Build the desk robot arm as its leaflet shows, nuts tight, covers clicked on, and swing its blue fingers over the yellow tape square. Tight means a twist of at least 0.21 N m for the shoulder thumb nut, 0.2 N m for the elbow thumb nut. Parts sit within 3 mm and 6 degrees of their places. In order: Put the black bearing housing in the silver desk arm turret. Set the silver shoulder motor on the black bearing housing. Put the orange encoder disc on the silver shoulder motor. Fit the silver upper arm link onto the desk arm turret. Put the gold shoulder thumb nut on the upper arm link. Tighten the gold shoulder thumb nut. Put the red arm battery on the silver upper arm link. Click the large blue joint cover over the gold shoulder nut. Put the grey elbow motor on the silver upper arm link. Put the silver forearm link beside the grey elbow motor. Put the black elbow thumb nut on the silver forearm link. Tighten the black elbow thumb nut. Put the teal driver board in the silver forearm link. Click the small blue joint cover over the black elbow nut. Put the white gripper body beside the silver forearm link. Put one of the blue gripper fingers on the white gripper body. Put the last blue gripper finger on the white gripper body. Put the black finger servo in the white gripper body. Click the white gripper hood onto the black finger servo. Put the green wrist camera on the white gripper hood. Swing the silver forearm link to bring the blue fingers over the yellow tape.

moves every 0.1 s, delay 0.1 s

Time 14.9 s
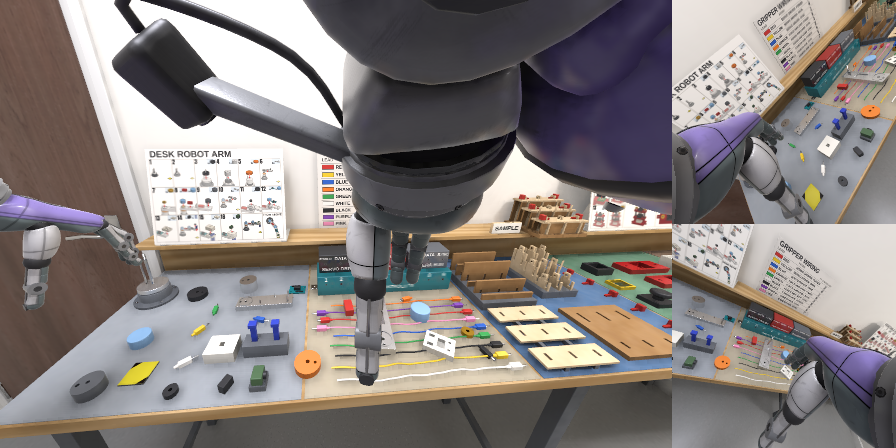C521 R514534291500600500531500595096t515488623i521606624m504606625r487607622e579505268 L409548323500600500469500405096t515512623i521394624m504394625r487393622e383556257 E518520

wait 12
Li501500500r500511501
Li502500500m501500500r500542494
Lm502500500r502564467
Li502500500r503553448
Lr503526454
Lr501504475
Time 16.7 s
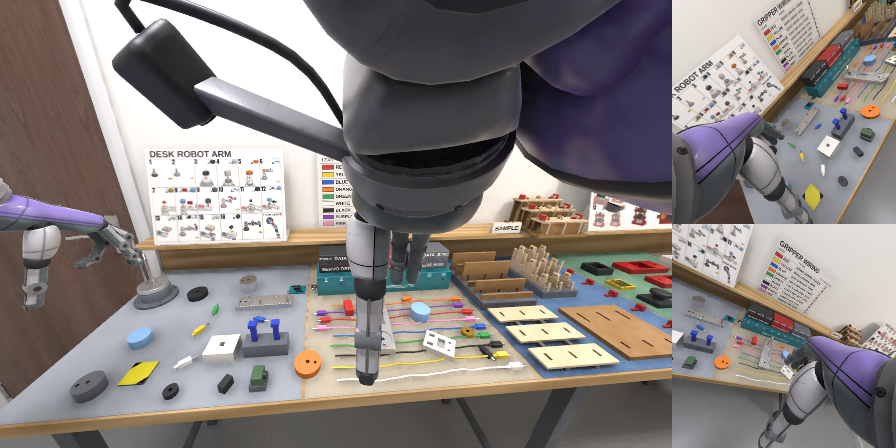C521 R514534291500600500531500595096t515488623i521606624m504606625r487607622e579505268 L409548323500600500469500405096t515512623i523395624m506394625r490460582e383556257 E518520

Lr500500492
Li500502501r500499496
R508501499500501500500e509496493 L502507506499499498500t500494501i500509501m500506500
R521503497500503500500e522490482 L505518516499497496500t500489501i500514501m500512500
R535506494500505500500e534487470 L508530528498495493500t500489501i500512500m500512500
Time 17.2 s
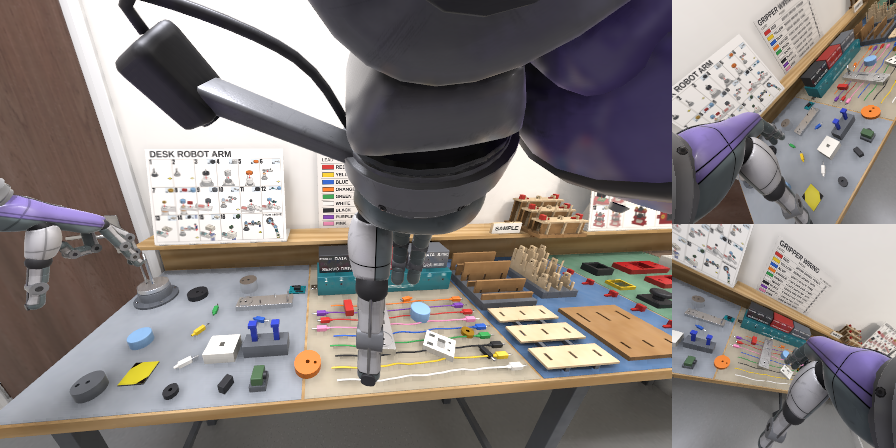C521 R516535290500600500532500595096t515488623i521606624m504606625r487607622e584503265 L410551325502600499470500405096t515509624i524401626m506397625r490459566e384557257 E518520

R545507493500506500500e541487460 L511540538497494490500t500489500i500503499m500511500
R551508492500507500500e543491454 L512548544497493488500t500494500i500503500m500505500
R551508491500508500500e541502459 L512549546499493487500t500498500i500501500m500501500
R551508491500508500500e538514465 L512549545499492487500t500492501i500506501m500503500r500500499
R552508492499507500500e536521466 L513548544499492488500t500499500i500501500m500502500r500501500
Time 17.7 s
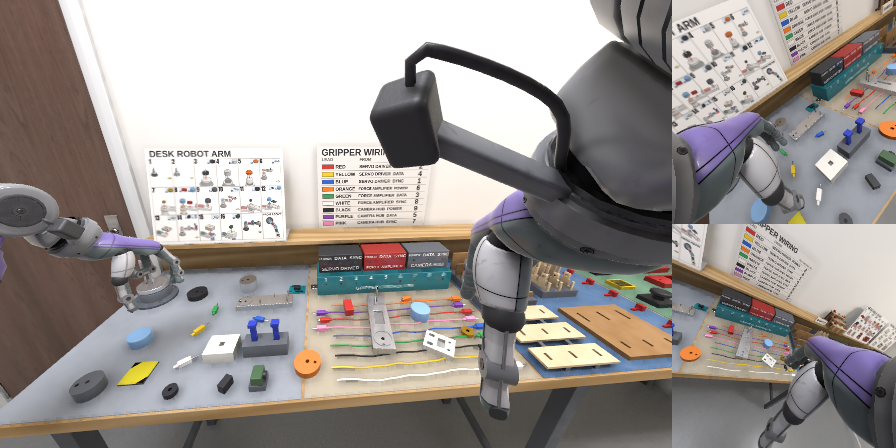C521 R541539286500600501544499590096t515488623i521606624m504606625r487607622e605502244 L417573346522597495481499402073t515497624i524410625m506409625r490459566e384554260 E518520

R553509492499507500500e533524464 L510543535500494491500t500499500
R552509492500508499500e529524463 L505534521501496494500
R551508491500508499500e525524461 L502522510
R551508491500507499500e521525460 L500509504501499499500
R552508492500507500500e518526459
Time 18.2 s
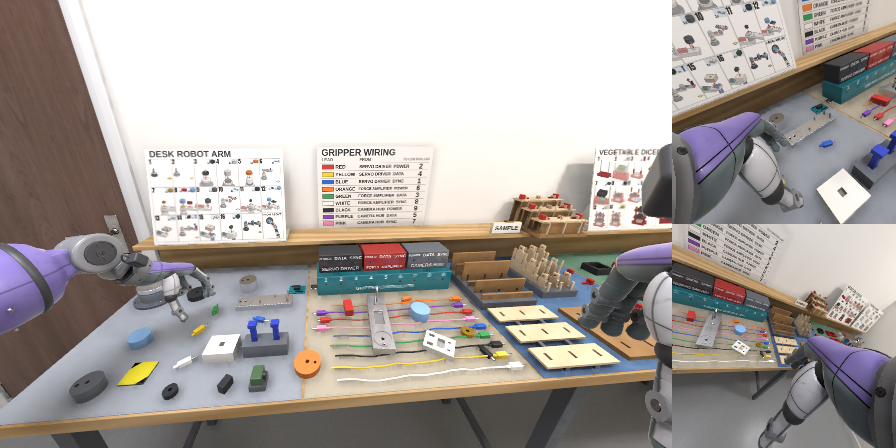C521 R569543282500600500556500583096t515488623i521606624m504606625r487607622e621516223 L421591359534594496488499401070t515495624i524411625m506411625r490460566e384545265 E518520

R551508492500508500500e513524461
R551508492500508499500e510523462
R551508492500507499500e506521463
R551508492500507500500
R549508492500507500500
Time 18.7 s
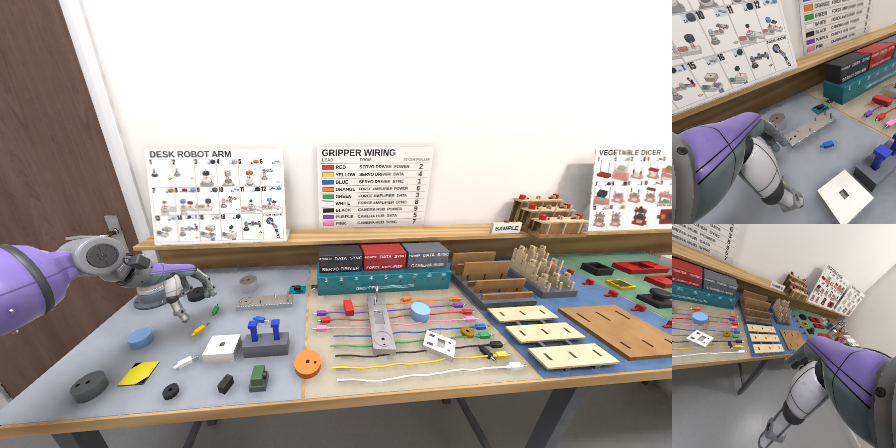C521 R597548278500600500566500575096t515488623i521606624m504606625r487607622e626528202 L421591359534594496489500401070t515495624i524411625m506411625r490460566e384545264 E518520

R543507493500507499500
R532506495500505499500
R519503497500503499500
R508501499
hold
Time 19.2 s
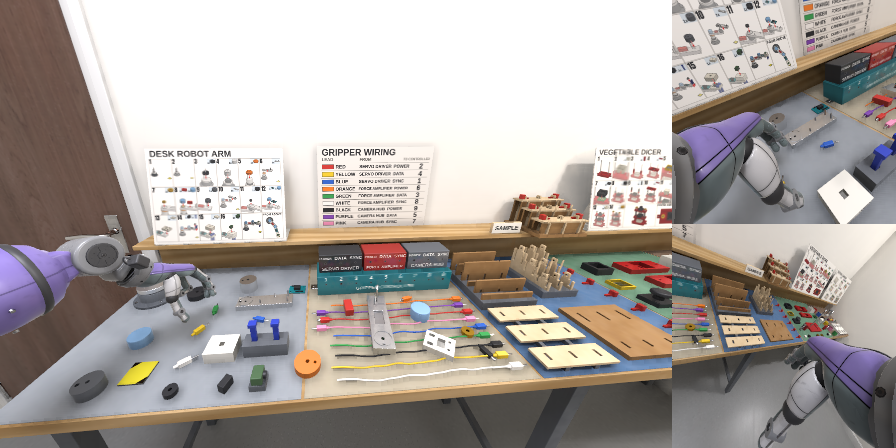C521 R615550275500600500573500569096t515488623i521606624m504606625r487607622e625532195 L421591359534594496489500401070t515495624i524411625m506411625r490460566e384545264 E518520

hold
R499500500
hold
hold
R499500500
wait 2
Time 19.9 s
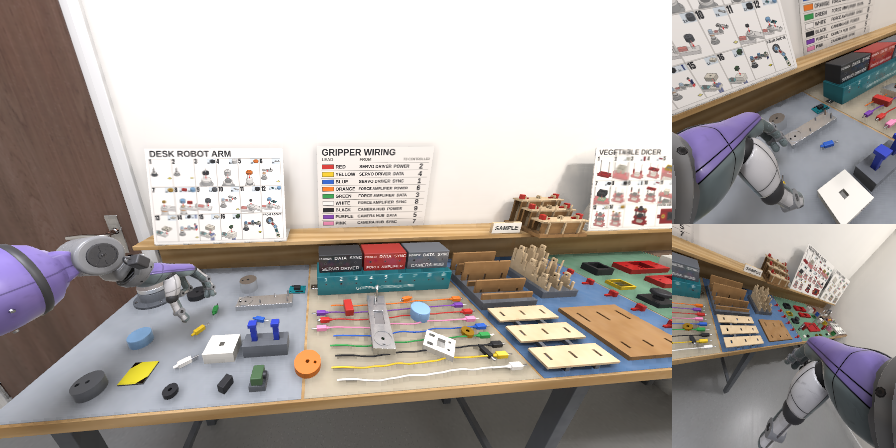C521 R614551275500600500573500569096t515488623i521606624m504606625r487607622e625532195 L421591359534594496489500401070t515495624i524411625m506411625r490460566e384545264 E518520

hold
B503502502
B511509508
B522517516
R498500504 B532525524
B537530527
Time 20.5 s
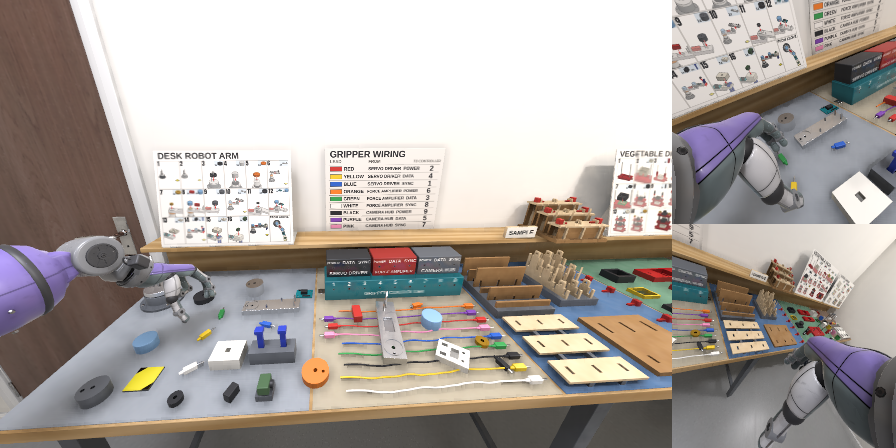C521 R614551275500600500573500569096t515488623i521606624m504606625r487607622e626532191 L421591359534594496489500401070t515495624i524411625m506411625r490460566e386545263 E518520

B539532529
B538530528
B532526524
B525520519
B514511511
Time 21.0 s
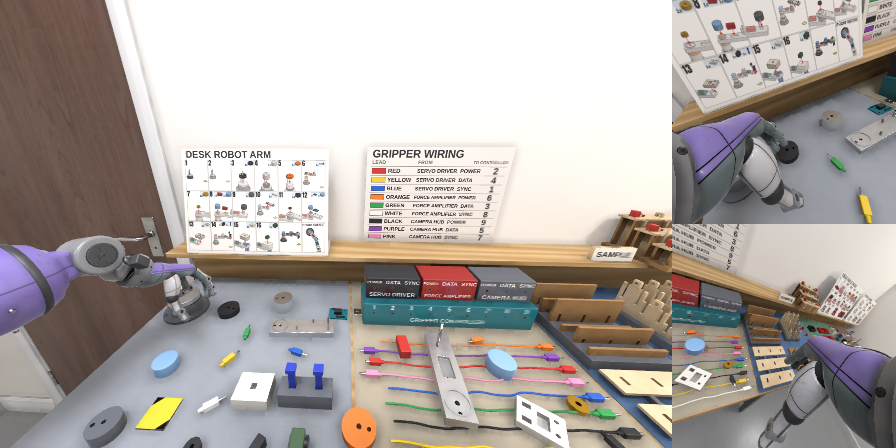C521 R614550275501600500573500569096t515488623i521606624m504606625r487607622e626532192 L421591359534594496489500401070t515495624i524411625m506411625r490460566e385545263 E518520

hold
hold
hold
hold
hold
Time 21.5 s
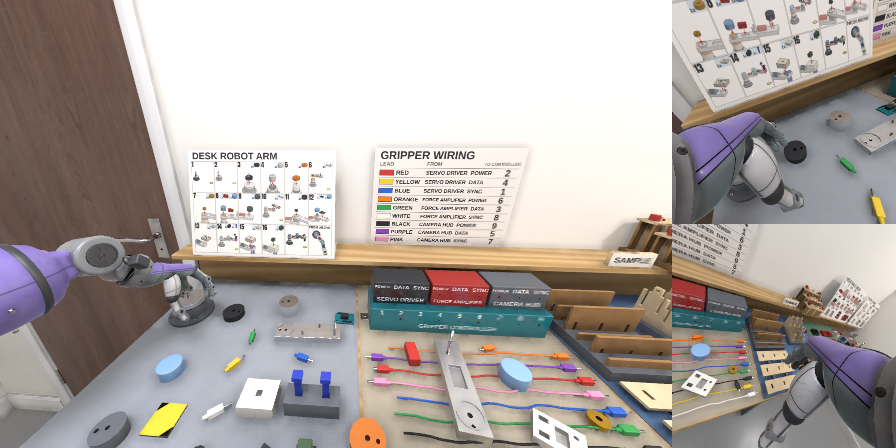C520 R614550275500600500573500569096t515488623i521606624m504606625r487607622e625532195 L421591359534594496489500401070t515495624i524411625m506411625r490460566e384545265 E518520

hold
hold
L504504511
L505509524
L505512534
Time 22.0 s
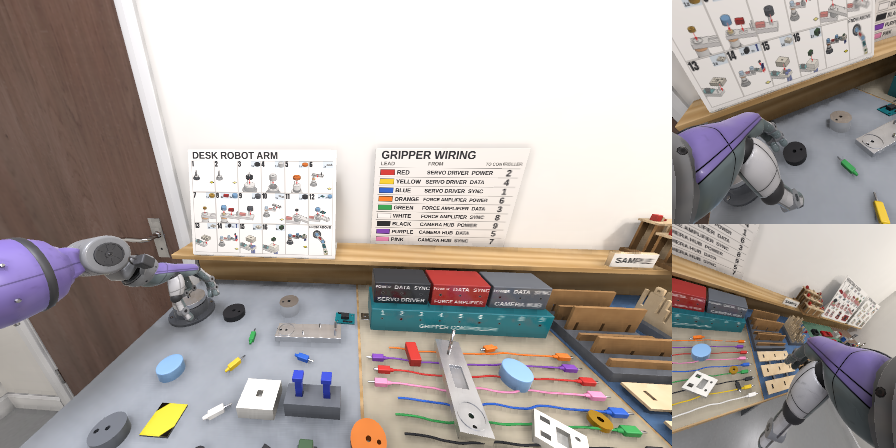C521 R614550275501600500573500569096t515488623i521606624m504606625r487607622e625532195 L422593365534594496488499401070t515495624i524411625m506411625r490460566e387531271 E518520

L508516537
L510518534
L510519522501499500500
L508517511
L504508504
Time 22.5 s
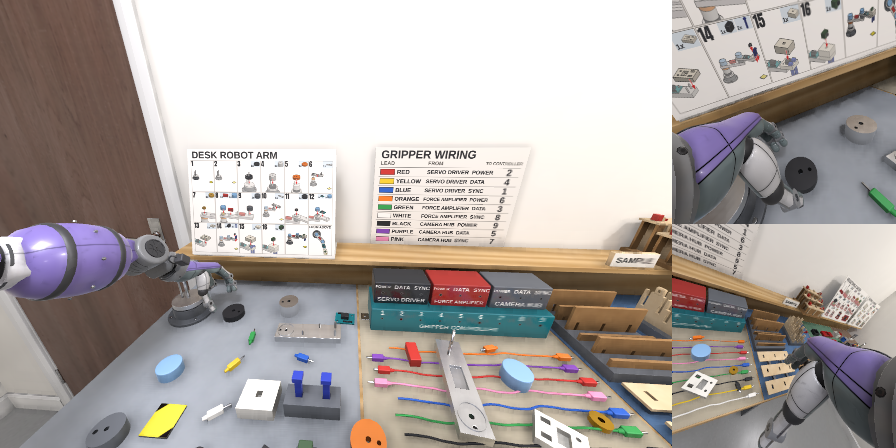C521 R614550275501600500573500569096t515488623i521606624m504606625r487607622e625532195 L426601377534594496489499401070t515495624i524411625m506411625r490460566e399529287 E518520

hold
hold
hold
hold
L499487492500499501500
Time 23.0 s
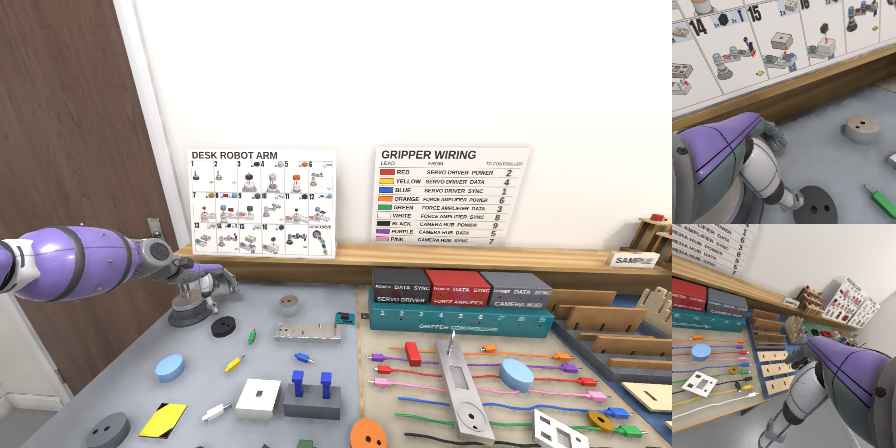C521 R614550275500600500573500569096t515488623i521606624m504606625r487607622e625532195 L427602378534594496489500401070t515495624i524411625m506411625r490460566e399529287 E518520

L497476483500499503500
L496476474501498505500
L497482468500497507500
L497486466500497507500
L496486463500498508500
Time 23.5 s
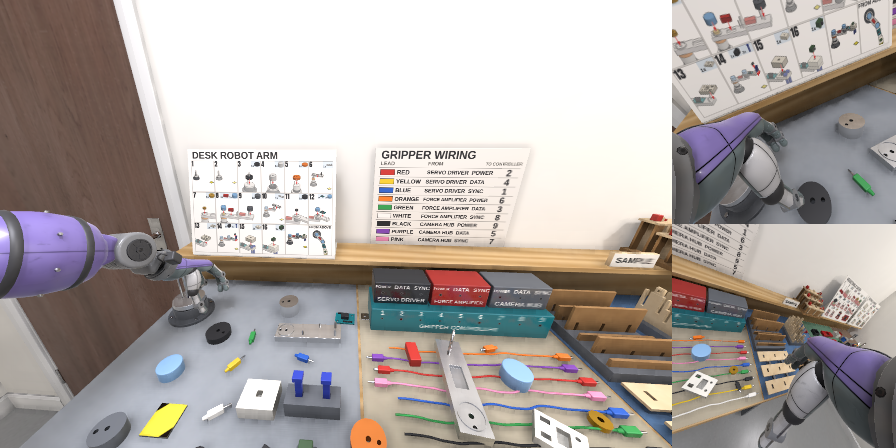C521 R614550275500600500573500569096t515488623i521606624m504606625r487607622e626532195 L425591364525597499494501400070t515495624i524411625m506411625r490460566e392517274 E518520

L495484456500497509500
L494480448499496511500
L493479444499495511500e535429470
L493482450499496510500e524453467
L496497480499501502500e496496482
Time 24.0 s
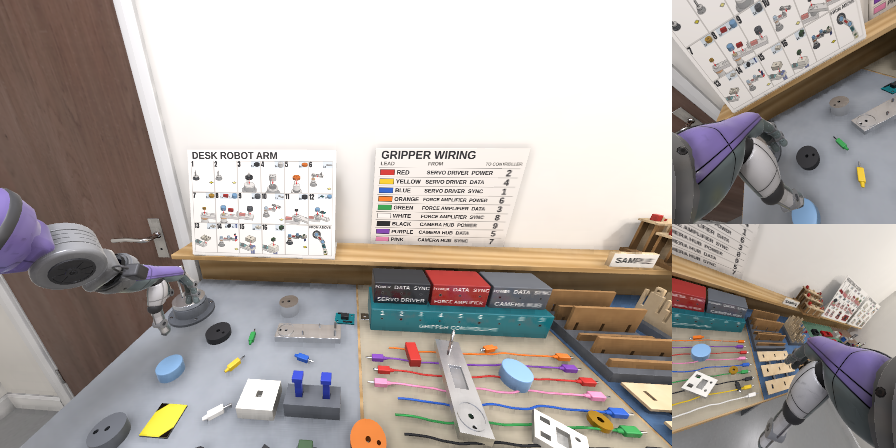C521 R614551275500600500573500569096t515488623i521606624m504606625r487607622e625532195 L421581338507600501500501400070t515495624i524411625m506411625r490460566e402487257 E518520

L500515516498506494500
L502526543498509489500e462568524
L505528553498510486500e467582531
L504521540499508489500e482567525
L502515526500505493500e493546517
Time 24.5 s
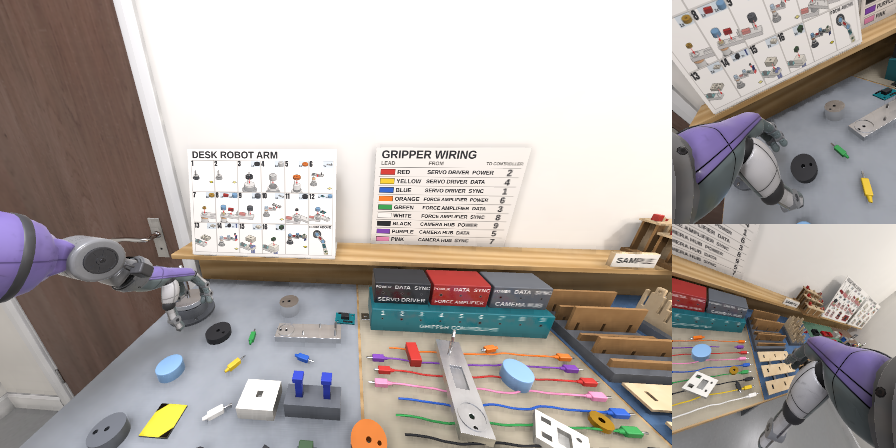C521 R614550275500600500573500569096t515488623i521606624m504606625r487607622e626532194 L423592355525597496486499401070t515495624i524411625m506411625r490460566e388518266 E518520

L502512521500503495500e500531516
L501512520500503495500e506518519
L502515519500503495500e508513518
L505519513500502497500e508511517
L506517506
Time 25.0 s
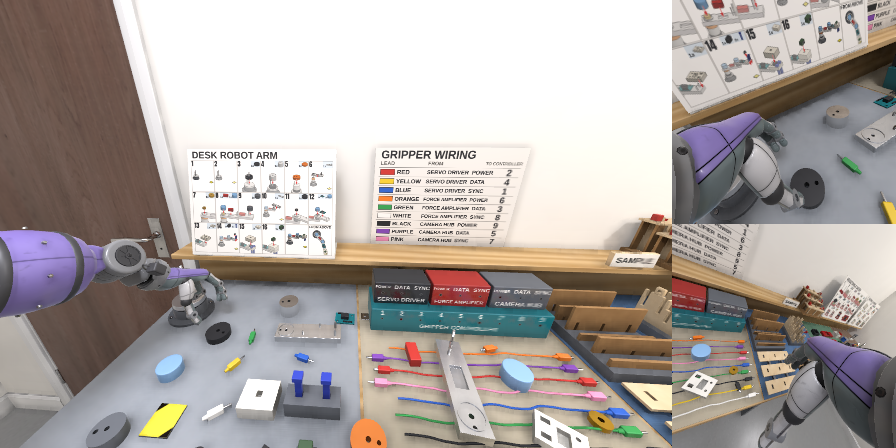C521 R614550275501600500573500569096t515488623i521606624m504606625r487607622e626532195 L425600365533594493481499402070t515495624i524411625m506411625r490460566e391529276 E518520

L504509502
hold
L500500500500500499500
hold
hold
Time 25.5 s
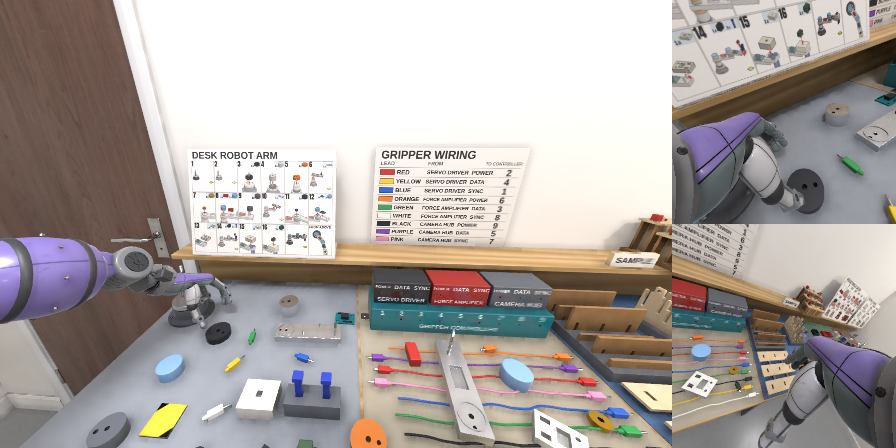C521 R614550275500600500573500569096t515488623i521606624m504606625r487607622e626532195 L426602365534594493481500402070t515495624i524411625m506411625r490460566e392530278 E518520

hold
L500505491500502501500t500498500i500501500m500501500r500499500
L501512483500503501500t500493500i500504500m500504500r500499498
L504517485500502500500t500498500i500501500m500501500r500499500
L506520491t500501500
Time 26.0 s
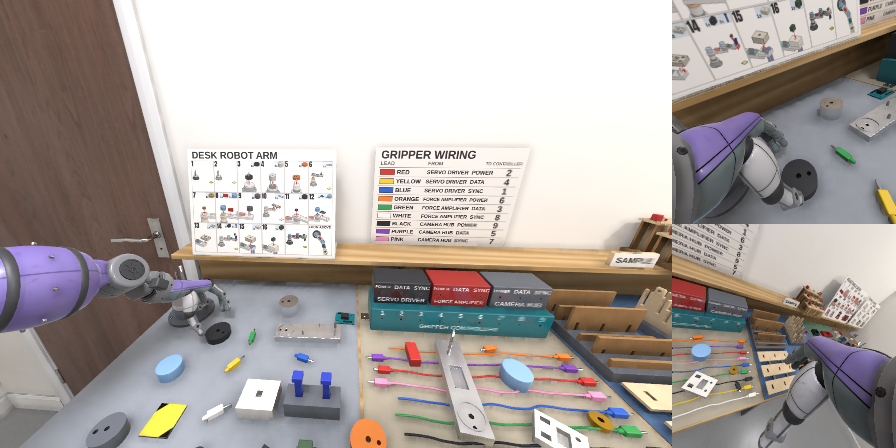C520 R614550275500600500573500569096t515488623i521606624m504606625r487607622e626532195 L427607360533594492478500403064t515491624i524413625m506413625r490459565e389532275 E518520

L506518496i500499500
L505513498
L503507499
hold
L500502499500501500500m501500500
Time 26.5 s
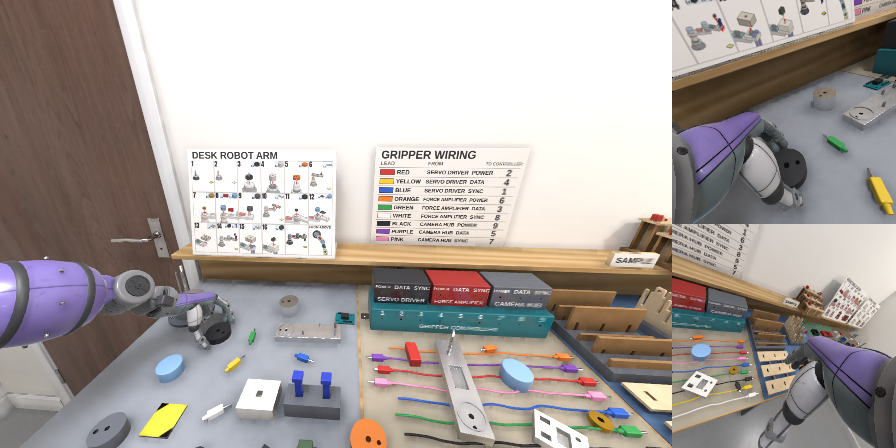C520 R614550275500600500573500569096t515488623i521606624m504606625r487607622e626532195 L428612360533594493478500403067t515494624i524412625m506412625r490459566e390533276 E518520

Lt500497500i500503500m501503500
Lt500495500i500505500m501505500
Li500505500
Lt500496500i500505500m500505501
Lt500496500i500505500m499505501
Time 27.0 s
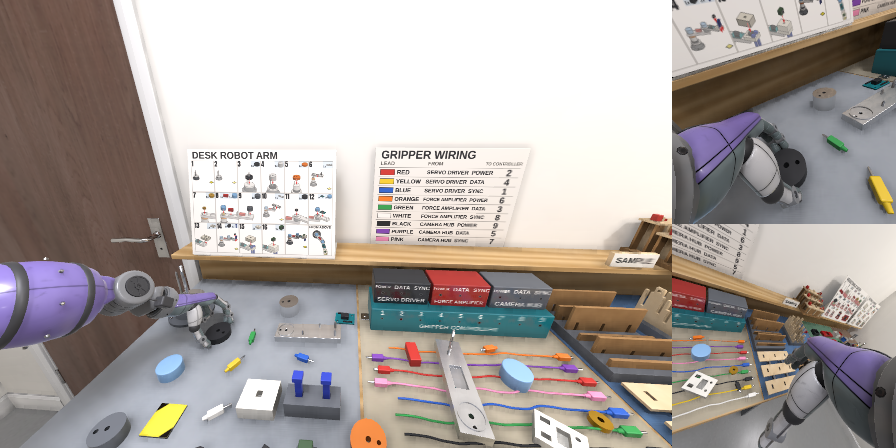C521 R614550275500600500573500569096t515488623i521606624m504606625r487607622e625532195 L428612359533594493477501403058t515489624i524418625m507415625r490459566e390533276 E518520

Lt500496500i500505500
Lt500501500i500505500m499505500
Li500499500m500505500
Li500499500m500505500
Lm500505500
Lm500505500
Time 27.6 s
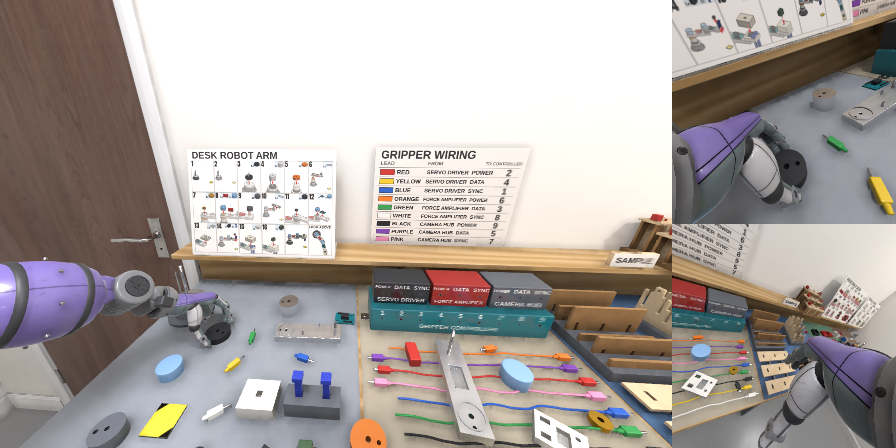C521 R614550275500600500573500569096t515488623i521606624m504606625r487607622e625532195 L429612360533594493477501403056t515490624i524419625m507419626r490459566e390533276 E518520

Lm499506500
L499501499
L499496499m499502500
L499491499t500493500i500503500m500503499r500500499
L500492500t501485499i499507499m500505498r500500497
Lt501481498i499509499m500508498
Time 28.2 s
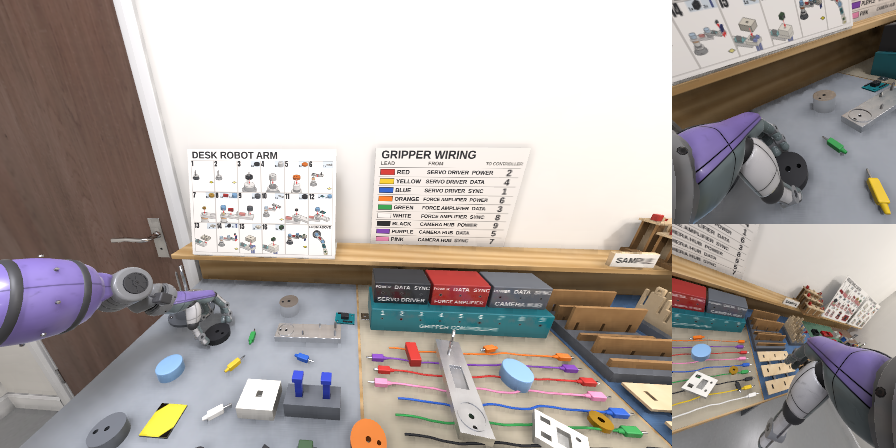C521 R614550275500600500573500569096t515488623i521606624m504606625r487607622e626532195 L428609359533594493477500403049t515486625i524422625m506422625r490459565e389533275 E518520

L500500500t500490499i499504500m500505499r500500497
L500500500t500492499i500504500m500507500r500500497
Lm500507499
L500500500t500494499i500502500m500506499r500500498
L498495500t500498500i500496501m500501500r499500500
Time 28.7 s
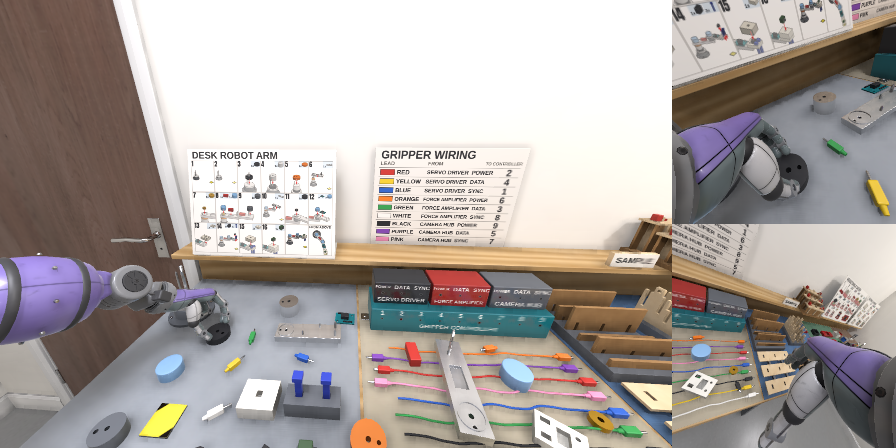C521 R614550275500600500573500569096t515488623i521606624m504606625r487607622e626532195 L428609359533594493477500403040t516481624i523429625m506424625r490459561e389533275 E518520

L497490500t499507500i500488501m500493500r500500503
L498492501t500514500i501483500m500487500r500501505
Lm500487500
Lm500492500r500500503
Lt500504500
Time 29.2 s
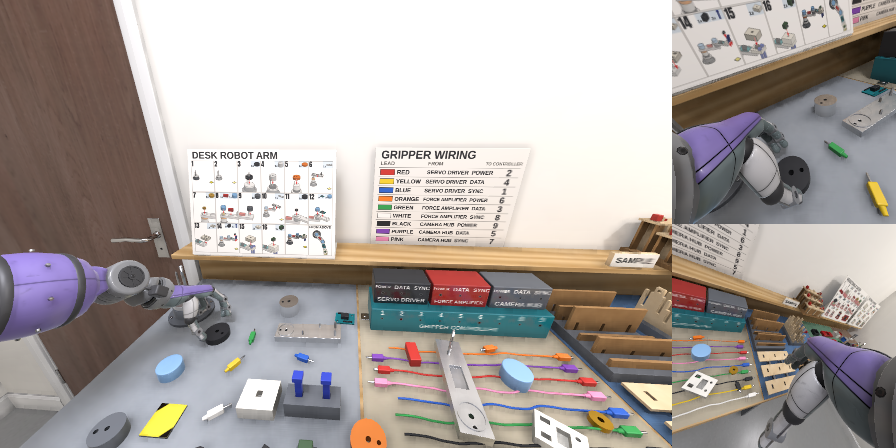C521 R614550275500600500573500569096t515488623i521606624m504606625r487607622e625532195 L427606359533594492477500403067t515494624i524412625m507412625r490460565e389533274 E518520

hold
hold
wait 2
L499506499
L499513498
L501514498
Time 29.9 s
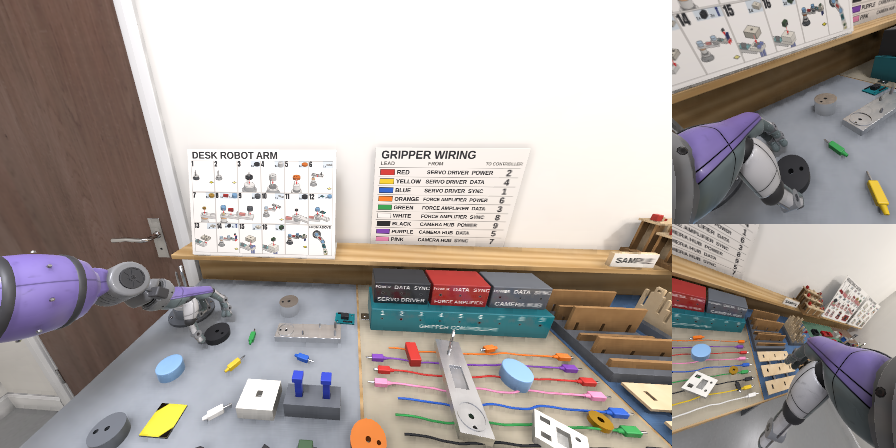C521 R614550275500600500573500569096t515488623i521606624m504606625r487607622e625532195 L427609359533594492477500403070t515496624i524411625m507411625r490460566e389533274 E518520

L502512499500499500500
L502507499
hold
hold
hold
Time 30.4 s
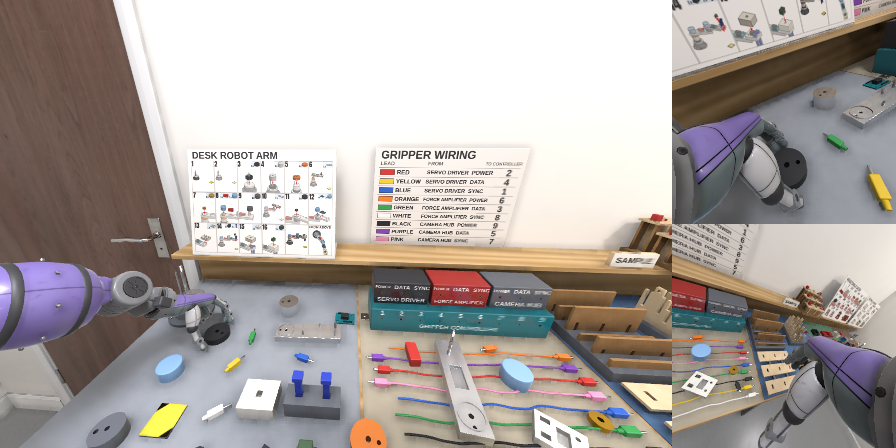C521 R614550275500600500573500569096t515488623i521606624m504606625r487607622e625532195 L428612359533594493478500402070t515496624i524411625m507411625r490460566e389534275 E518520

Lt500497500i500504500m500503500
Lt500495500i500506500m500505500
Lt500495500
Lt500495500i500506500m500505500
Lt500496500i500505500m500505500
Lt500496500i500505500
Lt500496500i500499500m499505500
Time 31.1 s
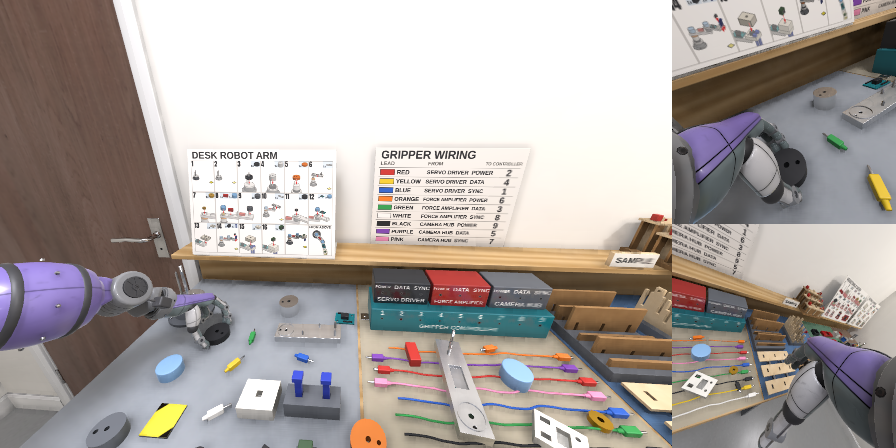C521 R614550275500600500573500569096t515488623i521606624m504606625r487607622e625532195 L428612359533594493478500403057t515489624i524419625m507415625r490460566e389534275 E518520

Lt500501500i500499500m499505500
hold
Lm500505500
Lm500505500
hold
Lt500497500i499502500m500501500
Lt500489500i499505500m499504500r500500498
Lt501483499i499508500m499507499r500500497
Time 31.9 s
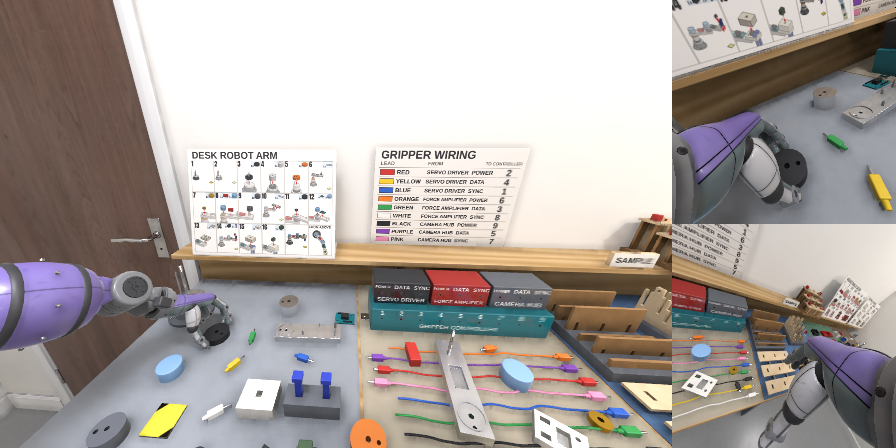C521 R614550275500600500573500569096t515488623i521606624m504606625r487607622e625532195 L428612359533594493478500403054t515489625i524419625m507419625r490459566e389534275 E518520

Lt501482498i499508500m499508499e498506498
Re501502501 L500501500t501483497i499510499m500510498r500500497e497511496
Re501501501 Lm500510498r500500497e497511496
hold
Re501500500 Lr500500497e499506498
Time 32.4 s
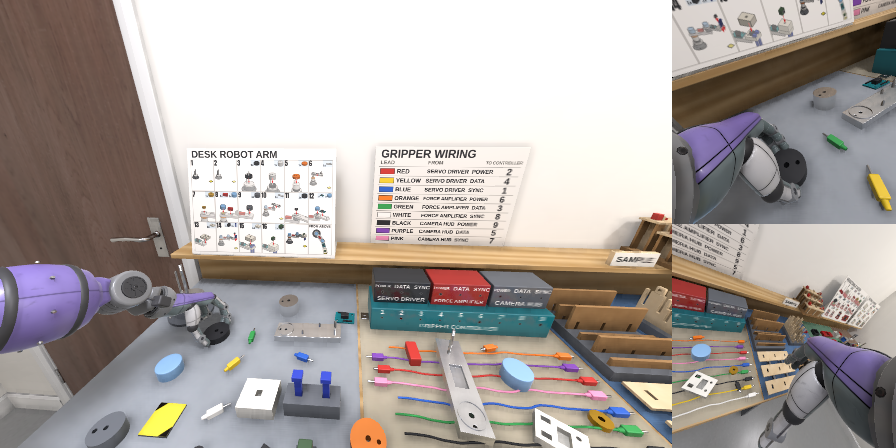C521 R614550275500600500573500569096t515488623i521606624m504606625r487607622e626532195 L428611359533594493478500403052t515487624i524420626m507420625r490459561e388537273 E518520

L500497499500497499500
L500493499499492499500
L500493499499485500500t501482498r500499497
L500497498500478500500
L501498498500474500500
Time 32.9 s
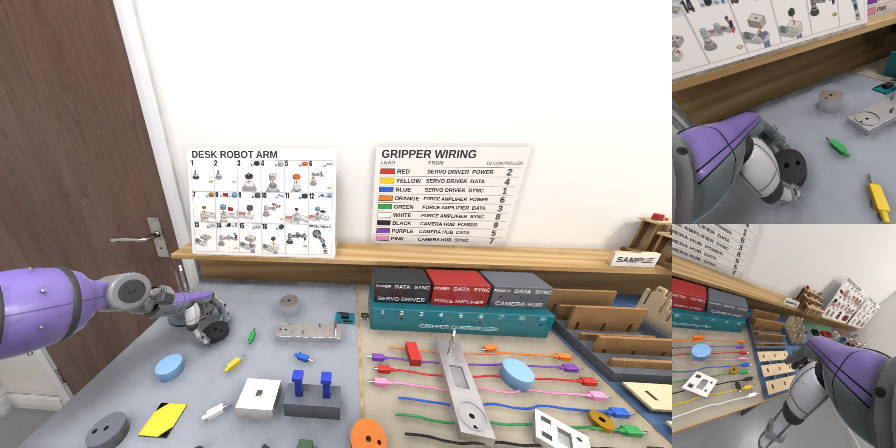C521 R614550275500600500573500569096t515488623i521606624m504606625r487607622e626532195 L428610358534594497493499400052t515487624i523421625m506421625r490459558e386540268 E518520

L501498499500473500500r500499499
L500499499500472500500
L500500499500469500500
L501500499500465500500
Re501500500 L502499499501463500500e512484524
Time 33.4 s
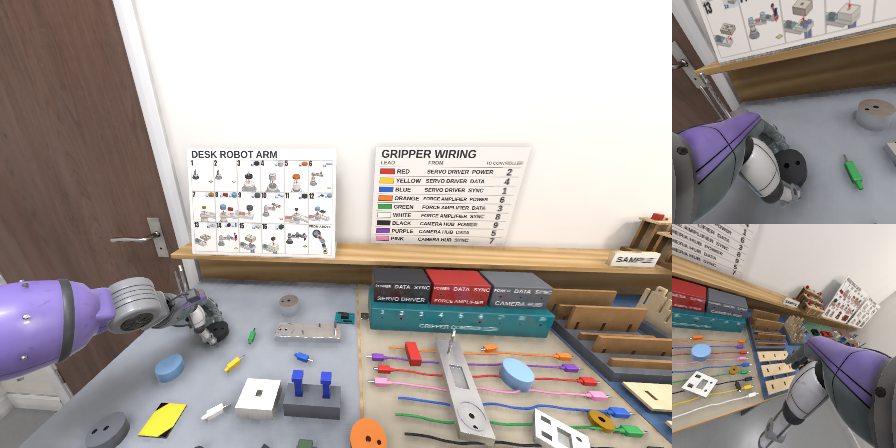C521 R614550275500600500573500569096t515488623i521606624m504606625r487607622e626532195 L428609358531594515545499411052t515487624i523421625m506421625r490458556e386539269 E518520

L502499499501463500500
L502500498500463500500
L502500499499463500500e528484538
L502501499499466501500
L502501499499471501500
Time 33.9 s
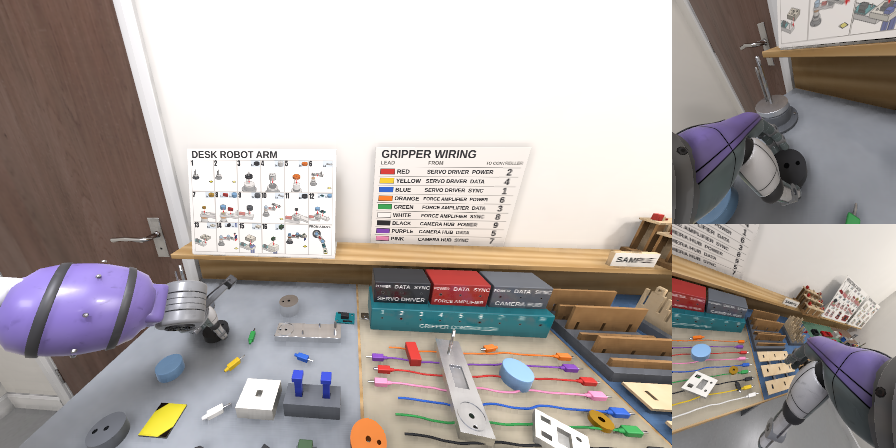C521 R614550275501600500573500569096t515488623i521606624m504606625r487607622e626532195 L428609358515594532591500459052t515487624i523421625m506421625r490458556e398531286 E518520

L502503499499481500500
L501507500499491500500
L500506500
L500503500t501484498i500508499m500508499r500499499
Lt500493500i500504500m500503500r500499500
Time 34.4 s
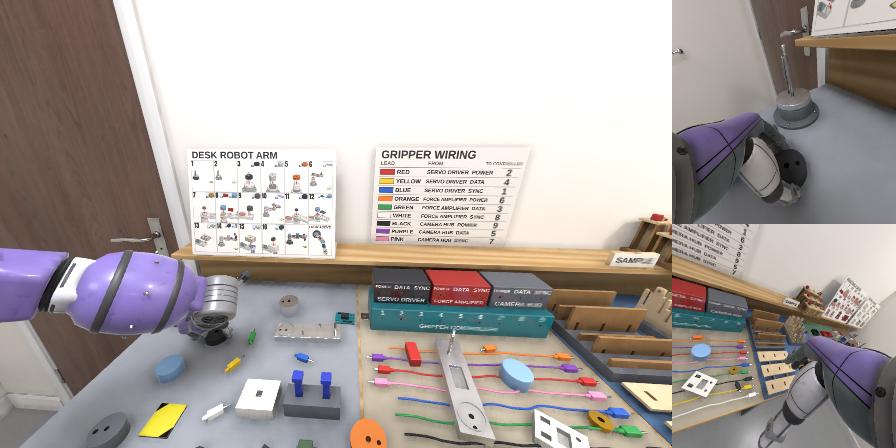C521 R614550275500600500573500569096t515488623i521606624m504606625r487607622e625533195 L428611358506594534598500481052t515488624i524421625m506421625r490457556e403530292 E518520

Lt500501500i500499500m500499500r500501500
Lr500501501
Lt500501500i499498500m500498500
Lt500502500i500498500m500498500
Lt500504500i500496500m500495500
L500501500t500507500i500492500m500490500r500501504
Lm500489501r500501505
Lt500503500m500489501r500501505
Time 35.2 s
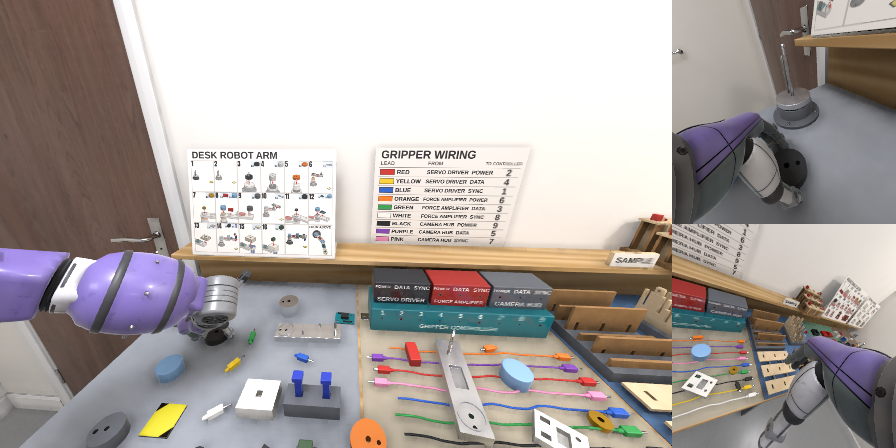C521 R614550275500600500573500569096t515488623i521606624m504606625r487607622e625533195 L428612358506594533598500481068t515495625i524412626m507413625r490459560e404530292 E518520

Li500499500m499492501r500501505
L499494500500502500500r500501504
L499485500500505499500r500500503
L498484501500516499500m500502500r500500502
L496490502500529500500m500505500
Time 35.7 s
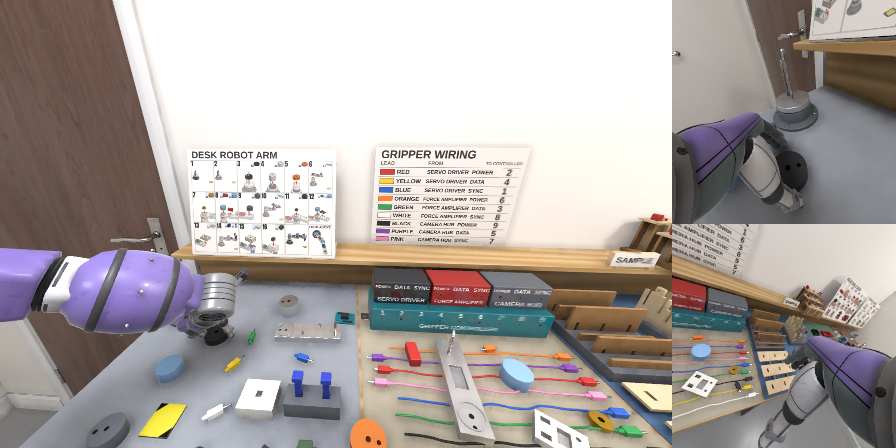C521 R614550275500600500573500569096t515488623i521606624m504606625r487607622e626533195 L428607358509594533597500475073t515496625i523411626m506405626r490460565e399530287 E518520

L495495502500538500500
L495496502501541500500
L495496503501541500500
L496496503500542499500
L496496503500539499500
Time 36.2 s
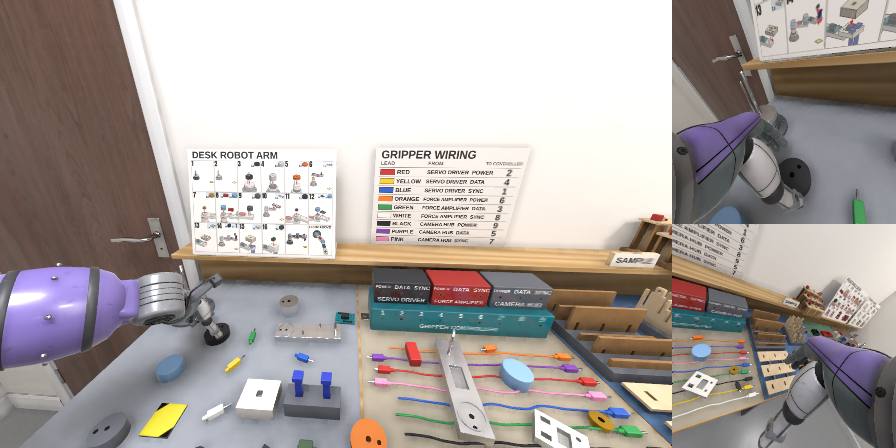C521 R614550275500600500573500569096t515488623i521606624m504606625r487607622e626533195 L427605359527594519558500418070t515496625i524411626m506410626r490460566e385540268 E518520

L496495503501536499500
L497495503501532500500
L497496503501531500500
L497497504501530500500
L497497504501528500500
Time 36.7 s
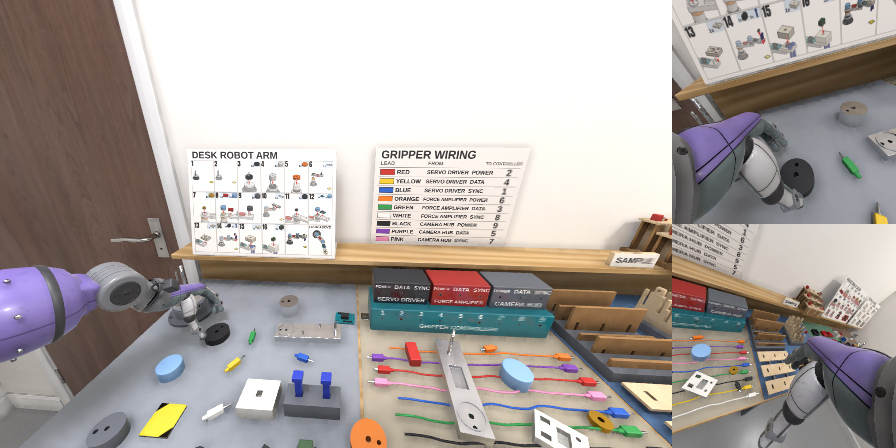C521 R614550275500600500573500569096t515488623i521606624m504606625r487607622e626533195 L425603359534594499498499400070t515496625i524411626m506410626r490460566e385540267 E518520

L498497503500525500500
L500497501500519499500
L501498501500510499500
hold
hold
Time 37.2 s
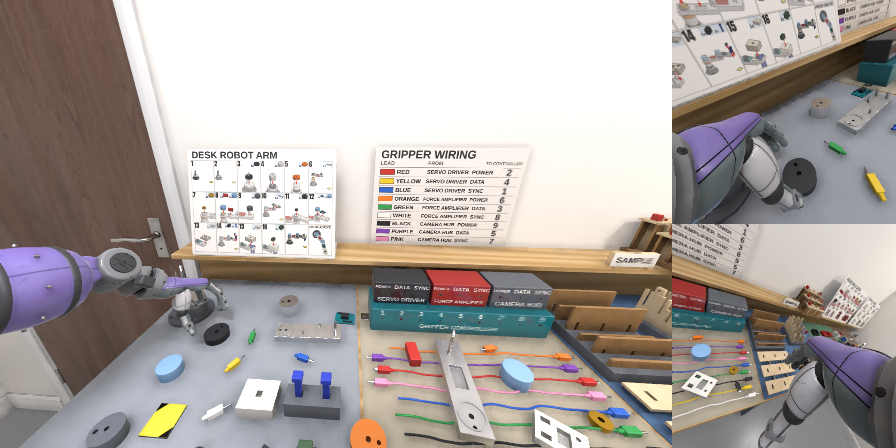C521 R614550275500600500573500569096t515488623i521606624m504606625r487607622e626533195 L425602360532594488466500406070t515496625i524411626m506410626r490460566e389536274 E518520

hold
E501505
E504526
E509558
E513587
E515603
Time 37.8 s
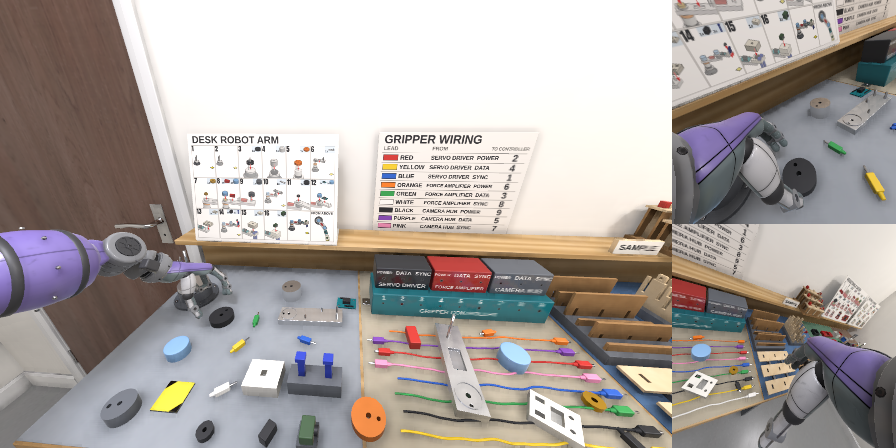C528 R615547273500600500574500567096t515488623i521606624m504606625r487607622e625529193 L427599362532594487464500407070t515496625i524411626m506410626r490460566e390533277 E519528

E514597
E510571
hold
hold
hold
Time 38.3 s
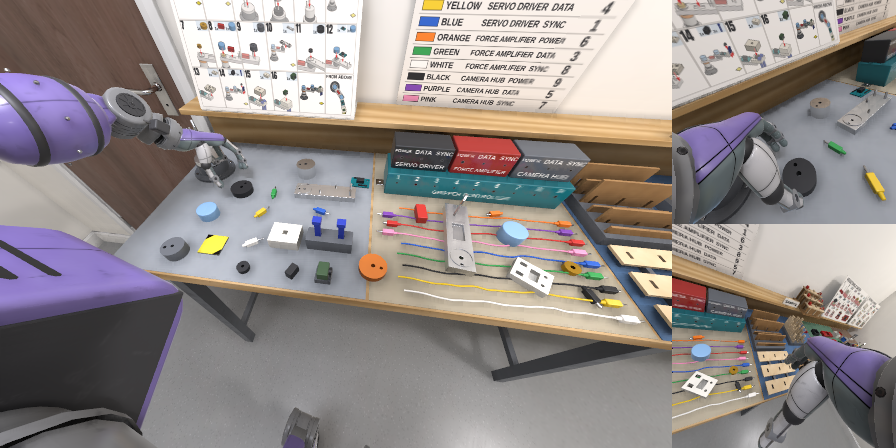C552 R618538270500600500578500563096t515488623i521606624m504606625r487607622e623521190 L435590370531594485458500409070t515496625i524411626m506410626r490460566e393524287 E523551

hold
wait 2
L501501499i500499500
L503508498t500499500i500500499m500501500
L505516498501500500500t501493500i500503500m500504499r500500499
L506520497t500499500i501500500m500501500r500500501
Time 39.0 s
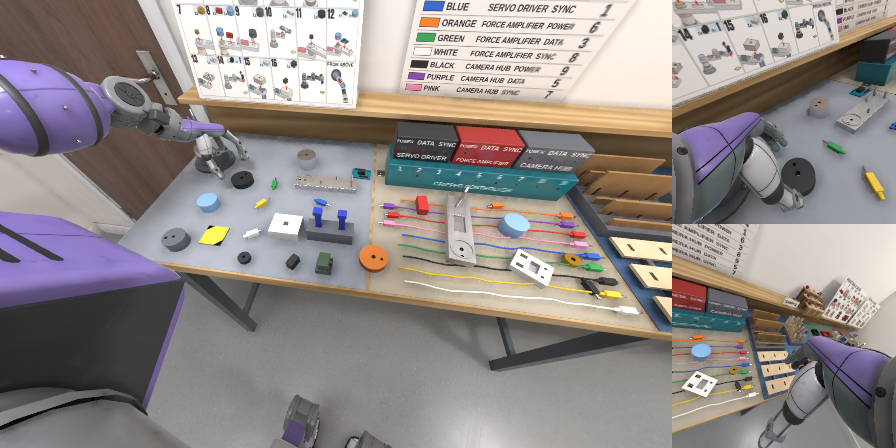C552 R618538270500600500578500562096t515488623i521606624m504606625r487607622e623520190 L436592370531594485458500409070t515495625i524411625m506410626r490460566e393524288 E523552

L506519497t500492500i500504501m500505500r500500499
L505514498t500502500i500501500m501500500r500500501
L504510498i500501500
L502505499
Li500499500m500499500
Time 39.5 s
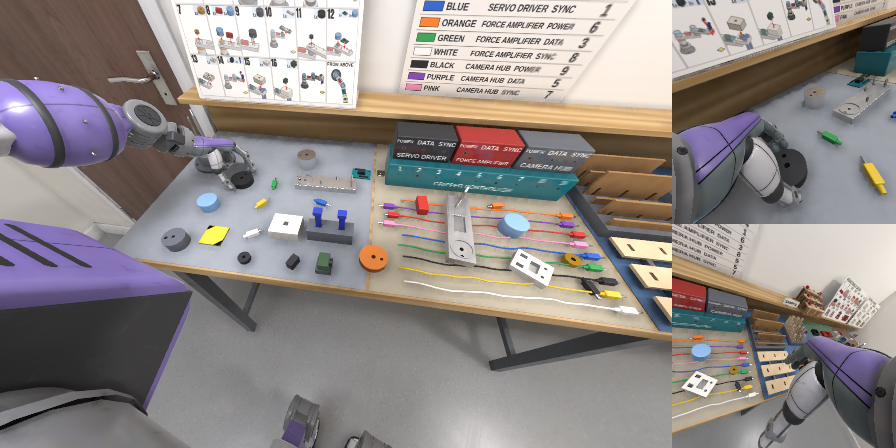C552 R618538270500600500578500563096t515488623i521606624m504606625r487607622e623520190 L439600369531594487458501409065t515493625i524413626m507414625r490460566e394525290 E523552

Lm500498501
L500501500499501501500t500498500i500502500m500502501
Lt500496500i500504500m500505501
L500502499
Lt500496500i500504500m500505500
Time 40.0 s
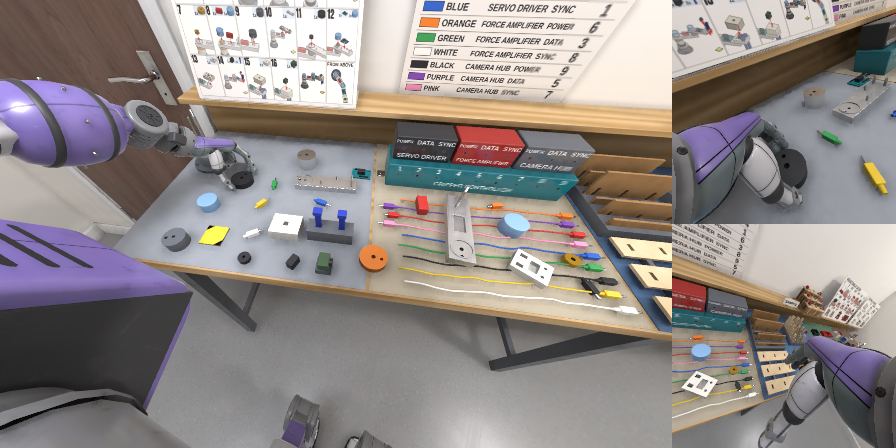C552 R618538270500600500578500563096t515488623i521606624m504606625r487607622e623520190 L439599369531594486458501409060t515491625i524416626m507415625r490460566e394524290 E523552

Lt500496500i500504500m500505500
L500502499499500500500i500505500
L500502499t500501500i500505500m499505500
Lt500502500i500500499m499505500
Li500499500m499505500
Lm500505500
Lm500505500
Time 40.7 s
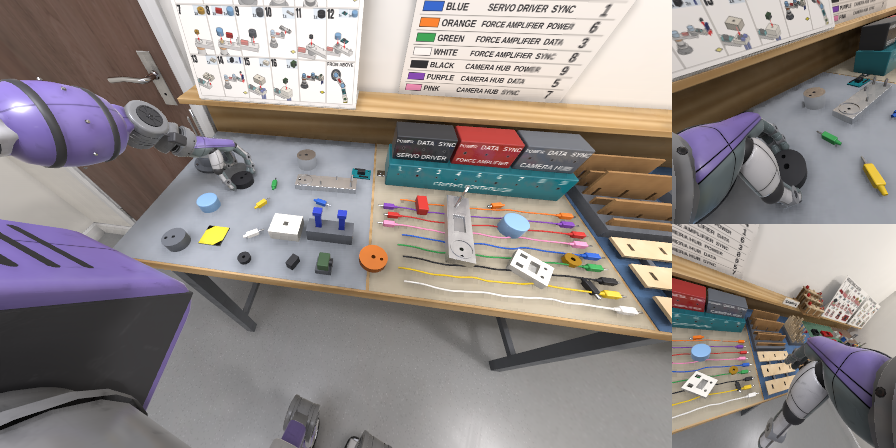C552 R618538270500600500578500562096t515488623i521606624m504606625r487607622e623520190 L439599369531594487458501409057t515491625i524419626m507419625r490460566e394524290 E523552

Lm500505500
L499501499t500497500i500502500m500502500r500500499
L497495499t501490500i499505500m499505499r500500497
L494487501t501483498i499508499m499508498
L493480503t501483498i499508499m499508498r500500497
L493478503t500482497i500508498m500512497r500500497
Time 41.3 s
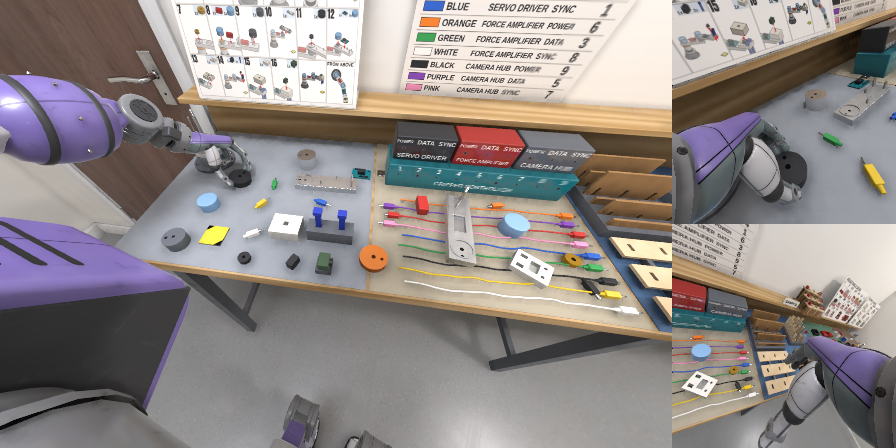C552 R618538270500600500578500562096t515488623i521606624m504606625r487607622e623520190 L437595370531594486458500409049t516486624i523425625m506419626r490460563e393524289 E523552

L496485502t500483498m500515497r500500497
Li500505500r500500497
Lr500500497
Lt499482497
L499497501r500499497
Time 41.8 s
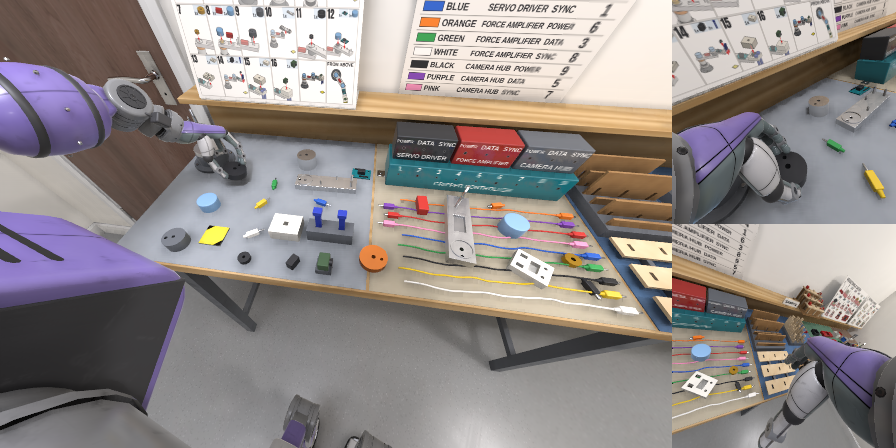C552 R618538270500600500578500562096t515488623i521606624m504606625r487607622e623520190 L436591370531594486458500409048t516486625i524426625m506421626r490460559e393524288 E523552

L495486502500499500500
L491473505500498500500
L487464507500494499500r500499499
L484461508500489499500
L483462510500482498500
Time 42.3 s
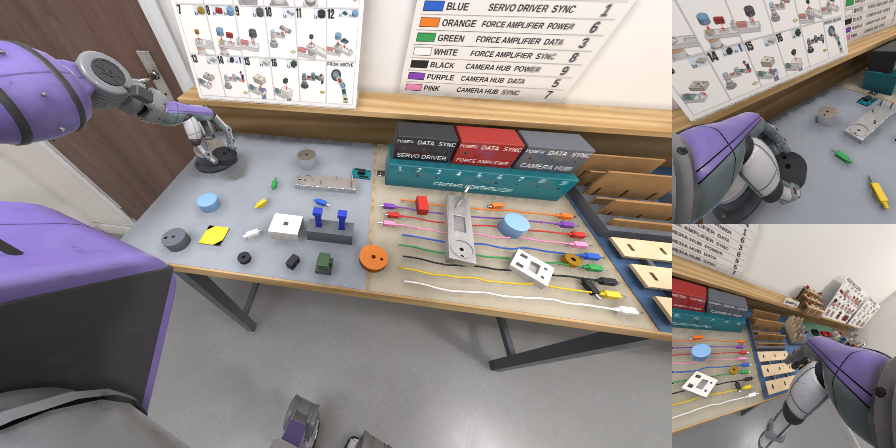C552 R618538270500600500578500563096t515488623i521606624m504606625r487607622e623520190 L431577373533594489466500406048t515486624i524426626m506420626r490458556e391524284 E523552

L482464511501475497500r500499499
L483469512502470497500
L485475511502467497500
L488482511502466497500
L489486510502466497500
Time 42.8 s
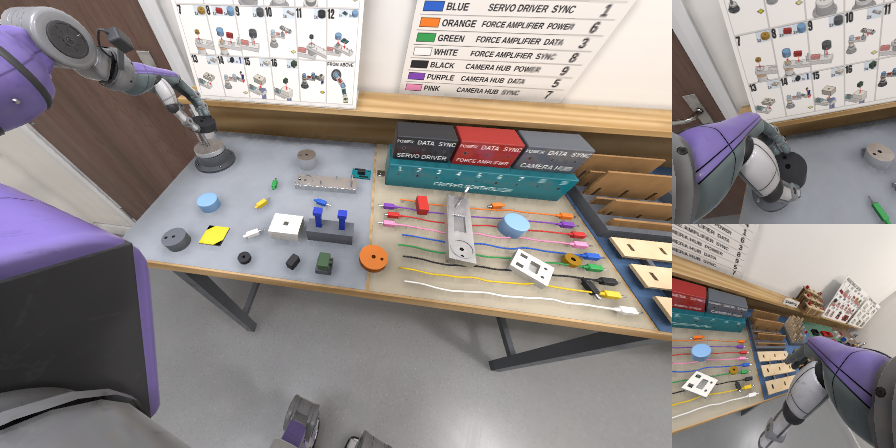C552 R618538270500600500578500562096t515488623i521606624m504606625r487607622e623520190 L422562380538592511521504402048t515486624i524426626m506420626r490457556e388529279 E523552

L490489509502467498500
L491490509503467498500
L492491510503467499500
L492492510503467499500e509479517
L493492510503467500500e513479521
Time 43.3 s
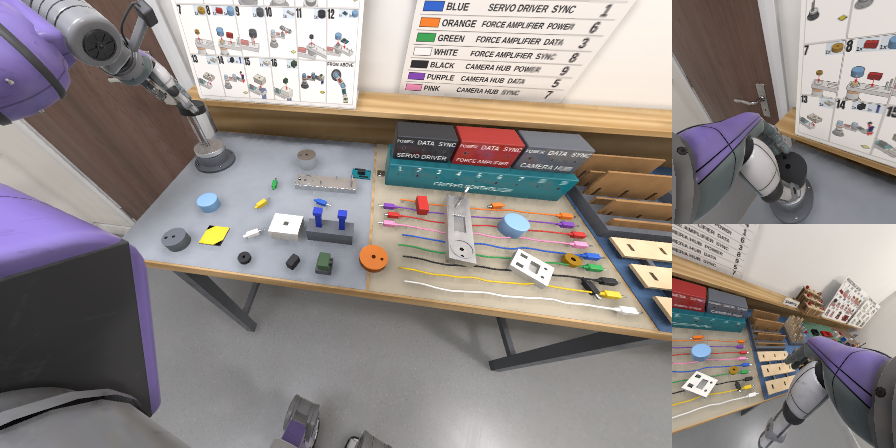C552 R618538270500600500578500562096t515488623i521606624m504606625r487607622e623520190 L416556386526589537574507433048t515486624i524426626m506420626r490457556e390523283 E523552

L494493509503467500500e519474524
L494494510503468500500e523472526
L493496510503470501500e526477527
L496506506501479501500
L499513503501490500500
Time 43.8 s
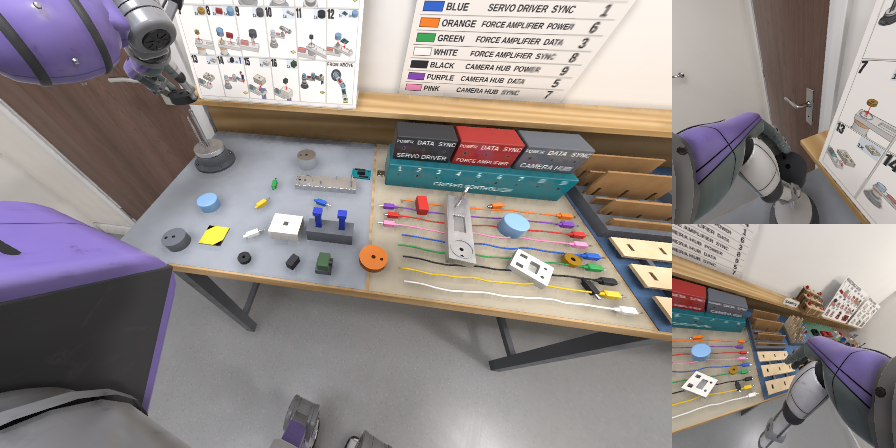C552 R618538270500600500578500562096t515488623i521606624m504606625r487607622e622520190 L412555391502587550597509480048t515486624i524426626m506420626r490457556e401512295 E523552

L499512500500496500500
L500504500t499483497i499504499m501514496
hold
hold
L500504500503500500500
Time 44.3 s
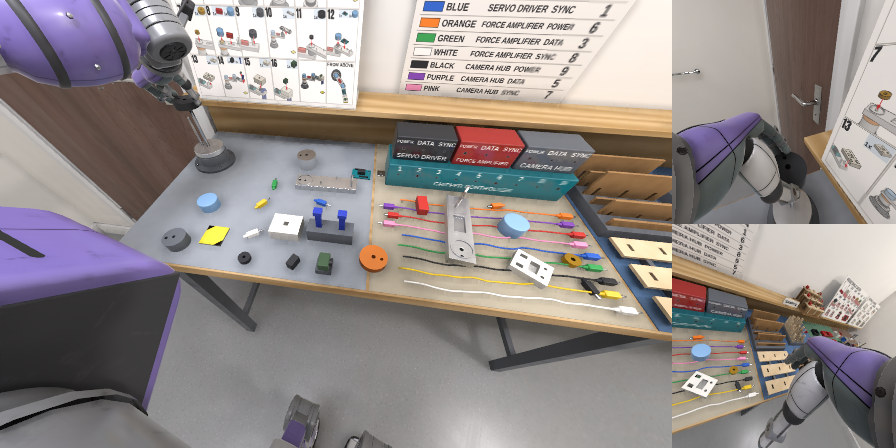C552 R618538270500600500578500563096t515488623i521606624m504606625r487607622e623520190 L412557392500587550598509483048t514487624i523426625m507421626r490457556e402512297 E523552

L501508499505500500500
L501510499503500501500
L501509500
L502509500501500501500
L501509500
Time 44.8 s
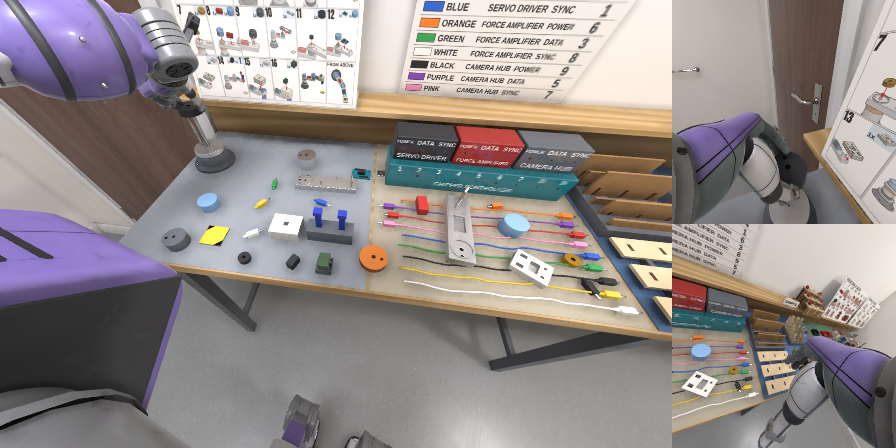C552 R618538270500600500578500562096t515488623i521606624m504606625r487607622e623520190 L412562392499584554598511484048t513487624i523427625m507421626r490457556e401514297 E523552

L500510500500500499500
L500509500t501482498
L500505499
hold
L500500500
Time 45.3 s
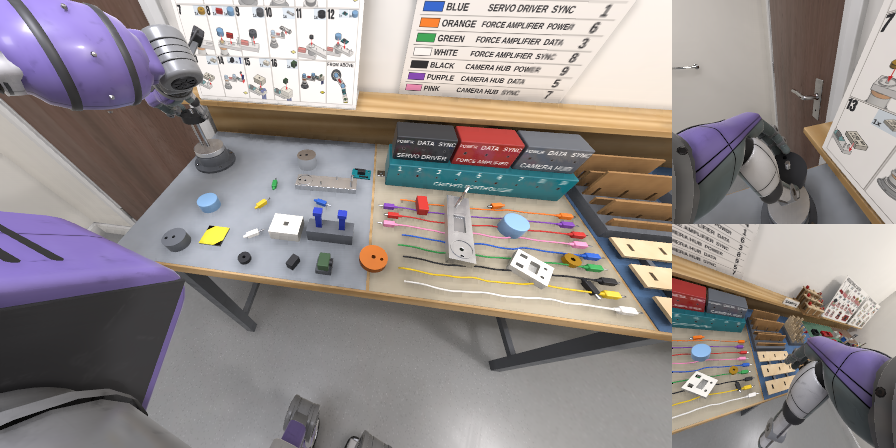C552 R618538270500600500578500562096t515488623i521606624m504606625r487607622e623520190 L412566391500584554598511484048t514487624i523426625m507421626r490457556e401515297 E523552

hold
L500500500500500499500
L500506500t502481497
L499512500499500499500
L499518500499500499500
L500521500
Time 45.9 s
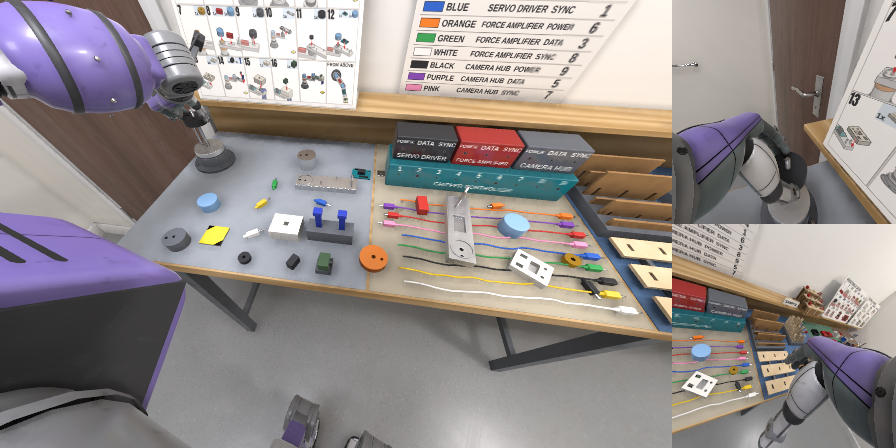C552 R618538270500600500578500562096t515488623i521606624m504606625r487607622e623520190 L412569392501585553598509484048t514487624i523426625m507421626r490457556e402516297 E523552

L500524500
L500523500
L500522500
L500521500
L500516500
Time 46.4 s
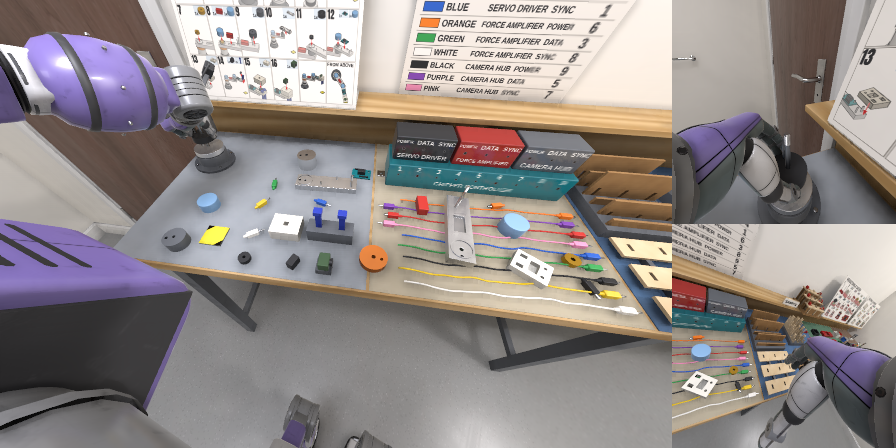C552 R618538270500600500578500562096t515488623i521606624m504606625r487607622e623520190 L412582392501585553598509484048t514487624i523426625m507421626r490457556e404518300 E523552

L500510500
L500504500
hold
L500501500
hold
Lt500486499i500503500m499511498
Lt500495500i500501500m500504500
Lt500501500i500499500m500499500
Lt500501500i500498500
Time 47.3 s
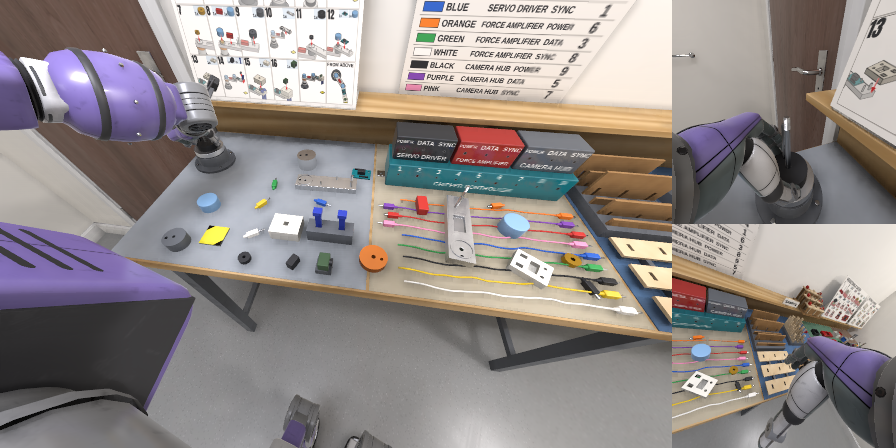C552 R618538270500600500578500562096t515488623i521606624m504606625r487607622e623520190 L412586391501585553598509484052t515488625i523425625m507418626r490457556e404519301 E523552

Lt500502500i500497500m500498500
Lt500502500i500497500m500498500
Lt500506500i500492500m500495500r500501502
Lt500506500i500486500m500493500r500501505
Lt500504500i500486500m500496500r500502507
Li500494500r500502506
L500498500i500501500r500501505
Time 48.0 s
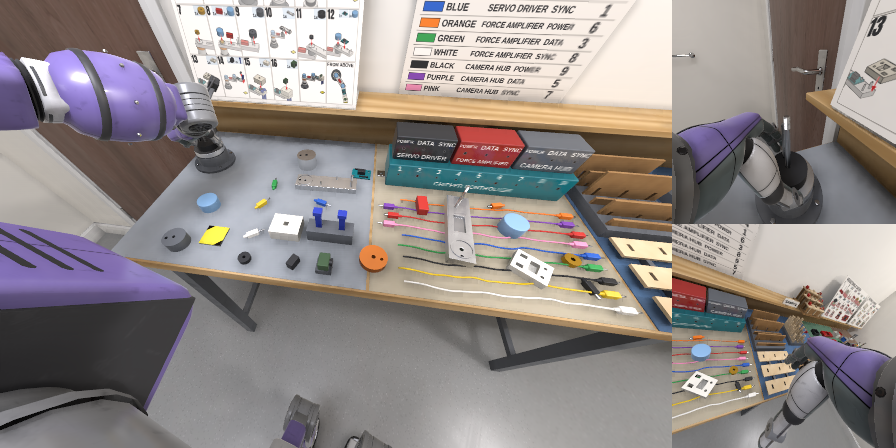C552 R618538270500600500578500562096t515488623i521606624m504606625r487607622e623520190 L412586392501585553598509484068t515494625i524410625m507412626r490459562e405519301 E523552

L500485500r500500504
L500470500
L501459500
L500455500
L500454500
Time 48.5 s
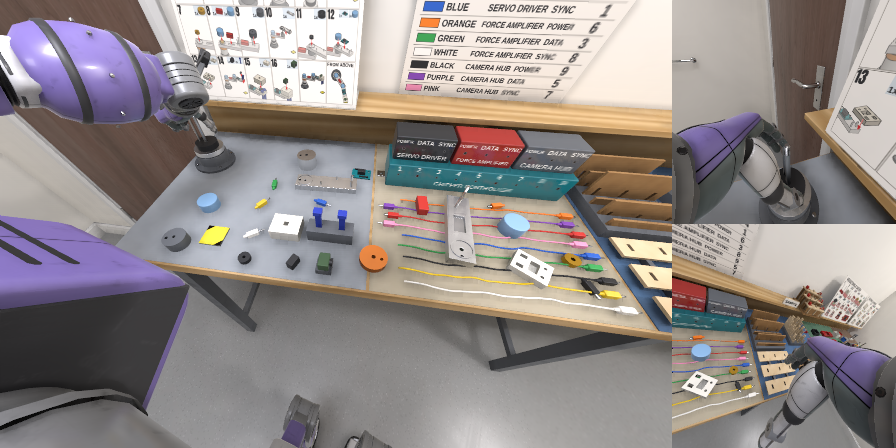C552 R618538271500600500578500563096t515488623i521606624m504606625r487607622e623520190 L412570391501585553598509484067t515494625i524413625m507412626r490459566e402515297 E523552

L505456500499501500500
L522472500495505500500
L541492499491509501500
L556509498487513502500e524489519
L562521498485515503500e530493523
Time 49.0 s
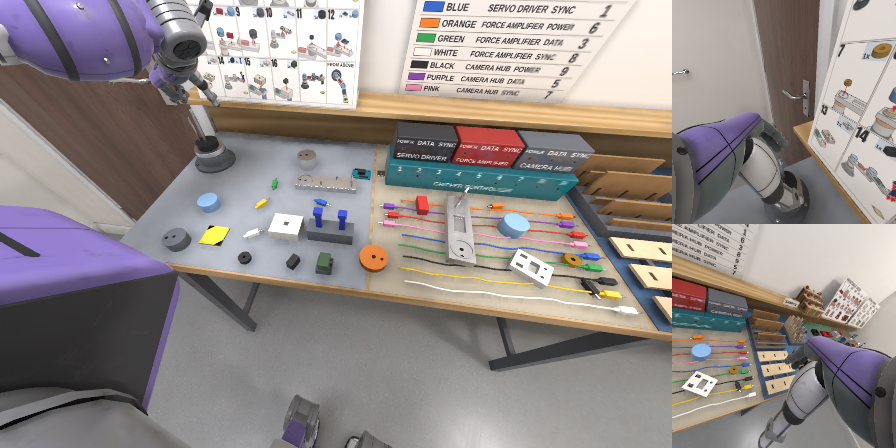C552 R618538271500600500578500562096t515488623i521606624m504606625r487607622e623520190 L427559391506590543596507471067t515494625i524413625m507412626r490459566e407508301 E523552

L565526498485516503500
L564526497486515504500
L564525497486515505500
L565526497486515505500
L566526497486515506500
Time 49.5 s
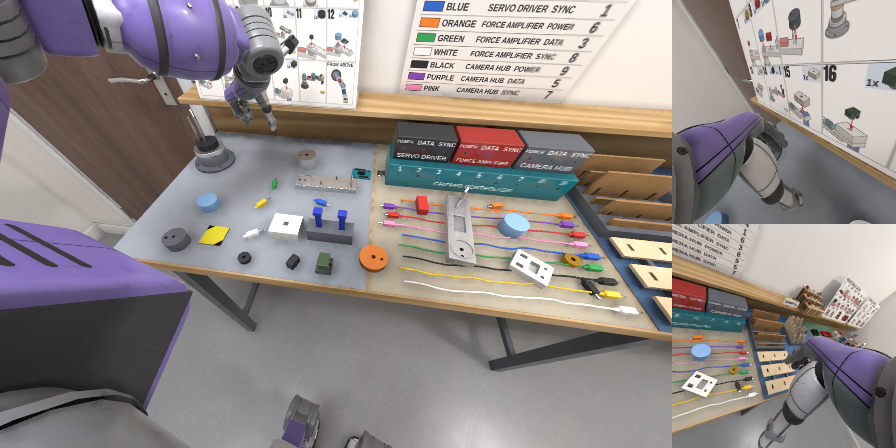C552 R618538270501600500578499562096t515488623i521606624m504606625r487607622e623520190 L463574388506599514583503444067t515494625i524413625m507412626r490459566e431506314 E523552

L559525498488514506500e549516518
L544524498492511504500e535520513
L523523499496506502500e520516507
L509513500498502501500e509509503
hold
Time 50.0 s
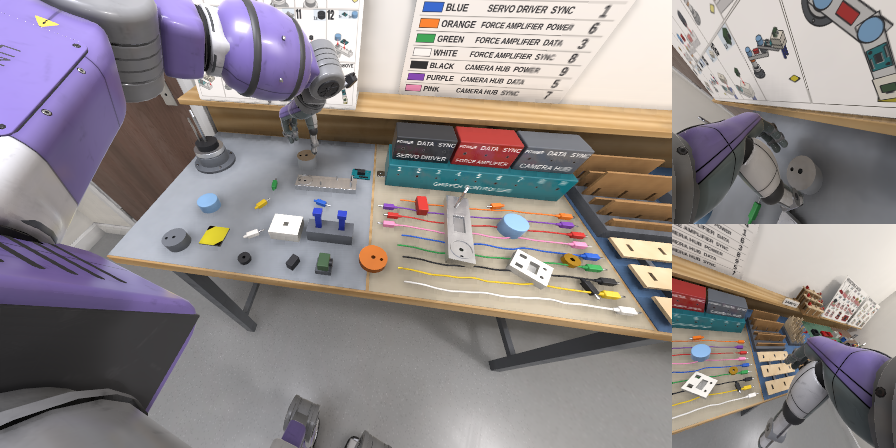C552 R618539270500600500578500562096t515488623i521606624m504606625r487607622e623520190 L482586387500600499573500431067t515494625i524413625m507413626r490459566e448514320 E523552

hold
hold
L500512501501500500500t500498500i500501500m499502499
L500524503t500496500i500502500
L500525504t500499500i500501500e504518503
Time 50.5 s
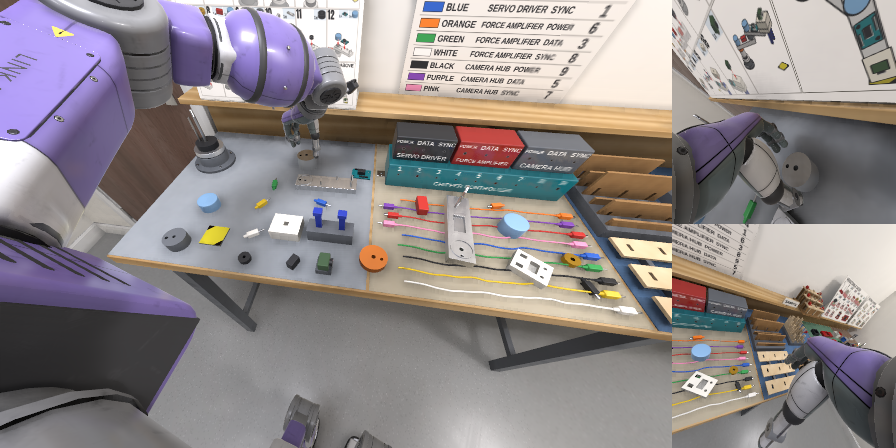C552 R618538271500600500578500562096t515488623i521606624m504606625r487607622e623520190 L482591387500600500573500431064t515493625i524414625m506414625r490459566e449517321 E523552

L500518504t500496500i500502500m500502500e501518502
L500510502t500501500i501500500m501500500
Li501500500
Lt500501500i500499500m500499500
Lt500498500i500503500m500503500
Lt500496500i499505500m500505500
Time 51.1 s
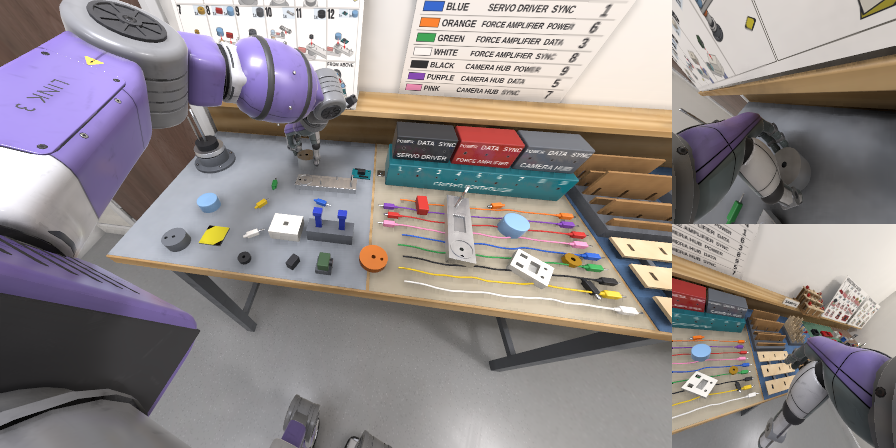C552 R618538270500600500578500563096t515488623i521606624m504606625r487607622e623520190 L482595388500600500573500431062t515492625i524414625m506415625r490459566e449521321 E523552

Lt500496500
Lt500496500i500505500m500505500
Lt500496500i500505500m500505500
Lt500496500i500505500m500505500
Lt500496500i500501500m499500500
Lt500495500i500502500m500502500
Lt501488498i500505499m500505499r500500497
Lt501483497i499509499m500508498
Lr500500497
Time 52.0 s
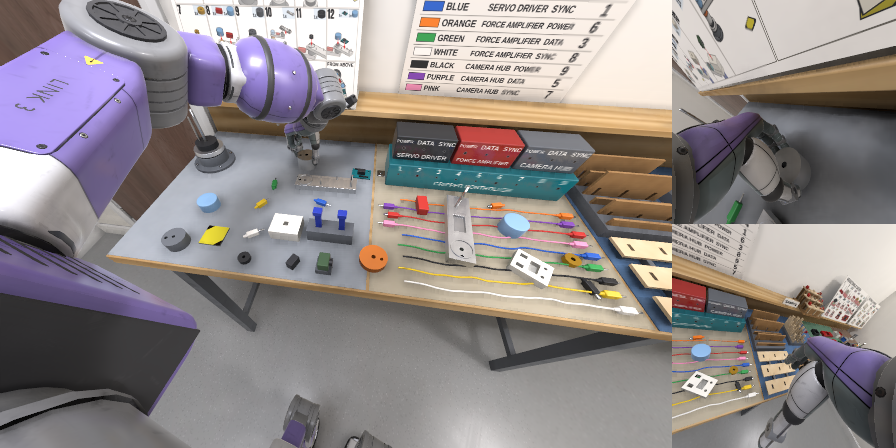C552 R618538270500600500578500562096t515488623i521606624m504606625r487607622e623520190 L482595388500600500573500431049t515485624i524422625m506422625r490459565e449521321 E523552

Lt501482497i499510499m500510498r500500497
Lr500500497
hold
Lr500500497
L500499500
L500492499
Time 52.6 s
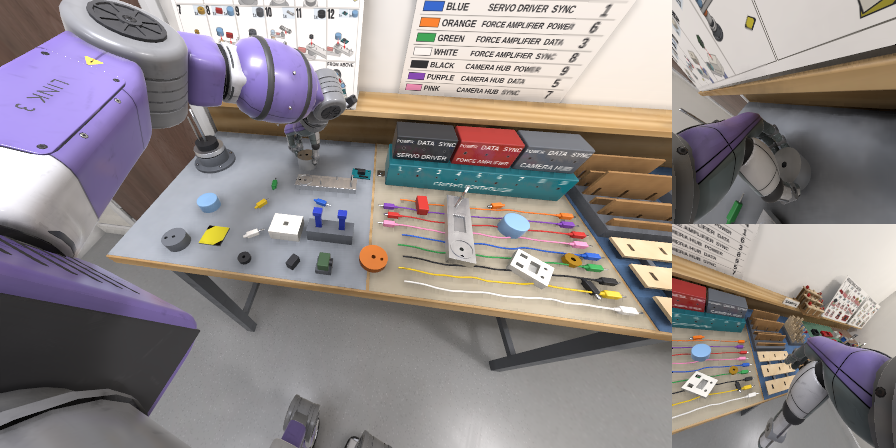C552 R618538270500600500578500562096t515488623i521606624m504606625r487607622e623520190 L482595388500600500573500431047t515485624i524423626m507423625r490459559e449521321 E523552

L500485498r500499498
L500479497
L499478495
L499485496r500499499
hold
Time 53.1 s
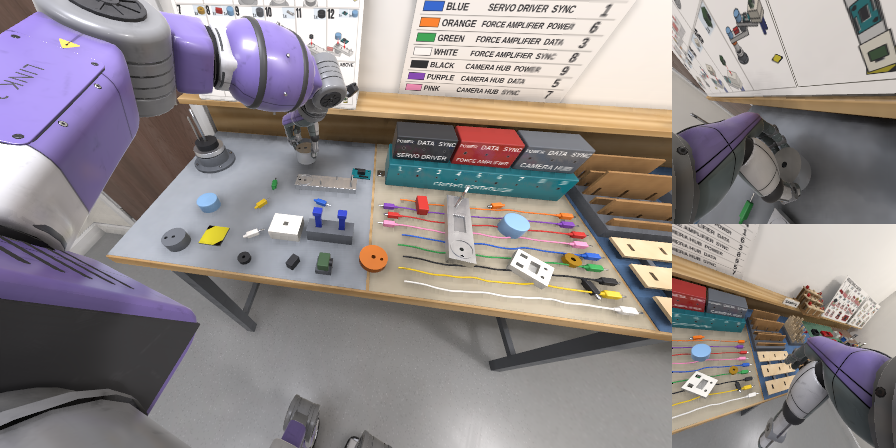C552 R618538270500600500578500563096t515488623i521606624m504606625r487607622e623520190 L482587387500600501573500431047t515485624i524423626m507423625r490458557e446516320 E523552

hold
hold
L499483500
L496466500
L490457501500501500500
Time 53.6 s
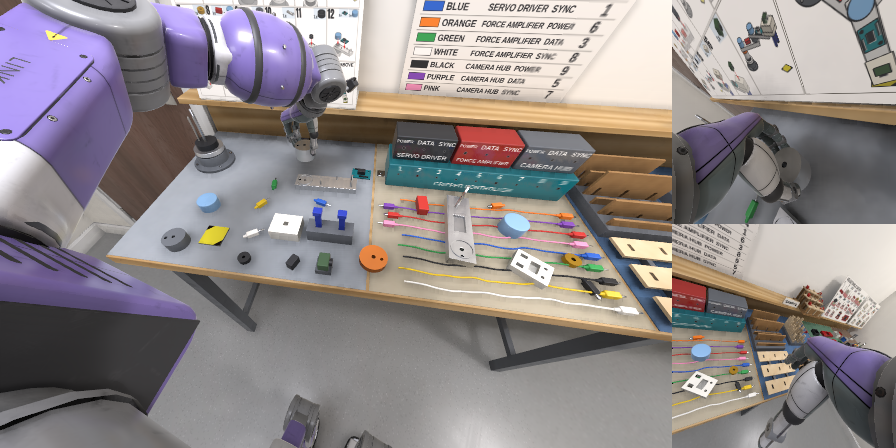C552 R618538270500600500578500562096t515488623i521606624m504606625r487607622e623520190 L482582387500600501573500431047t515485624i524423626m507423625r490457556e445513319 E523552

L482457501500502500500
L469459502500504500500
L456462504500505500500
L444471505500506500500
L435477506501507501500e452502480
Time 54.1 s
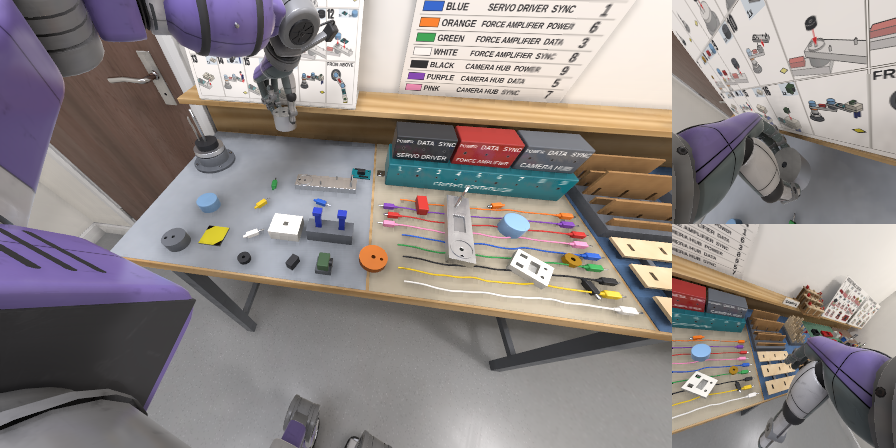C552 R618538270500600500578500563096t515488623i521606624m504606625r487607622e622520190 L466561388500600501568500427047t515485624i524423626m507423625r490457556e428505313 E523552

L432483506501507501500
L430485506500507500500
L433486506500507500500
L432486506501507501500
L441489505501506501500
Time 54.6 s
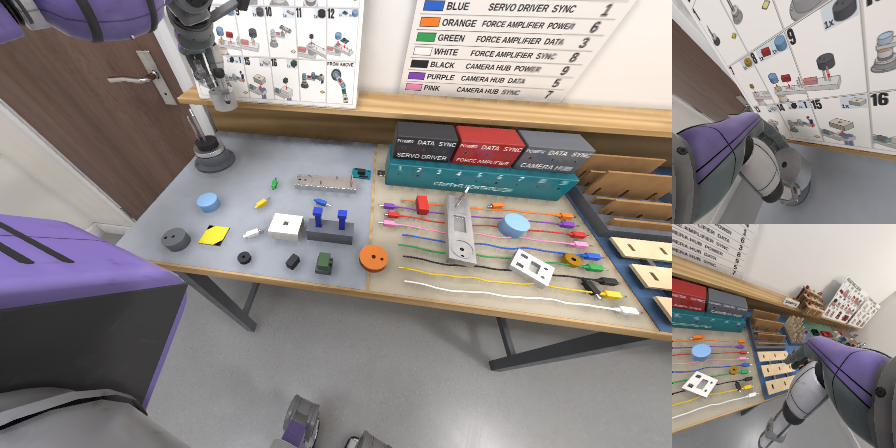C552 R618538270500600500578500563096t515488623i521606624m504606625r487607622e623520190 L430552391500600501558501419047t515485624i524423626m507423625r490457556e408508301 E523552

L452493504501505501500
L473504503
L488512501500501500500
L497510500
L500503500
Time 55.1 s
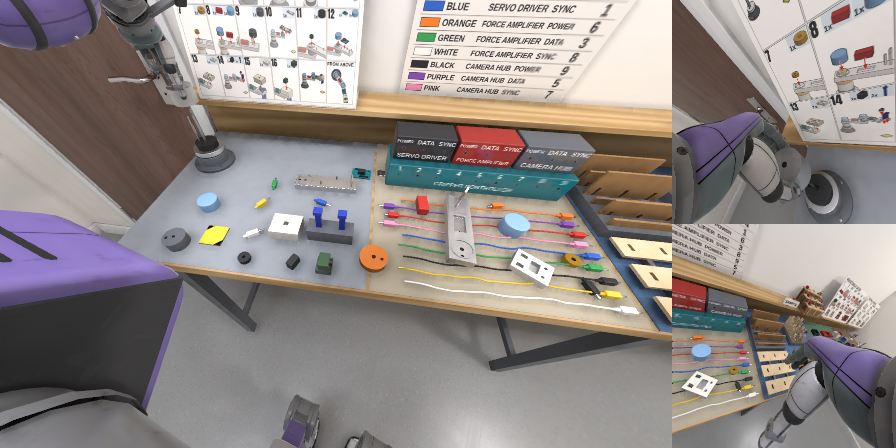C552 R618538270500600500578500562096t515488623i521606624m504606625r487607622e623520190 L412554392499600502553502415047t515485624i524423626m507423625r490457556e403511298 E523552

hold
hold
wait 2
L500502500
L500506500
L500507499501500501500
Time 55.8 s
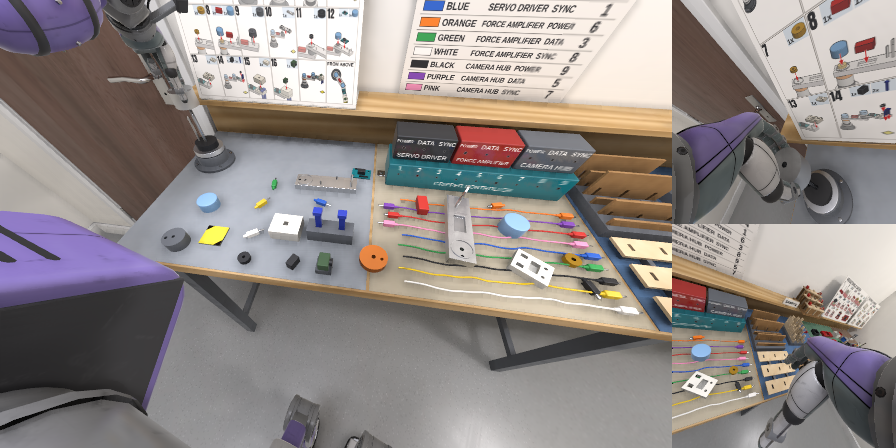C552 R618538270500600500578500562096t515488623i521606624m504606625r487607622e623520190 L412555393499600502553502415047t515485624i524423626m507423625r490457556e403512298 E523552

L501507499
L501507499502500501500
L501507499
L500507499
L500507500
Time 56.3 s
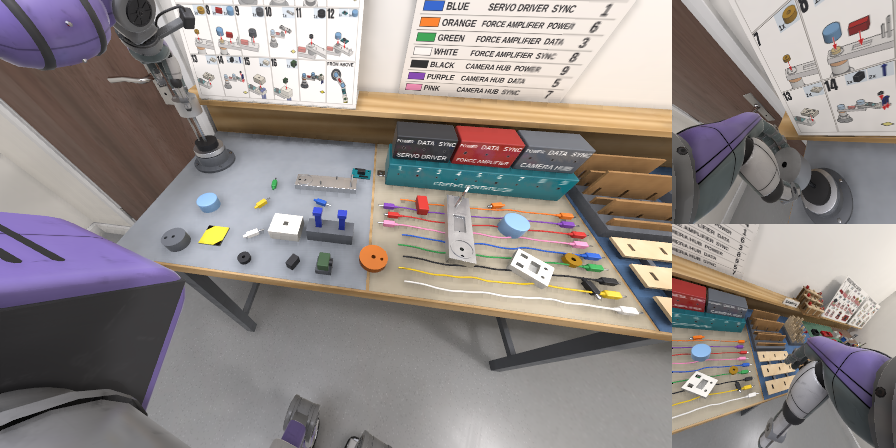C552 R618538270500600500578500563096t515488623i521606624m504606625r487607622e623520190 L412559392498600504553505415047t515485624i524423626m507423625r490457556e402513297 E523552

L500507501499500499500
L500506501498500499500
L500504500
hold
hold
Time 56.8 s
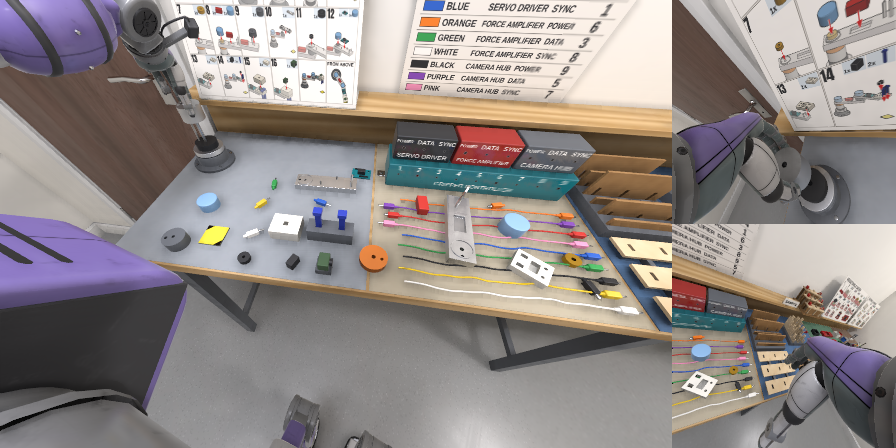C552 R618538270500600500578500562096t515488623i521606624m504606625r487607622e623520190 L412563392499600502553503415047t515485624i524423626m507423625r490457556e403514298 E523552

hold
L500505500500500499500
L500513501499500499500
L499520501
L500522500
L500523500
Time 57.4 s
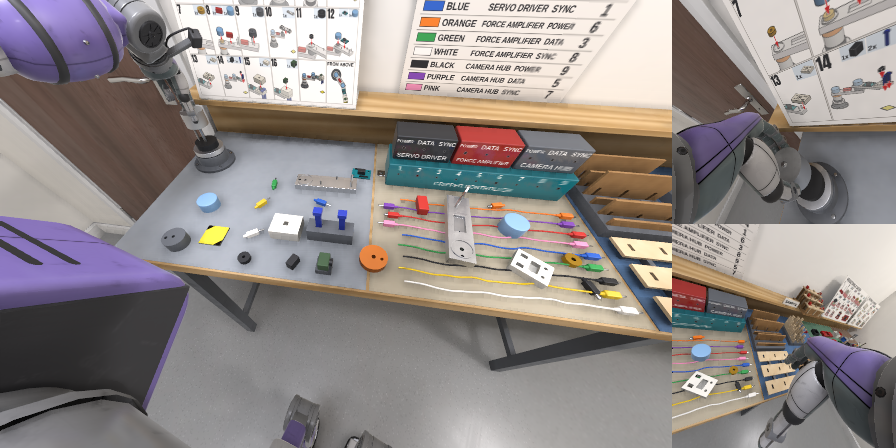C552 R618538270500600500578500562096t515488623i521606624m504606625r487607622e623520190 L412570393499600501553501415047t515485624i524423626m507423625r490457556e403516299 E523552

L500522500
L500517500
L500510500
L500504500e499504500
Le499504500
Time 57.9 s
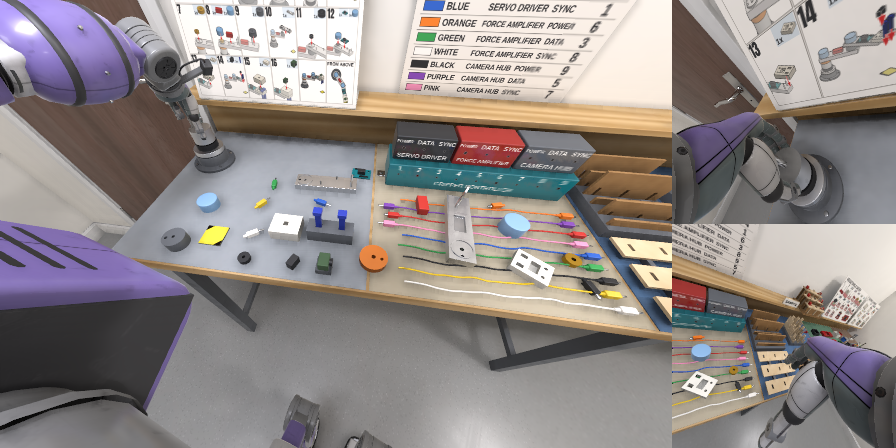C552 R618538270500600500578500563096t515488623i521606624m504606625r487607622e623520190 L412578393499600501553501415047t515485624i524423626m507423625r490457556e403518299 E523552

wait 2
L500501500t501486498i499507499m500507498
Lt500495500i500503500m500502500
Lt500501500i500499500m500499500
Lt500501500i500499500m500499500
Lt500502500i500498500m500498500
Lt500502500i500498500m500498500
Lt500505500i500493500m500494500r500501501
Lm500494500r500501505
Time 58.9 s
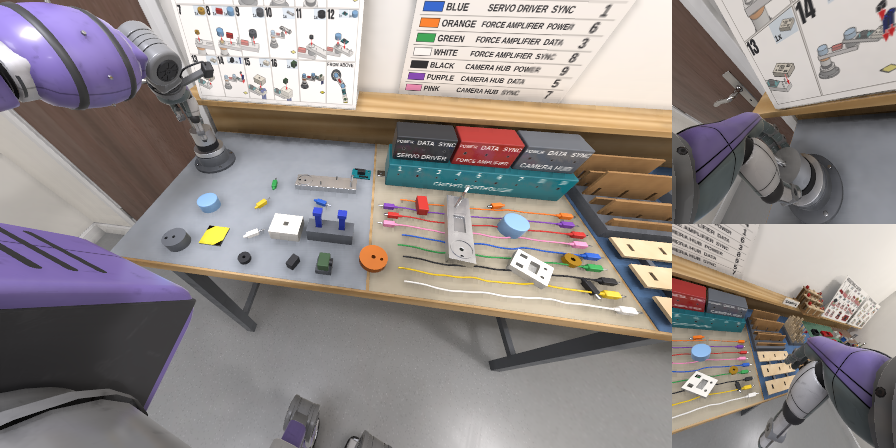C552 R618538270500600500578500562096t515488623i521606624m504606625r487607622e623520190 L412579393499600501553501415053t515488624i524420626m507420625r490457556e403519299 E523552

Lt500503500
Li499499500r500501506
L500497500r500501505
L500485500r500501504
L500471500
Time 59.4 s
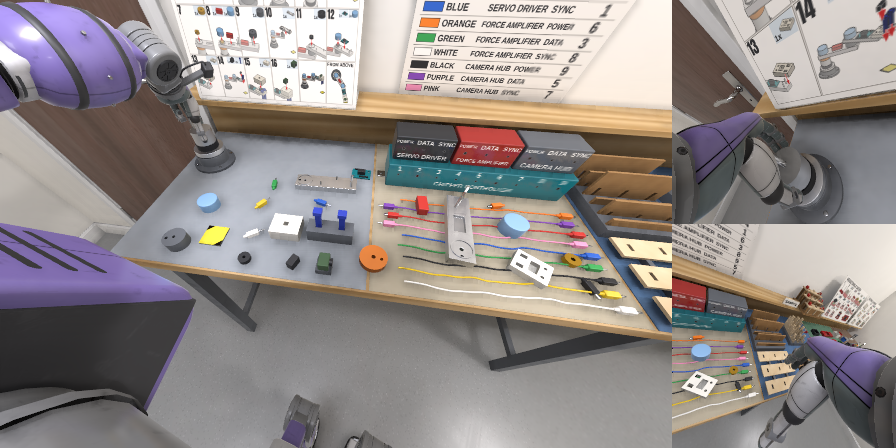C552 R618538270500600500578500562096t515488623i521606624m504606625r487607622e623520190 L412576393499600502553502415062t515492624i523415626m507415625r490460565e403518299 E523552

L500461499r500500501
L503459497500502500500t500503500i500497500m500497500r500500501
L516470488500511500500t500504500i500496500m500496500
L531484477499521500500
L542498468499529500500
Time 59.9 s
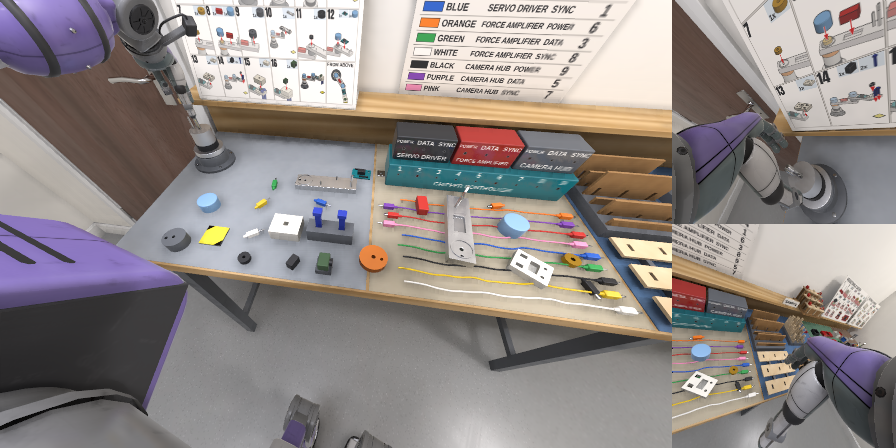C552 R618538271500600500578500563096t515488623i521606624m504606625r487607622e623520190 L417560389500600502543502410068t515495624i523412626m507412625r490460566e399515294 E523552

L548506463500533500500
L550510461499534500500
L552511460499535500500
L551511461499535499500
L551511461499535499500
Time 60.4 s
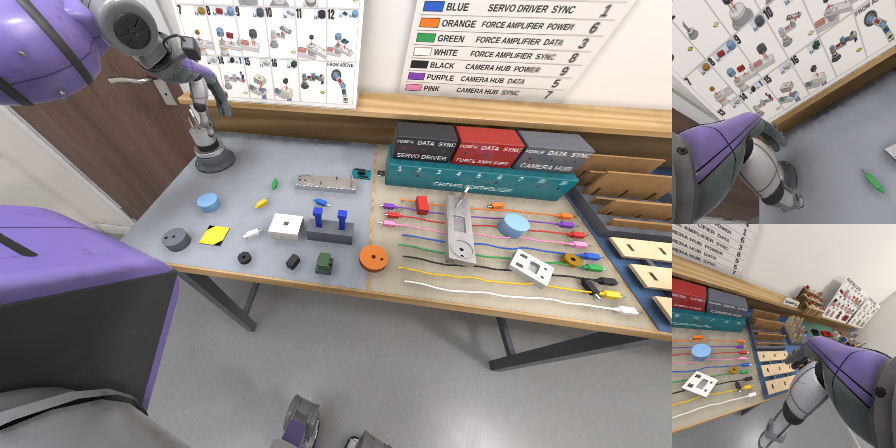C552 R618538270500600500578500562096t515488623i521606624m504606625r487607622e623520190 L443563370499600502484502401070t515496624i523411626m507411625r490460566e391522285 E523552

L551511462499535499500
L551510461499535499500
L552510460499535500500e505497509
L552511460499535500500e509495513
L551511461499535499500e513492517
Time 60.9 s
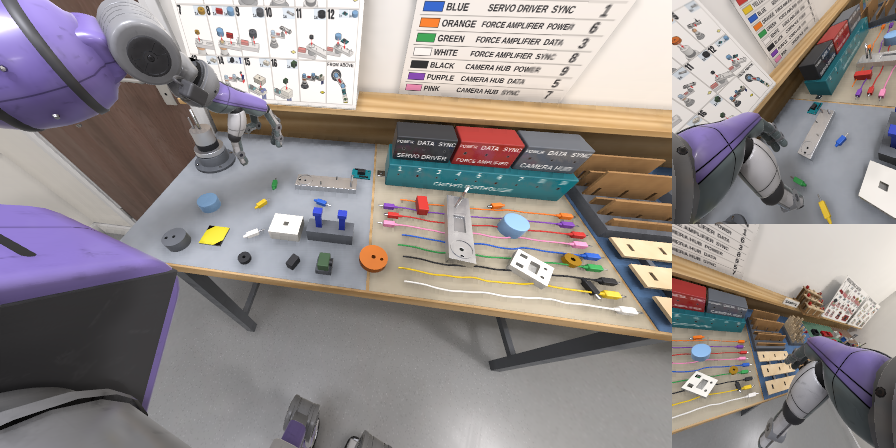C552 R618538270500600500578500562096t515488623i521606624m504606625r487607622e623520190 L470568349499600501428500430070t515496624i523411626m507411625r490460566e393521288 E523552

L552511461499536499500e517488521
L552511461499535500500e523487526
L552511461499535500500
L552511460499535499500
L552510460499535499500
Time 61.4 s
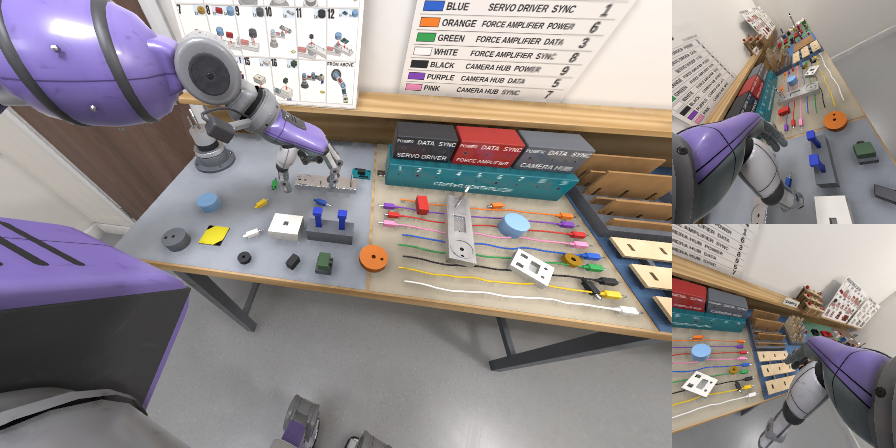C552 R618538270501600500578500562096t515488623i521606624m504606625r487607622e623520190 L497573329499600501401499488070t515496624i523411626m507411625r490460566e407514302 E523552

L552511460499535500500
L549513463499532500500e551503531
L539520470499526499500
L527525479499518499500
L514527489500510499500
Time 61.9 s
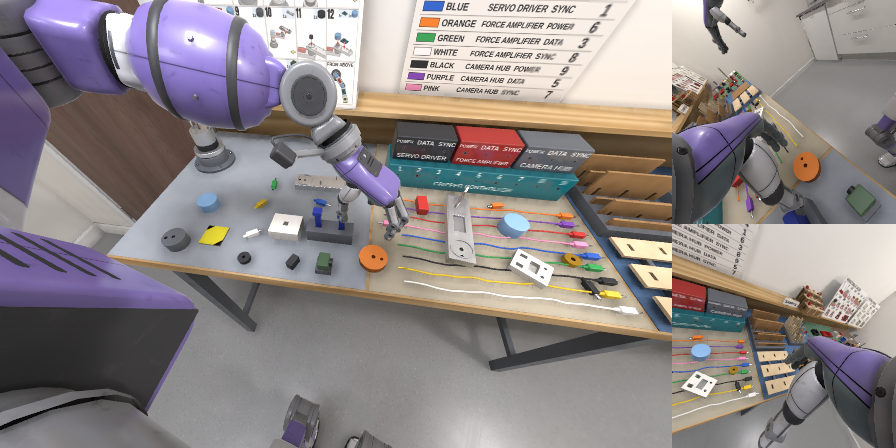C552 R618538270500600500578500562096t515488623i521606624m504606625r487607622e622520190 L520581310499600500410499543070t515496624i523411626m507411625r490460566e431515316 E523552

L506526495
L502516498500501499500
hold
L500500500500500500500
hold
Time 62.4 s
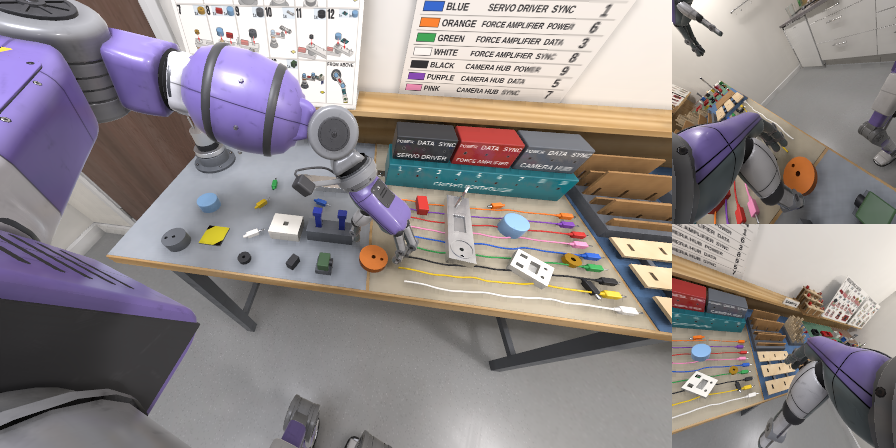C552 R618538270500600500578500563096t515488623i521606624m504606625r487607622e623520190 L523590308500600500412500548070t515496624i523411626m507411625r490460566e434519318 E523552

L500502500t500498500i500501500m500501500
L499513500t500496500i500500499m500502500
L499523500500501500500t500491500i500503500m500504500r500500498
L499523500t500499500i500499500m500501500r499500500
L500518500t500502500i500501500r500500501
L500510500r500500501
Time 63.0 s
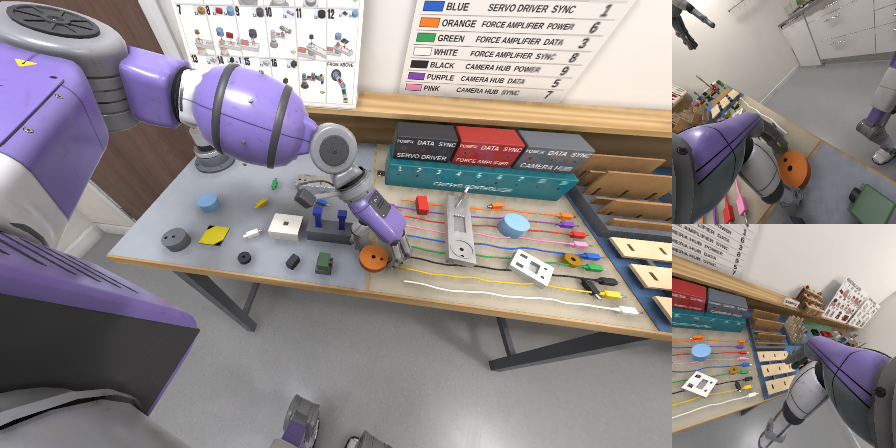C552 R618538270500600500578500562096t515488623i521606624m504606625r487607622e623520190 L523598308500600500413500549063t515491624i523412626m507413625r490460565e435523319 E523552

hold
hold
Lt500497500i500503500m500503500
Lt500495500i500505500m500505500
Li500505500
Lt500495500i500505500m500505500
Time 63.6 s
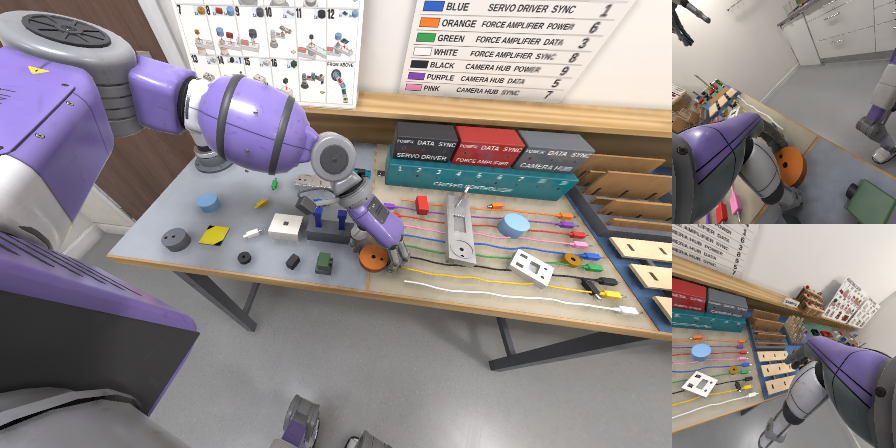C552 R618538270500600500578500562096t515488623i521606624m504606625r487607622e623520190 L523600308500600500413500549060t515491624i523416625m507416625r490460566e436523319 E523552

Lt500496500i500505500m500505500
Lt500496500i500505500m500505500
Lt500498500i500501500m500501500
Lt500492499i500502500m500502499r500500498
Lt501486499i500505500m500505499r500500497
Lt501485498i500506499m500506498
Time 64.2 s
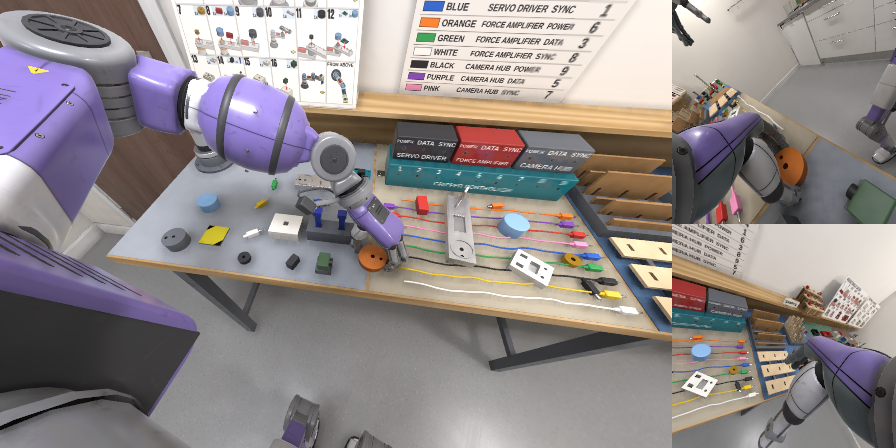C552 R618538270500600500578500562096t515488623i521606624m504606625r487607622e623520190 L523600308500600500413500549053t515488624i524419625m507419625r490460565e436523319 E523552

Lt501485498i499508499m499508498r500500497
L500499500i499509499m499509498r500500497
L500492500
L500485500r500500497
L501480500
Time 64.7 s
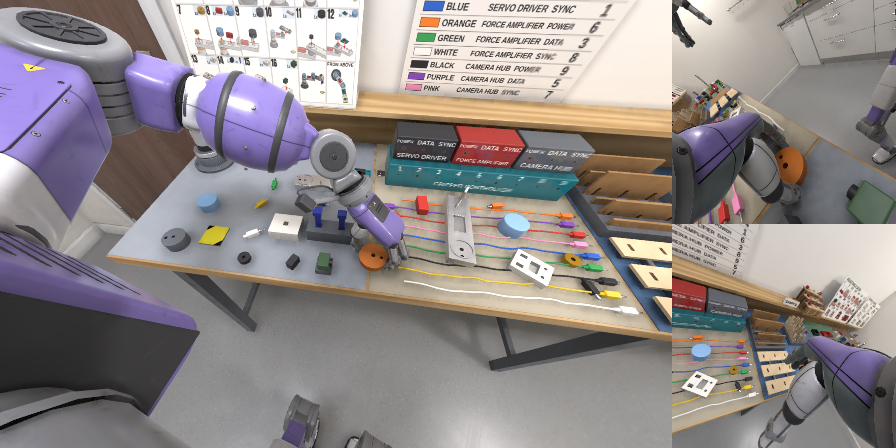C552 R618538270500600500578500563096t515488623i521606624m504606625r487607622e623520190 L523597308500600500413500549052t515487624i524420625m506420625r490460560e435522318 E523552

L501479499
L500486499t501484498i499507499m500507499r500499497
hold
hold
L500500501
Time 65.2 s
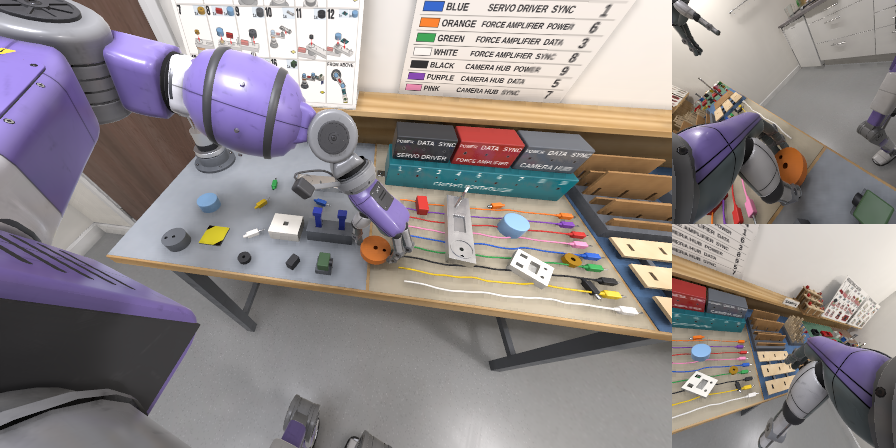C552 R618538270500600500578500563096t515488623i521606624m504606625r487607622e623520190 L523591308500600500413500549052t515487624i523420625m506420625r490459557e434519318 E523552

L500497501t500485498r500498499
L498484502500498500500
L493470505500494500500
L484464512500486500500
L474467519500478500500
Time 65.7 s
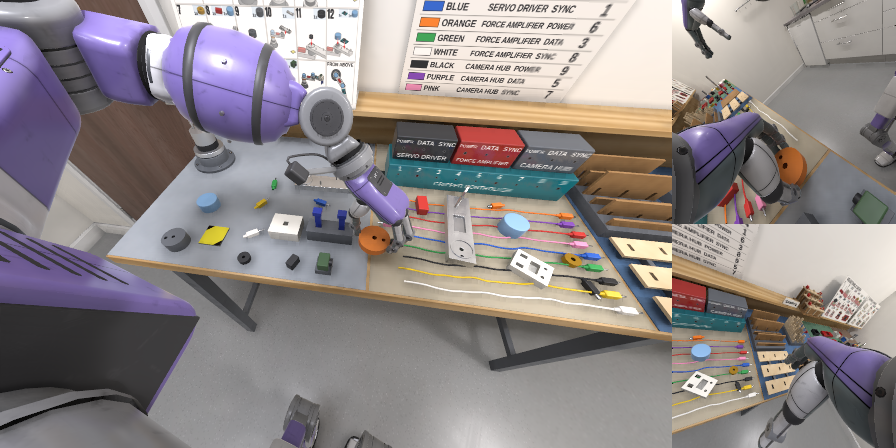C552 R618538270500600500578500563096t515488623i521606624m504606625r487607622e622520190 L520581311500600500408500539052t515487624i523420625m506420625r490457556e428513315 E523552

L466477525499471500500
L462485529499467500500e456497473
L461490531500466500500e460504473
L460491531500466501500e464506473
L461491530500466501500e470508475
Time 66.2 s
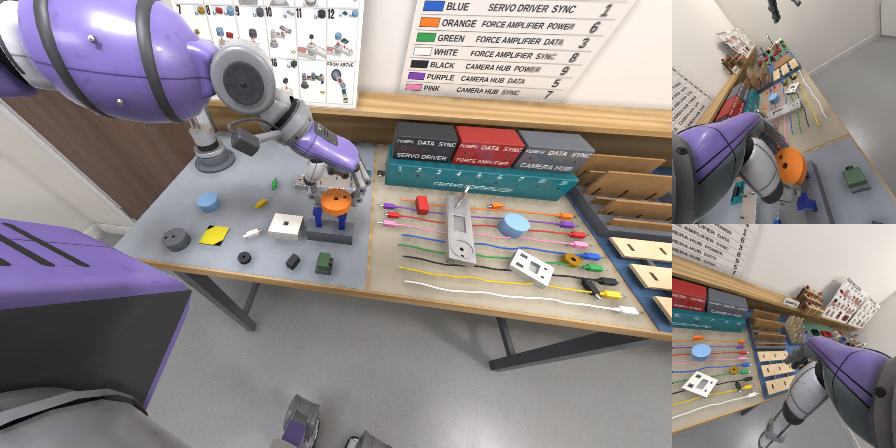C552 R618538270500600500578500563096t515488623i521606624m504606625r487607622e623520190 L500572326501600500402501481052t515487624i523420625m506420625r490457556e406512301 E523552

L461491530500465501500
L460491531501465501500
L459492532501465501500
L460491531500465500500
L460491531500465501500
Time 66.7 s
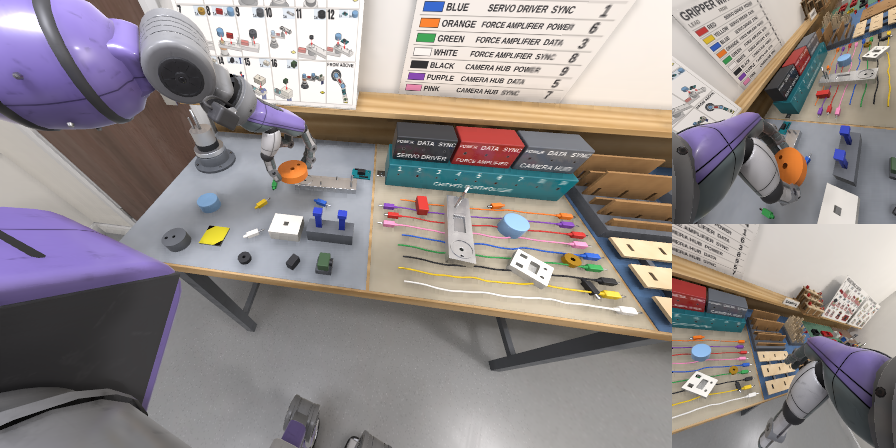C552 R618538271500600500578500563096t515488623i521606624m504606625r487607622e623520190 L478568342501600500433501426052t515487624i523420625m506420625r490457556e395518290 E523552

L460491532500465501500
L460491532501465501500
L460491531501466501500
L460491531500465501500
L460491531500465502500
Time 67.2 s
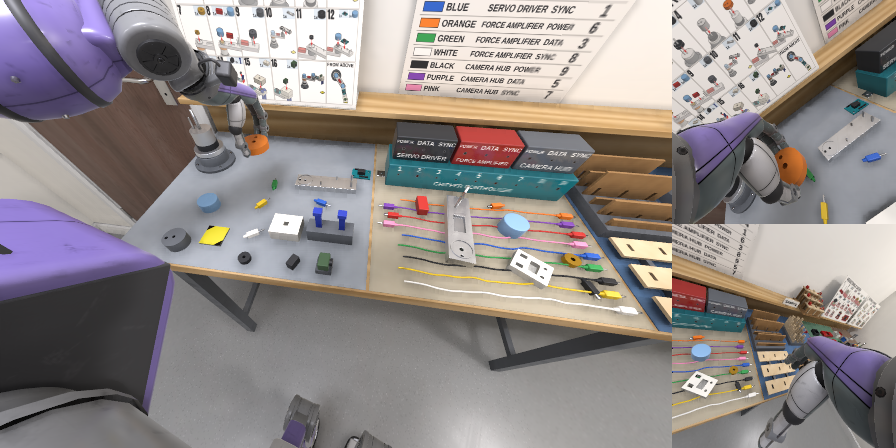C552 R618538271500600500578500562096t515488623i521606624m504606625r487607622e623520190 L457563359501600500492500400052t515487624i523420625m506420625r490457556e394518288 E523552

L460491531500465502500e509493511
L461491531500465501500e512490513
L460492531500465501500e515486515
L460490532500465502500e519485518
L461491531500465502500e523484520
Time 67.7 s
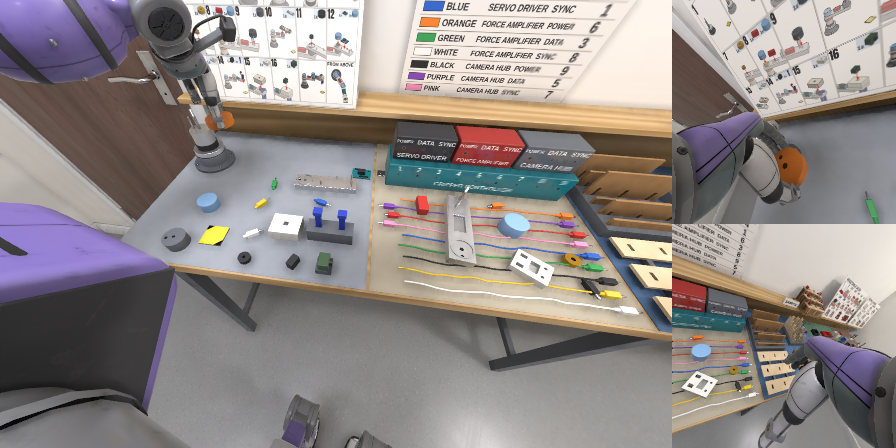C552 R618538271501600500578499563096t515488623i521606624m504606625r487607622e623520190 L435558375500600500555500416052t515487624i523420625m506420625r490457556e400512295 E523552

L462491531500466501500e527485522
L461491532500465501500
L463493530500467501500
L470497525500472502500
L482505516500483502500
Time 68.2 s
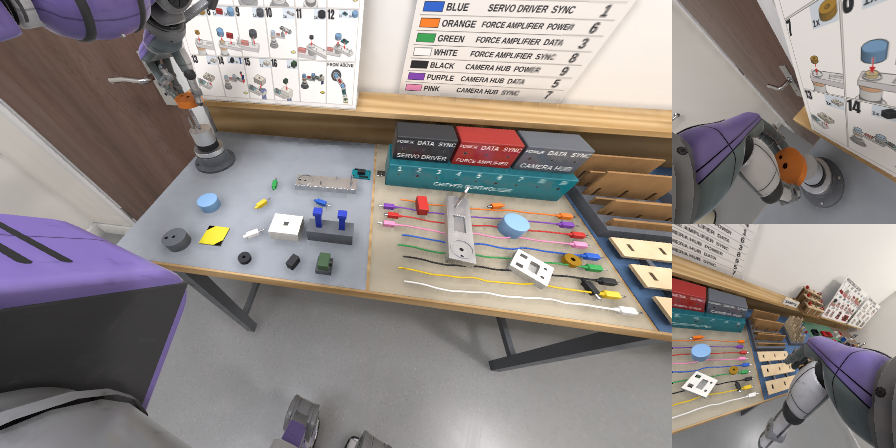C552 R618538270501600500578500562096t515488623i521606624m504606625r487607622e623520190 L413555391500600500594500465052t515487624i523420625m506420625r490457556e417507308 E523552

L493513508501493501500
L498511503501498501500
hold
hold
hold
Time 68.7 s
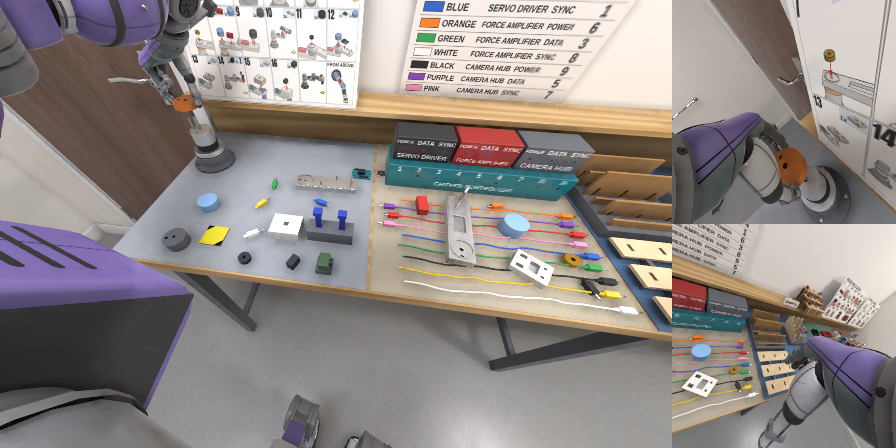C552 R618538271500600500578500562096t515488623i521606624m504606625r487607622e623520190 L412559393499600500595501469052t515487624i523420625m506420625r490457556e421509310 E523552

hold
L501503500500499500500
L501507500499498501500
L501509501499499502500
L501509500
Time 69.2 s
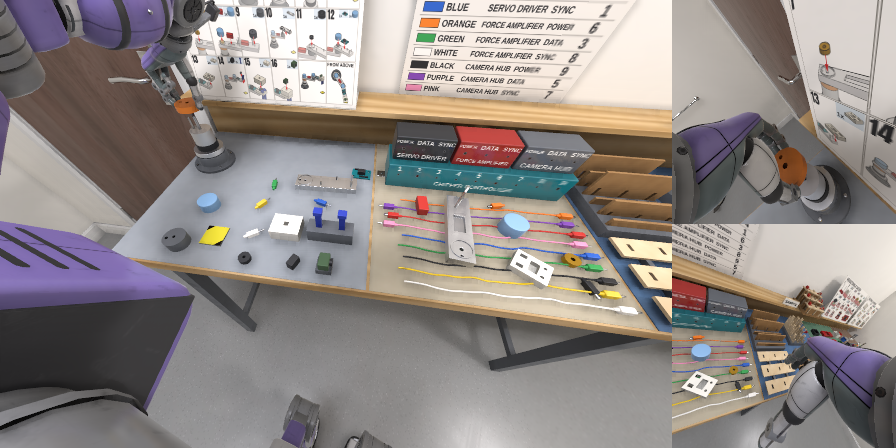C552 R618538270500600500578500562096t515488623i521606624m504606625r487607622e623520190 L413562393497600499595503470052t515487624i523420625m506420625r490457556e422510311 E523552

L501509500500500501500
L501510499
L501510500500500499500
L500509500
L500505500
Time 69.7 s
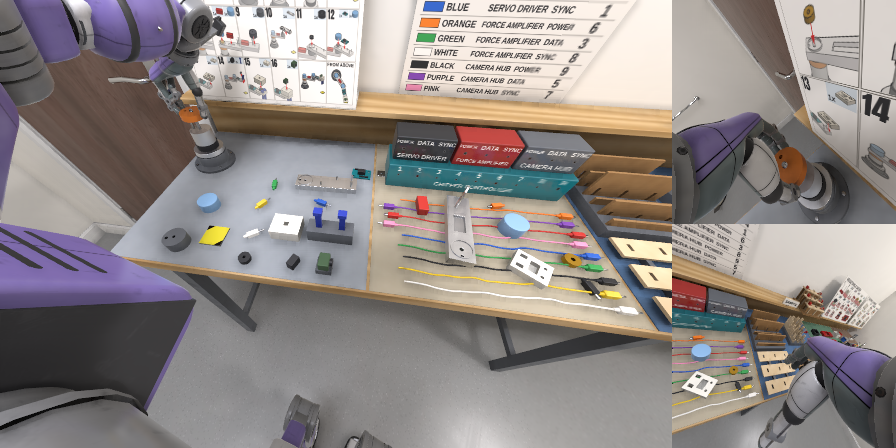C552 R618538271500600500578500563096t515488623i521606624m504606625r487607622e623520190 L413567393497600499595502470052t515486624i523420625m506420625r490457556e422512311 E523552

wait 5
L501499500
Lt502486498i499509499m501508498
hold
hold
L501508500500500499500
L500516500500500498500
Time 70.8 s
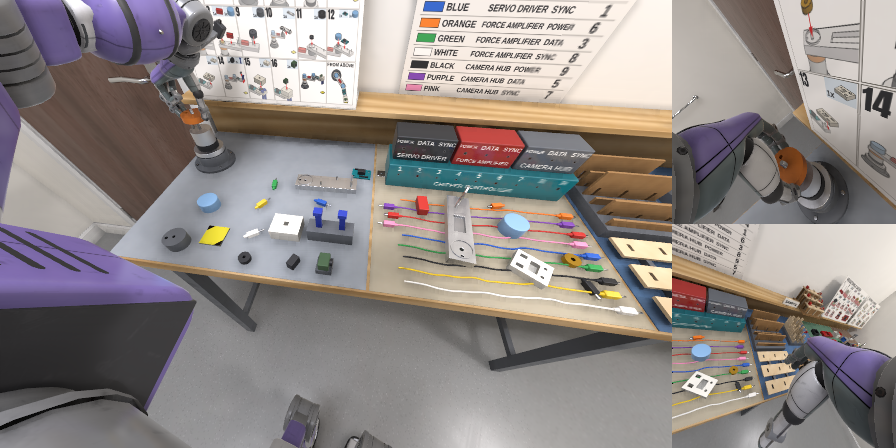C552 R618538271500600500578500562096t515488623i521606624m504606625r487607622e623520190 L413567393497600500595502470052t515486624i523420625m506420625r490457556e422512312 E523552

L500518500
L501513500
L501507500
hold
hold
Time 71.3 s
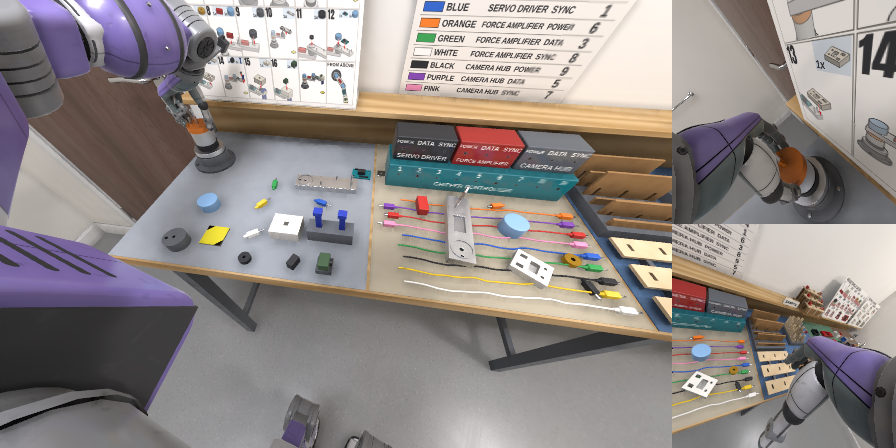C552 R618538271500600500578500562096t515488623i521606624m504606625r487607622e623520190 L413574393499600499595501470052t515486624i523420625m506420625r490457556e421514312 E523552

L501500500t500489499i499507500m500506499
Lt500496500i500502500m500502500
Lt500501500i500499500m500499500
Lt500502500i500499500m500499500
Lt500502500i500498500m500498500
Lt500503500i500498500m500498500
Lt500506500i500495500m500495500r500501502
Lm500495500r500501505
Li500497500m500497500r500501505
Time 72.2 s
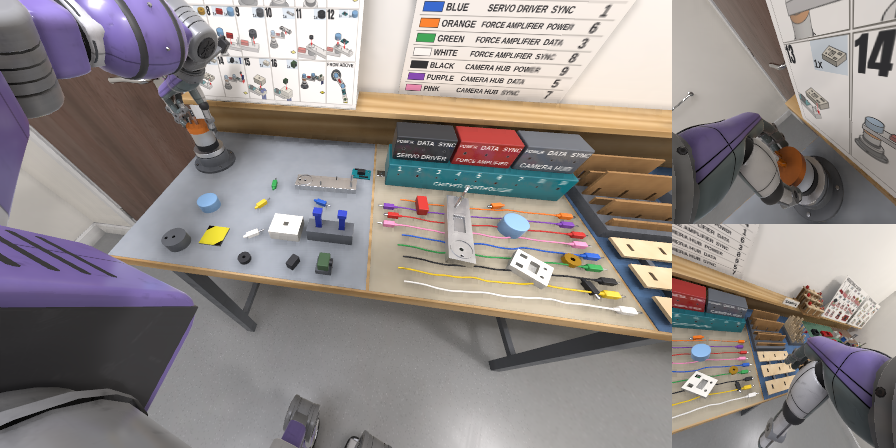C552 R618538271500600500578500562096t515488623i521606624m504606625r487607622e623520190 L413574393499600499595501470065t515493624i524413625m506412625r490458559e421514312 E523552

Lr500501505
L499498500r500501505
L499485500r500501504
L500471499t500498500i500501500r500501504
L501462496500502500500t500499500m500501500
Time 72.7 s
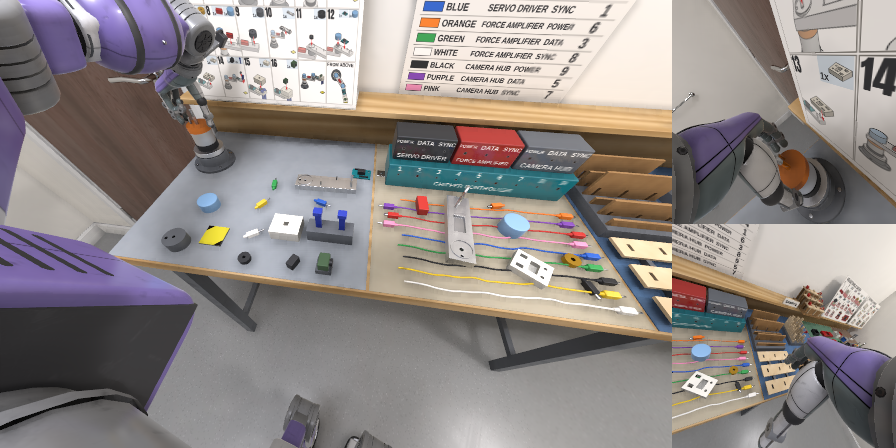C552 R618538270500600500578500562096t515488623i521606624m504606625r487607622e623520190 L413568393499600500595501470066t515494624i524413625m506412625r490459565e421512311 E523552

L501462490499505500500
L501478477499512500500
L503494464500519500500m500501500e450505465
L504504456500523500500
L505506448499527499500
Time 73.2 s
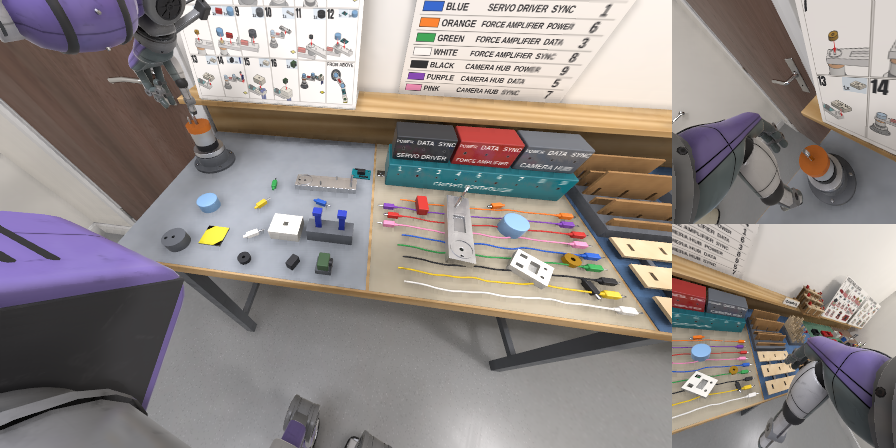C552 R618538270500600500578500563096t515488623i521606624m504606625r487607622e623520190 L414558379498600500585501447065t515493624i524413625m506413625r490460566e403511297 E523552

L508508440499532499500
L508510434500535499500
L508510434500535499500e471569440
L507510434499535499500
L508510435498534500500
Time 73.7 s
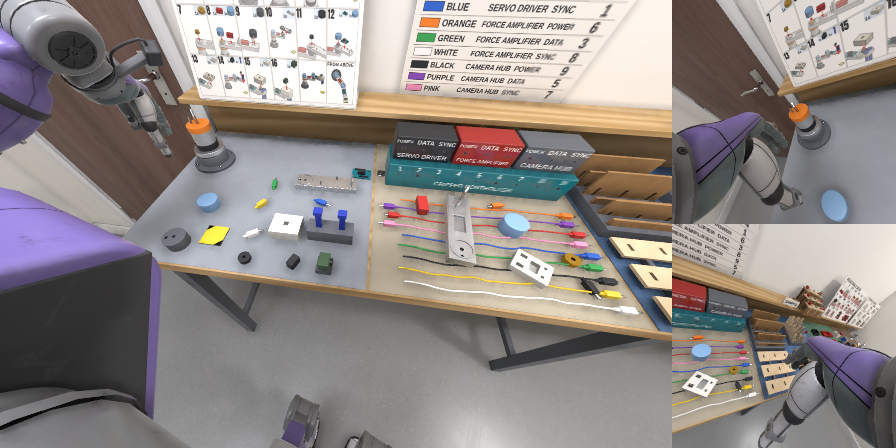C552 R618538270500600500578500563096t515488623i521606624m504606625r487607622e623520190 L418562345500600501539501408064t515493624i524413625m506414625r490460566e384542267 E523552

L517511439498530500500
L527512450499522500500
L542512480498503499500
L554511508498486499500
L555510521498479500500
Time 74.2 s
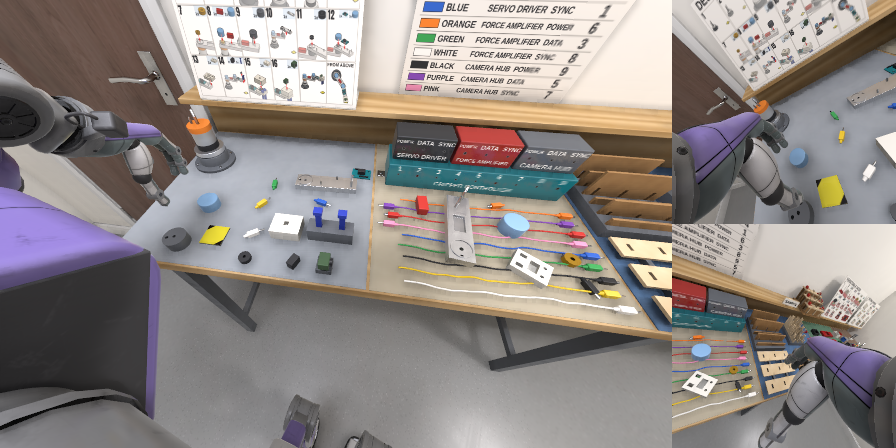C552 R618538270501600500578499562096t515488623i521606624m504606625r487607622e623520190 L436568329500600500519500402064t515493624i524413625m506414625r490460566e384548263 E523552

L546508521499480500500
L542506519500480499500
L545507521501478499500e548428565
L550508523500477499500e564449564
L556509525500476499500e577468560
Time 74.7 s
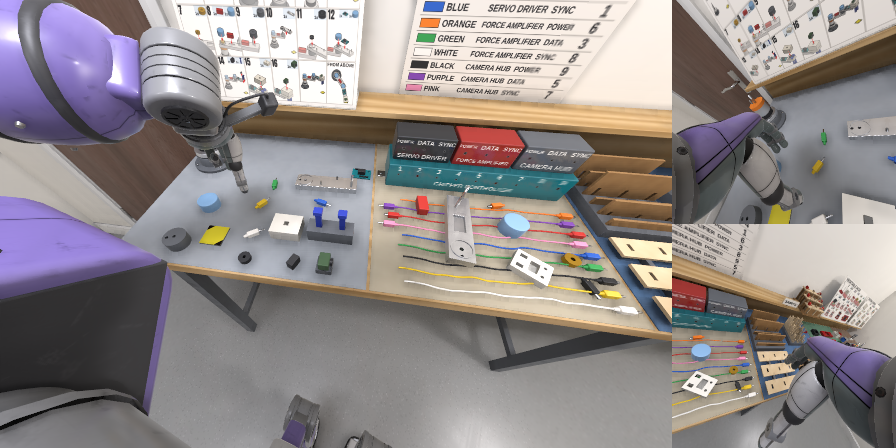C552 R618538270501600500578500562096t515488623i521606624m504606625r487607622e623520190 L461572340499600499556500417064t515493624i524413625m506414625r490460566e404510298 E523552

L560508527501474500500e583480552
L564510528501473500500e587493543
L564510528500472499500e586503531
L552507522501478499500e563518520
Re500499500 L534504513501488499500e533538514
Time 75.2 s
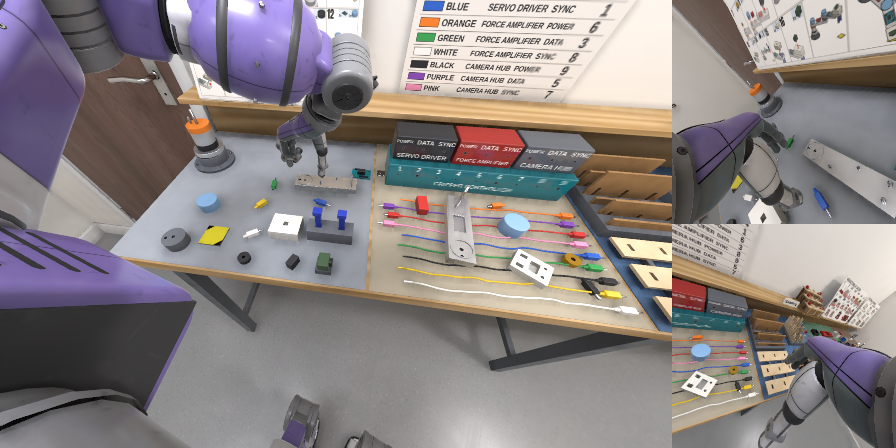C552 R618538270500600500578500562096t515488623i521606624m504606625r487607622e622520190 L493577354500600499588500453064t515493624i524413625m506414625r490460566e447508319 E523552

L517503508501493499500e511555510
L505503505501495500500e503541505
Le499517501
L499498501501500500500
hold
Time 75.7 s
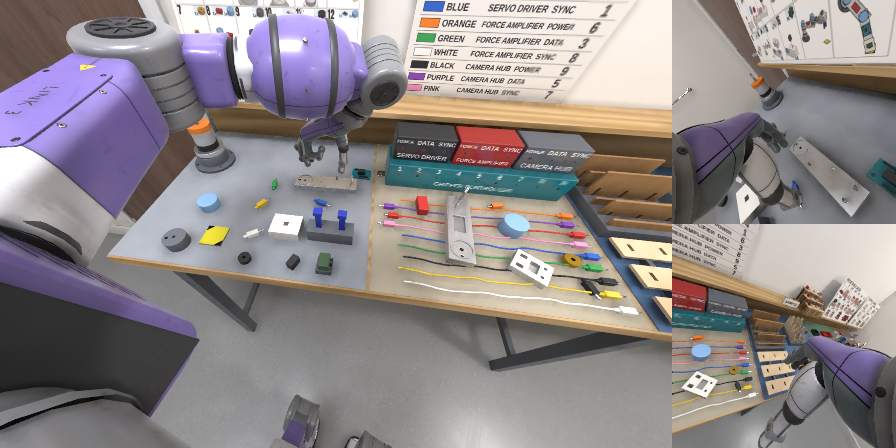C552 R618538271500600500578500563096t515488623i521606624m504606625r487607622e623520190 L497578356500600500591500460064t515493624i524413625m506414625r490460566e450524322 E523552

hold
hold
hold
hold
L494487499500505500500e490487498
L485475497500510500500e479472495
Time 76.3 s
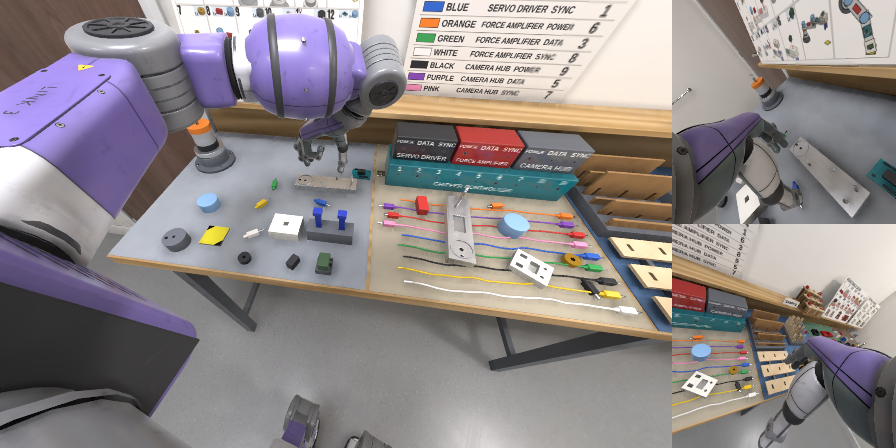C552 R618538270500600500578500562096t515488623i521606624m504606625r487607622e622520190 L496576356500600500590500457064t515493624i524413625m506414625r490460566e449521321 E523552

Re500500501 L470479493500519500500e459466488
L458489490500528500500e440468479
L452496489499532500500e431482472
L452498488499533500500e430499466
L453498488500533500500e427514458
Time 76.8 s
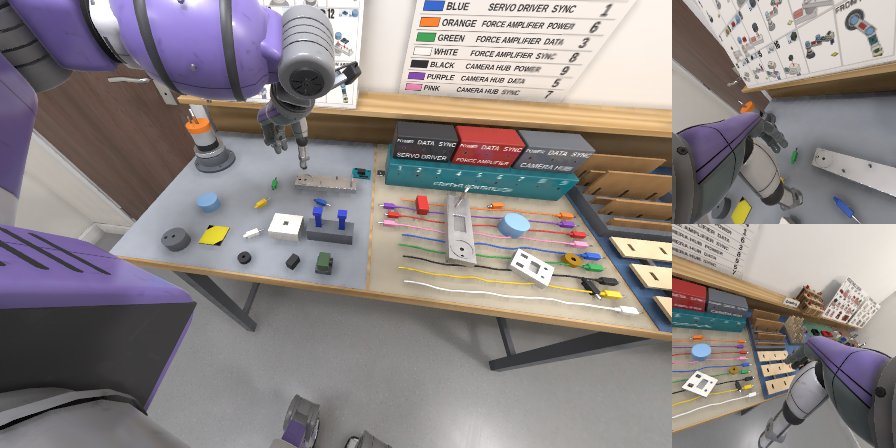C552 R618538270500600500578500563096t515488623i521606624m504606625r487607622e623520190 L475570351500600500559500419064t515493624i524413625m506414625r490460566e418510309 E523552

L452498488500533500500
L453499488500533500500
L453499488500533500500
L452499488499533500500
L453498489499532500500
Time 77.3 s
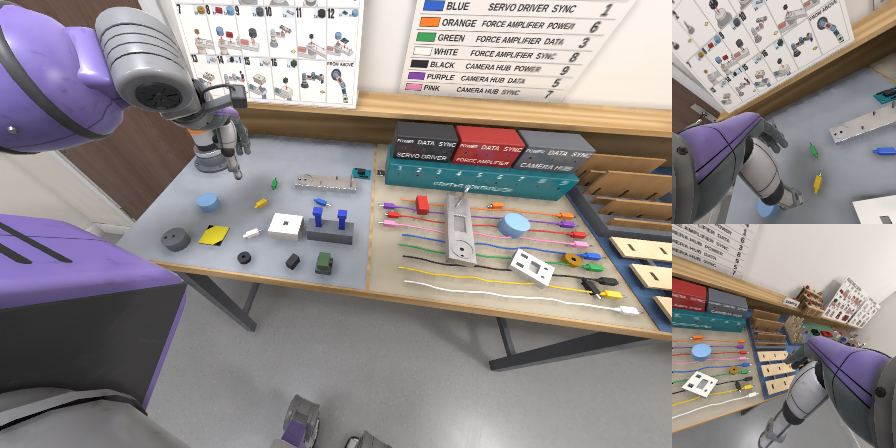C552 R618538270500600500578500563096t515488623i521606624m504606625r487607622e623520190 L450568344501600500500500400064t515493624i524413625m506414625r490460566e387529277 E523552

L461499492500526500500e485530455
L470499494501520501500e491519467
L484500496501511501500
hold
hold
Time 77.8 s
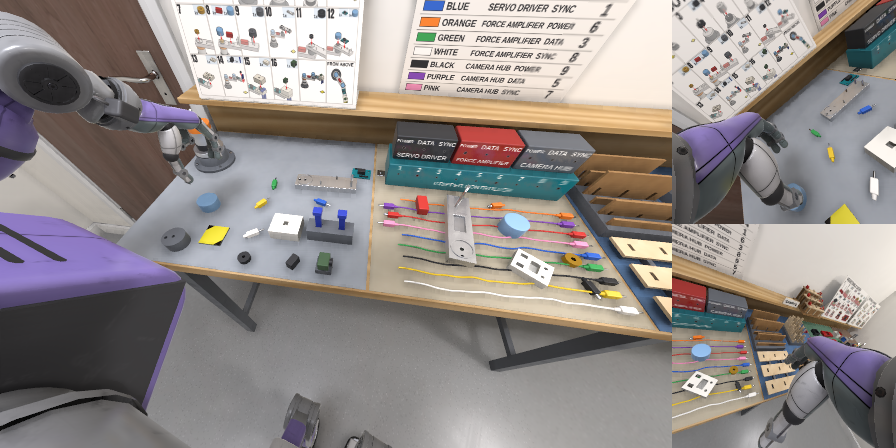C552 R618538270500600500578500562096t515488623i521606624m504606625r487607622e623520190 L437568341500600501470501404064t515493624i524413625m506414625r490460566e382538262 E523552

hold
B499499500
B499496500
B498492500
B497488500
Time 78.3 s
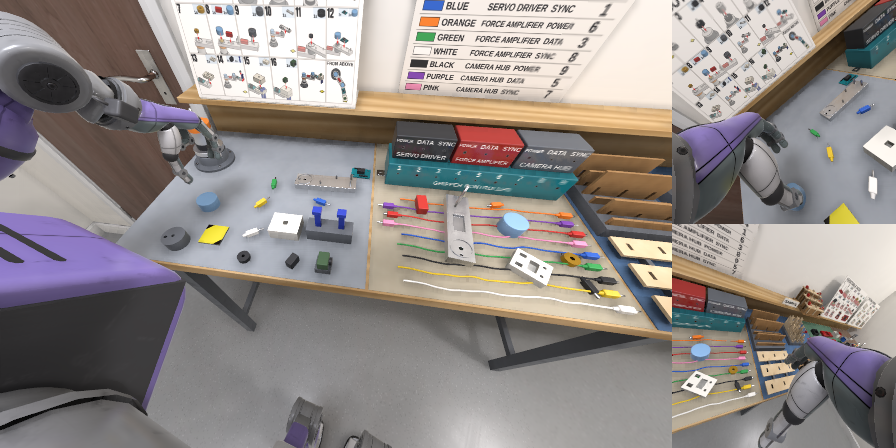C552 R618538270501600500578500562096t515488623i521606624m504606625r487607622e623520190 L437568341500600500471500404064t515493624i524413625m506414625r490460566e383538263 E523552

B496484500
B496480500
B495477500
B494474501
B493471501
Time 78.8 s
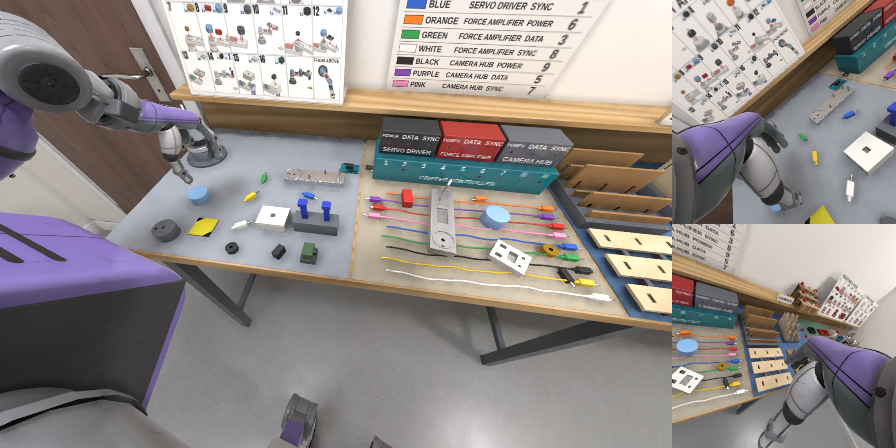C552 R618538270500600500578500563096t515488623i521606624m504606625r487607622e623520190 L437568341500600500471500404064t515493624i524413625m506414625r490460566e382538262 E523552

B492469500
B492466500
B492465500
B491463501
B491462501
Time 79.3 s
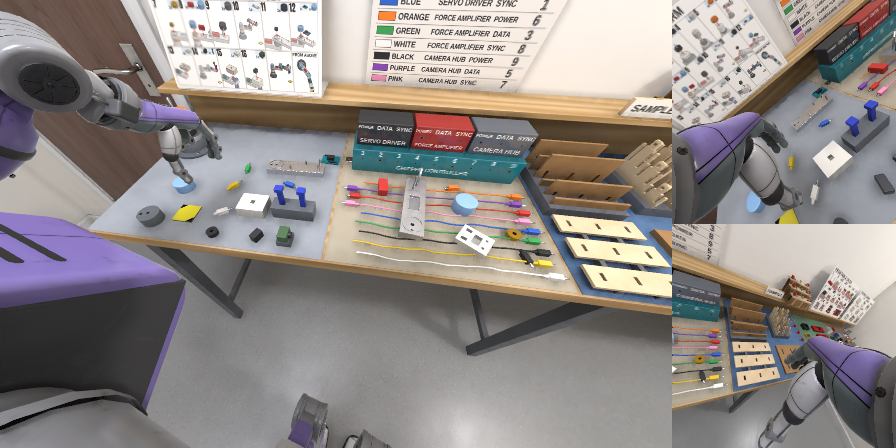C552 R618538270500600500578500562096t515488623i521606624m504606625r487607622e623520190 L437568341500600500471500404064t515493624i524413625m506414625r490460566e382538263 E523552

B491461501
B491462500
B491461500
B491462500
B491463501
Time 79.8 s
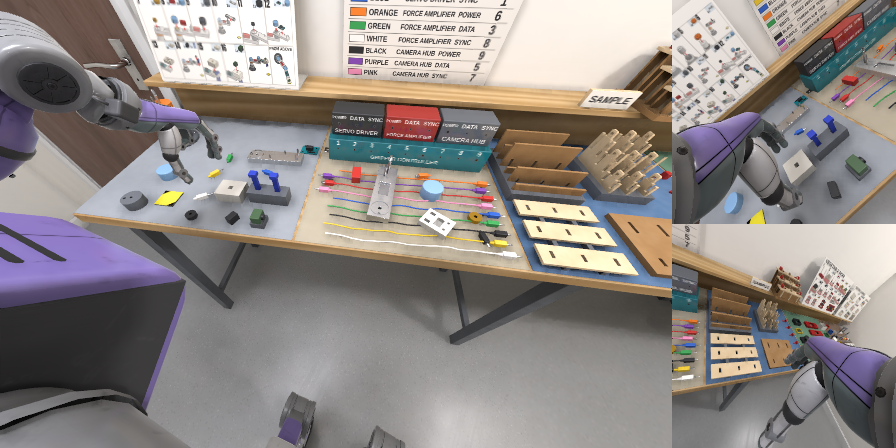C552 R618538270500600500578500562096t515488623i521606624m504606625r487607622e622520190 L437568341500600500471500404064t515493624i524413625m506414625r490460566e382538263 E523552

B491465501
B492467500
B493471500
B494473500
B495476500
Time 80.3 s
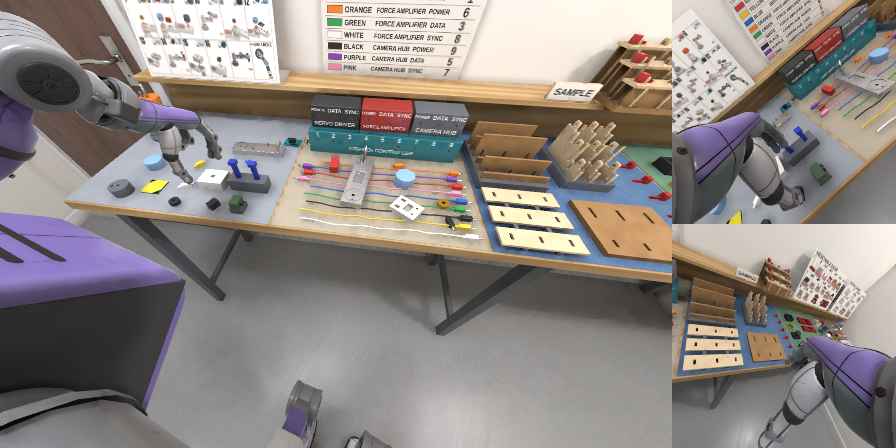C552 R618538270500600500578500563096t515488623i521606624m504606625r487607622e623520190 L437568341500600500471500404064t515493624i524413625m506414625r490460566e382538263 E523552

B495480500
B496483501
B497487501
B498491500
B499495500
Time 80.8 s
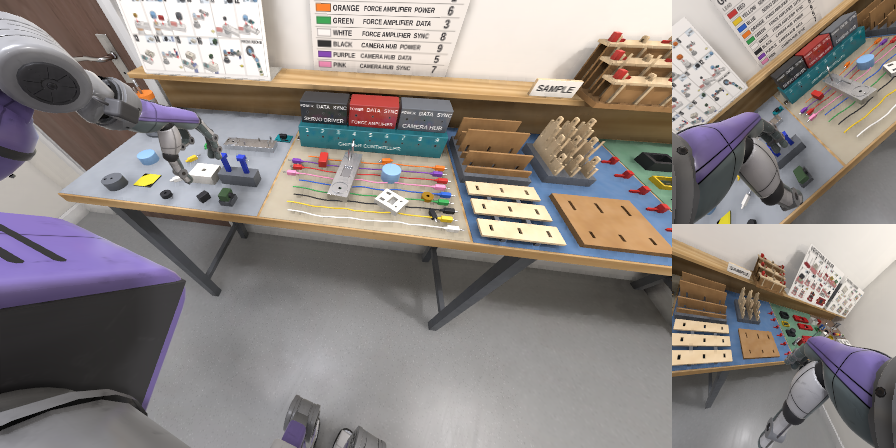C552 R618538270500600500578500563096t515488623i521606624m504606625r487607622e622520190 L437568341500600500471500404064t515493624i524413625m506414625r490460566e382538263 E523552

hold
hold
hold
Le501506501
Le503512503
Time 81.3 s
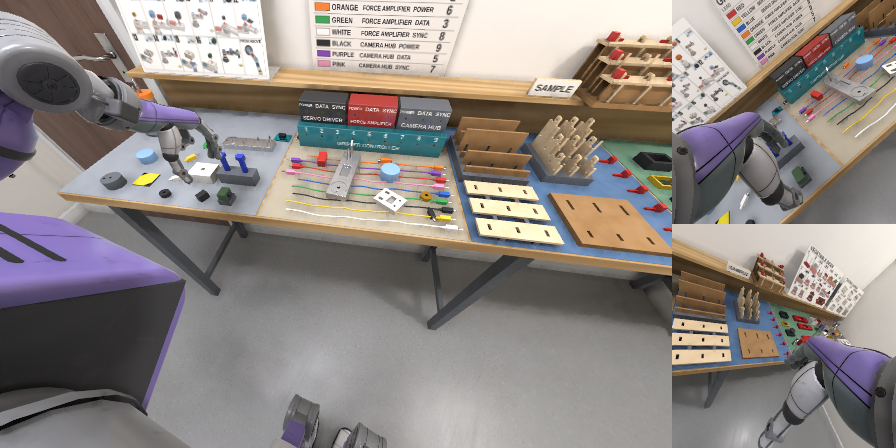C552 R618538270500600500578500562096t515488623i521606624m504606625r487607622e623520190 L437568341500600500471500404064t515493624i524413625m506414625r490460566e382539263 E523552

Le504514504
Le504516503
Le506518505
Le506520504
Le507519505
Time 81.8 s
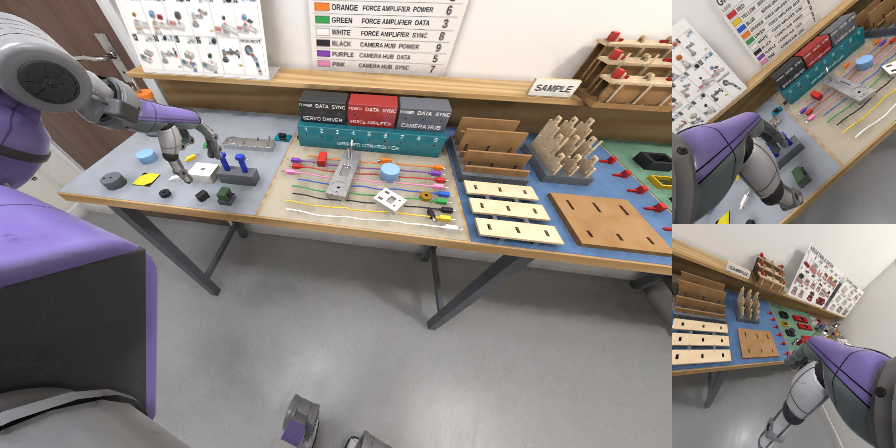C552 R618538270500600500578500562096t515488623i521606624m504606625r487607622e623520190 L437568341500600500471500404064t515493624i524413625m506414625r490460566e385548265 E523552

Le508521505
Le510522507
Le512523508
Le514524508
Le516524509
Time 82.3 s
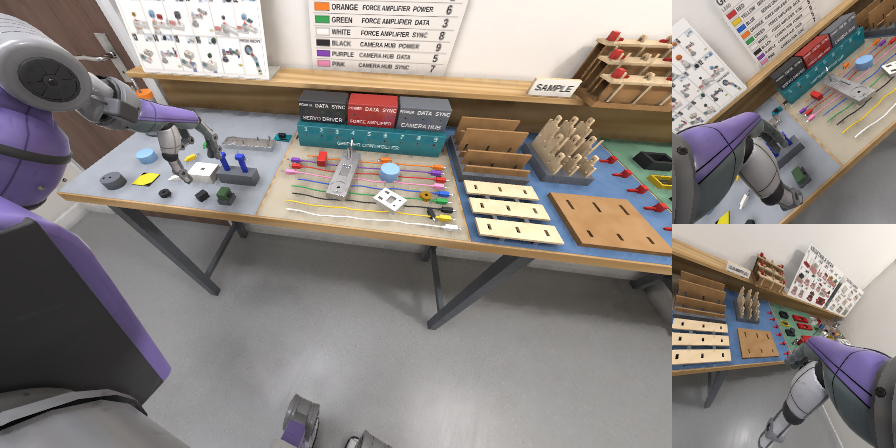C552 R618538270500600500578500563096t515488623i521606624m504606625r487607622e623520190 L437568341500600500471500404064t515493624i524413625m506414625r490460566e391560269 E523552

Le518525511
L508502502500495500500e516517513
L522505506500485500500e509501517
L532507509500479501500e500481522
L535509509500477500500e496468526
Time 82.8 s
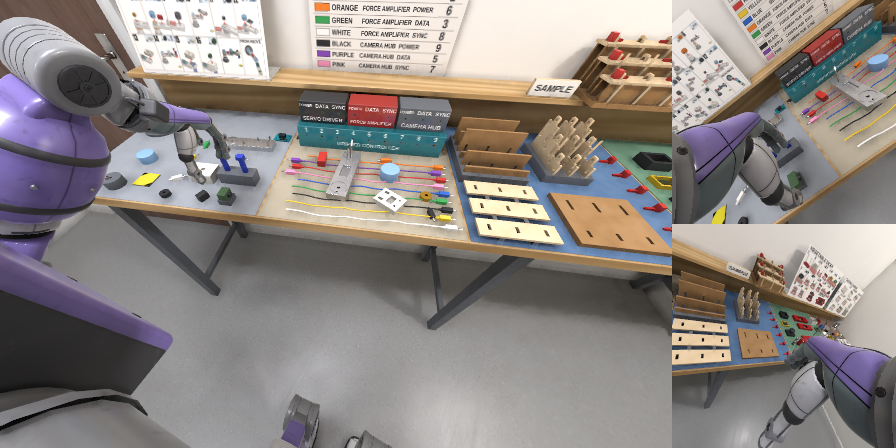C552 R618538270501600500578500562096t515488623i521606624m504606625r487607622e623520190 L445570344500600500488500401064t515493624i524413625m506414625r490460566e397564277 E523552

L535510509500477499500e505472532
L532509509500477499500e522493536
L529507509500480500500e534511535
L529507508500482500500e537513532
L529507507500482500500e530498530
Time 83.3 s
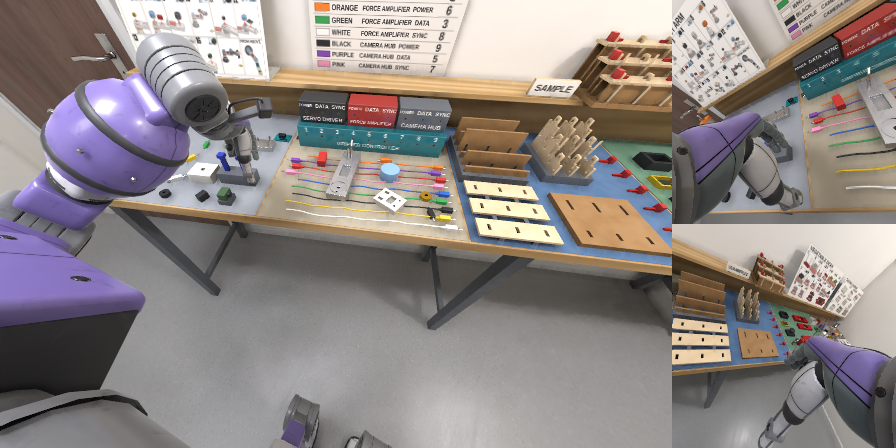C552 R618538270501600500578500562096t515488623i521606624m504606625r487607622e623520190 L462574348500600500528500404064t515493624i524413625m506414625r490460566e408560295 E523552

L529506506500483500500e519474530
L528507507500483500500e515460530
L526508507500482499500e518458528
L526507507500482499500e524461526
L531508508499479500500e537463528
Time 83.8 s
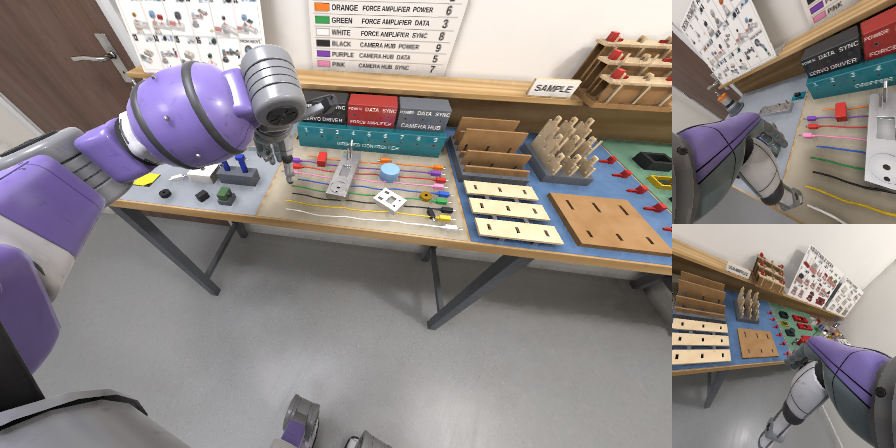C552 R618538270501600500578500562096t515488623i521606624m504606625r487607622e623520190 L477578352500600500558500418064t515493624i524413625m506414625r490460566e420543310 E523552

L541511511499472500500e556463530
L548512514500467500500e570469526
L552512515501465500500e580478519
L546514512501469500500e572490509
L532517508501479500500e550498501
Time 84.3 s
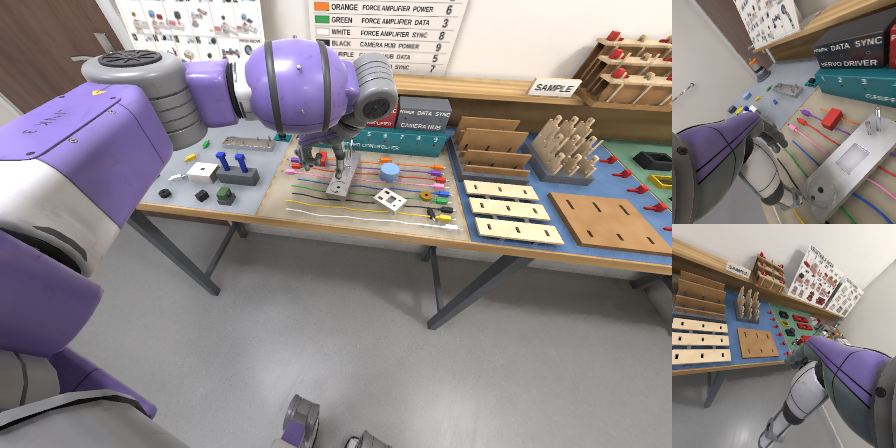C552 R618538270500600500578500562096t515488623i521606624m504606625r487607622e622520190 L501585359500600499593500463064t515493624i524413625m506414625r490460566e455529322 E523552

L517516505501488500500e530501499
L506509502500495499500
L501502500500499499500
L500500500
hold
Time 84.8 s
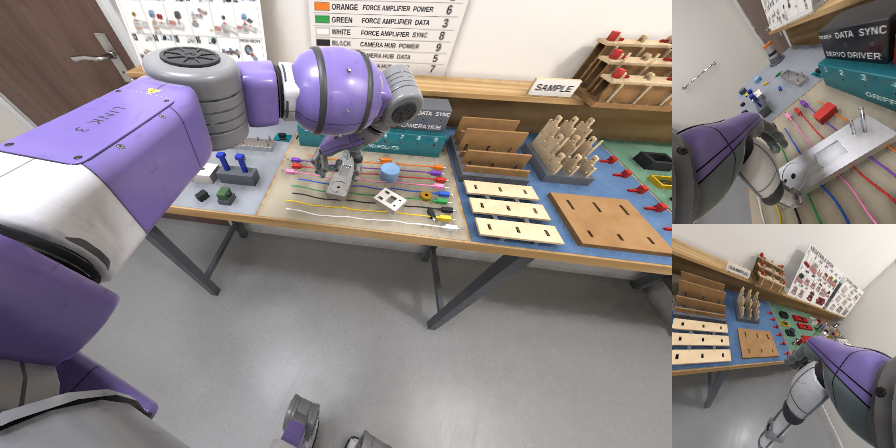C552 R618538270500600500578500563096t515488623i521606624m504606625r487607622e623520190 L506589360500600500596500473064t515493624i524413625m506414625r490460566e464530322 E523552

hold
L501512500t500497500i500501500m500501500e504499500
L501524500t500492500i500504500m500503499r500500498e506497499
L501525500t500497500i500501500m500501500r500500499e507499499
L500518500t500501500i500501500r500501500e503502499
L500510499i500499500r500500501
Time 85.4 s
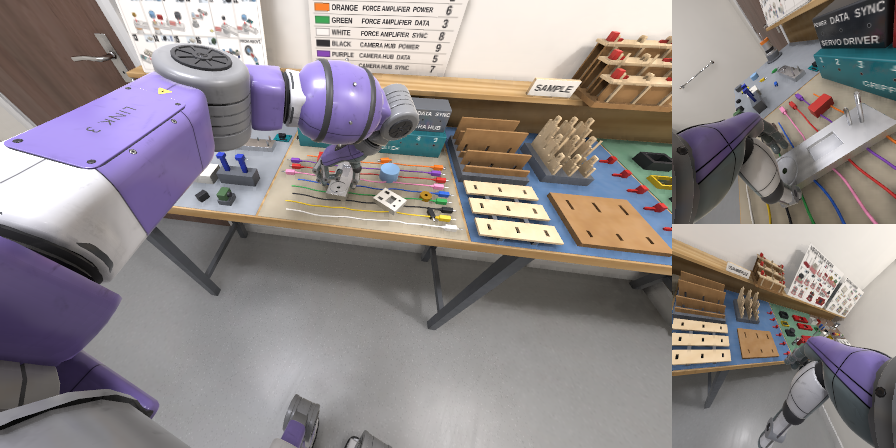C552 R618538270500600500578500562096t515488623i521606624m504606625r487607622e623520190 L506598360500600500596500473059t515489624i524415625m506415625r490460565e466530321 E523552

hold
L500500500
Lt500497500i500503500m500503500
Lt500494500i500505500m500505500
Li500505500m500505500
Lt500495500i500505500m500505500
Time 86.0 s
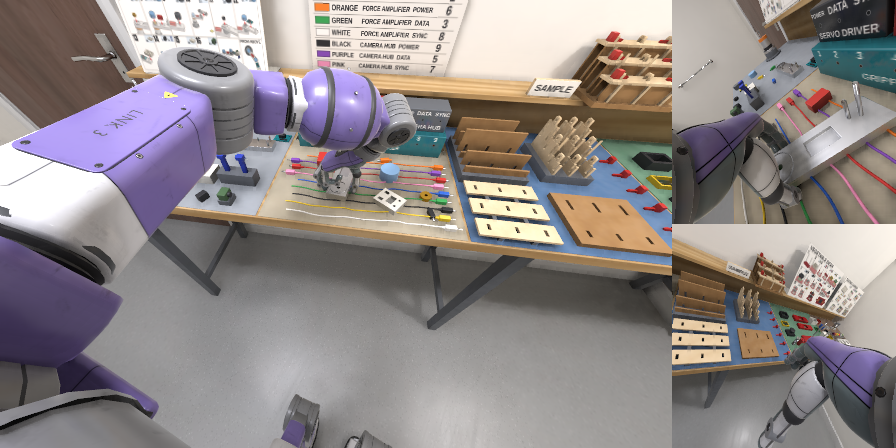C552 R618538270500600500578500562096t515488623i521606624m504606625r487607622e623520190 L506599360500600500596500473054t515488624i524419625m506418626r490460566e466531321 E523552

Lt500496500i500505500m500505500
Lt500501500i500505500m500505500
Lt500494500i500502500m500503499
Lt501481497i499507499m500507498r500500497
Lt502469493i499512498m500511496
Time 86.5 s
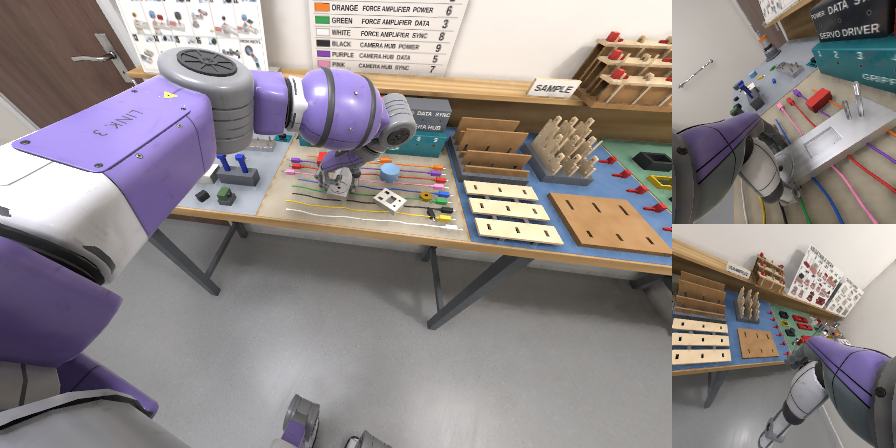C552 R618538270500600500578500562096t515488623i521606624m504606625r487607622e623520190 L506599360500600500596500473048t515485624i524422625m506422625r490460566e466531321 E523552

Lt502468492i499514497m500514496r500500497
Lt503468492i499517497m499517496r500500497
Lr500500497
hold
Lr500500497
hold
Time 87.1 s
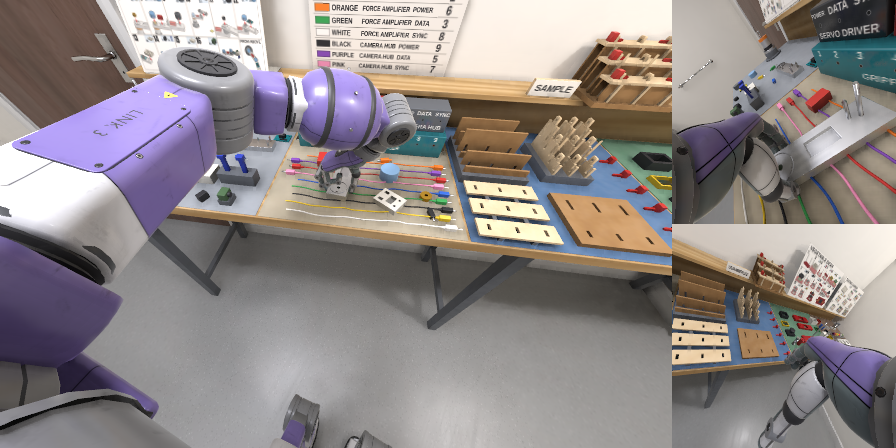C552 R618538270500600500578500562096t515488623i521606624m504606625r487607622e623520190 L506599360500600500596500473046t515484624i524423625m506423626r490460560e466531321 E523552

L500499500
L500492500t503467491m500516495r500499498
L500485500
L500480500
L500479500r500499499e498484500
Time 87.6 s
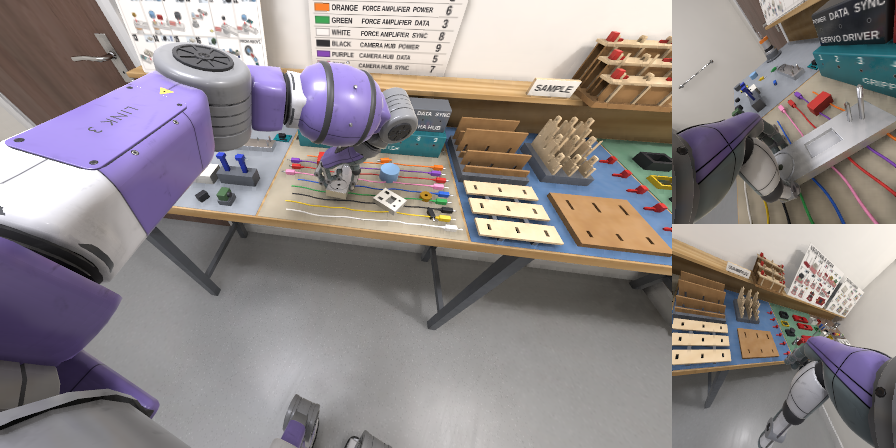C552 R618538270500600500578500563096t515488623i521606624m504606625r487607622e623520190 L506595360500600500596500473046t515484624i524423625m507423625r490459557e465528322 E523552

L500486500
hold
hold
hold
L491489501501504500500e488486500
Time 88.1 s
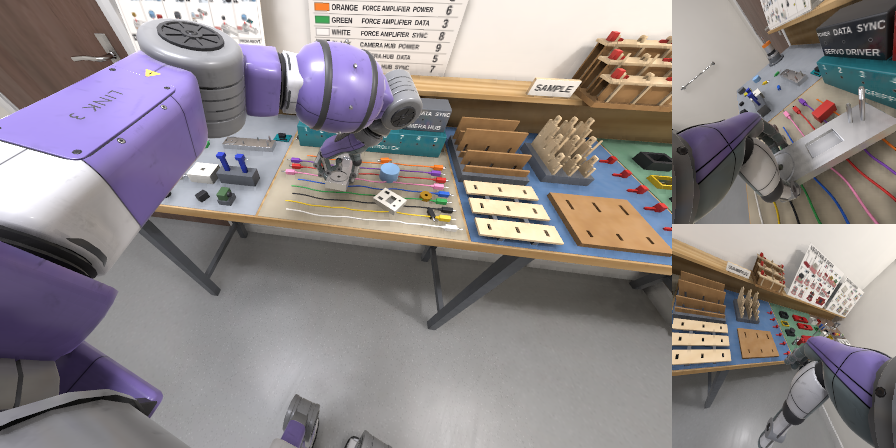C552 R618538270500600500578500562096t515488623i521606624m504606625r487607622e623520190 L506590360500600500596500473046t515484624i524423625m507423625r490458556e465525321 E523552

L478479503501509500500e474475500
L459475505501516500500e452473498
L446479506501521500500e434481493
L439480507501524499500e425486485
L437480507501525499500e422489476
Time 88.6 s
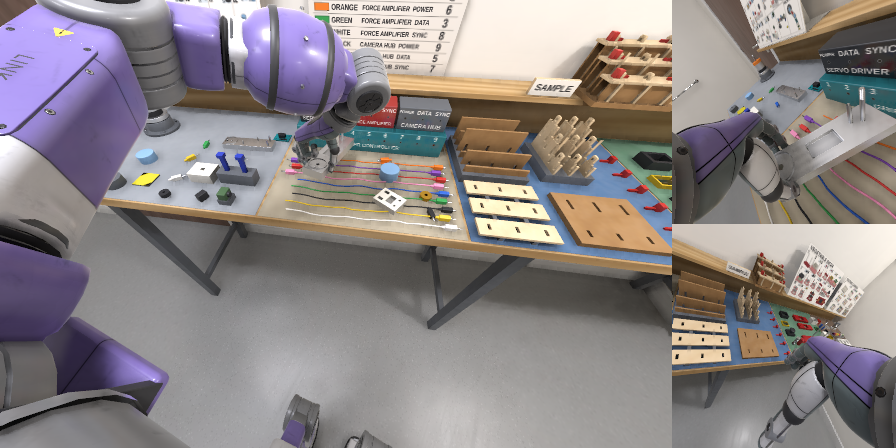C552 R618538270500600500578500563096t515488623i521606624m504606625r487607622e623521190 L487581362500600502586500449046t515484624i524423625m507423625r490458556e438514318 E523552

L437481507501525499500e424499469
L438480507501525499500
L437480507501525499500
L438481507501524499500
L436479508501525499500
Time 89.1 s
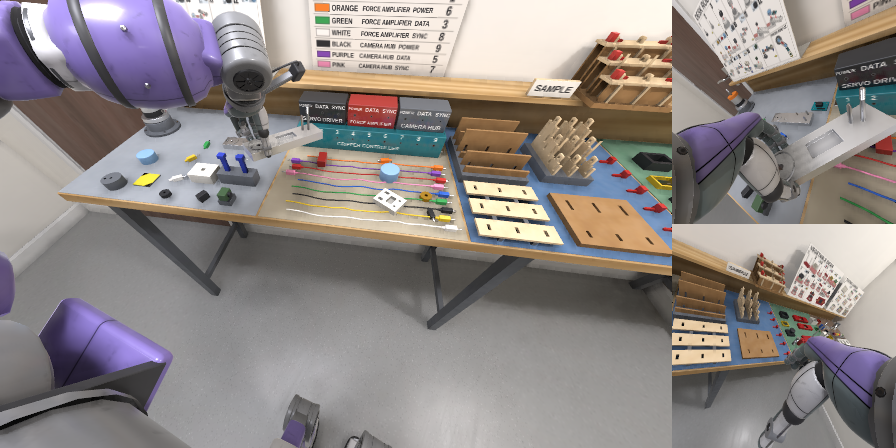C552 R618538270500600500578500563096t515488623i521606624m504606625r487607622e623521190 L454570366503600502553500415046t515484624i524423625m507423625r490458556e401518297 E523552

L438480507501525499500
L436480508501525499500
L437480508501525499500
L441481507501524499500
L445483506501523499500
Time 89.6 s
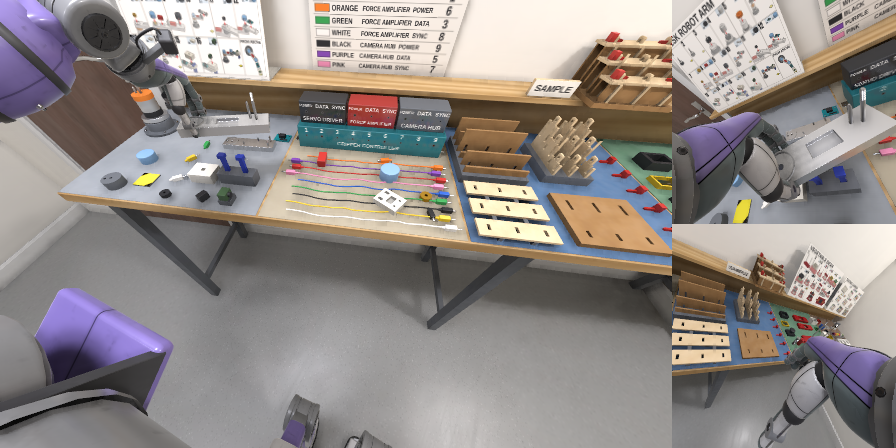C552 R618538270500600500578500563096t515488623i521606624m504606625r487607622e623521190 L421560370506600501511500401046t515484624i524423625m507423625r490458556e387527278 E523552

L457486505501518500500
L471490504501512500500
L486495502
L496498501
L500499500
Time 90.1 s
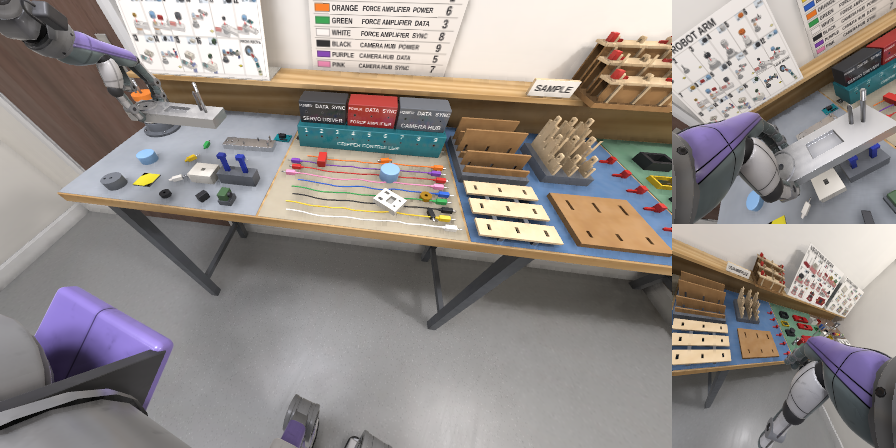C552 R618538270500600500578500562096t515488623i521606624m504606625r487607622e623521190 L404555372508600500487501401046t515484624i524423625m507423625r490458556e387527277 E523552

L500499500500500500500
hold
hold
hold
B501502500
B503506500
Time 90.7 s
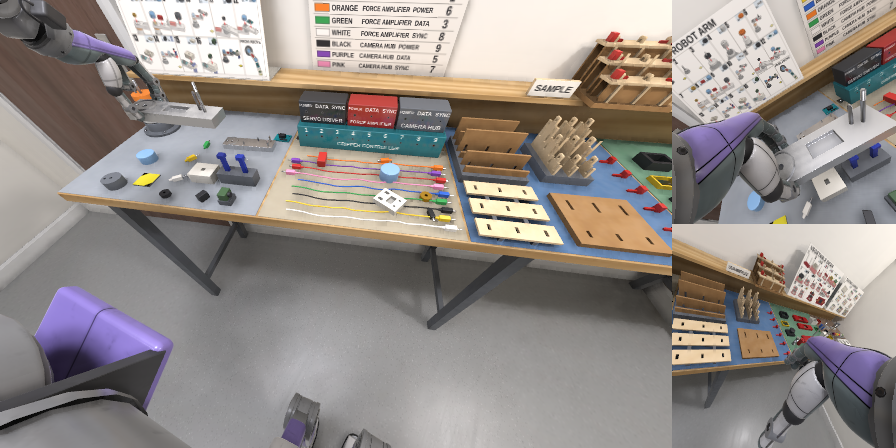C552 R618538270500600500578500562096t515488623i521606624m504606625r487607622e622521190 L404554372507600500487501401046t515484624i524423625m507423625r490458556e387527278 E523552

B506511500
L499501501 B509516500
B511521500
B512525500
B514527500
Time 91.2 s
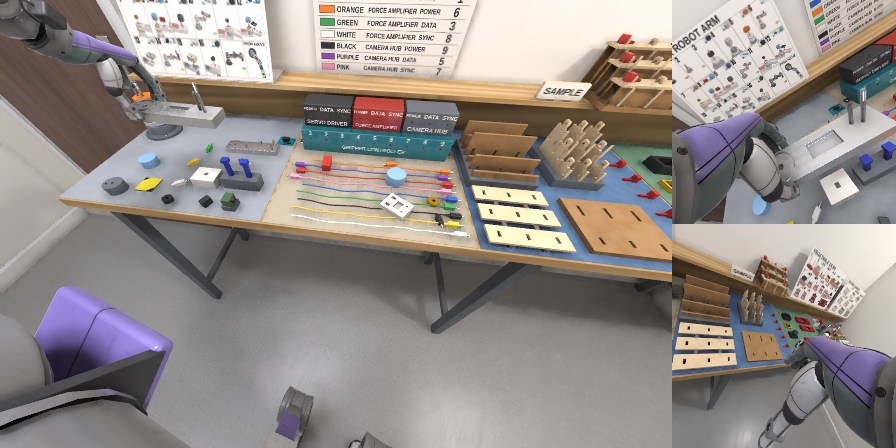C552 R618538271500600500578500563096t515488623i521606624m504606625r487607622e622521190 L404554372507600500487501401046t515484624i524423625m507423625r490458556e387527277 E523552

B516530500
B517533500
B518536500
Lt504467491i498516497m499515496r500499499 B519537500
B519538500
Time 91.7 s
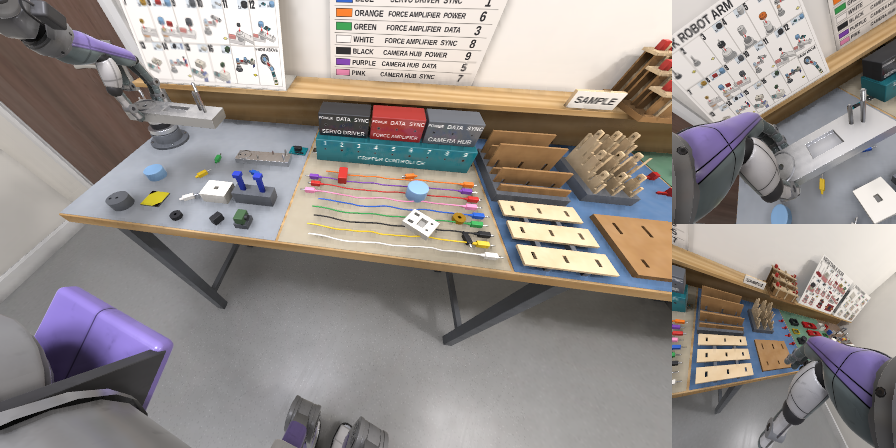C552 R618538271500600500578500563096t515488623i521606624m504606625r487607622e621521192 L404554372507600500487501401046t515484624i524423625m507423625r490458556e385527279 E523552

B519538500
B519537500
B519536500
B518535500
B517533500
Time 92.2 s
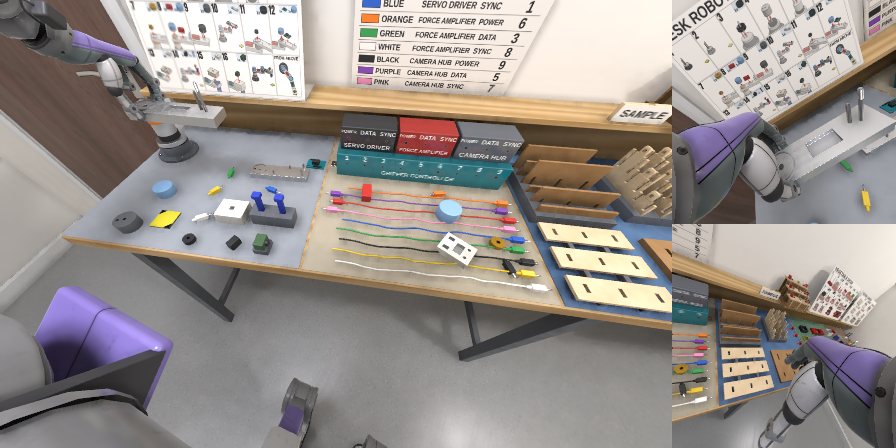C552 R618538270500600500578500562096t515488623i521606624m504606625r487607622e621521191 L404554372507600500487501401046t516484624i523423626m506423625r490457555e386527279 E523552

B515530500
B513527500
L501499499500501500500 B512523500
B510520500
B508515500
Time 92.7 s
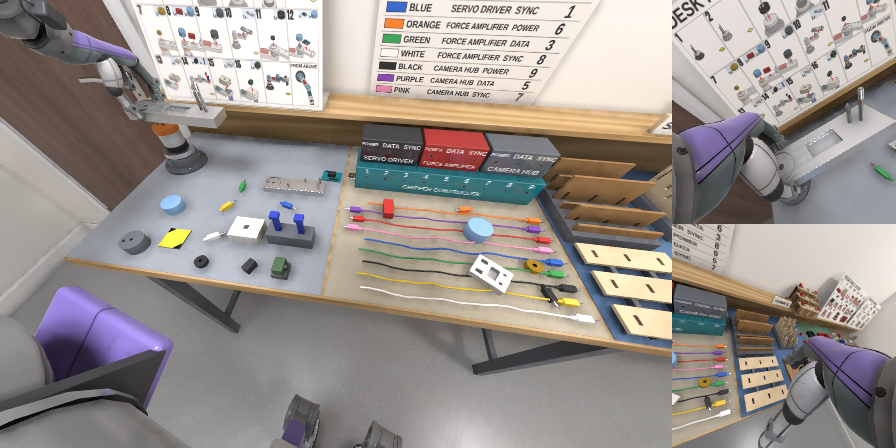C552 R618538270501600500578500562096t515488623i521606624m504606625r487607622e622521191 L404554372507600500486501401046t516484624i523423626m506423625r490457555e386527278 E523552

B506511500
B503506500
Lt502467491
hold
hold
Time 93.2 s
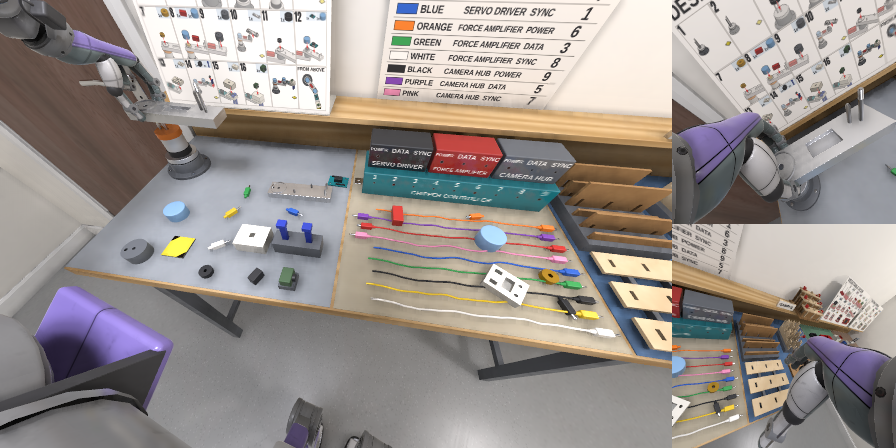C552 R618538270500600500578500562096t515488623i521606624m504606625r487607622e623521190 L404555372507600500486501401046t516484624i523423626m506423625r490457555e387527277 E523552

hold
hold
L494498512
L488497524
L485499530
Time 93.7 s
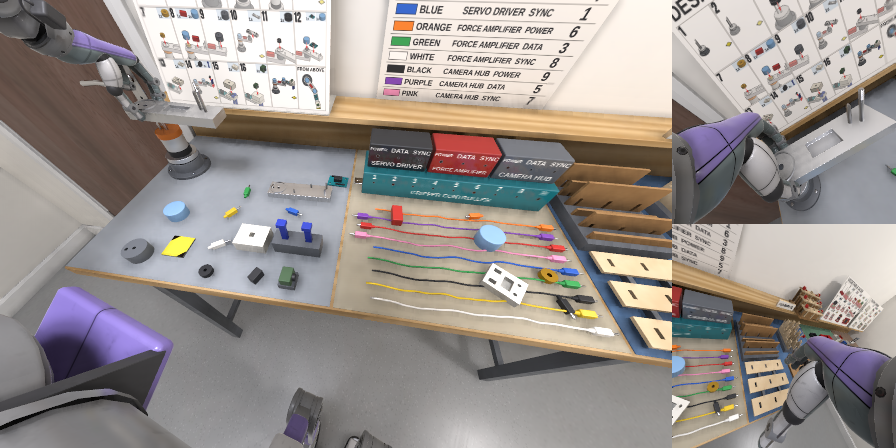C552 R618538270500600500578500562096t515488623i521606624m504606625r487607622e623521190 L402554376507600500486501401046t516484624i523423626m506423625r490457555e389524282 E523552

L485503529
L490508520t501467491
L495513508
L498510501
L500504500500500500500
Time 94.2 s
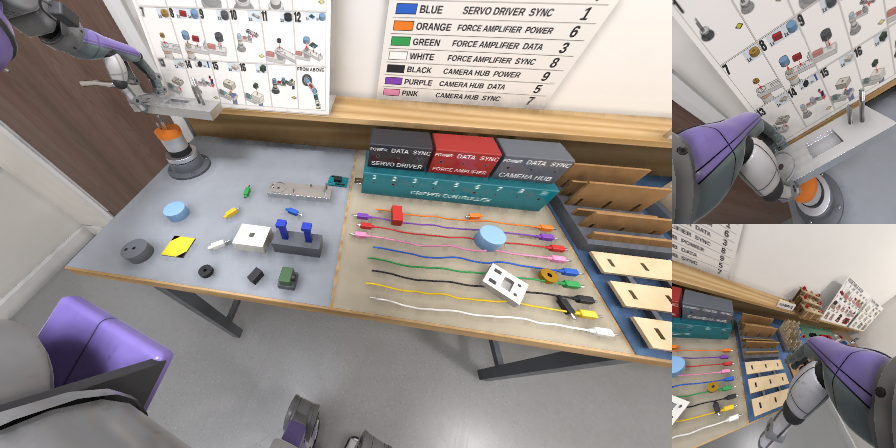C552 R618538270500600500578500563096t515488623i521606624m504606625r487607622e623521190 L397558385507600500486501401046t515484624i523423626m506423625r490457555e394522289 E523552

hold
hold
L500502499500500497500
L500505499500500494500
L500507499
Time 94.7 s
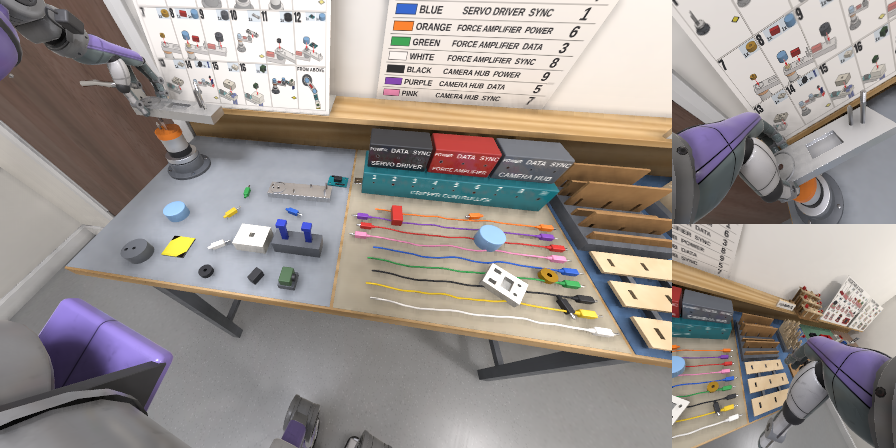C552 R618538270500600500578500562096t515488623i521606624m504606625r487607622e623521190 L397559385510600500486501401046t514484624i523423626m506423625r490457555e394522289 E523552

L500507499500500498500
L500508499501500499500
L500508499502500499500
L500508499
L500508500499499500500
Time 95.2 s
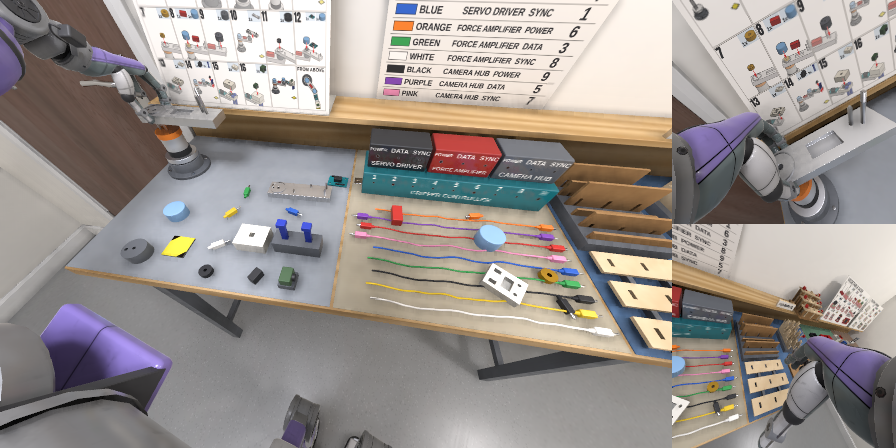C552 R618538270500600500578500563096t515488623i521606624m504606625r487607622e623521190 L397563385513599501486503401046t514484624i523423626m506423625r490457555e393524288 E523552

L500507500
L500506500498500500500
L500504500
hold
hold
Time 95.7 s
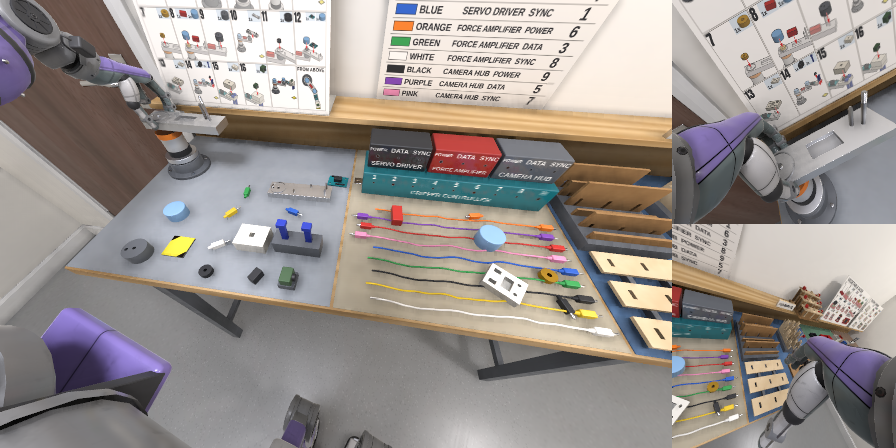C552 R618538270500600500578500562096t515488623i521606624m504606625r487607622e623521190 L397567385513599499487501401046t514484624i523423626m506423625r490457555e394524289 E523552

hold
L500502500
L500506501499500500500t504467491
L500508501
L500507500
hold
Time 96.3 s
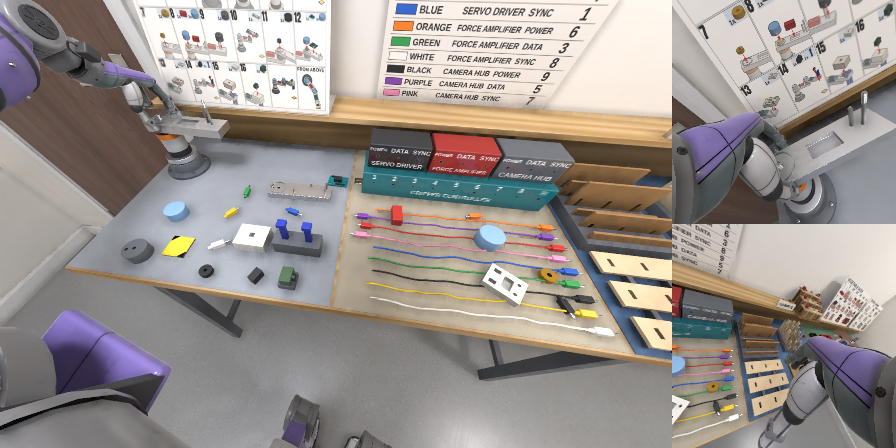C552 R618538270500600500578500562096t515488623i521606624m504606625r487607622e623521190 L397569385513599498486500401046t515484624i523423626m506423625r490457555e394524289 E523552

L500501500
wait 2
L500501500t502483497i499509499m500508499
Lt500501500i500501500m500501500
Li500499500m500499500
Lt500501500i500498500m500498500
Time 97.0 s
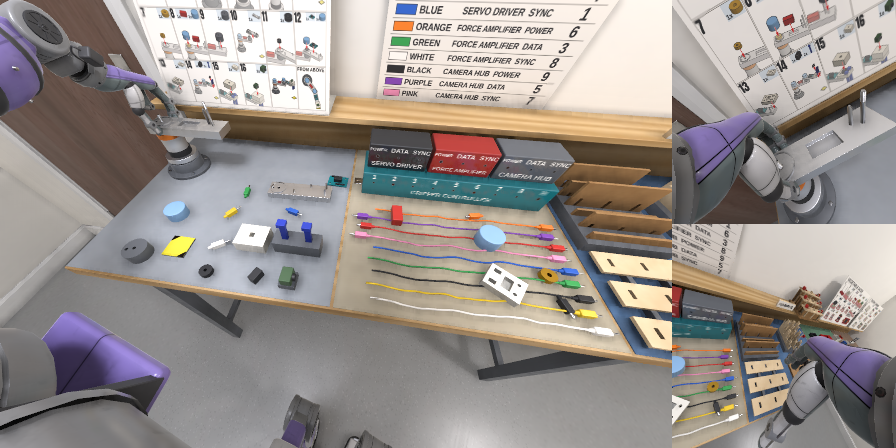C552 R618538270500600500578500562096t515488623i521606624m504606625r487607622e623521190 L397570386513599498486500401049t515486624i523422626m506422626r490457555e394525289 E523552

Lt500501500i500498500m500498500
Lt500502500i500497500m500497500
Lt500507500i500494500m500493500r500502504
Lt500505500m500495500r500503506
Lt500503500i500497500m500498500r500503507
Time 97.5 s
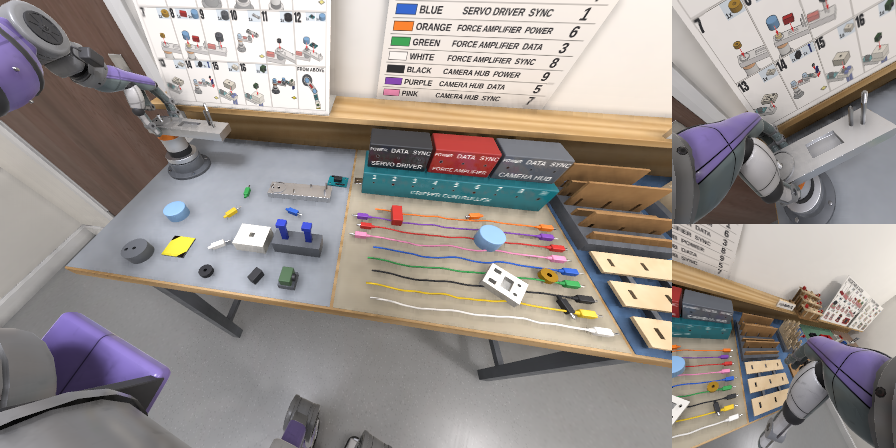C552 R618538270500600500578500562096t515488623i521606624m504606625r487607622e623521190 L397570385513599498486500401059t515490624i523417626m506416626r490458557e394525289 E523552

Lr500501506
L500492500i500501500r500500505
L500478500t500499500
L502466499
L505458498500501501500
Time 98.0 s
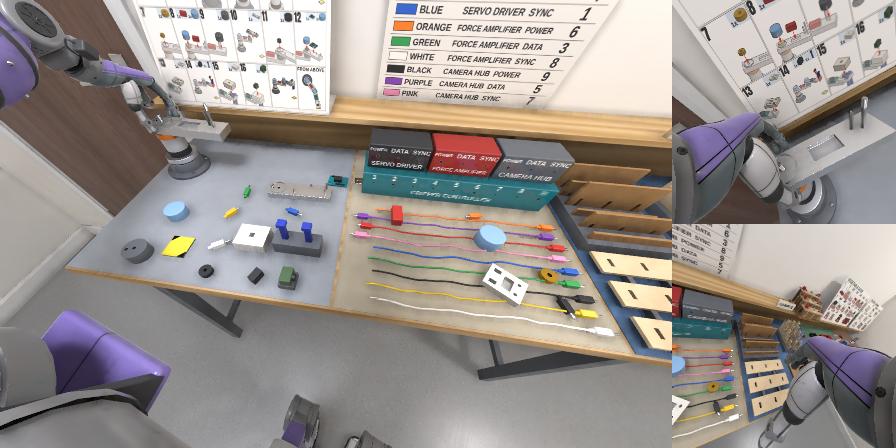C552 R618538270500600500578500562096t515488623i521606624m504606625r487607622e623521190 L397564385513599498487500401061t515491624i523416626m506416626r490460566e394523290 E523552

L512458495500503501500t500495500i500505500m500505500
L521462492499504500500i500509500
L534472486499506501500i500504500m500505500
L549484480500508501500t500496500i500505500m500506500
L558495476500510501500t500496500
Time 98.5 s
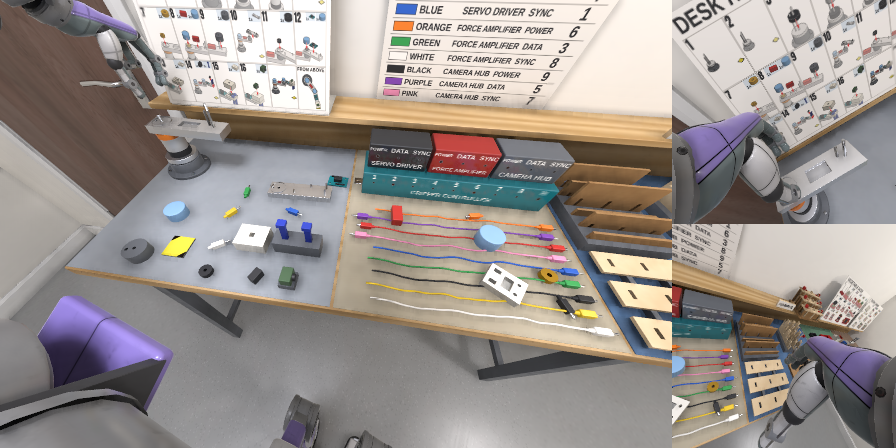C552 R618538270500600500578500562096t515488623i521606624m504606625r487607622e623521190 L409545381511599497479500402050t515487624i523422626m506421626r490460566e393521288 E523552

L561507474500511501500t500496500
L563513474500511500500t500498500i500502500
Re499500500 L564515474500511500500t501492499i500505499m500504499r500500499e499499498
L564515474499512500500t500498500i500500499m500500499r500500501
L564515474500512500500i500499500m500499500r500500501
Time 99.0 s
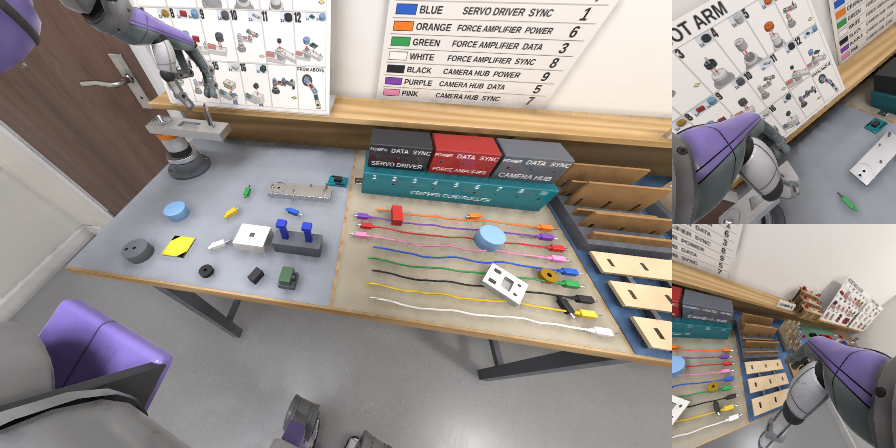C552 R618539271500600500578500563096t515488623i521606624m504606625r487607622e623521190 L442550367508600497461500408038t515480624i523427625m506427625r490460566e392522286 E523552

L563516474500511500500r500500501
L563514474500511500500e512493514
L564515474500511500500t500501500e516490519
L563514474500511500500e520488522
L562514474500511500500
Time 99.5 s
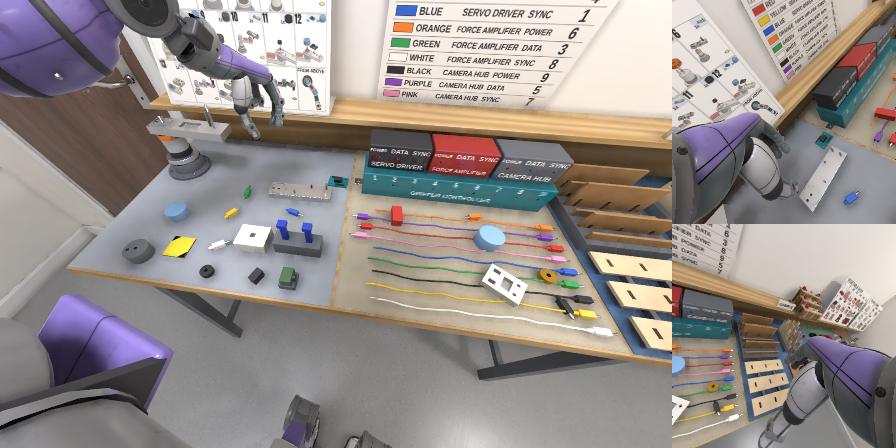C552 R618538270500600500578500562096t515488623i521606624m504606625r487607622e623521190 L476557353506600496443500418041t515481624i523425626m506425625r490460567e399518295 E523552

L561513475500511500500
L562515474500511500500
L563515473501511500500e539491529
L563514474501511500500e544490528
L562513474501511500500e548492526
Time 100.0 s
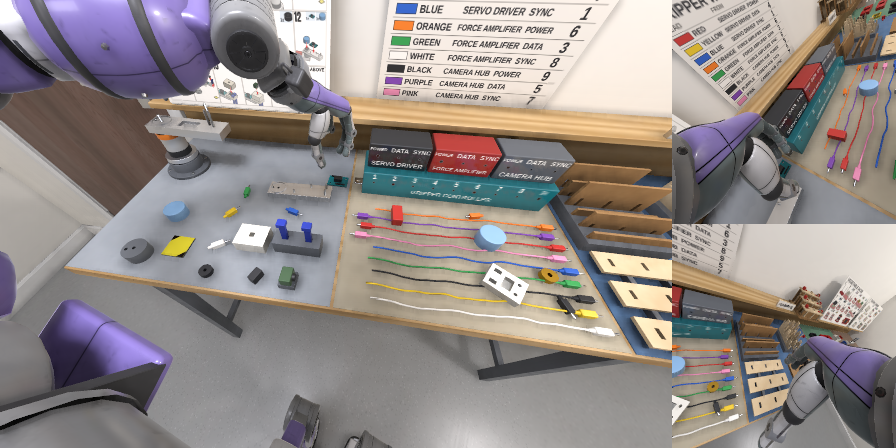C552 R618538270501600500578500562096t515488623i521606624m504606625r487607622e623521190 L509565339504600496427500431041t515481624i523425626m506425625r490460567e418512310 E523552

L562514474501511500500e554496524
L563514474501511500500e558499521
L562514475501511500500e561500516
L562513474501511500500e561504512
L562513474501511500500e560507507
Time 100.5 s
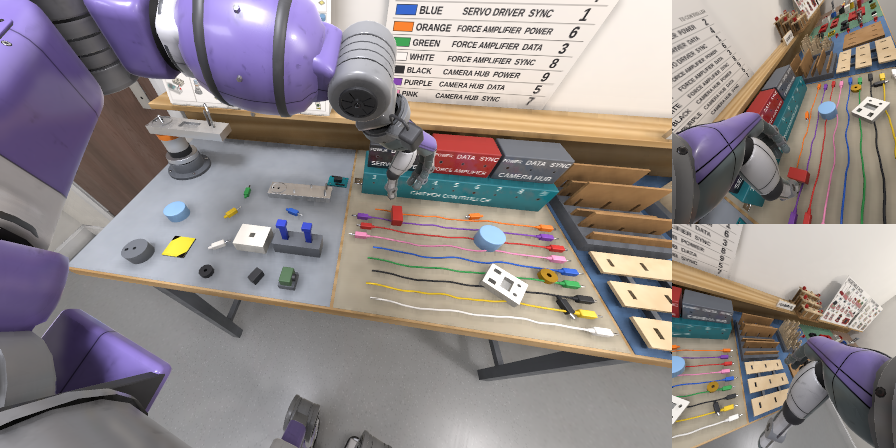C552 R618538270500600500578500562096t515488623i521606624m504606625r487607622e623521190 L543572325501600496415499448041t515481624i523425626m506425625r490460567e450512320 E523552

L561513475501511500500e562507501
L562515475501511500500e563509496
L562513476502510499500e560511491
L562513475502510499500e559514486
L562513475501511499500e560515480
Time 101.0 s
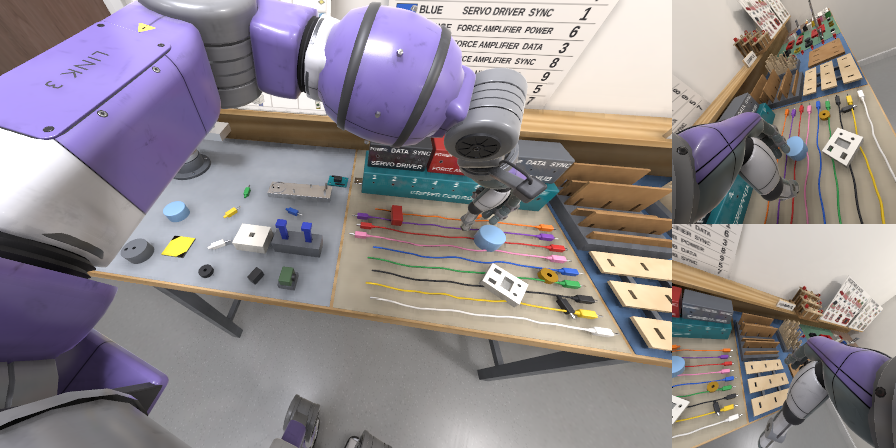C552 R618538271501600500578500562096t515488623i521606624m504606625r487607622e623521190 L576580312500600498406499466041t515481624i523425626m506425625r490460567e483517317 E523552

L562513476501511499500e558525476
L559512478502510499500e550539473
L549515481502509499500e542544472
L531518488501505499500e529532477
L516516495501502499500e515518486
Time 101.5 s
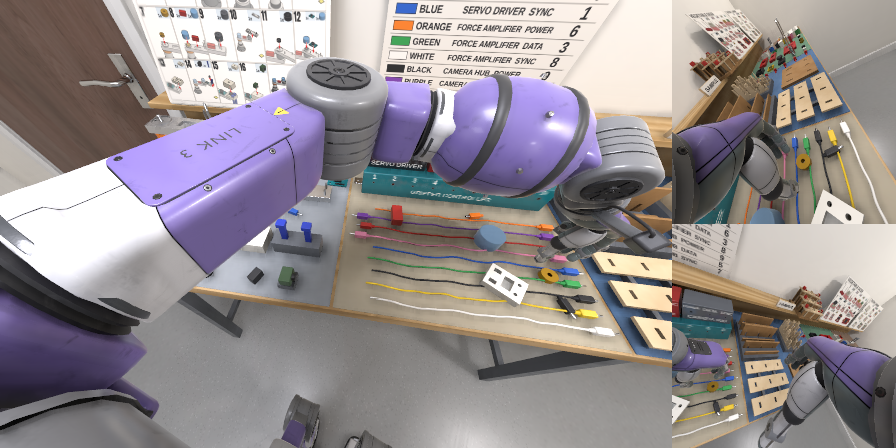C552 R618538270500600500578500562096t515488623i521606624m504606625r487607622e623521190 L605587299500600499401499484041t515481624i523425626m506425625r490460567e508534303 E523552

L505508501
hold
L499500502500500500500
hold
hold
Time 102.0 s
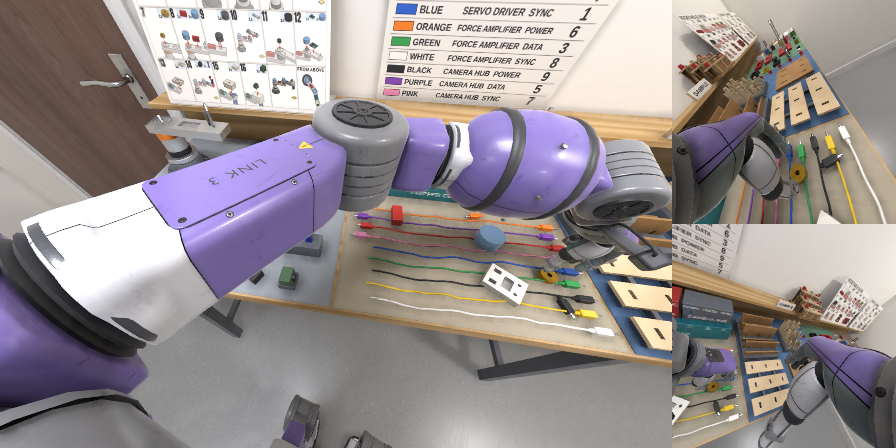C552 R618538270500600500578500562096t515488623i521606624m504606625r487607622e623521190 L608590298500600500401500485041t515481624i523425626m506425625r490460567e509536302 E523552

L501512500t500497500i500502500m500502500r500500499
L502523499t501493499i500504499m500504499r500500498
L501524499t500497500i500502500m500501500r500500499e501521495
L500518500501500500500t500501500i501500500
L500511501i500499500r500500501
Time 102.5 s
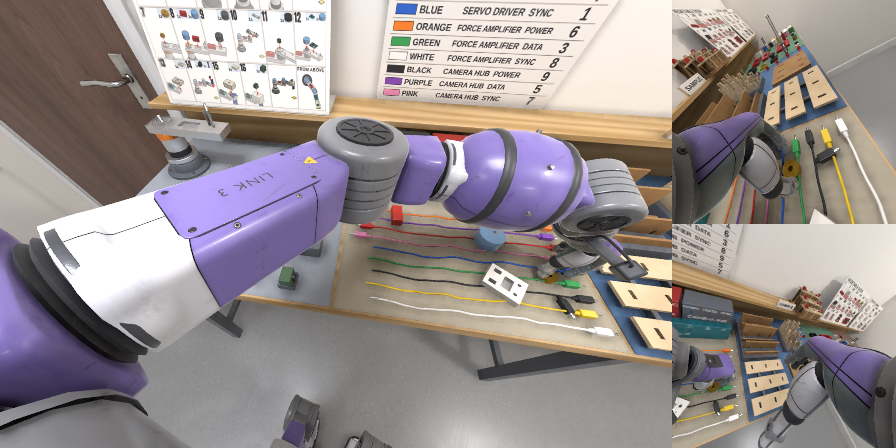C552 R618538270500600500578500562096t515488623i521606624m504606625r487607622e623521190 L608598298500600500401500485034t515477624i523428625m506427625r490460565e510542300 E523552

Li500499500
hold
L500502499
Lm501496501
Lt500497500i500502500m501500501
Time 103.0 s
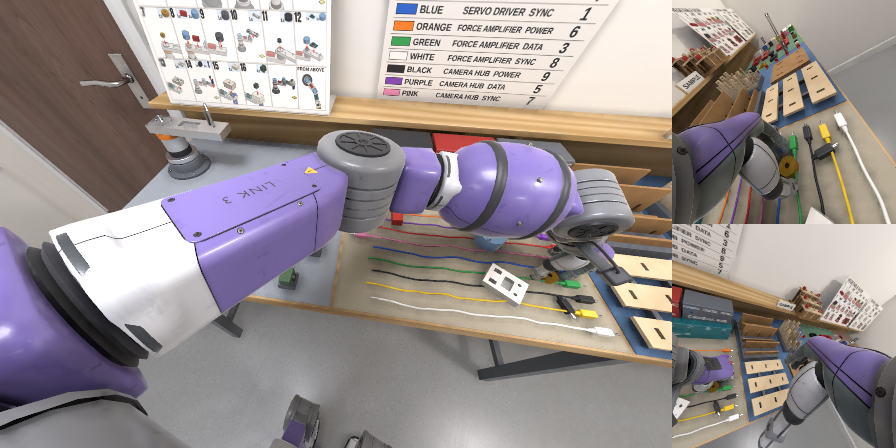C552 R618538270500600500578500563096t515488623i521606624m504606625r487607622e623521190 L608600299500600501401500484037t515480624i523427625m506429624r490460566e510543300 E523552

Lt500495500i500505500m500503501
Lm500503501
Lt500496500i500505500m500504501
Lt500496500i500505500m500504500
Lt500496500i500505500m500504500
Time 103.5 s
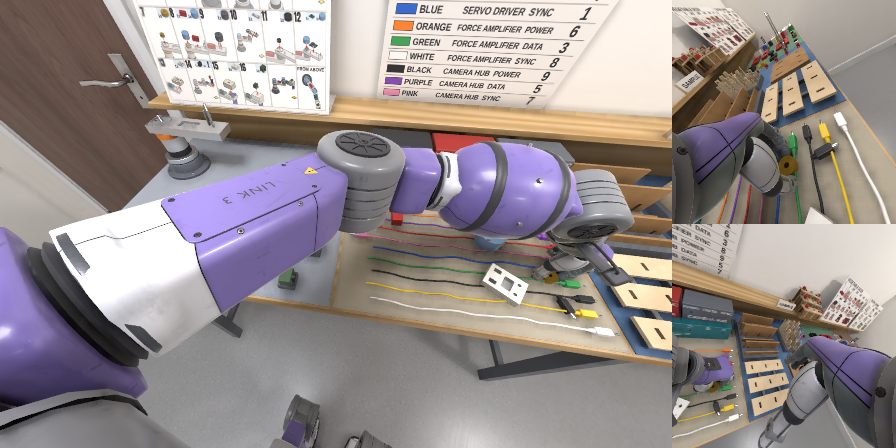C552 R618538270500600500578500563096t515488623i521606624m504606625r487607622e623521190 L608600299500600500401500484027t515475624i523432626m506434625r490460566e510543300 E523552

Lt500495500i500506500m500505500
Lt500498500i500501500m500501500
Lt501493498i500503499m500502499r500500499
Lt501489497i500505498m500504498r500500497
Lt501488497m500505498
Lt501488497i500507498m500506498r500500497
Lr500500497
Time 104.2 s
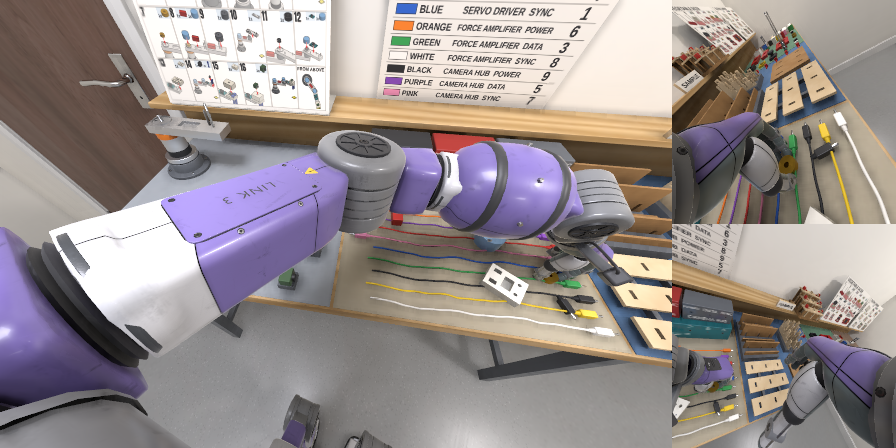C552 R618538270500600500578500563096t515488623i521606624m504606625r487607622e623521190 L608600299500600500401500484023t515473624i524434625m506436625r490460563e510543300 E523552

hold
Lr500500497
L500499499
L500493499r500499497
L500485499
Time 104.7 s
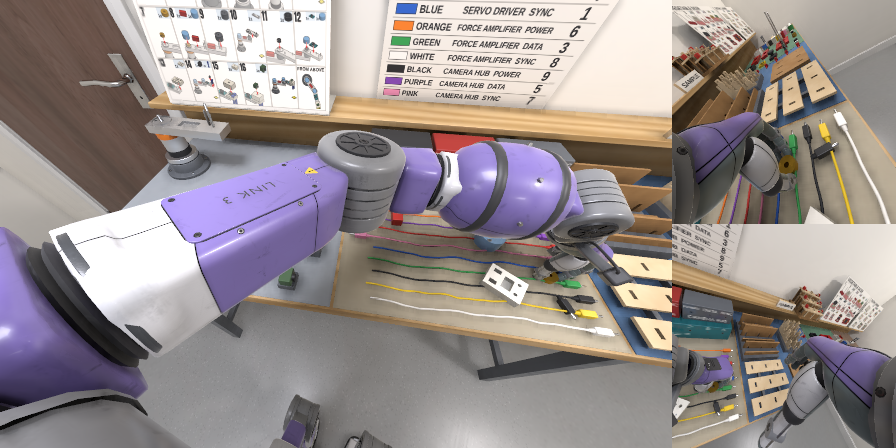C552 R618538270500600500578500563096t515488623i521606624m504606625r487607622e623521190 L608599298500600500401500484023t515473624i524434625m506436625r490459559e510542300 E523552

L500479499
L500479500t500490498i499505499m500505498r500499498
L500487501t500492498i499504499m500504498
Lr500499499
L500499500
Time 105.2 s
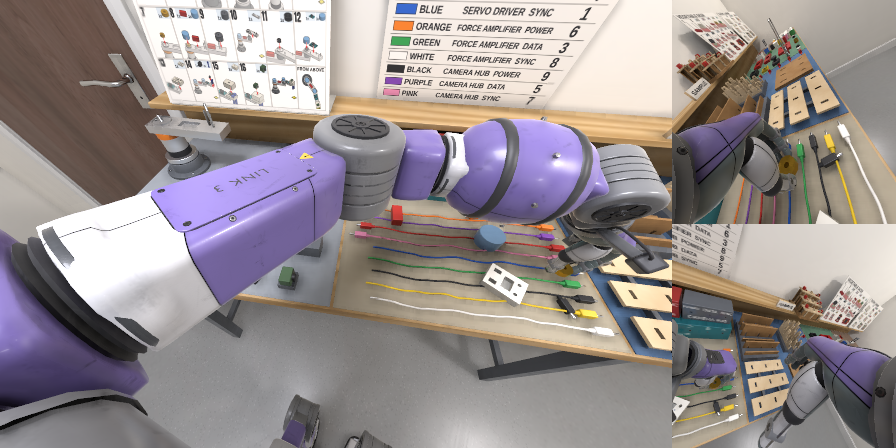C552 R618538270500600500578500562096t515488623i521606624m504606625r487607622e623521190 L608591298500600500401500484023t515473624i524434625m507436625r490458556e509539301 E523552

Lt501491498
L498498501
L490490505500496500500
L478482510500491500500
L460481517500484500500
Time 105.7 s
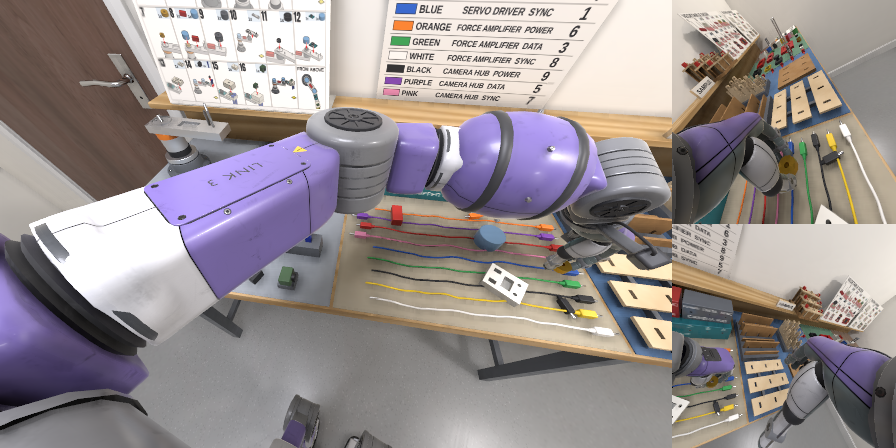C552 R618538270500600500578500563096t515488623i521606624m504606625r487607622e623521190 L603587300500600500402500478023t515473624i524434625m507436625r490458556e505536305 E523552

L446484522499478500500t501489498i499505499e454486531
L439486525499475500500t502488497m499505498e451487528
L437486526500475501500i499506498r500499499e450488523
L438486525500475501500e454489517
L437486526499475501500e452489514
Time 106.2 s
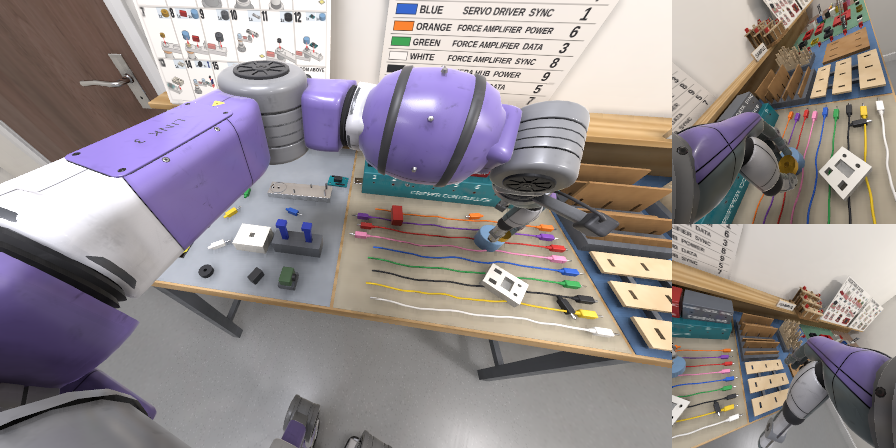C552 R618538270500600500578500563096t515488623i521606624m504606625r487607622e623521190 L572579313501600501421501439023t516472624i524434625m506436625r490457556e479530319 E523552

L438486526499475501500t501489497e453490510
L437486527499474501500e455491506
L438486526500475501500e455491503
L437486526500475502500e456490500
L438486525499475502500e457491497
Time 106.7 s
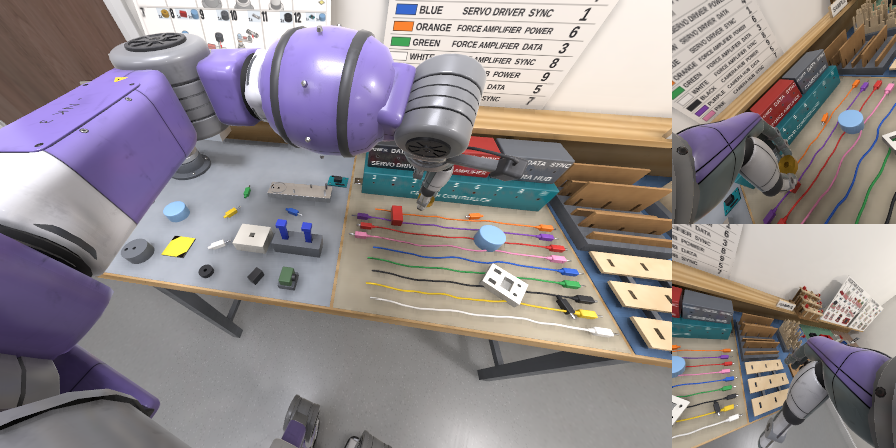C552 R618538270500600500578500563096t515488623i521606624m504606625r487607622e623521190 L539572327501600500456501410022t516472624i524434625m506436625r490457555e454526322 E523552

L437486526499474501500e457492494
L437487526499474501500e456494492
L437486526500475501500e457493489
L438486526500475501500
L438485526499475501500
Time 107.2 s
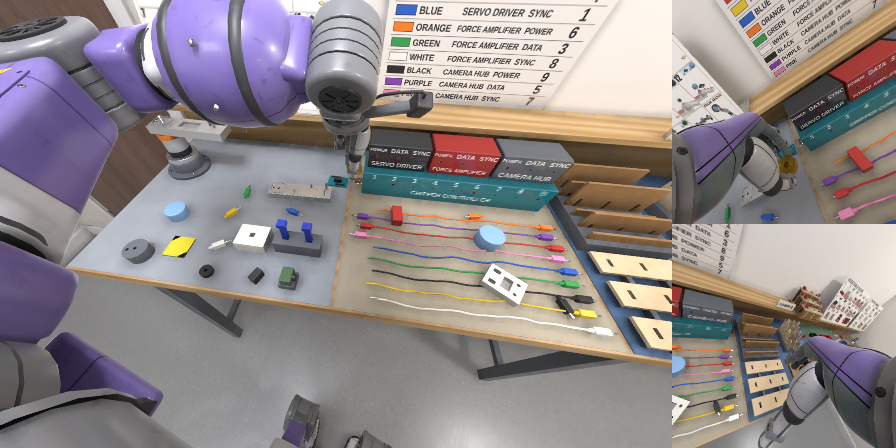C552 R618539271500600500578500563096t515488623i521606624m504606625r487607622e623521190 L506565341501600500502500400022t516472624i524434625m506436625r490457555e430523317 E523552

L438486526499475501500
L437486526500474501500
L437486527500474501500e470494483
L438486526500475501500
L438485526500475501500
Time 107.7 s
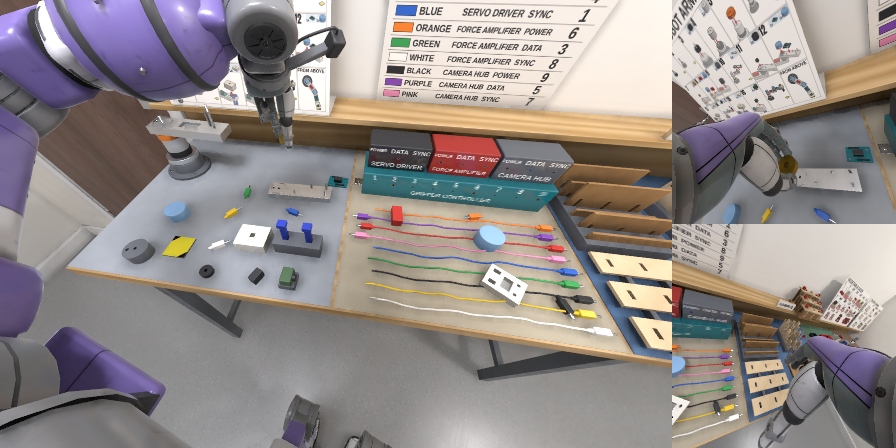C552 R618539271500600500578500563096t515488623i521606624m504606625r487607622e623521190 L473557354501600500546499411022t516472624i524434625m506436625r490457555e413521308 E523552

L437485526500474500500t500489497m501505499
L437486526500474500500
L438486526500475501500
Re500501500 L438486526500475501500e495495495
L439486525500475501500e499493498
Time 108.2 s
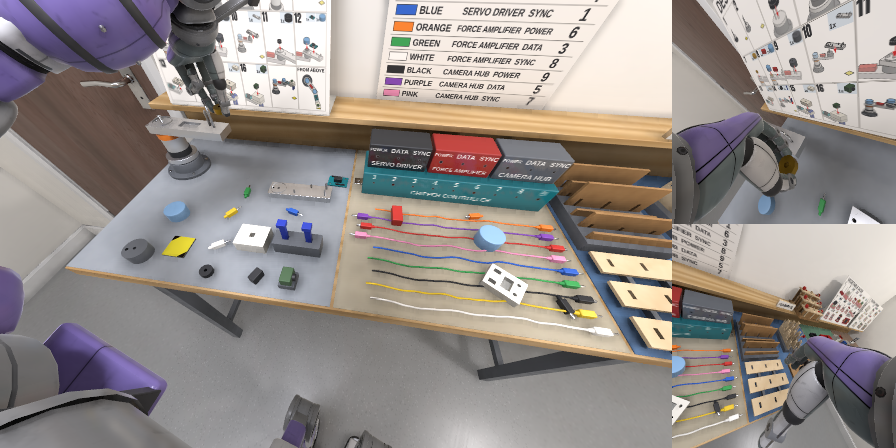C552 R618538270500600500578500563096t515488623i521606624m504606625r487607622e623521190 L436548369501600499584499446023t515473624i524434625m507436625r490457555e406520303 E523552

L439485526501475501500e503494501
L438486526501475501500e509494507
L441490525501476501500e514493510
L445495524501478501500e519491512
L457503519501483501500
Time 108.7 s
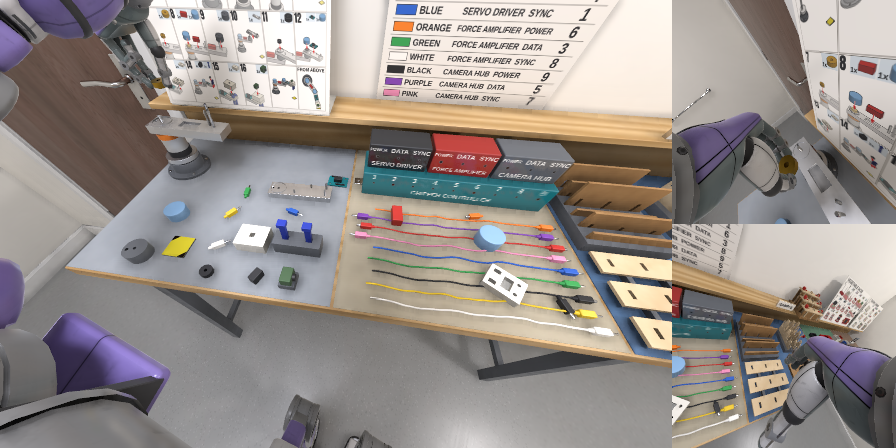C552 R618538270500600500578500562096t515488623i521606624m504606625r487607622e623521190 L407543381502600500599498484023t515473624i524434625m507436625r490457555e412516306 E523552

L470510513501488501500
L481516509501493502500
L488520506501495502500
L494521504501497501500
L496522503t501492498i499505499m500504498
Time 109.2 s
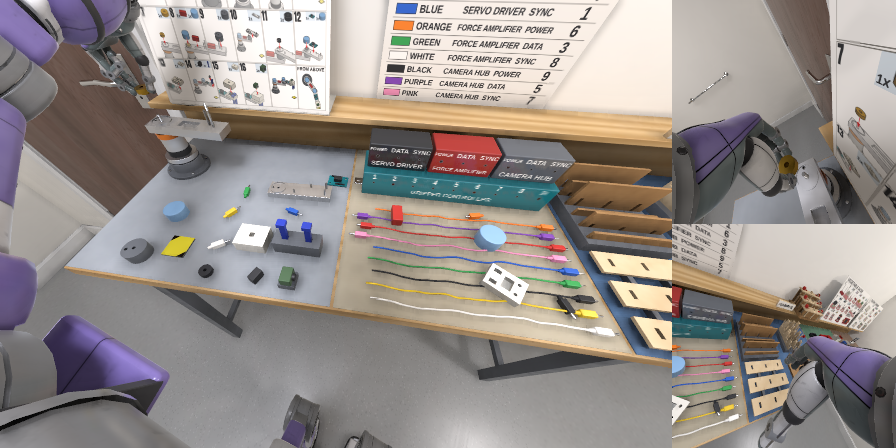C552 R618538270500600500578500563096t515488623i521606624m504606625r487607622e623521190 L396551385501600501600499498023t515473624i524434625m507436625r490457555e417518310 E523552

L498521502500499500500
L500519501r500500501
L501512500
hold
hold
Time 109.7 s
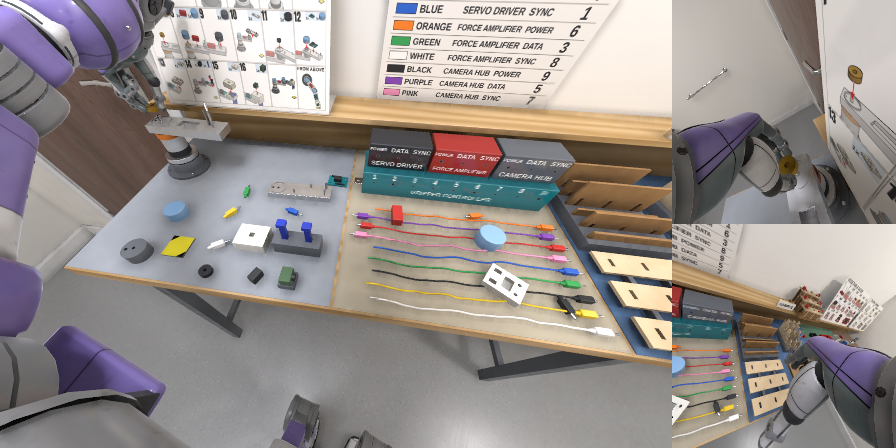C552 R618538270500600500578500563096t515488623i521606624m504606625r487607622e623521190 L396559385501600501600499499023t515473624i524434625m507436625r490457556e416521310 E523552

hold
L500503500
L500507499501500501500
L500509499
L499508499
L500508500
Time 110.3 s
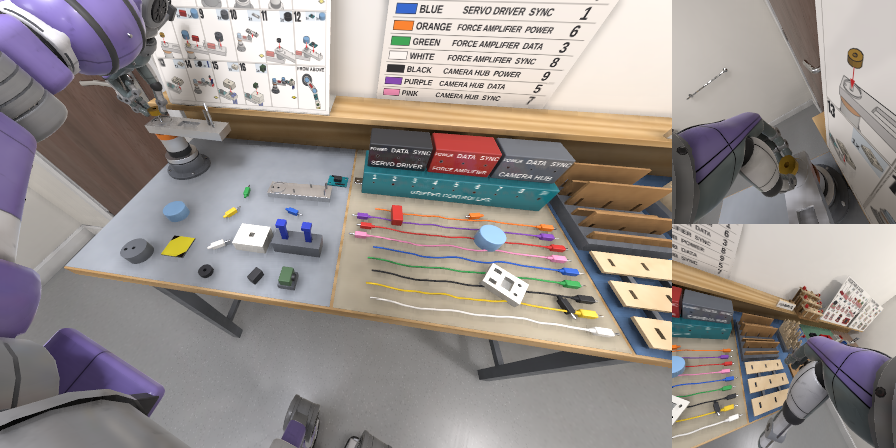C552 R618538270500600500578500563096t515488623i521606624m504606625r487607622e623521190 L396562385500600502600500499023t515473624i524434625m507436625r490457556e414523309 E523552

L500508500t502491498
L500506500
L500502500
hold
hold
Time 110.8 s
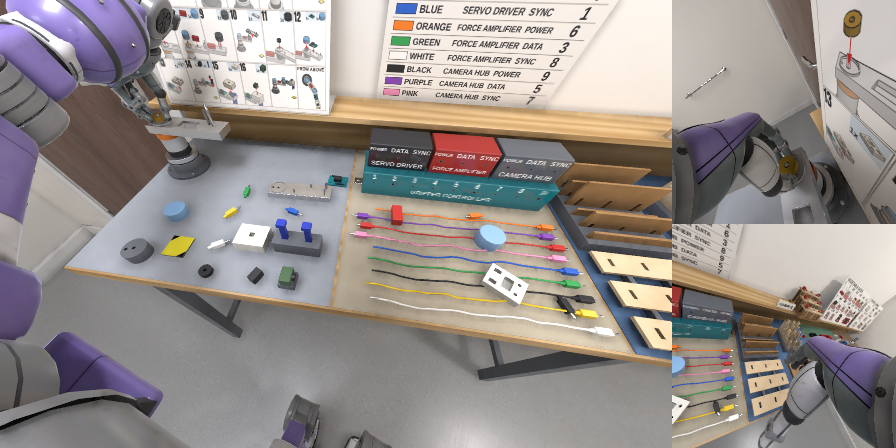C552 R618538270500600500578500562096t515488623i521606624m504606625r487607622e623521190 L396564385500600502600500499023t515473624i524434625m507436625r490457556e414524309 E523552

hold
L499500502499522500500t502489498
L499500503498544500500t502488498i499506499m499505499
L500499502499552500500t502487497m499505498e460500465
L500500501500554499500t502485496i499506499m500506498
L501500501500555499500t502483495i499507498r500500499
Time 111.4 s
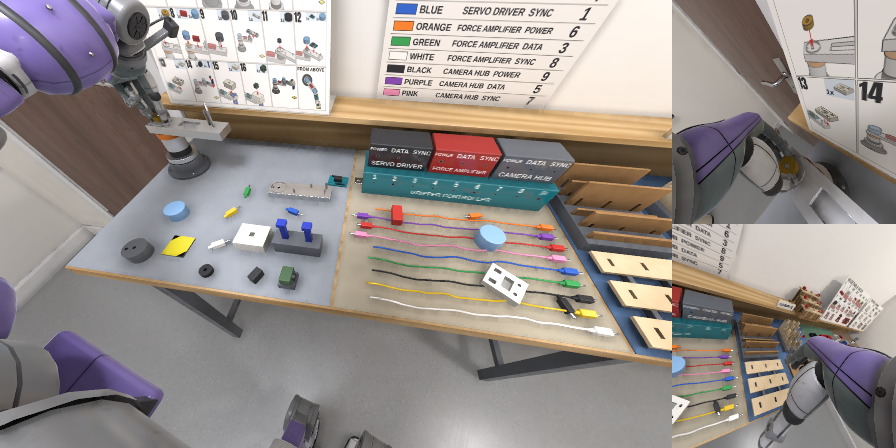C552 R618538270500600500578500563096t515488623i521606624m504606625r487607622e623521190 L396565385500600499576500435022t516473625i524435625m506437625r490457556e399525296 E523552

L501500501501554499500t502483495m500506498
L501500501501551499500
L501500501501550499500
L501500500500548500500i498508498
L501499500500547500500
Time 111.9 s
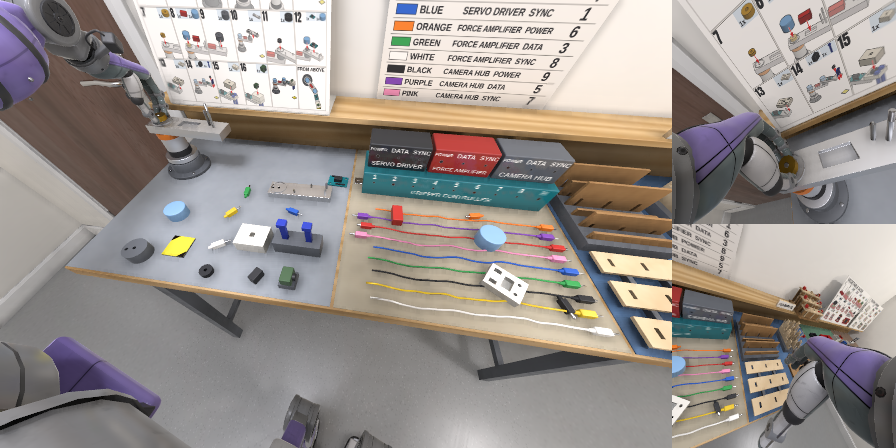C552 R618538270500600500578500563096t515488623i521606624m504606625r487607622e623521190 L395565386500600499493499400022t516472624i524434625m506437625r490457555e393526289 E523552

L501500500501537500500t500492498i499504499m500504499
L501500500501519500500t499500500i501501500m500501500
Lt500501500i501499500m500499500
Lt500501500i500498500m500498500
Lt500502500i500498500m500497500
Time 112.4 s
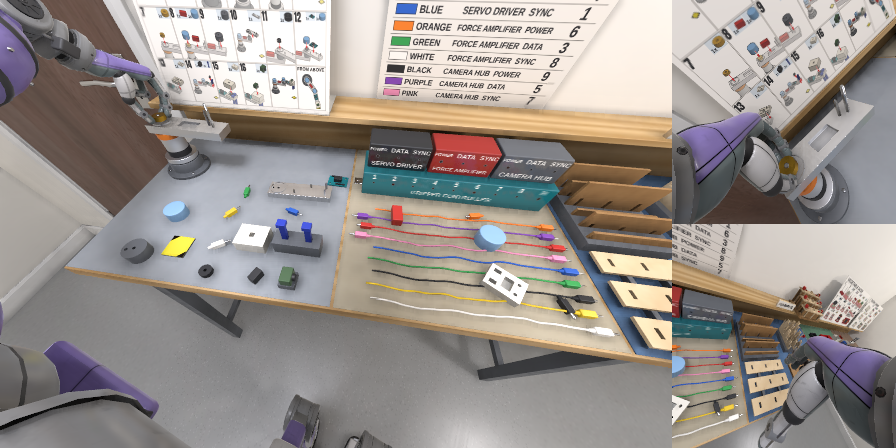C552 R618538270500600500578500562096t515488623i521606624m504606625r487607622e623521190 L396565386500600500460500408026t516475624i524433626m506435625r490457555e397526293 E523552

Lt500502500i500497500m500497500
Lt500505500i500496500m500493500r500502504
Lt500503500r500503506
Lr500503507
Lt499500500m500499500r500501506
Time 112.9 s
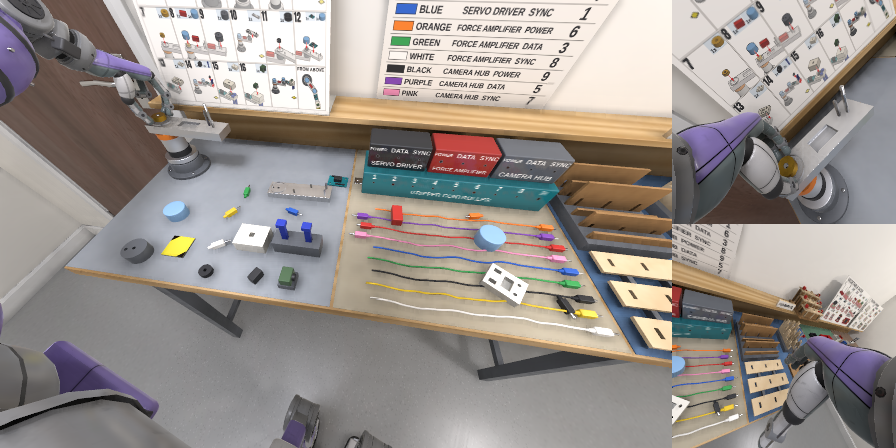C552 R618538270500600500578500563096t515488623i521606624m504606625r487607622e623521190 L396565386500600500460500408035t516479624i524428626m506428625r490460561e397526293 E523552

L500500500500490500500r500500505
L500500500500472500500
L500500499500458500500
L500500500500454500500
L501500500500452499500
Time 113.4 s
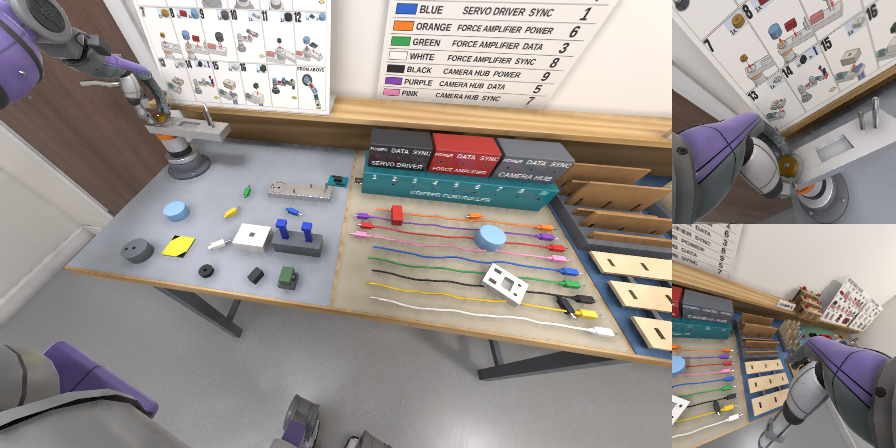C552 R618538270500600500578500562096t515488623i521606624m504606625r487607622e623521190 L396565385500600499521499402036t515478624i524428626m506428625r490460566e393526288 E523552

L501500501500450500500e508496512
L500500501500448500500
L500499501500447500500
L500501500500446500500e532496536
L501500500499446501500
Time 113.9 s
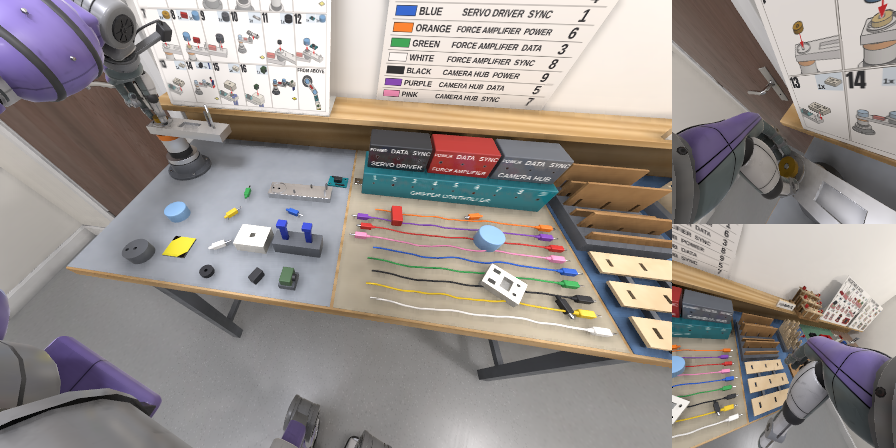C552 R618539271500600500578500562096t515488623i521606624m504606625r487607622e623521190 L395565386501600501588500453035t515478624i524428626m506428625r490460566e403525299 E523552

L501500500499450501500t500497500i500504500m500503500
L502501499499468500500t500495500i500506500m500505500
L501501499499488500500t500495500m501505500
L500500499t500495500i500506500m501501500
Lt500500499i500506500
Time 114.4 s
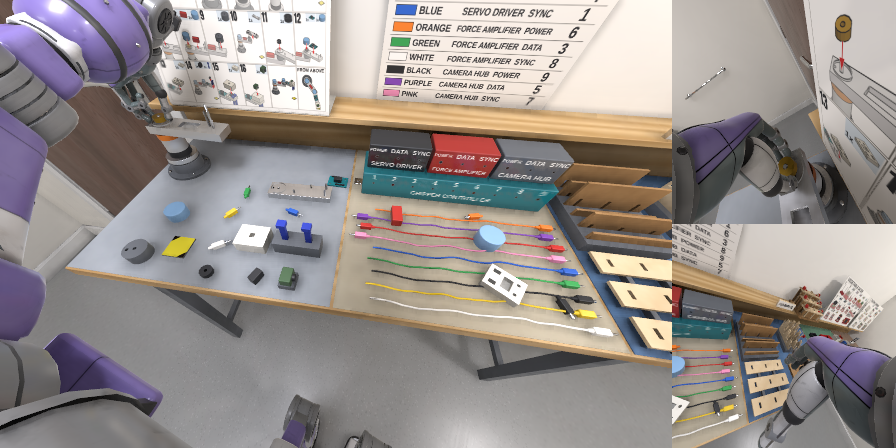C552 R618539271500600500578500563096t515488623i521606624m504606625r487607622e623521190 L396565386500600500600500499028t515475625i524434626m507431626r490460566e416524310 E523552

Lt500498499i500501499m500502499
Lt500492498i499504498m499505498r500500499
Lt501486497i499506498m499507498r500500497
L500500500500504500500t501482496i499509498m499509497
L500500500500522500500m500509497r500500497
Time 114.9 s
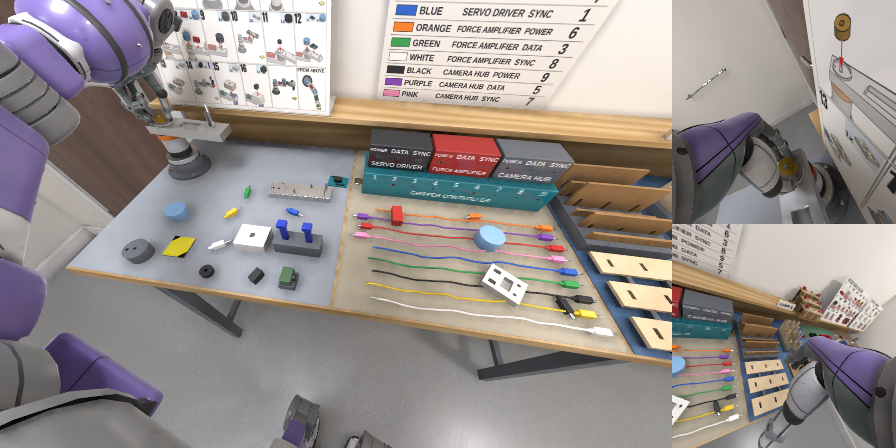C552 R618539271500600500578500562096t515488623i521606624m504606625r487607622e623521190 L396565386499600500600501493026t515474624i524434626m506431626r490460563e415524309 E523552

L500500500500541500500r500500497
L500500499500552499500
L500500500500553499500t498484496r500500497
L501501500500554499500t499484496r500499497
L500500500500553499500
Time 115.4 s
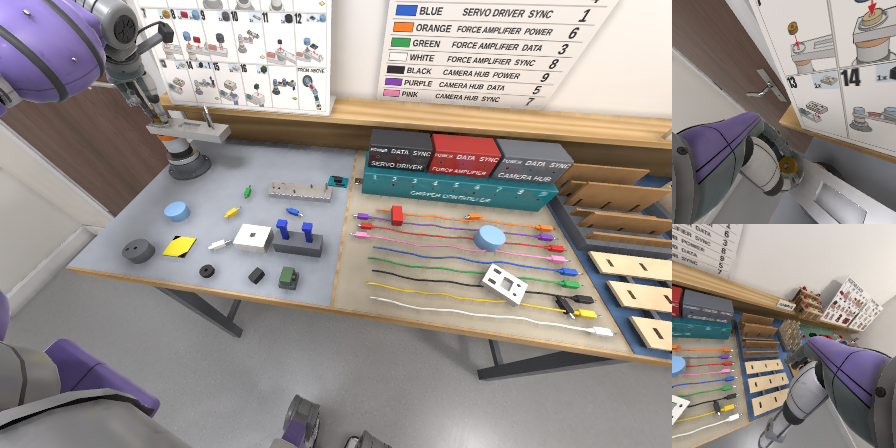C552 R618539271500600500578500563096t515488623i521606624m504606625r487607622e623521190 L396565386499600499562500421026t518473624i524434626m506431626r490459559e396526293 E523552

L500500500500552499500r500499497
L502500500500549499500
L500500500500548499500
Re499500500 L501500500500547499500r500499499e510497513
L502500500500537499500
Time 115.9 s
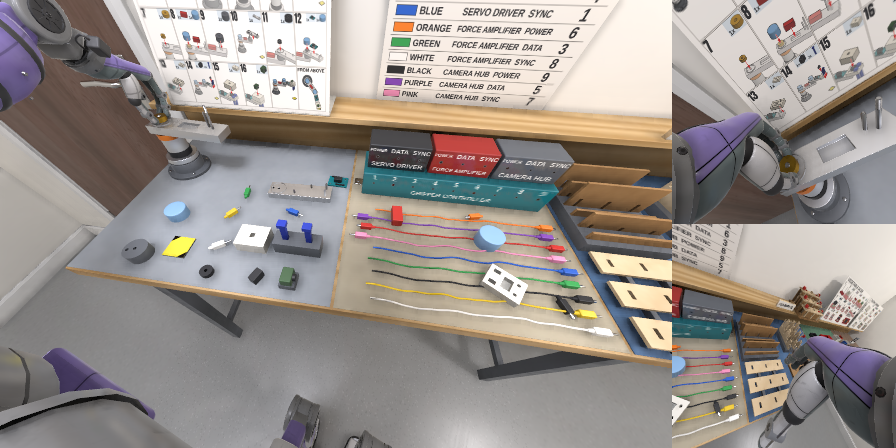C552 R618539271500600500578500563096t515488623i521606624m504606625r487607622e623521190 L396565386499600500476499403026t518472624i524433626m506430626r490458556e395527290 E523552

L500500500501519499500
L500500500m500504499
hold
hold
hold
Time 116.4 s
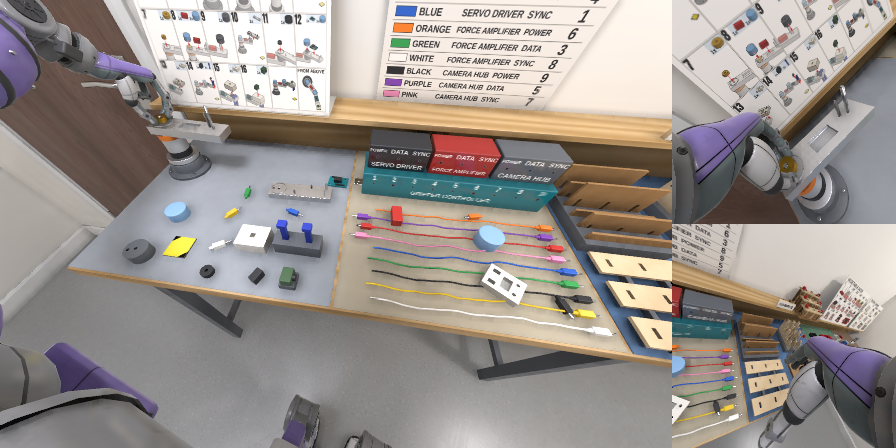C552 R618539271500600500578500562096t515488623i521606624m504606625r487607622e623521190 L396565386500600500460500408022t518472624i524435626m506435625r490457556e396526293 E523552

hold
L499500501
L498500501
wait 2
Lt500492498i499504499m500502499
Lt500499500i499500500m500500501
Lt500501500i500499500m500499500
Lt499502500i500498500m500498500
Lt499502500i500498500m500497500
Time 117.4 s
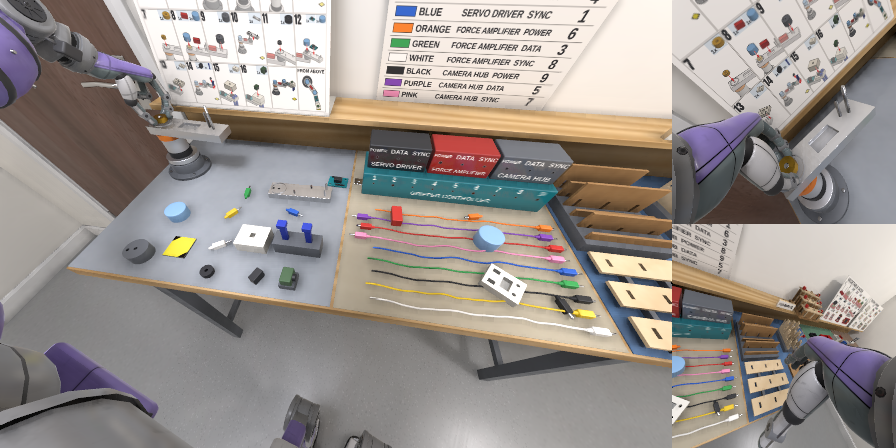C552 R618539271500600500578500563096t515488623i521606624m504606625r487607622e623521190 L396565386500600500460500408026t518474625i524433626m506434625r490457556e397526293 E523552

Lt499502500i500497500m500497500
Lt499504500i500494500m500496500r500501504
Lt498503500i500496500r500501505
Lr500501505
Lt498501500r500501506
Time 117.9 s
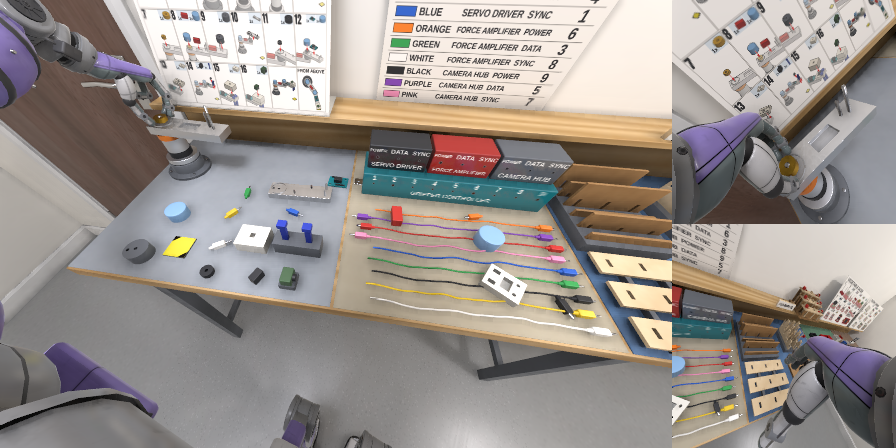C552 R618539271500600500578500563096t515488623i521606624m504606625r487607622e623521190 L395565386500600500460500408035t516478625i524428626m506429625r490458560e397526293 E523552

L500500500499489500500r500501505
L500500500499471500500r500501504
L501500499500459500500m500499501
L501500499500454500500
L501500501500452500500m500499500
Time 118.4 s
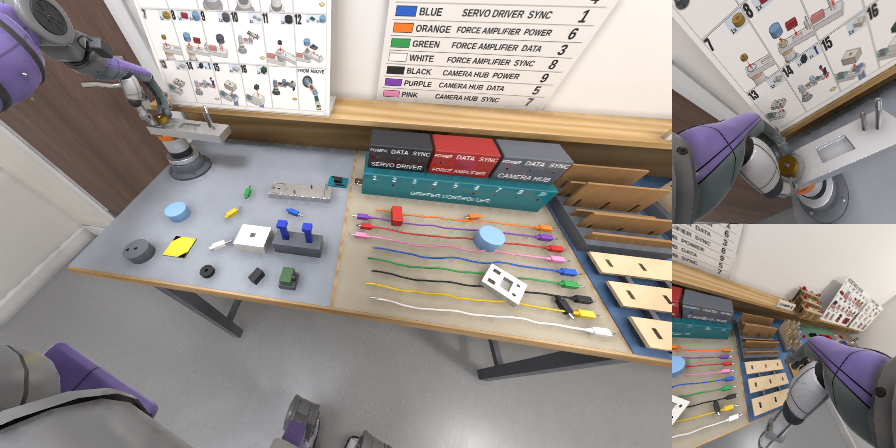C552 R618539271500600500578500562096t515488623i521606624m504606625r487607622e623521190 L395565386500600499512499401036t515478625i524428626m506428626r490460566e393527288 E523552

L500500501500450500500
L501500501500447500500e516497522
L500500500500446500500
L500499501500446501500
L500501500499446501500e541493538
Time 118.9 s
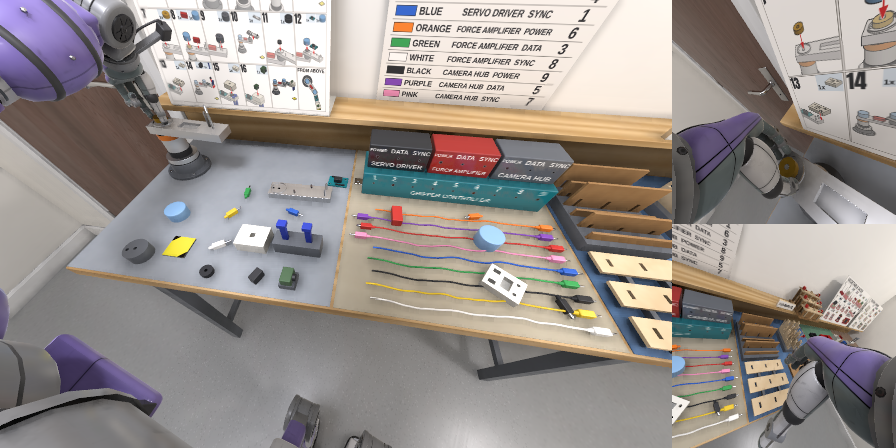C552 R618539271500600500578500562096t515488623i521606624m504606625r487607622e623521190 L395565386500600501588500452036t515478625i524428626m506428625r490460566e402525299 E523552

L501501500499449500500t500496499i499505499m500502500
L501499499499469501500t500494499i499507499m500505500
L502501499499492500500t500499500
L499501499499520500500i500504500m500505500
L499500500500541500500i500504500m500500499
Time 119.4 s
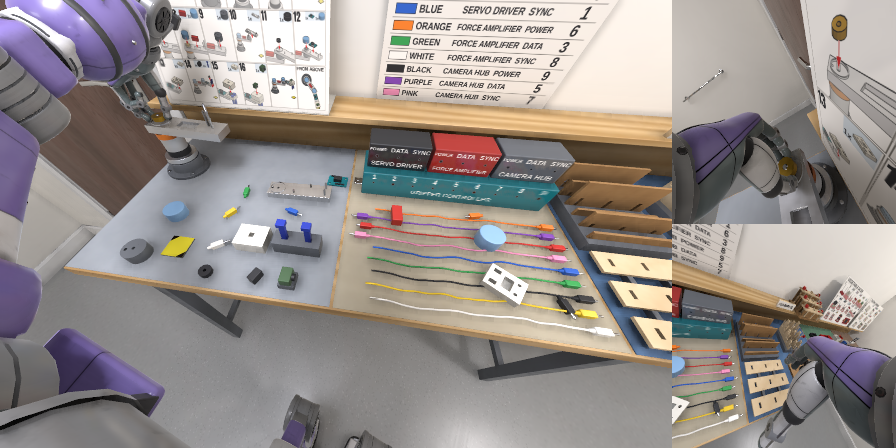C552 R618538270500600500578500563096t515488623i521606624m504606625r487607622e623521190 L395565386500600500599500485029t516477624i523435625m506431625r490460566e411523307 E523552

L500500499500550500500i500504500m500499500
L501500499500554499500i500504500
L501500500500555499500t500493499i500502499m500503500
L501500500500554499500t500487497i499505498m500507498r500500497
L501500499500552499500t501483496i499508497m500509497
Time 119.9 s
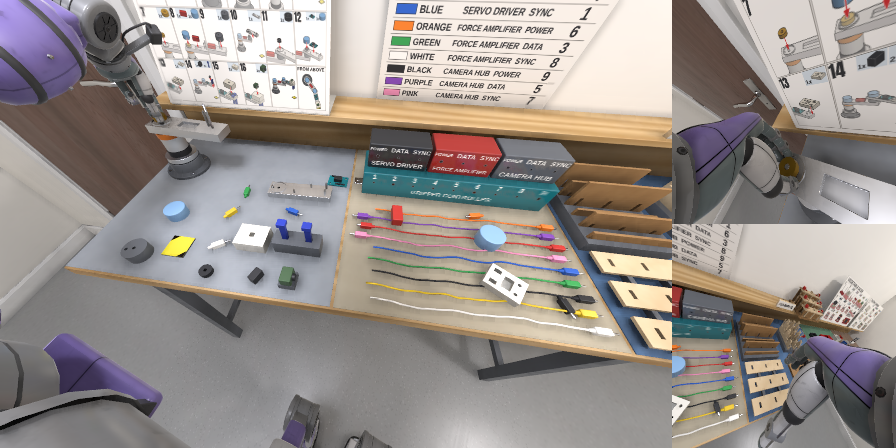C552 R618538270500600500578500563096t515488623i521606624m504606625r487607622e623521190 L395565386499600499544500410027t516475624i524434626m506431625r490460565e394526290 E523552

L500500499500549499500r500500497
L500500500500549499500r500500497
L501500500500548499500e509497513
L503500500501537499500t499489497i499510498m500507498
L505499499501519499500t499496499i499505499m501503499r500500502
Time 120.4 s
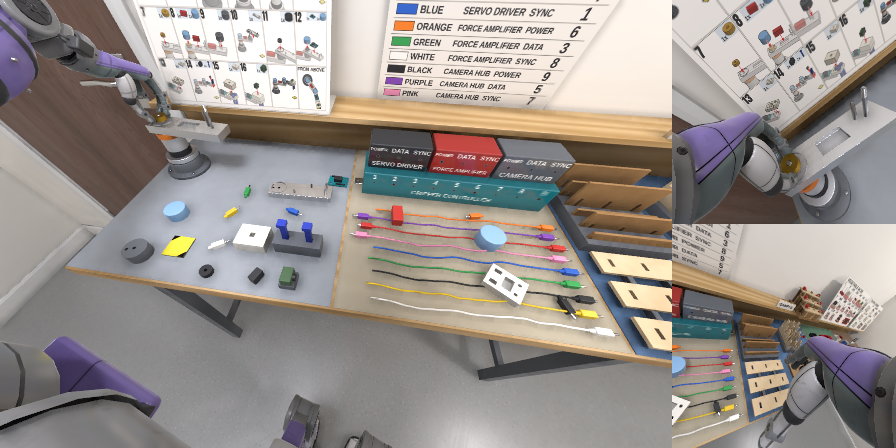C552 R618538270501600500578500563096t515488623i521606624m504606625r487607622e623521190 L395565386499600500465500406025t516472624i524432626m506432625r490460561e396525292 E523552

Lt499503500i499498499m501497500r500500505
Lt500506500i500496499m501494500r500500505
Lt501506501i500496500
L500500501i500497500m500497500
L499500501499490500500
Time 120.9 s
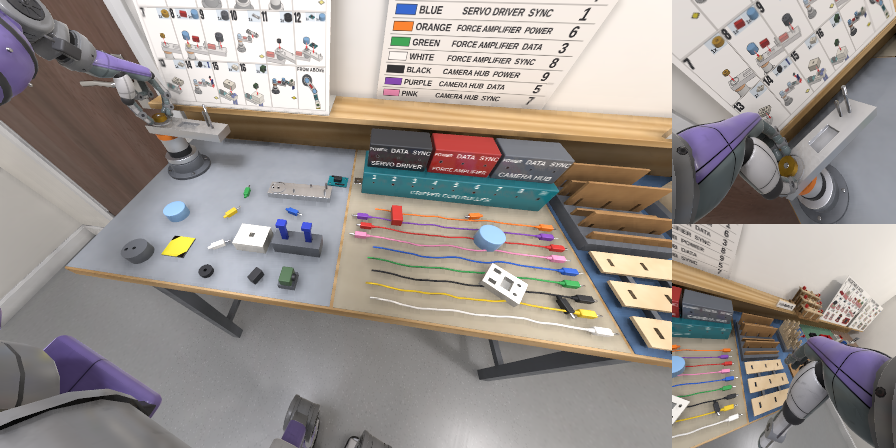C552 R618538270500600500578500562096t515488623i521606624m504606625r487607622e623521190 L395565386500600500461500408035t515478624i524428626m507428625r490460566e396526293 E523552

L500500500499472500500
L500500499500458500500
L500500499501454500500
L500500501500452500500
L500500501500449500500
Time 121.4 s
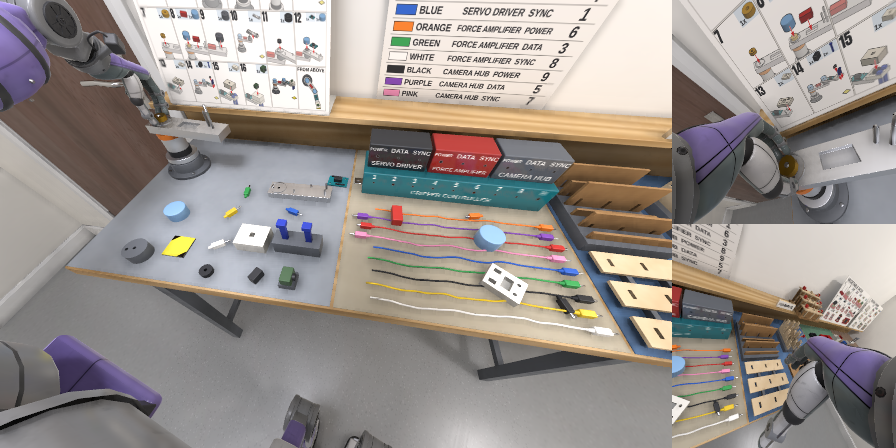C552 R618538271500600500578500562096t515488623i521606624m504606625r487607622e623521190 L395565386500600499530499405036t515479625i524428625m507428625r490460566e393526289 E523552

L501500501500448500500e515495521
L501500500500446500500
L500499501500447500500
L500501500499446500500
L500501500499450501500t500495499i500502500m500502500
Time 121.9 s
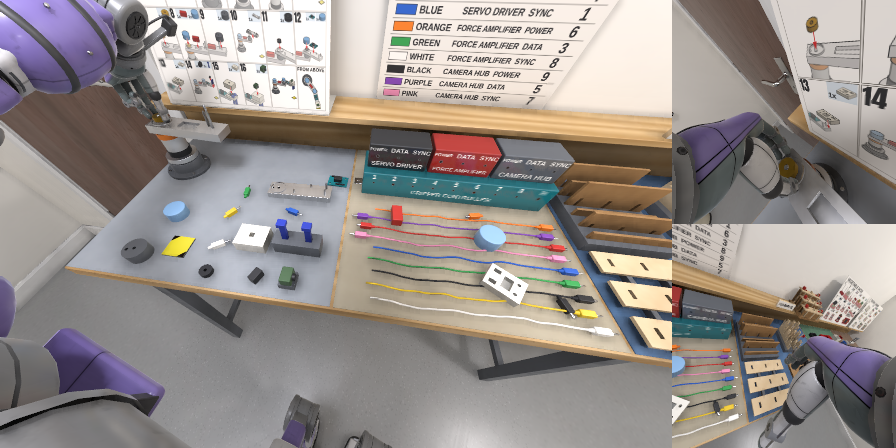C552 R618538270501600500578500562096t515488623i521606624m504606625r487607622e623521190 L395565386501600501598499481036t515479625i524428625m507428625r490460566e407524304 E523552

L501501499499469501500t500493499i500504500m500504500
Li500504500
L500501498499498500500t500501500i500504500m500504500
Li500504500m500499500
Li500504500m500499500
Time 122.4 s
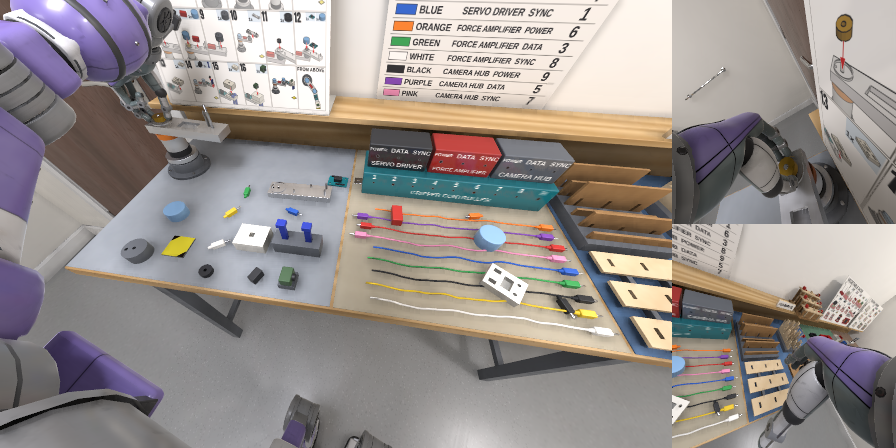C552 R618538270500600500578500563096t515488623i521606624m504606625r487607622e623521190 L395565386500600500600500499029t516476624i524433625m507431625r490460566e416524310 E523552

Li500504500
Li500499500
Lt500495499i500502499m500503499
Lt500490498i499504499m500505499r500500497
Lt501484496i499508498m499508498
Lr500500497
Lr500500497
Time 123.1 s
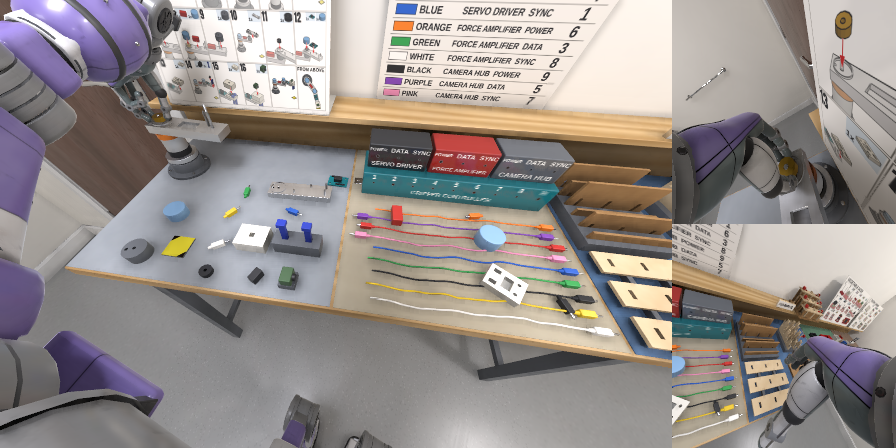C552 R618538270500600500578500562096t515488623i521606624m504606625r487607622e623521190 L395565386500600500600500499026t516474624i524435625m506431625r490460563e416524310 E523552

L500500500t501486497i499508498r500500497
hold
Lr500500497
hold
Lr500499497
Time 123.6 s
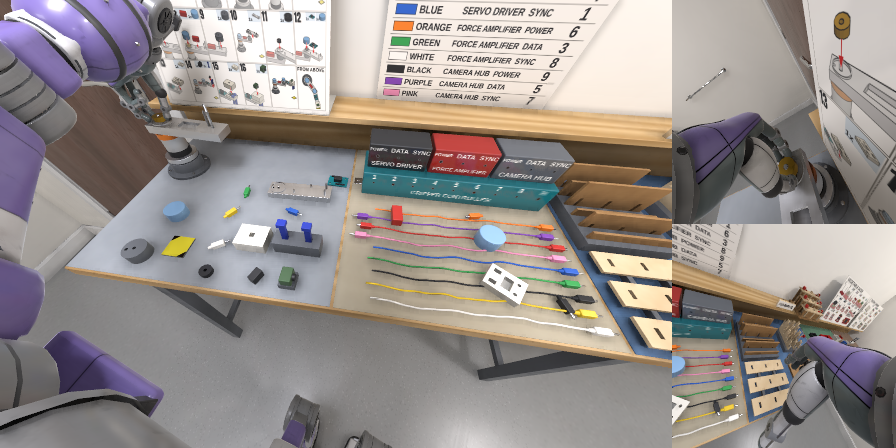C552 R618538270500600500578500562096t515488623i521606624m504606625r487607622e623521190 L395565386500600500600500499026t515474624i524435625m506431625r490460559e416524310 E523552

L500500500500503500500
L500500501500521500500
L499500501500541499500r500499499
L499500499500551499500e456501463
L500500499500554499500
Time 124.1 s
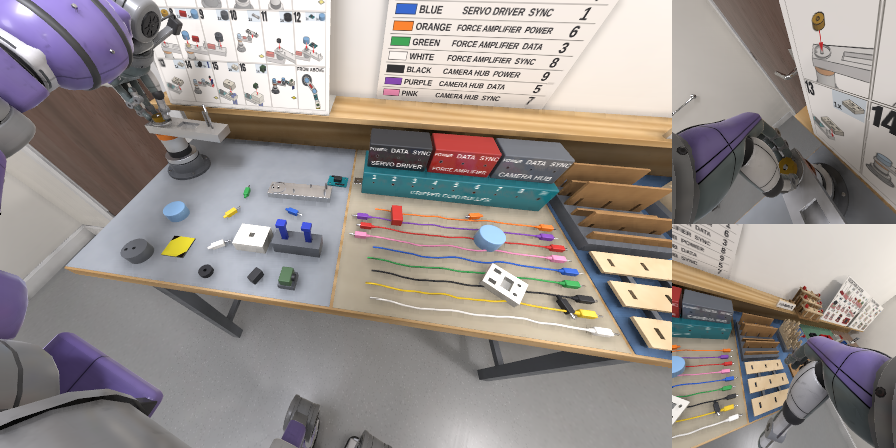C552 R618538271500600500578500563096t515488623i521606624m504606625r487607622e623521190 L395565386499600500587500451026t518475624i524435626m505432625r490458556e402524299 E523552

L500501500500553499500t497485496r500499499
L500500500500554499500
L500500499500552499500
L501500500501549499500
L501500500501548499500
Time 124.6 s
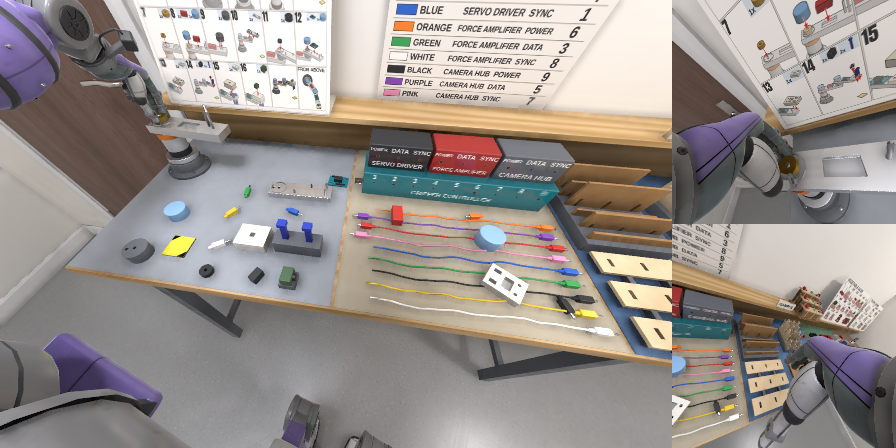C552 R618538270500600500578500563096t515488623i521606624m504606625r487607622e623521190 L395565386499600500509500400026t516473624i524433626m505432625r490457555e393526288 E523552

L501500500500546499500
L502500500500537499500t500489497i499510497
L504500500500520499500t501488497
hold
hold
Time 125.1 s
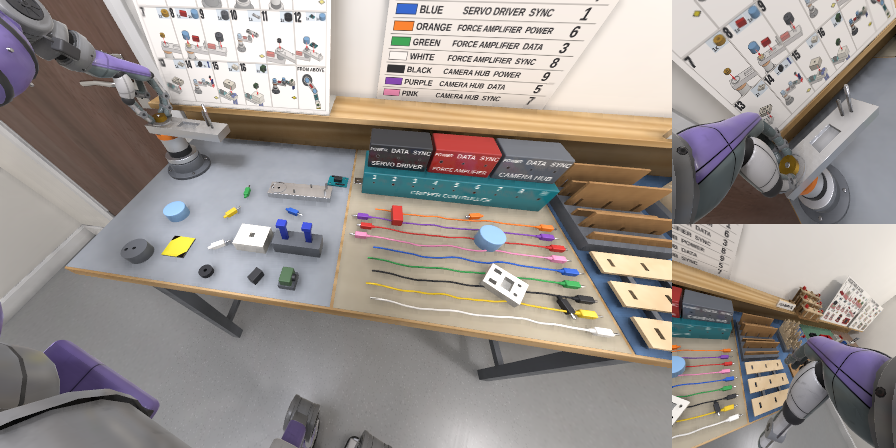C552 R618538270500600500578500563096t515488623i521606624m504606625r487607622e623521190 L395565386500600500460501408023t515472624i524433626m505436624r490457555e397526293 E523552

hold
Lt501493499i499505499m500501500
Lt500499500i500499500m499500500
Lt500501500m500499500
Lt500501500i500498500m500498500
Lt501502500i500497500m501497500
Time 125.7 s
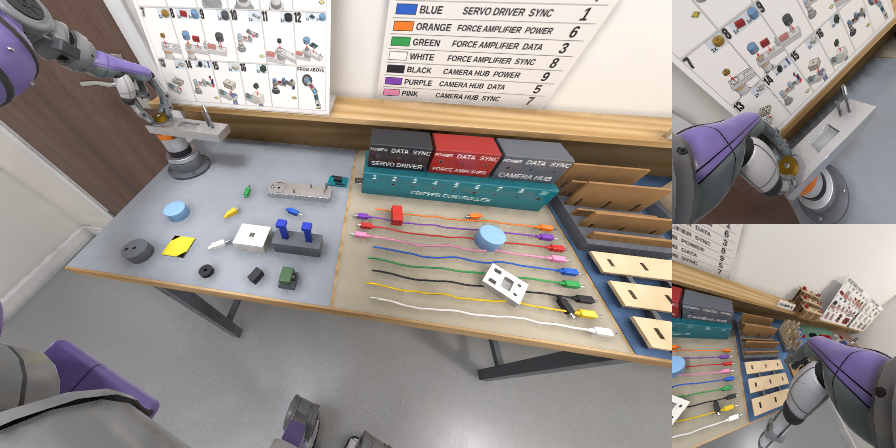C552 R618538270500600500578500563096t515488623i521606624m504606625r487607622e623521190 L396565386500600500460500408026t514475624i524432626m505435624r490457555e397526293 E523552

Lt501502500i500496500m500497500
Lt501503500m500497500
hold
Lt500501500i500499500m500498501r500501503
Lm501498501r500502506
L499500500500489500500t500501500m501498501r500503507
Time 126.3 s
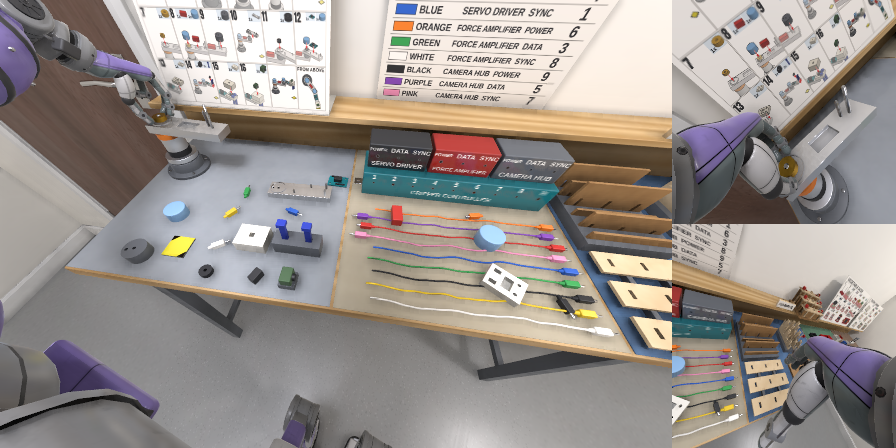C552 R618538270500600500578500563096t515488623i521606624m504606625r487607622e623521190 L396565386500600500460500408033t515478624i524428626m505431625r490458557e397526293 E523552

L499500499500471500500m501498500r500502506
L500500499499459500500r500501505
L501499500500453500500i500501499m500499500r500500503
L501499501500451500500
Re499500500 L500500500500450500500e508495511
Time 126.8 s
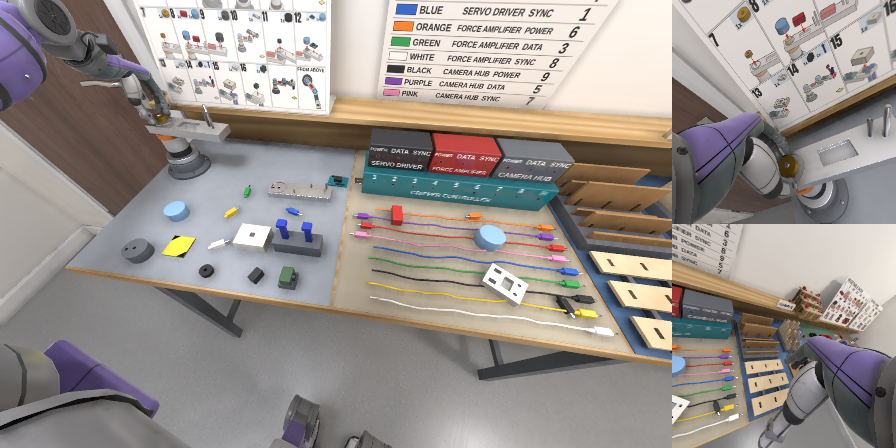C552 R618538270500600500578500562096t515488623i521606624m504606625r487607622e623521190 L395565386500600500522500402035t515478624i524428625m506428625r490460565e393526289 E523552

L500501500500449500500r500500501
L500499501500446501500
L501501501499446501500
L501501500499446500500e541493539
Re499498499 L501501499499449500500t500498500i500501500m500502500
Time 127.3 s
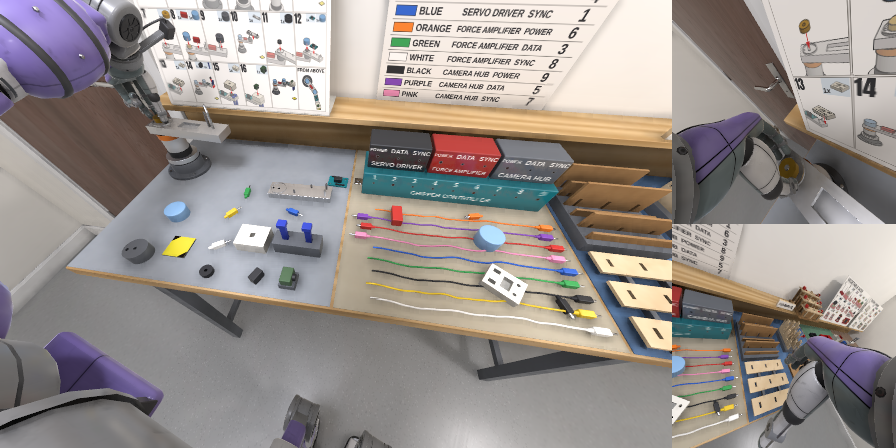C552 R618539271500600500578500562096t515488623i521606624m504606625r487607622e623522190 L395565386501600501592500461035t515478624i524428625m506428625r490460566e407524303 E523552

L501499499499468501500t500496500i500503500m500504500
L502500499499488501500m500504500
Lt500496500i500503500m500505500
Lt500501500i500503500m500499500
Li500503501m500499500
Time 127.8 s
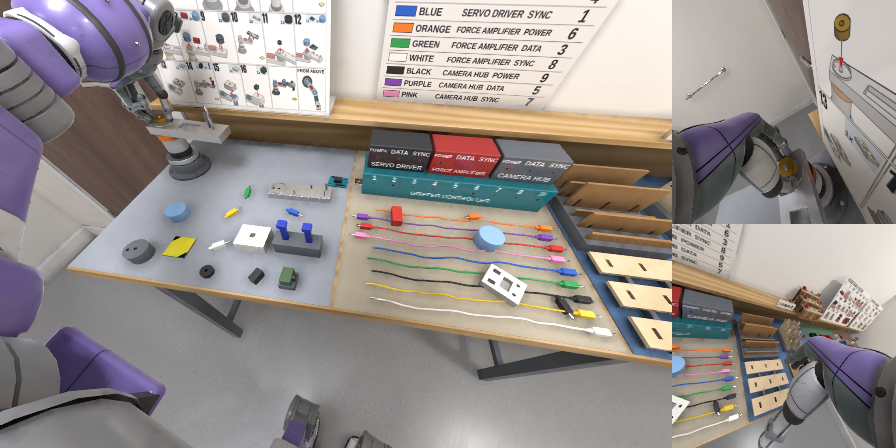C552 R618539271500600500578500562096t515488623i521606624m504606625r487607622e623521190 L396565386500600500600500499029t515476624i524432625m506431626r490460566e416523310 E523552

Li500503501
Li500504500
Li500506500
Li500502500m500501500
Lt501494499i499504499m500503499r500500499
Lt501489498i498506498m500506498r500500497
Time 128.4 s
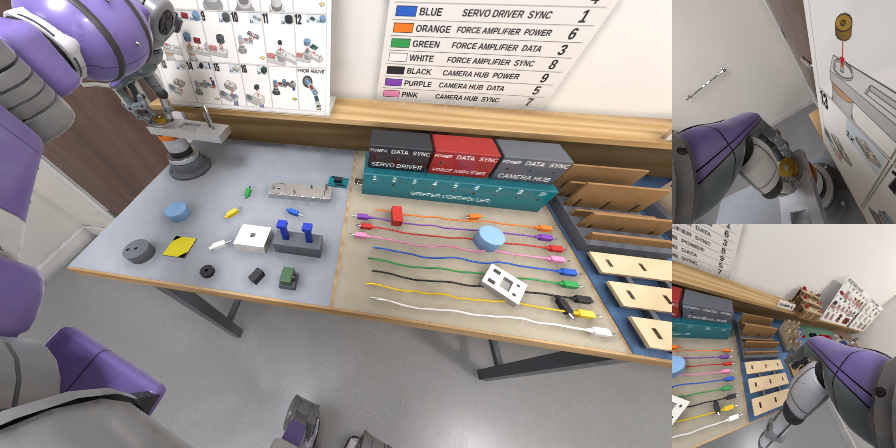C552 R618539271500600500578500562096t515488623i521606624m504606625r487607622e623521190 L396565386500600500600500499028t515476624i524435626m506431625r490460566e416523310 E523552

L500501500500503500500t501484496i498509497m500507497
L500501500500522500500r500500497
L500501500500542499500r500500497
L499500499500551499500t501486497i499511497m500504499r500500497
L499500500500553499500r500500497
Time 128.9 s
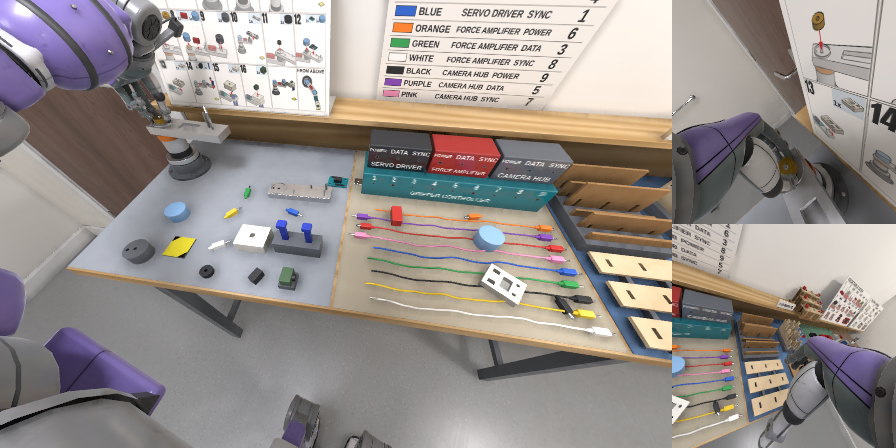C552 R618539271500600500578500563096t515488623i521606624m504606625r487607622e623521190 L396565386500600500587500451024t517474624i524434626m506435623r490460561e403524300 E523552

L500500500500554499500t498486497r500500497
L499500500500554499500
L499500499500552499500t498486496r500499498
L499500499501550500500
L499500500501549500500
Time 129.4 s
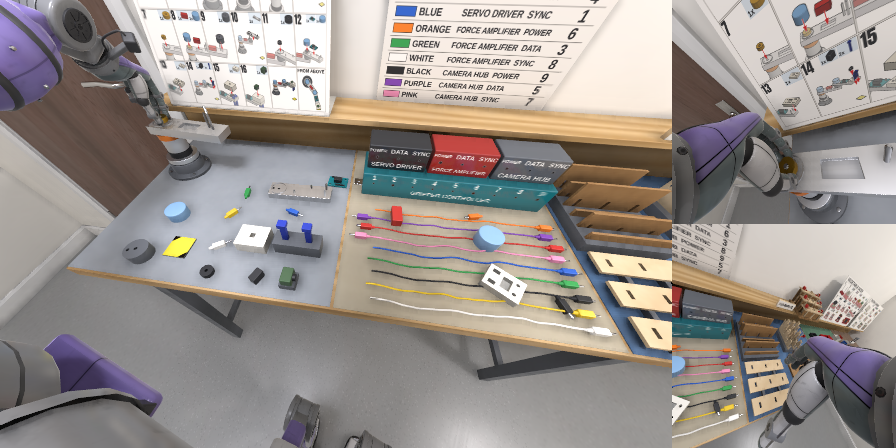C552 R618539271500600500578500563096t515488623i521606624m504606625r487607622e623521190 L396566386499600499510499401024t517473624i525434626m506435624r490459558e393526288 E523552

L498500500500548499500t498487496i498513496r500499499
L498500500501537499500t499494498i499506498m500502499
L499500500501519499500t500501500i500499500m500501500r500501500
L499500500500505500500m500499500r500501501
Lt500501500i500498500m500498500
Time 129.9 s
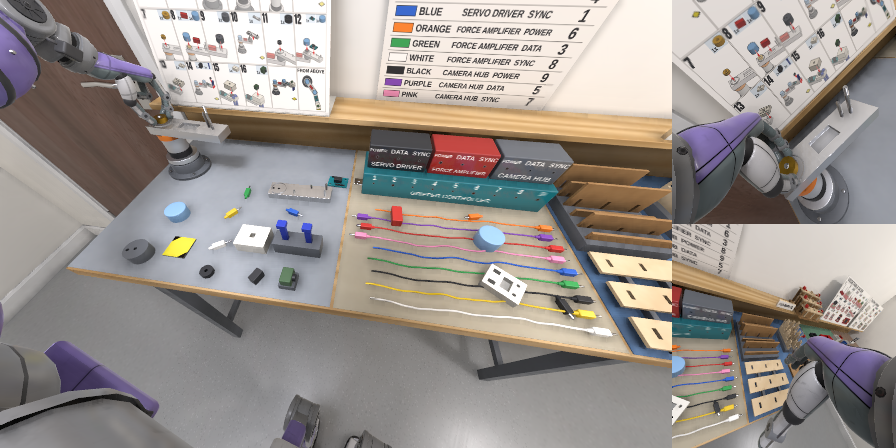C552 R618539271500600500578500563096t515488623i521606624m504606625r487607622e623521190 L396566386500600500460500408026t517474624i525433626m507434624r490459557e397526293 E523552

Lt499502500i500497500m500497500
Lt499503500i500497500m500497500
Lt500504500i500496500m500497500
Lt499502500i499495499r500500503
Li499497499m500498501r500500505
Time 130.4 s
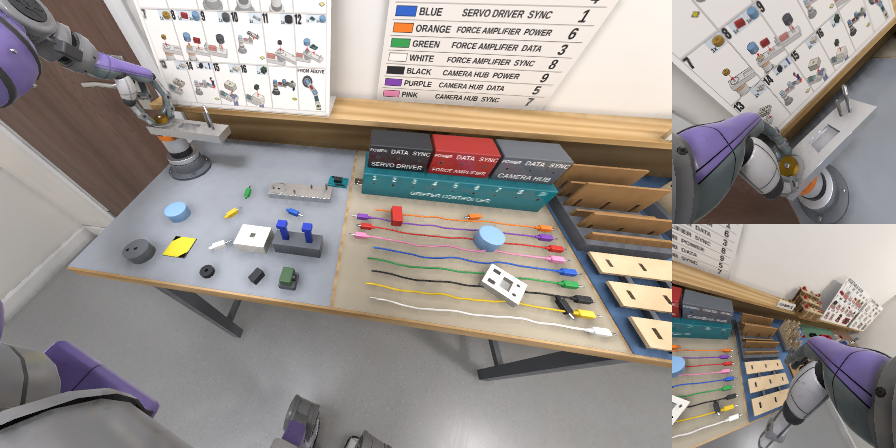C552 R618539271500600500578500563096t515488623i521606624m504606625r487607622e623521190 L396566386500600500460500408034t517478624i524428626m507430624r490459558e397526293 E523552

Li499499499m500498501r500501506
L500500500500490500500t499500500i500501500r500500505
L500500500500471500500
L500500499500458500500
L501500499500453500500r500500501
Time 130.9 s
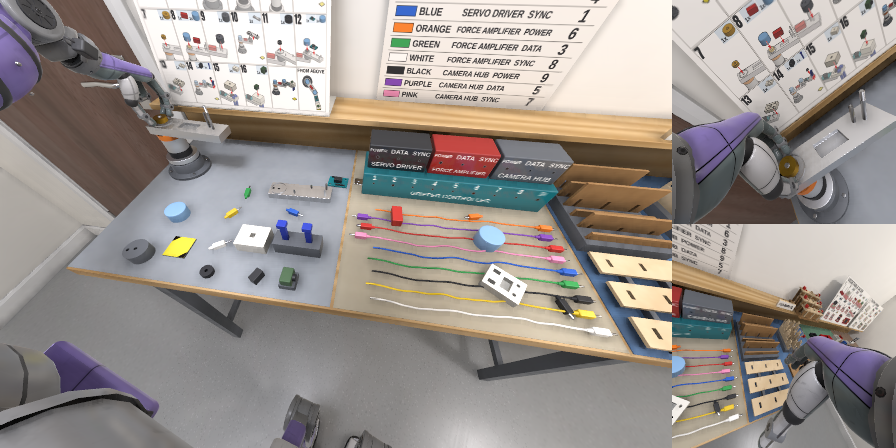C552 R618539271500600500578500563096t515488623i521606624m504606625r487607622e623521190 L395566386500600500495500400035t516478624i524428626m507429625r490460565e393526288 E523552

L501500501500453500500
L500500501500449500500
L500499501500447500500e516496522
L500499500500447500500
L500499501500447500500
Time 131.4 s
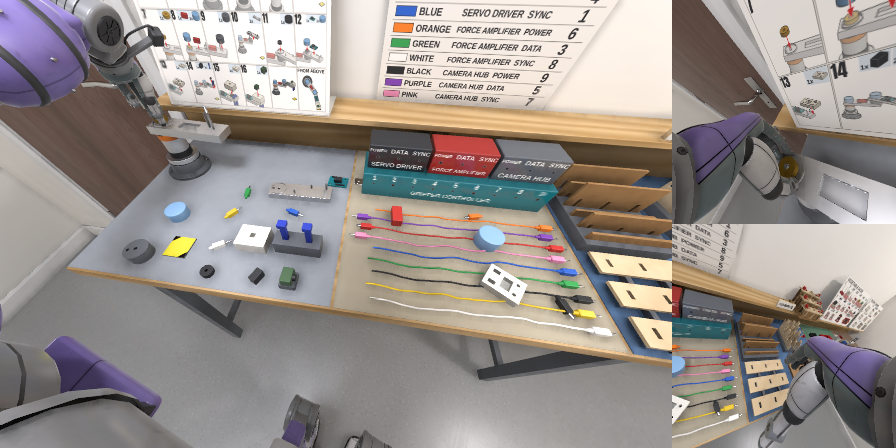C552 R618539271500600500578500562096t515488623i521606624m504606625r487607622e623521190 L395565386501600500577500436035t515478624i524428626m507429625r490460566e399525296 E523552

L501501500499446500500e541494539
L501501500499449501500t500498501i500504500m500502501
L501499499499468501500t500496501i500506500m500504501
L502501499499488500500t500501500i500506500m500505500
Li500506500m500506500
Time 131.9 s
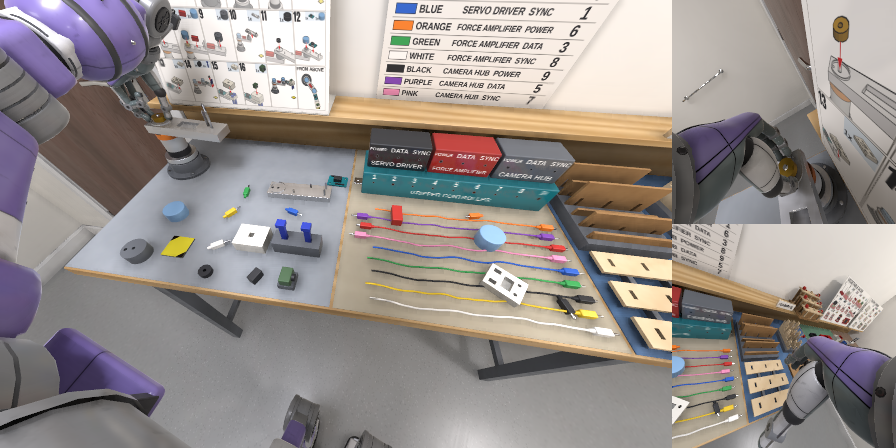C552 R618538271500600500578500563096t515488623i521606624m504606625r487607622e623521190 L395565386500600500600500499030t515477625i524434626m507431626r490460566e415523310 E523552

L500500499i500506500m500502500
Li500506500
Lt500499500i500502500m500503499
Lt500494499i499503498m499505498
Lt501489498i498506497m499507497r500500497
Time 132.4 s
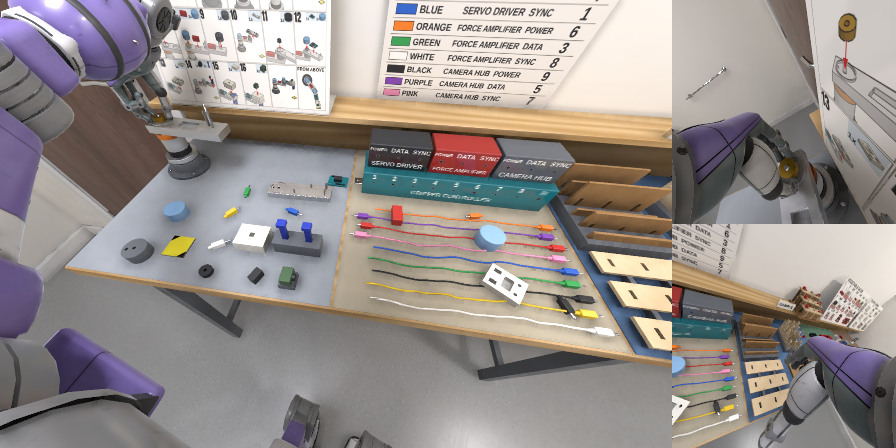C552 R618538270500600500578500563096t515488623i521606624m504606625r487607622e623521190 L395564386500600500600500499029t515478624i524436626m507432626r490460566e416523310 E523552

Lt501484497i498509497m499510496
L501500500500504500500r500500497
L501500501500522500500r500500497
L501501501500542499500r500500497
L501501500500551499500
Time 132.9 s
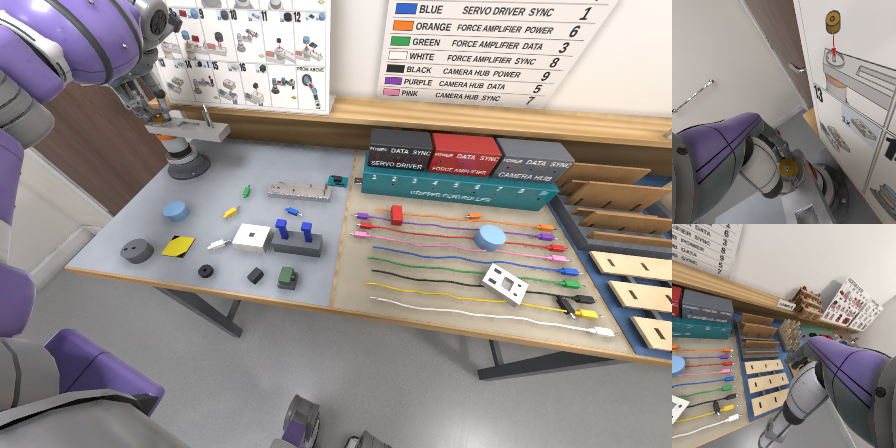C552 R618538270500600500578500563096t515488623i521606624m504606625r487607622e623521190 L395565386499600500595500468026t518475624i524436626m505433626r490460561e406524303 E523552

L501500499500553499500r500500497
L502501500500554499500
L501501500500553499500
L501500499500552499500r500499498
L502500500500550499500
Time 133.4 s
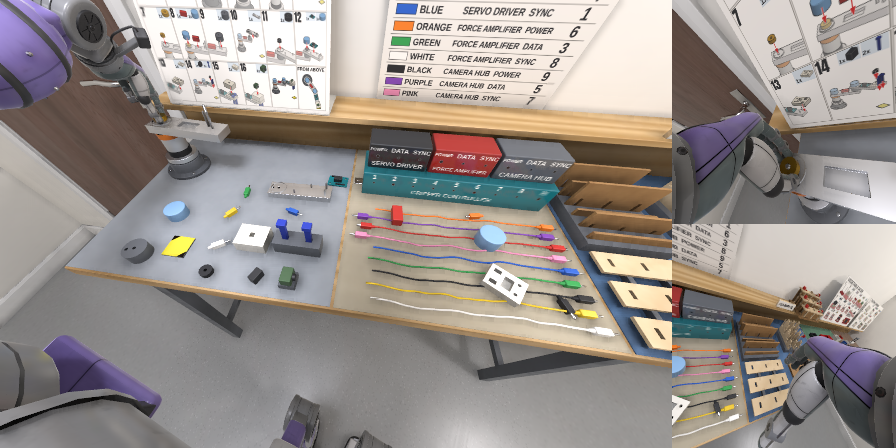C552 R618538270500600500578500563096t515488623i521606624m504606625r487607622e623521190 L395565386499600500527500404026t518474624i524435626m505433626r490460558e393526288 E523552

L501500500500548499500
Re499500500 L501500499500546499500r500499499e510496513
L502500499500537499500
L504500499500519499500
Lt501486496i499512497m500505499r499499499
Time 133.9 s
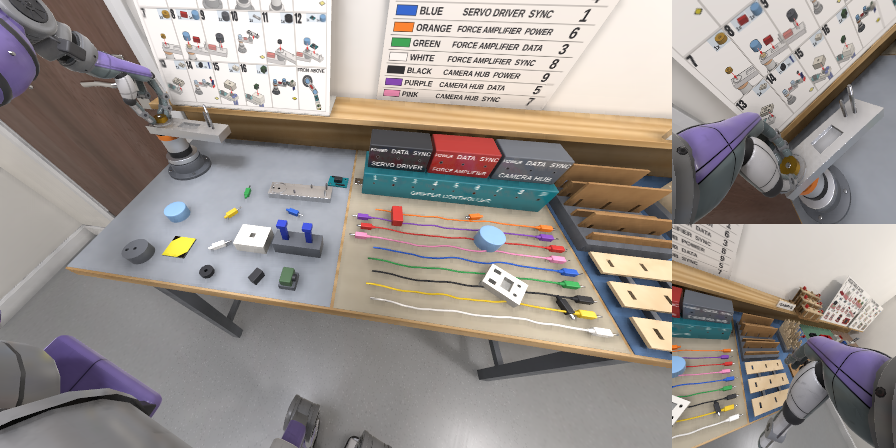C552 R618539271500600500578500563096t515488623i521606624m504606625r487607622e623522190 L395565386499600501460501408022t515473624i524435626m506438624r490458556e396526293 E523552

L501500499
hold
Lt503486496
Lt502493498i499506498m500503499
Lt500499500i499500500m500499500
Lt500501500i500499500
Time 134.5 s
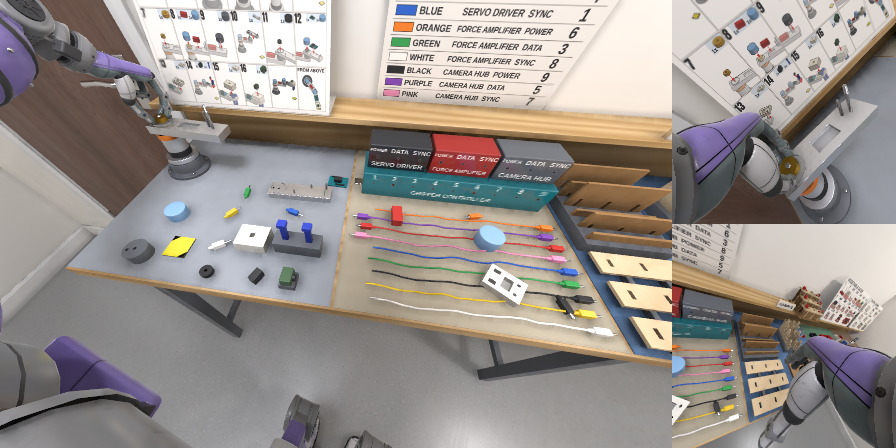C552 R618539271500600500578500562096t515488623i521606624m504606625r487607622e623522190 L395565386500600501460501408022t515474624i524435626m505438625r489457555e397526293 E523552

Lt500501500i500498500m500498500
Lt500502500i500498500m500498500
Lt500503500i500497500m500497500
Lt500505500i500492499m500492500r501502504
Lt500503500i500495499m501491500r501501505
Lt501501500m501495500r500500506
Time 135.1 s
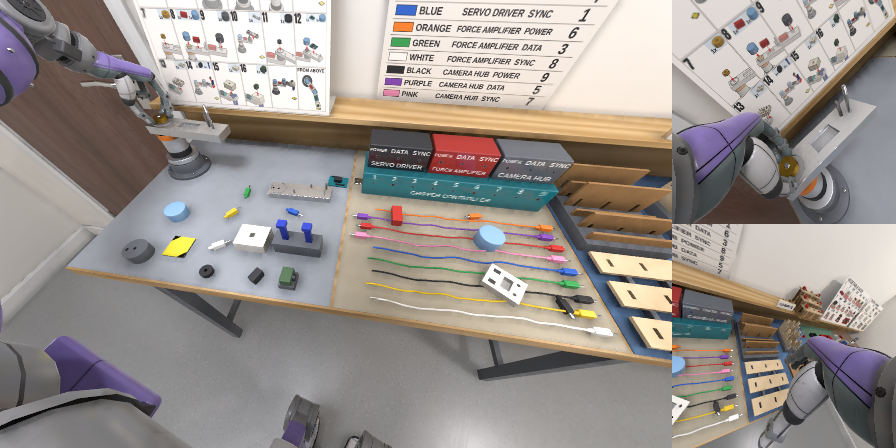C552 R618539271500600500578500563096t515488623i521606624m504606625r487607622e623522190 L396565386500600501460500408036t514479624i524427626m506429625r490459559e397526293 E523552

Lr500501506
L500500500499490500500i499501500r500501505
L500500500499471500500
L500499500500458500500r500501502
L500499500501454500500m500500501
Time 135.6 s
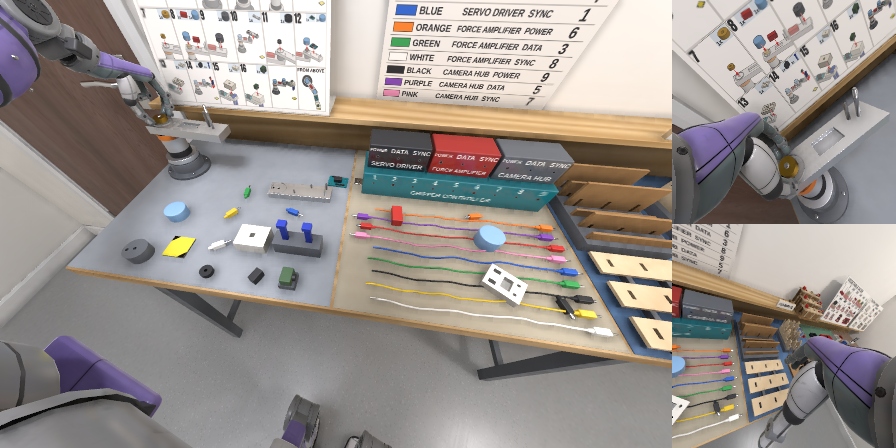C552 R618539271500600500578500563096t515488623i521606624m504606625r487607622e623522190 L395565386500600499495499400036t515478624i523428625m506428625r490459565e393526289 E523552

L500500500500452500500r500500501
L500501500500449500500
L501500501500448500500
L501500501500447500500e524495529
L500501500500447500500
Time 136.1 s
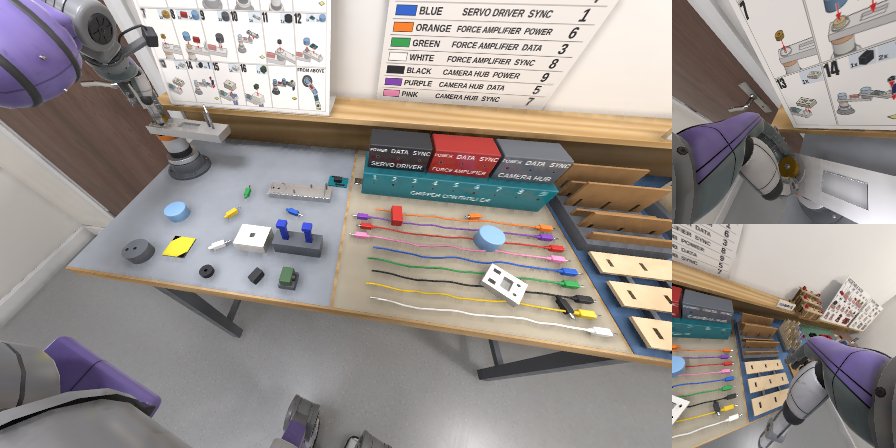C552 R618539271500600500578500562096t515488623i521606624m504606625r487607622e623522190 L396565386501600500577499436036t515478624i523428625m506428626r490460566e399525296 E523552

L500500500499446501500
L500501500499450501500t500499501i500503500m500504500
L501501499499468501500t500496501i500505500m500506500
Lt500496500
L500501499499498500500t500495500i500505500m500506500
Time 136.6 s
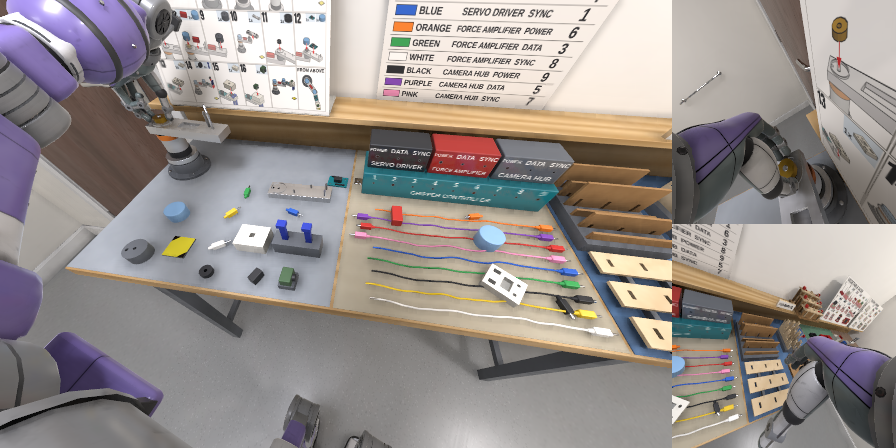C552 R618539271500600500578500563096t515488623i521606624m504606625r487607622e623522190 L395565386500600500600500499030t515477625i523431625m506431626r490460566e415524310 E523552

Lt500499500i500505500m500501499
L501501500i500505500
Li500505500
Lt500494499i500502499m500504499
Lt500488497i499505498m500507498r500500498
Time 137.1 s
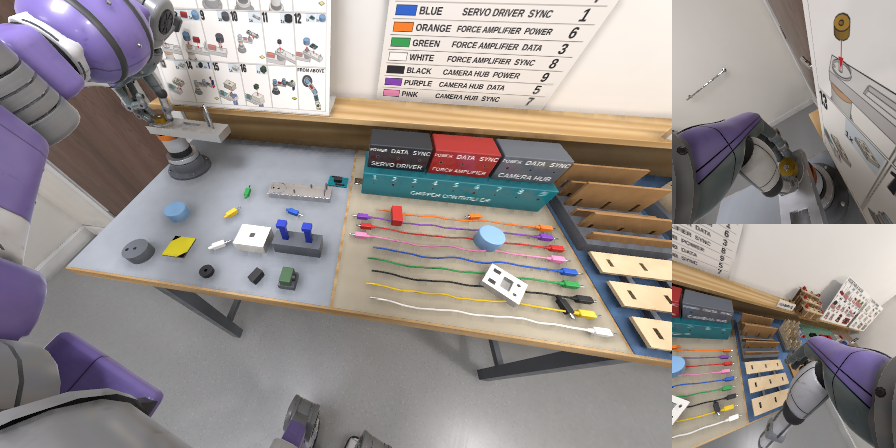C552 R618539271500600500578500563096t515488623i521606624m504606625r487607622e623522190 L395565386499600500600501499028t515476625i524436626m507432625r490460566e416524310 E523552

Lt501482495i499507497m499510497r500500497
L500500500500503499500i499508498
L500500500500522499500t501483496r500500497
L500500500500542500500r500500497
L500500500500552500500e456501462
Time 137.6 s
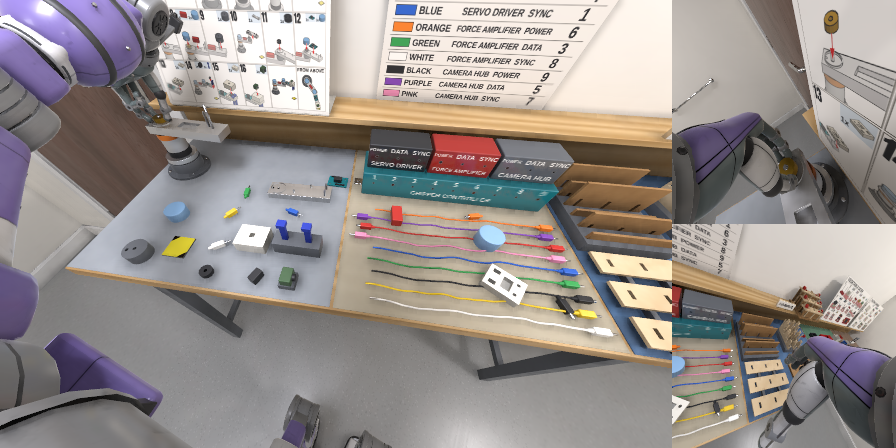C552 R618539271500600500578500563096t515488623i521606624m504606625r487607622e623522190 L395565386499600500595501468026t518474624i524435626m505432626r490459562e407525303 E523552

L500500500500553499500t498484496r500500497
L501500501500554498500
L500500500500553499500
L500500500500551499500t498484495r500499497
L501500500500549499500
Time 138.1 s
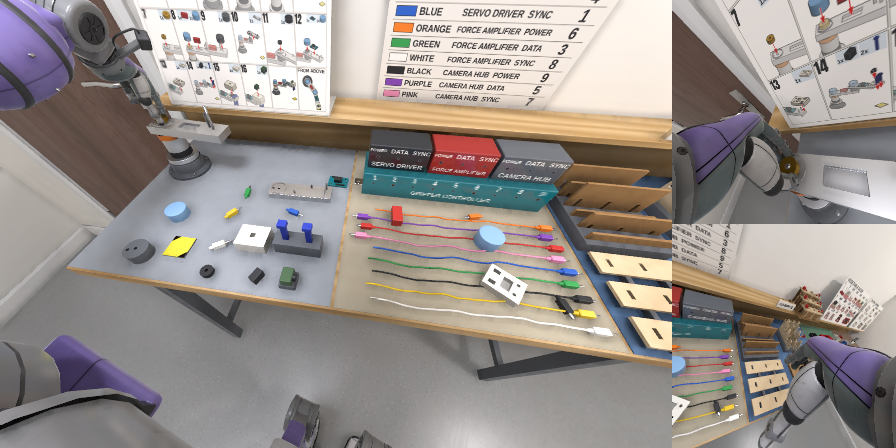C552 R618539271500600500578500563096t515488623i521606624m504606625r487607622e623522190 L396565386499600499527499404025t517473624i524434626m505432626r490459559e394526289 E523552

L500500500500548499500
L500500500500547499500
L502500500501537499500t499486496i499509497m501509497r500499500
L504500499500519499500t498494498i499504498m501503498r500500504
Lt498503500i499497499m501497499r500500507
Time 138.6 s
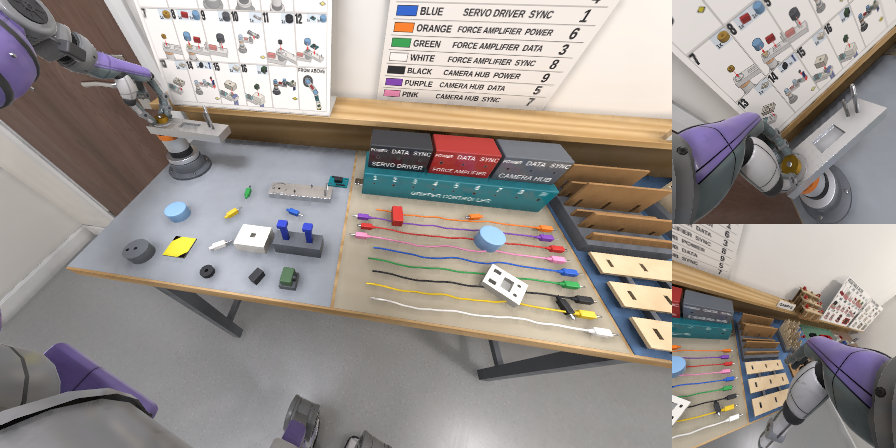C552 R618539271500600500578500562096t515488623i521606624m504606625r487607622e623522190 L395565386500600501460501408024t515473624i524434625m505435625r490458558e397526293 E523552

Lt499505501i500494500m501495500r500501507
Lt500506501i500494500m501493501r500501506
hold
L499500500500500500500t500502500i500499500
hold
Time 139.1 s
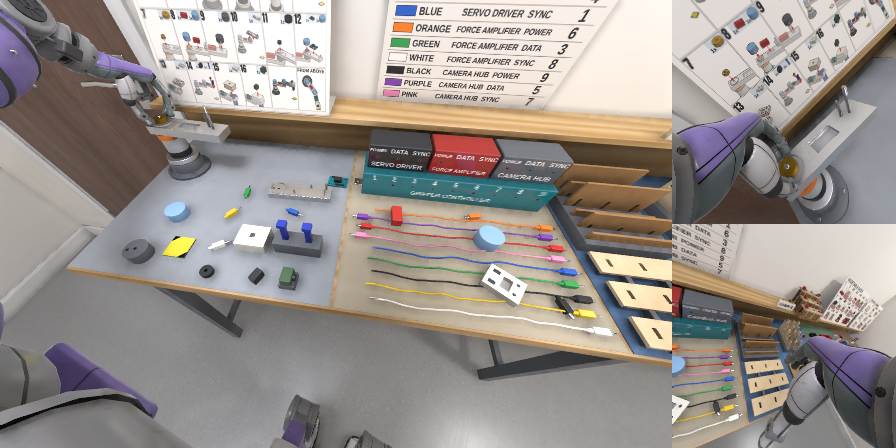C552 R618539271500600500578500563096t515488623i521606624m504606625r487607622e623522190 L396565386500600500460500408036t515479625i524428625m506428625r490460566e397526293 E523552

L499500500500490500500t500499500
L499500500499471500500
L500500499499458500500
L501500499500454500500
L501500500500451500500
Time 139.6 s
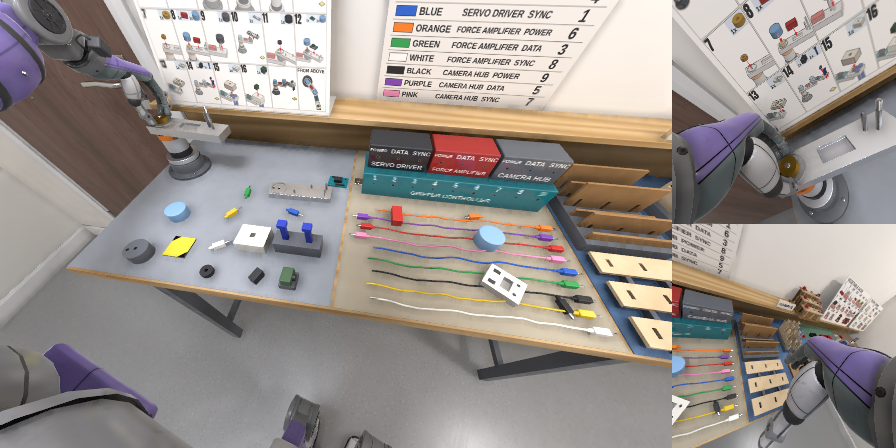C552 R618539271500600500578500562096t515488623i521606624m504606625r487607622e623522190 L395565386500600499511499401035t515478625i524428625m506428625r490460566e393527288 E523552

L501500501500449500500e508497513
L501500501500448500500
L500500501500446500500
L500501500500447501500e531494534
L500501500499446501500
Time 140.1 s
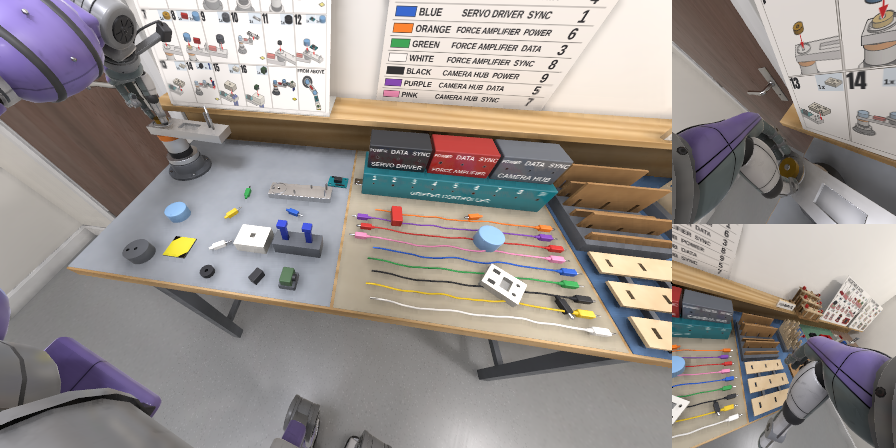C552 R618539271500600500578500562096t515488623i521606624m504606625r487607622e623522190 L395566386501600500588500453035t515478625i524428625m506428625r490460566e403525299 E523552

L500499500499450501500t500496500i500503500m500503500
L502501499499468500500t500498500i500505500m500505500
L502501499499488500500i500505500m500505500
Li500505500m500505500
Li500505500m500501500
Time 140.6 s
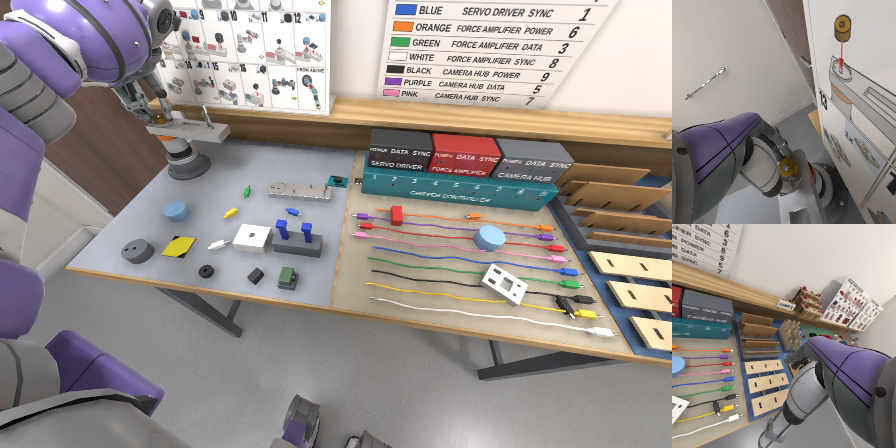C552 R618539271500600500578500563096t515488623i521606624m504606625r487607622e623522190 L395565386500600500600500499029t515477625i524433625m507432626r490460566e416523310 E523552

Li500505500
Li500505500m500499499
L501500500500500500500t501494499i499502499m500504499
Lt501488497i499505498m499506498r500500498
Lt502483495i498508497m499509497r500500497
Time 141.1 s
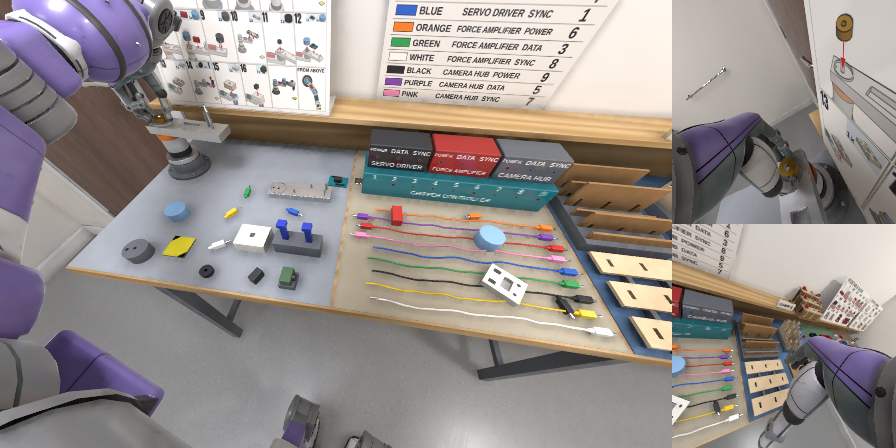C552 R618539271500600500578500563096t515488623i521606624m504606625r487607622e623522190 L396565386500600500600500499027t515475625i524435626m506432626r490460566e416523310 E523552

L500501500500503500500t501483496
L500501500500522500500m500510497r500500497
L500501500500542499500r500500497
L500501500500551499500
L500501500500552499500m500509497r500500497
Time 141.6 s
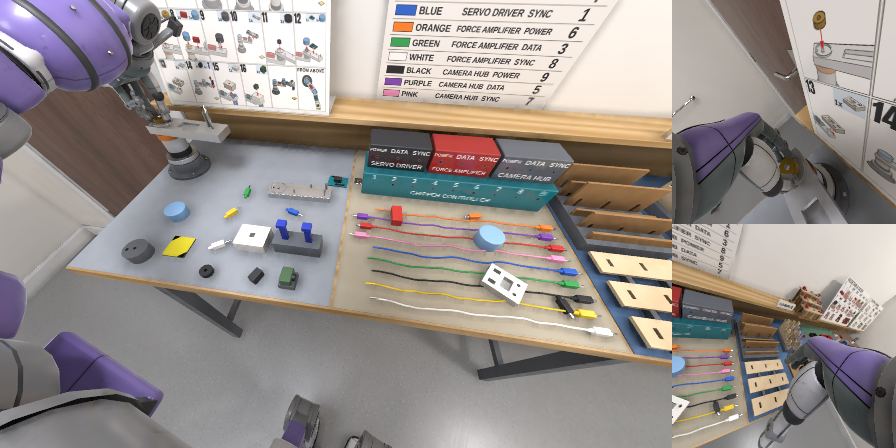C552 R618539271500600500578500563096t515488623i521606624m504606625r487607622e623522191 L395565386499600500587501451026t517475625i523435626m506433625r490459561e403525300 E523552

L501501501500554499500
L503500503500555499500
L501500501500552499500t502485496i499512497m500504499r500499498
L501500501501550498500t502490498i500511498m501502500r500499498
L501500501501548499500t502488497i499511497m501503499
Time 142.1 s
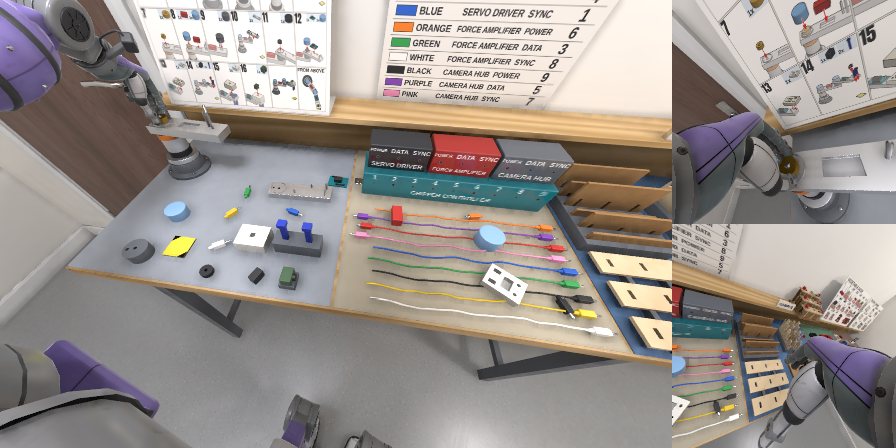C552 R618539271500600500578500563096t515488623i521606624m504606625r487607622e623522190 L395565386500600499510499400023t515473624i524433626m506437624r490459557e393526288 E523552

L501500500500547500500t502487497i499512497m500504499r500499499e509497513
L502500500500537500500t502485496i498513496m500505498r500499499
L501500500501519499500
Lr500499499
Lt501484496m500503499
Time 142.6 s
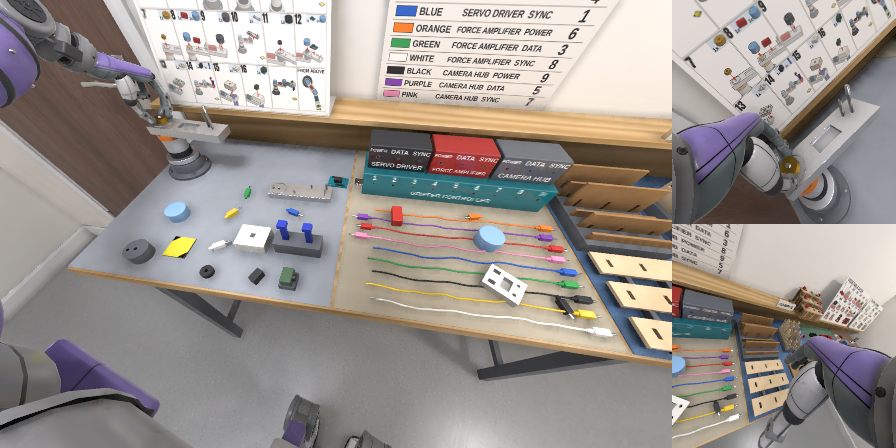C552 R618539271500600500578500563096t515488623i521606624m504606625r487607622e623522190 L395566386501600501460501408022t516473624i524435626m506438624r490457556e397526293 E523552

hold
L501500499499500501500t501492498i499505498m500502499
Lt501500500i499500500m500501500
Lt500501500i500499500m500499500
Lt500502500i500498500m500498500
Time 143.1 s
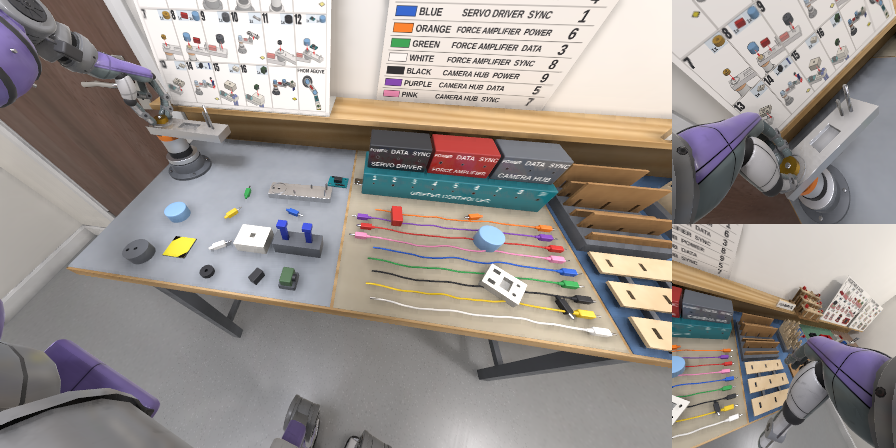C552 R618539271500600500578500562096t515488623i521606624m504606625r487607622e623522190 L395565386500600500460500408024t516475625i524434626m506437624r490457556e397526293 E523552

Lt500502500i500498500m500498500
Lt501503500i500497500m500497500
Lt500504500i500494500m500493500r500502504
Lt499502500i500496500r500501505
Lm500495501r500501505
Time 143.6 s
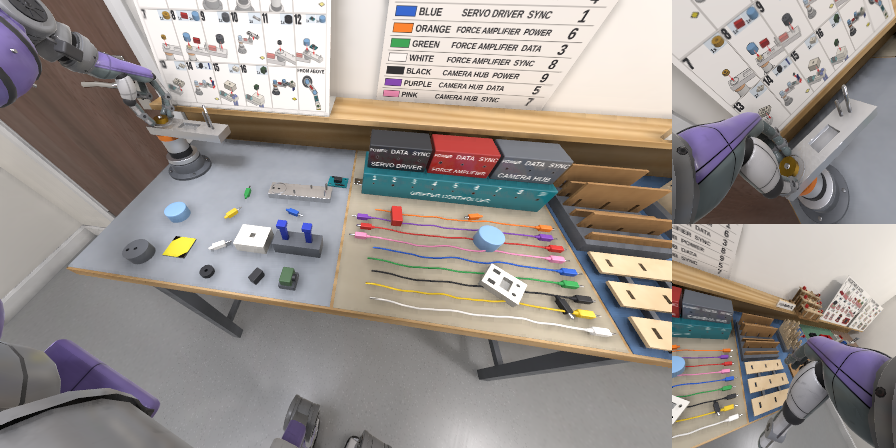C552 R618539271500600500578500563096t515488623i521606624m504606625r487607622e623522190 L396566386500600500460500408035t516479625i524428626m506430624r490458559e397526293 E523552

Lr500501506
L500500500500489500500r500501505
L500500500500471500500r500501504
L500500499500459500500
L501499500500454500500
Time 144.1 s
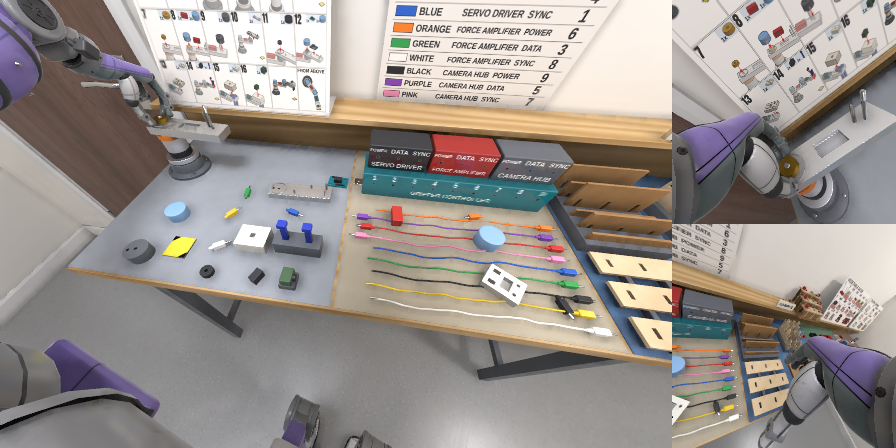C552 R618539271500600500578500563096t515488623i521606624m504606625r487607622e623522190 L395566386499600499495499400036t515479625i524428626m506428625r490459565e393526288 E523552

L501500501500452499500r500500501
L501500501500450500500
L500500501500447500500e516497522
L500500500500446500500
L500499500500446501500
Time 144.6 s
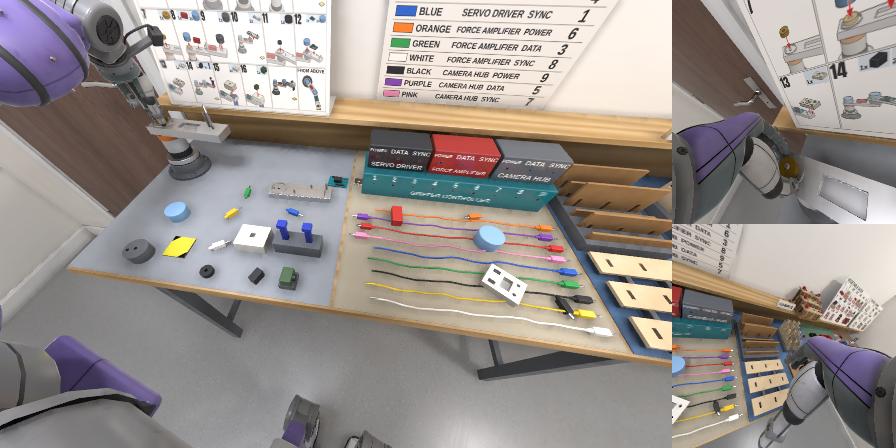C552 R618539271500600500578500562096t515488623i521606624m504606625r487607622e623522190 L395565386501600500578500437036t515479625i524428626m506428625r490459566e399525296 E523552

L501501500499447501500e541494538
L502501500499449500500t500496500i500505500m500503500
L501499500499469500500t500494500i500507500m500505500
L501500499499489500500i500507500m500505500
Lt500498500i500507500m500505500
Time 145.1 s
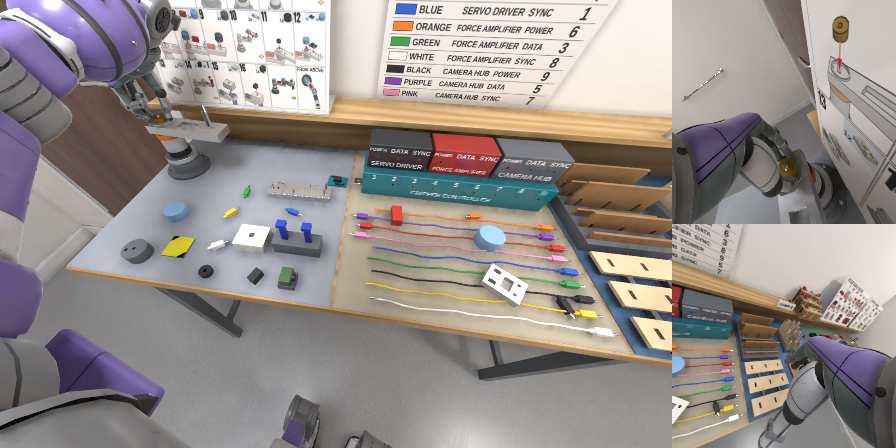C552 R618538271500600500578500563096t515488623i521606624m504606625r487607622e623522190 L395565386500600500600500499028t515475625i524434626m506431626r490459566e415523310 E523552

Lt500500499i500507499m500501499
Lt500497499i500503499m500502499
Lt500490498i499504498m500504498r500500499
Lt500485497i499506498m500506498r500500497
L501500500500504500500t500486497
L500500500500522500500r500500497
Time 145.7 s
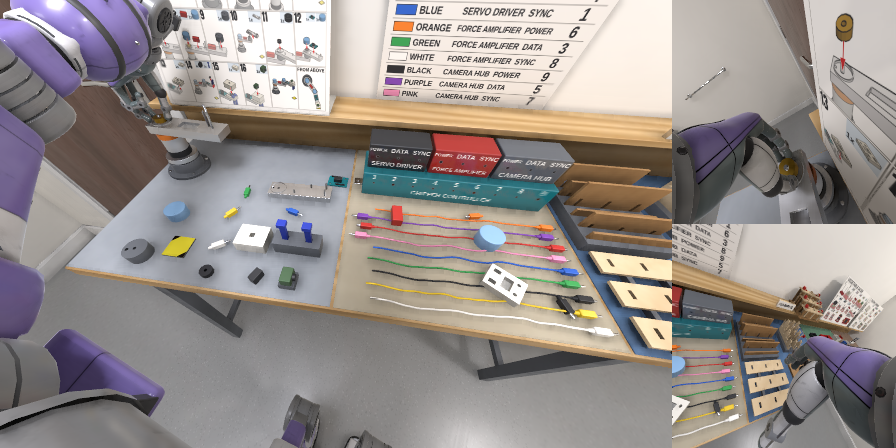C552 R618538271500600500578500563096t515488623i521606624m504606625r487607622e623522190 L395565386500600500600500497026t516474624i524435626m506432625r490459564e415523309 E523552

L500501500500541500500r500500497
L499500499500551500500t500487497i498509497
L499500499500554499500t499485496i498510497m500504499r500500497
L499500499500553499500t499484496i498511497r500500497
L499500499500554499500
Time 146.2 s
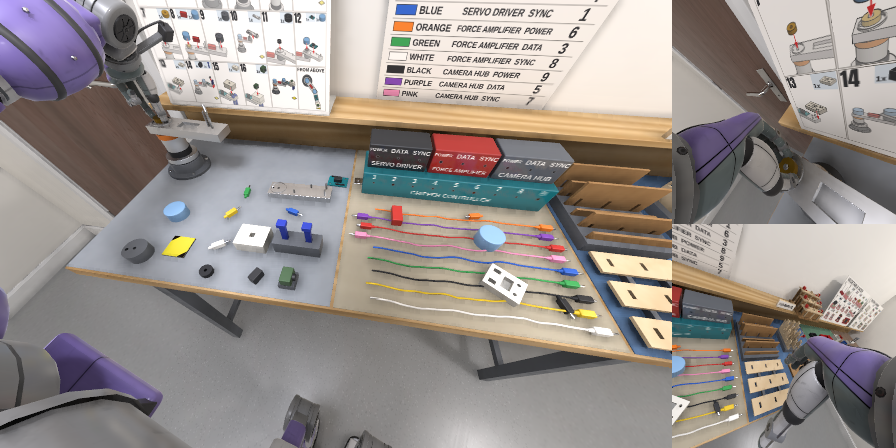C552 R618538271500600500578500563096t515488623i521606624m504606625r487607622e623522190 L396565386500600499561500421023t518473624i524434626m506435624r490459560e396526293 E523552

L499500499500551499500t498484496r500499497
L498500500501550499500i498512496
L498500500501549499500e500498501
L498500500500547500500t497485496r500499499
L498500501501537500500
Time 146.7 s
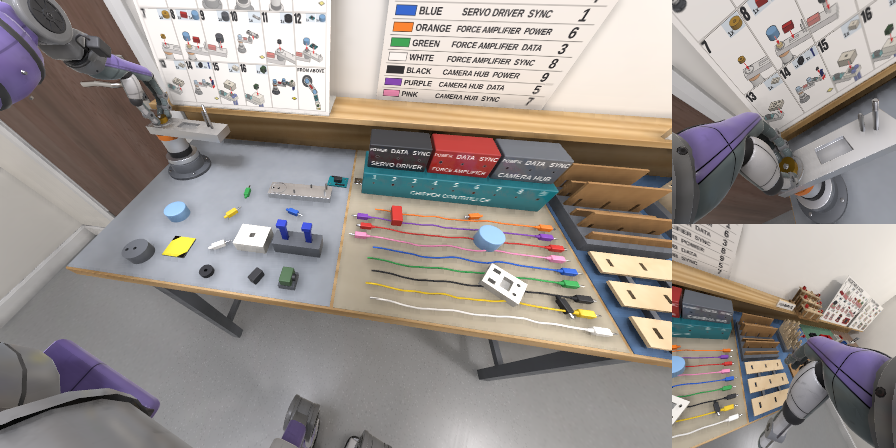C552 R618539271500600500578500563096t515488623i521606624m504606625r487607622e623522190 L396566386499600499475499403022t518472624i524436626m506435625r490458557e395526291 E523552

L499500501501518499500
hold
hold
L498500501500500500500t498489497i499507498r500499500
Lt499496499i500502499m500501499r500499500
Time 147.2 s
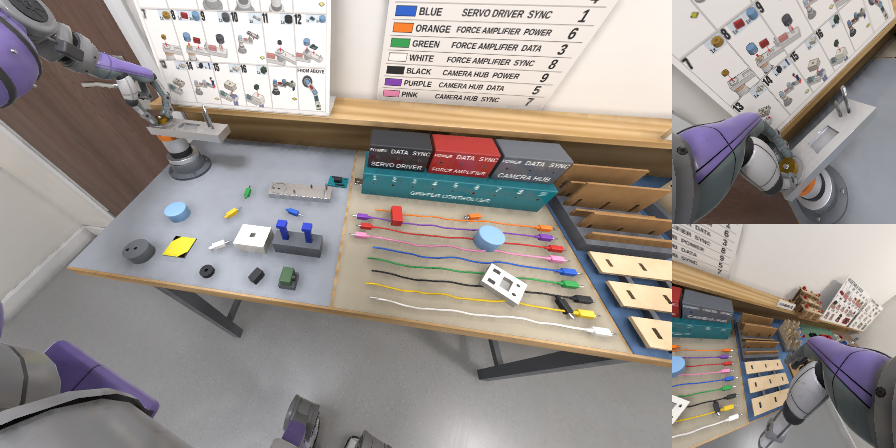C552 R618539271500600500578500562096t515488623i521606624m504606625r487607622e623522190 L396566386500600500460500408022t517473625i524436626m506435625r490457556e397526293 E523552

Lt500501500i500499500m500499500r500501500
Lt500501500m500498500r500501500
Lt500502500i500498500m500498500
Lt500502500i500498500m500497500
Lt499505500i500493500m500495501r500500502
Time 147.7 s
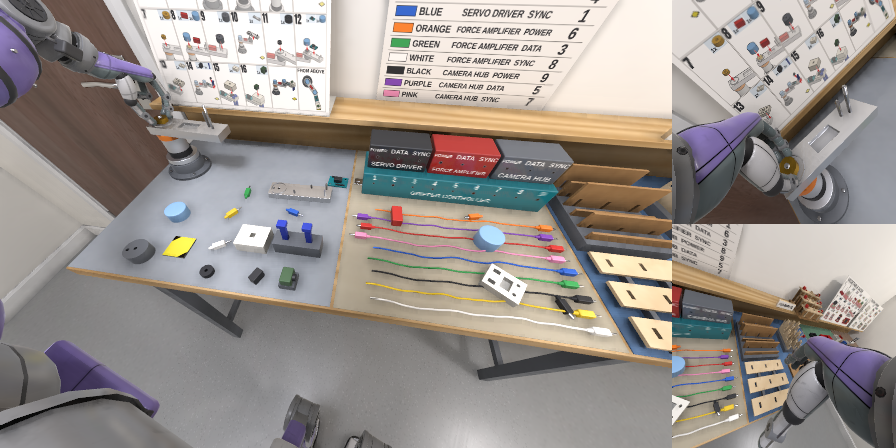C552 R618539271500600500578500563096t515488623i521606624m504606625r487607622e623522190 L396565386500600500460500408028t517475625i524433626m506432625r490458556e397526293 E523552

Lt498504500r500501505
Lt498502500i500496500r500501505
Lr500501506
L500498500r500501505
L500488499r500501504
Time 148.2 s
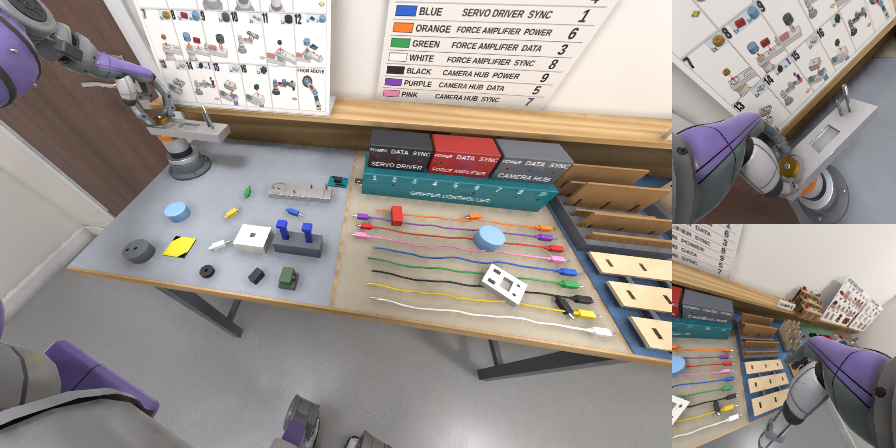C552 R618539271500600500578500563096t515488623i521606624m504606625r487607622e623522190 L396565386500600500460500408036t515479625i524428626m506428626r490460564e397526293 E523552

L503478499501499500500t500502500i500499500m500498500
L516478496505496499500t500507500i500493500m500492500r500500501
L529485492510493497500t500513500i500488500m500487500
L541493488514490496500t500512500i500488500m500488500
L548499486516489495500
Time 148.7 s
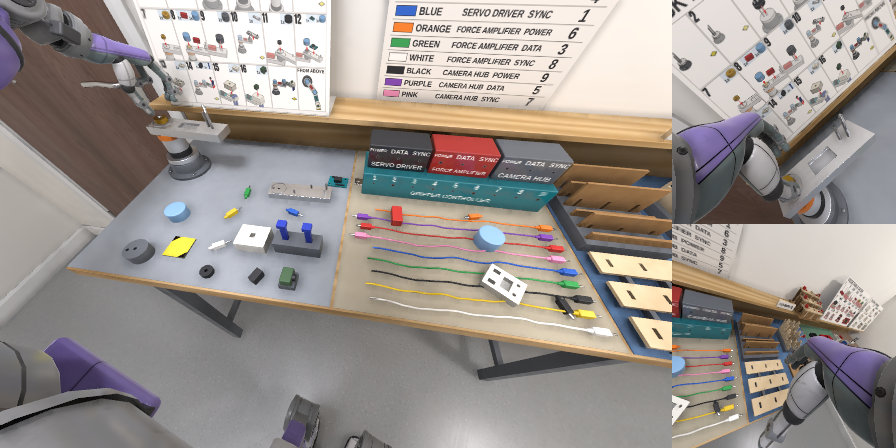C552 R618539271500600500578500563096t515488623i521606624m504606625r487607622e623522190 L407557384502599513470513406057t515489625i524417626m506417626r490460566e390526283 E523552

L546505487515490495500
L538509490512493496500e491504482
L524514494507496497500e495504491
L509520497e497503496
L503521499501500499500e498501498
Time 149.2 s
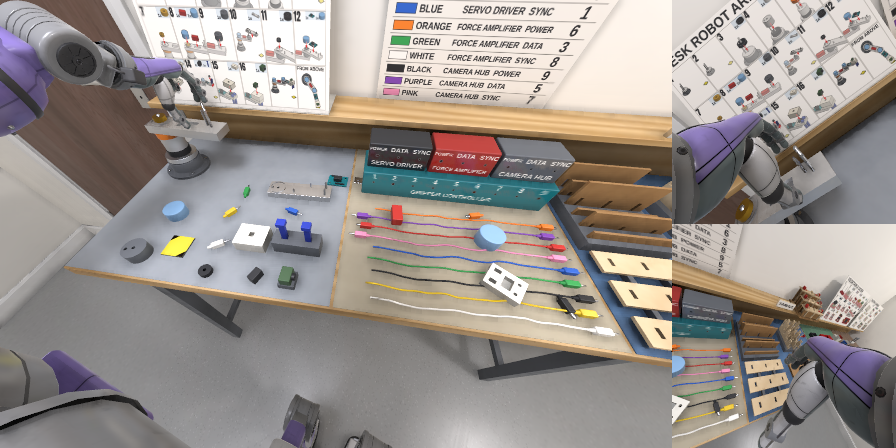C552 R618538270500600500578500563096t515488623i521606624m504606625r487607622e623521190 L423561380504595532482532407063t515492625i524414626m506414626r490460566e385526273 E523552

L501521500e499501500
L500514500500500500500e499500501
Le500500501
L500501500
hold
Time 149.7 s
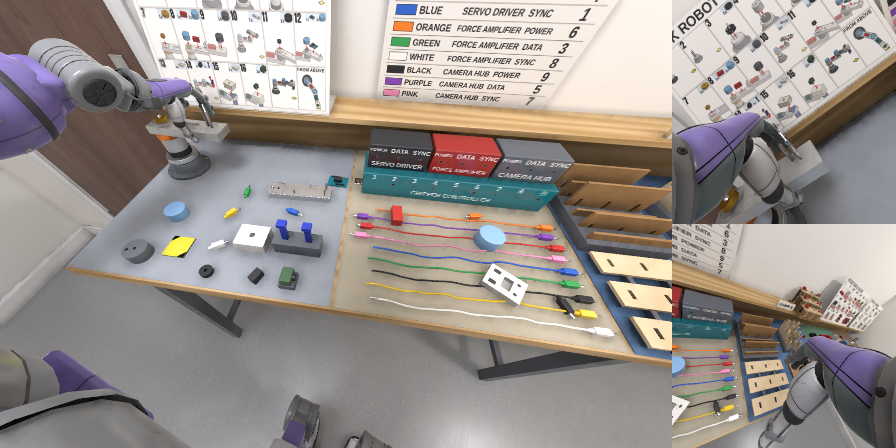C552 R618538271500600500578500563096t515488623i521606624m504606625r487607622e623522190 L423568380505595532482532407063t515492625i524414626m506414626r490460566e385527273 E523552

hold
L501500502500498500500
L502500505500495500500
L503500506500493500500
L502500506500493500500
L501499505500495500500
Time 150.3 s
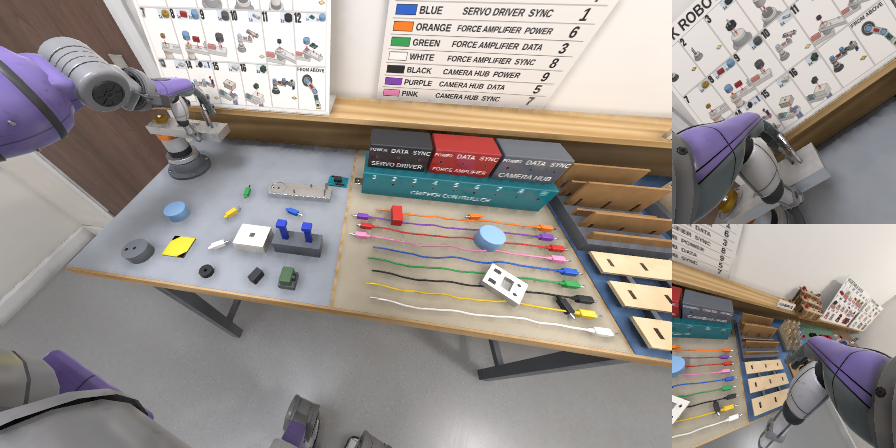C552 R618538271500600500578500562096t515488623i521606624m504606625r487607622e623522190 L424568382503595532489532406063t515493625i524414626m506414626r490460566e386527276 E523552

hold
hold
hold
hold
L500487500
L499474500500498500500t500498500i499502500m500503500
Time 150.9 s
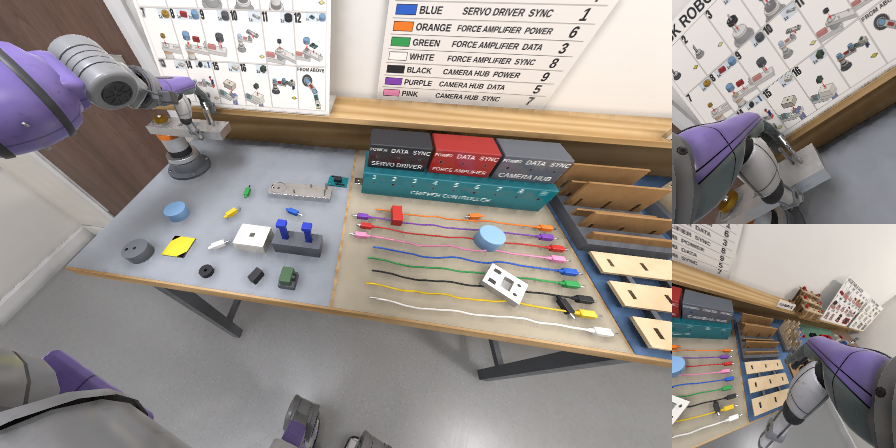C552 R618538271500600500578500563096t515488623i521606624m504606625r487607622e623522190 L424567382501595532492532406063t515493625i524414626m506414626r490460566e387527277 E523552

L494472501498490500500t500492500i499507500m500509500
L487479502495480500500t500489500i500511500m500512500
L482488504493473499500t500489500i500511500m500511500
L480495505493469499500t500496500i500505500m500506500
L479499505493468498500t500497500i500504500e514497524
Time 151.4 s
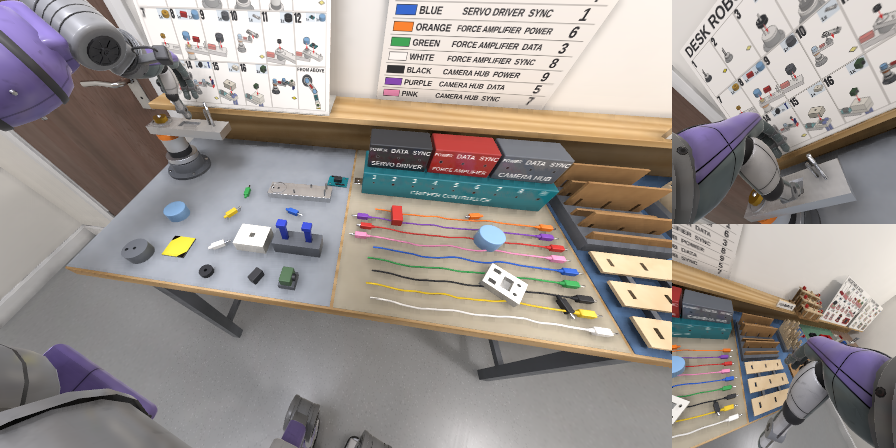C552 R618538271500600500578500562096t515488623i521606624m504606625r487607622e623522190 L417556383494597524522525406041t515482625i524425626m506426626r490460566e390526284 E523552

L478500504493468497500t500501500m500501500e515495524
L477500504493467496500t500495499i500505499m500503499e518495526
L478500504494467496500t500498500i500501500m500500499e520495526
L478499504495467496500t500498500
L478500504495468495500m500499500
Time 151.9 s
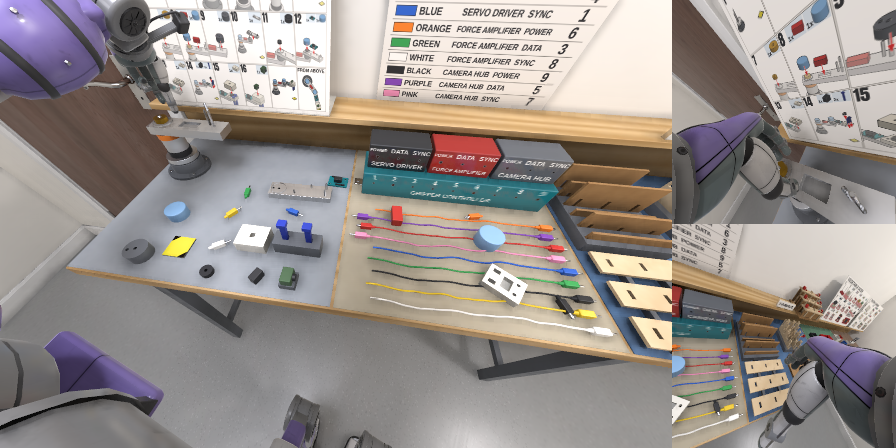C552 R618539271500600500578500562096t515488623i521606624m504606625r487607622e623522190 L406556385492599508573511433035t515479624i524429625m506429625r490460566e400524296 E523552

L477502504496468494500
L479504504497472495500
L485510502498480497500
L493517501500489499500
L497520500500496500500
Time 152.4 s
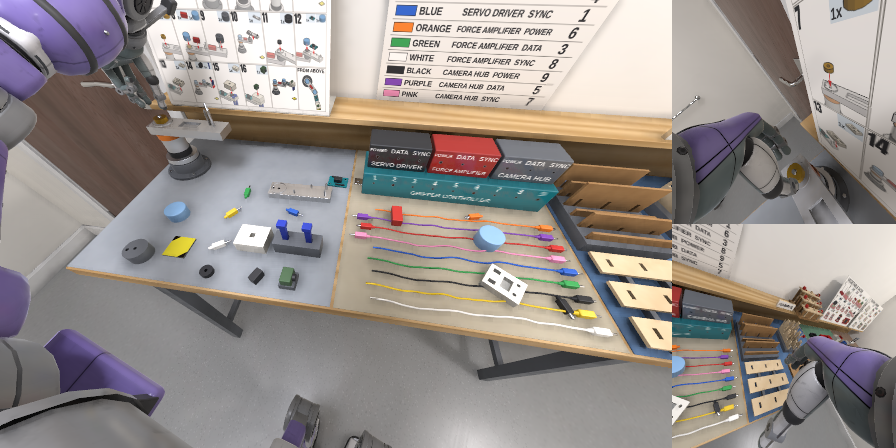C552 R618539271500600500578500563096t515488623i521606624m504606625r487607622e623522190 L396559386500600500597500474036t515479625i524428626m506428625r490460566e409524305 E523552

L498519500
L499511500
hold
hold
hold
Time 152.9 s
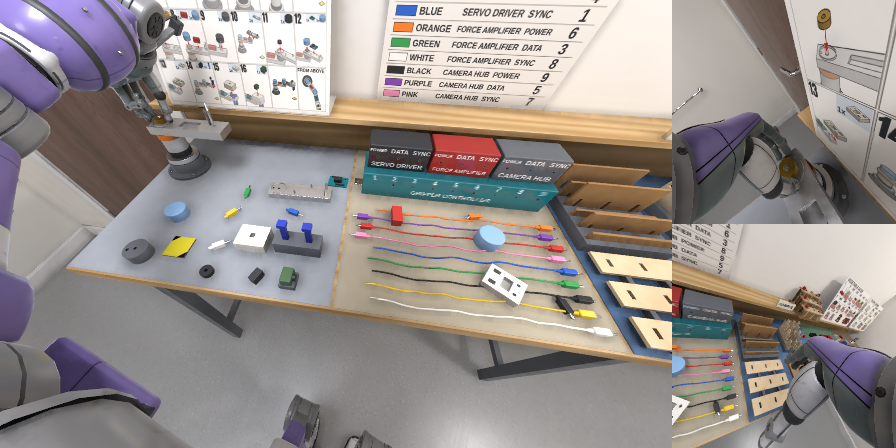C552 R618539271500600500578500562096t515488623i521606624m504606625r487607622e623522190 L395565386500600500597500476036t515479625i524428626m506428625r490460566e409526305 E523552

hold
Lt500496500i500504500m500502501
Lt500494500i500506500m500504501
Lt500494500i500507500m500505500
Lt500499500i500507500m500506500
Li500507499m500502499
Lt500497499i500502499
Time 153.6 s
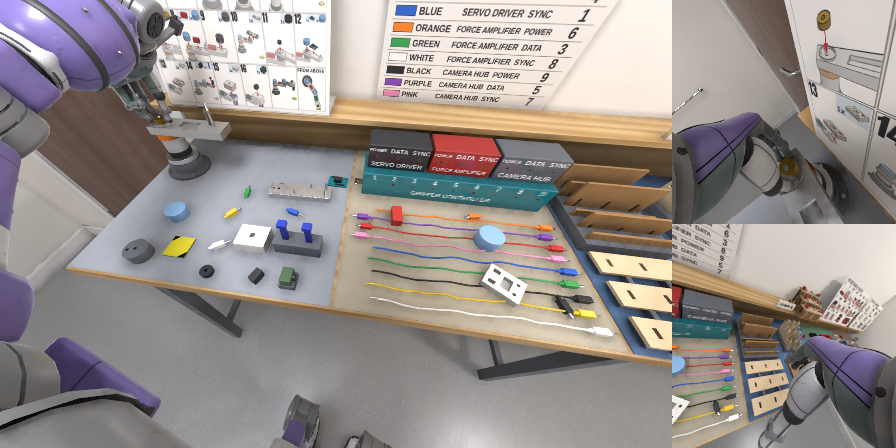C552 R618539271500600500578500563096t515488623i521606624m504606625r487607622e623522190 L395565386500600500597500476028t515476625i524436626m506432626r490460566e409526305 E523552

Lt500490498i499504498m500504498
Lt501484497i499507498m500507498r500500497
L501500500500502500500t501485497m500507498
L500500500500515500500r500500497
L500500500500530499500t501486496m500508497r500500497
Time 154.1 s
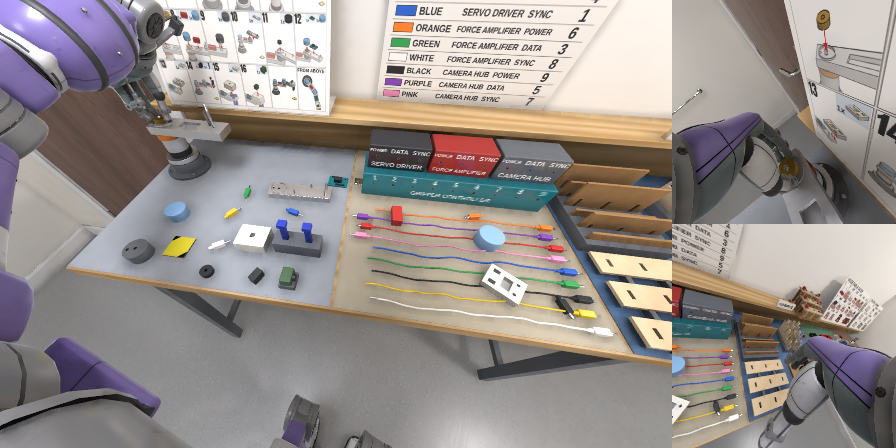C552 R618539271500600500578500563096t515488623i521606624m504606625r487607622e623522190 L395565386499600499595501468026t516475625i524436626m506432626r490460563e407526303 E523552

L500500500500537499500t500485496
L500500500500538499500t499483495i498509497m500508497r500500497
L499500499500538500500t498482495i498509497m500510496r500499497
L499500499501538500500i498510497
L500500499501538499500t496482495r500499497
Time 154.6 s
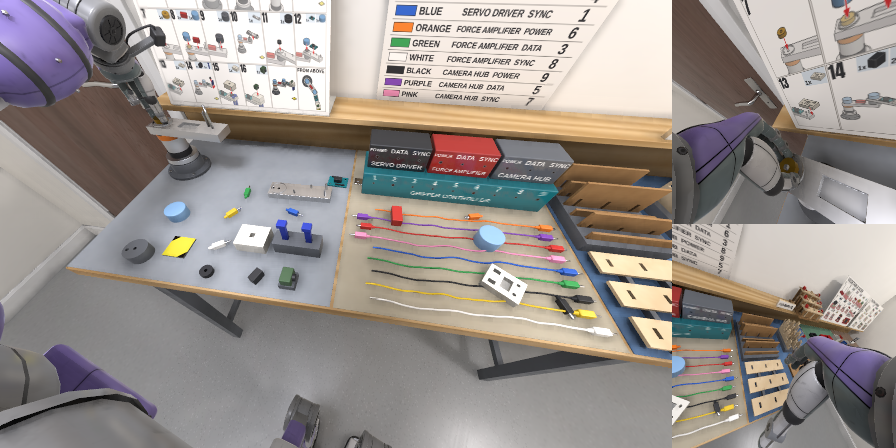C552 R618539271500600500578500563096t515488623i521606624m504606625r487607622e623522190 L395565386499600500552500414026t520474624i524435626m505432626r490459558e395527291 E523552

L500500500500537499500t497482495r500499498
L498500500500538499500
L499499500500535499500m500505498r500499499
L499499500500522500500
L499499500500508500500
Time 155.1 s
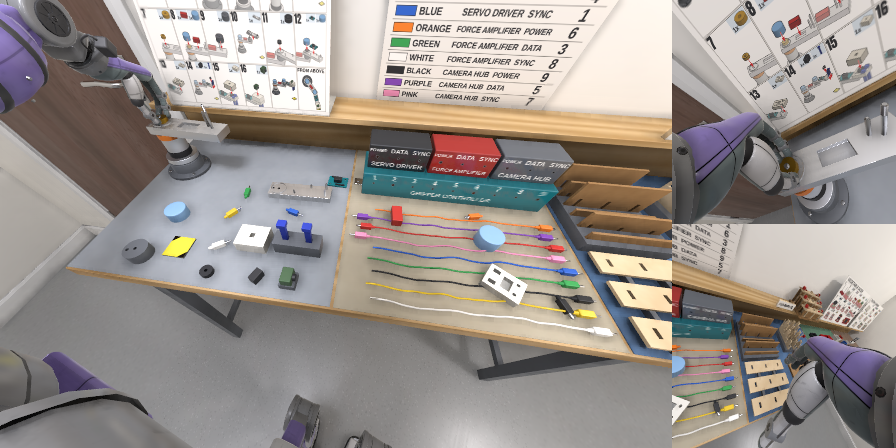C552 R618539271500600500578500563096t515488623i521606624m504606625r487607622e623522190 L396565386500600500494500400023t519473624i524434626m506436624r490458556e393527288 E523552

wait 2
Lt499487496i499510497m500503499
Lt500496499i500503499m500501500
Lt500501500i500499500m500499500
Lt499501500i499498500m500499500
Lt499502500i499497500m500498500
Lt499502500i500497500m500497500
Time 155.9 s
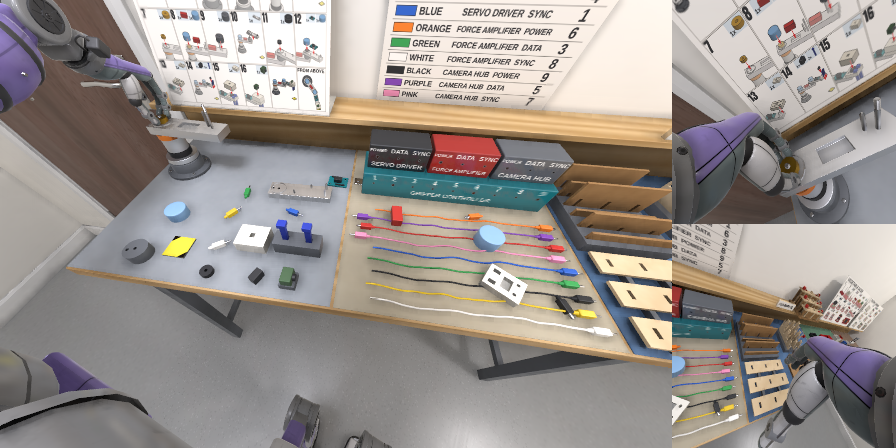C552 R618539271500600500578500563096t515488623i521606624m504606625r487607622e623522190 L395565386500600500493500400026t520475625i524433626m506435624r490457556e393527289 E523552

Lt499506500i500493500m500494500r500501502
Lt497505500r500501505
Lt497502500i500497499m500496501r500502506
Lt497500500r500502506
Li500501499r500501505
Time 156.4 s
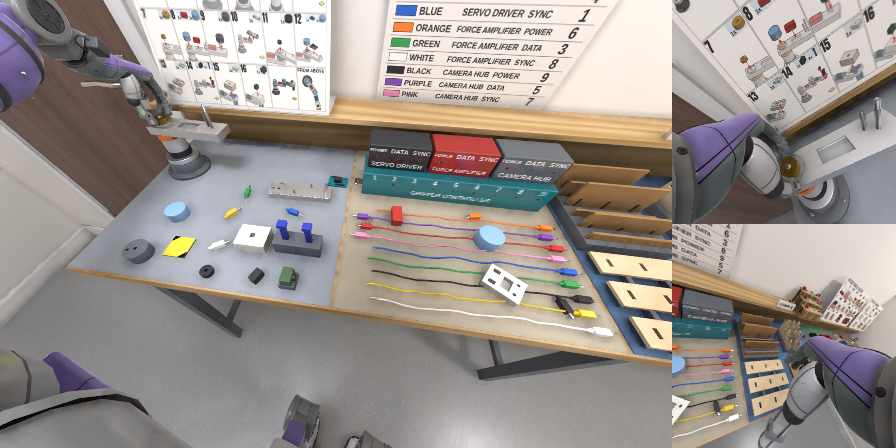C552 R618539271500600500578500563096t515488623i521606624m504606625r487607622e623522190 L395565386500600500493500400037t516479625i524427626m506428625r490460562e393527289 E523552

Lm500499500
Lt499500500r500500502
hold
Lr500500501
L500500500500497500500t500499500
L500501500500481500500i500501500m500501500
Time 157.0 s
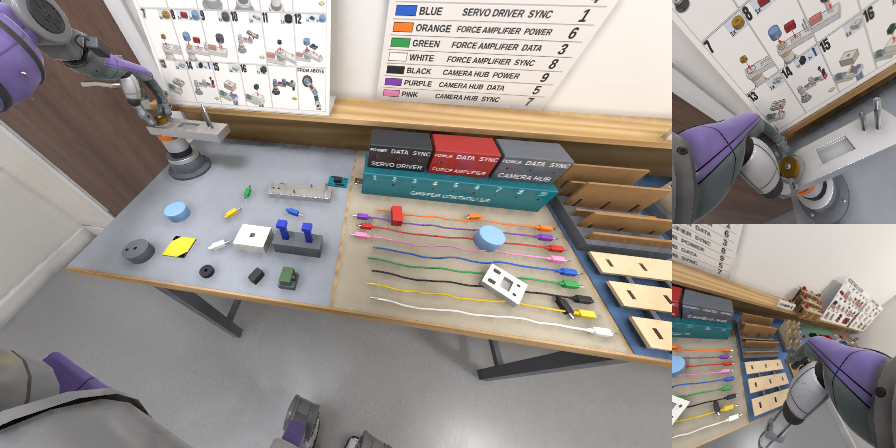C552 R618539271500600500578500563096t515488623i521606624m504606625r487607622e623522190 L395565386500600500493500400037t515479625i524427625m506427625r490460566e393527288 E523552

L500501500500463500500
L500500500500455500500
L501499500500452500500
L501500501500453500500
L500500501500453500500
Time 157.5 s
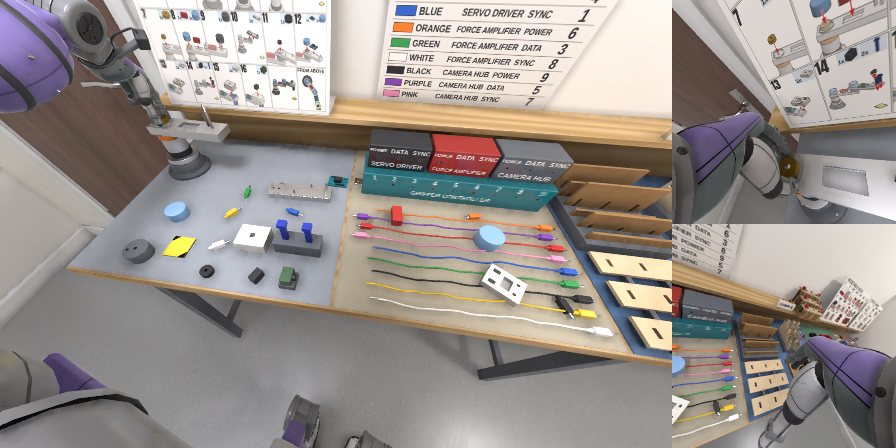C552 R618539271500600500578500562096t515488623i521606624m504606625r487607622e623522190 L395565386500600500560500420035t515478625i524428625m506428625r490460566e397528294 E523552

L500500500500453501500e529498531
L501500500499456501500t500497500i500502500m500502500
L501499500499472501500t500495500i500504500m500504500
Lt500495500i500504500m500504500
Lt500495500i500504500m500505500
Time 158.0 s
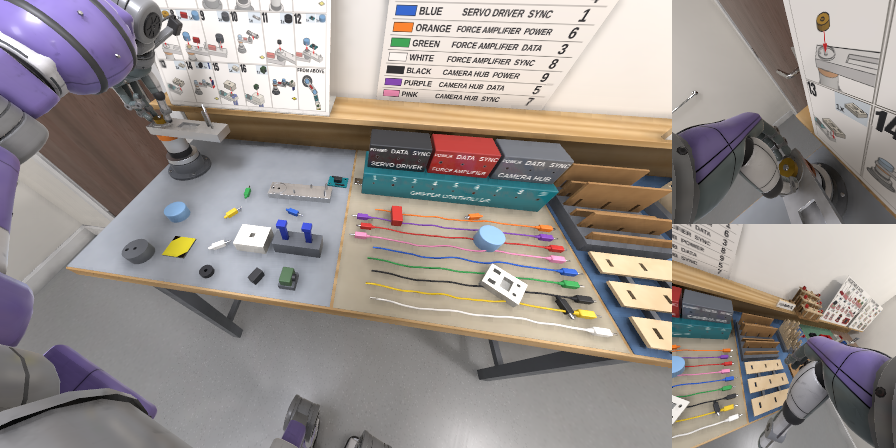C552 R618539271500600500578500563096t515488623i521606624m504606625r487607622e623522190 L395565386500600500597500476030t515476625i524431625m506431625r490460566e409527305 E523552

L499500499500500500500t499500500i500504500m500505500
Li500504500
Lt500501499i500504500m500505500
Li500505500m501500500
Lt500493499i499501500m500501500
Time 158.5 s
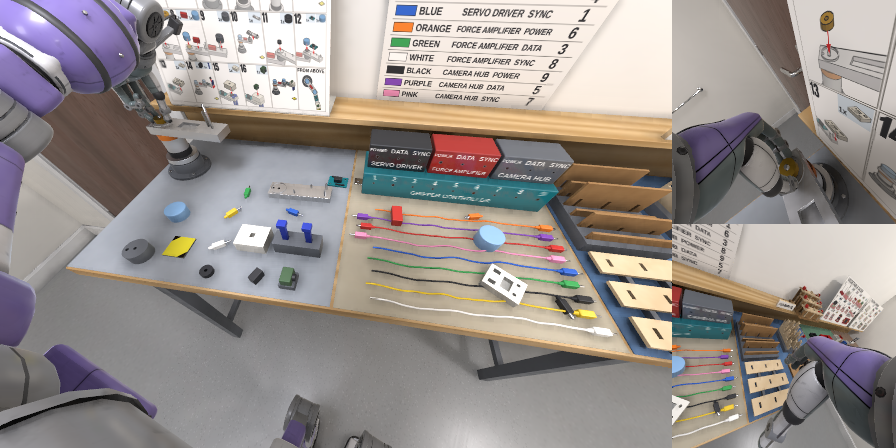C552 R618539271500600500578500563096t515488623i521606624m504606625r487607622e623522190 L395565386500600500597500476026t515477624i524437626m506436625r490460566e409527305 E523552

Lt501486497i499503499m500503498r500500498
Lt501481496i499505498m500507497r500500497
Lt501484496
L499500500500502500500i499507498r500500497
L499500501500515500500r500500497
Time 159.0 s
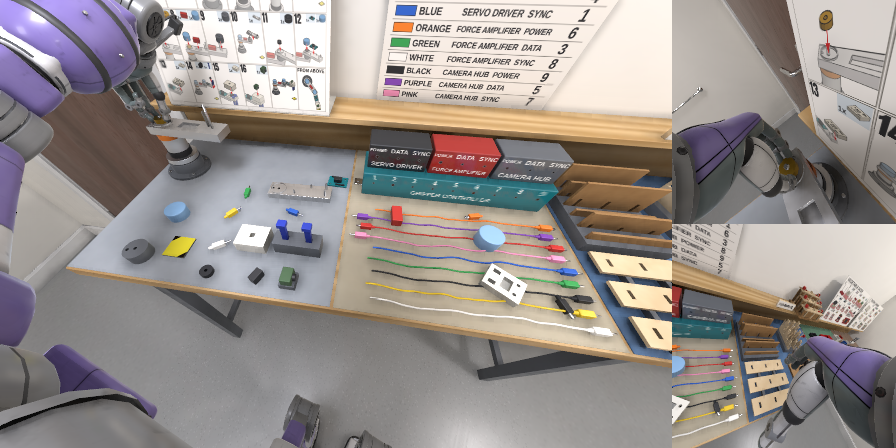C552 R618539271500600500578500562096t515488623i521606624m504606625r487607622e623522190 L395565386500600500596500472023t515474624i524436625m507437625r490460562e408527305 E523552

L500500501500530500500t502484496m499507497
L499500500500537500500t502482495i499508497m499508497r500500497
L499500500500538500500
L500500500500538499500t500482495r500499497
L500500500500538499500t499482495i498507498m500506498
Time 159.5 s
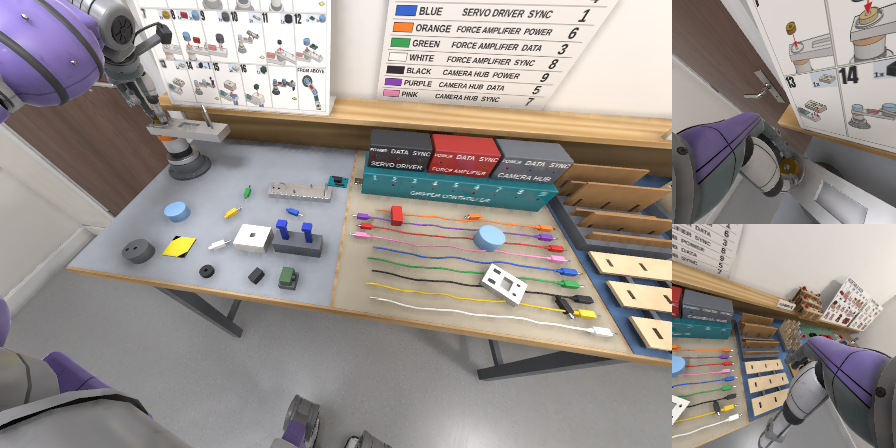C552 R618539271500600500578500563096t515488623i521606624m504606625r487607622e623522190 L395565386500600499564500423022t517474624i524436625m506438625r490460559e397528293 E523552

L500500500501538499500
L500500500501538500500i498508498r500499498
L499500500500537500500
L499500500500535500500
L499499500501523499500t498484496m500507497r500499499
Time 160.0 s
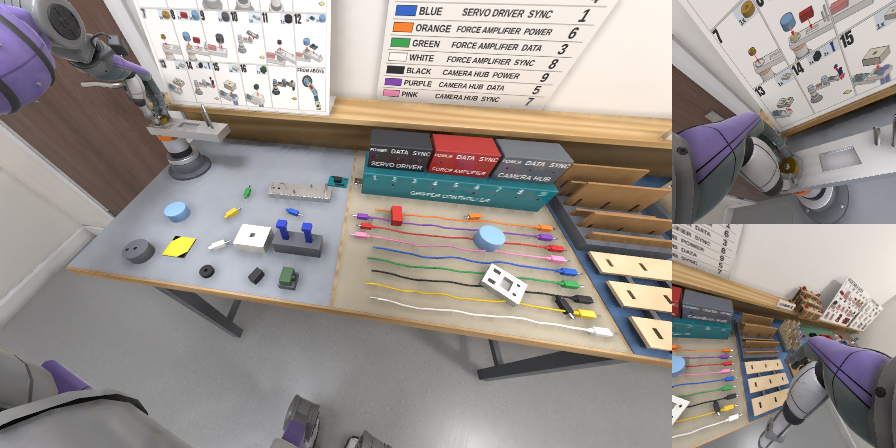C552 R618539271500600500578500563096t515488623i521606624m504606625r487607622e623522190 L396565386499600499501499400022t517473624i523435625m506437625r490458556e393528288 E523552

hold
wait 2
Lt498492498i500505499m500504499
Lt500500499i500501500m500501500
Lt500501500i500499500m500499500
Lt500501500i499498500m500498500
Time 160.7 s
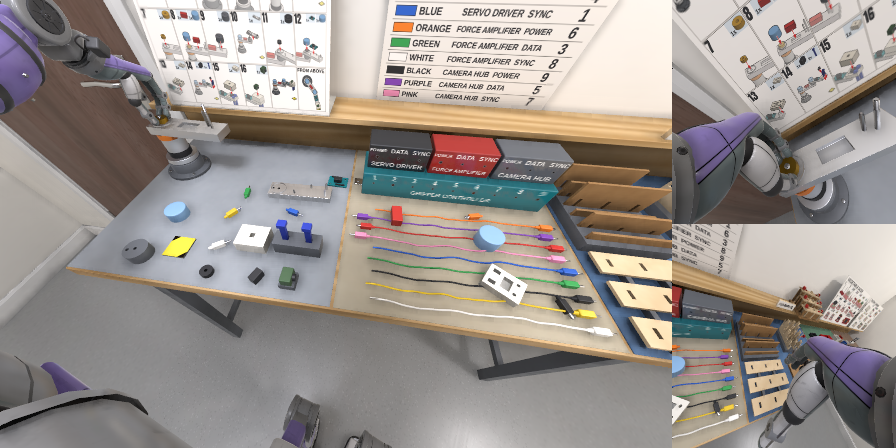C552 R618539271500600500578500563096t515488623i521606624m504606625r487607622e623522190 L395565386500600500493500400025t517475624i524434626m506436625r490457555e393528288 E523552

L500500500t500502500i499498499m500498499
Lt500502500i500497500m500497500
Lt499505500i500494500m500493500r500501504
Lt499503500i500495500r500501505
Li500497500r500500507
Lt499500500r500501506
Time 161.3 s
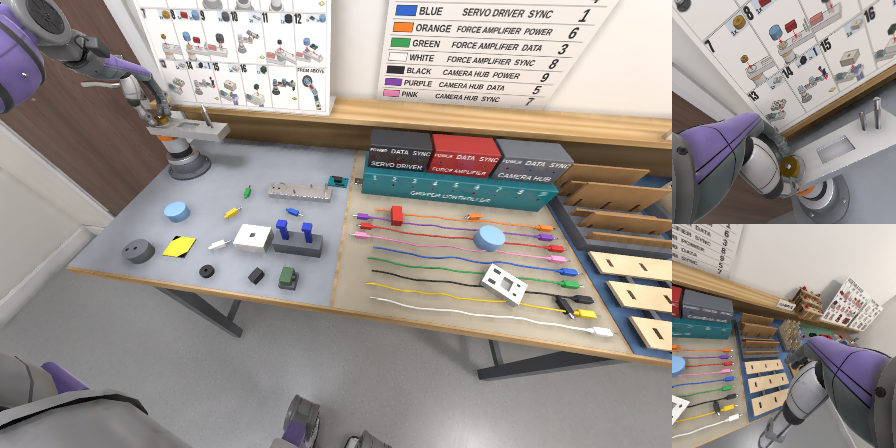C552 R618539271500600500578500563096t515488623i521606624m504606625r487607622e623522190 L395565386500600500493500400036t516479624i523427625m506428625r490458560e393528289 E523552

Lr500501505
hold
Lr500501502
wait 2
L500500500499481500500i500501500
L500500500499461500500
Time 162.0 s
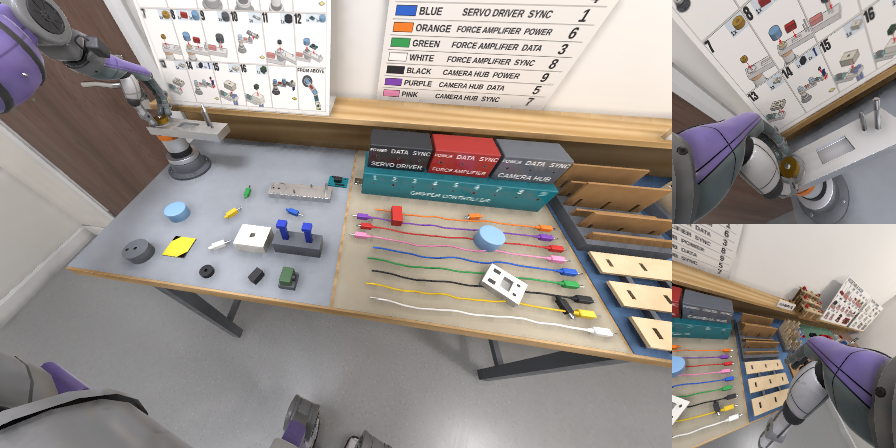C552 R618539271500600500578500563096t515488623i521606624m504606625r487607622e623522190 L395565386500600500496500400036t515479624i524427625m506428625r490460566e393528288 E523552

L501500500500453501500e503498506
L501500500500453501500
L500499501500453501500
L500500501500453500500
L500500501500453500500
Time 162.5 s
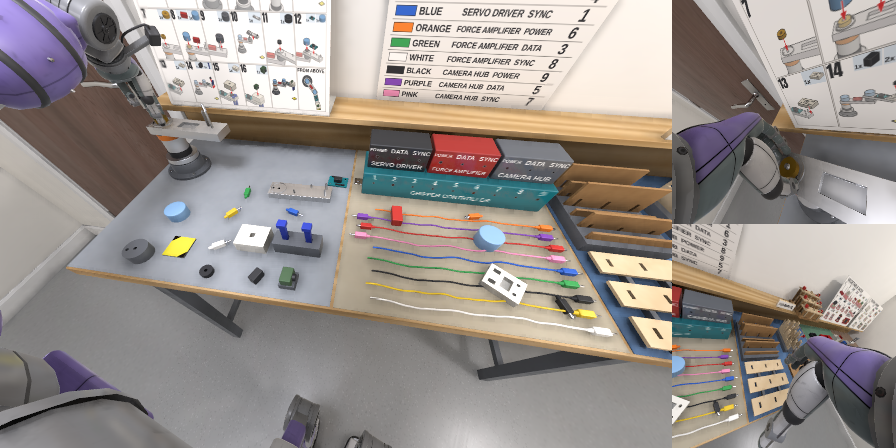C552 R618539271500600500578500562096t515488623i521606624m504606625r487607622e623522190 L395565386501600500578499438036t515479624i524428625m506428625r490460566e400528297 E523552

L500501500500456501500t500497500i500503500m501503500
L501501499499472501500t500495500i500505500m501505500e523496520
L500500499499489501500i500505500
Lt500496500i500505500m500501500
Lt500501500i500505500m500498500
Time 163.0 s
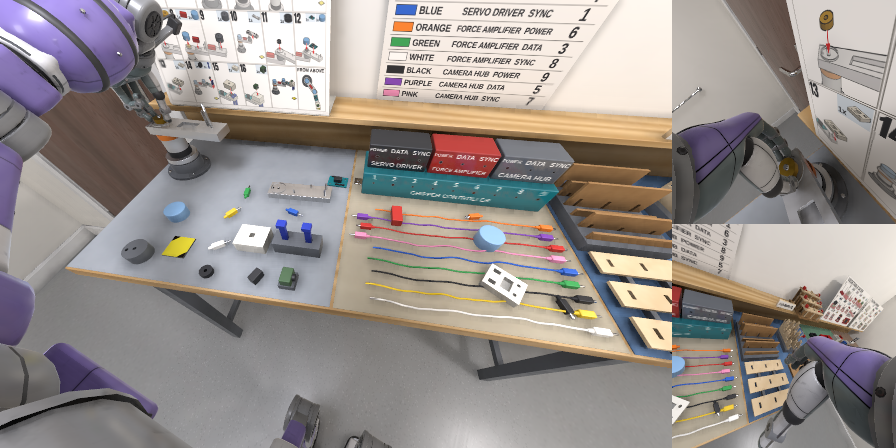C552 R618539271500600500578500563096t515488623i521606624m504606625r487607622e623522190 L395565386500600500597500476028t516476625i524433625m507432625r490460566e409527305 E523552

Li500505500
Li500505500
Lt500494499i500501499m500503499
Lt500488498i499502499m499505499r500499498
Lt500489498r500500497
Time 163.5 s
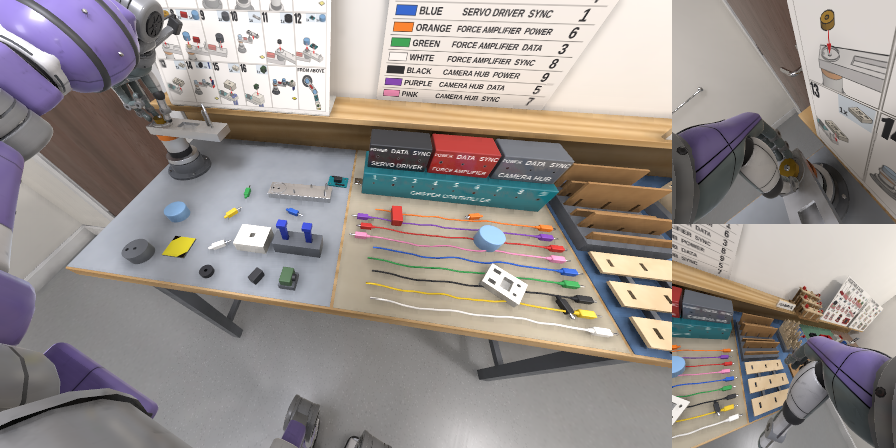C552 R618539271500600500578500563096t515488623i521606624m504606625r487607622e623522190 L395565386500600500597500476027t516476624i524437626m507431625r490460566e409527305 E523552

L500500500500503500500t500491498i499503499
L499500500500516500500t500491498i500505498m500502499r500500497
L499500500500529500500t500490498i500506498m500503499r500500497
L499500500500535500500t501488497i499507498
L499500500500538500500t501486497m500504499r500500497
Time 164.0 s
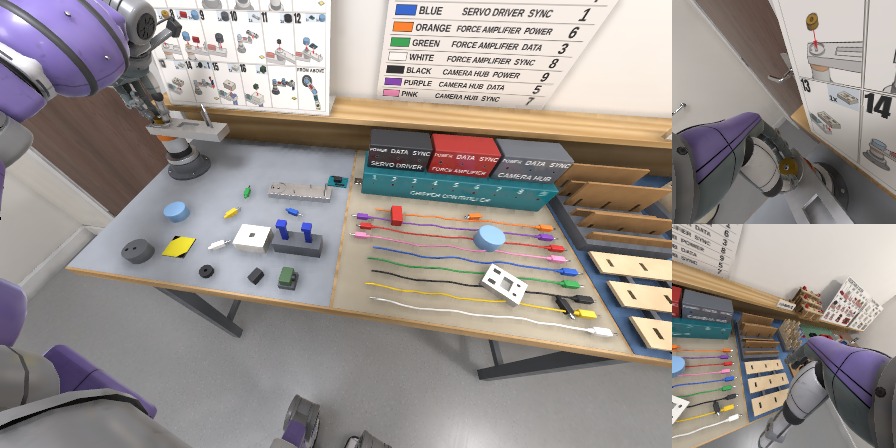C552 R618539271500600500578500563096t515488623i521606624m504606625r487607622e623522190 L396565386499600499586500449024t516474624i524436625m506435624r490460561e401528298 E523552

L499500500501538499500t501485496i499508498
L499500500501538499500t500483495m500504498r500499497
L499500500500538500500
L499499500500538500500i498509497r500499498
L498499500501538499500r500499499
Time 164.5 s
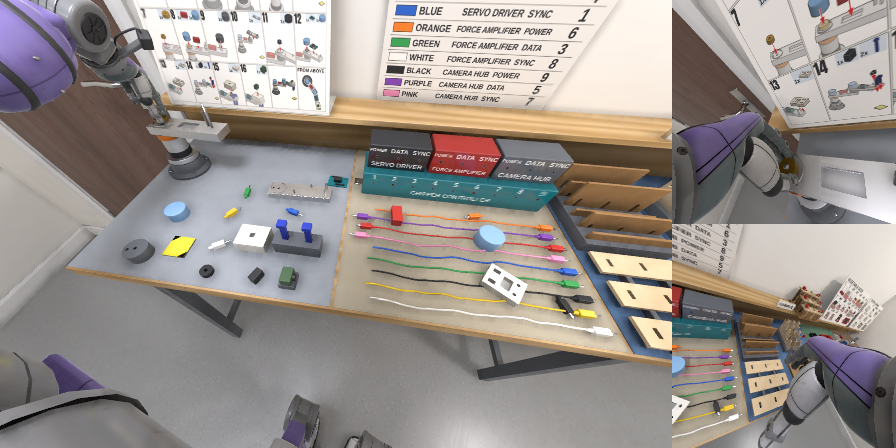C552 R618539271500600500578500563096t515488623i521606624m504606625r487607622e623522190 L396565386499600499534499406023t517473624i524436625m506435624r490459557e393527289 E523552

L498499500501535499500
L498499500501523500500r500499499
hold
Lt497485496m500504499
hold
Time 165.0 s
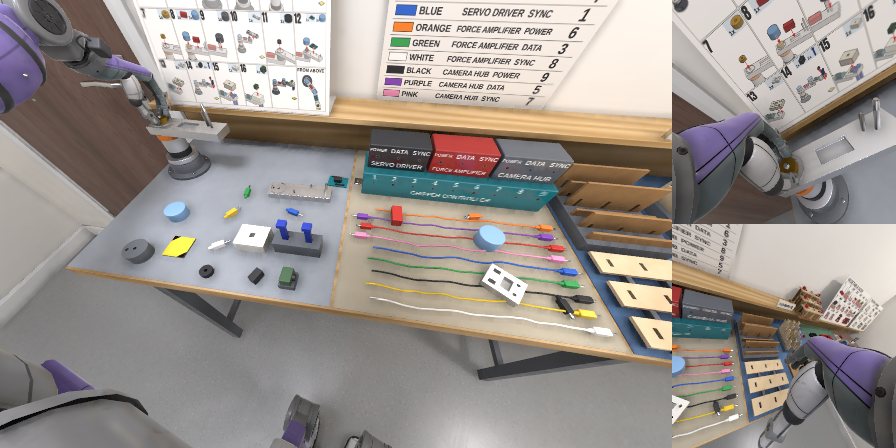C552 R618539271500600500578500563096t515488623i521606624m504606625r487607622e623522190 L396565386500600500494500400023t518473624i523435625m506435624r490457556e393528288 E523552

Lt497488497i499508498m500503499
Lt499496499i500503499m500501499
Lt500501500i500499500m500499500
Lt500501500i500499500m500498500
Lt500502500i500498500m500498500
Lt499502500i500498500m500497500
Lt499504500i500496500m500497500
Lt500503500
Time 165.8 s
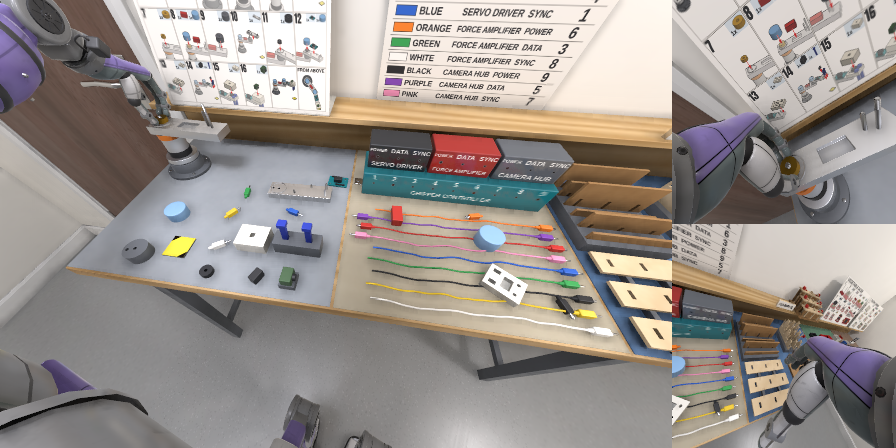C552 R618539271500600500578500563096t515488623i521606624m504606625r487607622e623522190 L395565386500600500494500400032t518477624i524431625m506431624r490457556e393528288 E523552

Lt499502500i500496500m500497501r500502504
Lt498501500r500501505
Lm500498501r500501505
Lt498500500m500498500r500501506
Lm500499500r500501505
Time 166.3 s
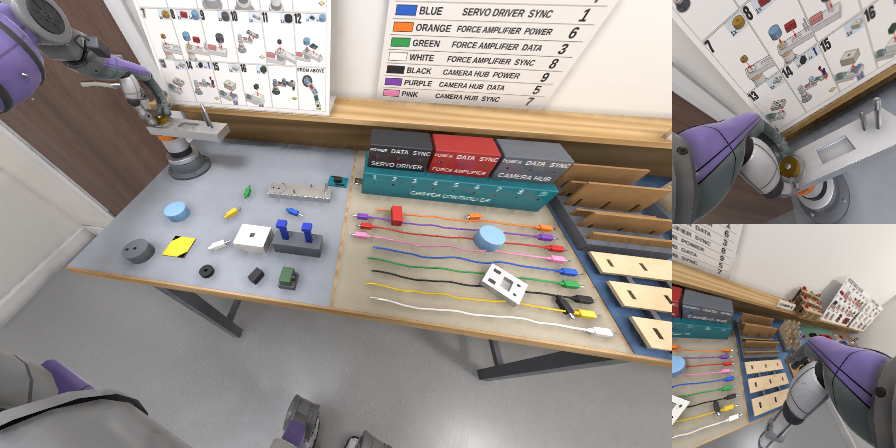C552 R618539271500600500578500563096t515488623i521606624m504606625r487607622e623522190 L395565386500600500494500400036t516479624i524428625m506428625r490459562e393528288 E523552

Lt499500500r500501504
hold
L500500500500497500500i500501500
L500500500499481500500
L500500500499464500500
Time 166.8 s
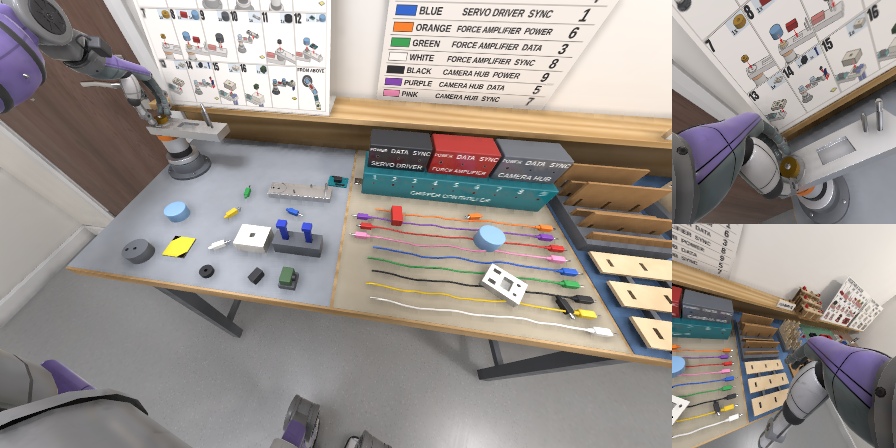C552 R618539271500600500578500563096t515488623i521606624m504606625r487607622e623522190 L395565386500600499505499400036t515479624i524428625m506428625r490460566e393528288 E523552

L501500501500455500500
L501500501501453500500e510499515
L500500500500453500500
L500499500500454501500
L500501500499453501500
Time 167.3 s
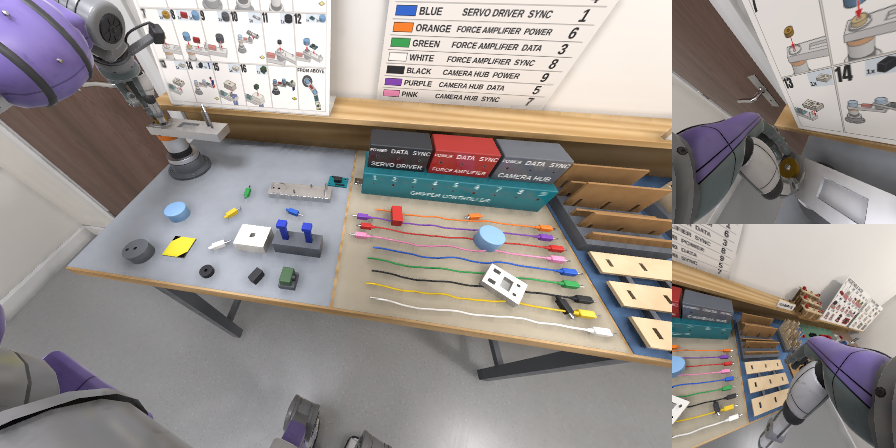C552 R618539271500600500578500562096t515488623i521606624m504606625r487607622e623522190 L395565386501600500578500437036t515479624i524428625m506428625r490460566e399528296 E523552

L501501500499455501500t500497500i500503500m500502500e534496532
L501500500500473501500t500495500i500505500m500504500
L501499500500490501500i500505500
L500500499t500496500i500505500m500504500
Lt499501500i500505500m500504500
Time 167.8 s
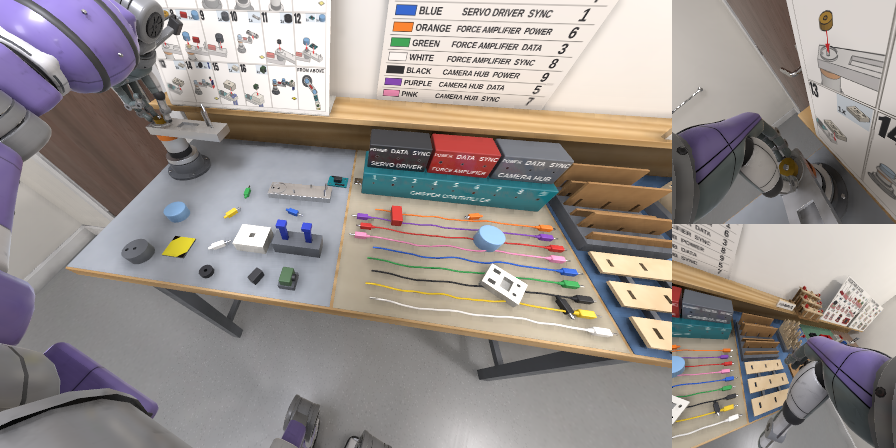C552 R618539271500600500578500563096t515488623i521606624m504606625r487607622e623522190 L396565386500600500597500476027t516475625i524434626m506432625r490460566e409527305 E523552

Li500505500m500504501
L499500500500503500500i500501500m500504501
L499500500500516500500m500505500
L500500500500530500500m500506500
L500500500500536499500t500496499i500503499m500502499
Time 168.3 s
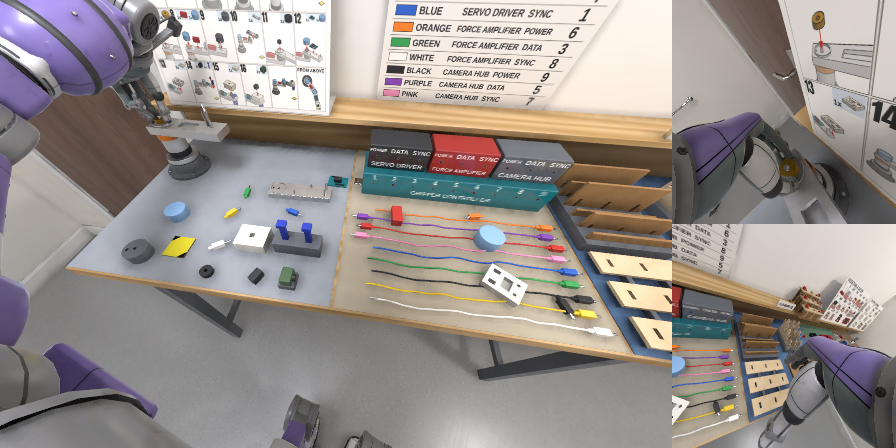C552 R618539271500600500578500563096t515488623i521606624m504606625r487607622e623522190 L395565386499600500589500455026t515477625i524436626m506438626r490460566e404527300 E523552

L501500500500538499500t501490498i499506498m500502498r500500499
L501500501500538500500t501487497i499507498m500503498r500500497
L501500500500537500500t501487497i499508498m500505498
L500499500500538499500t499486497i499508498m500506498r500500497
L500500500501538499500t498489498m500505498r500500497
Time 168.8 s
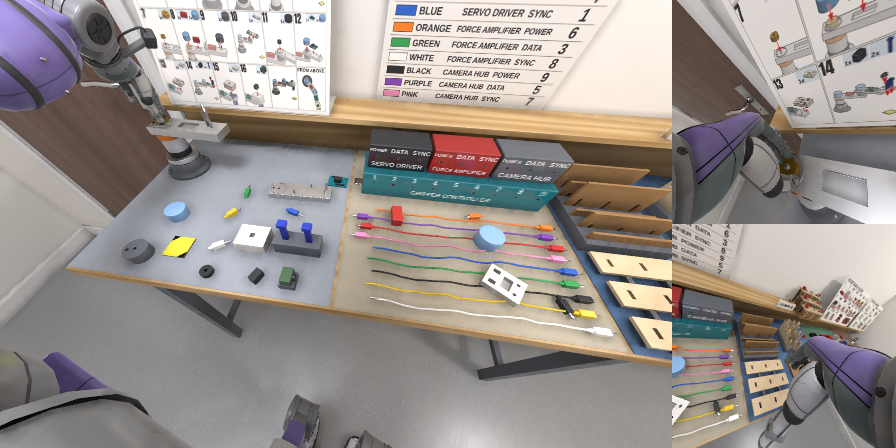C552 R618539271500600500578500563096t515488623i521606624m504606625r487607622e623522190 L395565386500600499539499408022t519474624i524436626m506439625r490460563e394527290 E523552

L501500500501537499500t495487497
L500499500500535500500t495485496i499510497m500506497r500500497
L500499500500522500500t495484496r500499497
L500500500501509500500t494484495
Lr500499498
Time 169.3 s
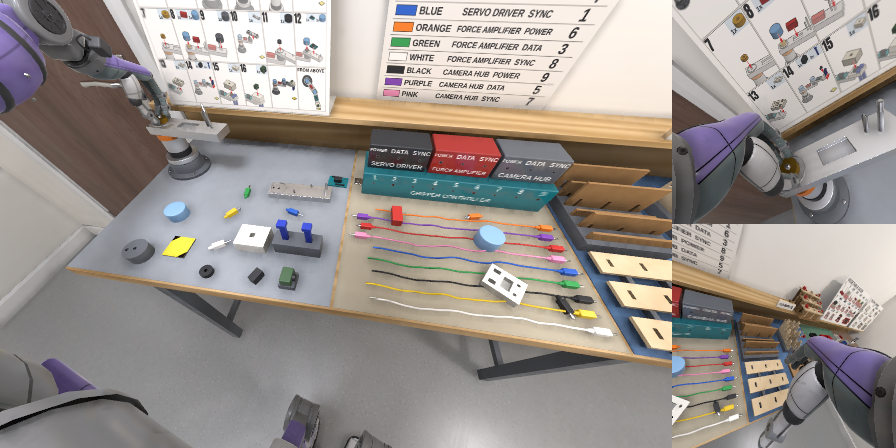C552 R618539271500600500578500563096t515488623i521606624m504606625r487607622e623522190 L395565386500600500494500400022t519474624i524436626m505439625r490459558e393528288 E523552

Lt493484495m501506498r500499498
Lt495488497i498508498m501505498r500499499
Lt498496499i499503499m500502499r500500501
Lt500501500i500499500m499500500
Lt500501500i501499500m499499500r500501501
Lt499502500i500498500m500498500
Lt499502500i500498500m500497500
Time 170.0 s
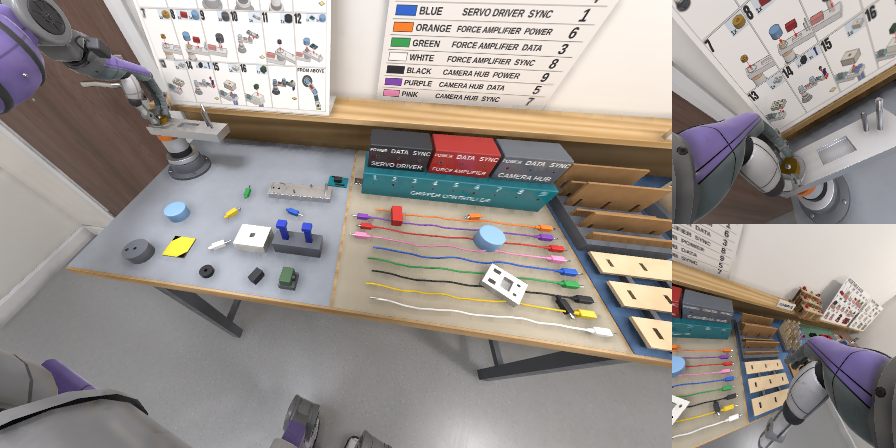C552 R618539271500600500578500563096t515488623i521606624m504606625r487607622e623522190 L395565386500600501493501400026t520476624i525434626m505437625r490459558e393528288 E523552

Lt499505500i500493500m500492500r500500501
Lt497505500i500493500m501490500r500501504
Lt497502500m501493500r500501506
Lt497499500i499499499r500501506
Lr500500504
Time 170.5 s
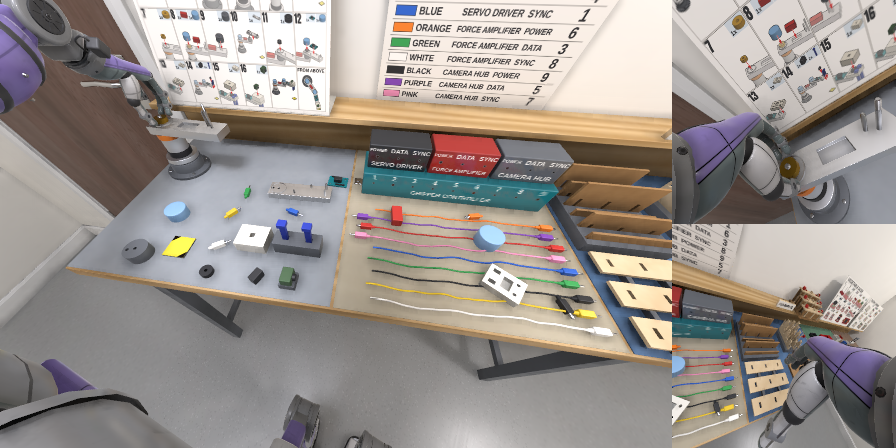C552 R618539271500600500578500563096t515488623i521606624m504606625r487607622e623522190 L395565386500600501493501400038t516480624i524427626m506428625r490460563e393528288 E523552

hold
Lt499499500
Lr500500501
hold
L500500499500497500500i500499500
L500500499499481500500i500500501
L500500500499463500500
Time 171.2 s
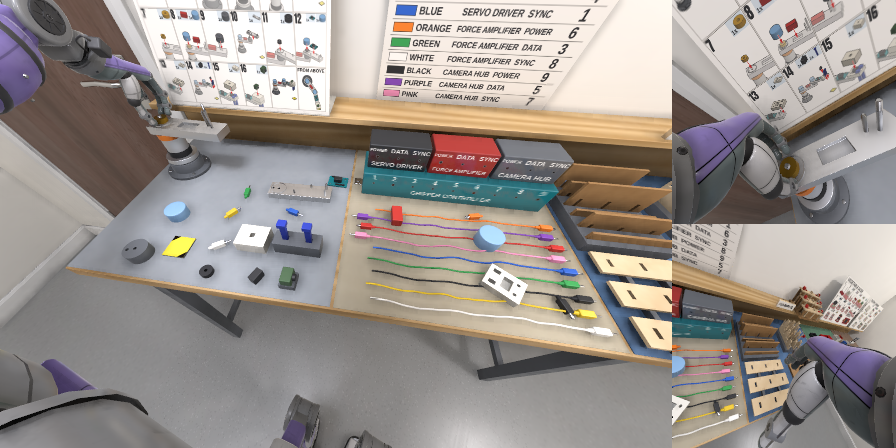C552 R618539271500600500578500563096t515488623i521606624m504606625r487607622e623522190 L395565386500600500505500400036t515479624i524427625m506428625r490460566e393528288 E523552

L501500500500455500500i500501500
L501500500500454500500e510498515
L500500501500453501500
L500499501500453501500
L500501500499453501500
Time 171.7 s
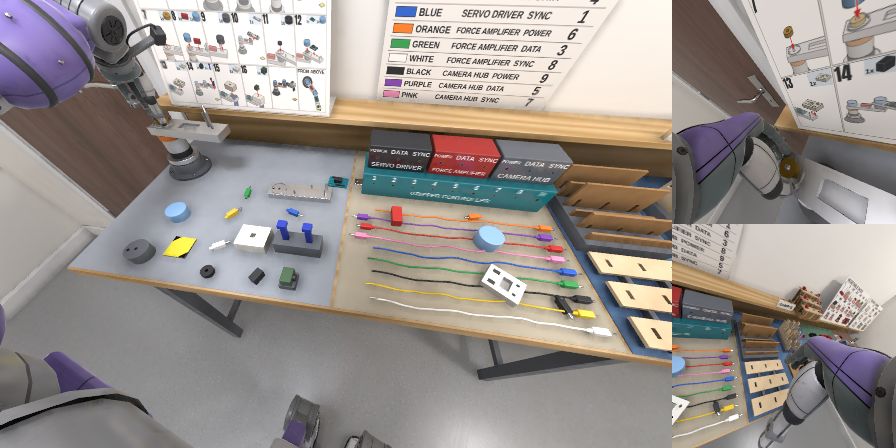C552 R618539271500600500578500562096t515488623i521606624m504606625r487607622e623522190 L395566386501600500579500438036t515479624i524428625m506428625r490460566e400528297 E523552

L500500500499456501500t500497500i500502500m500502500
L501500500500472501500t500495500i500504500m500504500
Lm500504500
Lt500496500i500504500m500504500
L499500499499500500500t500501500i500504500m500504500
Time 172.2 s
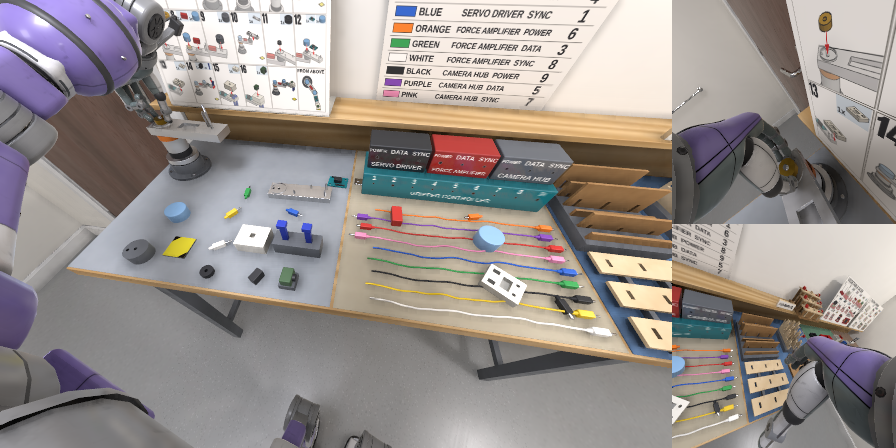C552 R618539271500600500578500563096t515488623i521606624m504606625r487607622e623522190 L396566386500600501597500476028t515475625i524432625m506432625r490460566e409528305 E523552

Li500504500m500504500
Li500504500m500504500
Li500504500m500504500
L500500500500503500500i500499500m500504500
L500500500500516500500i500499500m500502500e485497488
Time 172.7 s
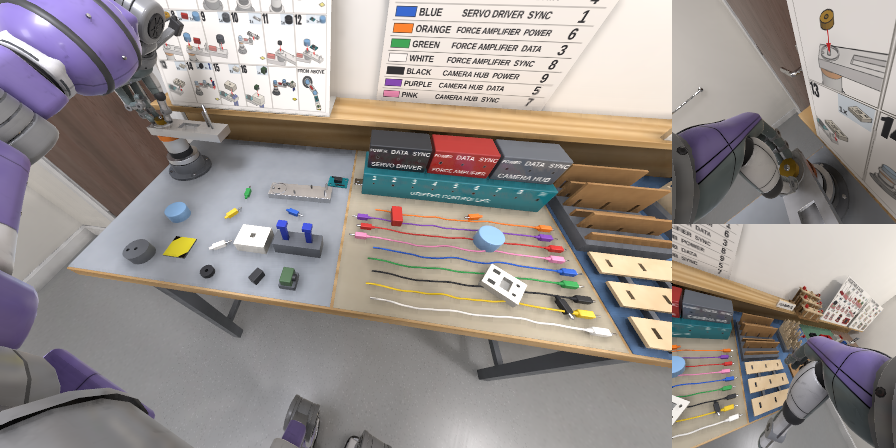C552 R618539271500600500578500563096t515488623i521606624m504606625r487607622e623522190 L395566386500600500597500474025t515477625i524436626m506437625r490460566e409528305 E523552

L500500500500529500500t500492499i499503499m500502499r500500499
L500500500500536499500t501486497i499507498m500505497r500500497
L501500500500537499500t501485496i499507498
L501500501501538499500t500488497r500500497
L501500501501538500500t498487497i499508498r500500497
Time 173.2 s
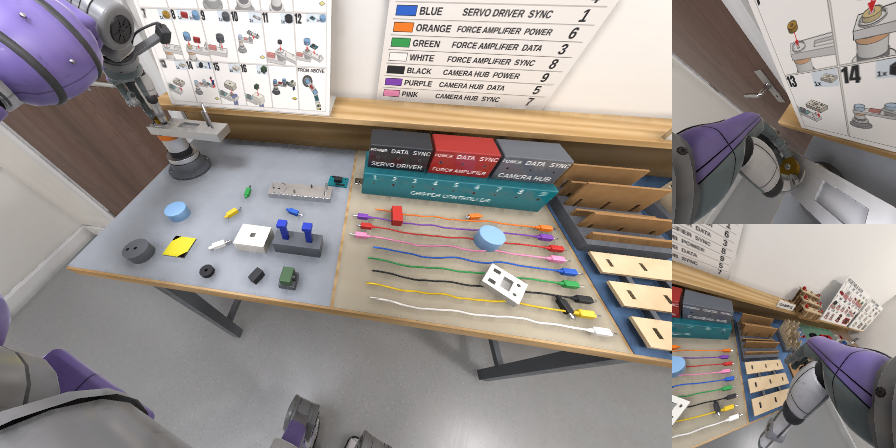C552 R618539271500600500578500563096t515488623i521606624m504606625r487607622e623522190 L395565386500600500563500423020t517473624i523437625m506439624r490460563e397528293 E523552

L500499500500538500500t499487497m500505498
L500499500500538499500t498485496i499508498m500506498r500500497
L500500500500538499500t496485496i499510497r500500497
L500500500501536500500t493485496
L499500499501523500500m501507497r500499498
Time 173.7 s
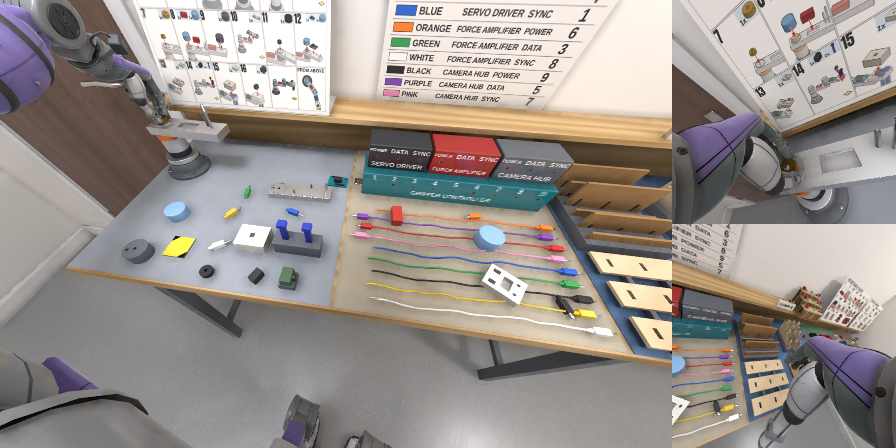C552 R618539271500600500578500563096t515488623i521606624m504606625r487607622e623522190 L395565386500600500501500400021t522473624i524437625m505438625r490460559e393527288 E523552

L499500500
L500500500
Lt492484495r500499499
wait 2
L501500499r499499499
L502500499
L502500499499501500500
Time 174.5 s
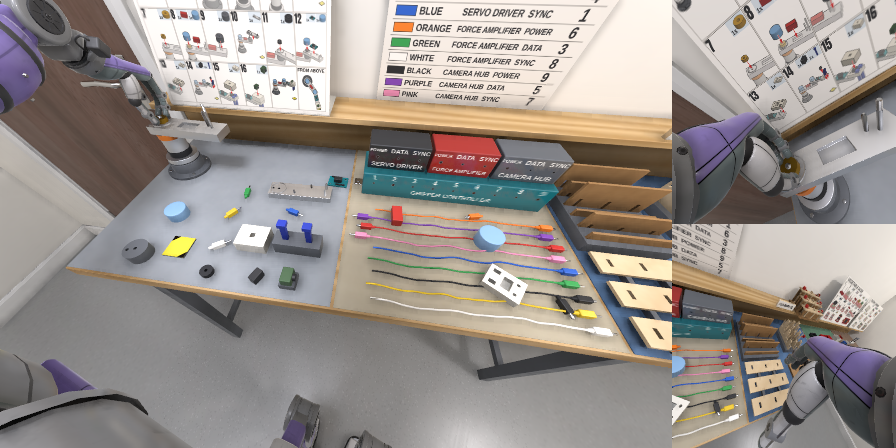C552 R618539271500600500578500563096t515488623i521606624m504606625r487607622e623522190 L395565386500600501494501400022t519473624i524436626m506438624r490458556e393528288 E523552

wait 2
Lt495488497i499508498m500505498
Lt498496499i500503499m500502499
Lt500501500i500499500m500499500
Lt500501500i500499500
Lt500502500i500498500m500498500
Lt500503500i500498500m500498500
Lt499506500i500493500m500493500r500501502
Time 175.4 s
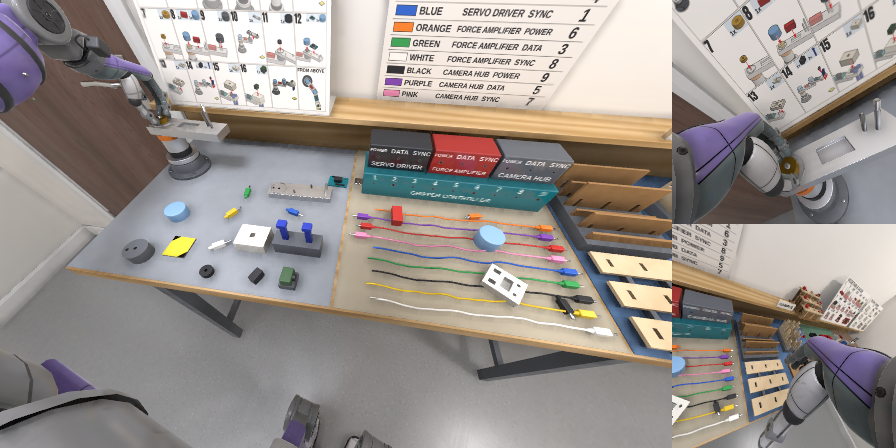C552 R618539271500600500578500563096t515488623i521606624m504606625r487607622e623522190 L396565386500600500493500400027t519476624i524433626m506435625r489457556e393528289 E523552

Lt498504500i499494500m501491500r500501505
Lt497502500i499496500r501502506
Lm501497500r501502506
Lt498499500r501501505
Lm500501500
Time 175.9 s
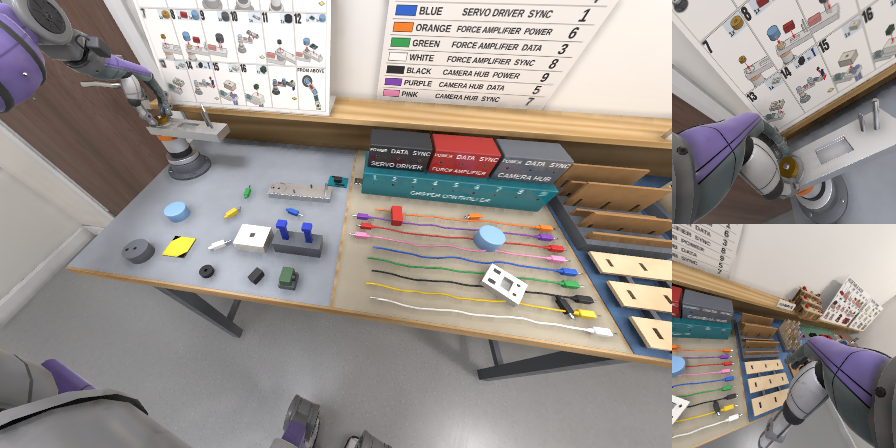C552 R618539271500600500578500563096t515488623i521606624m504606625r487607622e623522190 L396565386500600500493500400037t516479624i523427626m507427625r490460564e393528289 E523552

Lr500500502
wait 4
L499500500
hold
hold
hold
L500500500500481500500i500501499m500501500
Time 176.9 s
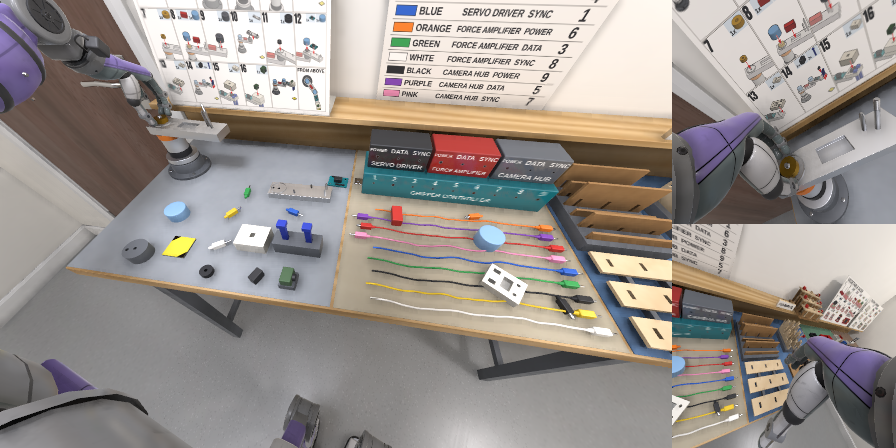C552 R618539271500600500578500563096t515488623i521606624m504606625r487607622e623522190 L395565386500600500493500400036t516479624i523427626m507427625r490460565e393528289 E523552

L500500500500461500500
L501499501500453500500i500501500
L501500501500453501500e510498514
L500500501500453501500
L500499501500453501500
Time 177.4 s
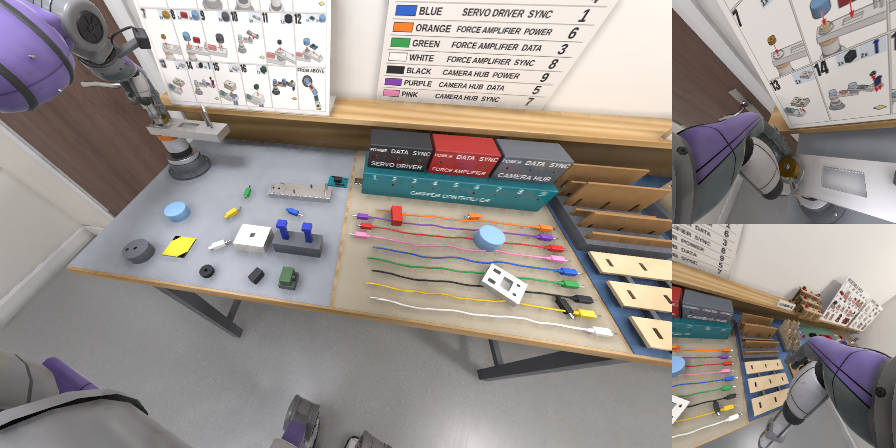C552 R618539271500600500578500562096t515488623i521606624m504606625r487607622e623522190 L396565386500600500559500420035t515479624i523428626m507428625r490460565e397527293 E523552

L500501500500452500500
L500501500499456500500t500498500i500503500m500502500
L501500499499472501500t500496500i500506500m500504500
Lm500504500
Lt499496500i500506500m500504500
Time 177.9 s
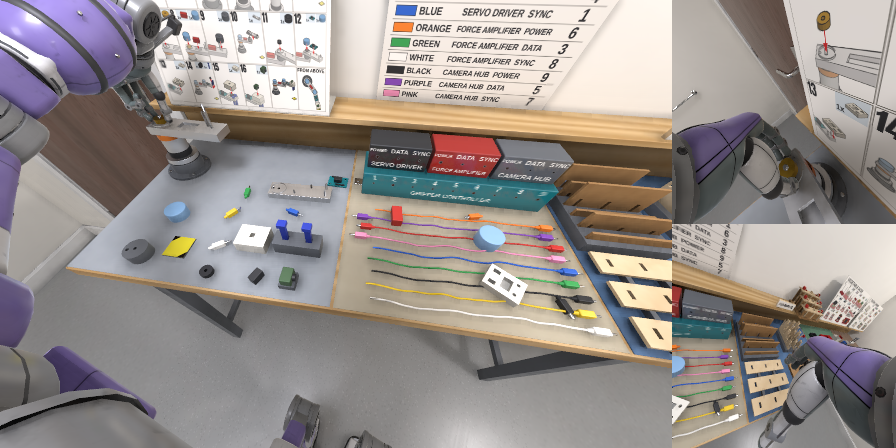C552 R618539271500600500578500563096t515488623i521606624m504606625r487607622e623522190 L396565386500600500597500476030t516476624i523432626m507431625r490460565e409528305 E523552

L499500500t499496500i500506500m500504500
Lt499501500i500501500m500504500
L500501500500502500500t500501500m500504500
L500501500500515500500m500504500
L500500500500530500500t501492499i500506499m500502499
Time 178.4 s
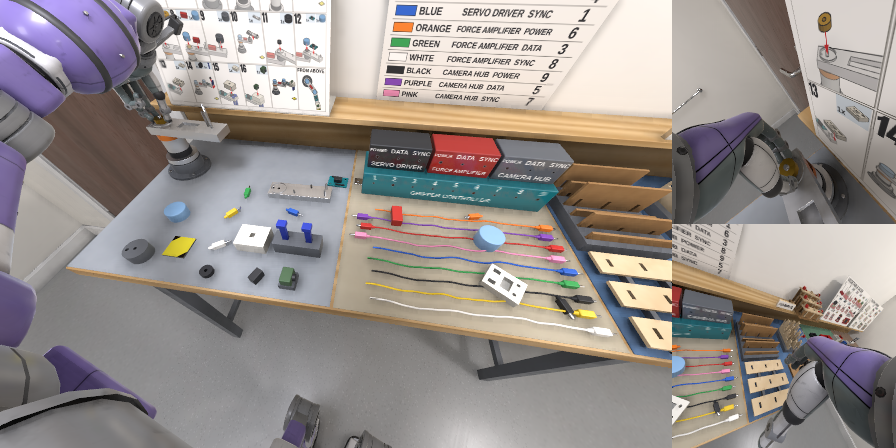C552 R618539271500600500578500563096t515488623i521606624m504606625r487607622e623522190 L395565386500600500596500472026t515476625i524435626m507436625r490460565e407528303 E523552

L500500500500537500500t501487497i499509498m500503498r500500498
L500500500500538499500t501484497i499509498m500504498r500500497
L500500500500538499500t499483495i499509497m499506497
L499500499500538500500t499484495i499509497r500500497
L499500500500537500500r500500497
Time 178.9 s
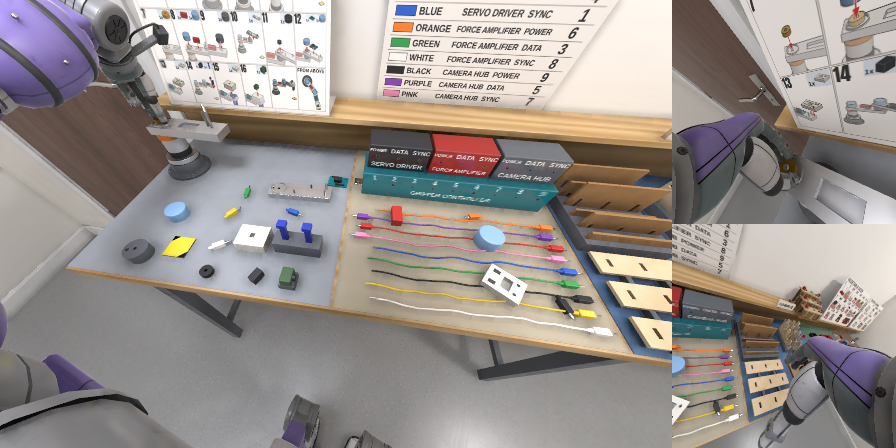C552 R618539271500600500578500563096t515488623i521606624m504606625r487607622e623522190 L396565386500600500558500419020t518473624i524437626m506437624r490460563e395528291 E523552

L500499500500538499500t498486496i498510497m500506498
L500499500500538499500r500500497
L498500499501535500500t495486496
L498501500501523500500t493487497m501507498r500499497
Lt496490497i499509497m501505498
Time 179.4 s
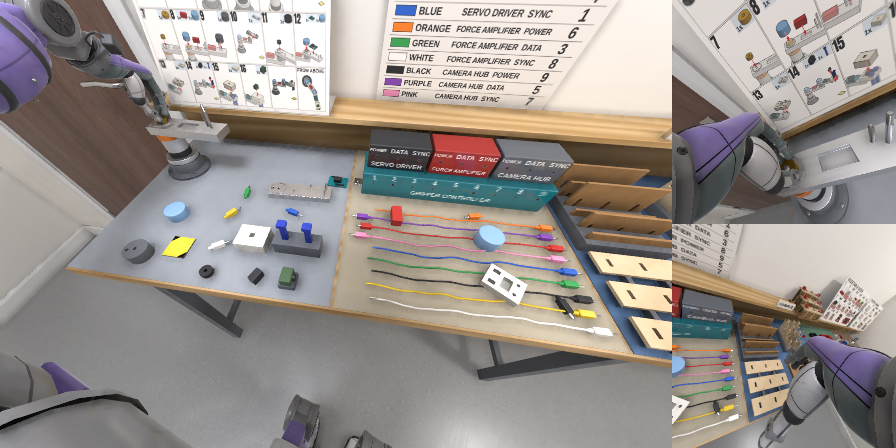C552 R618539271500600500578500563096t515488623i521606624m504606625r487607622e623522190 L396564386500600501496501400015t521468623i524438625m505438624r490460559e393528289 E523552

Lt495488496
L497504499499500500500m500505498r500499499
hold
hold
Lt495493498i499500500m500501499r500500502
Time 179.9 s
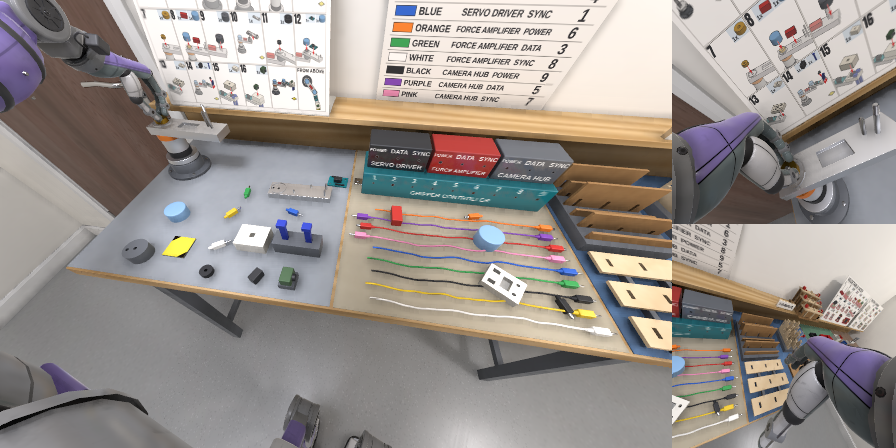C552 R618539271500600500578500562096t515488623i521606624m504606625r487607622e623522190 L396564386500600501493501400013t521468623i524442624m506438624r490458556e393528289 E523552

Lt494503500i500492501m500495500r500501505
Lt494510501i501486501m500490501r500501507
Lt494512501i501485501m500489501r500500507
Lt495514502i500488501m500493501r500500505
Lt496510501i500496501
Lt499502500i499500500
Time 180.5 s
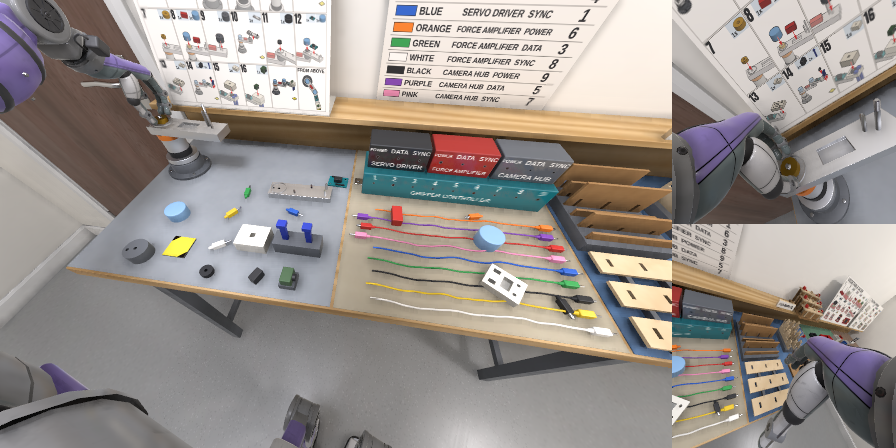C552 R618539271500600500578500563096t515488623i521606624m504606625r487607622e623522190 L395565386500600500493500400040t514481625i524426626m506427625r490459565e393528289 E523552

Lt501498500i500502500
hold
hold
L500486500
L502471499
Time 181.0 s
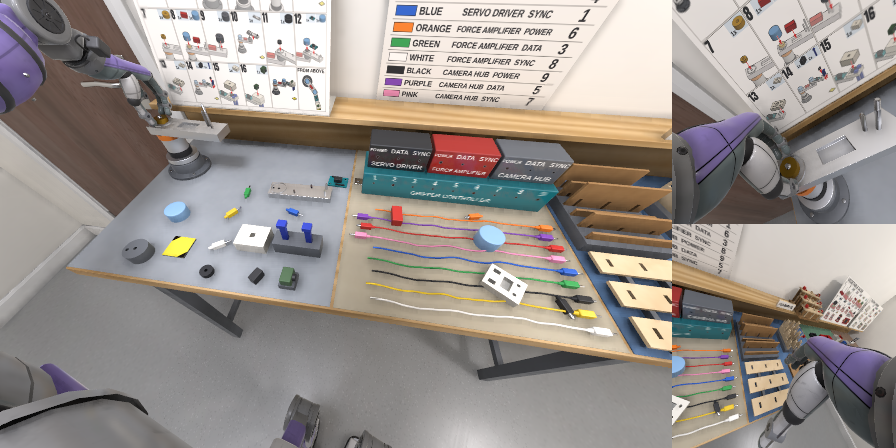C552 R618539271500600500578500563096t515488623i521606624m504606625r487607622e623522190 L395565386500600500493500400037t515479625i524428626m506427625r490459566e394528289 E523552

L505461498
L510460496t500502500i500497500m500498500
L521463493t500508500i500492500m500492500
L533471489t500511500i500489500m500489500
L547486484499501500500
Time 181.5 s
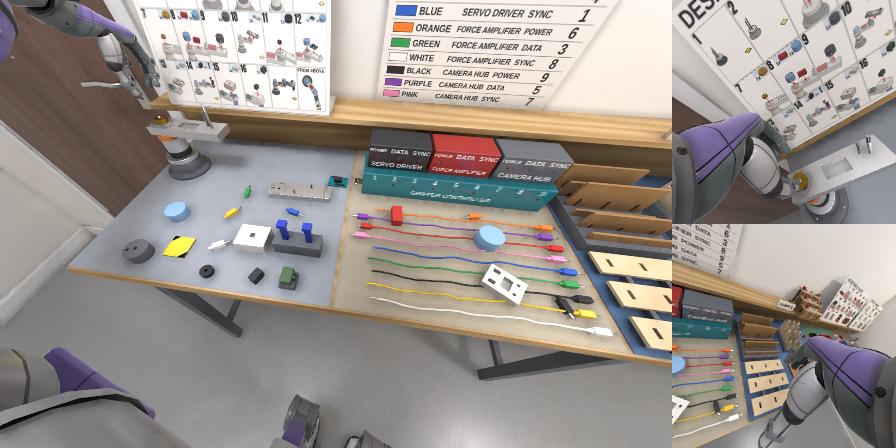C552 R618539271500600500578500562096t515488623i521606624m504606625r487607622e623522190 L402545384500600500493500400046t515483625i524423626m506422625r490459566e395525291 E523552

L557502481m500496500
L562514479
L562519479
L561521480500501499500
L562522480e505502508
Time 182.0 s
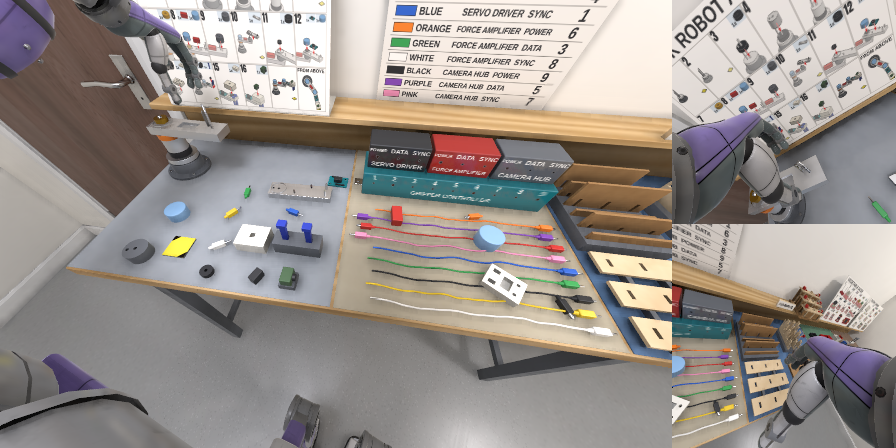C552 R618539271500600500578500562096t515488623i521606624m504606625r487607622e623522190 L433549373499600500493500400059t515490625i524416626m506416625r490459566e394527289 E523552

L561522479e510502513
L562521478499501500500e514503518
L560521479499501500500
L561520480
L561521480
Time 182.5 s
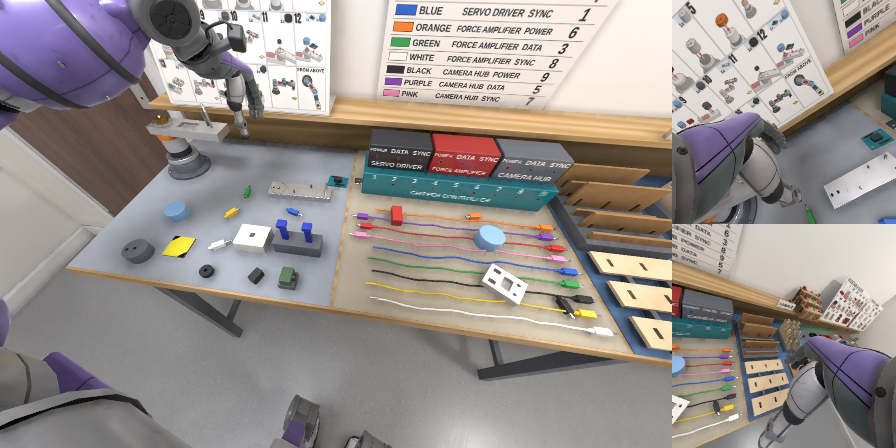C552 R618539271500600500578500563096t515488623i521606624m504606625r487607622e623522190 L466560362499600500491500400059t515490625i524416626m506416625r490459566e403529300 E523552

L560520480
L562521479499501500500
L562521479e543512527
L560521480500501500500e547510524
L560521479e551512521
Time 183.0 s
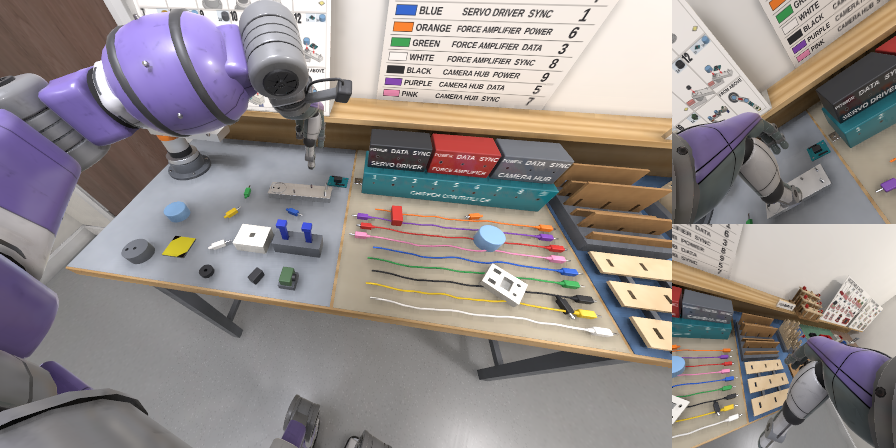C552 R618539271501600500578500562096t515488623i521606624m504606625r487607622e623522190 L499571351500600500490500400059t515490625i524416626m506416625r490459566e425535315 E523552

L560521479e555514517
L562520479500501499500e558513513
L559520480e557512508
L554520481e553512503
L538520486
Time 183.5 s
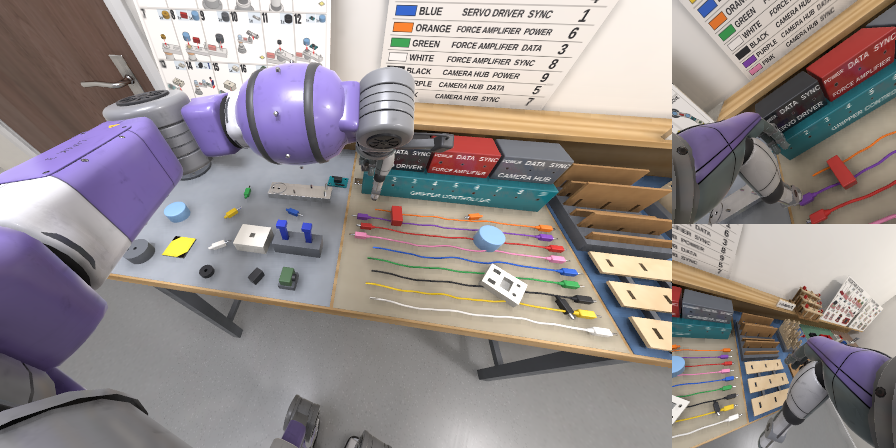C552 R618539271500600500578500562096t515488623i521606624m504606625r487607622e623522190 L531582340500600499489499401059t515490625i524416626m506416625r490459566e455542321 E523552

L522520492
L509513497
hold
L500500501
hold
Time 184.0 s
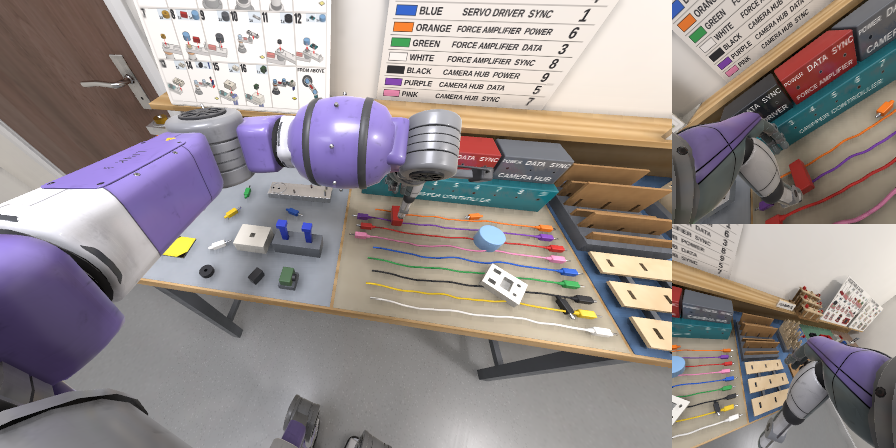C552 R618539271500600500578500563096t515488623i521606624m504606625r487607622e623522190 L540589337500600500489500401059t515490625i524416626m506416625r490459566e461545320 E523552

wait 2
L500512499500501500500t500497500i500501500m500501500
L501524498t500492500i500503500m500503500r500500499
L501526499t500497500i500501500m500501500r500501500
L501518500t500501500
L500510500r500500501
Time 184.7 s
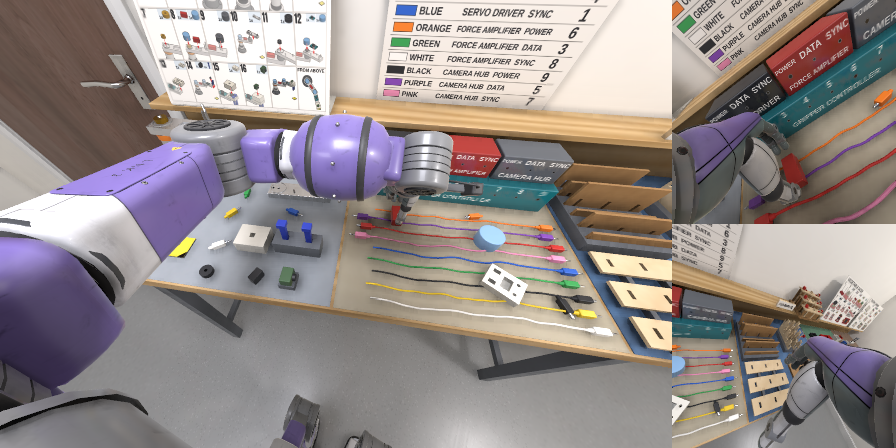C552 R618539271500600500578500562096t515488623i521606624m504606625r487607622e623522190 L540597337500600500488500401052t515485625i524418626m506418625r490460565e461550319 E523552

hold
hold
Lt500497500i500503500m500503500
Lt500495500i500505500m500505500
Li500505500
Lt500496500i500505500m500505500
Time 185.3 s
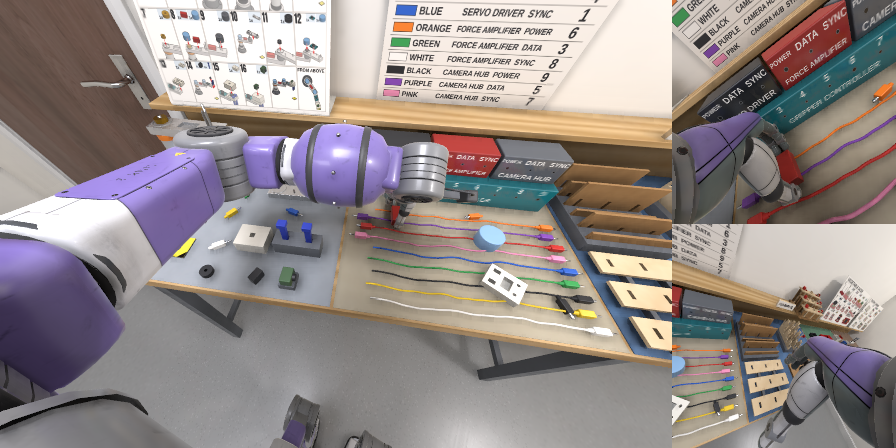C552 R618539271500600500578500563096t515488623i521606624m504606625r487607622e623522190 L540599337500600500488500401049t515485625i524421626m506421625r490460566e461550318 E523552

Lt500496500i500505500m500505500
Lt500496500i500505500m500505500
Lt500499500i500501500m500501500
Lt500494499i500502499m500501499r500500499
Lt501489498i499504499m500503499r500500497
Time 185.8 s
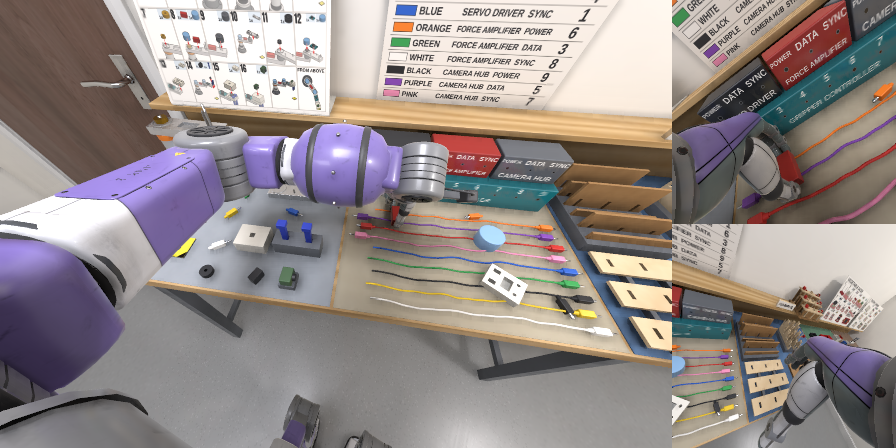C552 R618539271500600500578500563096t515488623i521606624m504606625r487607622e623522190 L540598337500600500488500401045t515484625i524425626m506424625r490460566e461550318 E523552

Lt501487498i499505499m500505499
Lt501489498i499506499m500505499r500500497
L500499499t501488498i499507499m500507498r500500497
L500493499e501493502
L500485500r500500497
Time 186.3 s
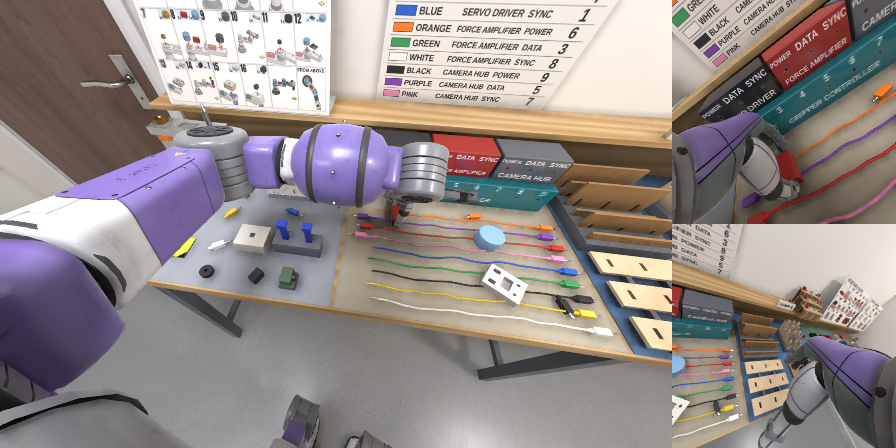C552 R618539271500600500578500563096t515488623i521606624m504606625r487607622e623522190 L540597337500600500488500401043t515482624i523425625m506425625r490459561e461549319 E523552

L500480501
L500479500t500488498i500507499m500506499r500500497
L500486500
L500495500500500501500
Lr500499498
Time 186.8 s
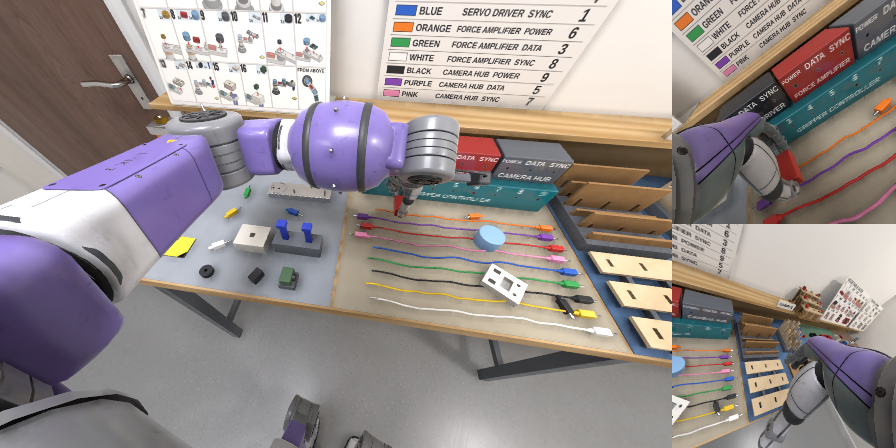C552 R618539271500600500578500563096t515488623i521606624m504606625r487607622e623522190 L540590337500600500488500401043t515482624i524425625m506425625r490459558e462546320 E523552

hold
L499499500
L491489503500497500500t501488498r499499499
L480479508500493499500
L463475514501487499500e473487503
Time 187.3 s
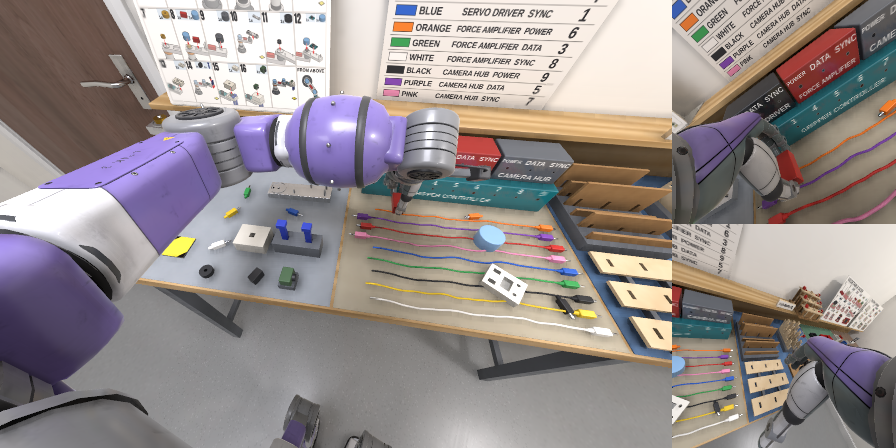C552 R618539271500600500578500563096t515488623i521606624m504606625r487607622e623522190 L536585338500600500493500400043t515482624i524425625m506425625r490458556e459544320 E523552

L449476518501483499500e464487501
L442476521500481500500e459488498
L441476521500480500500e459477497
L441477521501480500500e459467495
L441476521501480500500e461470492
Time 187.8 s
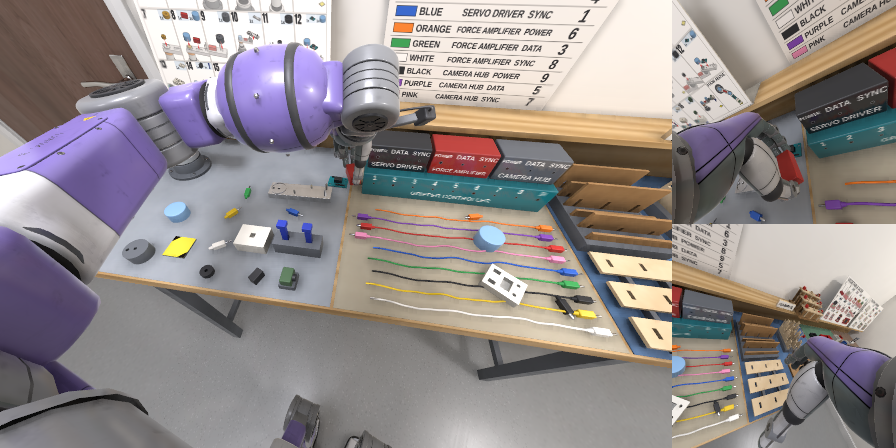C552 R618539271500600500578500563096t515488623i521606624m504606625r487607622e623522190 L503571350501600502531502405043t515482624i524425625m506425625r489458556e437533319 E523552

L441476521500480500500e463474489
L442478520500480500500e467480487
L442476521501480500500
L441476521501480500500
L441477521501480500500
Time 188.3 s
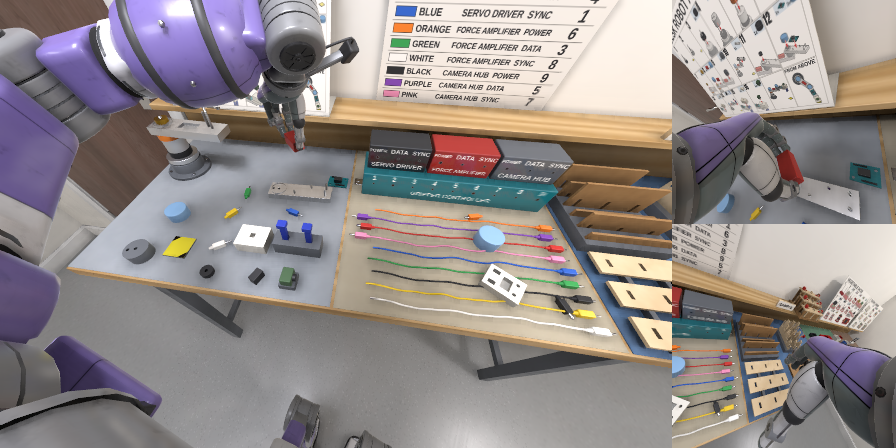C552 R618539271500600500578500563096t515488623i521606624m504606625r487607622e623522190 L475560360502600504561502420043t515482624i524425625m506425625r489458556e419524312 E523552

L443476521501480500500
L443477521501480500500e485492490
L442477521501480501500e486490490
L442476521502480501500e490491492
L443477520502481501500e495492495
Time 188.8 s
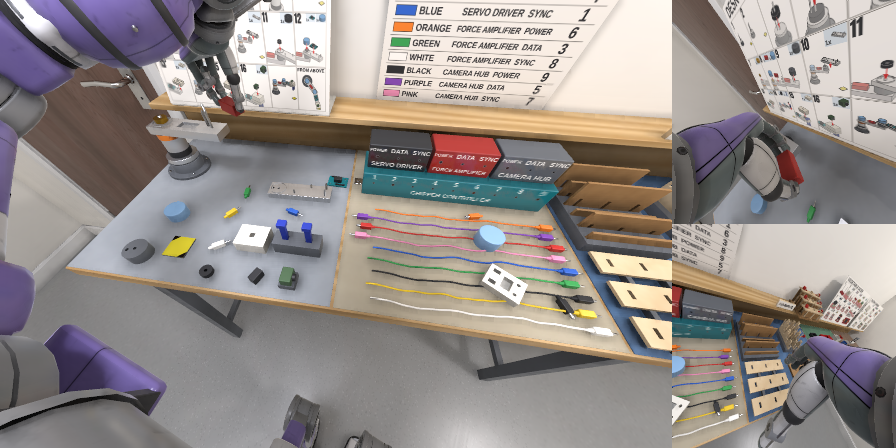C552 R618539271500600500578500563096t515488623i521606624m504606625r487607622e623522190 L441546372500600506587503451043t515482624i524425625m506425625r489458556e411520306 E523552

L442482521502480500500e497492496
L445489520501481501500e500493498
L457499516501486501500
L471507512501490501500
L480514508501493501500
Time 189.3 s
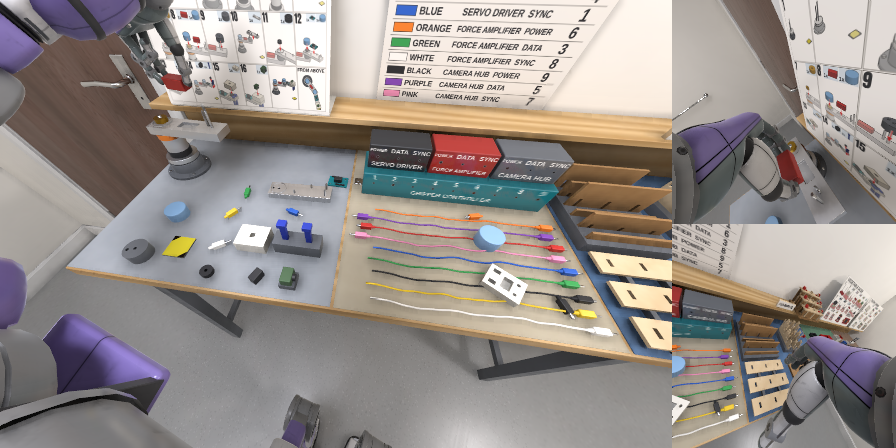C552 R618539271500600500578500563096t515488623i521606624m504606625r487607622e623522190 L418544380499600506597503475043t515482624i524425625m506425625r489458556e411518306 E523552

L487517505501495501500
L490520503501497501500t502488498r500499500
L494521503501498501500
L496522502
L498521501500499500500
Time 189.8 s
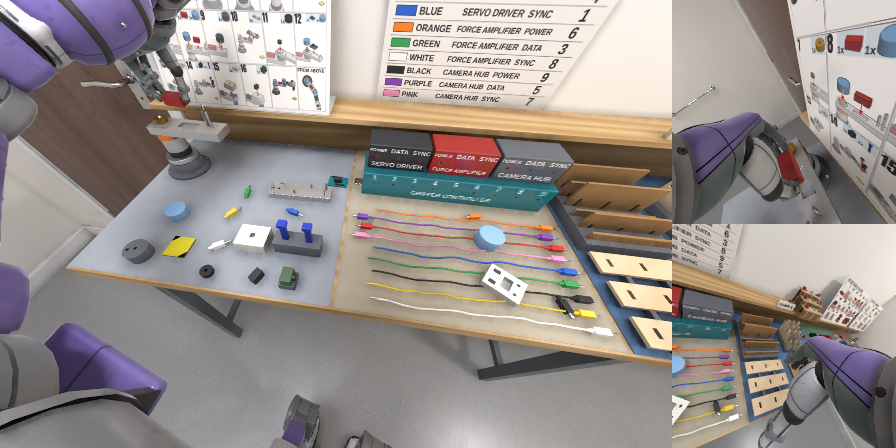C552 R618539271500600500578500563096t515488623i521606624m504606625r487607622e623522190 L413554382497600507598505481043t516482624i524425625m506425625r489457556e410522306 E523552

L499520500
L500518500
L500511500
hold
hold
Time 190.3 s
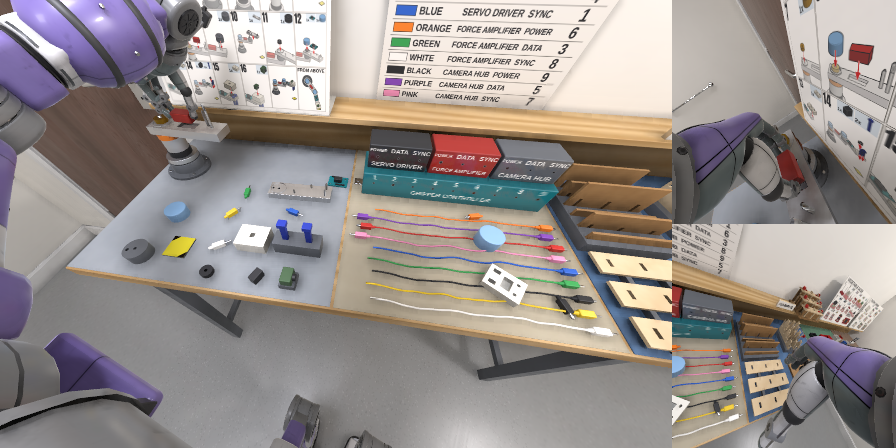C552 R618539271500600500578500563096t515488623i521606624m504606625r487607622e623522190 L413561382497600507598504482043t516482624i524425625m506425625r489457556e409525305 E523552

hold
L501503499500501500500
L501507499499501500500
L501506499499501501500
L501504499
hold
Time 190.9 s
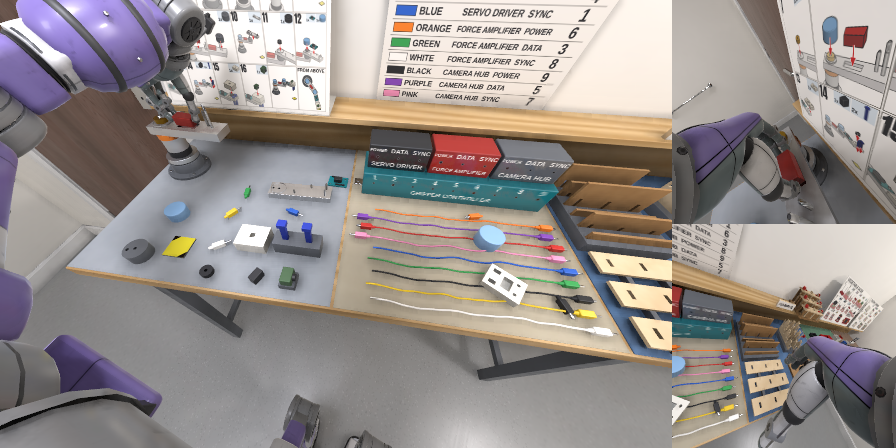C552 R618539271500600500578500563096t515488623i521606624m504606625r487607622e623522190 L413564382496600506598505480043t516482624i524425625m506425625r489457556e409525305 E523552

L500501499
L501501499499500499500
L501501499498500499500
L500501501497500499500
L500502502496500499500t500488498
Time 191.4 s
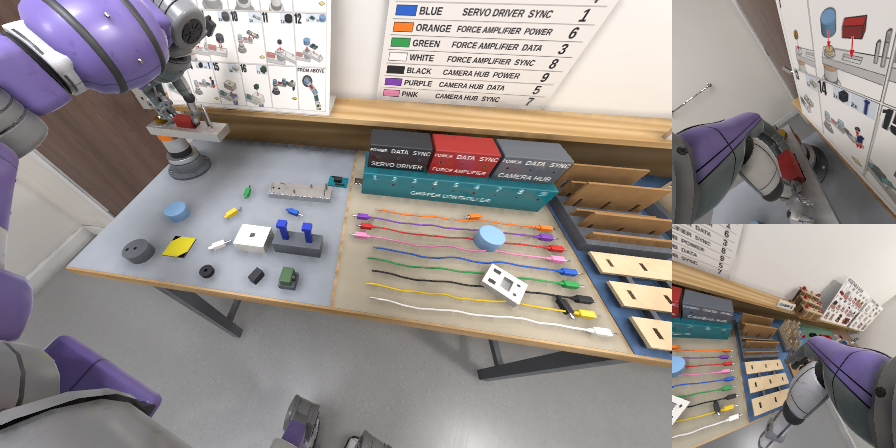C552 R618539271500600500578500563096t515488623i521606624m504606625r487607622e623522190 L413564382497600504598503480043t516482624i524425625m506425625r489457556e409525305 E523552

L500501501497500499500
hold
hold
L500503501498501501500
L500505502496501501500
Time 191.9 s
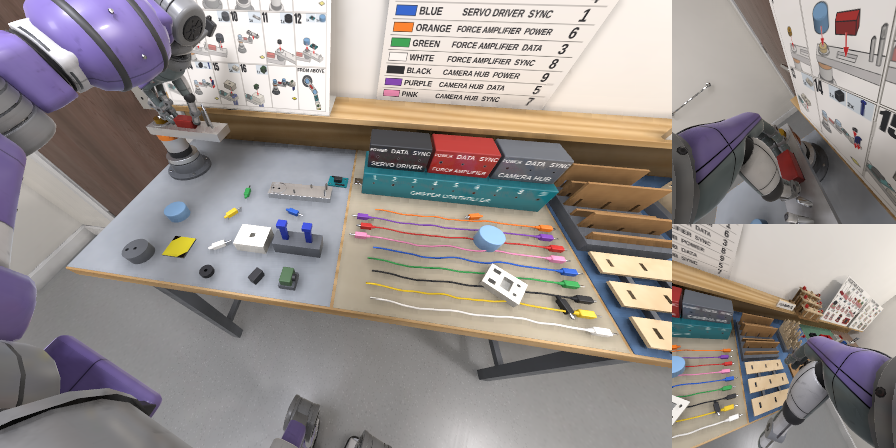C552 R618539271500600500578500563096t515488623i521606624m504606625r487607622e623522190 L413565382498600500598502480043t516482624i524425625m506425625r489457556e411525307 E523552

hold
hold
Lt500490499i499506500m500505499
hold
Li499506499m500505499
L500501500t500489498i500507499m500506499
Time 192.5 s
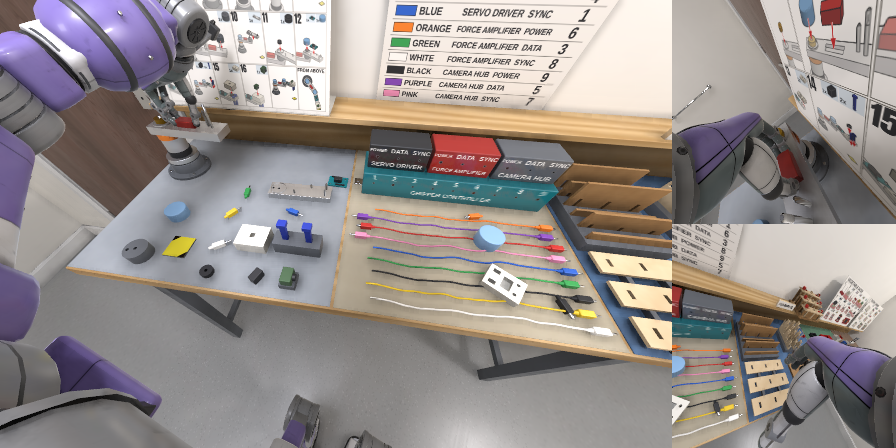C552 R618539271500600500578500563096t515488623i521606624m504606625r487607622e623522190 L413566382497600498598502479036t516479624i523427626m506427625r489457556e412525307 E523552

Lt500494499i500503499m500503499
Lt500499500i500499500m499500500r500501502
Lt500501500i500498500m500498500
Lt500503500i500496500m500497500r500501503
Lt500504500i500496500m500496500
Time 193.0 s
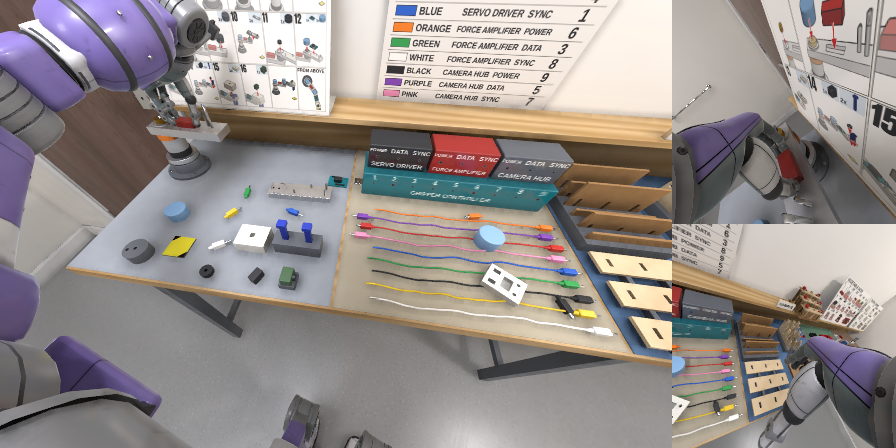C552 R618539271500600500578500563096t515488623i521606624m504606625r487607622e623522190 L413566382498600498598502479041t515481624i524425626m506425625r489458557e412525307 E523552

Lt500507500i500494500m500493500r500501504
Lm500495500r500501505
Lr501501505
Lr501501504
hold
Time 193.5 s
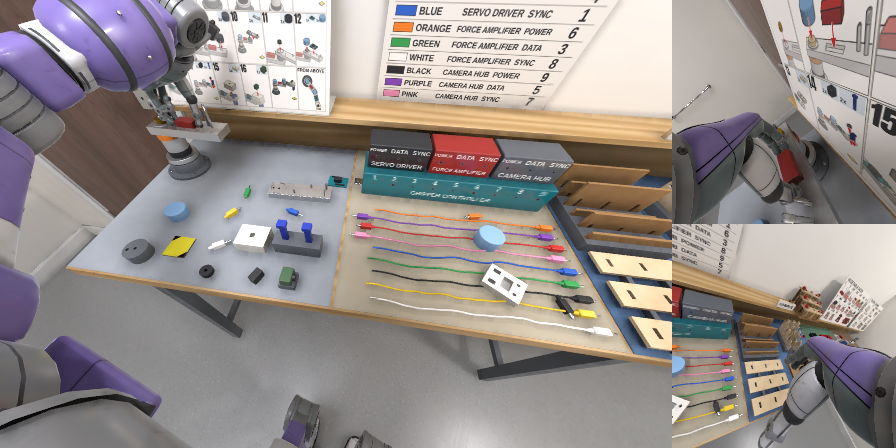C552 R618539271500600500578500562096t515488623i521606624m504606625r487607622e623522190 L413566382498600498598502479055t515488624i524418626m506418625r490459564e412525307 E523552

L500494500
L501481500r500500501e502490501
L504468499500501500500
L508461497500503500500
L517461494500506501500t500504500i500495500m500496500
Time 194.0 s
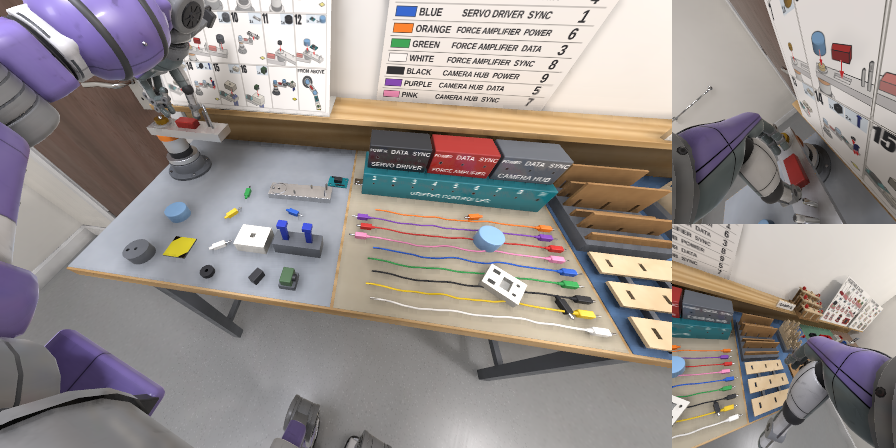C552 R618539271500600500578500562096t515488623i521606624m504606625r487607622e623522190 L414557382498600498598502478055t515488624i524418626m506418625r490460566e413521308 E523552

L529467490500509500500
Re500501500 L542478485500513500500m500496500e500486498
L553493481499516500500e500489498
L561505478499519500500t500501500e502494500
L562513478500519499500e504496502
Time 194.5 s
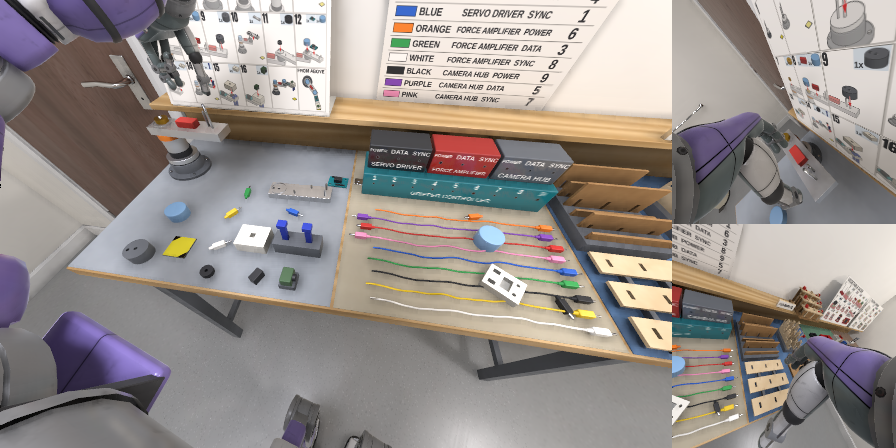C552 R618539271500600500578500562096t515488623i521606624m504606625r487607622e623522190 L438546373496600499588503453064t515492624i524414626m506414625r490460566e413516307 E523552

L563516478500520499500e509491504
L563516478499520499500e513489506
L563517477499520499500e518496510
L563516477499519498500e521499512
L561517478499519498500e525500513
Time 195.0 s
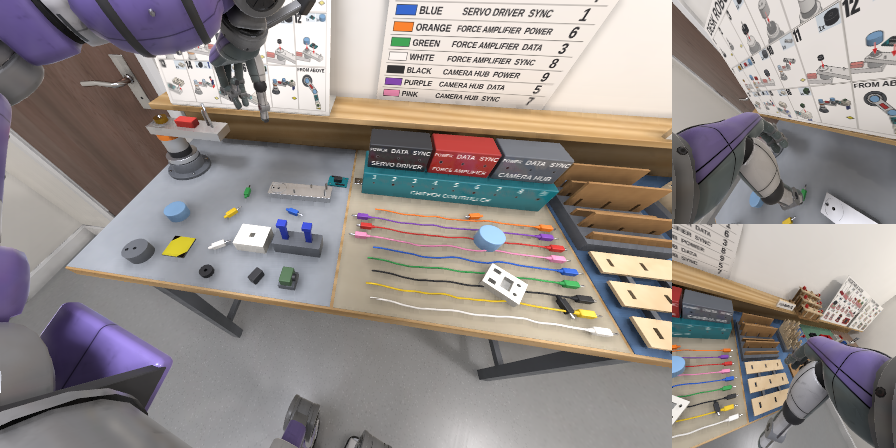C552 R618539271500600500578500563096t515488623i521606624m504606625r487607622e623522190 L468553362496600500568503427064t515493624i524414626m506414625r490460566e421512311 E523552

L562517478499520499500e530500514
L562518478499520499500e534502514
L563516478500520499500e537501513
L560516478500519499500
L561515478500519499500
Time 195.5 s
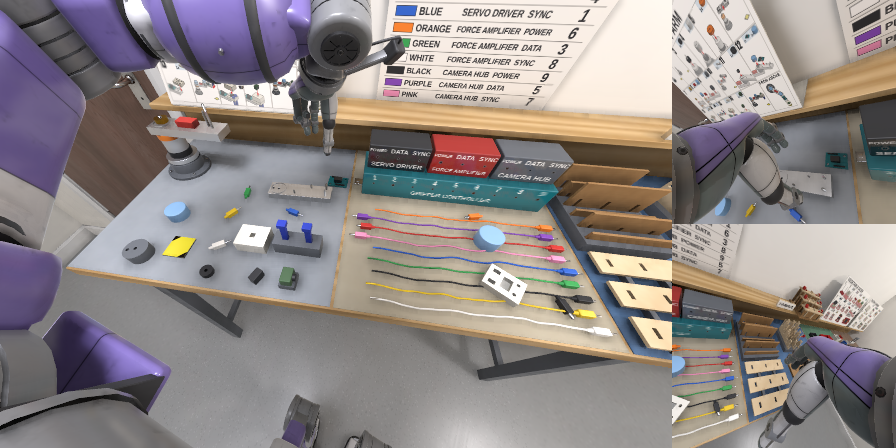C552 R618539271500600500578500562096t515488623i521606624m504606625r487607622e623522190 L502562351497600501538502407064t515493624i524414626m506414625r490460566e439513319 E523552

L562517478499520499500e543506508
L562516478500519499500e543504505
L560515478500519499500e544505502
L562516478500520499500e544507500
L560516479500519499500e542513498
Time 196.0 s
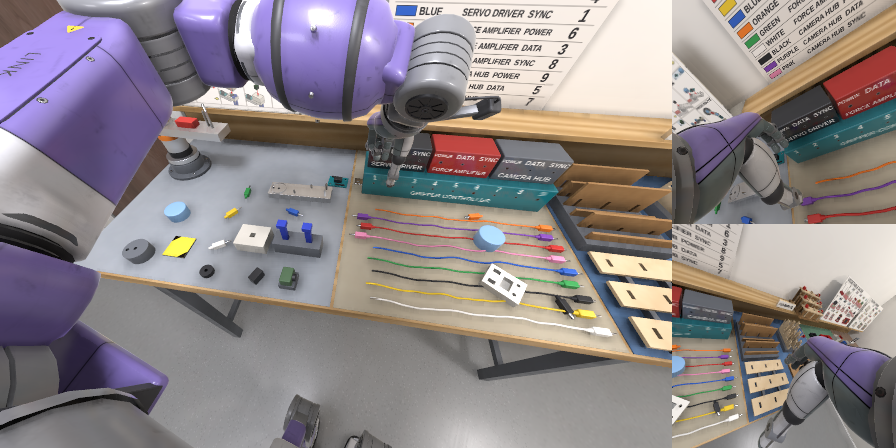C552 R618539271501600500578499562096t515488623i521606624m504606625r487607622e623522190 L535571339498600501503501400064t515493624i524414626m506414625r490460566e464517321 E523552

L562517478499520499500
L563514479500520498500
L563516479500520499500
L561516479500519499500e544512485
L558515480500518499500e542511482
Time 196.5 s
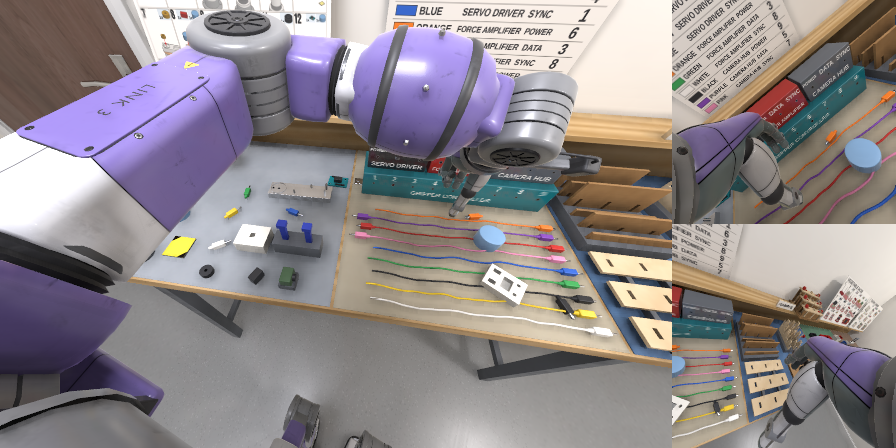C552 R618539271501600500578500562096t515488623i521606624m504606625r487607622e623522190 L568579327498600500467499406064t515493624i524414626m506414625r490460566e488524316 E523552

L549516483500516498500e533519484
L533518489500511498500e521526488
L517517496500505499500e509524493
L506509500
hold
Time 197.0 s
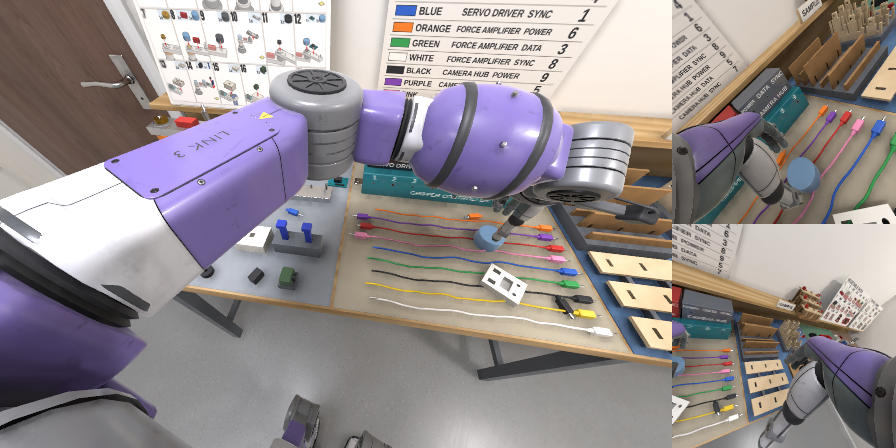C552 R618539271500600500578500562096t515488623i521606624m504606625r487607622e623522190 L587587320499600499448499414064t515493624i524414626m506414625r490460566e499533310 E523552

hold
hold
hold
L500513499t500499500i500501500m500501500
L500524498500501500500t500496500m500502500e499523497
L501525498t500492500i500503500m500504500r500500498e499525496
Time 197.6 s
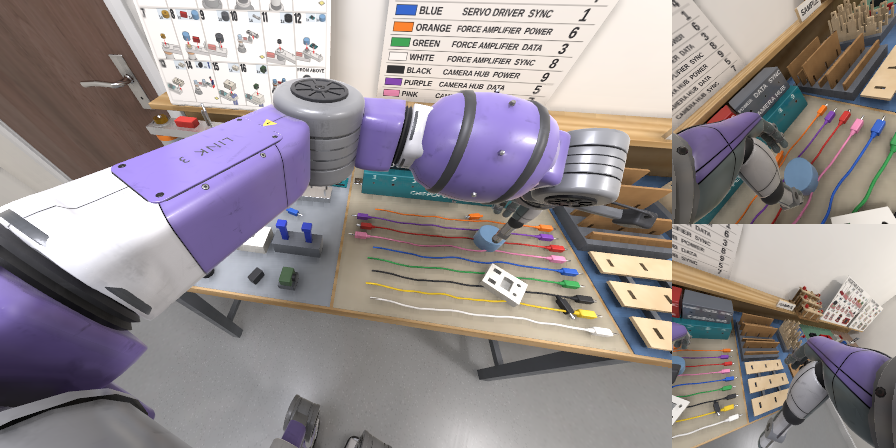C552 R618539271500600500578500563096t515488623i521606624m504606625r487607622e623522190 L587591320500600500448499414064t515492624i524414626m506414625r490460566e499538309 E523552

L500518500t500499500i500500499m500501500r499500500e500515497
L500511500t500502500i500501500r500500501e500506499
Lr500500501
hold
Lt500497500i500503500m500503500
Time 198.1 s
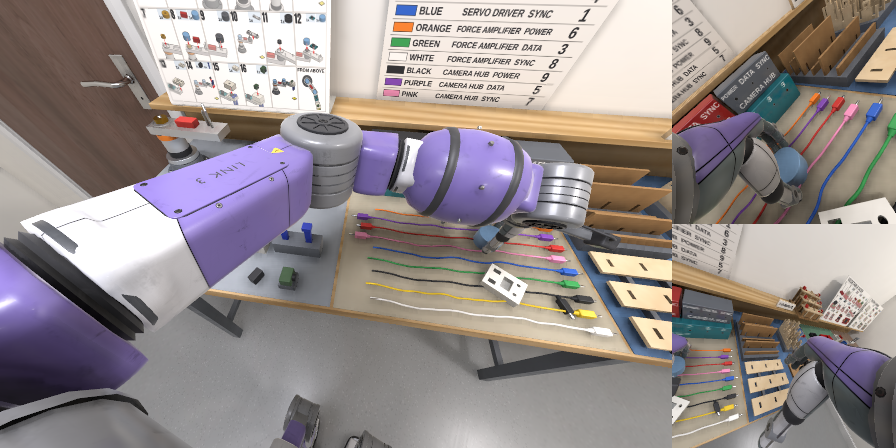C552 R618539271500600500578500562096t515488623i521606624m504606625r487607622e623522190 L587598320500600500448500415060t515491624i524415626m506416625r490460566e499542308 E523552

Lt500495500i500504500m500505500
Li500504500m500505500
Lt500496500i500505500m500505500
Lt500496500i500505500m500505500
Lt500496500i500505500m500505500
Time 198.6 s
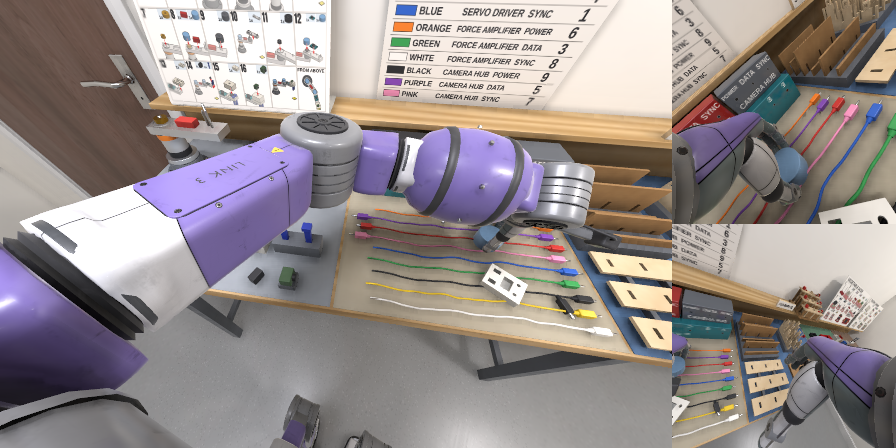C552 R618539271500600500578500563096t515488623i521606624m504606625r487607622e623522190 L587598320500600500448500415050t515486625i524421626m506422625r490460566e499542308 E523552

Lt500501500i500505500m500502500
Lt500498500i500501500
Lt500492499i500502499m500502499r500500499
Lt501487498i499503499m500505498r500500497
Lt501487498i499505499
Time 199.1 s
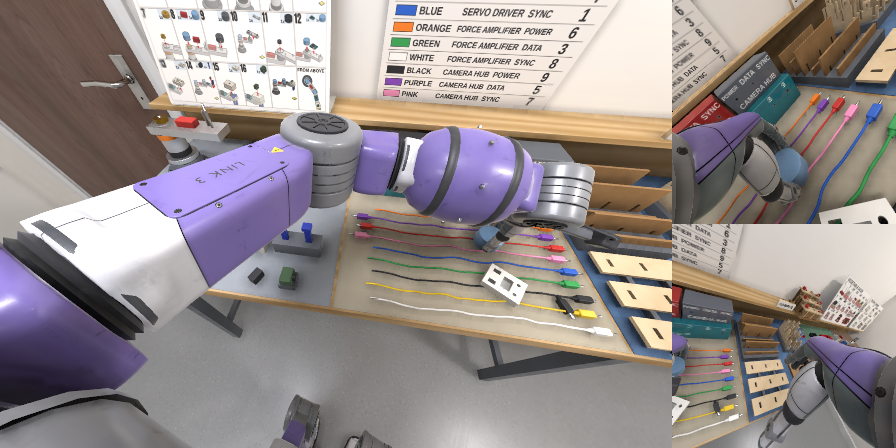C552 R618539271500600500578500563096t515488623i521606624m504606625r487607622e623522190 L587598320500600500448500415046t515484624i524423625m506423625r490460565e499542308 E523552

Li499507500m500507499r500500497
Lr500500497
hold
Lr500500497
L500499500
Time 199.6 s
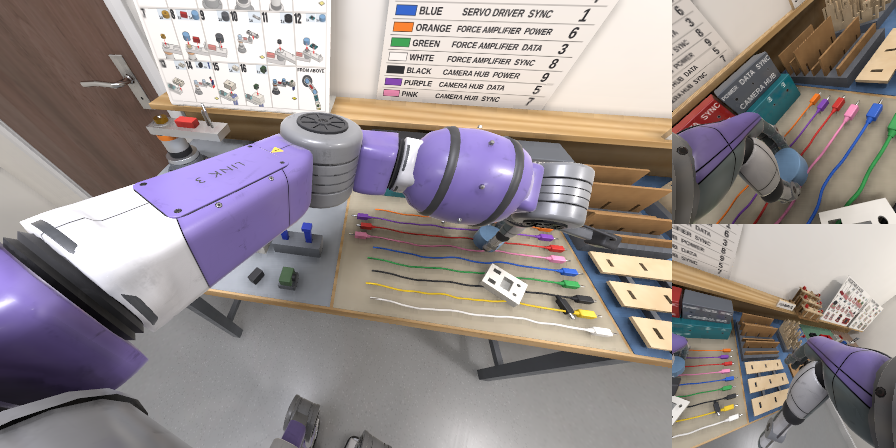C552 R618539271500600500578500563096t515488623i521606624m504606625r487607622e623522190 L587598320500600500448500415045t515484624i524424626m506424625r490460560e499542308 E523552

L500493500r500499497
L500485500
L500480500
L500480500r500499498
L500486500
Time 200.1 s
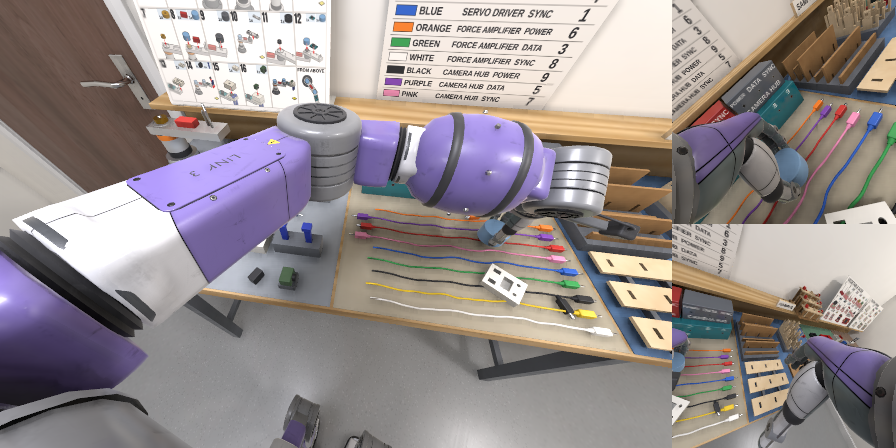C552 R618539271500600500578500563096t515488623i521606624m504606625r487607622e623522190 L587590320500600500448500415045t515484624i524424626m506424625r490458557e499538309 E523552

hold
hold
hold
L489490504
L476481508500499500500
L458479515e461488521
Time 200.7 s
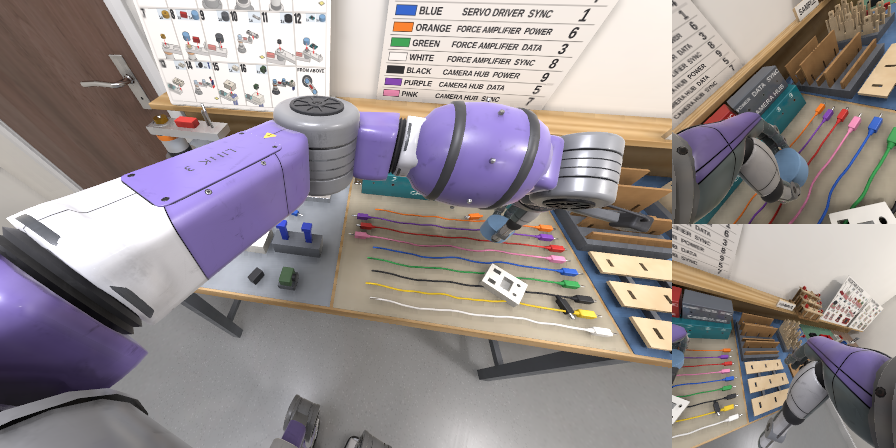C552 R618539271500600500578500563096t515488623i521606624m504606625r487607622e623522190 L582585321500600500448500414045t515484624i524424626m506424625r490458556e494536312 E523552

L444482520500498500500e446488524
L437484522500498500500e439490521
L436484522500498500500e438493515
L436483522e437491509
L436484522499498501500e436491504
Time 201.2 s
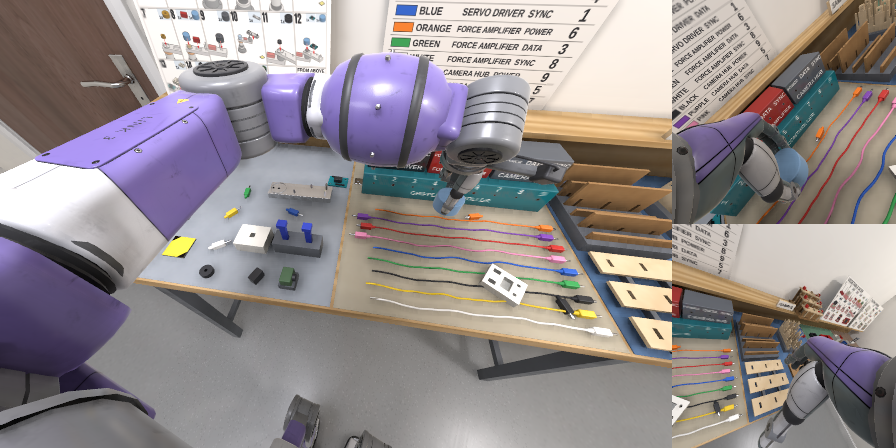C552 R618539271500600500578500563096t515488623i521606624m504606625r487607622e623522190 L554577331501600501451501413045t515484624i524424626m506424625r490458556e462531322 E523552

L437484523499498501500e437492498
L435483523499498500500e436493492
L436483522500498500500e438492487
L435484523e440494482
L436484522500498501500e445494478
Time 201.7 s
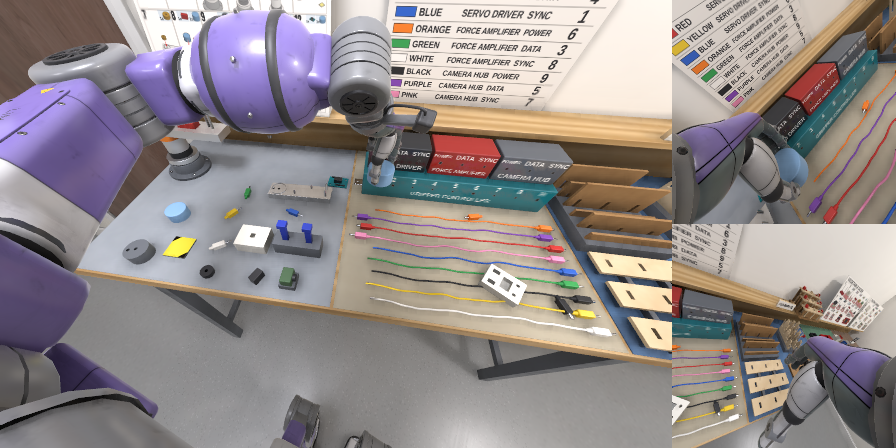C552 R618539271500600500578500563096t515488623i521606624m504606625r487607622e623522190 L520568343501600501454501411045t515484624i524424626m506424625r490458556e428527316 E523552

L437483522e449494474
L437484522499498500500e453494471
L438484522
L438484522500498500500
L437484523
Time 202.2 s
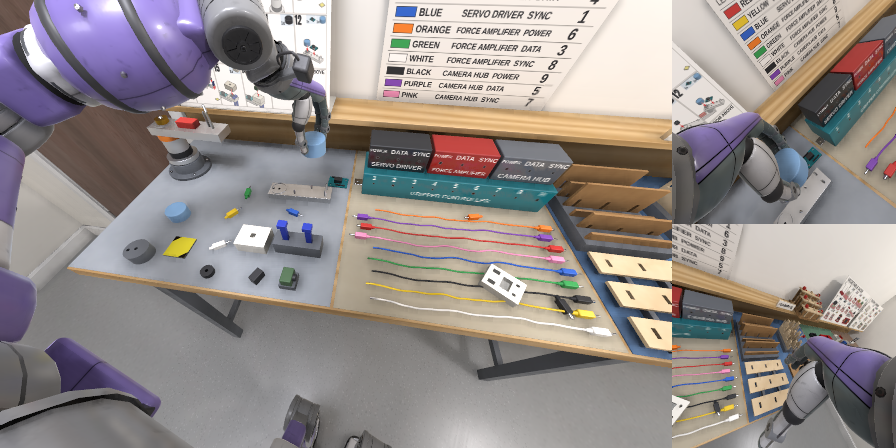C552 R618539271500600500578500563096t515488623i521606624m504606625r487607622e623522190 L486560355501600500456501410045t515484624i524424626m506424625r490458556e404525301 E523552

L435484523500498500500
L436484522500497500500
L436484522
L436483523500498501500
L438484522500498501500
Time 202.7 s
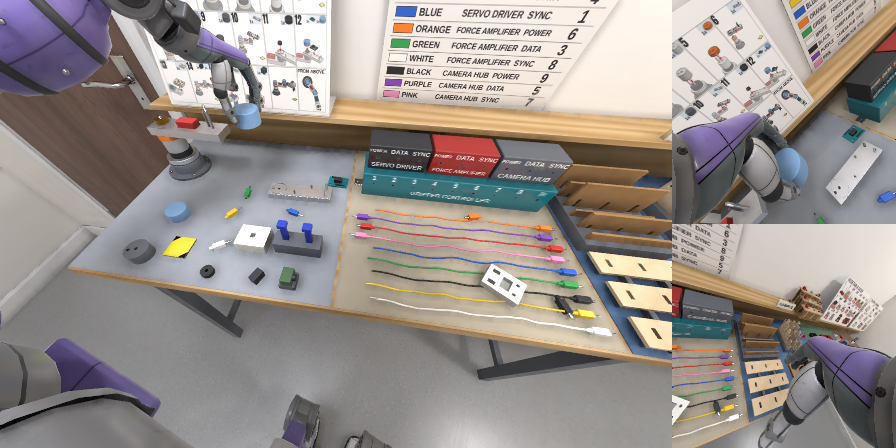C552 R618539271500600500578500563096t515488623i521606624m504606625r487607622e623522190 L451551367502600500460501409045t515484624i524424626m506424625r490458556e394525290 E523552

L437484522500498500500
L436484522501498500500
L437484523
Re500501500 L439487522500498501500e509492512
L441491521500498501500
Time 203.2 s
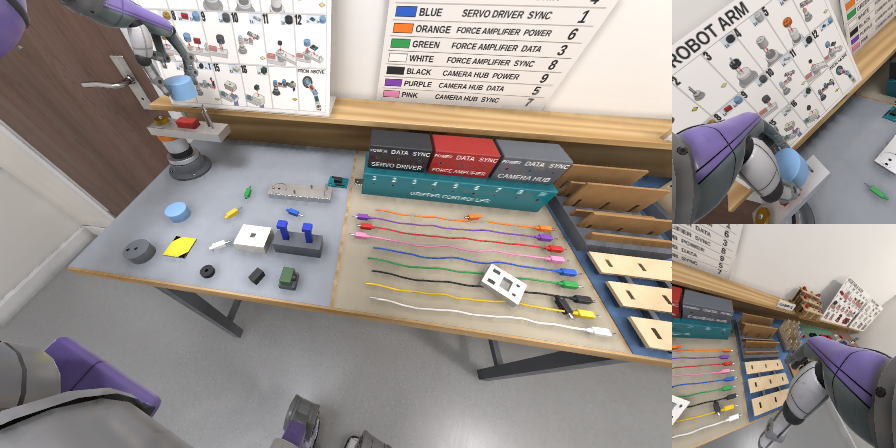C552 R618539271500600500578500562096t515488623i521606624m504606625r487607622e623522190 L417542379502600500462501407045t515484624i524424626m506424625r490458556e395523291 E523552

L454500516
L468511512500499501500
L479516508
L487519506
L492521503501499501500
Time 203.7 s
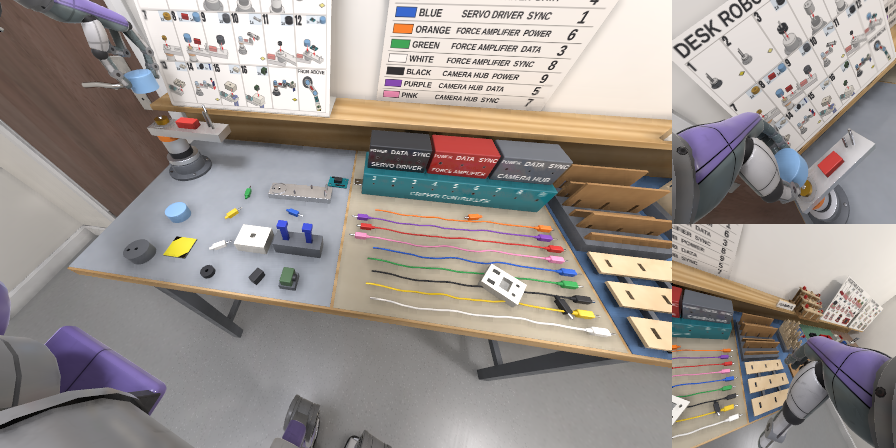C552 R618539271500600500578500563096t515488623i521606624m504606625r487607622e623522190 L398546386502600500464501407045t515484624i524424626m506424625r490458556e400522296 E523552

L495522502
L497521501
L499519501
L500512500
hold
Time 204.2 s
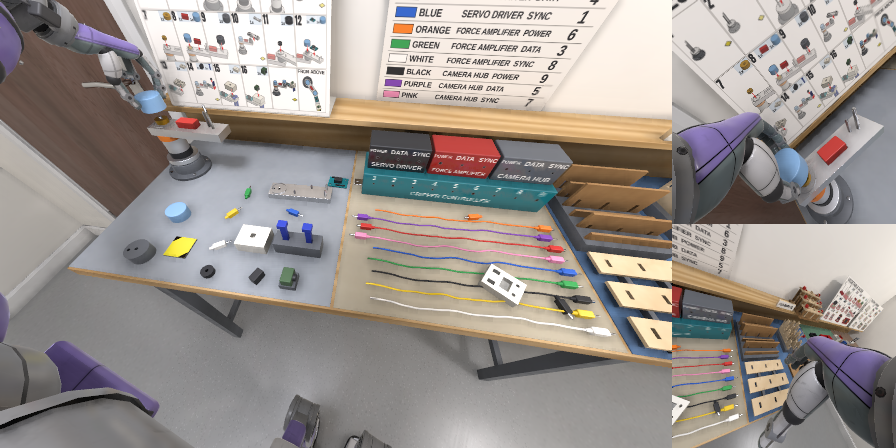C552 R618539271500600500578500563096t515488623i521606624m504606625r487607622e623522190 L395557386502600501465501406045t515484624i524424626m506424625r490458556e398526294 E523552

hold
hold
L501503499499500500500
L502506498
L501508499
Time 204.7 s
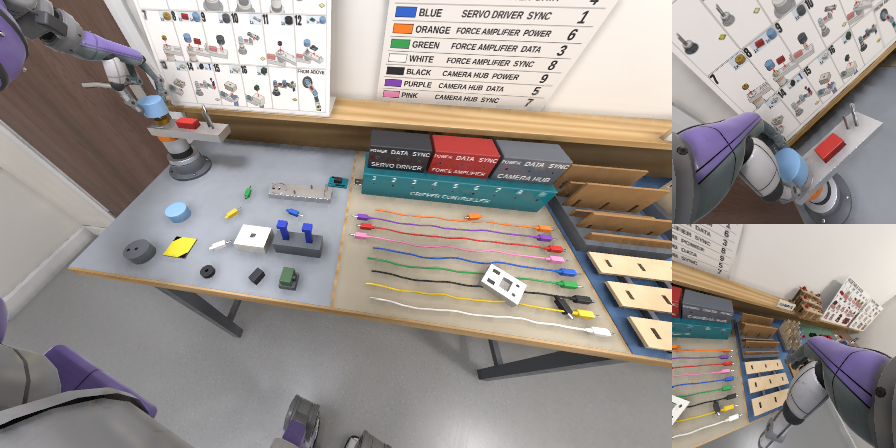C552 R618539271500600500578500563096t515488623i521606624m504606625r487607622e623522190 L396559386502600500465501406045t515484624i524424626m506424625r490458556e397526294 E523552

L500507500
L500508500
L500508500
L500508500
L500508500
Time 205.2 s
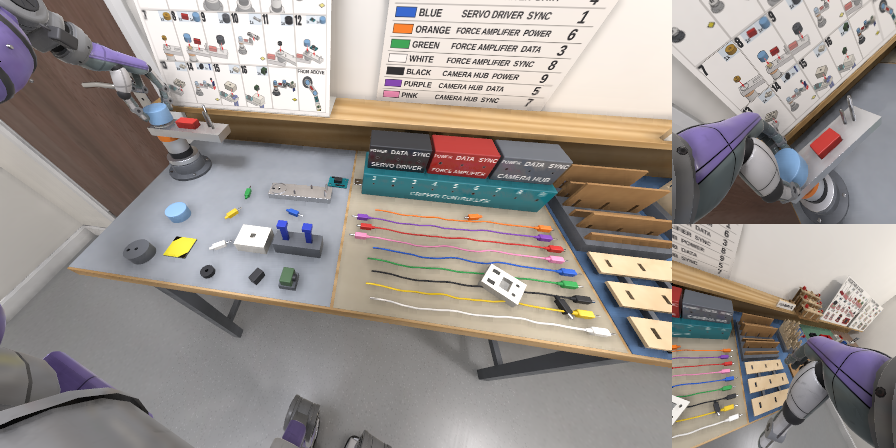C552 R618539271500600500578500563096t515488623i521606624m504606625r487607622e623522190 L396563386502600500465500406045t515484624i524424626m506424625r490458556e397527293 E523552

hold
hold
hold
L500503499
L500505499
L500505500
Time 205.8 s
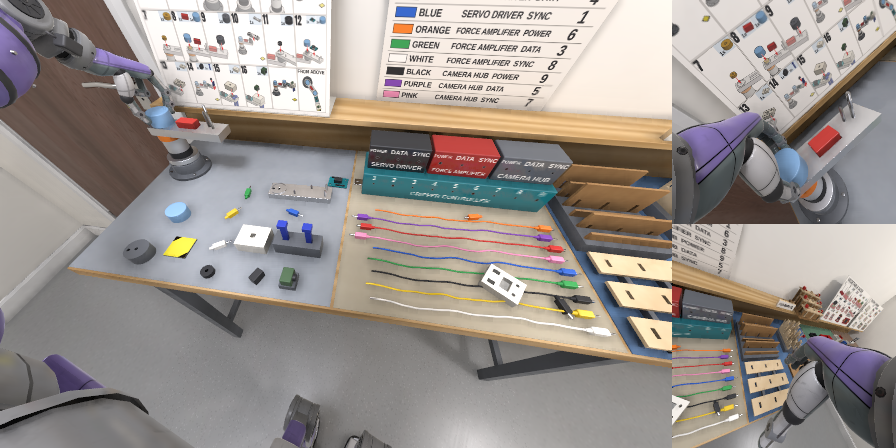C552 R618539271500600500578500563096t515488623i521606624m504606625r487607622e623522190 L396564386502600500465501406045t515484624i524424626m506424625r490458556e396528292 E523552

L500504500
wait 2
L500502500
L500500500
L500499500
L500497500
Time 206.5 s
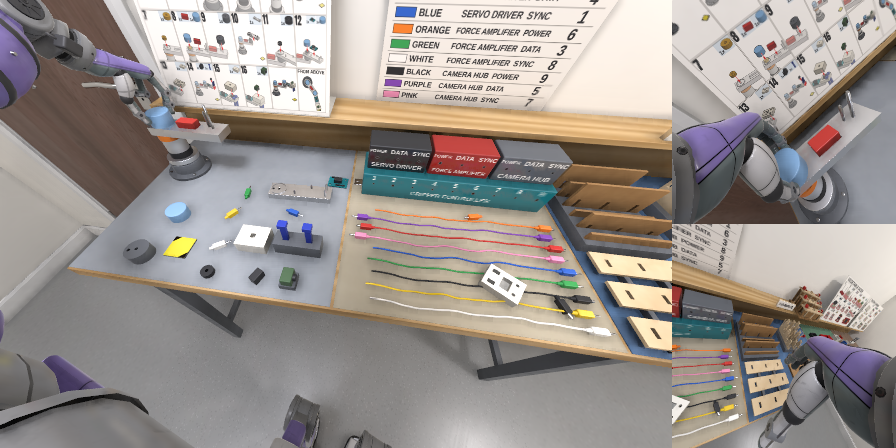C552 R618539271500600500578500562096t515488623i521606624m504606625r487607622e623522190 L396564386502600500465501406045t515484624i524424626m506424625r490458556e396528293 E523552

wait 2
Lt500491499i500504499m500505499r500499500
Lt500497500i500501500m500502500
Lt500501500i500499500m500499500r500501500
Lt500501500i500499500m500499500r500501500
Lt500502500i500498500m500498500
Lt500502500i500497500m500497500
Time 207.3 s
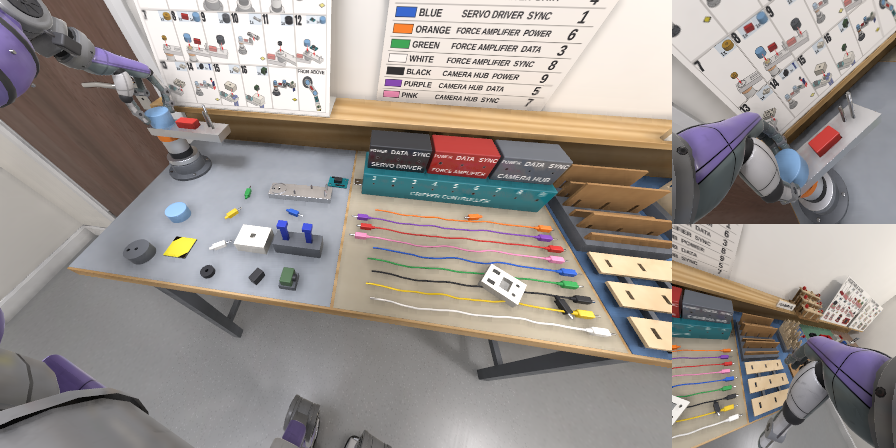C552 R618539271500600500578500563096t515488623i521606624m504606625r487607622e623522190 L396563386502600500465501406049t515486624i524423626m506422626r490458556e396527293 E523552

Lt500505500i500493500m500494500r500500502
Lm500494500r500501505
Lt500503500m500496499r500502506
Lr500502506
L500498500r500501505
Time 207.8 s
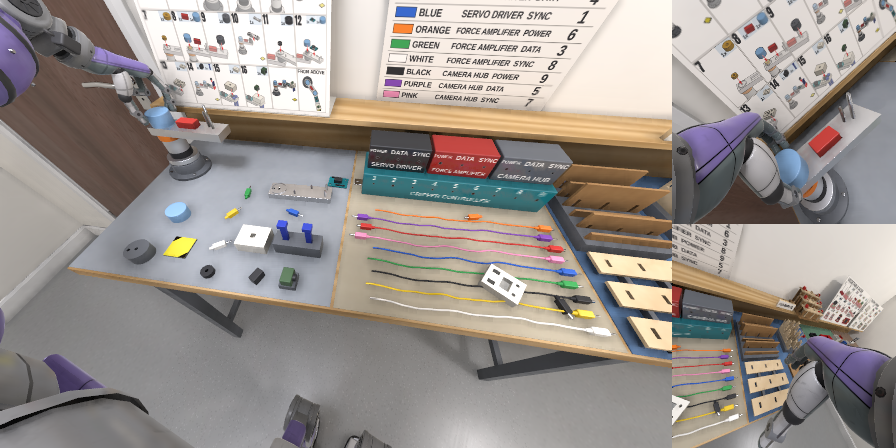C552 R618539271500600500578500563096t515488623i521606624m504606625r487607622e623522190 L396563386502600500465501406060t515491624i524416626m506416625r490460561e396527293 E523552

L500486499r500500504
L500474496
L501472484500499500500
L501480470500497501500
L501500455500496501500
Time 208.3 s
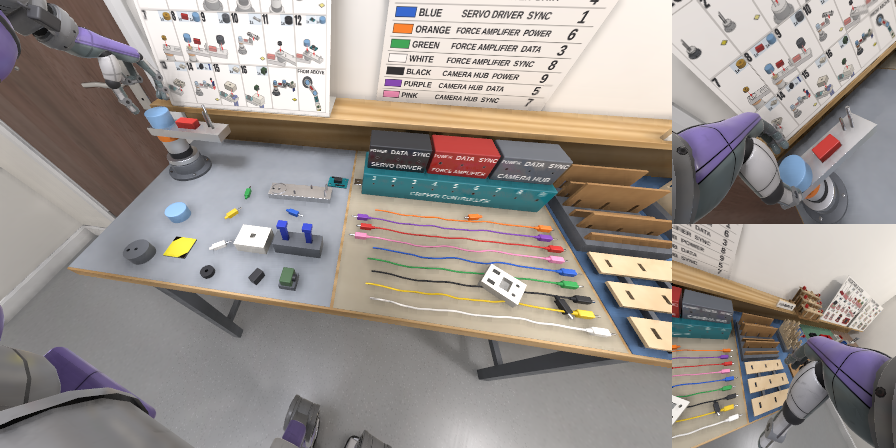C552 R618540271500600500578500562096t515488623i521606624m504606625r487607622e623522190 L396554381501600500466501406060t515491624i524416626m506416625r490460566e392525287 E523552

Re501500500 L502520445499495500500e468503438
L503530440499495499500e473505434
L504532439499495499500e481502434
L503532440499496499500e488498436
L503532440499496499500e494499437
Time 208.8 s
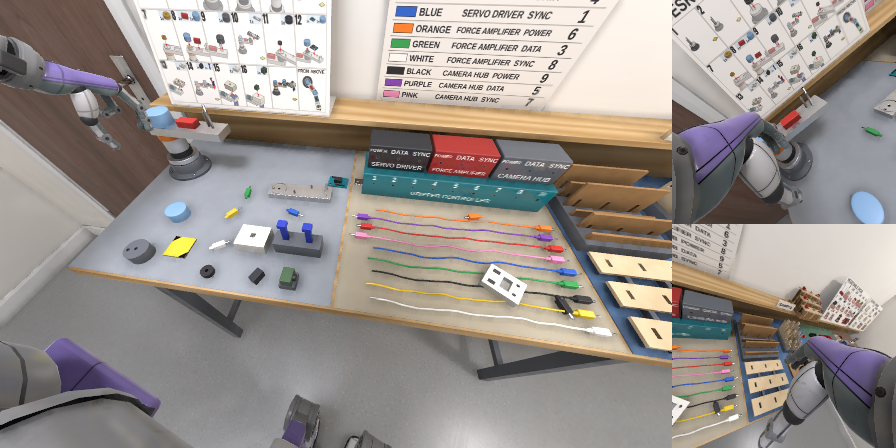C552 R618539271500600500578500562096t515488623i521606624m504606625r487607622e623522190 L397564351500600500475500403060t515491624i524416626m506416625r490460566e380525252 E523552

L503531439500495499500e499499436
L503532439499495500500e504499438
L503531441499495500500e509500442
L503530447499496499500e513501449
L502527462499497499500e511502464
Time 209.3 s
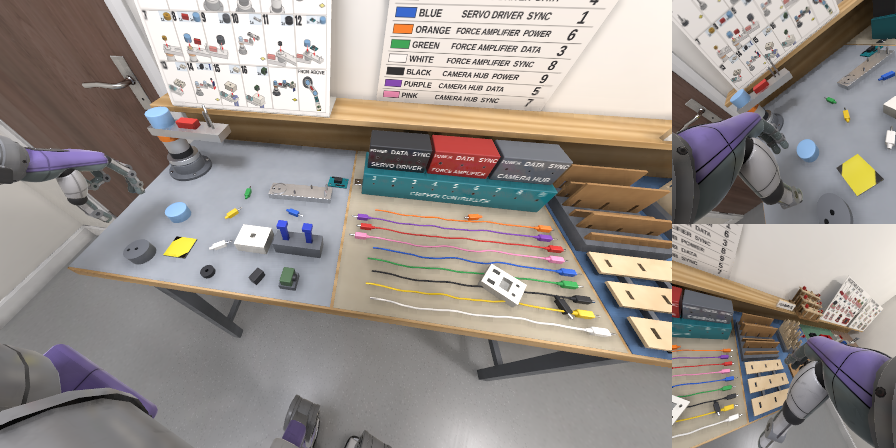C552 R618539271500600500578500562096t515488623i521606624m504606625r487607622e623522190 L399581320499600500484500401060t515491624i524416626m506416625r490460566e383525220 E523552

L501523479
L500514493500499500500
L500506498
hold
hold
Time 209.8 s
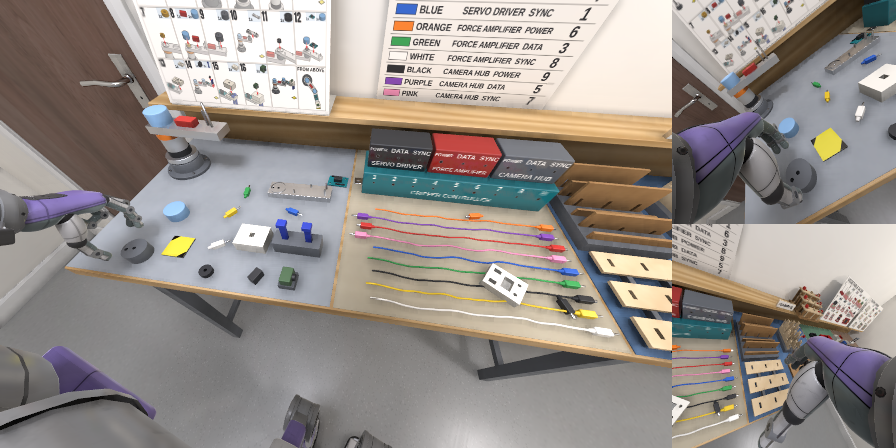C552 R618538271500600500578500563096t515488623i521606624m504606625r487607622e623521190 L399588311500600500486500401060t515491624i524416626m506416625r490460566e385525215 E523552

L501512500499501500500t500498500i500501499m500501500
L502524500t500496500i499500499
L501525500t500491500i499503500m500504500r500499498e498509505
L500519500t500499500i500501500m500501500r500499500
L500510500t500502500r500500501
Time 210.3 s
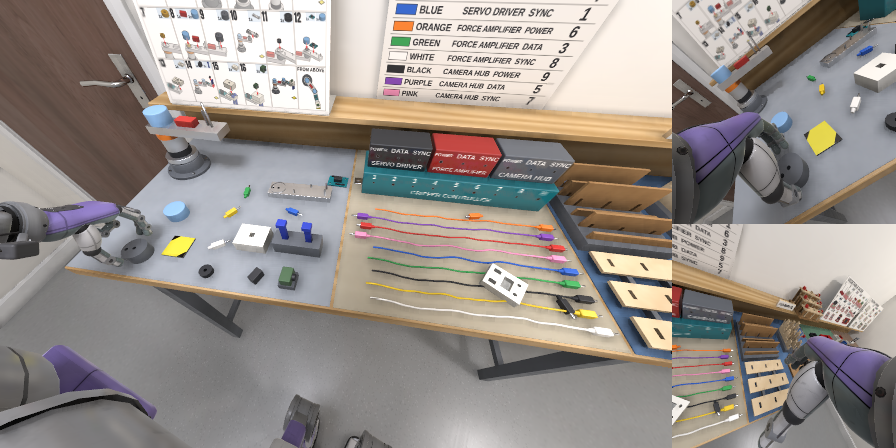C552 R618539271500600500578500563096t515488623i521606624m504606625r487607622e623521190 L400597311500600500485500401053t515486624i523417625m506418625r490460565e384529217 E523552

hold
L500500500
Lt500497500i500503500m500503500
Lt500495500i500505500m500505500
Li500505500
Lt500496500i500505500m500505500
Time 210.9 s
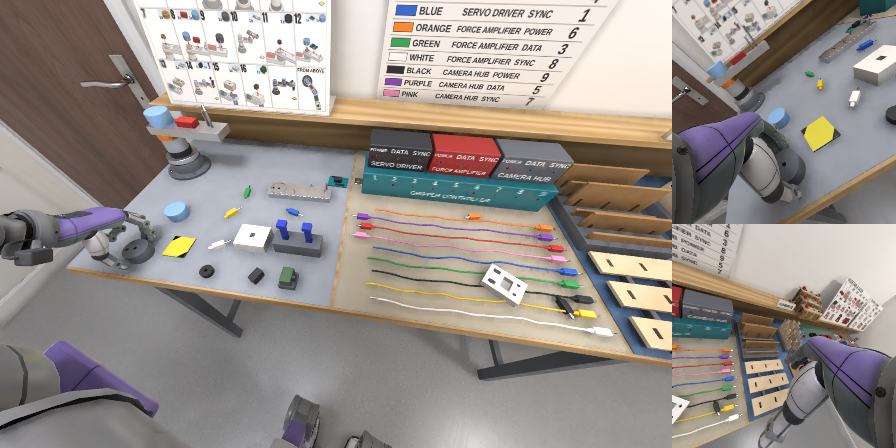C552 R618539271500600500578500562096t515488623i521606624m504606625r487607622e623522190 L400599311500600500485500401050t515486624i524421625m506421625r490460566e384529218 E523552

Lt500496500i500505500m500505500
Lt500496500i500505500m500505500
Lt499500500i499500500m500500501
Lt500495500i499501500m500501500r500500499
Lt500490499i499503500m500503499r500500497
Lt501488498i500505499m500505498
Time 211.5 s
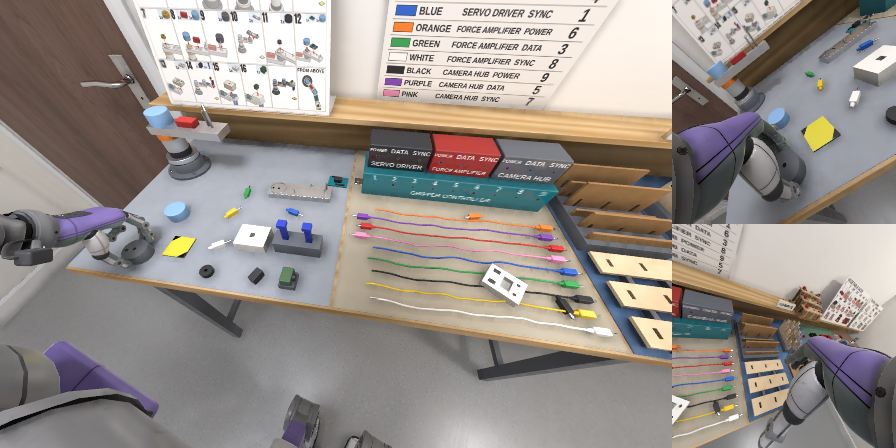C552 R618539271500600500578500563096t515488623i521606624m504606625r487607622e623522190 L400599311500600500485500401044t515483625i523424625m506424626r490460566e384529218 E523552

Lr500500497
Lt501488498i500508499m500507498r500500497
Lr500500497
Li499507499r500500497
Lr500500497
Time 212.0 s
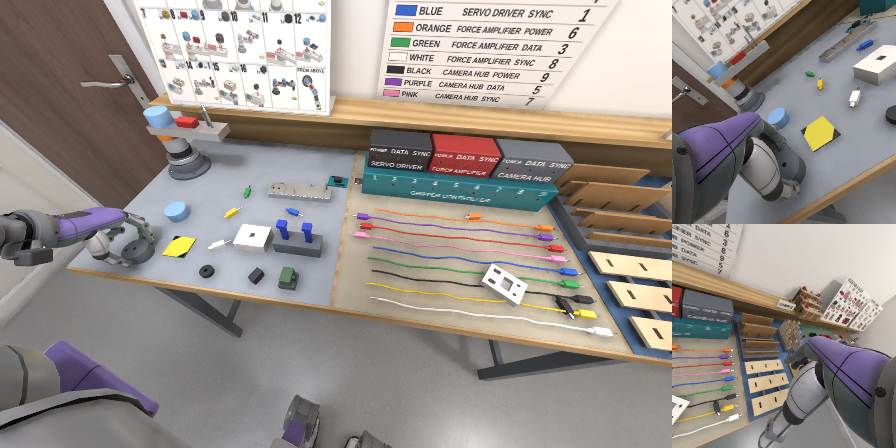C552 R618539271500600500578500563096t515488623i521606624m504606625r487607622e623522190 L400599311500600500485500401042t515482624i524425625m507425625r490460561e384529218 E523552

L500499500
L500492500r500499497
L500485500
L500480500
L500479500r500499499e501494496
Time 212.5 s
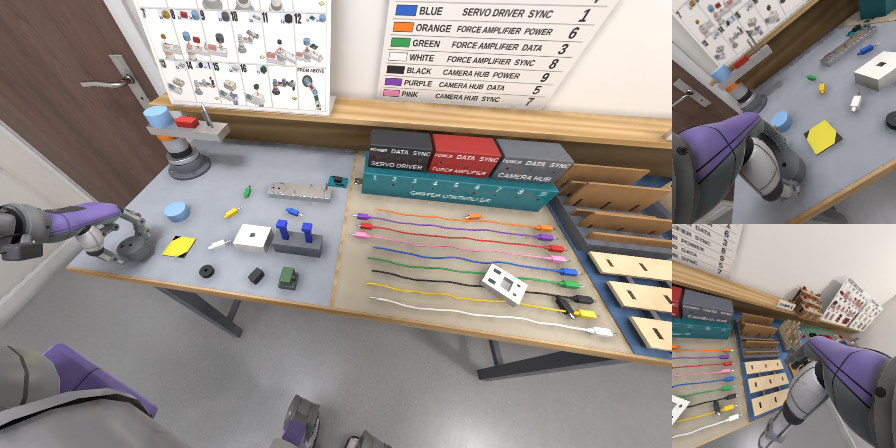C552 R618539271500600500578500562096t515488623i521606624m504606625r487607622e623522190 L400593311500600500485500401042t515482624i524425625m507425625r490459557e384526217 E523552

L500487500e501499497
L500496500
Lr499499499
hold
L501498501
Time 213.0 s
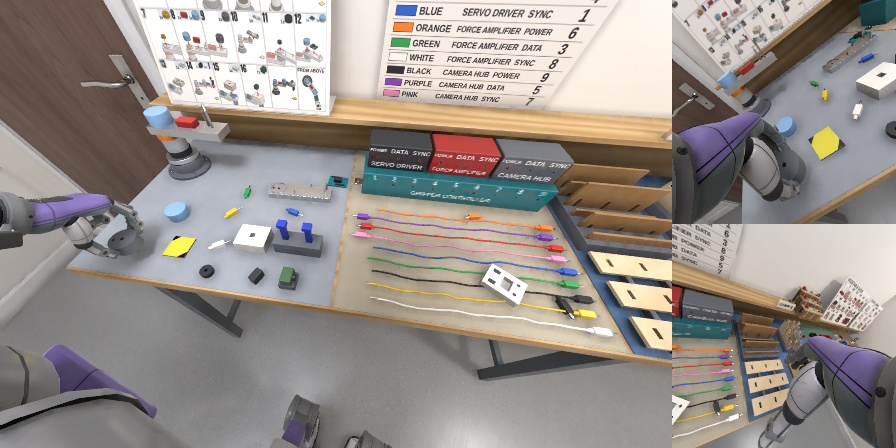C552 R618539271500600500578500562096t515488623i521606624m504606625r487607622e623522190 L400590311500600500485500401042t515482624i524425625m507425625r489457556e384526216 E523552

L504488508500503500500
L507476517500506500500
L513469533500511500500e490498534
L519467546500516500500e488502551
L522467552500518499500e490504560
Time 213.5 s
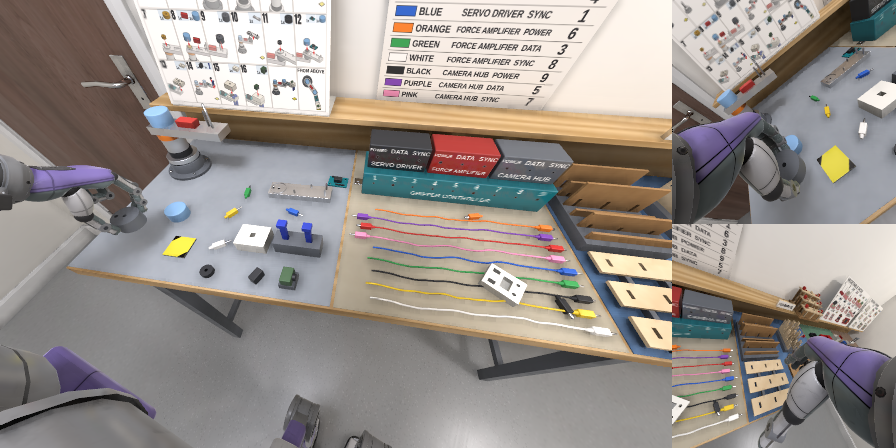C552 R618539271500600500578500563096t515488623i521606624m504606625r487607622e623522190 L405578324500600500470499405042t515482624i524425625m507425625r489457556e380525230 E523552

L523467553500518499500e495503563
L523466553500518500500e501501566
L523466553501518500500e507502567
L522466554501518500500
L522466554501518500500
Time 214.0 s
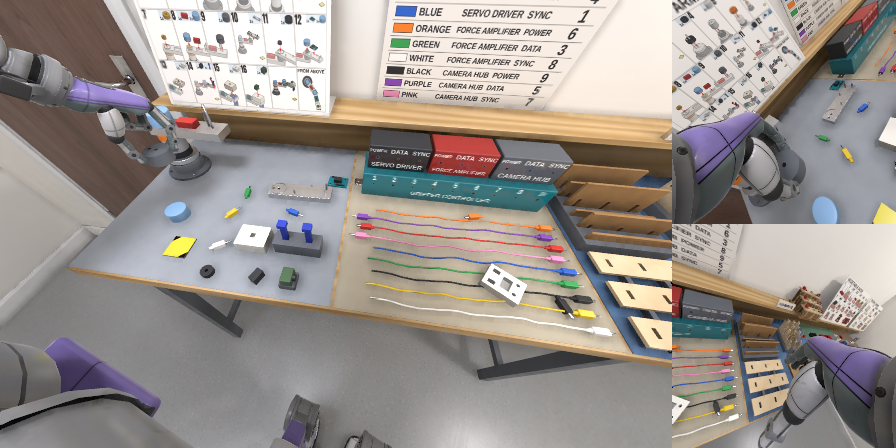C552 R618539271500600500578500563096t515488623i521606624m504606625r487607622e623522190 L417560353501600499440500420042t515482624i524425625m507425625r489457556e382526265 E523552

L523467553500518500500
L522467551500517500500
L519473545501515500500
L515482536501512500500
L509497522501507500500
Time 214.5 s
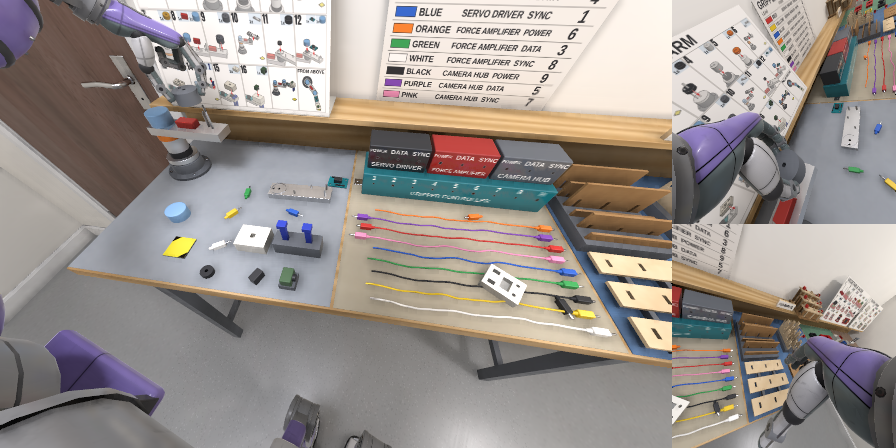C552 R618539271501600500578500562096t515488623i521606624m504606625r487607622e623522190 L428546378502600499419501441042t515482624i524425625m507425625r489457556e401522298 E523552

L504509510501503501500
L499510503
hold
hold
hold
L501503499
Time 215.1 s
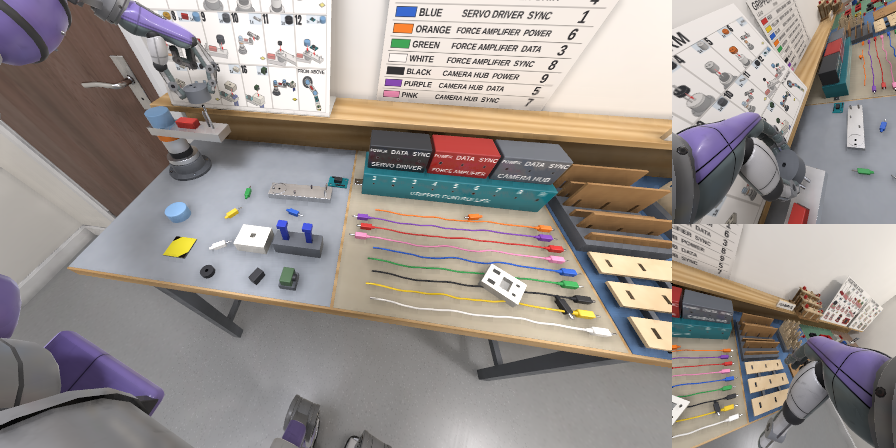C552 R618539271500600500578500563096t515488623i521606624m504606625r487607622e623522190 L429548380501600500417501444042t515482624i524426625m507425625r489457556e404523300 E523552

L501506497499499500500
L500507498
L500507499500500499500
L500507499501500498500
L499508499
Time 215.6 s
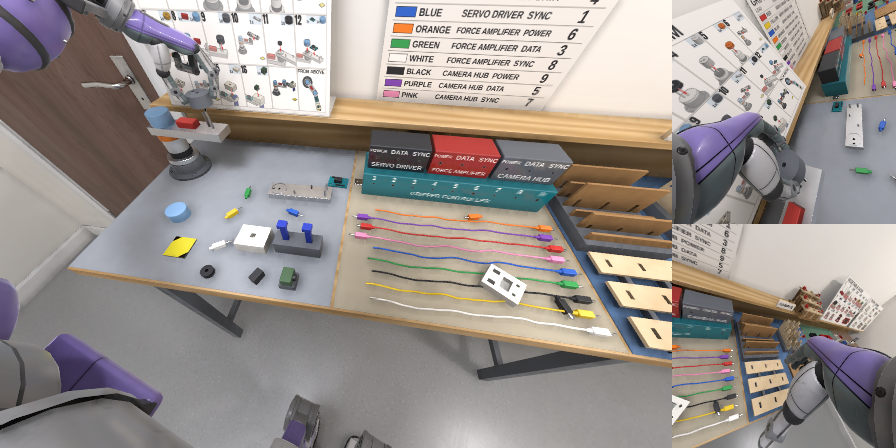C552 R618539271500600500578500563096t515488623i521606624m504606625r487607622e623522190 L429552380502600499418501443042t515482624i524426625m507425625r489457556e402524299 E523552

L499508499
L500508500
L500508500500500501500
L500508500499500501500
L500504500499500501500
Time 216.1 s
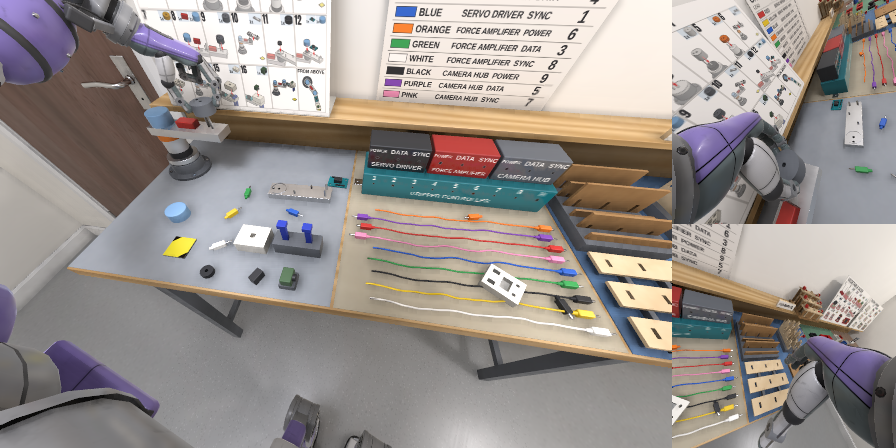C552 R618539271500600500578500562096t515488623i521606624m504606625r487607622e623522190 L429556380502600500418501443042t515482624i524425625m507425625r489457556e401526298 E523552

hold
L500500500
hold
hold
L501505500
L501510500499500501500
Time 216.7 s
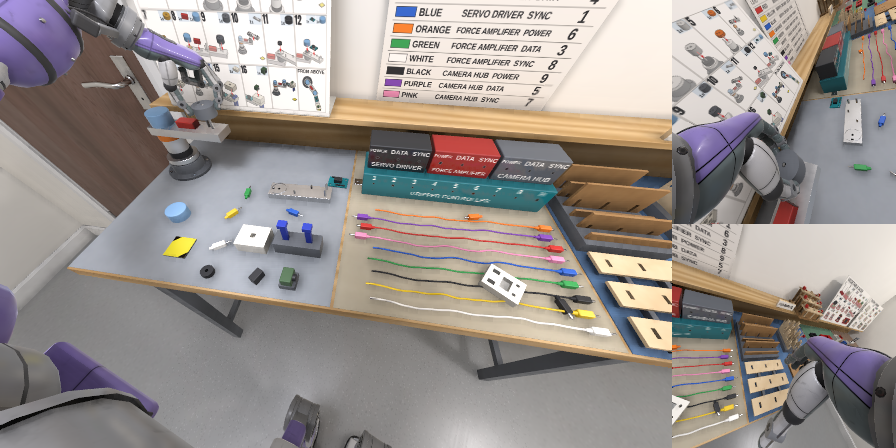C552 R618539271500600500578500562096t515488623i521606624m504606625r487607622e623522190 L429557380501600499418500443042t515482624i524425625m507425625r489457556e401526298 E523552

L500515500
L500517501
L500514500
L500509500
L500504500
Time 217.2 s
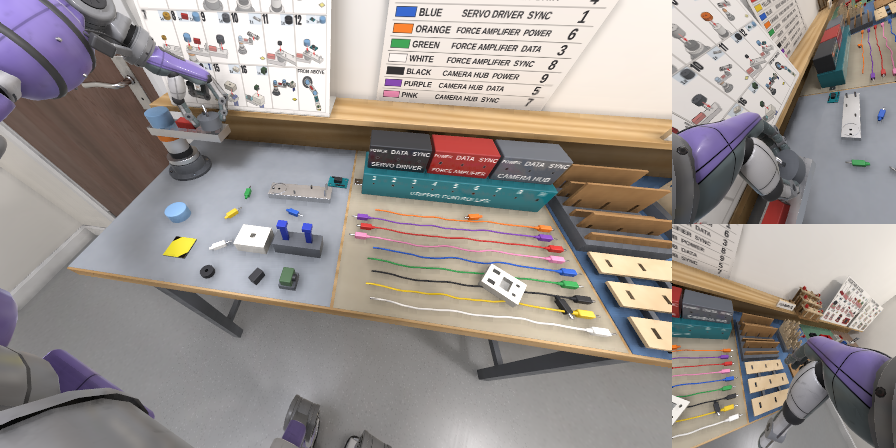C552 R618539271500600500578500563096t515488623i521606624m504606625r487607622e623522190 L429565380500600498418499443042t515482624i524425625m507425625r489457556e401528298 E523552

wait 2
Lt500494499i500503499m500503499
Lt500501500i500501500m500501500
Li500499500m500499500
Lt500501500i500498500m500498500
Lt500501500i500497500m500497500
Lt500502500i500497500m500497500
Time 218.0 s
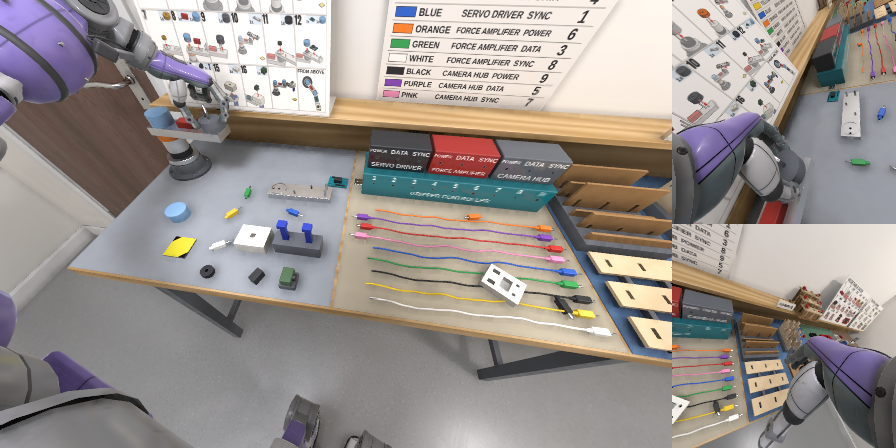C552 R618539271500600500578500562096t515488623i521606624m504606625r487607622e623522190 L429565380500600498418499443048t515485624i524422625m507422625r489457556e401528298 E523552

Lt500505500i500495500m500495500r500501504
Lr500501505
Lt500503500i500497500m500497500r500500506
Li500498500r501501506
L500493500
L500481500r501502504
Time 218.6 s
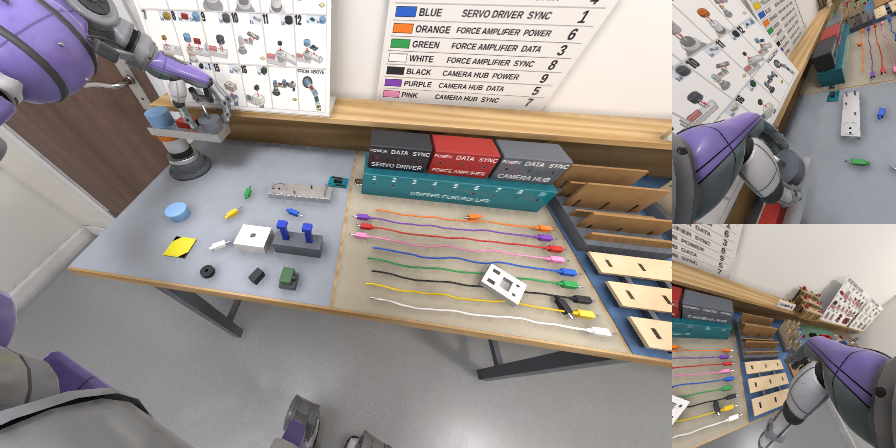C552 R618539271500600500578500563096t515488623i521606624m504606625r487607622e623522190 L429565380500600498418499443056t515489624i524418625m507418625r490459563e401528298 E523552

L502471499500499500500r500501502
L505466497500497500500
L514482493500491501500
L527512486500482501500
L536534480501476500500
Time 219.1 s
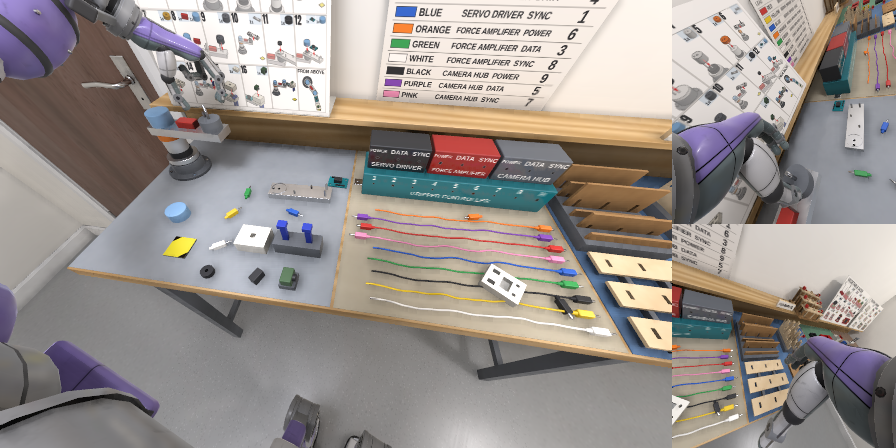C552 R618539271500600500578500562096t515488623i521606624m504606625r487607622e623522190 L433554378499600498424498435056t515489624i524418625m507418625r490460566e398526295 E523552

L541542477501473499500
L542542477501473499500
L543544476500473500500
L540540478500474499500
L538538480501475499500e512507516
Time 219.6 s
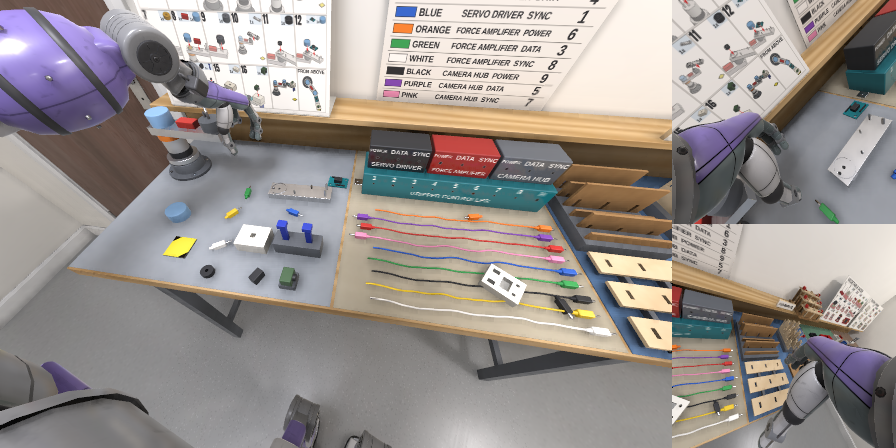C552 R618539271500600500578500562096t515488623i521606624m504606625r487607622e623522190 L455576366499600499463499407056t515489624i524418625m507418625r490460566e394530290 E523552

L531535483501480500500
L519528490500488500500
L508521495499494500500
L502509499
L500502500
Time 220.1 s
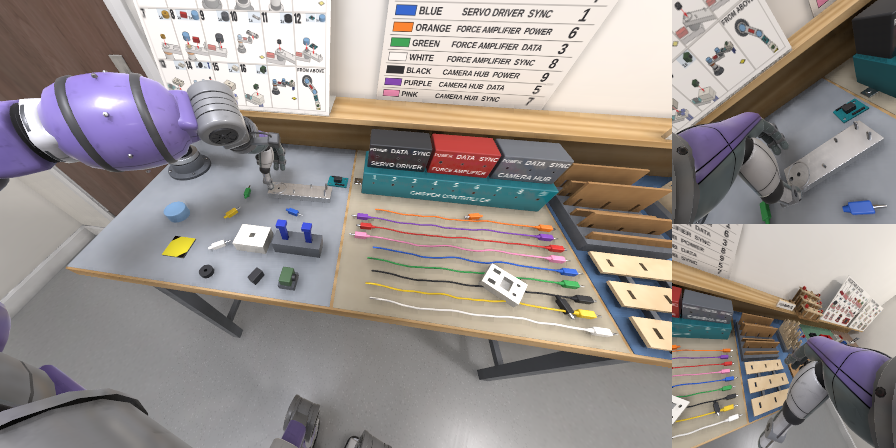C552 R618539271500600500578500563096t515488623i521606624m504606625r487607622e623521190 L466590359500600500488500401056t515489624i524418625m507418625r490460566e399533296 E523552

hold
hold
L501512500t500497500i500501500m500501500
L503524499501500499500t500492500i500504500m500503500r500500499
L503525499t500497500i500501500m500501500r500500501
L501518500t500501500
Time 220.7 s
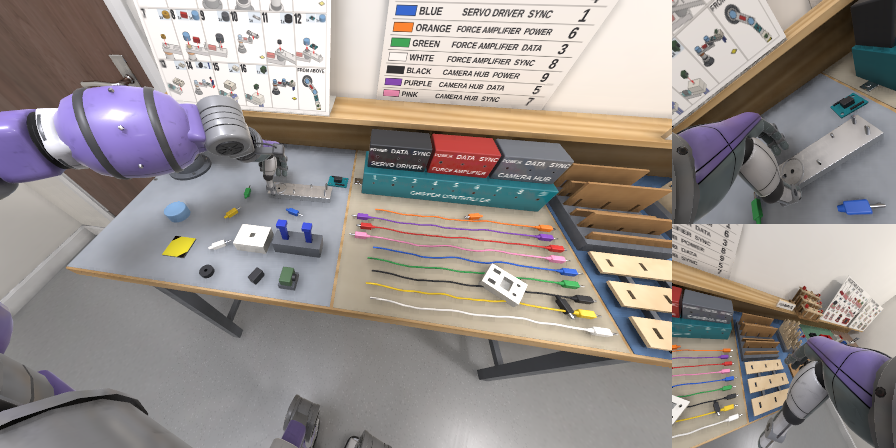C552 R618539271500600500578500563096t515488623i521606624m504606625r487607622e623522190 L467597359500600500488500401050t515485625i524420625m507420625r490460565e400535296 E523552

L500510500t500503500i500499500r500500501
hold
hold
Lt500497500i500503500m500503500
Lt500495500i500505500m500505500
Li500505500
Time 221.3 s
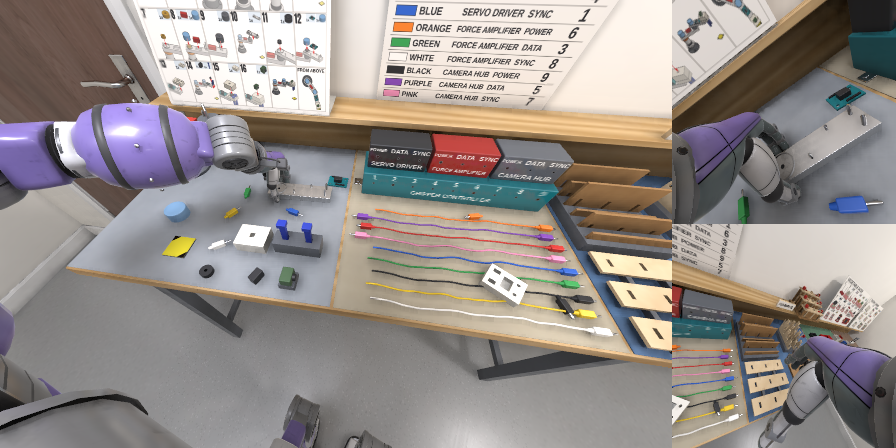C552 R618539271500600500578500562096t515488623i521606624m504606625r487607622e623522190 L467601359500600500488500401051t515486625i524420625m507421625r490460566e400536296 E523552

Lt500495500i500505500m500505500
Lt500496500i500505500m500505500
Lt500496500
Li500501500m500501500
Lt501488498i499504500m500504499r500500497
Lt501480495i499508498m499508497
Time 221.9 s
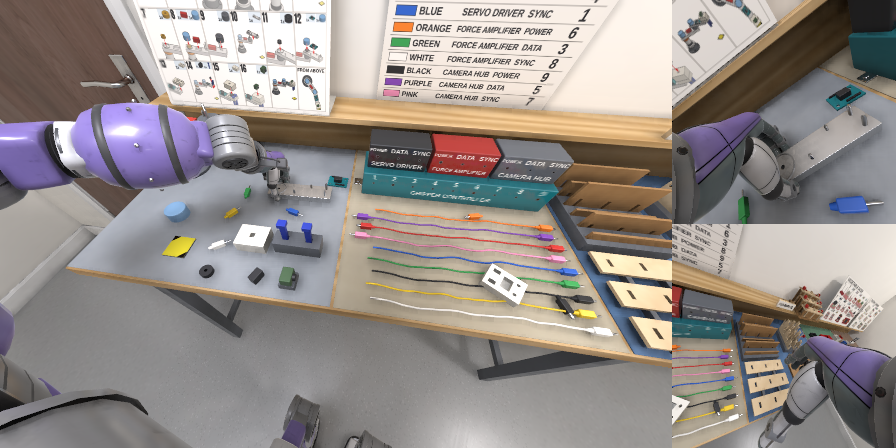C552 R618539271500600500578500563096t515488623i521606624m504606625r487607622e623522190 L467600359500600500488500401040t515481625i524426626m507426625r490460565e400536296 E523552

Lt502478495i499510498m499510497r500500497
Lt502478495i499512498m499512497r500500497
L500499500i499512498m500512497r500500497
L500493500r500500497
L500485500r500500497
L500480500
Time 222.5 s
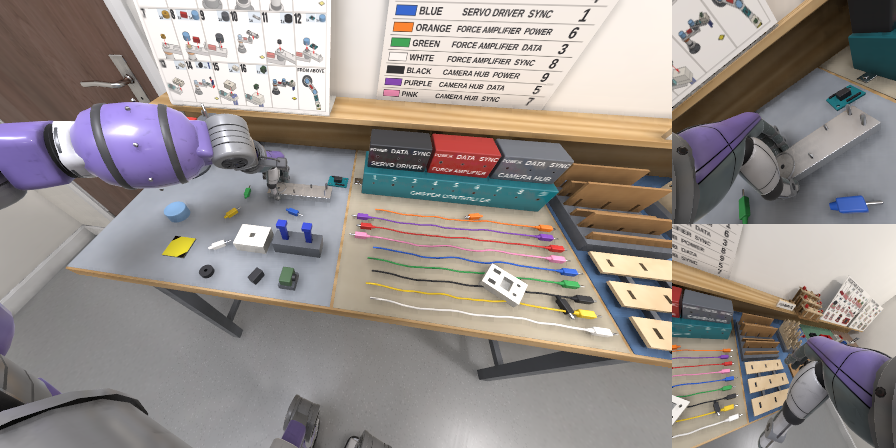C552 R618539271500600500578500563096t515488623i521606624m504606625r487607622e623521190 L467599359500600500488500401039t515480624i524427625m506427625r490460560e400535296 E523552

L500479500r500499497
L500487500
L500495500
Lr500499499
hold
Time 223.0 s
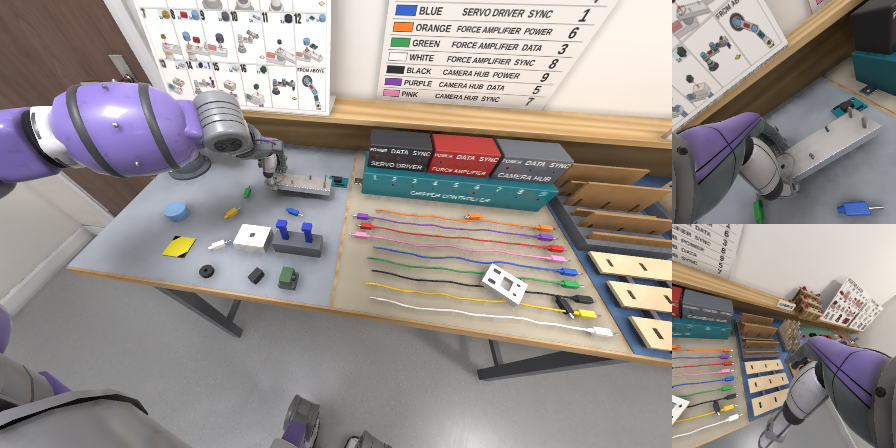C552 R618539271500600500578500563096t515488623i521606624m504606625r487607622e623521190 L467592359500600501488501401039t515480624i524427625m507427625r490459557e399534296 E523552

L500498500
L499485501t501477495r500499499
L497471502500501500500
L492462504500503500500
L487459506500505499500
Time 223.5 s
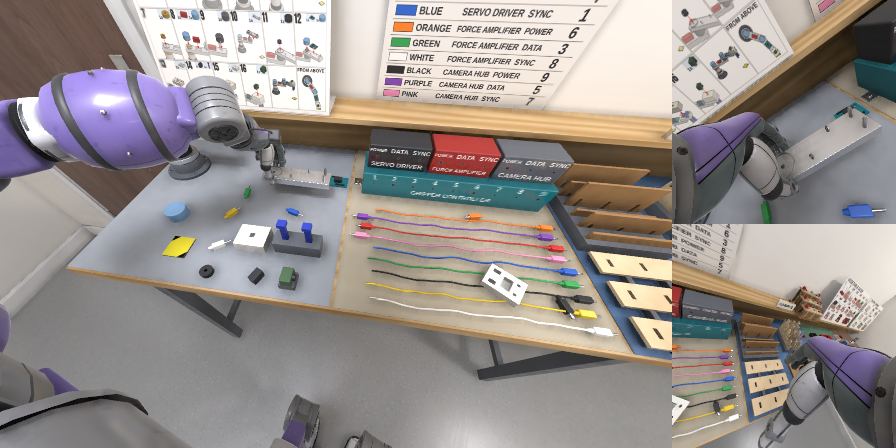C552 R618539271500600500578500562096t515488623i521606624m504606625r487607622e623521190 L466583360500600501487501401039t515480624i524427625m507427625r490457556e398531294 E523552

L478457512500508499500
L468455518500512498500
L460455522500516498500
L455459524500517498500
L453461526500518497500e499492500
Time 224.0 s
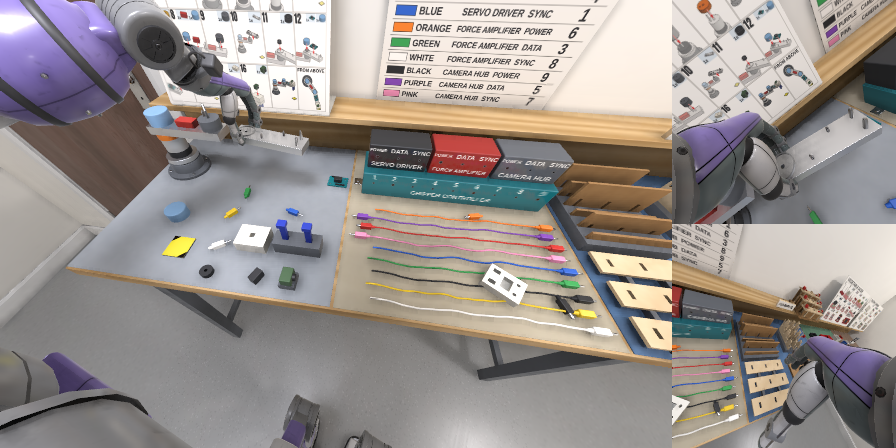C552 R618539271500600500578500563096t515488623i521606624m504606625r487607622e623522190 L451560368503600500467501406039t515480625i524427625m507427625r490457556e393527289 E523552

L454464526500518497500e505492508
L462473521500515498500e509493514
L470484517500512499500
L483499510
L492511504500502501500
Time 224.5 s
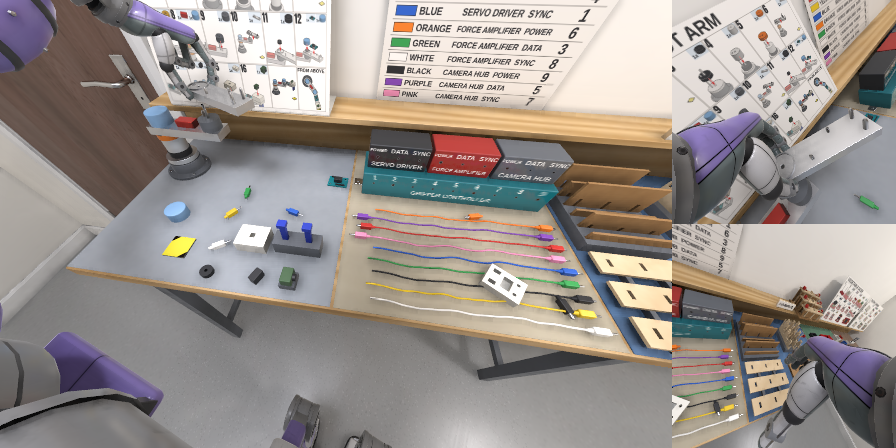C552 R618539271500600500578500562096t515488623i521606624m504606625r487607622e623522190 L431546379508600498443503418039t515480625i524427625m507427625r490457556e398524294 E523552

L497511501500501501500
hold
hold
hold
L501503499500499500500
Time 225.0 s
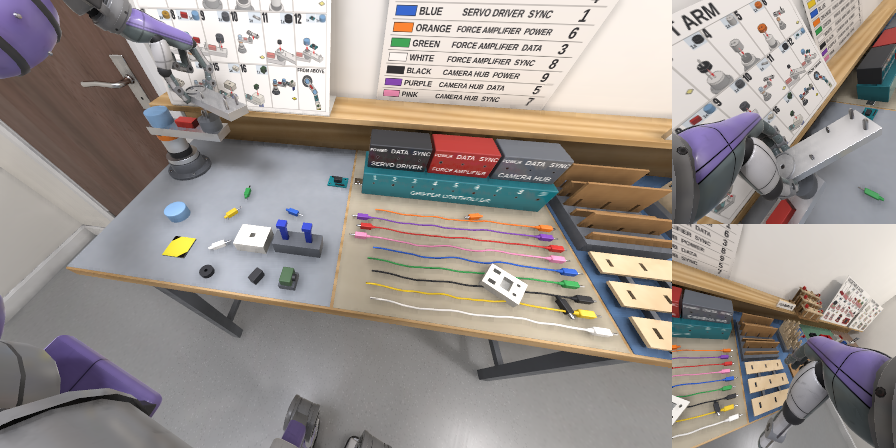C552 R618539271500600500578500563096t515488623i521606624m504606625r487607622e623522190 L429550380507600498442502419039t515480625i524427625m507427625r490457556e397524294 E523552

L502506498499498499500
L501507498
L500507498500500499500
L500508498501500499500
L500508499502500499500
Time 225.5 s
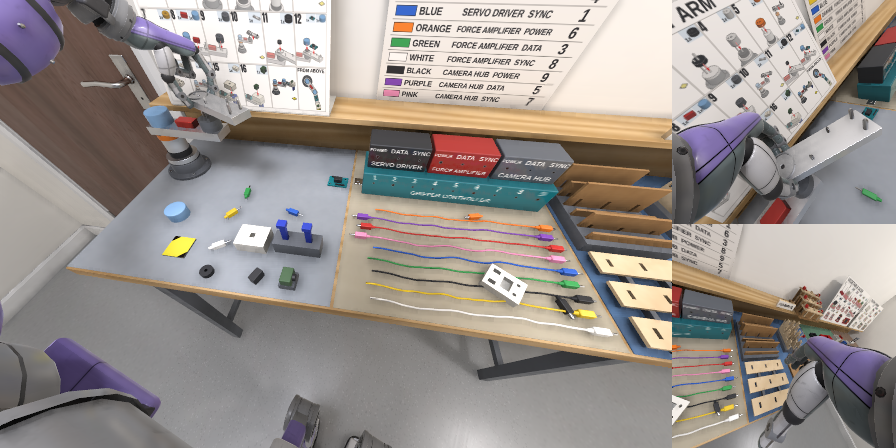C552 R618539271500600500578500563096t515488623i521606624m504606625r487607622e623522190 L430553379508600498443503418039t515480625i524427625m507427625r490457556e396525292 E523552

L500508500501500499500
L500508500499500500500t503477495
L500508500
L500507501499500501500
L500505500
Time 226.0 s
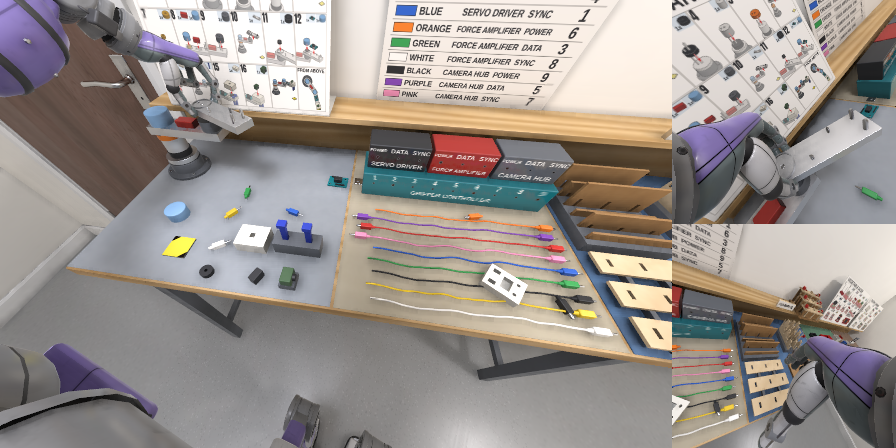C552 R618539271500600500578500563096t515488623i521606624m504606625r487607622e623522190 L430557379508600498443503418039t515480625i524427625m507427625r490457556e395526291 E523552

hold
hold
L500499500
hold
L500502500499500500500
L501504501
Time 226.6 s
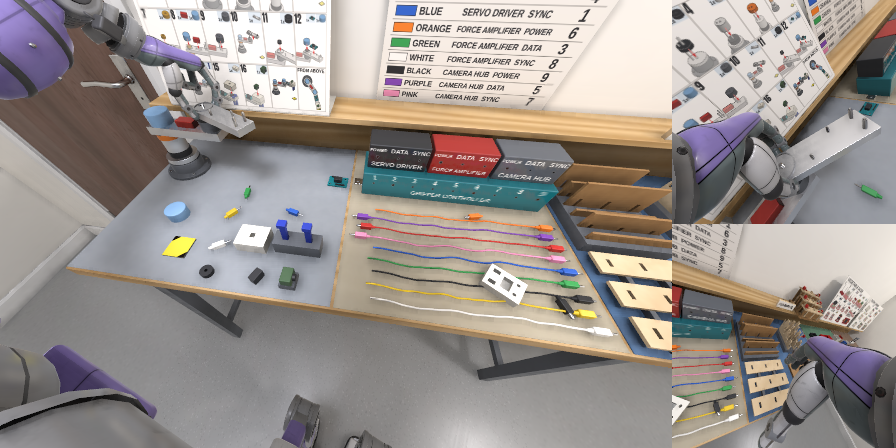C552 R618539271500600500578500563096t515488623i521606624m504606625r487607622e623522190 L430558379507600497443502418039t515480625i524427626m507427625r490457556e395526291 E523552

L501506501499500501500
L500505500
L500503500
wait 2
Lt501488498i499506499m500506499
Lt500501500i500501500m500501500
Li500499500m500499500
Lt500501500i500498500m500498500
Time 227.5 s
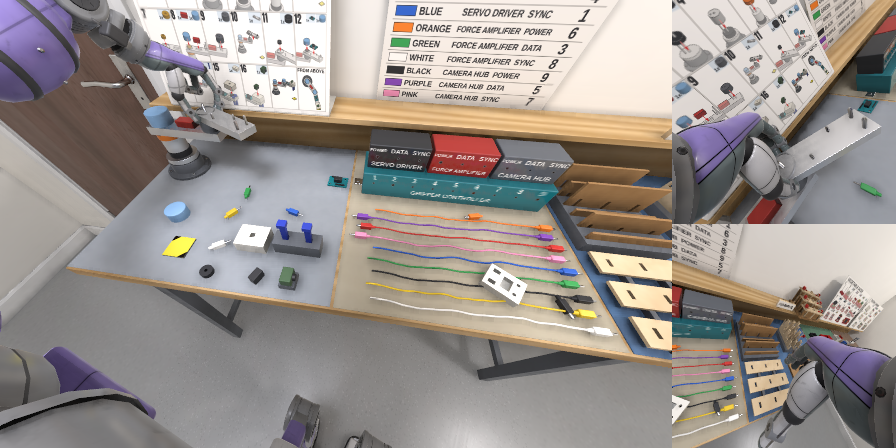C552 R618539271500600500578500563096t515488623i521606624m504606625r487607622e623522190 L430560379506600497443501418042t515483625i524426626m507426626r490457556e396527292 E523552

Lt500501500i500497500m500497500
Lt500502500i500497500m500497500
Lt500506500i500495500m500495500r500501504
Lt500504500r500502506
Lr500503507
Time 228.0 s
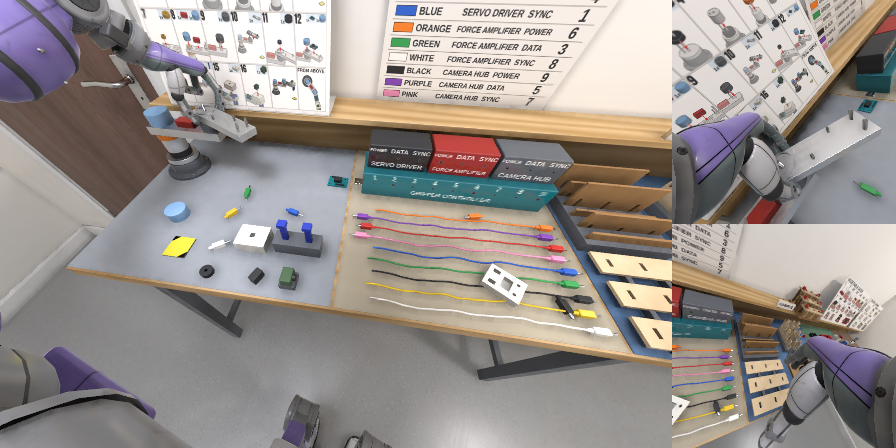C552 R618539271500600500578500562096t515488623i521606624m504606625r487607622e623522190 L430560379506600497443501418050t515486625i524421626m507421626r490458558e396527292 E523552

Lr500501506
L500493500t500499500r500500504
L500479499r500500503
L502470492500502500500t500495500i500505500m500506500
L503471479500507500500
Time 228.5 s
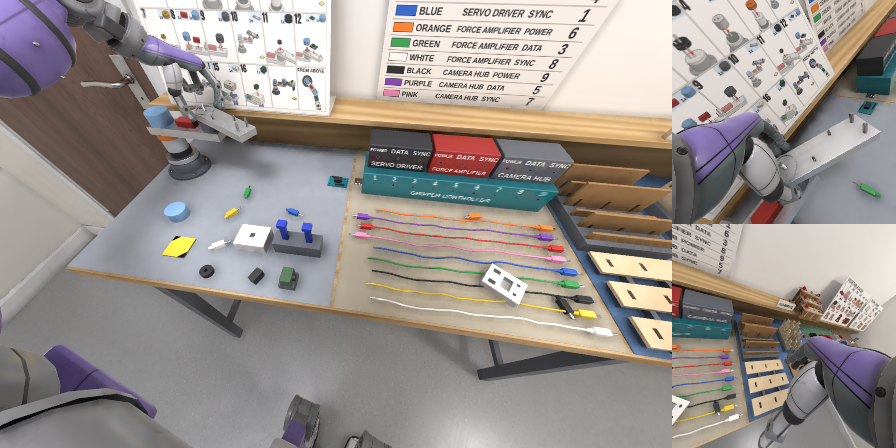C552 R618539271500600500578500562096t515488623i521606624m504606625r487607622e623522190 L430553378507600496442501418051t515486625i524420626m507421626r490460566e396525292 E523552

L504483462500512501500t500495500i500505500
L505503448501516501500t500499500i500501500m500501500
L506516439501518501500t500494499i500504499m500503499r500500499
L507520435500520501500t500498500i500502500m500501500r500499500
L508521434500521501500t500495499i500503499m500503499e481502454
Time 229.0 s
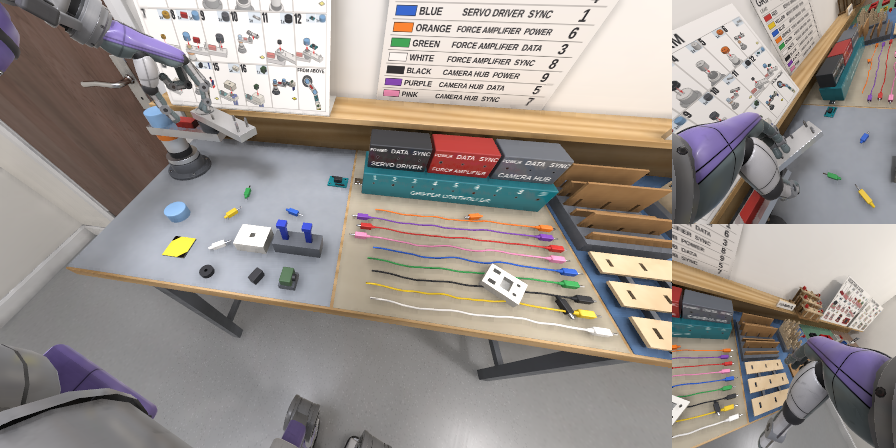C552 R618539271500600500578500563096t515488623i521606624m504606625r487607622e623522190 L433553354503600497424501435039t515480624i524426625m507427625r490460566e385525273 E523552

L508521435500520501500t499500500i500500501m499500500r500500501e485504455
L507521436500520500500e488504454
L507521436501520500500t500501500i500499500e492502455
L507525439501519500500t500501500m500499500e495502456
L506529445500517500500e497504459
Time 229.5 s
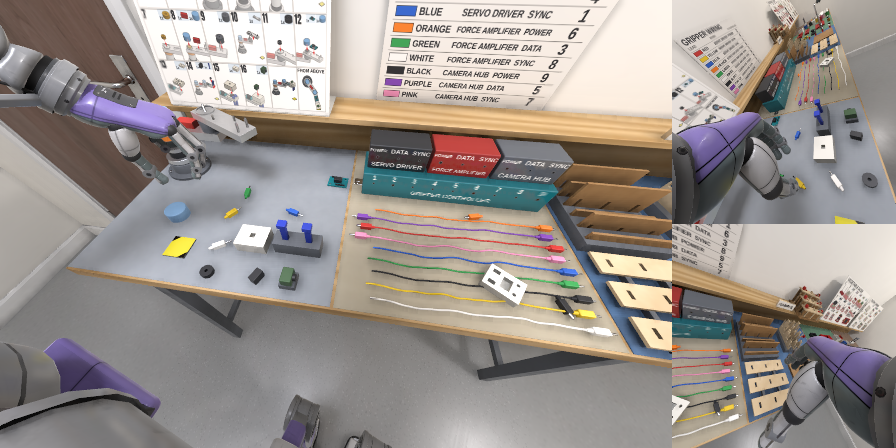C552 R618539271500600500578500562096t515488623i521606624m504606625r487607622e623522190 L437564320500600500406500467037t515479624i524427626m506427625r490460566e379526249 E523552

L505531455499514500500
L504530470500509500500
L502531481500506500500
L501532488500504500500
L501531493
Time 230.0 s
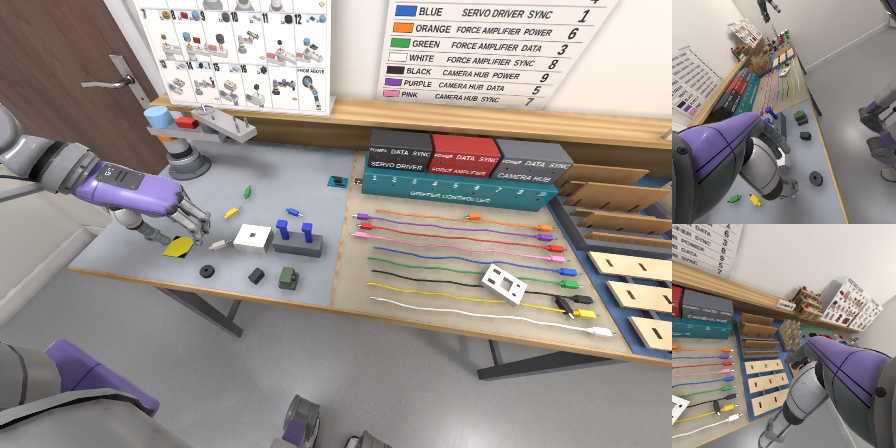C552 R618539271500600500578500563096t515488623i521606624m504606625r487607622e623522190 L439581302500600500401500486038t515479624i524427625m506427625r490460566e379527238 E523552

L500527496500501500500e501503503
L500520499e500503503
L500509500e500502501
L500502500
hold
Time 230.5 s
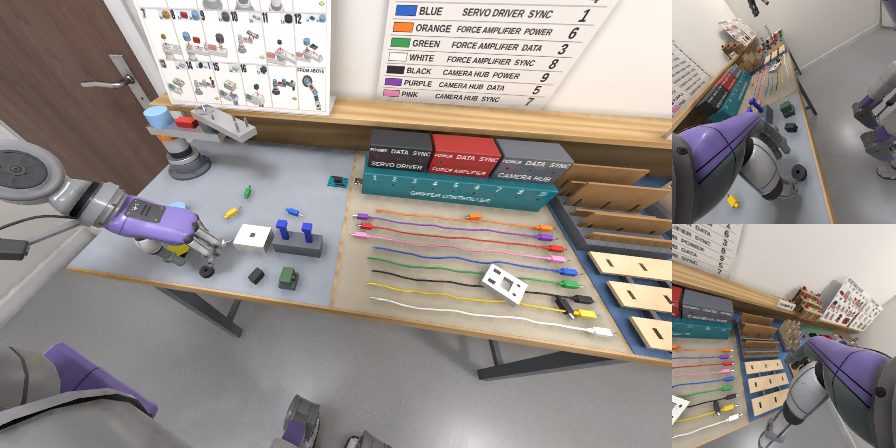C552 R618539271500600500578500563096t515488623i521606624m504606625r487607622e623522190 L439591301500600500401500487038t515479624i524427625m506427625r490460566e379528238 E523552

hold
L501512499500499500500t500499500
L502523498499498500500t501494499i500502500m500502500r500500498
L501524498t500499500i500499500m501500500r500500499
L500519500t500495500i500502500m500502500
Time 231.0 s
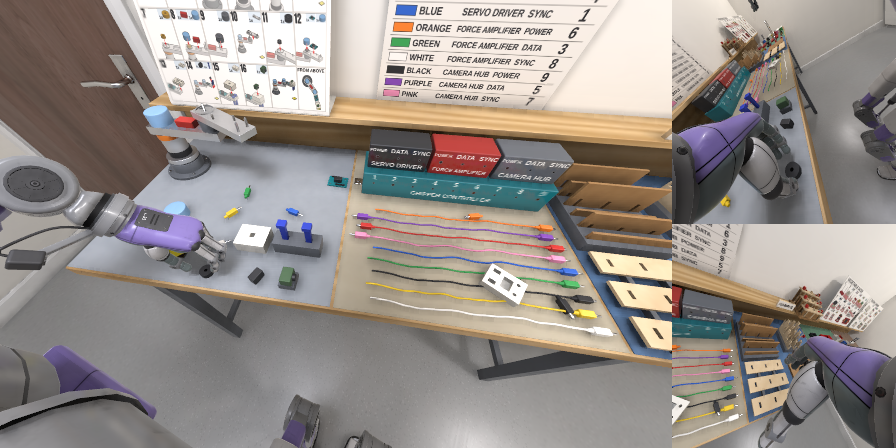C552 R618539271500600500578500563096t515488623i521606624m504606625r487607622e623521190 L439598300500600499401500485034t515476624i524428625m506428625r490460565e379527240 E523552

L500510500t500502500i500501500r500500501
L500504500t500498500
Lt500503500
hold
Lt500499500i500502500m500502500
Lt500496500i500504500m500504500
Lt500496500
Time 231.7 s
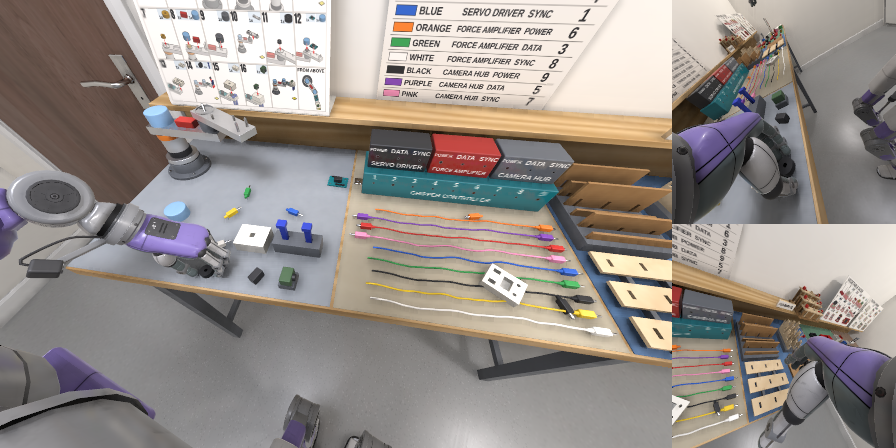C552 R618539271500600500578500563096t515488623i521606624m504606625r487607622e623521190 L439601300500600499401500485033t515477624i524429625m506430625r490460566e379527241 E523552

Lt500496500i500504500m500504500
Lt500497500i500504500m500504500
Lt500497500i500504500m500504500
Lt500497500i500504500m500504500
Lt500497500i500504500m500504500
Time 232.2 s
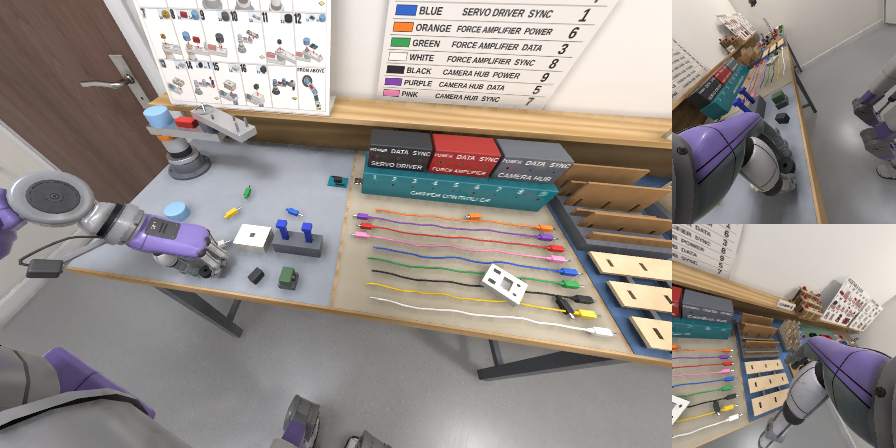C552 R618539271500600500578500563096t515488623i521606624m504606625r487607622e623521190 L439601300500600499401500485021t515472624i524436625m506436625r490460566e379527241 E523552

Lt500501500i500502500m500499500
Lt500496499m500501499
Lt500491498i499502499m500503499r500500497
Lt501487497i499504498m500505498
Lt501491498m500504499r500500497
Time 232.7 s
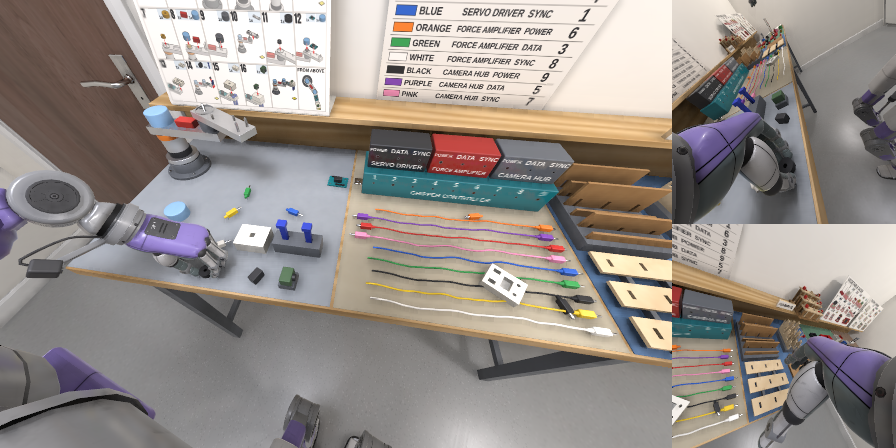C552 R618539271500600500578500562096t515488623i521606624m504606625r487607622e623521190 L439601300500600499401500485019t515470624i524437625m506436625r490460564e379527241 E523552

L500499500t501491498i499505499m500505498r500500497
L500492500r500500497
L500485500
L500481500t501490497m500505498r500500497e500502492
L500480500
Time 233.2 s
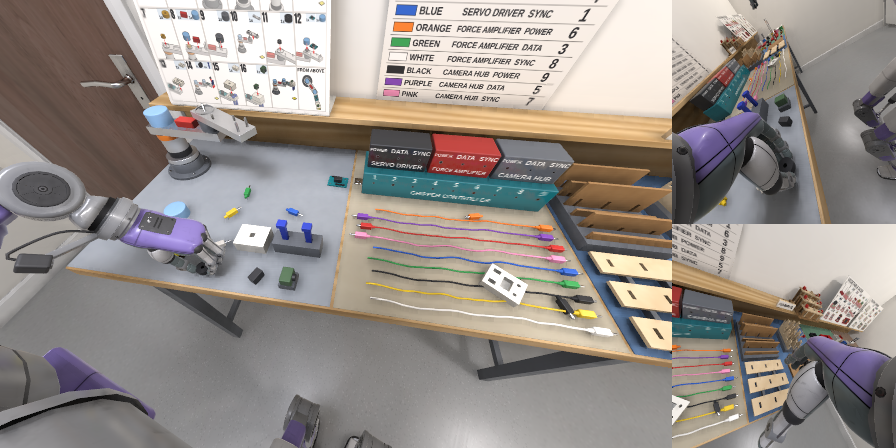C552 R618539271500600500578500563096t515488623i521606624m504606625r487607622e623521190 L439595300500600499401500485019t515470624i523437625m506437625r490460560e379528239 E523552

L501487500i499506498r500499497
Lm500506498
L500499500
Lr500499499
L499498501500499500500
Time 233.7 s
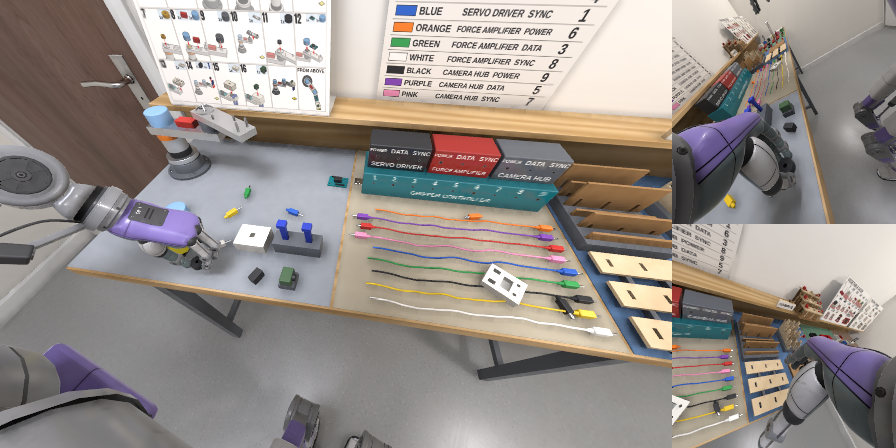C552 R618539271500600500578500563096t515488623i521606624m504606625r487607622e623522190 L439592300500600499401500485019t515471624i523437625m506437625r490459557e379528238 E523552

L499489508500492500500
L498479517500483500500i500505499r500499499
L497476526500474500500
L496479532501468500500e500495502
L496481535501466499500e500495506
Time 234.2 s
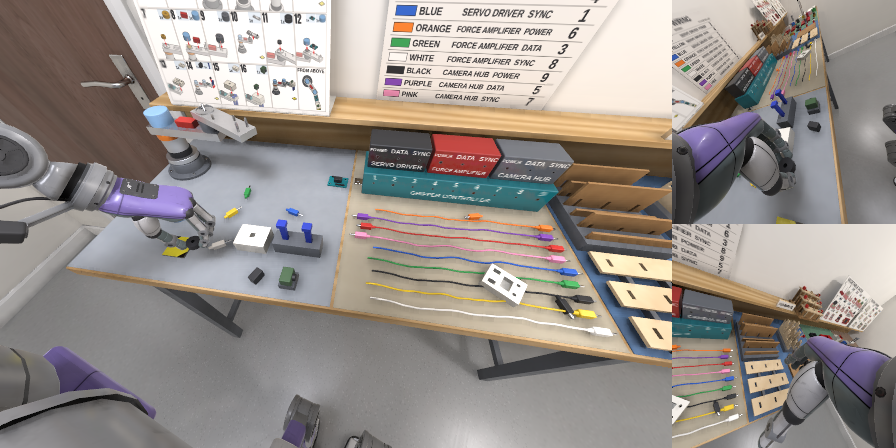C552 R618539271500600500578500562096t515488623i521606624m504606625r487607622e623522190 L438582311500600499413499451018t515471624i524437625m506437625r490457556e379525238 E523552

L496481534501466499500e500494510
L496481534500465500500e500494517
L496480535501464500500e501494522
L496481536501464500500e501498527
L496481535501465501500e502502533
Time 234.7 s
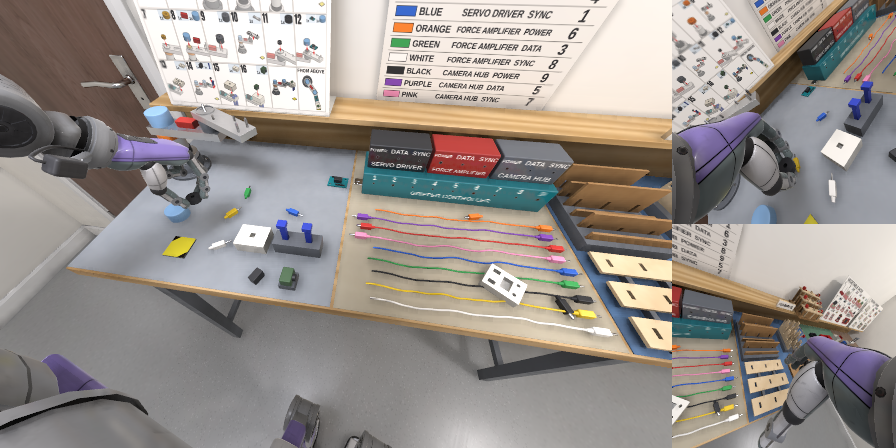C552 R618539271500600500578500562096t515488623i521606624m504606625r487607622e623522190 L436572329501600500460500408018t515471624i524437625m506437625r490457556e379523248 E523552

L495481535501465501500e504504538
L495481535501464501500
L496481535500465501500
L496481536500465501500
L496481536500465501500
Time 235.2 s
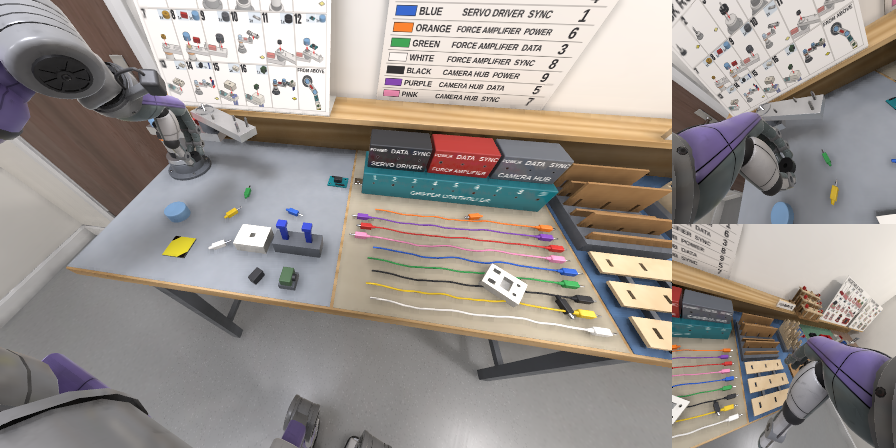C552 R618539271500600500578500562096t515488623i521606624m504606625r487607622e623522190 L433562348500600500523500403018t515471624i524437625m506437625r490457556e384525271 E523552

L496481535500464501500
L496481535500464501500
L496481535500465501500
L496482534500465502500t502489497e537496545
L497483534500466502500e540487541
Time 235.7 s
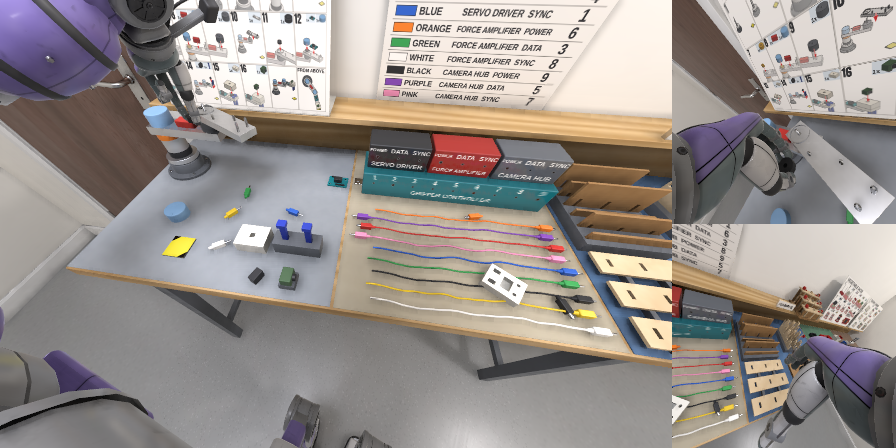C552 R618539271501600500578500562096t515488623i521606624m504606625r487607622e623521190 L431552367500600500577500437018t515471624i524437625m506437625r490457556e400526297 E523552

L497483533500467502500e540474535
Re500499499 L496486531500468501500e542467528
L496495522500476501500e532476519
L498508511500488502500
L499510504501496501500
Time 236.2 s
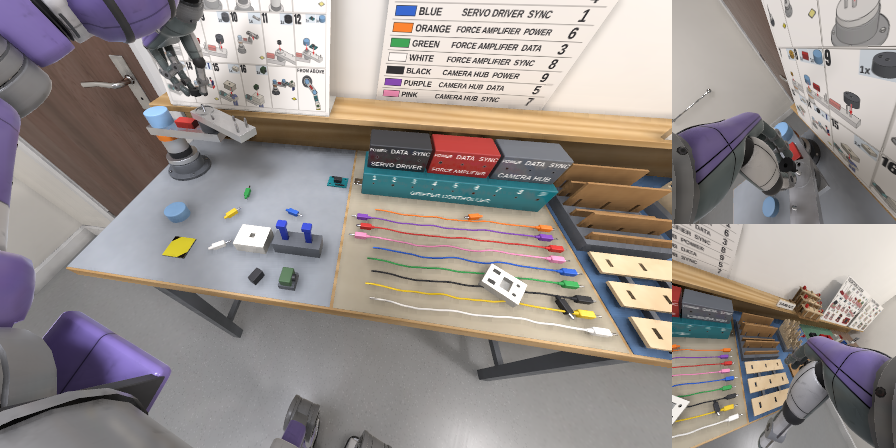C552 R618539271500600500578500563096t515488623i521606624m504606625r487607622e623522190 L429549380499600500598501478018t516471624i524437625m506437625r490457556e417516310 E523552

hold
hold
hold
L500504498502500501500
L499507497504500502500
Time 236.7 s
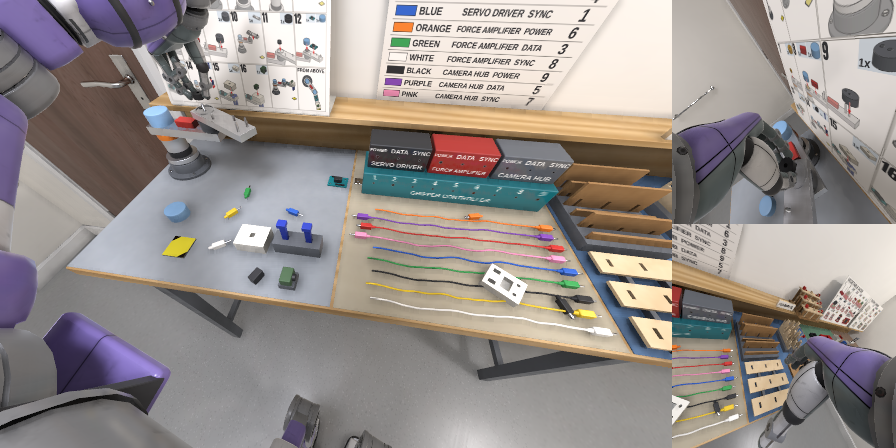C552 R618539271500600500578500563096t515488623i521606624m504606625r487607622e623522190 L429550380498600502598502479018t516471624i524437625m506437625r490457556e417517310 E523552

L499509498
L500509499501500500500
L501509500
L500509500
hold
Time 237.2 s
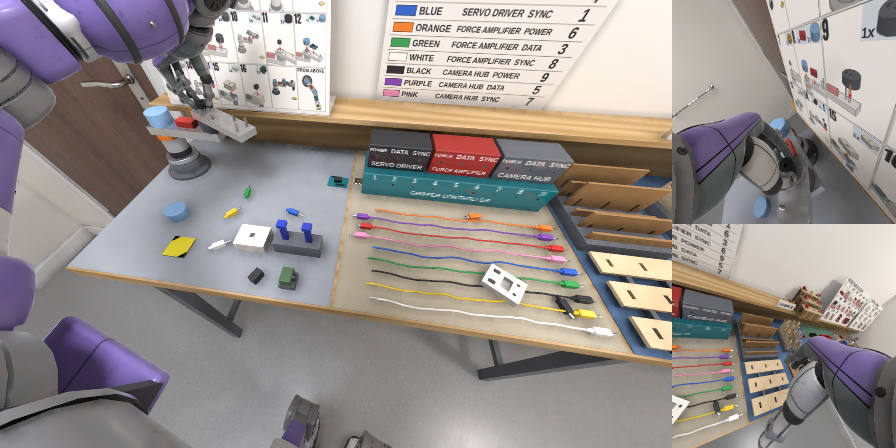C552 R618539271500600500578500563096t515488623i521606624m504606625r487607622e623522190 L429555379497600504598503479018t516470624i524437625m506437625r490457556e415519309 E523552

L500502500
hold
hold
L499500501497522499500t501488497i498507498
L499500501495545498500t501486496i498508497m500506498
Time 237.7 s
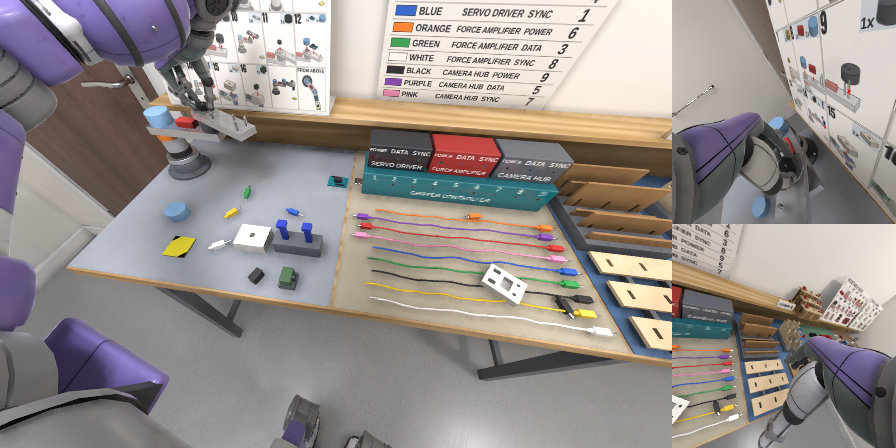C552 R618539271500600500578500562096t515488623i521606624m504606625r487607622e623522190 L429555379498600503595502468018t516471624i524437625m506437625r490457556e412519307 E523552

L499500500496554499500
L499500500499553500500t500485496e468506470
L500500500500555500500
L500500500500555499500
L500500500500555499500
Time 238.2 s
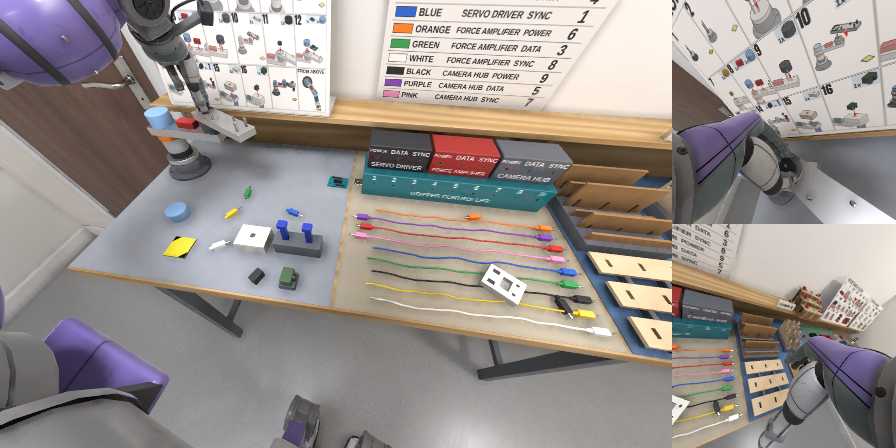C552 R618539271500600500578500563096t515488623i521606624m504606625r487607622e623522190 L429556380499600499524499403018t516471624i524437625m506438625r490457556e397523293 E523552

L500500500501554499500
L500500500501553499500
L499500501500552499500
L499500501500552499500e514496519
L500500501500549499500t499488497i499507498m500505498
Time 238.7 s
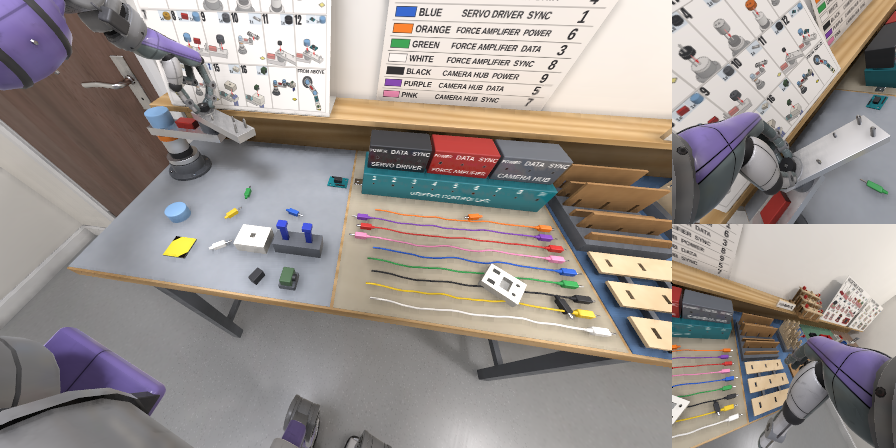C552 R618539271500600500578500563096t515488623i521606624m504606625r487607622e623522190 L429556380499600499432499426018t517470624i524437625m506438625r490457556e397524294 E523552

L500499501501534499500t500495499i500503499m500502499
Lt500501500i500499500m500499500
L500500499500503500500t500501500
Lt500502500i500498500m500498500
L500500500t500502500i500498500m500498500
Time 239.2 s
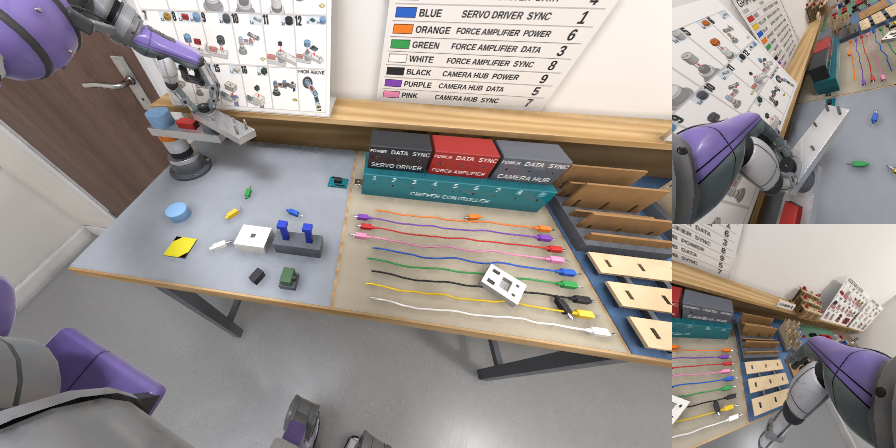C552 R618540271500600500578500562096t515488623i521606624m504606625r487607622e623522190 L429556380500600500413500450022t517472624i524435625m506436625r490457556e402523299 E523552

Lt499504500i500496500m500495500
Li500496500m500493500r500502505
Lm500495500r500501505
Lt499501500i500498500m500498500r500500506
L500500500500499500500r500501506
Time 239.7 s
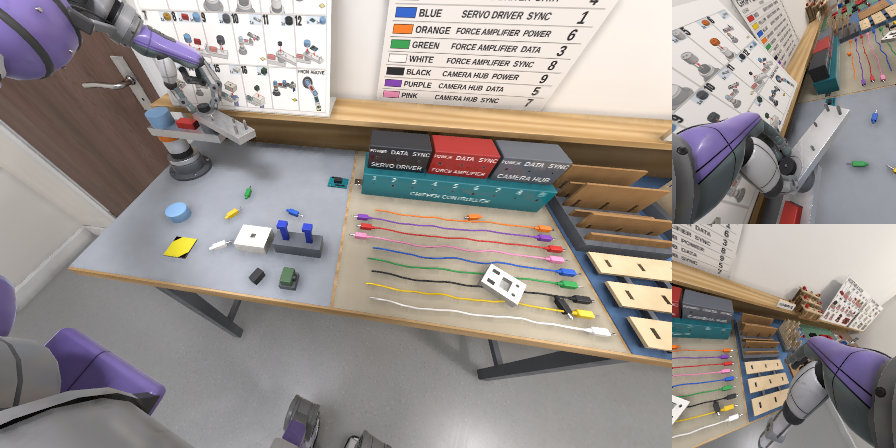C552 R618540271500600500578500562096t515488623i521606624m504606625r487607622e623522190 L429556380500600500414500450031t516476624i524431625m506429625r490458561e402523299 E523552

L500500500500483501500
L500500500499463501500
L500499499500452500500r500500502
L500499499501449499500r500500501
L501500500501448499500
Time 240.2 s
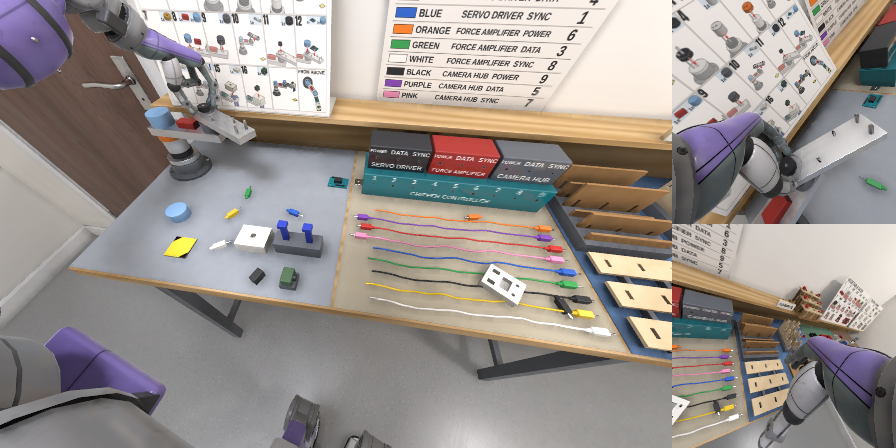C552 R618540271500600500578500562096t515488623i521606624m504606625r487607622e623522190 L429556380499600500461499408032t515476624i524430625m506430625r490460566e395524290 E523552

L501500501500447499500
Re500501500 L500500501500446500500e510494512
L500500500500446500500
L500500500500446500500
Re500501500 L500501500499445501500e531490531
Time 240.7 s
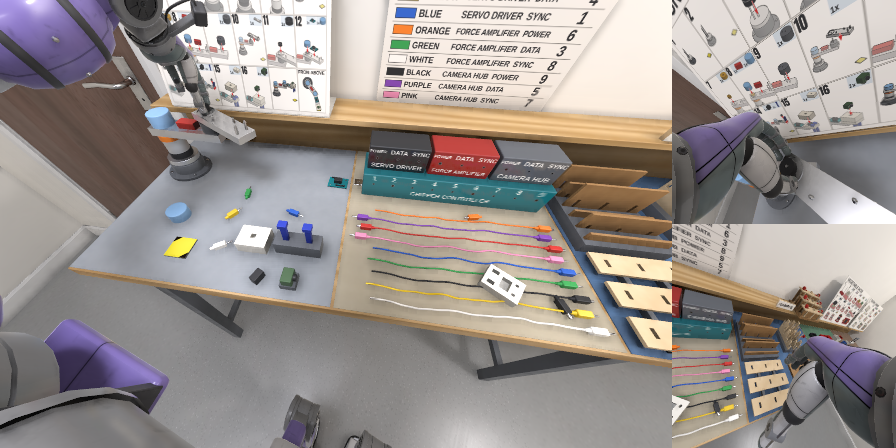C552 R618540271500600500578500563096t515488623i521606624m504606625r487607622e623522190 L429556380501600500555500416032t515476624i524430625m506430625r490460566e400523297 E523552

L500500501499444501500
L500500501499446501500
L501502499499460501500t500495500i500505500m500504500
L501501499499480501500
Lm500504500
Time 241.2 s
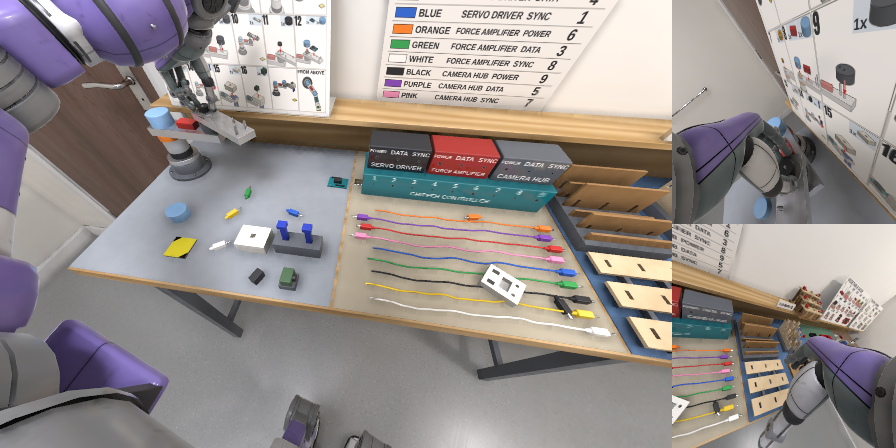C552 R618540271500600500578500563096t515488623i521606624m504606625r487607622e623522190 L429556380500600501598501479026t516474624i524433625m506432625r490460566e416520310 E523552

L500500499t499500500i500505500m500499500
Li500505500m500499500
Li500505500
Lt500497500i499501500m500501500
Lt501491498i499503499m500504499r500500499
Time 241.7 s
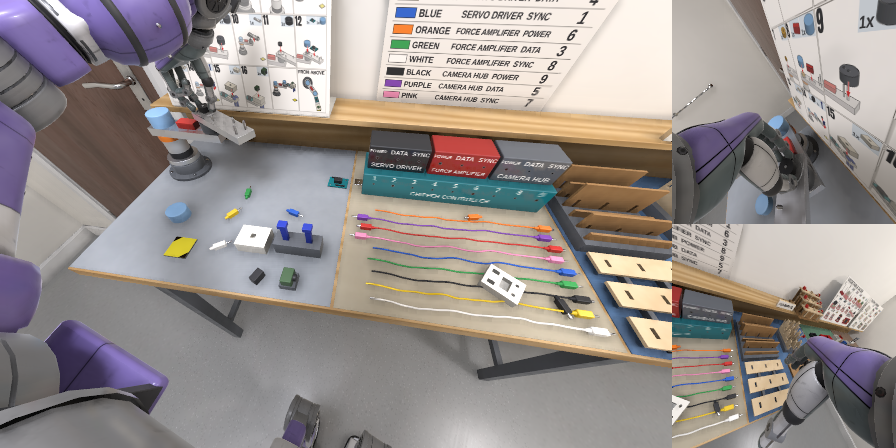C552 R618540271500600500578500563096t515488623i521606624m504606625r487607622e623522190 L429556380499600500598501479025t515474625i524437626m506432625r490460566e416520310 E523552

Lt501485496i498506498m500507498r500500497
Lt501484495i499509497m500508497
Re500501500 L500501500500514499500t501487496i499508497m500507497r500500497e488498492
L500501500500535499500t501490498i499507498m500506498r500500497
L500500500500550499500t500489497i499506498
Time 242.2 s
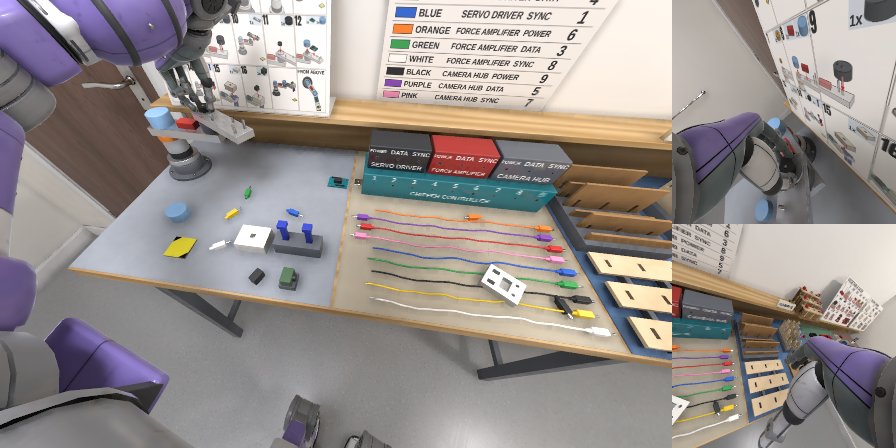C552 R618540271500600500578500563096t515488623i521606624m504606625r487607622e623522191 L429556380500600500590500457023t517472624i524436626m506433625r490460562e411519306 E523552

L500500500500554500500t499487497i499507498r500500497
L499500500500555500500t499487496i498508497m500503499r500500497
L499500500500555499500t499486496i498509497
L498500500500555499500t499485496i498510497m500505499r500499497
L498500500500554499500i499511497
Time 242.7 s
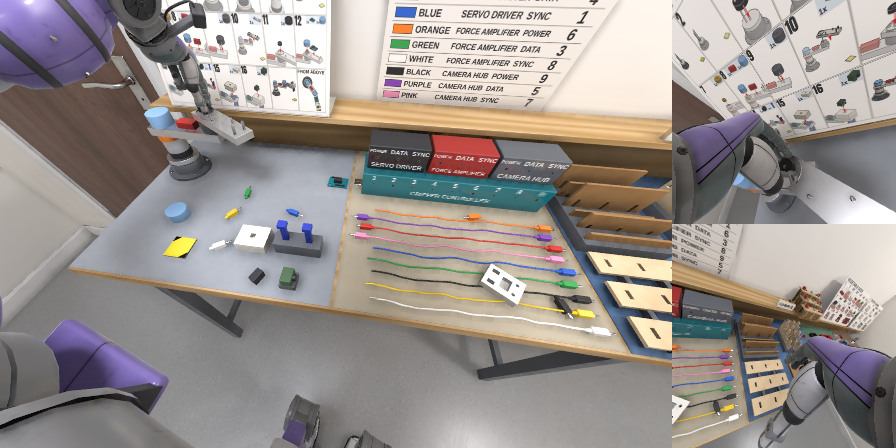C552 R618539271500600500578500563096t515488623i521606624m504606625r487607622e623522191 L429556380499600499511500401020t518470624i523435626m506436624r490459558e396524292 E523552

L498500500500552499500
L498500501500552499500t497486496r500499499
Re500501500 L498500501500551499500e511496514
L498500501500551499500
L499500501500543499500
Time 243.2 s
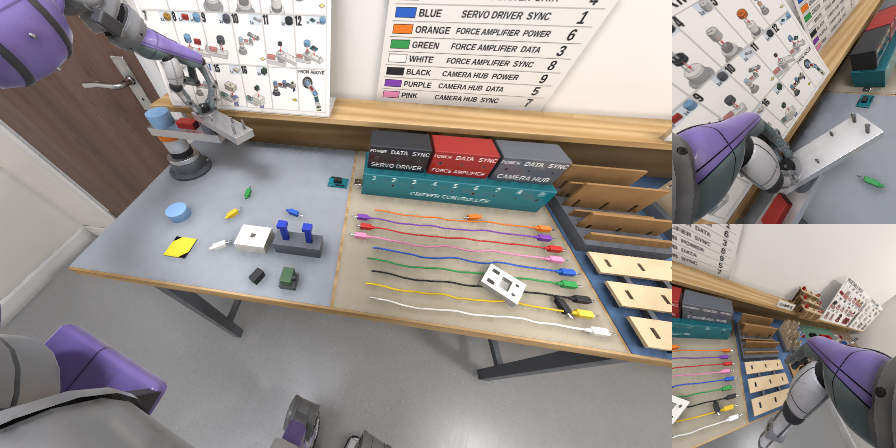C552 R618540271500600500578500563096t515488623i521606624m504606625r487607622e623523191 L429556380499600500425499434018t519469624i524438625m507436625r490458556e398523295 E523552

L499500501500523499500
Lt496486496i499507498r500499500
hold
hold
Lt498493498i499504499m500503499
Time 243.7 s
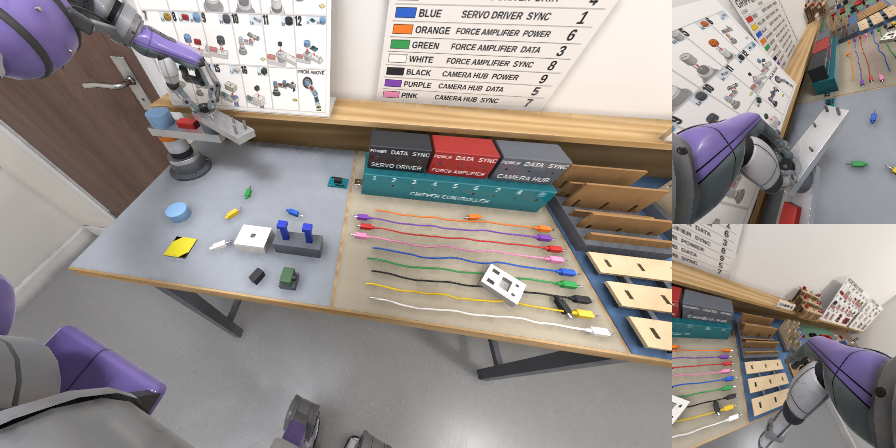C552 R618540271500600500578500563096t515488623i521606624m504606625r487607622e623523191 L429556380500600500413500450018t517469624i524438626m507435625r490457556e402523299 E523552

Lt500499500i500501500m500501500r500501500
L499500502t501501500i500499500m500499500
Lt500502500i500499500m500499500
Lt500502500i499498500m500498500
Lt499502500i499498500m500497500
L500501500t498504500i499494499m500495500r500501503
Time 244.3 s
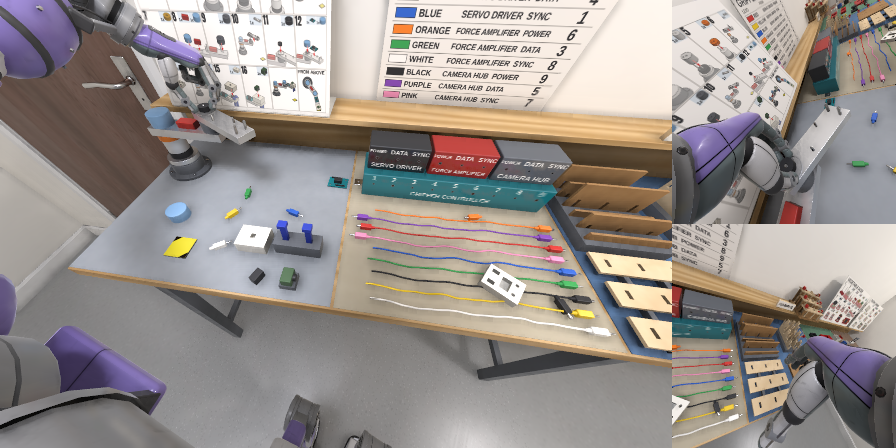C552 R618540271500600500578500563096t515488623i521606624m504606625r487607622e623523191 L429556380500600500413500450024t518472625i524435626m507433625r490458556e403523299 E523552

Li500494499m500497500r500501505
Lt498503500i500496500r500500506
Lt498502500r500501506
L500500500500490500500r500501505
L500500500500470501500
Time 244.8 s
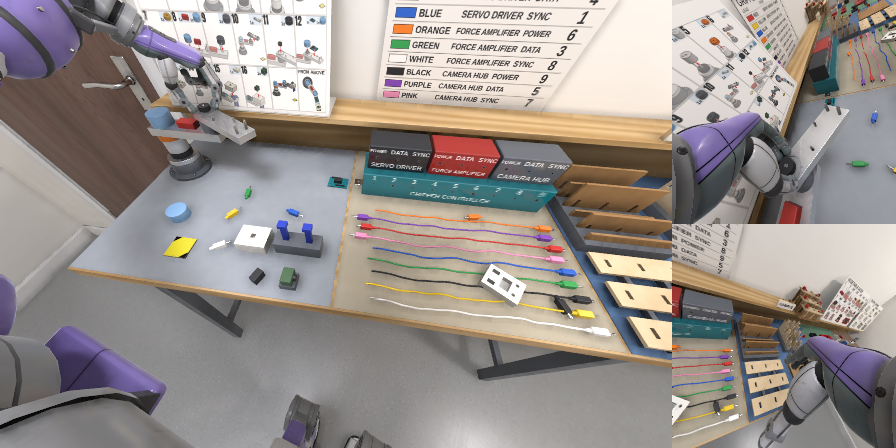C552 R618540271500600500578500563096t515488623i521606624m504606625r487607622e623523190 L429556380500600500416500445032t516476625i524430626m507430625r490460564e401523298 E523552

L499499499500455501500
L500499499500450500500r500500501
L501500500500449499500
L501500500501447499500
Re500501500 L501500500501446500500e506495507
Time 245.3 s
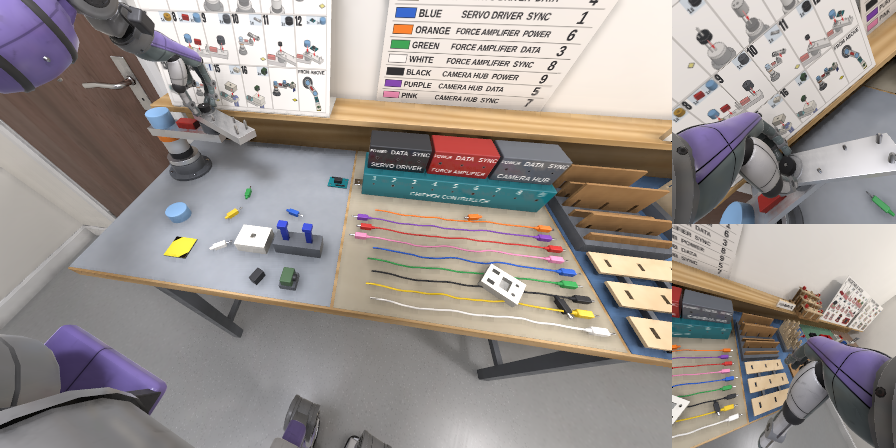C552 R618540271500600500578500562096t515488623i521606624m504606625r487607622e623523191 L429556380500600499491499400032t515477625i524430626m507430625r490460566e394524290 E523552

L500500500500445500500
L500499501500445500500
Re500501500 L500501501500446500500e529491530
L500501501499445501500
L500500500499445501500
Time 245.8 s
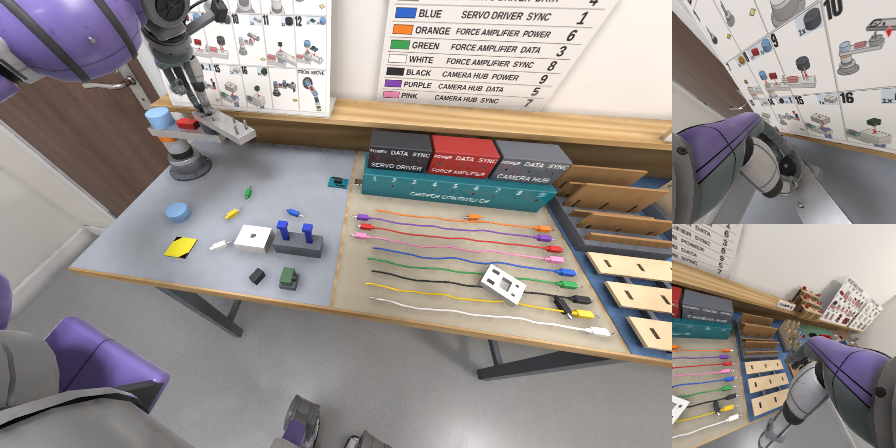C552 R618540271501600500578500562096t515488623i521606624m504606625r487607622e623523191 L429556380501600501579500439032t515477625i524430626m507430625r490460566e406520302 E523552

Re500501500 L501501499499453501500t500495500i500505500m500504500e538493527
L501500499499472501500t500494500i500506500m500505500
Li500506500
Li500506500m499500500
Lt500500499i500506500
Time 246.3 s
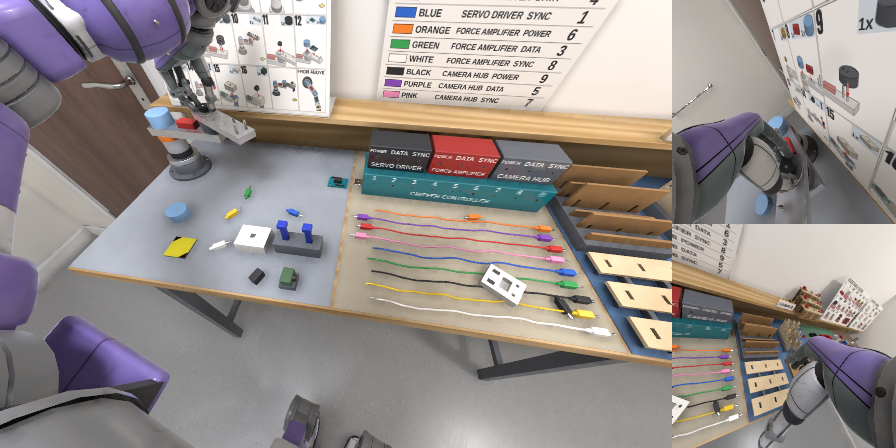C552 R618540271500600500578500562096t515488623i521606624m504606625r487607622e623523191 L429556380500600500598501479024t516473625i524436626m507433626r490460566e416518310 E523552

Li500506500
L500501500500506500500t500494499i499503499m500503499
L501501500500526499500t500487497i499506497m500506498r500500498
L501500500500545499500t501482495i498508496m500508497r500500497
L499500499500554500500i498511497m500506498
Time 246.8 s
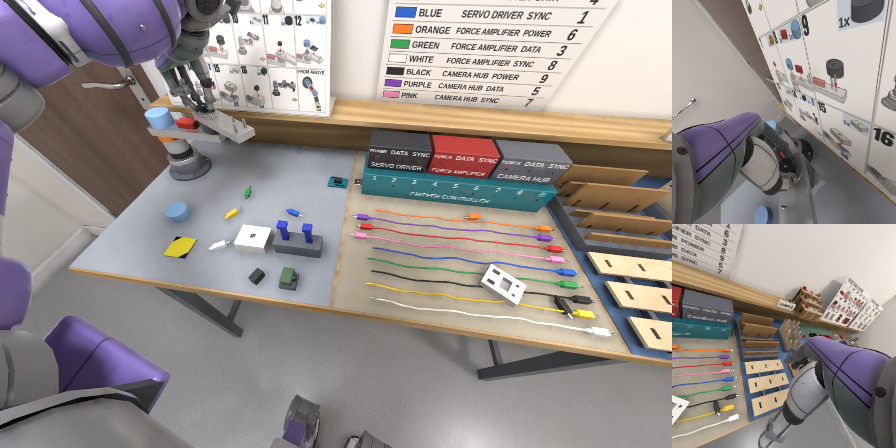C552 R618540271500600500578500563096t515488623i521606624m504606625r487607622e623523191 L429556380500600500585500447020t516470624i524436626m506436624r490460564e408520304 E523552

L499500499500555500500t500485496i498511497r500500497
L499500500500554499500r500500497
L499500500500554499500t498486496
L499500500500554500500r500500497
L499500500500555500500
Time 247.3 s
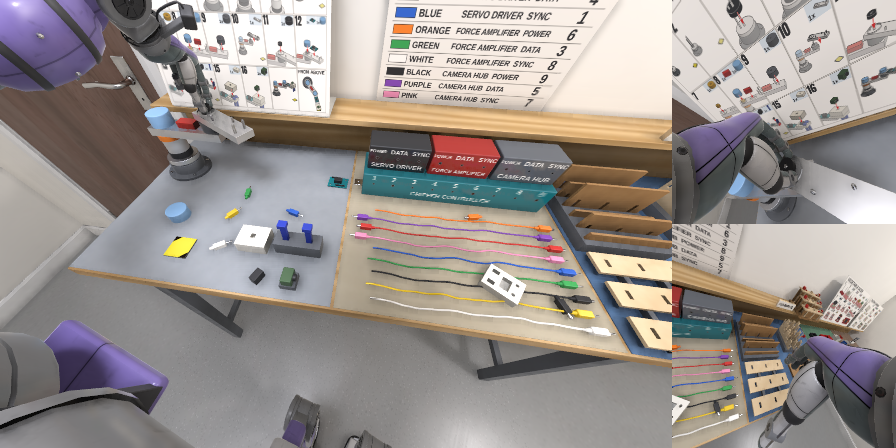C552 R618540271500600500578500563096t515488623i521606624m504606625r487607622e623523191 L429556380499600500500500400019t517470624i524436626m506436624r490460560e395524291 E523552

L499500500500553499500t497486496r500499497
L499500500500552499500
Re500501500 L499500501500551499500e516494520
Re499497499 L499500501500548499500t498489497i499509497m500503499e512495514
L500500501500532499500t500496499i500503499m500501500
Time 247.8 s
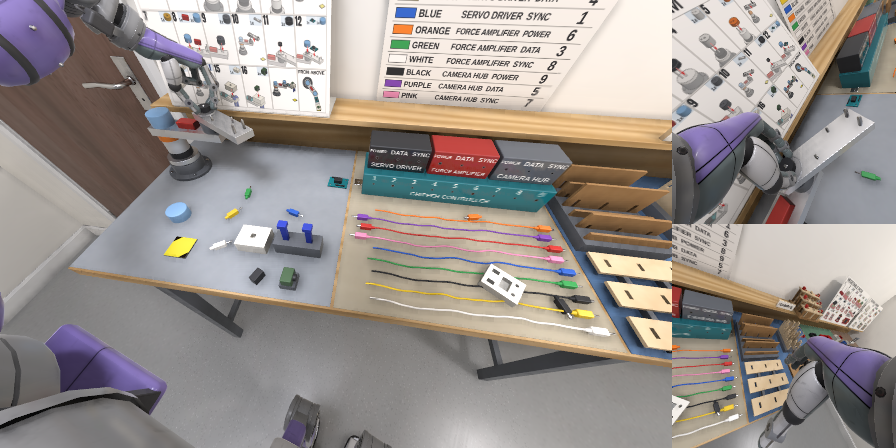C552 R618540271500600500578500563096t515488623i521606624m504606625r487607622e623523191 L429556380500600501416501446019t516470624i525436626m506436624r490459557e399523296 E523552

L500500501499513500500t501500500i500499500m500499500r500500501
Lt500501500m500499500
Lt500502500i500497500m500498500
L500500500t499502500i500497500m500497500
Lt499505500i500494500m500495500r500501501
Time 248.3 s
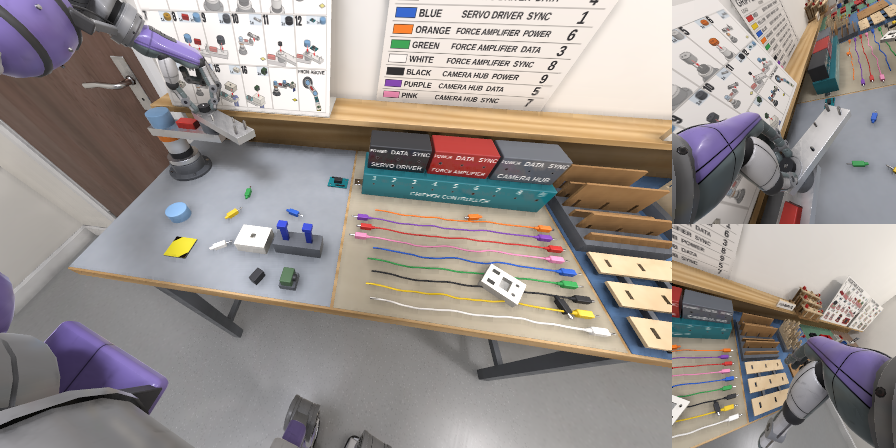C552 R618540271500600500578500563096t515488623i521606624m504606625r487607622e623522191 L429556380500600500413500450024t517473624i525433626m506434625r490459558e402522299 E523552

Lt498504500r500501504
Li499497500r500501506
Li499500499m500499501
L500500500500496500500r500500504
L499500500500479500500
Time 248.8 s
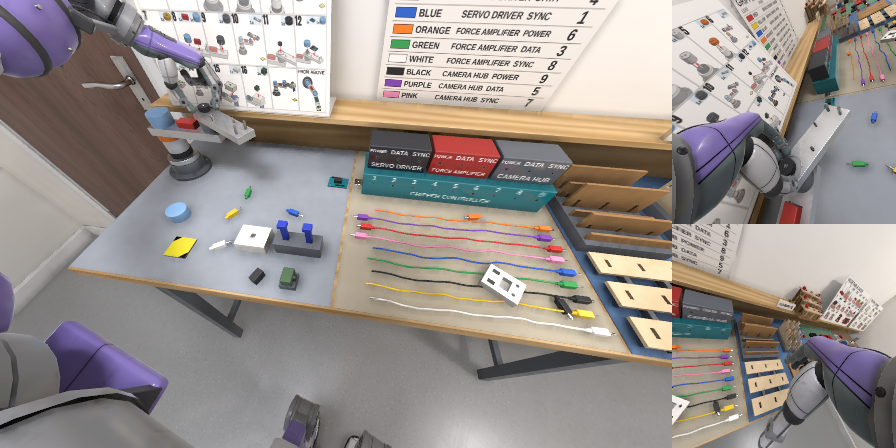C552 R618540271500600500578500562096t515488623i521606624m504606625r487607622e623522190 L429556380500600500414500448032t516476624i524429625m506430625r490460564e402522299 E523552

L499500500500460500500
L500499499500450500500
L501499499500448500500
L501500500500448500500
L501500501501446500500
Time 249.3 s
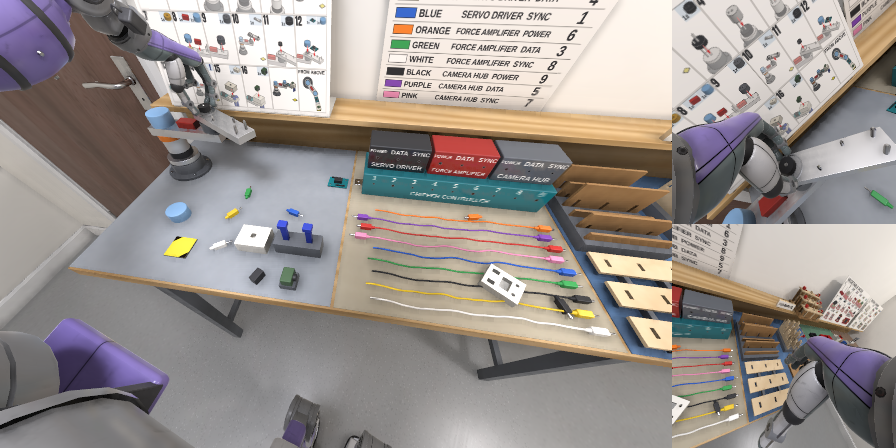C552 R618540271500600500578500562096t515488623i521606624m504606625r487607622e623522191 L429556380499600499483499402032t516477624i523429625m506429626r490460566e394524290 E523552

L500500501501446500500
Re500501500 L500500501500445500500e519492522
L500500500500444500500
L500500500500445500500
Re500501500 L500501500499445500500e538490533
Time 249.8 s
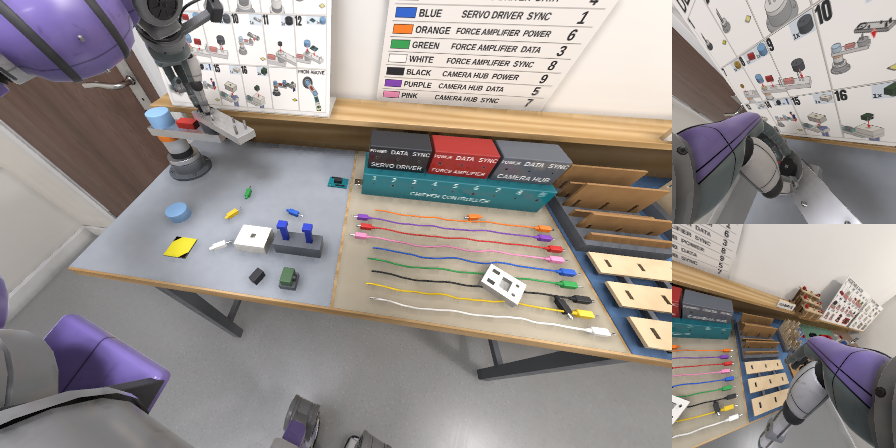C552 R618540271500600500578500563096t515488623i521606624m504606625r487607622e623523191 L429556380501600501574500433032t516477624i523429625m506430626r490460566e404521301 E523552

L500501500499447501500t499498500i500501500m500502500
L501500500499463501500t499495500i500505500m500505500
L501501499499484501500m500505500
Lt500495500i500505500m500506500
L500500499499499500500t501500500i500505500m500500499
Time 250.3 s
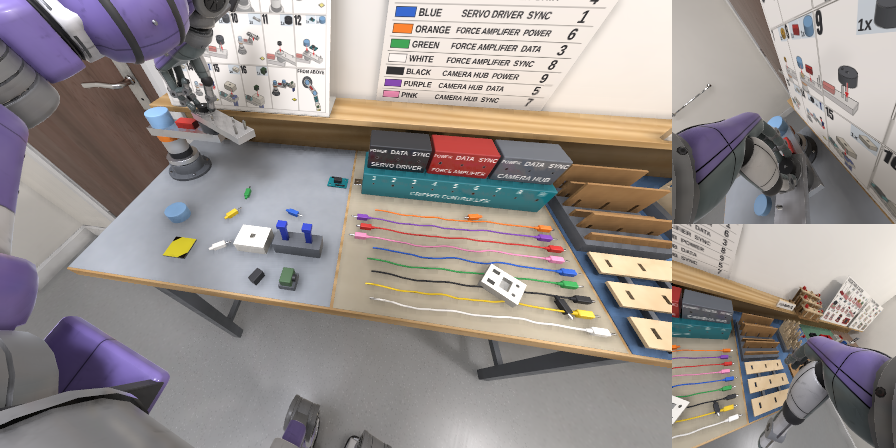C552 R618539271500600500578500563096t515488623i521606624m504606625r487607622e623523191 L429556380500600501598501479025t515473625i523434625m506433626r490460566e416518309 E523552

Lt500500499i500505500
L501501500i500505500
Lt500496499i500501499m500502499
Lt500490498i499504498m500506499r500500499
Lt501485497i499507498m500508498r500500497
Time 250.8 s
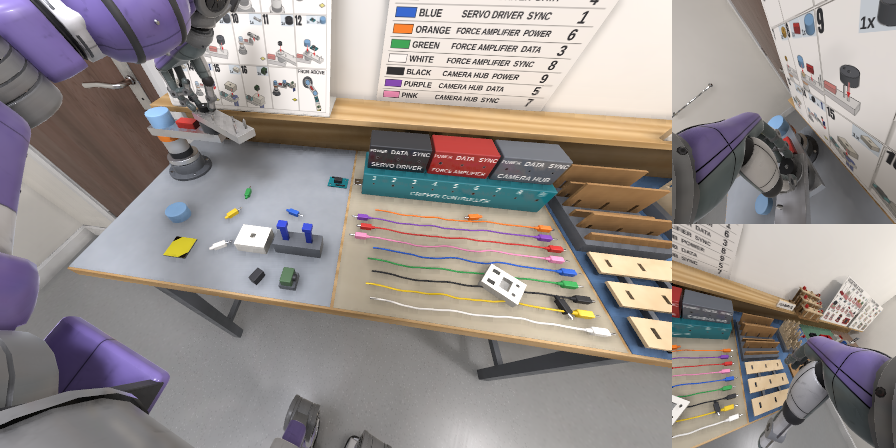C552 R618539271500600500578500563096t515488623i521606624m504606625r487607622e623523191 L429556380500600500598500479023t515473624i524436625m506433625r490460566e416518310 E523552

L501500500500502500500t501485497i499507498
L500500500500518500500t501485496i499508498m500508497r500500497
L500501501500539499500t501485496m500509497r500500497
Re500501500 L500501501500551499500e462504470
L499500500500553500500t500485496i498510497r500500497
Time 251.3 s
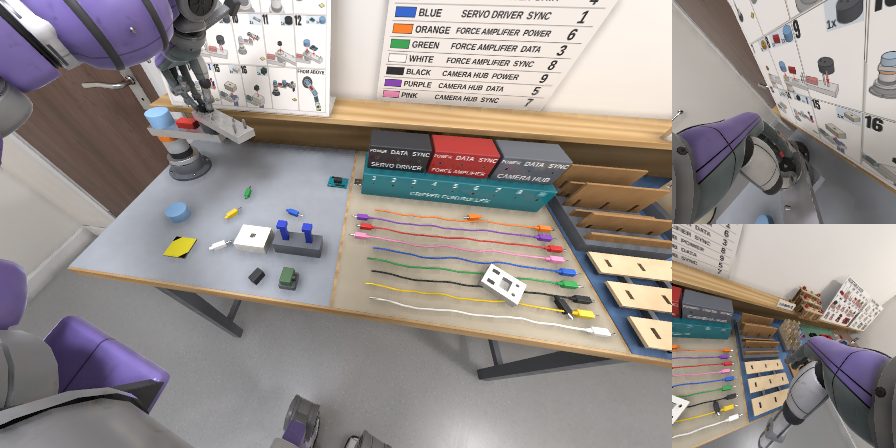C552 R618539271500600500578500563096t515488623i521606624m504606625r487607622e623523191 L429556380500600500578500437019t516470624i524436626m506437624r490460561e406520302 E523552

L499500499500537500500
L499500500500515499500m500504499r500499497
hold
hold
L499500500500500500500i499511497r500499499
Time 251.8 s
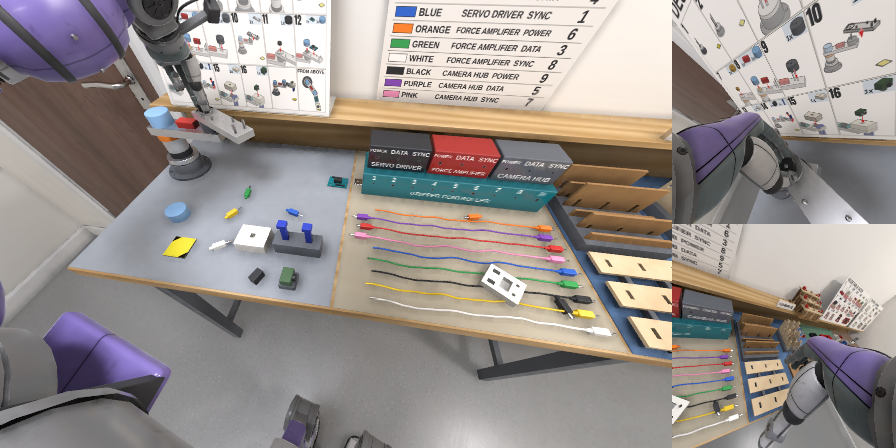C552 R618539271500600500578500562096t515488623i521606624m504606625r487607622e623523191 L429556380500600500553500415019t517470624i524435626m506437624r490459557e400521297 E523552

hold
L500501500500508500500
L500501500500529500500t498485496r499499499
L500501500499546500500
L499501500500553500500
L500500500500555499500
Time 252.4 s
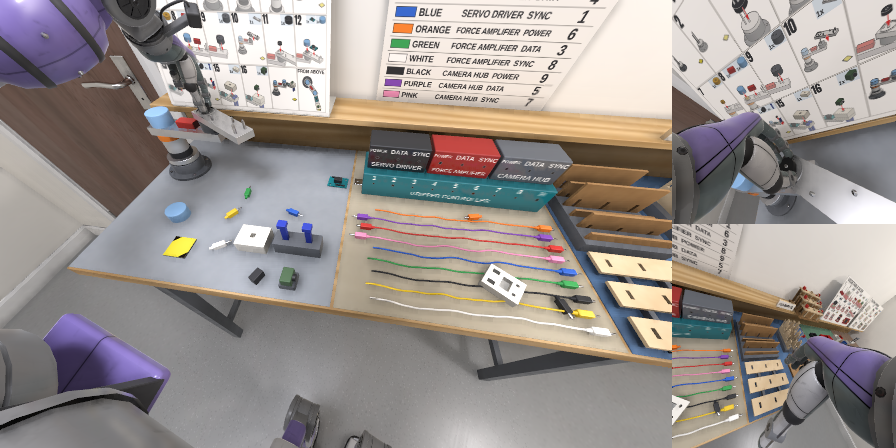C552 R618539271500600500578500563096t515488623i521606624m504606625r487607622e623523191 L429556380499600499508499400019t517470624i524435626m506437624r489457556e395523290 E523552

L500500500500553499500
L500500501500552499500
L500501501500552500500e517495521
L500500500500546500500
L500500500500529499500
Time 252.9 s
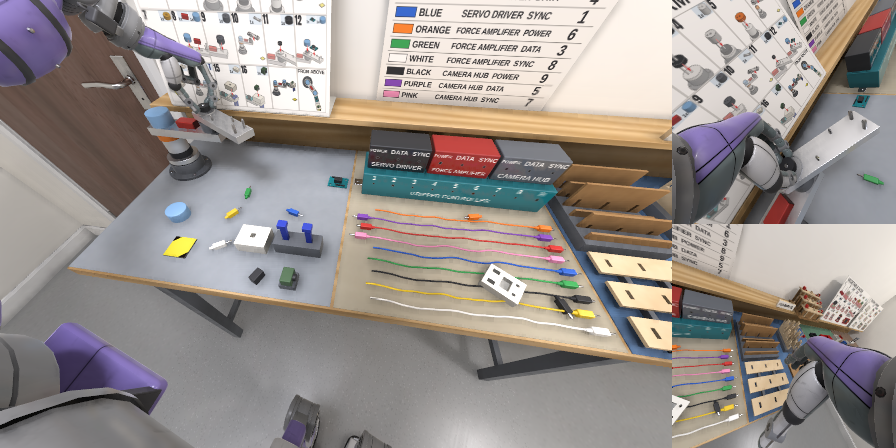C552 R618540271500600500578499563096t515488623i521606624m504606625r487607622e623523191 L429556380500600500423500436019t517470624i524435626m506437624r489457556e401523297 E523552

hold
hold
L501500500500500501500
hold
hold
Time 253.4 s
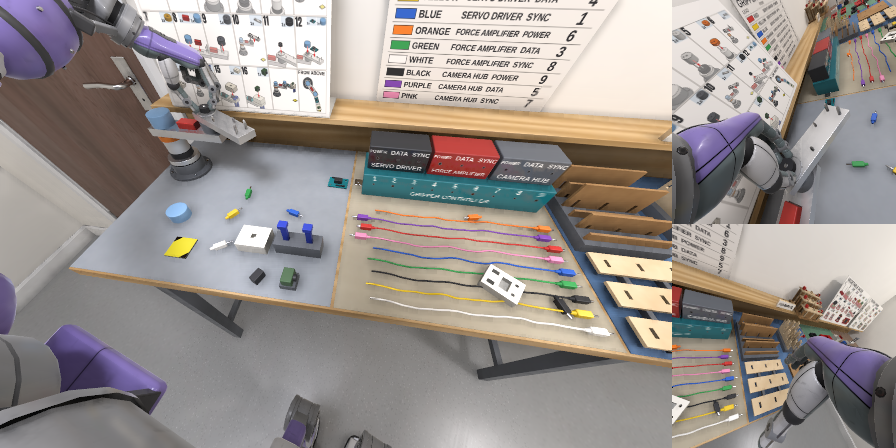C552 R618540271500600500578500562096t515488623i521606624m504606625r487607622e623523191 L429556380500600500413500450018t516470624i524437626m506436625r489457556e403523299 E523552

Lt500490497i499505498m500504498
Lt500497499i500502499m500501499
Lt500501500i500499500m500499500
L500500500t500501500i500498500m500498500
Lt500501500i500498500m500498500
Lt500502500i500497500m500497500
Lt500506500i500494500m500494501r500501502
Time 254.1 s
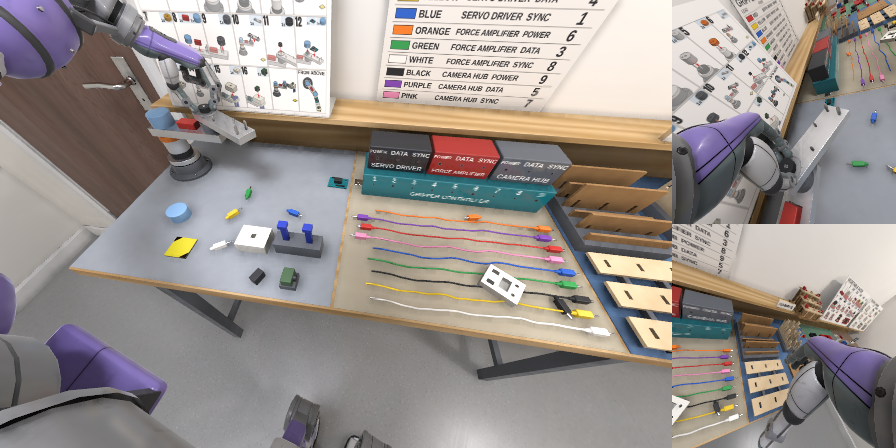C552 R618540271500600500578500563096t515488623i521606624m504606625r487607622e623523191 L429556380500600500413500450023t516472625i524435625m506434624r489457556e403523299 E523552

Lm500496501r500501505
Lt499503500r501503506
Lr501502506
L500500500500495500500r501501505
L500500500500476500500i499501500r500500504
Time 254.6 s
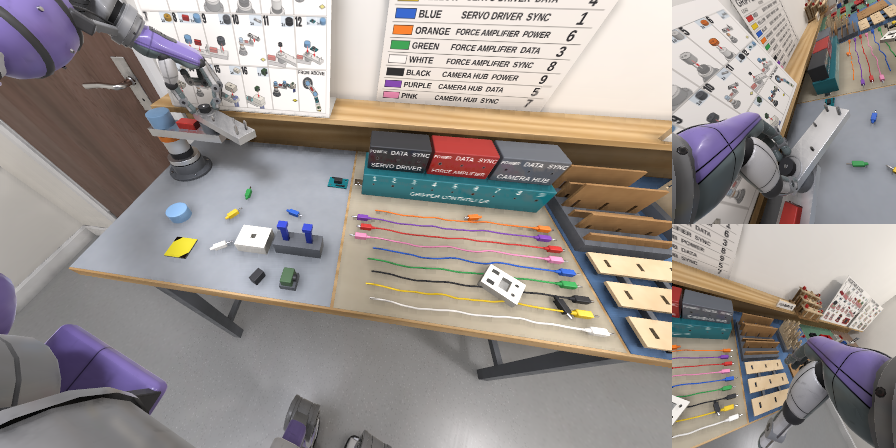C552 R618540271500600500578500563096t515488623i521606624m504606625r487607622e623523191 L429556380500600500415500448032t515477625i524429625m506430625r490460564e402523299 E523552

L499500500500458500500
L499499499500451500500
L501500500500449500500
L501500500500447500500
L501500500500446500500
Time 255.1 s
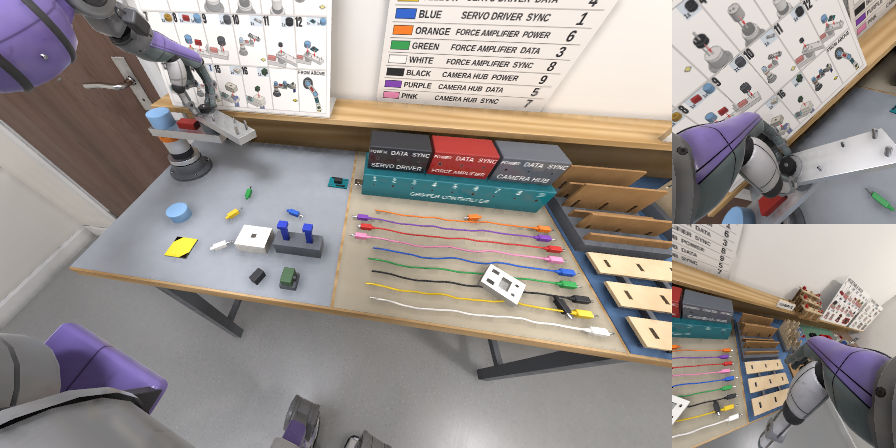C552 R618540271500600500578500562096t515488623i521606624m504606625r487607622e623523191 L429557380499600499485499401032t515477625i523430625m506430625r490460566e394524290 E523552

Re500501500 L500500501501446500500e511493514
L500501501501446500500
L500500501500445500500
Re500501500 L500501500499444500500e534490532
L500500500499446501500
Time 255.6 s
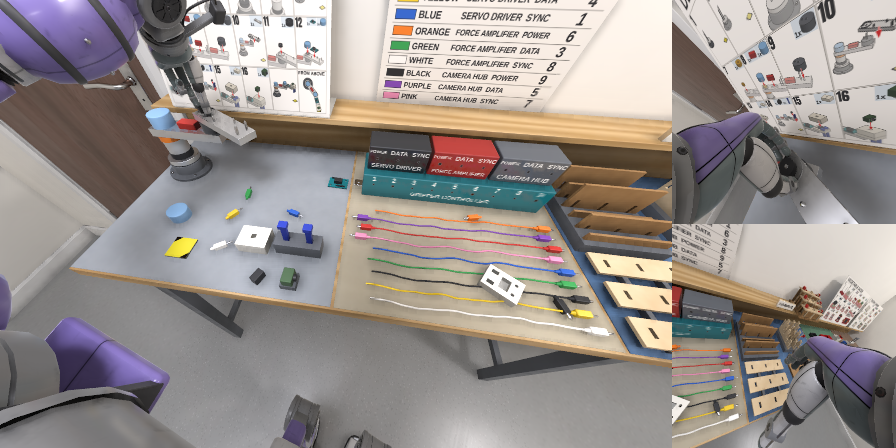C552 R618540271501600500578500563096t515488623i521606624m504606625r487607622e623523191 L429557380501600501581500442032t515477625i523430625m506430625r490460566e405521301 E523552

L500500500499447501500t500497500i500502500m500502500
L501501499499465501500t500494500i500505500m500505500
L501501499499486501500
Lt500494500i500505500m500501500
Lt500499500i500505500
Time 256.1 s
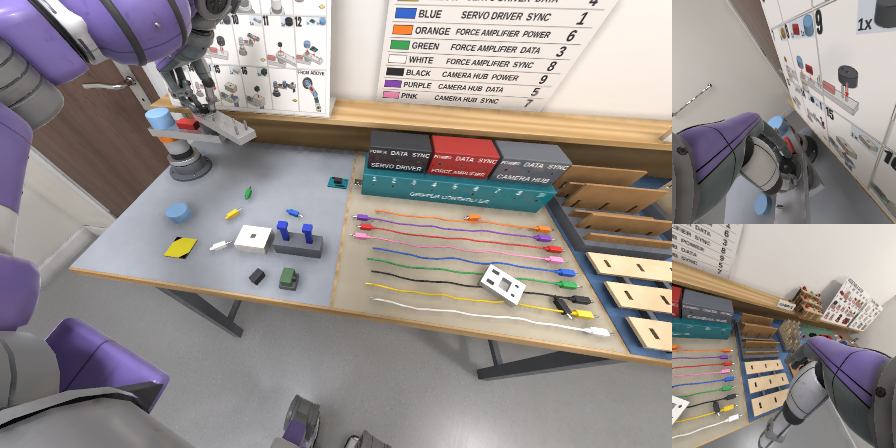C552 R618540271500600500578500563096t515488623i521606624m504606625r487607622e623523191 L429557380500600501598500479024t515473625i523435626m506433626r490460566e416519310 E523552

Li500505500m500499499
Lt500495499i500502499m500502499
Lt500489497i500504498m500505498r500500499
Lt501483495i499507497m500508498r500500497
Lt501481494i499508497m500509497
L500500500500502500500t501482495r500500497
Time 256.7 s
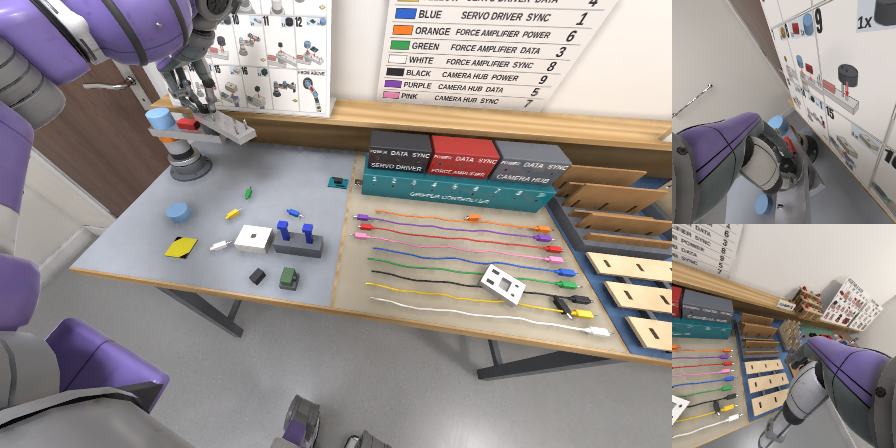C552 R618540271500600500578500563096t515488623i521606624m504606625r487607622e623523191 L429557380499600500598501479022t515472625i524436625m506432625r490460564e416519310 E523552

L500500500500520499500t501483495r500500497
Re500501500 L500501500500541499500e467502477
L500501500500552499500r500500497
L501500501500555499500
L500500501500555499500i498511497m500503499r500499497
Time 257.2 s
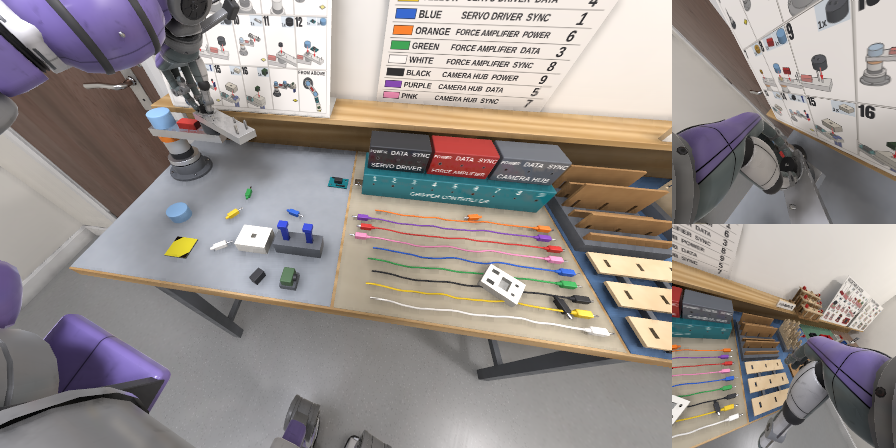C552 R618540271500600500578500562096t515488623i521606624m504606625r487607622e623523191 L429557380499600500570500428019t517470624i524434625m506437624r490460560e402521299 E523552

L500500500500555499500
L500500500500554499500
L500500500500555499500m500504499r500499498
L500500500500554500500
L500500500500551500500
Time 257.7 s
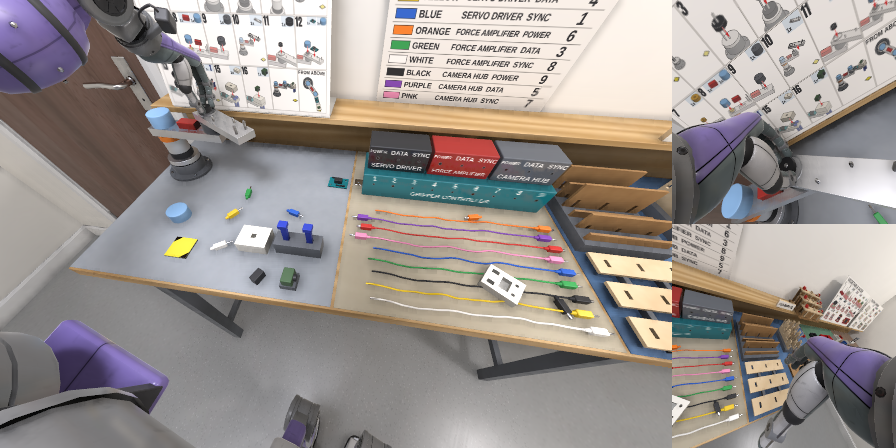C552 R618540271500600500578500563096t515488623i521606624m504606625r487607622e623523191 L429557380500600499476499403019t517469624i524434626m506437624r490458557e395524290 E523552

Re500501500 L500500500500551499500r500498499e513495517
L500500500500551499500t500486496i499511497m500503499r500499500
L501500500501538500500t500494499i499504499m500502500
L502500499501518500500t500501500i500499500m500500499r500501501
L501500499t499501500m500499500r500501500
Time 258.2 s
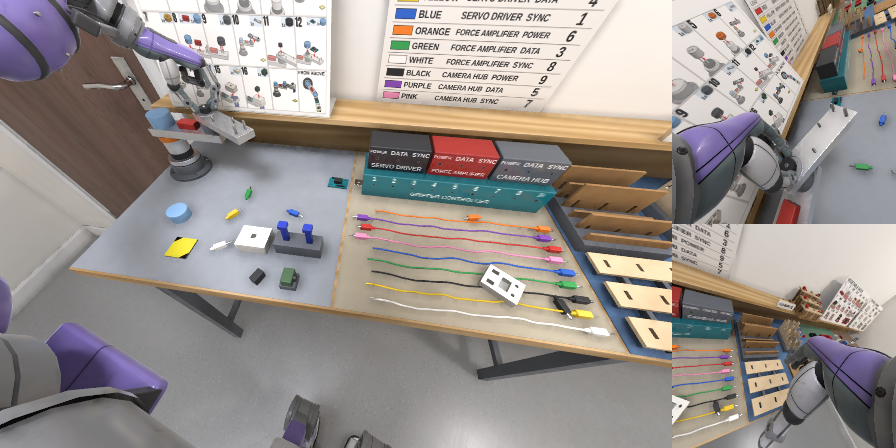C552 R618540271500600500578500563096t515488623i521606624m504606625r487607622e623524191 L429557380500600500414500449019t518470624i524435626m505437624r490457556e402523299 E523552

Lt499502500i500496501m500498500
Lt499502500i500496500m500497500
Lt499503500i500495500m500496500
Lt500503500
Li500498500m500499500
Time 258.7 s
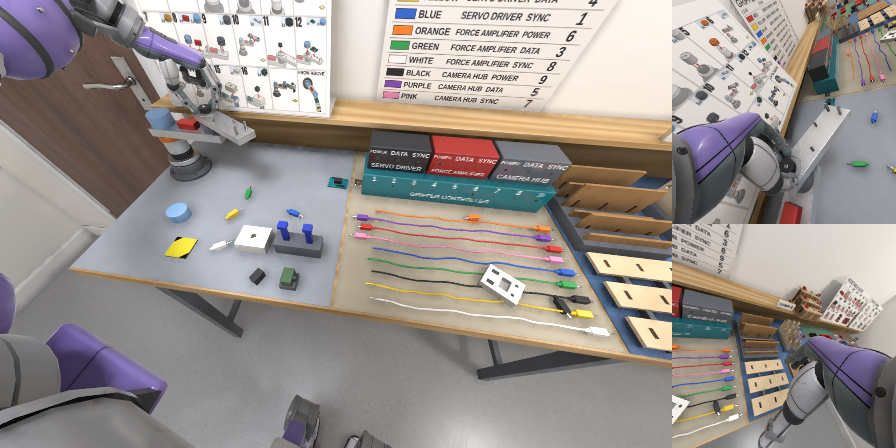C552 R618540271500600500578500563096t515488623i521606624m504606625r487607622e623524191 L429557380500600500413500450028t517474625i524429626m505433624r490458556e402523299 E523552

Lt499502500m500499501r500501504
L500500500500499500500i500501500m501499501r500502506
L500500500500485500500t498501500m501498501r500502506
L499500500499464501500r500501506
L499499499500452500500i500501499r500500504
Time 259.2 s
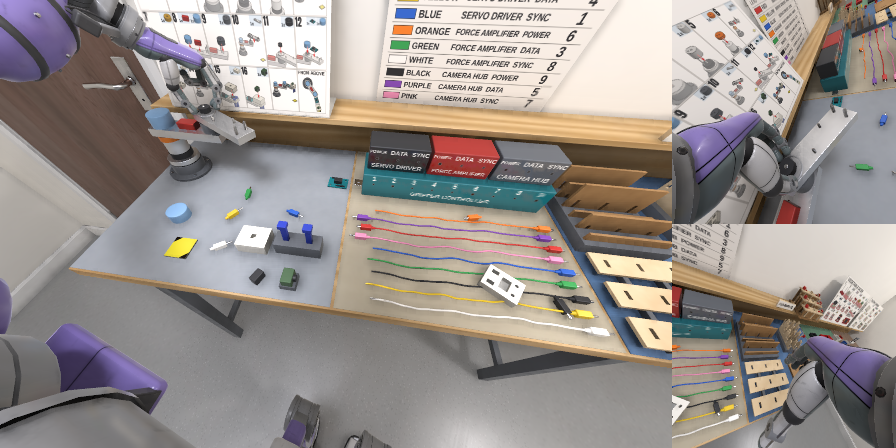C552 R618540271500600500578500563096t515488623i521606624m504606625r487607622e623524191 L429557380499600499429499430031t515476625i524429626m506430625r490460563e398523295 E523552

L501499499501450500500
L501500500500449499500
L501500501500449499500
L500500501500447500500
Re500501500 L500500500500446500500r500500501e515492518
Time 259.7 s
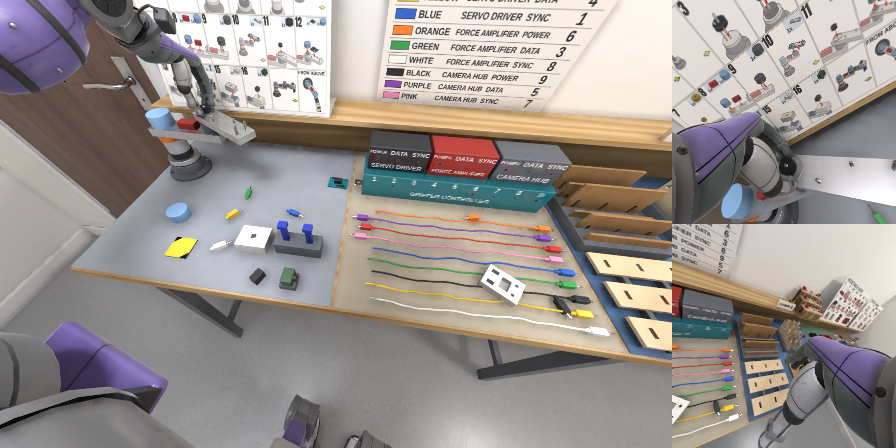C552 R618540271500600500578500562096t515488623i521606624m504606625r487607622e623524191 L429557380500600500524499403031t515476625i524430625m506430625r490460565e396524292 E523552

L500500500500446500500
L500500501500445501500
L500502501499444501500
L501501500499446501500
Re500501500 L501501499499456501500t500494500i500504500m500505500e535490525
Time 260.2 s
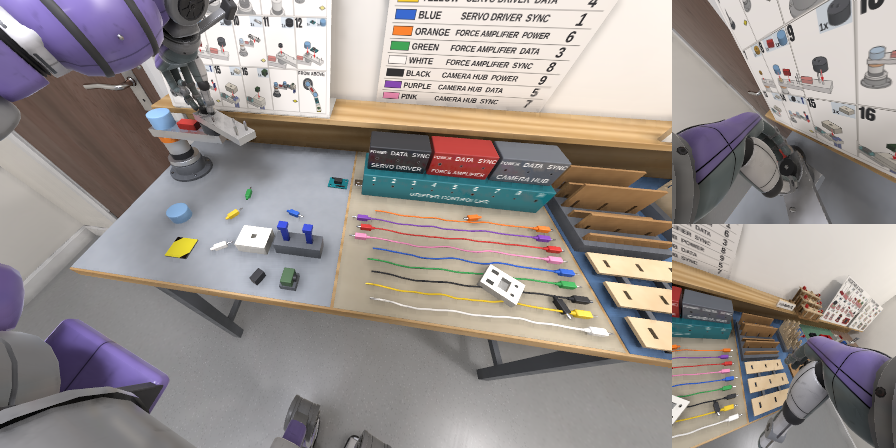C552 R618540271500600500578500562096t515488623i521606624m504606625r487607622e623524191 L429557380500600501591500459031t515476625i524430625m506430625r490460566e411521307 E523552

L501500499499477501500
L500499499499493500500m499500500
Lt500500499i500504500m500499499
Lt500500499
Li500504501
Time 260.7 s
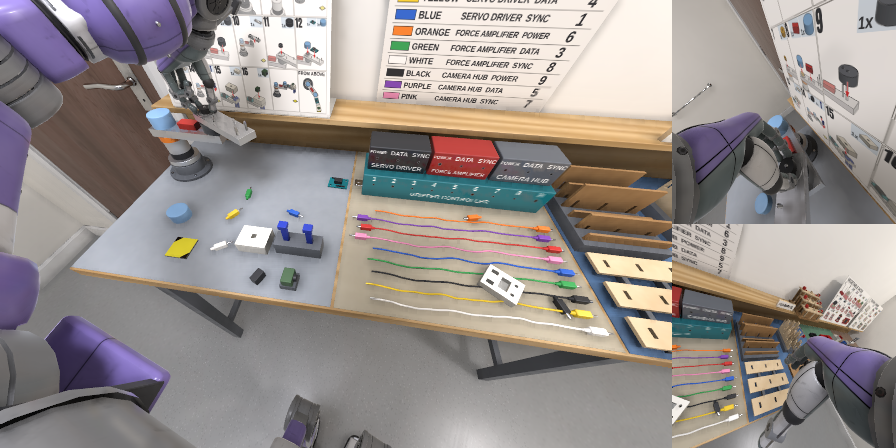C552 R618540271500600500578500563096t515488623i521606624m504606625r487607622e623524192 L429557380500600500598500479025t515473624i524435625m506431625r490460566e416518310 E523552

Lt500498500i500499500m500501500
Lt500491498i499502499m500504499r500500499
Lt501485496i499505497m500506498r500500497
Lt501484496i499507498m500507498
L500500500500510500500t501490498i500505499m500505499r500500497
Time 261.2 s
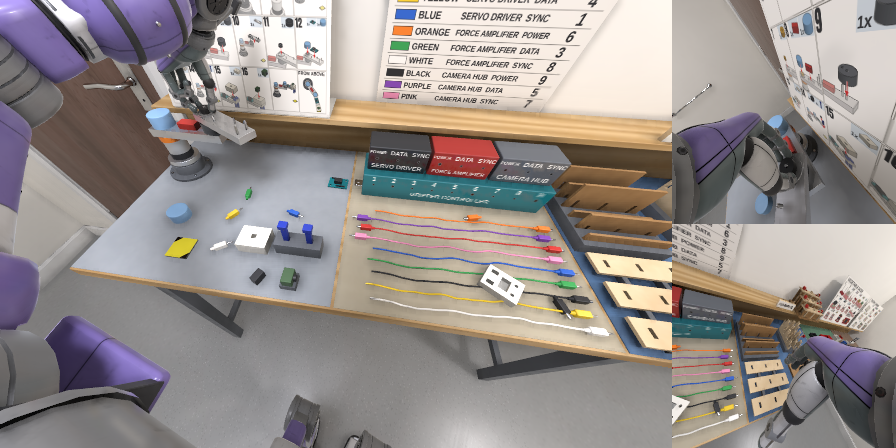C552 R618540271500600500578500562096t515488623i521606624m504606625r487607622e623524191 L429557380500600500597500477023t516471624i524435625m506431625r490460563e416518310 E523552

L500500500500531500500r500500497
L499500501500547499500t500489497
L499501500500553499500t499490497r500500497
L499501499500545500500t498489497m500505498r500499497
L498500499501522500500t498489497i499504499m500503499
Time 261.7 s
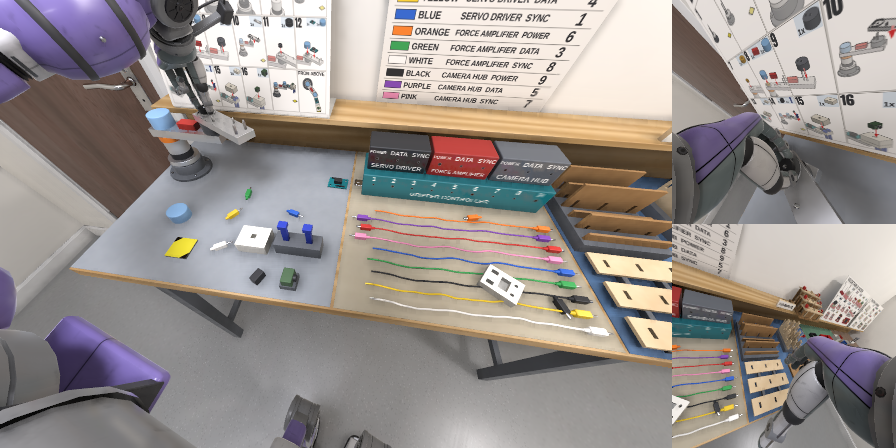C552 R618540271500600500578500563096t515488623i521606624m504606625r487607622e623525192 L430557380499600500558500418018t518469624i524437625m506435624r490460559e401522298 E523552

Lt498487496r500499497
L498500501500501499500r500499498
Lt498486496i499506498m500505498
Lr500499499
L497500500500509500500r500499499
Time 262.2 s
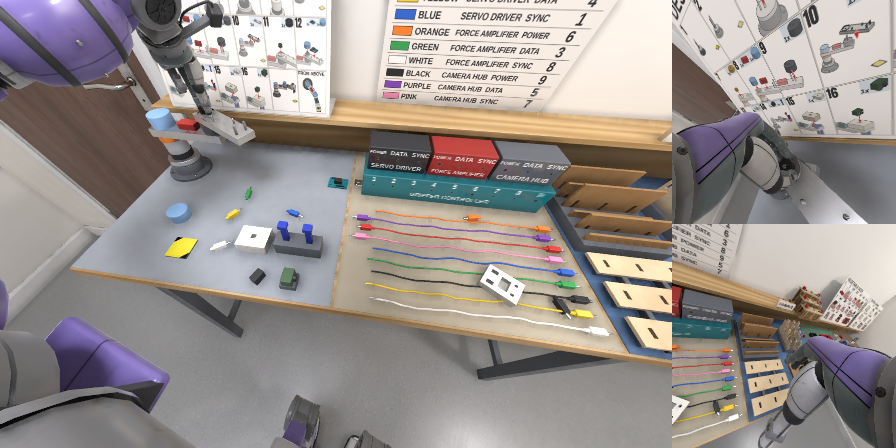C552 R618540271500600500578500562096t515488623i521606624m504606625r487607622e623524192 L430557380500600500552500415017t518469624i523438625m506435624r490458556e400522297 E523552

L497500500499530500500
L497500500499546500500
L497500500500552499500
L497500501501552499500
L497500501501552499500
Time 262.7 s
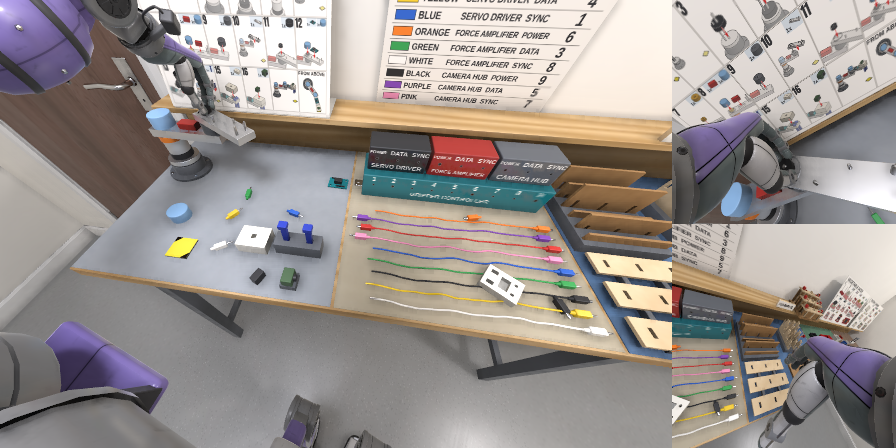C552 R618540271500600500578500563096t515488623i521606624m504606625r487607622e623524192 L430557380499600499478499402017t518468624i524438625m507435624r490457556e394524290 E523552

L497500501500552500500
L498500502500552500500e517495523
L498500502500546499500
L499499501501529499500
L500500501500511499500
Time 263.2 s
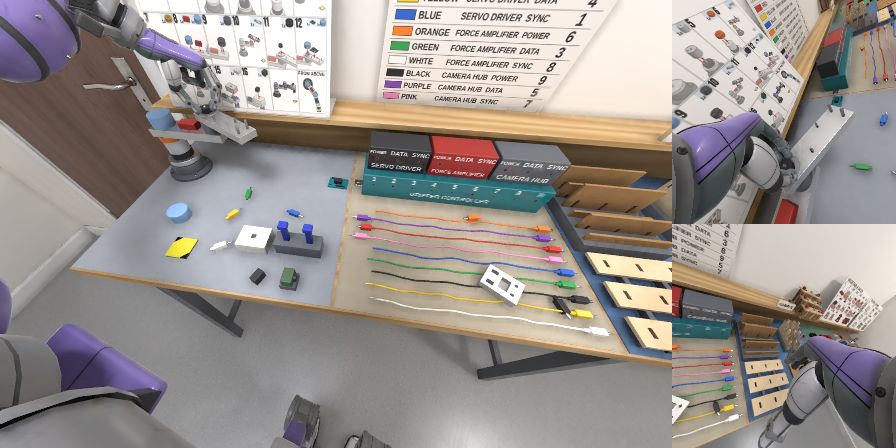C552 R618540271500600500578500562096t515488623i521606624m504606625r487607622e623524191 L429557380500600501414500449017t518468624i524437625m507434624r490457556e402523299 E523552

Lt497490497i499505499m499505499
Lt497493498i499504499m499504499
Lt498495498i500503499m500503499
L500500502t500498500i500501500m501501500
L500500503500495500500t501500500i500499500m501500500
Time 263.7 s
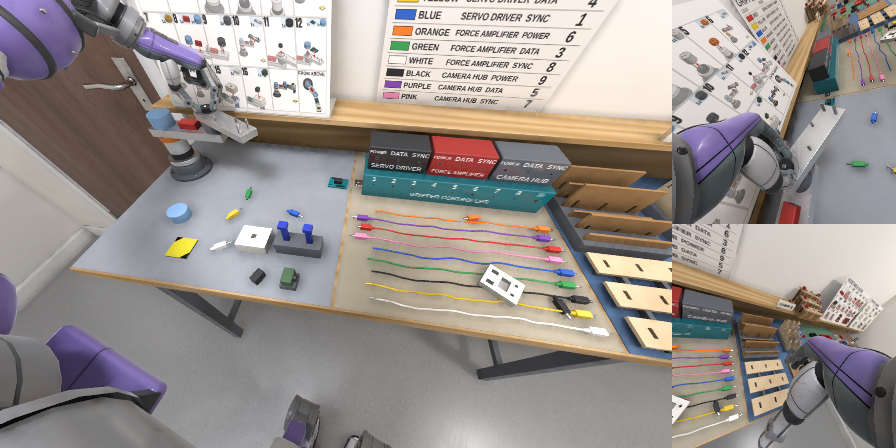C552 R618540271500600500578500563096t515488623i521606624m504606625r487607622e623524192 L429557380500600500413500450018t518469624i524437625m506434625r490457556e403523300 E523552

L499500502500477500500t500501500i500498500m500499500
L499500501500458501500t500501500i500498500m500498500
L499500500500450500500t500502500i500498500m500497500
L500500499500449499500t500503500i500498500m500496500
L501500500500449499500
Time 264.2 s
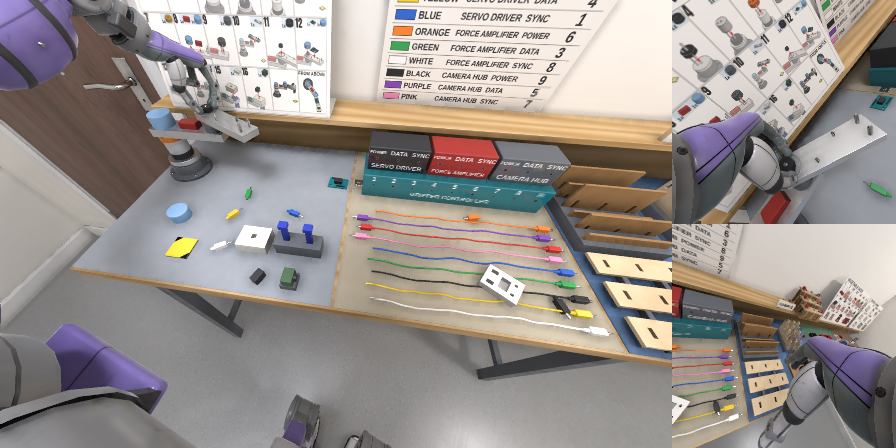C552 R618540271500600500578500562096t515488623i521606624m504606625r487607622e623525192 L429557381500600499466499406025t518471624i524433625m507430625r490457556e395524291 E523552

L500500501500449500500i499499499
L500500501500448500500e510494514
L500500500500446500500m500501500
L501500500500445501500m500503500
L500501500500445501500t500501500r500500501e532492532
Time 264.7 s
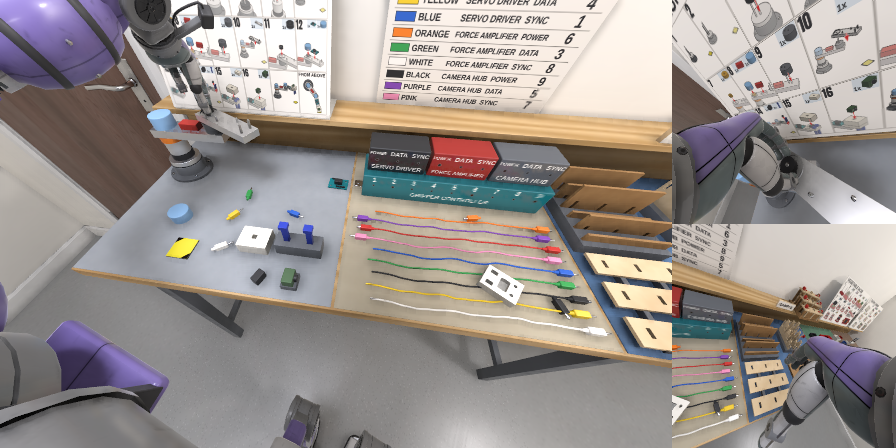C552 R618541271500600500578500563096t515488623i521606624m504606625r487607622e623525191 L429558381501600500567500425027t518473624i523432624m506430625r490457556e402523299 E523552

L500501501500446501500t499503500i500499501m500501500r500501505
L500500500499447501500t497500500i500498501m500501500r500503510
L501501499499464500500t497501500i500502501m500504500
L501501499499485500500t498501500i500504500
L500500499m500504500r500500502
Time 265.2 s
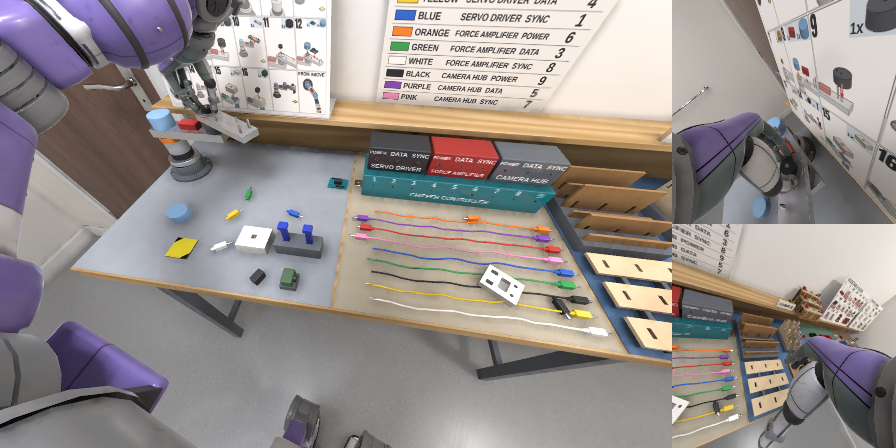C552 R618541271500600500578500563096t515488623i521606624m504606625r487607622e623525191 L429557381500600501598500479027t515475624i523433625m506433625r490460566e417520310 E523552

Li500505500m500499500
hold
Li500504500
Lt500497500i500501500m500503500
Lt501491499i500504499m500505499r500499498
Lt501486497i499506498m499508498r500500497
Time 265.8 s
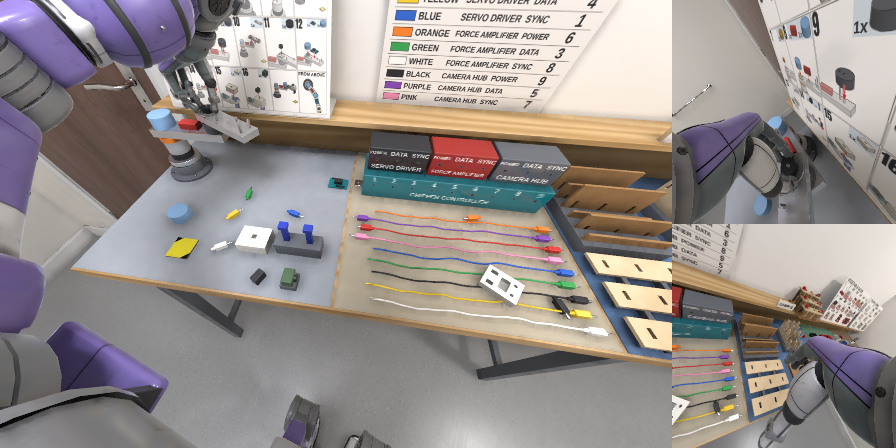C552 R618541271500600500578500563096t515488623i521606624m504606625r487607622e623525191 L429557381500600500598500479025t515474624i524435626m507433625r490460566e417520311 E523552

Lt501486496i499507497m499508497
Lt501486496i499509497m499510497r500500497
L501501500500501500500m500510497r500500497
L500501500500518500500e485499491
L500501501500539500500t501486496r500500497
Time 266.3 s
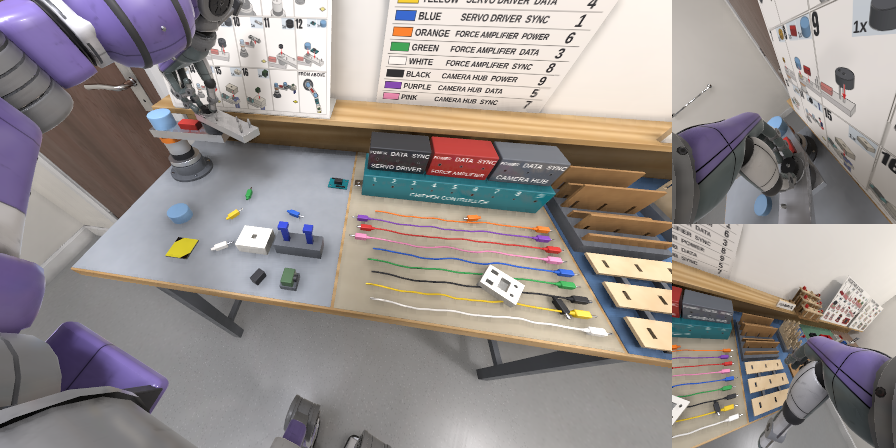C552 R618541271500600500578500562096t515488623i521606624m504606625r487607622e623525191 L429557381499600500597501475022t515471624i524435625m506434625r490460561e415520309 E523552

L501501500500551499500
L502500501500555499500
L501500500500554499500i498512497r500499497
L502500500500554499500
L502500499500553499500
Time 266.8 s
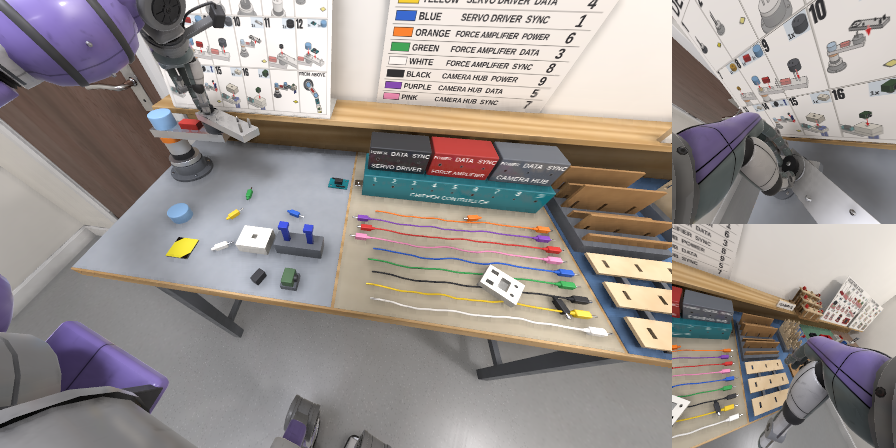C552 R618541271500600500578500563096t515488623i521606624m504606625r487607622e623525191 L429557381499600500537500407017t515468623i524433626m506440624r490459558e397524294 E523552

L503500499500552499500t502489497i499514496r500499499
L503500499499552499500
L503500499499552499500e504498507
L503500499500552499500
L503500499500552500500
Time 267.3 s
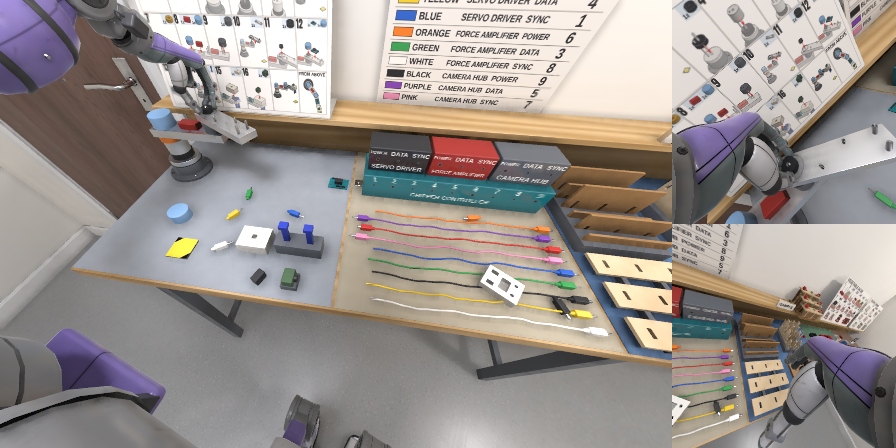C552 R618541271500600500578500563096t515488623i521606624m504606625r487607622e623525191 L429558381499600500445500417017t514469623i525434626m506440624r490458556e397524293 E523552

L503500499499540500500t502494499i499506499m500502500
L503500498499522499500t500499500i500499500m500499500
Lt500500499i500498500m500498500
L502500498t500500499i500496500m500497500
Lt501501500i500496500m500497500
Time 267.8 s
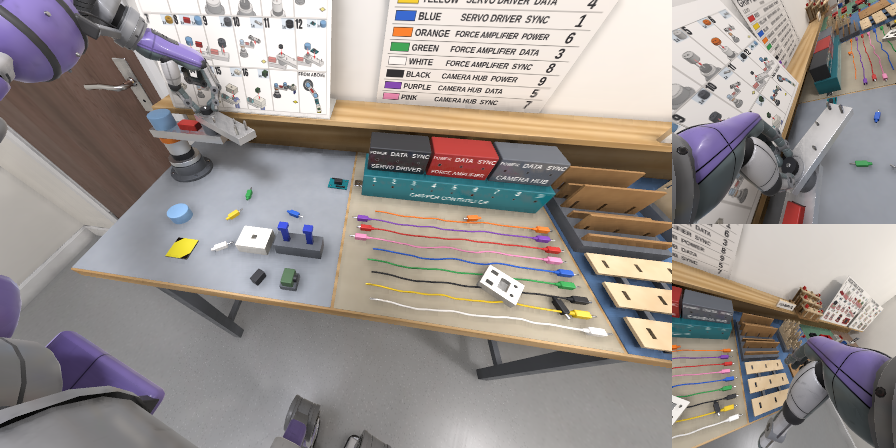C552 R618541271500600500578500563096t515488623i521606624m504606625r487607622e623525191 L429558381500600501413501450020t513472624i525434626m506439624r490458556e403524300 E523552

Lt501502500i500496500m500497500
Lt502504501i500496500m500493501r500501504
Lt502505501i499498500m500493501r500501505
Li499500499r500501505
Lt501501500r500501506
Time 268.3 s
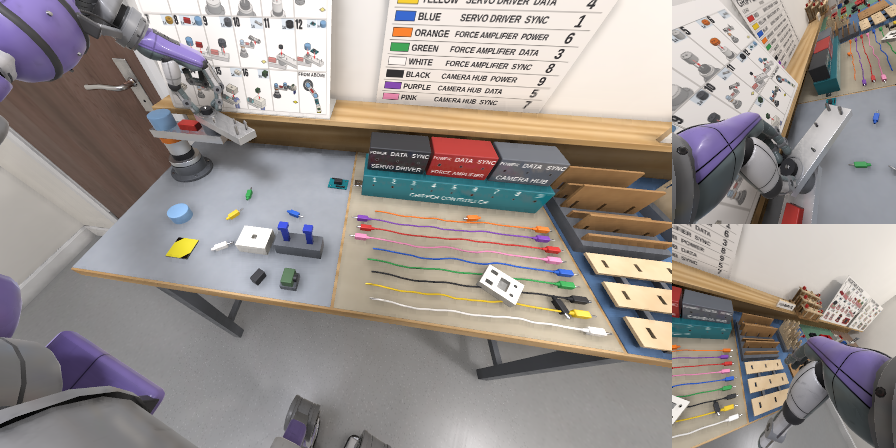C552 R618541271500600500578500563096t515488623i521606624m504606625r487607622e623525191 L430558381500600500413500450032t515477624i524429626m506432625r490459560e403524300 E523552

L499500500500488501500r500501505
L499500500499468501500
L499500499500454500500m501500500
L500500499501450499500r500500501
L501499500500449499500
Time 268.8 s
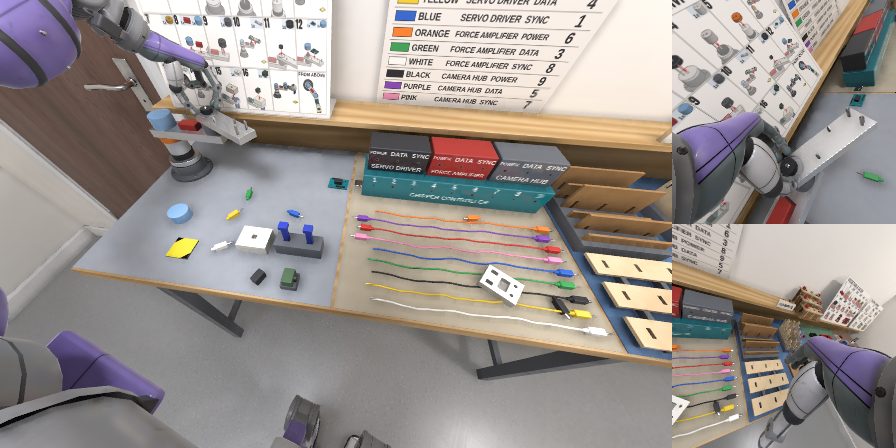C552 R618541271500600500578500563096t515488623i521606624m504606625r487607622e623525191 L429558381499600500448499415032t515477624i524430625m506430625r490460565e395525291 E523552

Re500501500 L501499501500449499500e499496499
L501500501500449500500
L501500500500447500500
L500501500500445501500
L500500501500444501500e528491530
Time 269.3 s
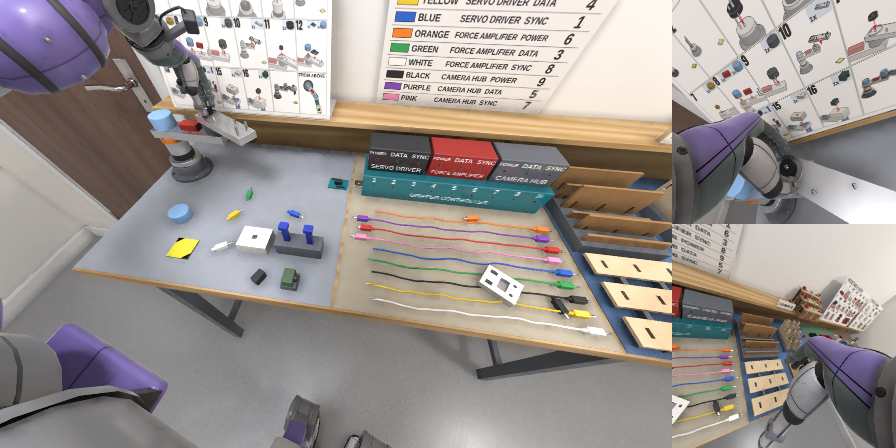C552 R618541271500600500578500562096t515488623i521606624m504606625r487607622e623525192 L429558381501600500539500408032t515477624i524430625m507430625r490460566e400524297 E523552

L500501501499445500500
L500499500499445501500
Re501500500 L500501499499453501500t500496500i500503500m500503500e538493527
L501501499499473501500t500495500i500504500m500504500
hold
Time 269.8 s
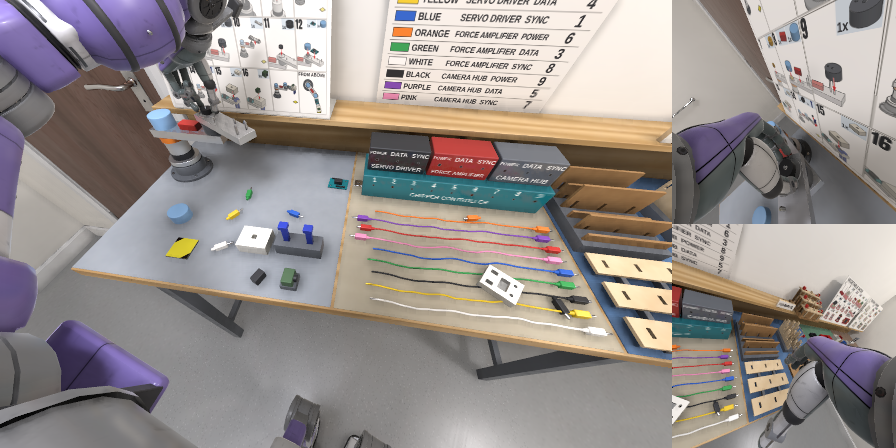C552 R618541271500600500578500562096t515488623i521606624m504606625r487607622e623525192 L429558381500600501597500476029t515475624i524431625m507431625r490460566e417519310 E523552

L500500499t500496500i500504500m499500500
L500500499500500500500t500501500i500504500
hold
Li500504500
Lt500496499i499500500m500502499
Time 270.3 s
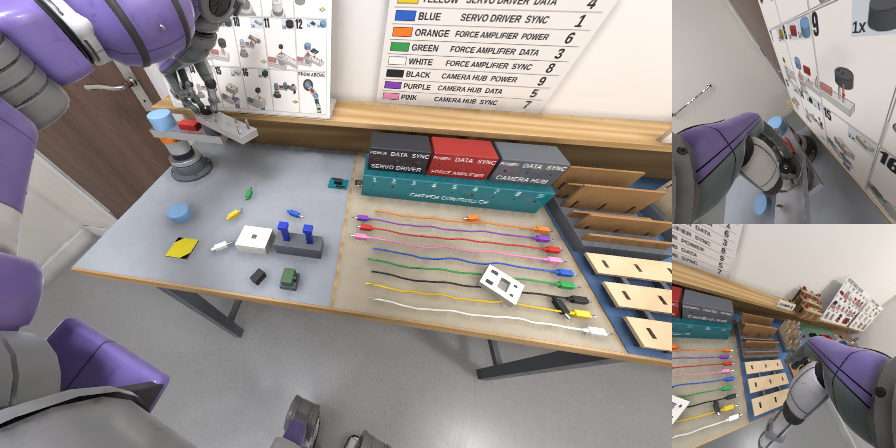C552 R618541271500600500578500563096t515488623i521606624m504606625r487607622e623525192 L429557381500600500598500479025t515474624i524437625m506431625r490460566e417519310 E523552

Lt500491498i499502499m500504499r500500498
Lt500490498r500500497
L500500500500506500500t501491498i500503499m500503499
L499500501500526500500t501491498i500504499m500503499r500500497
L498500501500545500500t501490498i499505499r500500497
L498500500500553500500t500489497i499505499m500504499
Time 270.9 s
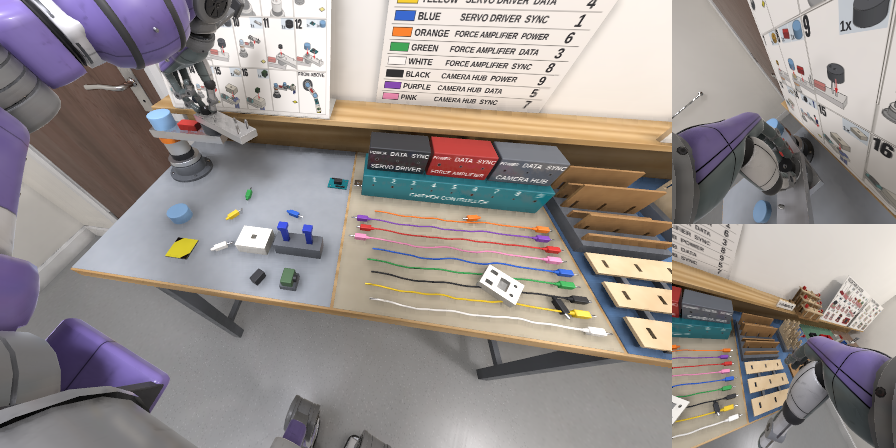C552 R618541271500600500578500563096t515488623i521606624m504606625r487607622e623525192 L429558381500600500589500455019t516470624i524437625m506435624r490460562e409521305 E523552

L499500499500548500500t500487496i499505499r500500497
L499500500500527500500t499485496i499506498m500504499
Lt499485496i499507498r500499497
L498500500500502499500t498485496
L498500500r500499498
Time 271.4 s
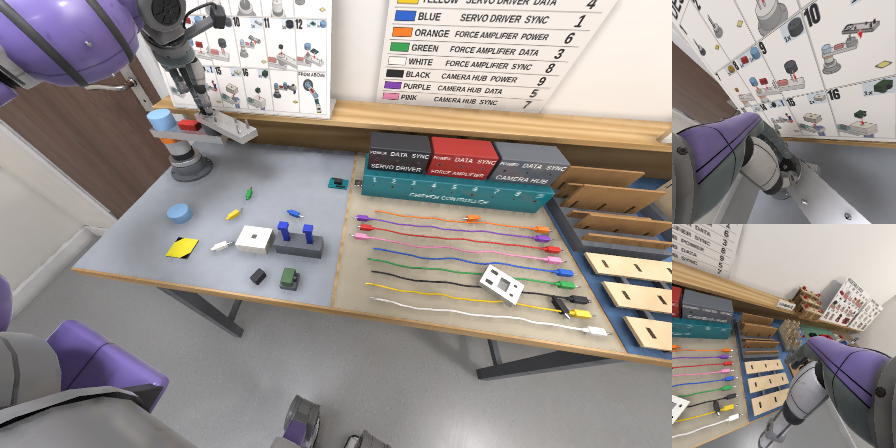C552 R618541271500600500578500562096t515488623i521606624m504606625r487607622e623525192 L430557381499600500553500415018t517470624i523438625m506436624r490459558e401523298 E523552

Lr500499498
L498500501500506500500
L499501501500526500500
L498501500500545500500t497485495r500499499
L498500500500552500500
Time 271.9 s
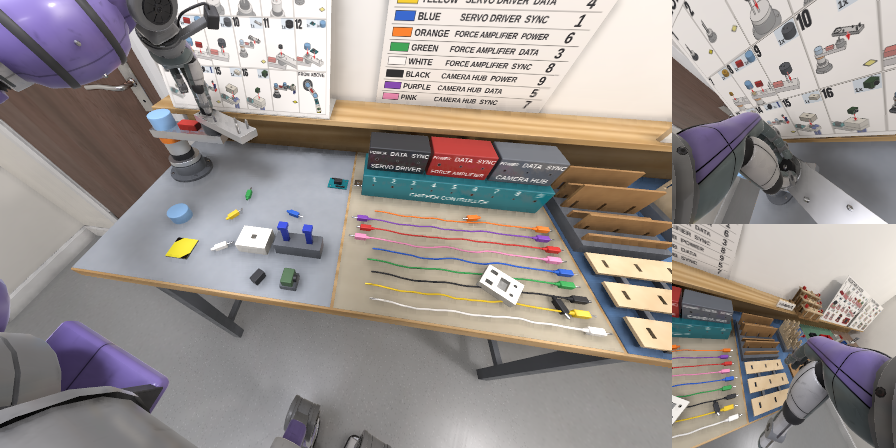C552 R618541271500600500578500563096t515488623i521606624m504606625r487607622e623525192 L430558381500600499529499404018t517470624i523438625m506436624r490458556e397524293 E523552

L498500501501552500500
L497500501501553499500
Re501500500 L497500501500551499500e507497508
L498500502500551499500
L498500502501549499500
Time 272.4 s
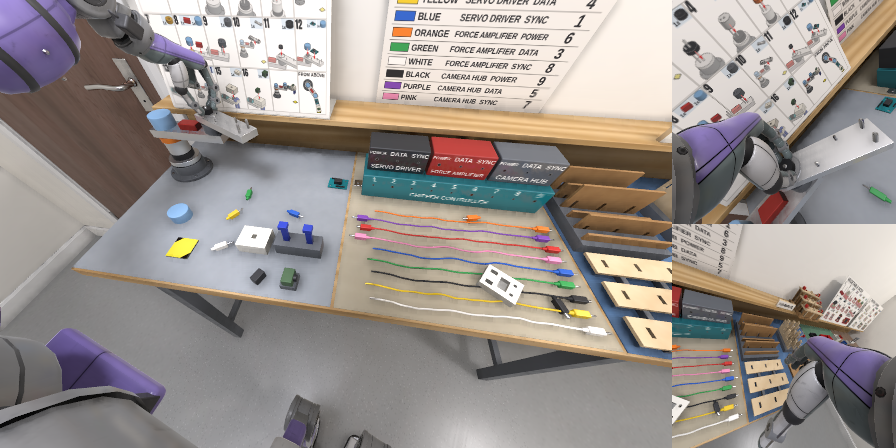C552 R618541271500600500578500562096t515488623i521606624m504606625r487607622e623525192 L429558381499600499439499421018t517469624i523437625m506435624r490457555e398524295 E523552

L499500502501533499500
L500500502501514499500
hold
Lt496487496m500506498
Lt497489497i499505498m500505498
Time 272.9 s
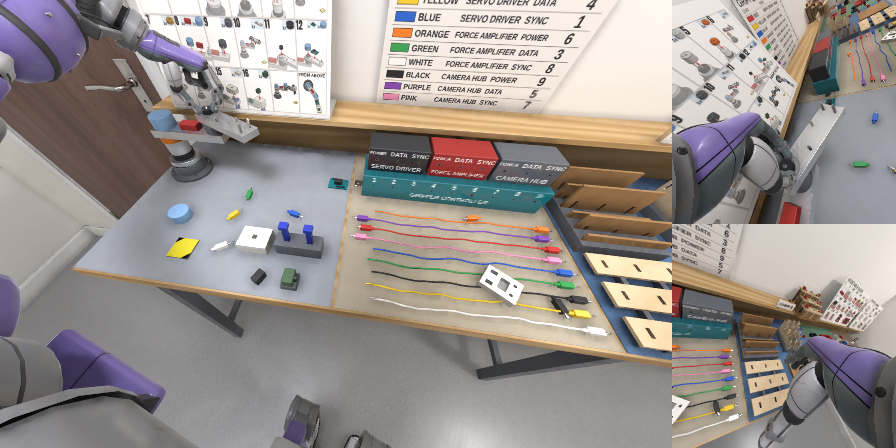C552 R618541271500600500578500562096t515488623i521606624m504606625r487607622e623525192 L429558381500600500413500450018t516469624i523437625m506435625r490457555e403524300 E523552

Lt499496499i500502499m500502499
Lt501500500i500499500m500499500
Lt501501500i500499500
Lt500502500i500498500m500498500
Lt499502500i500498500m500497500
Lt499503500i500496500m500496500
Lm500499500
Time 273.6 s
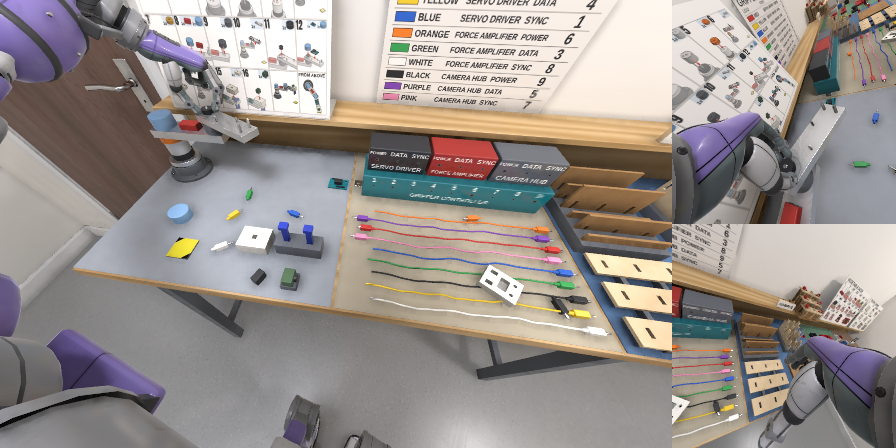C552 R618541271500600500578500563096t515488623i521606624m504606625r487607622e623525192 L429558381500600500413500450024t517472624i524435625m506432625r490457555e403524300 E523552

hold
Lt499502500i500498500m500500501r500502505
L500498500t499502500r500501506
L500488500500500501500t499502500r500501507
L502478499500499501500t499503500i500498500m500498500r500501506
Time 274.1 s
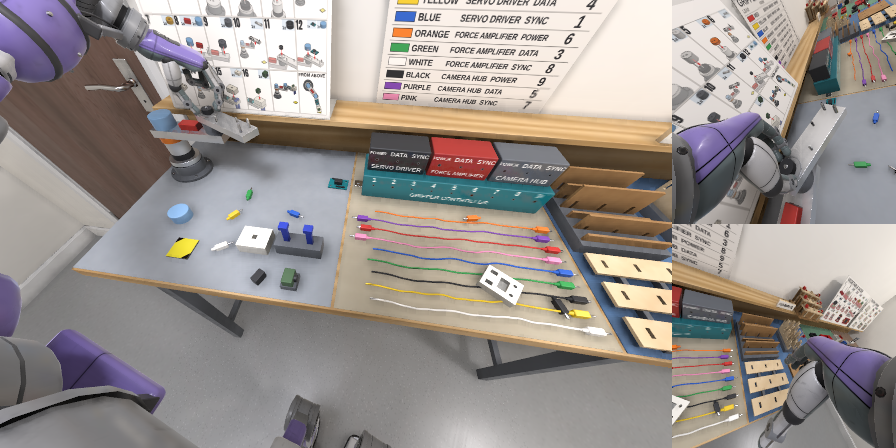C552 R618541271500600500578500563096t515488623i521606624m504606625r487607622e623525192 L429557381500600500413500450030t516475624i524431625m506431625r490459560e404523301 E523552

L514479490500493500500t499508500i500492500m501492499
L528487480500486500500t500512500i500488500m501488499r500501503
L540496472500480500500m500490500
L547503468500477500500
L544508471500479500500
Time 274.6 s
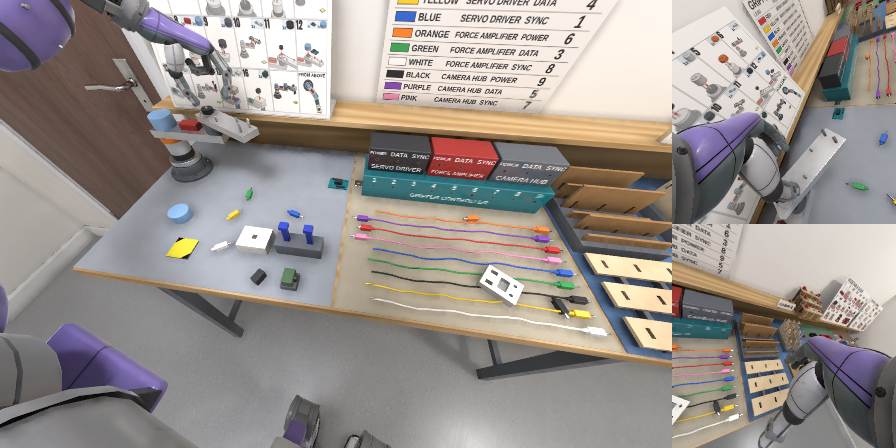C552 R618541271500600500578500562096t515488623i521606624m504606625r487607622e623525192 L445550371499600501430499428053t515487624i524419625m506419625r490460566e396524292 E523552

L535510477500483499500t500501500
L521516486499489499500
L508521494
L502523499
L500521500
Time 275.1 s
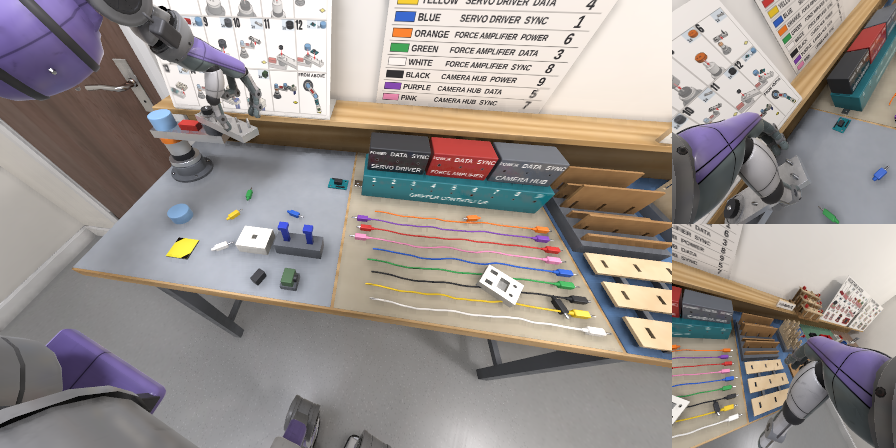C552 R618541271500600500578500563096t515488623i521606624m504606625r487607622e623525192 L455558364499600500443499418055t515488624i524418625m506419625r490460566e394525289 E523552

L500514500500500500500
hold
hold
hold
Re501508505 L503499503500496500500e502507504
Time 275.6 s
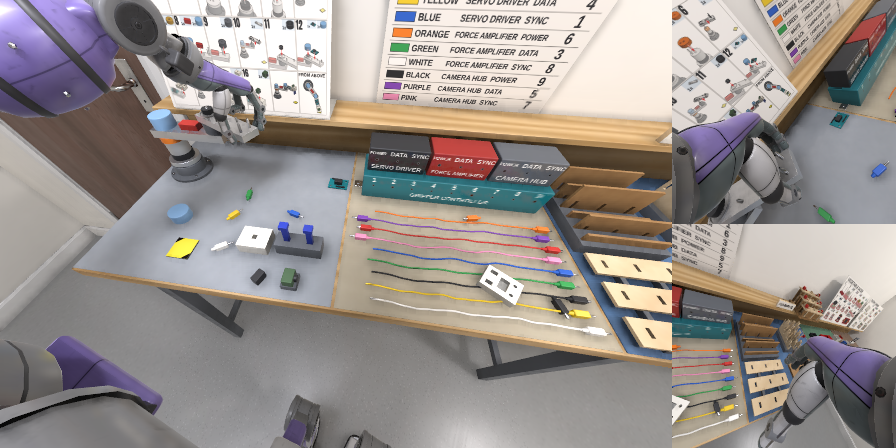C552 R618541271500600500578500563096t515488623i521606624m504606625r487607622e623525192 L455563364499600500443499418055t515488624i524418625m506419625r490460566e393526289 E523552

L506499506501492499500
hold
hold
L500501500
hold
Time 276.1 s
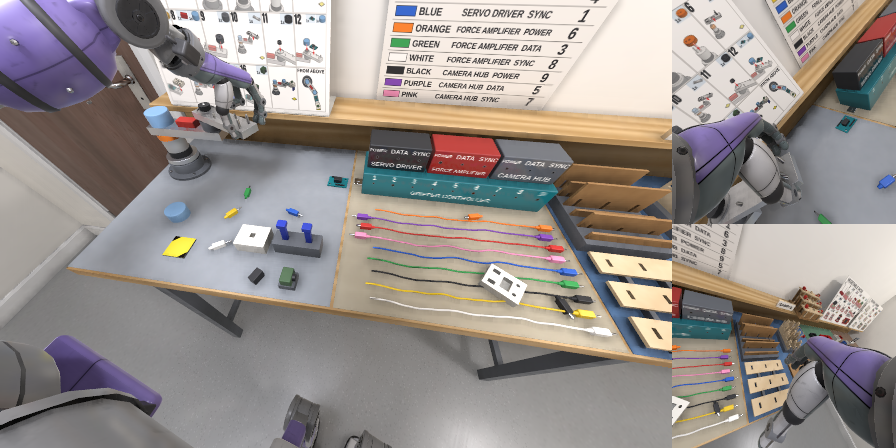C552 R618539271500600500578500562096t515488623i521606624m504606625r487607622e623525192 L456560365500600501449501414055t515488624i524418625m506419625r490460566e394526290 E523552

hold
hold
L500485500
L498471501500497500500t500497500i500503500m500503500
L491470505500487500500t500491500i500508500m500508500
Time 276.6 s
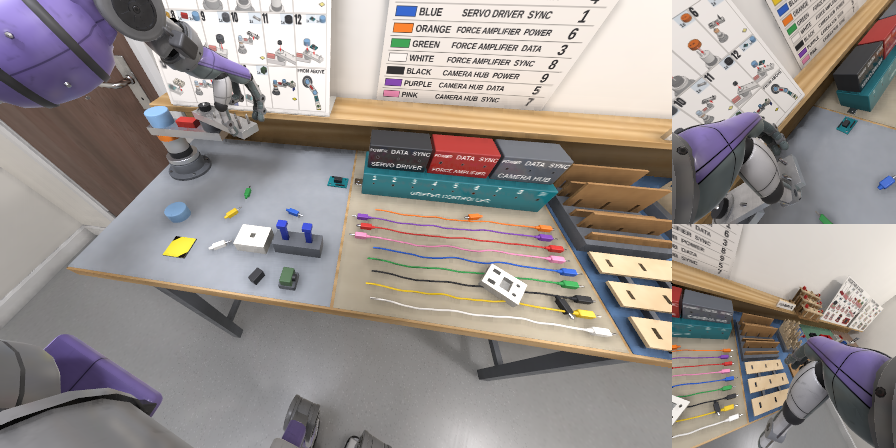C552 R618539271500600500578500562096t515488623i521606624m504606625r487607622e623525192 L456555365500600501451501413054t515488624i524419625m506419625r490460566e395525291 E523552

L483479510499476500500t500498500i500501500m500502500
L478488513499469500500t500490499i500504500m500504499r500500499
L476494515500466500500t500499500m500502500r500500501
L475497515500465501500t500496500i500504500m500505500
L475498515500465501500t500498501i500504501r500500501
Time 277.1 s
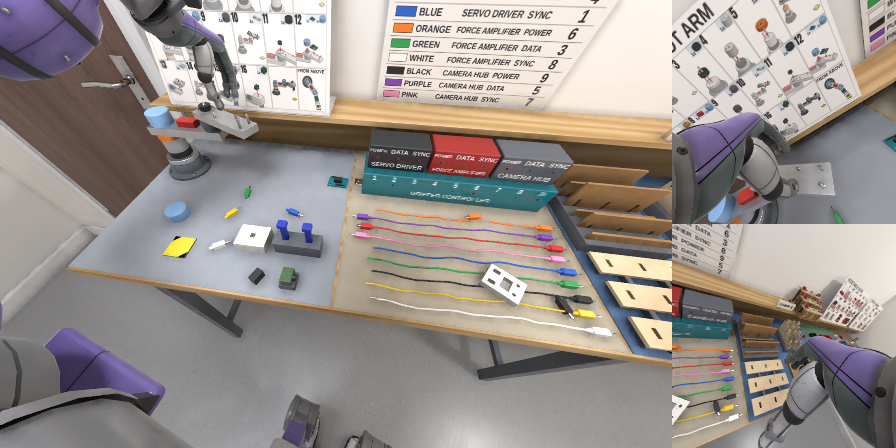C552 R618539271500600500578500562096t515488623i521606624m504606625r487607622e623525192 L445548372500600500504500400040t515480624i524425625m506426625r490460566e398523294 E523552

L476498515500465500500t500497500i500504500m500504500e511496513
L475498515500465500500t500499500i500501500m501500500e512495514
L475498515500465501500t501487497i499506498m500507498r500500498e514495515
L477500514500467501500t500499500i500502500m500501500r500500499e517495516
L484508510500476501500t500494499i500503500m500503500
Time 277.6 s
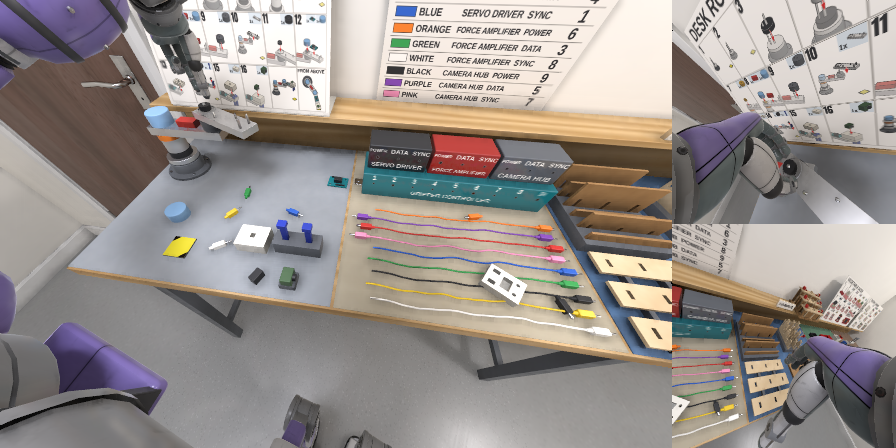C552 R618539271500600500578500562096t515488623i521606624m504606625r487607622e623525192 L432547380501600500563499422025t516471623i523431624m506432624r490460565e405521301 E523552

L490517506500486501500t499505501i501499501m500498501r500500501
L495521502500494501500
L499520501
L500512500
L500504500
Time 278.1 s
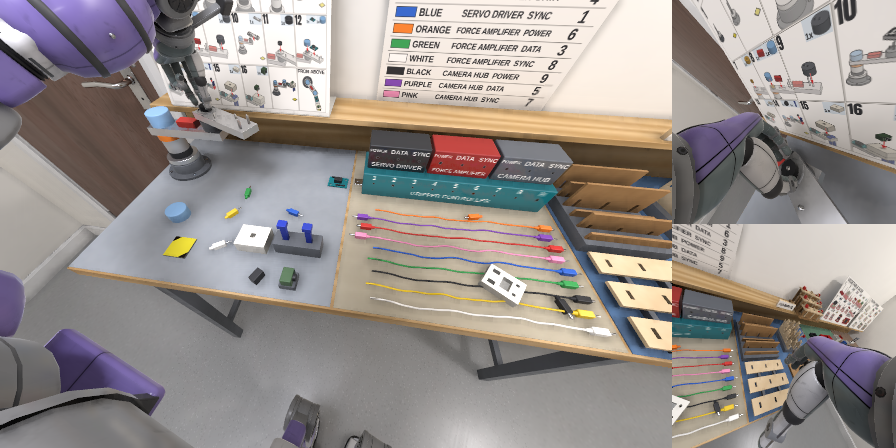C552 R618539271500600500578500563096t515488623i521606624m504606625r487607622e623525192 L429556381500600500573500431031t515476624i524430625m506430625r490460566e406523302 E523552

hold
hold
L500500499
L501501498t500498500i500503500m500502500
Lt500496500i500505500m500504500
Lm500504500
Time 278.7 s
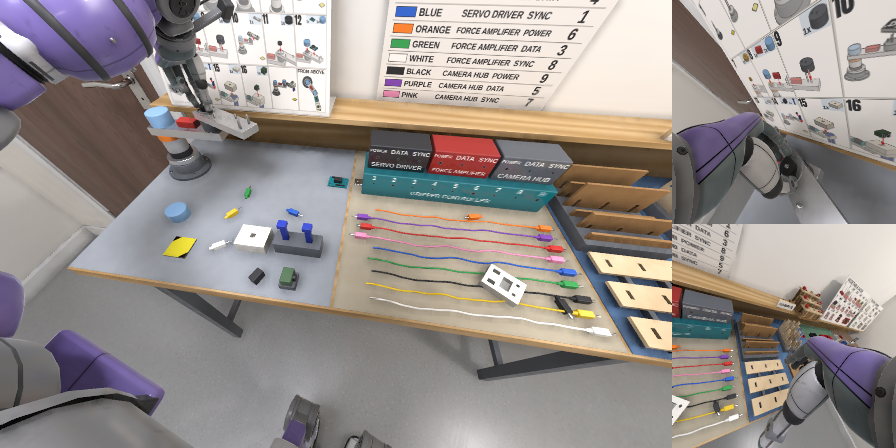C552 R618539271500600500578500562096t515488623i521606624m504606625r487607622e623525192 L429556381500600500573500431026t515474624i524434625m506431625r490460566e406524302 E523552

Lt500496500i500505500m500499500
Lt500497500i500505500m500499500
Lt500501500i499501500m500501500
Lt500495499i499503499m500505499r500500499
L500500500t501488497i498506498m500508498r500500497
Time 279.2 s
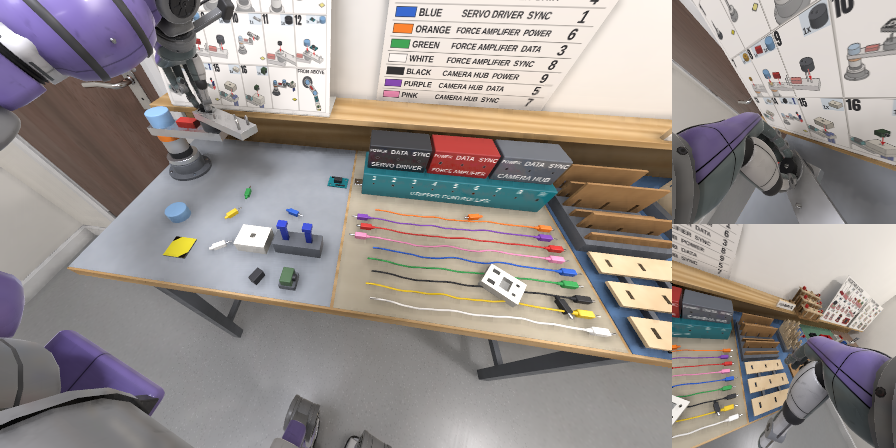C552 R618539271500600500578500562096t515488623i521606624m504606625r487607622e623525192 L429556381500600500573500431024t515473624i524435626m506432626r490460566e406524302 E523552

L500500500500503500500t502484495i499509497m500509497
L500500500500516500500t501490497i499506498m500506498r500500497
L500500500500529500500r500500497
L501500500500536499500t500489497m500506498
L501500500500537499500t500488497i499508498m500505498r500500497
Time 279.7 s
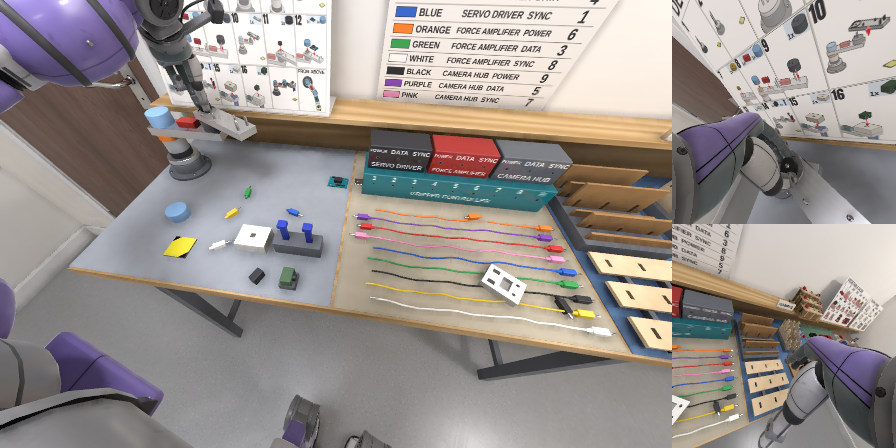C552 R618539271500600500578500563096t515488623i521606624m504606625r487607622e623525192 L429556381499600500544500410020t517471624i524435626m506436624r490460561e400525297 E523552

L500499500500537499500t500487496i499509497m500504498r500500497
L499499500500538499500t500486496i499510497
L500499500500539500500t500485496i499511497m500505499r500499497
L500499500501538500500i498511497
L500499500500538499500
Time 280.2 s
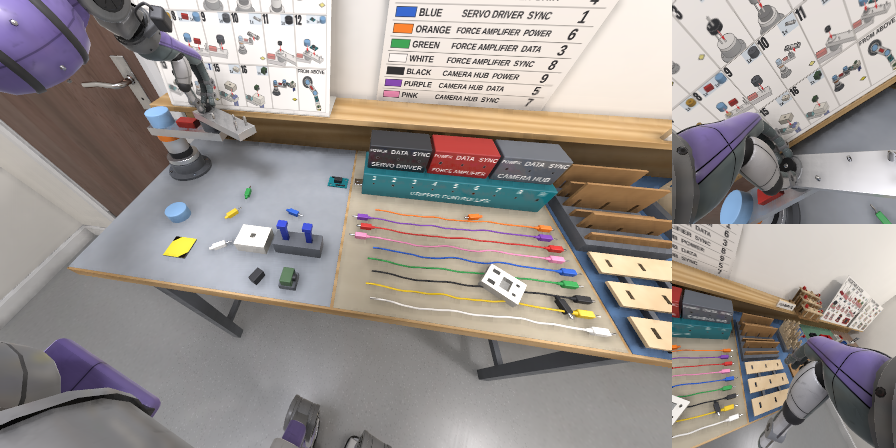C552 R618539271500600500578500562096t515488623i521606624m504606625r487607622e623525192 L429556381499600500476500403019t517470624i524435626m506437624r490459557e395526291 E523552

L500500500500535500500r500499499
L500500500500523500500e504497506
hold
Li499508498r500499499
hold
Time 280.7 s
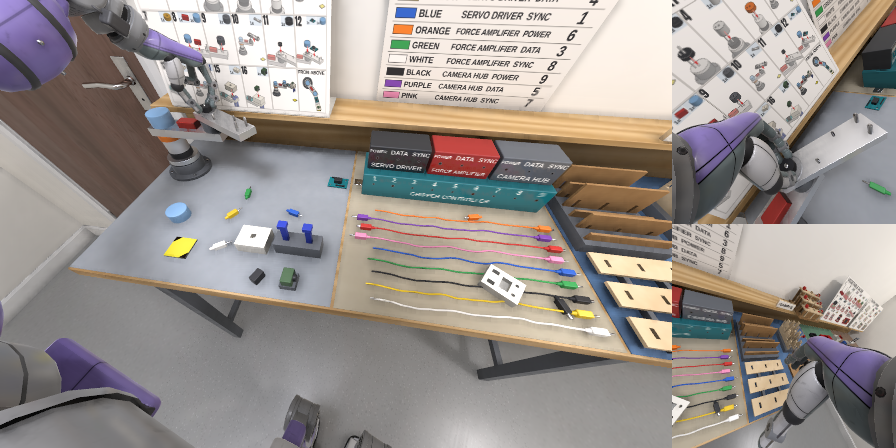C552 R618540271500600500578500563096t515488623i521606624m504606625r487607622e623525192 L429556381500600500445500417018t517470624i524437625m506437625r490458556e396525293 E523552

Lt500489497i499506498m500504498r500499500
Lt500496499i499502499m500501499r500500501
Lt500501500i500499500m500499500r500501501
Lt500501500i500499500m500499500
Lt500502500i500498500m500498500
Lt500502500i500498500m500497500
Lt500505500i500495500m500495500r500500501
Lt499504500r500501505
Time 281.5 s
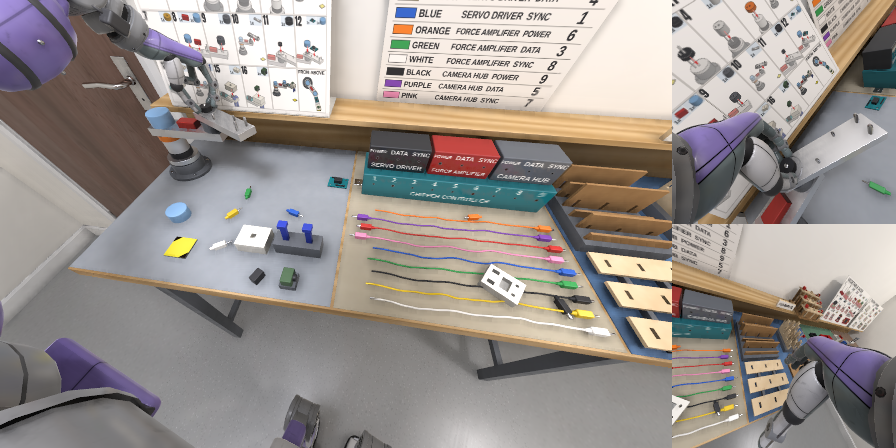C552 R618540271500600500578500562096t515488623i521606624m504606625r487607622e623525192 L429556381500600500445500416026t517473624i524433625m506433624r490458557e396525293 E523552

Lm500497501r500502506
Lr500502506
Lt499501500r500500505
hold
hold
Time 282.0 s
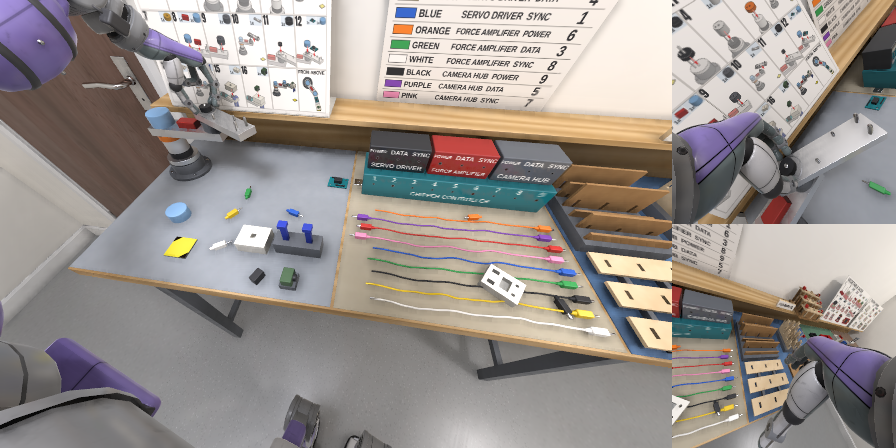C552 R618540271500600500578500562096t515488623i521606624m504606625r487607622e623525192 L429556381500600500445500417032t516477624i524430625m506430625r490460565e396525293 E523552

L500500500500481500500r500500501
L500500500500461500500
L500499500500454500500
L500499500500453500500
L501500501500452500500
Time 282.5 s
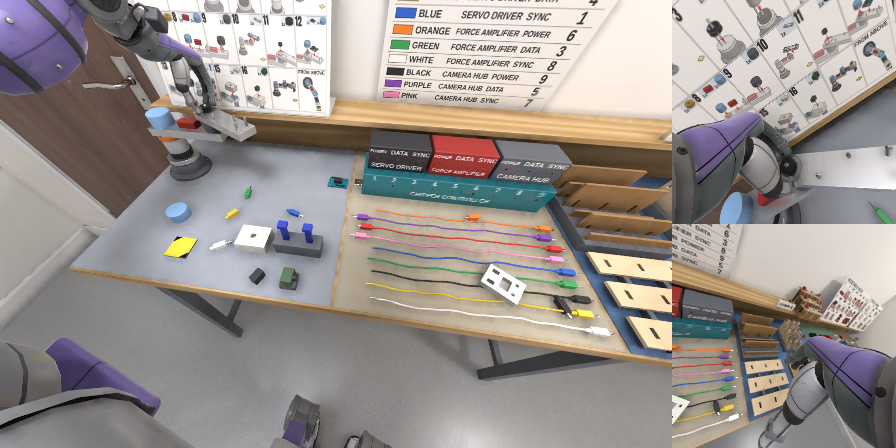C552 R618540271500600500578500562096t515488623i521606624m504606625r487607622e623525192 L429556381500600499504499400032t515477624i524430625m506430625r490460566e396525292 E523552

L501501501500453500500e515496519
L501501500500452501500
L500499500500456501500t500498500i500503500m500503500
L501500500500472501500t500496500i500505500m500505500
L500501500499489501500i500505500m500505500
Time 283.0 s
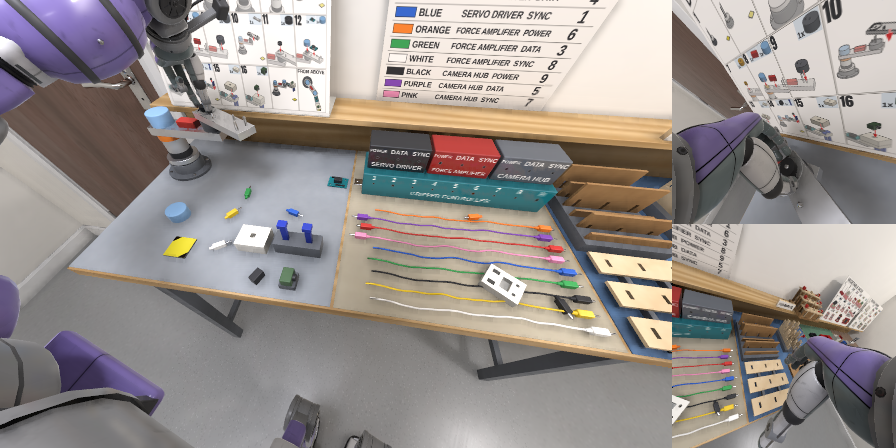C552 R618539271500600500578500562096t515488623i521606624m504606625r487607622e623525192 L429556381500600501571500430028t516475624i524432626m506432625r490460566e405524302 E523552

Lt499496500i500505500m500505500
Lt499497500i500505500m500505500
Lt499501500i500506500m500505500
L500500500500503500500i500501500m500506500
L501500500500516500500t500494499i499504499m500502499
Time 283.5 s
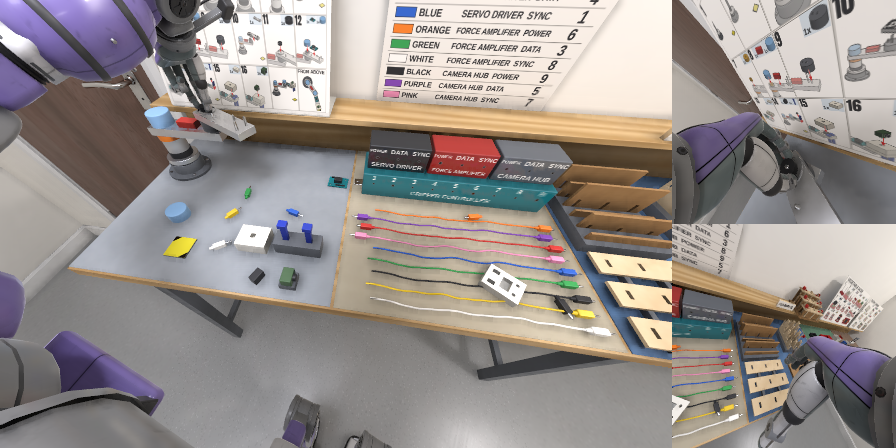C552 R618539271500600500578500563096t515488623i521606624m504606625r487607622e623525192 L429556381499600500572500430022t515474624i524437626m506438626r490460566e405524302 E523552

L501501499500530499500t501487497i499507497m500505497r500500497
L501501499500536499500t502482495i498509497m500507496
L500500500500538500500t501486496r500500497
L501500500500538500500t500485496i498509497r500500497
L501500500500537499500
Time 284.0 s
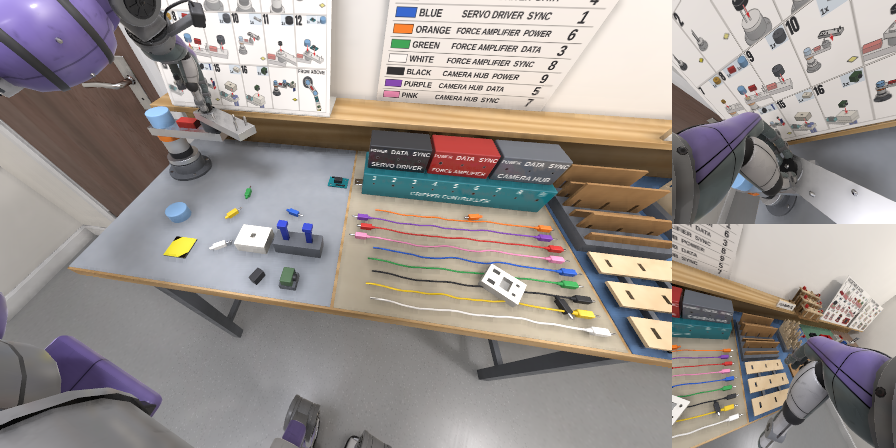C552 R618539271500600500578500562096t515488623i521606624m504606625r487607622e623525192 L429556381499600500517500401018t517471624i523437625m506439625r490460562e397525293 E523552

L501500500500537499500r500500497
L501500500500538500500t499486496r500500497
L501500499500538500500
L501500499500535500500t497485495r500499497e503497505
L501499500501522500500
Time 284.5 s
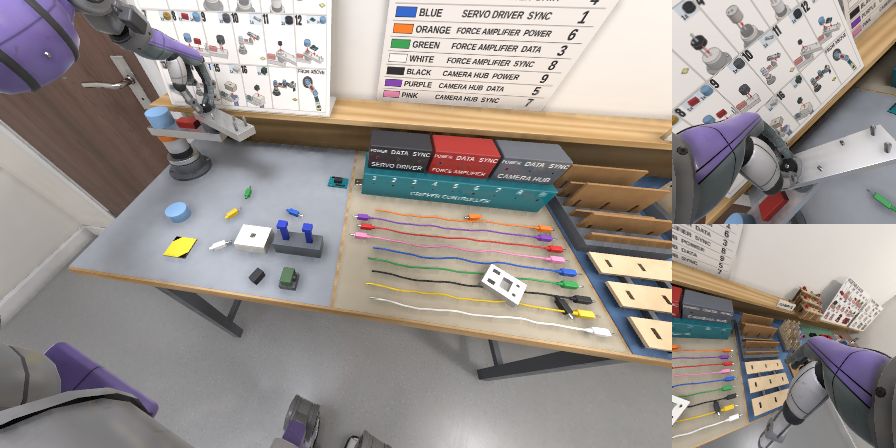C552 R618539271500600500578500563096t515488623i521606624m504606625r487607622e624525192 L429556381500600500452500412018t518471624i523437625m506439625r490459558e396525292 E523552

L501499500501509500500
L501500499500502500500r500499499
hold
Lt498489497i499507498m500505498
Lt500496499i500502499m500502499
Lt500501500i500499500m500499500r500501501
Lt500501500i500499500m500499500
Lt500502500i500498500m500498500
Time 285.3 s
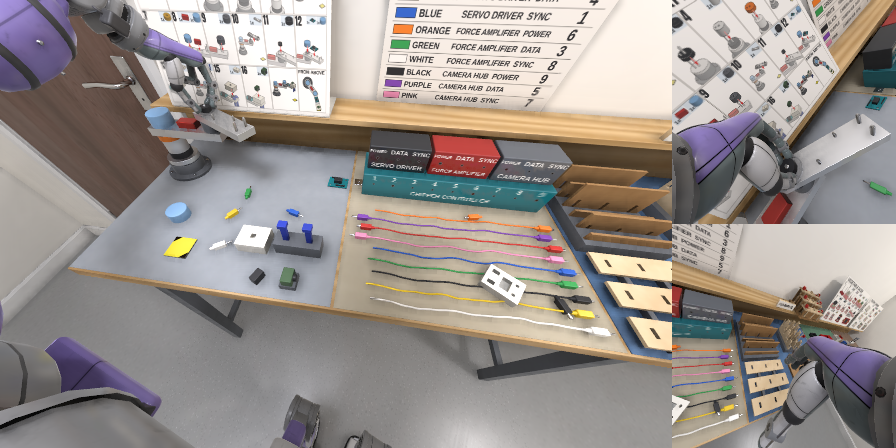C552 R618540271500600500578500562096t515488623i521606624m504606625r487607622e623525192 L429556381500600500445500417021t516473624i524436625m506437625r490459557e396525292 E523552

Lt500502500i500497500m500498500
Lt500505500i500494500m500493500r500500501
Lm500491500r500501505
Lt499502500m500494500r500501506
Lr500501506
Lr500500504
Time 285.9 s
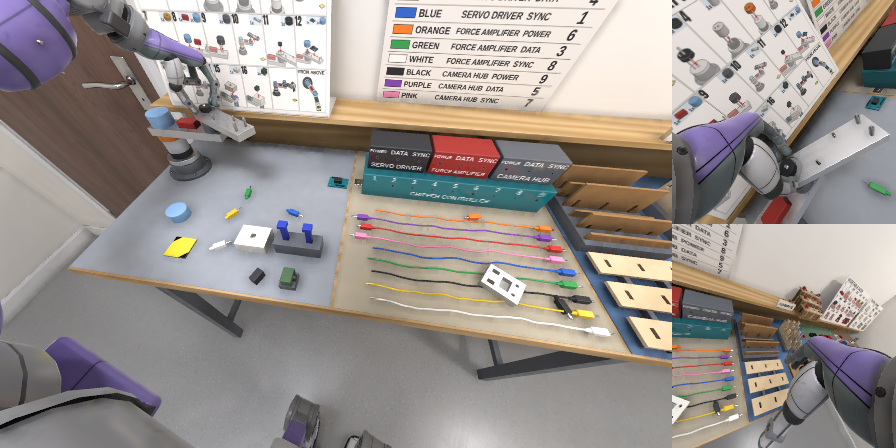C552 R618540271500600500578500562096t515488623i521606624m504606625r487607622e623525192 L429556381500600500445500417033t516477624i524430625m506429625r490460562e396525293 E523552

Lr500500503
hold
hold
L499500500500481500500m500501500r500500501
L499500499499461500500
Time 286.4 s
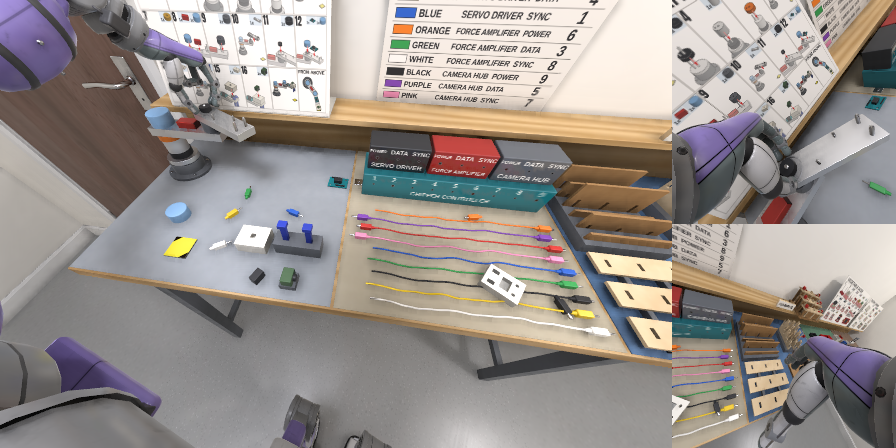C552 R618540271500600500578500563096t515488623i521606624m504606625r487607622e623525192 L429557381500600500454500411032t515477624i524430625m506429625r490460566e396525291 E523552

L500499499500454500500
L501499500500453500500
L501500501500453500500
L501500501500454500500e515496519
L501500500500453500500
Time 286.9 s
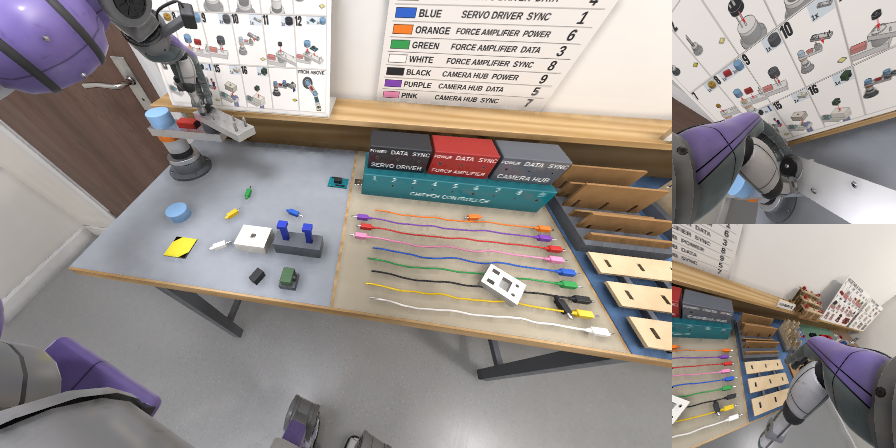C552 R618540271500600500578500562096t515488623i521606624m504606625r487607622e623525192 L429556381501600500537500407032t515477624i524430625m506430625r490460566e398525295 E523552

L500500500500456501500t500498500i500503500m500503500
L500501500500472501500t500496500i500505500m500505500
L500500500499490501500
Lt500496500i500505500m500505500
Lt500497500i500505500m500505500
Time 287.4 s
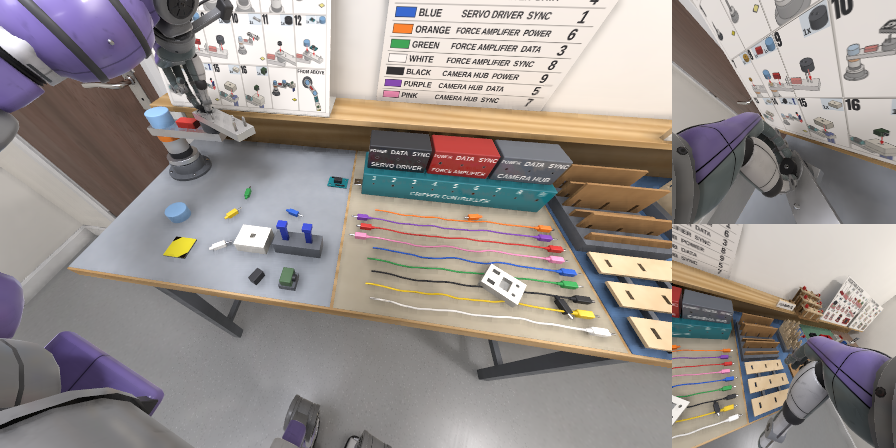C552 R618539271500600500578500563096t515488623i521606624m504606625r487607622e623525192 L429556381500600500572500431023t515473624i524435625m506435625r490460566e405524302 E523552

L500501500500500500500t500497500i500505500m500505500
L500501500500502500500t500501500i500501500m501500500
L500501500500516500500t500494499i499503499m500502499r500500499
L501501500500530500500t501487497i499506498m500505498r500500497
L500500499500536500500t501482495i499508497m500508497
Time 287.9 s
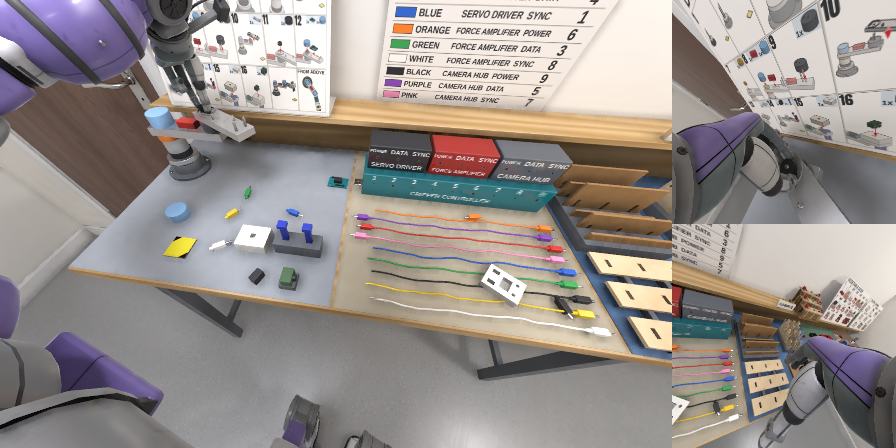C552 R618540271500600500578500563096t515488623i521606624m504606625r487607622e623525192 L429556381499600500555500416020t516472624i523437626m506437625r490460565e401525298 E523552

L500500499500537500500i499508497m500507497r500500497
L500500500500537499500t498484495i499510497m500508497r500500497
L501500500500538499500i499511497r500500497
L501500500500538499500t494485495r500500497
L502500500500538500500t493485495r500500497
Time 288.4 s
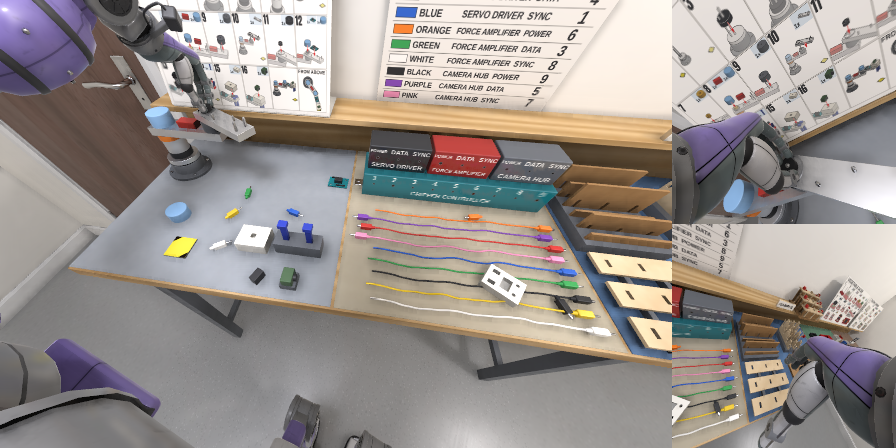C552 R618539271500600500578500562096t515488623i521606624m504606625r487607622e624525192 L429556381500600500489500401017t521470624i524437626m506440625r490460560e395526291 E523552

L502500500500538500500
L502500500500535500500t491484495m500505498r500499497e504497507
L502499500500524500500
L503499499
Lm501503498r500499499
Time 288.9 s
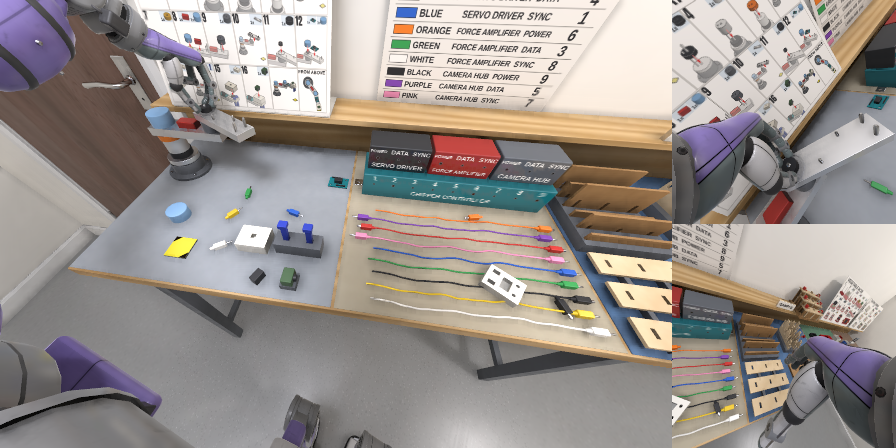C552 R618540271500600500578500563096t515488623i521606624m504606625r487607622e624525192 L429556381500600500445500417017t517470624i525436626m505442624r490459557e396525292 E523552

hold
Lt496488497i498509498m501502499
Lt499496499i499503499m500501500
Lt500501500i500499500m500499500r500501500
L503500499500501500500t500501500
Lt500501499i500497500m500499499
Lt500501500i500497500m500498500
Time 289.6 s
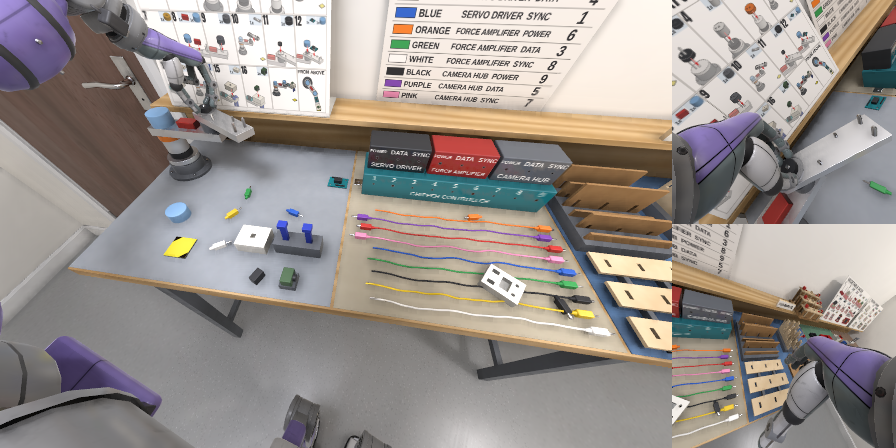C552 R618540271500600500578500562096t515488623i521606624m504606625r487607622e623525192 L429556381500600501444501417021t517474625i525436626m505439625r490459556e396525292 E523552

Lt500504500i500494500m500493500r500500502
Lt499506500i500495500m500489500r500501505
Lt499504500m501491500r500500507
Lt499500500m501496500r500501506
Li499500500r500500505
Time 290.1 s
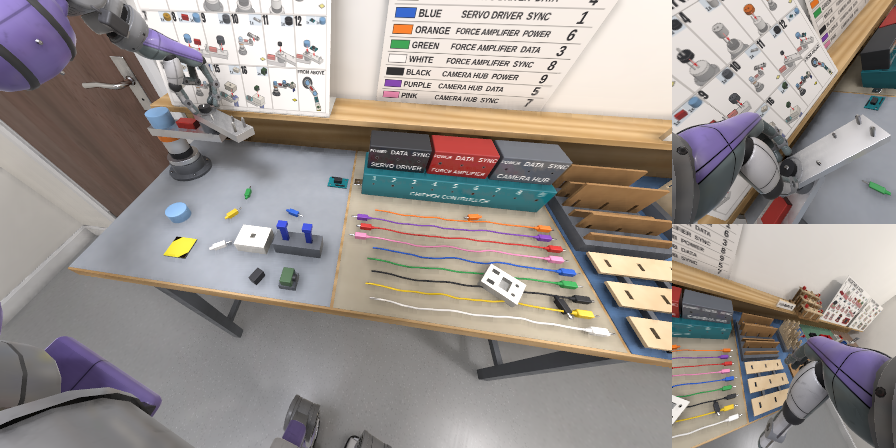C552 R618540271500600500578500562096t515488623i521606624m504606625r487607622e623525192 L429556381500600500444500417035t516479624i524429626m506429625r490460562e396525292 E523552

hold
hold
L499500499499481500500i500501500r500500501
L499500499499461500500
L500499499500454500500
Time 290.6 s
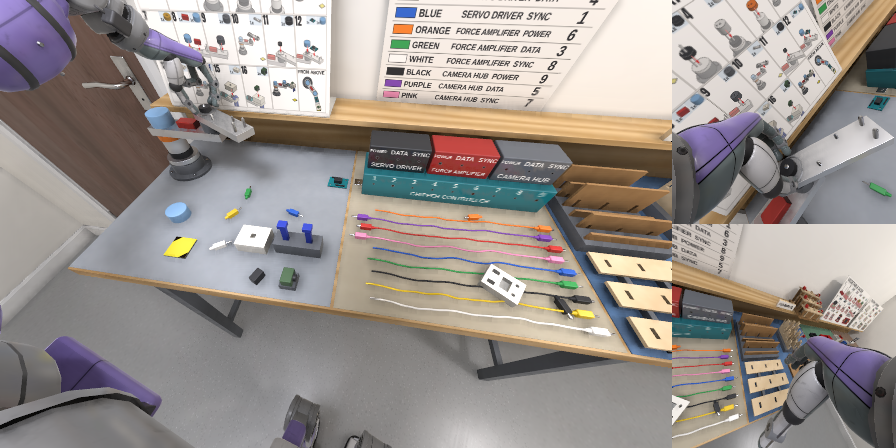C552 R618540271500600500578500562096t515488623i521606624m504606625r487607622e623525192 L429556380500600499469499405032t516477624i524430626m506429625r490460566e395525291 E523552

L501500500501454500500
L501500500500454500500
L500500500500453500500e515496519
L500500500500453500500
L500500500500456501500t500497500i500504500m500502501
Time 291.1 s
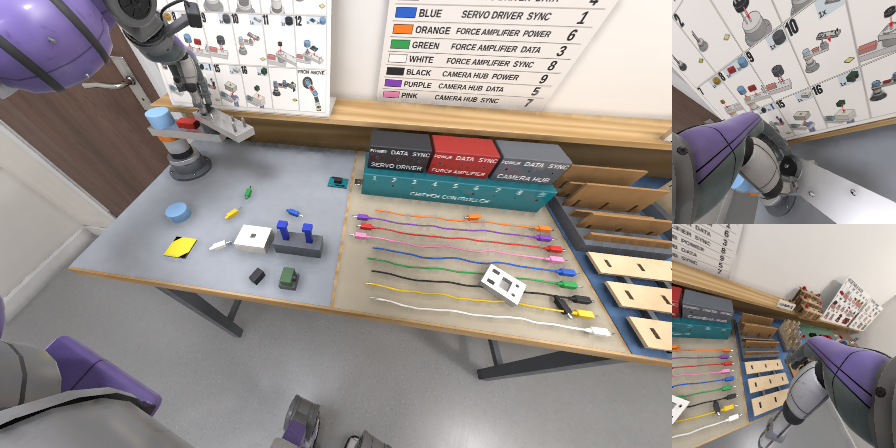C552 R618540271500600500578500562096t515488623i521606624m504606625r487607622e623525192 L429556380500600500545500410032t515477624i524430626m506429625r490460566e400524297 E523552

L501501500499472501500t500495500i500506500m500504501
Li500506500m500504500
Lt499496500i500506500m500506500
Lt499496500i500506500m500506500
L500501500500500500500t499501500i500501499
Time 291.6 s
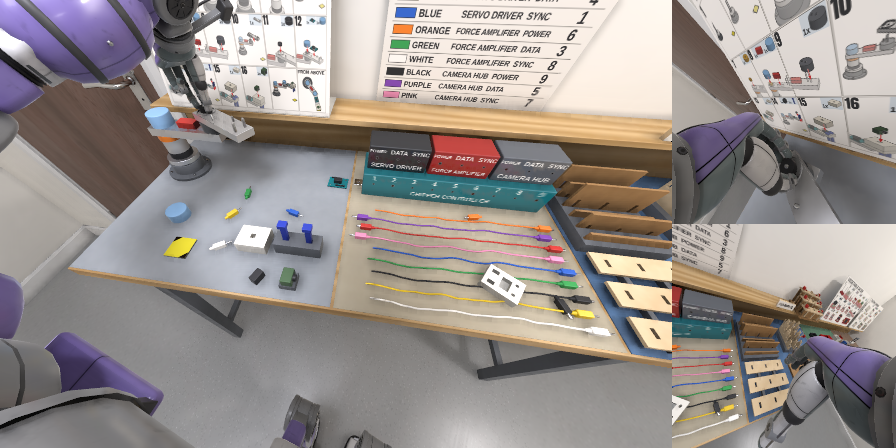C552 R618540271500600500578500563096t515488623i521606624m504606625r487607622e623525192 L429556380500600500571500430022t516472625i524436626m506435625r490460566e405524302 E523552

L500501500500502500500t500499500i500503499m500501500
L500501500500515500500t501492498i499506498m500503498r500500499
L500500500500530500500t501485496i499509498m500505497r500500497
L499500499500537500500t501484495i498509497m500507497
L500500499500537500500t500483495i498509497r500500497
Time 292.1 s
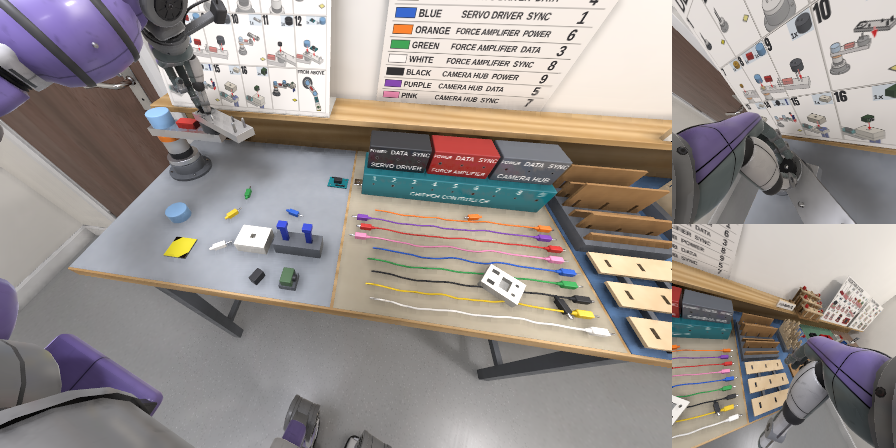C552 R618540271500600500578500563096t515488623i521606624m504606625r487607622e623525192 L429556380499600500549500413018t517471624i524438626m506438625r490460564e399525296 E523552

L500500500500538499500t498483495i498510497m500506498r500500497
L501500500500538499500t495484495i499511497
L501500500500538500500t492484495m500504498r500500497
L499500500500538500500
L499500500500538499500t490485495m500506497r500499497
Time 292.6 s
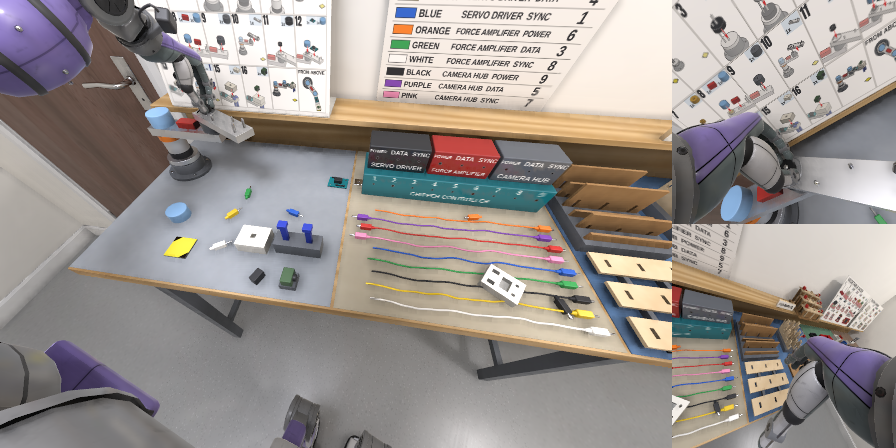C552 R618540271500600500578500562096t515488623i521606624m504606625r487607622e623525192 L430556380499600500481500402015t522469624i524440625m506438625r490460560e395526291 E523552

Re501500500 L497499500500534500500t489487495i499506498m500508497e504497505
L496499501501521500500
L496499502501508500500t487487496i499504499r500499498
L496500501500502500500
hold
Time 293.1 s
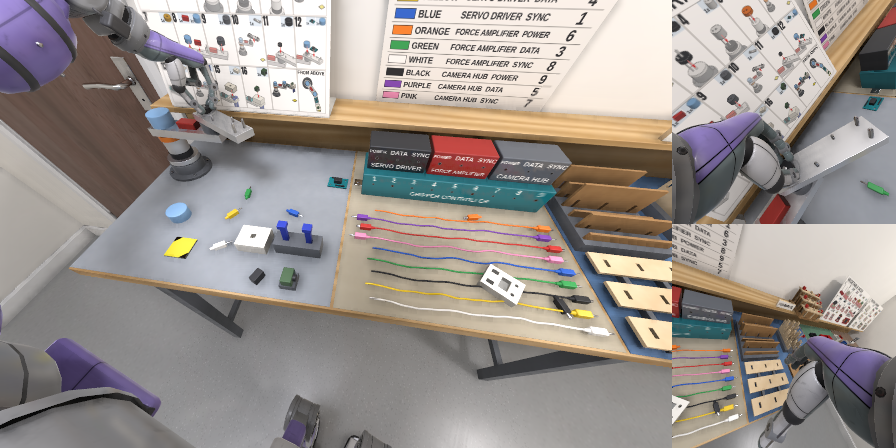C552 R618540271500600500578500562096t515488623i521606624m504606625r487607622e623526192 L430557380500600501443501418015t521469624i524441625m506438625r490458557e396525292 E523552

Lt488486495r499499499
Lt494490496i499505498m500506497r500499500
Lt497496499i500502499m500502499
Lt500501500i500499500m500499500r501501501
Li500499500m500499500r500501500
Lt499502500i500498500m500498500
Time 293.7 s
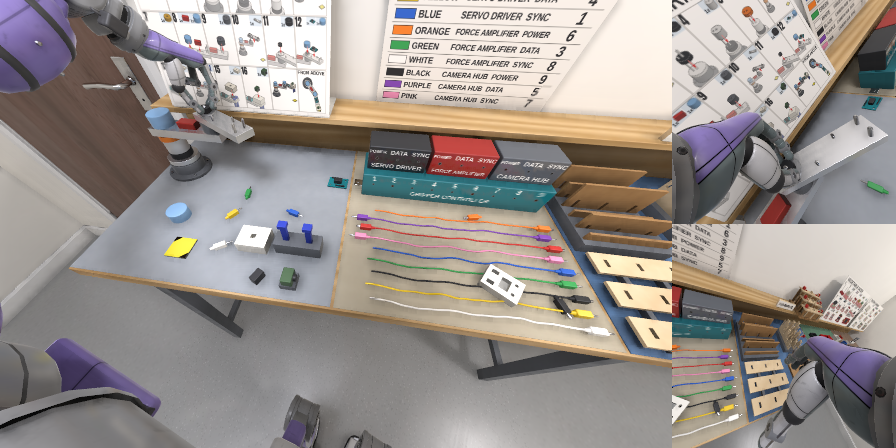C552 R618540271500600500578500563096t515488623i521606624m504606625r487607622e623526192 L429557380500600501443500418019t522470624i525438626m506436625r490458556e396525292 E523552

Lt498502500i500498500m500497500
Lt497506500i500493500m500494500r500500502
Lt495508500i500490499r500501505
Lt495506500i499492499r500501505
Lt496502500i499497500r500501506
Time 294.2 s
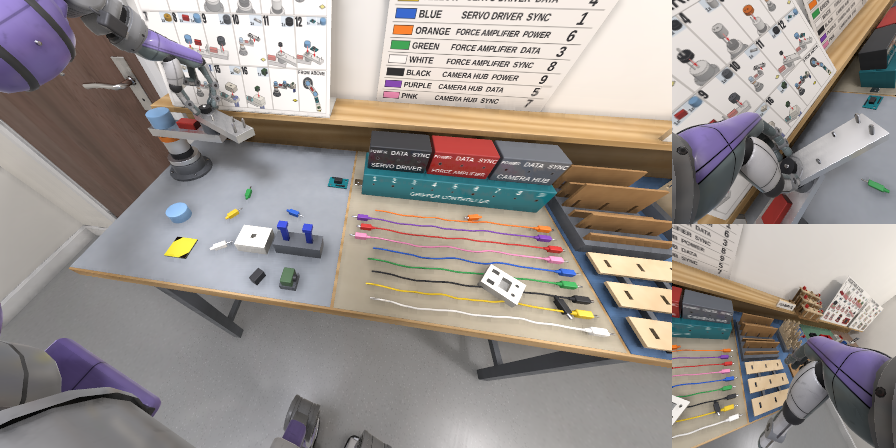C552 R618540271500600500578500563096t515488623i521606624m504606625r487607622e623526192 L429557380500600500443500418033t518478624i525429625m506430625r490459560e396525292 E523552

Lr500501505
Lt499499500m501500500
Lr500500502
Lr500500501
hold
L500498500r500500501
L500487500
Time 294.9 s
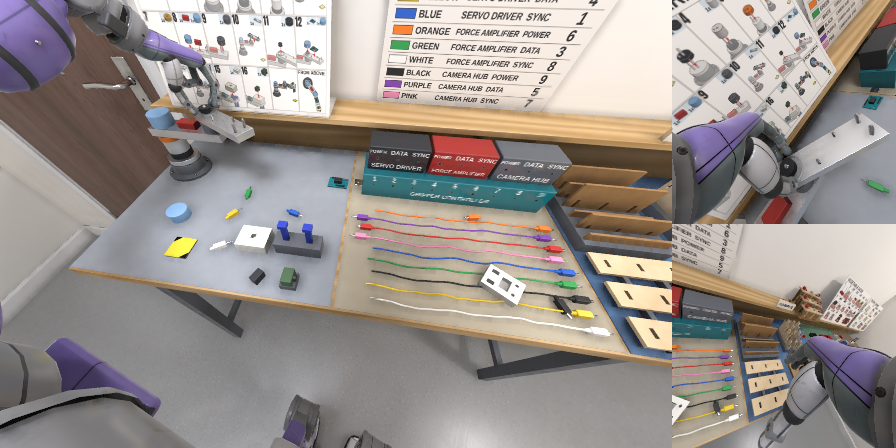C552 R618540271500600500578500562096t515488623i521606624m504606625r487607622e623526192 L429557380500600500443500418033t516477624i524429625m507430625r490460566e396525292 E523552

L503477498t499503500i500497500m500497500
L516479488500501500500t499508500i500492500m500491500
L530488476499502500500t500511500i500490500m500489500
L540497468499503500500t500508500i500492500
L545503465500503500500
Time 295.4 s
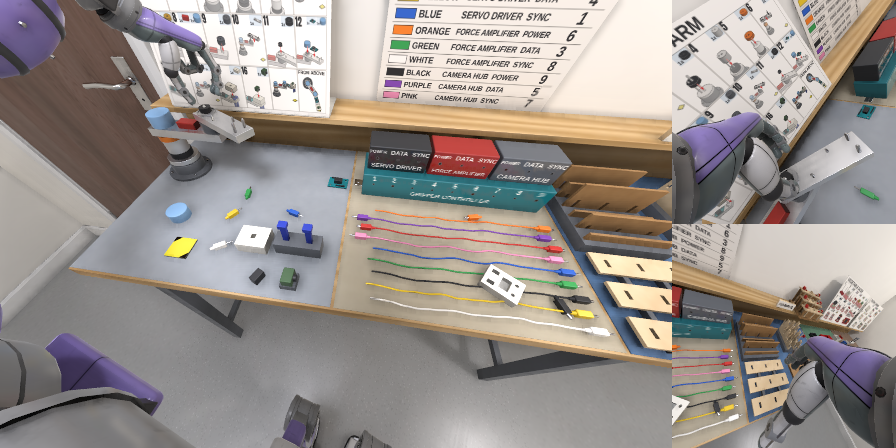C552 R618540271500600500578500562096t515488623i521606624m504606625r487607622e623526192 L438548373500600500442500419050t515486624i524421626m507421625r490460566e395524290 E523552

L538508470500502500500
L529511477499502500500
L518517487
L507522495
L501523499
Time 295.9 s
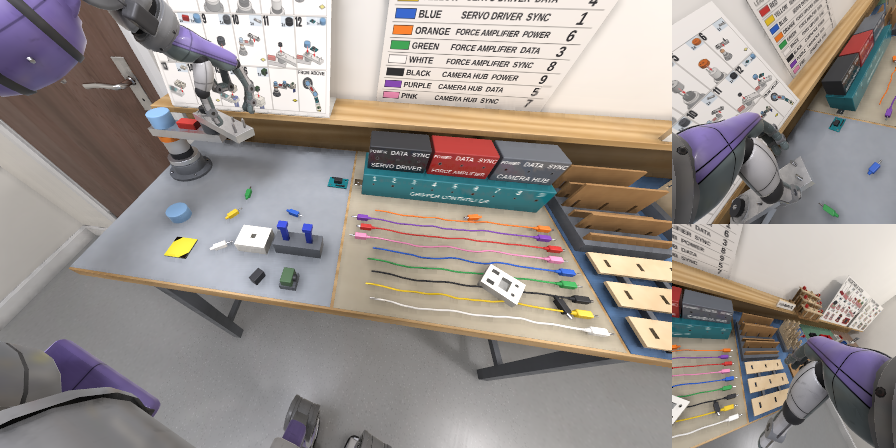C552 R618540271500600500578500562096t515488623i521606624m504606625r487607622e623526192 L454554362499600500439499421055t515488624i524418626m507418625r490460566e393526288 E523552

L499521500
L500512500
hold
hold
hold
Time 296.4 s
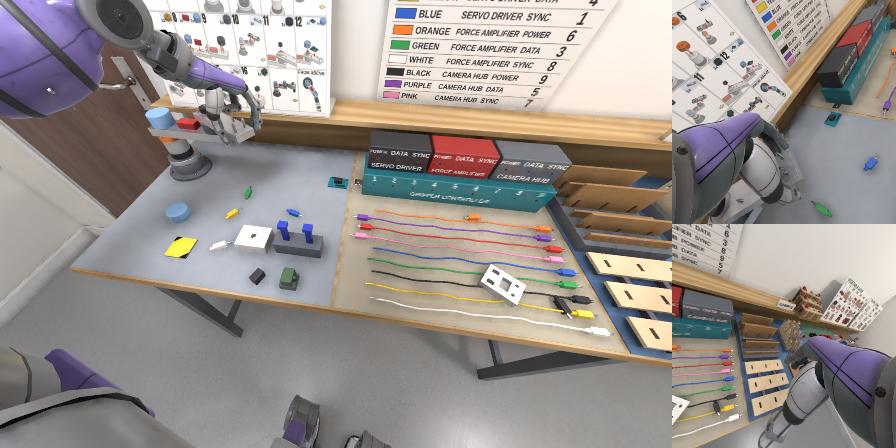C552 R618540271500600500578500563096t515488623i521606624m504606625r487607622e623526192 L454561361499600500439499421055t515488624i524418626m507418625r490460566e392527287 E523552

L503500503501497500500
L505499506501493499500
L506500507500492499500
L505500507500492500500
L504500505500495500500
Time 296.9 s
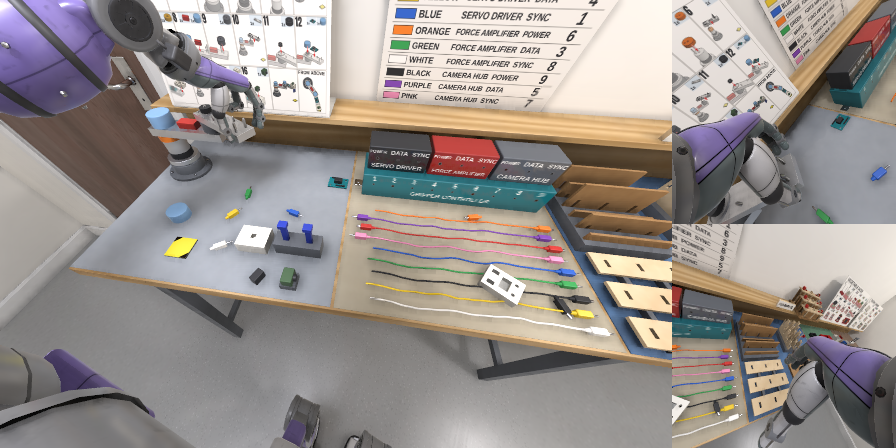C552 R618540271500600500578500562096t515488623i521606624m504606625r487607622e623526192 L456561364500600500448500415058t514491624i524418626m507418625r490460566e394527289 E523552

hold
Lt502496500
Lt502495500
hold
Lt502495500
Lt502495500
Lt502494500
L500500500500499500500
L501500502500498500500t502494500
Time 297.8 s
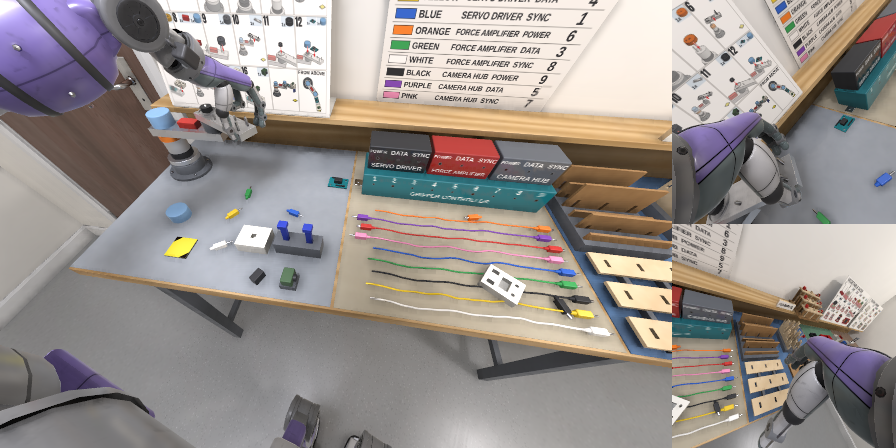C552 R618540271500600500578500563096t515488623i521606624m504606625r487607622e623526192 L456561364500600500450500414055t515489624i524418626m507418625r490460566e394527289 E523552

L503500504500496500500
L504500505500495500500t502495500
L504500505500495500500
Lt503494500
hold
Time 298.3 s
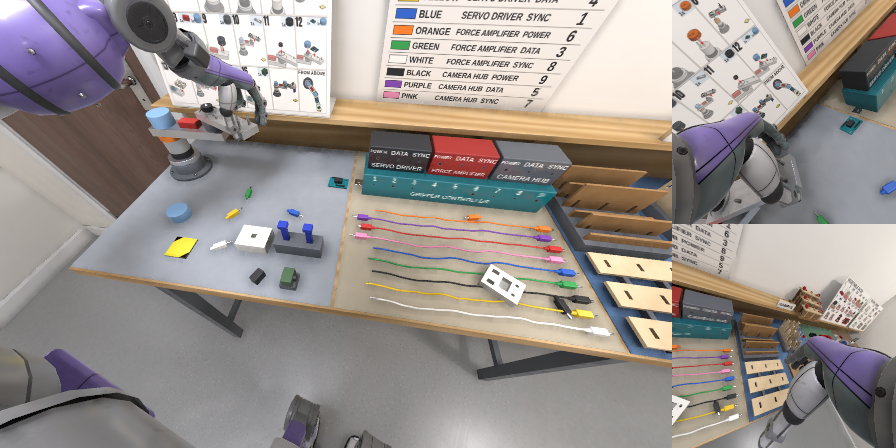C552 R618540271500600500578500562096t515488623i521606624m504606625r487607622e624526192 L457561366500600500455500411056t514489624i524418626m507418625r490460566e395527291 E523552

Lt503494500
hold
Lt503494500
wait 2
L501500503
L502500505
L502500506
L502500507
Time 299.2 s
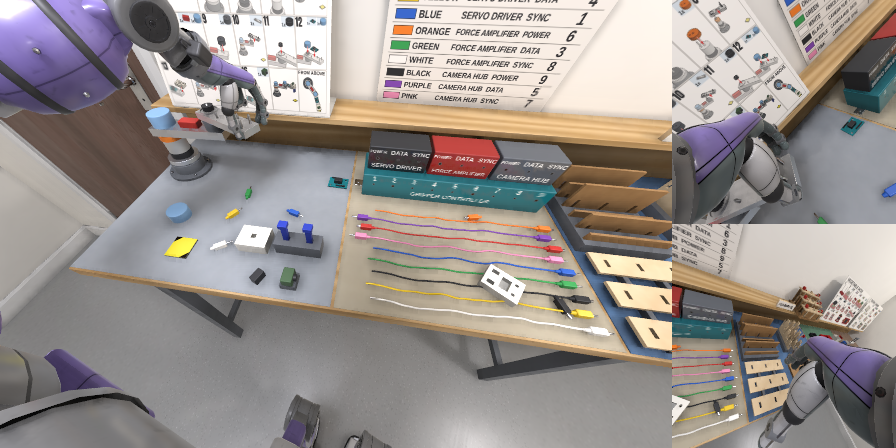C552 R618540271500600500578500562096t515488623i521606624m504606625r487607622e624526192 L458561367500600500455500411056t516490625i524418626m507418625r490460566e396527292 E523552

Lt501492499
Lt500490499
Lt500488499
Lt500487499
Lt499487499
Lt499486499
Lt499486499
Lt499485499
hold
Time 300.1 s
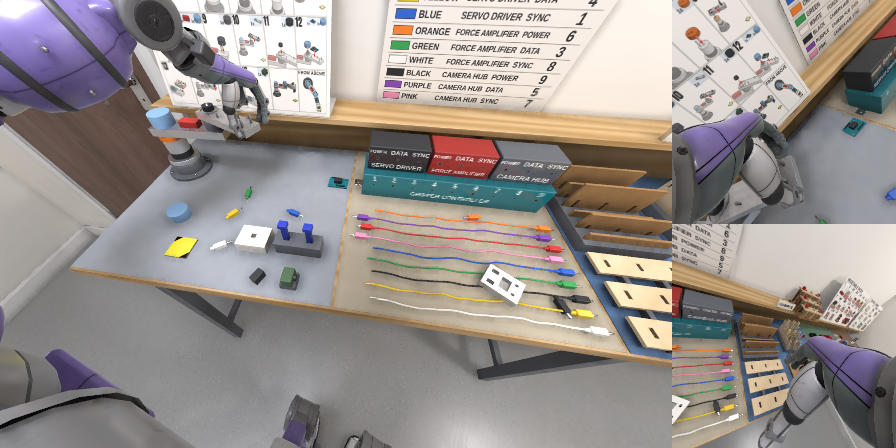C552 R618540271500600500578500562096t515488623i521606624m504606625r487607622e623526193 L458562368500600500455500410058t516491624i524418626m507418625r490460566e396527293 E523552

L502500505t499484499
L503500506t498484499
L503499506
Lt498482499
hold
L501500504t498480499
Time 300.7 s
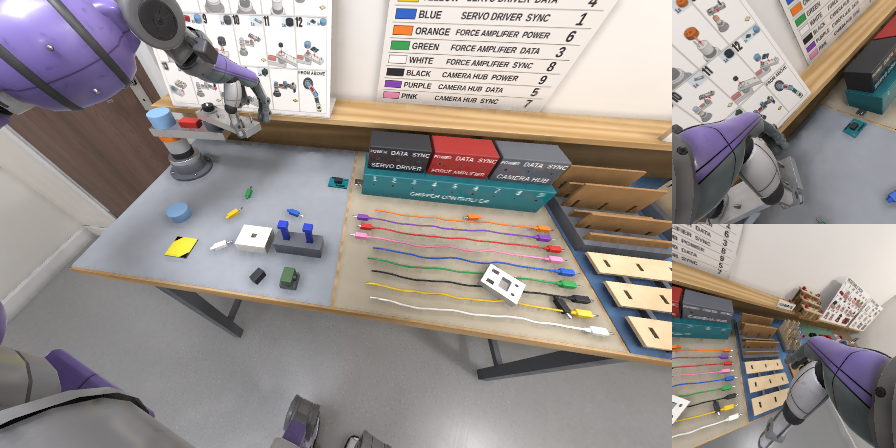C552 R618540271500600500578500563096t515488623i521606624m504606625r487607622e624526193 L458561369500600500456500410058t515492625i524418626m507418625r490460566e397527294 E523552

Lt498479498
Lt499478498
hold
Lt499477497
L500500503
L497500499t499477497
L495500495t498477497
hold
L499499500
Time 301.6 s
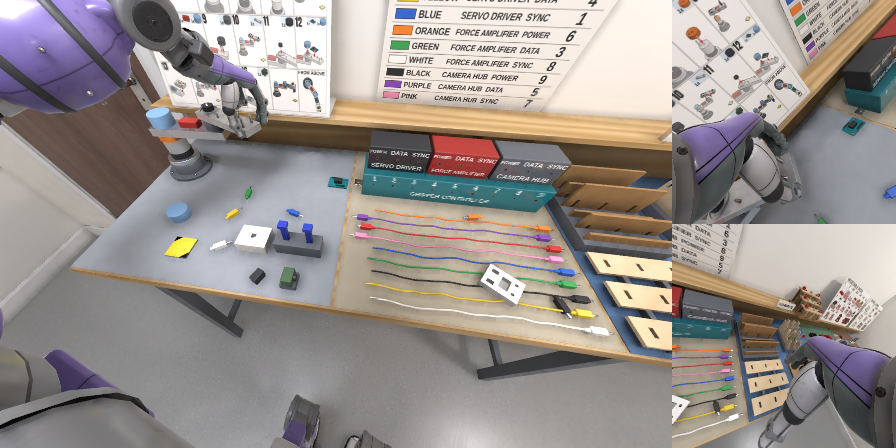C552 R618540271500600500578500563096t515488623i521606624m504606625r487607622e623526193 L457562367500600500456500410050t516483624i524418626m507418625r490460566e395527292 E523552

Lt498486498
Lt498488498
Lt498490498
Lt498497499i500494500m500494500
Lt498499500
Lt498501500
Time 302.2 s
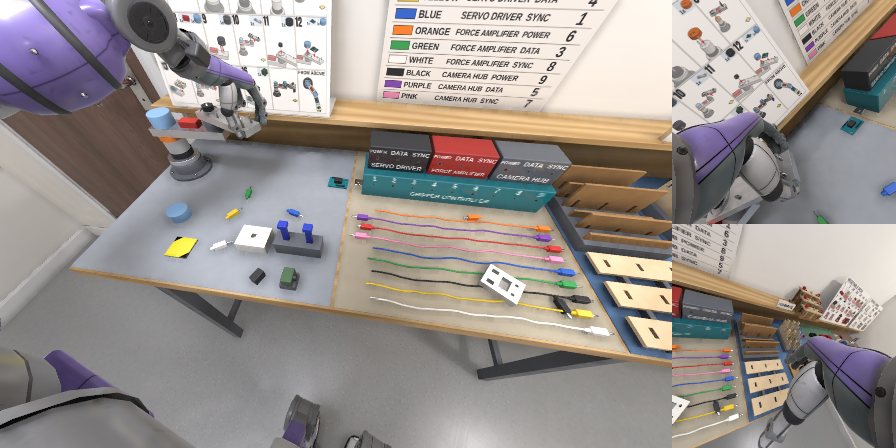C552 R618540271500600500578500562096t515488623i521606624m504606625r487607622e623526192 L457561367500600500456500410055t515484624i524414626m507414625r490460566e395527291 E523552

L500500502t498501500
Lt498502500
Lt499502500
Lt500503500
Lt501504500
Lt501504500
L500498500t501504500
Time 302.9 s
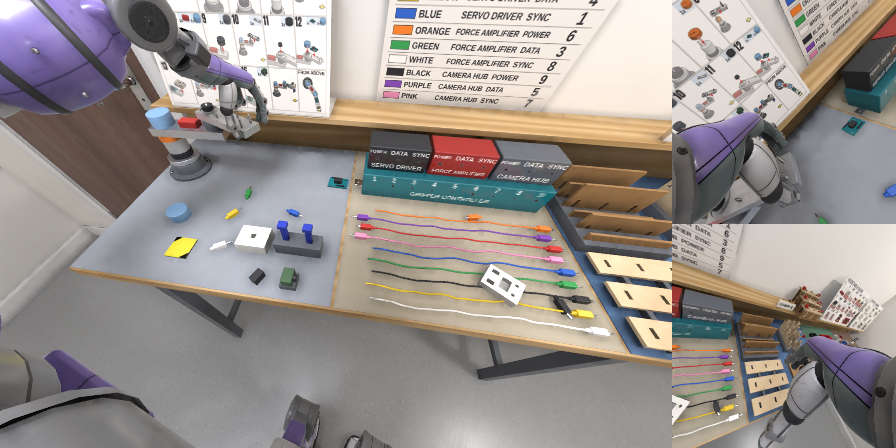C552 R618540271500600500578500562096t515488623i521606624m504606625r487607622e623526192 L457561367500600500455500410063t514491624i524413626m507413625r490460566e395527291 E523552

L500485500t501503500
L500472500
L500467500
L500472500
L500484500
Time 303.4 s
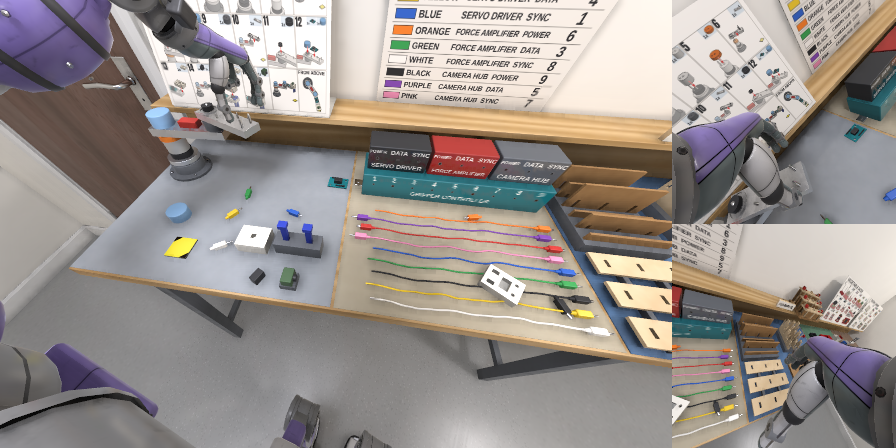C552 R618540271500600500578500562096t515488623i521606624m504606625r487607622e623526192 L457549367500600500455501410066t515493624i524413626m507412625r490460566e397525294 E523552

hold
L500499500
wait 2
Lt501502500i499497500m499505499
Lt500508500i496491500m498522490
Lt500514500i494488500m498537472
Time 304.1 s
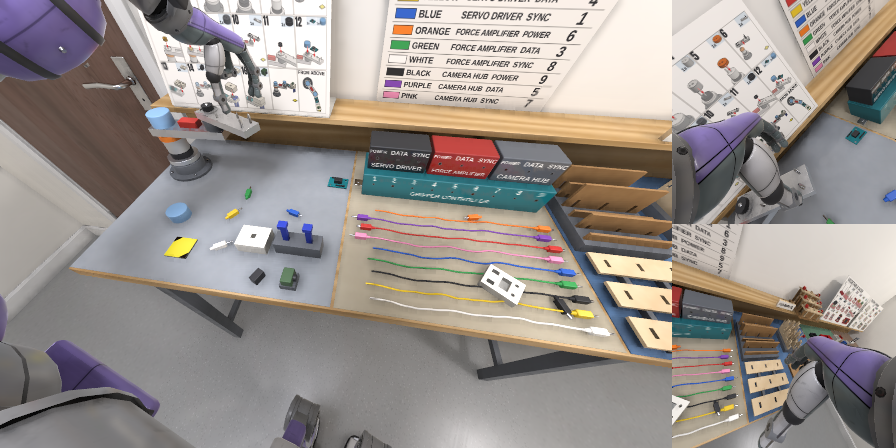C552 R618540271500600500578500563096t515488623i521606624m504606625r487607622e623526192 L457547367500600500456500410066t515494624i523411626m506415625r490460566e397525294 E523552

Lt500516499i494488499m500537459
Lt501512498i498491498m499522463
Li497492498
Lt500502499i496496498
Lm501500495
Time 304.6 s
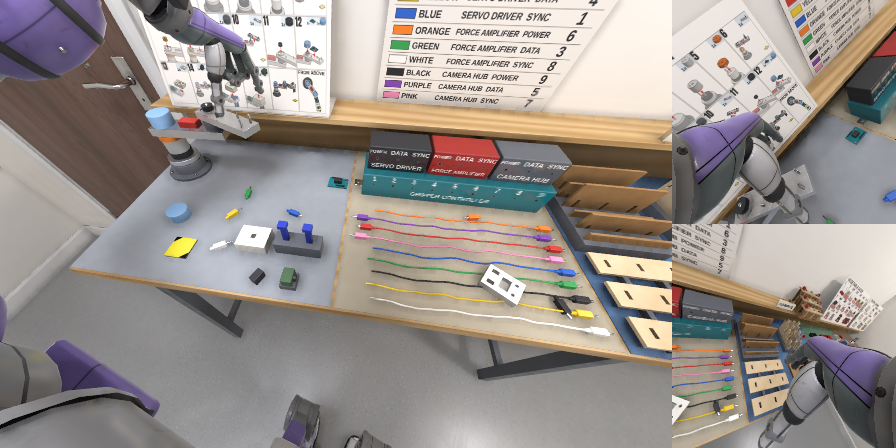C552 R618540271500600500578500562096t515488623i521606624m504606625r487607622e623526192 L457548367500600500455500410072t515512623i518395624m506456579r490460566e397525294 E523552

hold
hold
hold
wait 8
L512501490500498500500t500489501i500512502
L525502480500496500500t500483501i500518502
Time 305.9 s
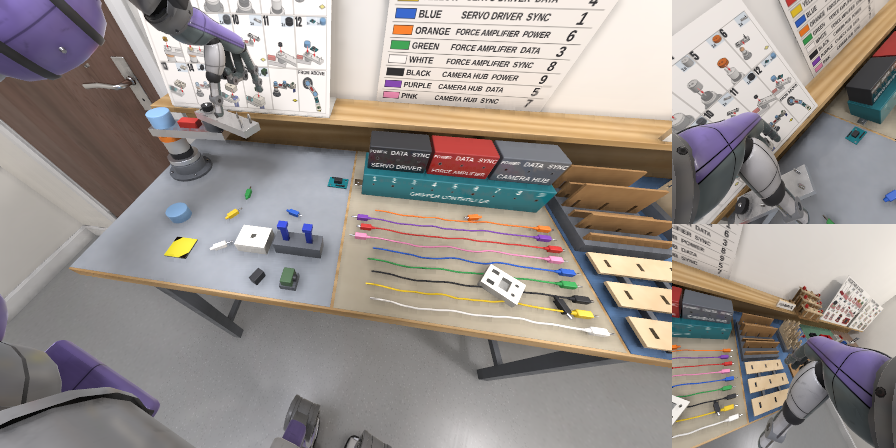C552 R618540271500600500578500563096t515488623i521606624m504606625r487607622e623526192 L457548367500600500456500410071t515512623i515395623m506456575r490460566e398525294 E523552

L538505474500495501500t500483501i500518501e506496508
L548509471500493500500t500486500i500514500e513497514
L553517476500492500500t500486500i500513500
L551526485499492500500t500487500i500513500
L547535500499492500500t500489500i500512500
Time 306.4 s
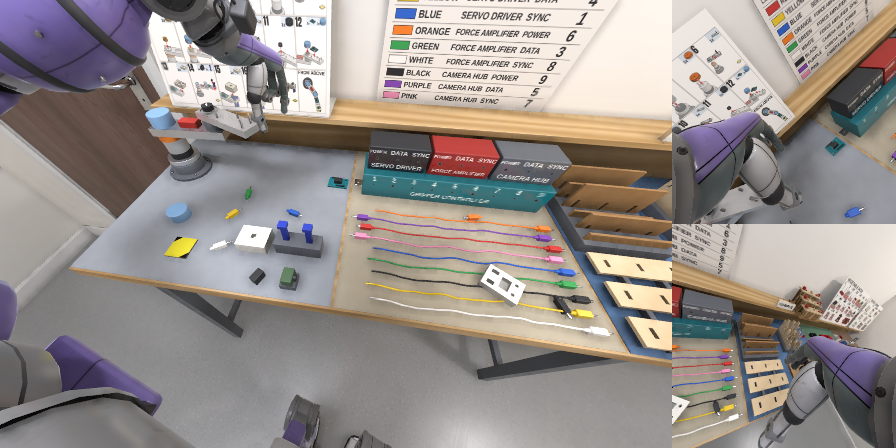C552 R618540271500600500578500562096t515488623i521606624m504606625r487607622e623526192 L480553354500600501467501406034t515488624i515420625m506456575r490460566e407525303 E523552

L541542513500493500500t500491500i500510500
L533546523500494500500t500492500i500504500
L527547529500495499500t500497500i500504500e531515517
L524546530500495499500t500495499i501508499m500500499r500500499
L521542528501496500500t500501500i500501500r500499500
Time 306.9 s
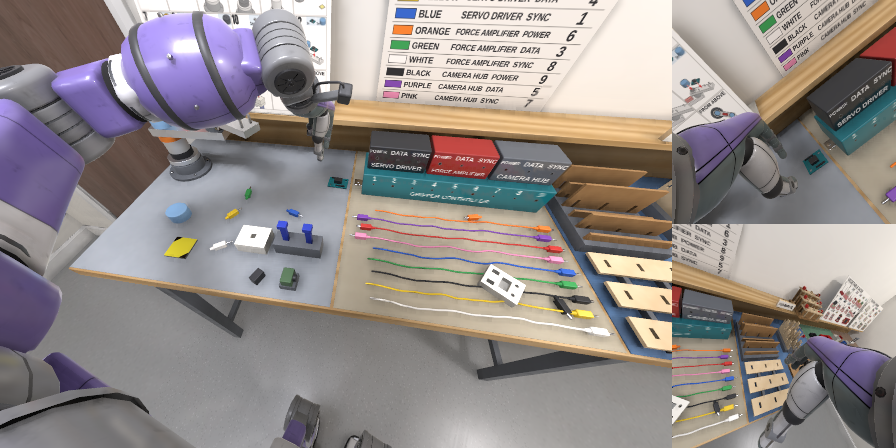C552 R618540271501600500578500562096t515488623i521606624m504606625r487607622e623526192 L500577363500600499478499402017t515476624i515431625m506456575r490460566e424534314 E523552

L514536520501497500500t500497500i500503500r500500499
L506526511t501486497i502512496m500500498r500500498
L501514504t500501500i500499500m500500501r500501500
Lt500502501m500500501r500500501
hold
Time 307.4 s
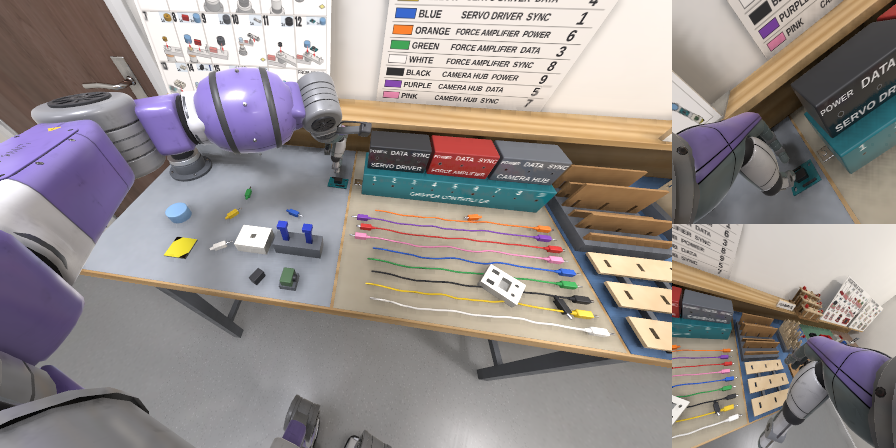C552 R618540271500600500578500563096t515488623i521606624m504606625r487607622e623526192 L505590370500600500482500402007t515469623i516439624m507456574r490460565e431539316 E523552

hold
L500513500t500499500i500500501
L501524499t500495499i500502500m500500499
L501525499t500498500i500501500m499500500
L500519500500500499500
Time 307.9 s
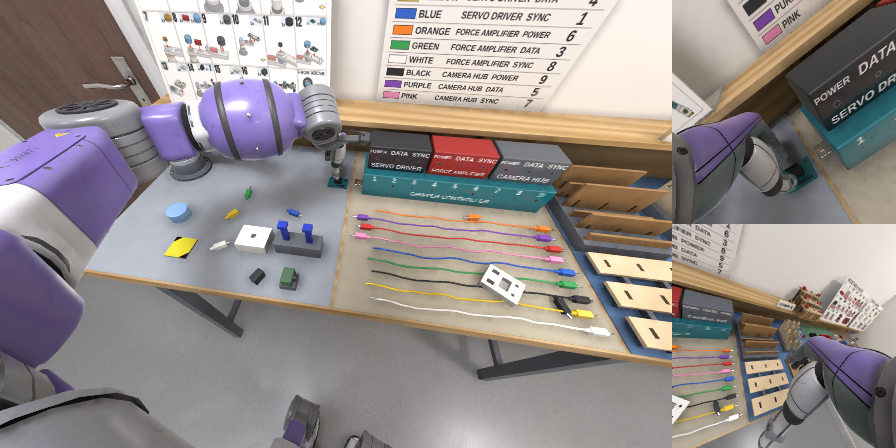C552 R618540271500600500578500562096t515488623i521606624m504606625r487607622e623526192 L505597370500600500482500402011t515472624i515434625m507456574r490460566e431543316 E523552

L500511500
Lt500501500
hold
Lt500498500i499501500
Lt500496500i500504500
hold
Lt500496500i500504500
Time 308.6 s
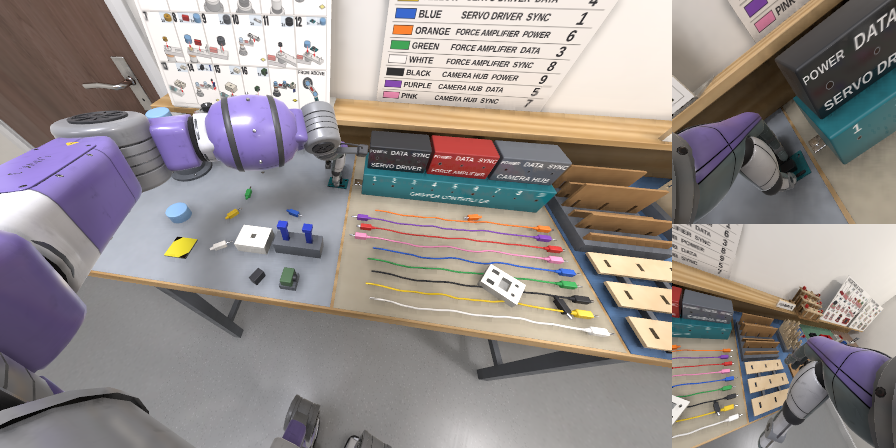C552 R618540271500600500578500562096t515488623i521606624m504606625r487607622e623526192 L505600370501600500482500402010t515470624i515435625m506456574r490460566e431544316 E523552

Lt500495500i500505500
Li500505500
L500502500t500501500i500505500
L500501500t501496499i501504499
L500495500t501491497i501508497m501500497r500500498
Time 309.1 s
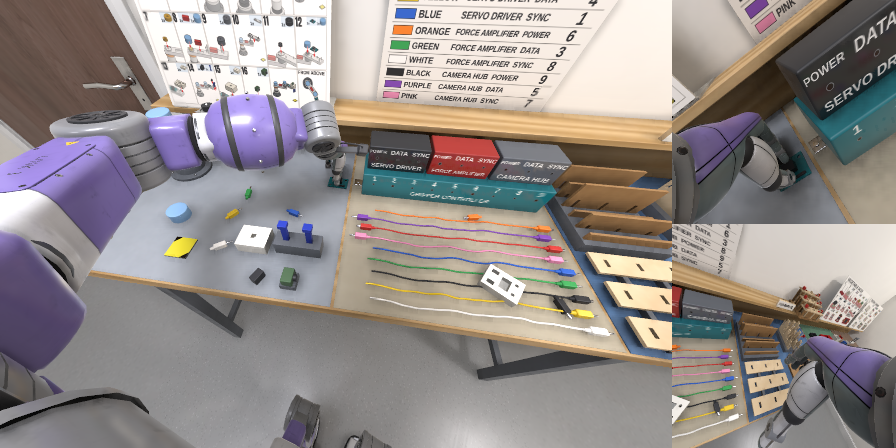C552 R618540271500600500578500562096t515488623i521606624m504606625r487607622e623526192 L505600370501600500482500402007t515469625i515439626m506456574r490460566e431544316 E523552

L500487500t501487496i502511495r500500497e500491502
L500480500
L500479500i502512496m500500497r500500497
L500486500m500500497r500500497
Lm500500497
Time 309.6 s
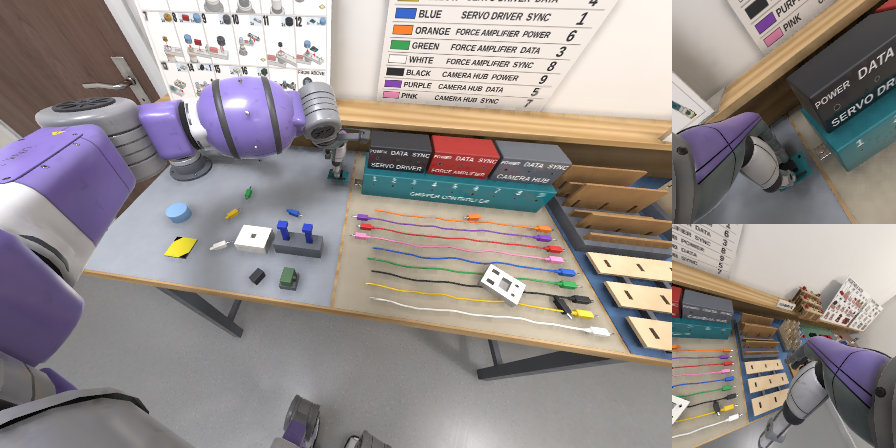C552 R618540271500600500578500562096t515488623i521606624m504606625r487607622e623526192 L505592370501600500482500402006t515468625i515438625m507456569r490460561e430540316 E523552

Lm500500497r500500497
hold
L500498500m500500497r500499497
L499485500
L498469500500501500500m500500497r500499498
L494460501
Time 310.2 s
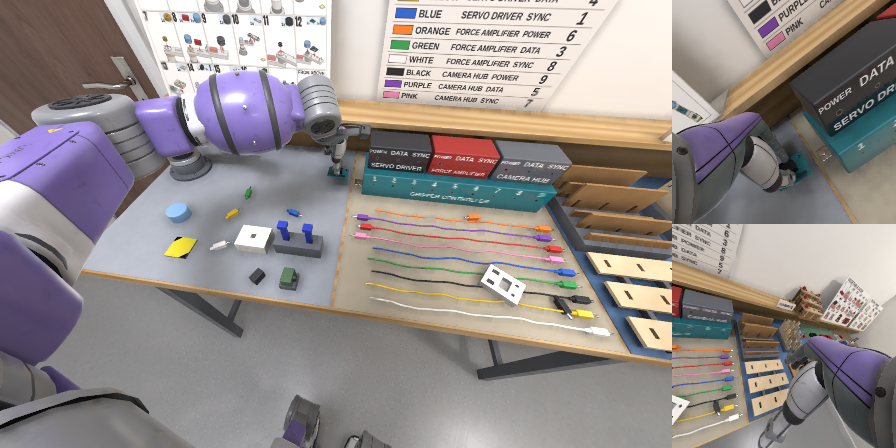C552 R618540271500600500578500563096t515488623i521606624m504606625r487607622e623526192 L505588370501600500482500402006t515468625i515438625m507456566r490459558e430537316 E523552

L491457501500502500500m500499497r500499499e492480499
L486459501500503500500e489480497
L480458502499503500500e484482494
L471459503499505499500e478484490
L462459504499507499500
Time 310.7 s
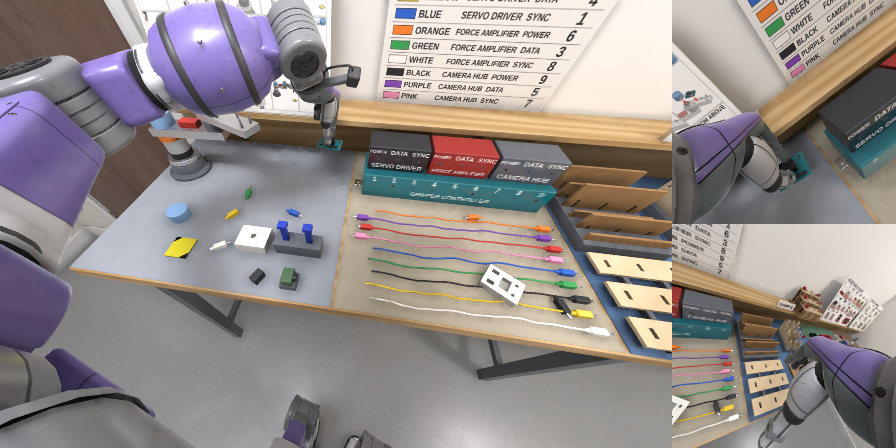C552 R618540271500600500578500562096t515488623i521606624m504606625r487607622e623526192 L497565371501600500477500403007t515468625i515438626m507455562r490458556e422528314 E523552

L451464504499509499500
L442470505499510498500
L436477506499511498500
L434482506499511498500
L437485505499511498500
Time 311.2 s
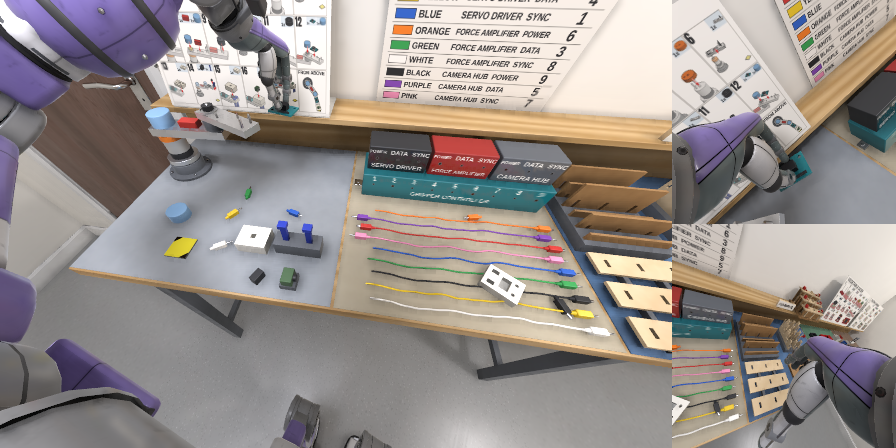C552 R618540271500600500578500563096t515488623i521606624m504606625r487607622e623526192 L468549373504600498460499408007t515468625i515438626m507455562r490458556e404525301 E523552

L440487505500511499500
L454495504500508500500
L468505503499506500500
L484513502
L493517501
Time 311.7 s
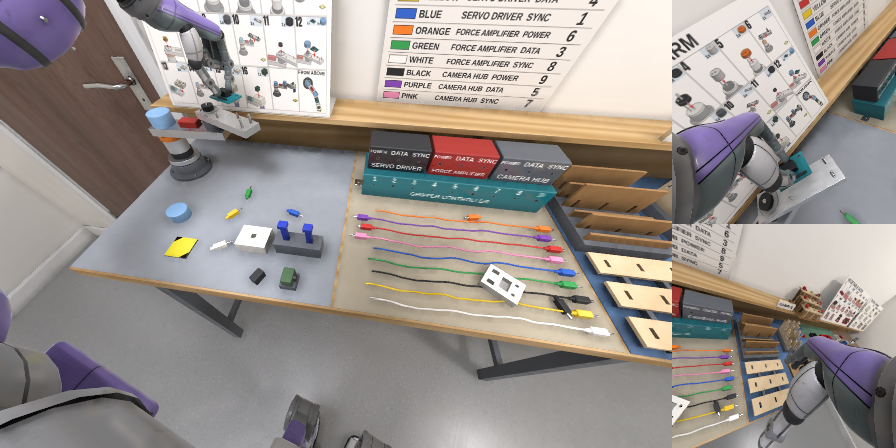C552 R618540271500600500578500562096t515488623i521606624m504606625r487607622e623526192 L444546375505600496446500416007t515468625i515438626m507455562r490458556e398526295 E523552

L499512500
hold
hold
hold
L500503499500501499500
L500507498500502498500
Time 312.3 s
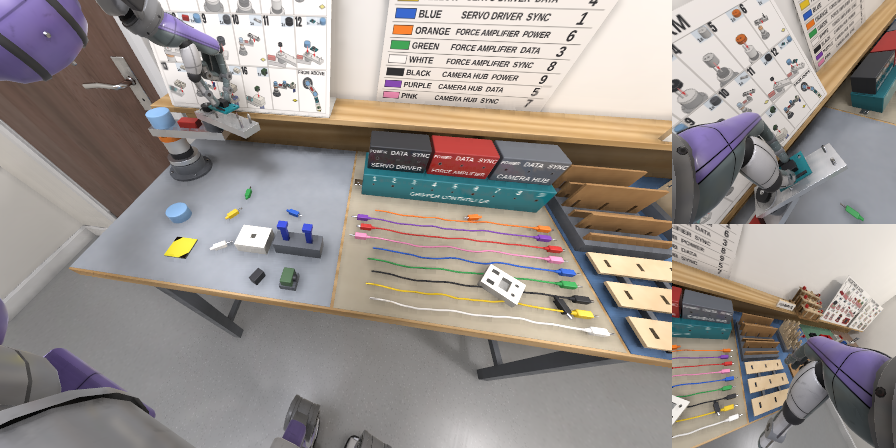C552 R618540271500600500578500562096t515488623i521606624m504606625r487607622e623526192 L443551375505600496446499416007t515468625i515438626m507455562r490458556e397526294 E523552

L499508498
L500508499
L500509500
L500509500
hold
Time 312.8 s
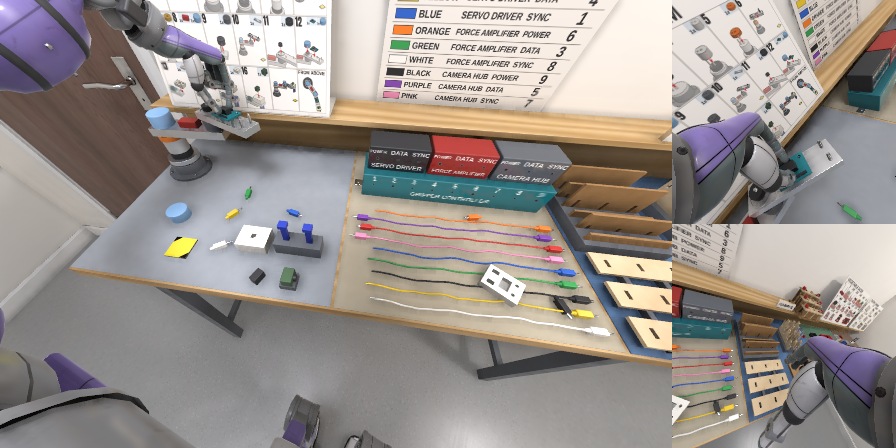C552 R618540271500600500578500563096t515488623i521606624m504606625r487607622e623526192 L443555374507600496445500417007t515468625i515438626m507455562r490458556e396527292 E523552

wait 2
Lr500499499
L500501500t500491497i501508497m500500502r500500501
Lt500498499i500502499m499502507r500501505
Lt500503500i500497500m499501507r500503510
Lt500504500i500497500m499501509r500502508
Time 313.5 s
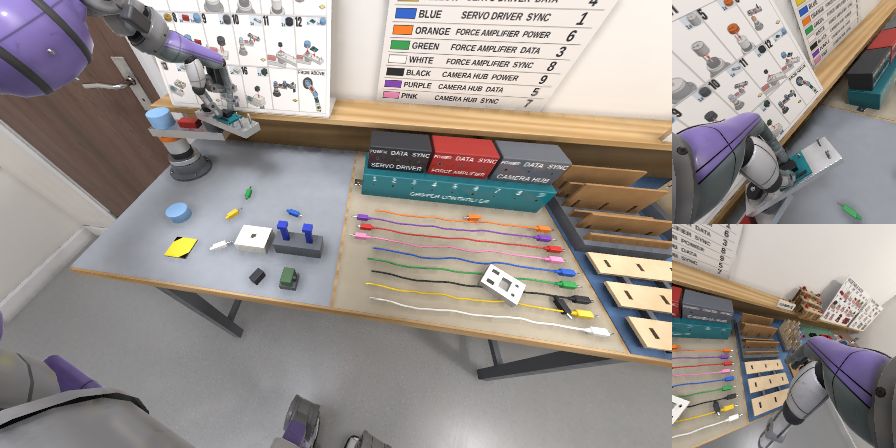C552 R618540271500600500578500562096t515488623i521606624m504606625r487607622e623526192 L443556374507600496445500417006t515468624i515438625m506456566r490458559e396527292 E523552

Lt500504500i500496500m500500506r500501505
L500499500t500504500m500500505
L500492500i499500500e501495503
L500484500t500501500e502493503
L501482500500501500500t500499500i500501500
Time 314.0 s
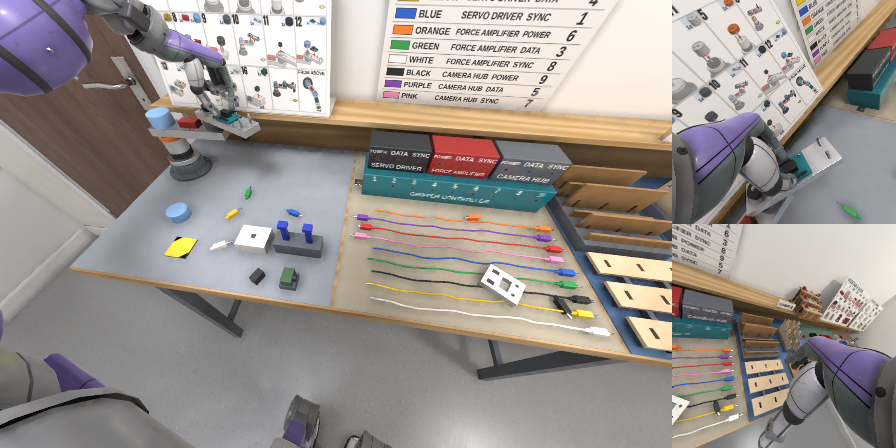C552 R618540271500600500578500562096t515488623i521606624m504606625r487607622e623526192 L443554374507600496445500417013t515473624i515434625m506457574r490460566e396526293 E523552

L501484500i500501500
L500491501
hold
hold
hold
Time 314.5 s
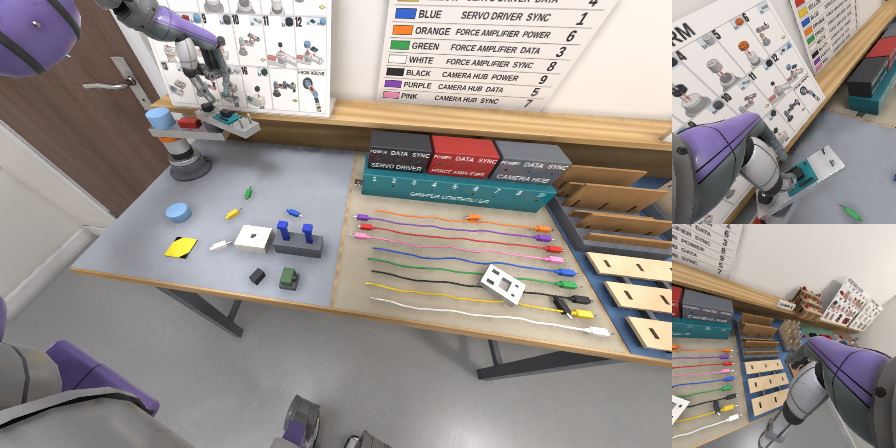C552 R618540271500600500578500562096t515488623i521606624m504606625r487607622e623526192 L443548375507600495444500417011t515472624i515434625m506457574r490460566e397525294 E523552

Lt500501501i500498501
Lt500509502i500488502m500499509
Lt500523502i502476502m499486535
Lt500534499i505469499m499463547
Lt500532497i508472497m499446539
Lm501453518
Li504492498m501469504
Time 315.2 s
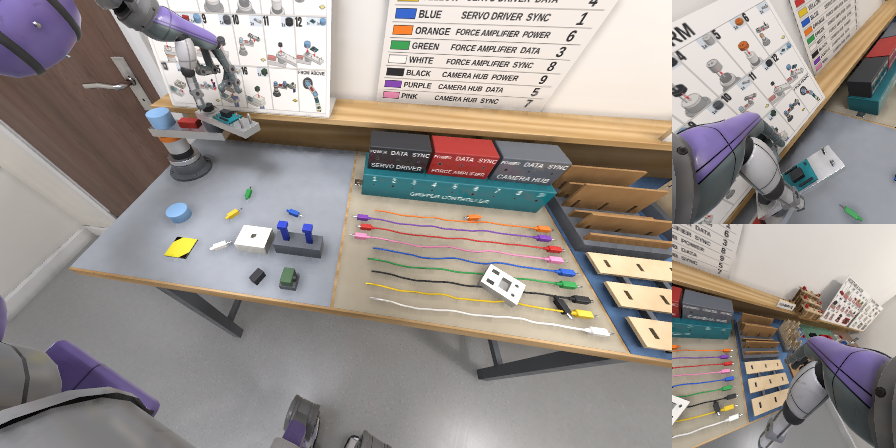C552 R618540271500600500578500562096t515488623i521606624m504606625r487607622e623526192 L443548375507600495444500417085t515507624i521399626m505415624r490460566e397525294 E523552

Lm501486500
hold
L495498495500497500500t500495502i500505501m501509500
L486494486500492501500t500490502i500511501m500512500
L474498475501485502500t500489501i500511500m500511500
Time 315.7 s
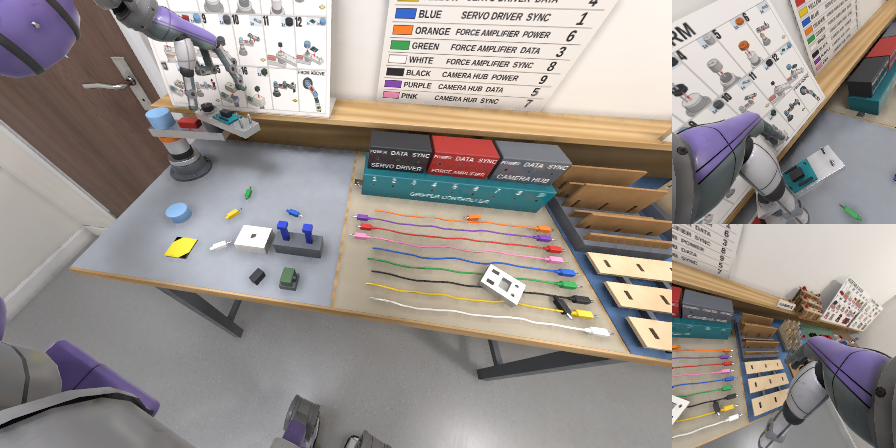C552 R618540271500600500578500562096t515488623i521606624m504606625r487607622e623526192 L441548373506600496447500415096t515510624i523399626m506399626r490460566e395525291 E523552

L463508463501478502500t500488500m500511500
L456518456501473502500i500507499m500510500
L456524456500473502500i500504500m500505500
L459529459500475503500t500498498i500505500m500504500e482499443
L467532467500480502500t500502500i500501500e489500453
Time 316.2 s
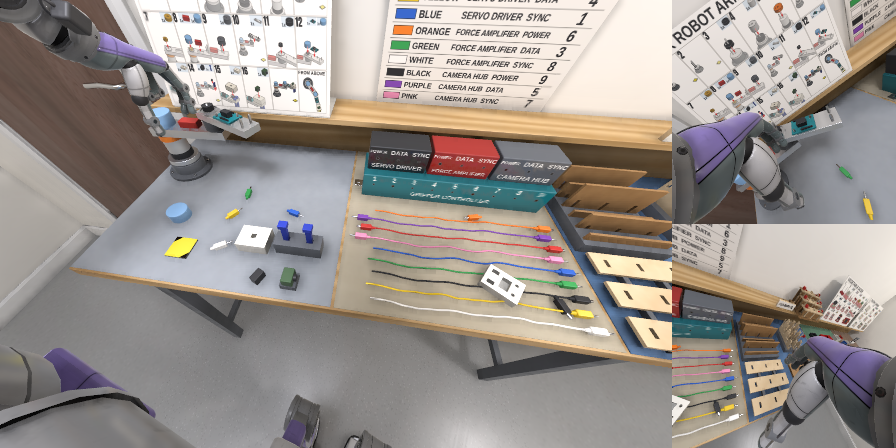C552 R618540271500600500578500563096t515488623i521606624m504606625r487607622e623526192 L421555353503600500487500401068t515496625i523412625m506414626r490460566e381524261 E523552

L474533474500484502500t500496500i500504500m500505499r500500499e494499464
L481532482499489501500t500497500i500502500m500501500r500500501e497498476
L487530488499492501500i500502500r500500501e499498486
L490530491499494501500t500499500m500499500r500500501e499499490
L493532493500496501500t500495500i500503500m500502500r500500499e499500492
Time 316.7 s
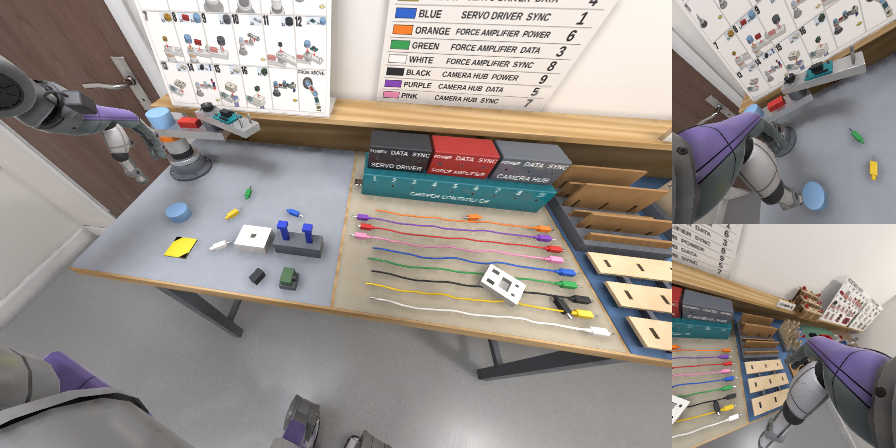C552 R618540271500600500578500562096t515488623i521606624m504606625r487607622e623525192 L409572342500600500511500401062t515493624i523415625m506416625r490460567e379523248 E523552

L495533495500497500500t500498500i500501500m500501500r500500499e500501498
L497532497t500494500i500503500m500502500r500500498
L499529499t500501500i501499500m500498500r500500501
L500520500r500500501
L500509500r500500501
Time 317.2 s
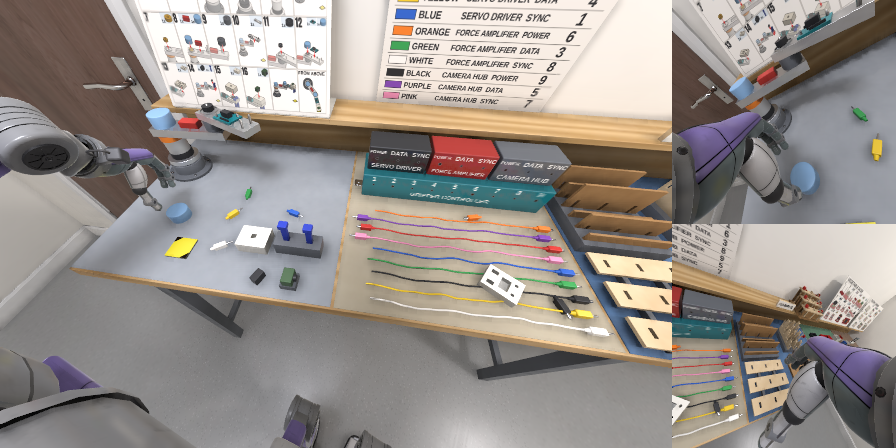C552 R618540271500600500578500563096t515488623i521606624m504606625r487607622e623526192 L407589340500600500515500401057t515489624i524417625m506417625r490460566e379524249 E523552

Li500499500
hold
hold
Re501506504 L501513499t500497500i500501500m500501500e501507502
L502524498t500492500i500504500m500503500r500500498
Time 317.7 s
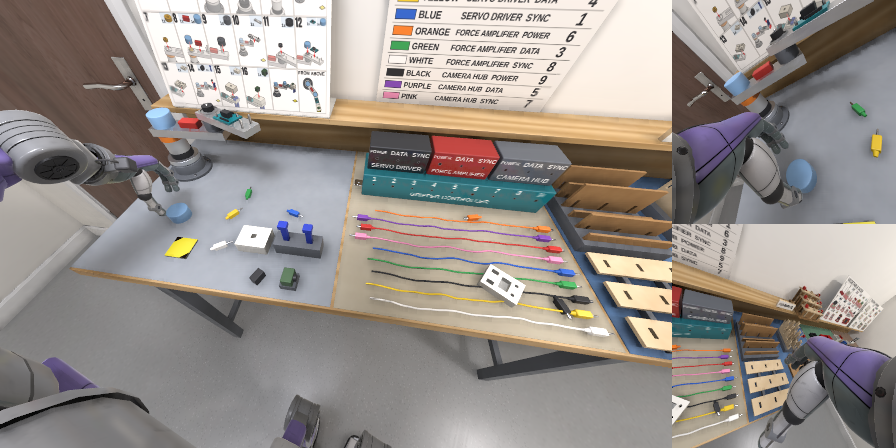C552 R618539271500600500578500562096t515488623i521606624m504606625r487607622e623525192 L407591339500600500515500401060t515490624i524416625m506416625r490460566e379524249 E523552

L502525499t500498500i500501500m500501500r500500499
L501518500t500501500r500500501
L501511500i500499500r500500501
hold
hold
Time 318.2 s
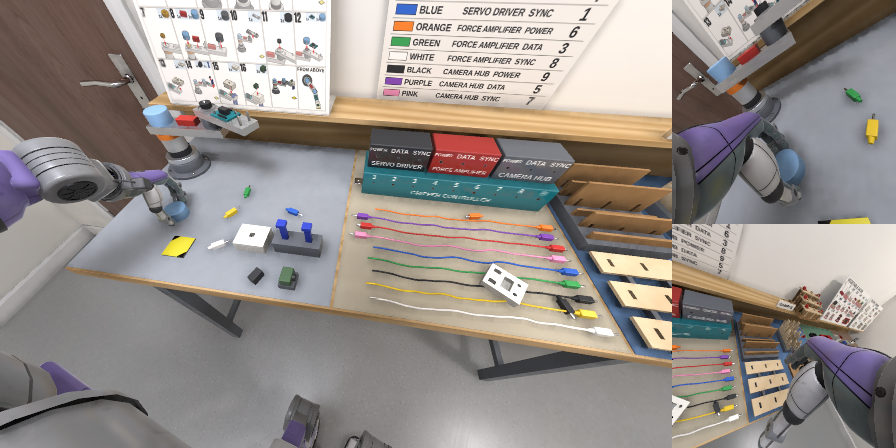C552 R618538271500600500578500562096t515488623i521606624m504606625r487607622e623525193 L408598339500600500515500401057t515489625i524417625m506417625r490460566e380524251 E523552

Lt500497500i500503500m500503500
Lt500495500i500505500m500505500
Lm500505500
Lt500496500i500505500m500505500
Lt500496500i500505500m500505500
Lt500496500i500505500m500505500
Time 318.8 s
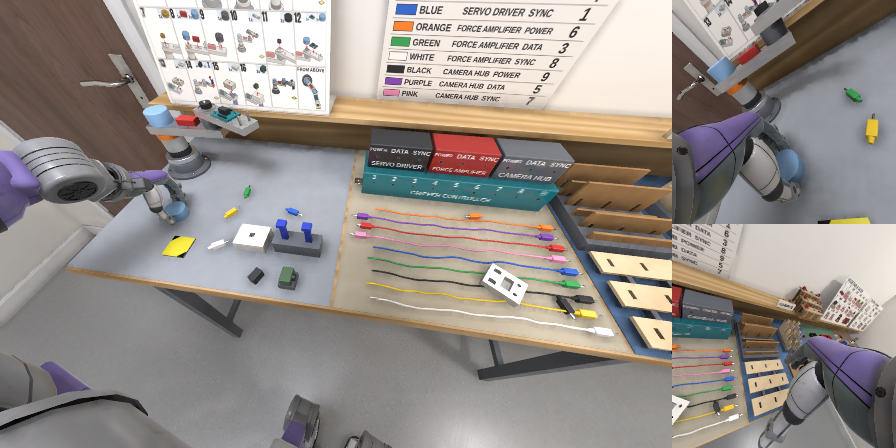C552 R618538271500600500578500562096t515488623i521606624m504606625r487607622e623525193 L408598339500600500515500401045t515483625i524424626m506424625r490460566e380524251 E523552

Lt500500499i500505500m500505500
Lt500498500i500501500m500501500
Lt500493499i499502499m500502499r500500499
Lt501487499i499503499m500503499r500500497
Lt501487498i499505499
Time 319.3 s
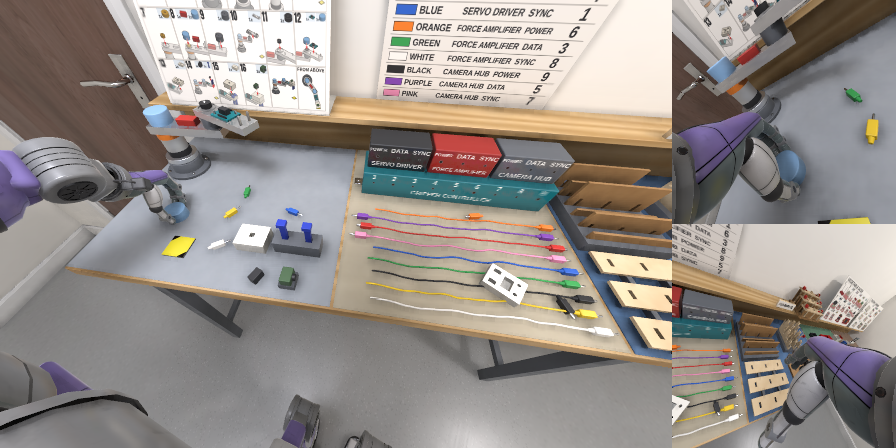C552 R618538271500600500578500562096t515488623i521606624m504606625r487607622e623525193 L408598339500600500515500401042t515483624i524425625m506426625r490460565e380524251 E523552

Lt501488498i500507499m500506498r500500497
Lr500500497
hold
Lm500506499r500500497
L500499500
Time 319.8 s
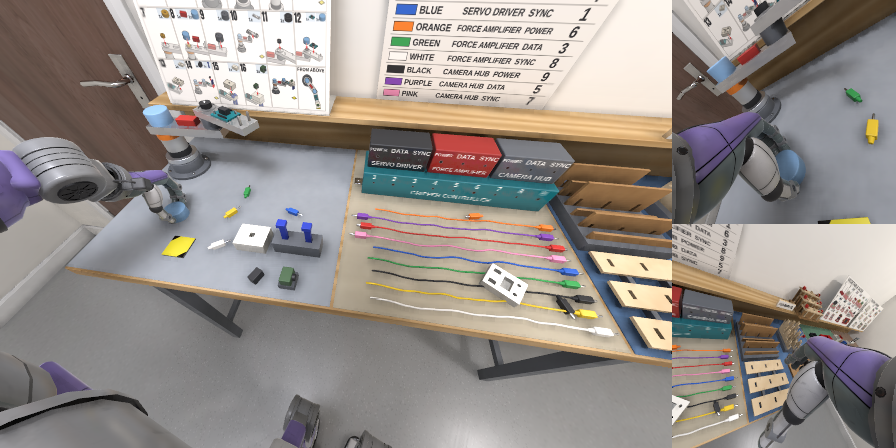C552 R618538271500600500578500562096t515488623i521606624m504606625r487607622e623525193 L408598339500600500515500401041t515482624i524426625m506426625r490460561e380524251 E523552

L500493500t501488498r500499497
L500485500
L500480500
L500480500r500499498
L500487500
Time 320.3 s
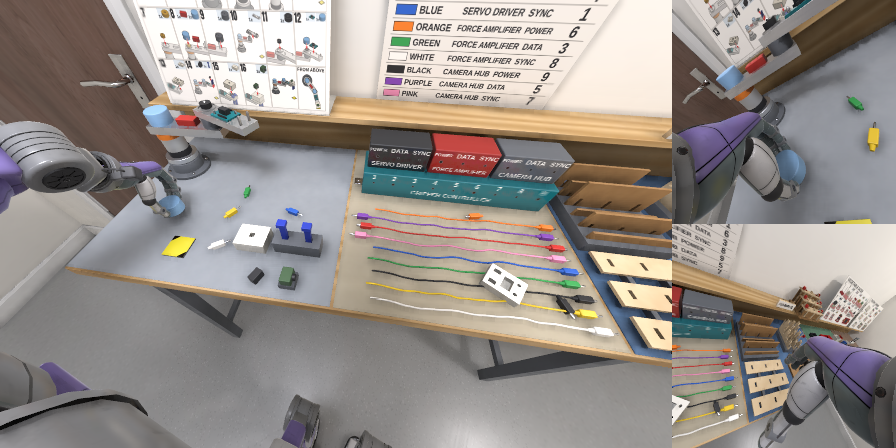C552 R618538271500600500578500562096t515488623i521606624m504606625r487607622e623525193 L408591339500600500515500401041t515482624i524426625m506426625r490459557e379523249 E523552

hold
Lr500499499
hold
L500498500
L501486501e499502496
L501472503e500502498
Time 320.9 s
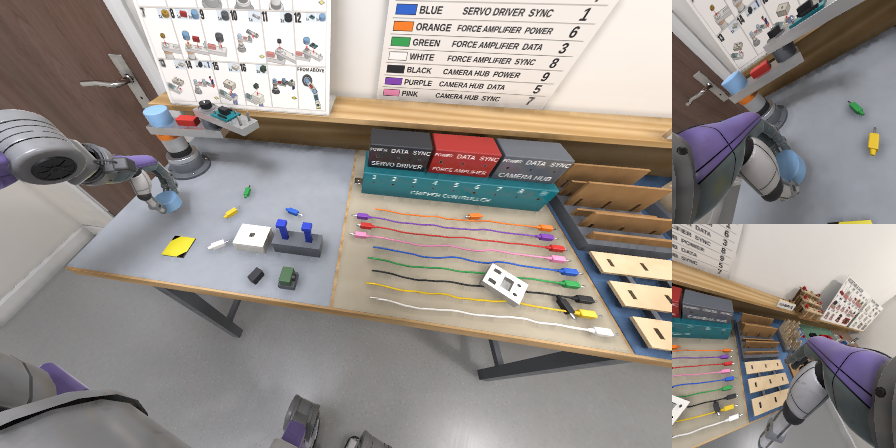C552 R618539271500600500578500563096t515488623i521606624m504606625r487607622e623525193 L408587339500600500515500401041t515482624i524426625m506426625r490457556e379523248 E523552

L503464507
L506461511
L510459519
L513458527500500501500
L518460537
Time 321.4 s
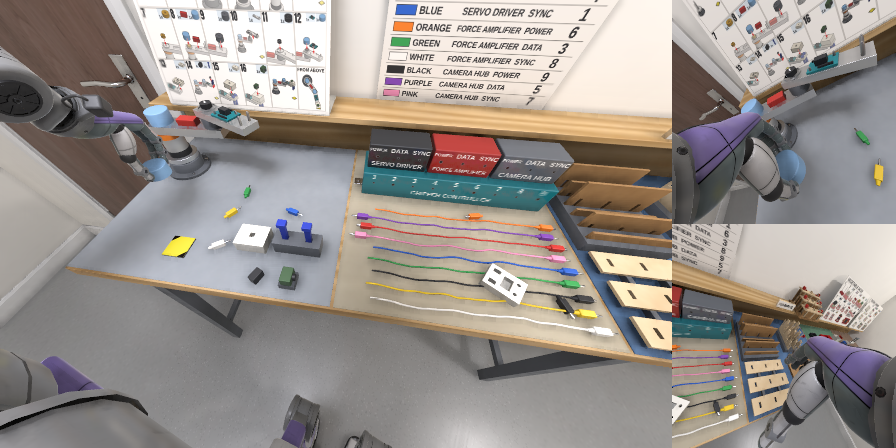C552 R618538271500600500578500562096t515488623i521606624m504606625r487607622e623525193 L412566347500600500515500401041t515482624i524426625m506426625r490457556e380523256 E523552

L522463544500501501500
L524465548
L524466549
L523468546
L521472542501501501500e530497547
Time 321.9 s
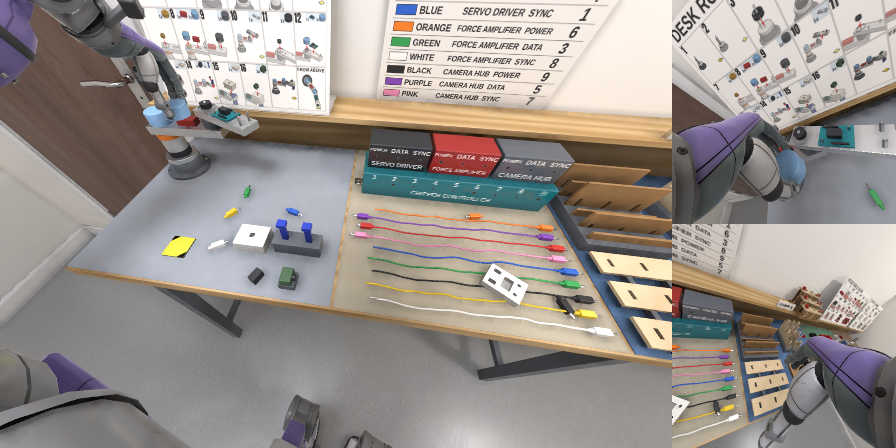C552 R618538271501600500578500562096t515488623i521606624m504606625r487607622e623525193 L425546374500600499514499401041t515482624i524426625m506426625r490457556e392525286 E523552

L517483534e524494533
L511497523e516497519
L505509512
L501514505
L499511501
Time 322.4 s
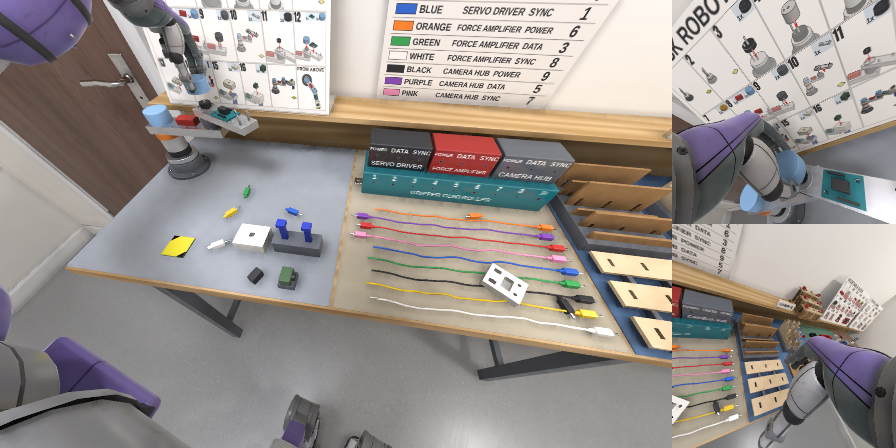C552 R618538270500600500578500562096t515488623i521606624m504606625r487607622e623525193 L429546383499600500513500401041t515482624i524426625m506426625r490457556e400524296 E523552

hold
hold
hold
L501503500
L501506499501500500500
L501507499
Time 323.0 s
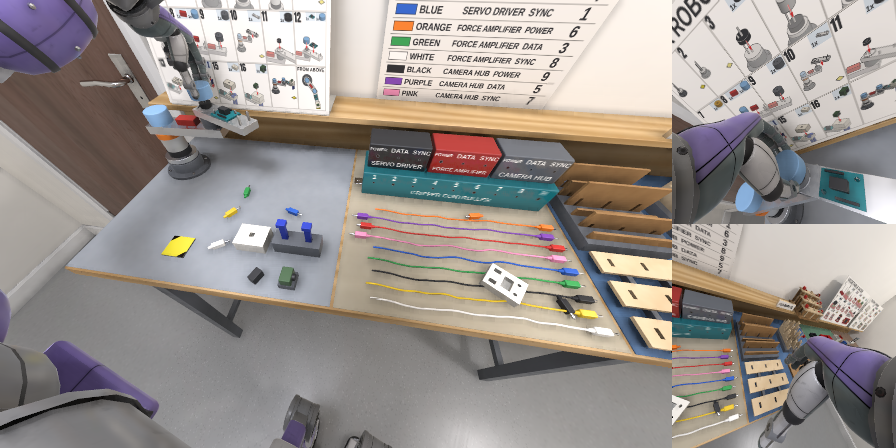C552 R618538270500600500578500563096t515488623i521606624m504606625r487607622e623525193 L429549382498600501513501401041t515482624i524426625m506426625r490457556e399525295 E523552

L500507499
L500507500
L500507500
L500508500
L500508500
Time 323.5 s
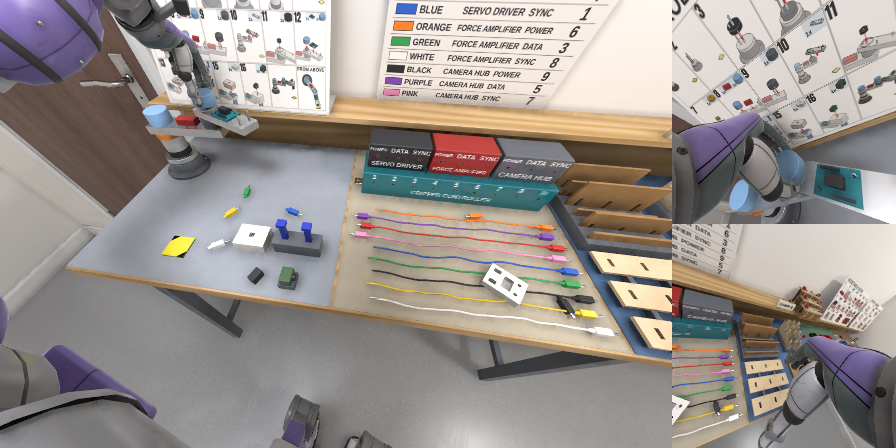C552 R618538270500600500578500562096t515488623i521606624m504606625r487607622e623525193 L429553382498600501513501401041t515482624i524426625m506426625r490457556e398526294 E523552

L500504500
hold
hold
L500503500
L499505500499500499500
hold
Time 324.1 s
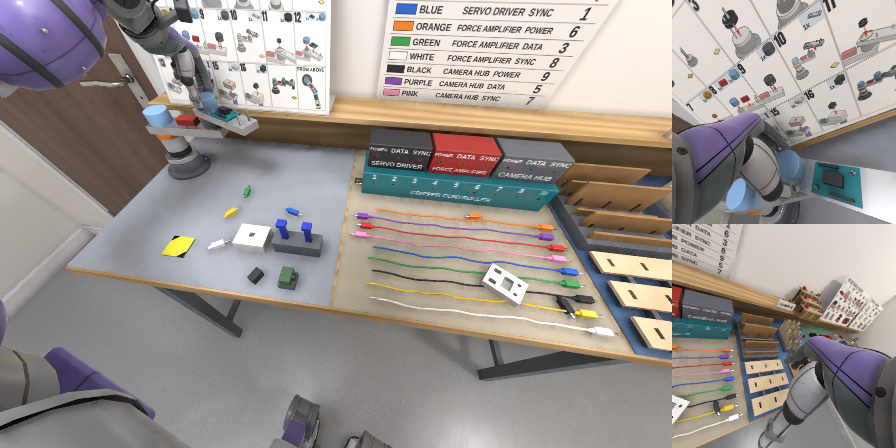C552 R618538270500600500578500562096t515488623i521606624m504606625r487607622e623525193 L429554382499600501513501401041t515482624i524426625m506426625r490457556e398526294 E523552

L500504500
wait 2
L500502500
L500500500
L500499500
L500497500
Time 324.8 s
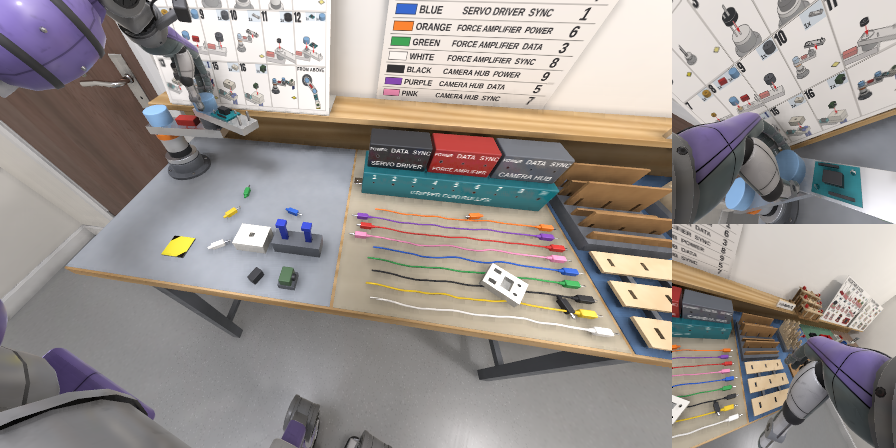C552 R618538270500600500578500562096t515488623i521606624m504606625r487607622e623525193 L429554382499600500513500401041t515482624i524426625m506426625r490457556e398526294 E523552

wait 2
Lt501491499i499505500m500505499
Lt500497500i500502500m500502500
Lt500501500i500499500m500499500
Lt500501500
Lt500502500i500498500m500498500
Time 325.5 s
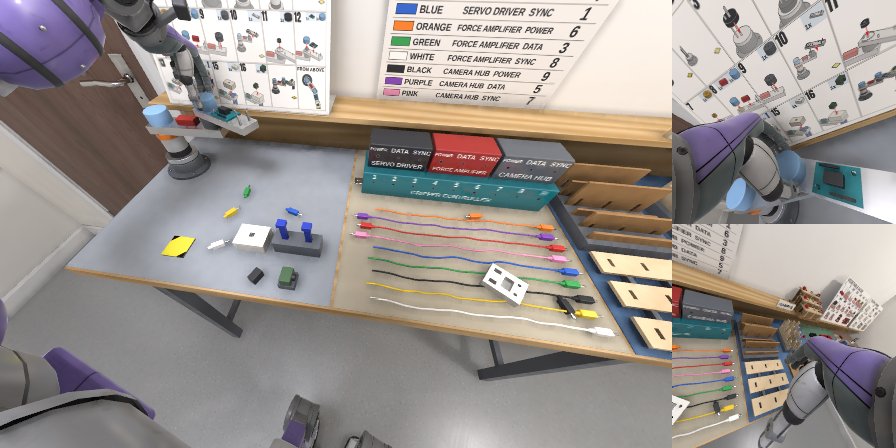C552 R618538270500600500578500563096t515488623i521606624m504606625r487607622e623525193 L429553382499600500513500401044t515484624i525425626m506425626r490457556e398526294 E523552

Lt500502500i500497500m500497500
Lt500505500i500494500m500493500r500501502
Lr500501505
Lt500503500i499496500r500501506
Lr500501505
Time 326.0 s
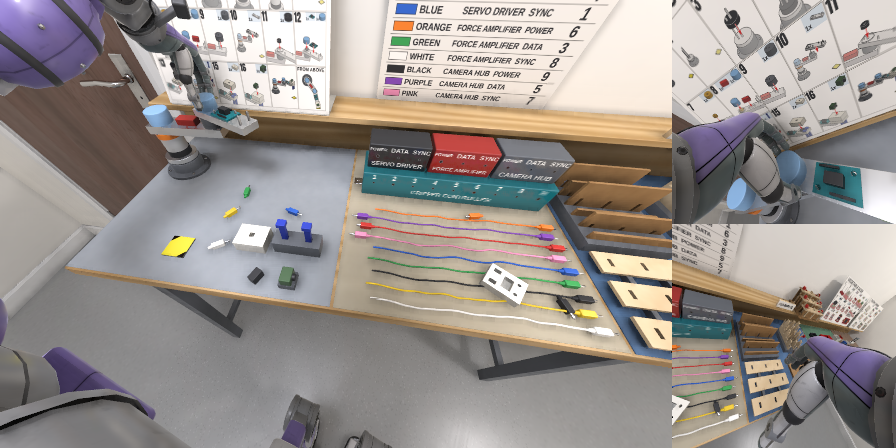C552 R618538270500600500578500563096t515488623i521606624m504606625r487607622e623525193 L429553382499600500513500401055t515489624i524419626m506418626r490458560e398526294 E523552

L500498500r500501505
L502485499r500501504
L506474496500503500500t500502500i500497500m500498500
L522479487500511500500t500508500i500492500m500492500r500500502
L540493477500518500500t500511500i500489500m500489500
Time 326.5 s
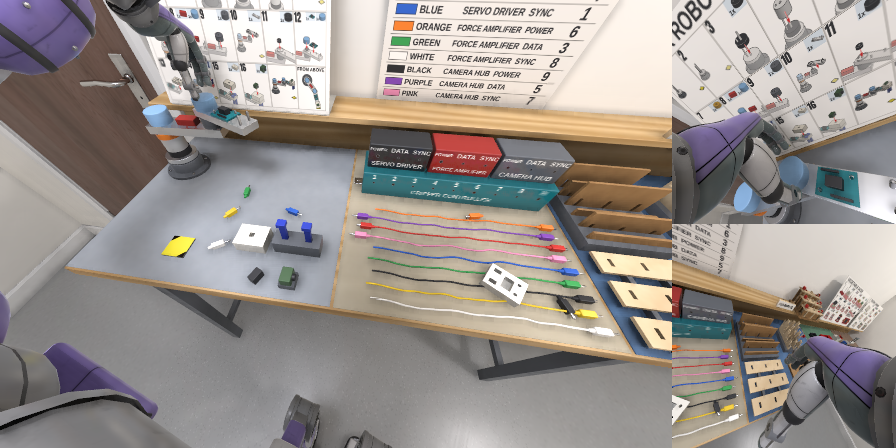C552 R618538270500600500578500562096t515488623i521606624m504606625r487607622e623525193 L434546380500600500506500400061t515491625i524415626m506415626r490460565e399525295 E523552

L552506471500523500500t500509500
L556513468500526500500
L559517466499528500500e500502500
L559517466499527499500e502501503
L559518466499527499500e506502507
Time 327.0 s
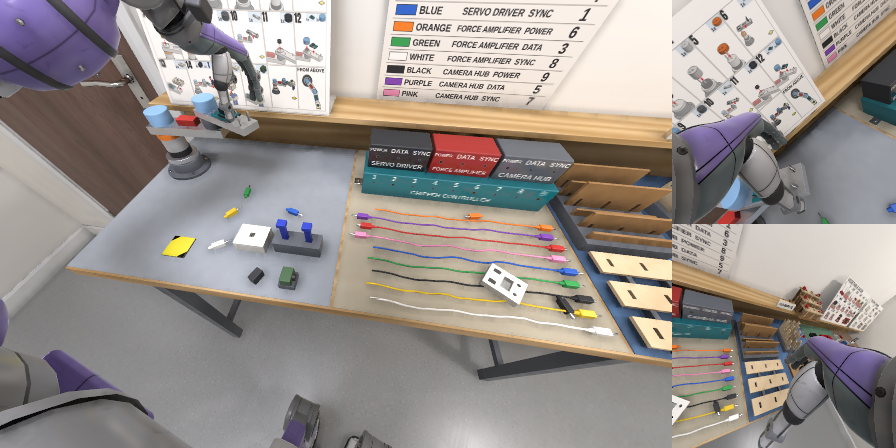C552 R618539271500600500578500562096t515488623i521606624m504606625r487607622e623525193 L464552363499600501460501408078t515500625i524407626m506406626r490459566e398526295 E523552

L559518466499527499500
L560517466499528499500
L560518466499528500500
L559517467500527500500
L559517467500527499500
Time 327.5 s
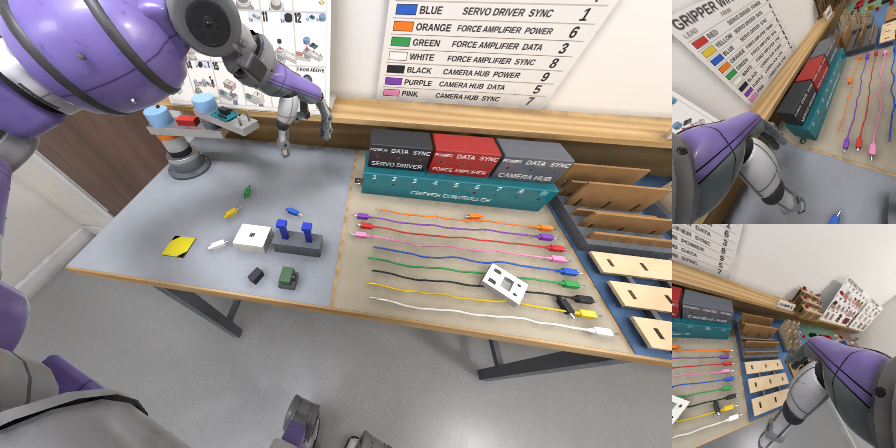C552 R618538271500600500578500562096t515488623i521606624m504606625r487607622e623525193 L496561345499600501420500440079t515500625i524407626m506406626r490459566e408530305 E523552

L559517466499527499500e536508524
L560517466499527499500e540508524
L559516467500527500500e546509523
L560517466500527500500e551512521
L560517466500527499500e555512517
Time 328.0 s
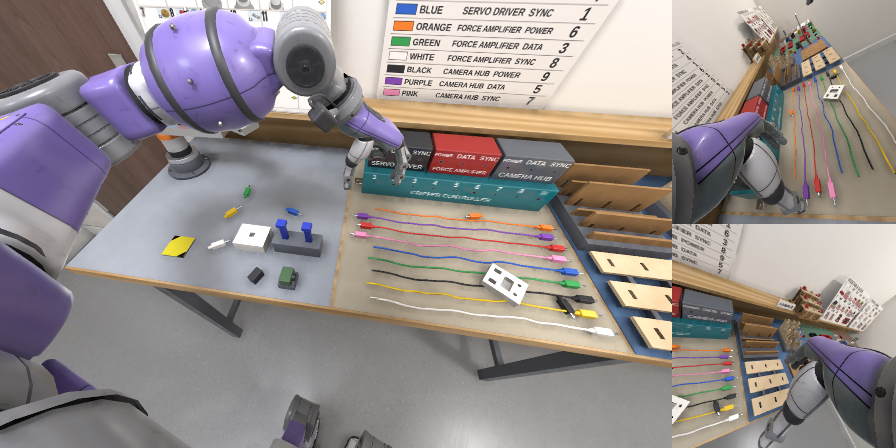C552 R618538271501600500578500562096t515488623i521606624m504606625r487607622e624525193 L528570327499600500401499486079t515500625i524407626m506406626r490459566e431535317 E523552

L559517466500527499500e558512513
L559517466500527499500
L559517467500527500500
L559517466500527500500
L559517466500527499500
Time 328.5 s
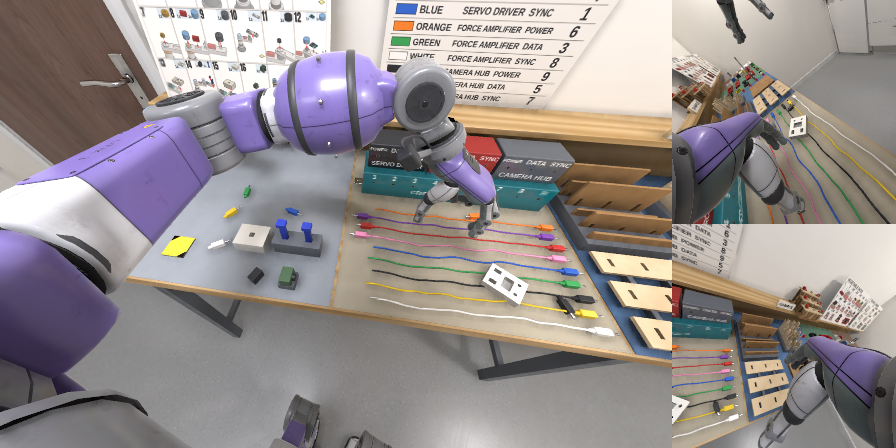C552 R618538270501600500578500562096t515488623i521606624m504606625r487607622e623525193 L560579308499600500407499537079t515500625i524407626m506406626r490459566e466542320 E523552

L557516468500526499500e568505483
L553516470500524499500
L540518477500518499500
L522519486501510499500e528504485
L509512494501505499500e512499494
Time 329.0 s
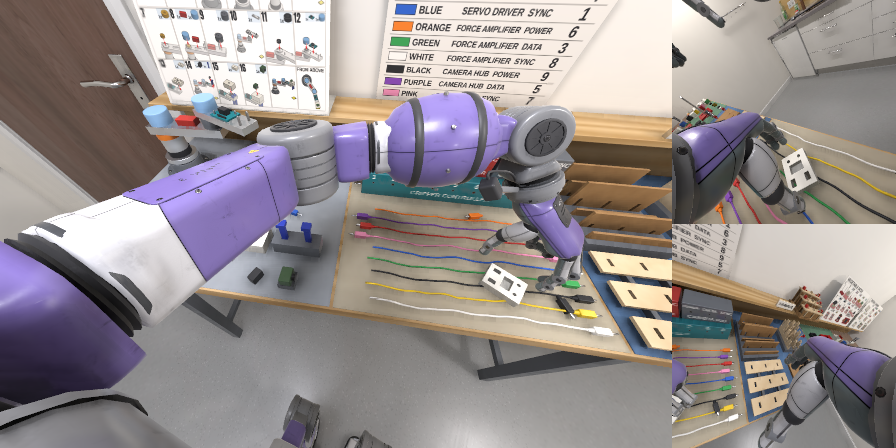C552 R618539271500600500578500562096t515488623i521606624m504606625r487607622e623525193 L583589295499600500427500568079t515500625i524407626m506406626r490459566e495545310 E523552

L502503500e503499499
hold
L500500500500499500500
hold
hold
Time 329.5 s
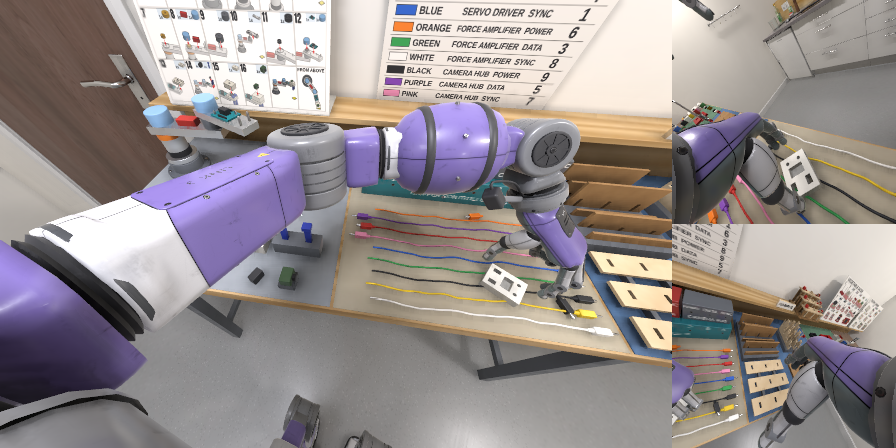C552 R618539271500600500578500563096t515488623i521606624m504606625r487607622e623525193 L584590295500600500427500569079t515500625i524407626m506406626r490459566e496545310 E523552

L501512499t500498500i500502500m500502500e501499500
L502523498t500496500i500501500e502503498
L501524499t500499500e502506498
L500519499t500496500i500501500m500502499e501508498
L500510500t500501500m500500499
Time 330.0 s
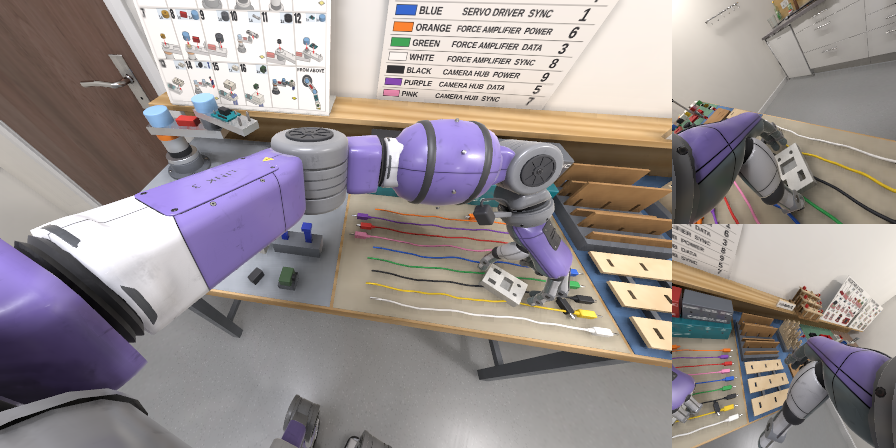C552 R618539271500600500578500562096t515488623i521606624m504606625r487607622e623525193 L584599294500600500427500569074t515498625i524408626m506409626r490459566e496547309 E523552

hold
Lm500499500
L500500500500501500500t500498500i500502500m500503501
Lt500496500i500504500m500505501
Lt500496500i500504500m500505500
Lt500496500i500504500m500505500
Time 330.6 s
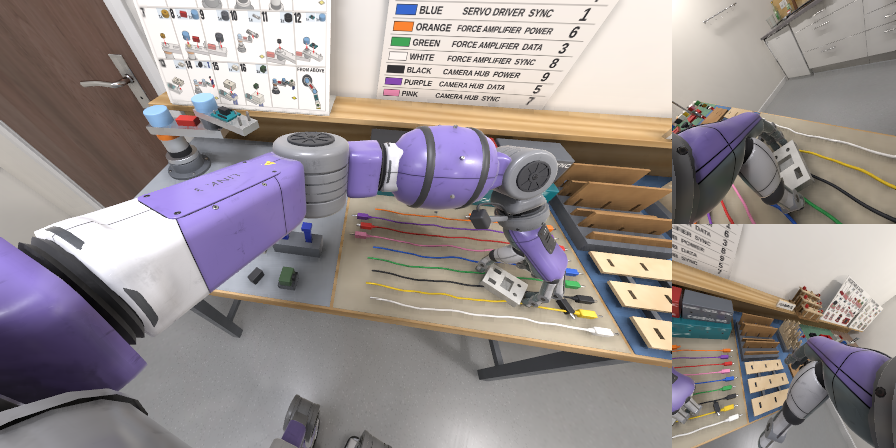C552 R618538271500600500578500562096t515488623i521606624m504606625r487607622e623525193 L584600294500600500428500569069t515495625i524411626m506412626r490459566e496547309 E523552

Lt500496500i500504500m500505500
Lt500496500i500504500m500505500
Lt500501500i500504500m500500499
Lt500497500i500501500m500501499
Lt500491500i500502500m500504499r500500498
Lt501484500i500504500m500507500r500500497
Lt501484499i500506499m500507499
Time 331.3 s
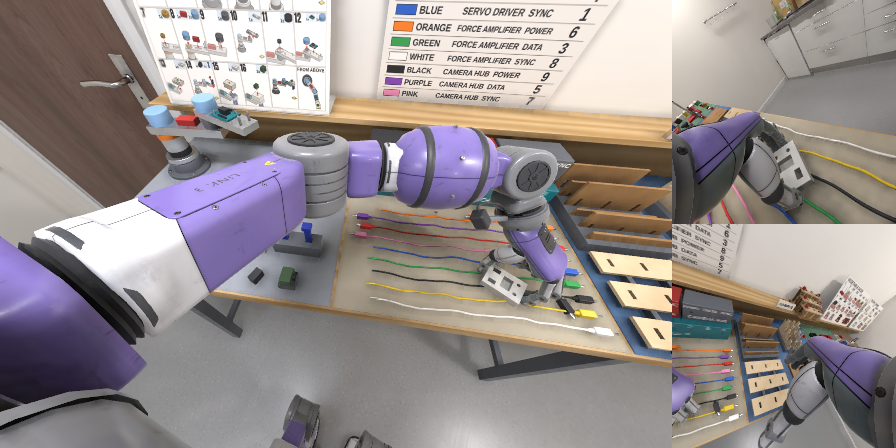C552 R618538271500600500578500562096t515488623i521606624m504606625r487607622e623525193 L584600294500600500428500569062t515492625i524415626m506415625r490459565e496547309 E523552

L500499500i499507500m500508499r500500497
L500493500m500509499r500500497
L500485500t500486499
L500480500r500500497
L499480500e499485504
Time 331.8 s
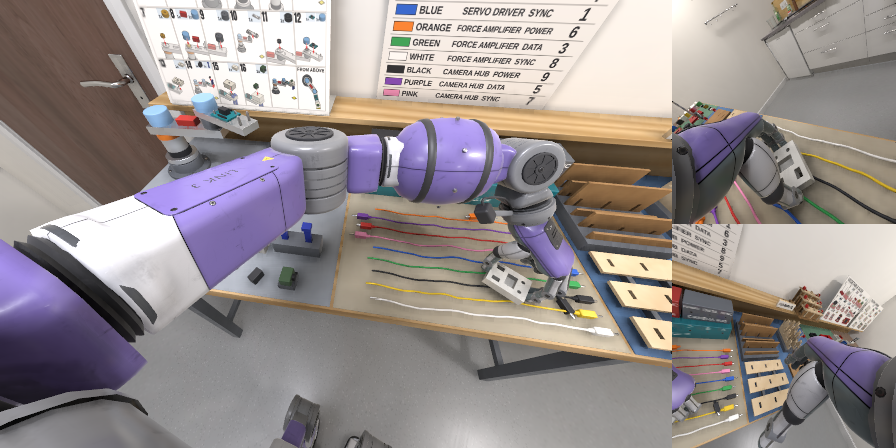C552 R618538271500600500578500562096t515488623i521606624m504606625r487607622e623525193 L584594294500600500428500569061t515492625i523416626m506416625r490459560e496545310 E523552

L500487500e499488503
L500495500r500499497
hold
hold
L494490506500491500500r500499499
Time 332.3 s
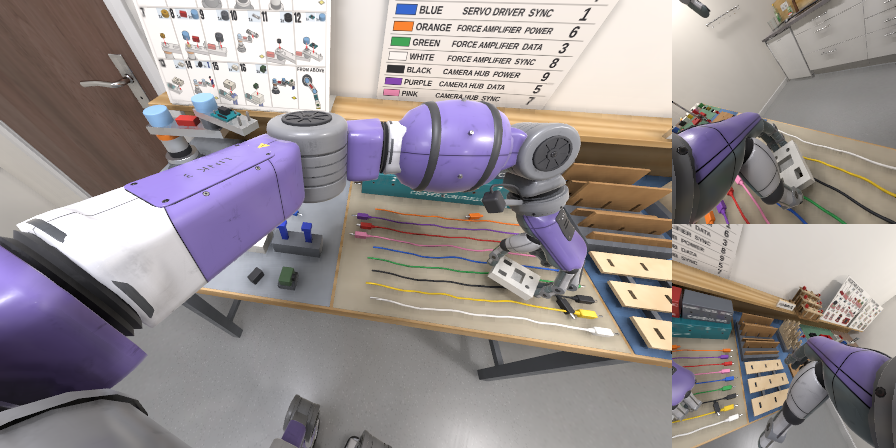C552 R618538271500600500578500562096t515488623i521606624m504606625r487607622e623525193 L584591294500600500427500568061t515492625i523416626m506416625r490458557e496542310 E523552

L487482511500482500500
L480482517500474500500
L477488519499469500500
L476490520499467500500e460480515
L476491520500467500500
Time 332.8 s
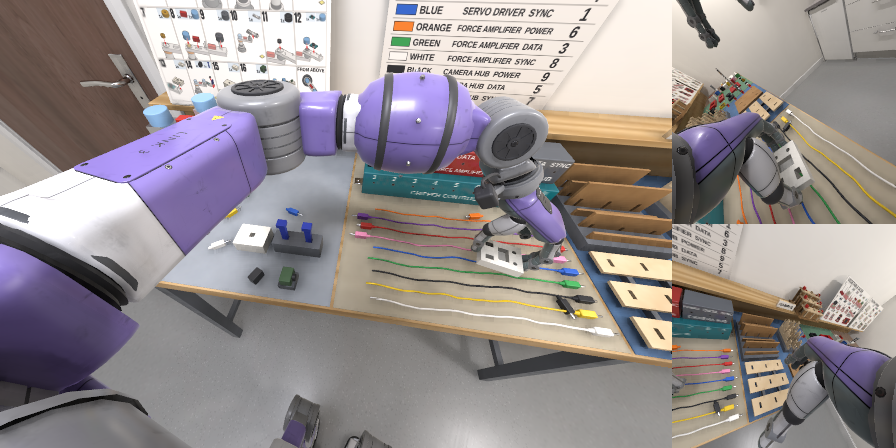C552 R618538270500600500578500563096t515488623i521606624m504606625r487607622e623525193 L573583304500600500402500522061t515492625i523416626m506416625r490458556e478534319 E523552

L475491520500466500500
L476491520499467500500
L476491521500466500500
L476491521500466500500
L476490521500466500500
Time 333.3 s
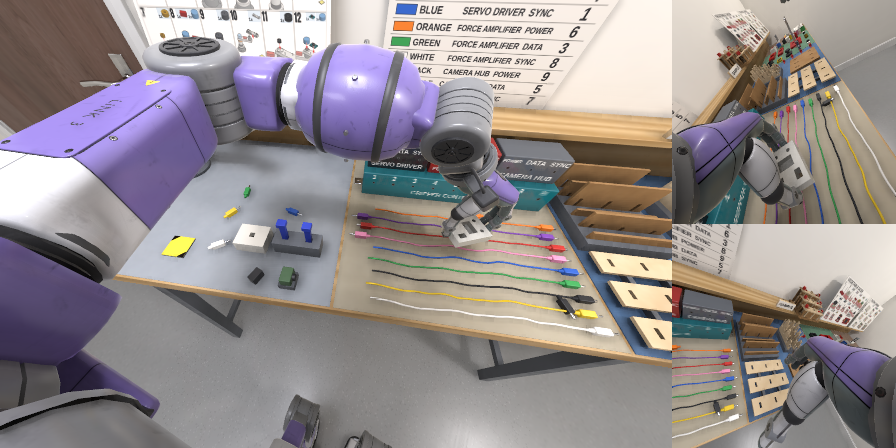C552 R618538271500600500578500563096t515488623i521606624m504606625r487607622e623525193 L561579314501600501406501466061t515492625i523416626m506416625r490458556e464527322 E523552

L476490520500467501500e491490500
L476491521500466501500e493489500
L476491521500466501500e495491500
L476492520499466501500e497493500
L476490520500466501500e499492500
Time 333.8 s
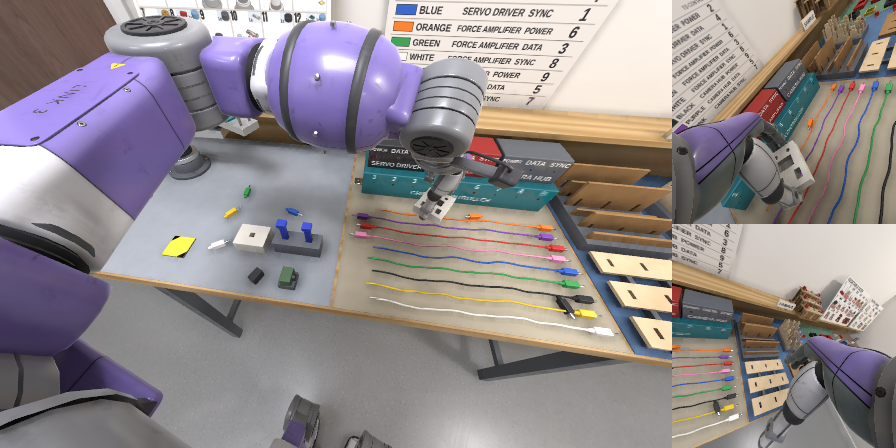C552 R618539271500600500578500562096t515488623i521606624m504606625r487607622e623525193 L548574325500600500443500417061t515492625i523416626m506416625r490458556e459523322 E523552

L475490521500466501500e503492499
L476491521500465501500e505493499
L476491521500465501500
L476492520500466501500
L476491520500467501500e504490499
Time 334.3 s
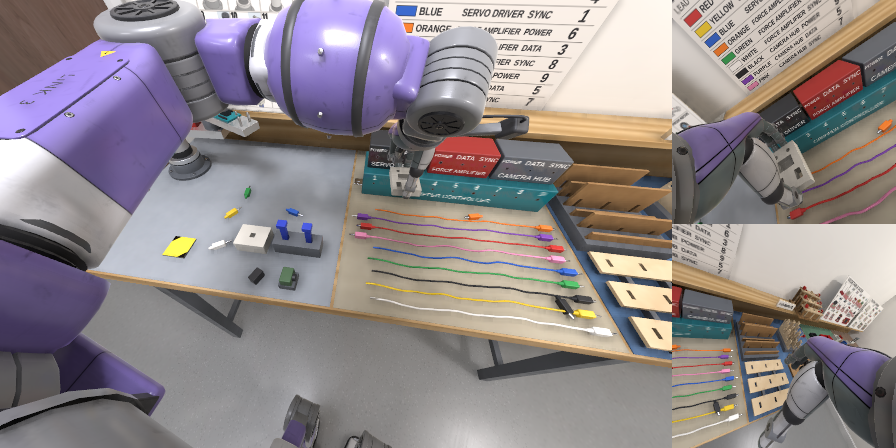C552 R618539271500600500578500562096t515488623i521606624m504606625r487607622e623525193 L535569336500600501503501400061t515492625i523416626m506416625r490458556e460520322 E523552

L475491520499466501500e506477497
Re501500500 L475491520499466501500e507469495
L476490520500466501500e508468493
L476490521500466501500e509471492
L477490521500467501500e510473491
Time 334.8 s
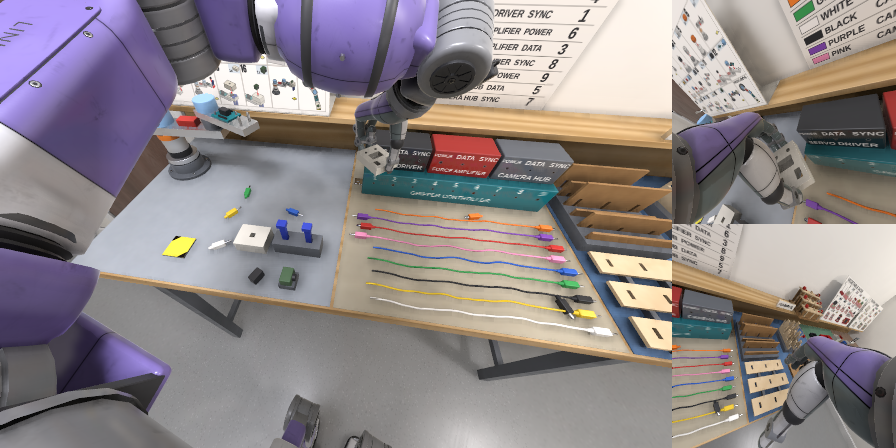C552 R618539271500600500578500562096t515488623i521606624m504606625r487607622e623525193 L520563348499600500567500426061t515492625i523416626m506416625r490458556e463506319 E523552

L481492517500473501500e510479492
L485493513500479500500e508483493
L491497507500488500500e504491496
Le502496498
L500500500
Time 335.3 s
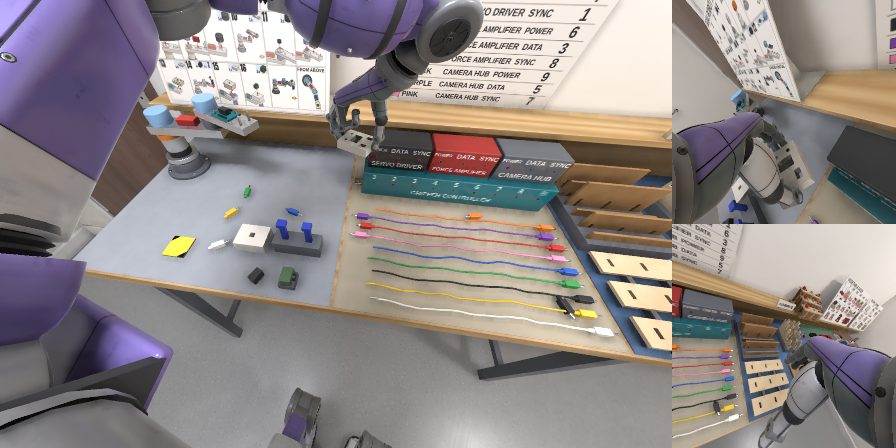C552 R618538271500600500578500562096t515488623i521606624m504606625r487607622e623525193 L515561353499600499584500445061t515492625i523416626m506416625r490458556e466498316 E523552

hold
B499500500
B491503500
B477509500
B463514499
B454517499
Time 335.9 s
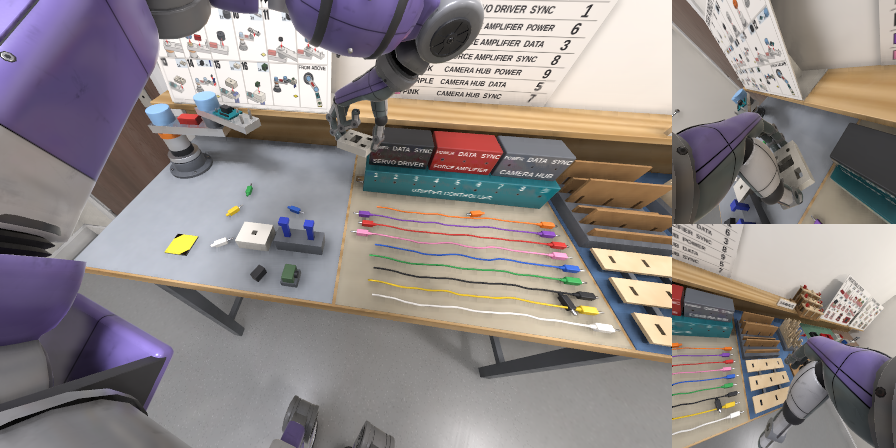C552 R618539271500600500578500563096t515488623i521606624m504606625r487607622e621525190 L514562353499600499584501445061t515492625i523416626m506416625r490458556e464498313 E523552

B453518499
B459516500
B472511500
hold
hold
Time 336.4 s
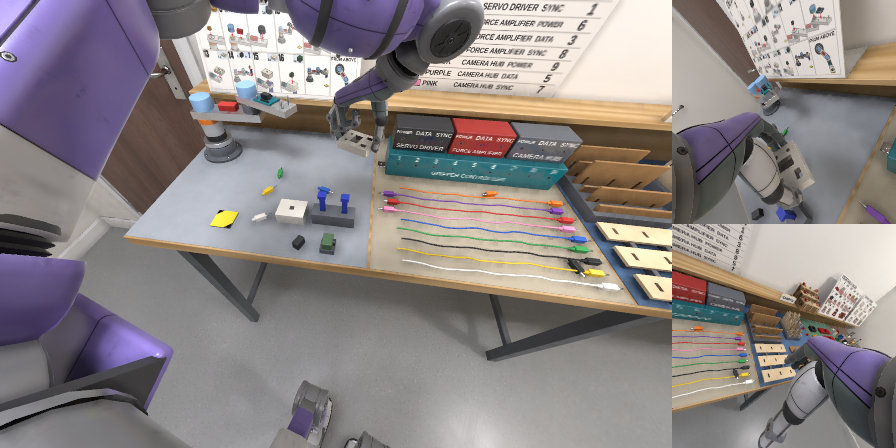C552 R618538271501600501578499562096t515488623i521606624m504606625r487607622e624525193 L515561353499600500583500445061t515492625i523416626m506416625r490458556e468498317 E523552

hold
hold
hold
hold
hold
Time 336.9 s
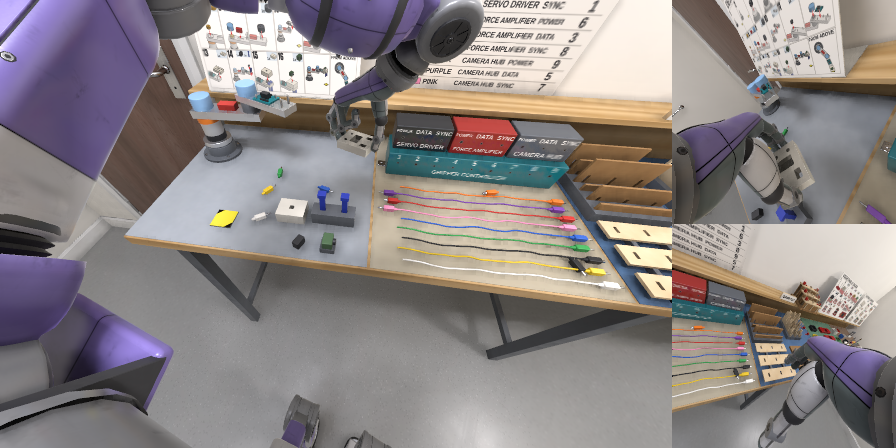C552 R618538271500600500578500562096t515488623i521606624m504606625r487607622e624525193 L515561353499600499583500445061t515492625i523416626m506416625r490458556e467498316 E523552

hold
L491489508t499485499i501507499r500499499
L480478517
L465475529
L454478538e469494498
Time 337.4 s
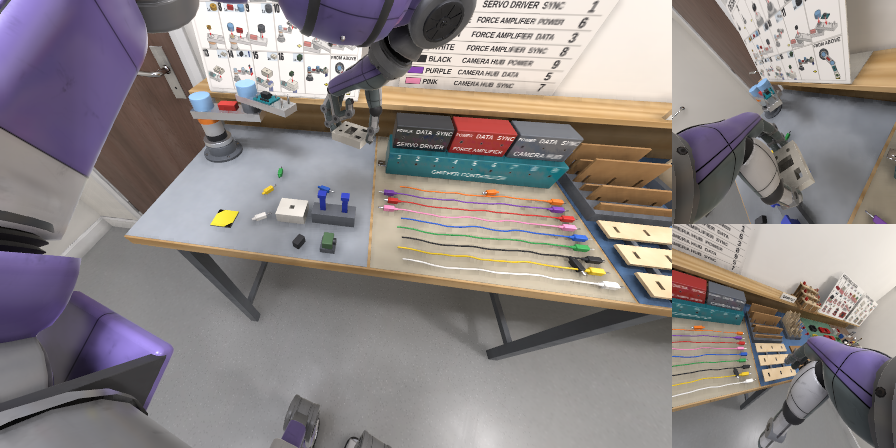C552 R618538271500600500578500562096t515488623i521606624m504606625r487607622e623525193 L509555358499600499583500445061t514492624i524416625m507416625r490457555e460496316 E523552

L449479544e471496498
L450480542e476498498
L455483538
L463489532t502485499i499506500m499509498
L478502520501500500500
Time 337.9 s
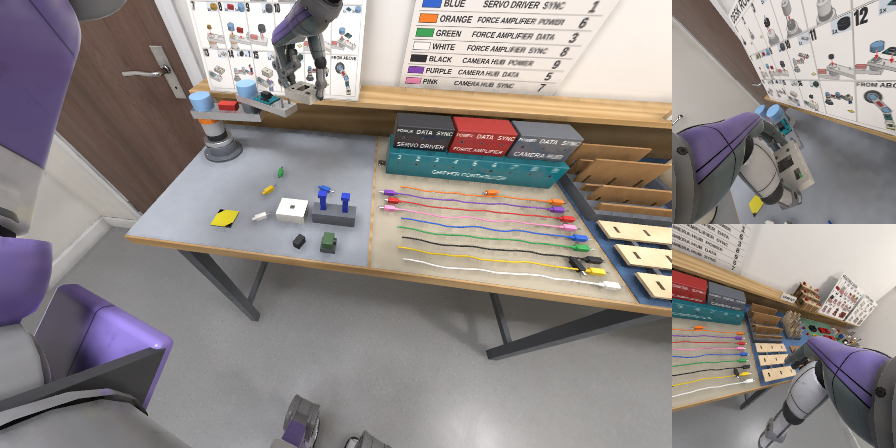C552 R618538271500600500578500563096t515488623i521606624m504606625r487607622e624525193 L483545379499600499583500445061t514492624i525416625m507416625r490457555e449496315 E523552

L490512509
L498511502
hold
hold
L500500500
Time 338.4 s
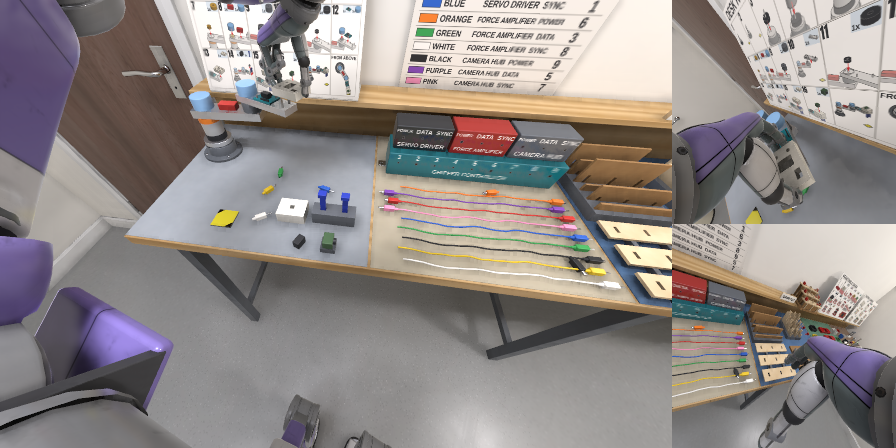C552 R618538271500600500578500562096t515488623i521606624m504606625r487607622e623525193 L479548383499600500584500445061t515492624i524416625m506416625r490457555e447498316 E523552

hold
hold
L499503500499500501500
L498506500
L499507500499500501500
L500507500
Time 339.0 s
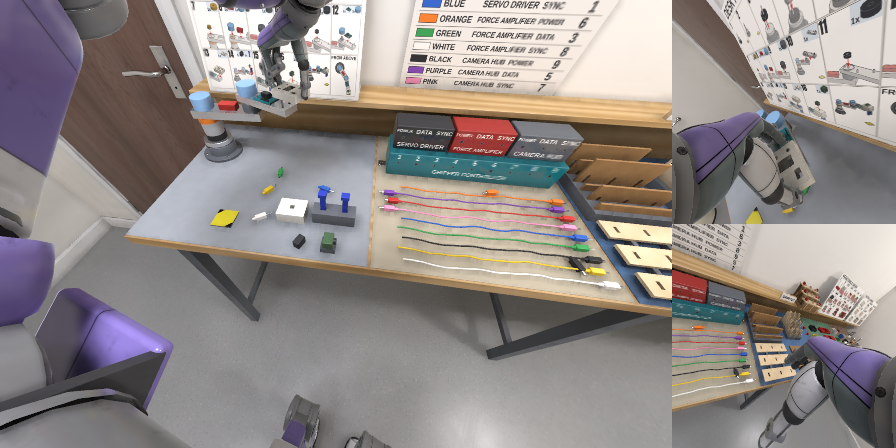C552 R618538271500600500578500563096t515488623i521606624m504606625r487607622e623525193 L479550383498600498583501445061t515492624i524416625m506416625r490457555e447499316 E523552

L500509500
L500511500
L500511500
L500509500
hold
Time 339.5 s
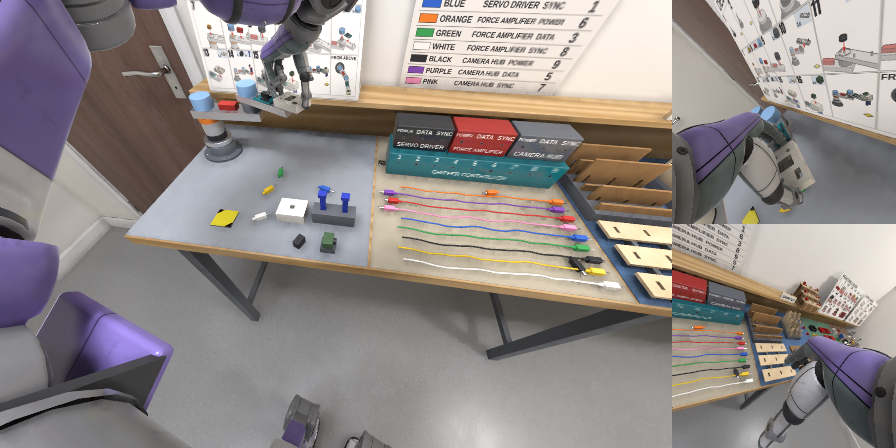C552 R618538271500600500578500563096t515488623i521606624m504606625r487607622e623525193 L479555383498600498583501445061t515492624i524416625m506416625r490457555e447501317 E523552

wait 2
L500501500t500489500i500505500m500506499
Lt500496500i500502500m500502500
Lt500501500i500499500m500499500
Lt500501500i500498500m500499500
Lt500502500i500498500m500498500
Lt500502500i500497500m500498500
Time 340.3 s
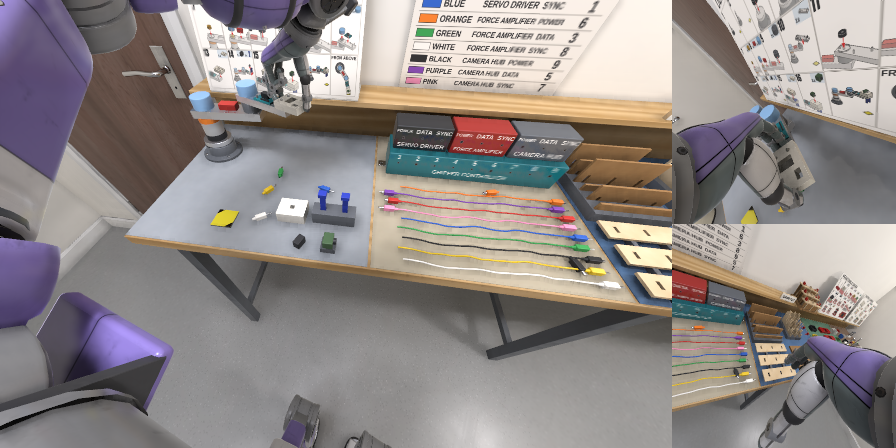C552 R618538271500600500578500562096t515488623i521606624m504606625r487607622e623525193 L479556383498600498583501445065t515495624i524414625m506415625r490457555e447501317 E523552

Lt500505500i500494500m500494500r500501502
Lt500503500i500495500r500501505
Lr500501505
Lr500501505
L500498500r500501505e501495498
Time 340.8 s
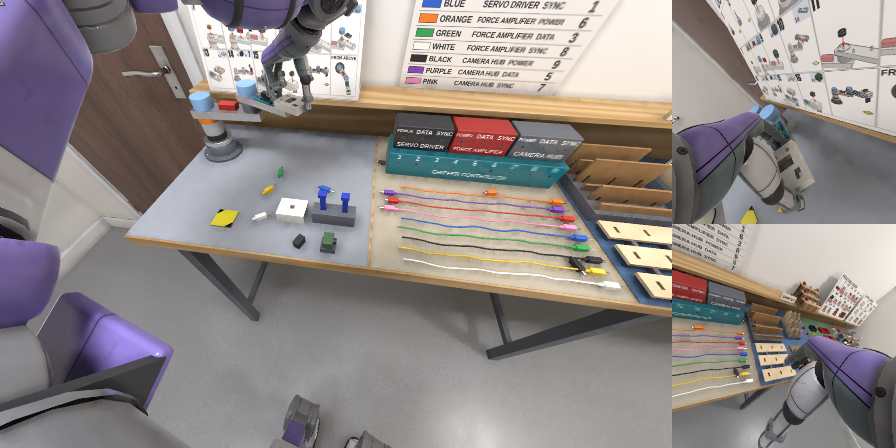C552 R618538271500600500578500562096t515488623i521606624m504606625r487607622e623525193 L479556383498600498583501445074t515498624i524409625m506409625r490458560e447501317 E523552

L499490500r500501505
L500482500r500501504
L500481500
L500484500
L501491500
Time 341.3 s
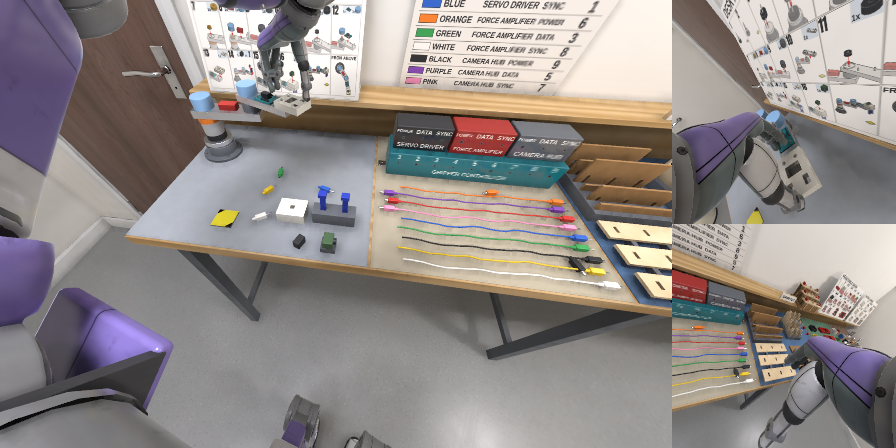C552 R618538271500600500578500563096t515488623i521606624m504606625r487607622e623525193 L478548383498600498583501445074t515498624i524409625m506409625r490459566e447498316 E523552

hold
L500499500
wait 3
Li499499500m500501500
Lt500503500i498496500m499512498
Lt500508500i495491500m499532484
Lt500512499i494491500m500544461
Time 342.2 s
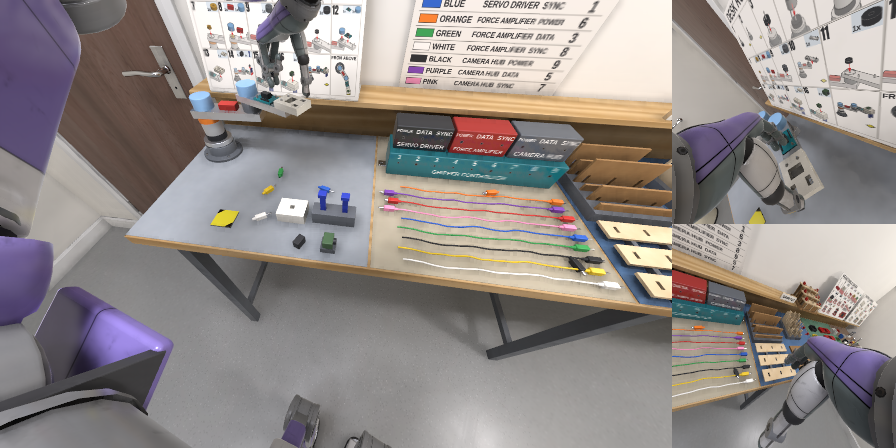C552 R618538271500600500578500562096t515488623i521606624m504606625r487607622e623525193 L479547383498600498583501445074t515500624i523406625m506415624r490459566e448497315 E523552

Lt500511499i494491499m501534455
Li496495498m501516467
hold
Lm500501495
hold
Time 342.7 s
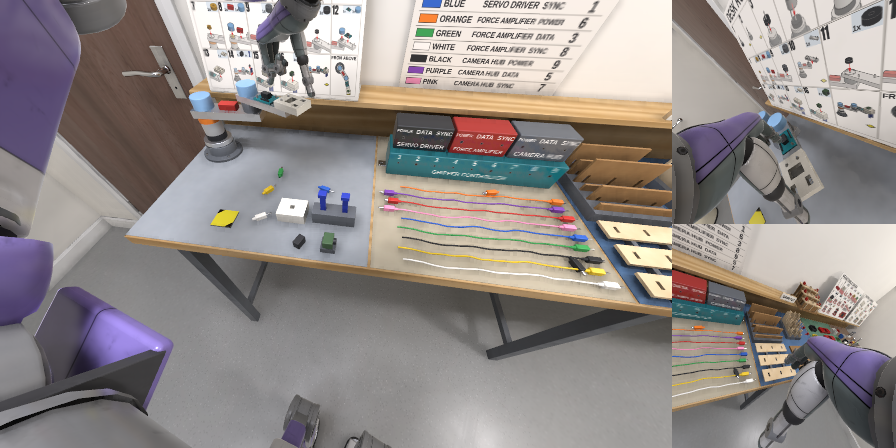C552 R618538271500600500578500562096t515488623i521606624m504606625r487607622e623525193 L479547383498600498583501445069t515512623i516398625m506456576r490459566e448498315 E523552

hold
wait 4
L504493494500509500500t500492501i500502500
L507487488500519500500t500486501i500508500
L510493483500526499500t500484501i500510500
L513503480500532499500t499487500i499507499
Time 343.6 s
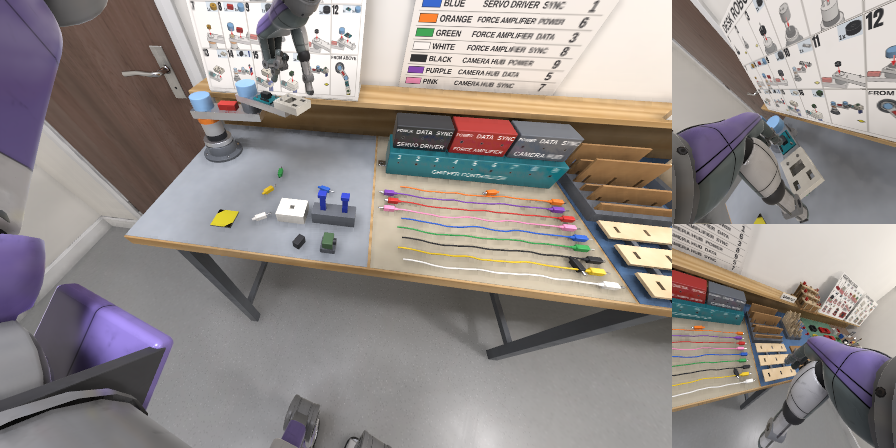C552 R618538271500600500578500563096t515488623i521606624m504606625r487607622e623525193 L481544380498600499572501430056t515502624i516405627m506457575r490459566e440495313 E523552

L513508479500534499500t499487500i499508499
L513507478500535499500t500486500i500511500
L513507478500535499500t500487500i500512500
L514508478499535499500t500489500i500512500
L514508479499534499500t500492500i500512500
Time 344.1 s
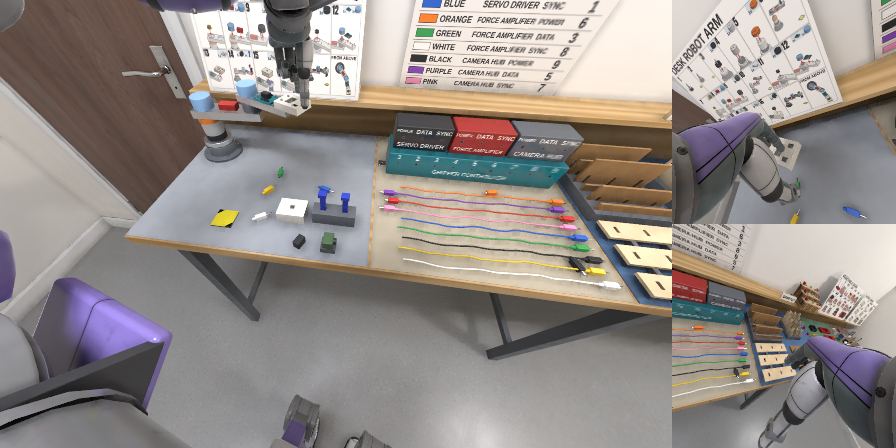C552 R618538271500600500578500563096t515488623i521606624m504606625r487607622e623525193 L488548368498600501516501401029t515482624i515421626m506457575r490459566e423500309 E523552

L513508479499534499500t500499500i500504500m500500499
L513509479500535499500t500502500i500502500
L513508479500535499500t500498500i500503500e484510493
L513508479499535500500t501496499i501507499
L513508479499534500500t500499500i500502500
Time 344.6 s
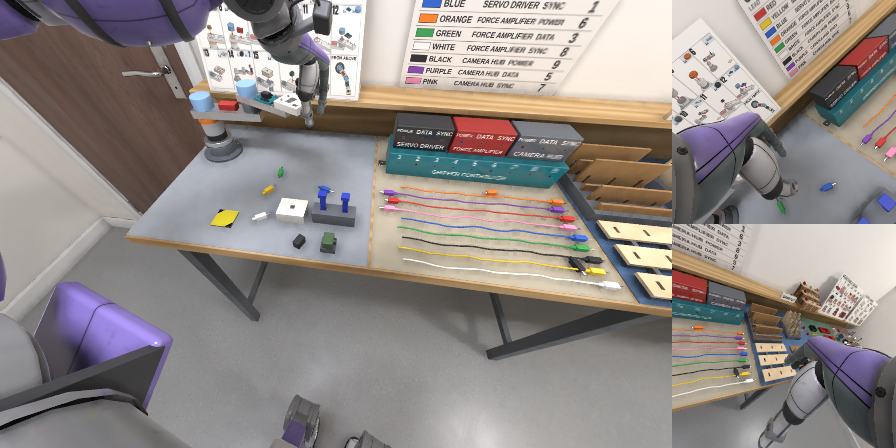C552 R618538271500600500578500563096t515488623i521606624m504606625r487607622e624525193 L495552357499600501453501412020t515478624i515429626m506457574r490459566e414506305 E523552

L514509479499535499500t500498500i500503500
L514508479499535499500t500494499i500506499m500500499r500500498
L513508479499534499500t500499500i500502500m500500501r500501500
L513509479499535500500i499498500e505505505
L513511479499536500500r500500501
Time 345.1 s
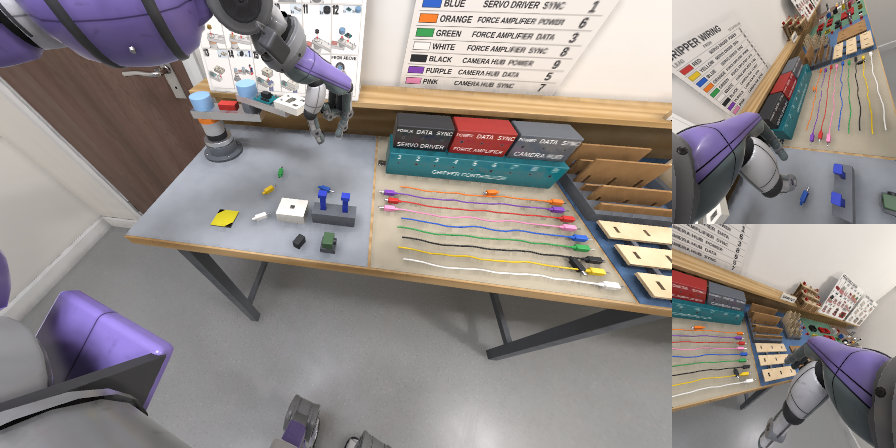C552 R618538271500600500578500562096t515488623i521606624m504606625r487607622e623525193 L503556345500600501409500458013t515473624i516435625m506457574r490460565e413511306 E523552

L514514480499534500500
L512522482499530500500i500499500
L509527486499523500500
L505529491499515500500
L502526496499507500500e504508504
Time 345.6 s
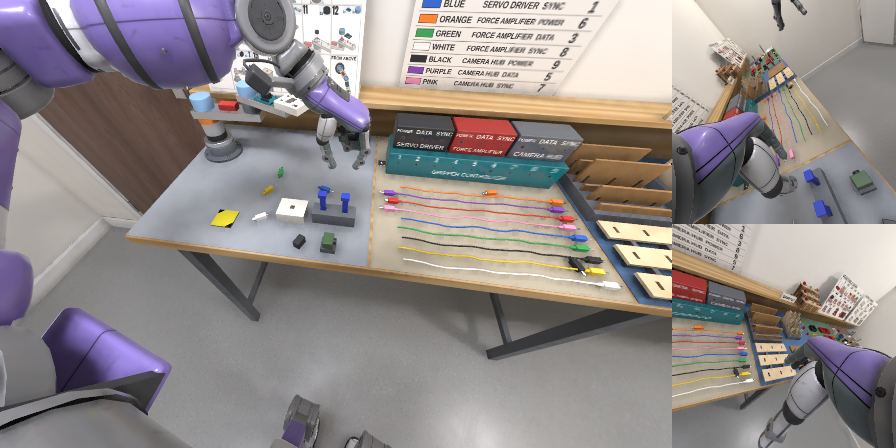C552 R618539271500600500578500562096t515488623i521606624m504606625r487607622e623525193 L509567336500600500400500510017t515475624i515431625m506457575r490460566e418518311 E523552

L501517499
hold
hold
hold
hold
hold
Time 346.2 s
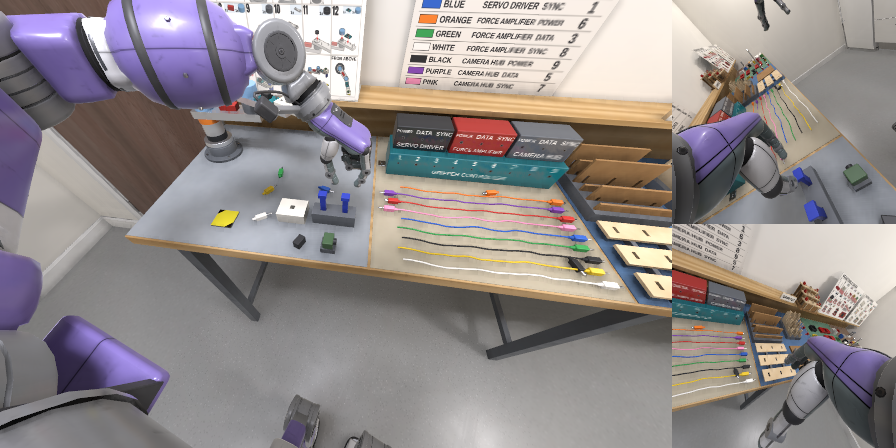C552 R618539271500600500578500562096t515488623i521606624m504606625r487607622e623525193 L509573335500600499401500513017t515475624i515431625m506457575r490460566e419519311 E523552

L500500501
hold
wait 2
L500512499501501500500t500498500i500502500m500500499
L500523498t501494499i501507499m500500498r500500498
L499524499t500498500i500502500m500500499r499500500
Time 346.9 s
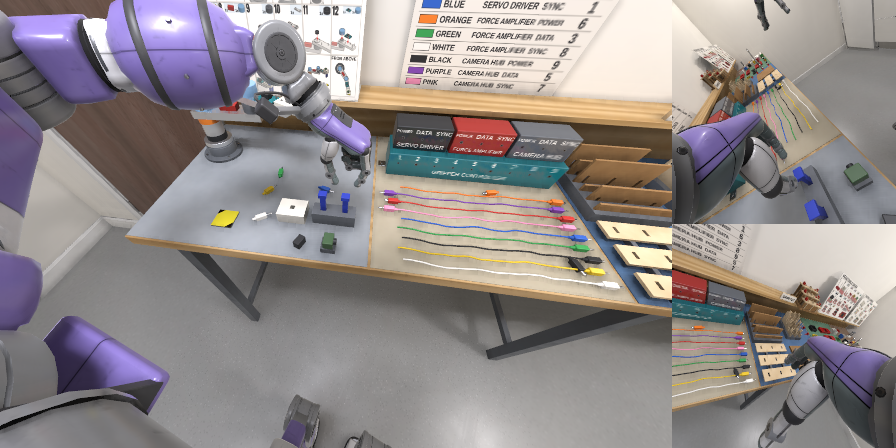C552 R618539271500600500578500562096t515488623i521606624m504606625r487607622e623525193 L509576335499600500401499514016t515475624i515432625m506457574r490460566e419521312 E523552

L500518500t500501500i500499500m500500501r500500501
L500509500m500500501
hold
hold
L500500500t500498500i499502500
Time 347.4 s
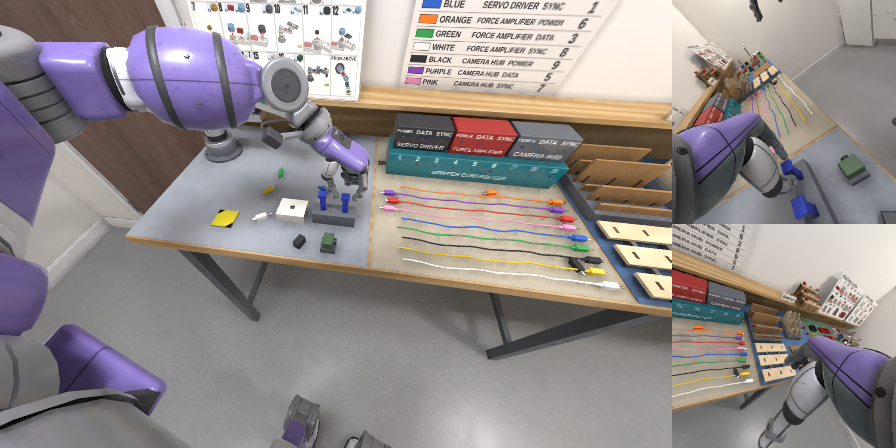C552 R618539271500600500578500562096t515488623i521606624m504606625r487607622e623525193 L509582335500600500401500514015t515474624i515433625m506457574r490460566e419523312 E523552

Lt500496500i500504500
Li500504500
Lt500496500i500505500
Lt500497500i500505500
Lt500497500i500505500
Lt500497500i501505500
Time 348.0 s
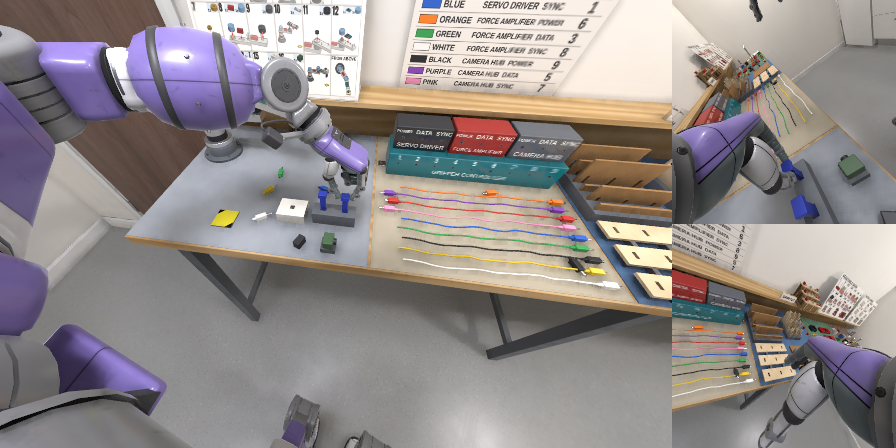C552 R618539271500600500578500562096t515488623i521606624m504606625r487607622e623525193 L509582335500600500401500514007t515470624i515439626m506457574r490460566e419523312 E523552

Lt500498500i500503499r500500499
Lt500493498i501507497m500500498r500500498
Lt501489497i502511496m500500497r500500497
Li502510497m500500497r500500497
Lt501489497i502510497m500500497r500500497
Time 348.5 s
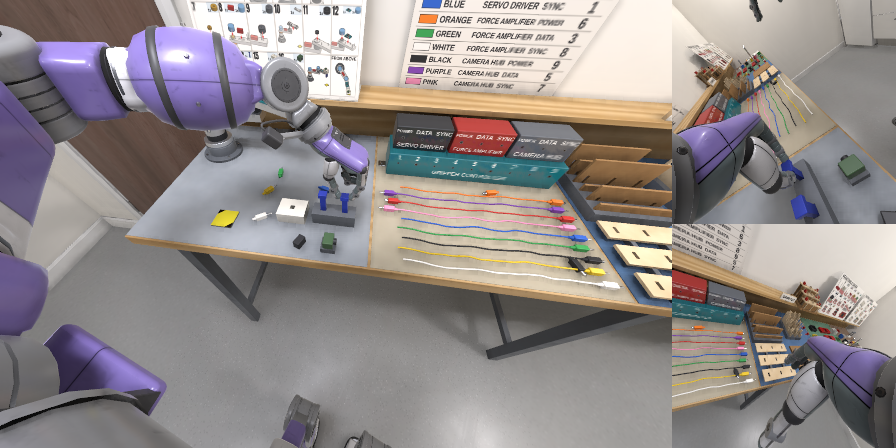C552 R618539271500600500578500562096t515488623i521606624m504606625r487607622e623525193 L509582335500600500401500514005t515469624i516441625m506457572r490460564e419523312 E523552

Lm500500497r500500497
Lt501489497m500500497r500500497
hold
L500499500m500500497r500500497
L500494500
L500488500500500499500
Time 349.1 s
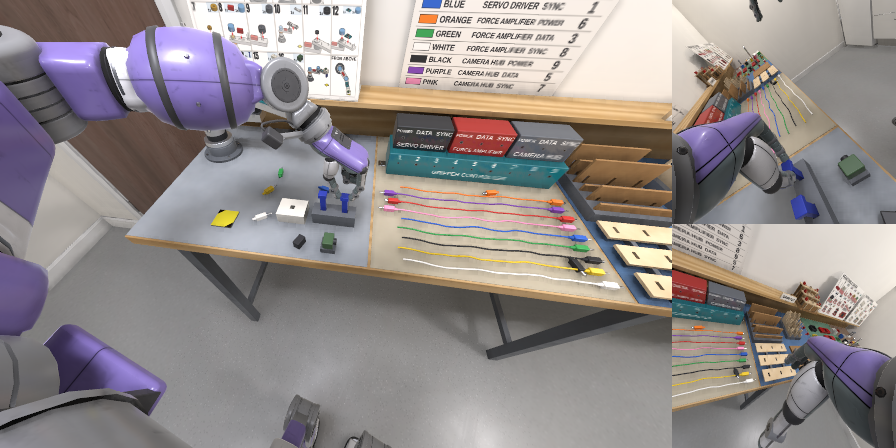C552 R618539271500600500578500562096t515488623i521606624m504606625r487607622e623525193 L509582335500600500401500514005t515469624i516440625m506456567r490460559e419522312 E523552

L500481500t502489497m500500497r500499498
L500477500e499488499
L500477500
L500481500m500499498r500499499
L500489500
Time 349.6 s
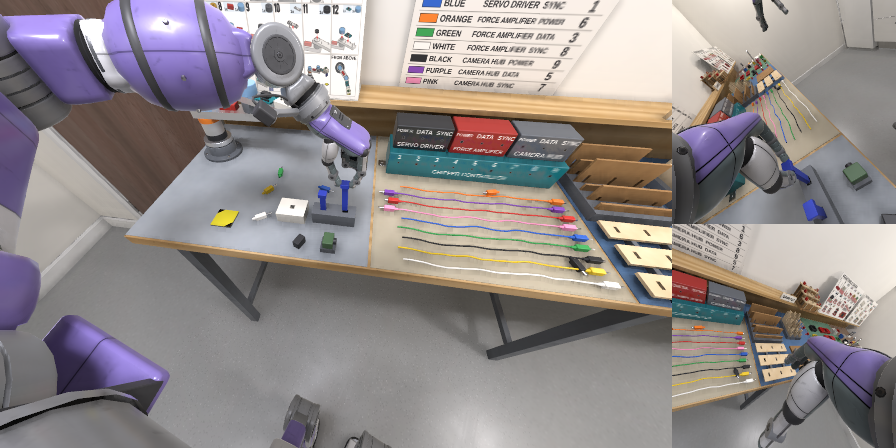C552 R618538270500600500578500562096t515488623i521606624m504606625r487607622e623525193 L509570335501600500401500514005t516469624i516440625m507456564r490458556e418518311 E523552

hold
hold
hold
L498489505500491500500
L495478511499482500500
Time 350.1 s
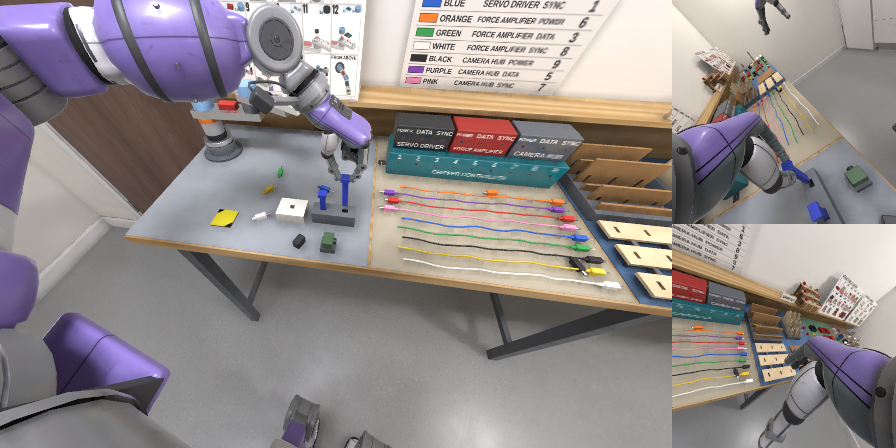C552 R618538270500600500578500562096t515488623i521606624m504606625r487607622e623525193 L509568336500600500400500510006t516469624i516440625m507455563r490458556e418517310 E523552

L491476516499474499500
L490481518499469499500
L489483520499466499500e489488490
L489483520499466499500e492485491
L490483520500465498500
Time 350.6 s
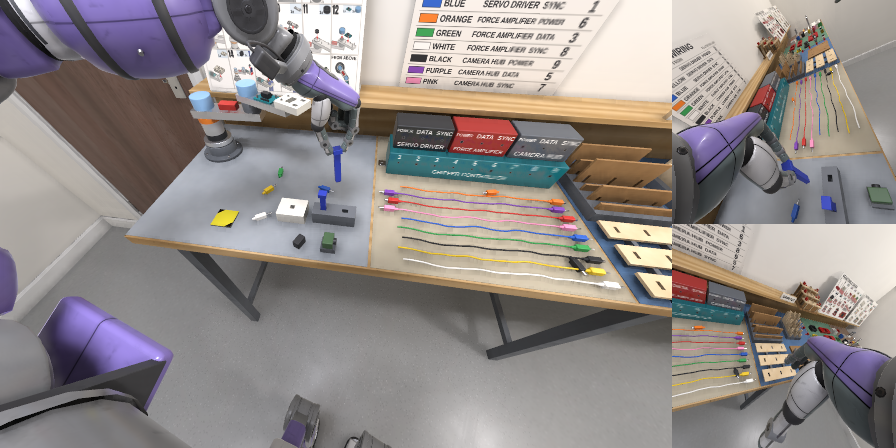C552 R618539271500600500578500563096t515488623i521606624m504606625r487607622e623525193 L503557345503600499411502455006t516469624i516440625m507455563r490458556e412511305 E523552

L490484519500465498500
L490483520500465498500
L490483520500466499500
L490483520500465499500
L490483519501466499500
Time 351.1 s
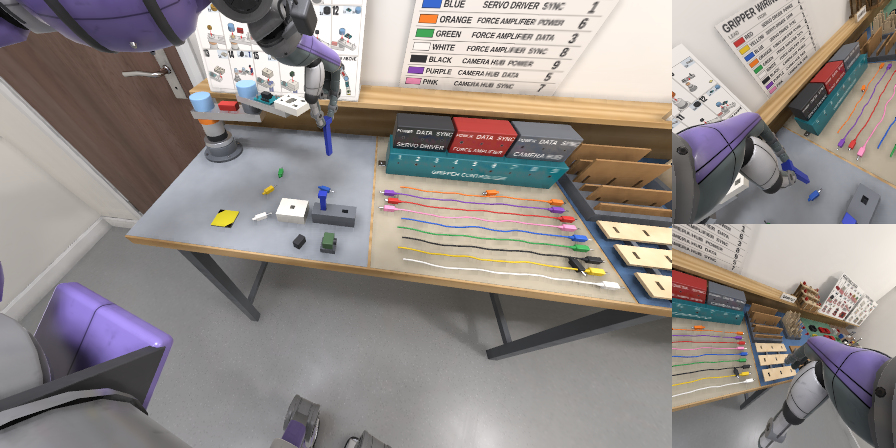C552 R618539271500600500578500562096t515488623i521606624m504606625r487607622e623525193 L498548356506600502456504410006t516469624i516440625m507455563r490458556e414506305 E523552

L490484519501466499500
L490484519501465499500
L490483520501465499500
L491484519501466500500
L491484519501465500500
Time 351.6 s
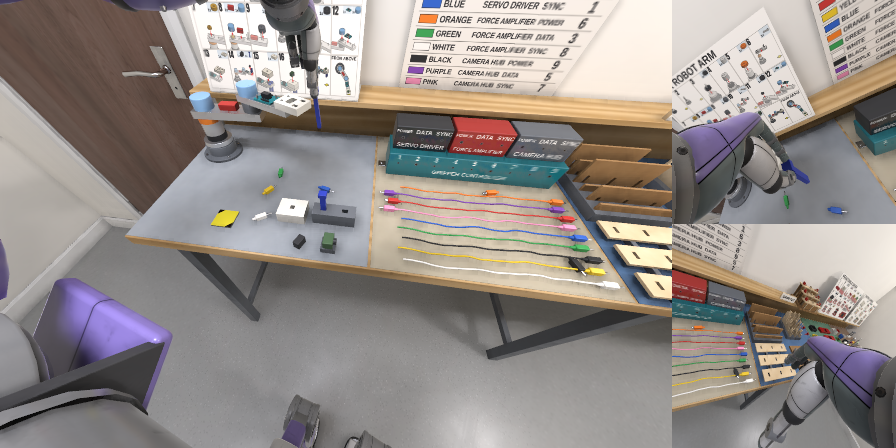C552 R618539271500600500578500562096t515488623i521606624m504606625r487607622e623525193 L492539367506600507518506402006t516469624i516440625m507455563r490458556e424499309 E523552

L491484519501466500500
L491484519502467500500e534487507
L491484519502465500500e538487506
L491486518501466501500e540488504
L492490517501469501500e540493504
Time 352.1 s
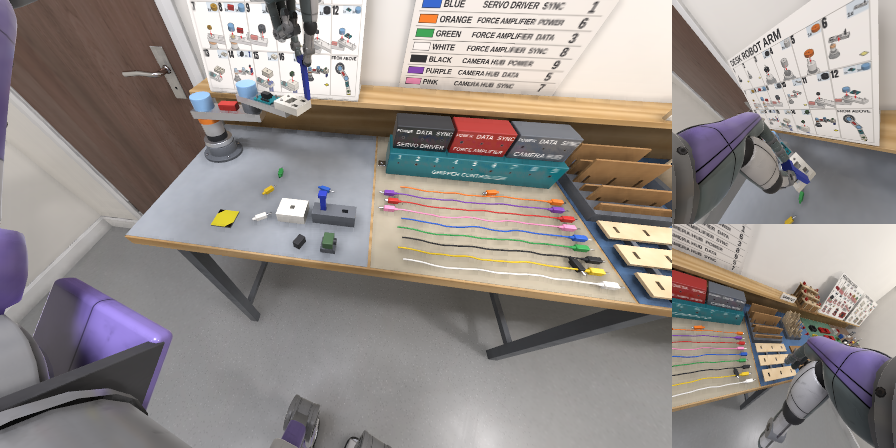C552 R618539271500600500578500562096t515488623i521606624m504606625r487607622e623525193 L487531377500599512573508432006t516469624i516440625m507455563r490458556e443492312 E523552

L495500513501479501500e527501504
L497511506501490500500e511506505
L499510502501496500500e503503502
hold
L501501500
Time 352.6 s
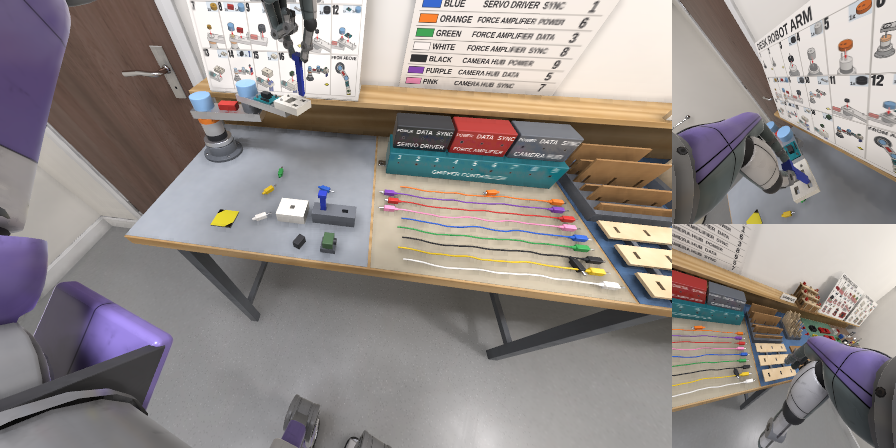C552 R618538271500600500578500562096t515488623i521606624m504606625r487607622e624525193 L485533381497599513586509449006t516469624i516440625m507455563r490458556e450493314 E523552

hold
Lt503488497i501510497r499499500
hold
L500502499501499501500
L501505497502498502500
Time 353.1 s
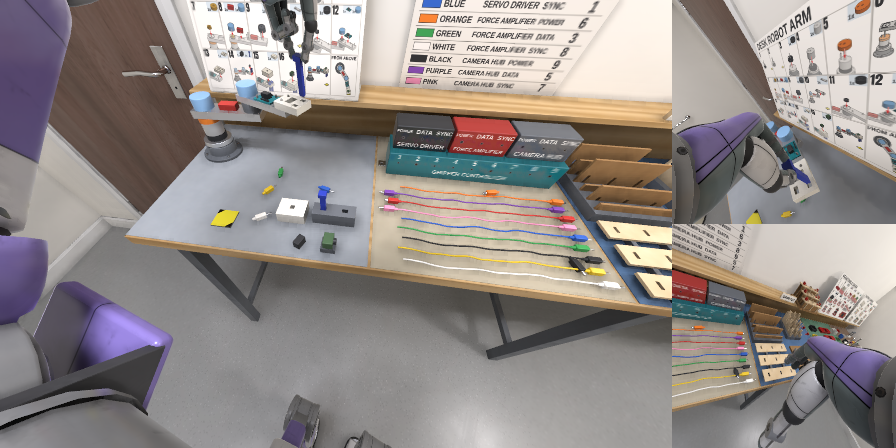C552 R618538271500600500578500562096t515488623i521606624m504606625r487607622e623525193 L485533381497599514586510450005t518468624i516440626m507455563r489457556e450493314 E523552

L502506497502498502500t500490497
L501504499
L501503499
hold
L500501499
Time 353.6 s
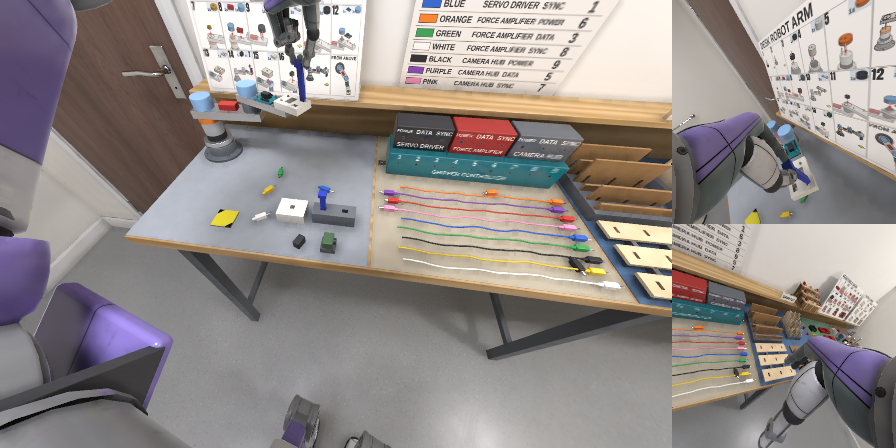C552 R618538271500600500578500562096t515488623i521606624m504606625r487607622e623525193 L486535380495599515586512451005t517468624i516440626m507455563r489457556e451494314 E523552

L500500499499500500500
L500500500498500500500
L500501502496500499500
L499501504496500499500
L499500505496500499500
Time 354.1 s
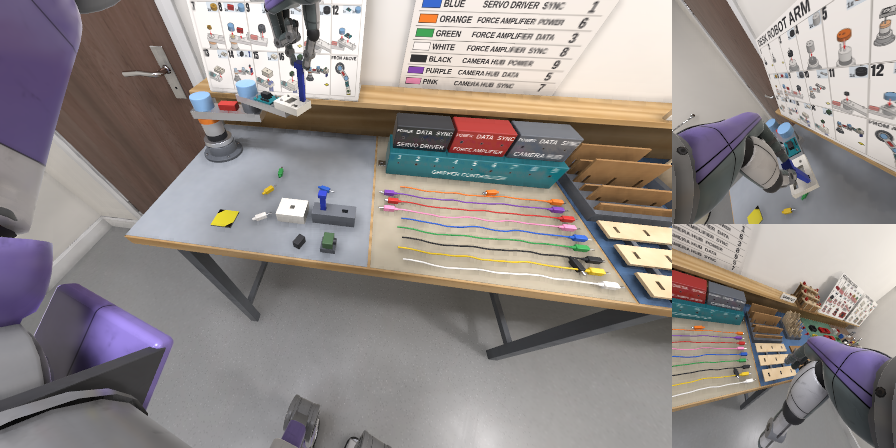C552 R618538271500600500578500562096t515488623i521606624m504606625r487607622e623525193 L485535381496599510587509451005t517468624i516440626m507455563r489457556e452494314 E523552

L499500504496500499500
L499501504496500499500t499490497
L499501503497500499500
hold
hold
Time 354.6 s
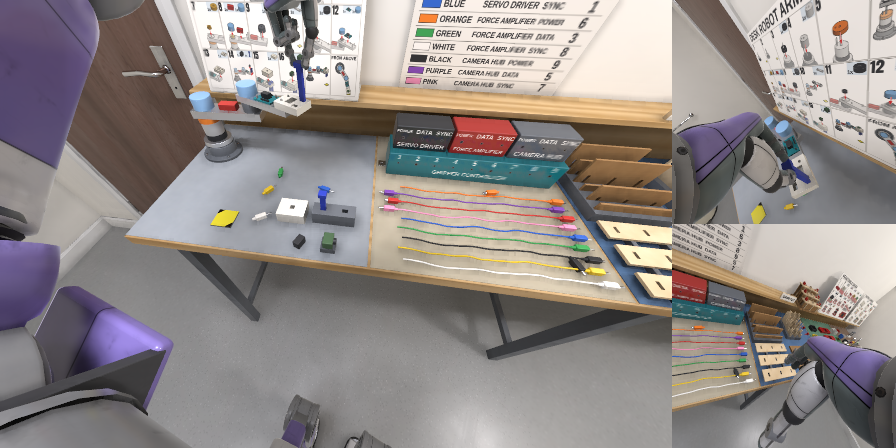C552 R618538271500600500578500562096t515488623i521606624m504606625r487607622e623525193 L485536382497600505587505450005t516468624i516440626m507455563r489457556e454495315 E523552

hold
L501502502497502502500
L501507505495503503500
L501517504496502502500
L500524502
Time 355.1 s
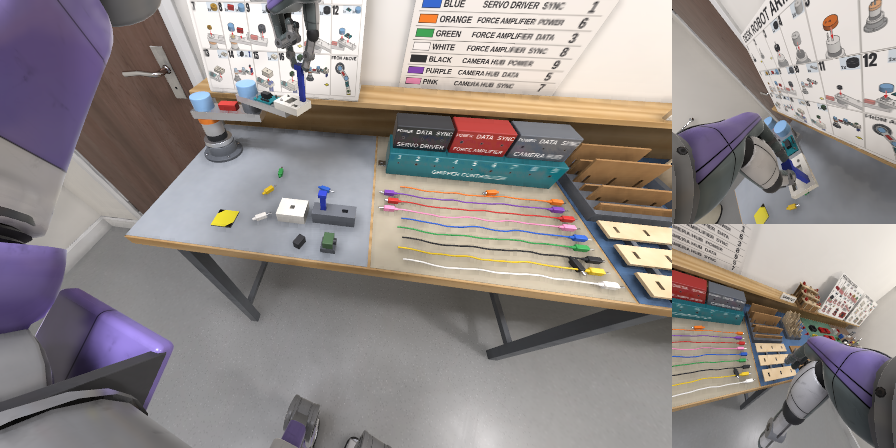C552 R618539271500600500578500562096t515488623i521606624m504606625r487607622e623525193 L485539383494600500585505448005t516468624i516440626m507455563r489457556e456497316 E523552

L499528501
L499528500
L500522500
L499515500e498503501
L500507500
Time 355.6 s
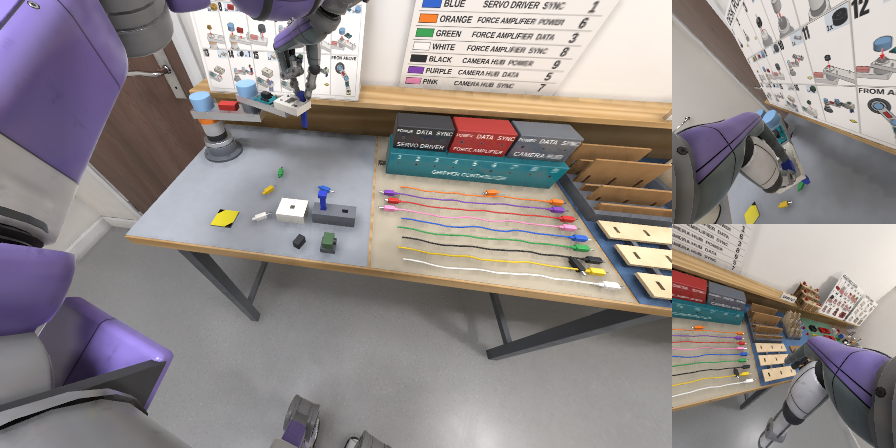C552 R618539271500600500578500563096t515488623i521606624m504606625r487607622e623525193 L485552383494600500585505448005t516468624i516440626m507455563r489457556e454502318 E523552

hold
L500500500
hold
Lt500492498i501509498
Lt500497499i500503499
Lt500501500i500499500
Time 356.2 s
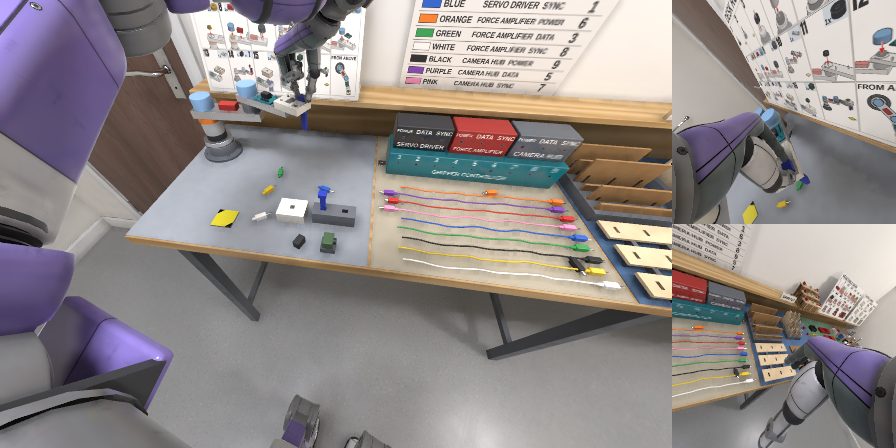C552 R618538271500600500578500562096t515488623i521606624m504606625r487607622e623525193 L485552383494600500585505448006t516468624i516440626m507455563r489457556e454502318 E523552

Lt500501500i500499500
Lt500502500i500498500
Lt500502500i500497500
Lt500505500i499494500m500500502r500501501
Lt500504500i499494500r500501505
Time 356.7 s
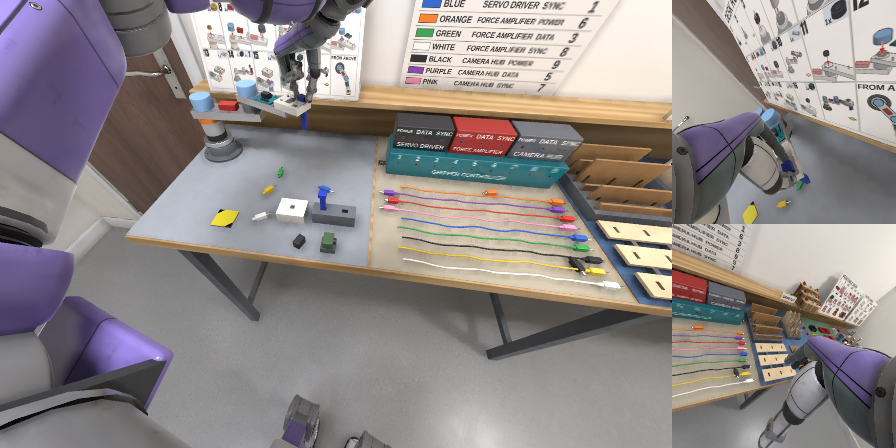C552 R618538271500600500578500562096t515488623i521606624m504606625r487607622e623525193 L485552383494600500585505448010t515471624i516437626m507455563r489457556e454502318 E523552

Lt500502500i499494499m500500505r501503507
Lm500503506r501502507
L500498500500501500500t500501500m500501507r501501505
L501487498500504500500t500502500r500500503
L502476495500508500500i500500501m500499504
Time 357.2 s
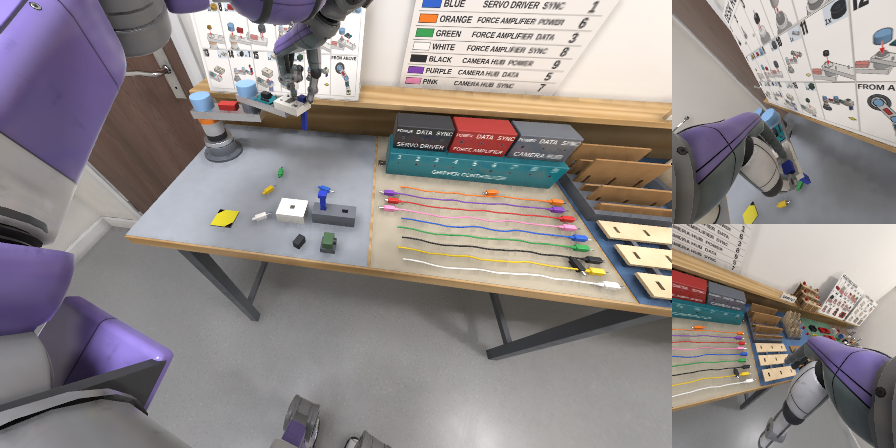C552 R618539271500600500578500562096t515488623i521606624m504606625r487607622e623525193 L485550383494600500584505446016t515474624i515430625m507457571r490460565e454501317 E523552

L503481488500518499500r500500501
L503494483500528499500
L503503480500534499500i500501500m499500501e456496490
L505505480499534499500e460499489
L505506480499533499500e463504490
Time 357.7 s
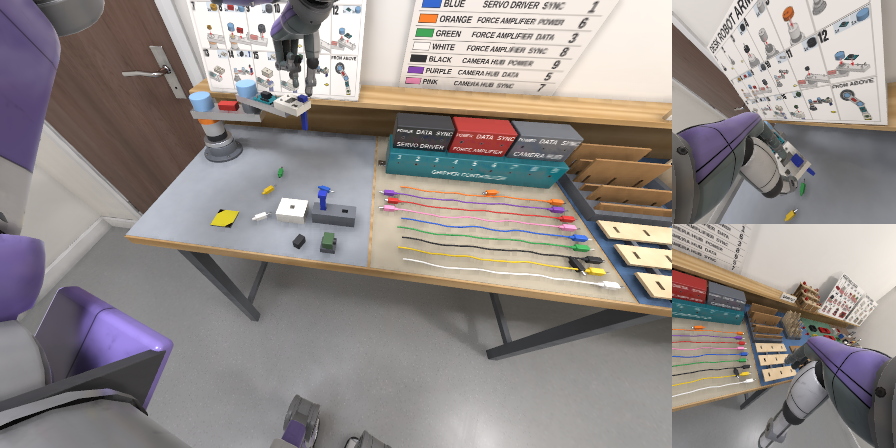C552 R618538270500600500578500562096t515488623i521606624m504606625r487607622e624525193 L487546376496600502554504416017t515476624i515430626m506457573r490460566e436498313 E523552

L505507480499533499500m500500501e463508489
L504507480499534499500e465511489
L504507481499533499500e468513489
L505507481499533499500e471514489
L505507481499533499500e474514489
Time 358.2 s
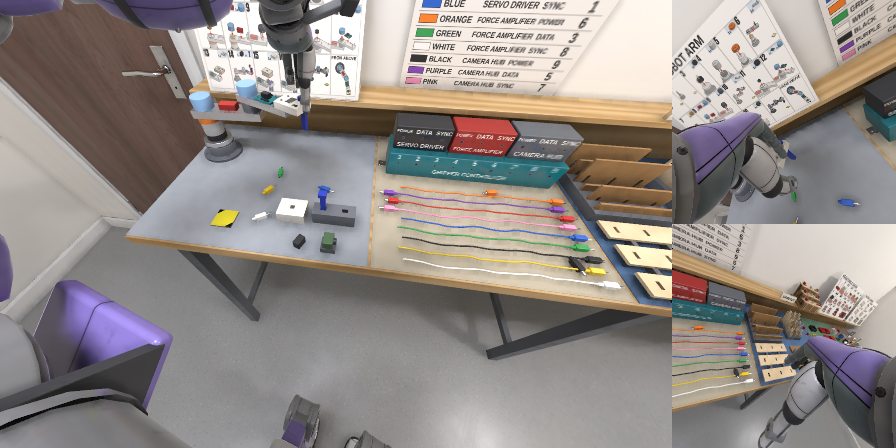C552 R618538271500600500578500563096t515488623i521606624m504606625r487607622e624525193 L490550365498600503494503400017t515476624i515430626m506457574r490460566e418503307 E523552

L504507481499534499500e476512488
L504507481499533499500e480514490
L504507480499534500500e484514492
L505507481498534500500e488512494
L505507481498534500500e491508495
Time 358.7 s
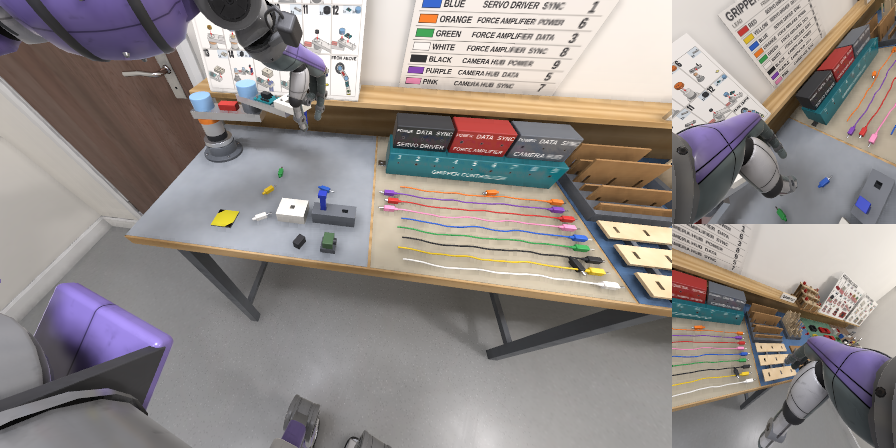C552 R618539271500600500578500563096t515488623i521606624m504606625r487607622e623525193 L492553354500600503436502423017t515476624i515430626m506457574r490460566e408510302 E523552

L505507481499533500500
L504507481499533500500
L504508482498533500500
L505511481498534500500
L505515482499532500500
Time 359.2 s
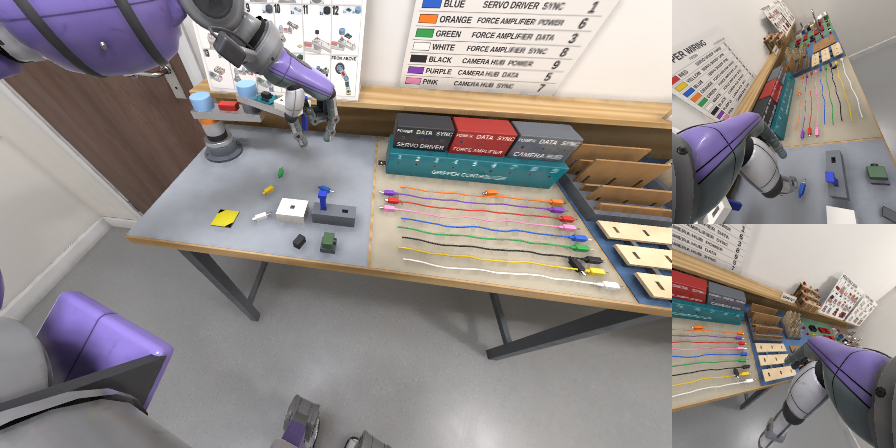C552 R618539271500600500578500562096t515488623i521606624m504606625r487607622e623525193 L495557344500600501403501475017t515476624i515430626m506457574r490460566e408515303 E523552

L504522484500527500500
L503528488500522500500e508506507
L502530493499513501500e506507506
L501525497500505501500e503508504
L500515499500502500500e501505501
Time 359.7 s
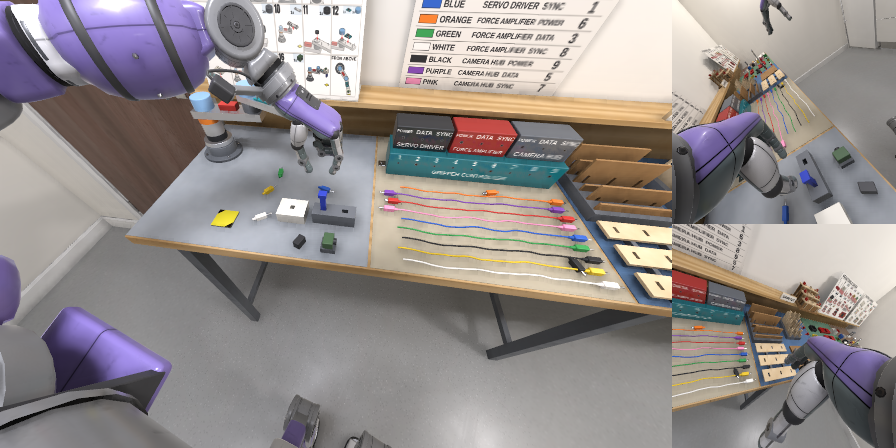C552 R618539271500600500578500562096t515488623i521606624m504606625r487607622e623525193 L497571337500600500401500513017t515476624i515430626m506457574r490460566e410519306 E523552

hold
hold
L500500500
L500502500i500502500
L500512499t500496499i501506499m500500499
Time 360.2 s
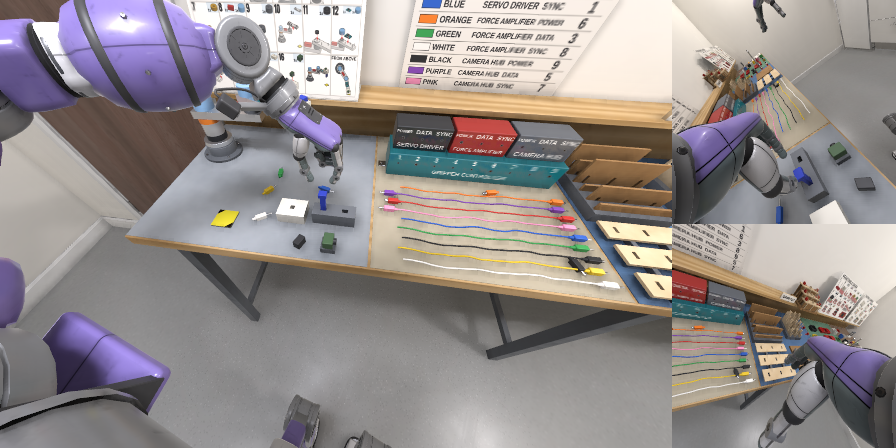C552 R618539271500600500578500563096t515488623i521606624m504606625r487607622e623525193 L497573337500600500401500514017t515476624i515430626m506457574r490460566e410520306 E523552

L501522499t500499500i500502500m500499500
L501523499t500499500
L500519499
L500511500
hold
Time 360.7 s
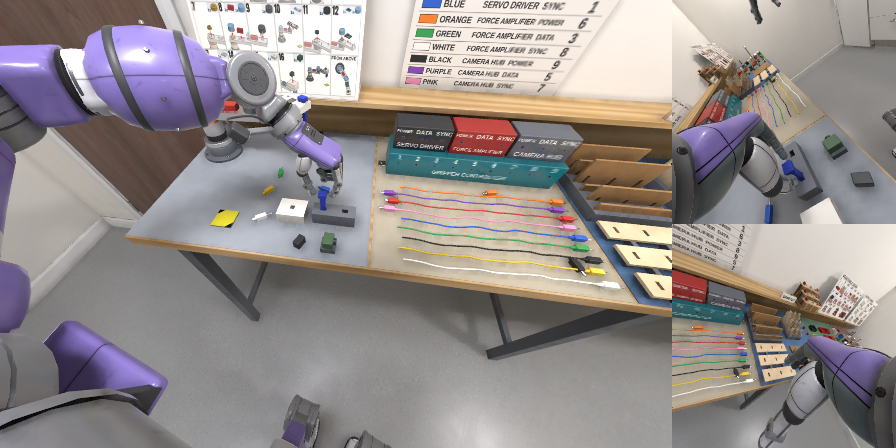C552 R618539271500600500578500562096t515488623i521606624m504606625r487607622e623525193 L497583337500600500401500514015t515474624i515432626m506456574r490460566e411523306 E523552

L500500500
Lt500498500i500504499
Lt500496500i500506500
hold
Lt500496500i500504500
Lt500496500i501506500
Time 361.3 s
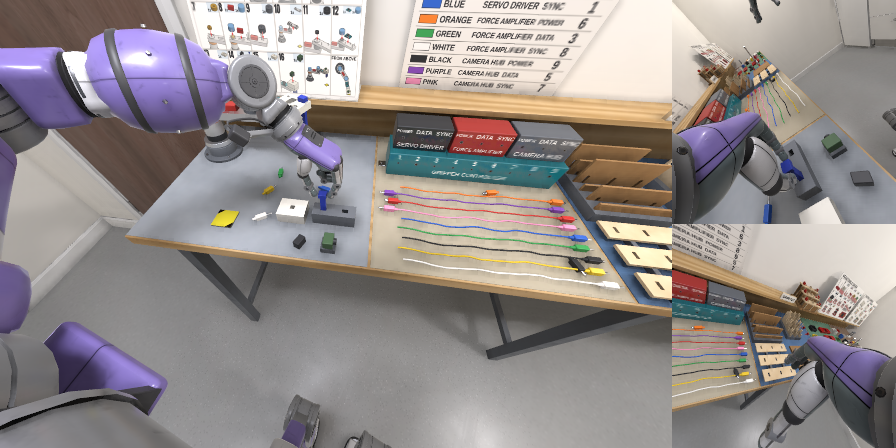C552 R618539271500600500578500562096t515488623i521606624m504606625r487607622e623525193 L497583337500600500401500514009t515471624i515437626m506456574r490460566e411523306 E523552

Li501506500
Lt499500500i500502500
Lt500495499i500505498m500500499r500500499
Lt501490497i501508496m500500497r500500497
Lt502488496i502510496
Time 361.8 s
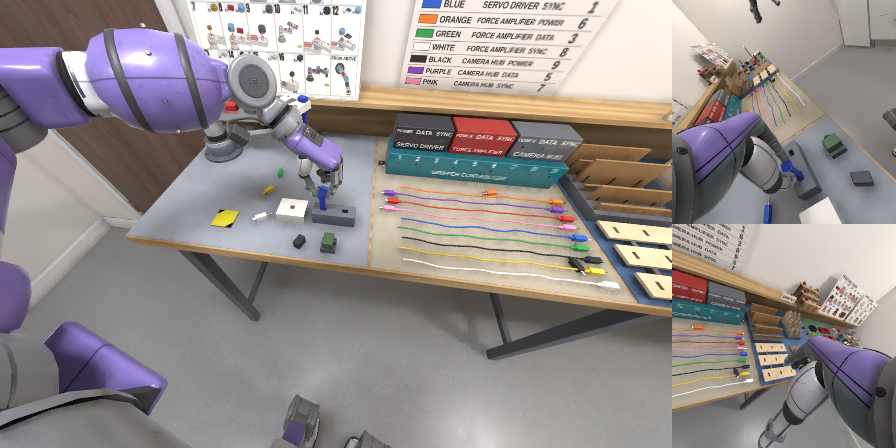C552 R618539271500600500578500562096t515488623i521606624m504606625r487607622e623525193 L497582337500600500401500514007t515470625i516440626m506456574r490460565e411523306 E523552

Lm500500497r500500497
L500499500t501488497i502511497m500500497r500500497
L500494500t501489497m500500497
L500487500m500500497r500500497
L500481500
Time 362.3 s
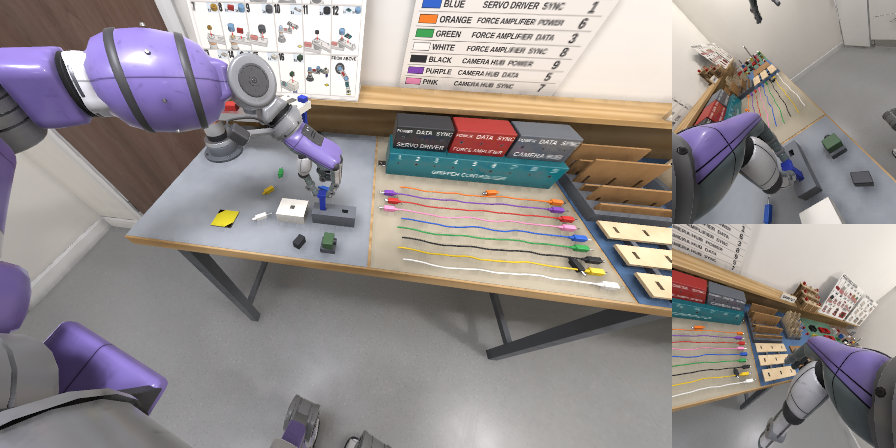C552 R618539271500600500578500562096t515488623i521606624m504606625r487607622e623525193 L497581337500600500401500514005t515468624i516440626m506456569r490460561e410522306 E523552

L500477500i501512496m500500497r500499497
Re501500500 L500477500e500490499
L500482500
L500490500m500500497r499499498
hold
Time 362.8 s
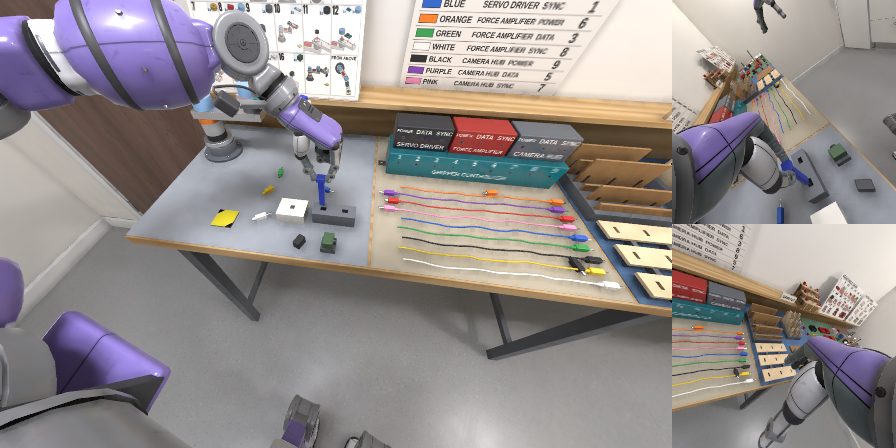C552 R618539271500600500578500562096t515488623i521606624m504606625r487607622e623525193 L497570337500600500401500514005t515468624i516440625m506456566r490459557e410519306 E523552

hold
hold
hold
L499488504500492500500
L497478509499482499500
L495476512499473498500
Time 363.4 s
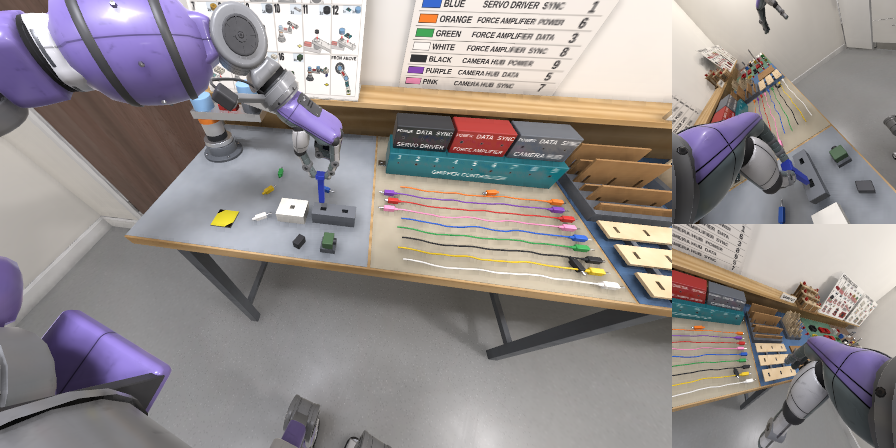C552 R618539271500600500578500562096t515488623i521606624m504606625r487607622e623525193 L496567338500600500400500506005t515468624i516440625m506456564r489458556e409517304 E523552

L493481515499469498500
L493484516499467498500e491491490
L494484516499466498500
L494483516500466498500
L493483516500466497500
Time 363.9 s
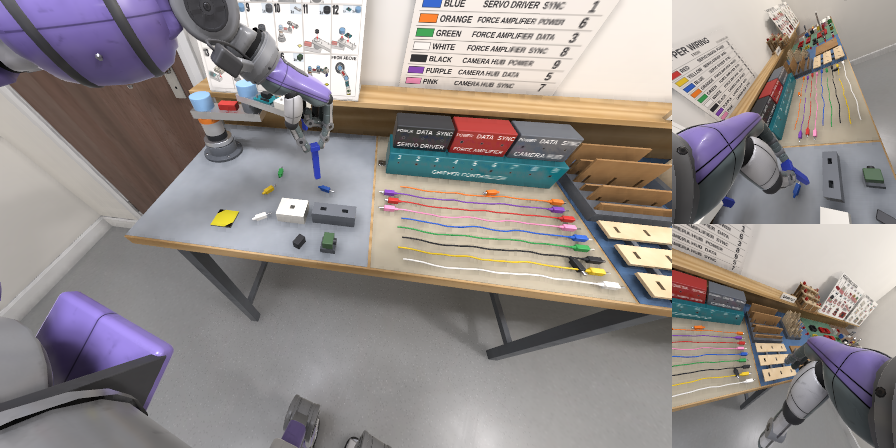C552 R618538271500600500578500562096t515488623i521606624m504606625r487607622e623525193 L493557346504600499414503449005t515468624i516440625m506456564r489458556e404513299 E523552

L494484516500466497500
L494484516501466498500
L494483516501465498500
L494483515501465498500
L494484515501466498500
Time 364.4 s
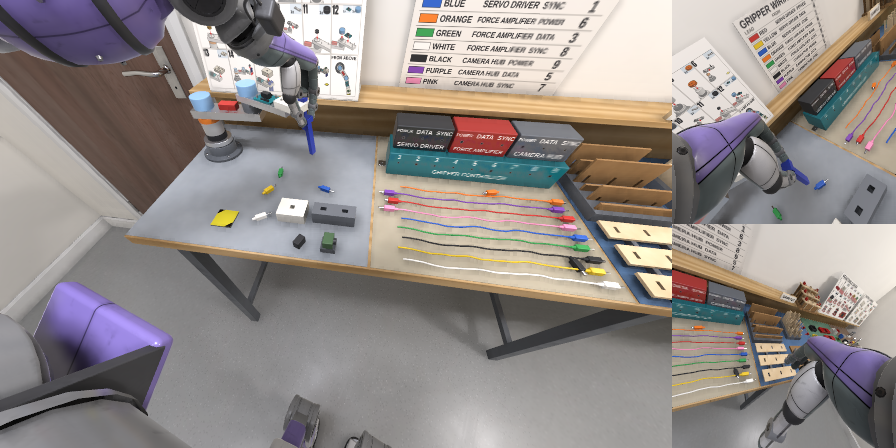C552 R618538271500600500578500562096t515488623i521606624m504606625r487607622e623525193 L490548355508600504461507408005t515468624i516440625m506456564r489458556e407509301 E523552

L495484516502466499500
L495483516502465499500
L495484515502465500500
L494484515502466500500
L495484515502466500500e533482511
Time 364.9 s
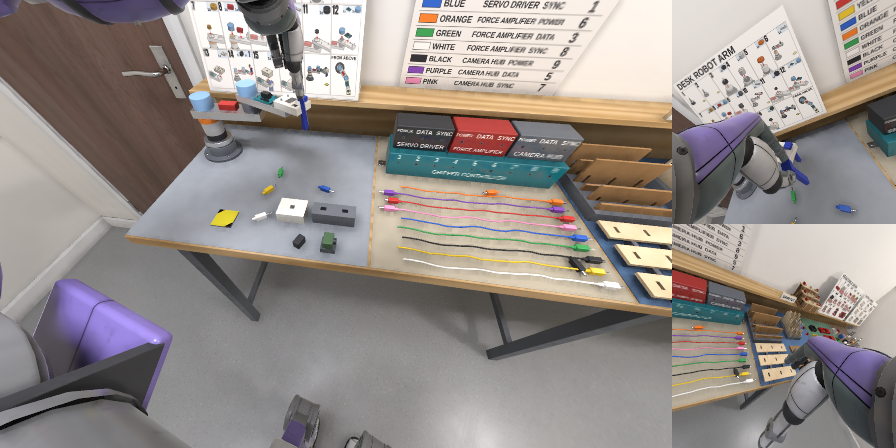C552 R618538271500600500578500562096t515488623i521606624m504606625r487607622e623525193 L486539364506599513523511403005t515468624i516440625m506456564r489458556e420501307 E523552

L495484516502465500500e537482511
L496485516502466501500e539482509
L496486516502466501500e541483507
L496490514502469501500
L497501509502479501500
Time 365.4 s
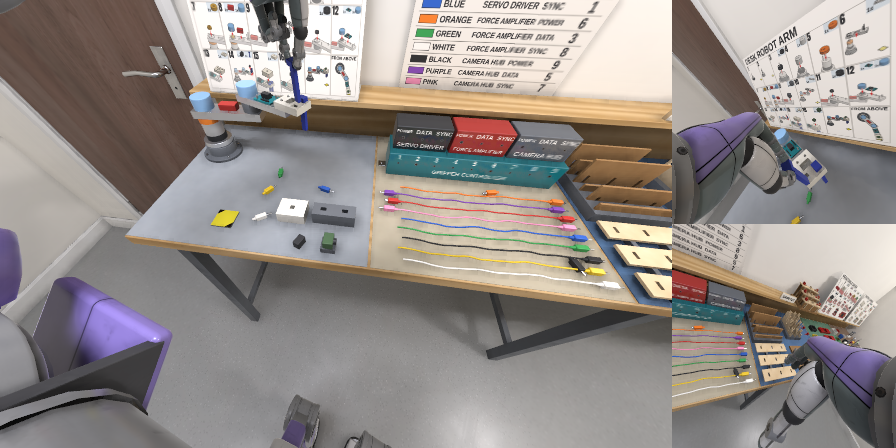C552 R618539271500600500578500562096t515488623i521606624m504606625r487607622e623525193 L483530373496598518576514437005t515468624i516440625m506456564r489458556e440493312 E523552

L498512505501490501500
L498511502500496501500
hold
hold
L501500500
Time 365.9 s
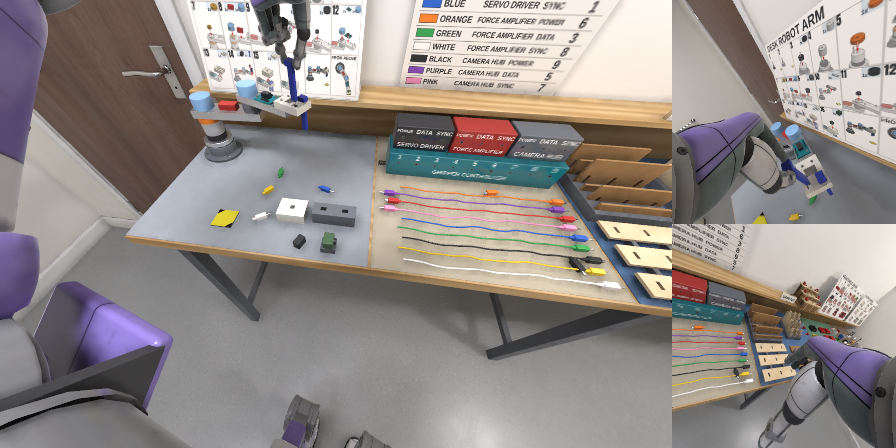C552 R618538271500600500578500563096t515488623i521606624m504606625r487607622e623525193 L482533374493598518584516449005t515468624i516440625m506456564r489458556e443494313 E523552

hold
L500503499501499500500
L501506498501497500500
L501505499
L500503500
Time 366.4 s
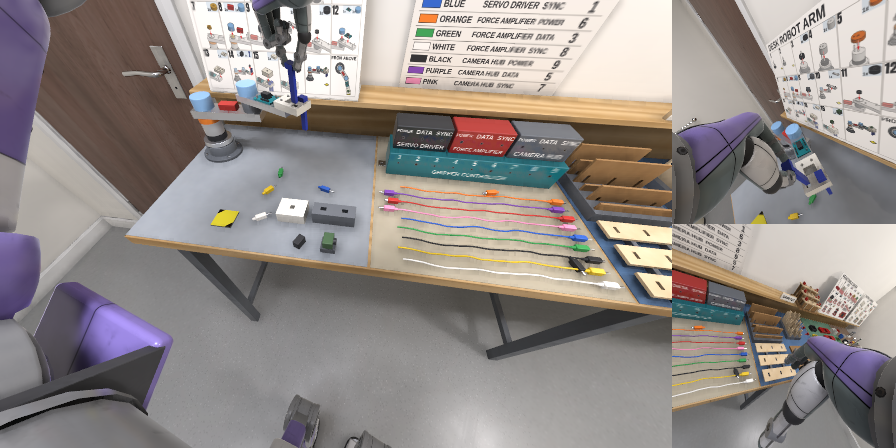C552 R618538271500600500578500562096t515488623i521606624m504606625r487607622e623525193 L483535374492598518586516451005t515468624i516440625m506456564r489458556e444495314 E523552

L500502499
hold
L500500499
L500500500499500500500
L499500502497500499500
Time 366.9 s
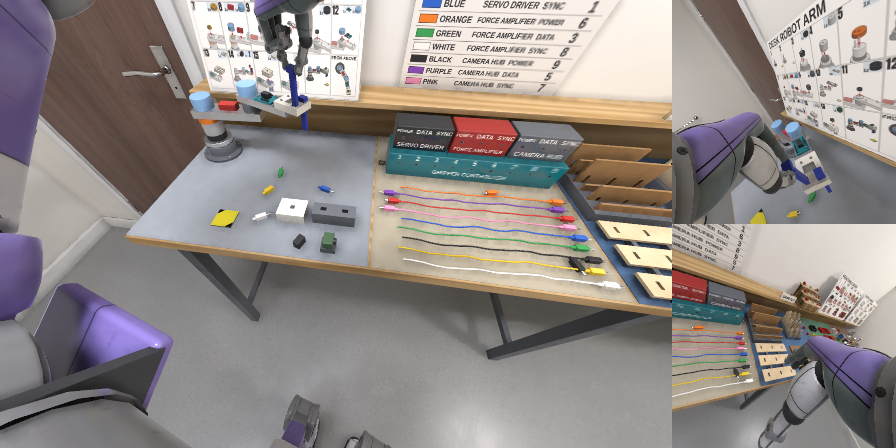C552 R618539271500600500578500562096t515488623i521606624m504606625r487607622e623525193 L483536374492598518586516451005t515468624i516440625m506456564r489458556e444495314 E523552

L499501503496500499500
L499501504496500499500
L500501504496500499500
L500500504496500499500
L500500503496500499500
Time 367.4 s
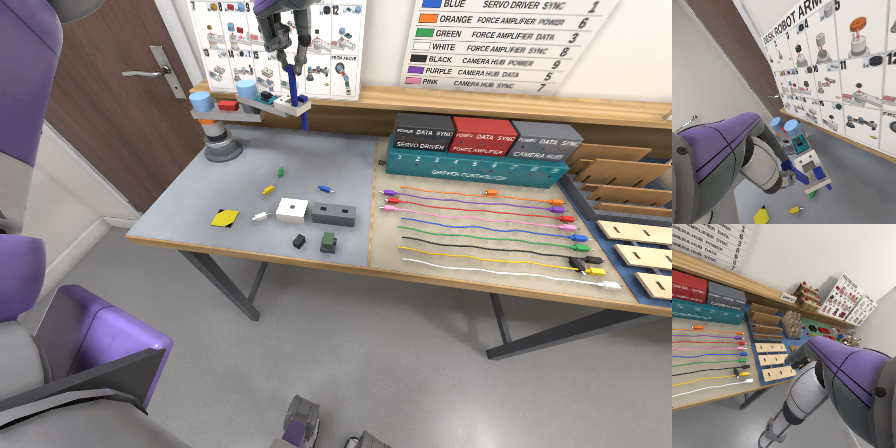C552 R618538271500600500578500562096t515488623i521606624m504606625r487607622e623525193 L482536375494599510586511450005t515468624i516440625m506456564r489458556e445496314 E523552

L500500502
L500500501499500500500
hold
hold
L498501502498500499500
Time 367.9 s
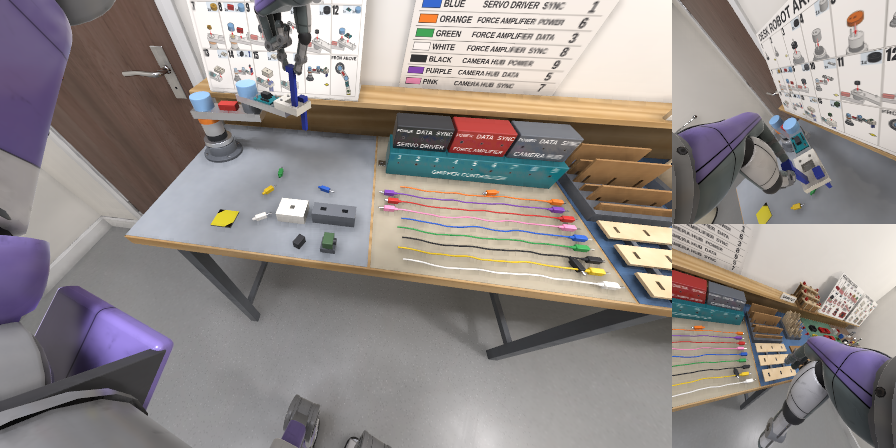C552 R618538271500600500578500562096t515488623i521606624m504606625r487607622e623525193 L482536376494600508586509450005t515468624i516440625m506456564r489458556e446496315 E523552

L497503504495500497500
L497509504
L498515503498500499500
L499520501e498506502
L500522500e498506502
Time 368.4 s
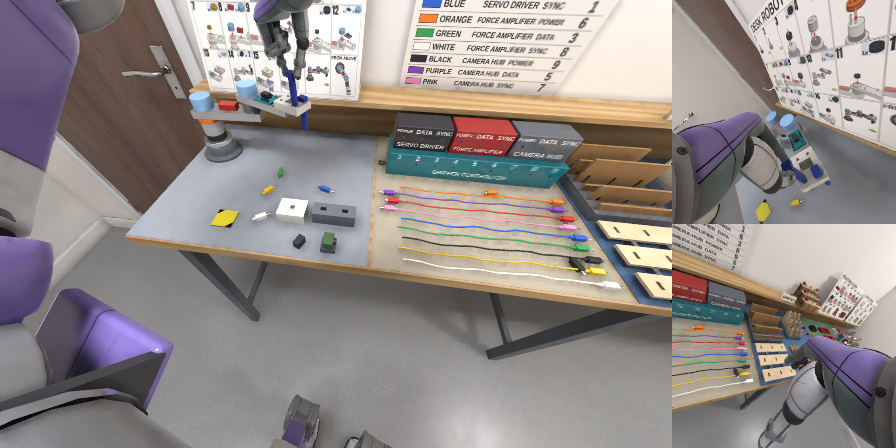C552 R618538271500600500578500562096t515488623i521606624m504606625r487607622e623525193 L481541377497600503586504450005t516468624i516440625m506456564r489458556e446499316 E523552

L500523500e496508502
L499522501
L499517501
L499511500
L500505500
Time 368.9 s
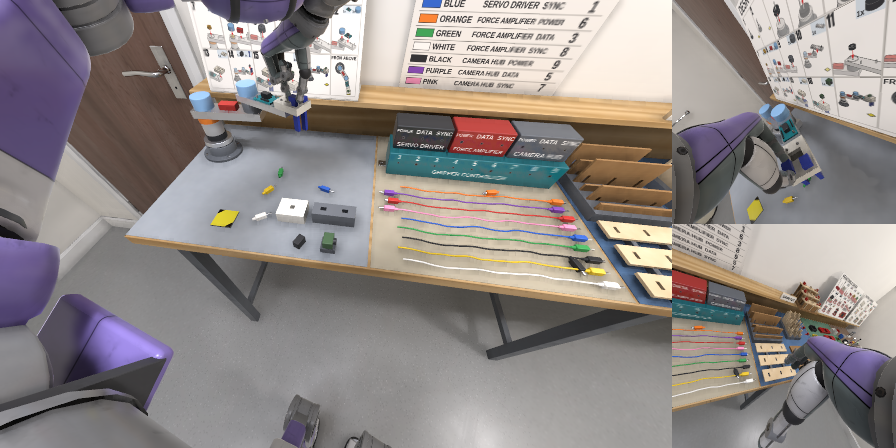C552 R618538271500600500578500563096t515488623i521606624m504606625r487607622e623525193 L481551377497600503586504450005t515468624i516440625m506456564r489458556e445503317 E523552

hold
hold
Lt501494499i501506498
Lt500501500i500501500
Li500499500
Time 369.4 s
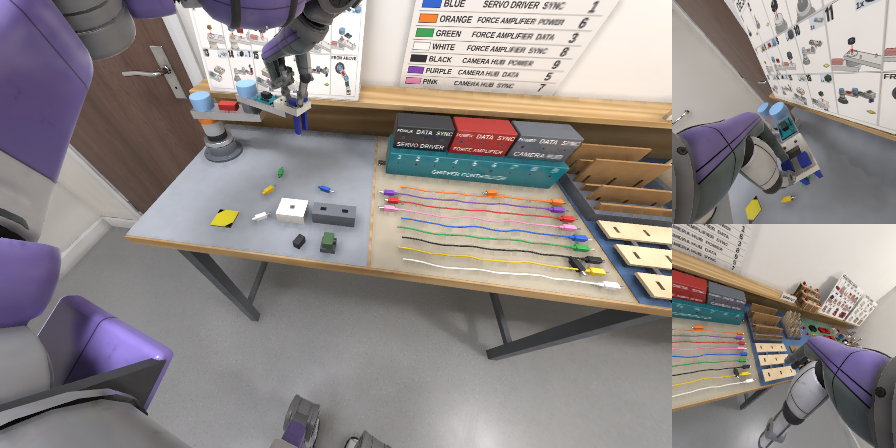C552 R618538271500600500578500562096t515488623i521606624m504606625r487607622e623525193 L481552377497600503586504450006t516469624i516440625m506456564r489458556e445503317 E523552

Lt500501500i500498500
Lt500501500i500497500
Lt500502500i499497500
Lt500504500i499493500m500500502r500501504
Lt500503500i499493500m500501507r501502506
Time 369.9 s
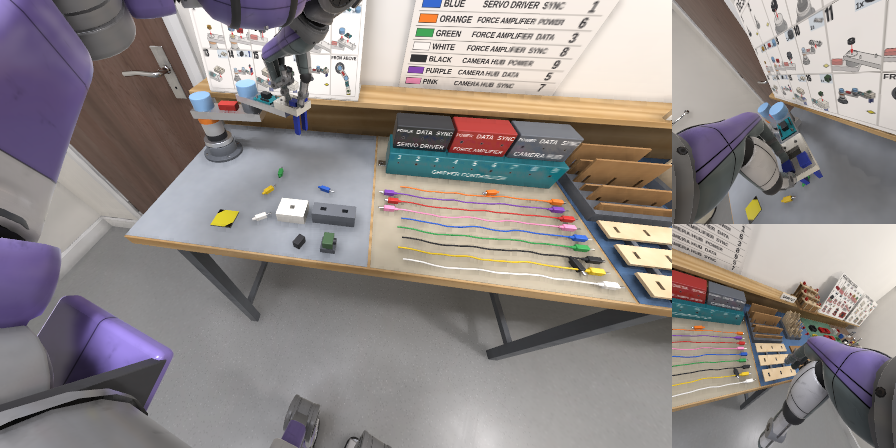C552 R618538271500600500578500562096t515488623i521606624m504606625r487607622e623525193 L481552377497600503586504450010t515472624i515437626m506456563r489458556e445503317 E523552

Lt500501500i500493500r501502508
Lm500500503
L501493498500501500500t500504500i500493499m500500502r500500504
L503480496500503500500t500506500i500493499m500500502
L512480485499510500500i500496500
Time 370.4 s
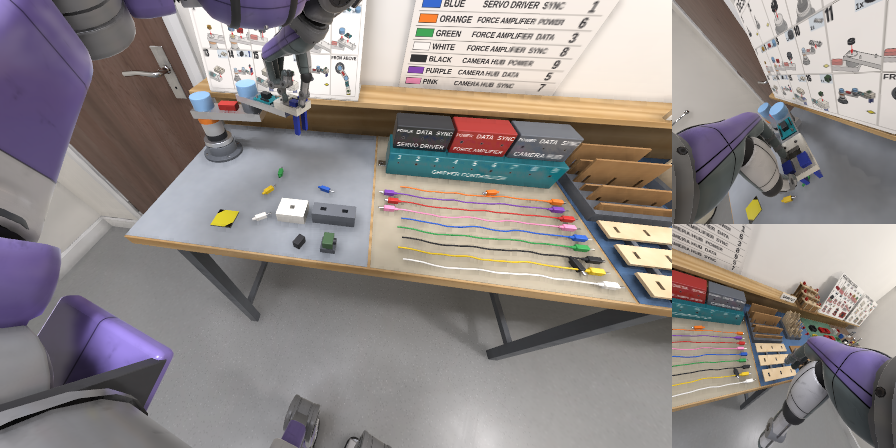C552 R618538271500600500578500562096t515488623i521606624m504606625r487607622e623525193 L481550377497600503586504448018t515475624i515427625m507456570r490460565e444501316 E523552

L526499468499521500500i500500501m500500504r500500501e487494495
L536515456499530499500i500502501e484496495
L539524452499533499500i500502500
L541527451499534499500
L542529450499535499500
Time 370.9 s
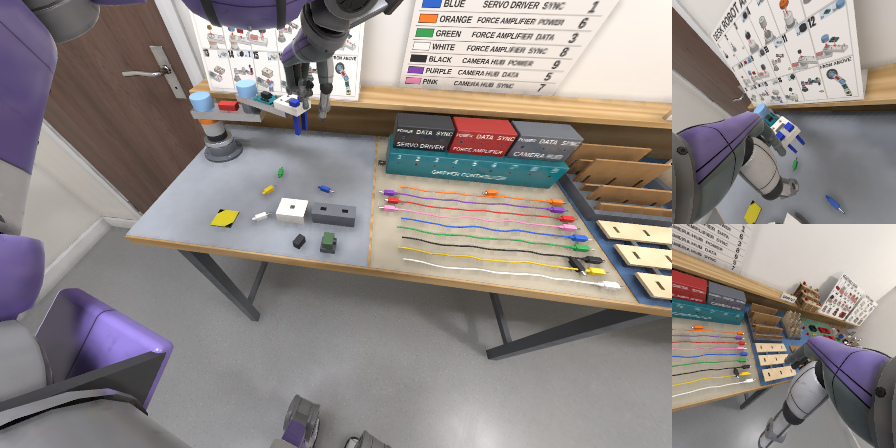C552 R618538271500600500578500563096t515488623i521606624m504606625r487607622e623525193 L497553358499600503554503416023t515480624i515426625m507457574r490460566e439501315 E523552

L542528449498535500500e506507504
L540528450498534500500e511504504
L540528451498533500500
L541528451498534500500
L542528451498534499500e524511507
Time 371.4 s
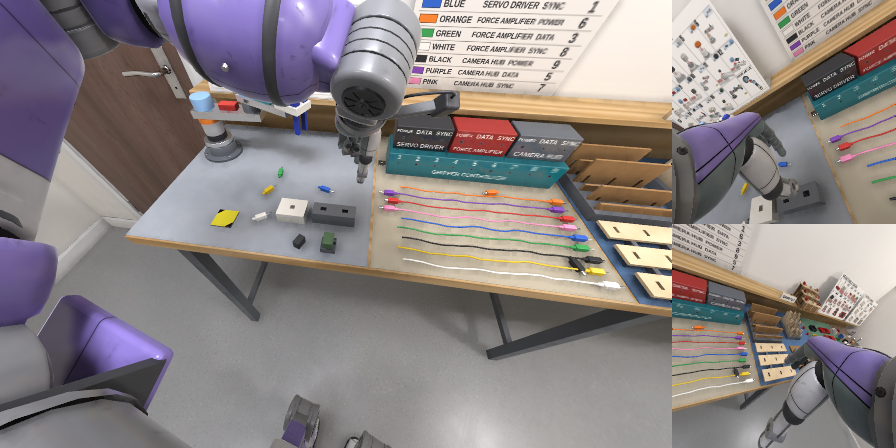C552 R618538271500600500578500562096t515488623i521606624m504606625r487607622e623525193 L522570328499600501487501401023t515480624i515426625m507457574r490460566e446505318 E523552

L540527452499533499500e527511506
L533527460499528500500e524513506
L521526474499518500500e520516504
L511520487499509499500e510512503
L504510496
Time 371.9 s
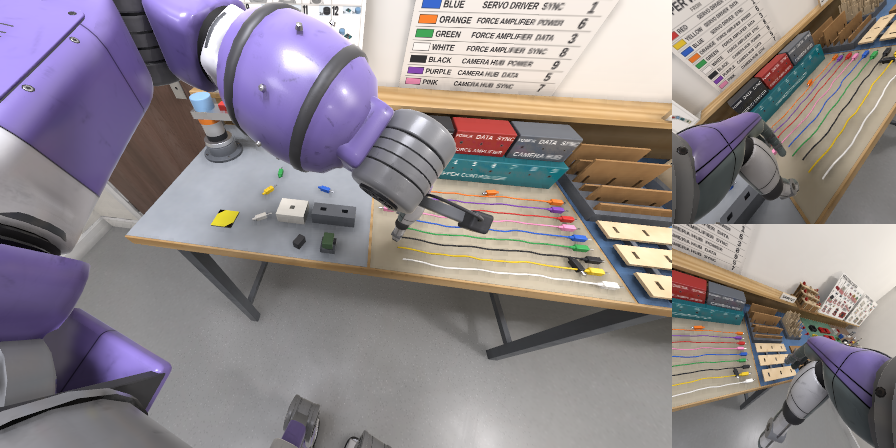C552 R618539271500600500578500562096t515488623i521606624m504606625r487607622e623525193 L535582311499600500449500414023t515480624i515426625m507457574r490460566e457511320 E523552

hold
L500500500500500500500
hold
B500501500
B499505500
B498510500
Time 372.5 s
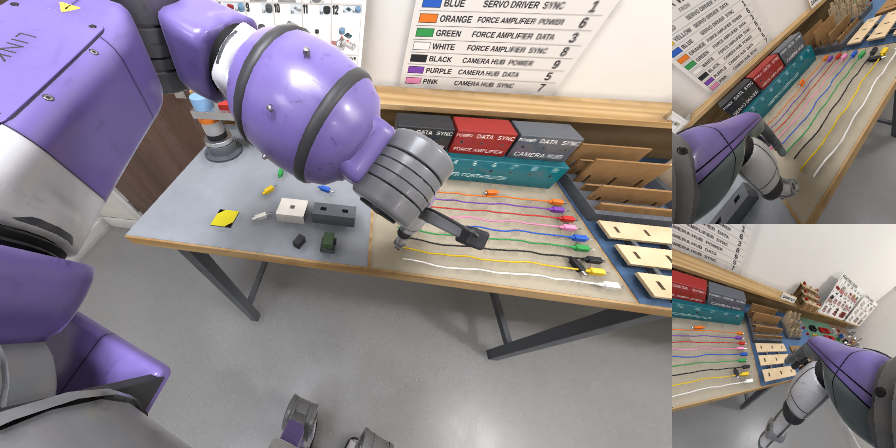C552 R618539271500600500578500563096t515488623i521606624m504606625r487607622e623525193 L536583311500600500448500415023t515480624i515426625m507457574r490460566e457511320 E523552

B496516500
B494521500
B493526500
B493530500
B492533500
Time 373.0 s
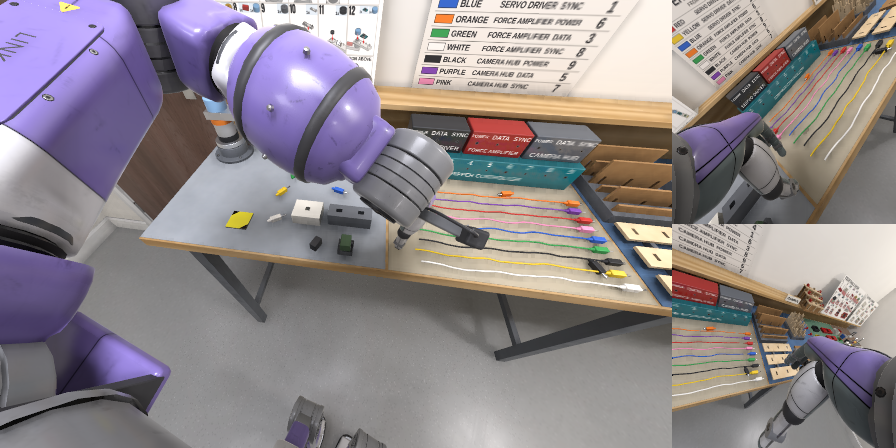C552 R618538271500600500578500563096t515488623i521606624m504606625r487607622e623525193 L536583311500600500448500415023t515480624i515426625m507457574r490460566e457511321 E523552

B491534499
B491536499
B491537500
B491536500
B491535500
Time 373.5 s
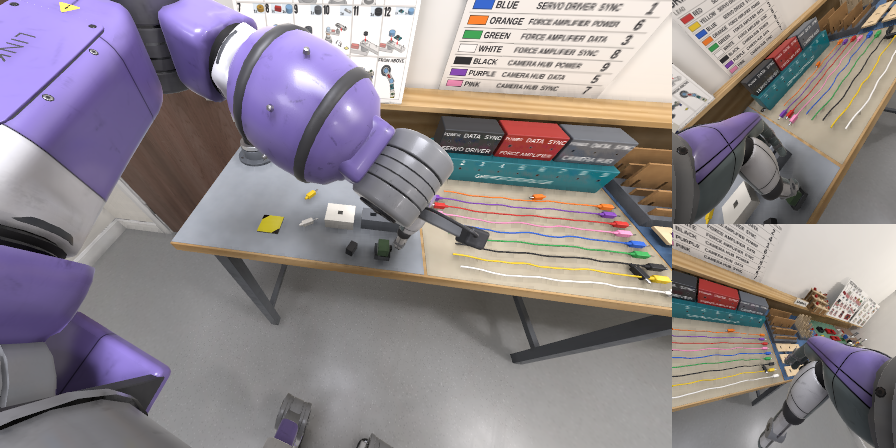C552 R618538270500600500578500562096t515488623i521606624m504606625r487607622e624525192 L536583311500600500448500415023t515480624i515426625m507457574r490460566e458511320 E523552

B491533500
L500500500 B492530500
B493528499
B494524500
B495519500
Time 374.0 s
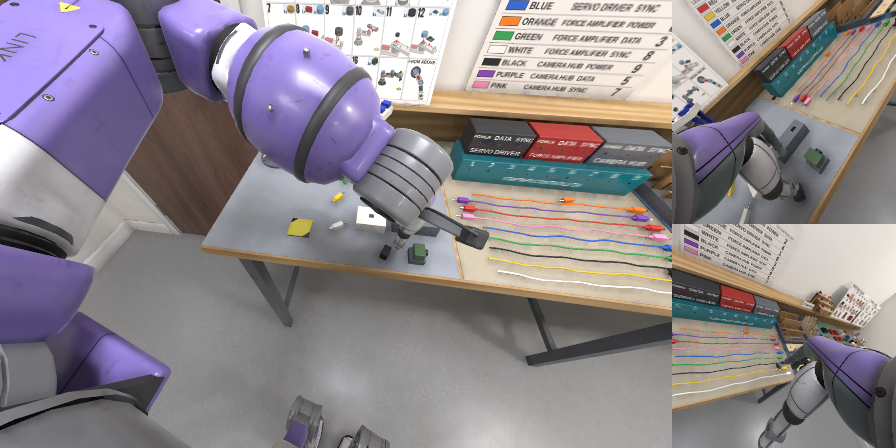C552 R618538270500600500578500562096t515488623i521606624m504606625r487607622e624525193 L536583311500600500448500415023t515480624i515426625m507457574r490460566e458511320 E523552

B497514500
B498508500
hold
hold
L501502499
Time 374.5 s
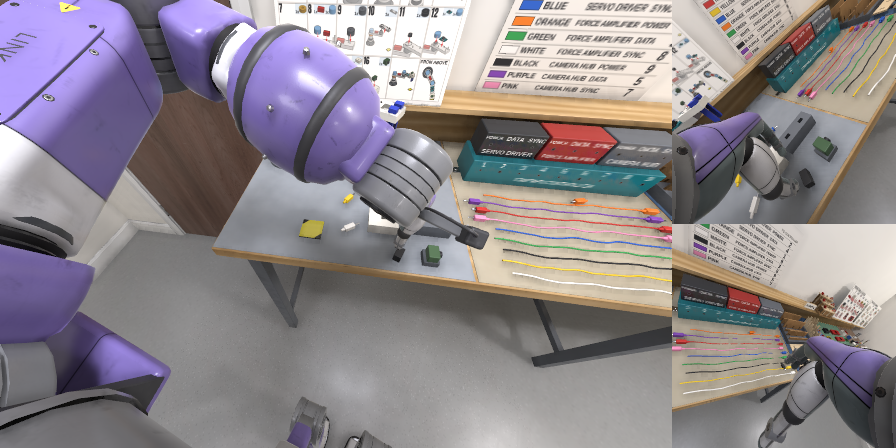C552 R618538270500600500578500562096t515488623i521606624m504606625r487607622e623525193 L536583311500600500448500415023t515480624i515426625m507457574r490460566e457511320 E523552

L501510498
L501516498
L501513498
hold
L500501499500501500500
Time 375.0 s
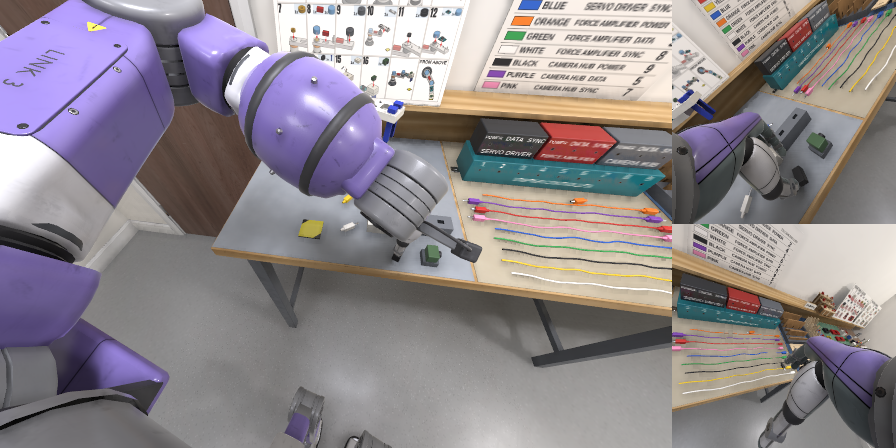C552 R618538271500600500578500562096t515488623i521606624m504606625r487607622e623525193 L537588310500600500448500415023t515480624i515426625m507457574r490460566e459515321 E523552

L500500500
hold
L500502500500499500500t500499500i500502500
L500512500500498500500t500496500i500504500m500500499
L500522501500497500500t500499500i500502500m499500500
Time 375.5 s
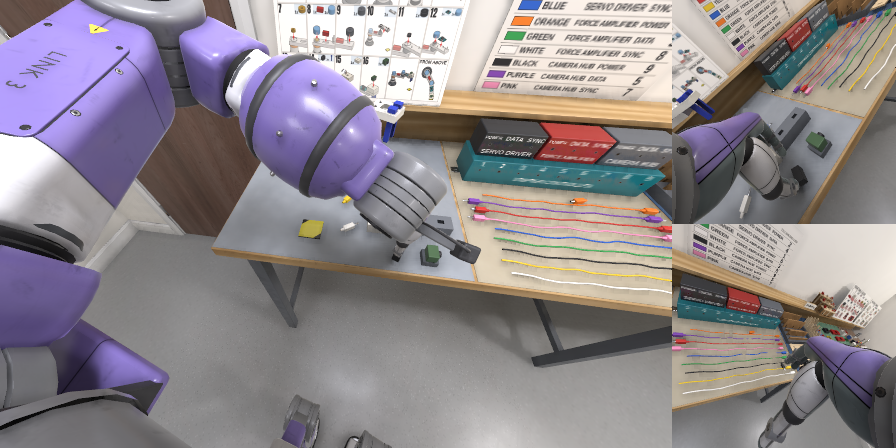C552 R618538271500600500578500562096t515488623i521606624m504606625r487607622e623525193 L537590310500600500448500415021t515479624i515428625m507457574r490460566e460516321 E523552

L500524501t500496500i500503500e507514501
L500519500t500501500i500499500m500500501e507509500
L500510500e503505500
L499503500
hold
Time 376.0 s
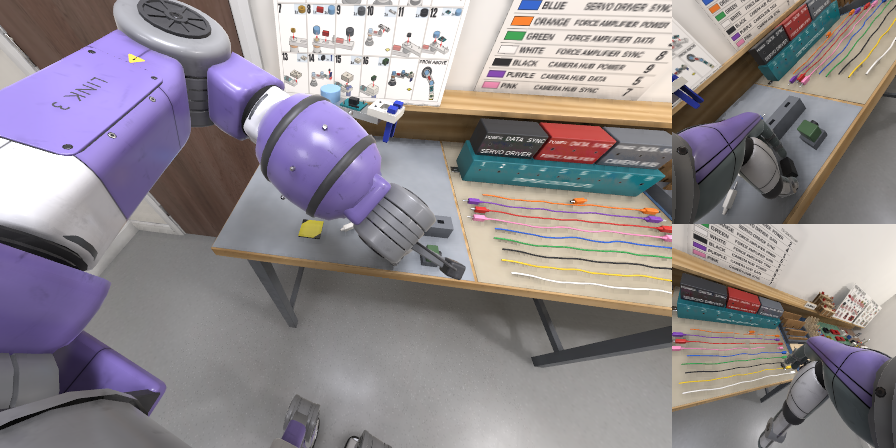C552 R618538271500600500578500563096t515488623i521606624m504606625r487607622e623525193 L537598310500600500450500414021t515478624i515428625m506457575r490460566e462521322 E523552

Lt500497500i500503500
Lt500495500i500505500
hold
Lt500496500i500505500
Lt500496500i500505500
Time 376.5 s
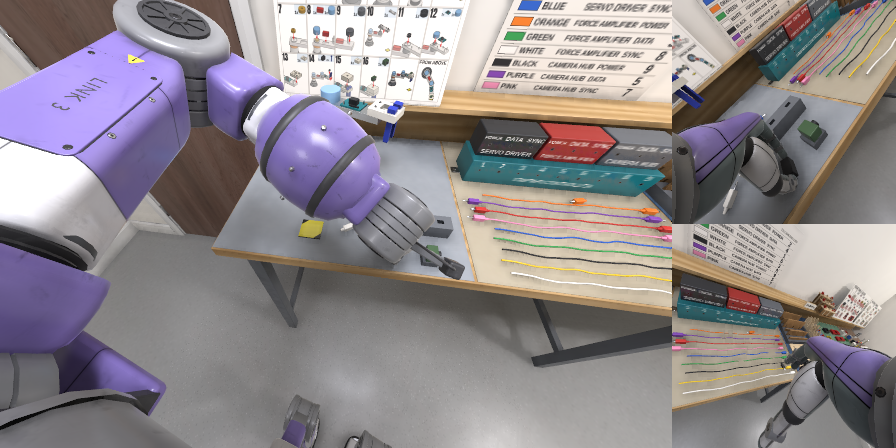C552 R618539271500600500578500562096t515488623i521606624m504606625r487607622e623525193 L537598310500600500450500414014t515473624i515433625m506457575r490460566e462521322 E523552

Lt500496500i500505500
Lt500499500i500502500
Lt500495498i500506498m500500498r500500499
Lt500491497i501510497m500500497r500500497
Lt501489497i502511497
Lt501488497m500500497r500500497
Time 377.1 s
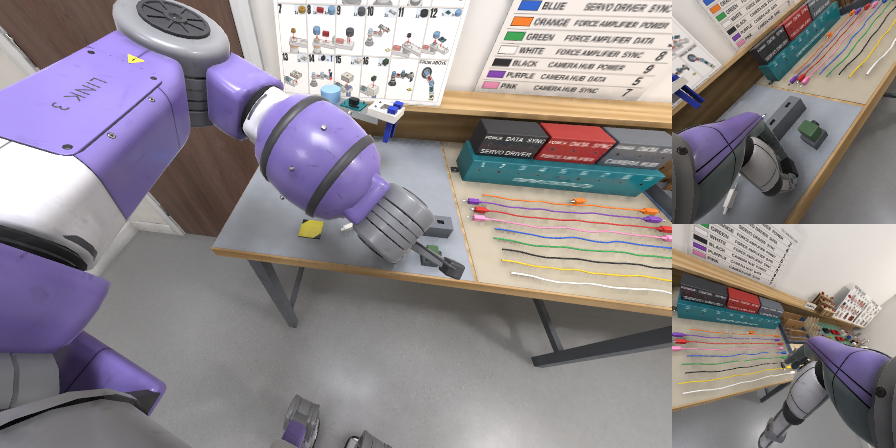C552 R618539271500600500578500562096t515488623i521606624m504606625r487607622e623525193 L537598310500600500450500414011t515472624i515436625m507457572r490460564e462521322 E523552

Lm500500497r500500497
Lm500500497
Li501511497m500500497r500500497
hold
Lm500500497r500499497
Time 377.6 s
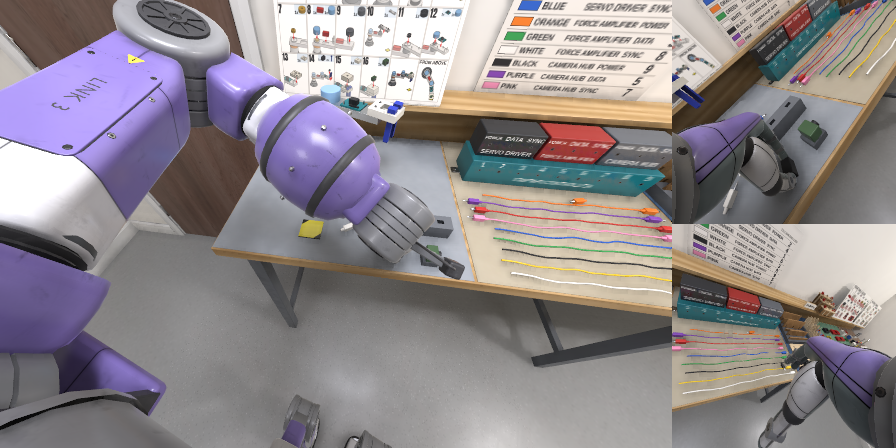C552 R618539271500600500578500562096t515488623i521606624m504606625r487607622e623525193 L537598310500600500450500414011t515472624i516435625m507457568r490460559e462521322 E523552

hold
Lm500500497r500499498
hold
L500496499m500499498r500499499
L500489499
L500483500
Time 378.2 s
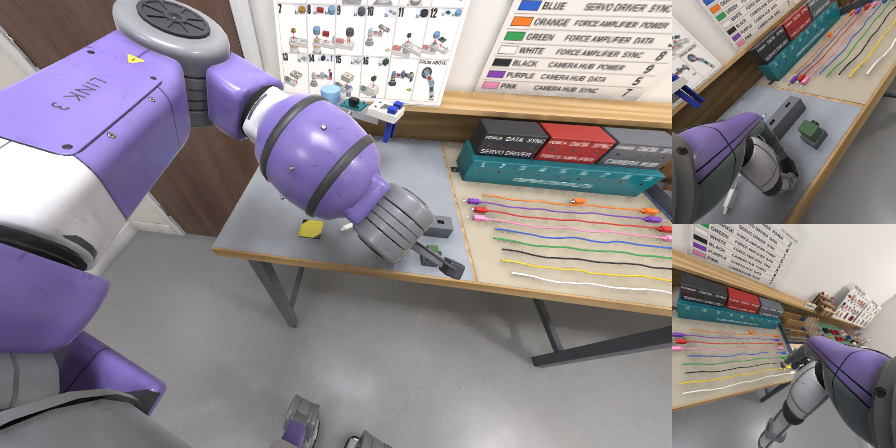C552 R618539271500600500578500562096t515488623i521606624m504606625r487607622e623525193 L537597310500600500450500414011t515472624i515435625m507456564r490458557e461520322 E523552

L500479500m500499499r500499499
L500482500
hold
L500498500
hold
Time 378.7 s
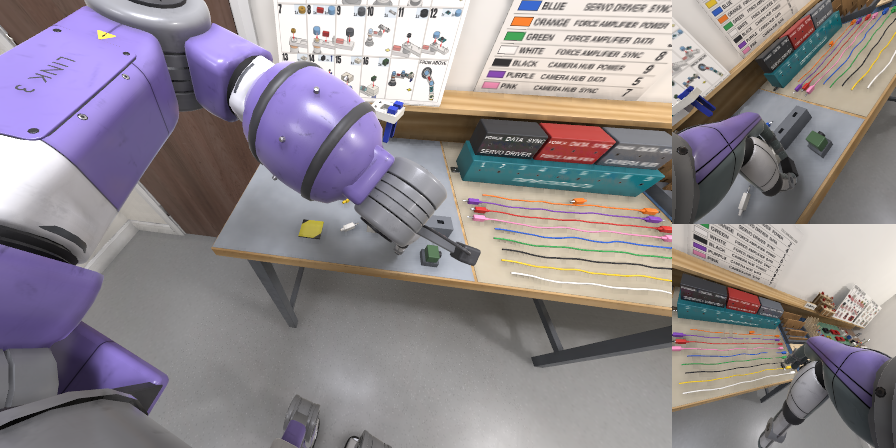C552 R618539271500600500578500562096t515488623i521606624m504606625r487607622e623525193 L536589310500600500450500414012t515472624i515435625m507455563r490457556e460516321 E523552

hold
L499487507
L498474517500500499500e485482496
L497465531501500498500e476478495
L496462542501500498500e472481494
L496460549500500497500e472484493
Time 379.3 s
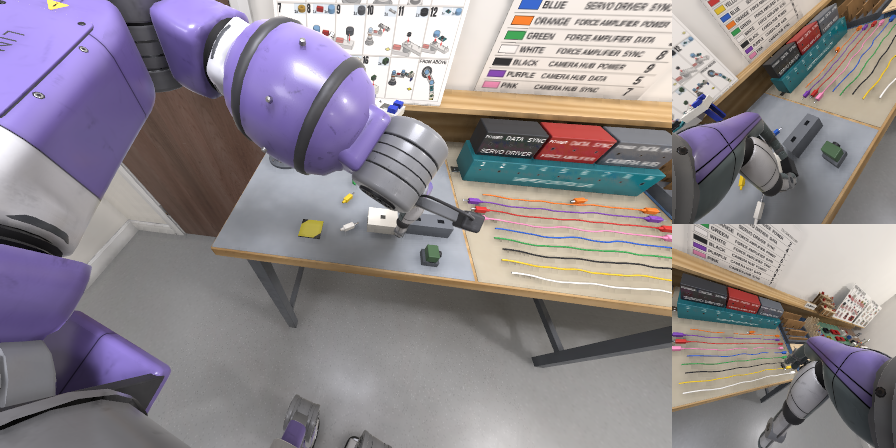C552 R618538270500600500578500563096t515488623i521606624m504606625r487607622e623525193 L536578319502600501450502414012t515472624i515435625m507455563r490457556e451508319 E523552

L495459551500500497500
L495460549501501497500
L496459550501501497500
L496460550501500497500
L495461550501500498500e499491497
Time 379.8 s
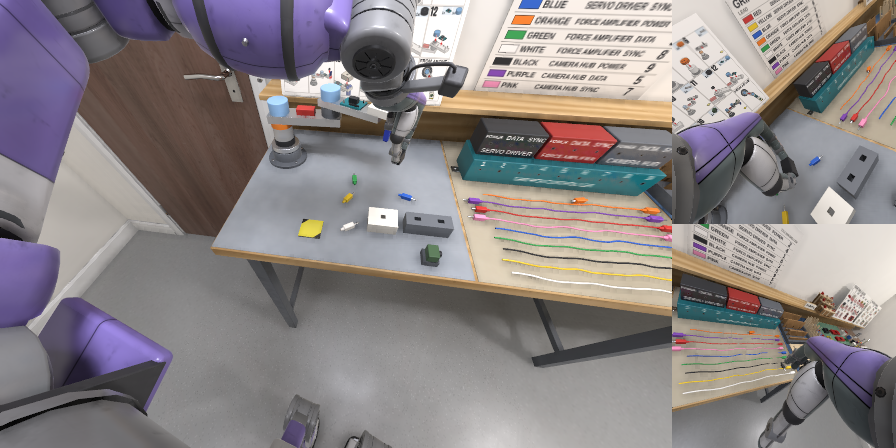C552 R618538270500600500578500562096t515488623i521606624m504606625r487607622e623525193 L533556346507600501449504414012t515472624i515435625m507455563r490457556e442503316 E523552

L495460550501501497500e503491498
L496463547501501497500
L496477539501500498500
L496491532
L498505521502500499500
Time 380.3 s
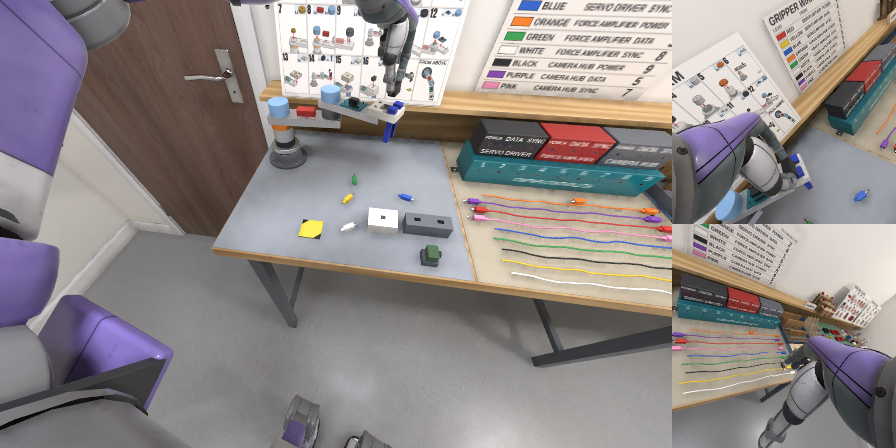C552 R618539271500600500578500562096t515488623i521606624m504606625r487607622e623525193 L531539371511599501449507415012t515472624i515435625m507455563r490457556e446502317 E523552

L499515511
L499520505
L500518502
L500511500
L500504500
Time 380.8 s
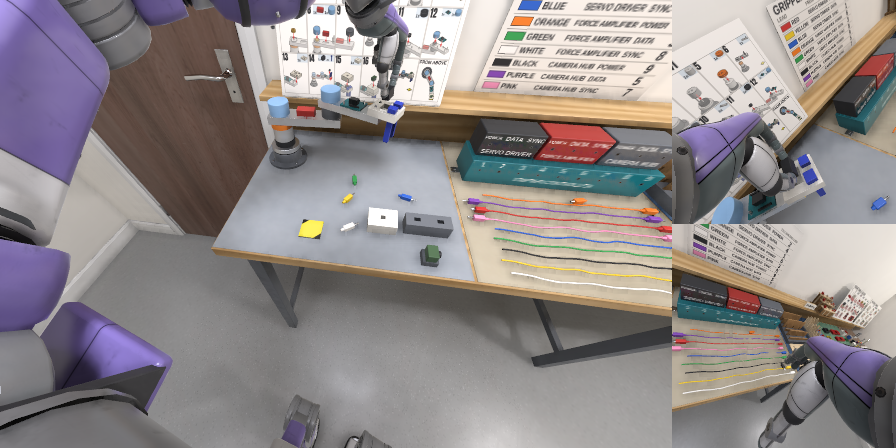C552 R618538271500600500578500562096t515488623i521606624m504606625r487607622e623525193 L531547375511599503448508415012t515472624i515435625m507455563r490457556e445506318 E523552

hold
hold
L500504500
L500507501499499499500
L499507501
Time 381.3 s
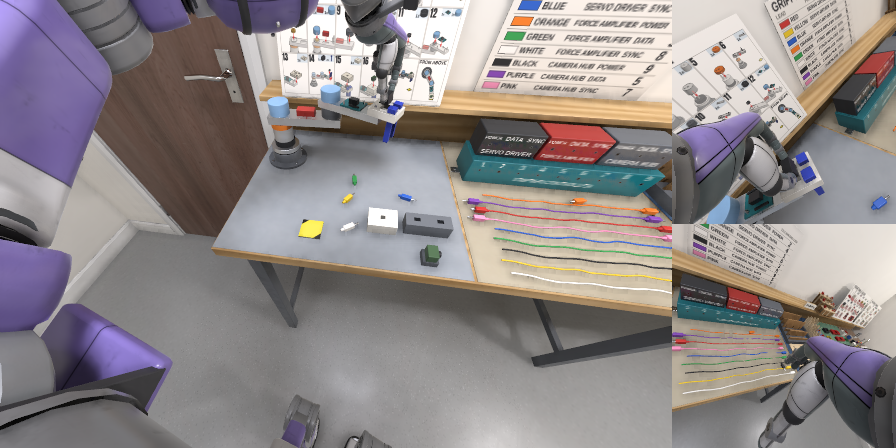C552 R618538271500600500578500562096t515488623i521606624m504606625r487607622e623525193 L531549375512599503449508414012t515472624i515435625m507455563r490457556e445507318 E523552

L499504500e499497499
Le499497499
L499501499
L499501500500500501500
L500502500500500503500
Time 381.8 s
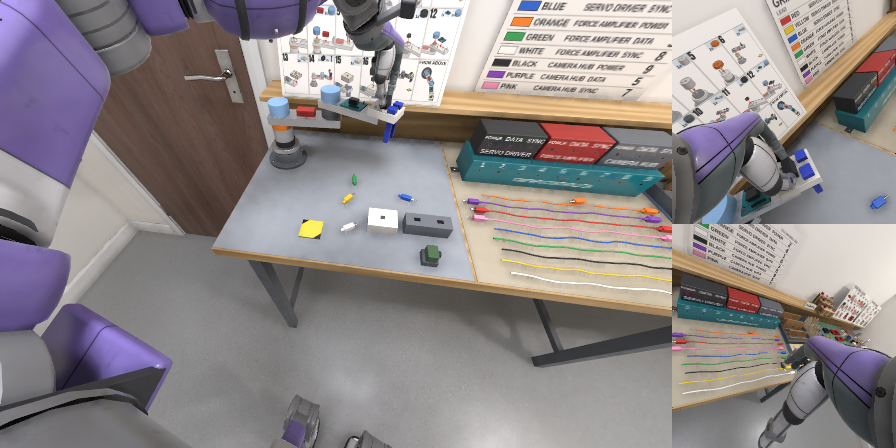C552 R618539271500600500578500562096t515488623i521606624m504606625r487607622e623525193 L530550375512599502449508414012t515472624i515435625m507455563r490457556e445507318 E523552

L502502500500500506500
L503502500500500507500
L502501500500500505500
hold
Lt502489498
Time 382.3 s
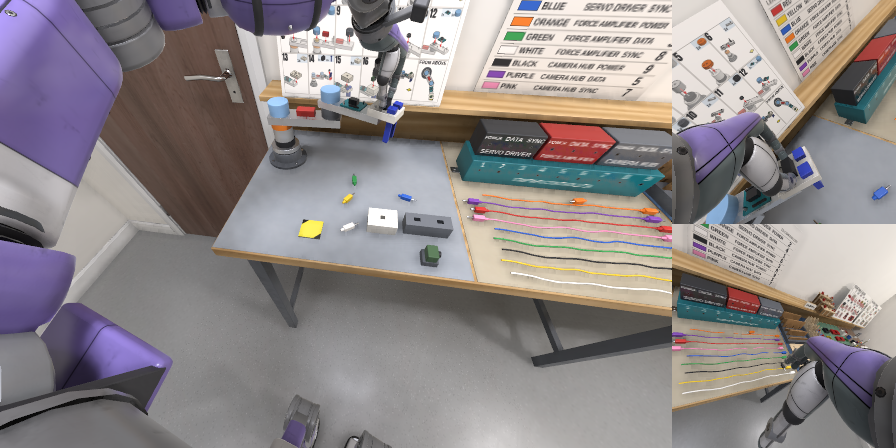C552 R618539271500600500578500562096t515488623i521606624m504606625r487607622e623525193 L531551375504600502449504414012t515472624i515435625m507455563r490457556e449506319 E523552

hold
hold
L501502501500502503500
L501504501500503505500
L501504500
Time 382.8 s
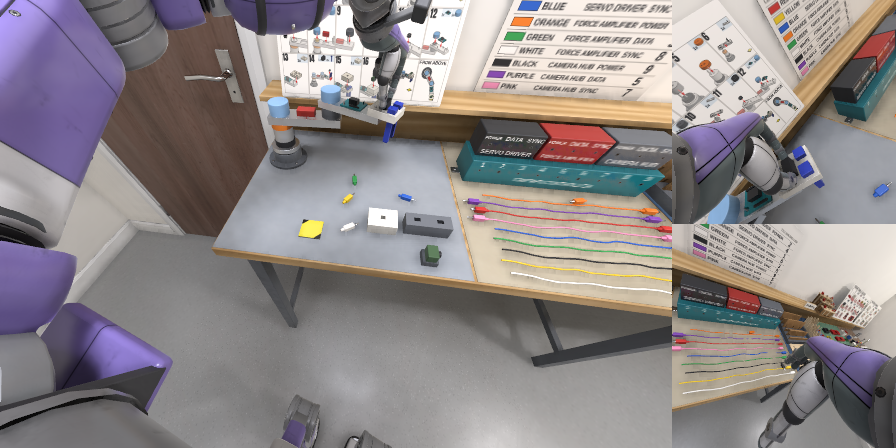C552 R618539271500600500578500562096t515488623i521606624m504606625r487607622e623525193 L531552376500600502447502415012t516472624i515435625m507455563r490457556e451506319 E523552

hold
hold
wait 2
L500501501
hold
hold
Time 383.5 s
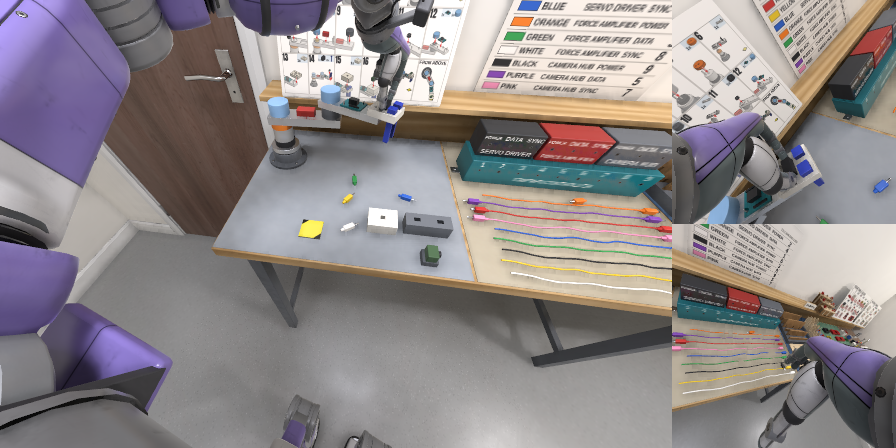C552 R618539271500600500578500562096t515488623i521606624m504606625r487607622e623525193 L531552376499600502446501416011t516471624i515435625m507455563r490457556e451506319 E523552

Lt500492498i501508498
Lt500497499i500503499
Lt500501500i500499500
Lt500501500i500499500
Lt500502500i500498500
Lt500503500i500498500
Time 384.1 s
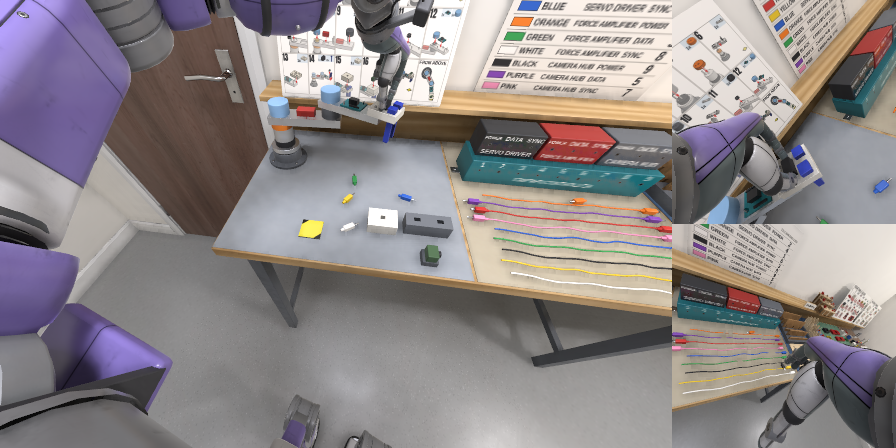C552 R618539271500600500578500562096t515488623i521606624m504606625r487607622e623525193 L531552376499600502446501416013t516473624i515434626m507455563r490457556e451506319 E523552

Lt500506500i500495500m500501502r500501502
L500501500t499506500m500501505r500501505
Lt499506500m500502507r500501505
Lm500501507r500501505
L500500500t499504501m500500506r500501505
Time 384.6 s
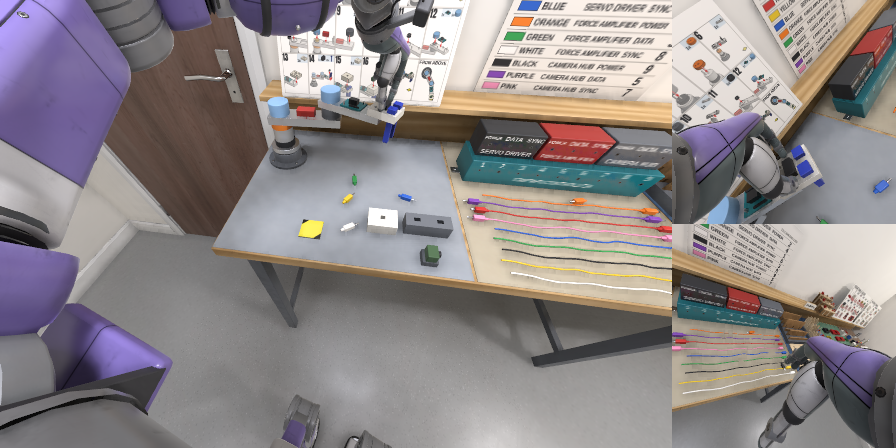C552 R618539271500600500578500562096t515488623i521606624m504606625r487607622e623525193 L531552376499600502446501416020t516478624i515429626m507457569r490458560e451506319 E523552

L500493500t499501501r500501505
L500485500t499499500
L500483500m499500501
L500485500t500498500
L500491500t500499500
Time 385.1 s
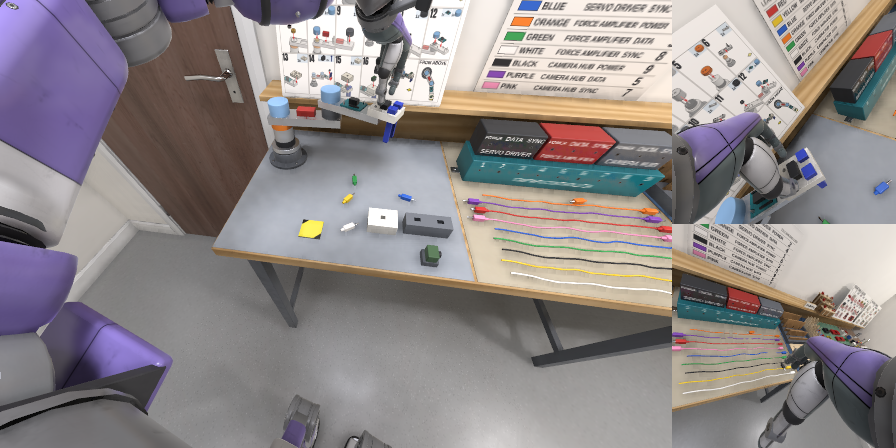C552 R618539271500600500578500562096t515488623i521606624m504606625r487607622e623525193 L531547376499600502446502416022t515479624i515428626m506456573r490459566e451504318 E523552

Lm500500501
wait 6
Lt500501500i500499500
Lt500508501i501490501m500499509
Lt500520501i501479501m499486534
Lt500529499i504475500m499463547
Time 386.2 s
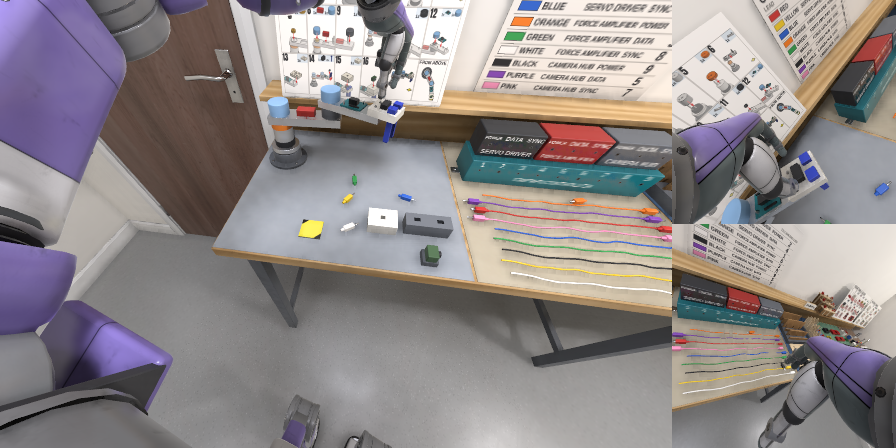C552 R618539271500600500578500562096t515488623i521606624m504606625r487607622e623525193 L531545376499600502446502416033t515485626i516418627m506456586r490459566e452504318 E523552

Lt500527498i506476498m500442540
Li503488498m501456519
Li505492498m501473502
Lm501488499
hold
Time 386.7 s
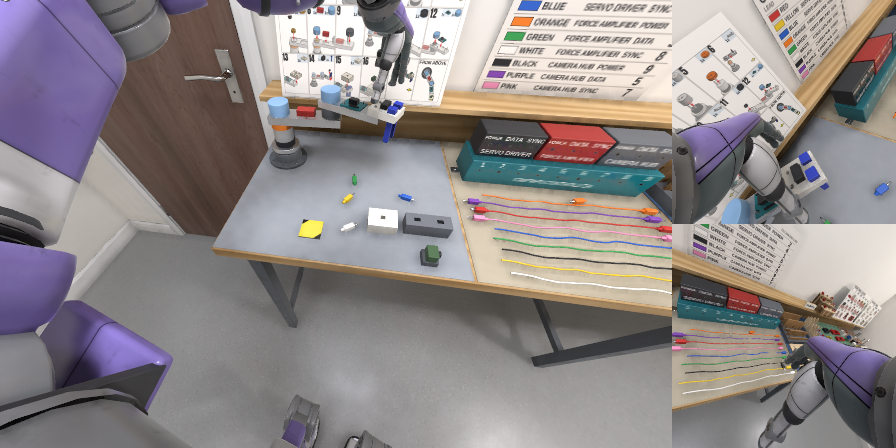C552 R618539271500600500578500562096t515488623i521606624m504606625r487607622e623525193 L531546376499600502446502416096t515512623i523395624m506398625r490459566e452504318 E523552

hold
hold
Lm500499500
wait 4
L500486494499499500500t500493501i500506501m500503500
L500476485499496500500t500487501i500512501m500509500e499483494
L501486467500491500500t500485501i500515501m500513500e492481492
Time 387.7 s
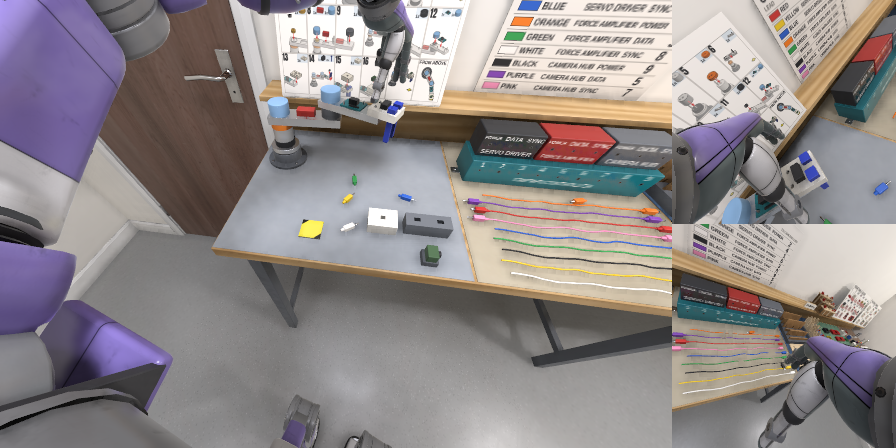C552 R618539271500600500578500562096t515488623i521606624m504606625r487607622e623525192 L531542374500600501448501415096t515509624i524397625m506395625r490459566e451500317 E523552

L501506450500487500500t500487500i500512500m500513500e489485493
L499521444499485500500t500494500i500505500m500512500e491490495
L499530445499484500500t500496500i500505500m500505500e498494497
L500534453499486500500t500498500i500501500m500501500e504499500
L500536461499489500500t500493500i500503500m500500501r500500499e508502502
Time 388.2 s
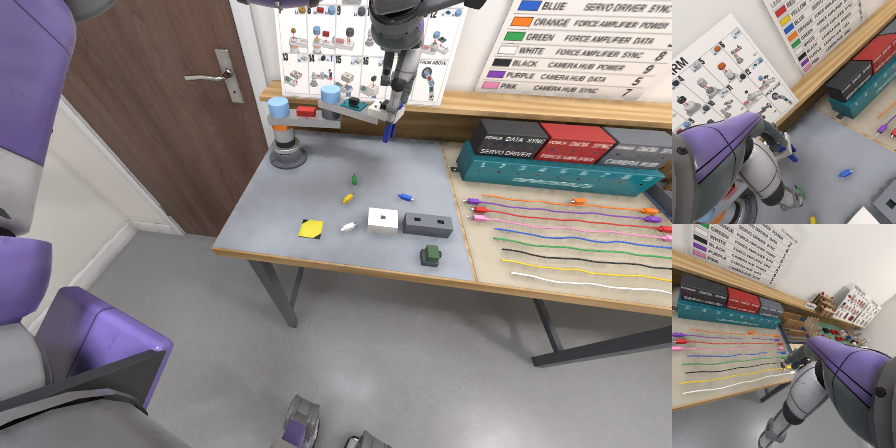C552 R618538270500600500578500562096t515488623i521606624m504606625r487607622e623525193 L531550346500600501472501404067t515494624i524413625m506411625r490459566e448495315 E523552

L500534470499492500500t500499500i500501500m500502500r500501500
L500531478499494500500
L500529484499496500500r500500501
L500530487499497500500m500501500
L500531490499497500500
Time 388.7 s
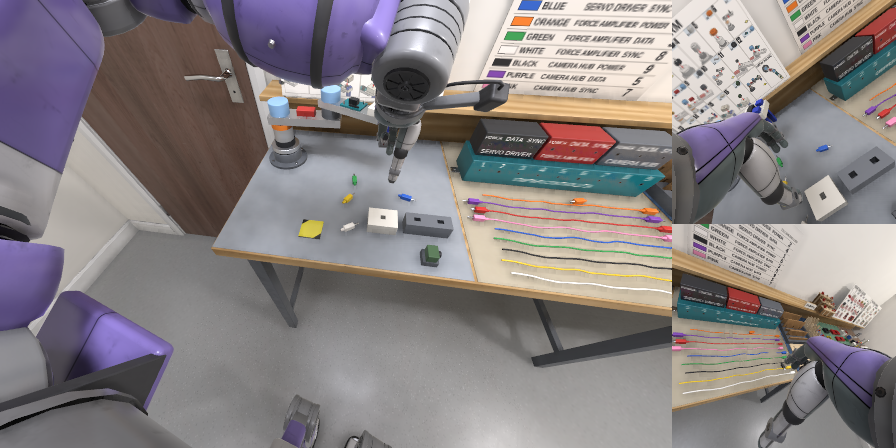C552 R618539271500600500578500562096t515488623i521606624m504606625r487607622e623525193 L531566335500600501482501402064t515492624i524414625m506413625r490460566e453500317 E523552

L500533492e510514505
L500533494500498500500e511512504
L500531496
L500529498
L500525499
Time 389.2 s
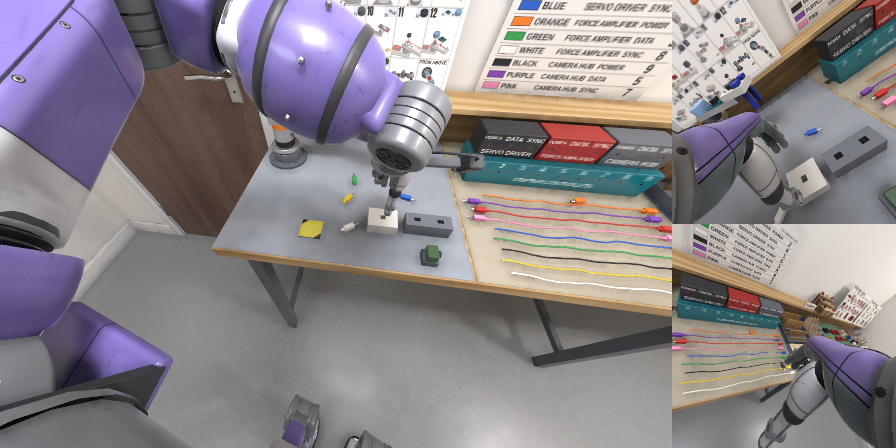C552 R618538271500600500578500562096t515488623i521606624m504606625r487607622e623525193 L531583331500600500486500401064t515492624i524414625m506414625r490460566e458508320 E523552

L500514500
hold
hold
hold
hold
L500512501500500501500t500497500i500501500m500501500r500500499
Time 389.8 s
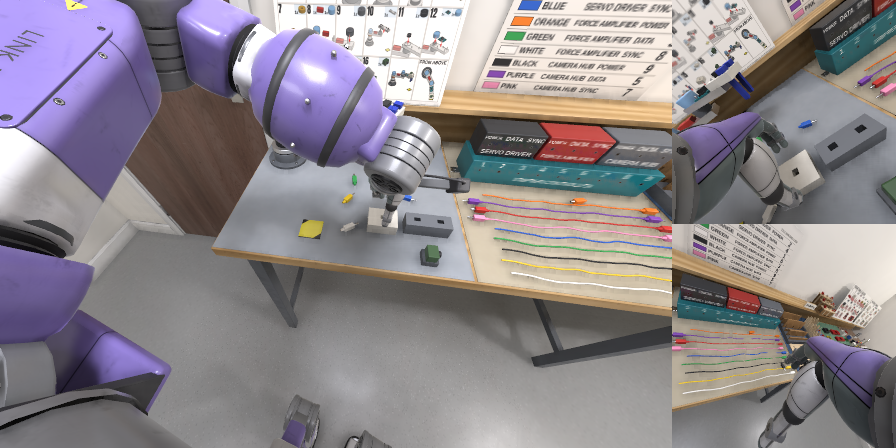C552 R618538271500600500578500562096t515488623i521606624m504606625r487607622e623525193 L531588331500600500486500401064t515492624i524414625m506414625r490460566e458511320 E523552

L500524501t500492500i500504500m500503500r500500498
L500525501t500497500i500501500m500501500r500500499e507513502
L500519500t500501500r500500501
L500510500t500504500i500499500r500500501
hold
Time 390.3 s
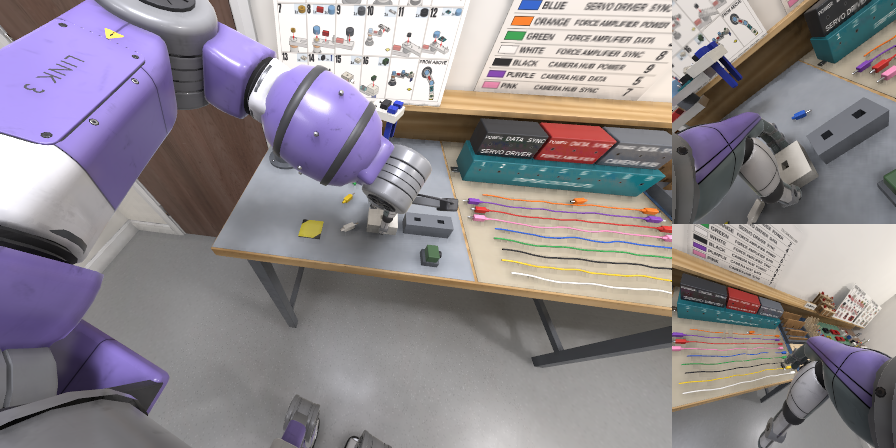C552 R618538271500600500578500562096t515488623i521606624m504606625r487607622e623525193 L531598332499600500486500401060t515490624i524415625m506415625r490460566e461516321 E523552

hold
Lt500497500i500503500m500503500
Lt500495500i500505500m500505500
Lt500495500i500505500
Lt500495500i500505500m500505500
Lt500496500i500505500m500505500
Lt500496500i500505500m500505500
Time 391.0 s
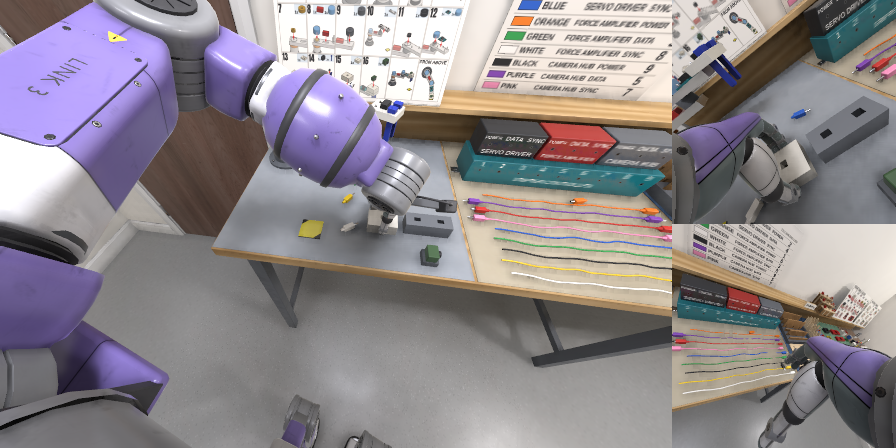C552 R618538271500600500578500562096t515488623i521606624m504606625r487607622e623525193 L531598332499600500486500401050t515486624i524421625m506420625r490460566e461516321 E523552

Lt500498500i500501500m500501500
Lt501491499i499502500m500502499r500500498
Lt501485498i499505499m500505498r500500497
Lt501485498i499506499
Lt501485498i500509499m500508499r500500497
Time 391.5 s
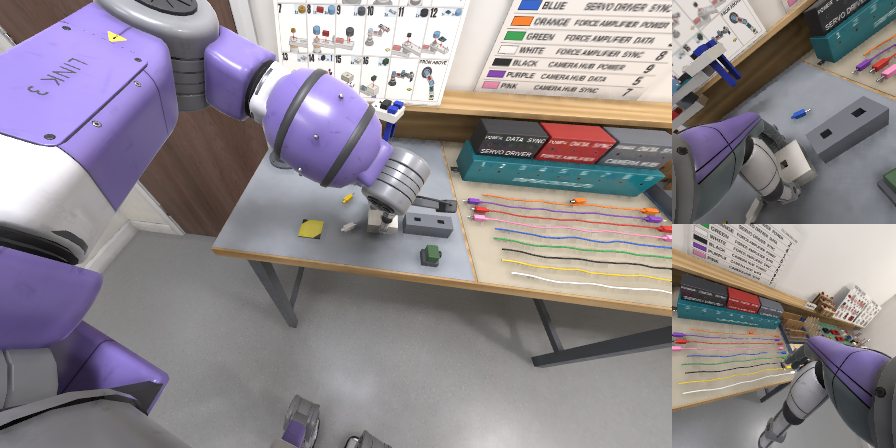C552 R618538271500600500578500562096t515488623i521606624m504606625r487607622e623525193 L531598332499600500486500401048t515484624i523422625m506422625r490460563e461516321 E523552

Lm500508499r500500497
hold
Li499508499r500500497
hold
L500499500
L500493500r500499497
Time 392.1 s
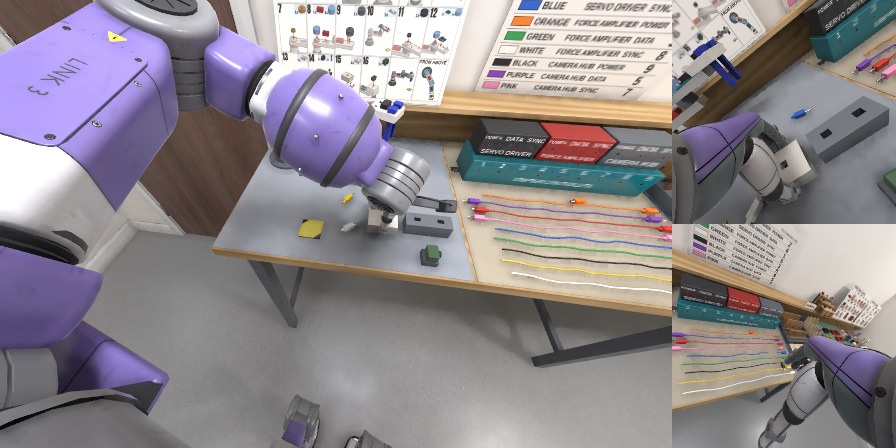C552 R618538271500600500578500562096t515488623i521606624m504606625r487607622e623525193 L531598332499600500486500401047t515485624i524422625m507422625r490459559e461516321 E523552

L500485500
L500480500
L500479500r500499499
L500487500
L500495500
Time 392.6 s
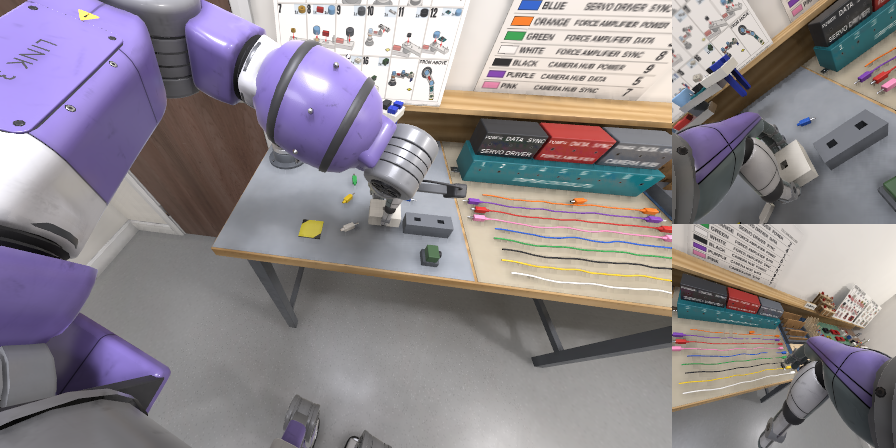C552 R618538271500600500578500562096t515488623i521606624m504606625r487607622e623525193 L531589332500600500486500401047t515485624i524422625m507422625r490458556e459512320 E523552

hold
hold
L500484501e498487497
L500468501e494479495
L501458503500501500500e492475493
L501457505500502500500
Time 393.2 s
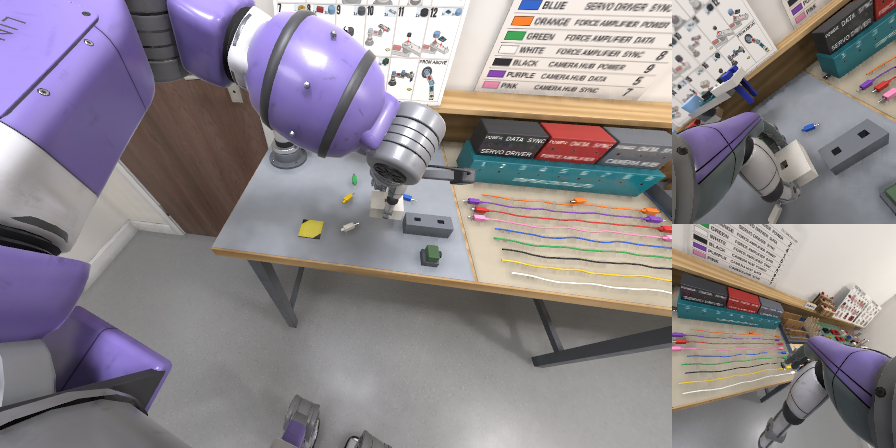C552 R618538270500600500578500562096t515488623i521606624m504606625r487607622e623525193 L531580332500600500486500401047t515485624i524422625m507422625r490458556e456505319 E523552

L501454510500503500500
L500456513500504501500
L501454520500506501500e489482492
L501455528501508501500e490485493
L501457541502512501500e491492496
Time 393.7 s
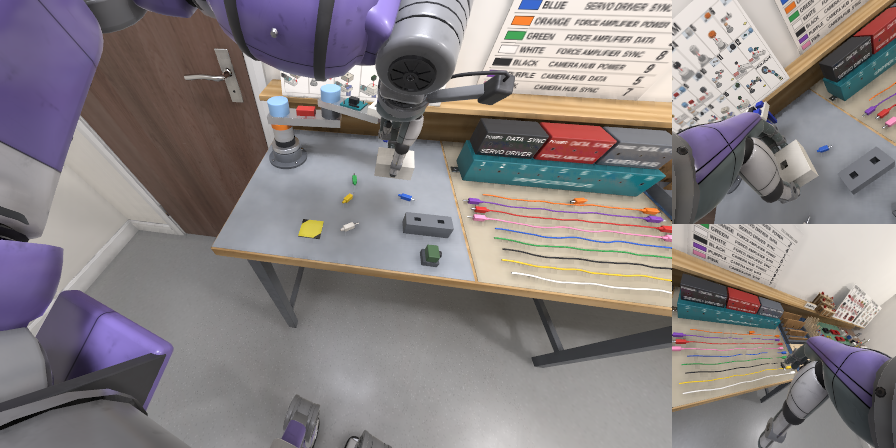C552 R618538271500600500578500563096t515488623i521606624m504606625r487607622e623525193 L531556340499600501478500403047t515485624i524422625m507422625r490458556e450495315 E523552

L502463552502515501500e495499499
L502470559502517501500
L501478557502516501500
L501489547503513501500
L501501533502510500500
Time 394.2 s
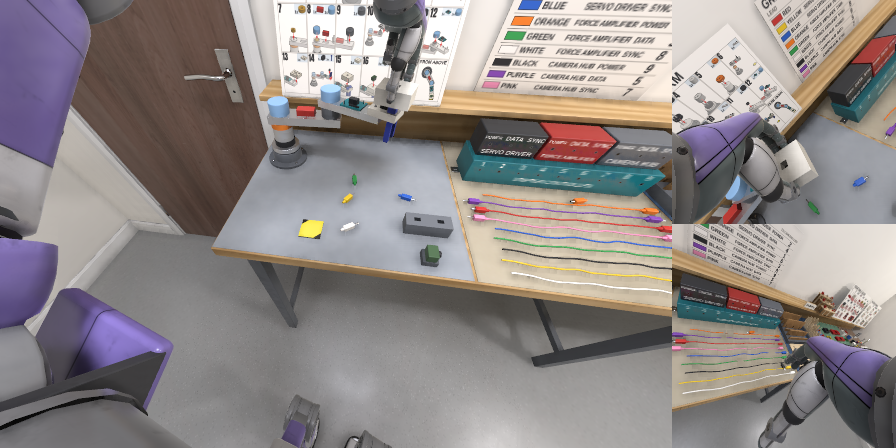C552 R618538270500600500578500562096t515488623i521606624m504606625r487607622e623525193 L532539368497600504452502412047t515485624i524422625m507422625r490458556e452498316 E523552

L501511518501506500500
L500516506501502500500
L500512501
hold
hold
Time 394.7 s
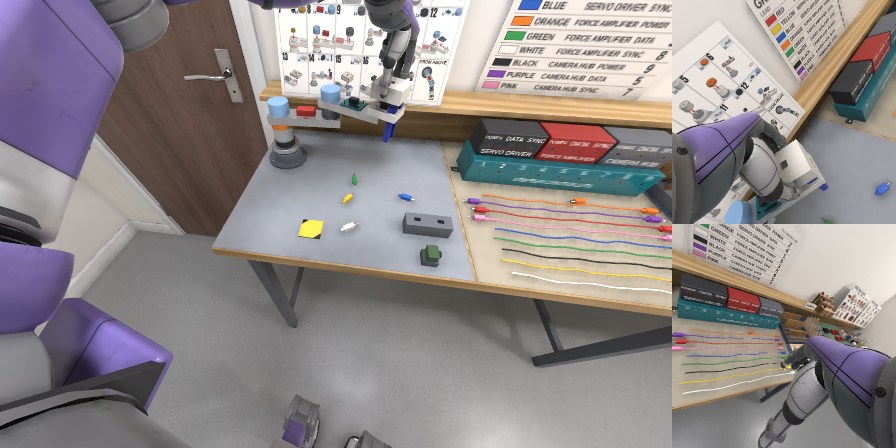C552 R618538271500600500578500563096t515488623i521606624m504606625r487607622e623525193 L532544374497600505446503416047t515485624i524422625m507422625r490458556e453502318 E523552

hold
L499504501500500499500e498500500
L499507501e498500500
L499507501
L500504501
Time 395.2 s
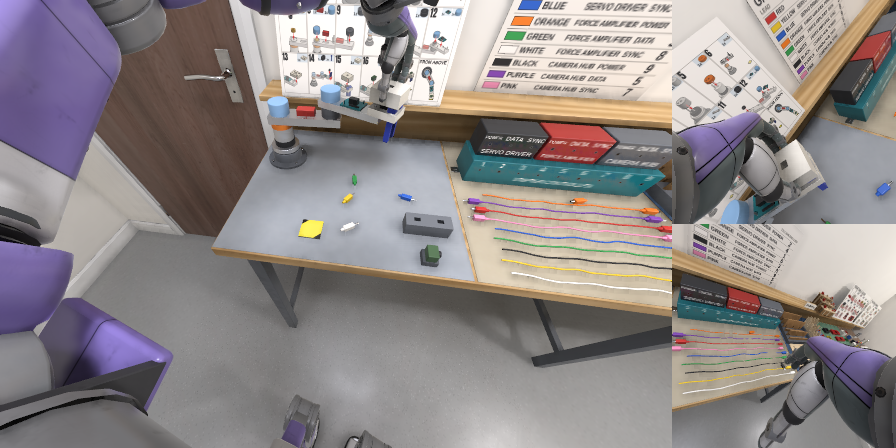C552 R618538270500600500578500562096t515488623i521606624m504606625r487607622e623525193 L532546375498600505446503416047t515485624i524422625m507422625r490458556e452502318 E523552

L500502501
L501501501
L501502501499500500500
L501502501498500501500
L500502500498500501500
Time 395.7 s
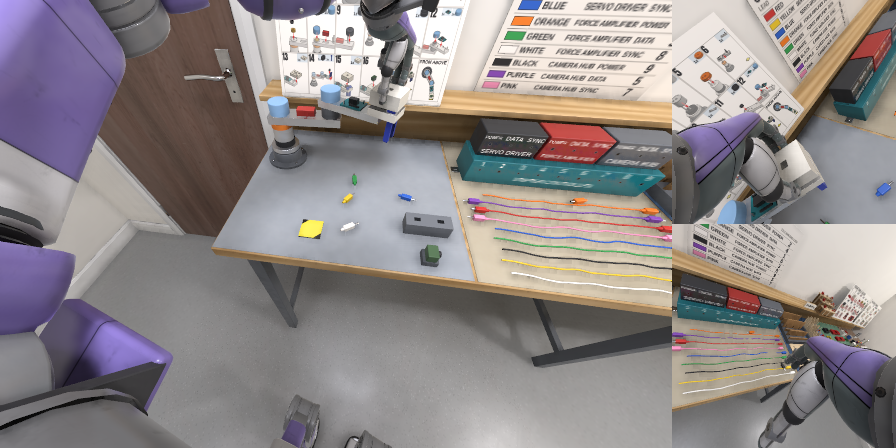C552 R618538271500600500578500562096t515488623i521606624m504606625r487607622e623525193 L532548375497600504446502416047t515485624i524422625m507422625r490458556e453503318 E523552

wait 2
L500499500
L500500500
L500502500500499501500
L499505501499499501500
L499506501
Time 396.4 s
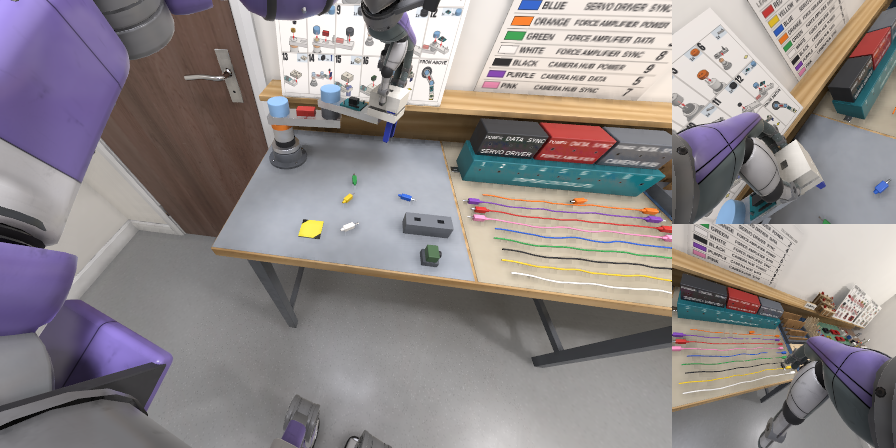C552 R618538271500600500578500562096t515488623i521606624m504606625r487607622e623525193 L532549375496600503447500415047t515485624i524422625m507422625r490458556e454503318 E523552

L500506500
hold
hold
L500502501
L500500501
L500498500
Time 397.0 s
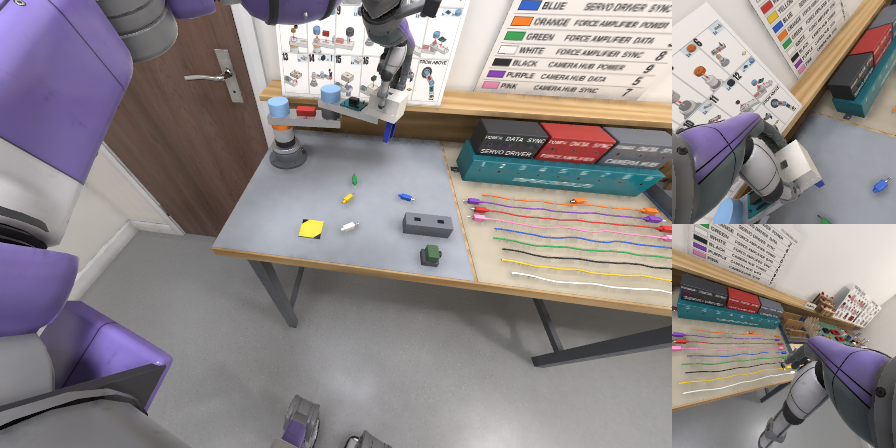C552 R618538271500600500578500562096t515488623i521606624m504606625r487607622e623525193 L532549375496600502447500415047t515485624i524423625m506423625r490458556e454504318 E523552

L500497500
L500497500t500485498i500507499r499499500
hold
hold
hold
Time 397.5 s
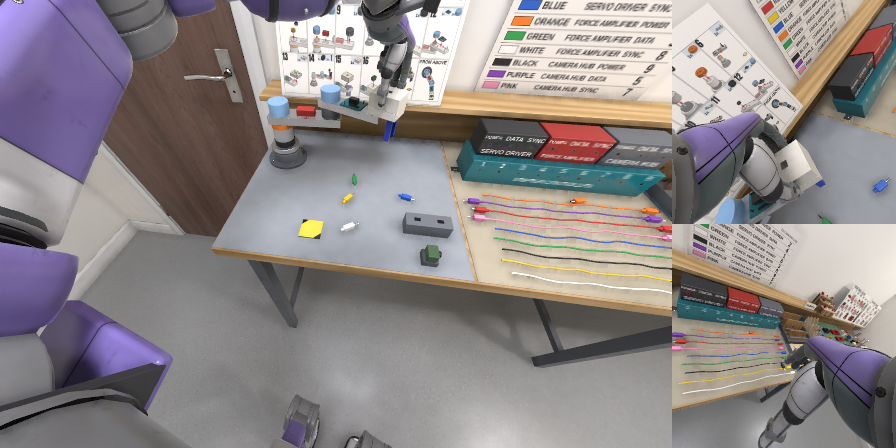C552 R618538270500600500578500562096t515488623i521606624m504606625r487607622e623525193 L532549375496600502447500415047t515485624i524423625m507422625r489457556e454504318 E523552

L500501500
L500503500
L500503500
hold
hold
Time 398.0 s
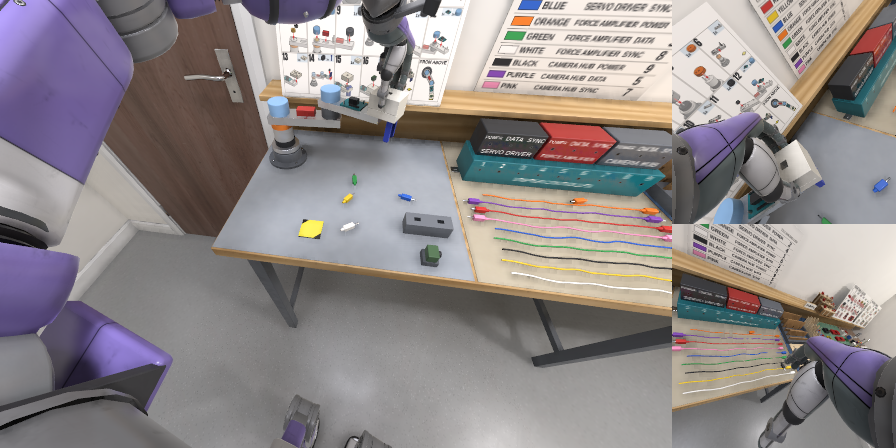C552 R618538271500600500578500562096t515488623i521606624m504606625r487607622e623525193 L532549375496600502447500415050t515487624i524422626m507422626r489457556e454504318 E523552

Lt500492499i500503500m500504499
Lt500501500i500501500m500501500
Li500499500m500499500
Lt500501500i500498500m500498500
Lt500501500i500497500m500497500
Lt500502500i500497500m500497500
Lt500505500i500495500m500495500r500502504
Lt500504500r500501505
Lt500502500r501501505
Li499499500r501501505
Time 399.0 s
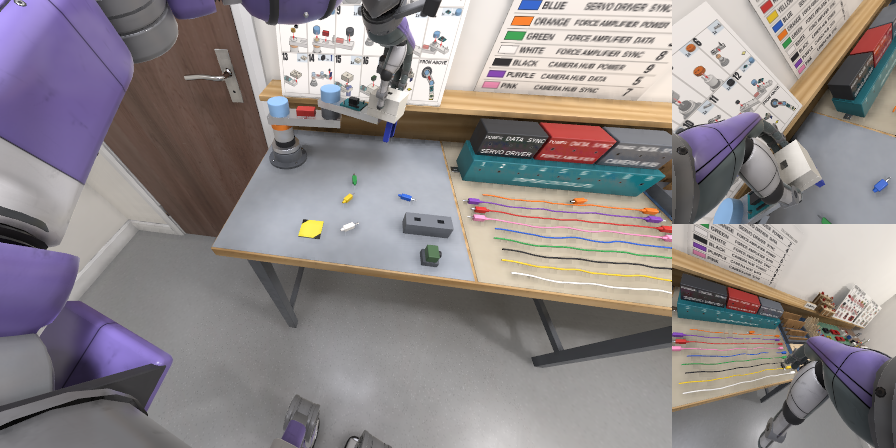C552 R618538271500600500578500562096t515488623i521606624m504606625r487607622e623525193 L532550375496600502447500415060t515491624i524416626m507416625r489458561e454504318 E523552

L500493500r501501505
L500480500r500501504
L501469496500499500500
L504463490500498500500e505481493
L507474478500496500500t500495500i500505500m500505500e504480493
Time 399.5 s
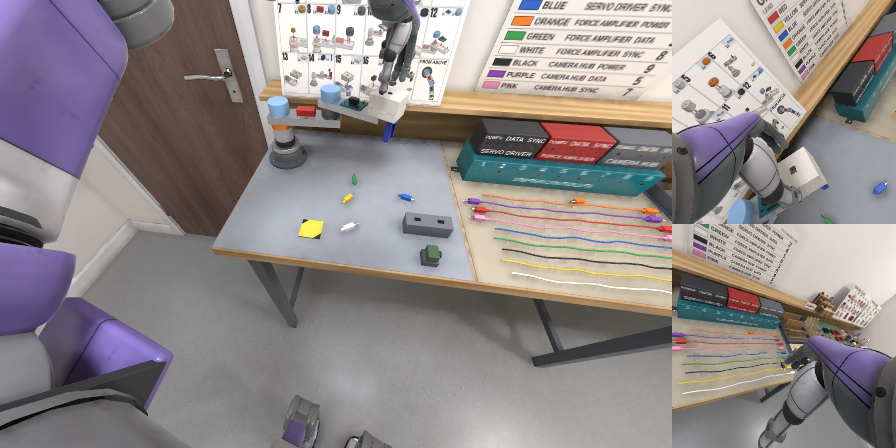C552 R618538271500600500578500562096t515488623i521606624m504606625r487607622e623525193 L532538373496600502448500415060t515491624i523416626m507415625r490459566e455499317 E523552

L511496463499494500500e498486494
L514518454499492500500m500505500e498492496
L516532451500491499500t500496500i500505500m500505500e502496498
L515539451499491499500t500496500i500505500m500505500
L515539452499491499500t500496500
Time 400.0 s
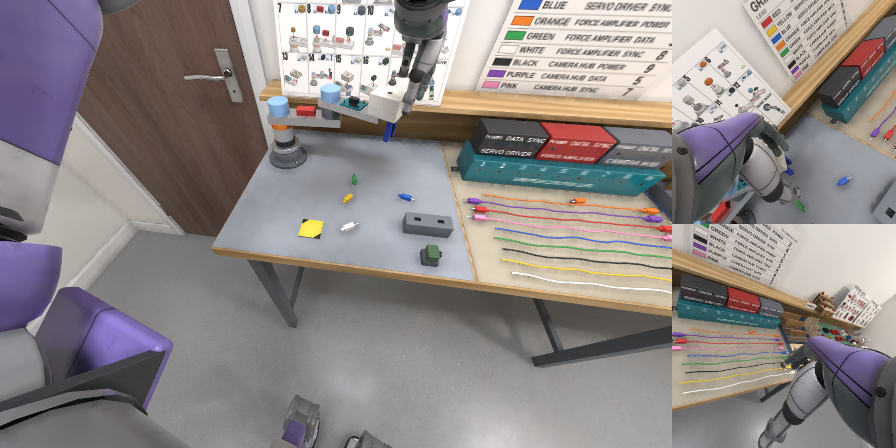C552 R618538270500600500578500562096t515488623i521606624m504606625r487607622e623525193 L539547350497600501461500408046t515484624i523423626m507423626r490459566e456495315 E523552

L515540451499491499500i500501500
L516541451499491499500t500493499i500504499m500504499r500500499
L515540452499491499500t500499500i501500500m499500500r500500501e531506500
L515540451499491499500m500499500e538506497
L515539452500492499500i500498500r500500501
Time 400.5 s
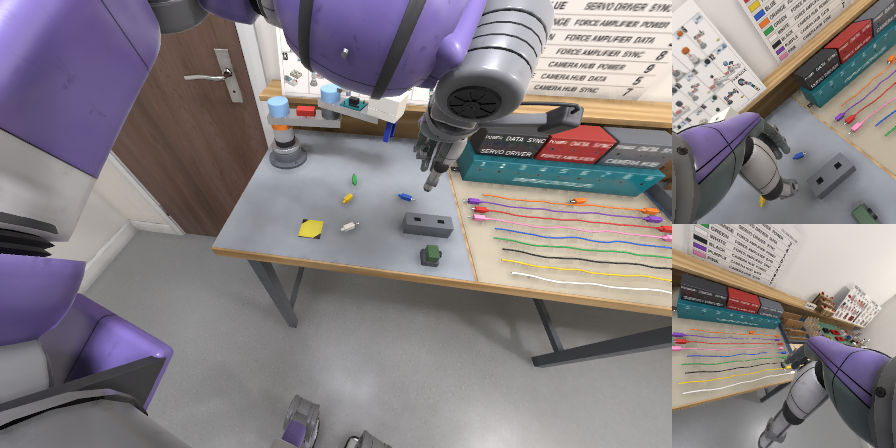C552 R618538271500600500578500562096t515488623i521606624m504606625r487607622e623525193 L548569324499600500476500403040t515480624i524425625m506426625r490459566e471498315 E523552

L514538455500492499500
L511534463499493499500
L507529477499496500500
L503520490500498500500
L501509497
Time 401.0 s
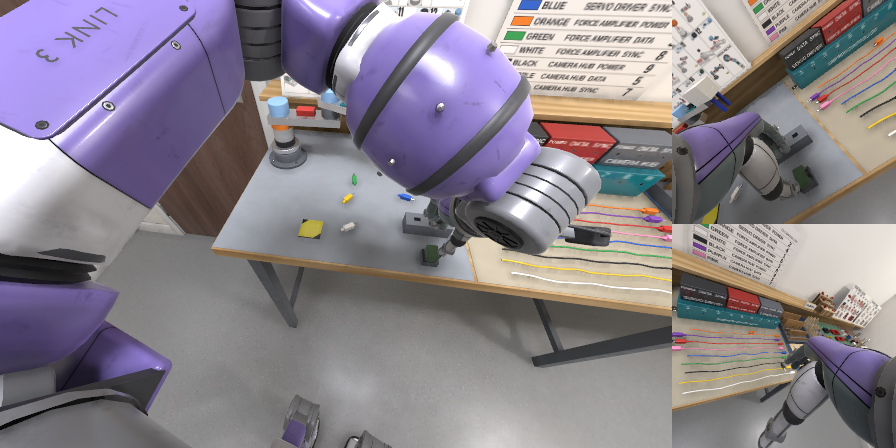C552 R618538271500600500578500562096t515488623i521606624m504606625r487607622e623525193 L553585308500600500486500401042t515481624i524425625m507425625r490459566e487507313 E523552

hold
hold
hold
L500512501t500498500m500501500e503504500
L500523502t500493499i500502500m500503499r500500498
L500524502t500498500i500500501m500501500r500500499
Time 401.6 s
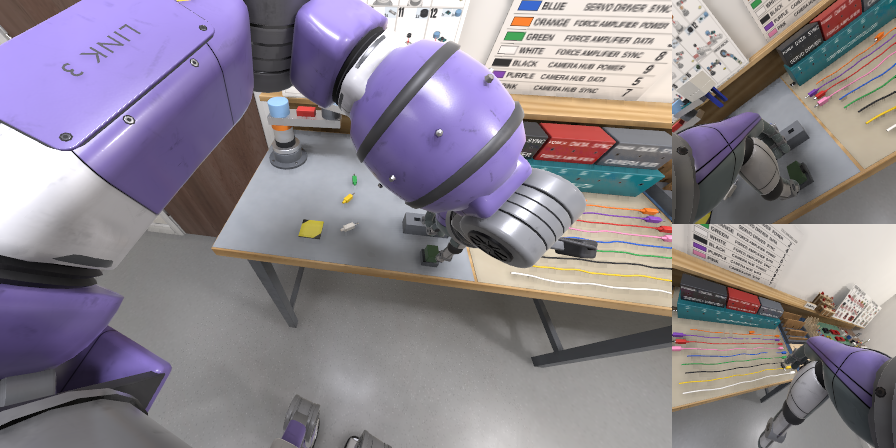C552 R618539271500600500578500562096t515488623i521606624m504606625r487607622e623525193 L553591308500600500486500401039t515479624i524425625m507426625r490459566e488510314 E523552

L500519500t500501500i500501500
L499510500r500500501
Li500501500
L500500500
Lt500497500i500502500m500503500
Lt500495500i500505500m500505500
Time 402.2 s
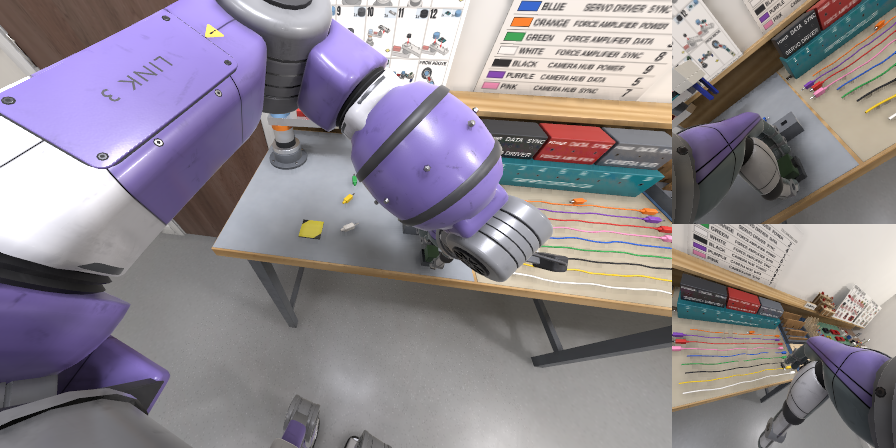C552 R618539271500600500578500562096t515488623i521606624m504606625r487607622e623525193 L553596308500600500486500401039t515480624i524426626m507426625r490459566e489513314 E523552

Li500505500
Lt500496500i500505500m500505500
Lt500496500i500505500m500505500
Lt500496500i500505500m500505500
Lt500499500i500501500m500501500
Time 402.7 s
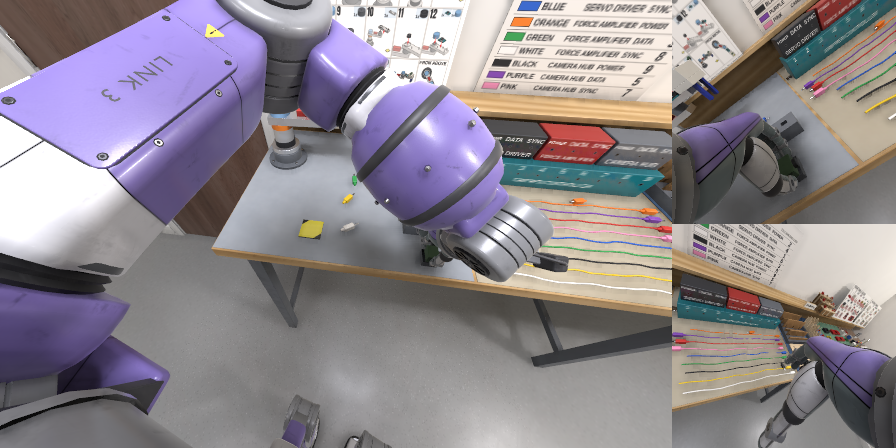C552 R618539271500600500578500562096t515488623i521606624m504606625r487607622e623525193 L553596308500600500486500401027t515475625i524433626m507433626r490459566e489513314 E523552

Lt500495499i500502499m500502499r500500499
Lt501490498i499503499m499504498r500500497
Lt501487497i499505499m499505498
Lt501488497i499505499r500500497
L500499500t501488497i500507498m500506498r500500497
L500493500
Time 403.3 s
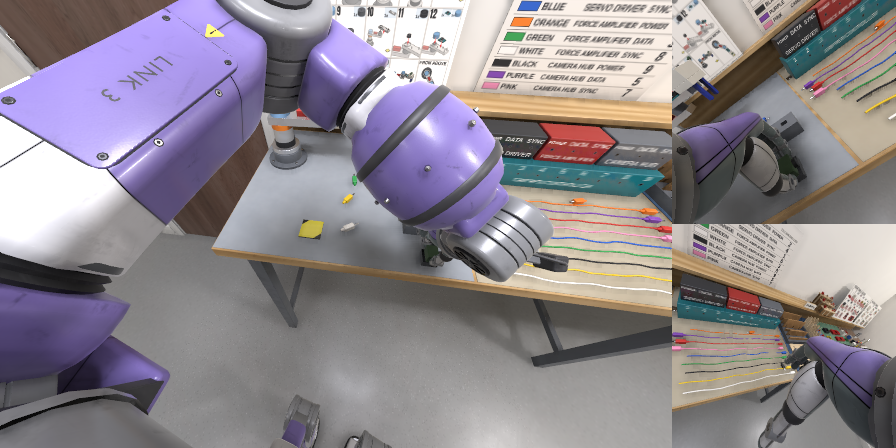C552 R618539271500600500578500562096t515488623i521606624m504606625r487607622e623525193 L553596308500600500486500401026t515474624i523433626m506433625r490459562e489513314 E523552

L500485500m500507498r500500497
L500480500e495486499
L500480500m500506498r500499497e494485499
L500487500e498490498
L500495500
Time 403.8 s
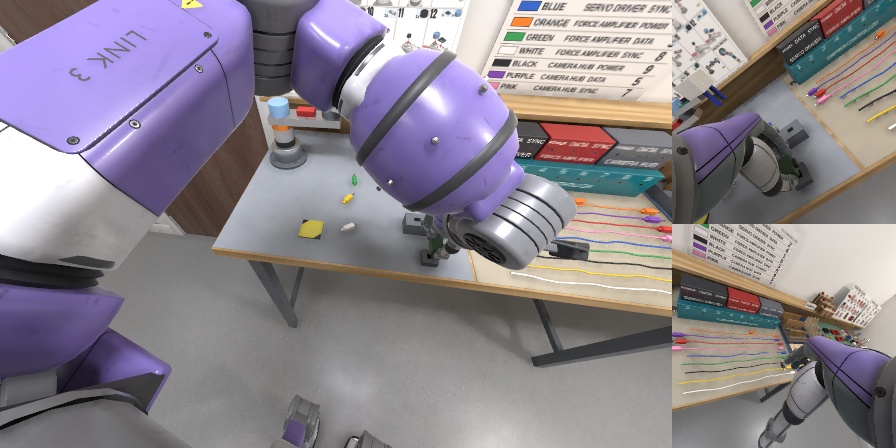C552 R618538271500600500578500563096t515488623i521606624m504606625r487607622e623525193 L553587308500600500486500401026t515474624i524434625m506434625r490459558e487507313 E523552

Li499506499r500499498
L500501500499500500500
hold
L500497500
L500485502
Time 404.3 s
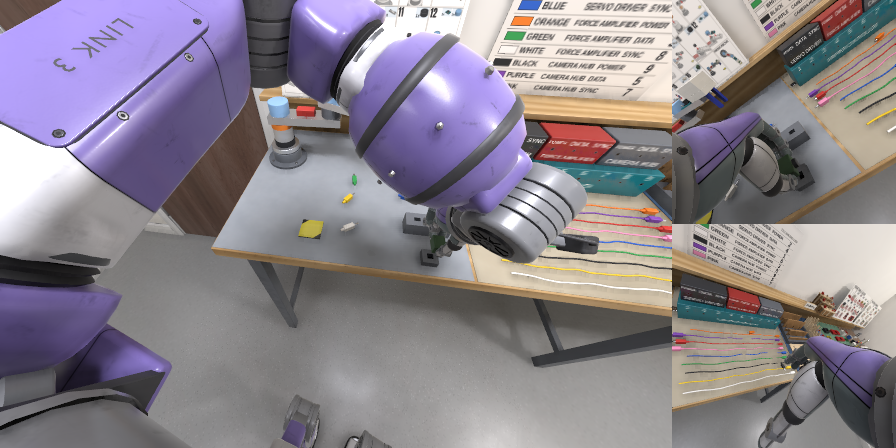C552 R618538271500600500578500563096t515488623i521606624m504606625r487607622e623525193 L553587308500600499486499401026t515474624i524434626m507434625r490458556e487507313 E523552

L499471504500501500500
L497463508501502500500
L495461513501503500500e480479499
L493458524501504499500e472478500
L490459534501506499500e464482502
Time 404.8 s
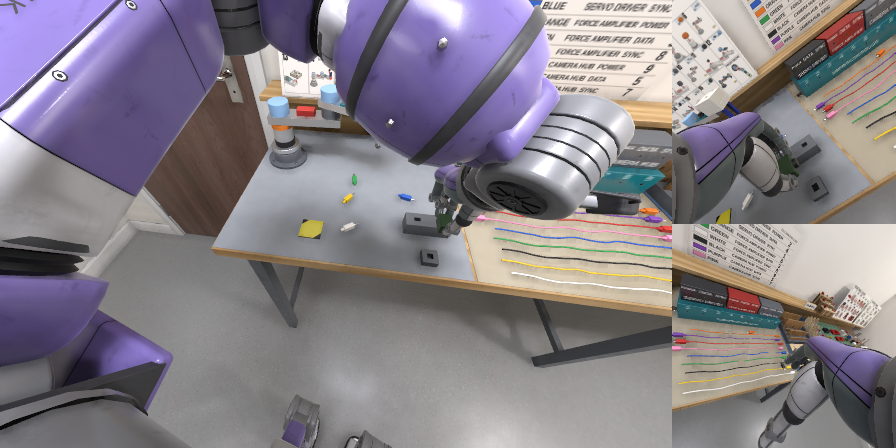C552 R618538271500600500578500563096t515488623i521606624m504606625r487607622e623525193 L551567315501600501482501402026t515474624i524434626m507434625r490458556e477497313 E523552

L486464543501508499500e459490504
L483468550502509498500e458496504
L483470554503510497500e458499503
L482471555503511497500
L482471555502510498500
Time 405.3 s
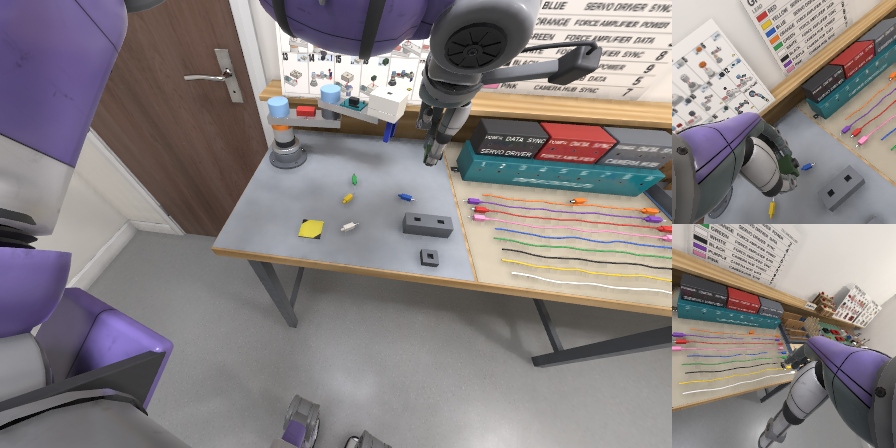C552 R618538271500600500578500563096t515488623i521606624m504606625r487607622e623525193 L543551339504600503467505406026t515474624i524434626m507434625r490458556e455495315 E523552

L482471555502510498500
L482471556502510497500
L482473554502510497500
L485481545502509498500e494506501
L489491533502507498500
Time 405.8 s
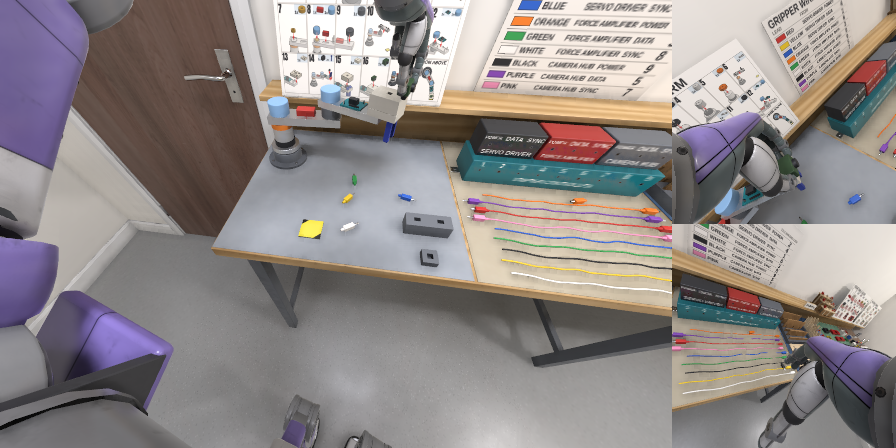C552 R618538271500600500578500562096t515488623i521606624m504606625r487607622e624525193 L534536367509599505451509413026t515474624i524434626m507434625r490458556e447499316 E523552

L494503519
L498512507
L500511502
hold
hold
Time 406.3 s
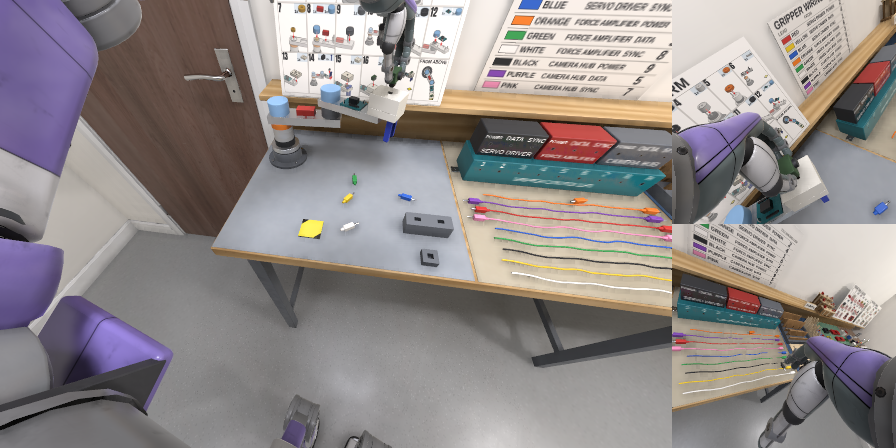C552 R618538270500600500578500562096t515488623i521606624m504606625r487607622e623525193 L532538375511599506447511416026t515474624i524434626m507434625r490458556e447502317 E523552

hold
L499503500500500499500
L498506500500500498500
L498506500
L498504500
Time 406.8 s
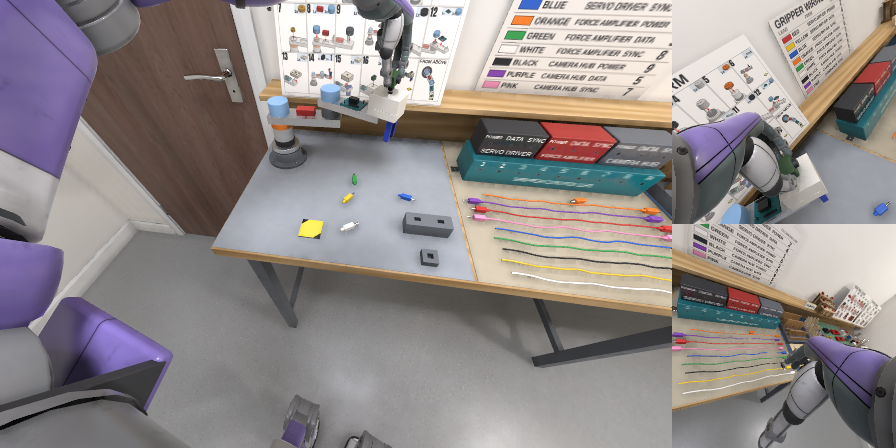C552 R618538270500600500578500563096t515488623i521606624m504606625r487607622e624525193 L531540375513599506447512416026t515474624i524434626m507434625r490458556e445503317 E523552

hold
L499502500
L500501500499500502500
L501501500499500504500
L503501500499500507500
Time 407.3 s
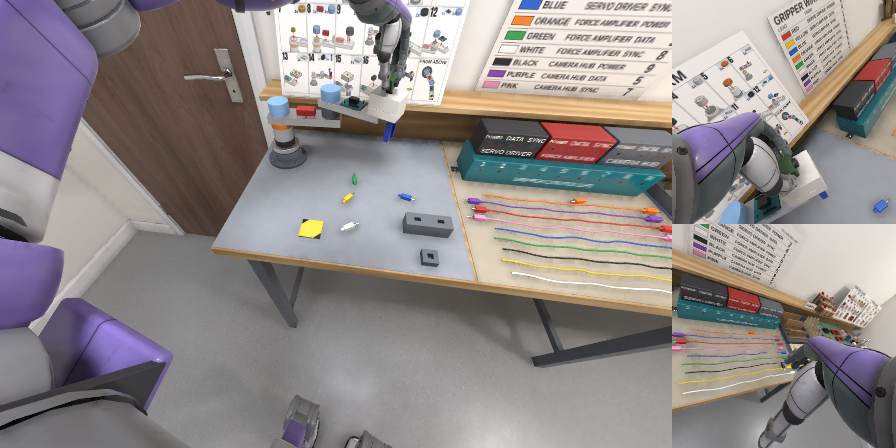C552 R618538270500600500578500562096t515488623i521606624m504606625r487607622e624525193 L531541375510599505447509416026t515474624i524434626m507434625r490458556e446503317 E523552

L503502500498500508500
L503501500
L501501500500500502500
L499501500500500501500
hold
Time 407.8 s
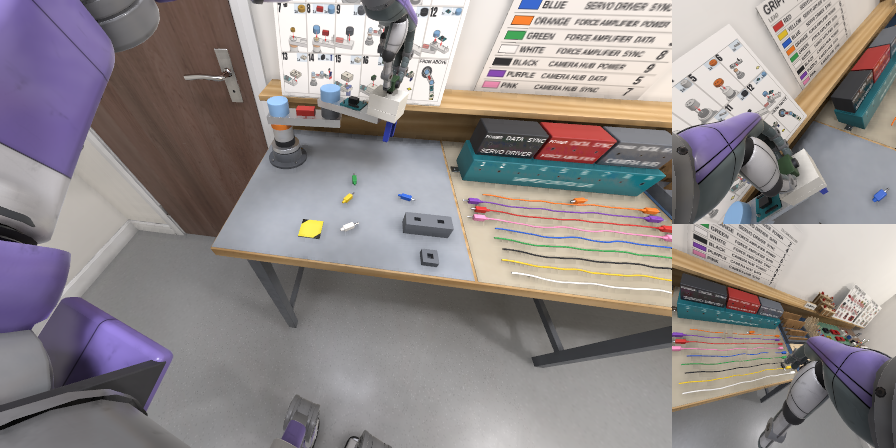C552 R618538270500600500578500563096t515488623i521606624m504606625r487607622e623525193 L531542375502600503446504416026t515474624i524433626m507433625r490458556e451502317 E523552

hold
L501502501499499502500
L502503501499499504500
L502505501499499504500
L501506500
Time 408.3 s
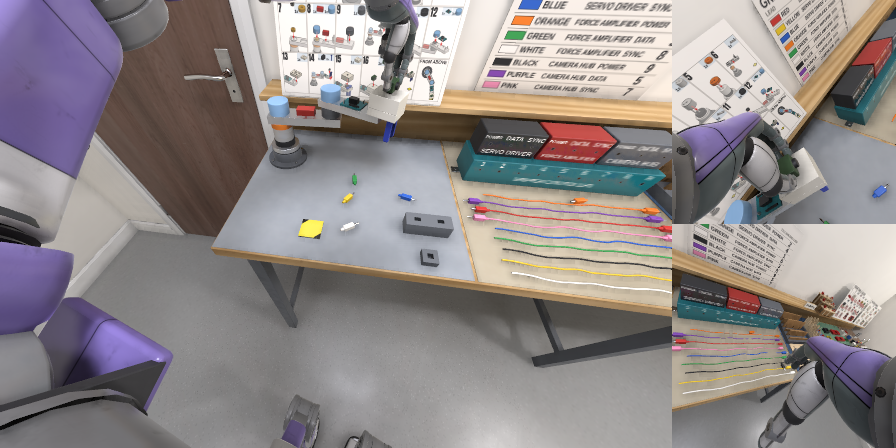C552 R618538270500600500578500562096t515488623i521606624m504606625r487607622e623525193 L532543375498600502447500415026t515474624i524433626m507433625r490458556e454502318 E523552

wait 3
Lt501491498i499505499m500504499r500499500
Lt500497500i500502500m500501500r500499500
Lt500501500i500499500m500499500r500501500
Lt500501500i500499500m500499500r500501500
Lt500502500i500498500m500498500
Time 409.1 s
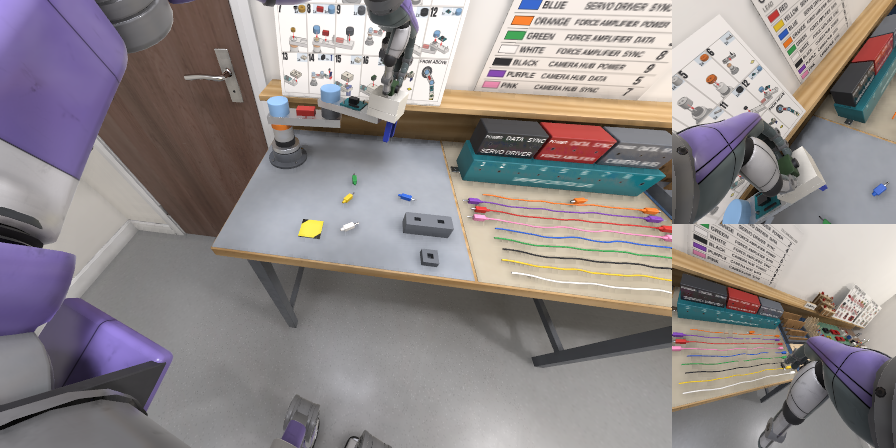C552 R618538270500600500578500562096t515488623i521606624m504606625r487607622e623525193 L532544375498600502447500415029t515476625i524432626m507432626r490458556e454502318 E523552

Lt500502500i500497500m500497500
Lt500505500i500494500m500495500r500500502
Lt500503500r500501505
Li500497500r500501505
Lr500501506
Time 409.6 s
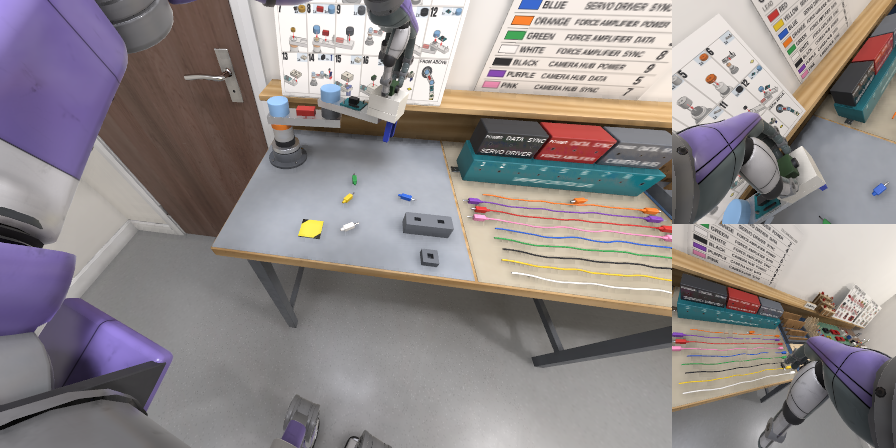C552 R618538270500600500578500562096t515488623i521606624m504606625r487607622e623525193 L532544375498600502447500415038t515480625i524426626m507427626r490459561e454502318 E523552

L499499501t500501500i500499500m500499500r500501505
L494491504t500507500i500494500m500493500r500501504
L487485508500500499500t500508500i500492500m500491500e492494497
L472495517t500507500r500500501e483500499
L461512524499500499500e476511501
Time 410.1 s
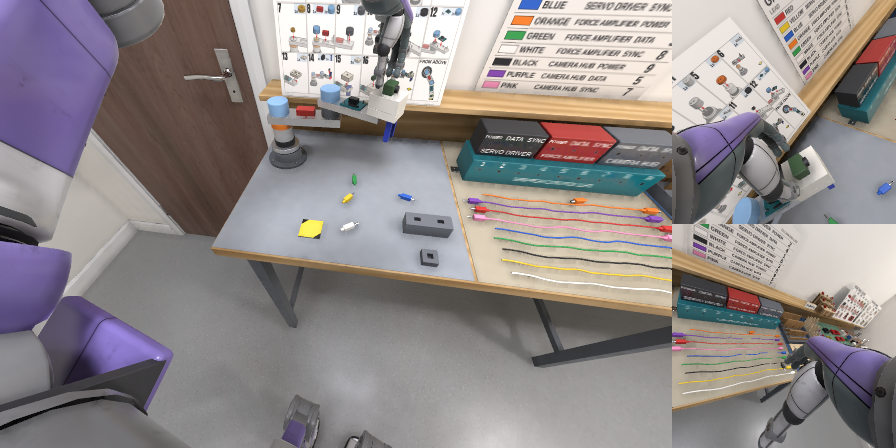C552 R618538271500600500578500562096t515488623i521606624m504606625r487607622e623525193 L525541379498600502447501415053t515487625i524419626m507419626r490460565e450501317 E523552

L465522522499500499500e478516502
L478525514e486513502
L490525506
L496526502
L499525501
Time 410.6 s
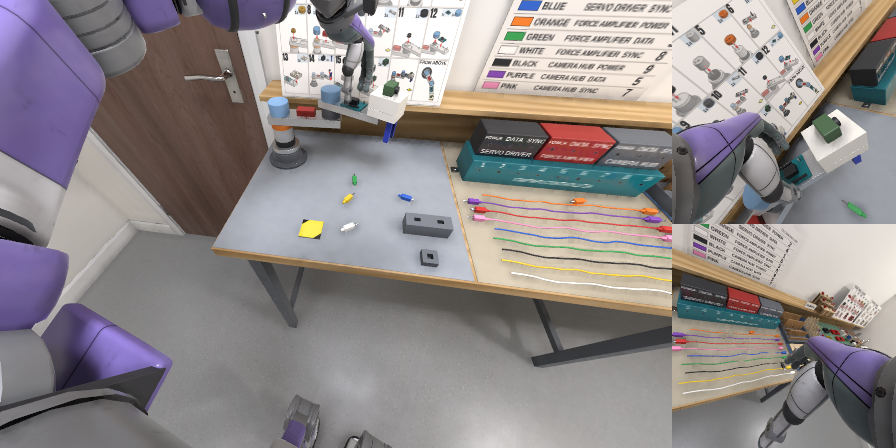C552 R618539271500600500578500562096t515488623i521606624m504606625r487607622e623525193 L515554386499600501447500415055t515488625i524418626m507418626r490460566e443509318 E523552

L500523500
L500513499
L500504500
hold
hold
L495500489500508499500
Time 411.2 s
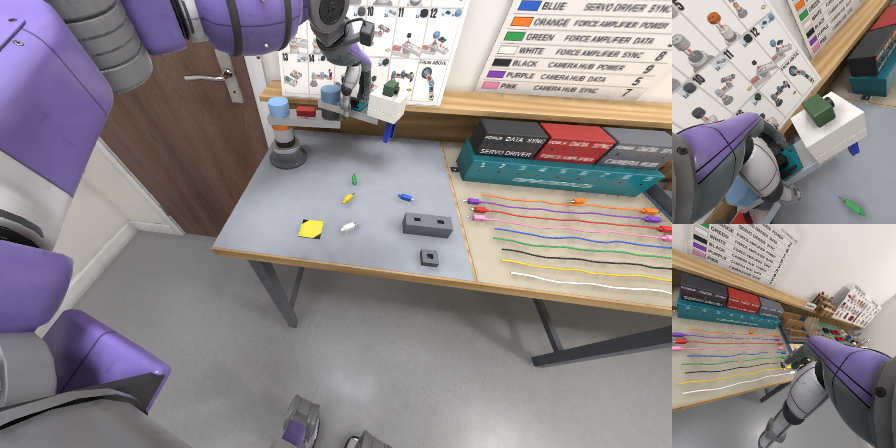C552 R618539271500600500578500562096t515488623i521606624m504606625r487607622e623525193 L515560386499600501447500415055t515488625i524418626m507418626r490460566e442511319 E523552

L490499477500516499500
L486499471500519500500
L484500469499520500500i499503499m499502499e469504490
L482500469499520500500i499504499m499503499e470503489
L480500471499520500500
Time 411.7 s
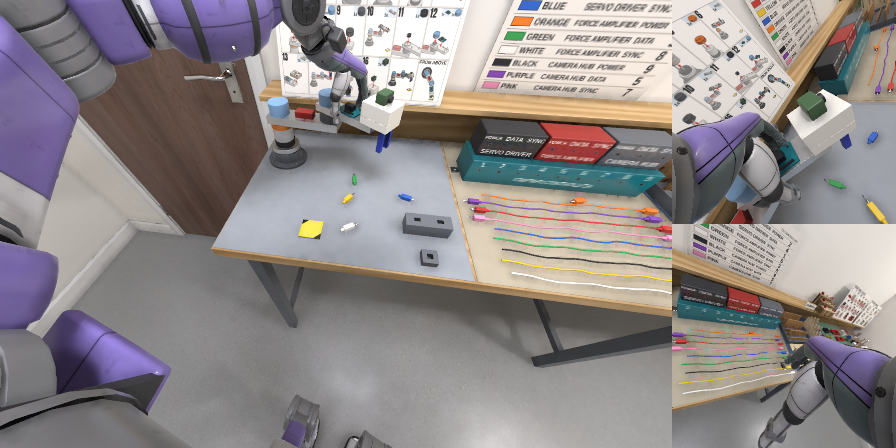C552 R618538270500600500578500562096t515488623i521606624m504606625r487607622e623525193 L509560373500600501425501434057t515488625i524416625m507416625r490460566e427513314 E523552

L477499473500520500500i499504500m500503500
L475499474499521500500m500503500
L473500476499521500500i500505500m500504500
L472500479499520500500
L470500481500520500500i500505500
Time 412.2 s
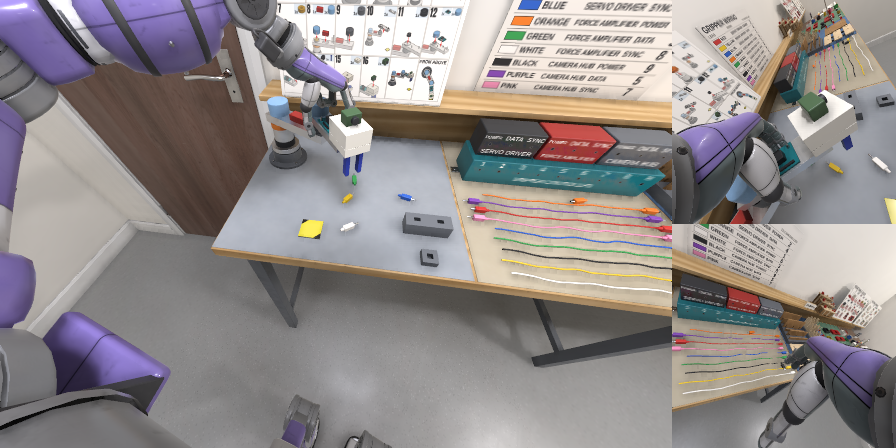C552 R618538271500600500578500563096t515488623i521606624m504606625r487607622e623525193 L495559358501600501405501469056t515488625i524417625m506418626r490460566e413518308 E523552

L469500483500520501500m500503499
L471500486499519501500
L475500490499516500500
L484500495499509500500e494500496
Le498498499
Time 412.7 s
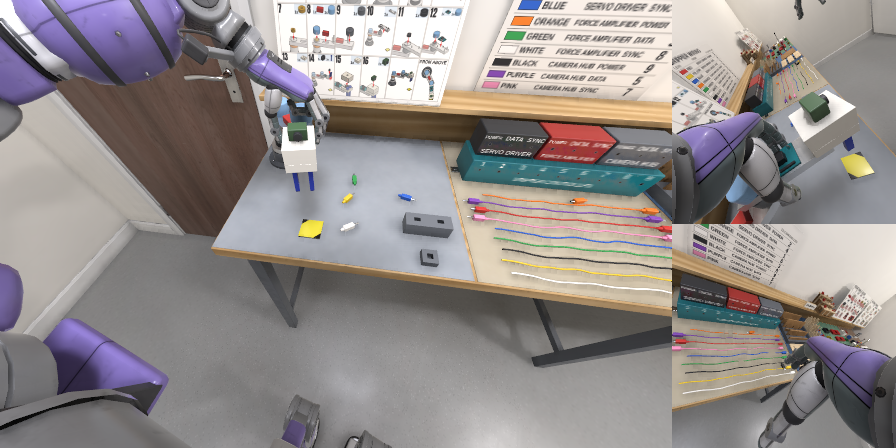C552 R618538271500600500578500563096t515488623i521606624m504606625r487607622e623525193 L483560352501600501400501497054t515488625i524419625m506419625r490460566e406521303 E523552

hold
L499500500
L500500501
L505500503500497500500
L511500505500493500500
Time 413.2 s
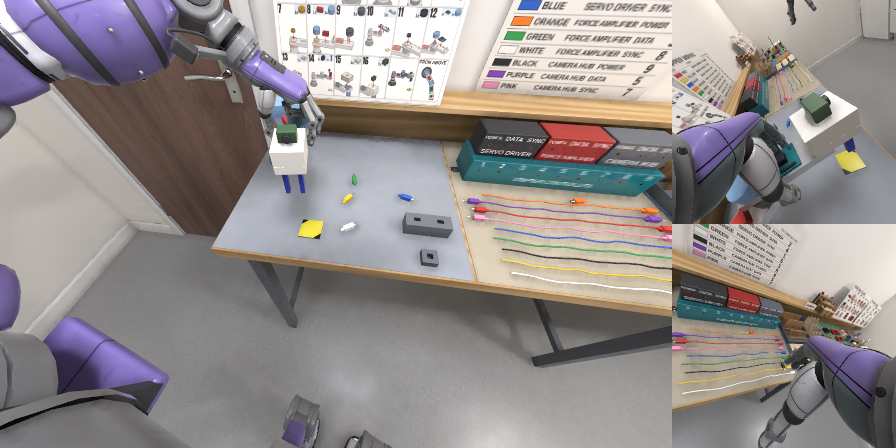C552 R618538271500600500578500562096t515488623i521606624m504606625r487607622e623525193 L483560352501600500400501498053t515488625i524420625m506420625r490460566e407521303 E523552

L513500505500491500500i500499500m500499501
L512500504500492500500i500497500m500498501
L507500502
L504500501m500499500
Lt501495500
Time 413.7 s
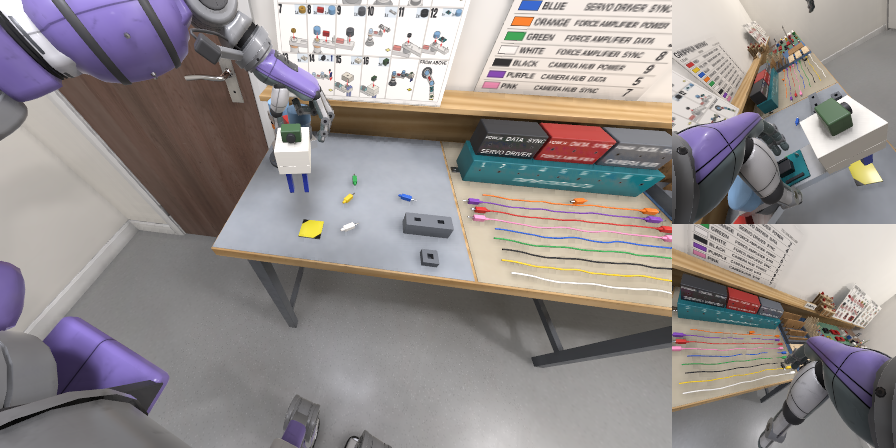C552 R618538271500600500578500562096t515488623i521606624m504606625r487607622e624525193 L488560354500600500401500486058t515492625i523419625m506419626r490460566e409520305 E523552

L501500500
Lt501494499
Lt501493499
Lt501493499
Lt501492500
hold
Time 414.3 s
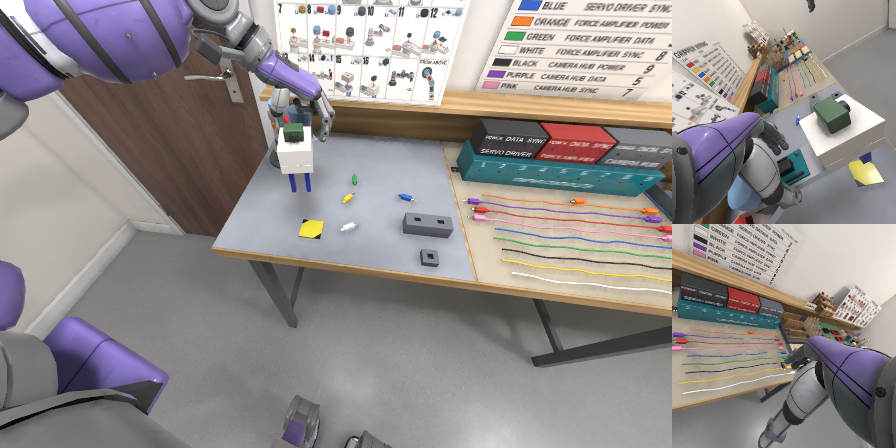C552 R618538271500600500578500562096t515488623i521606624m504606625r487607622e624525193 L488560354500600500401500486057t515490624i523419625m506418625r490460566e409520305 E523552

hold
Lt500493500
hold
L501498500
L501487500
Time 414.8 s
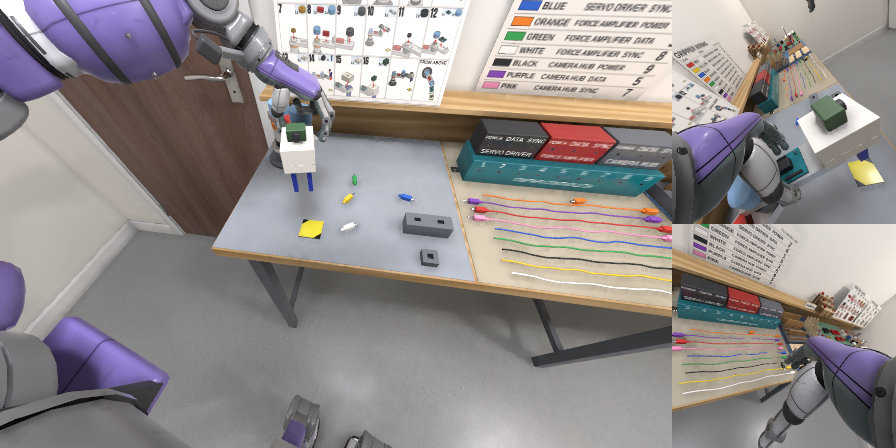C552 R618538271500600500578500562096t515488623i521606624m504606625r487607622e624525193 L488560354500600500401501486054t515488624i523419625m506418625r490460566e409520305 E523552

L501473500t501495500
L501462498e504484500
L501458495t500503500i500499500m500499500
L501461484t500511500i500493500m500493500
L502465470t500517500i500488500m500488500
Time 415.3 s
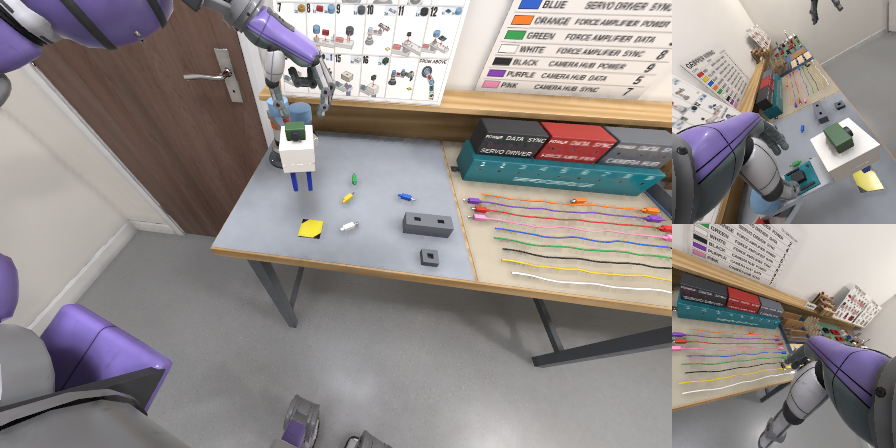C552 R618538270500600500578500562096t515488623i521606624m504606625r487607622e623525193 L489543352501600500401501486051t515484624i523418625m506418625r490460566e410513304 E523552

L503472459t500519500i500484500m500484500
L504479454t500517499i500486500m500483499
L503485460t500514499i500490500m500487500
L503488470m500492500
L501494485i500496499e497495496
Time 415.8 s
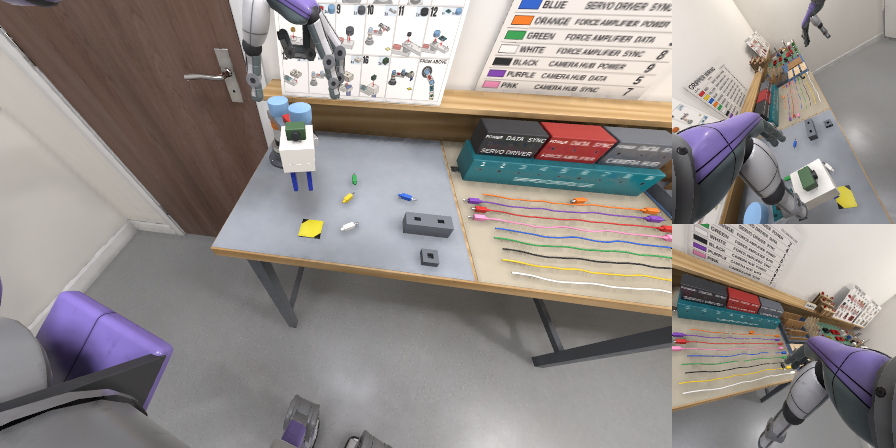C552 R618538270500600500578500563096t515488623i521606624m504606625r487607622e623525193 L490530330500600501401501486096t515511623i524397625m507395625r490460566e405511300 E523552

L501498495
hold
hold
hold
hold
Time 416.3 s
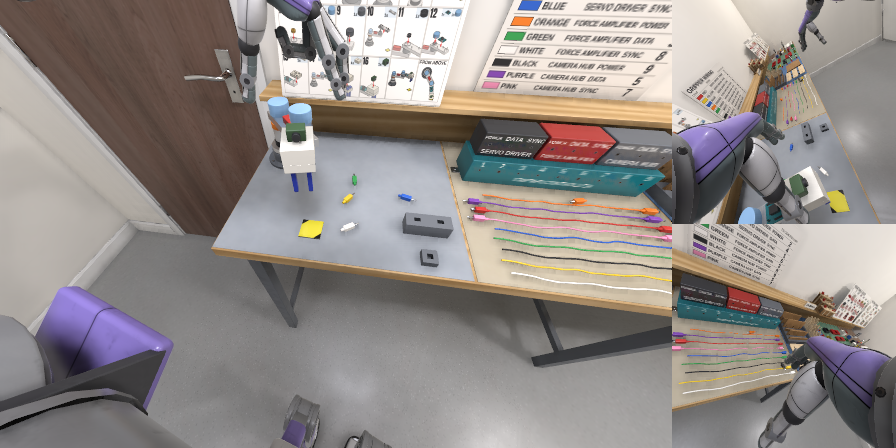C552 R618539271500600500578500562096t515488623i521606624m504606625r487607622e623525193 L491530329500600500401501486096t515512623i524395624m507394626r490460566e405510299 E523552

hold
hold
hold
hold
hold
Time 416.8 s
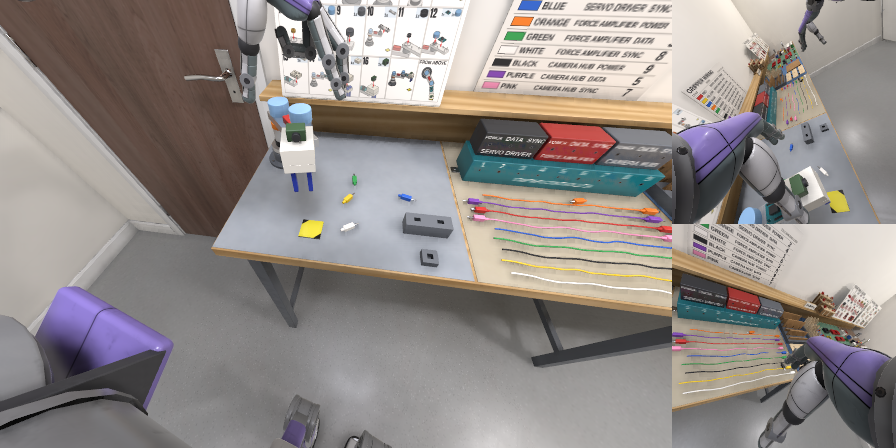C552 R618539271500600500578500562096t515488623i521606624m504606625r487607622e623525193 L491530329501600500401501486096t515512623i524395624m507394626r490460566e405510299 E523552

hold
hold
hold
hold
hold
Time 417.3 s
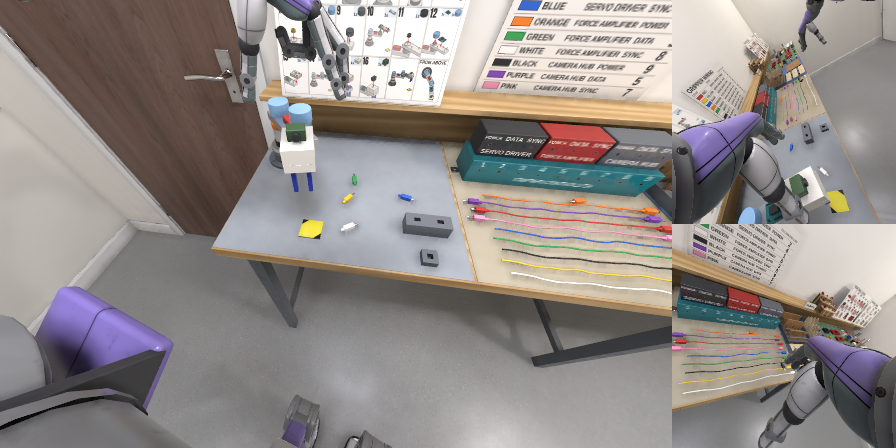C552 R618539271500600500578500562096t515488623i521606624m504606625r487607622e623525193 L491530329501600500401501486096t515512623i524395624m507394626r490460566e405510299 E523552

done
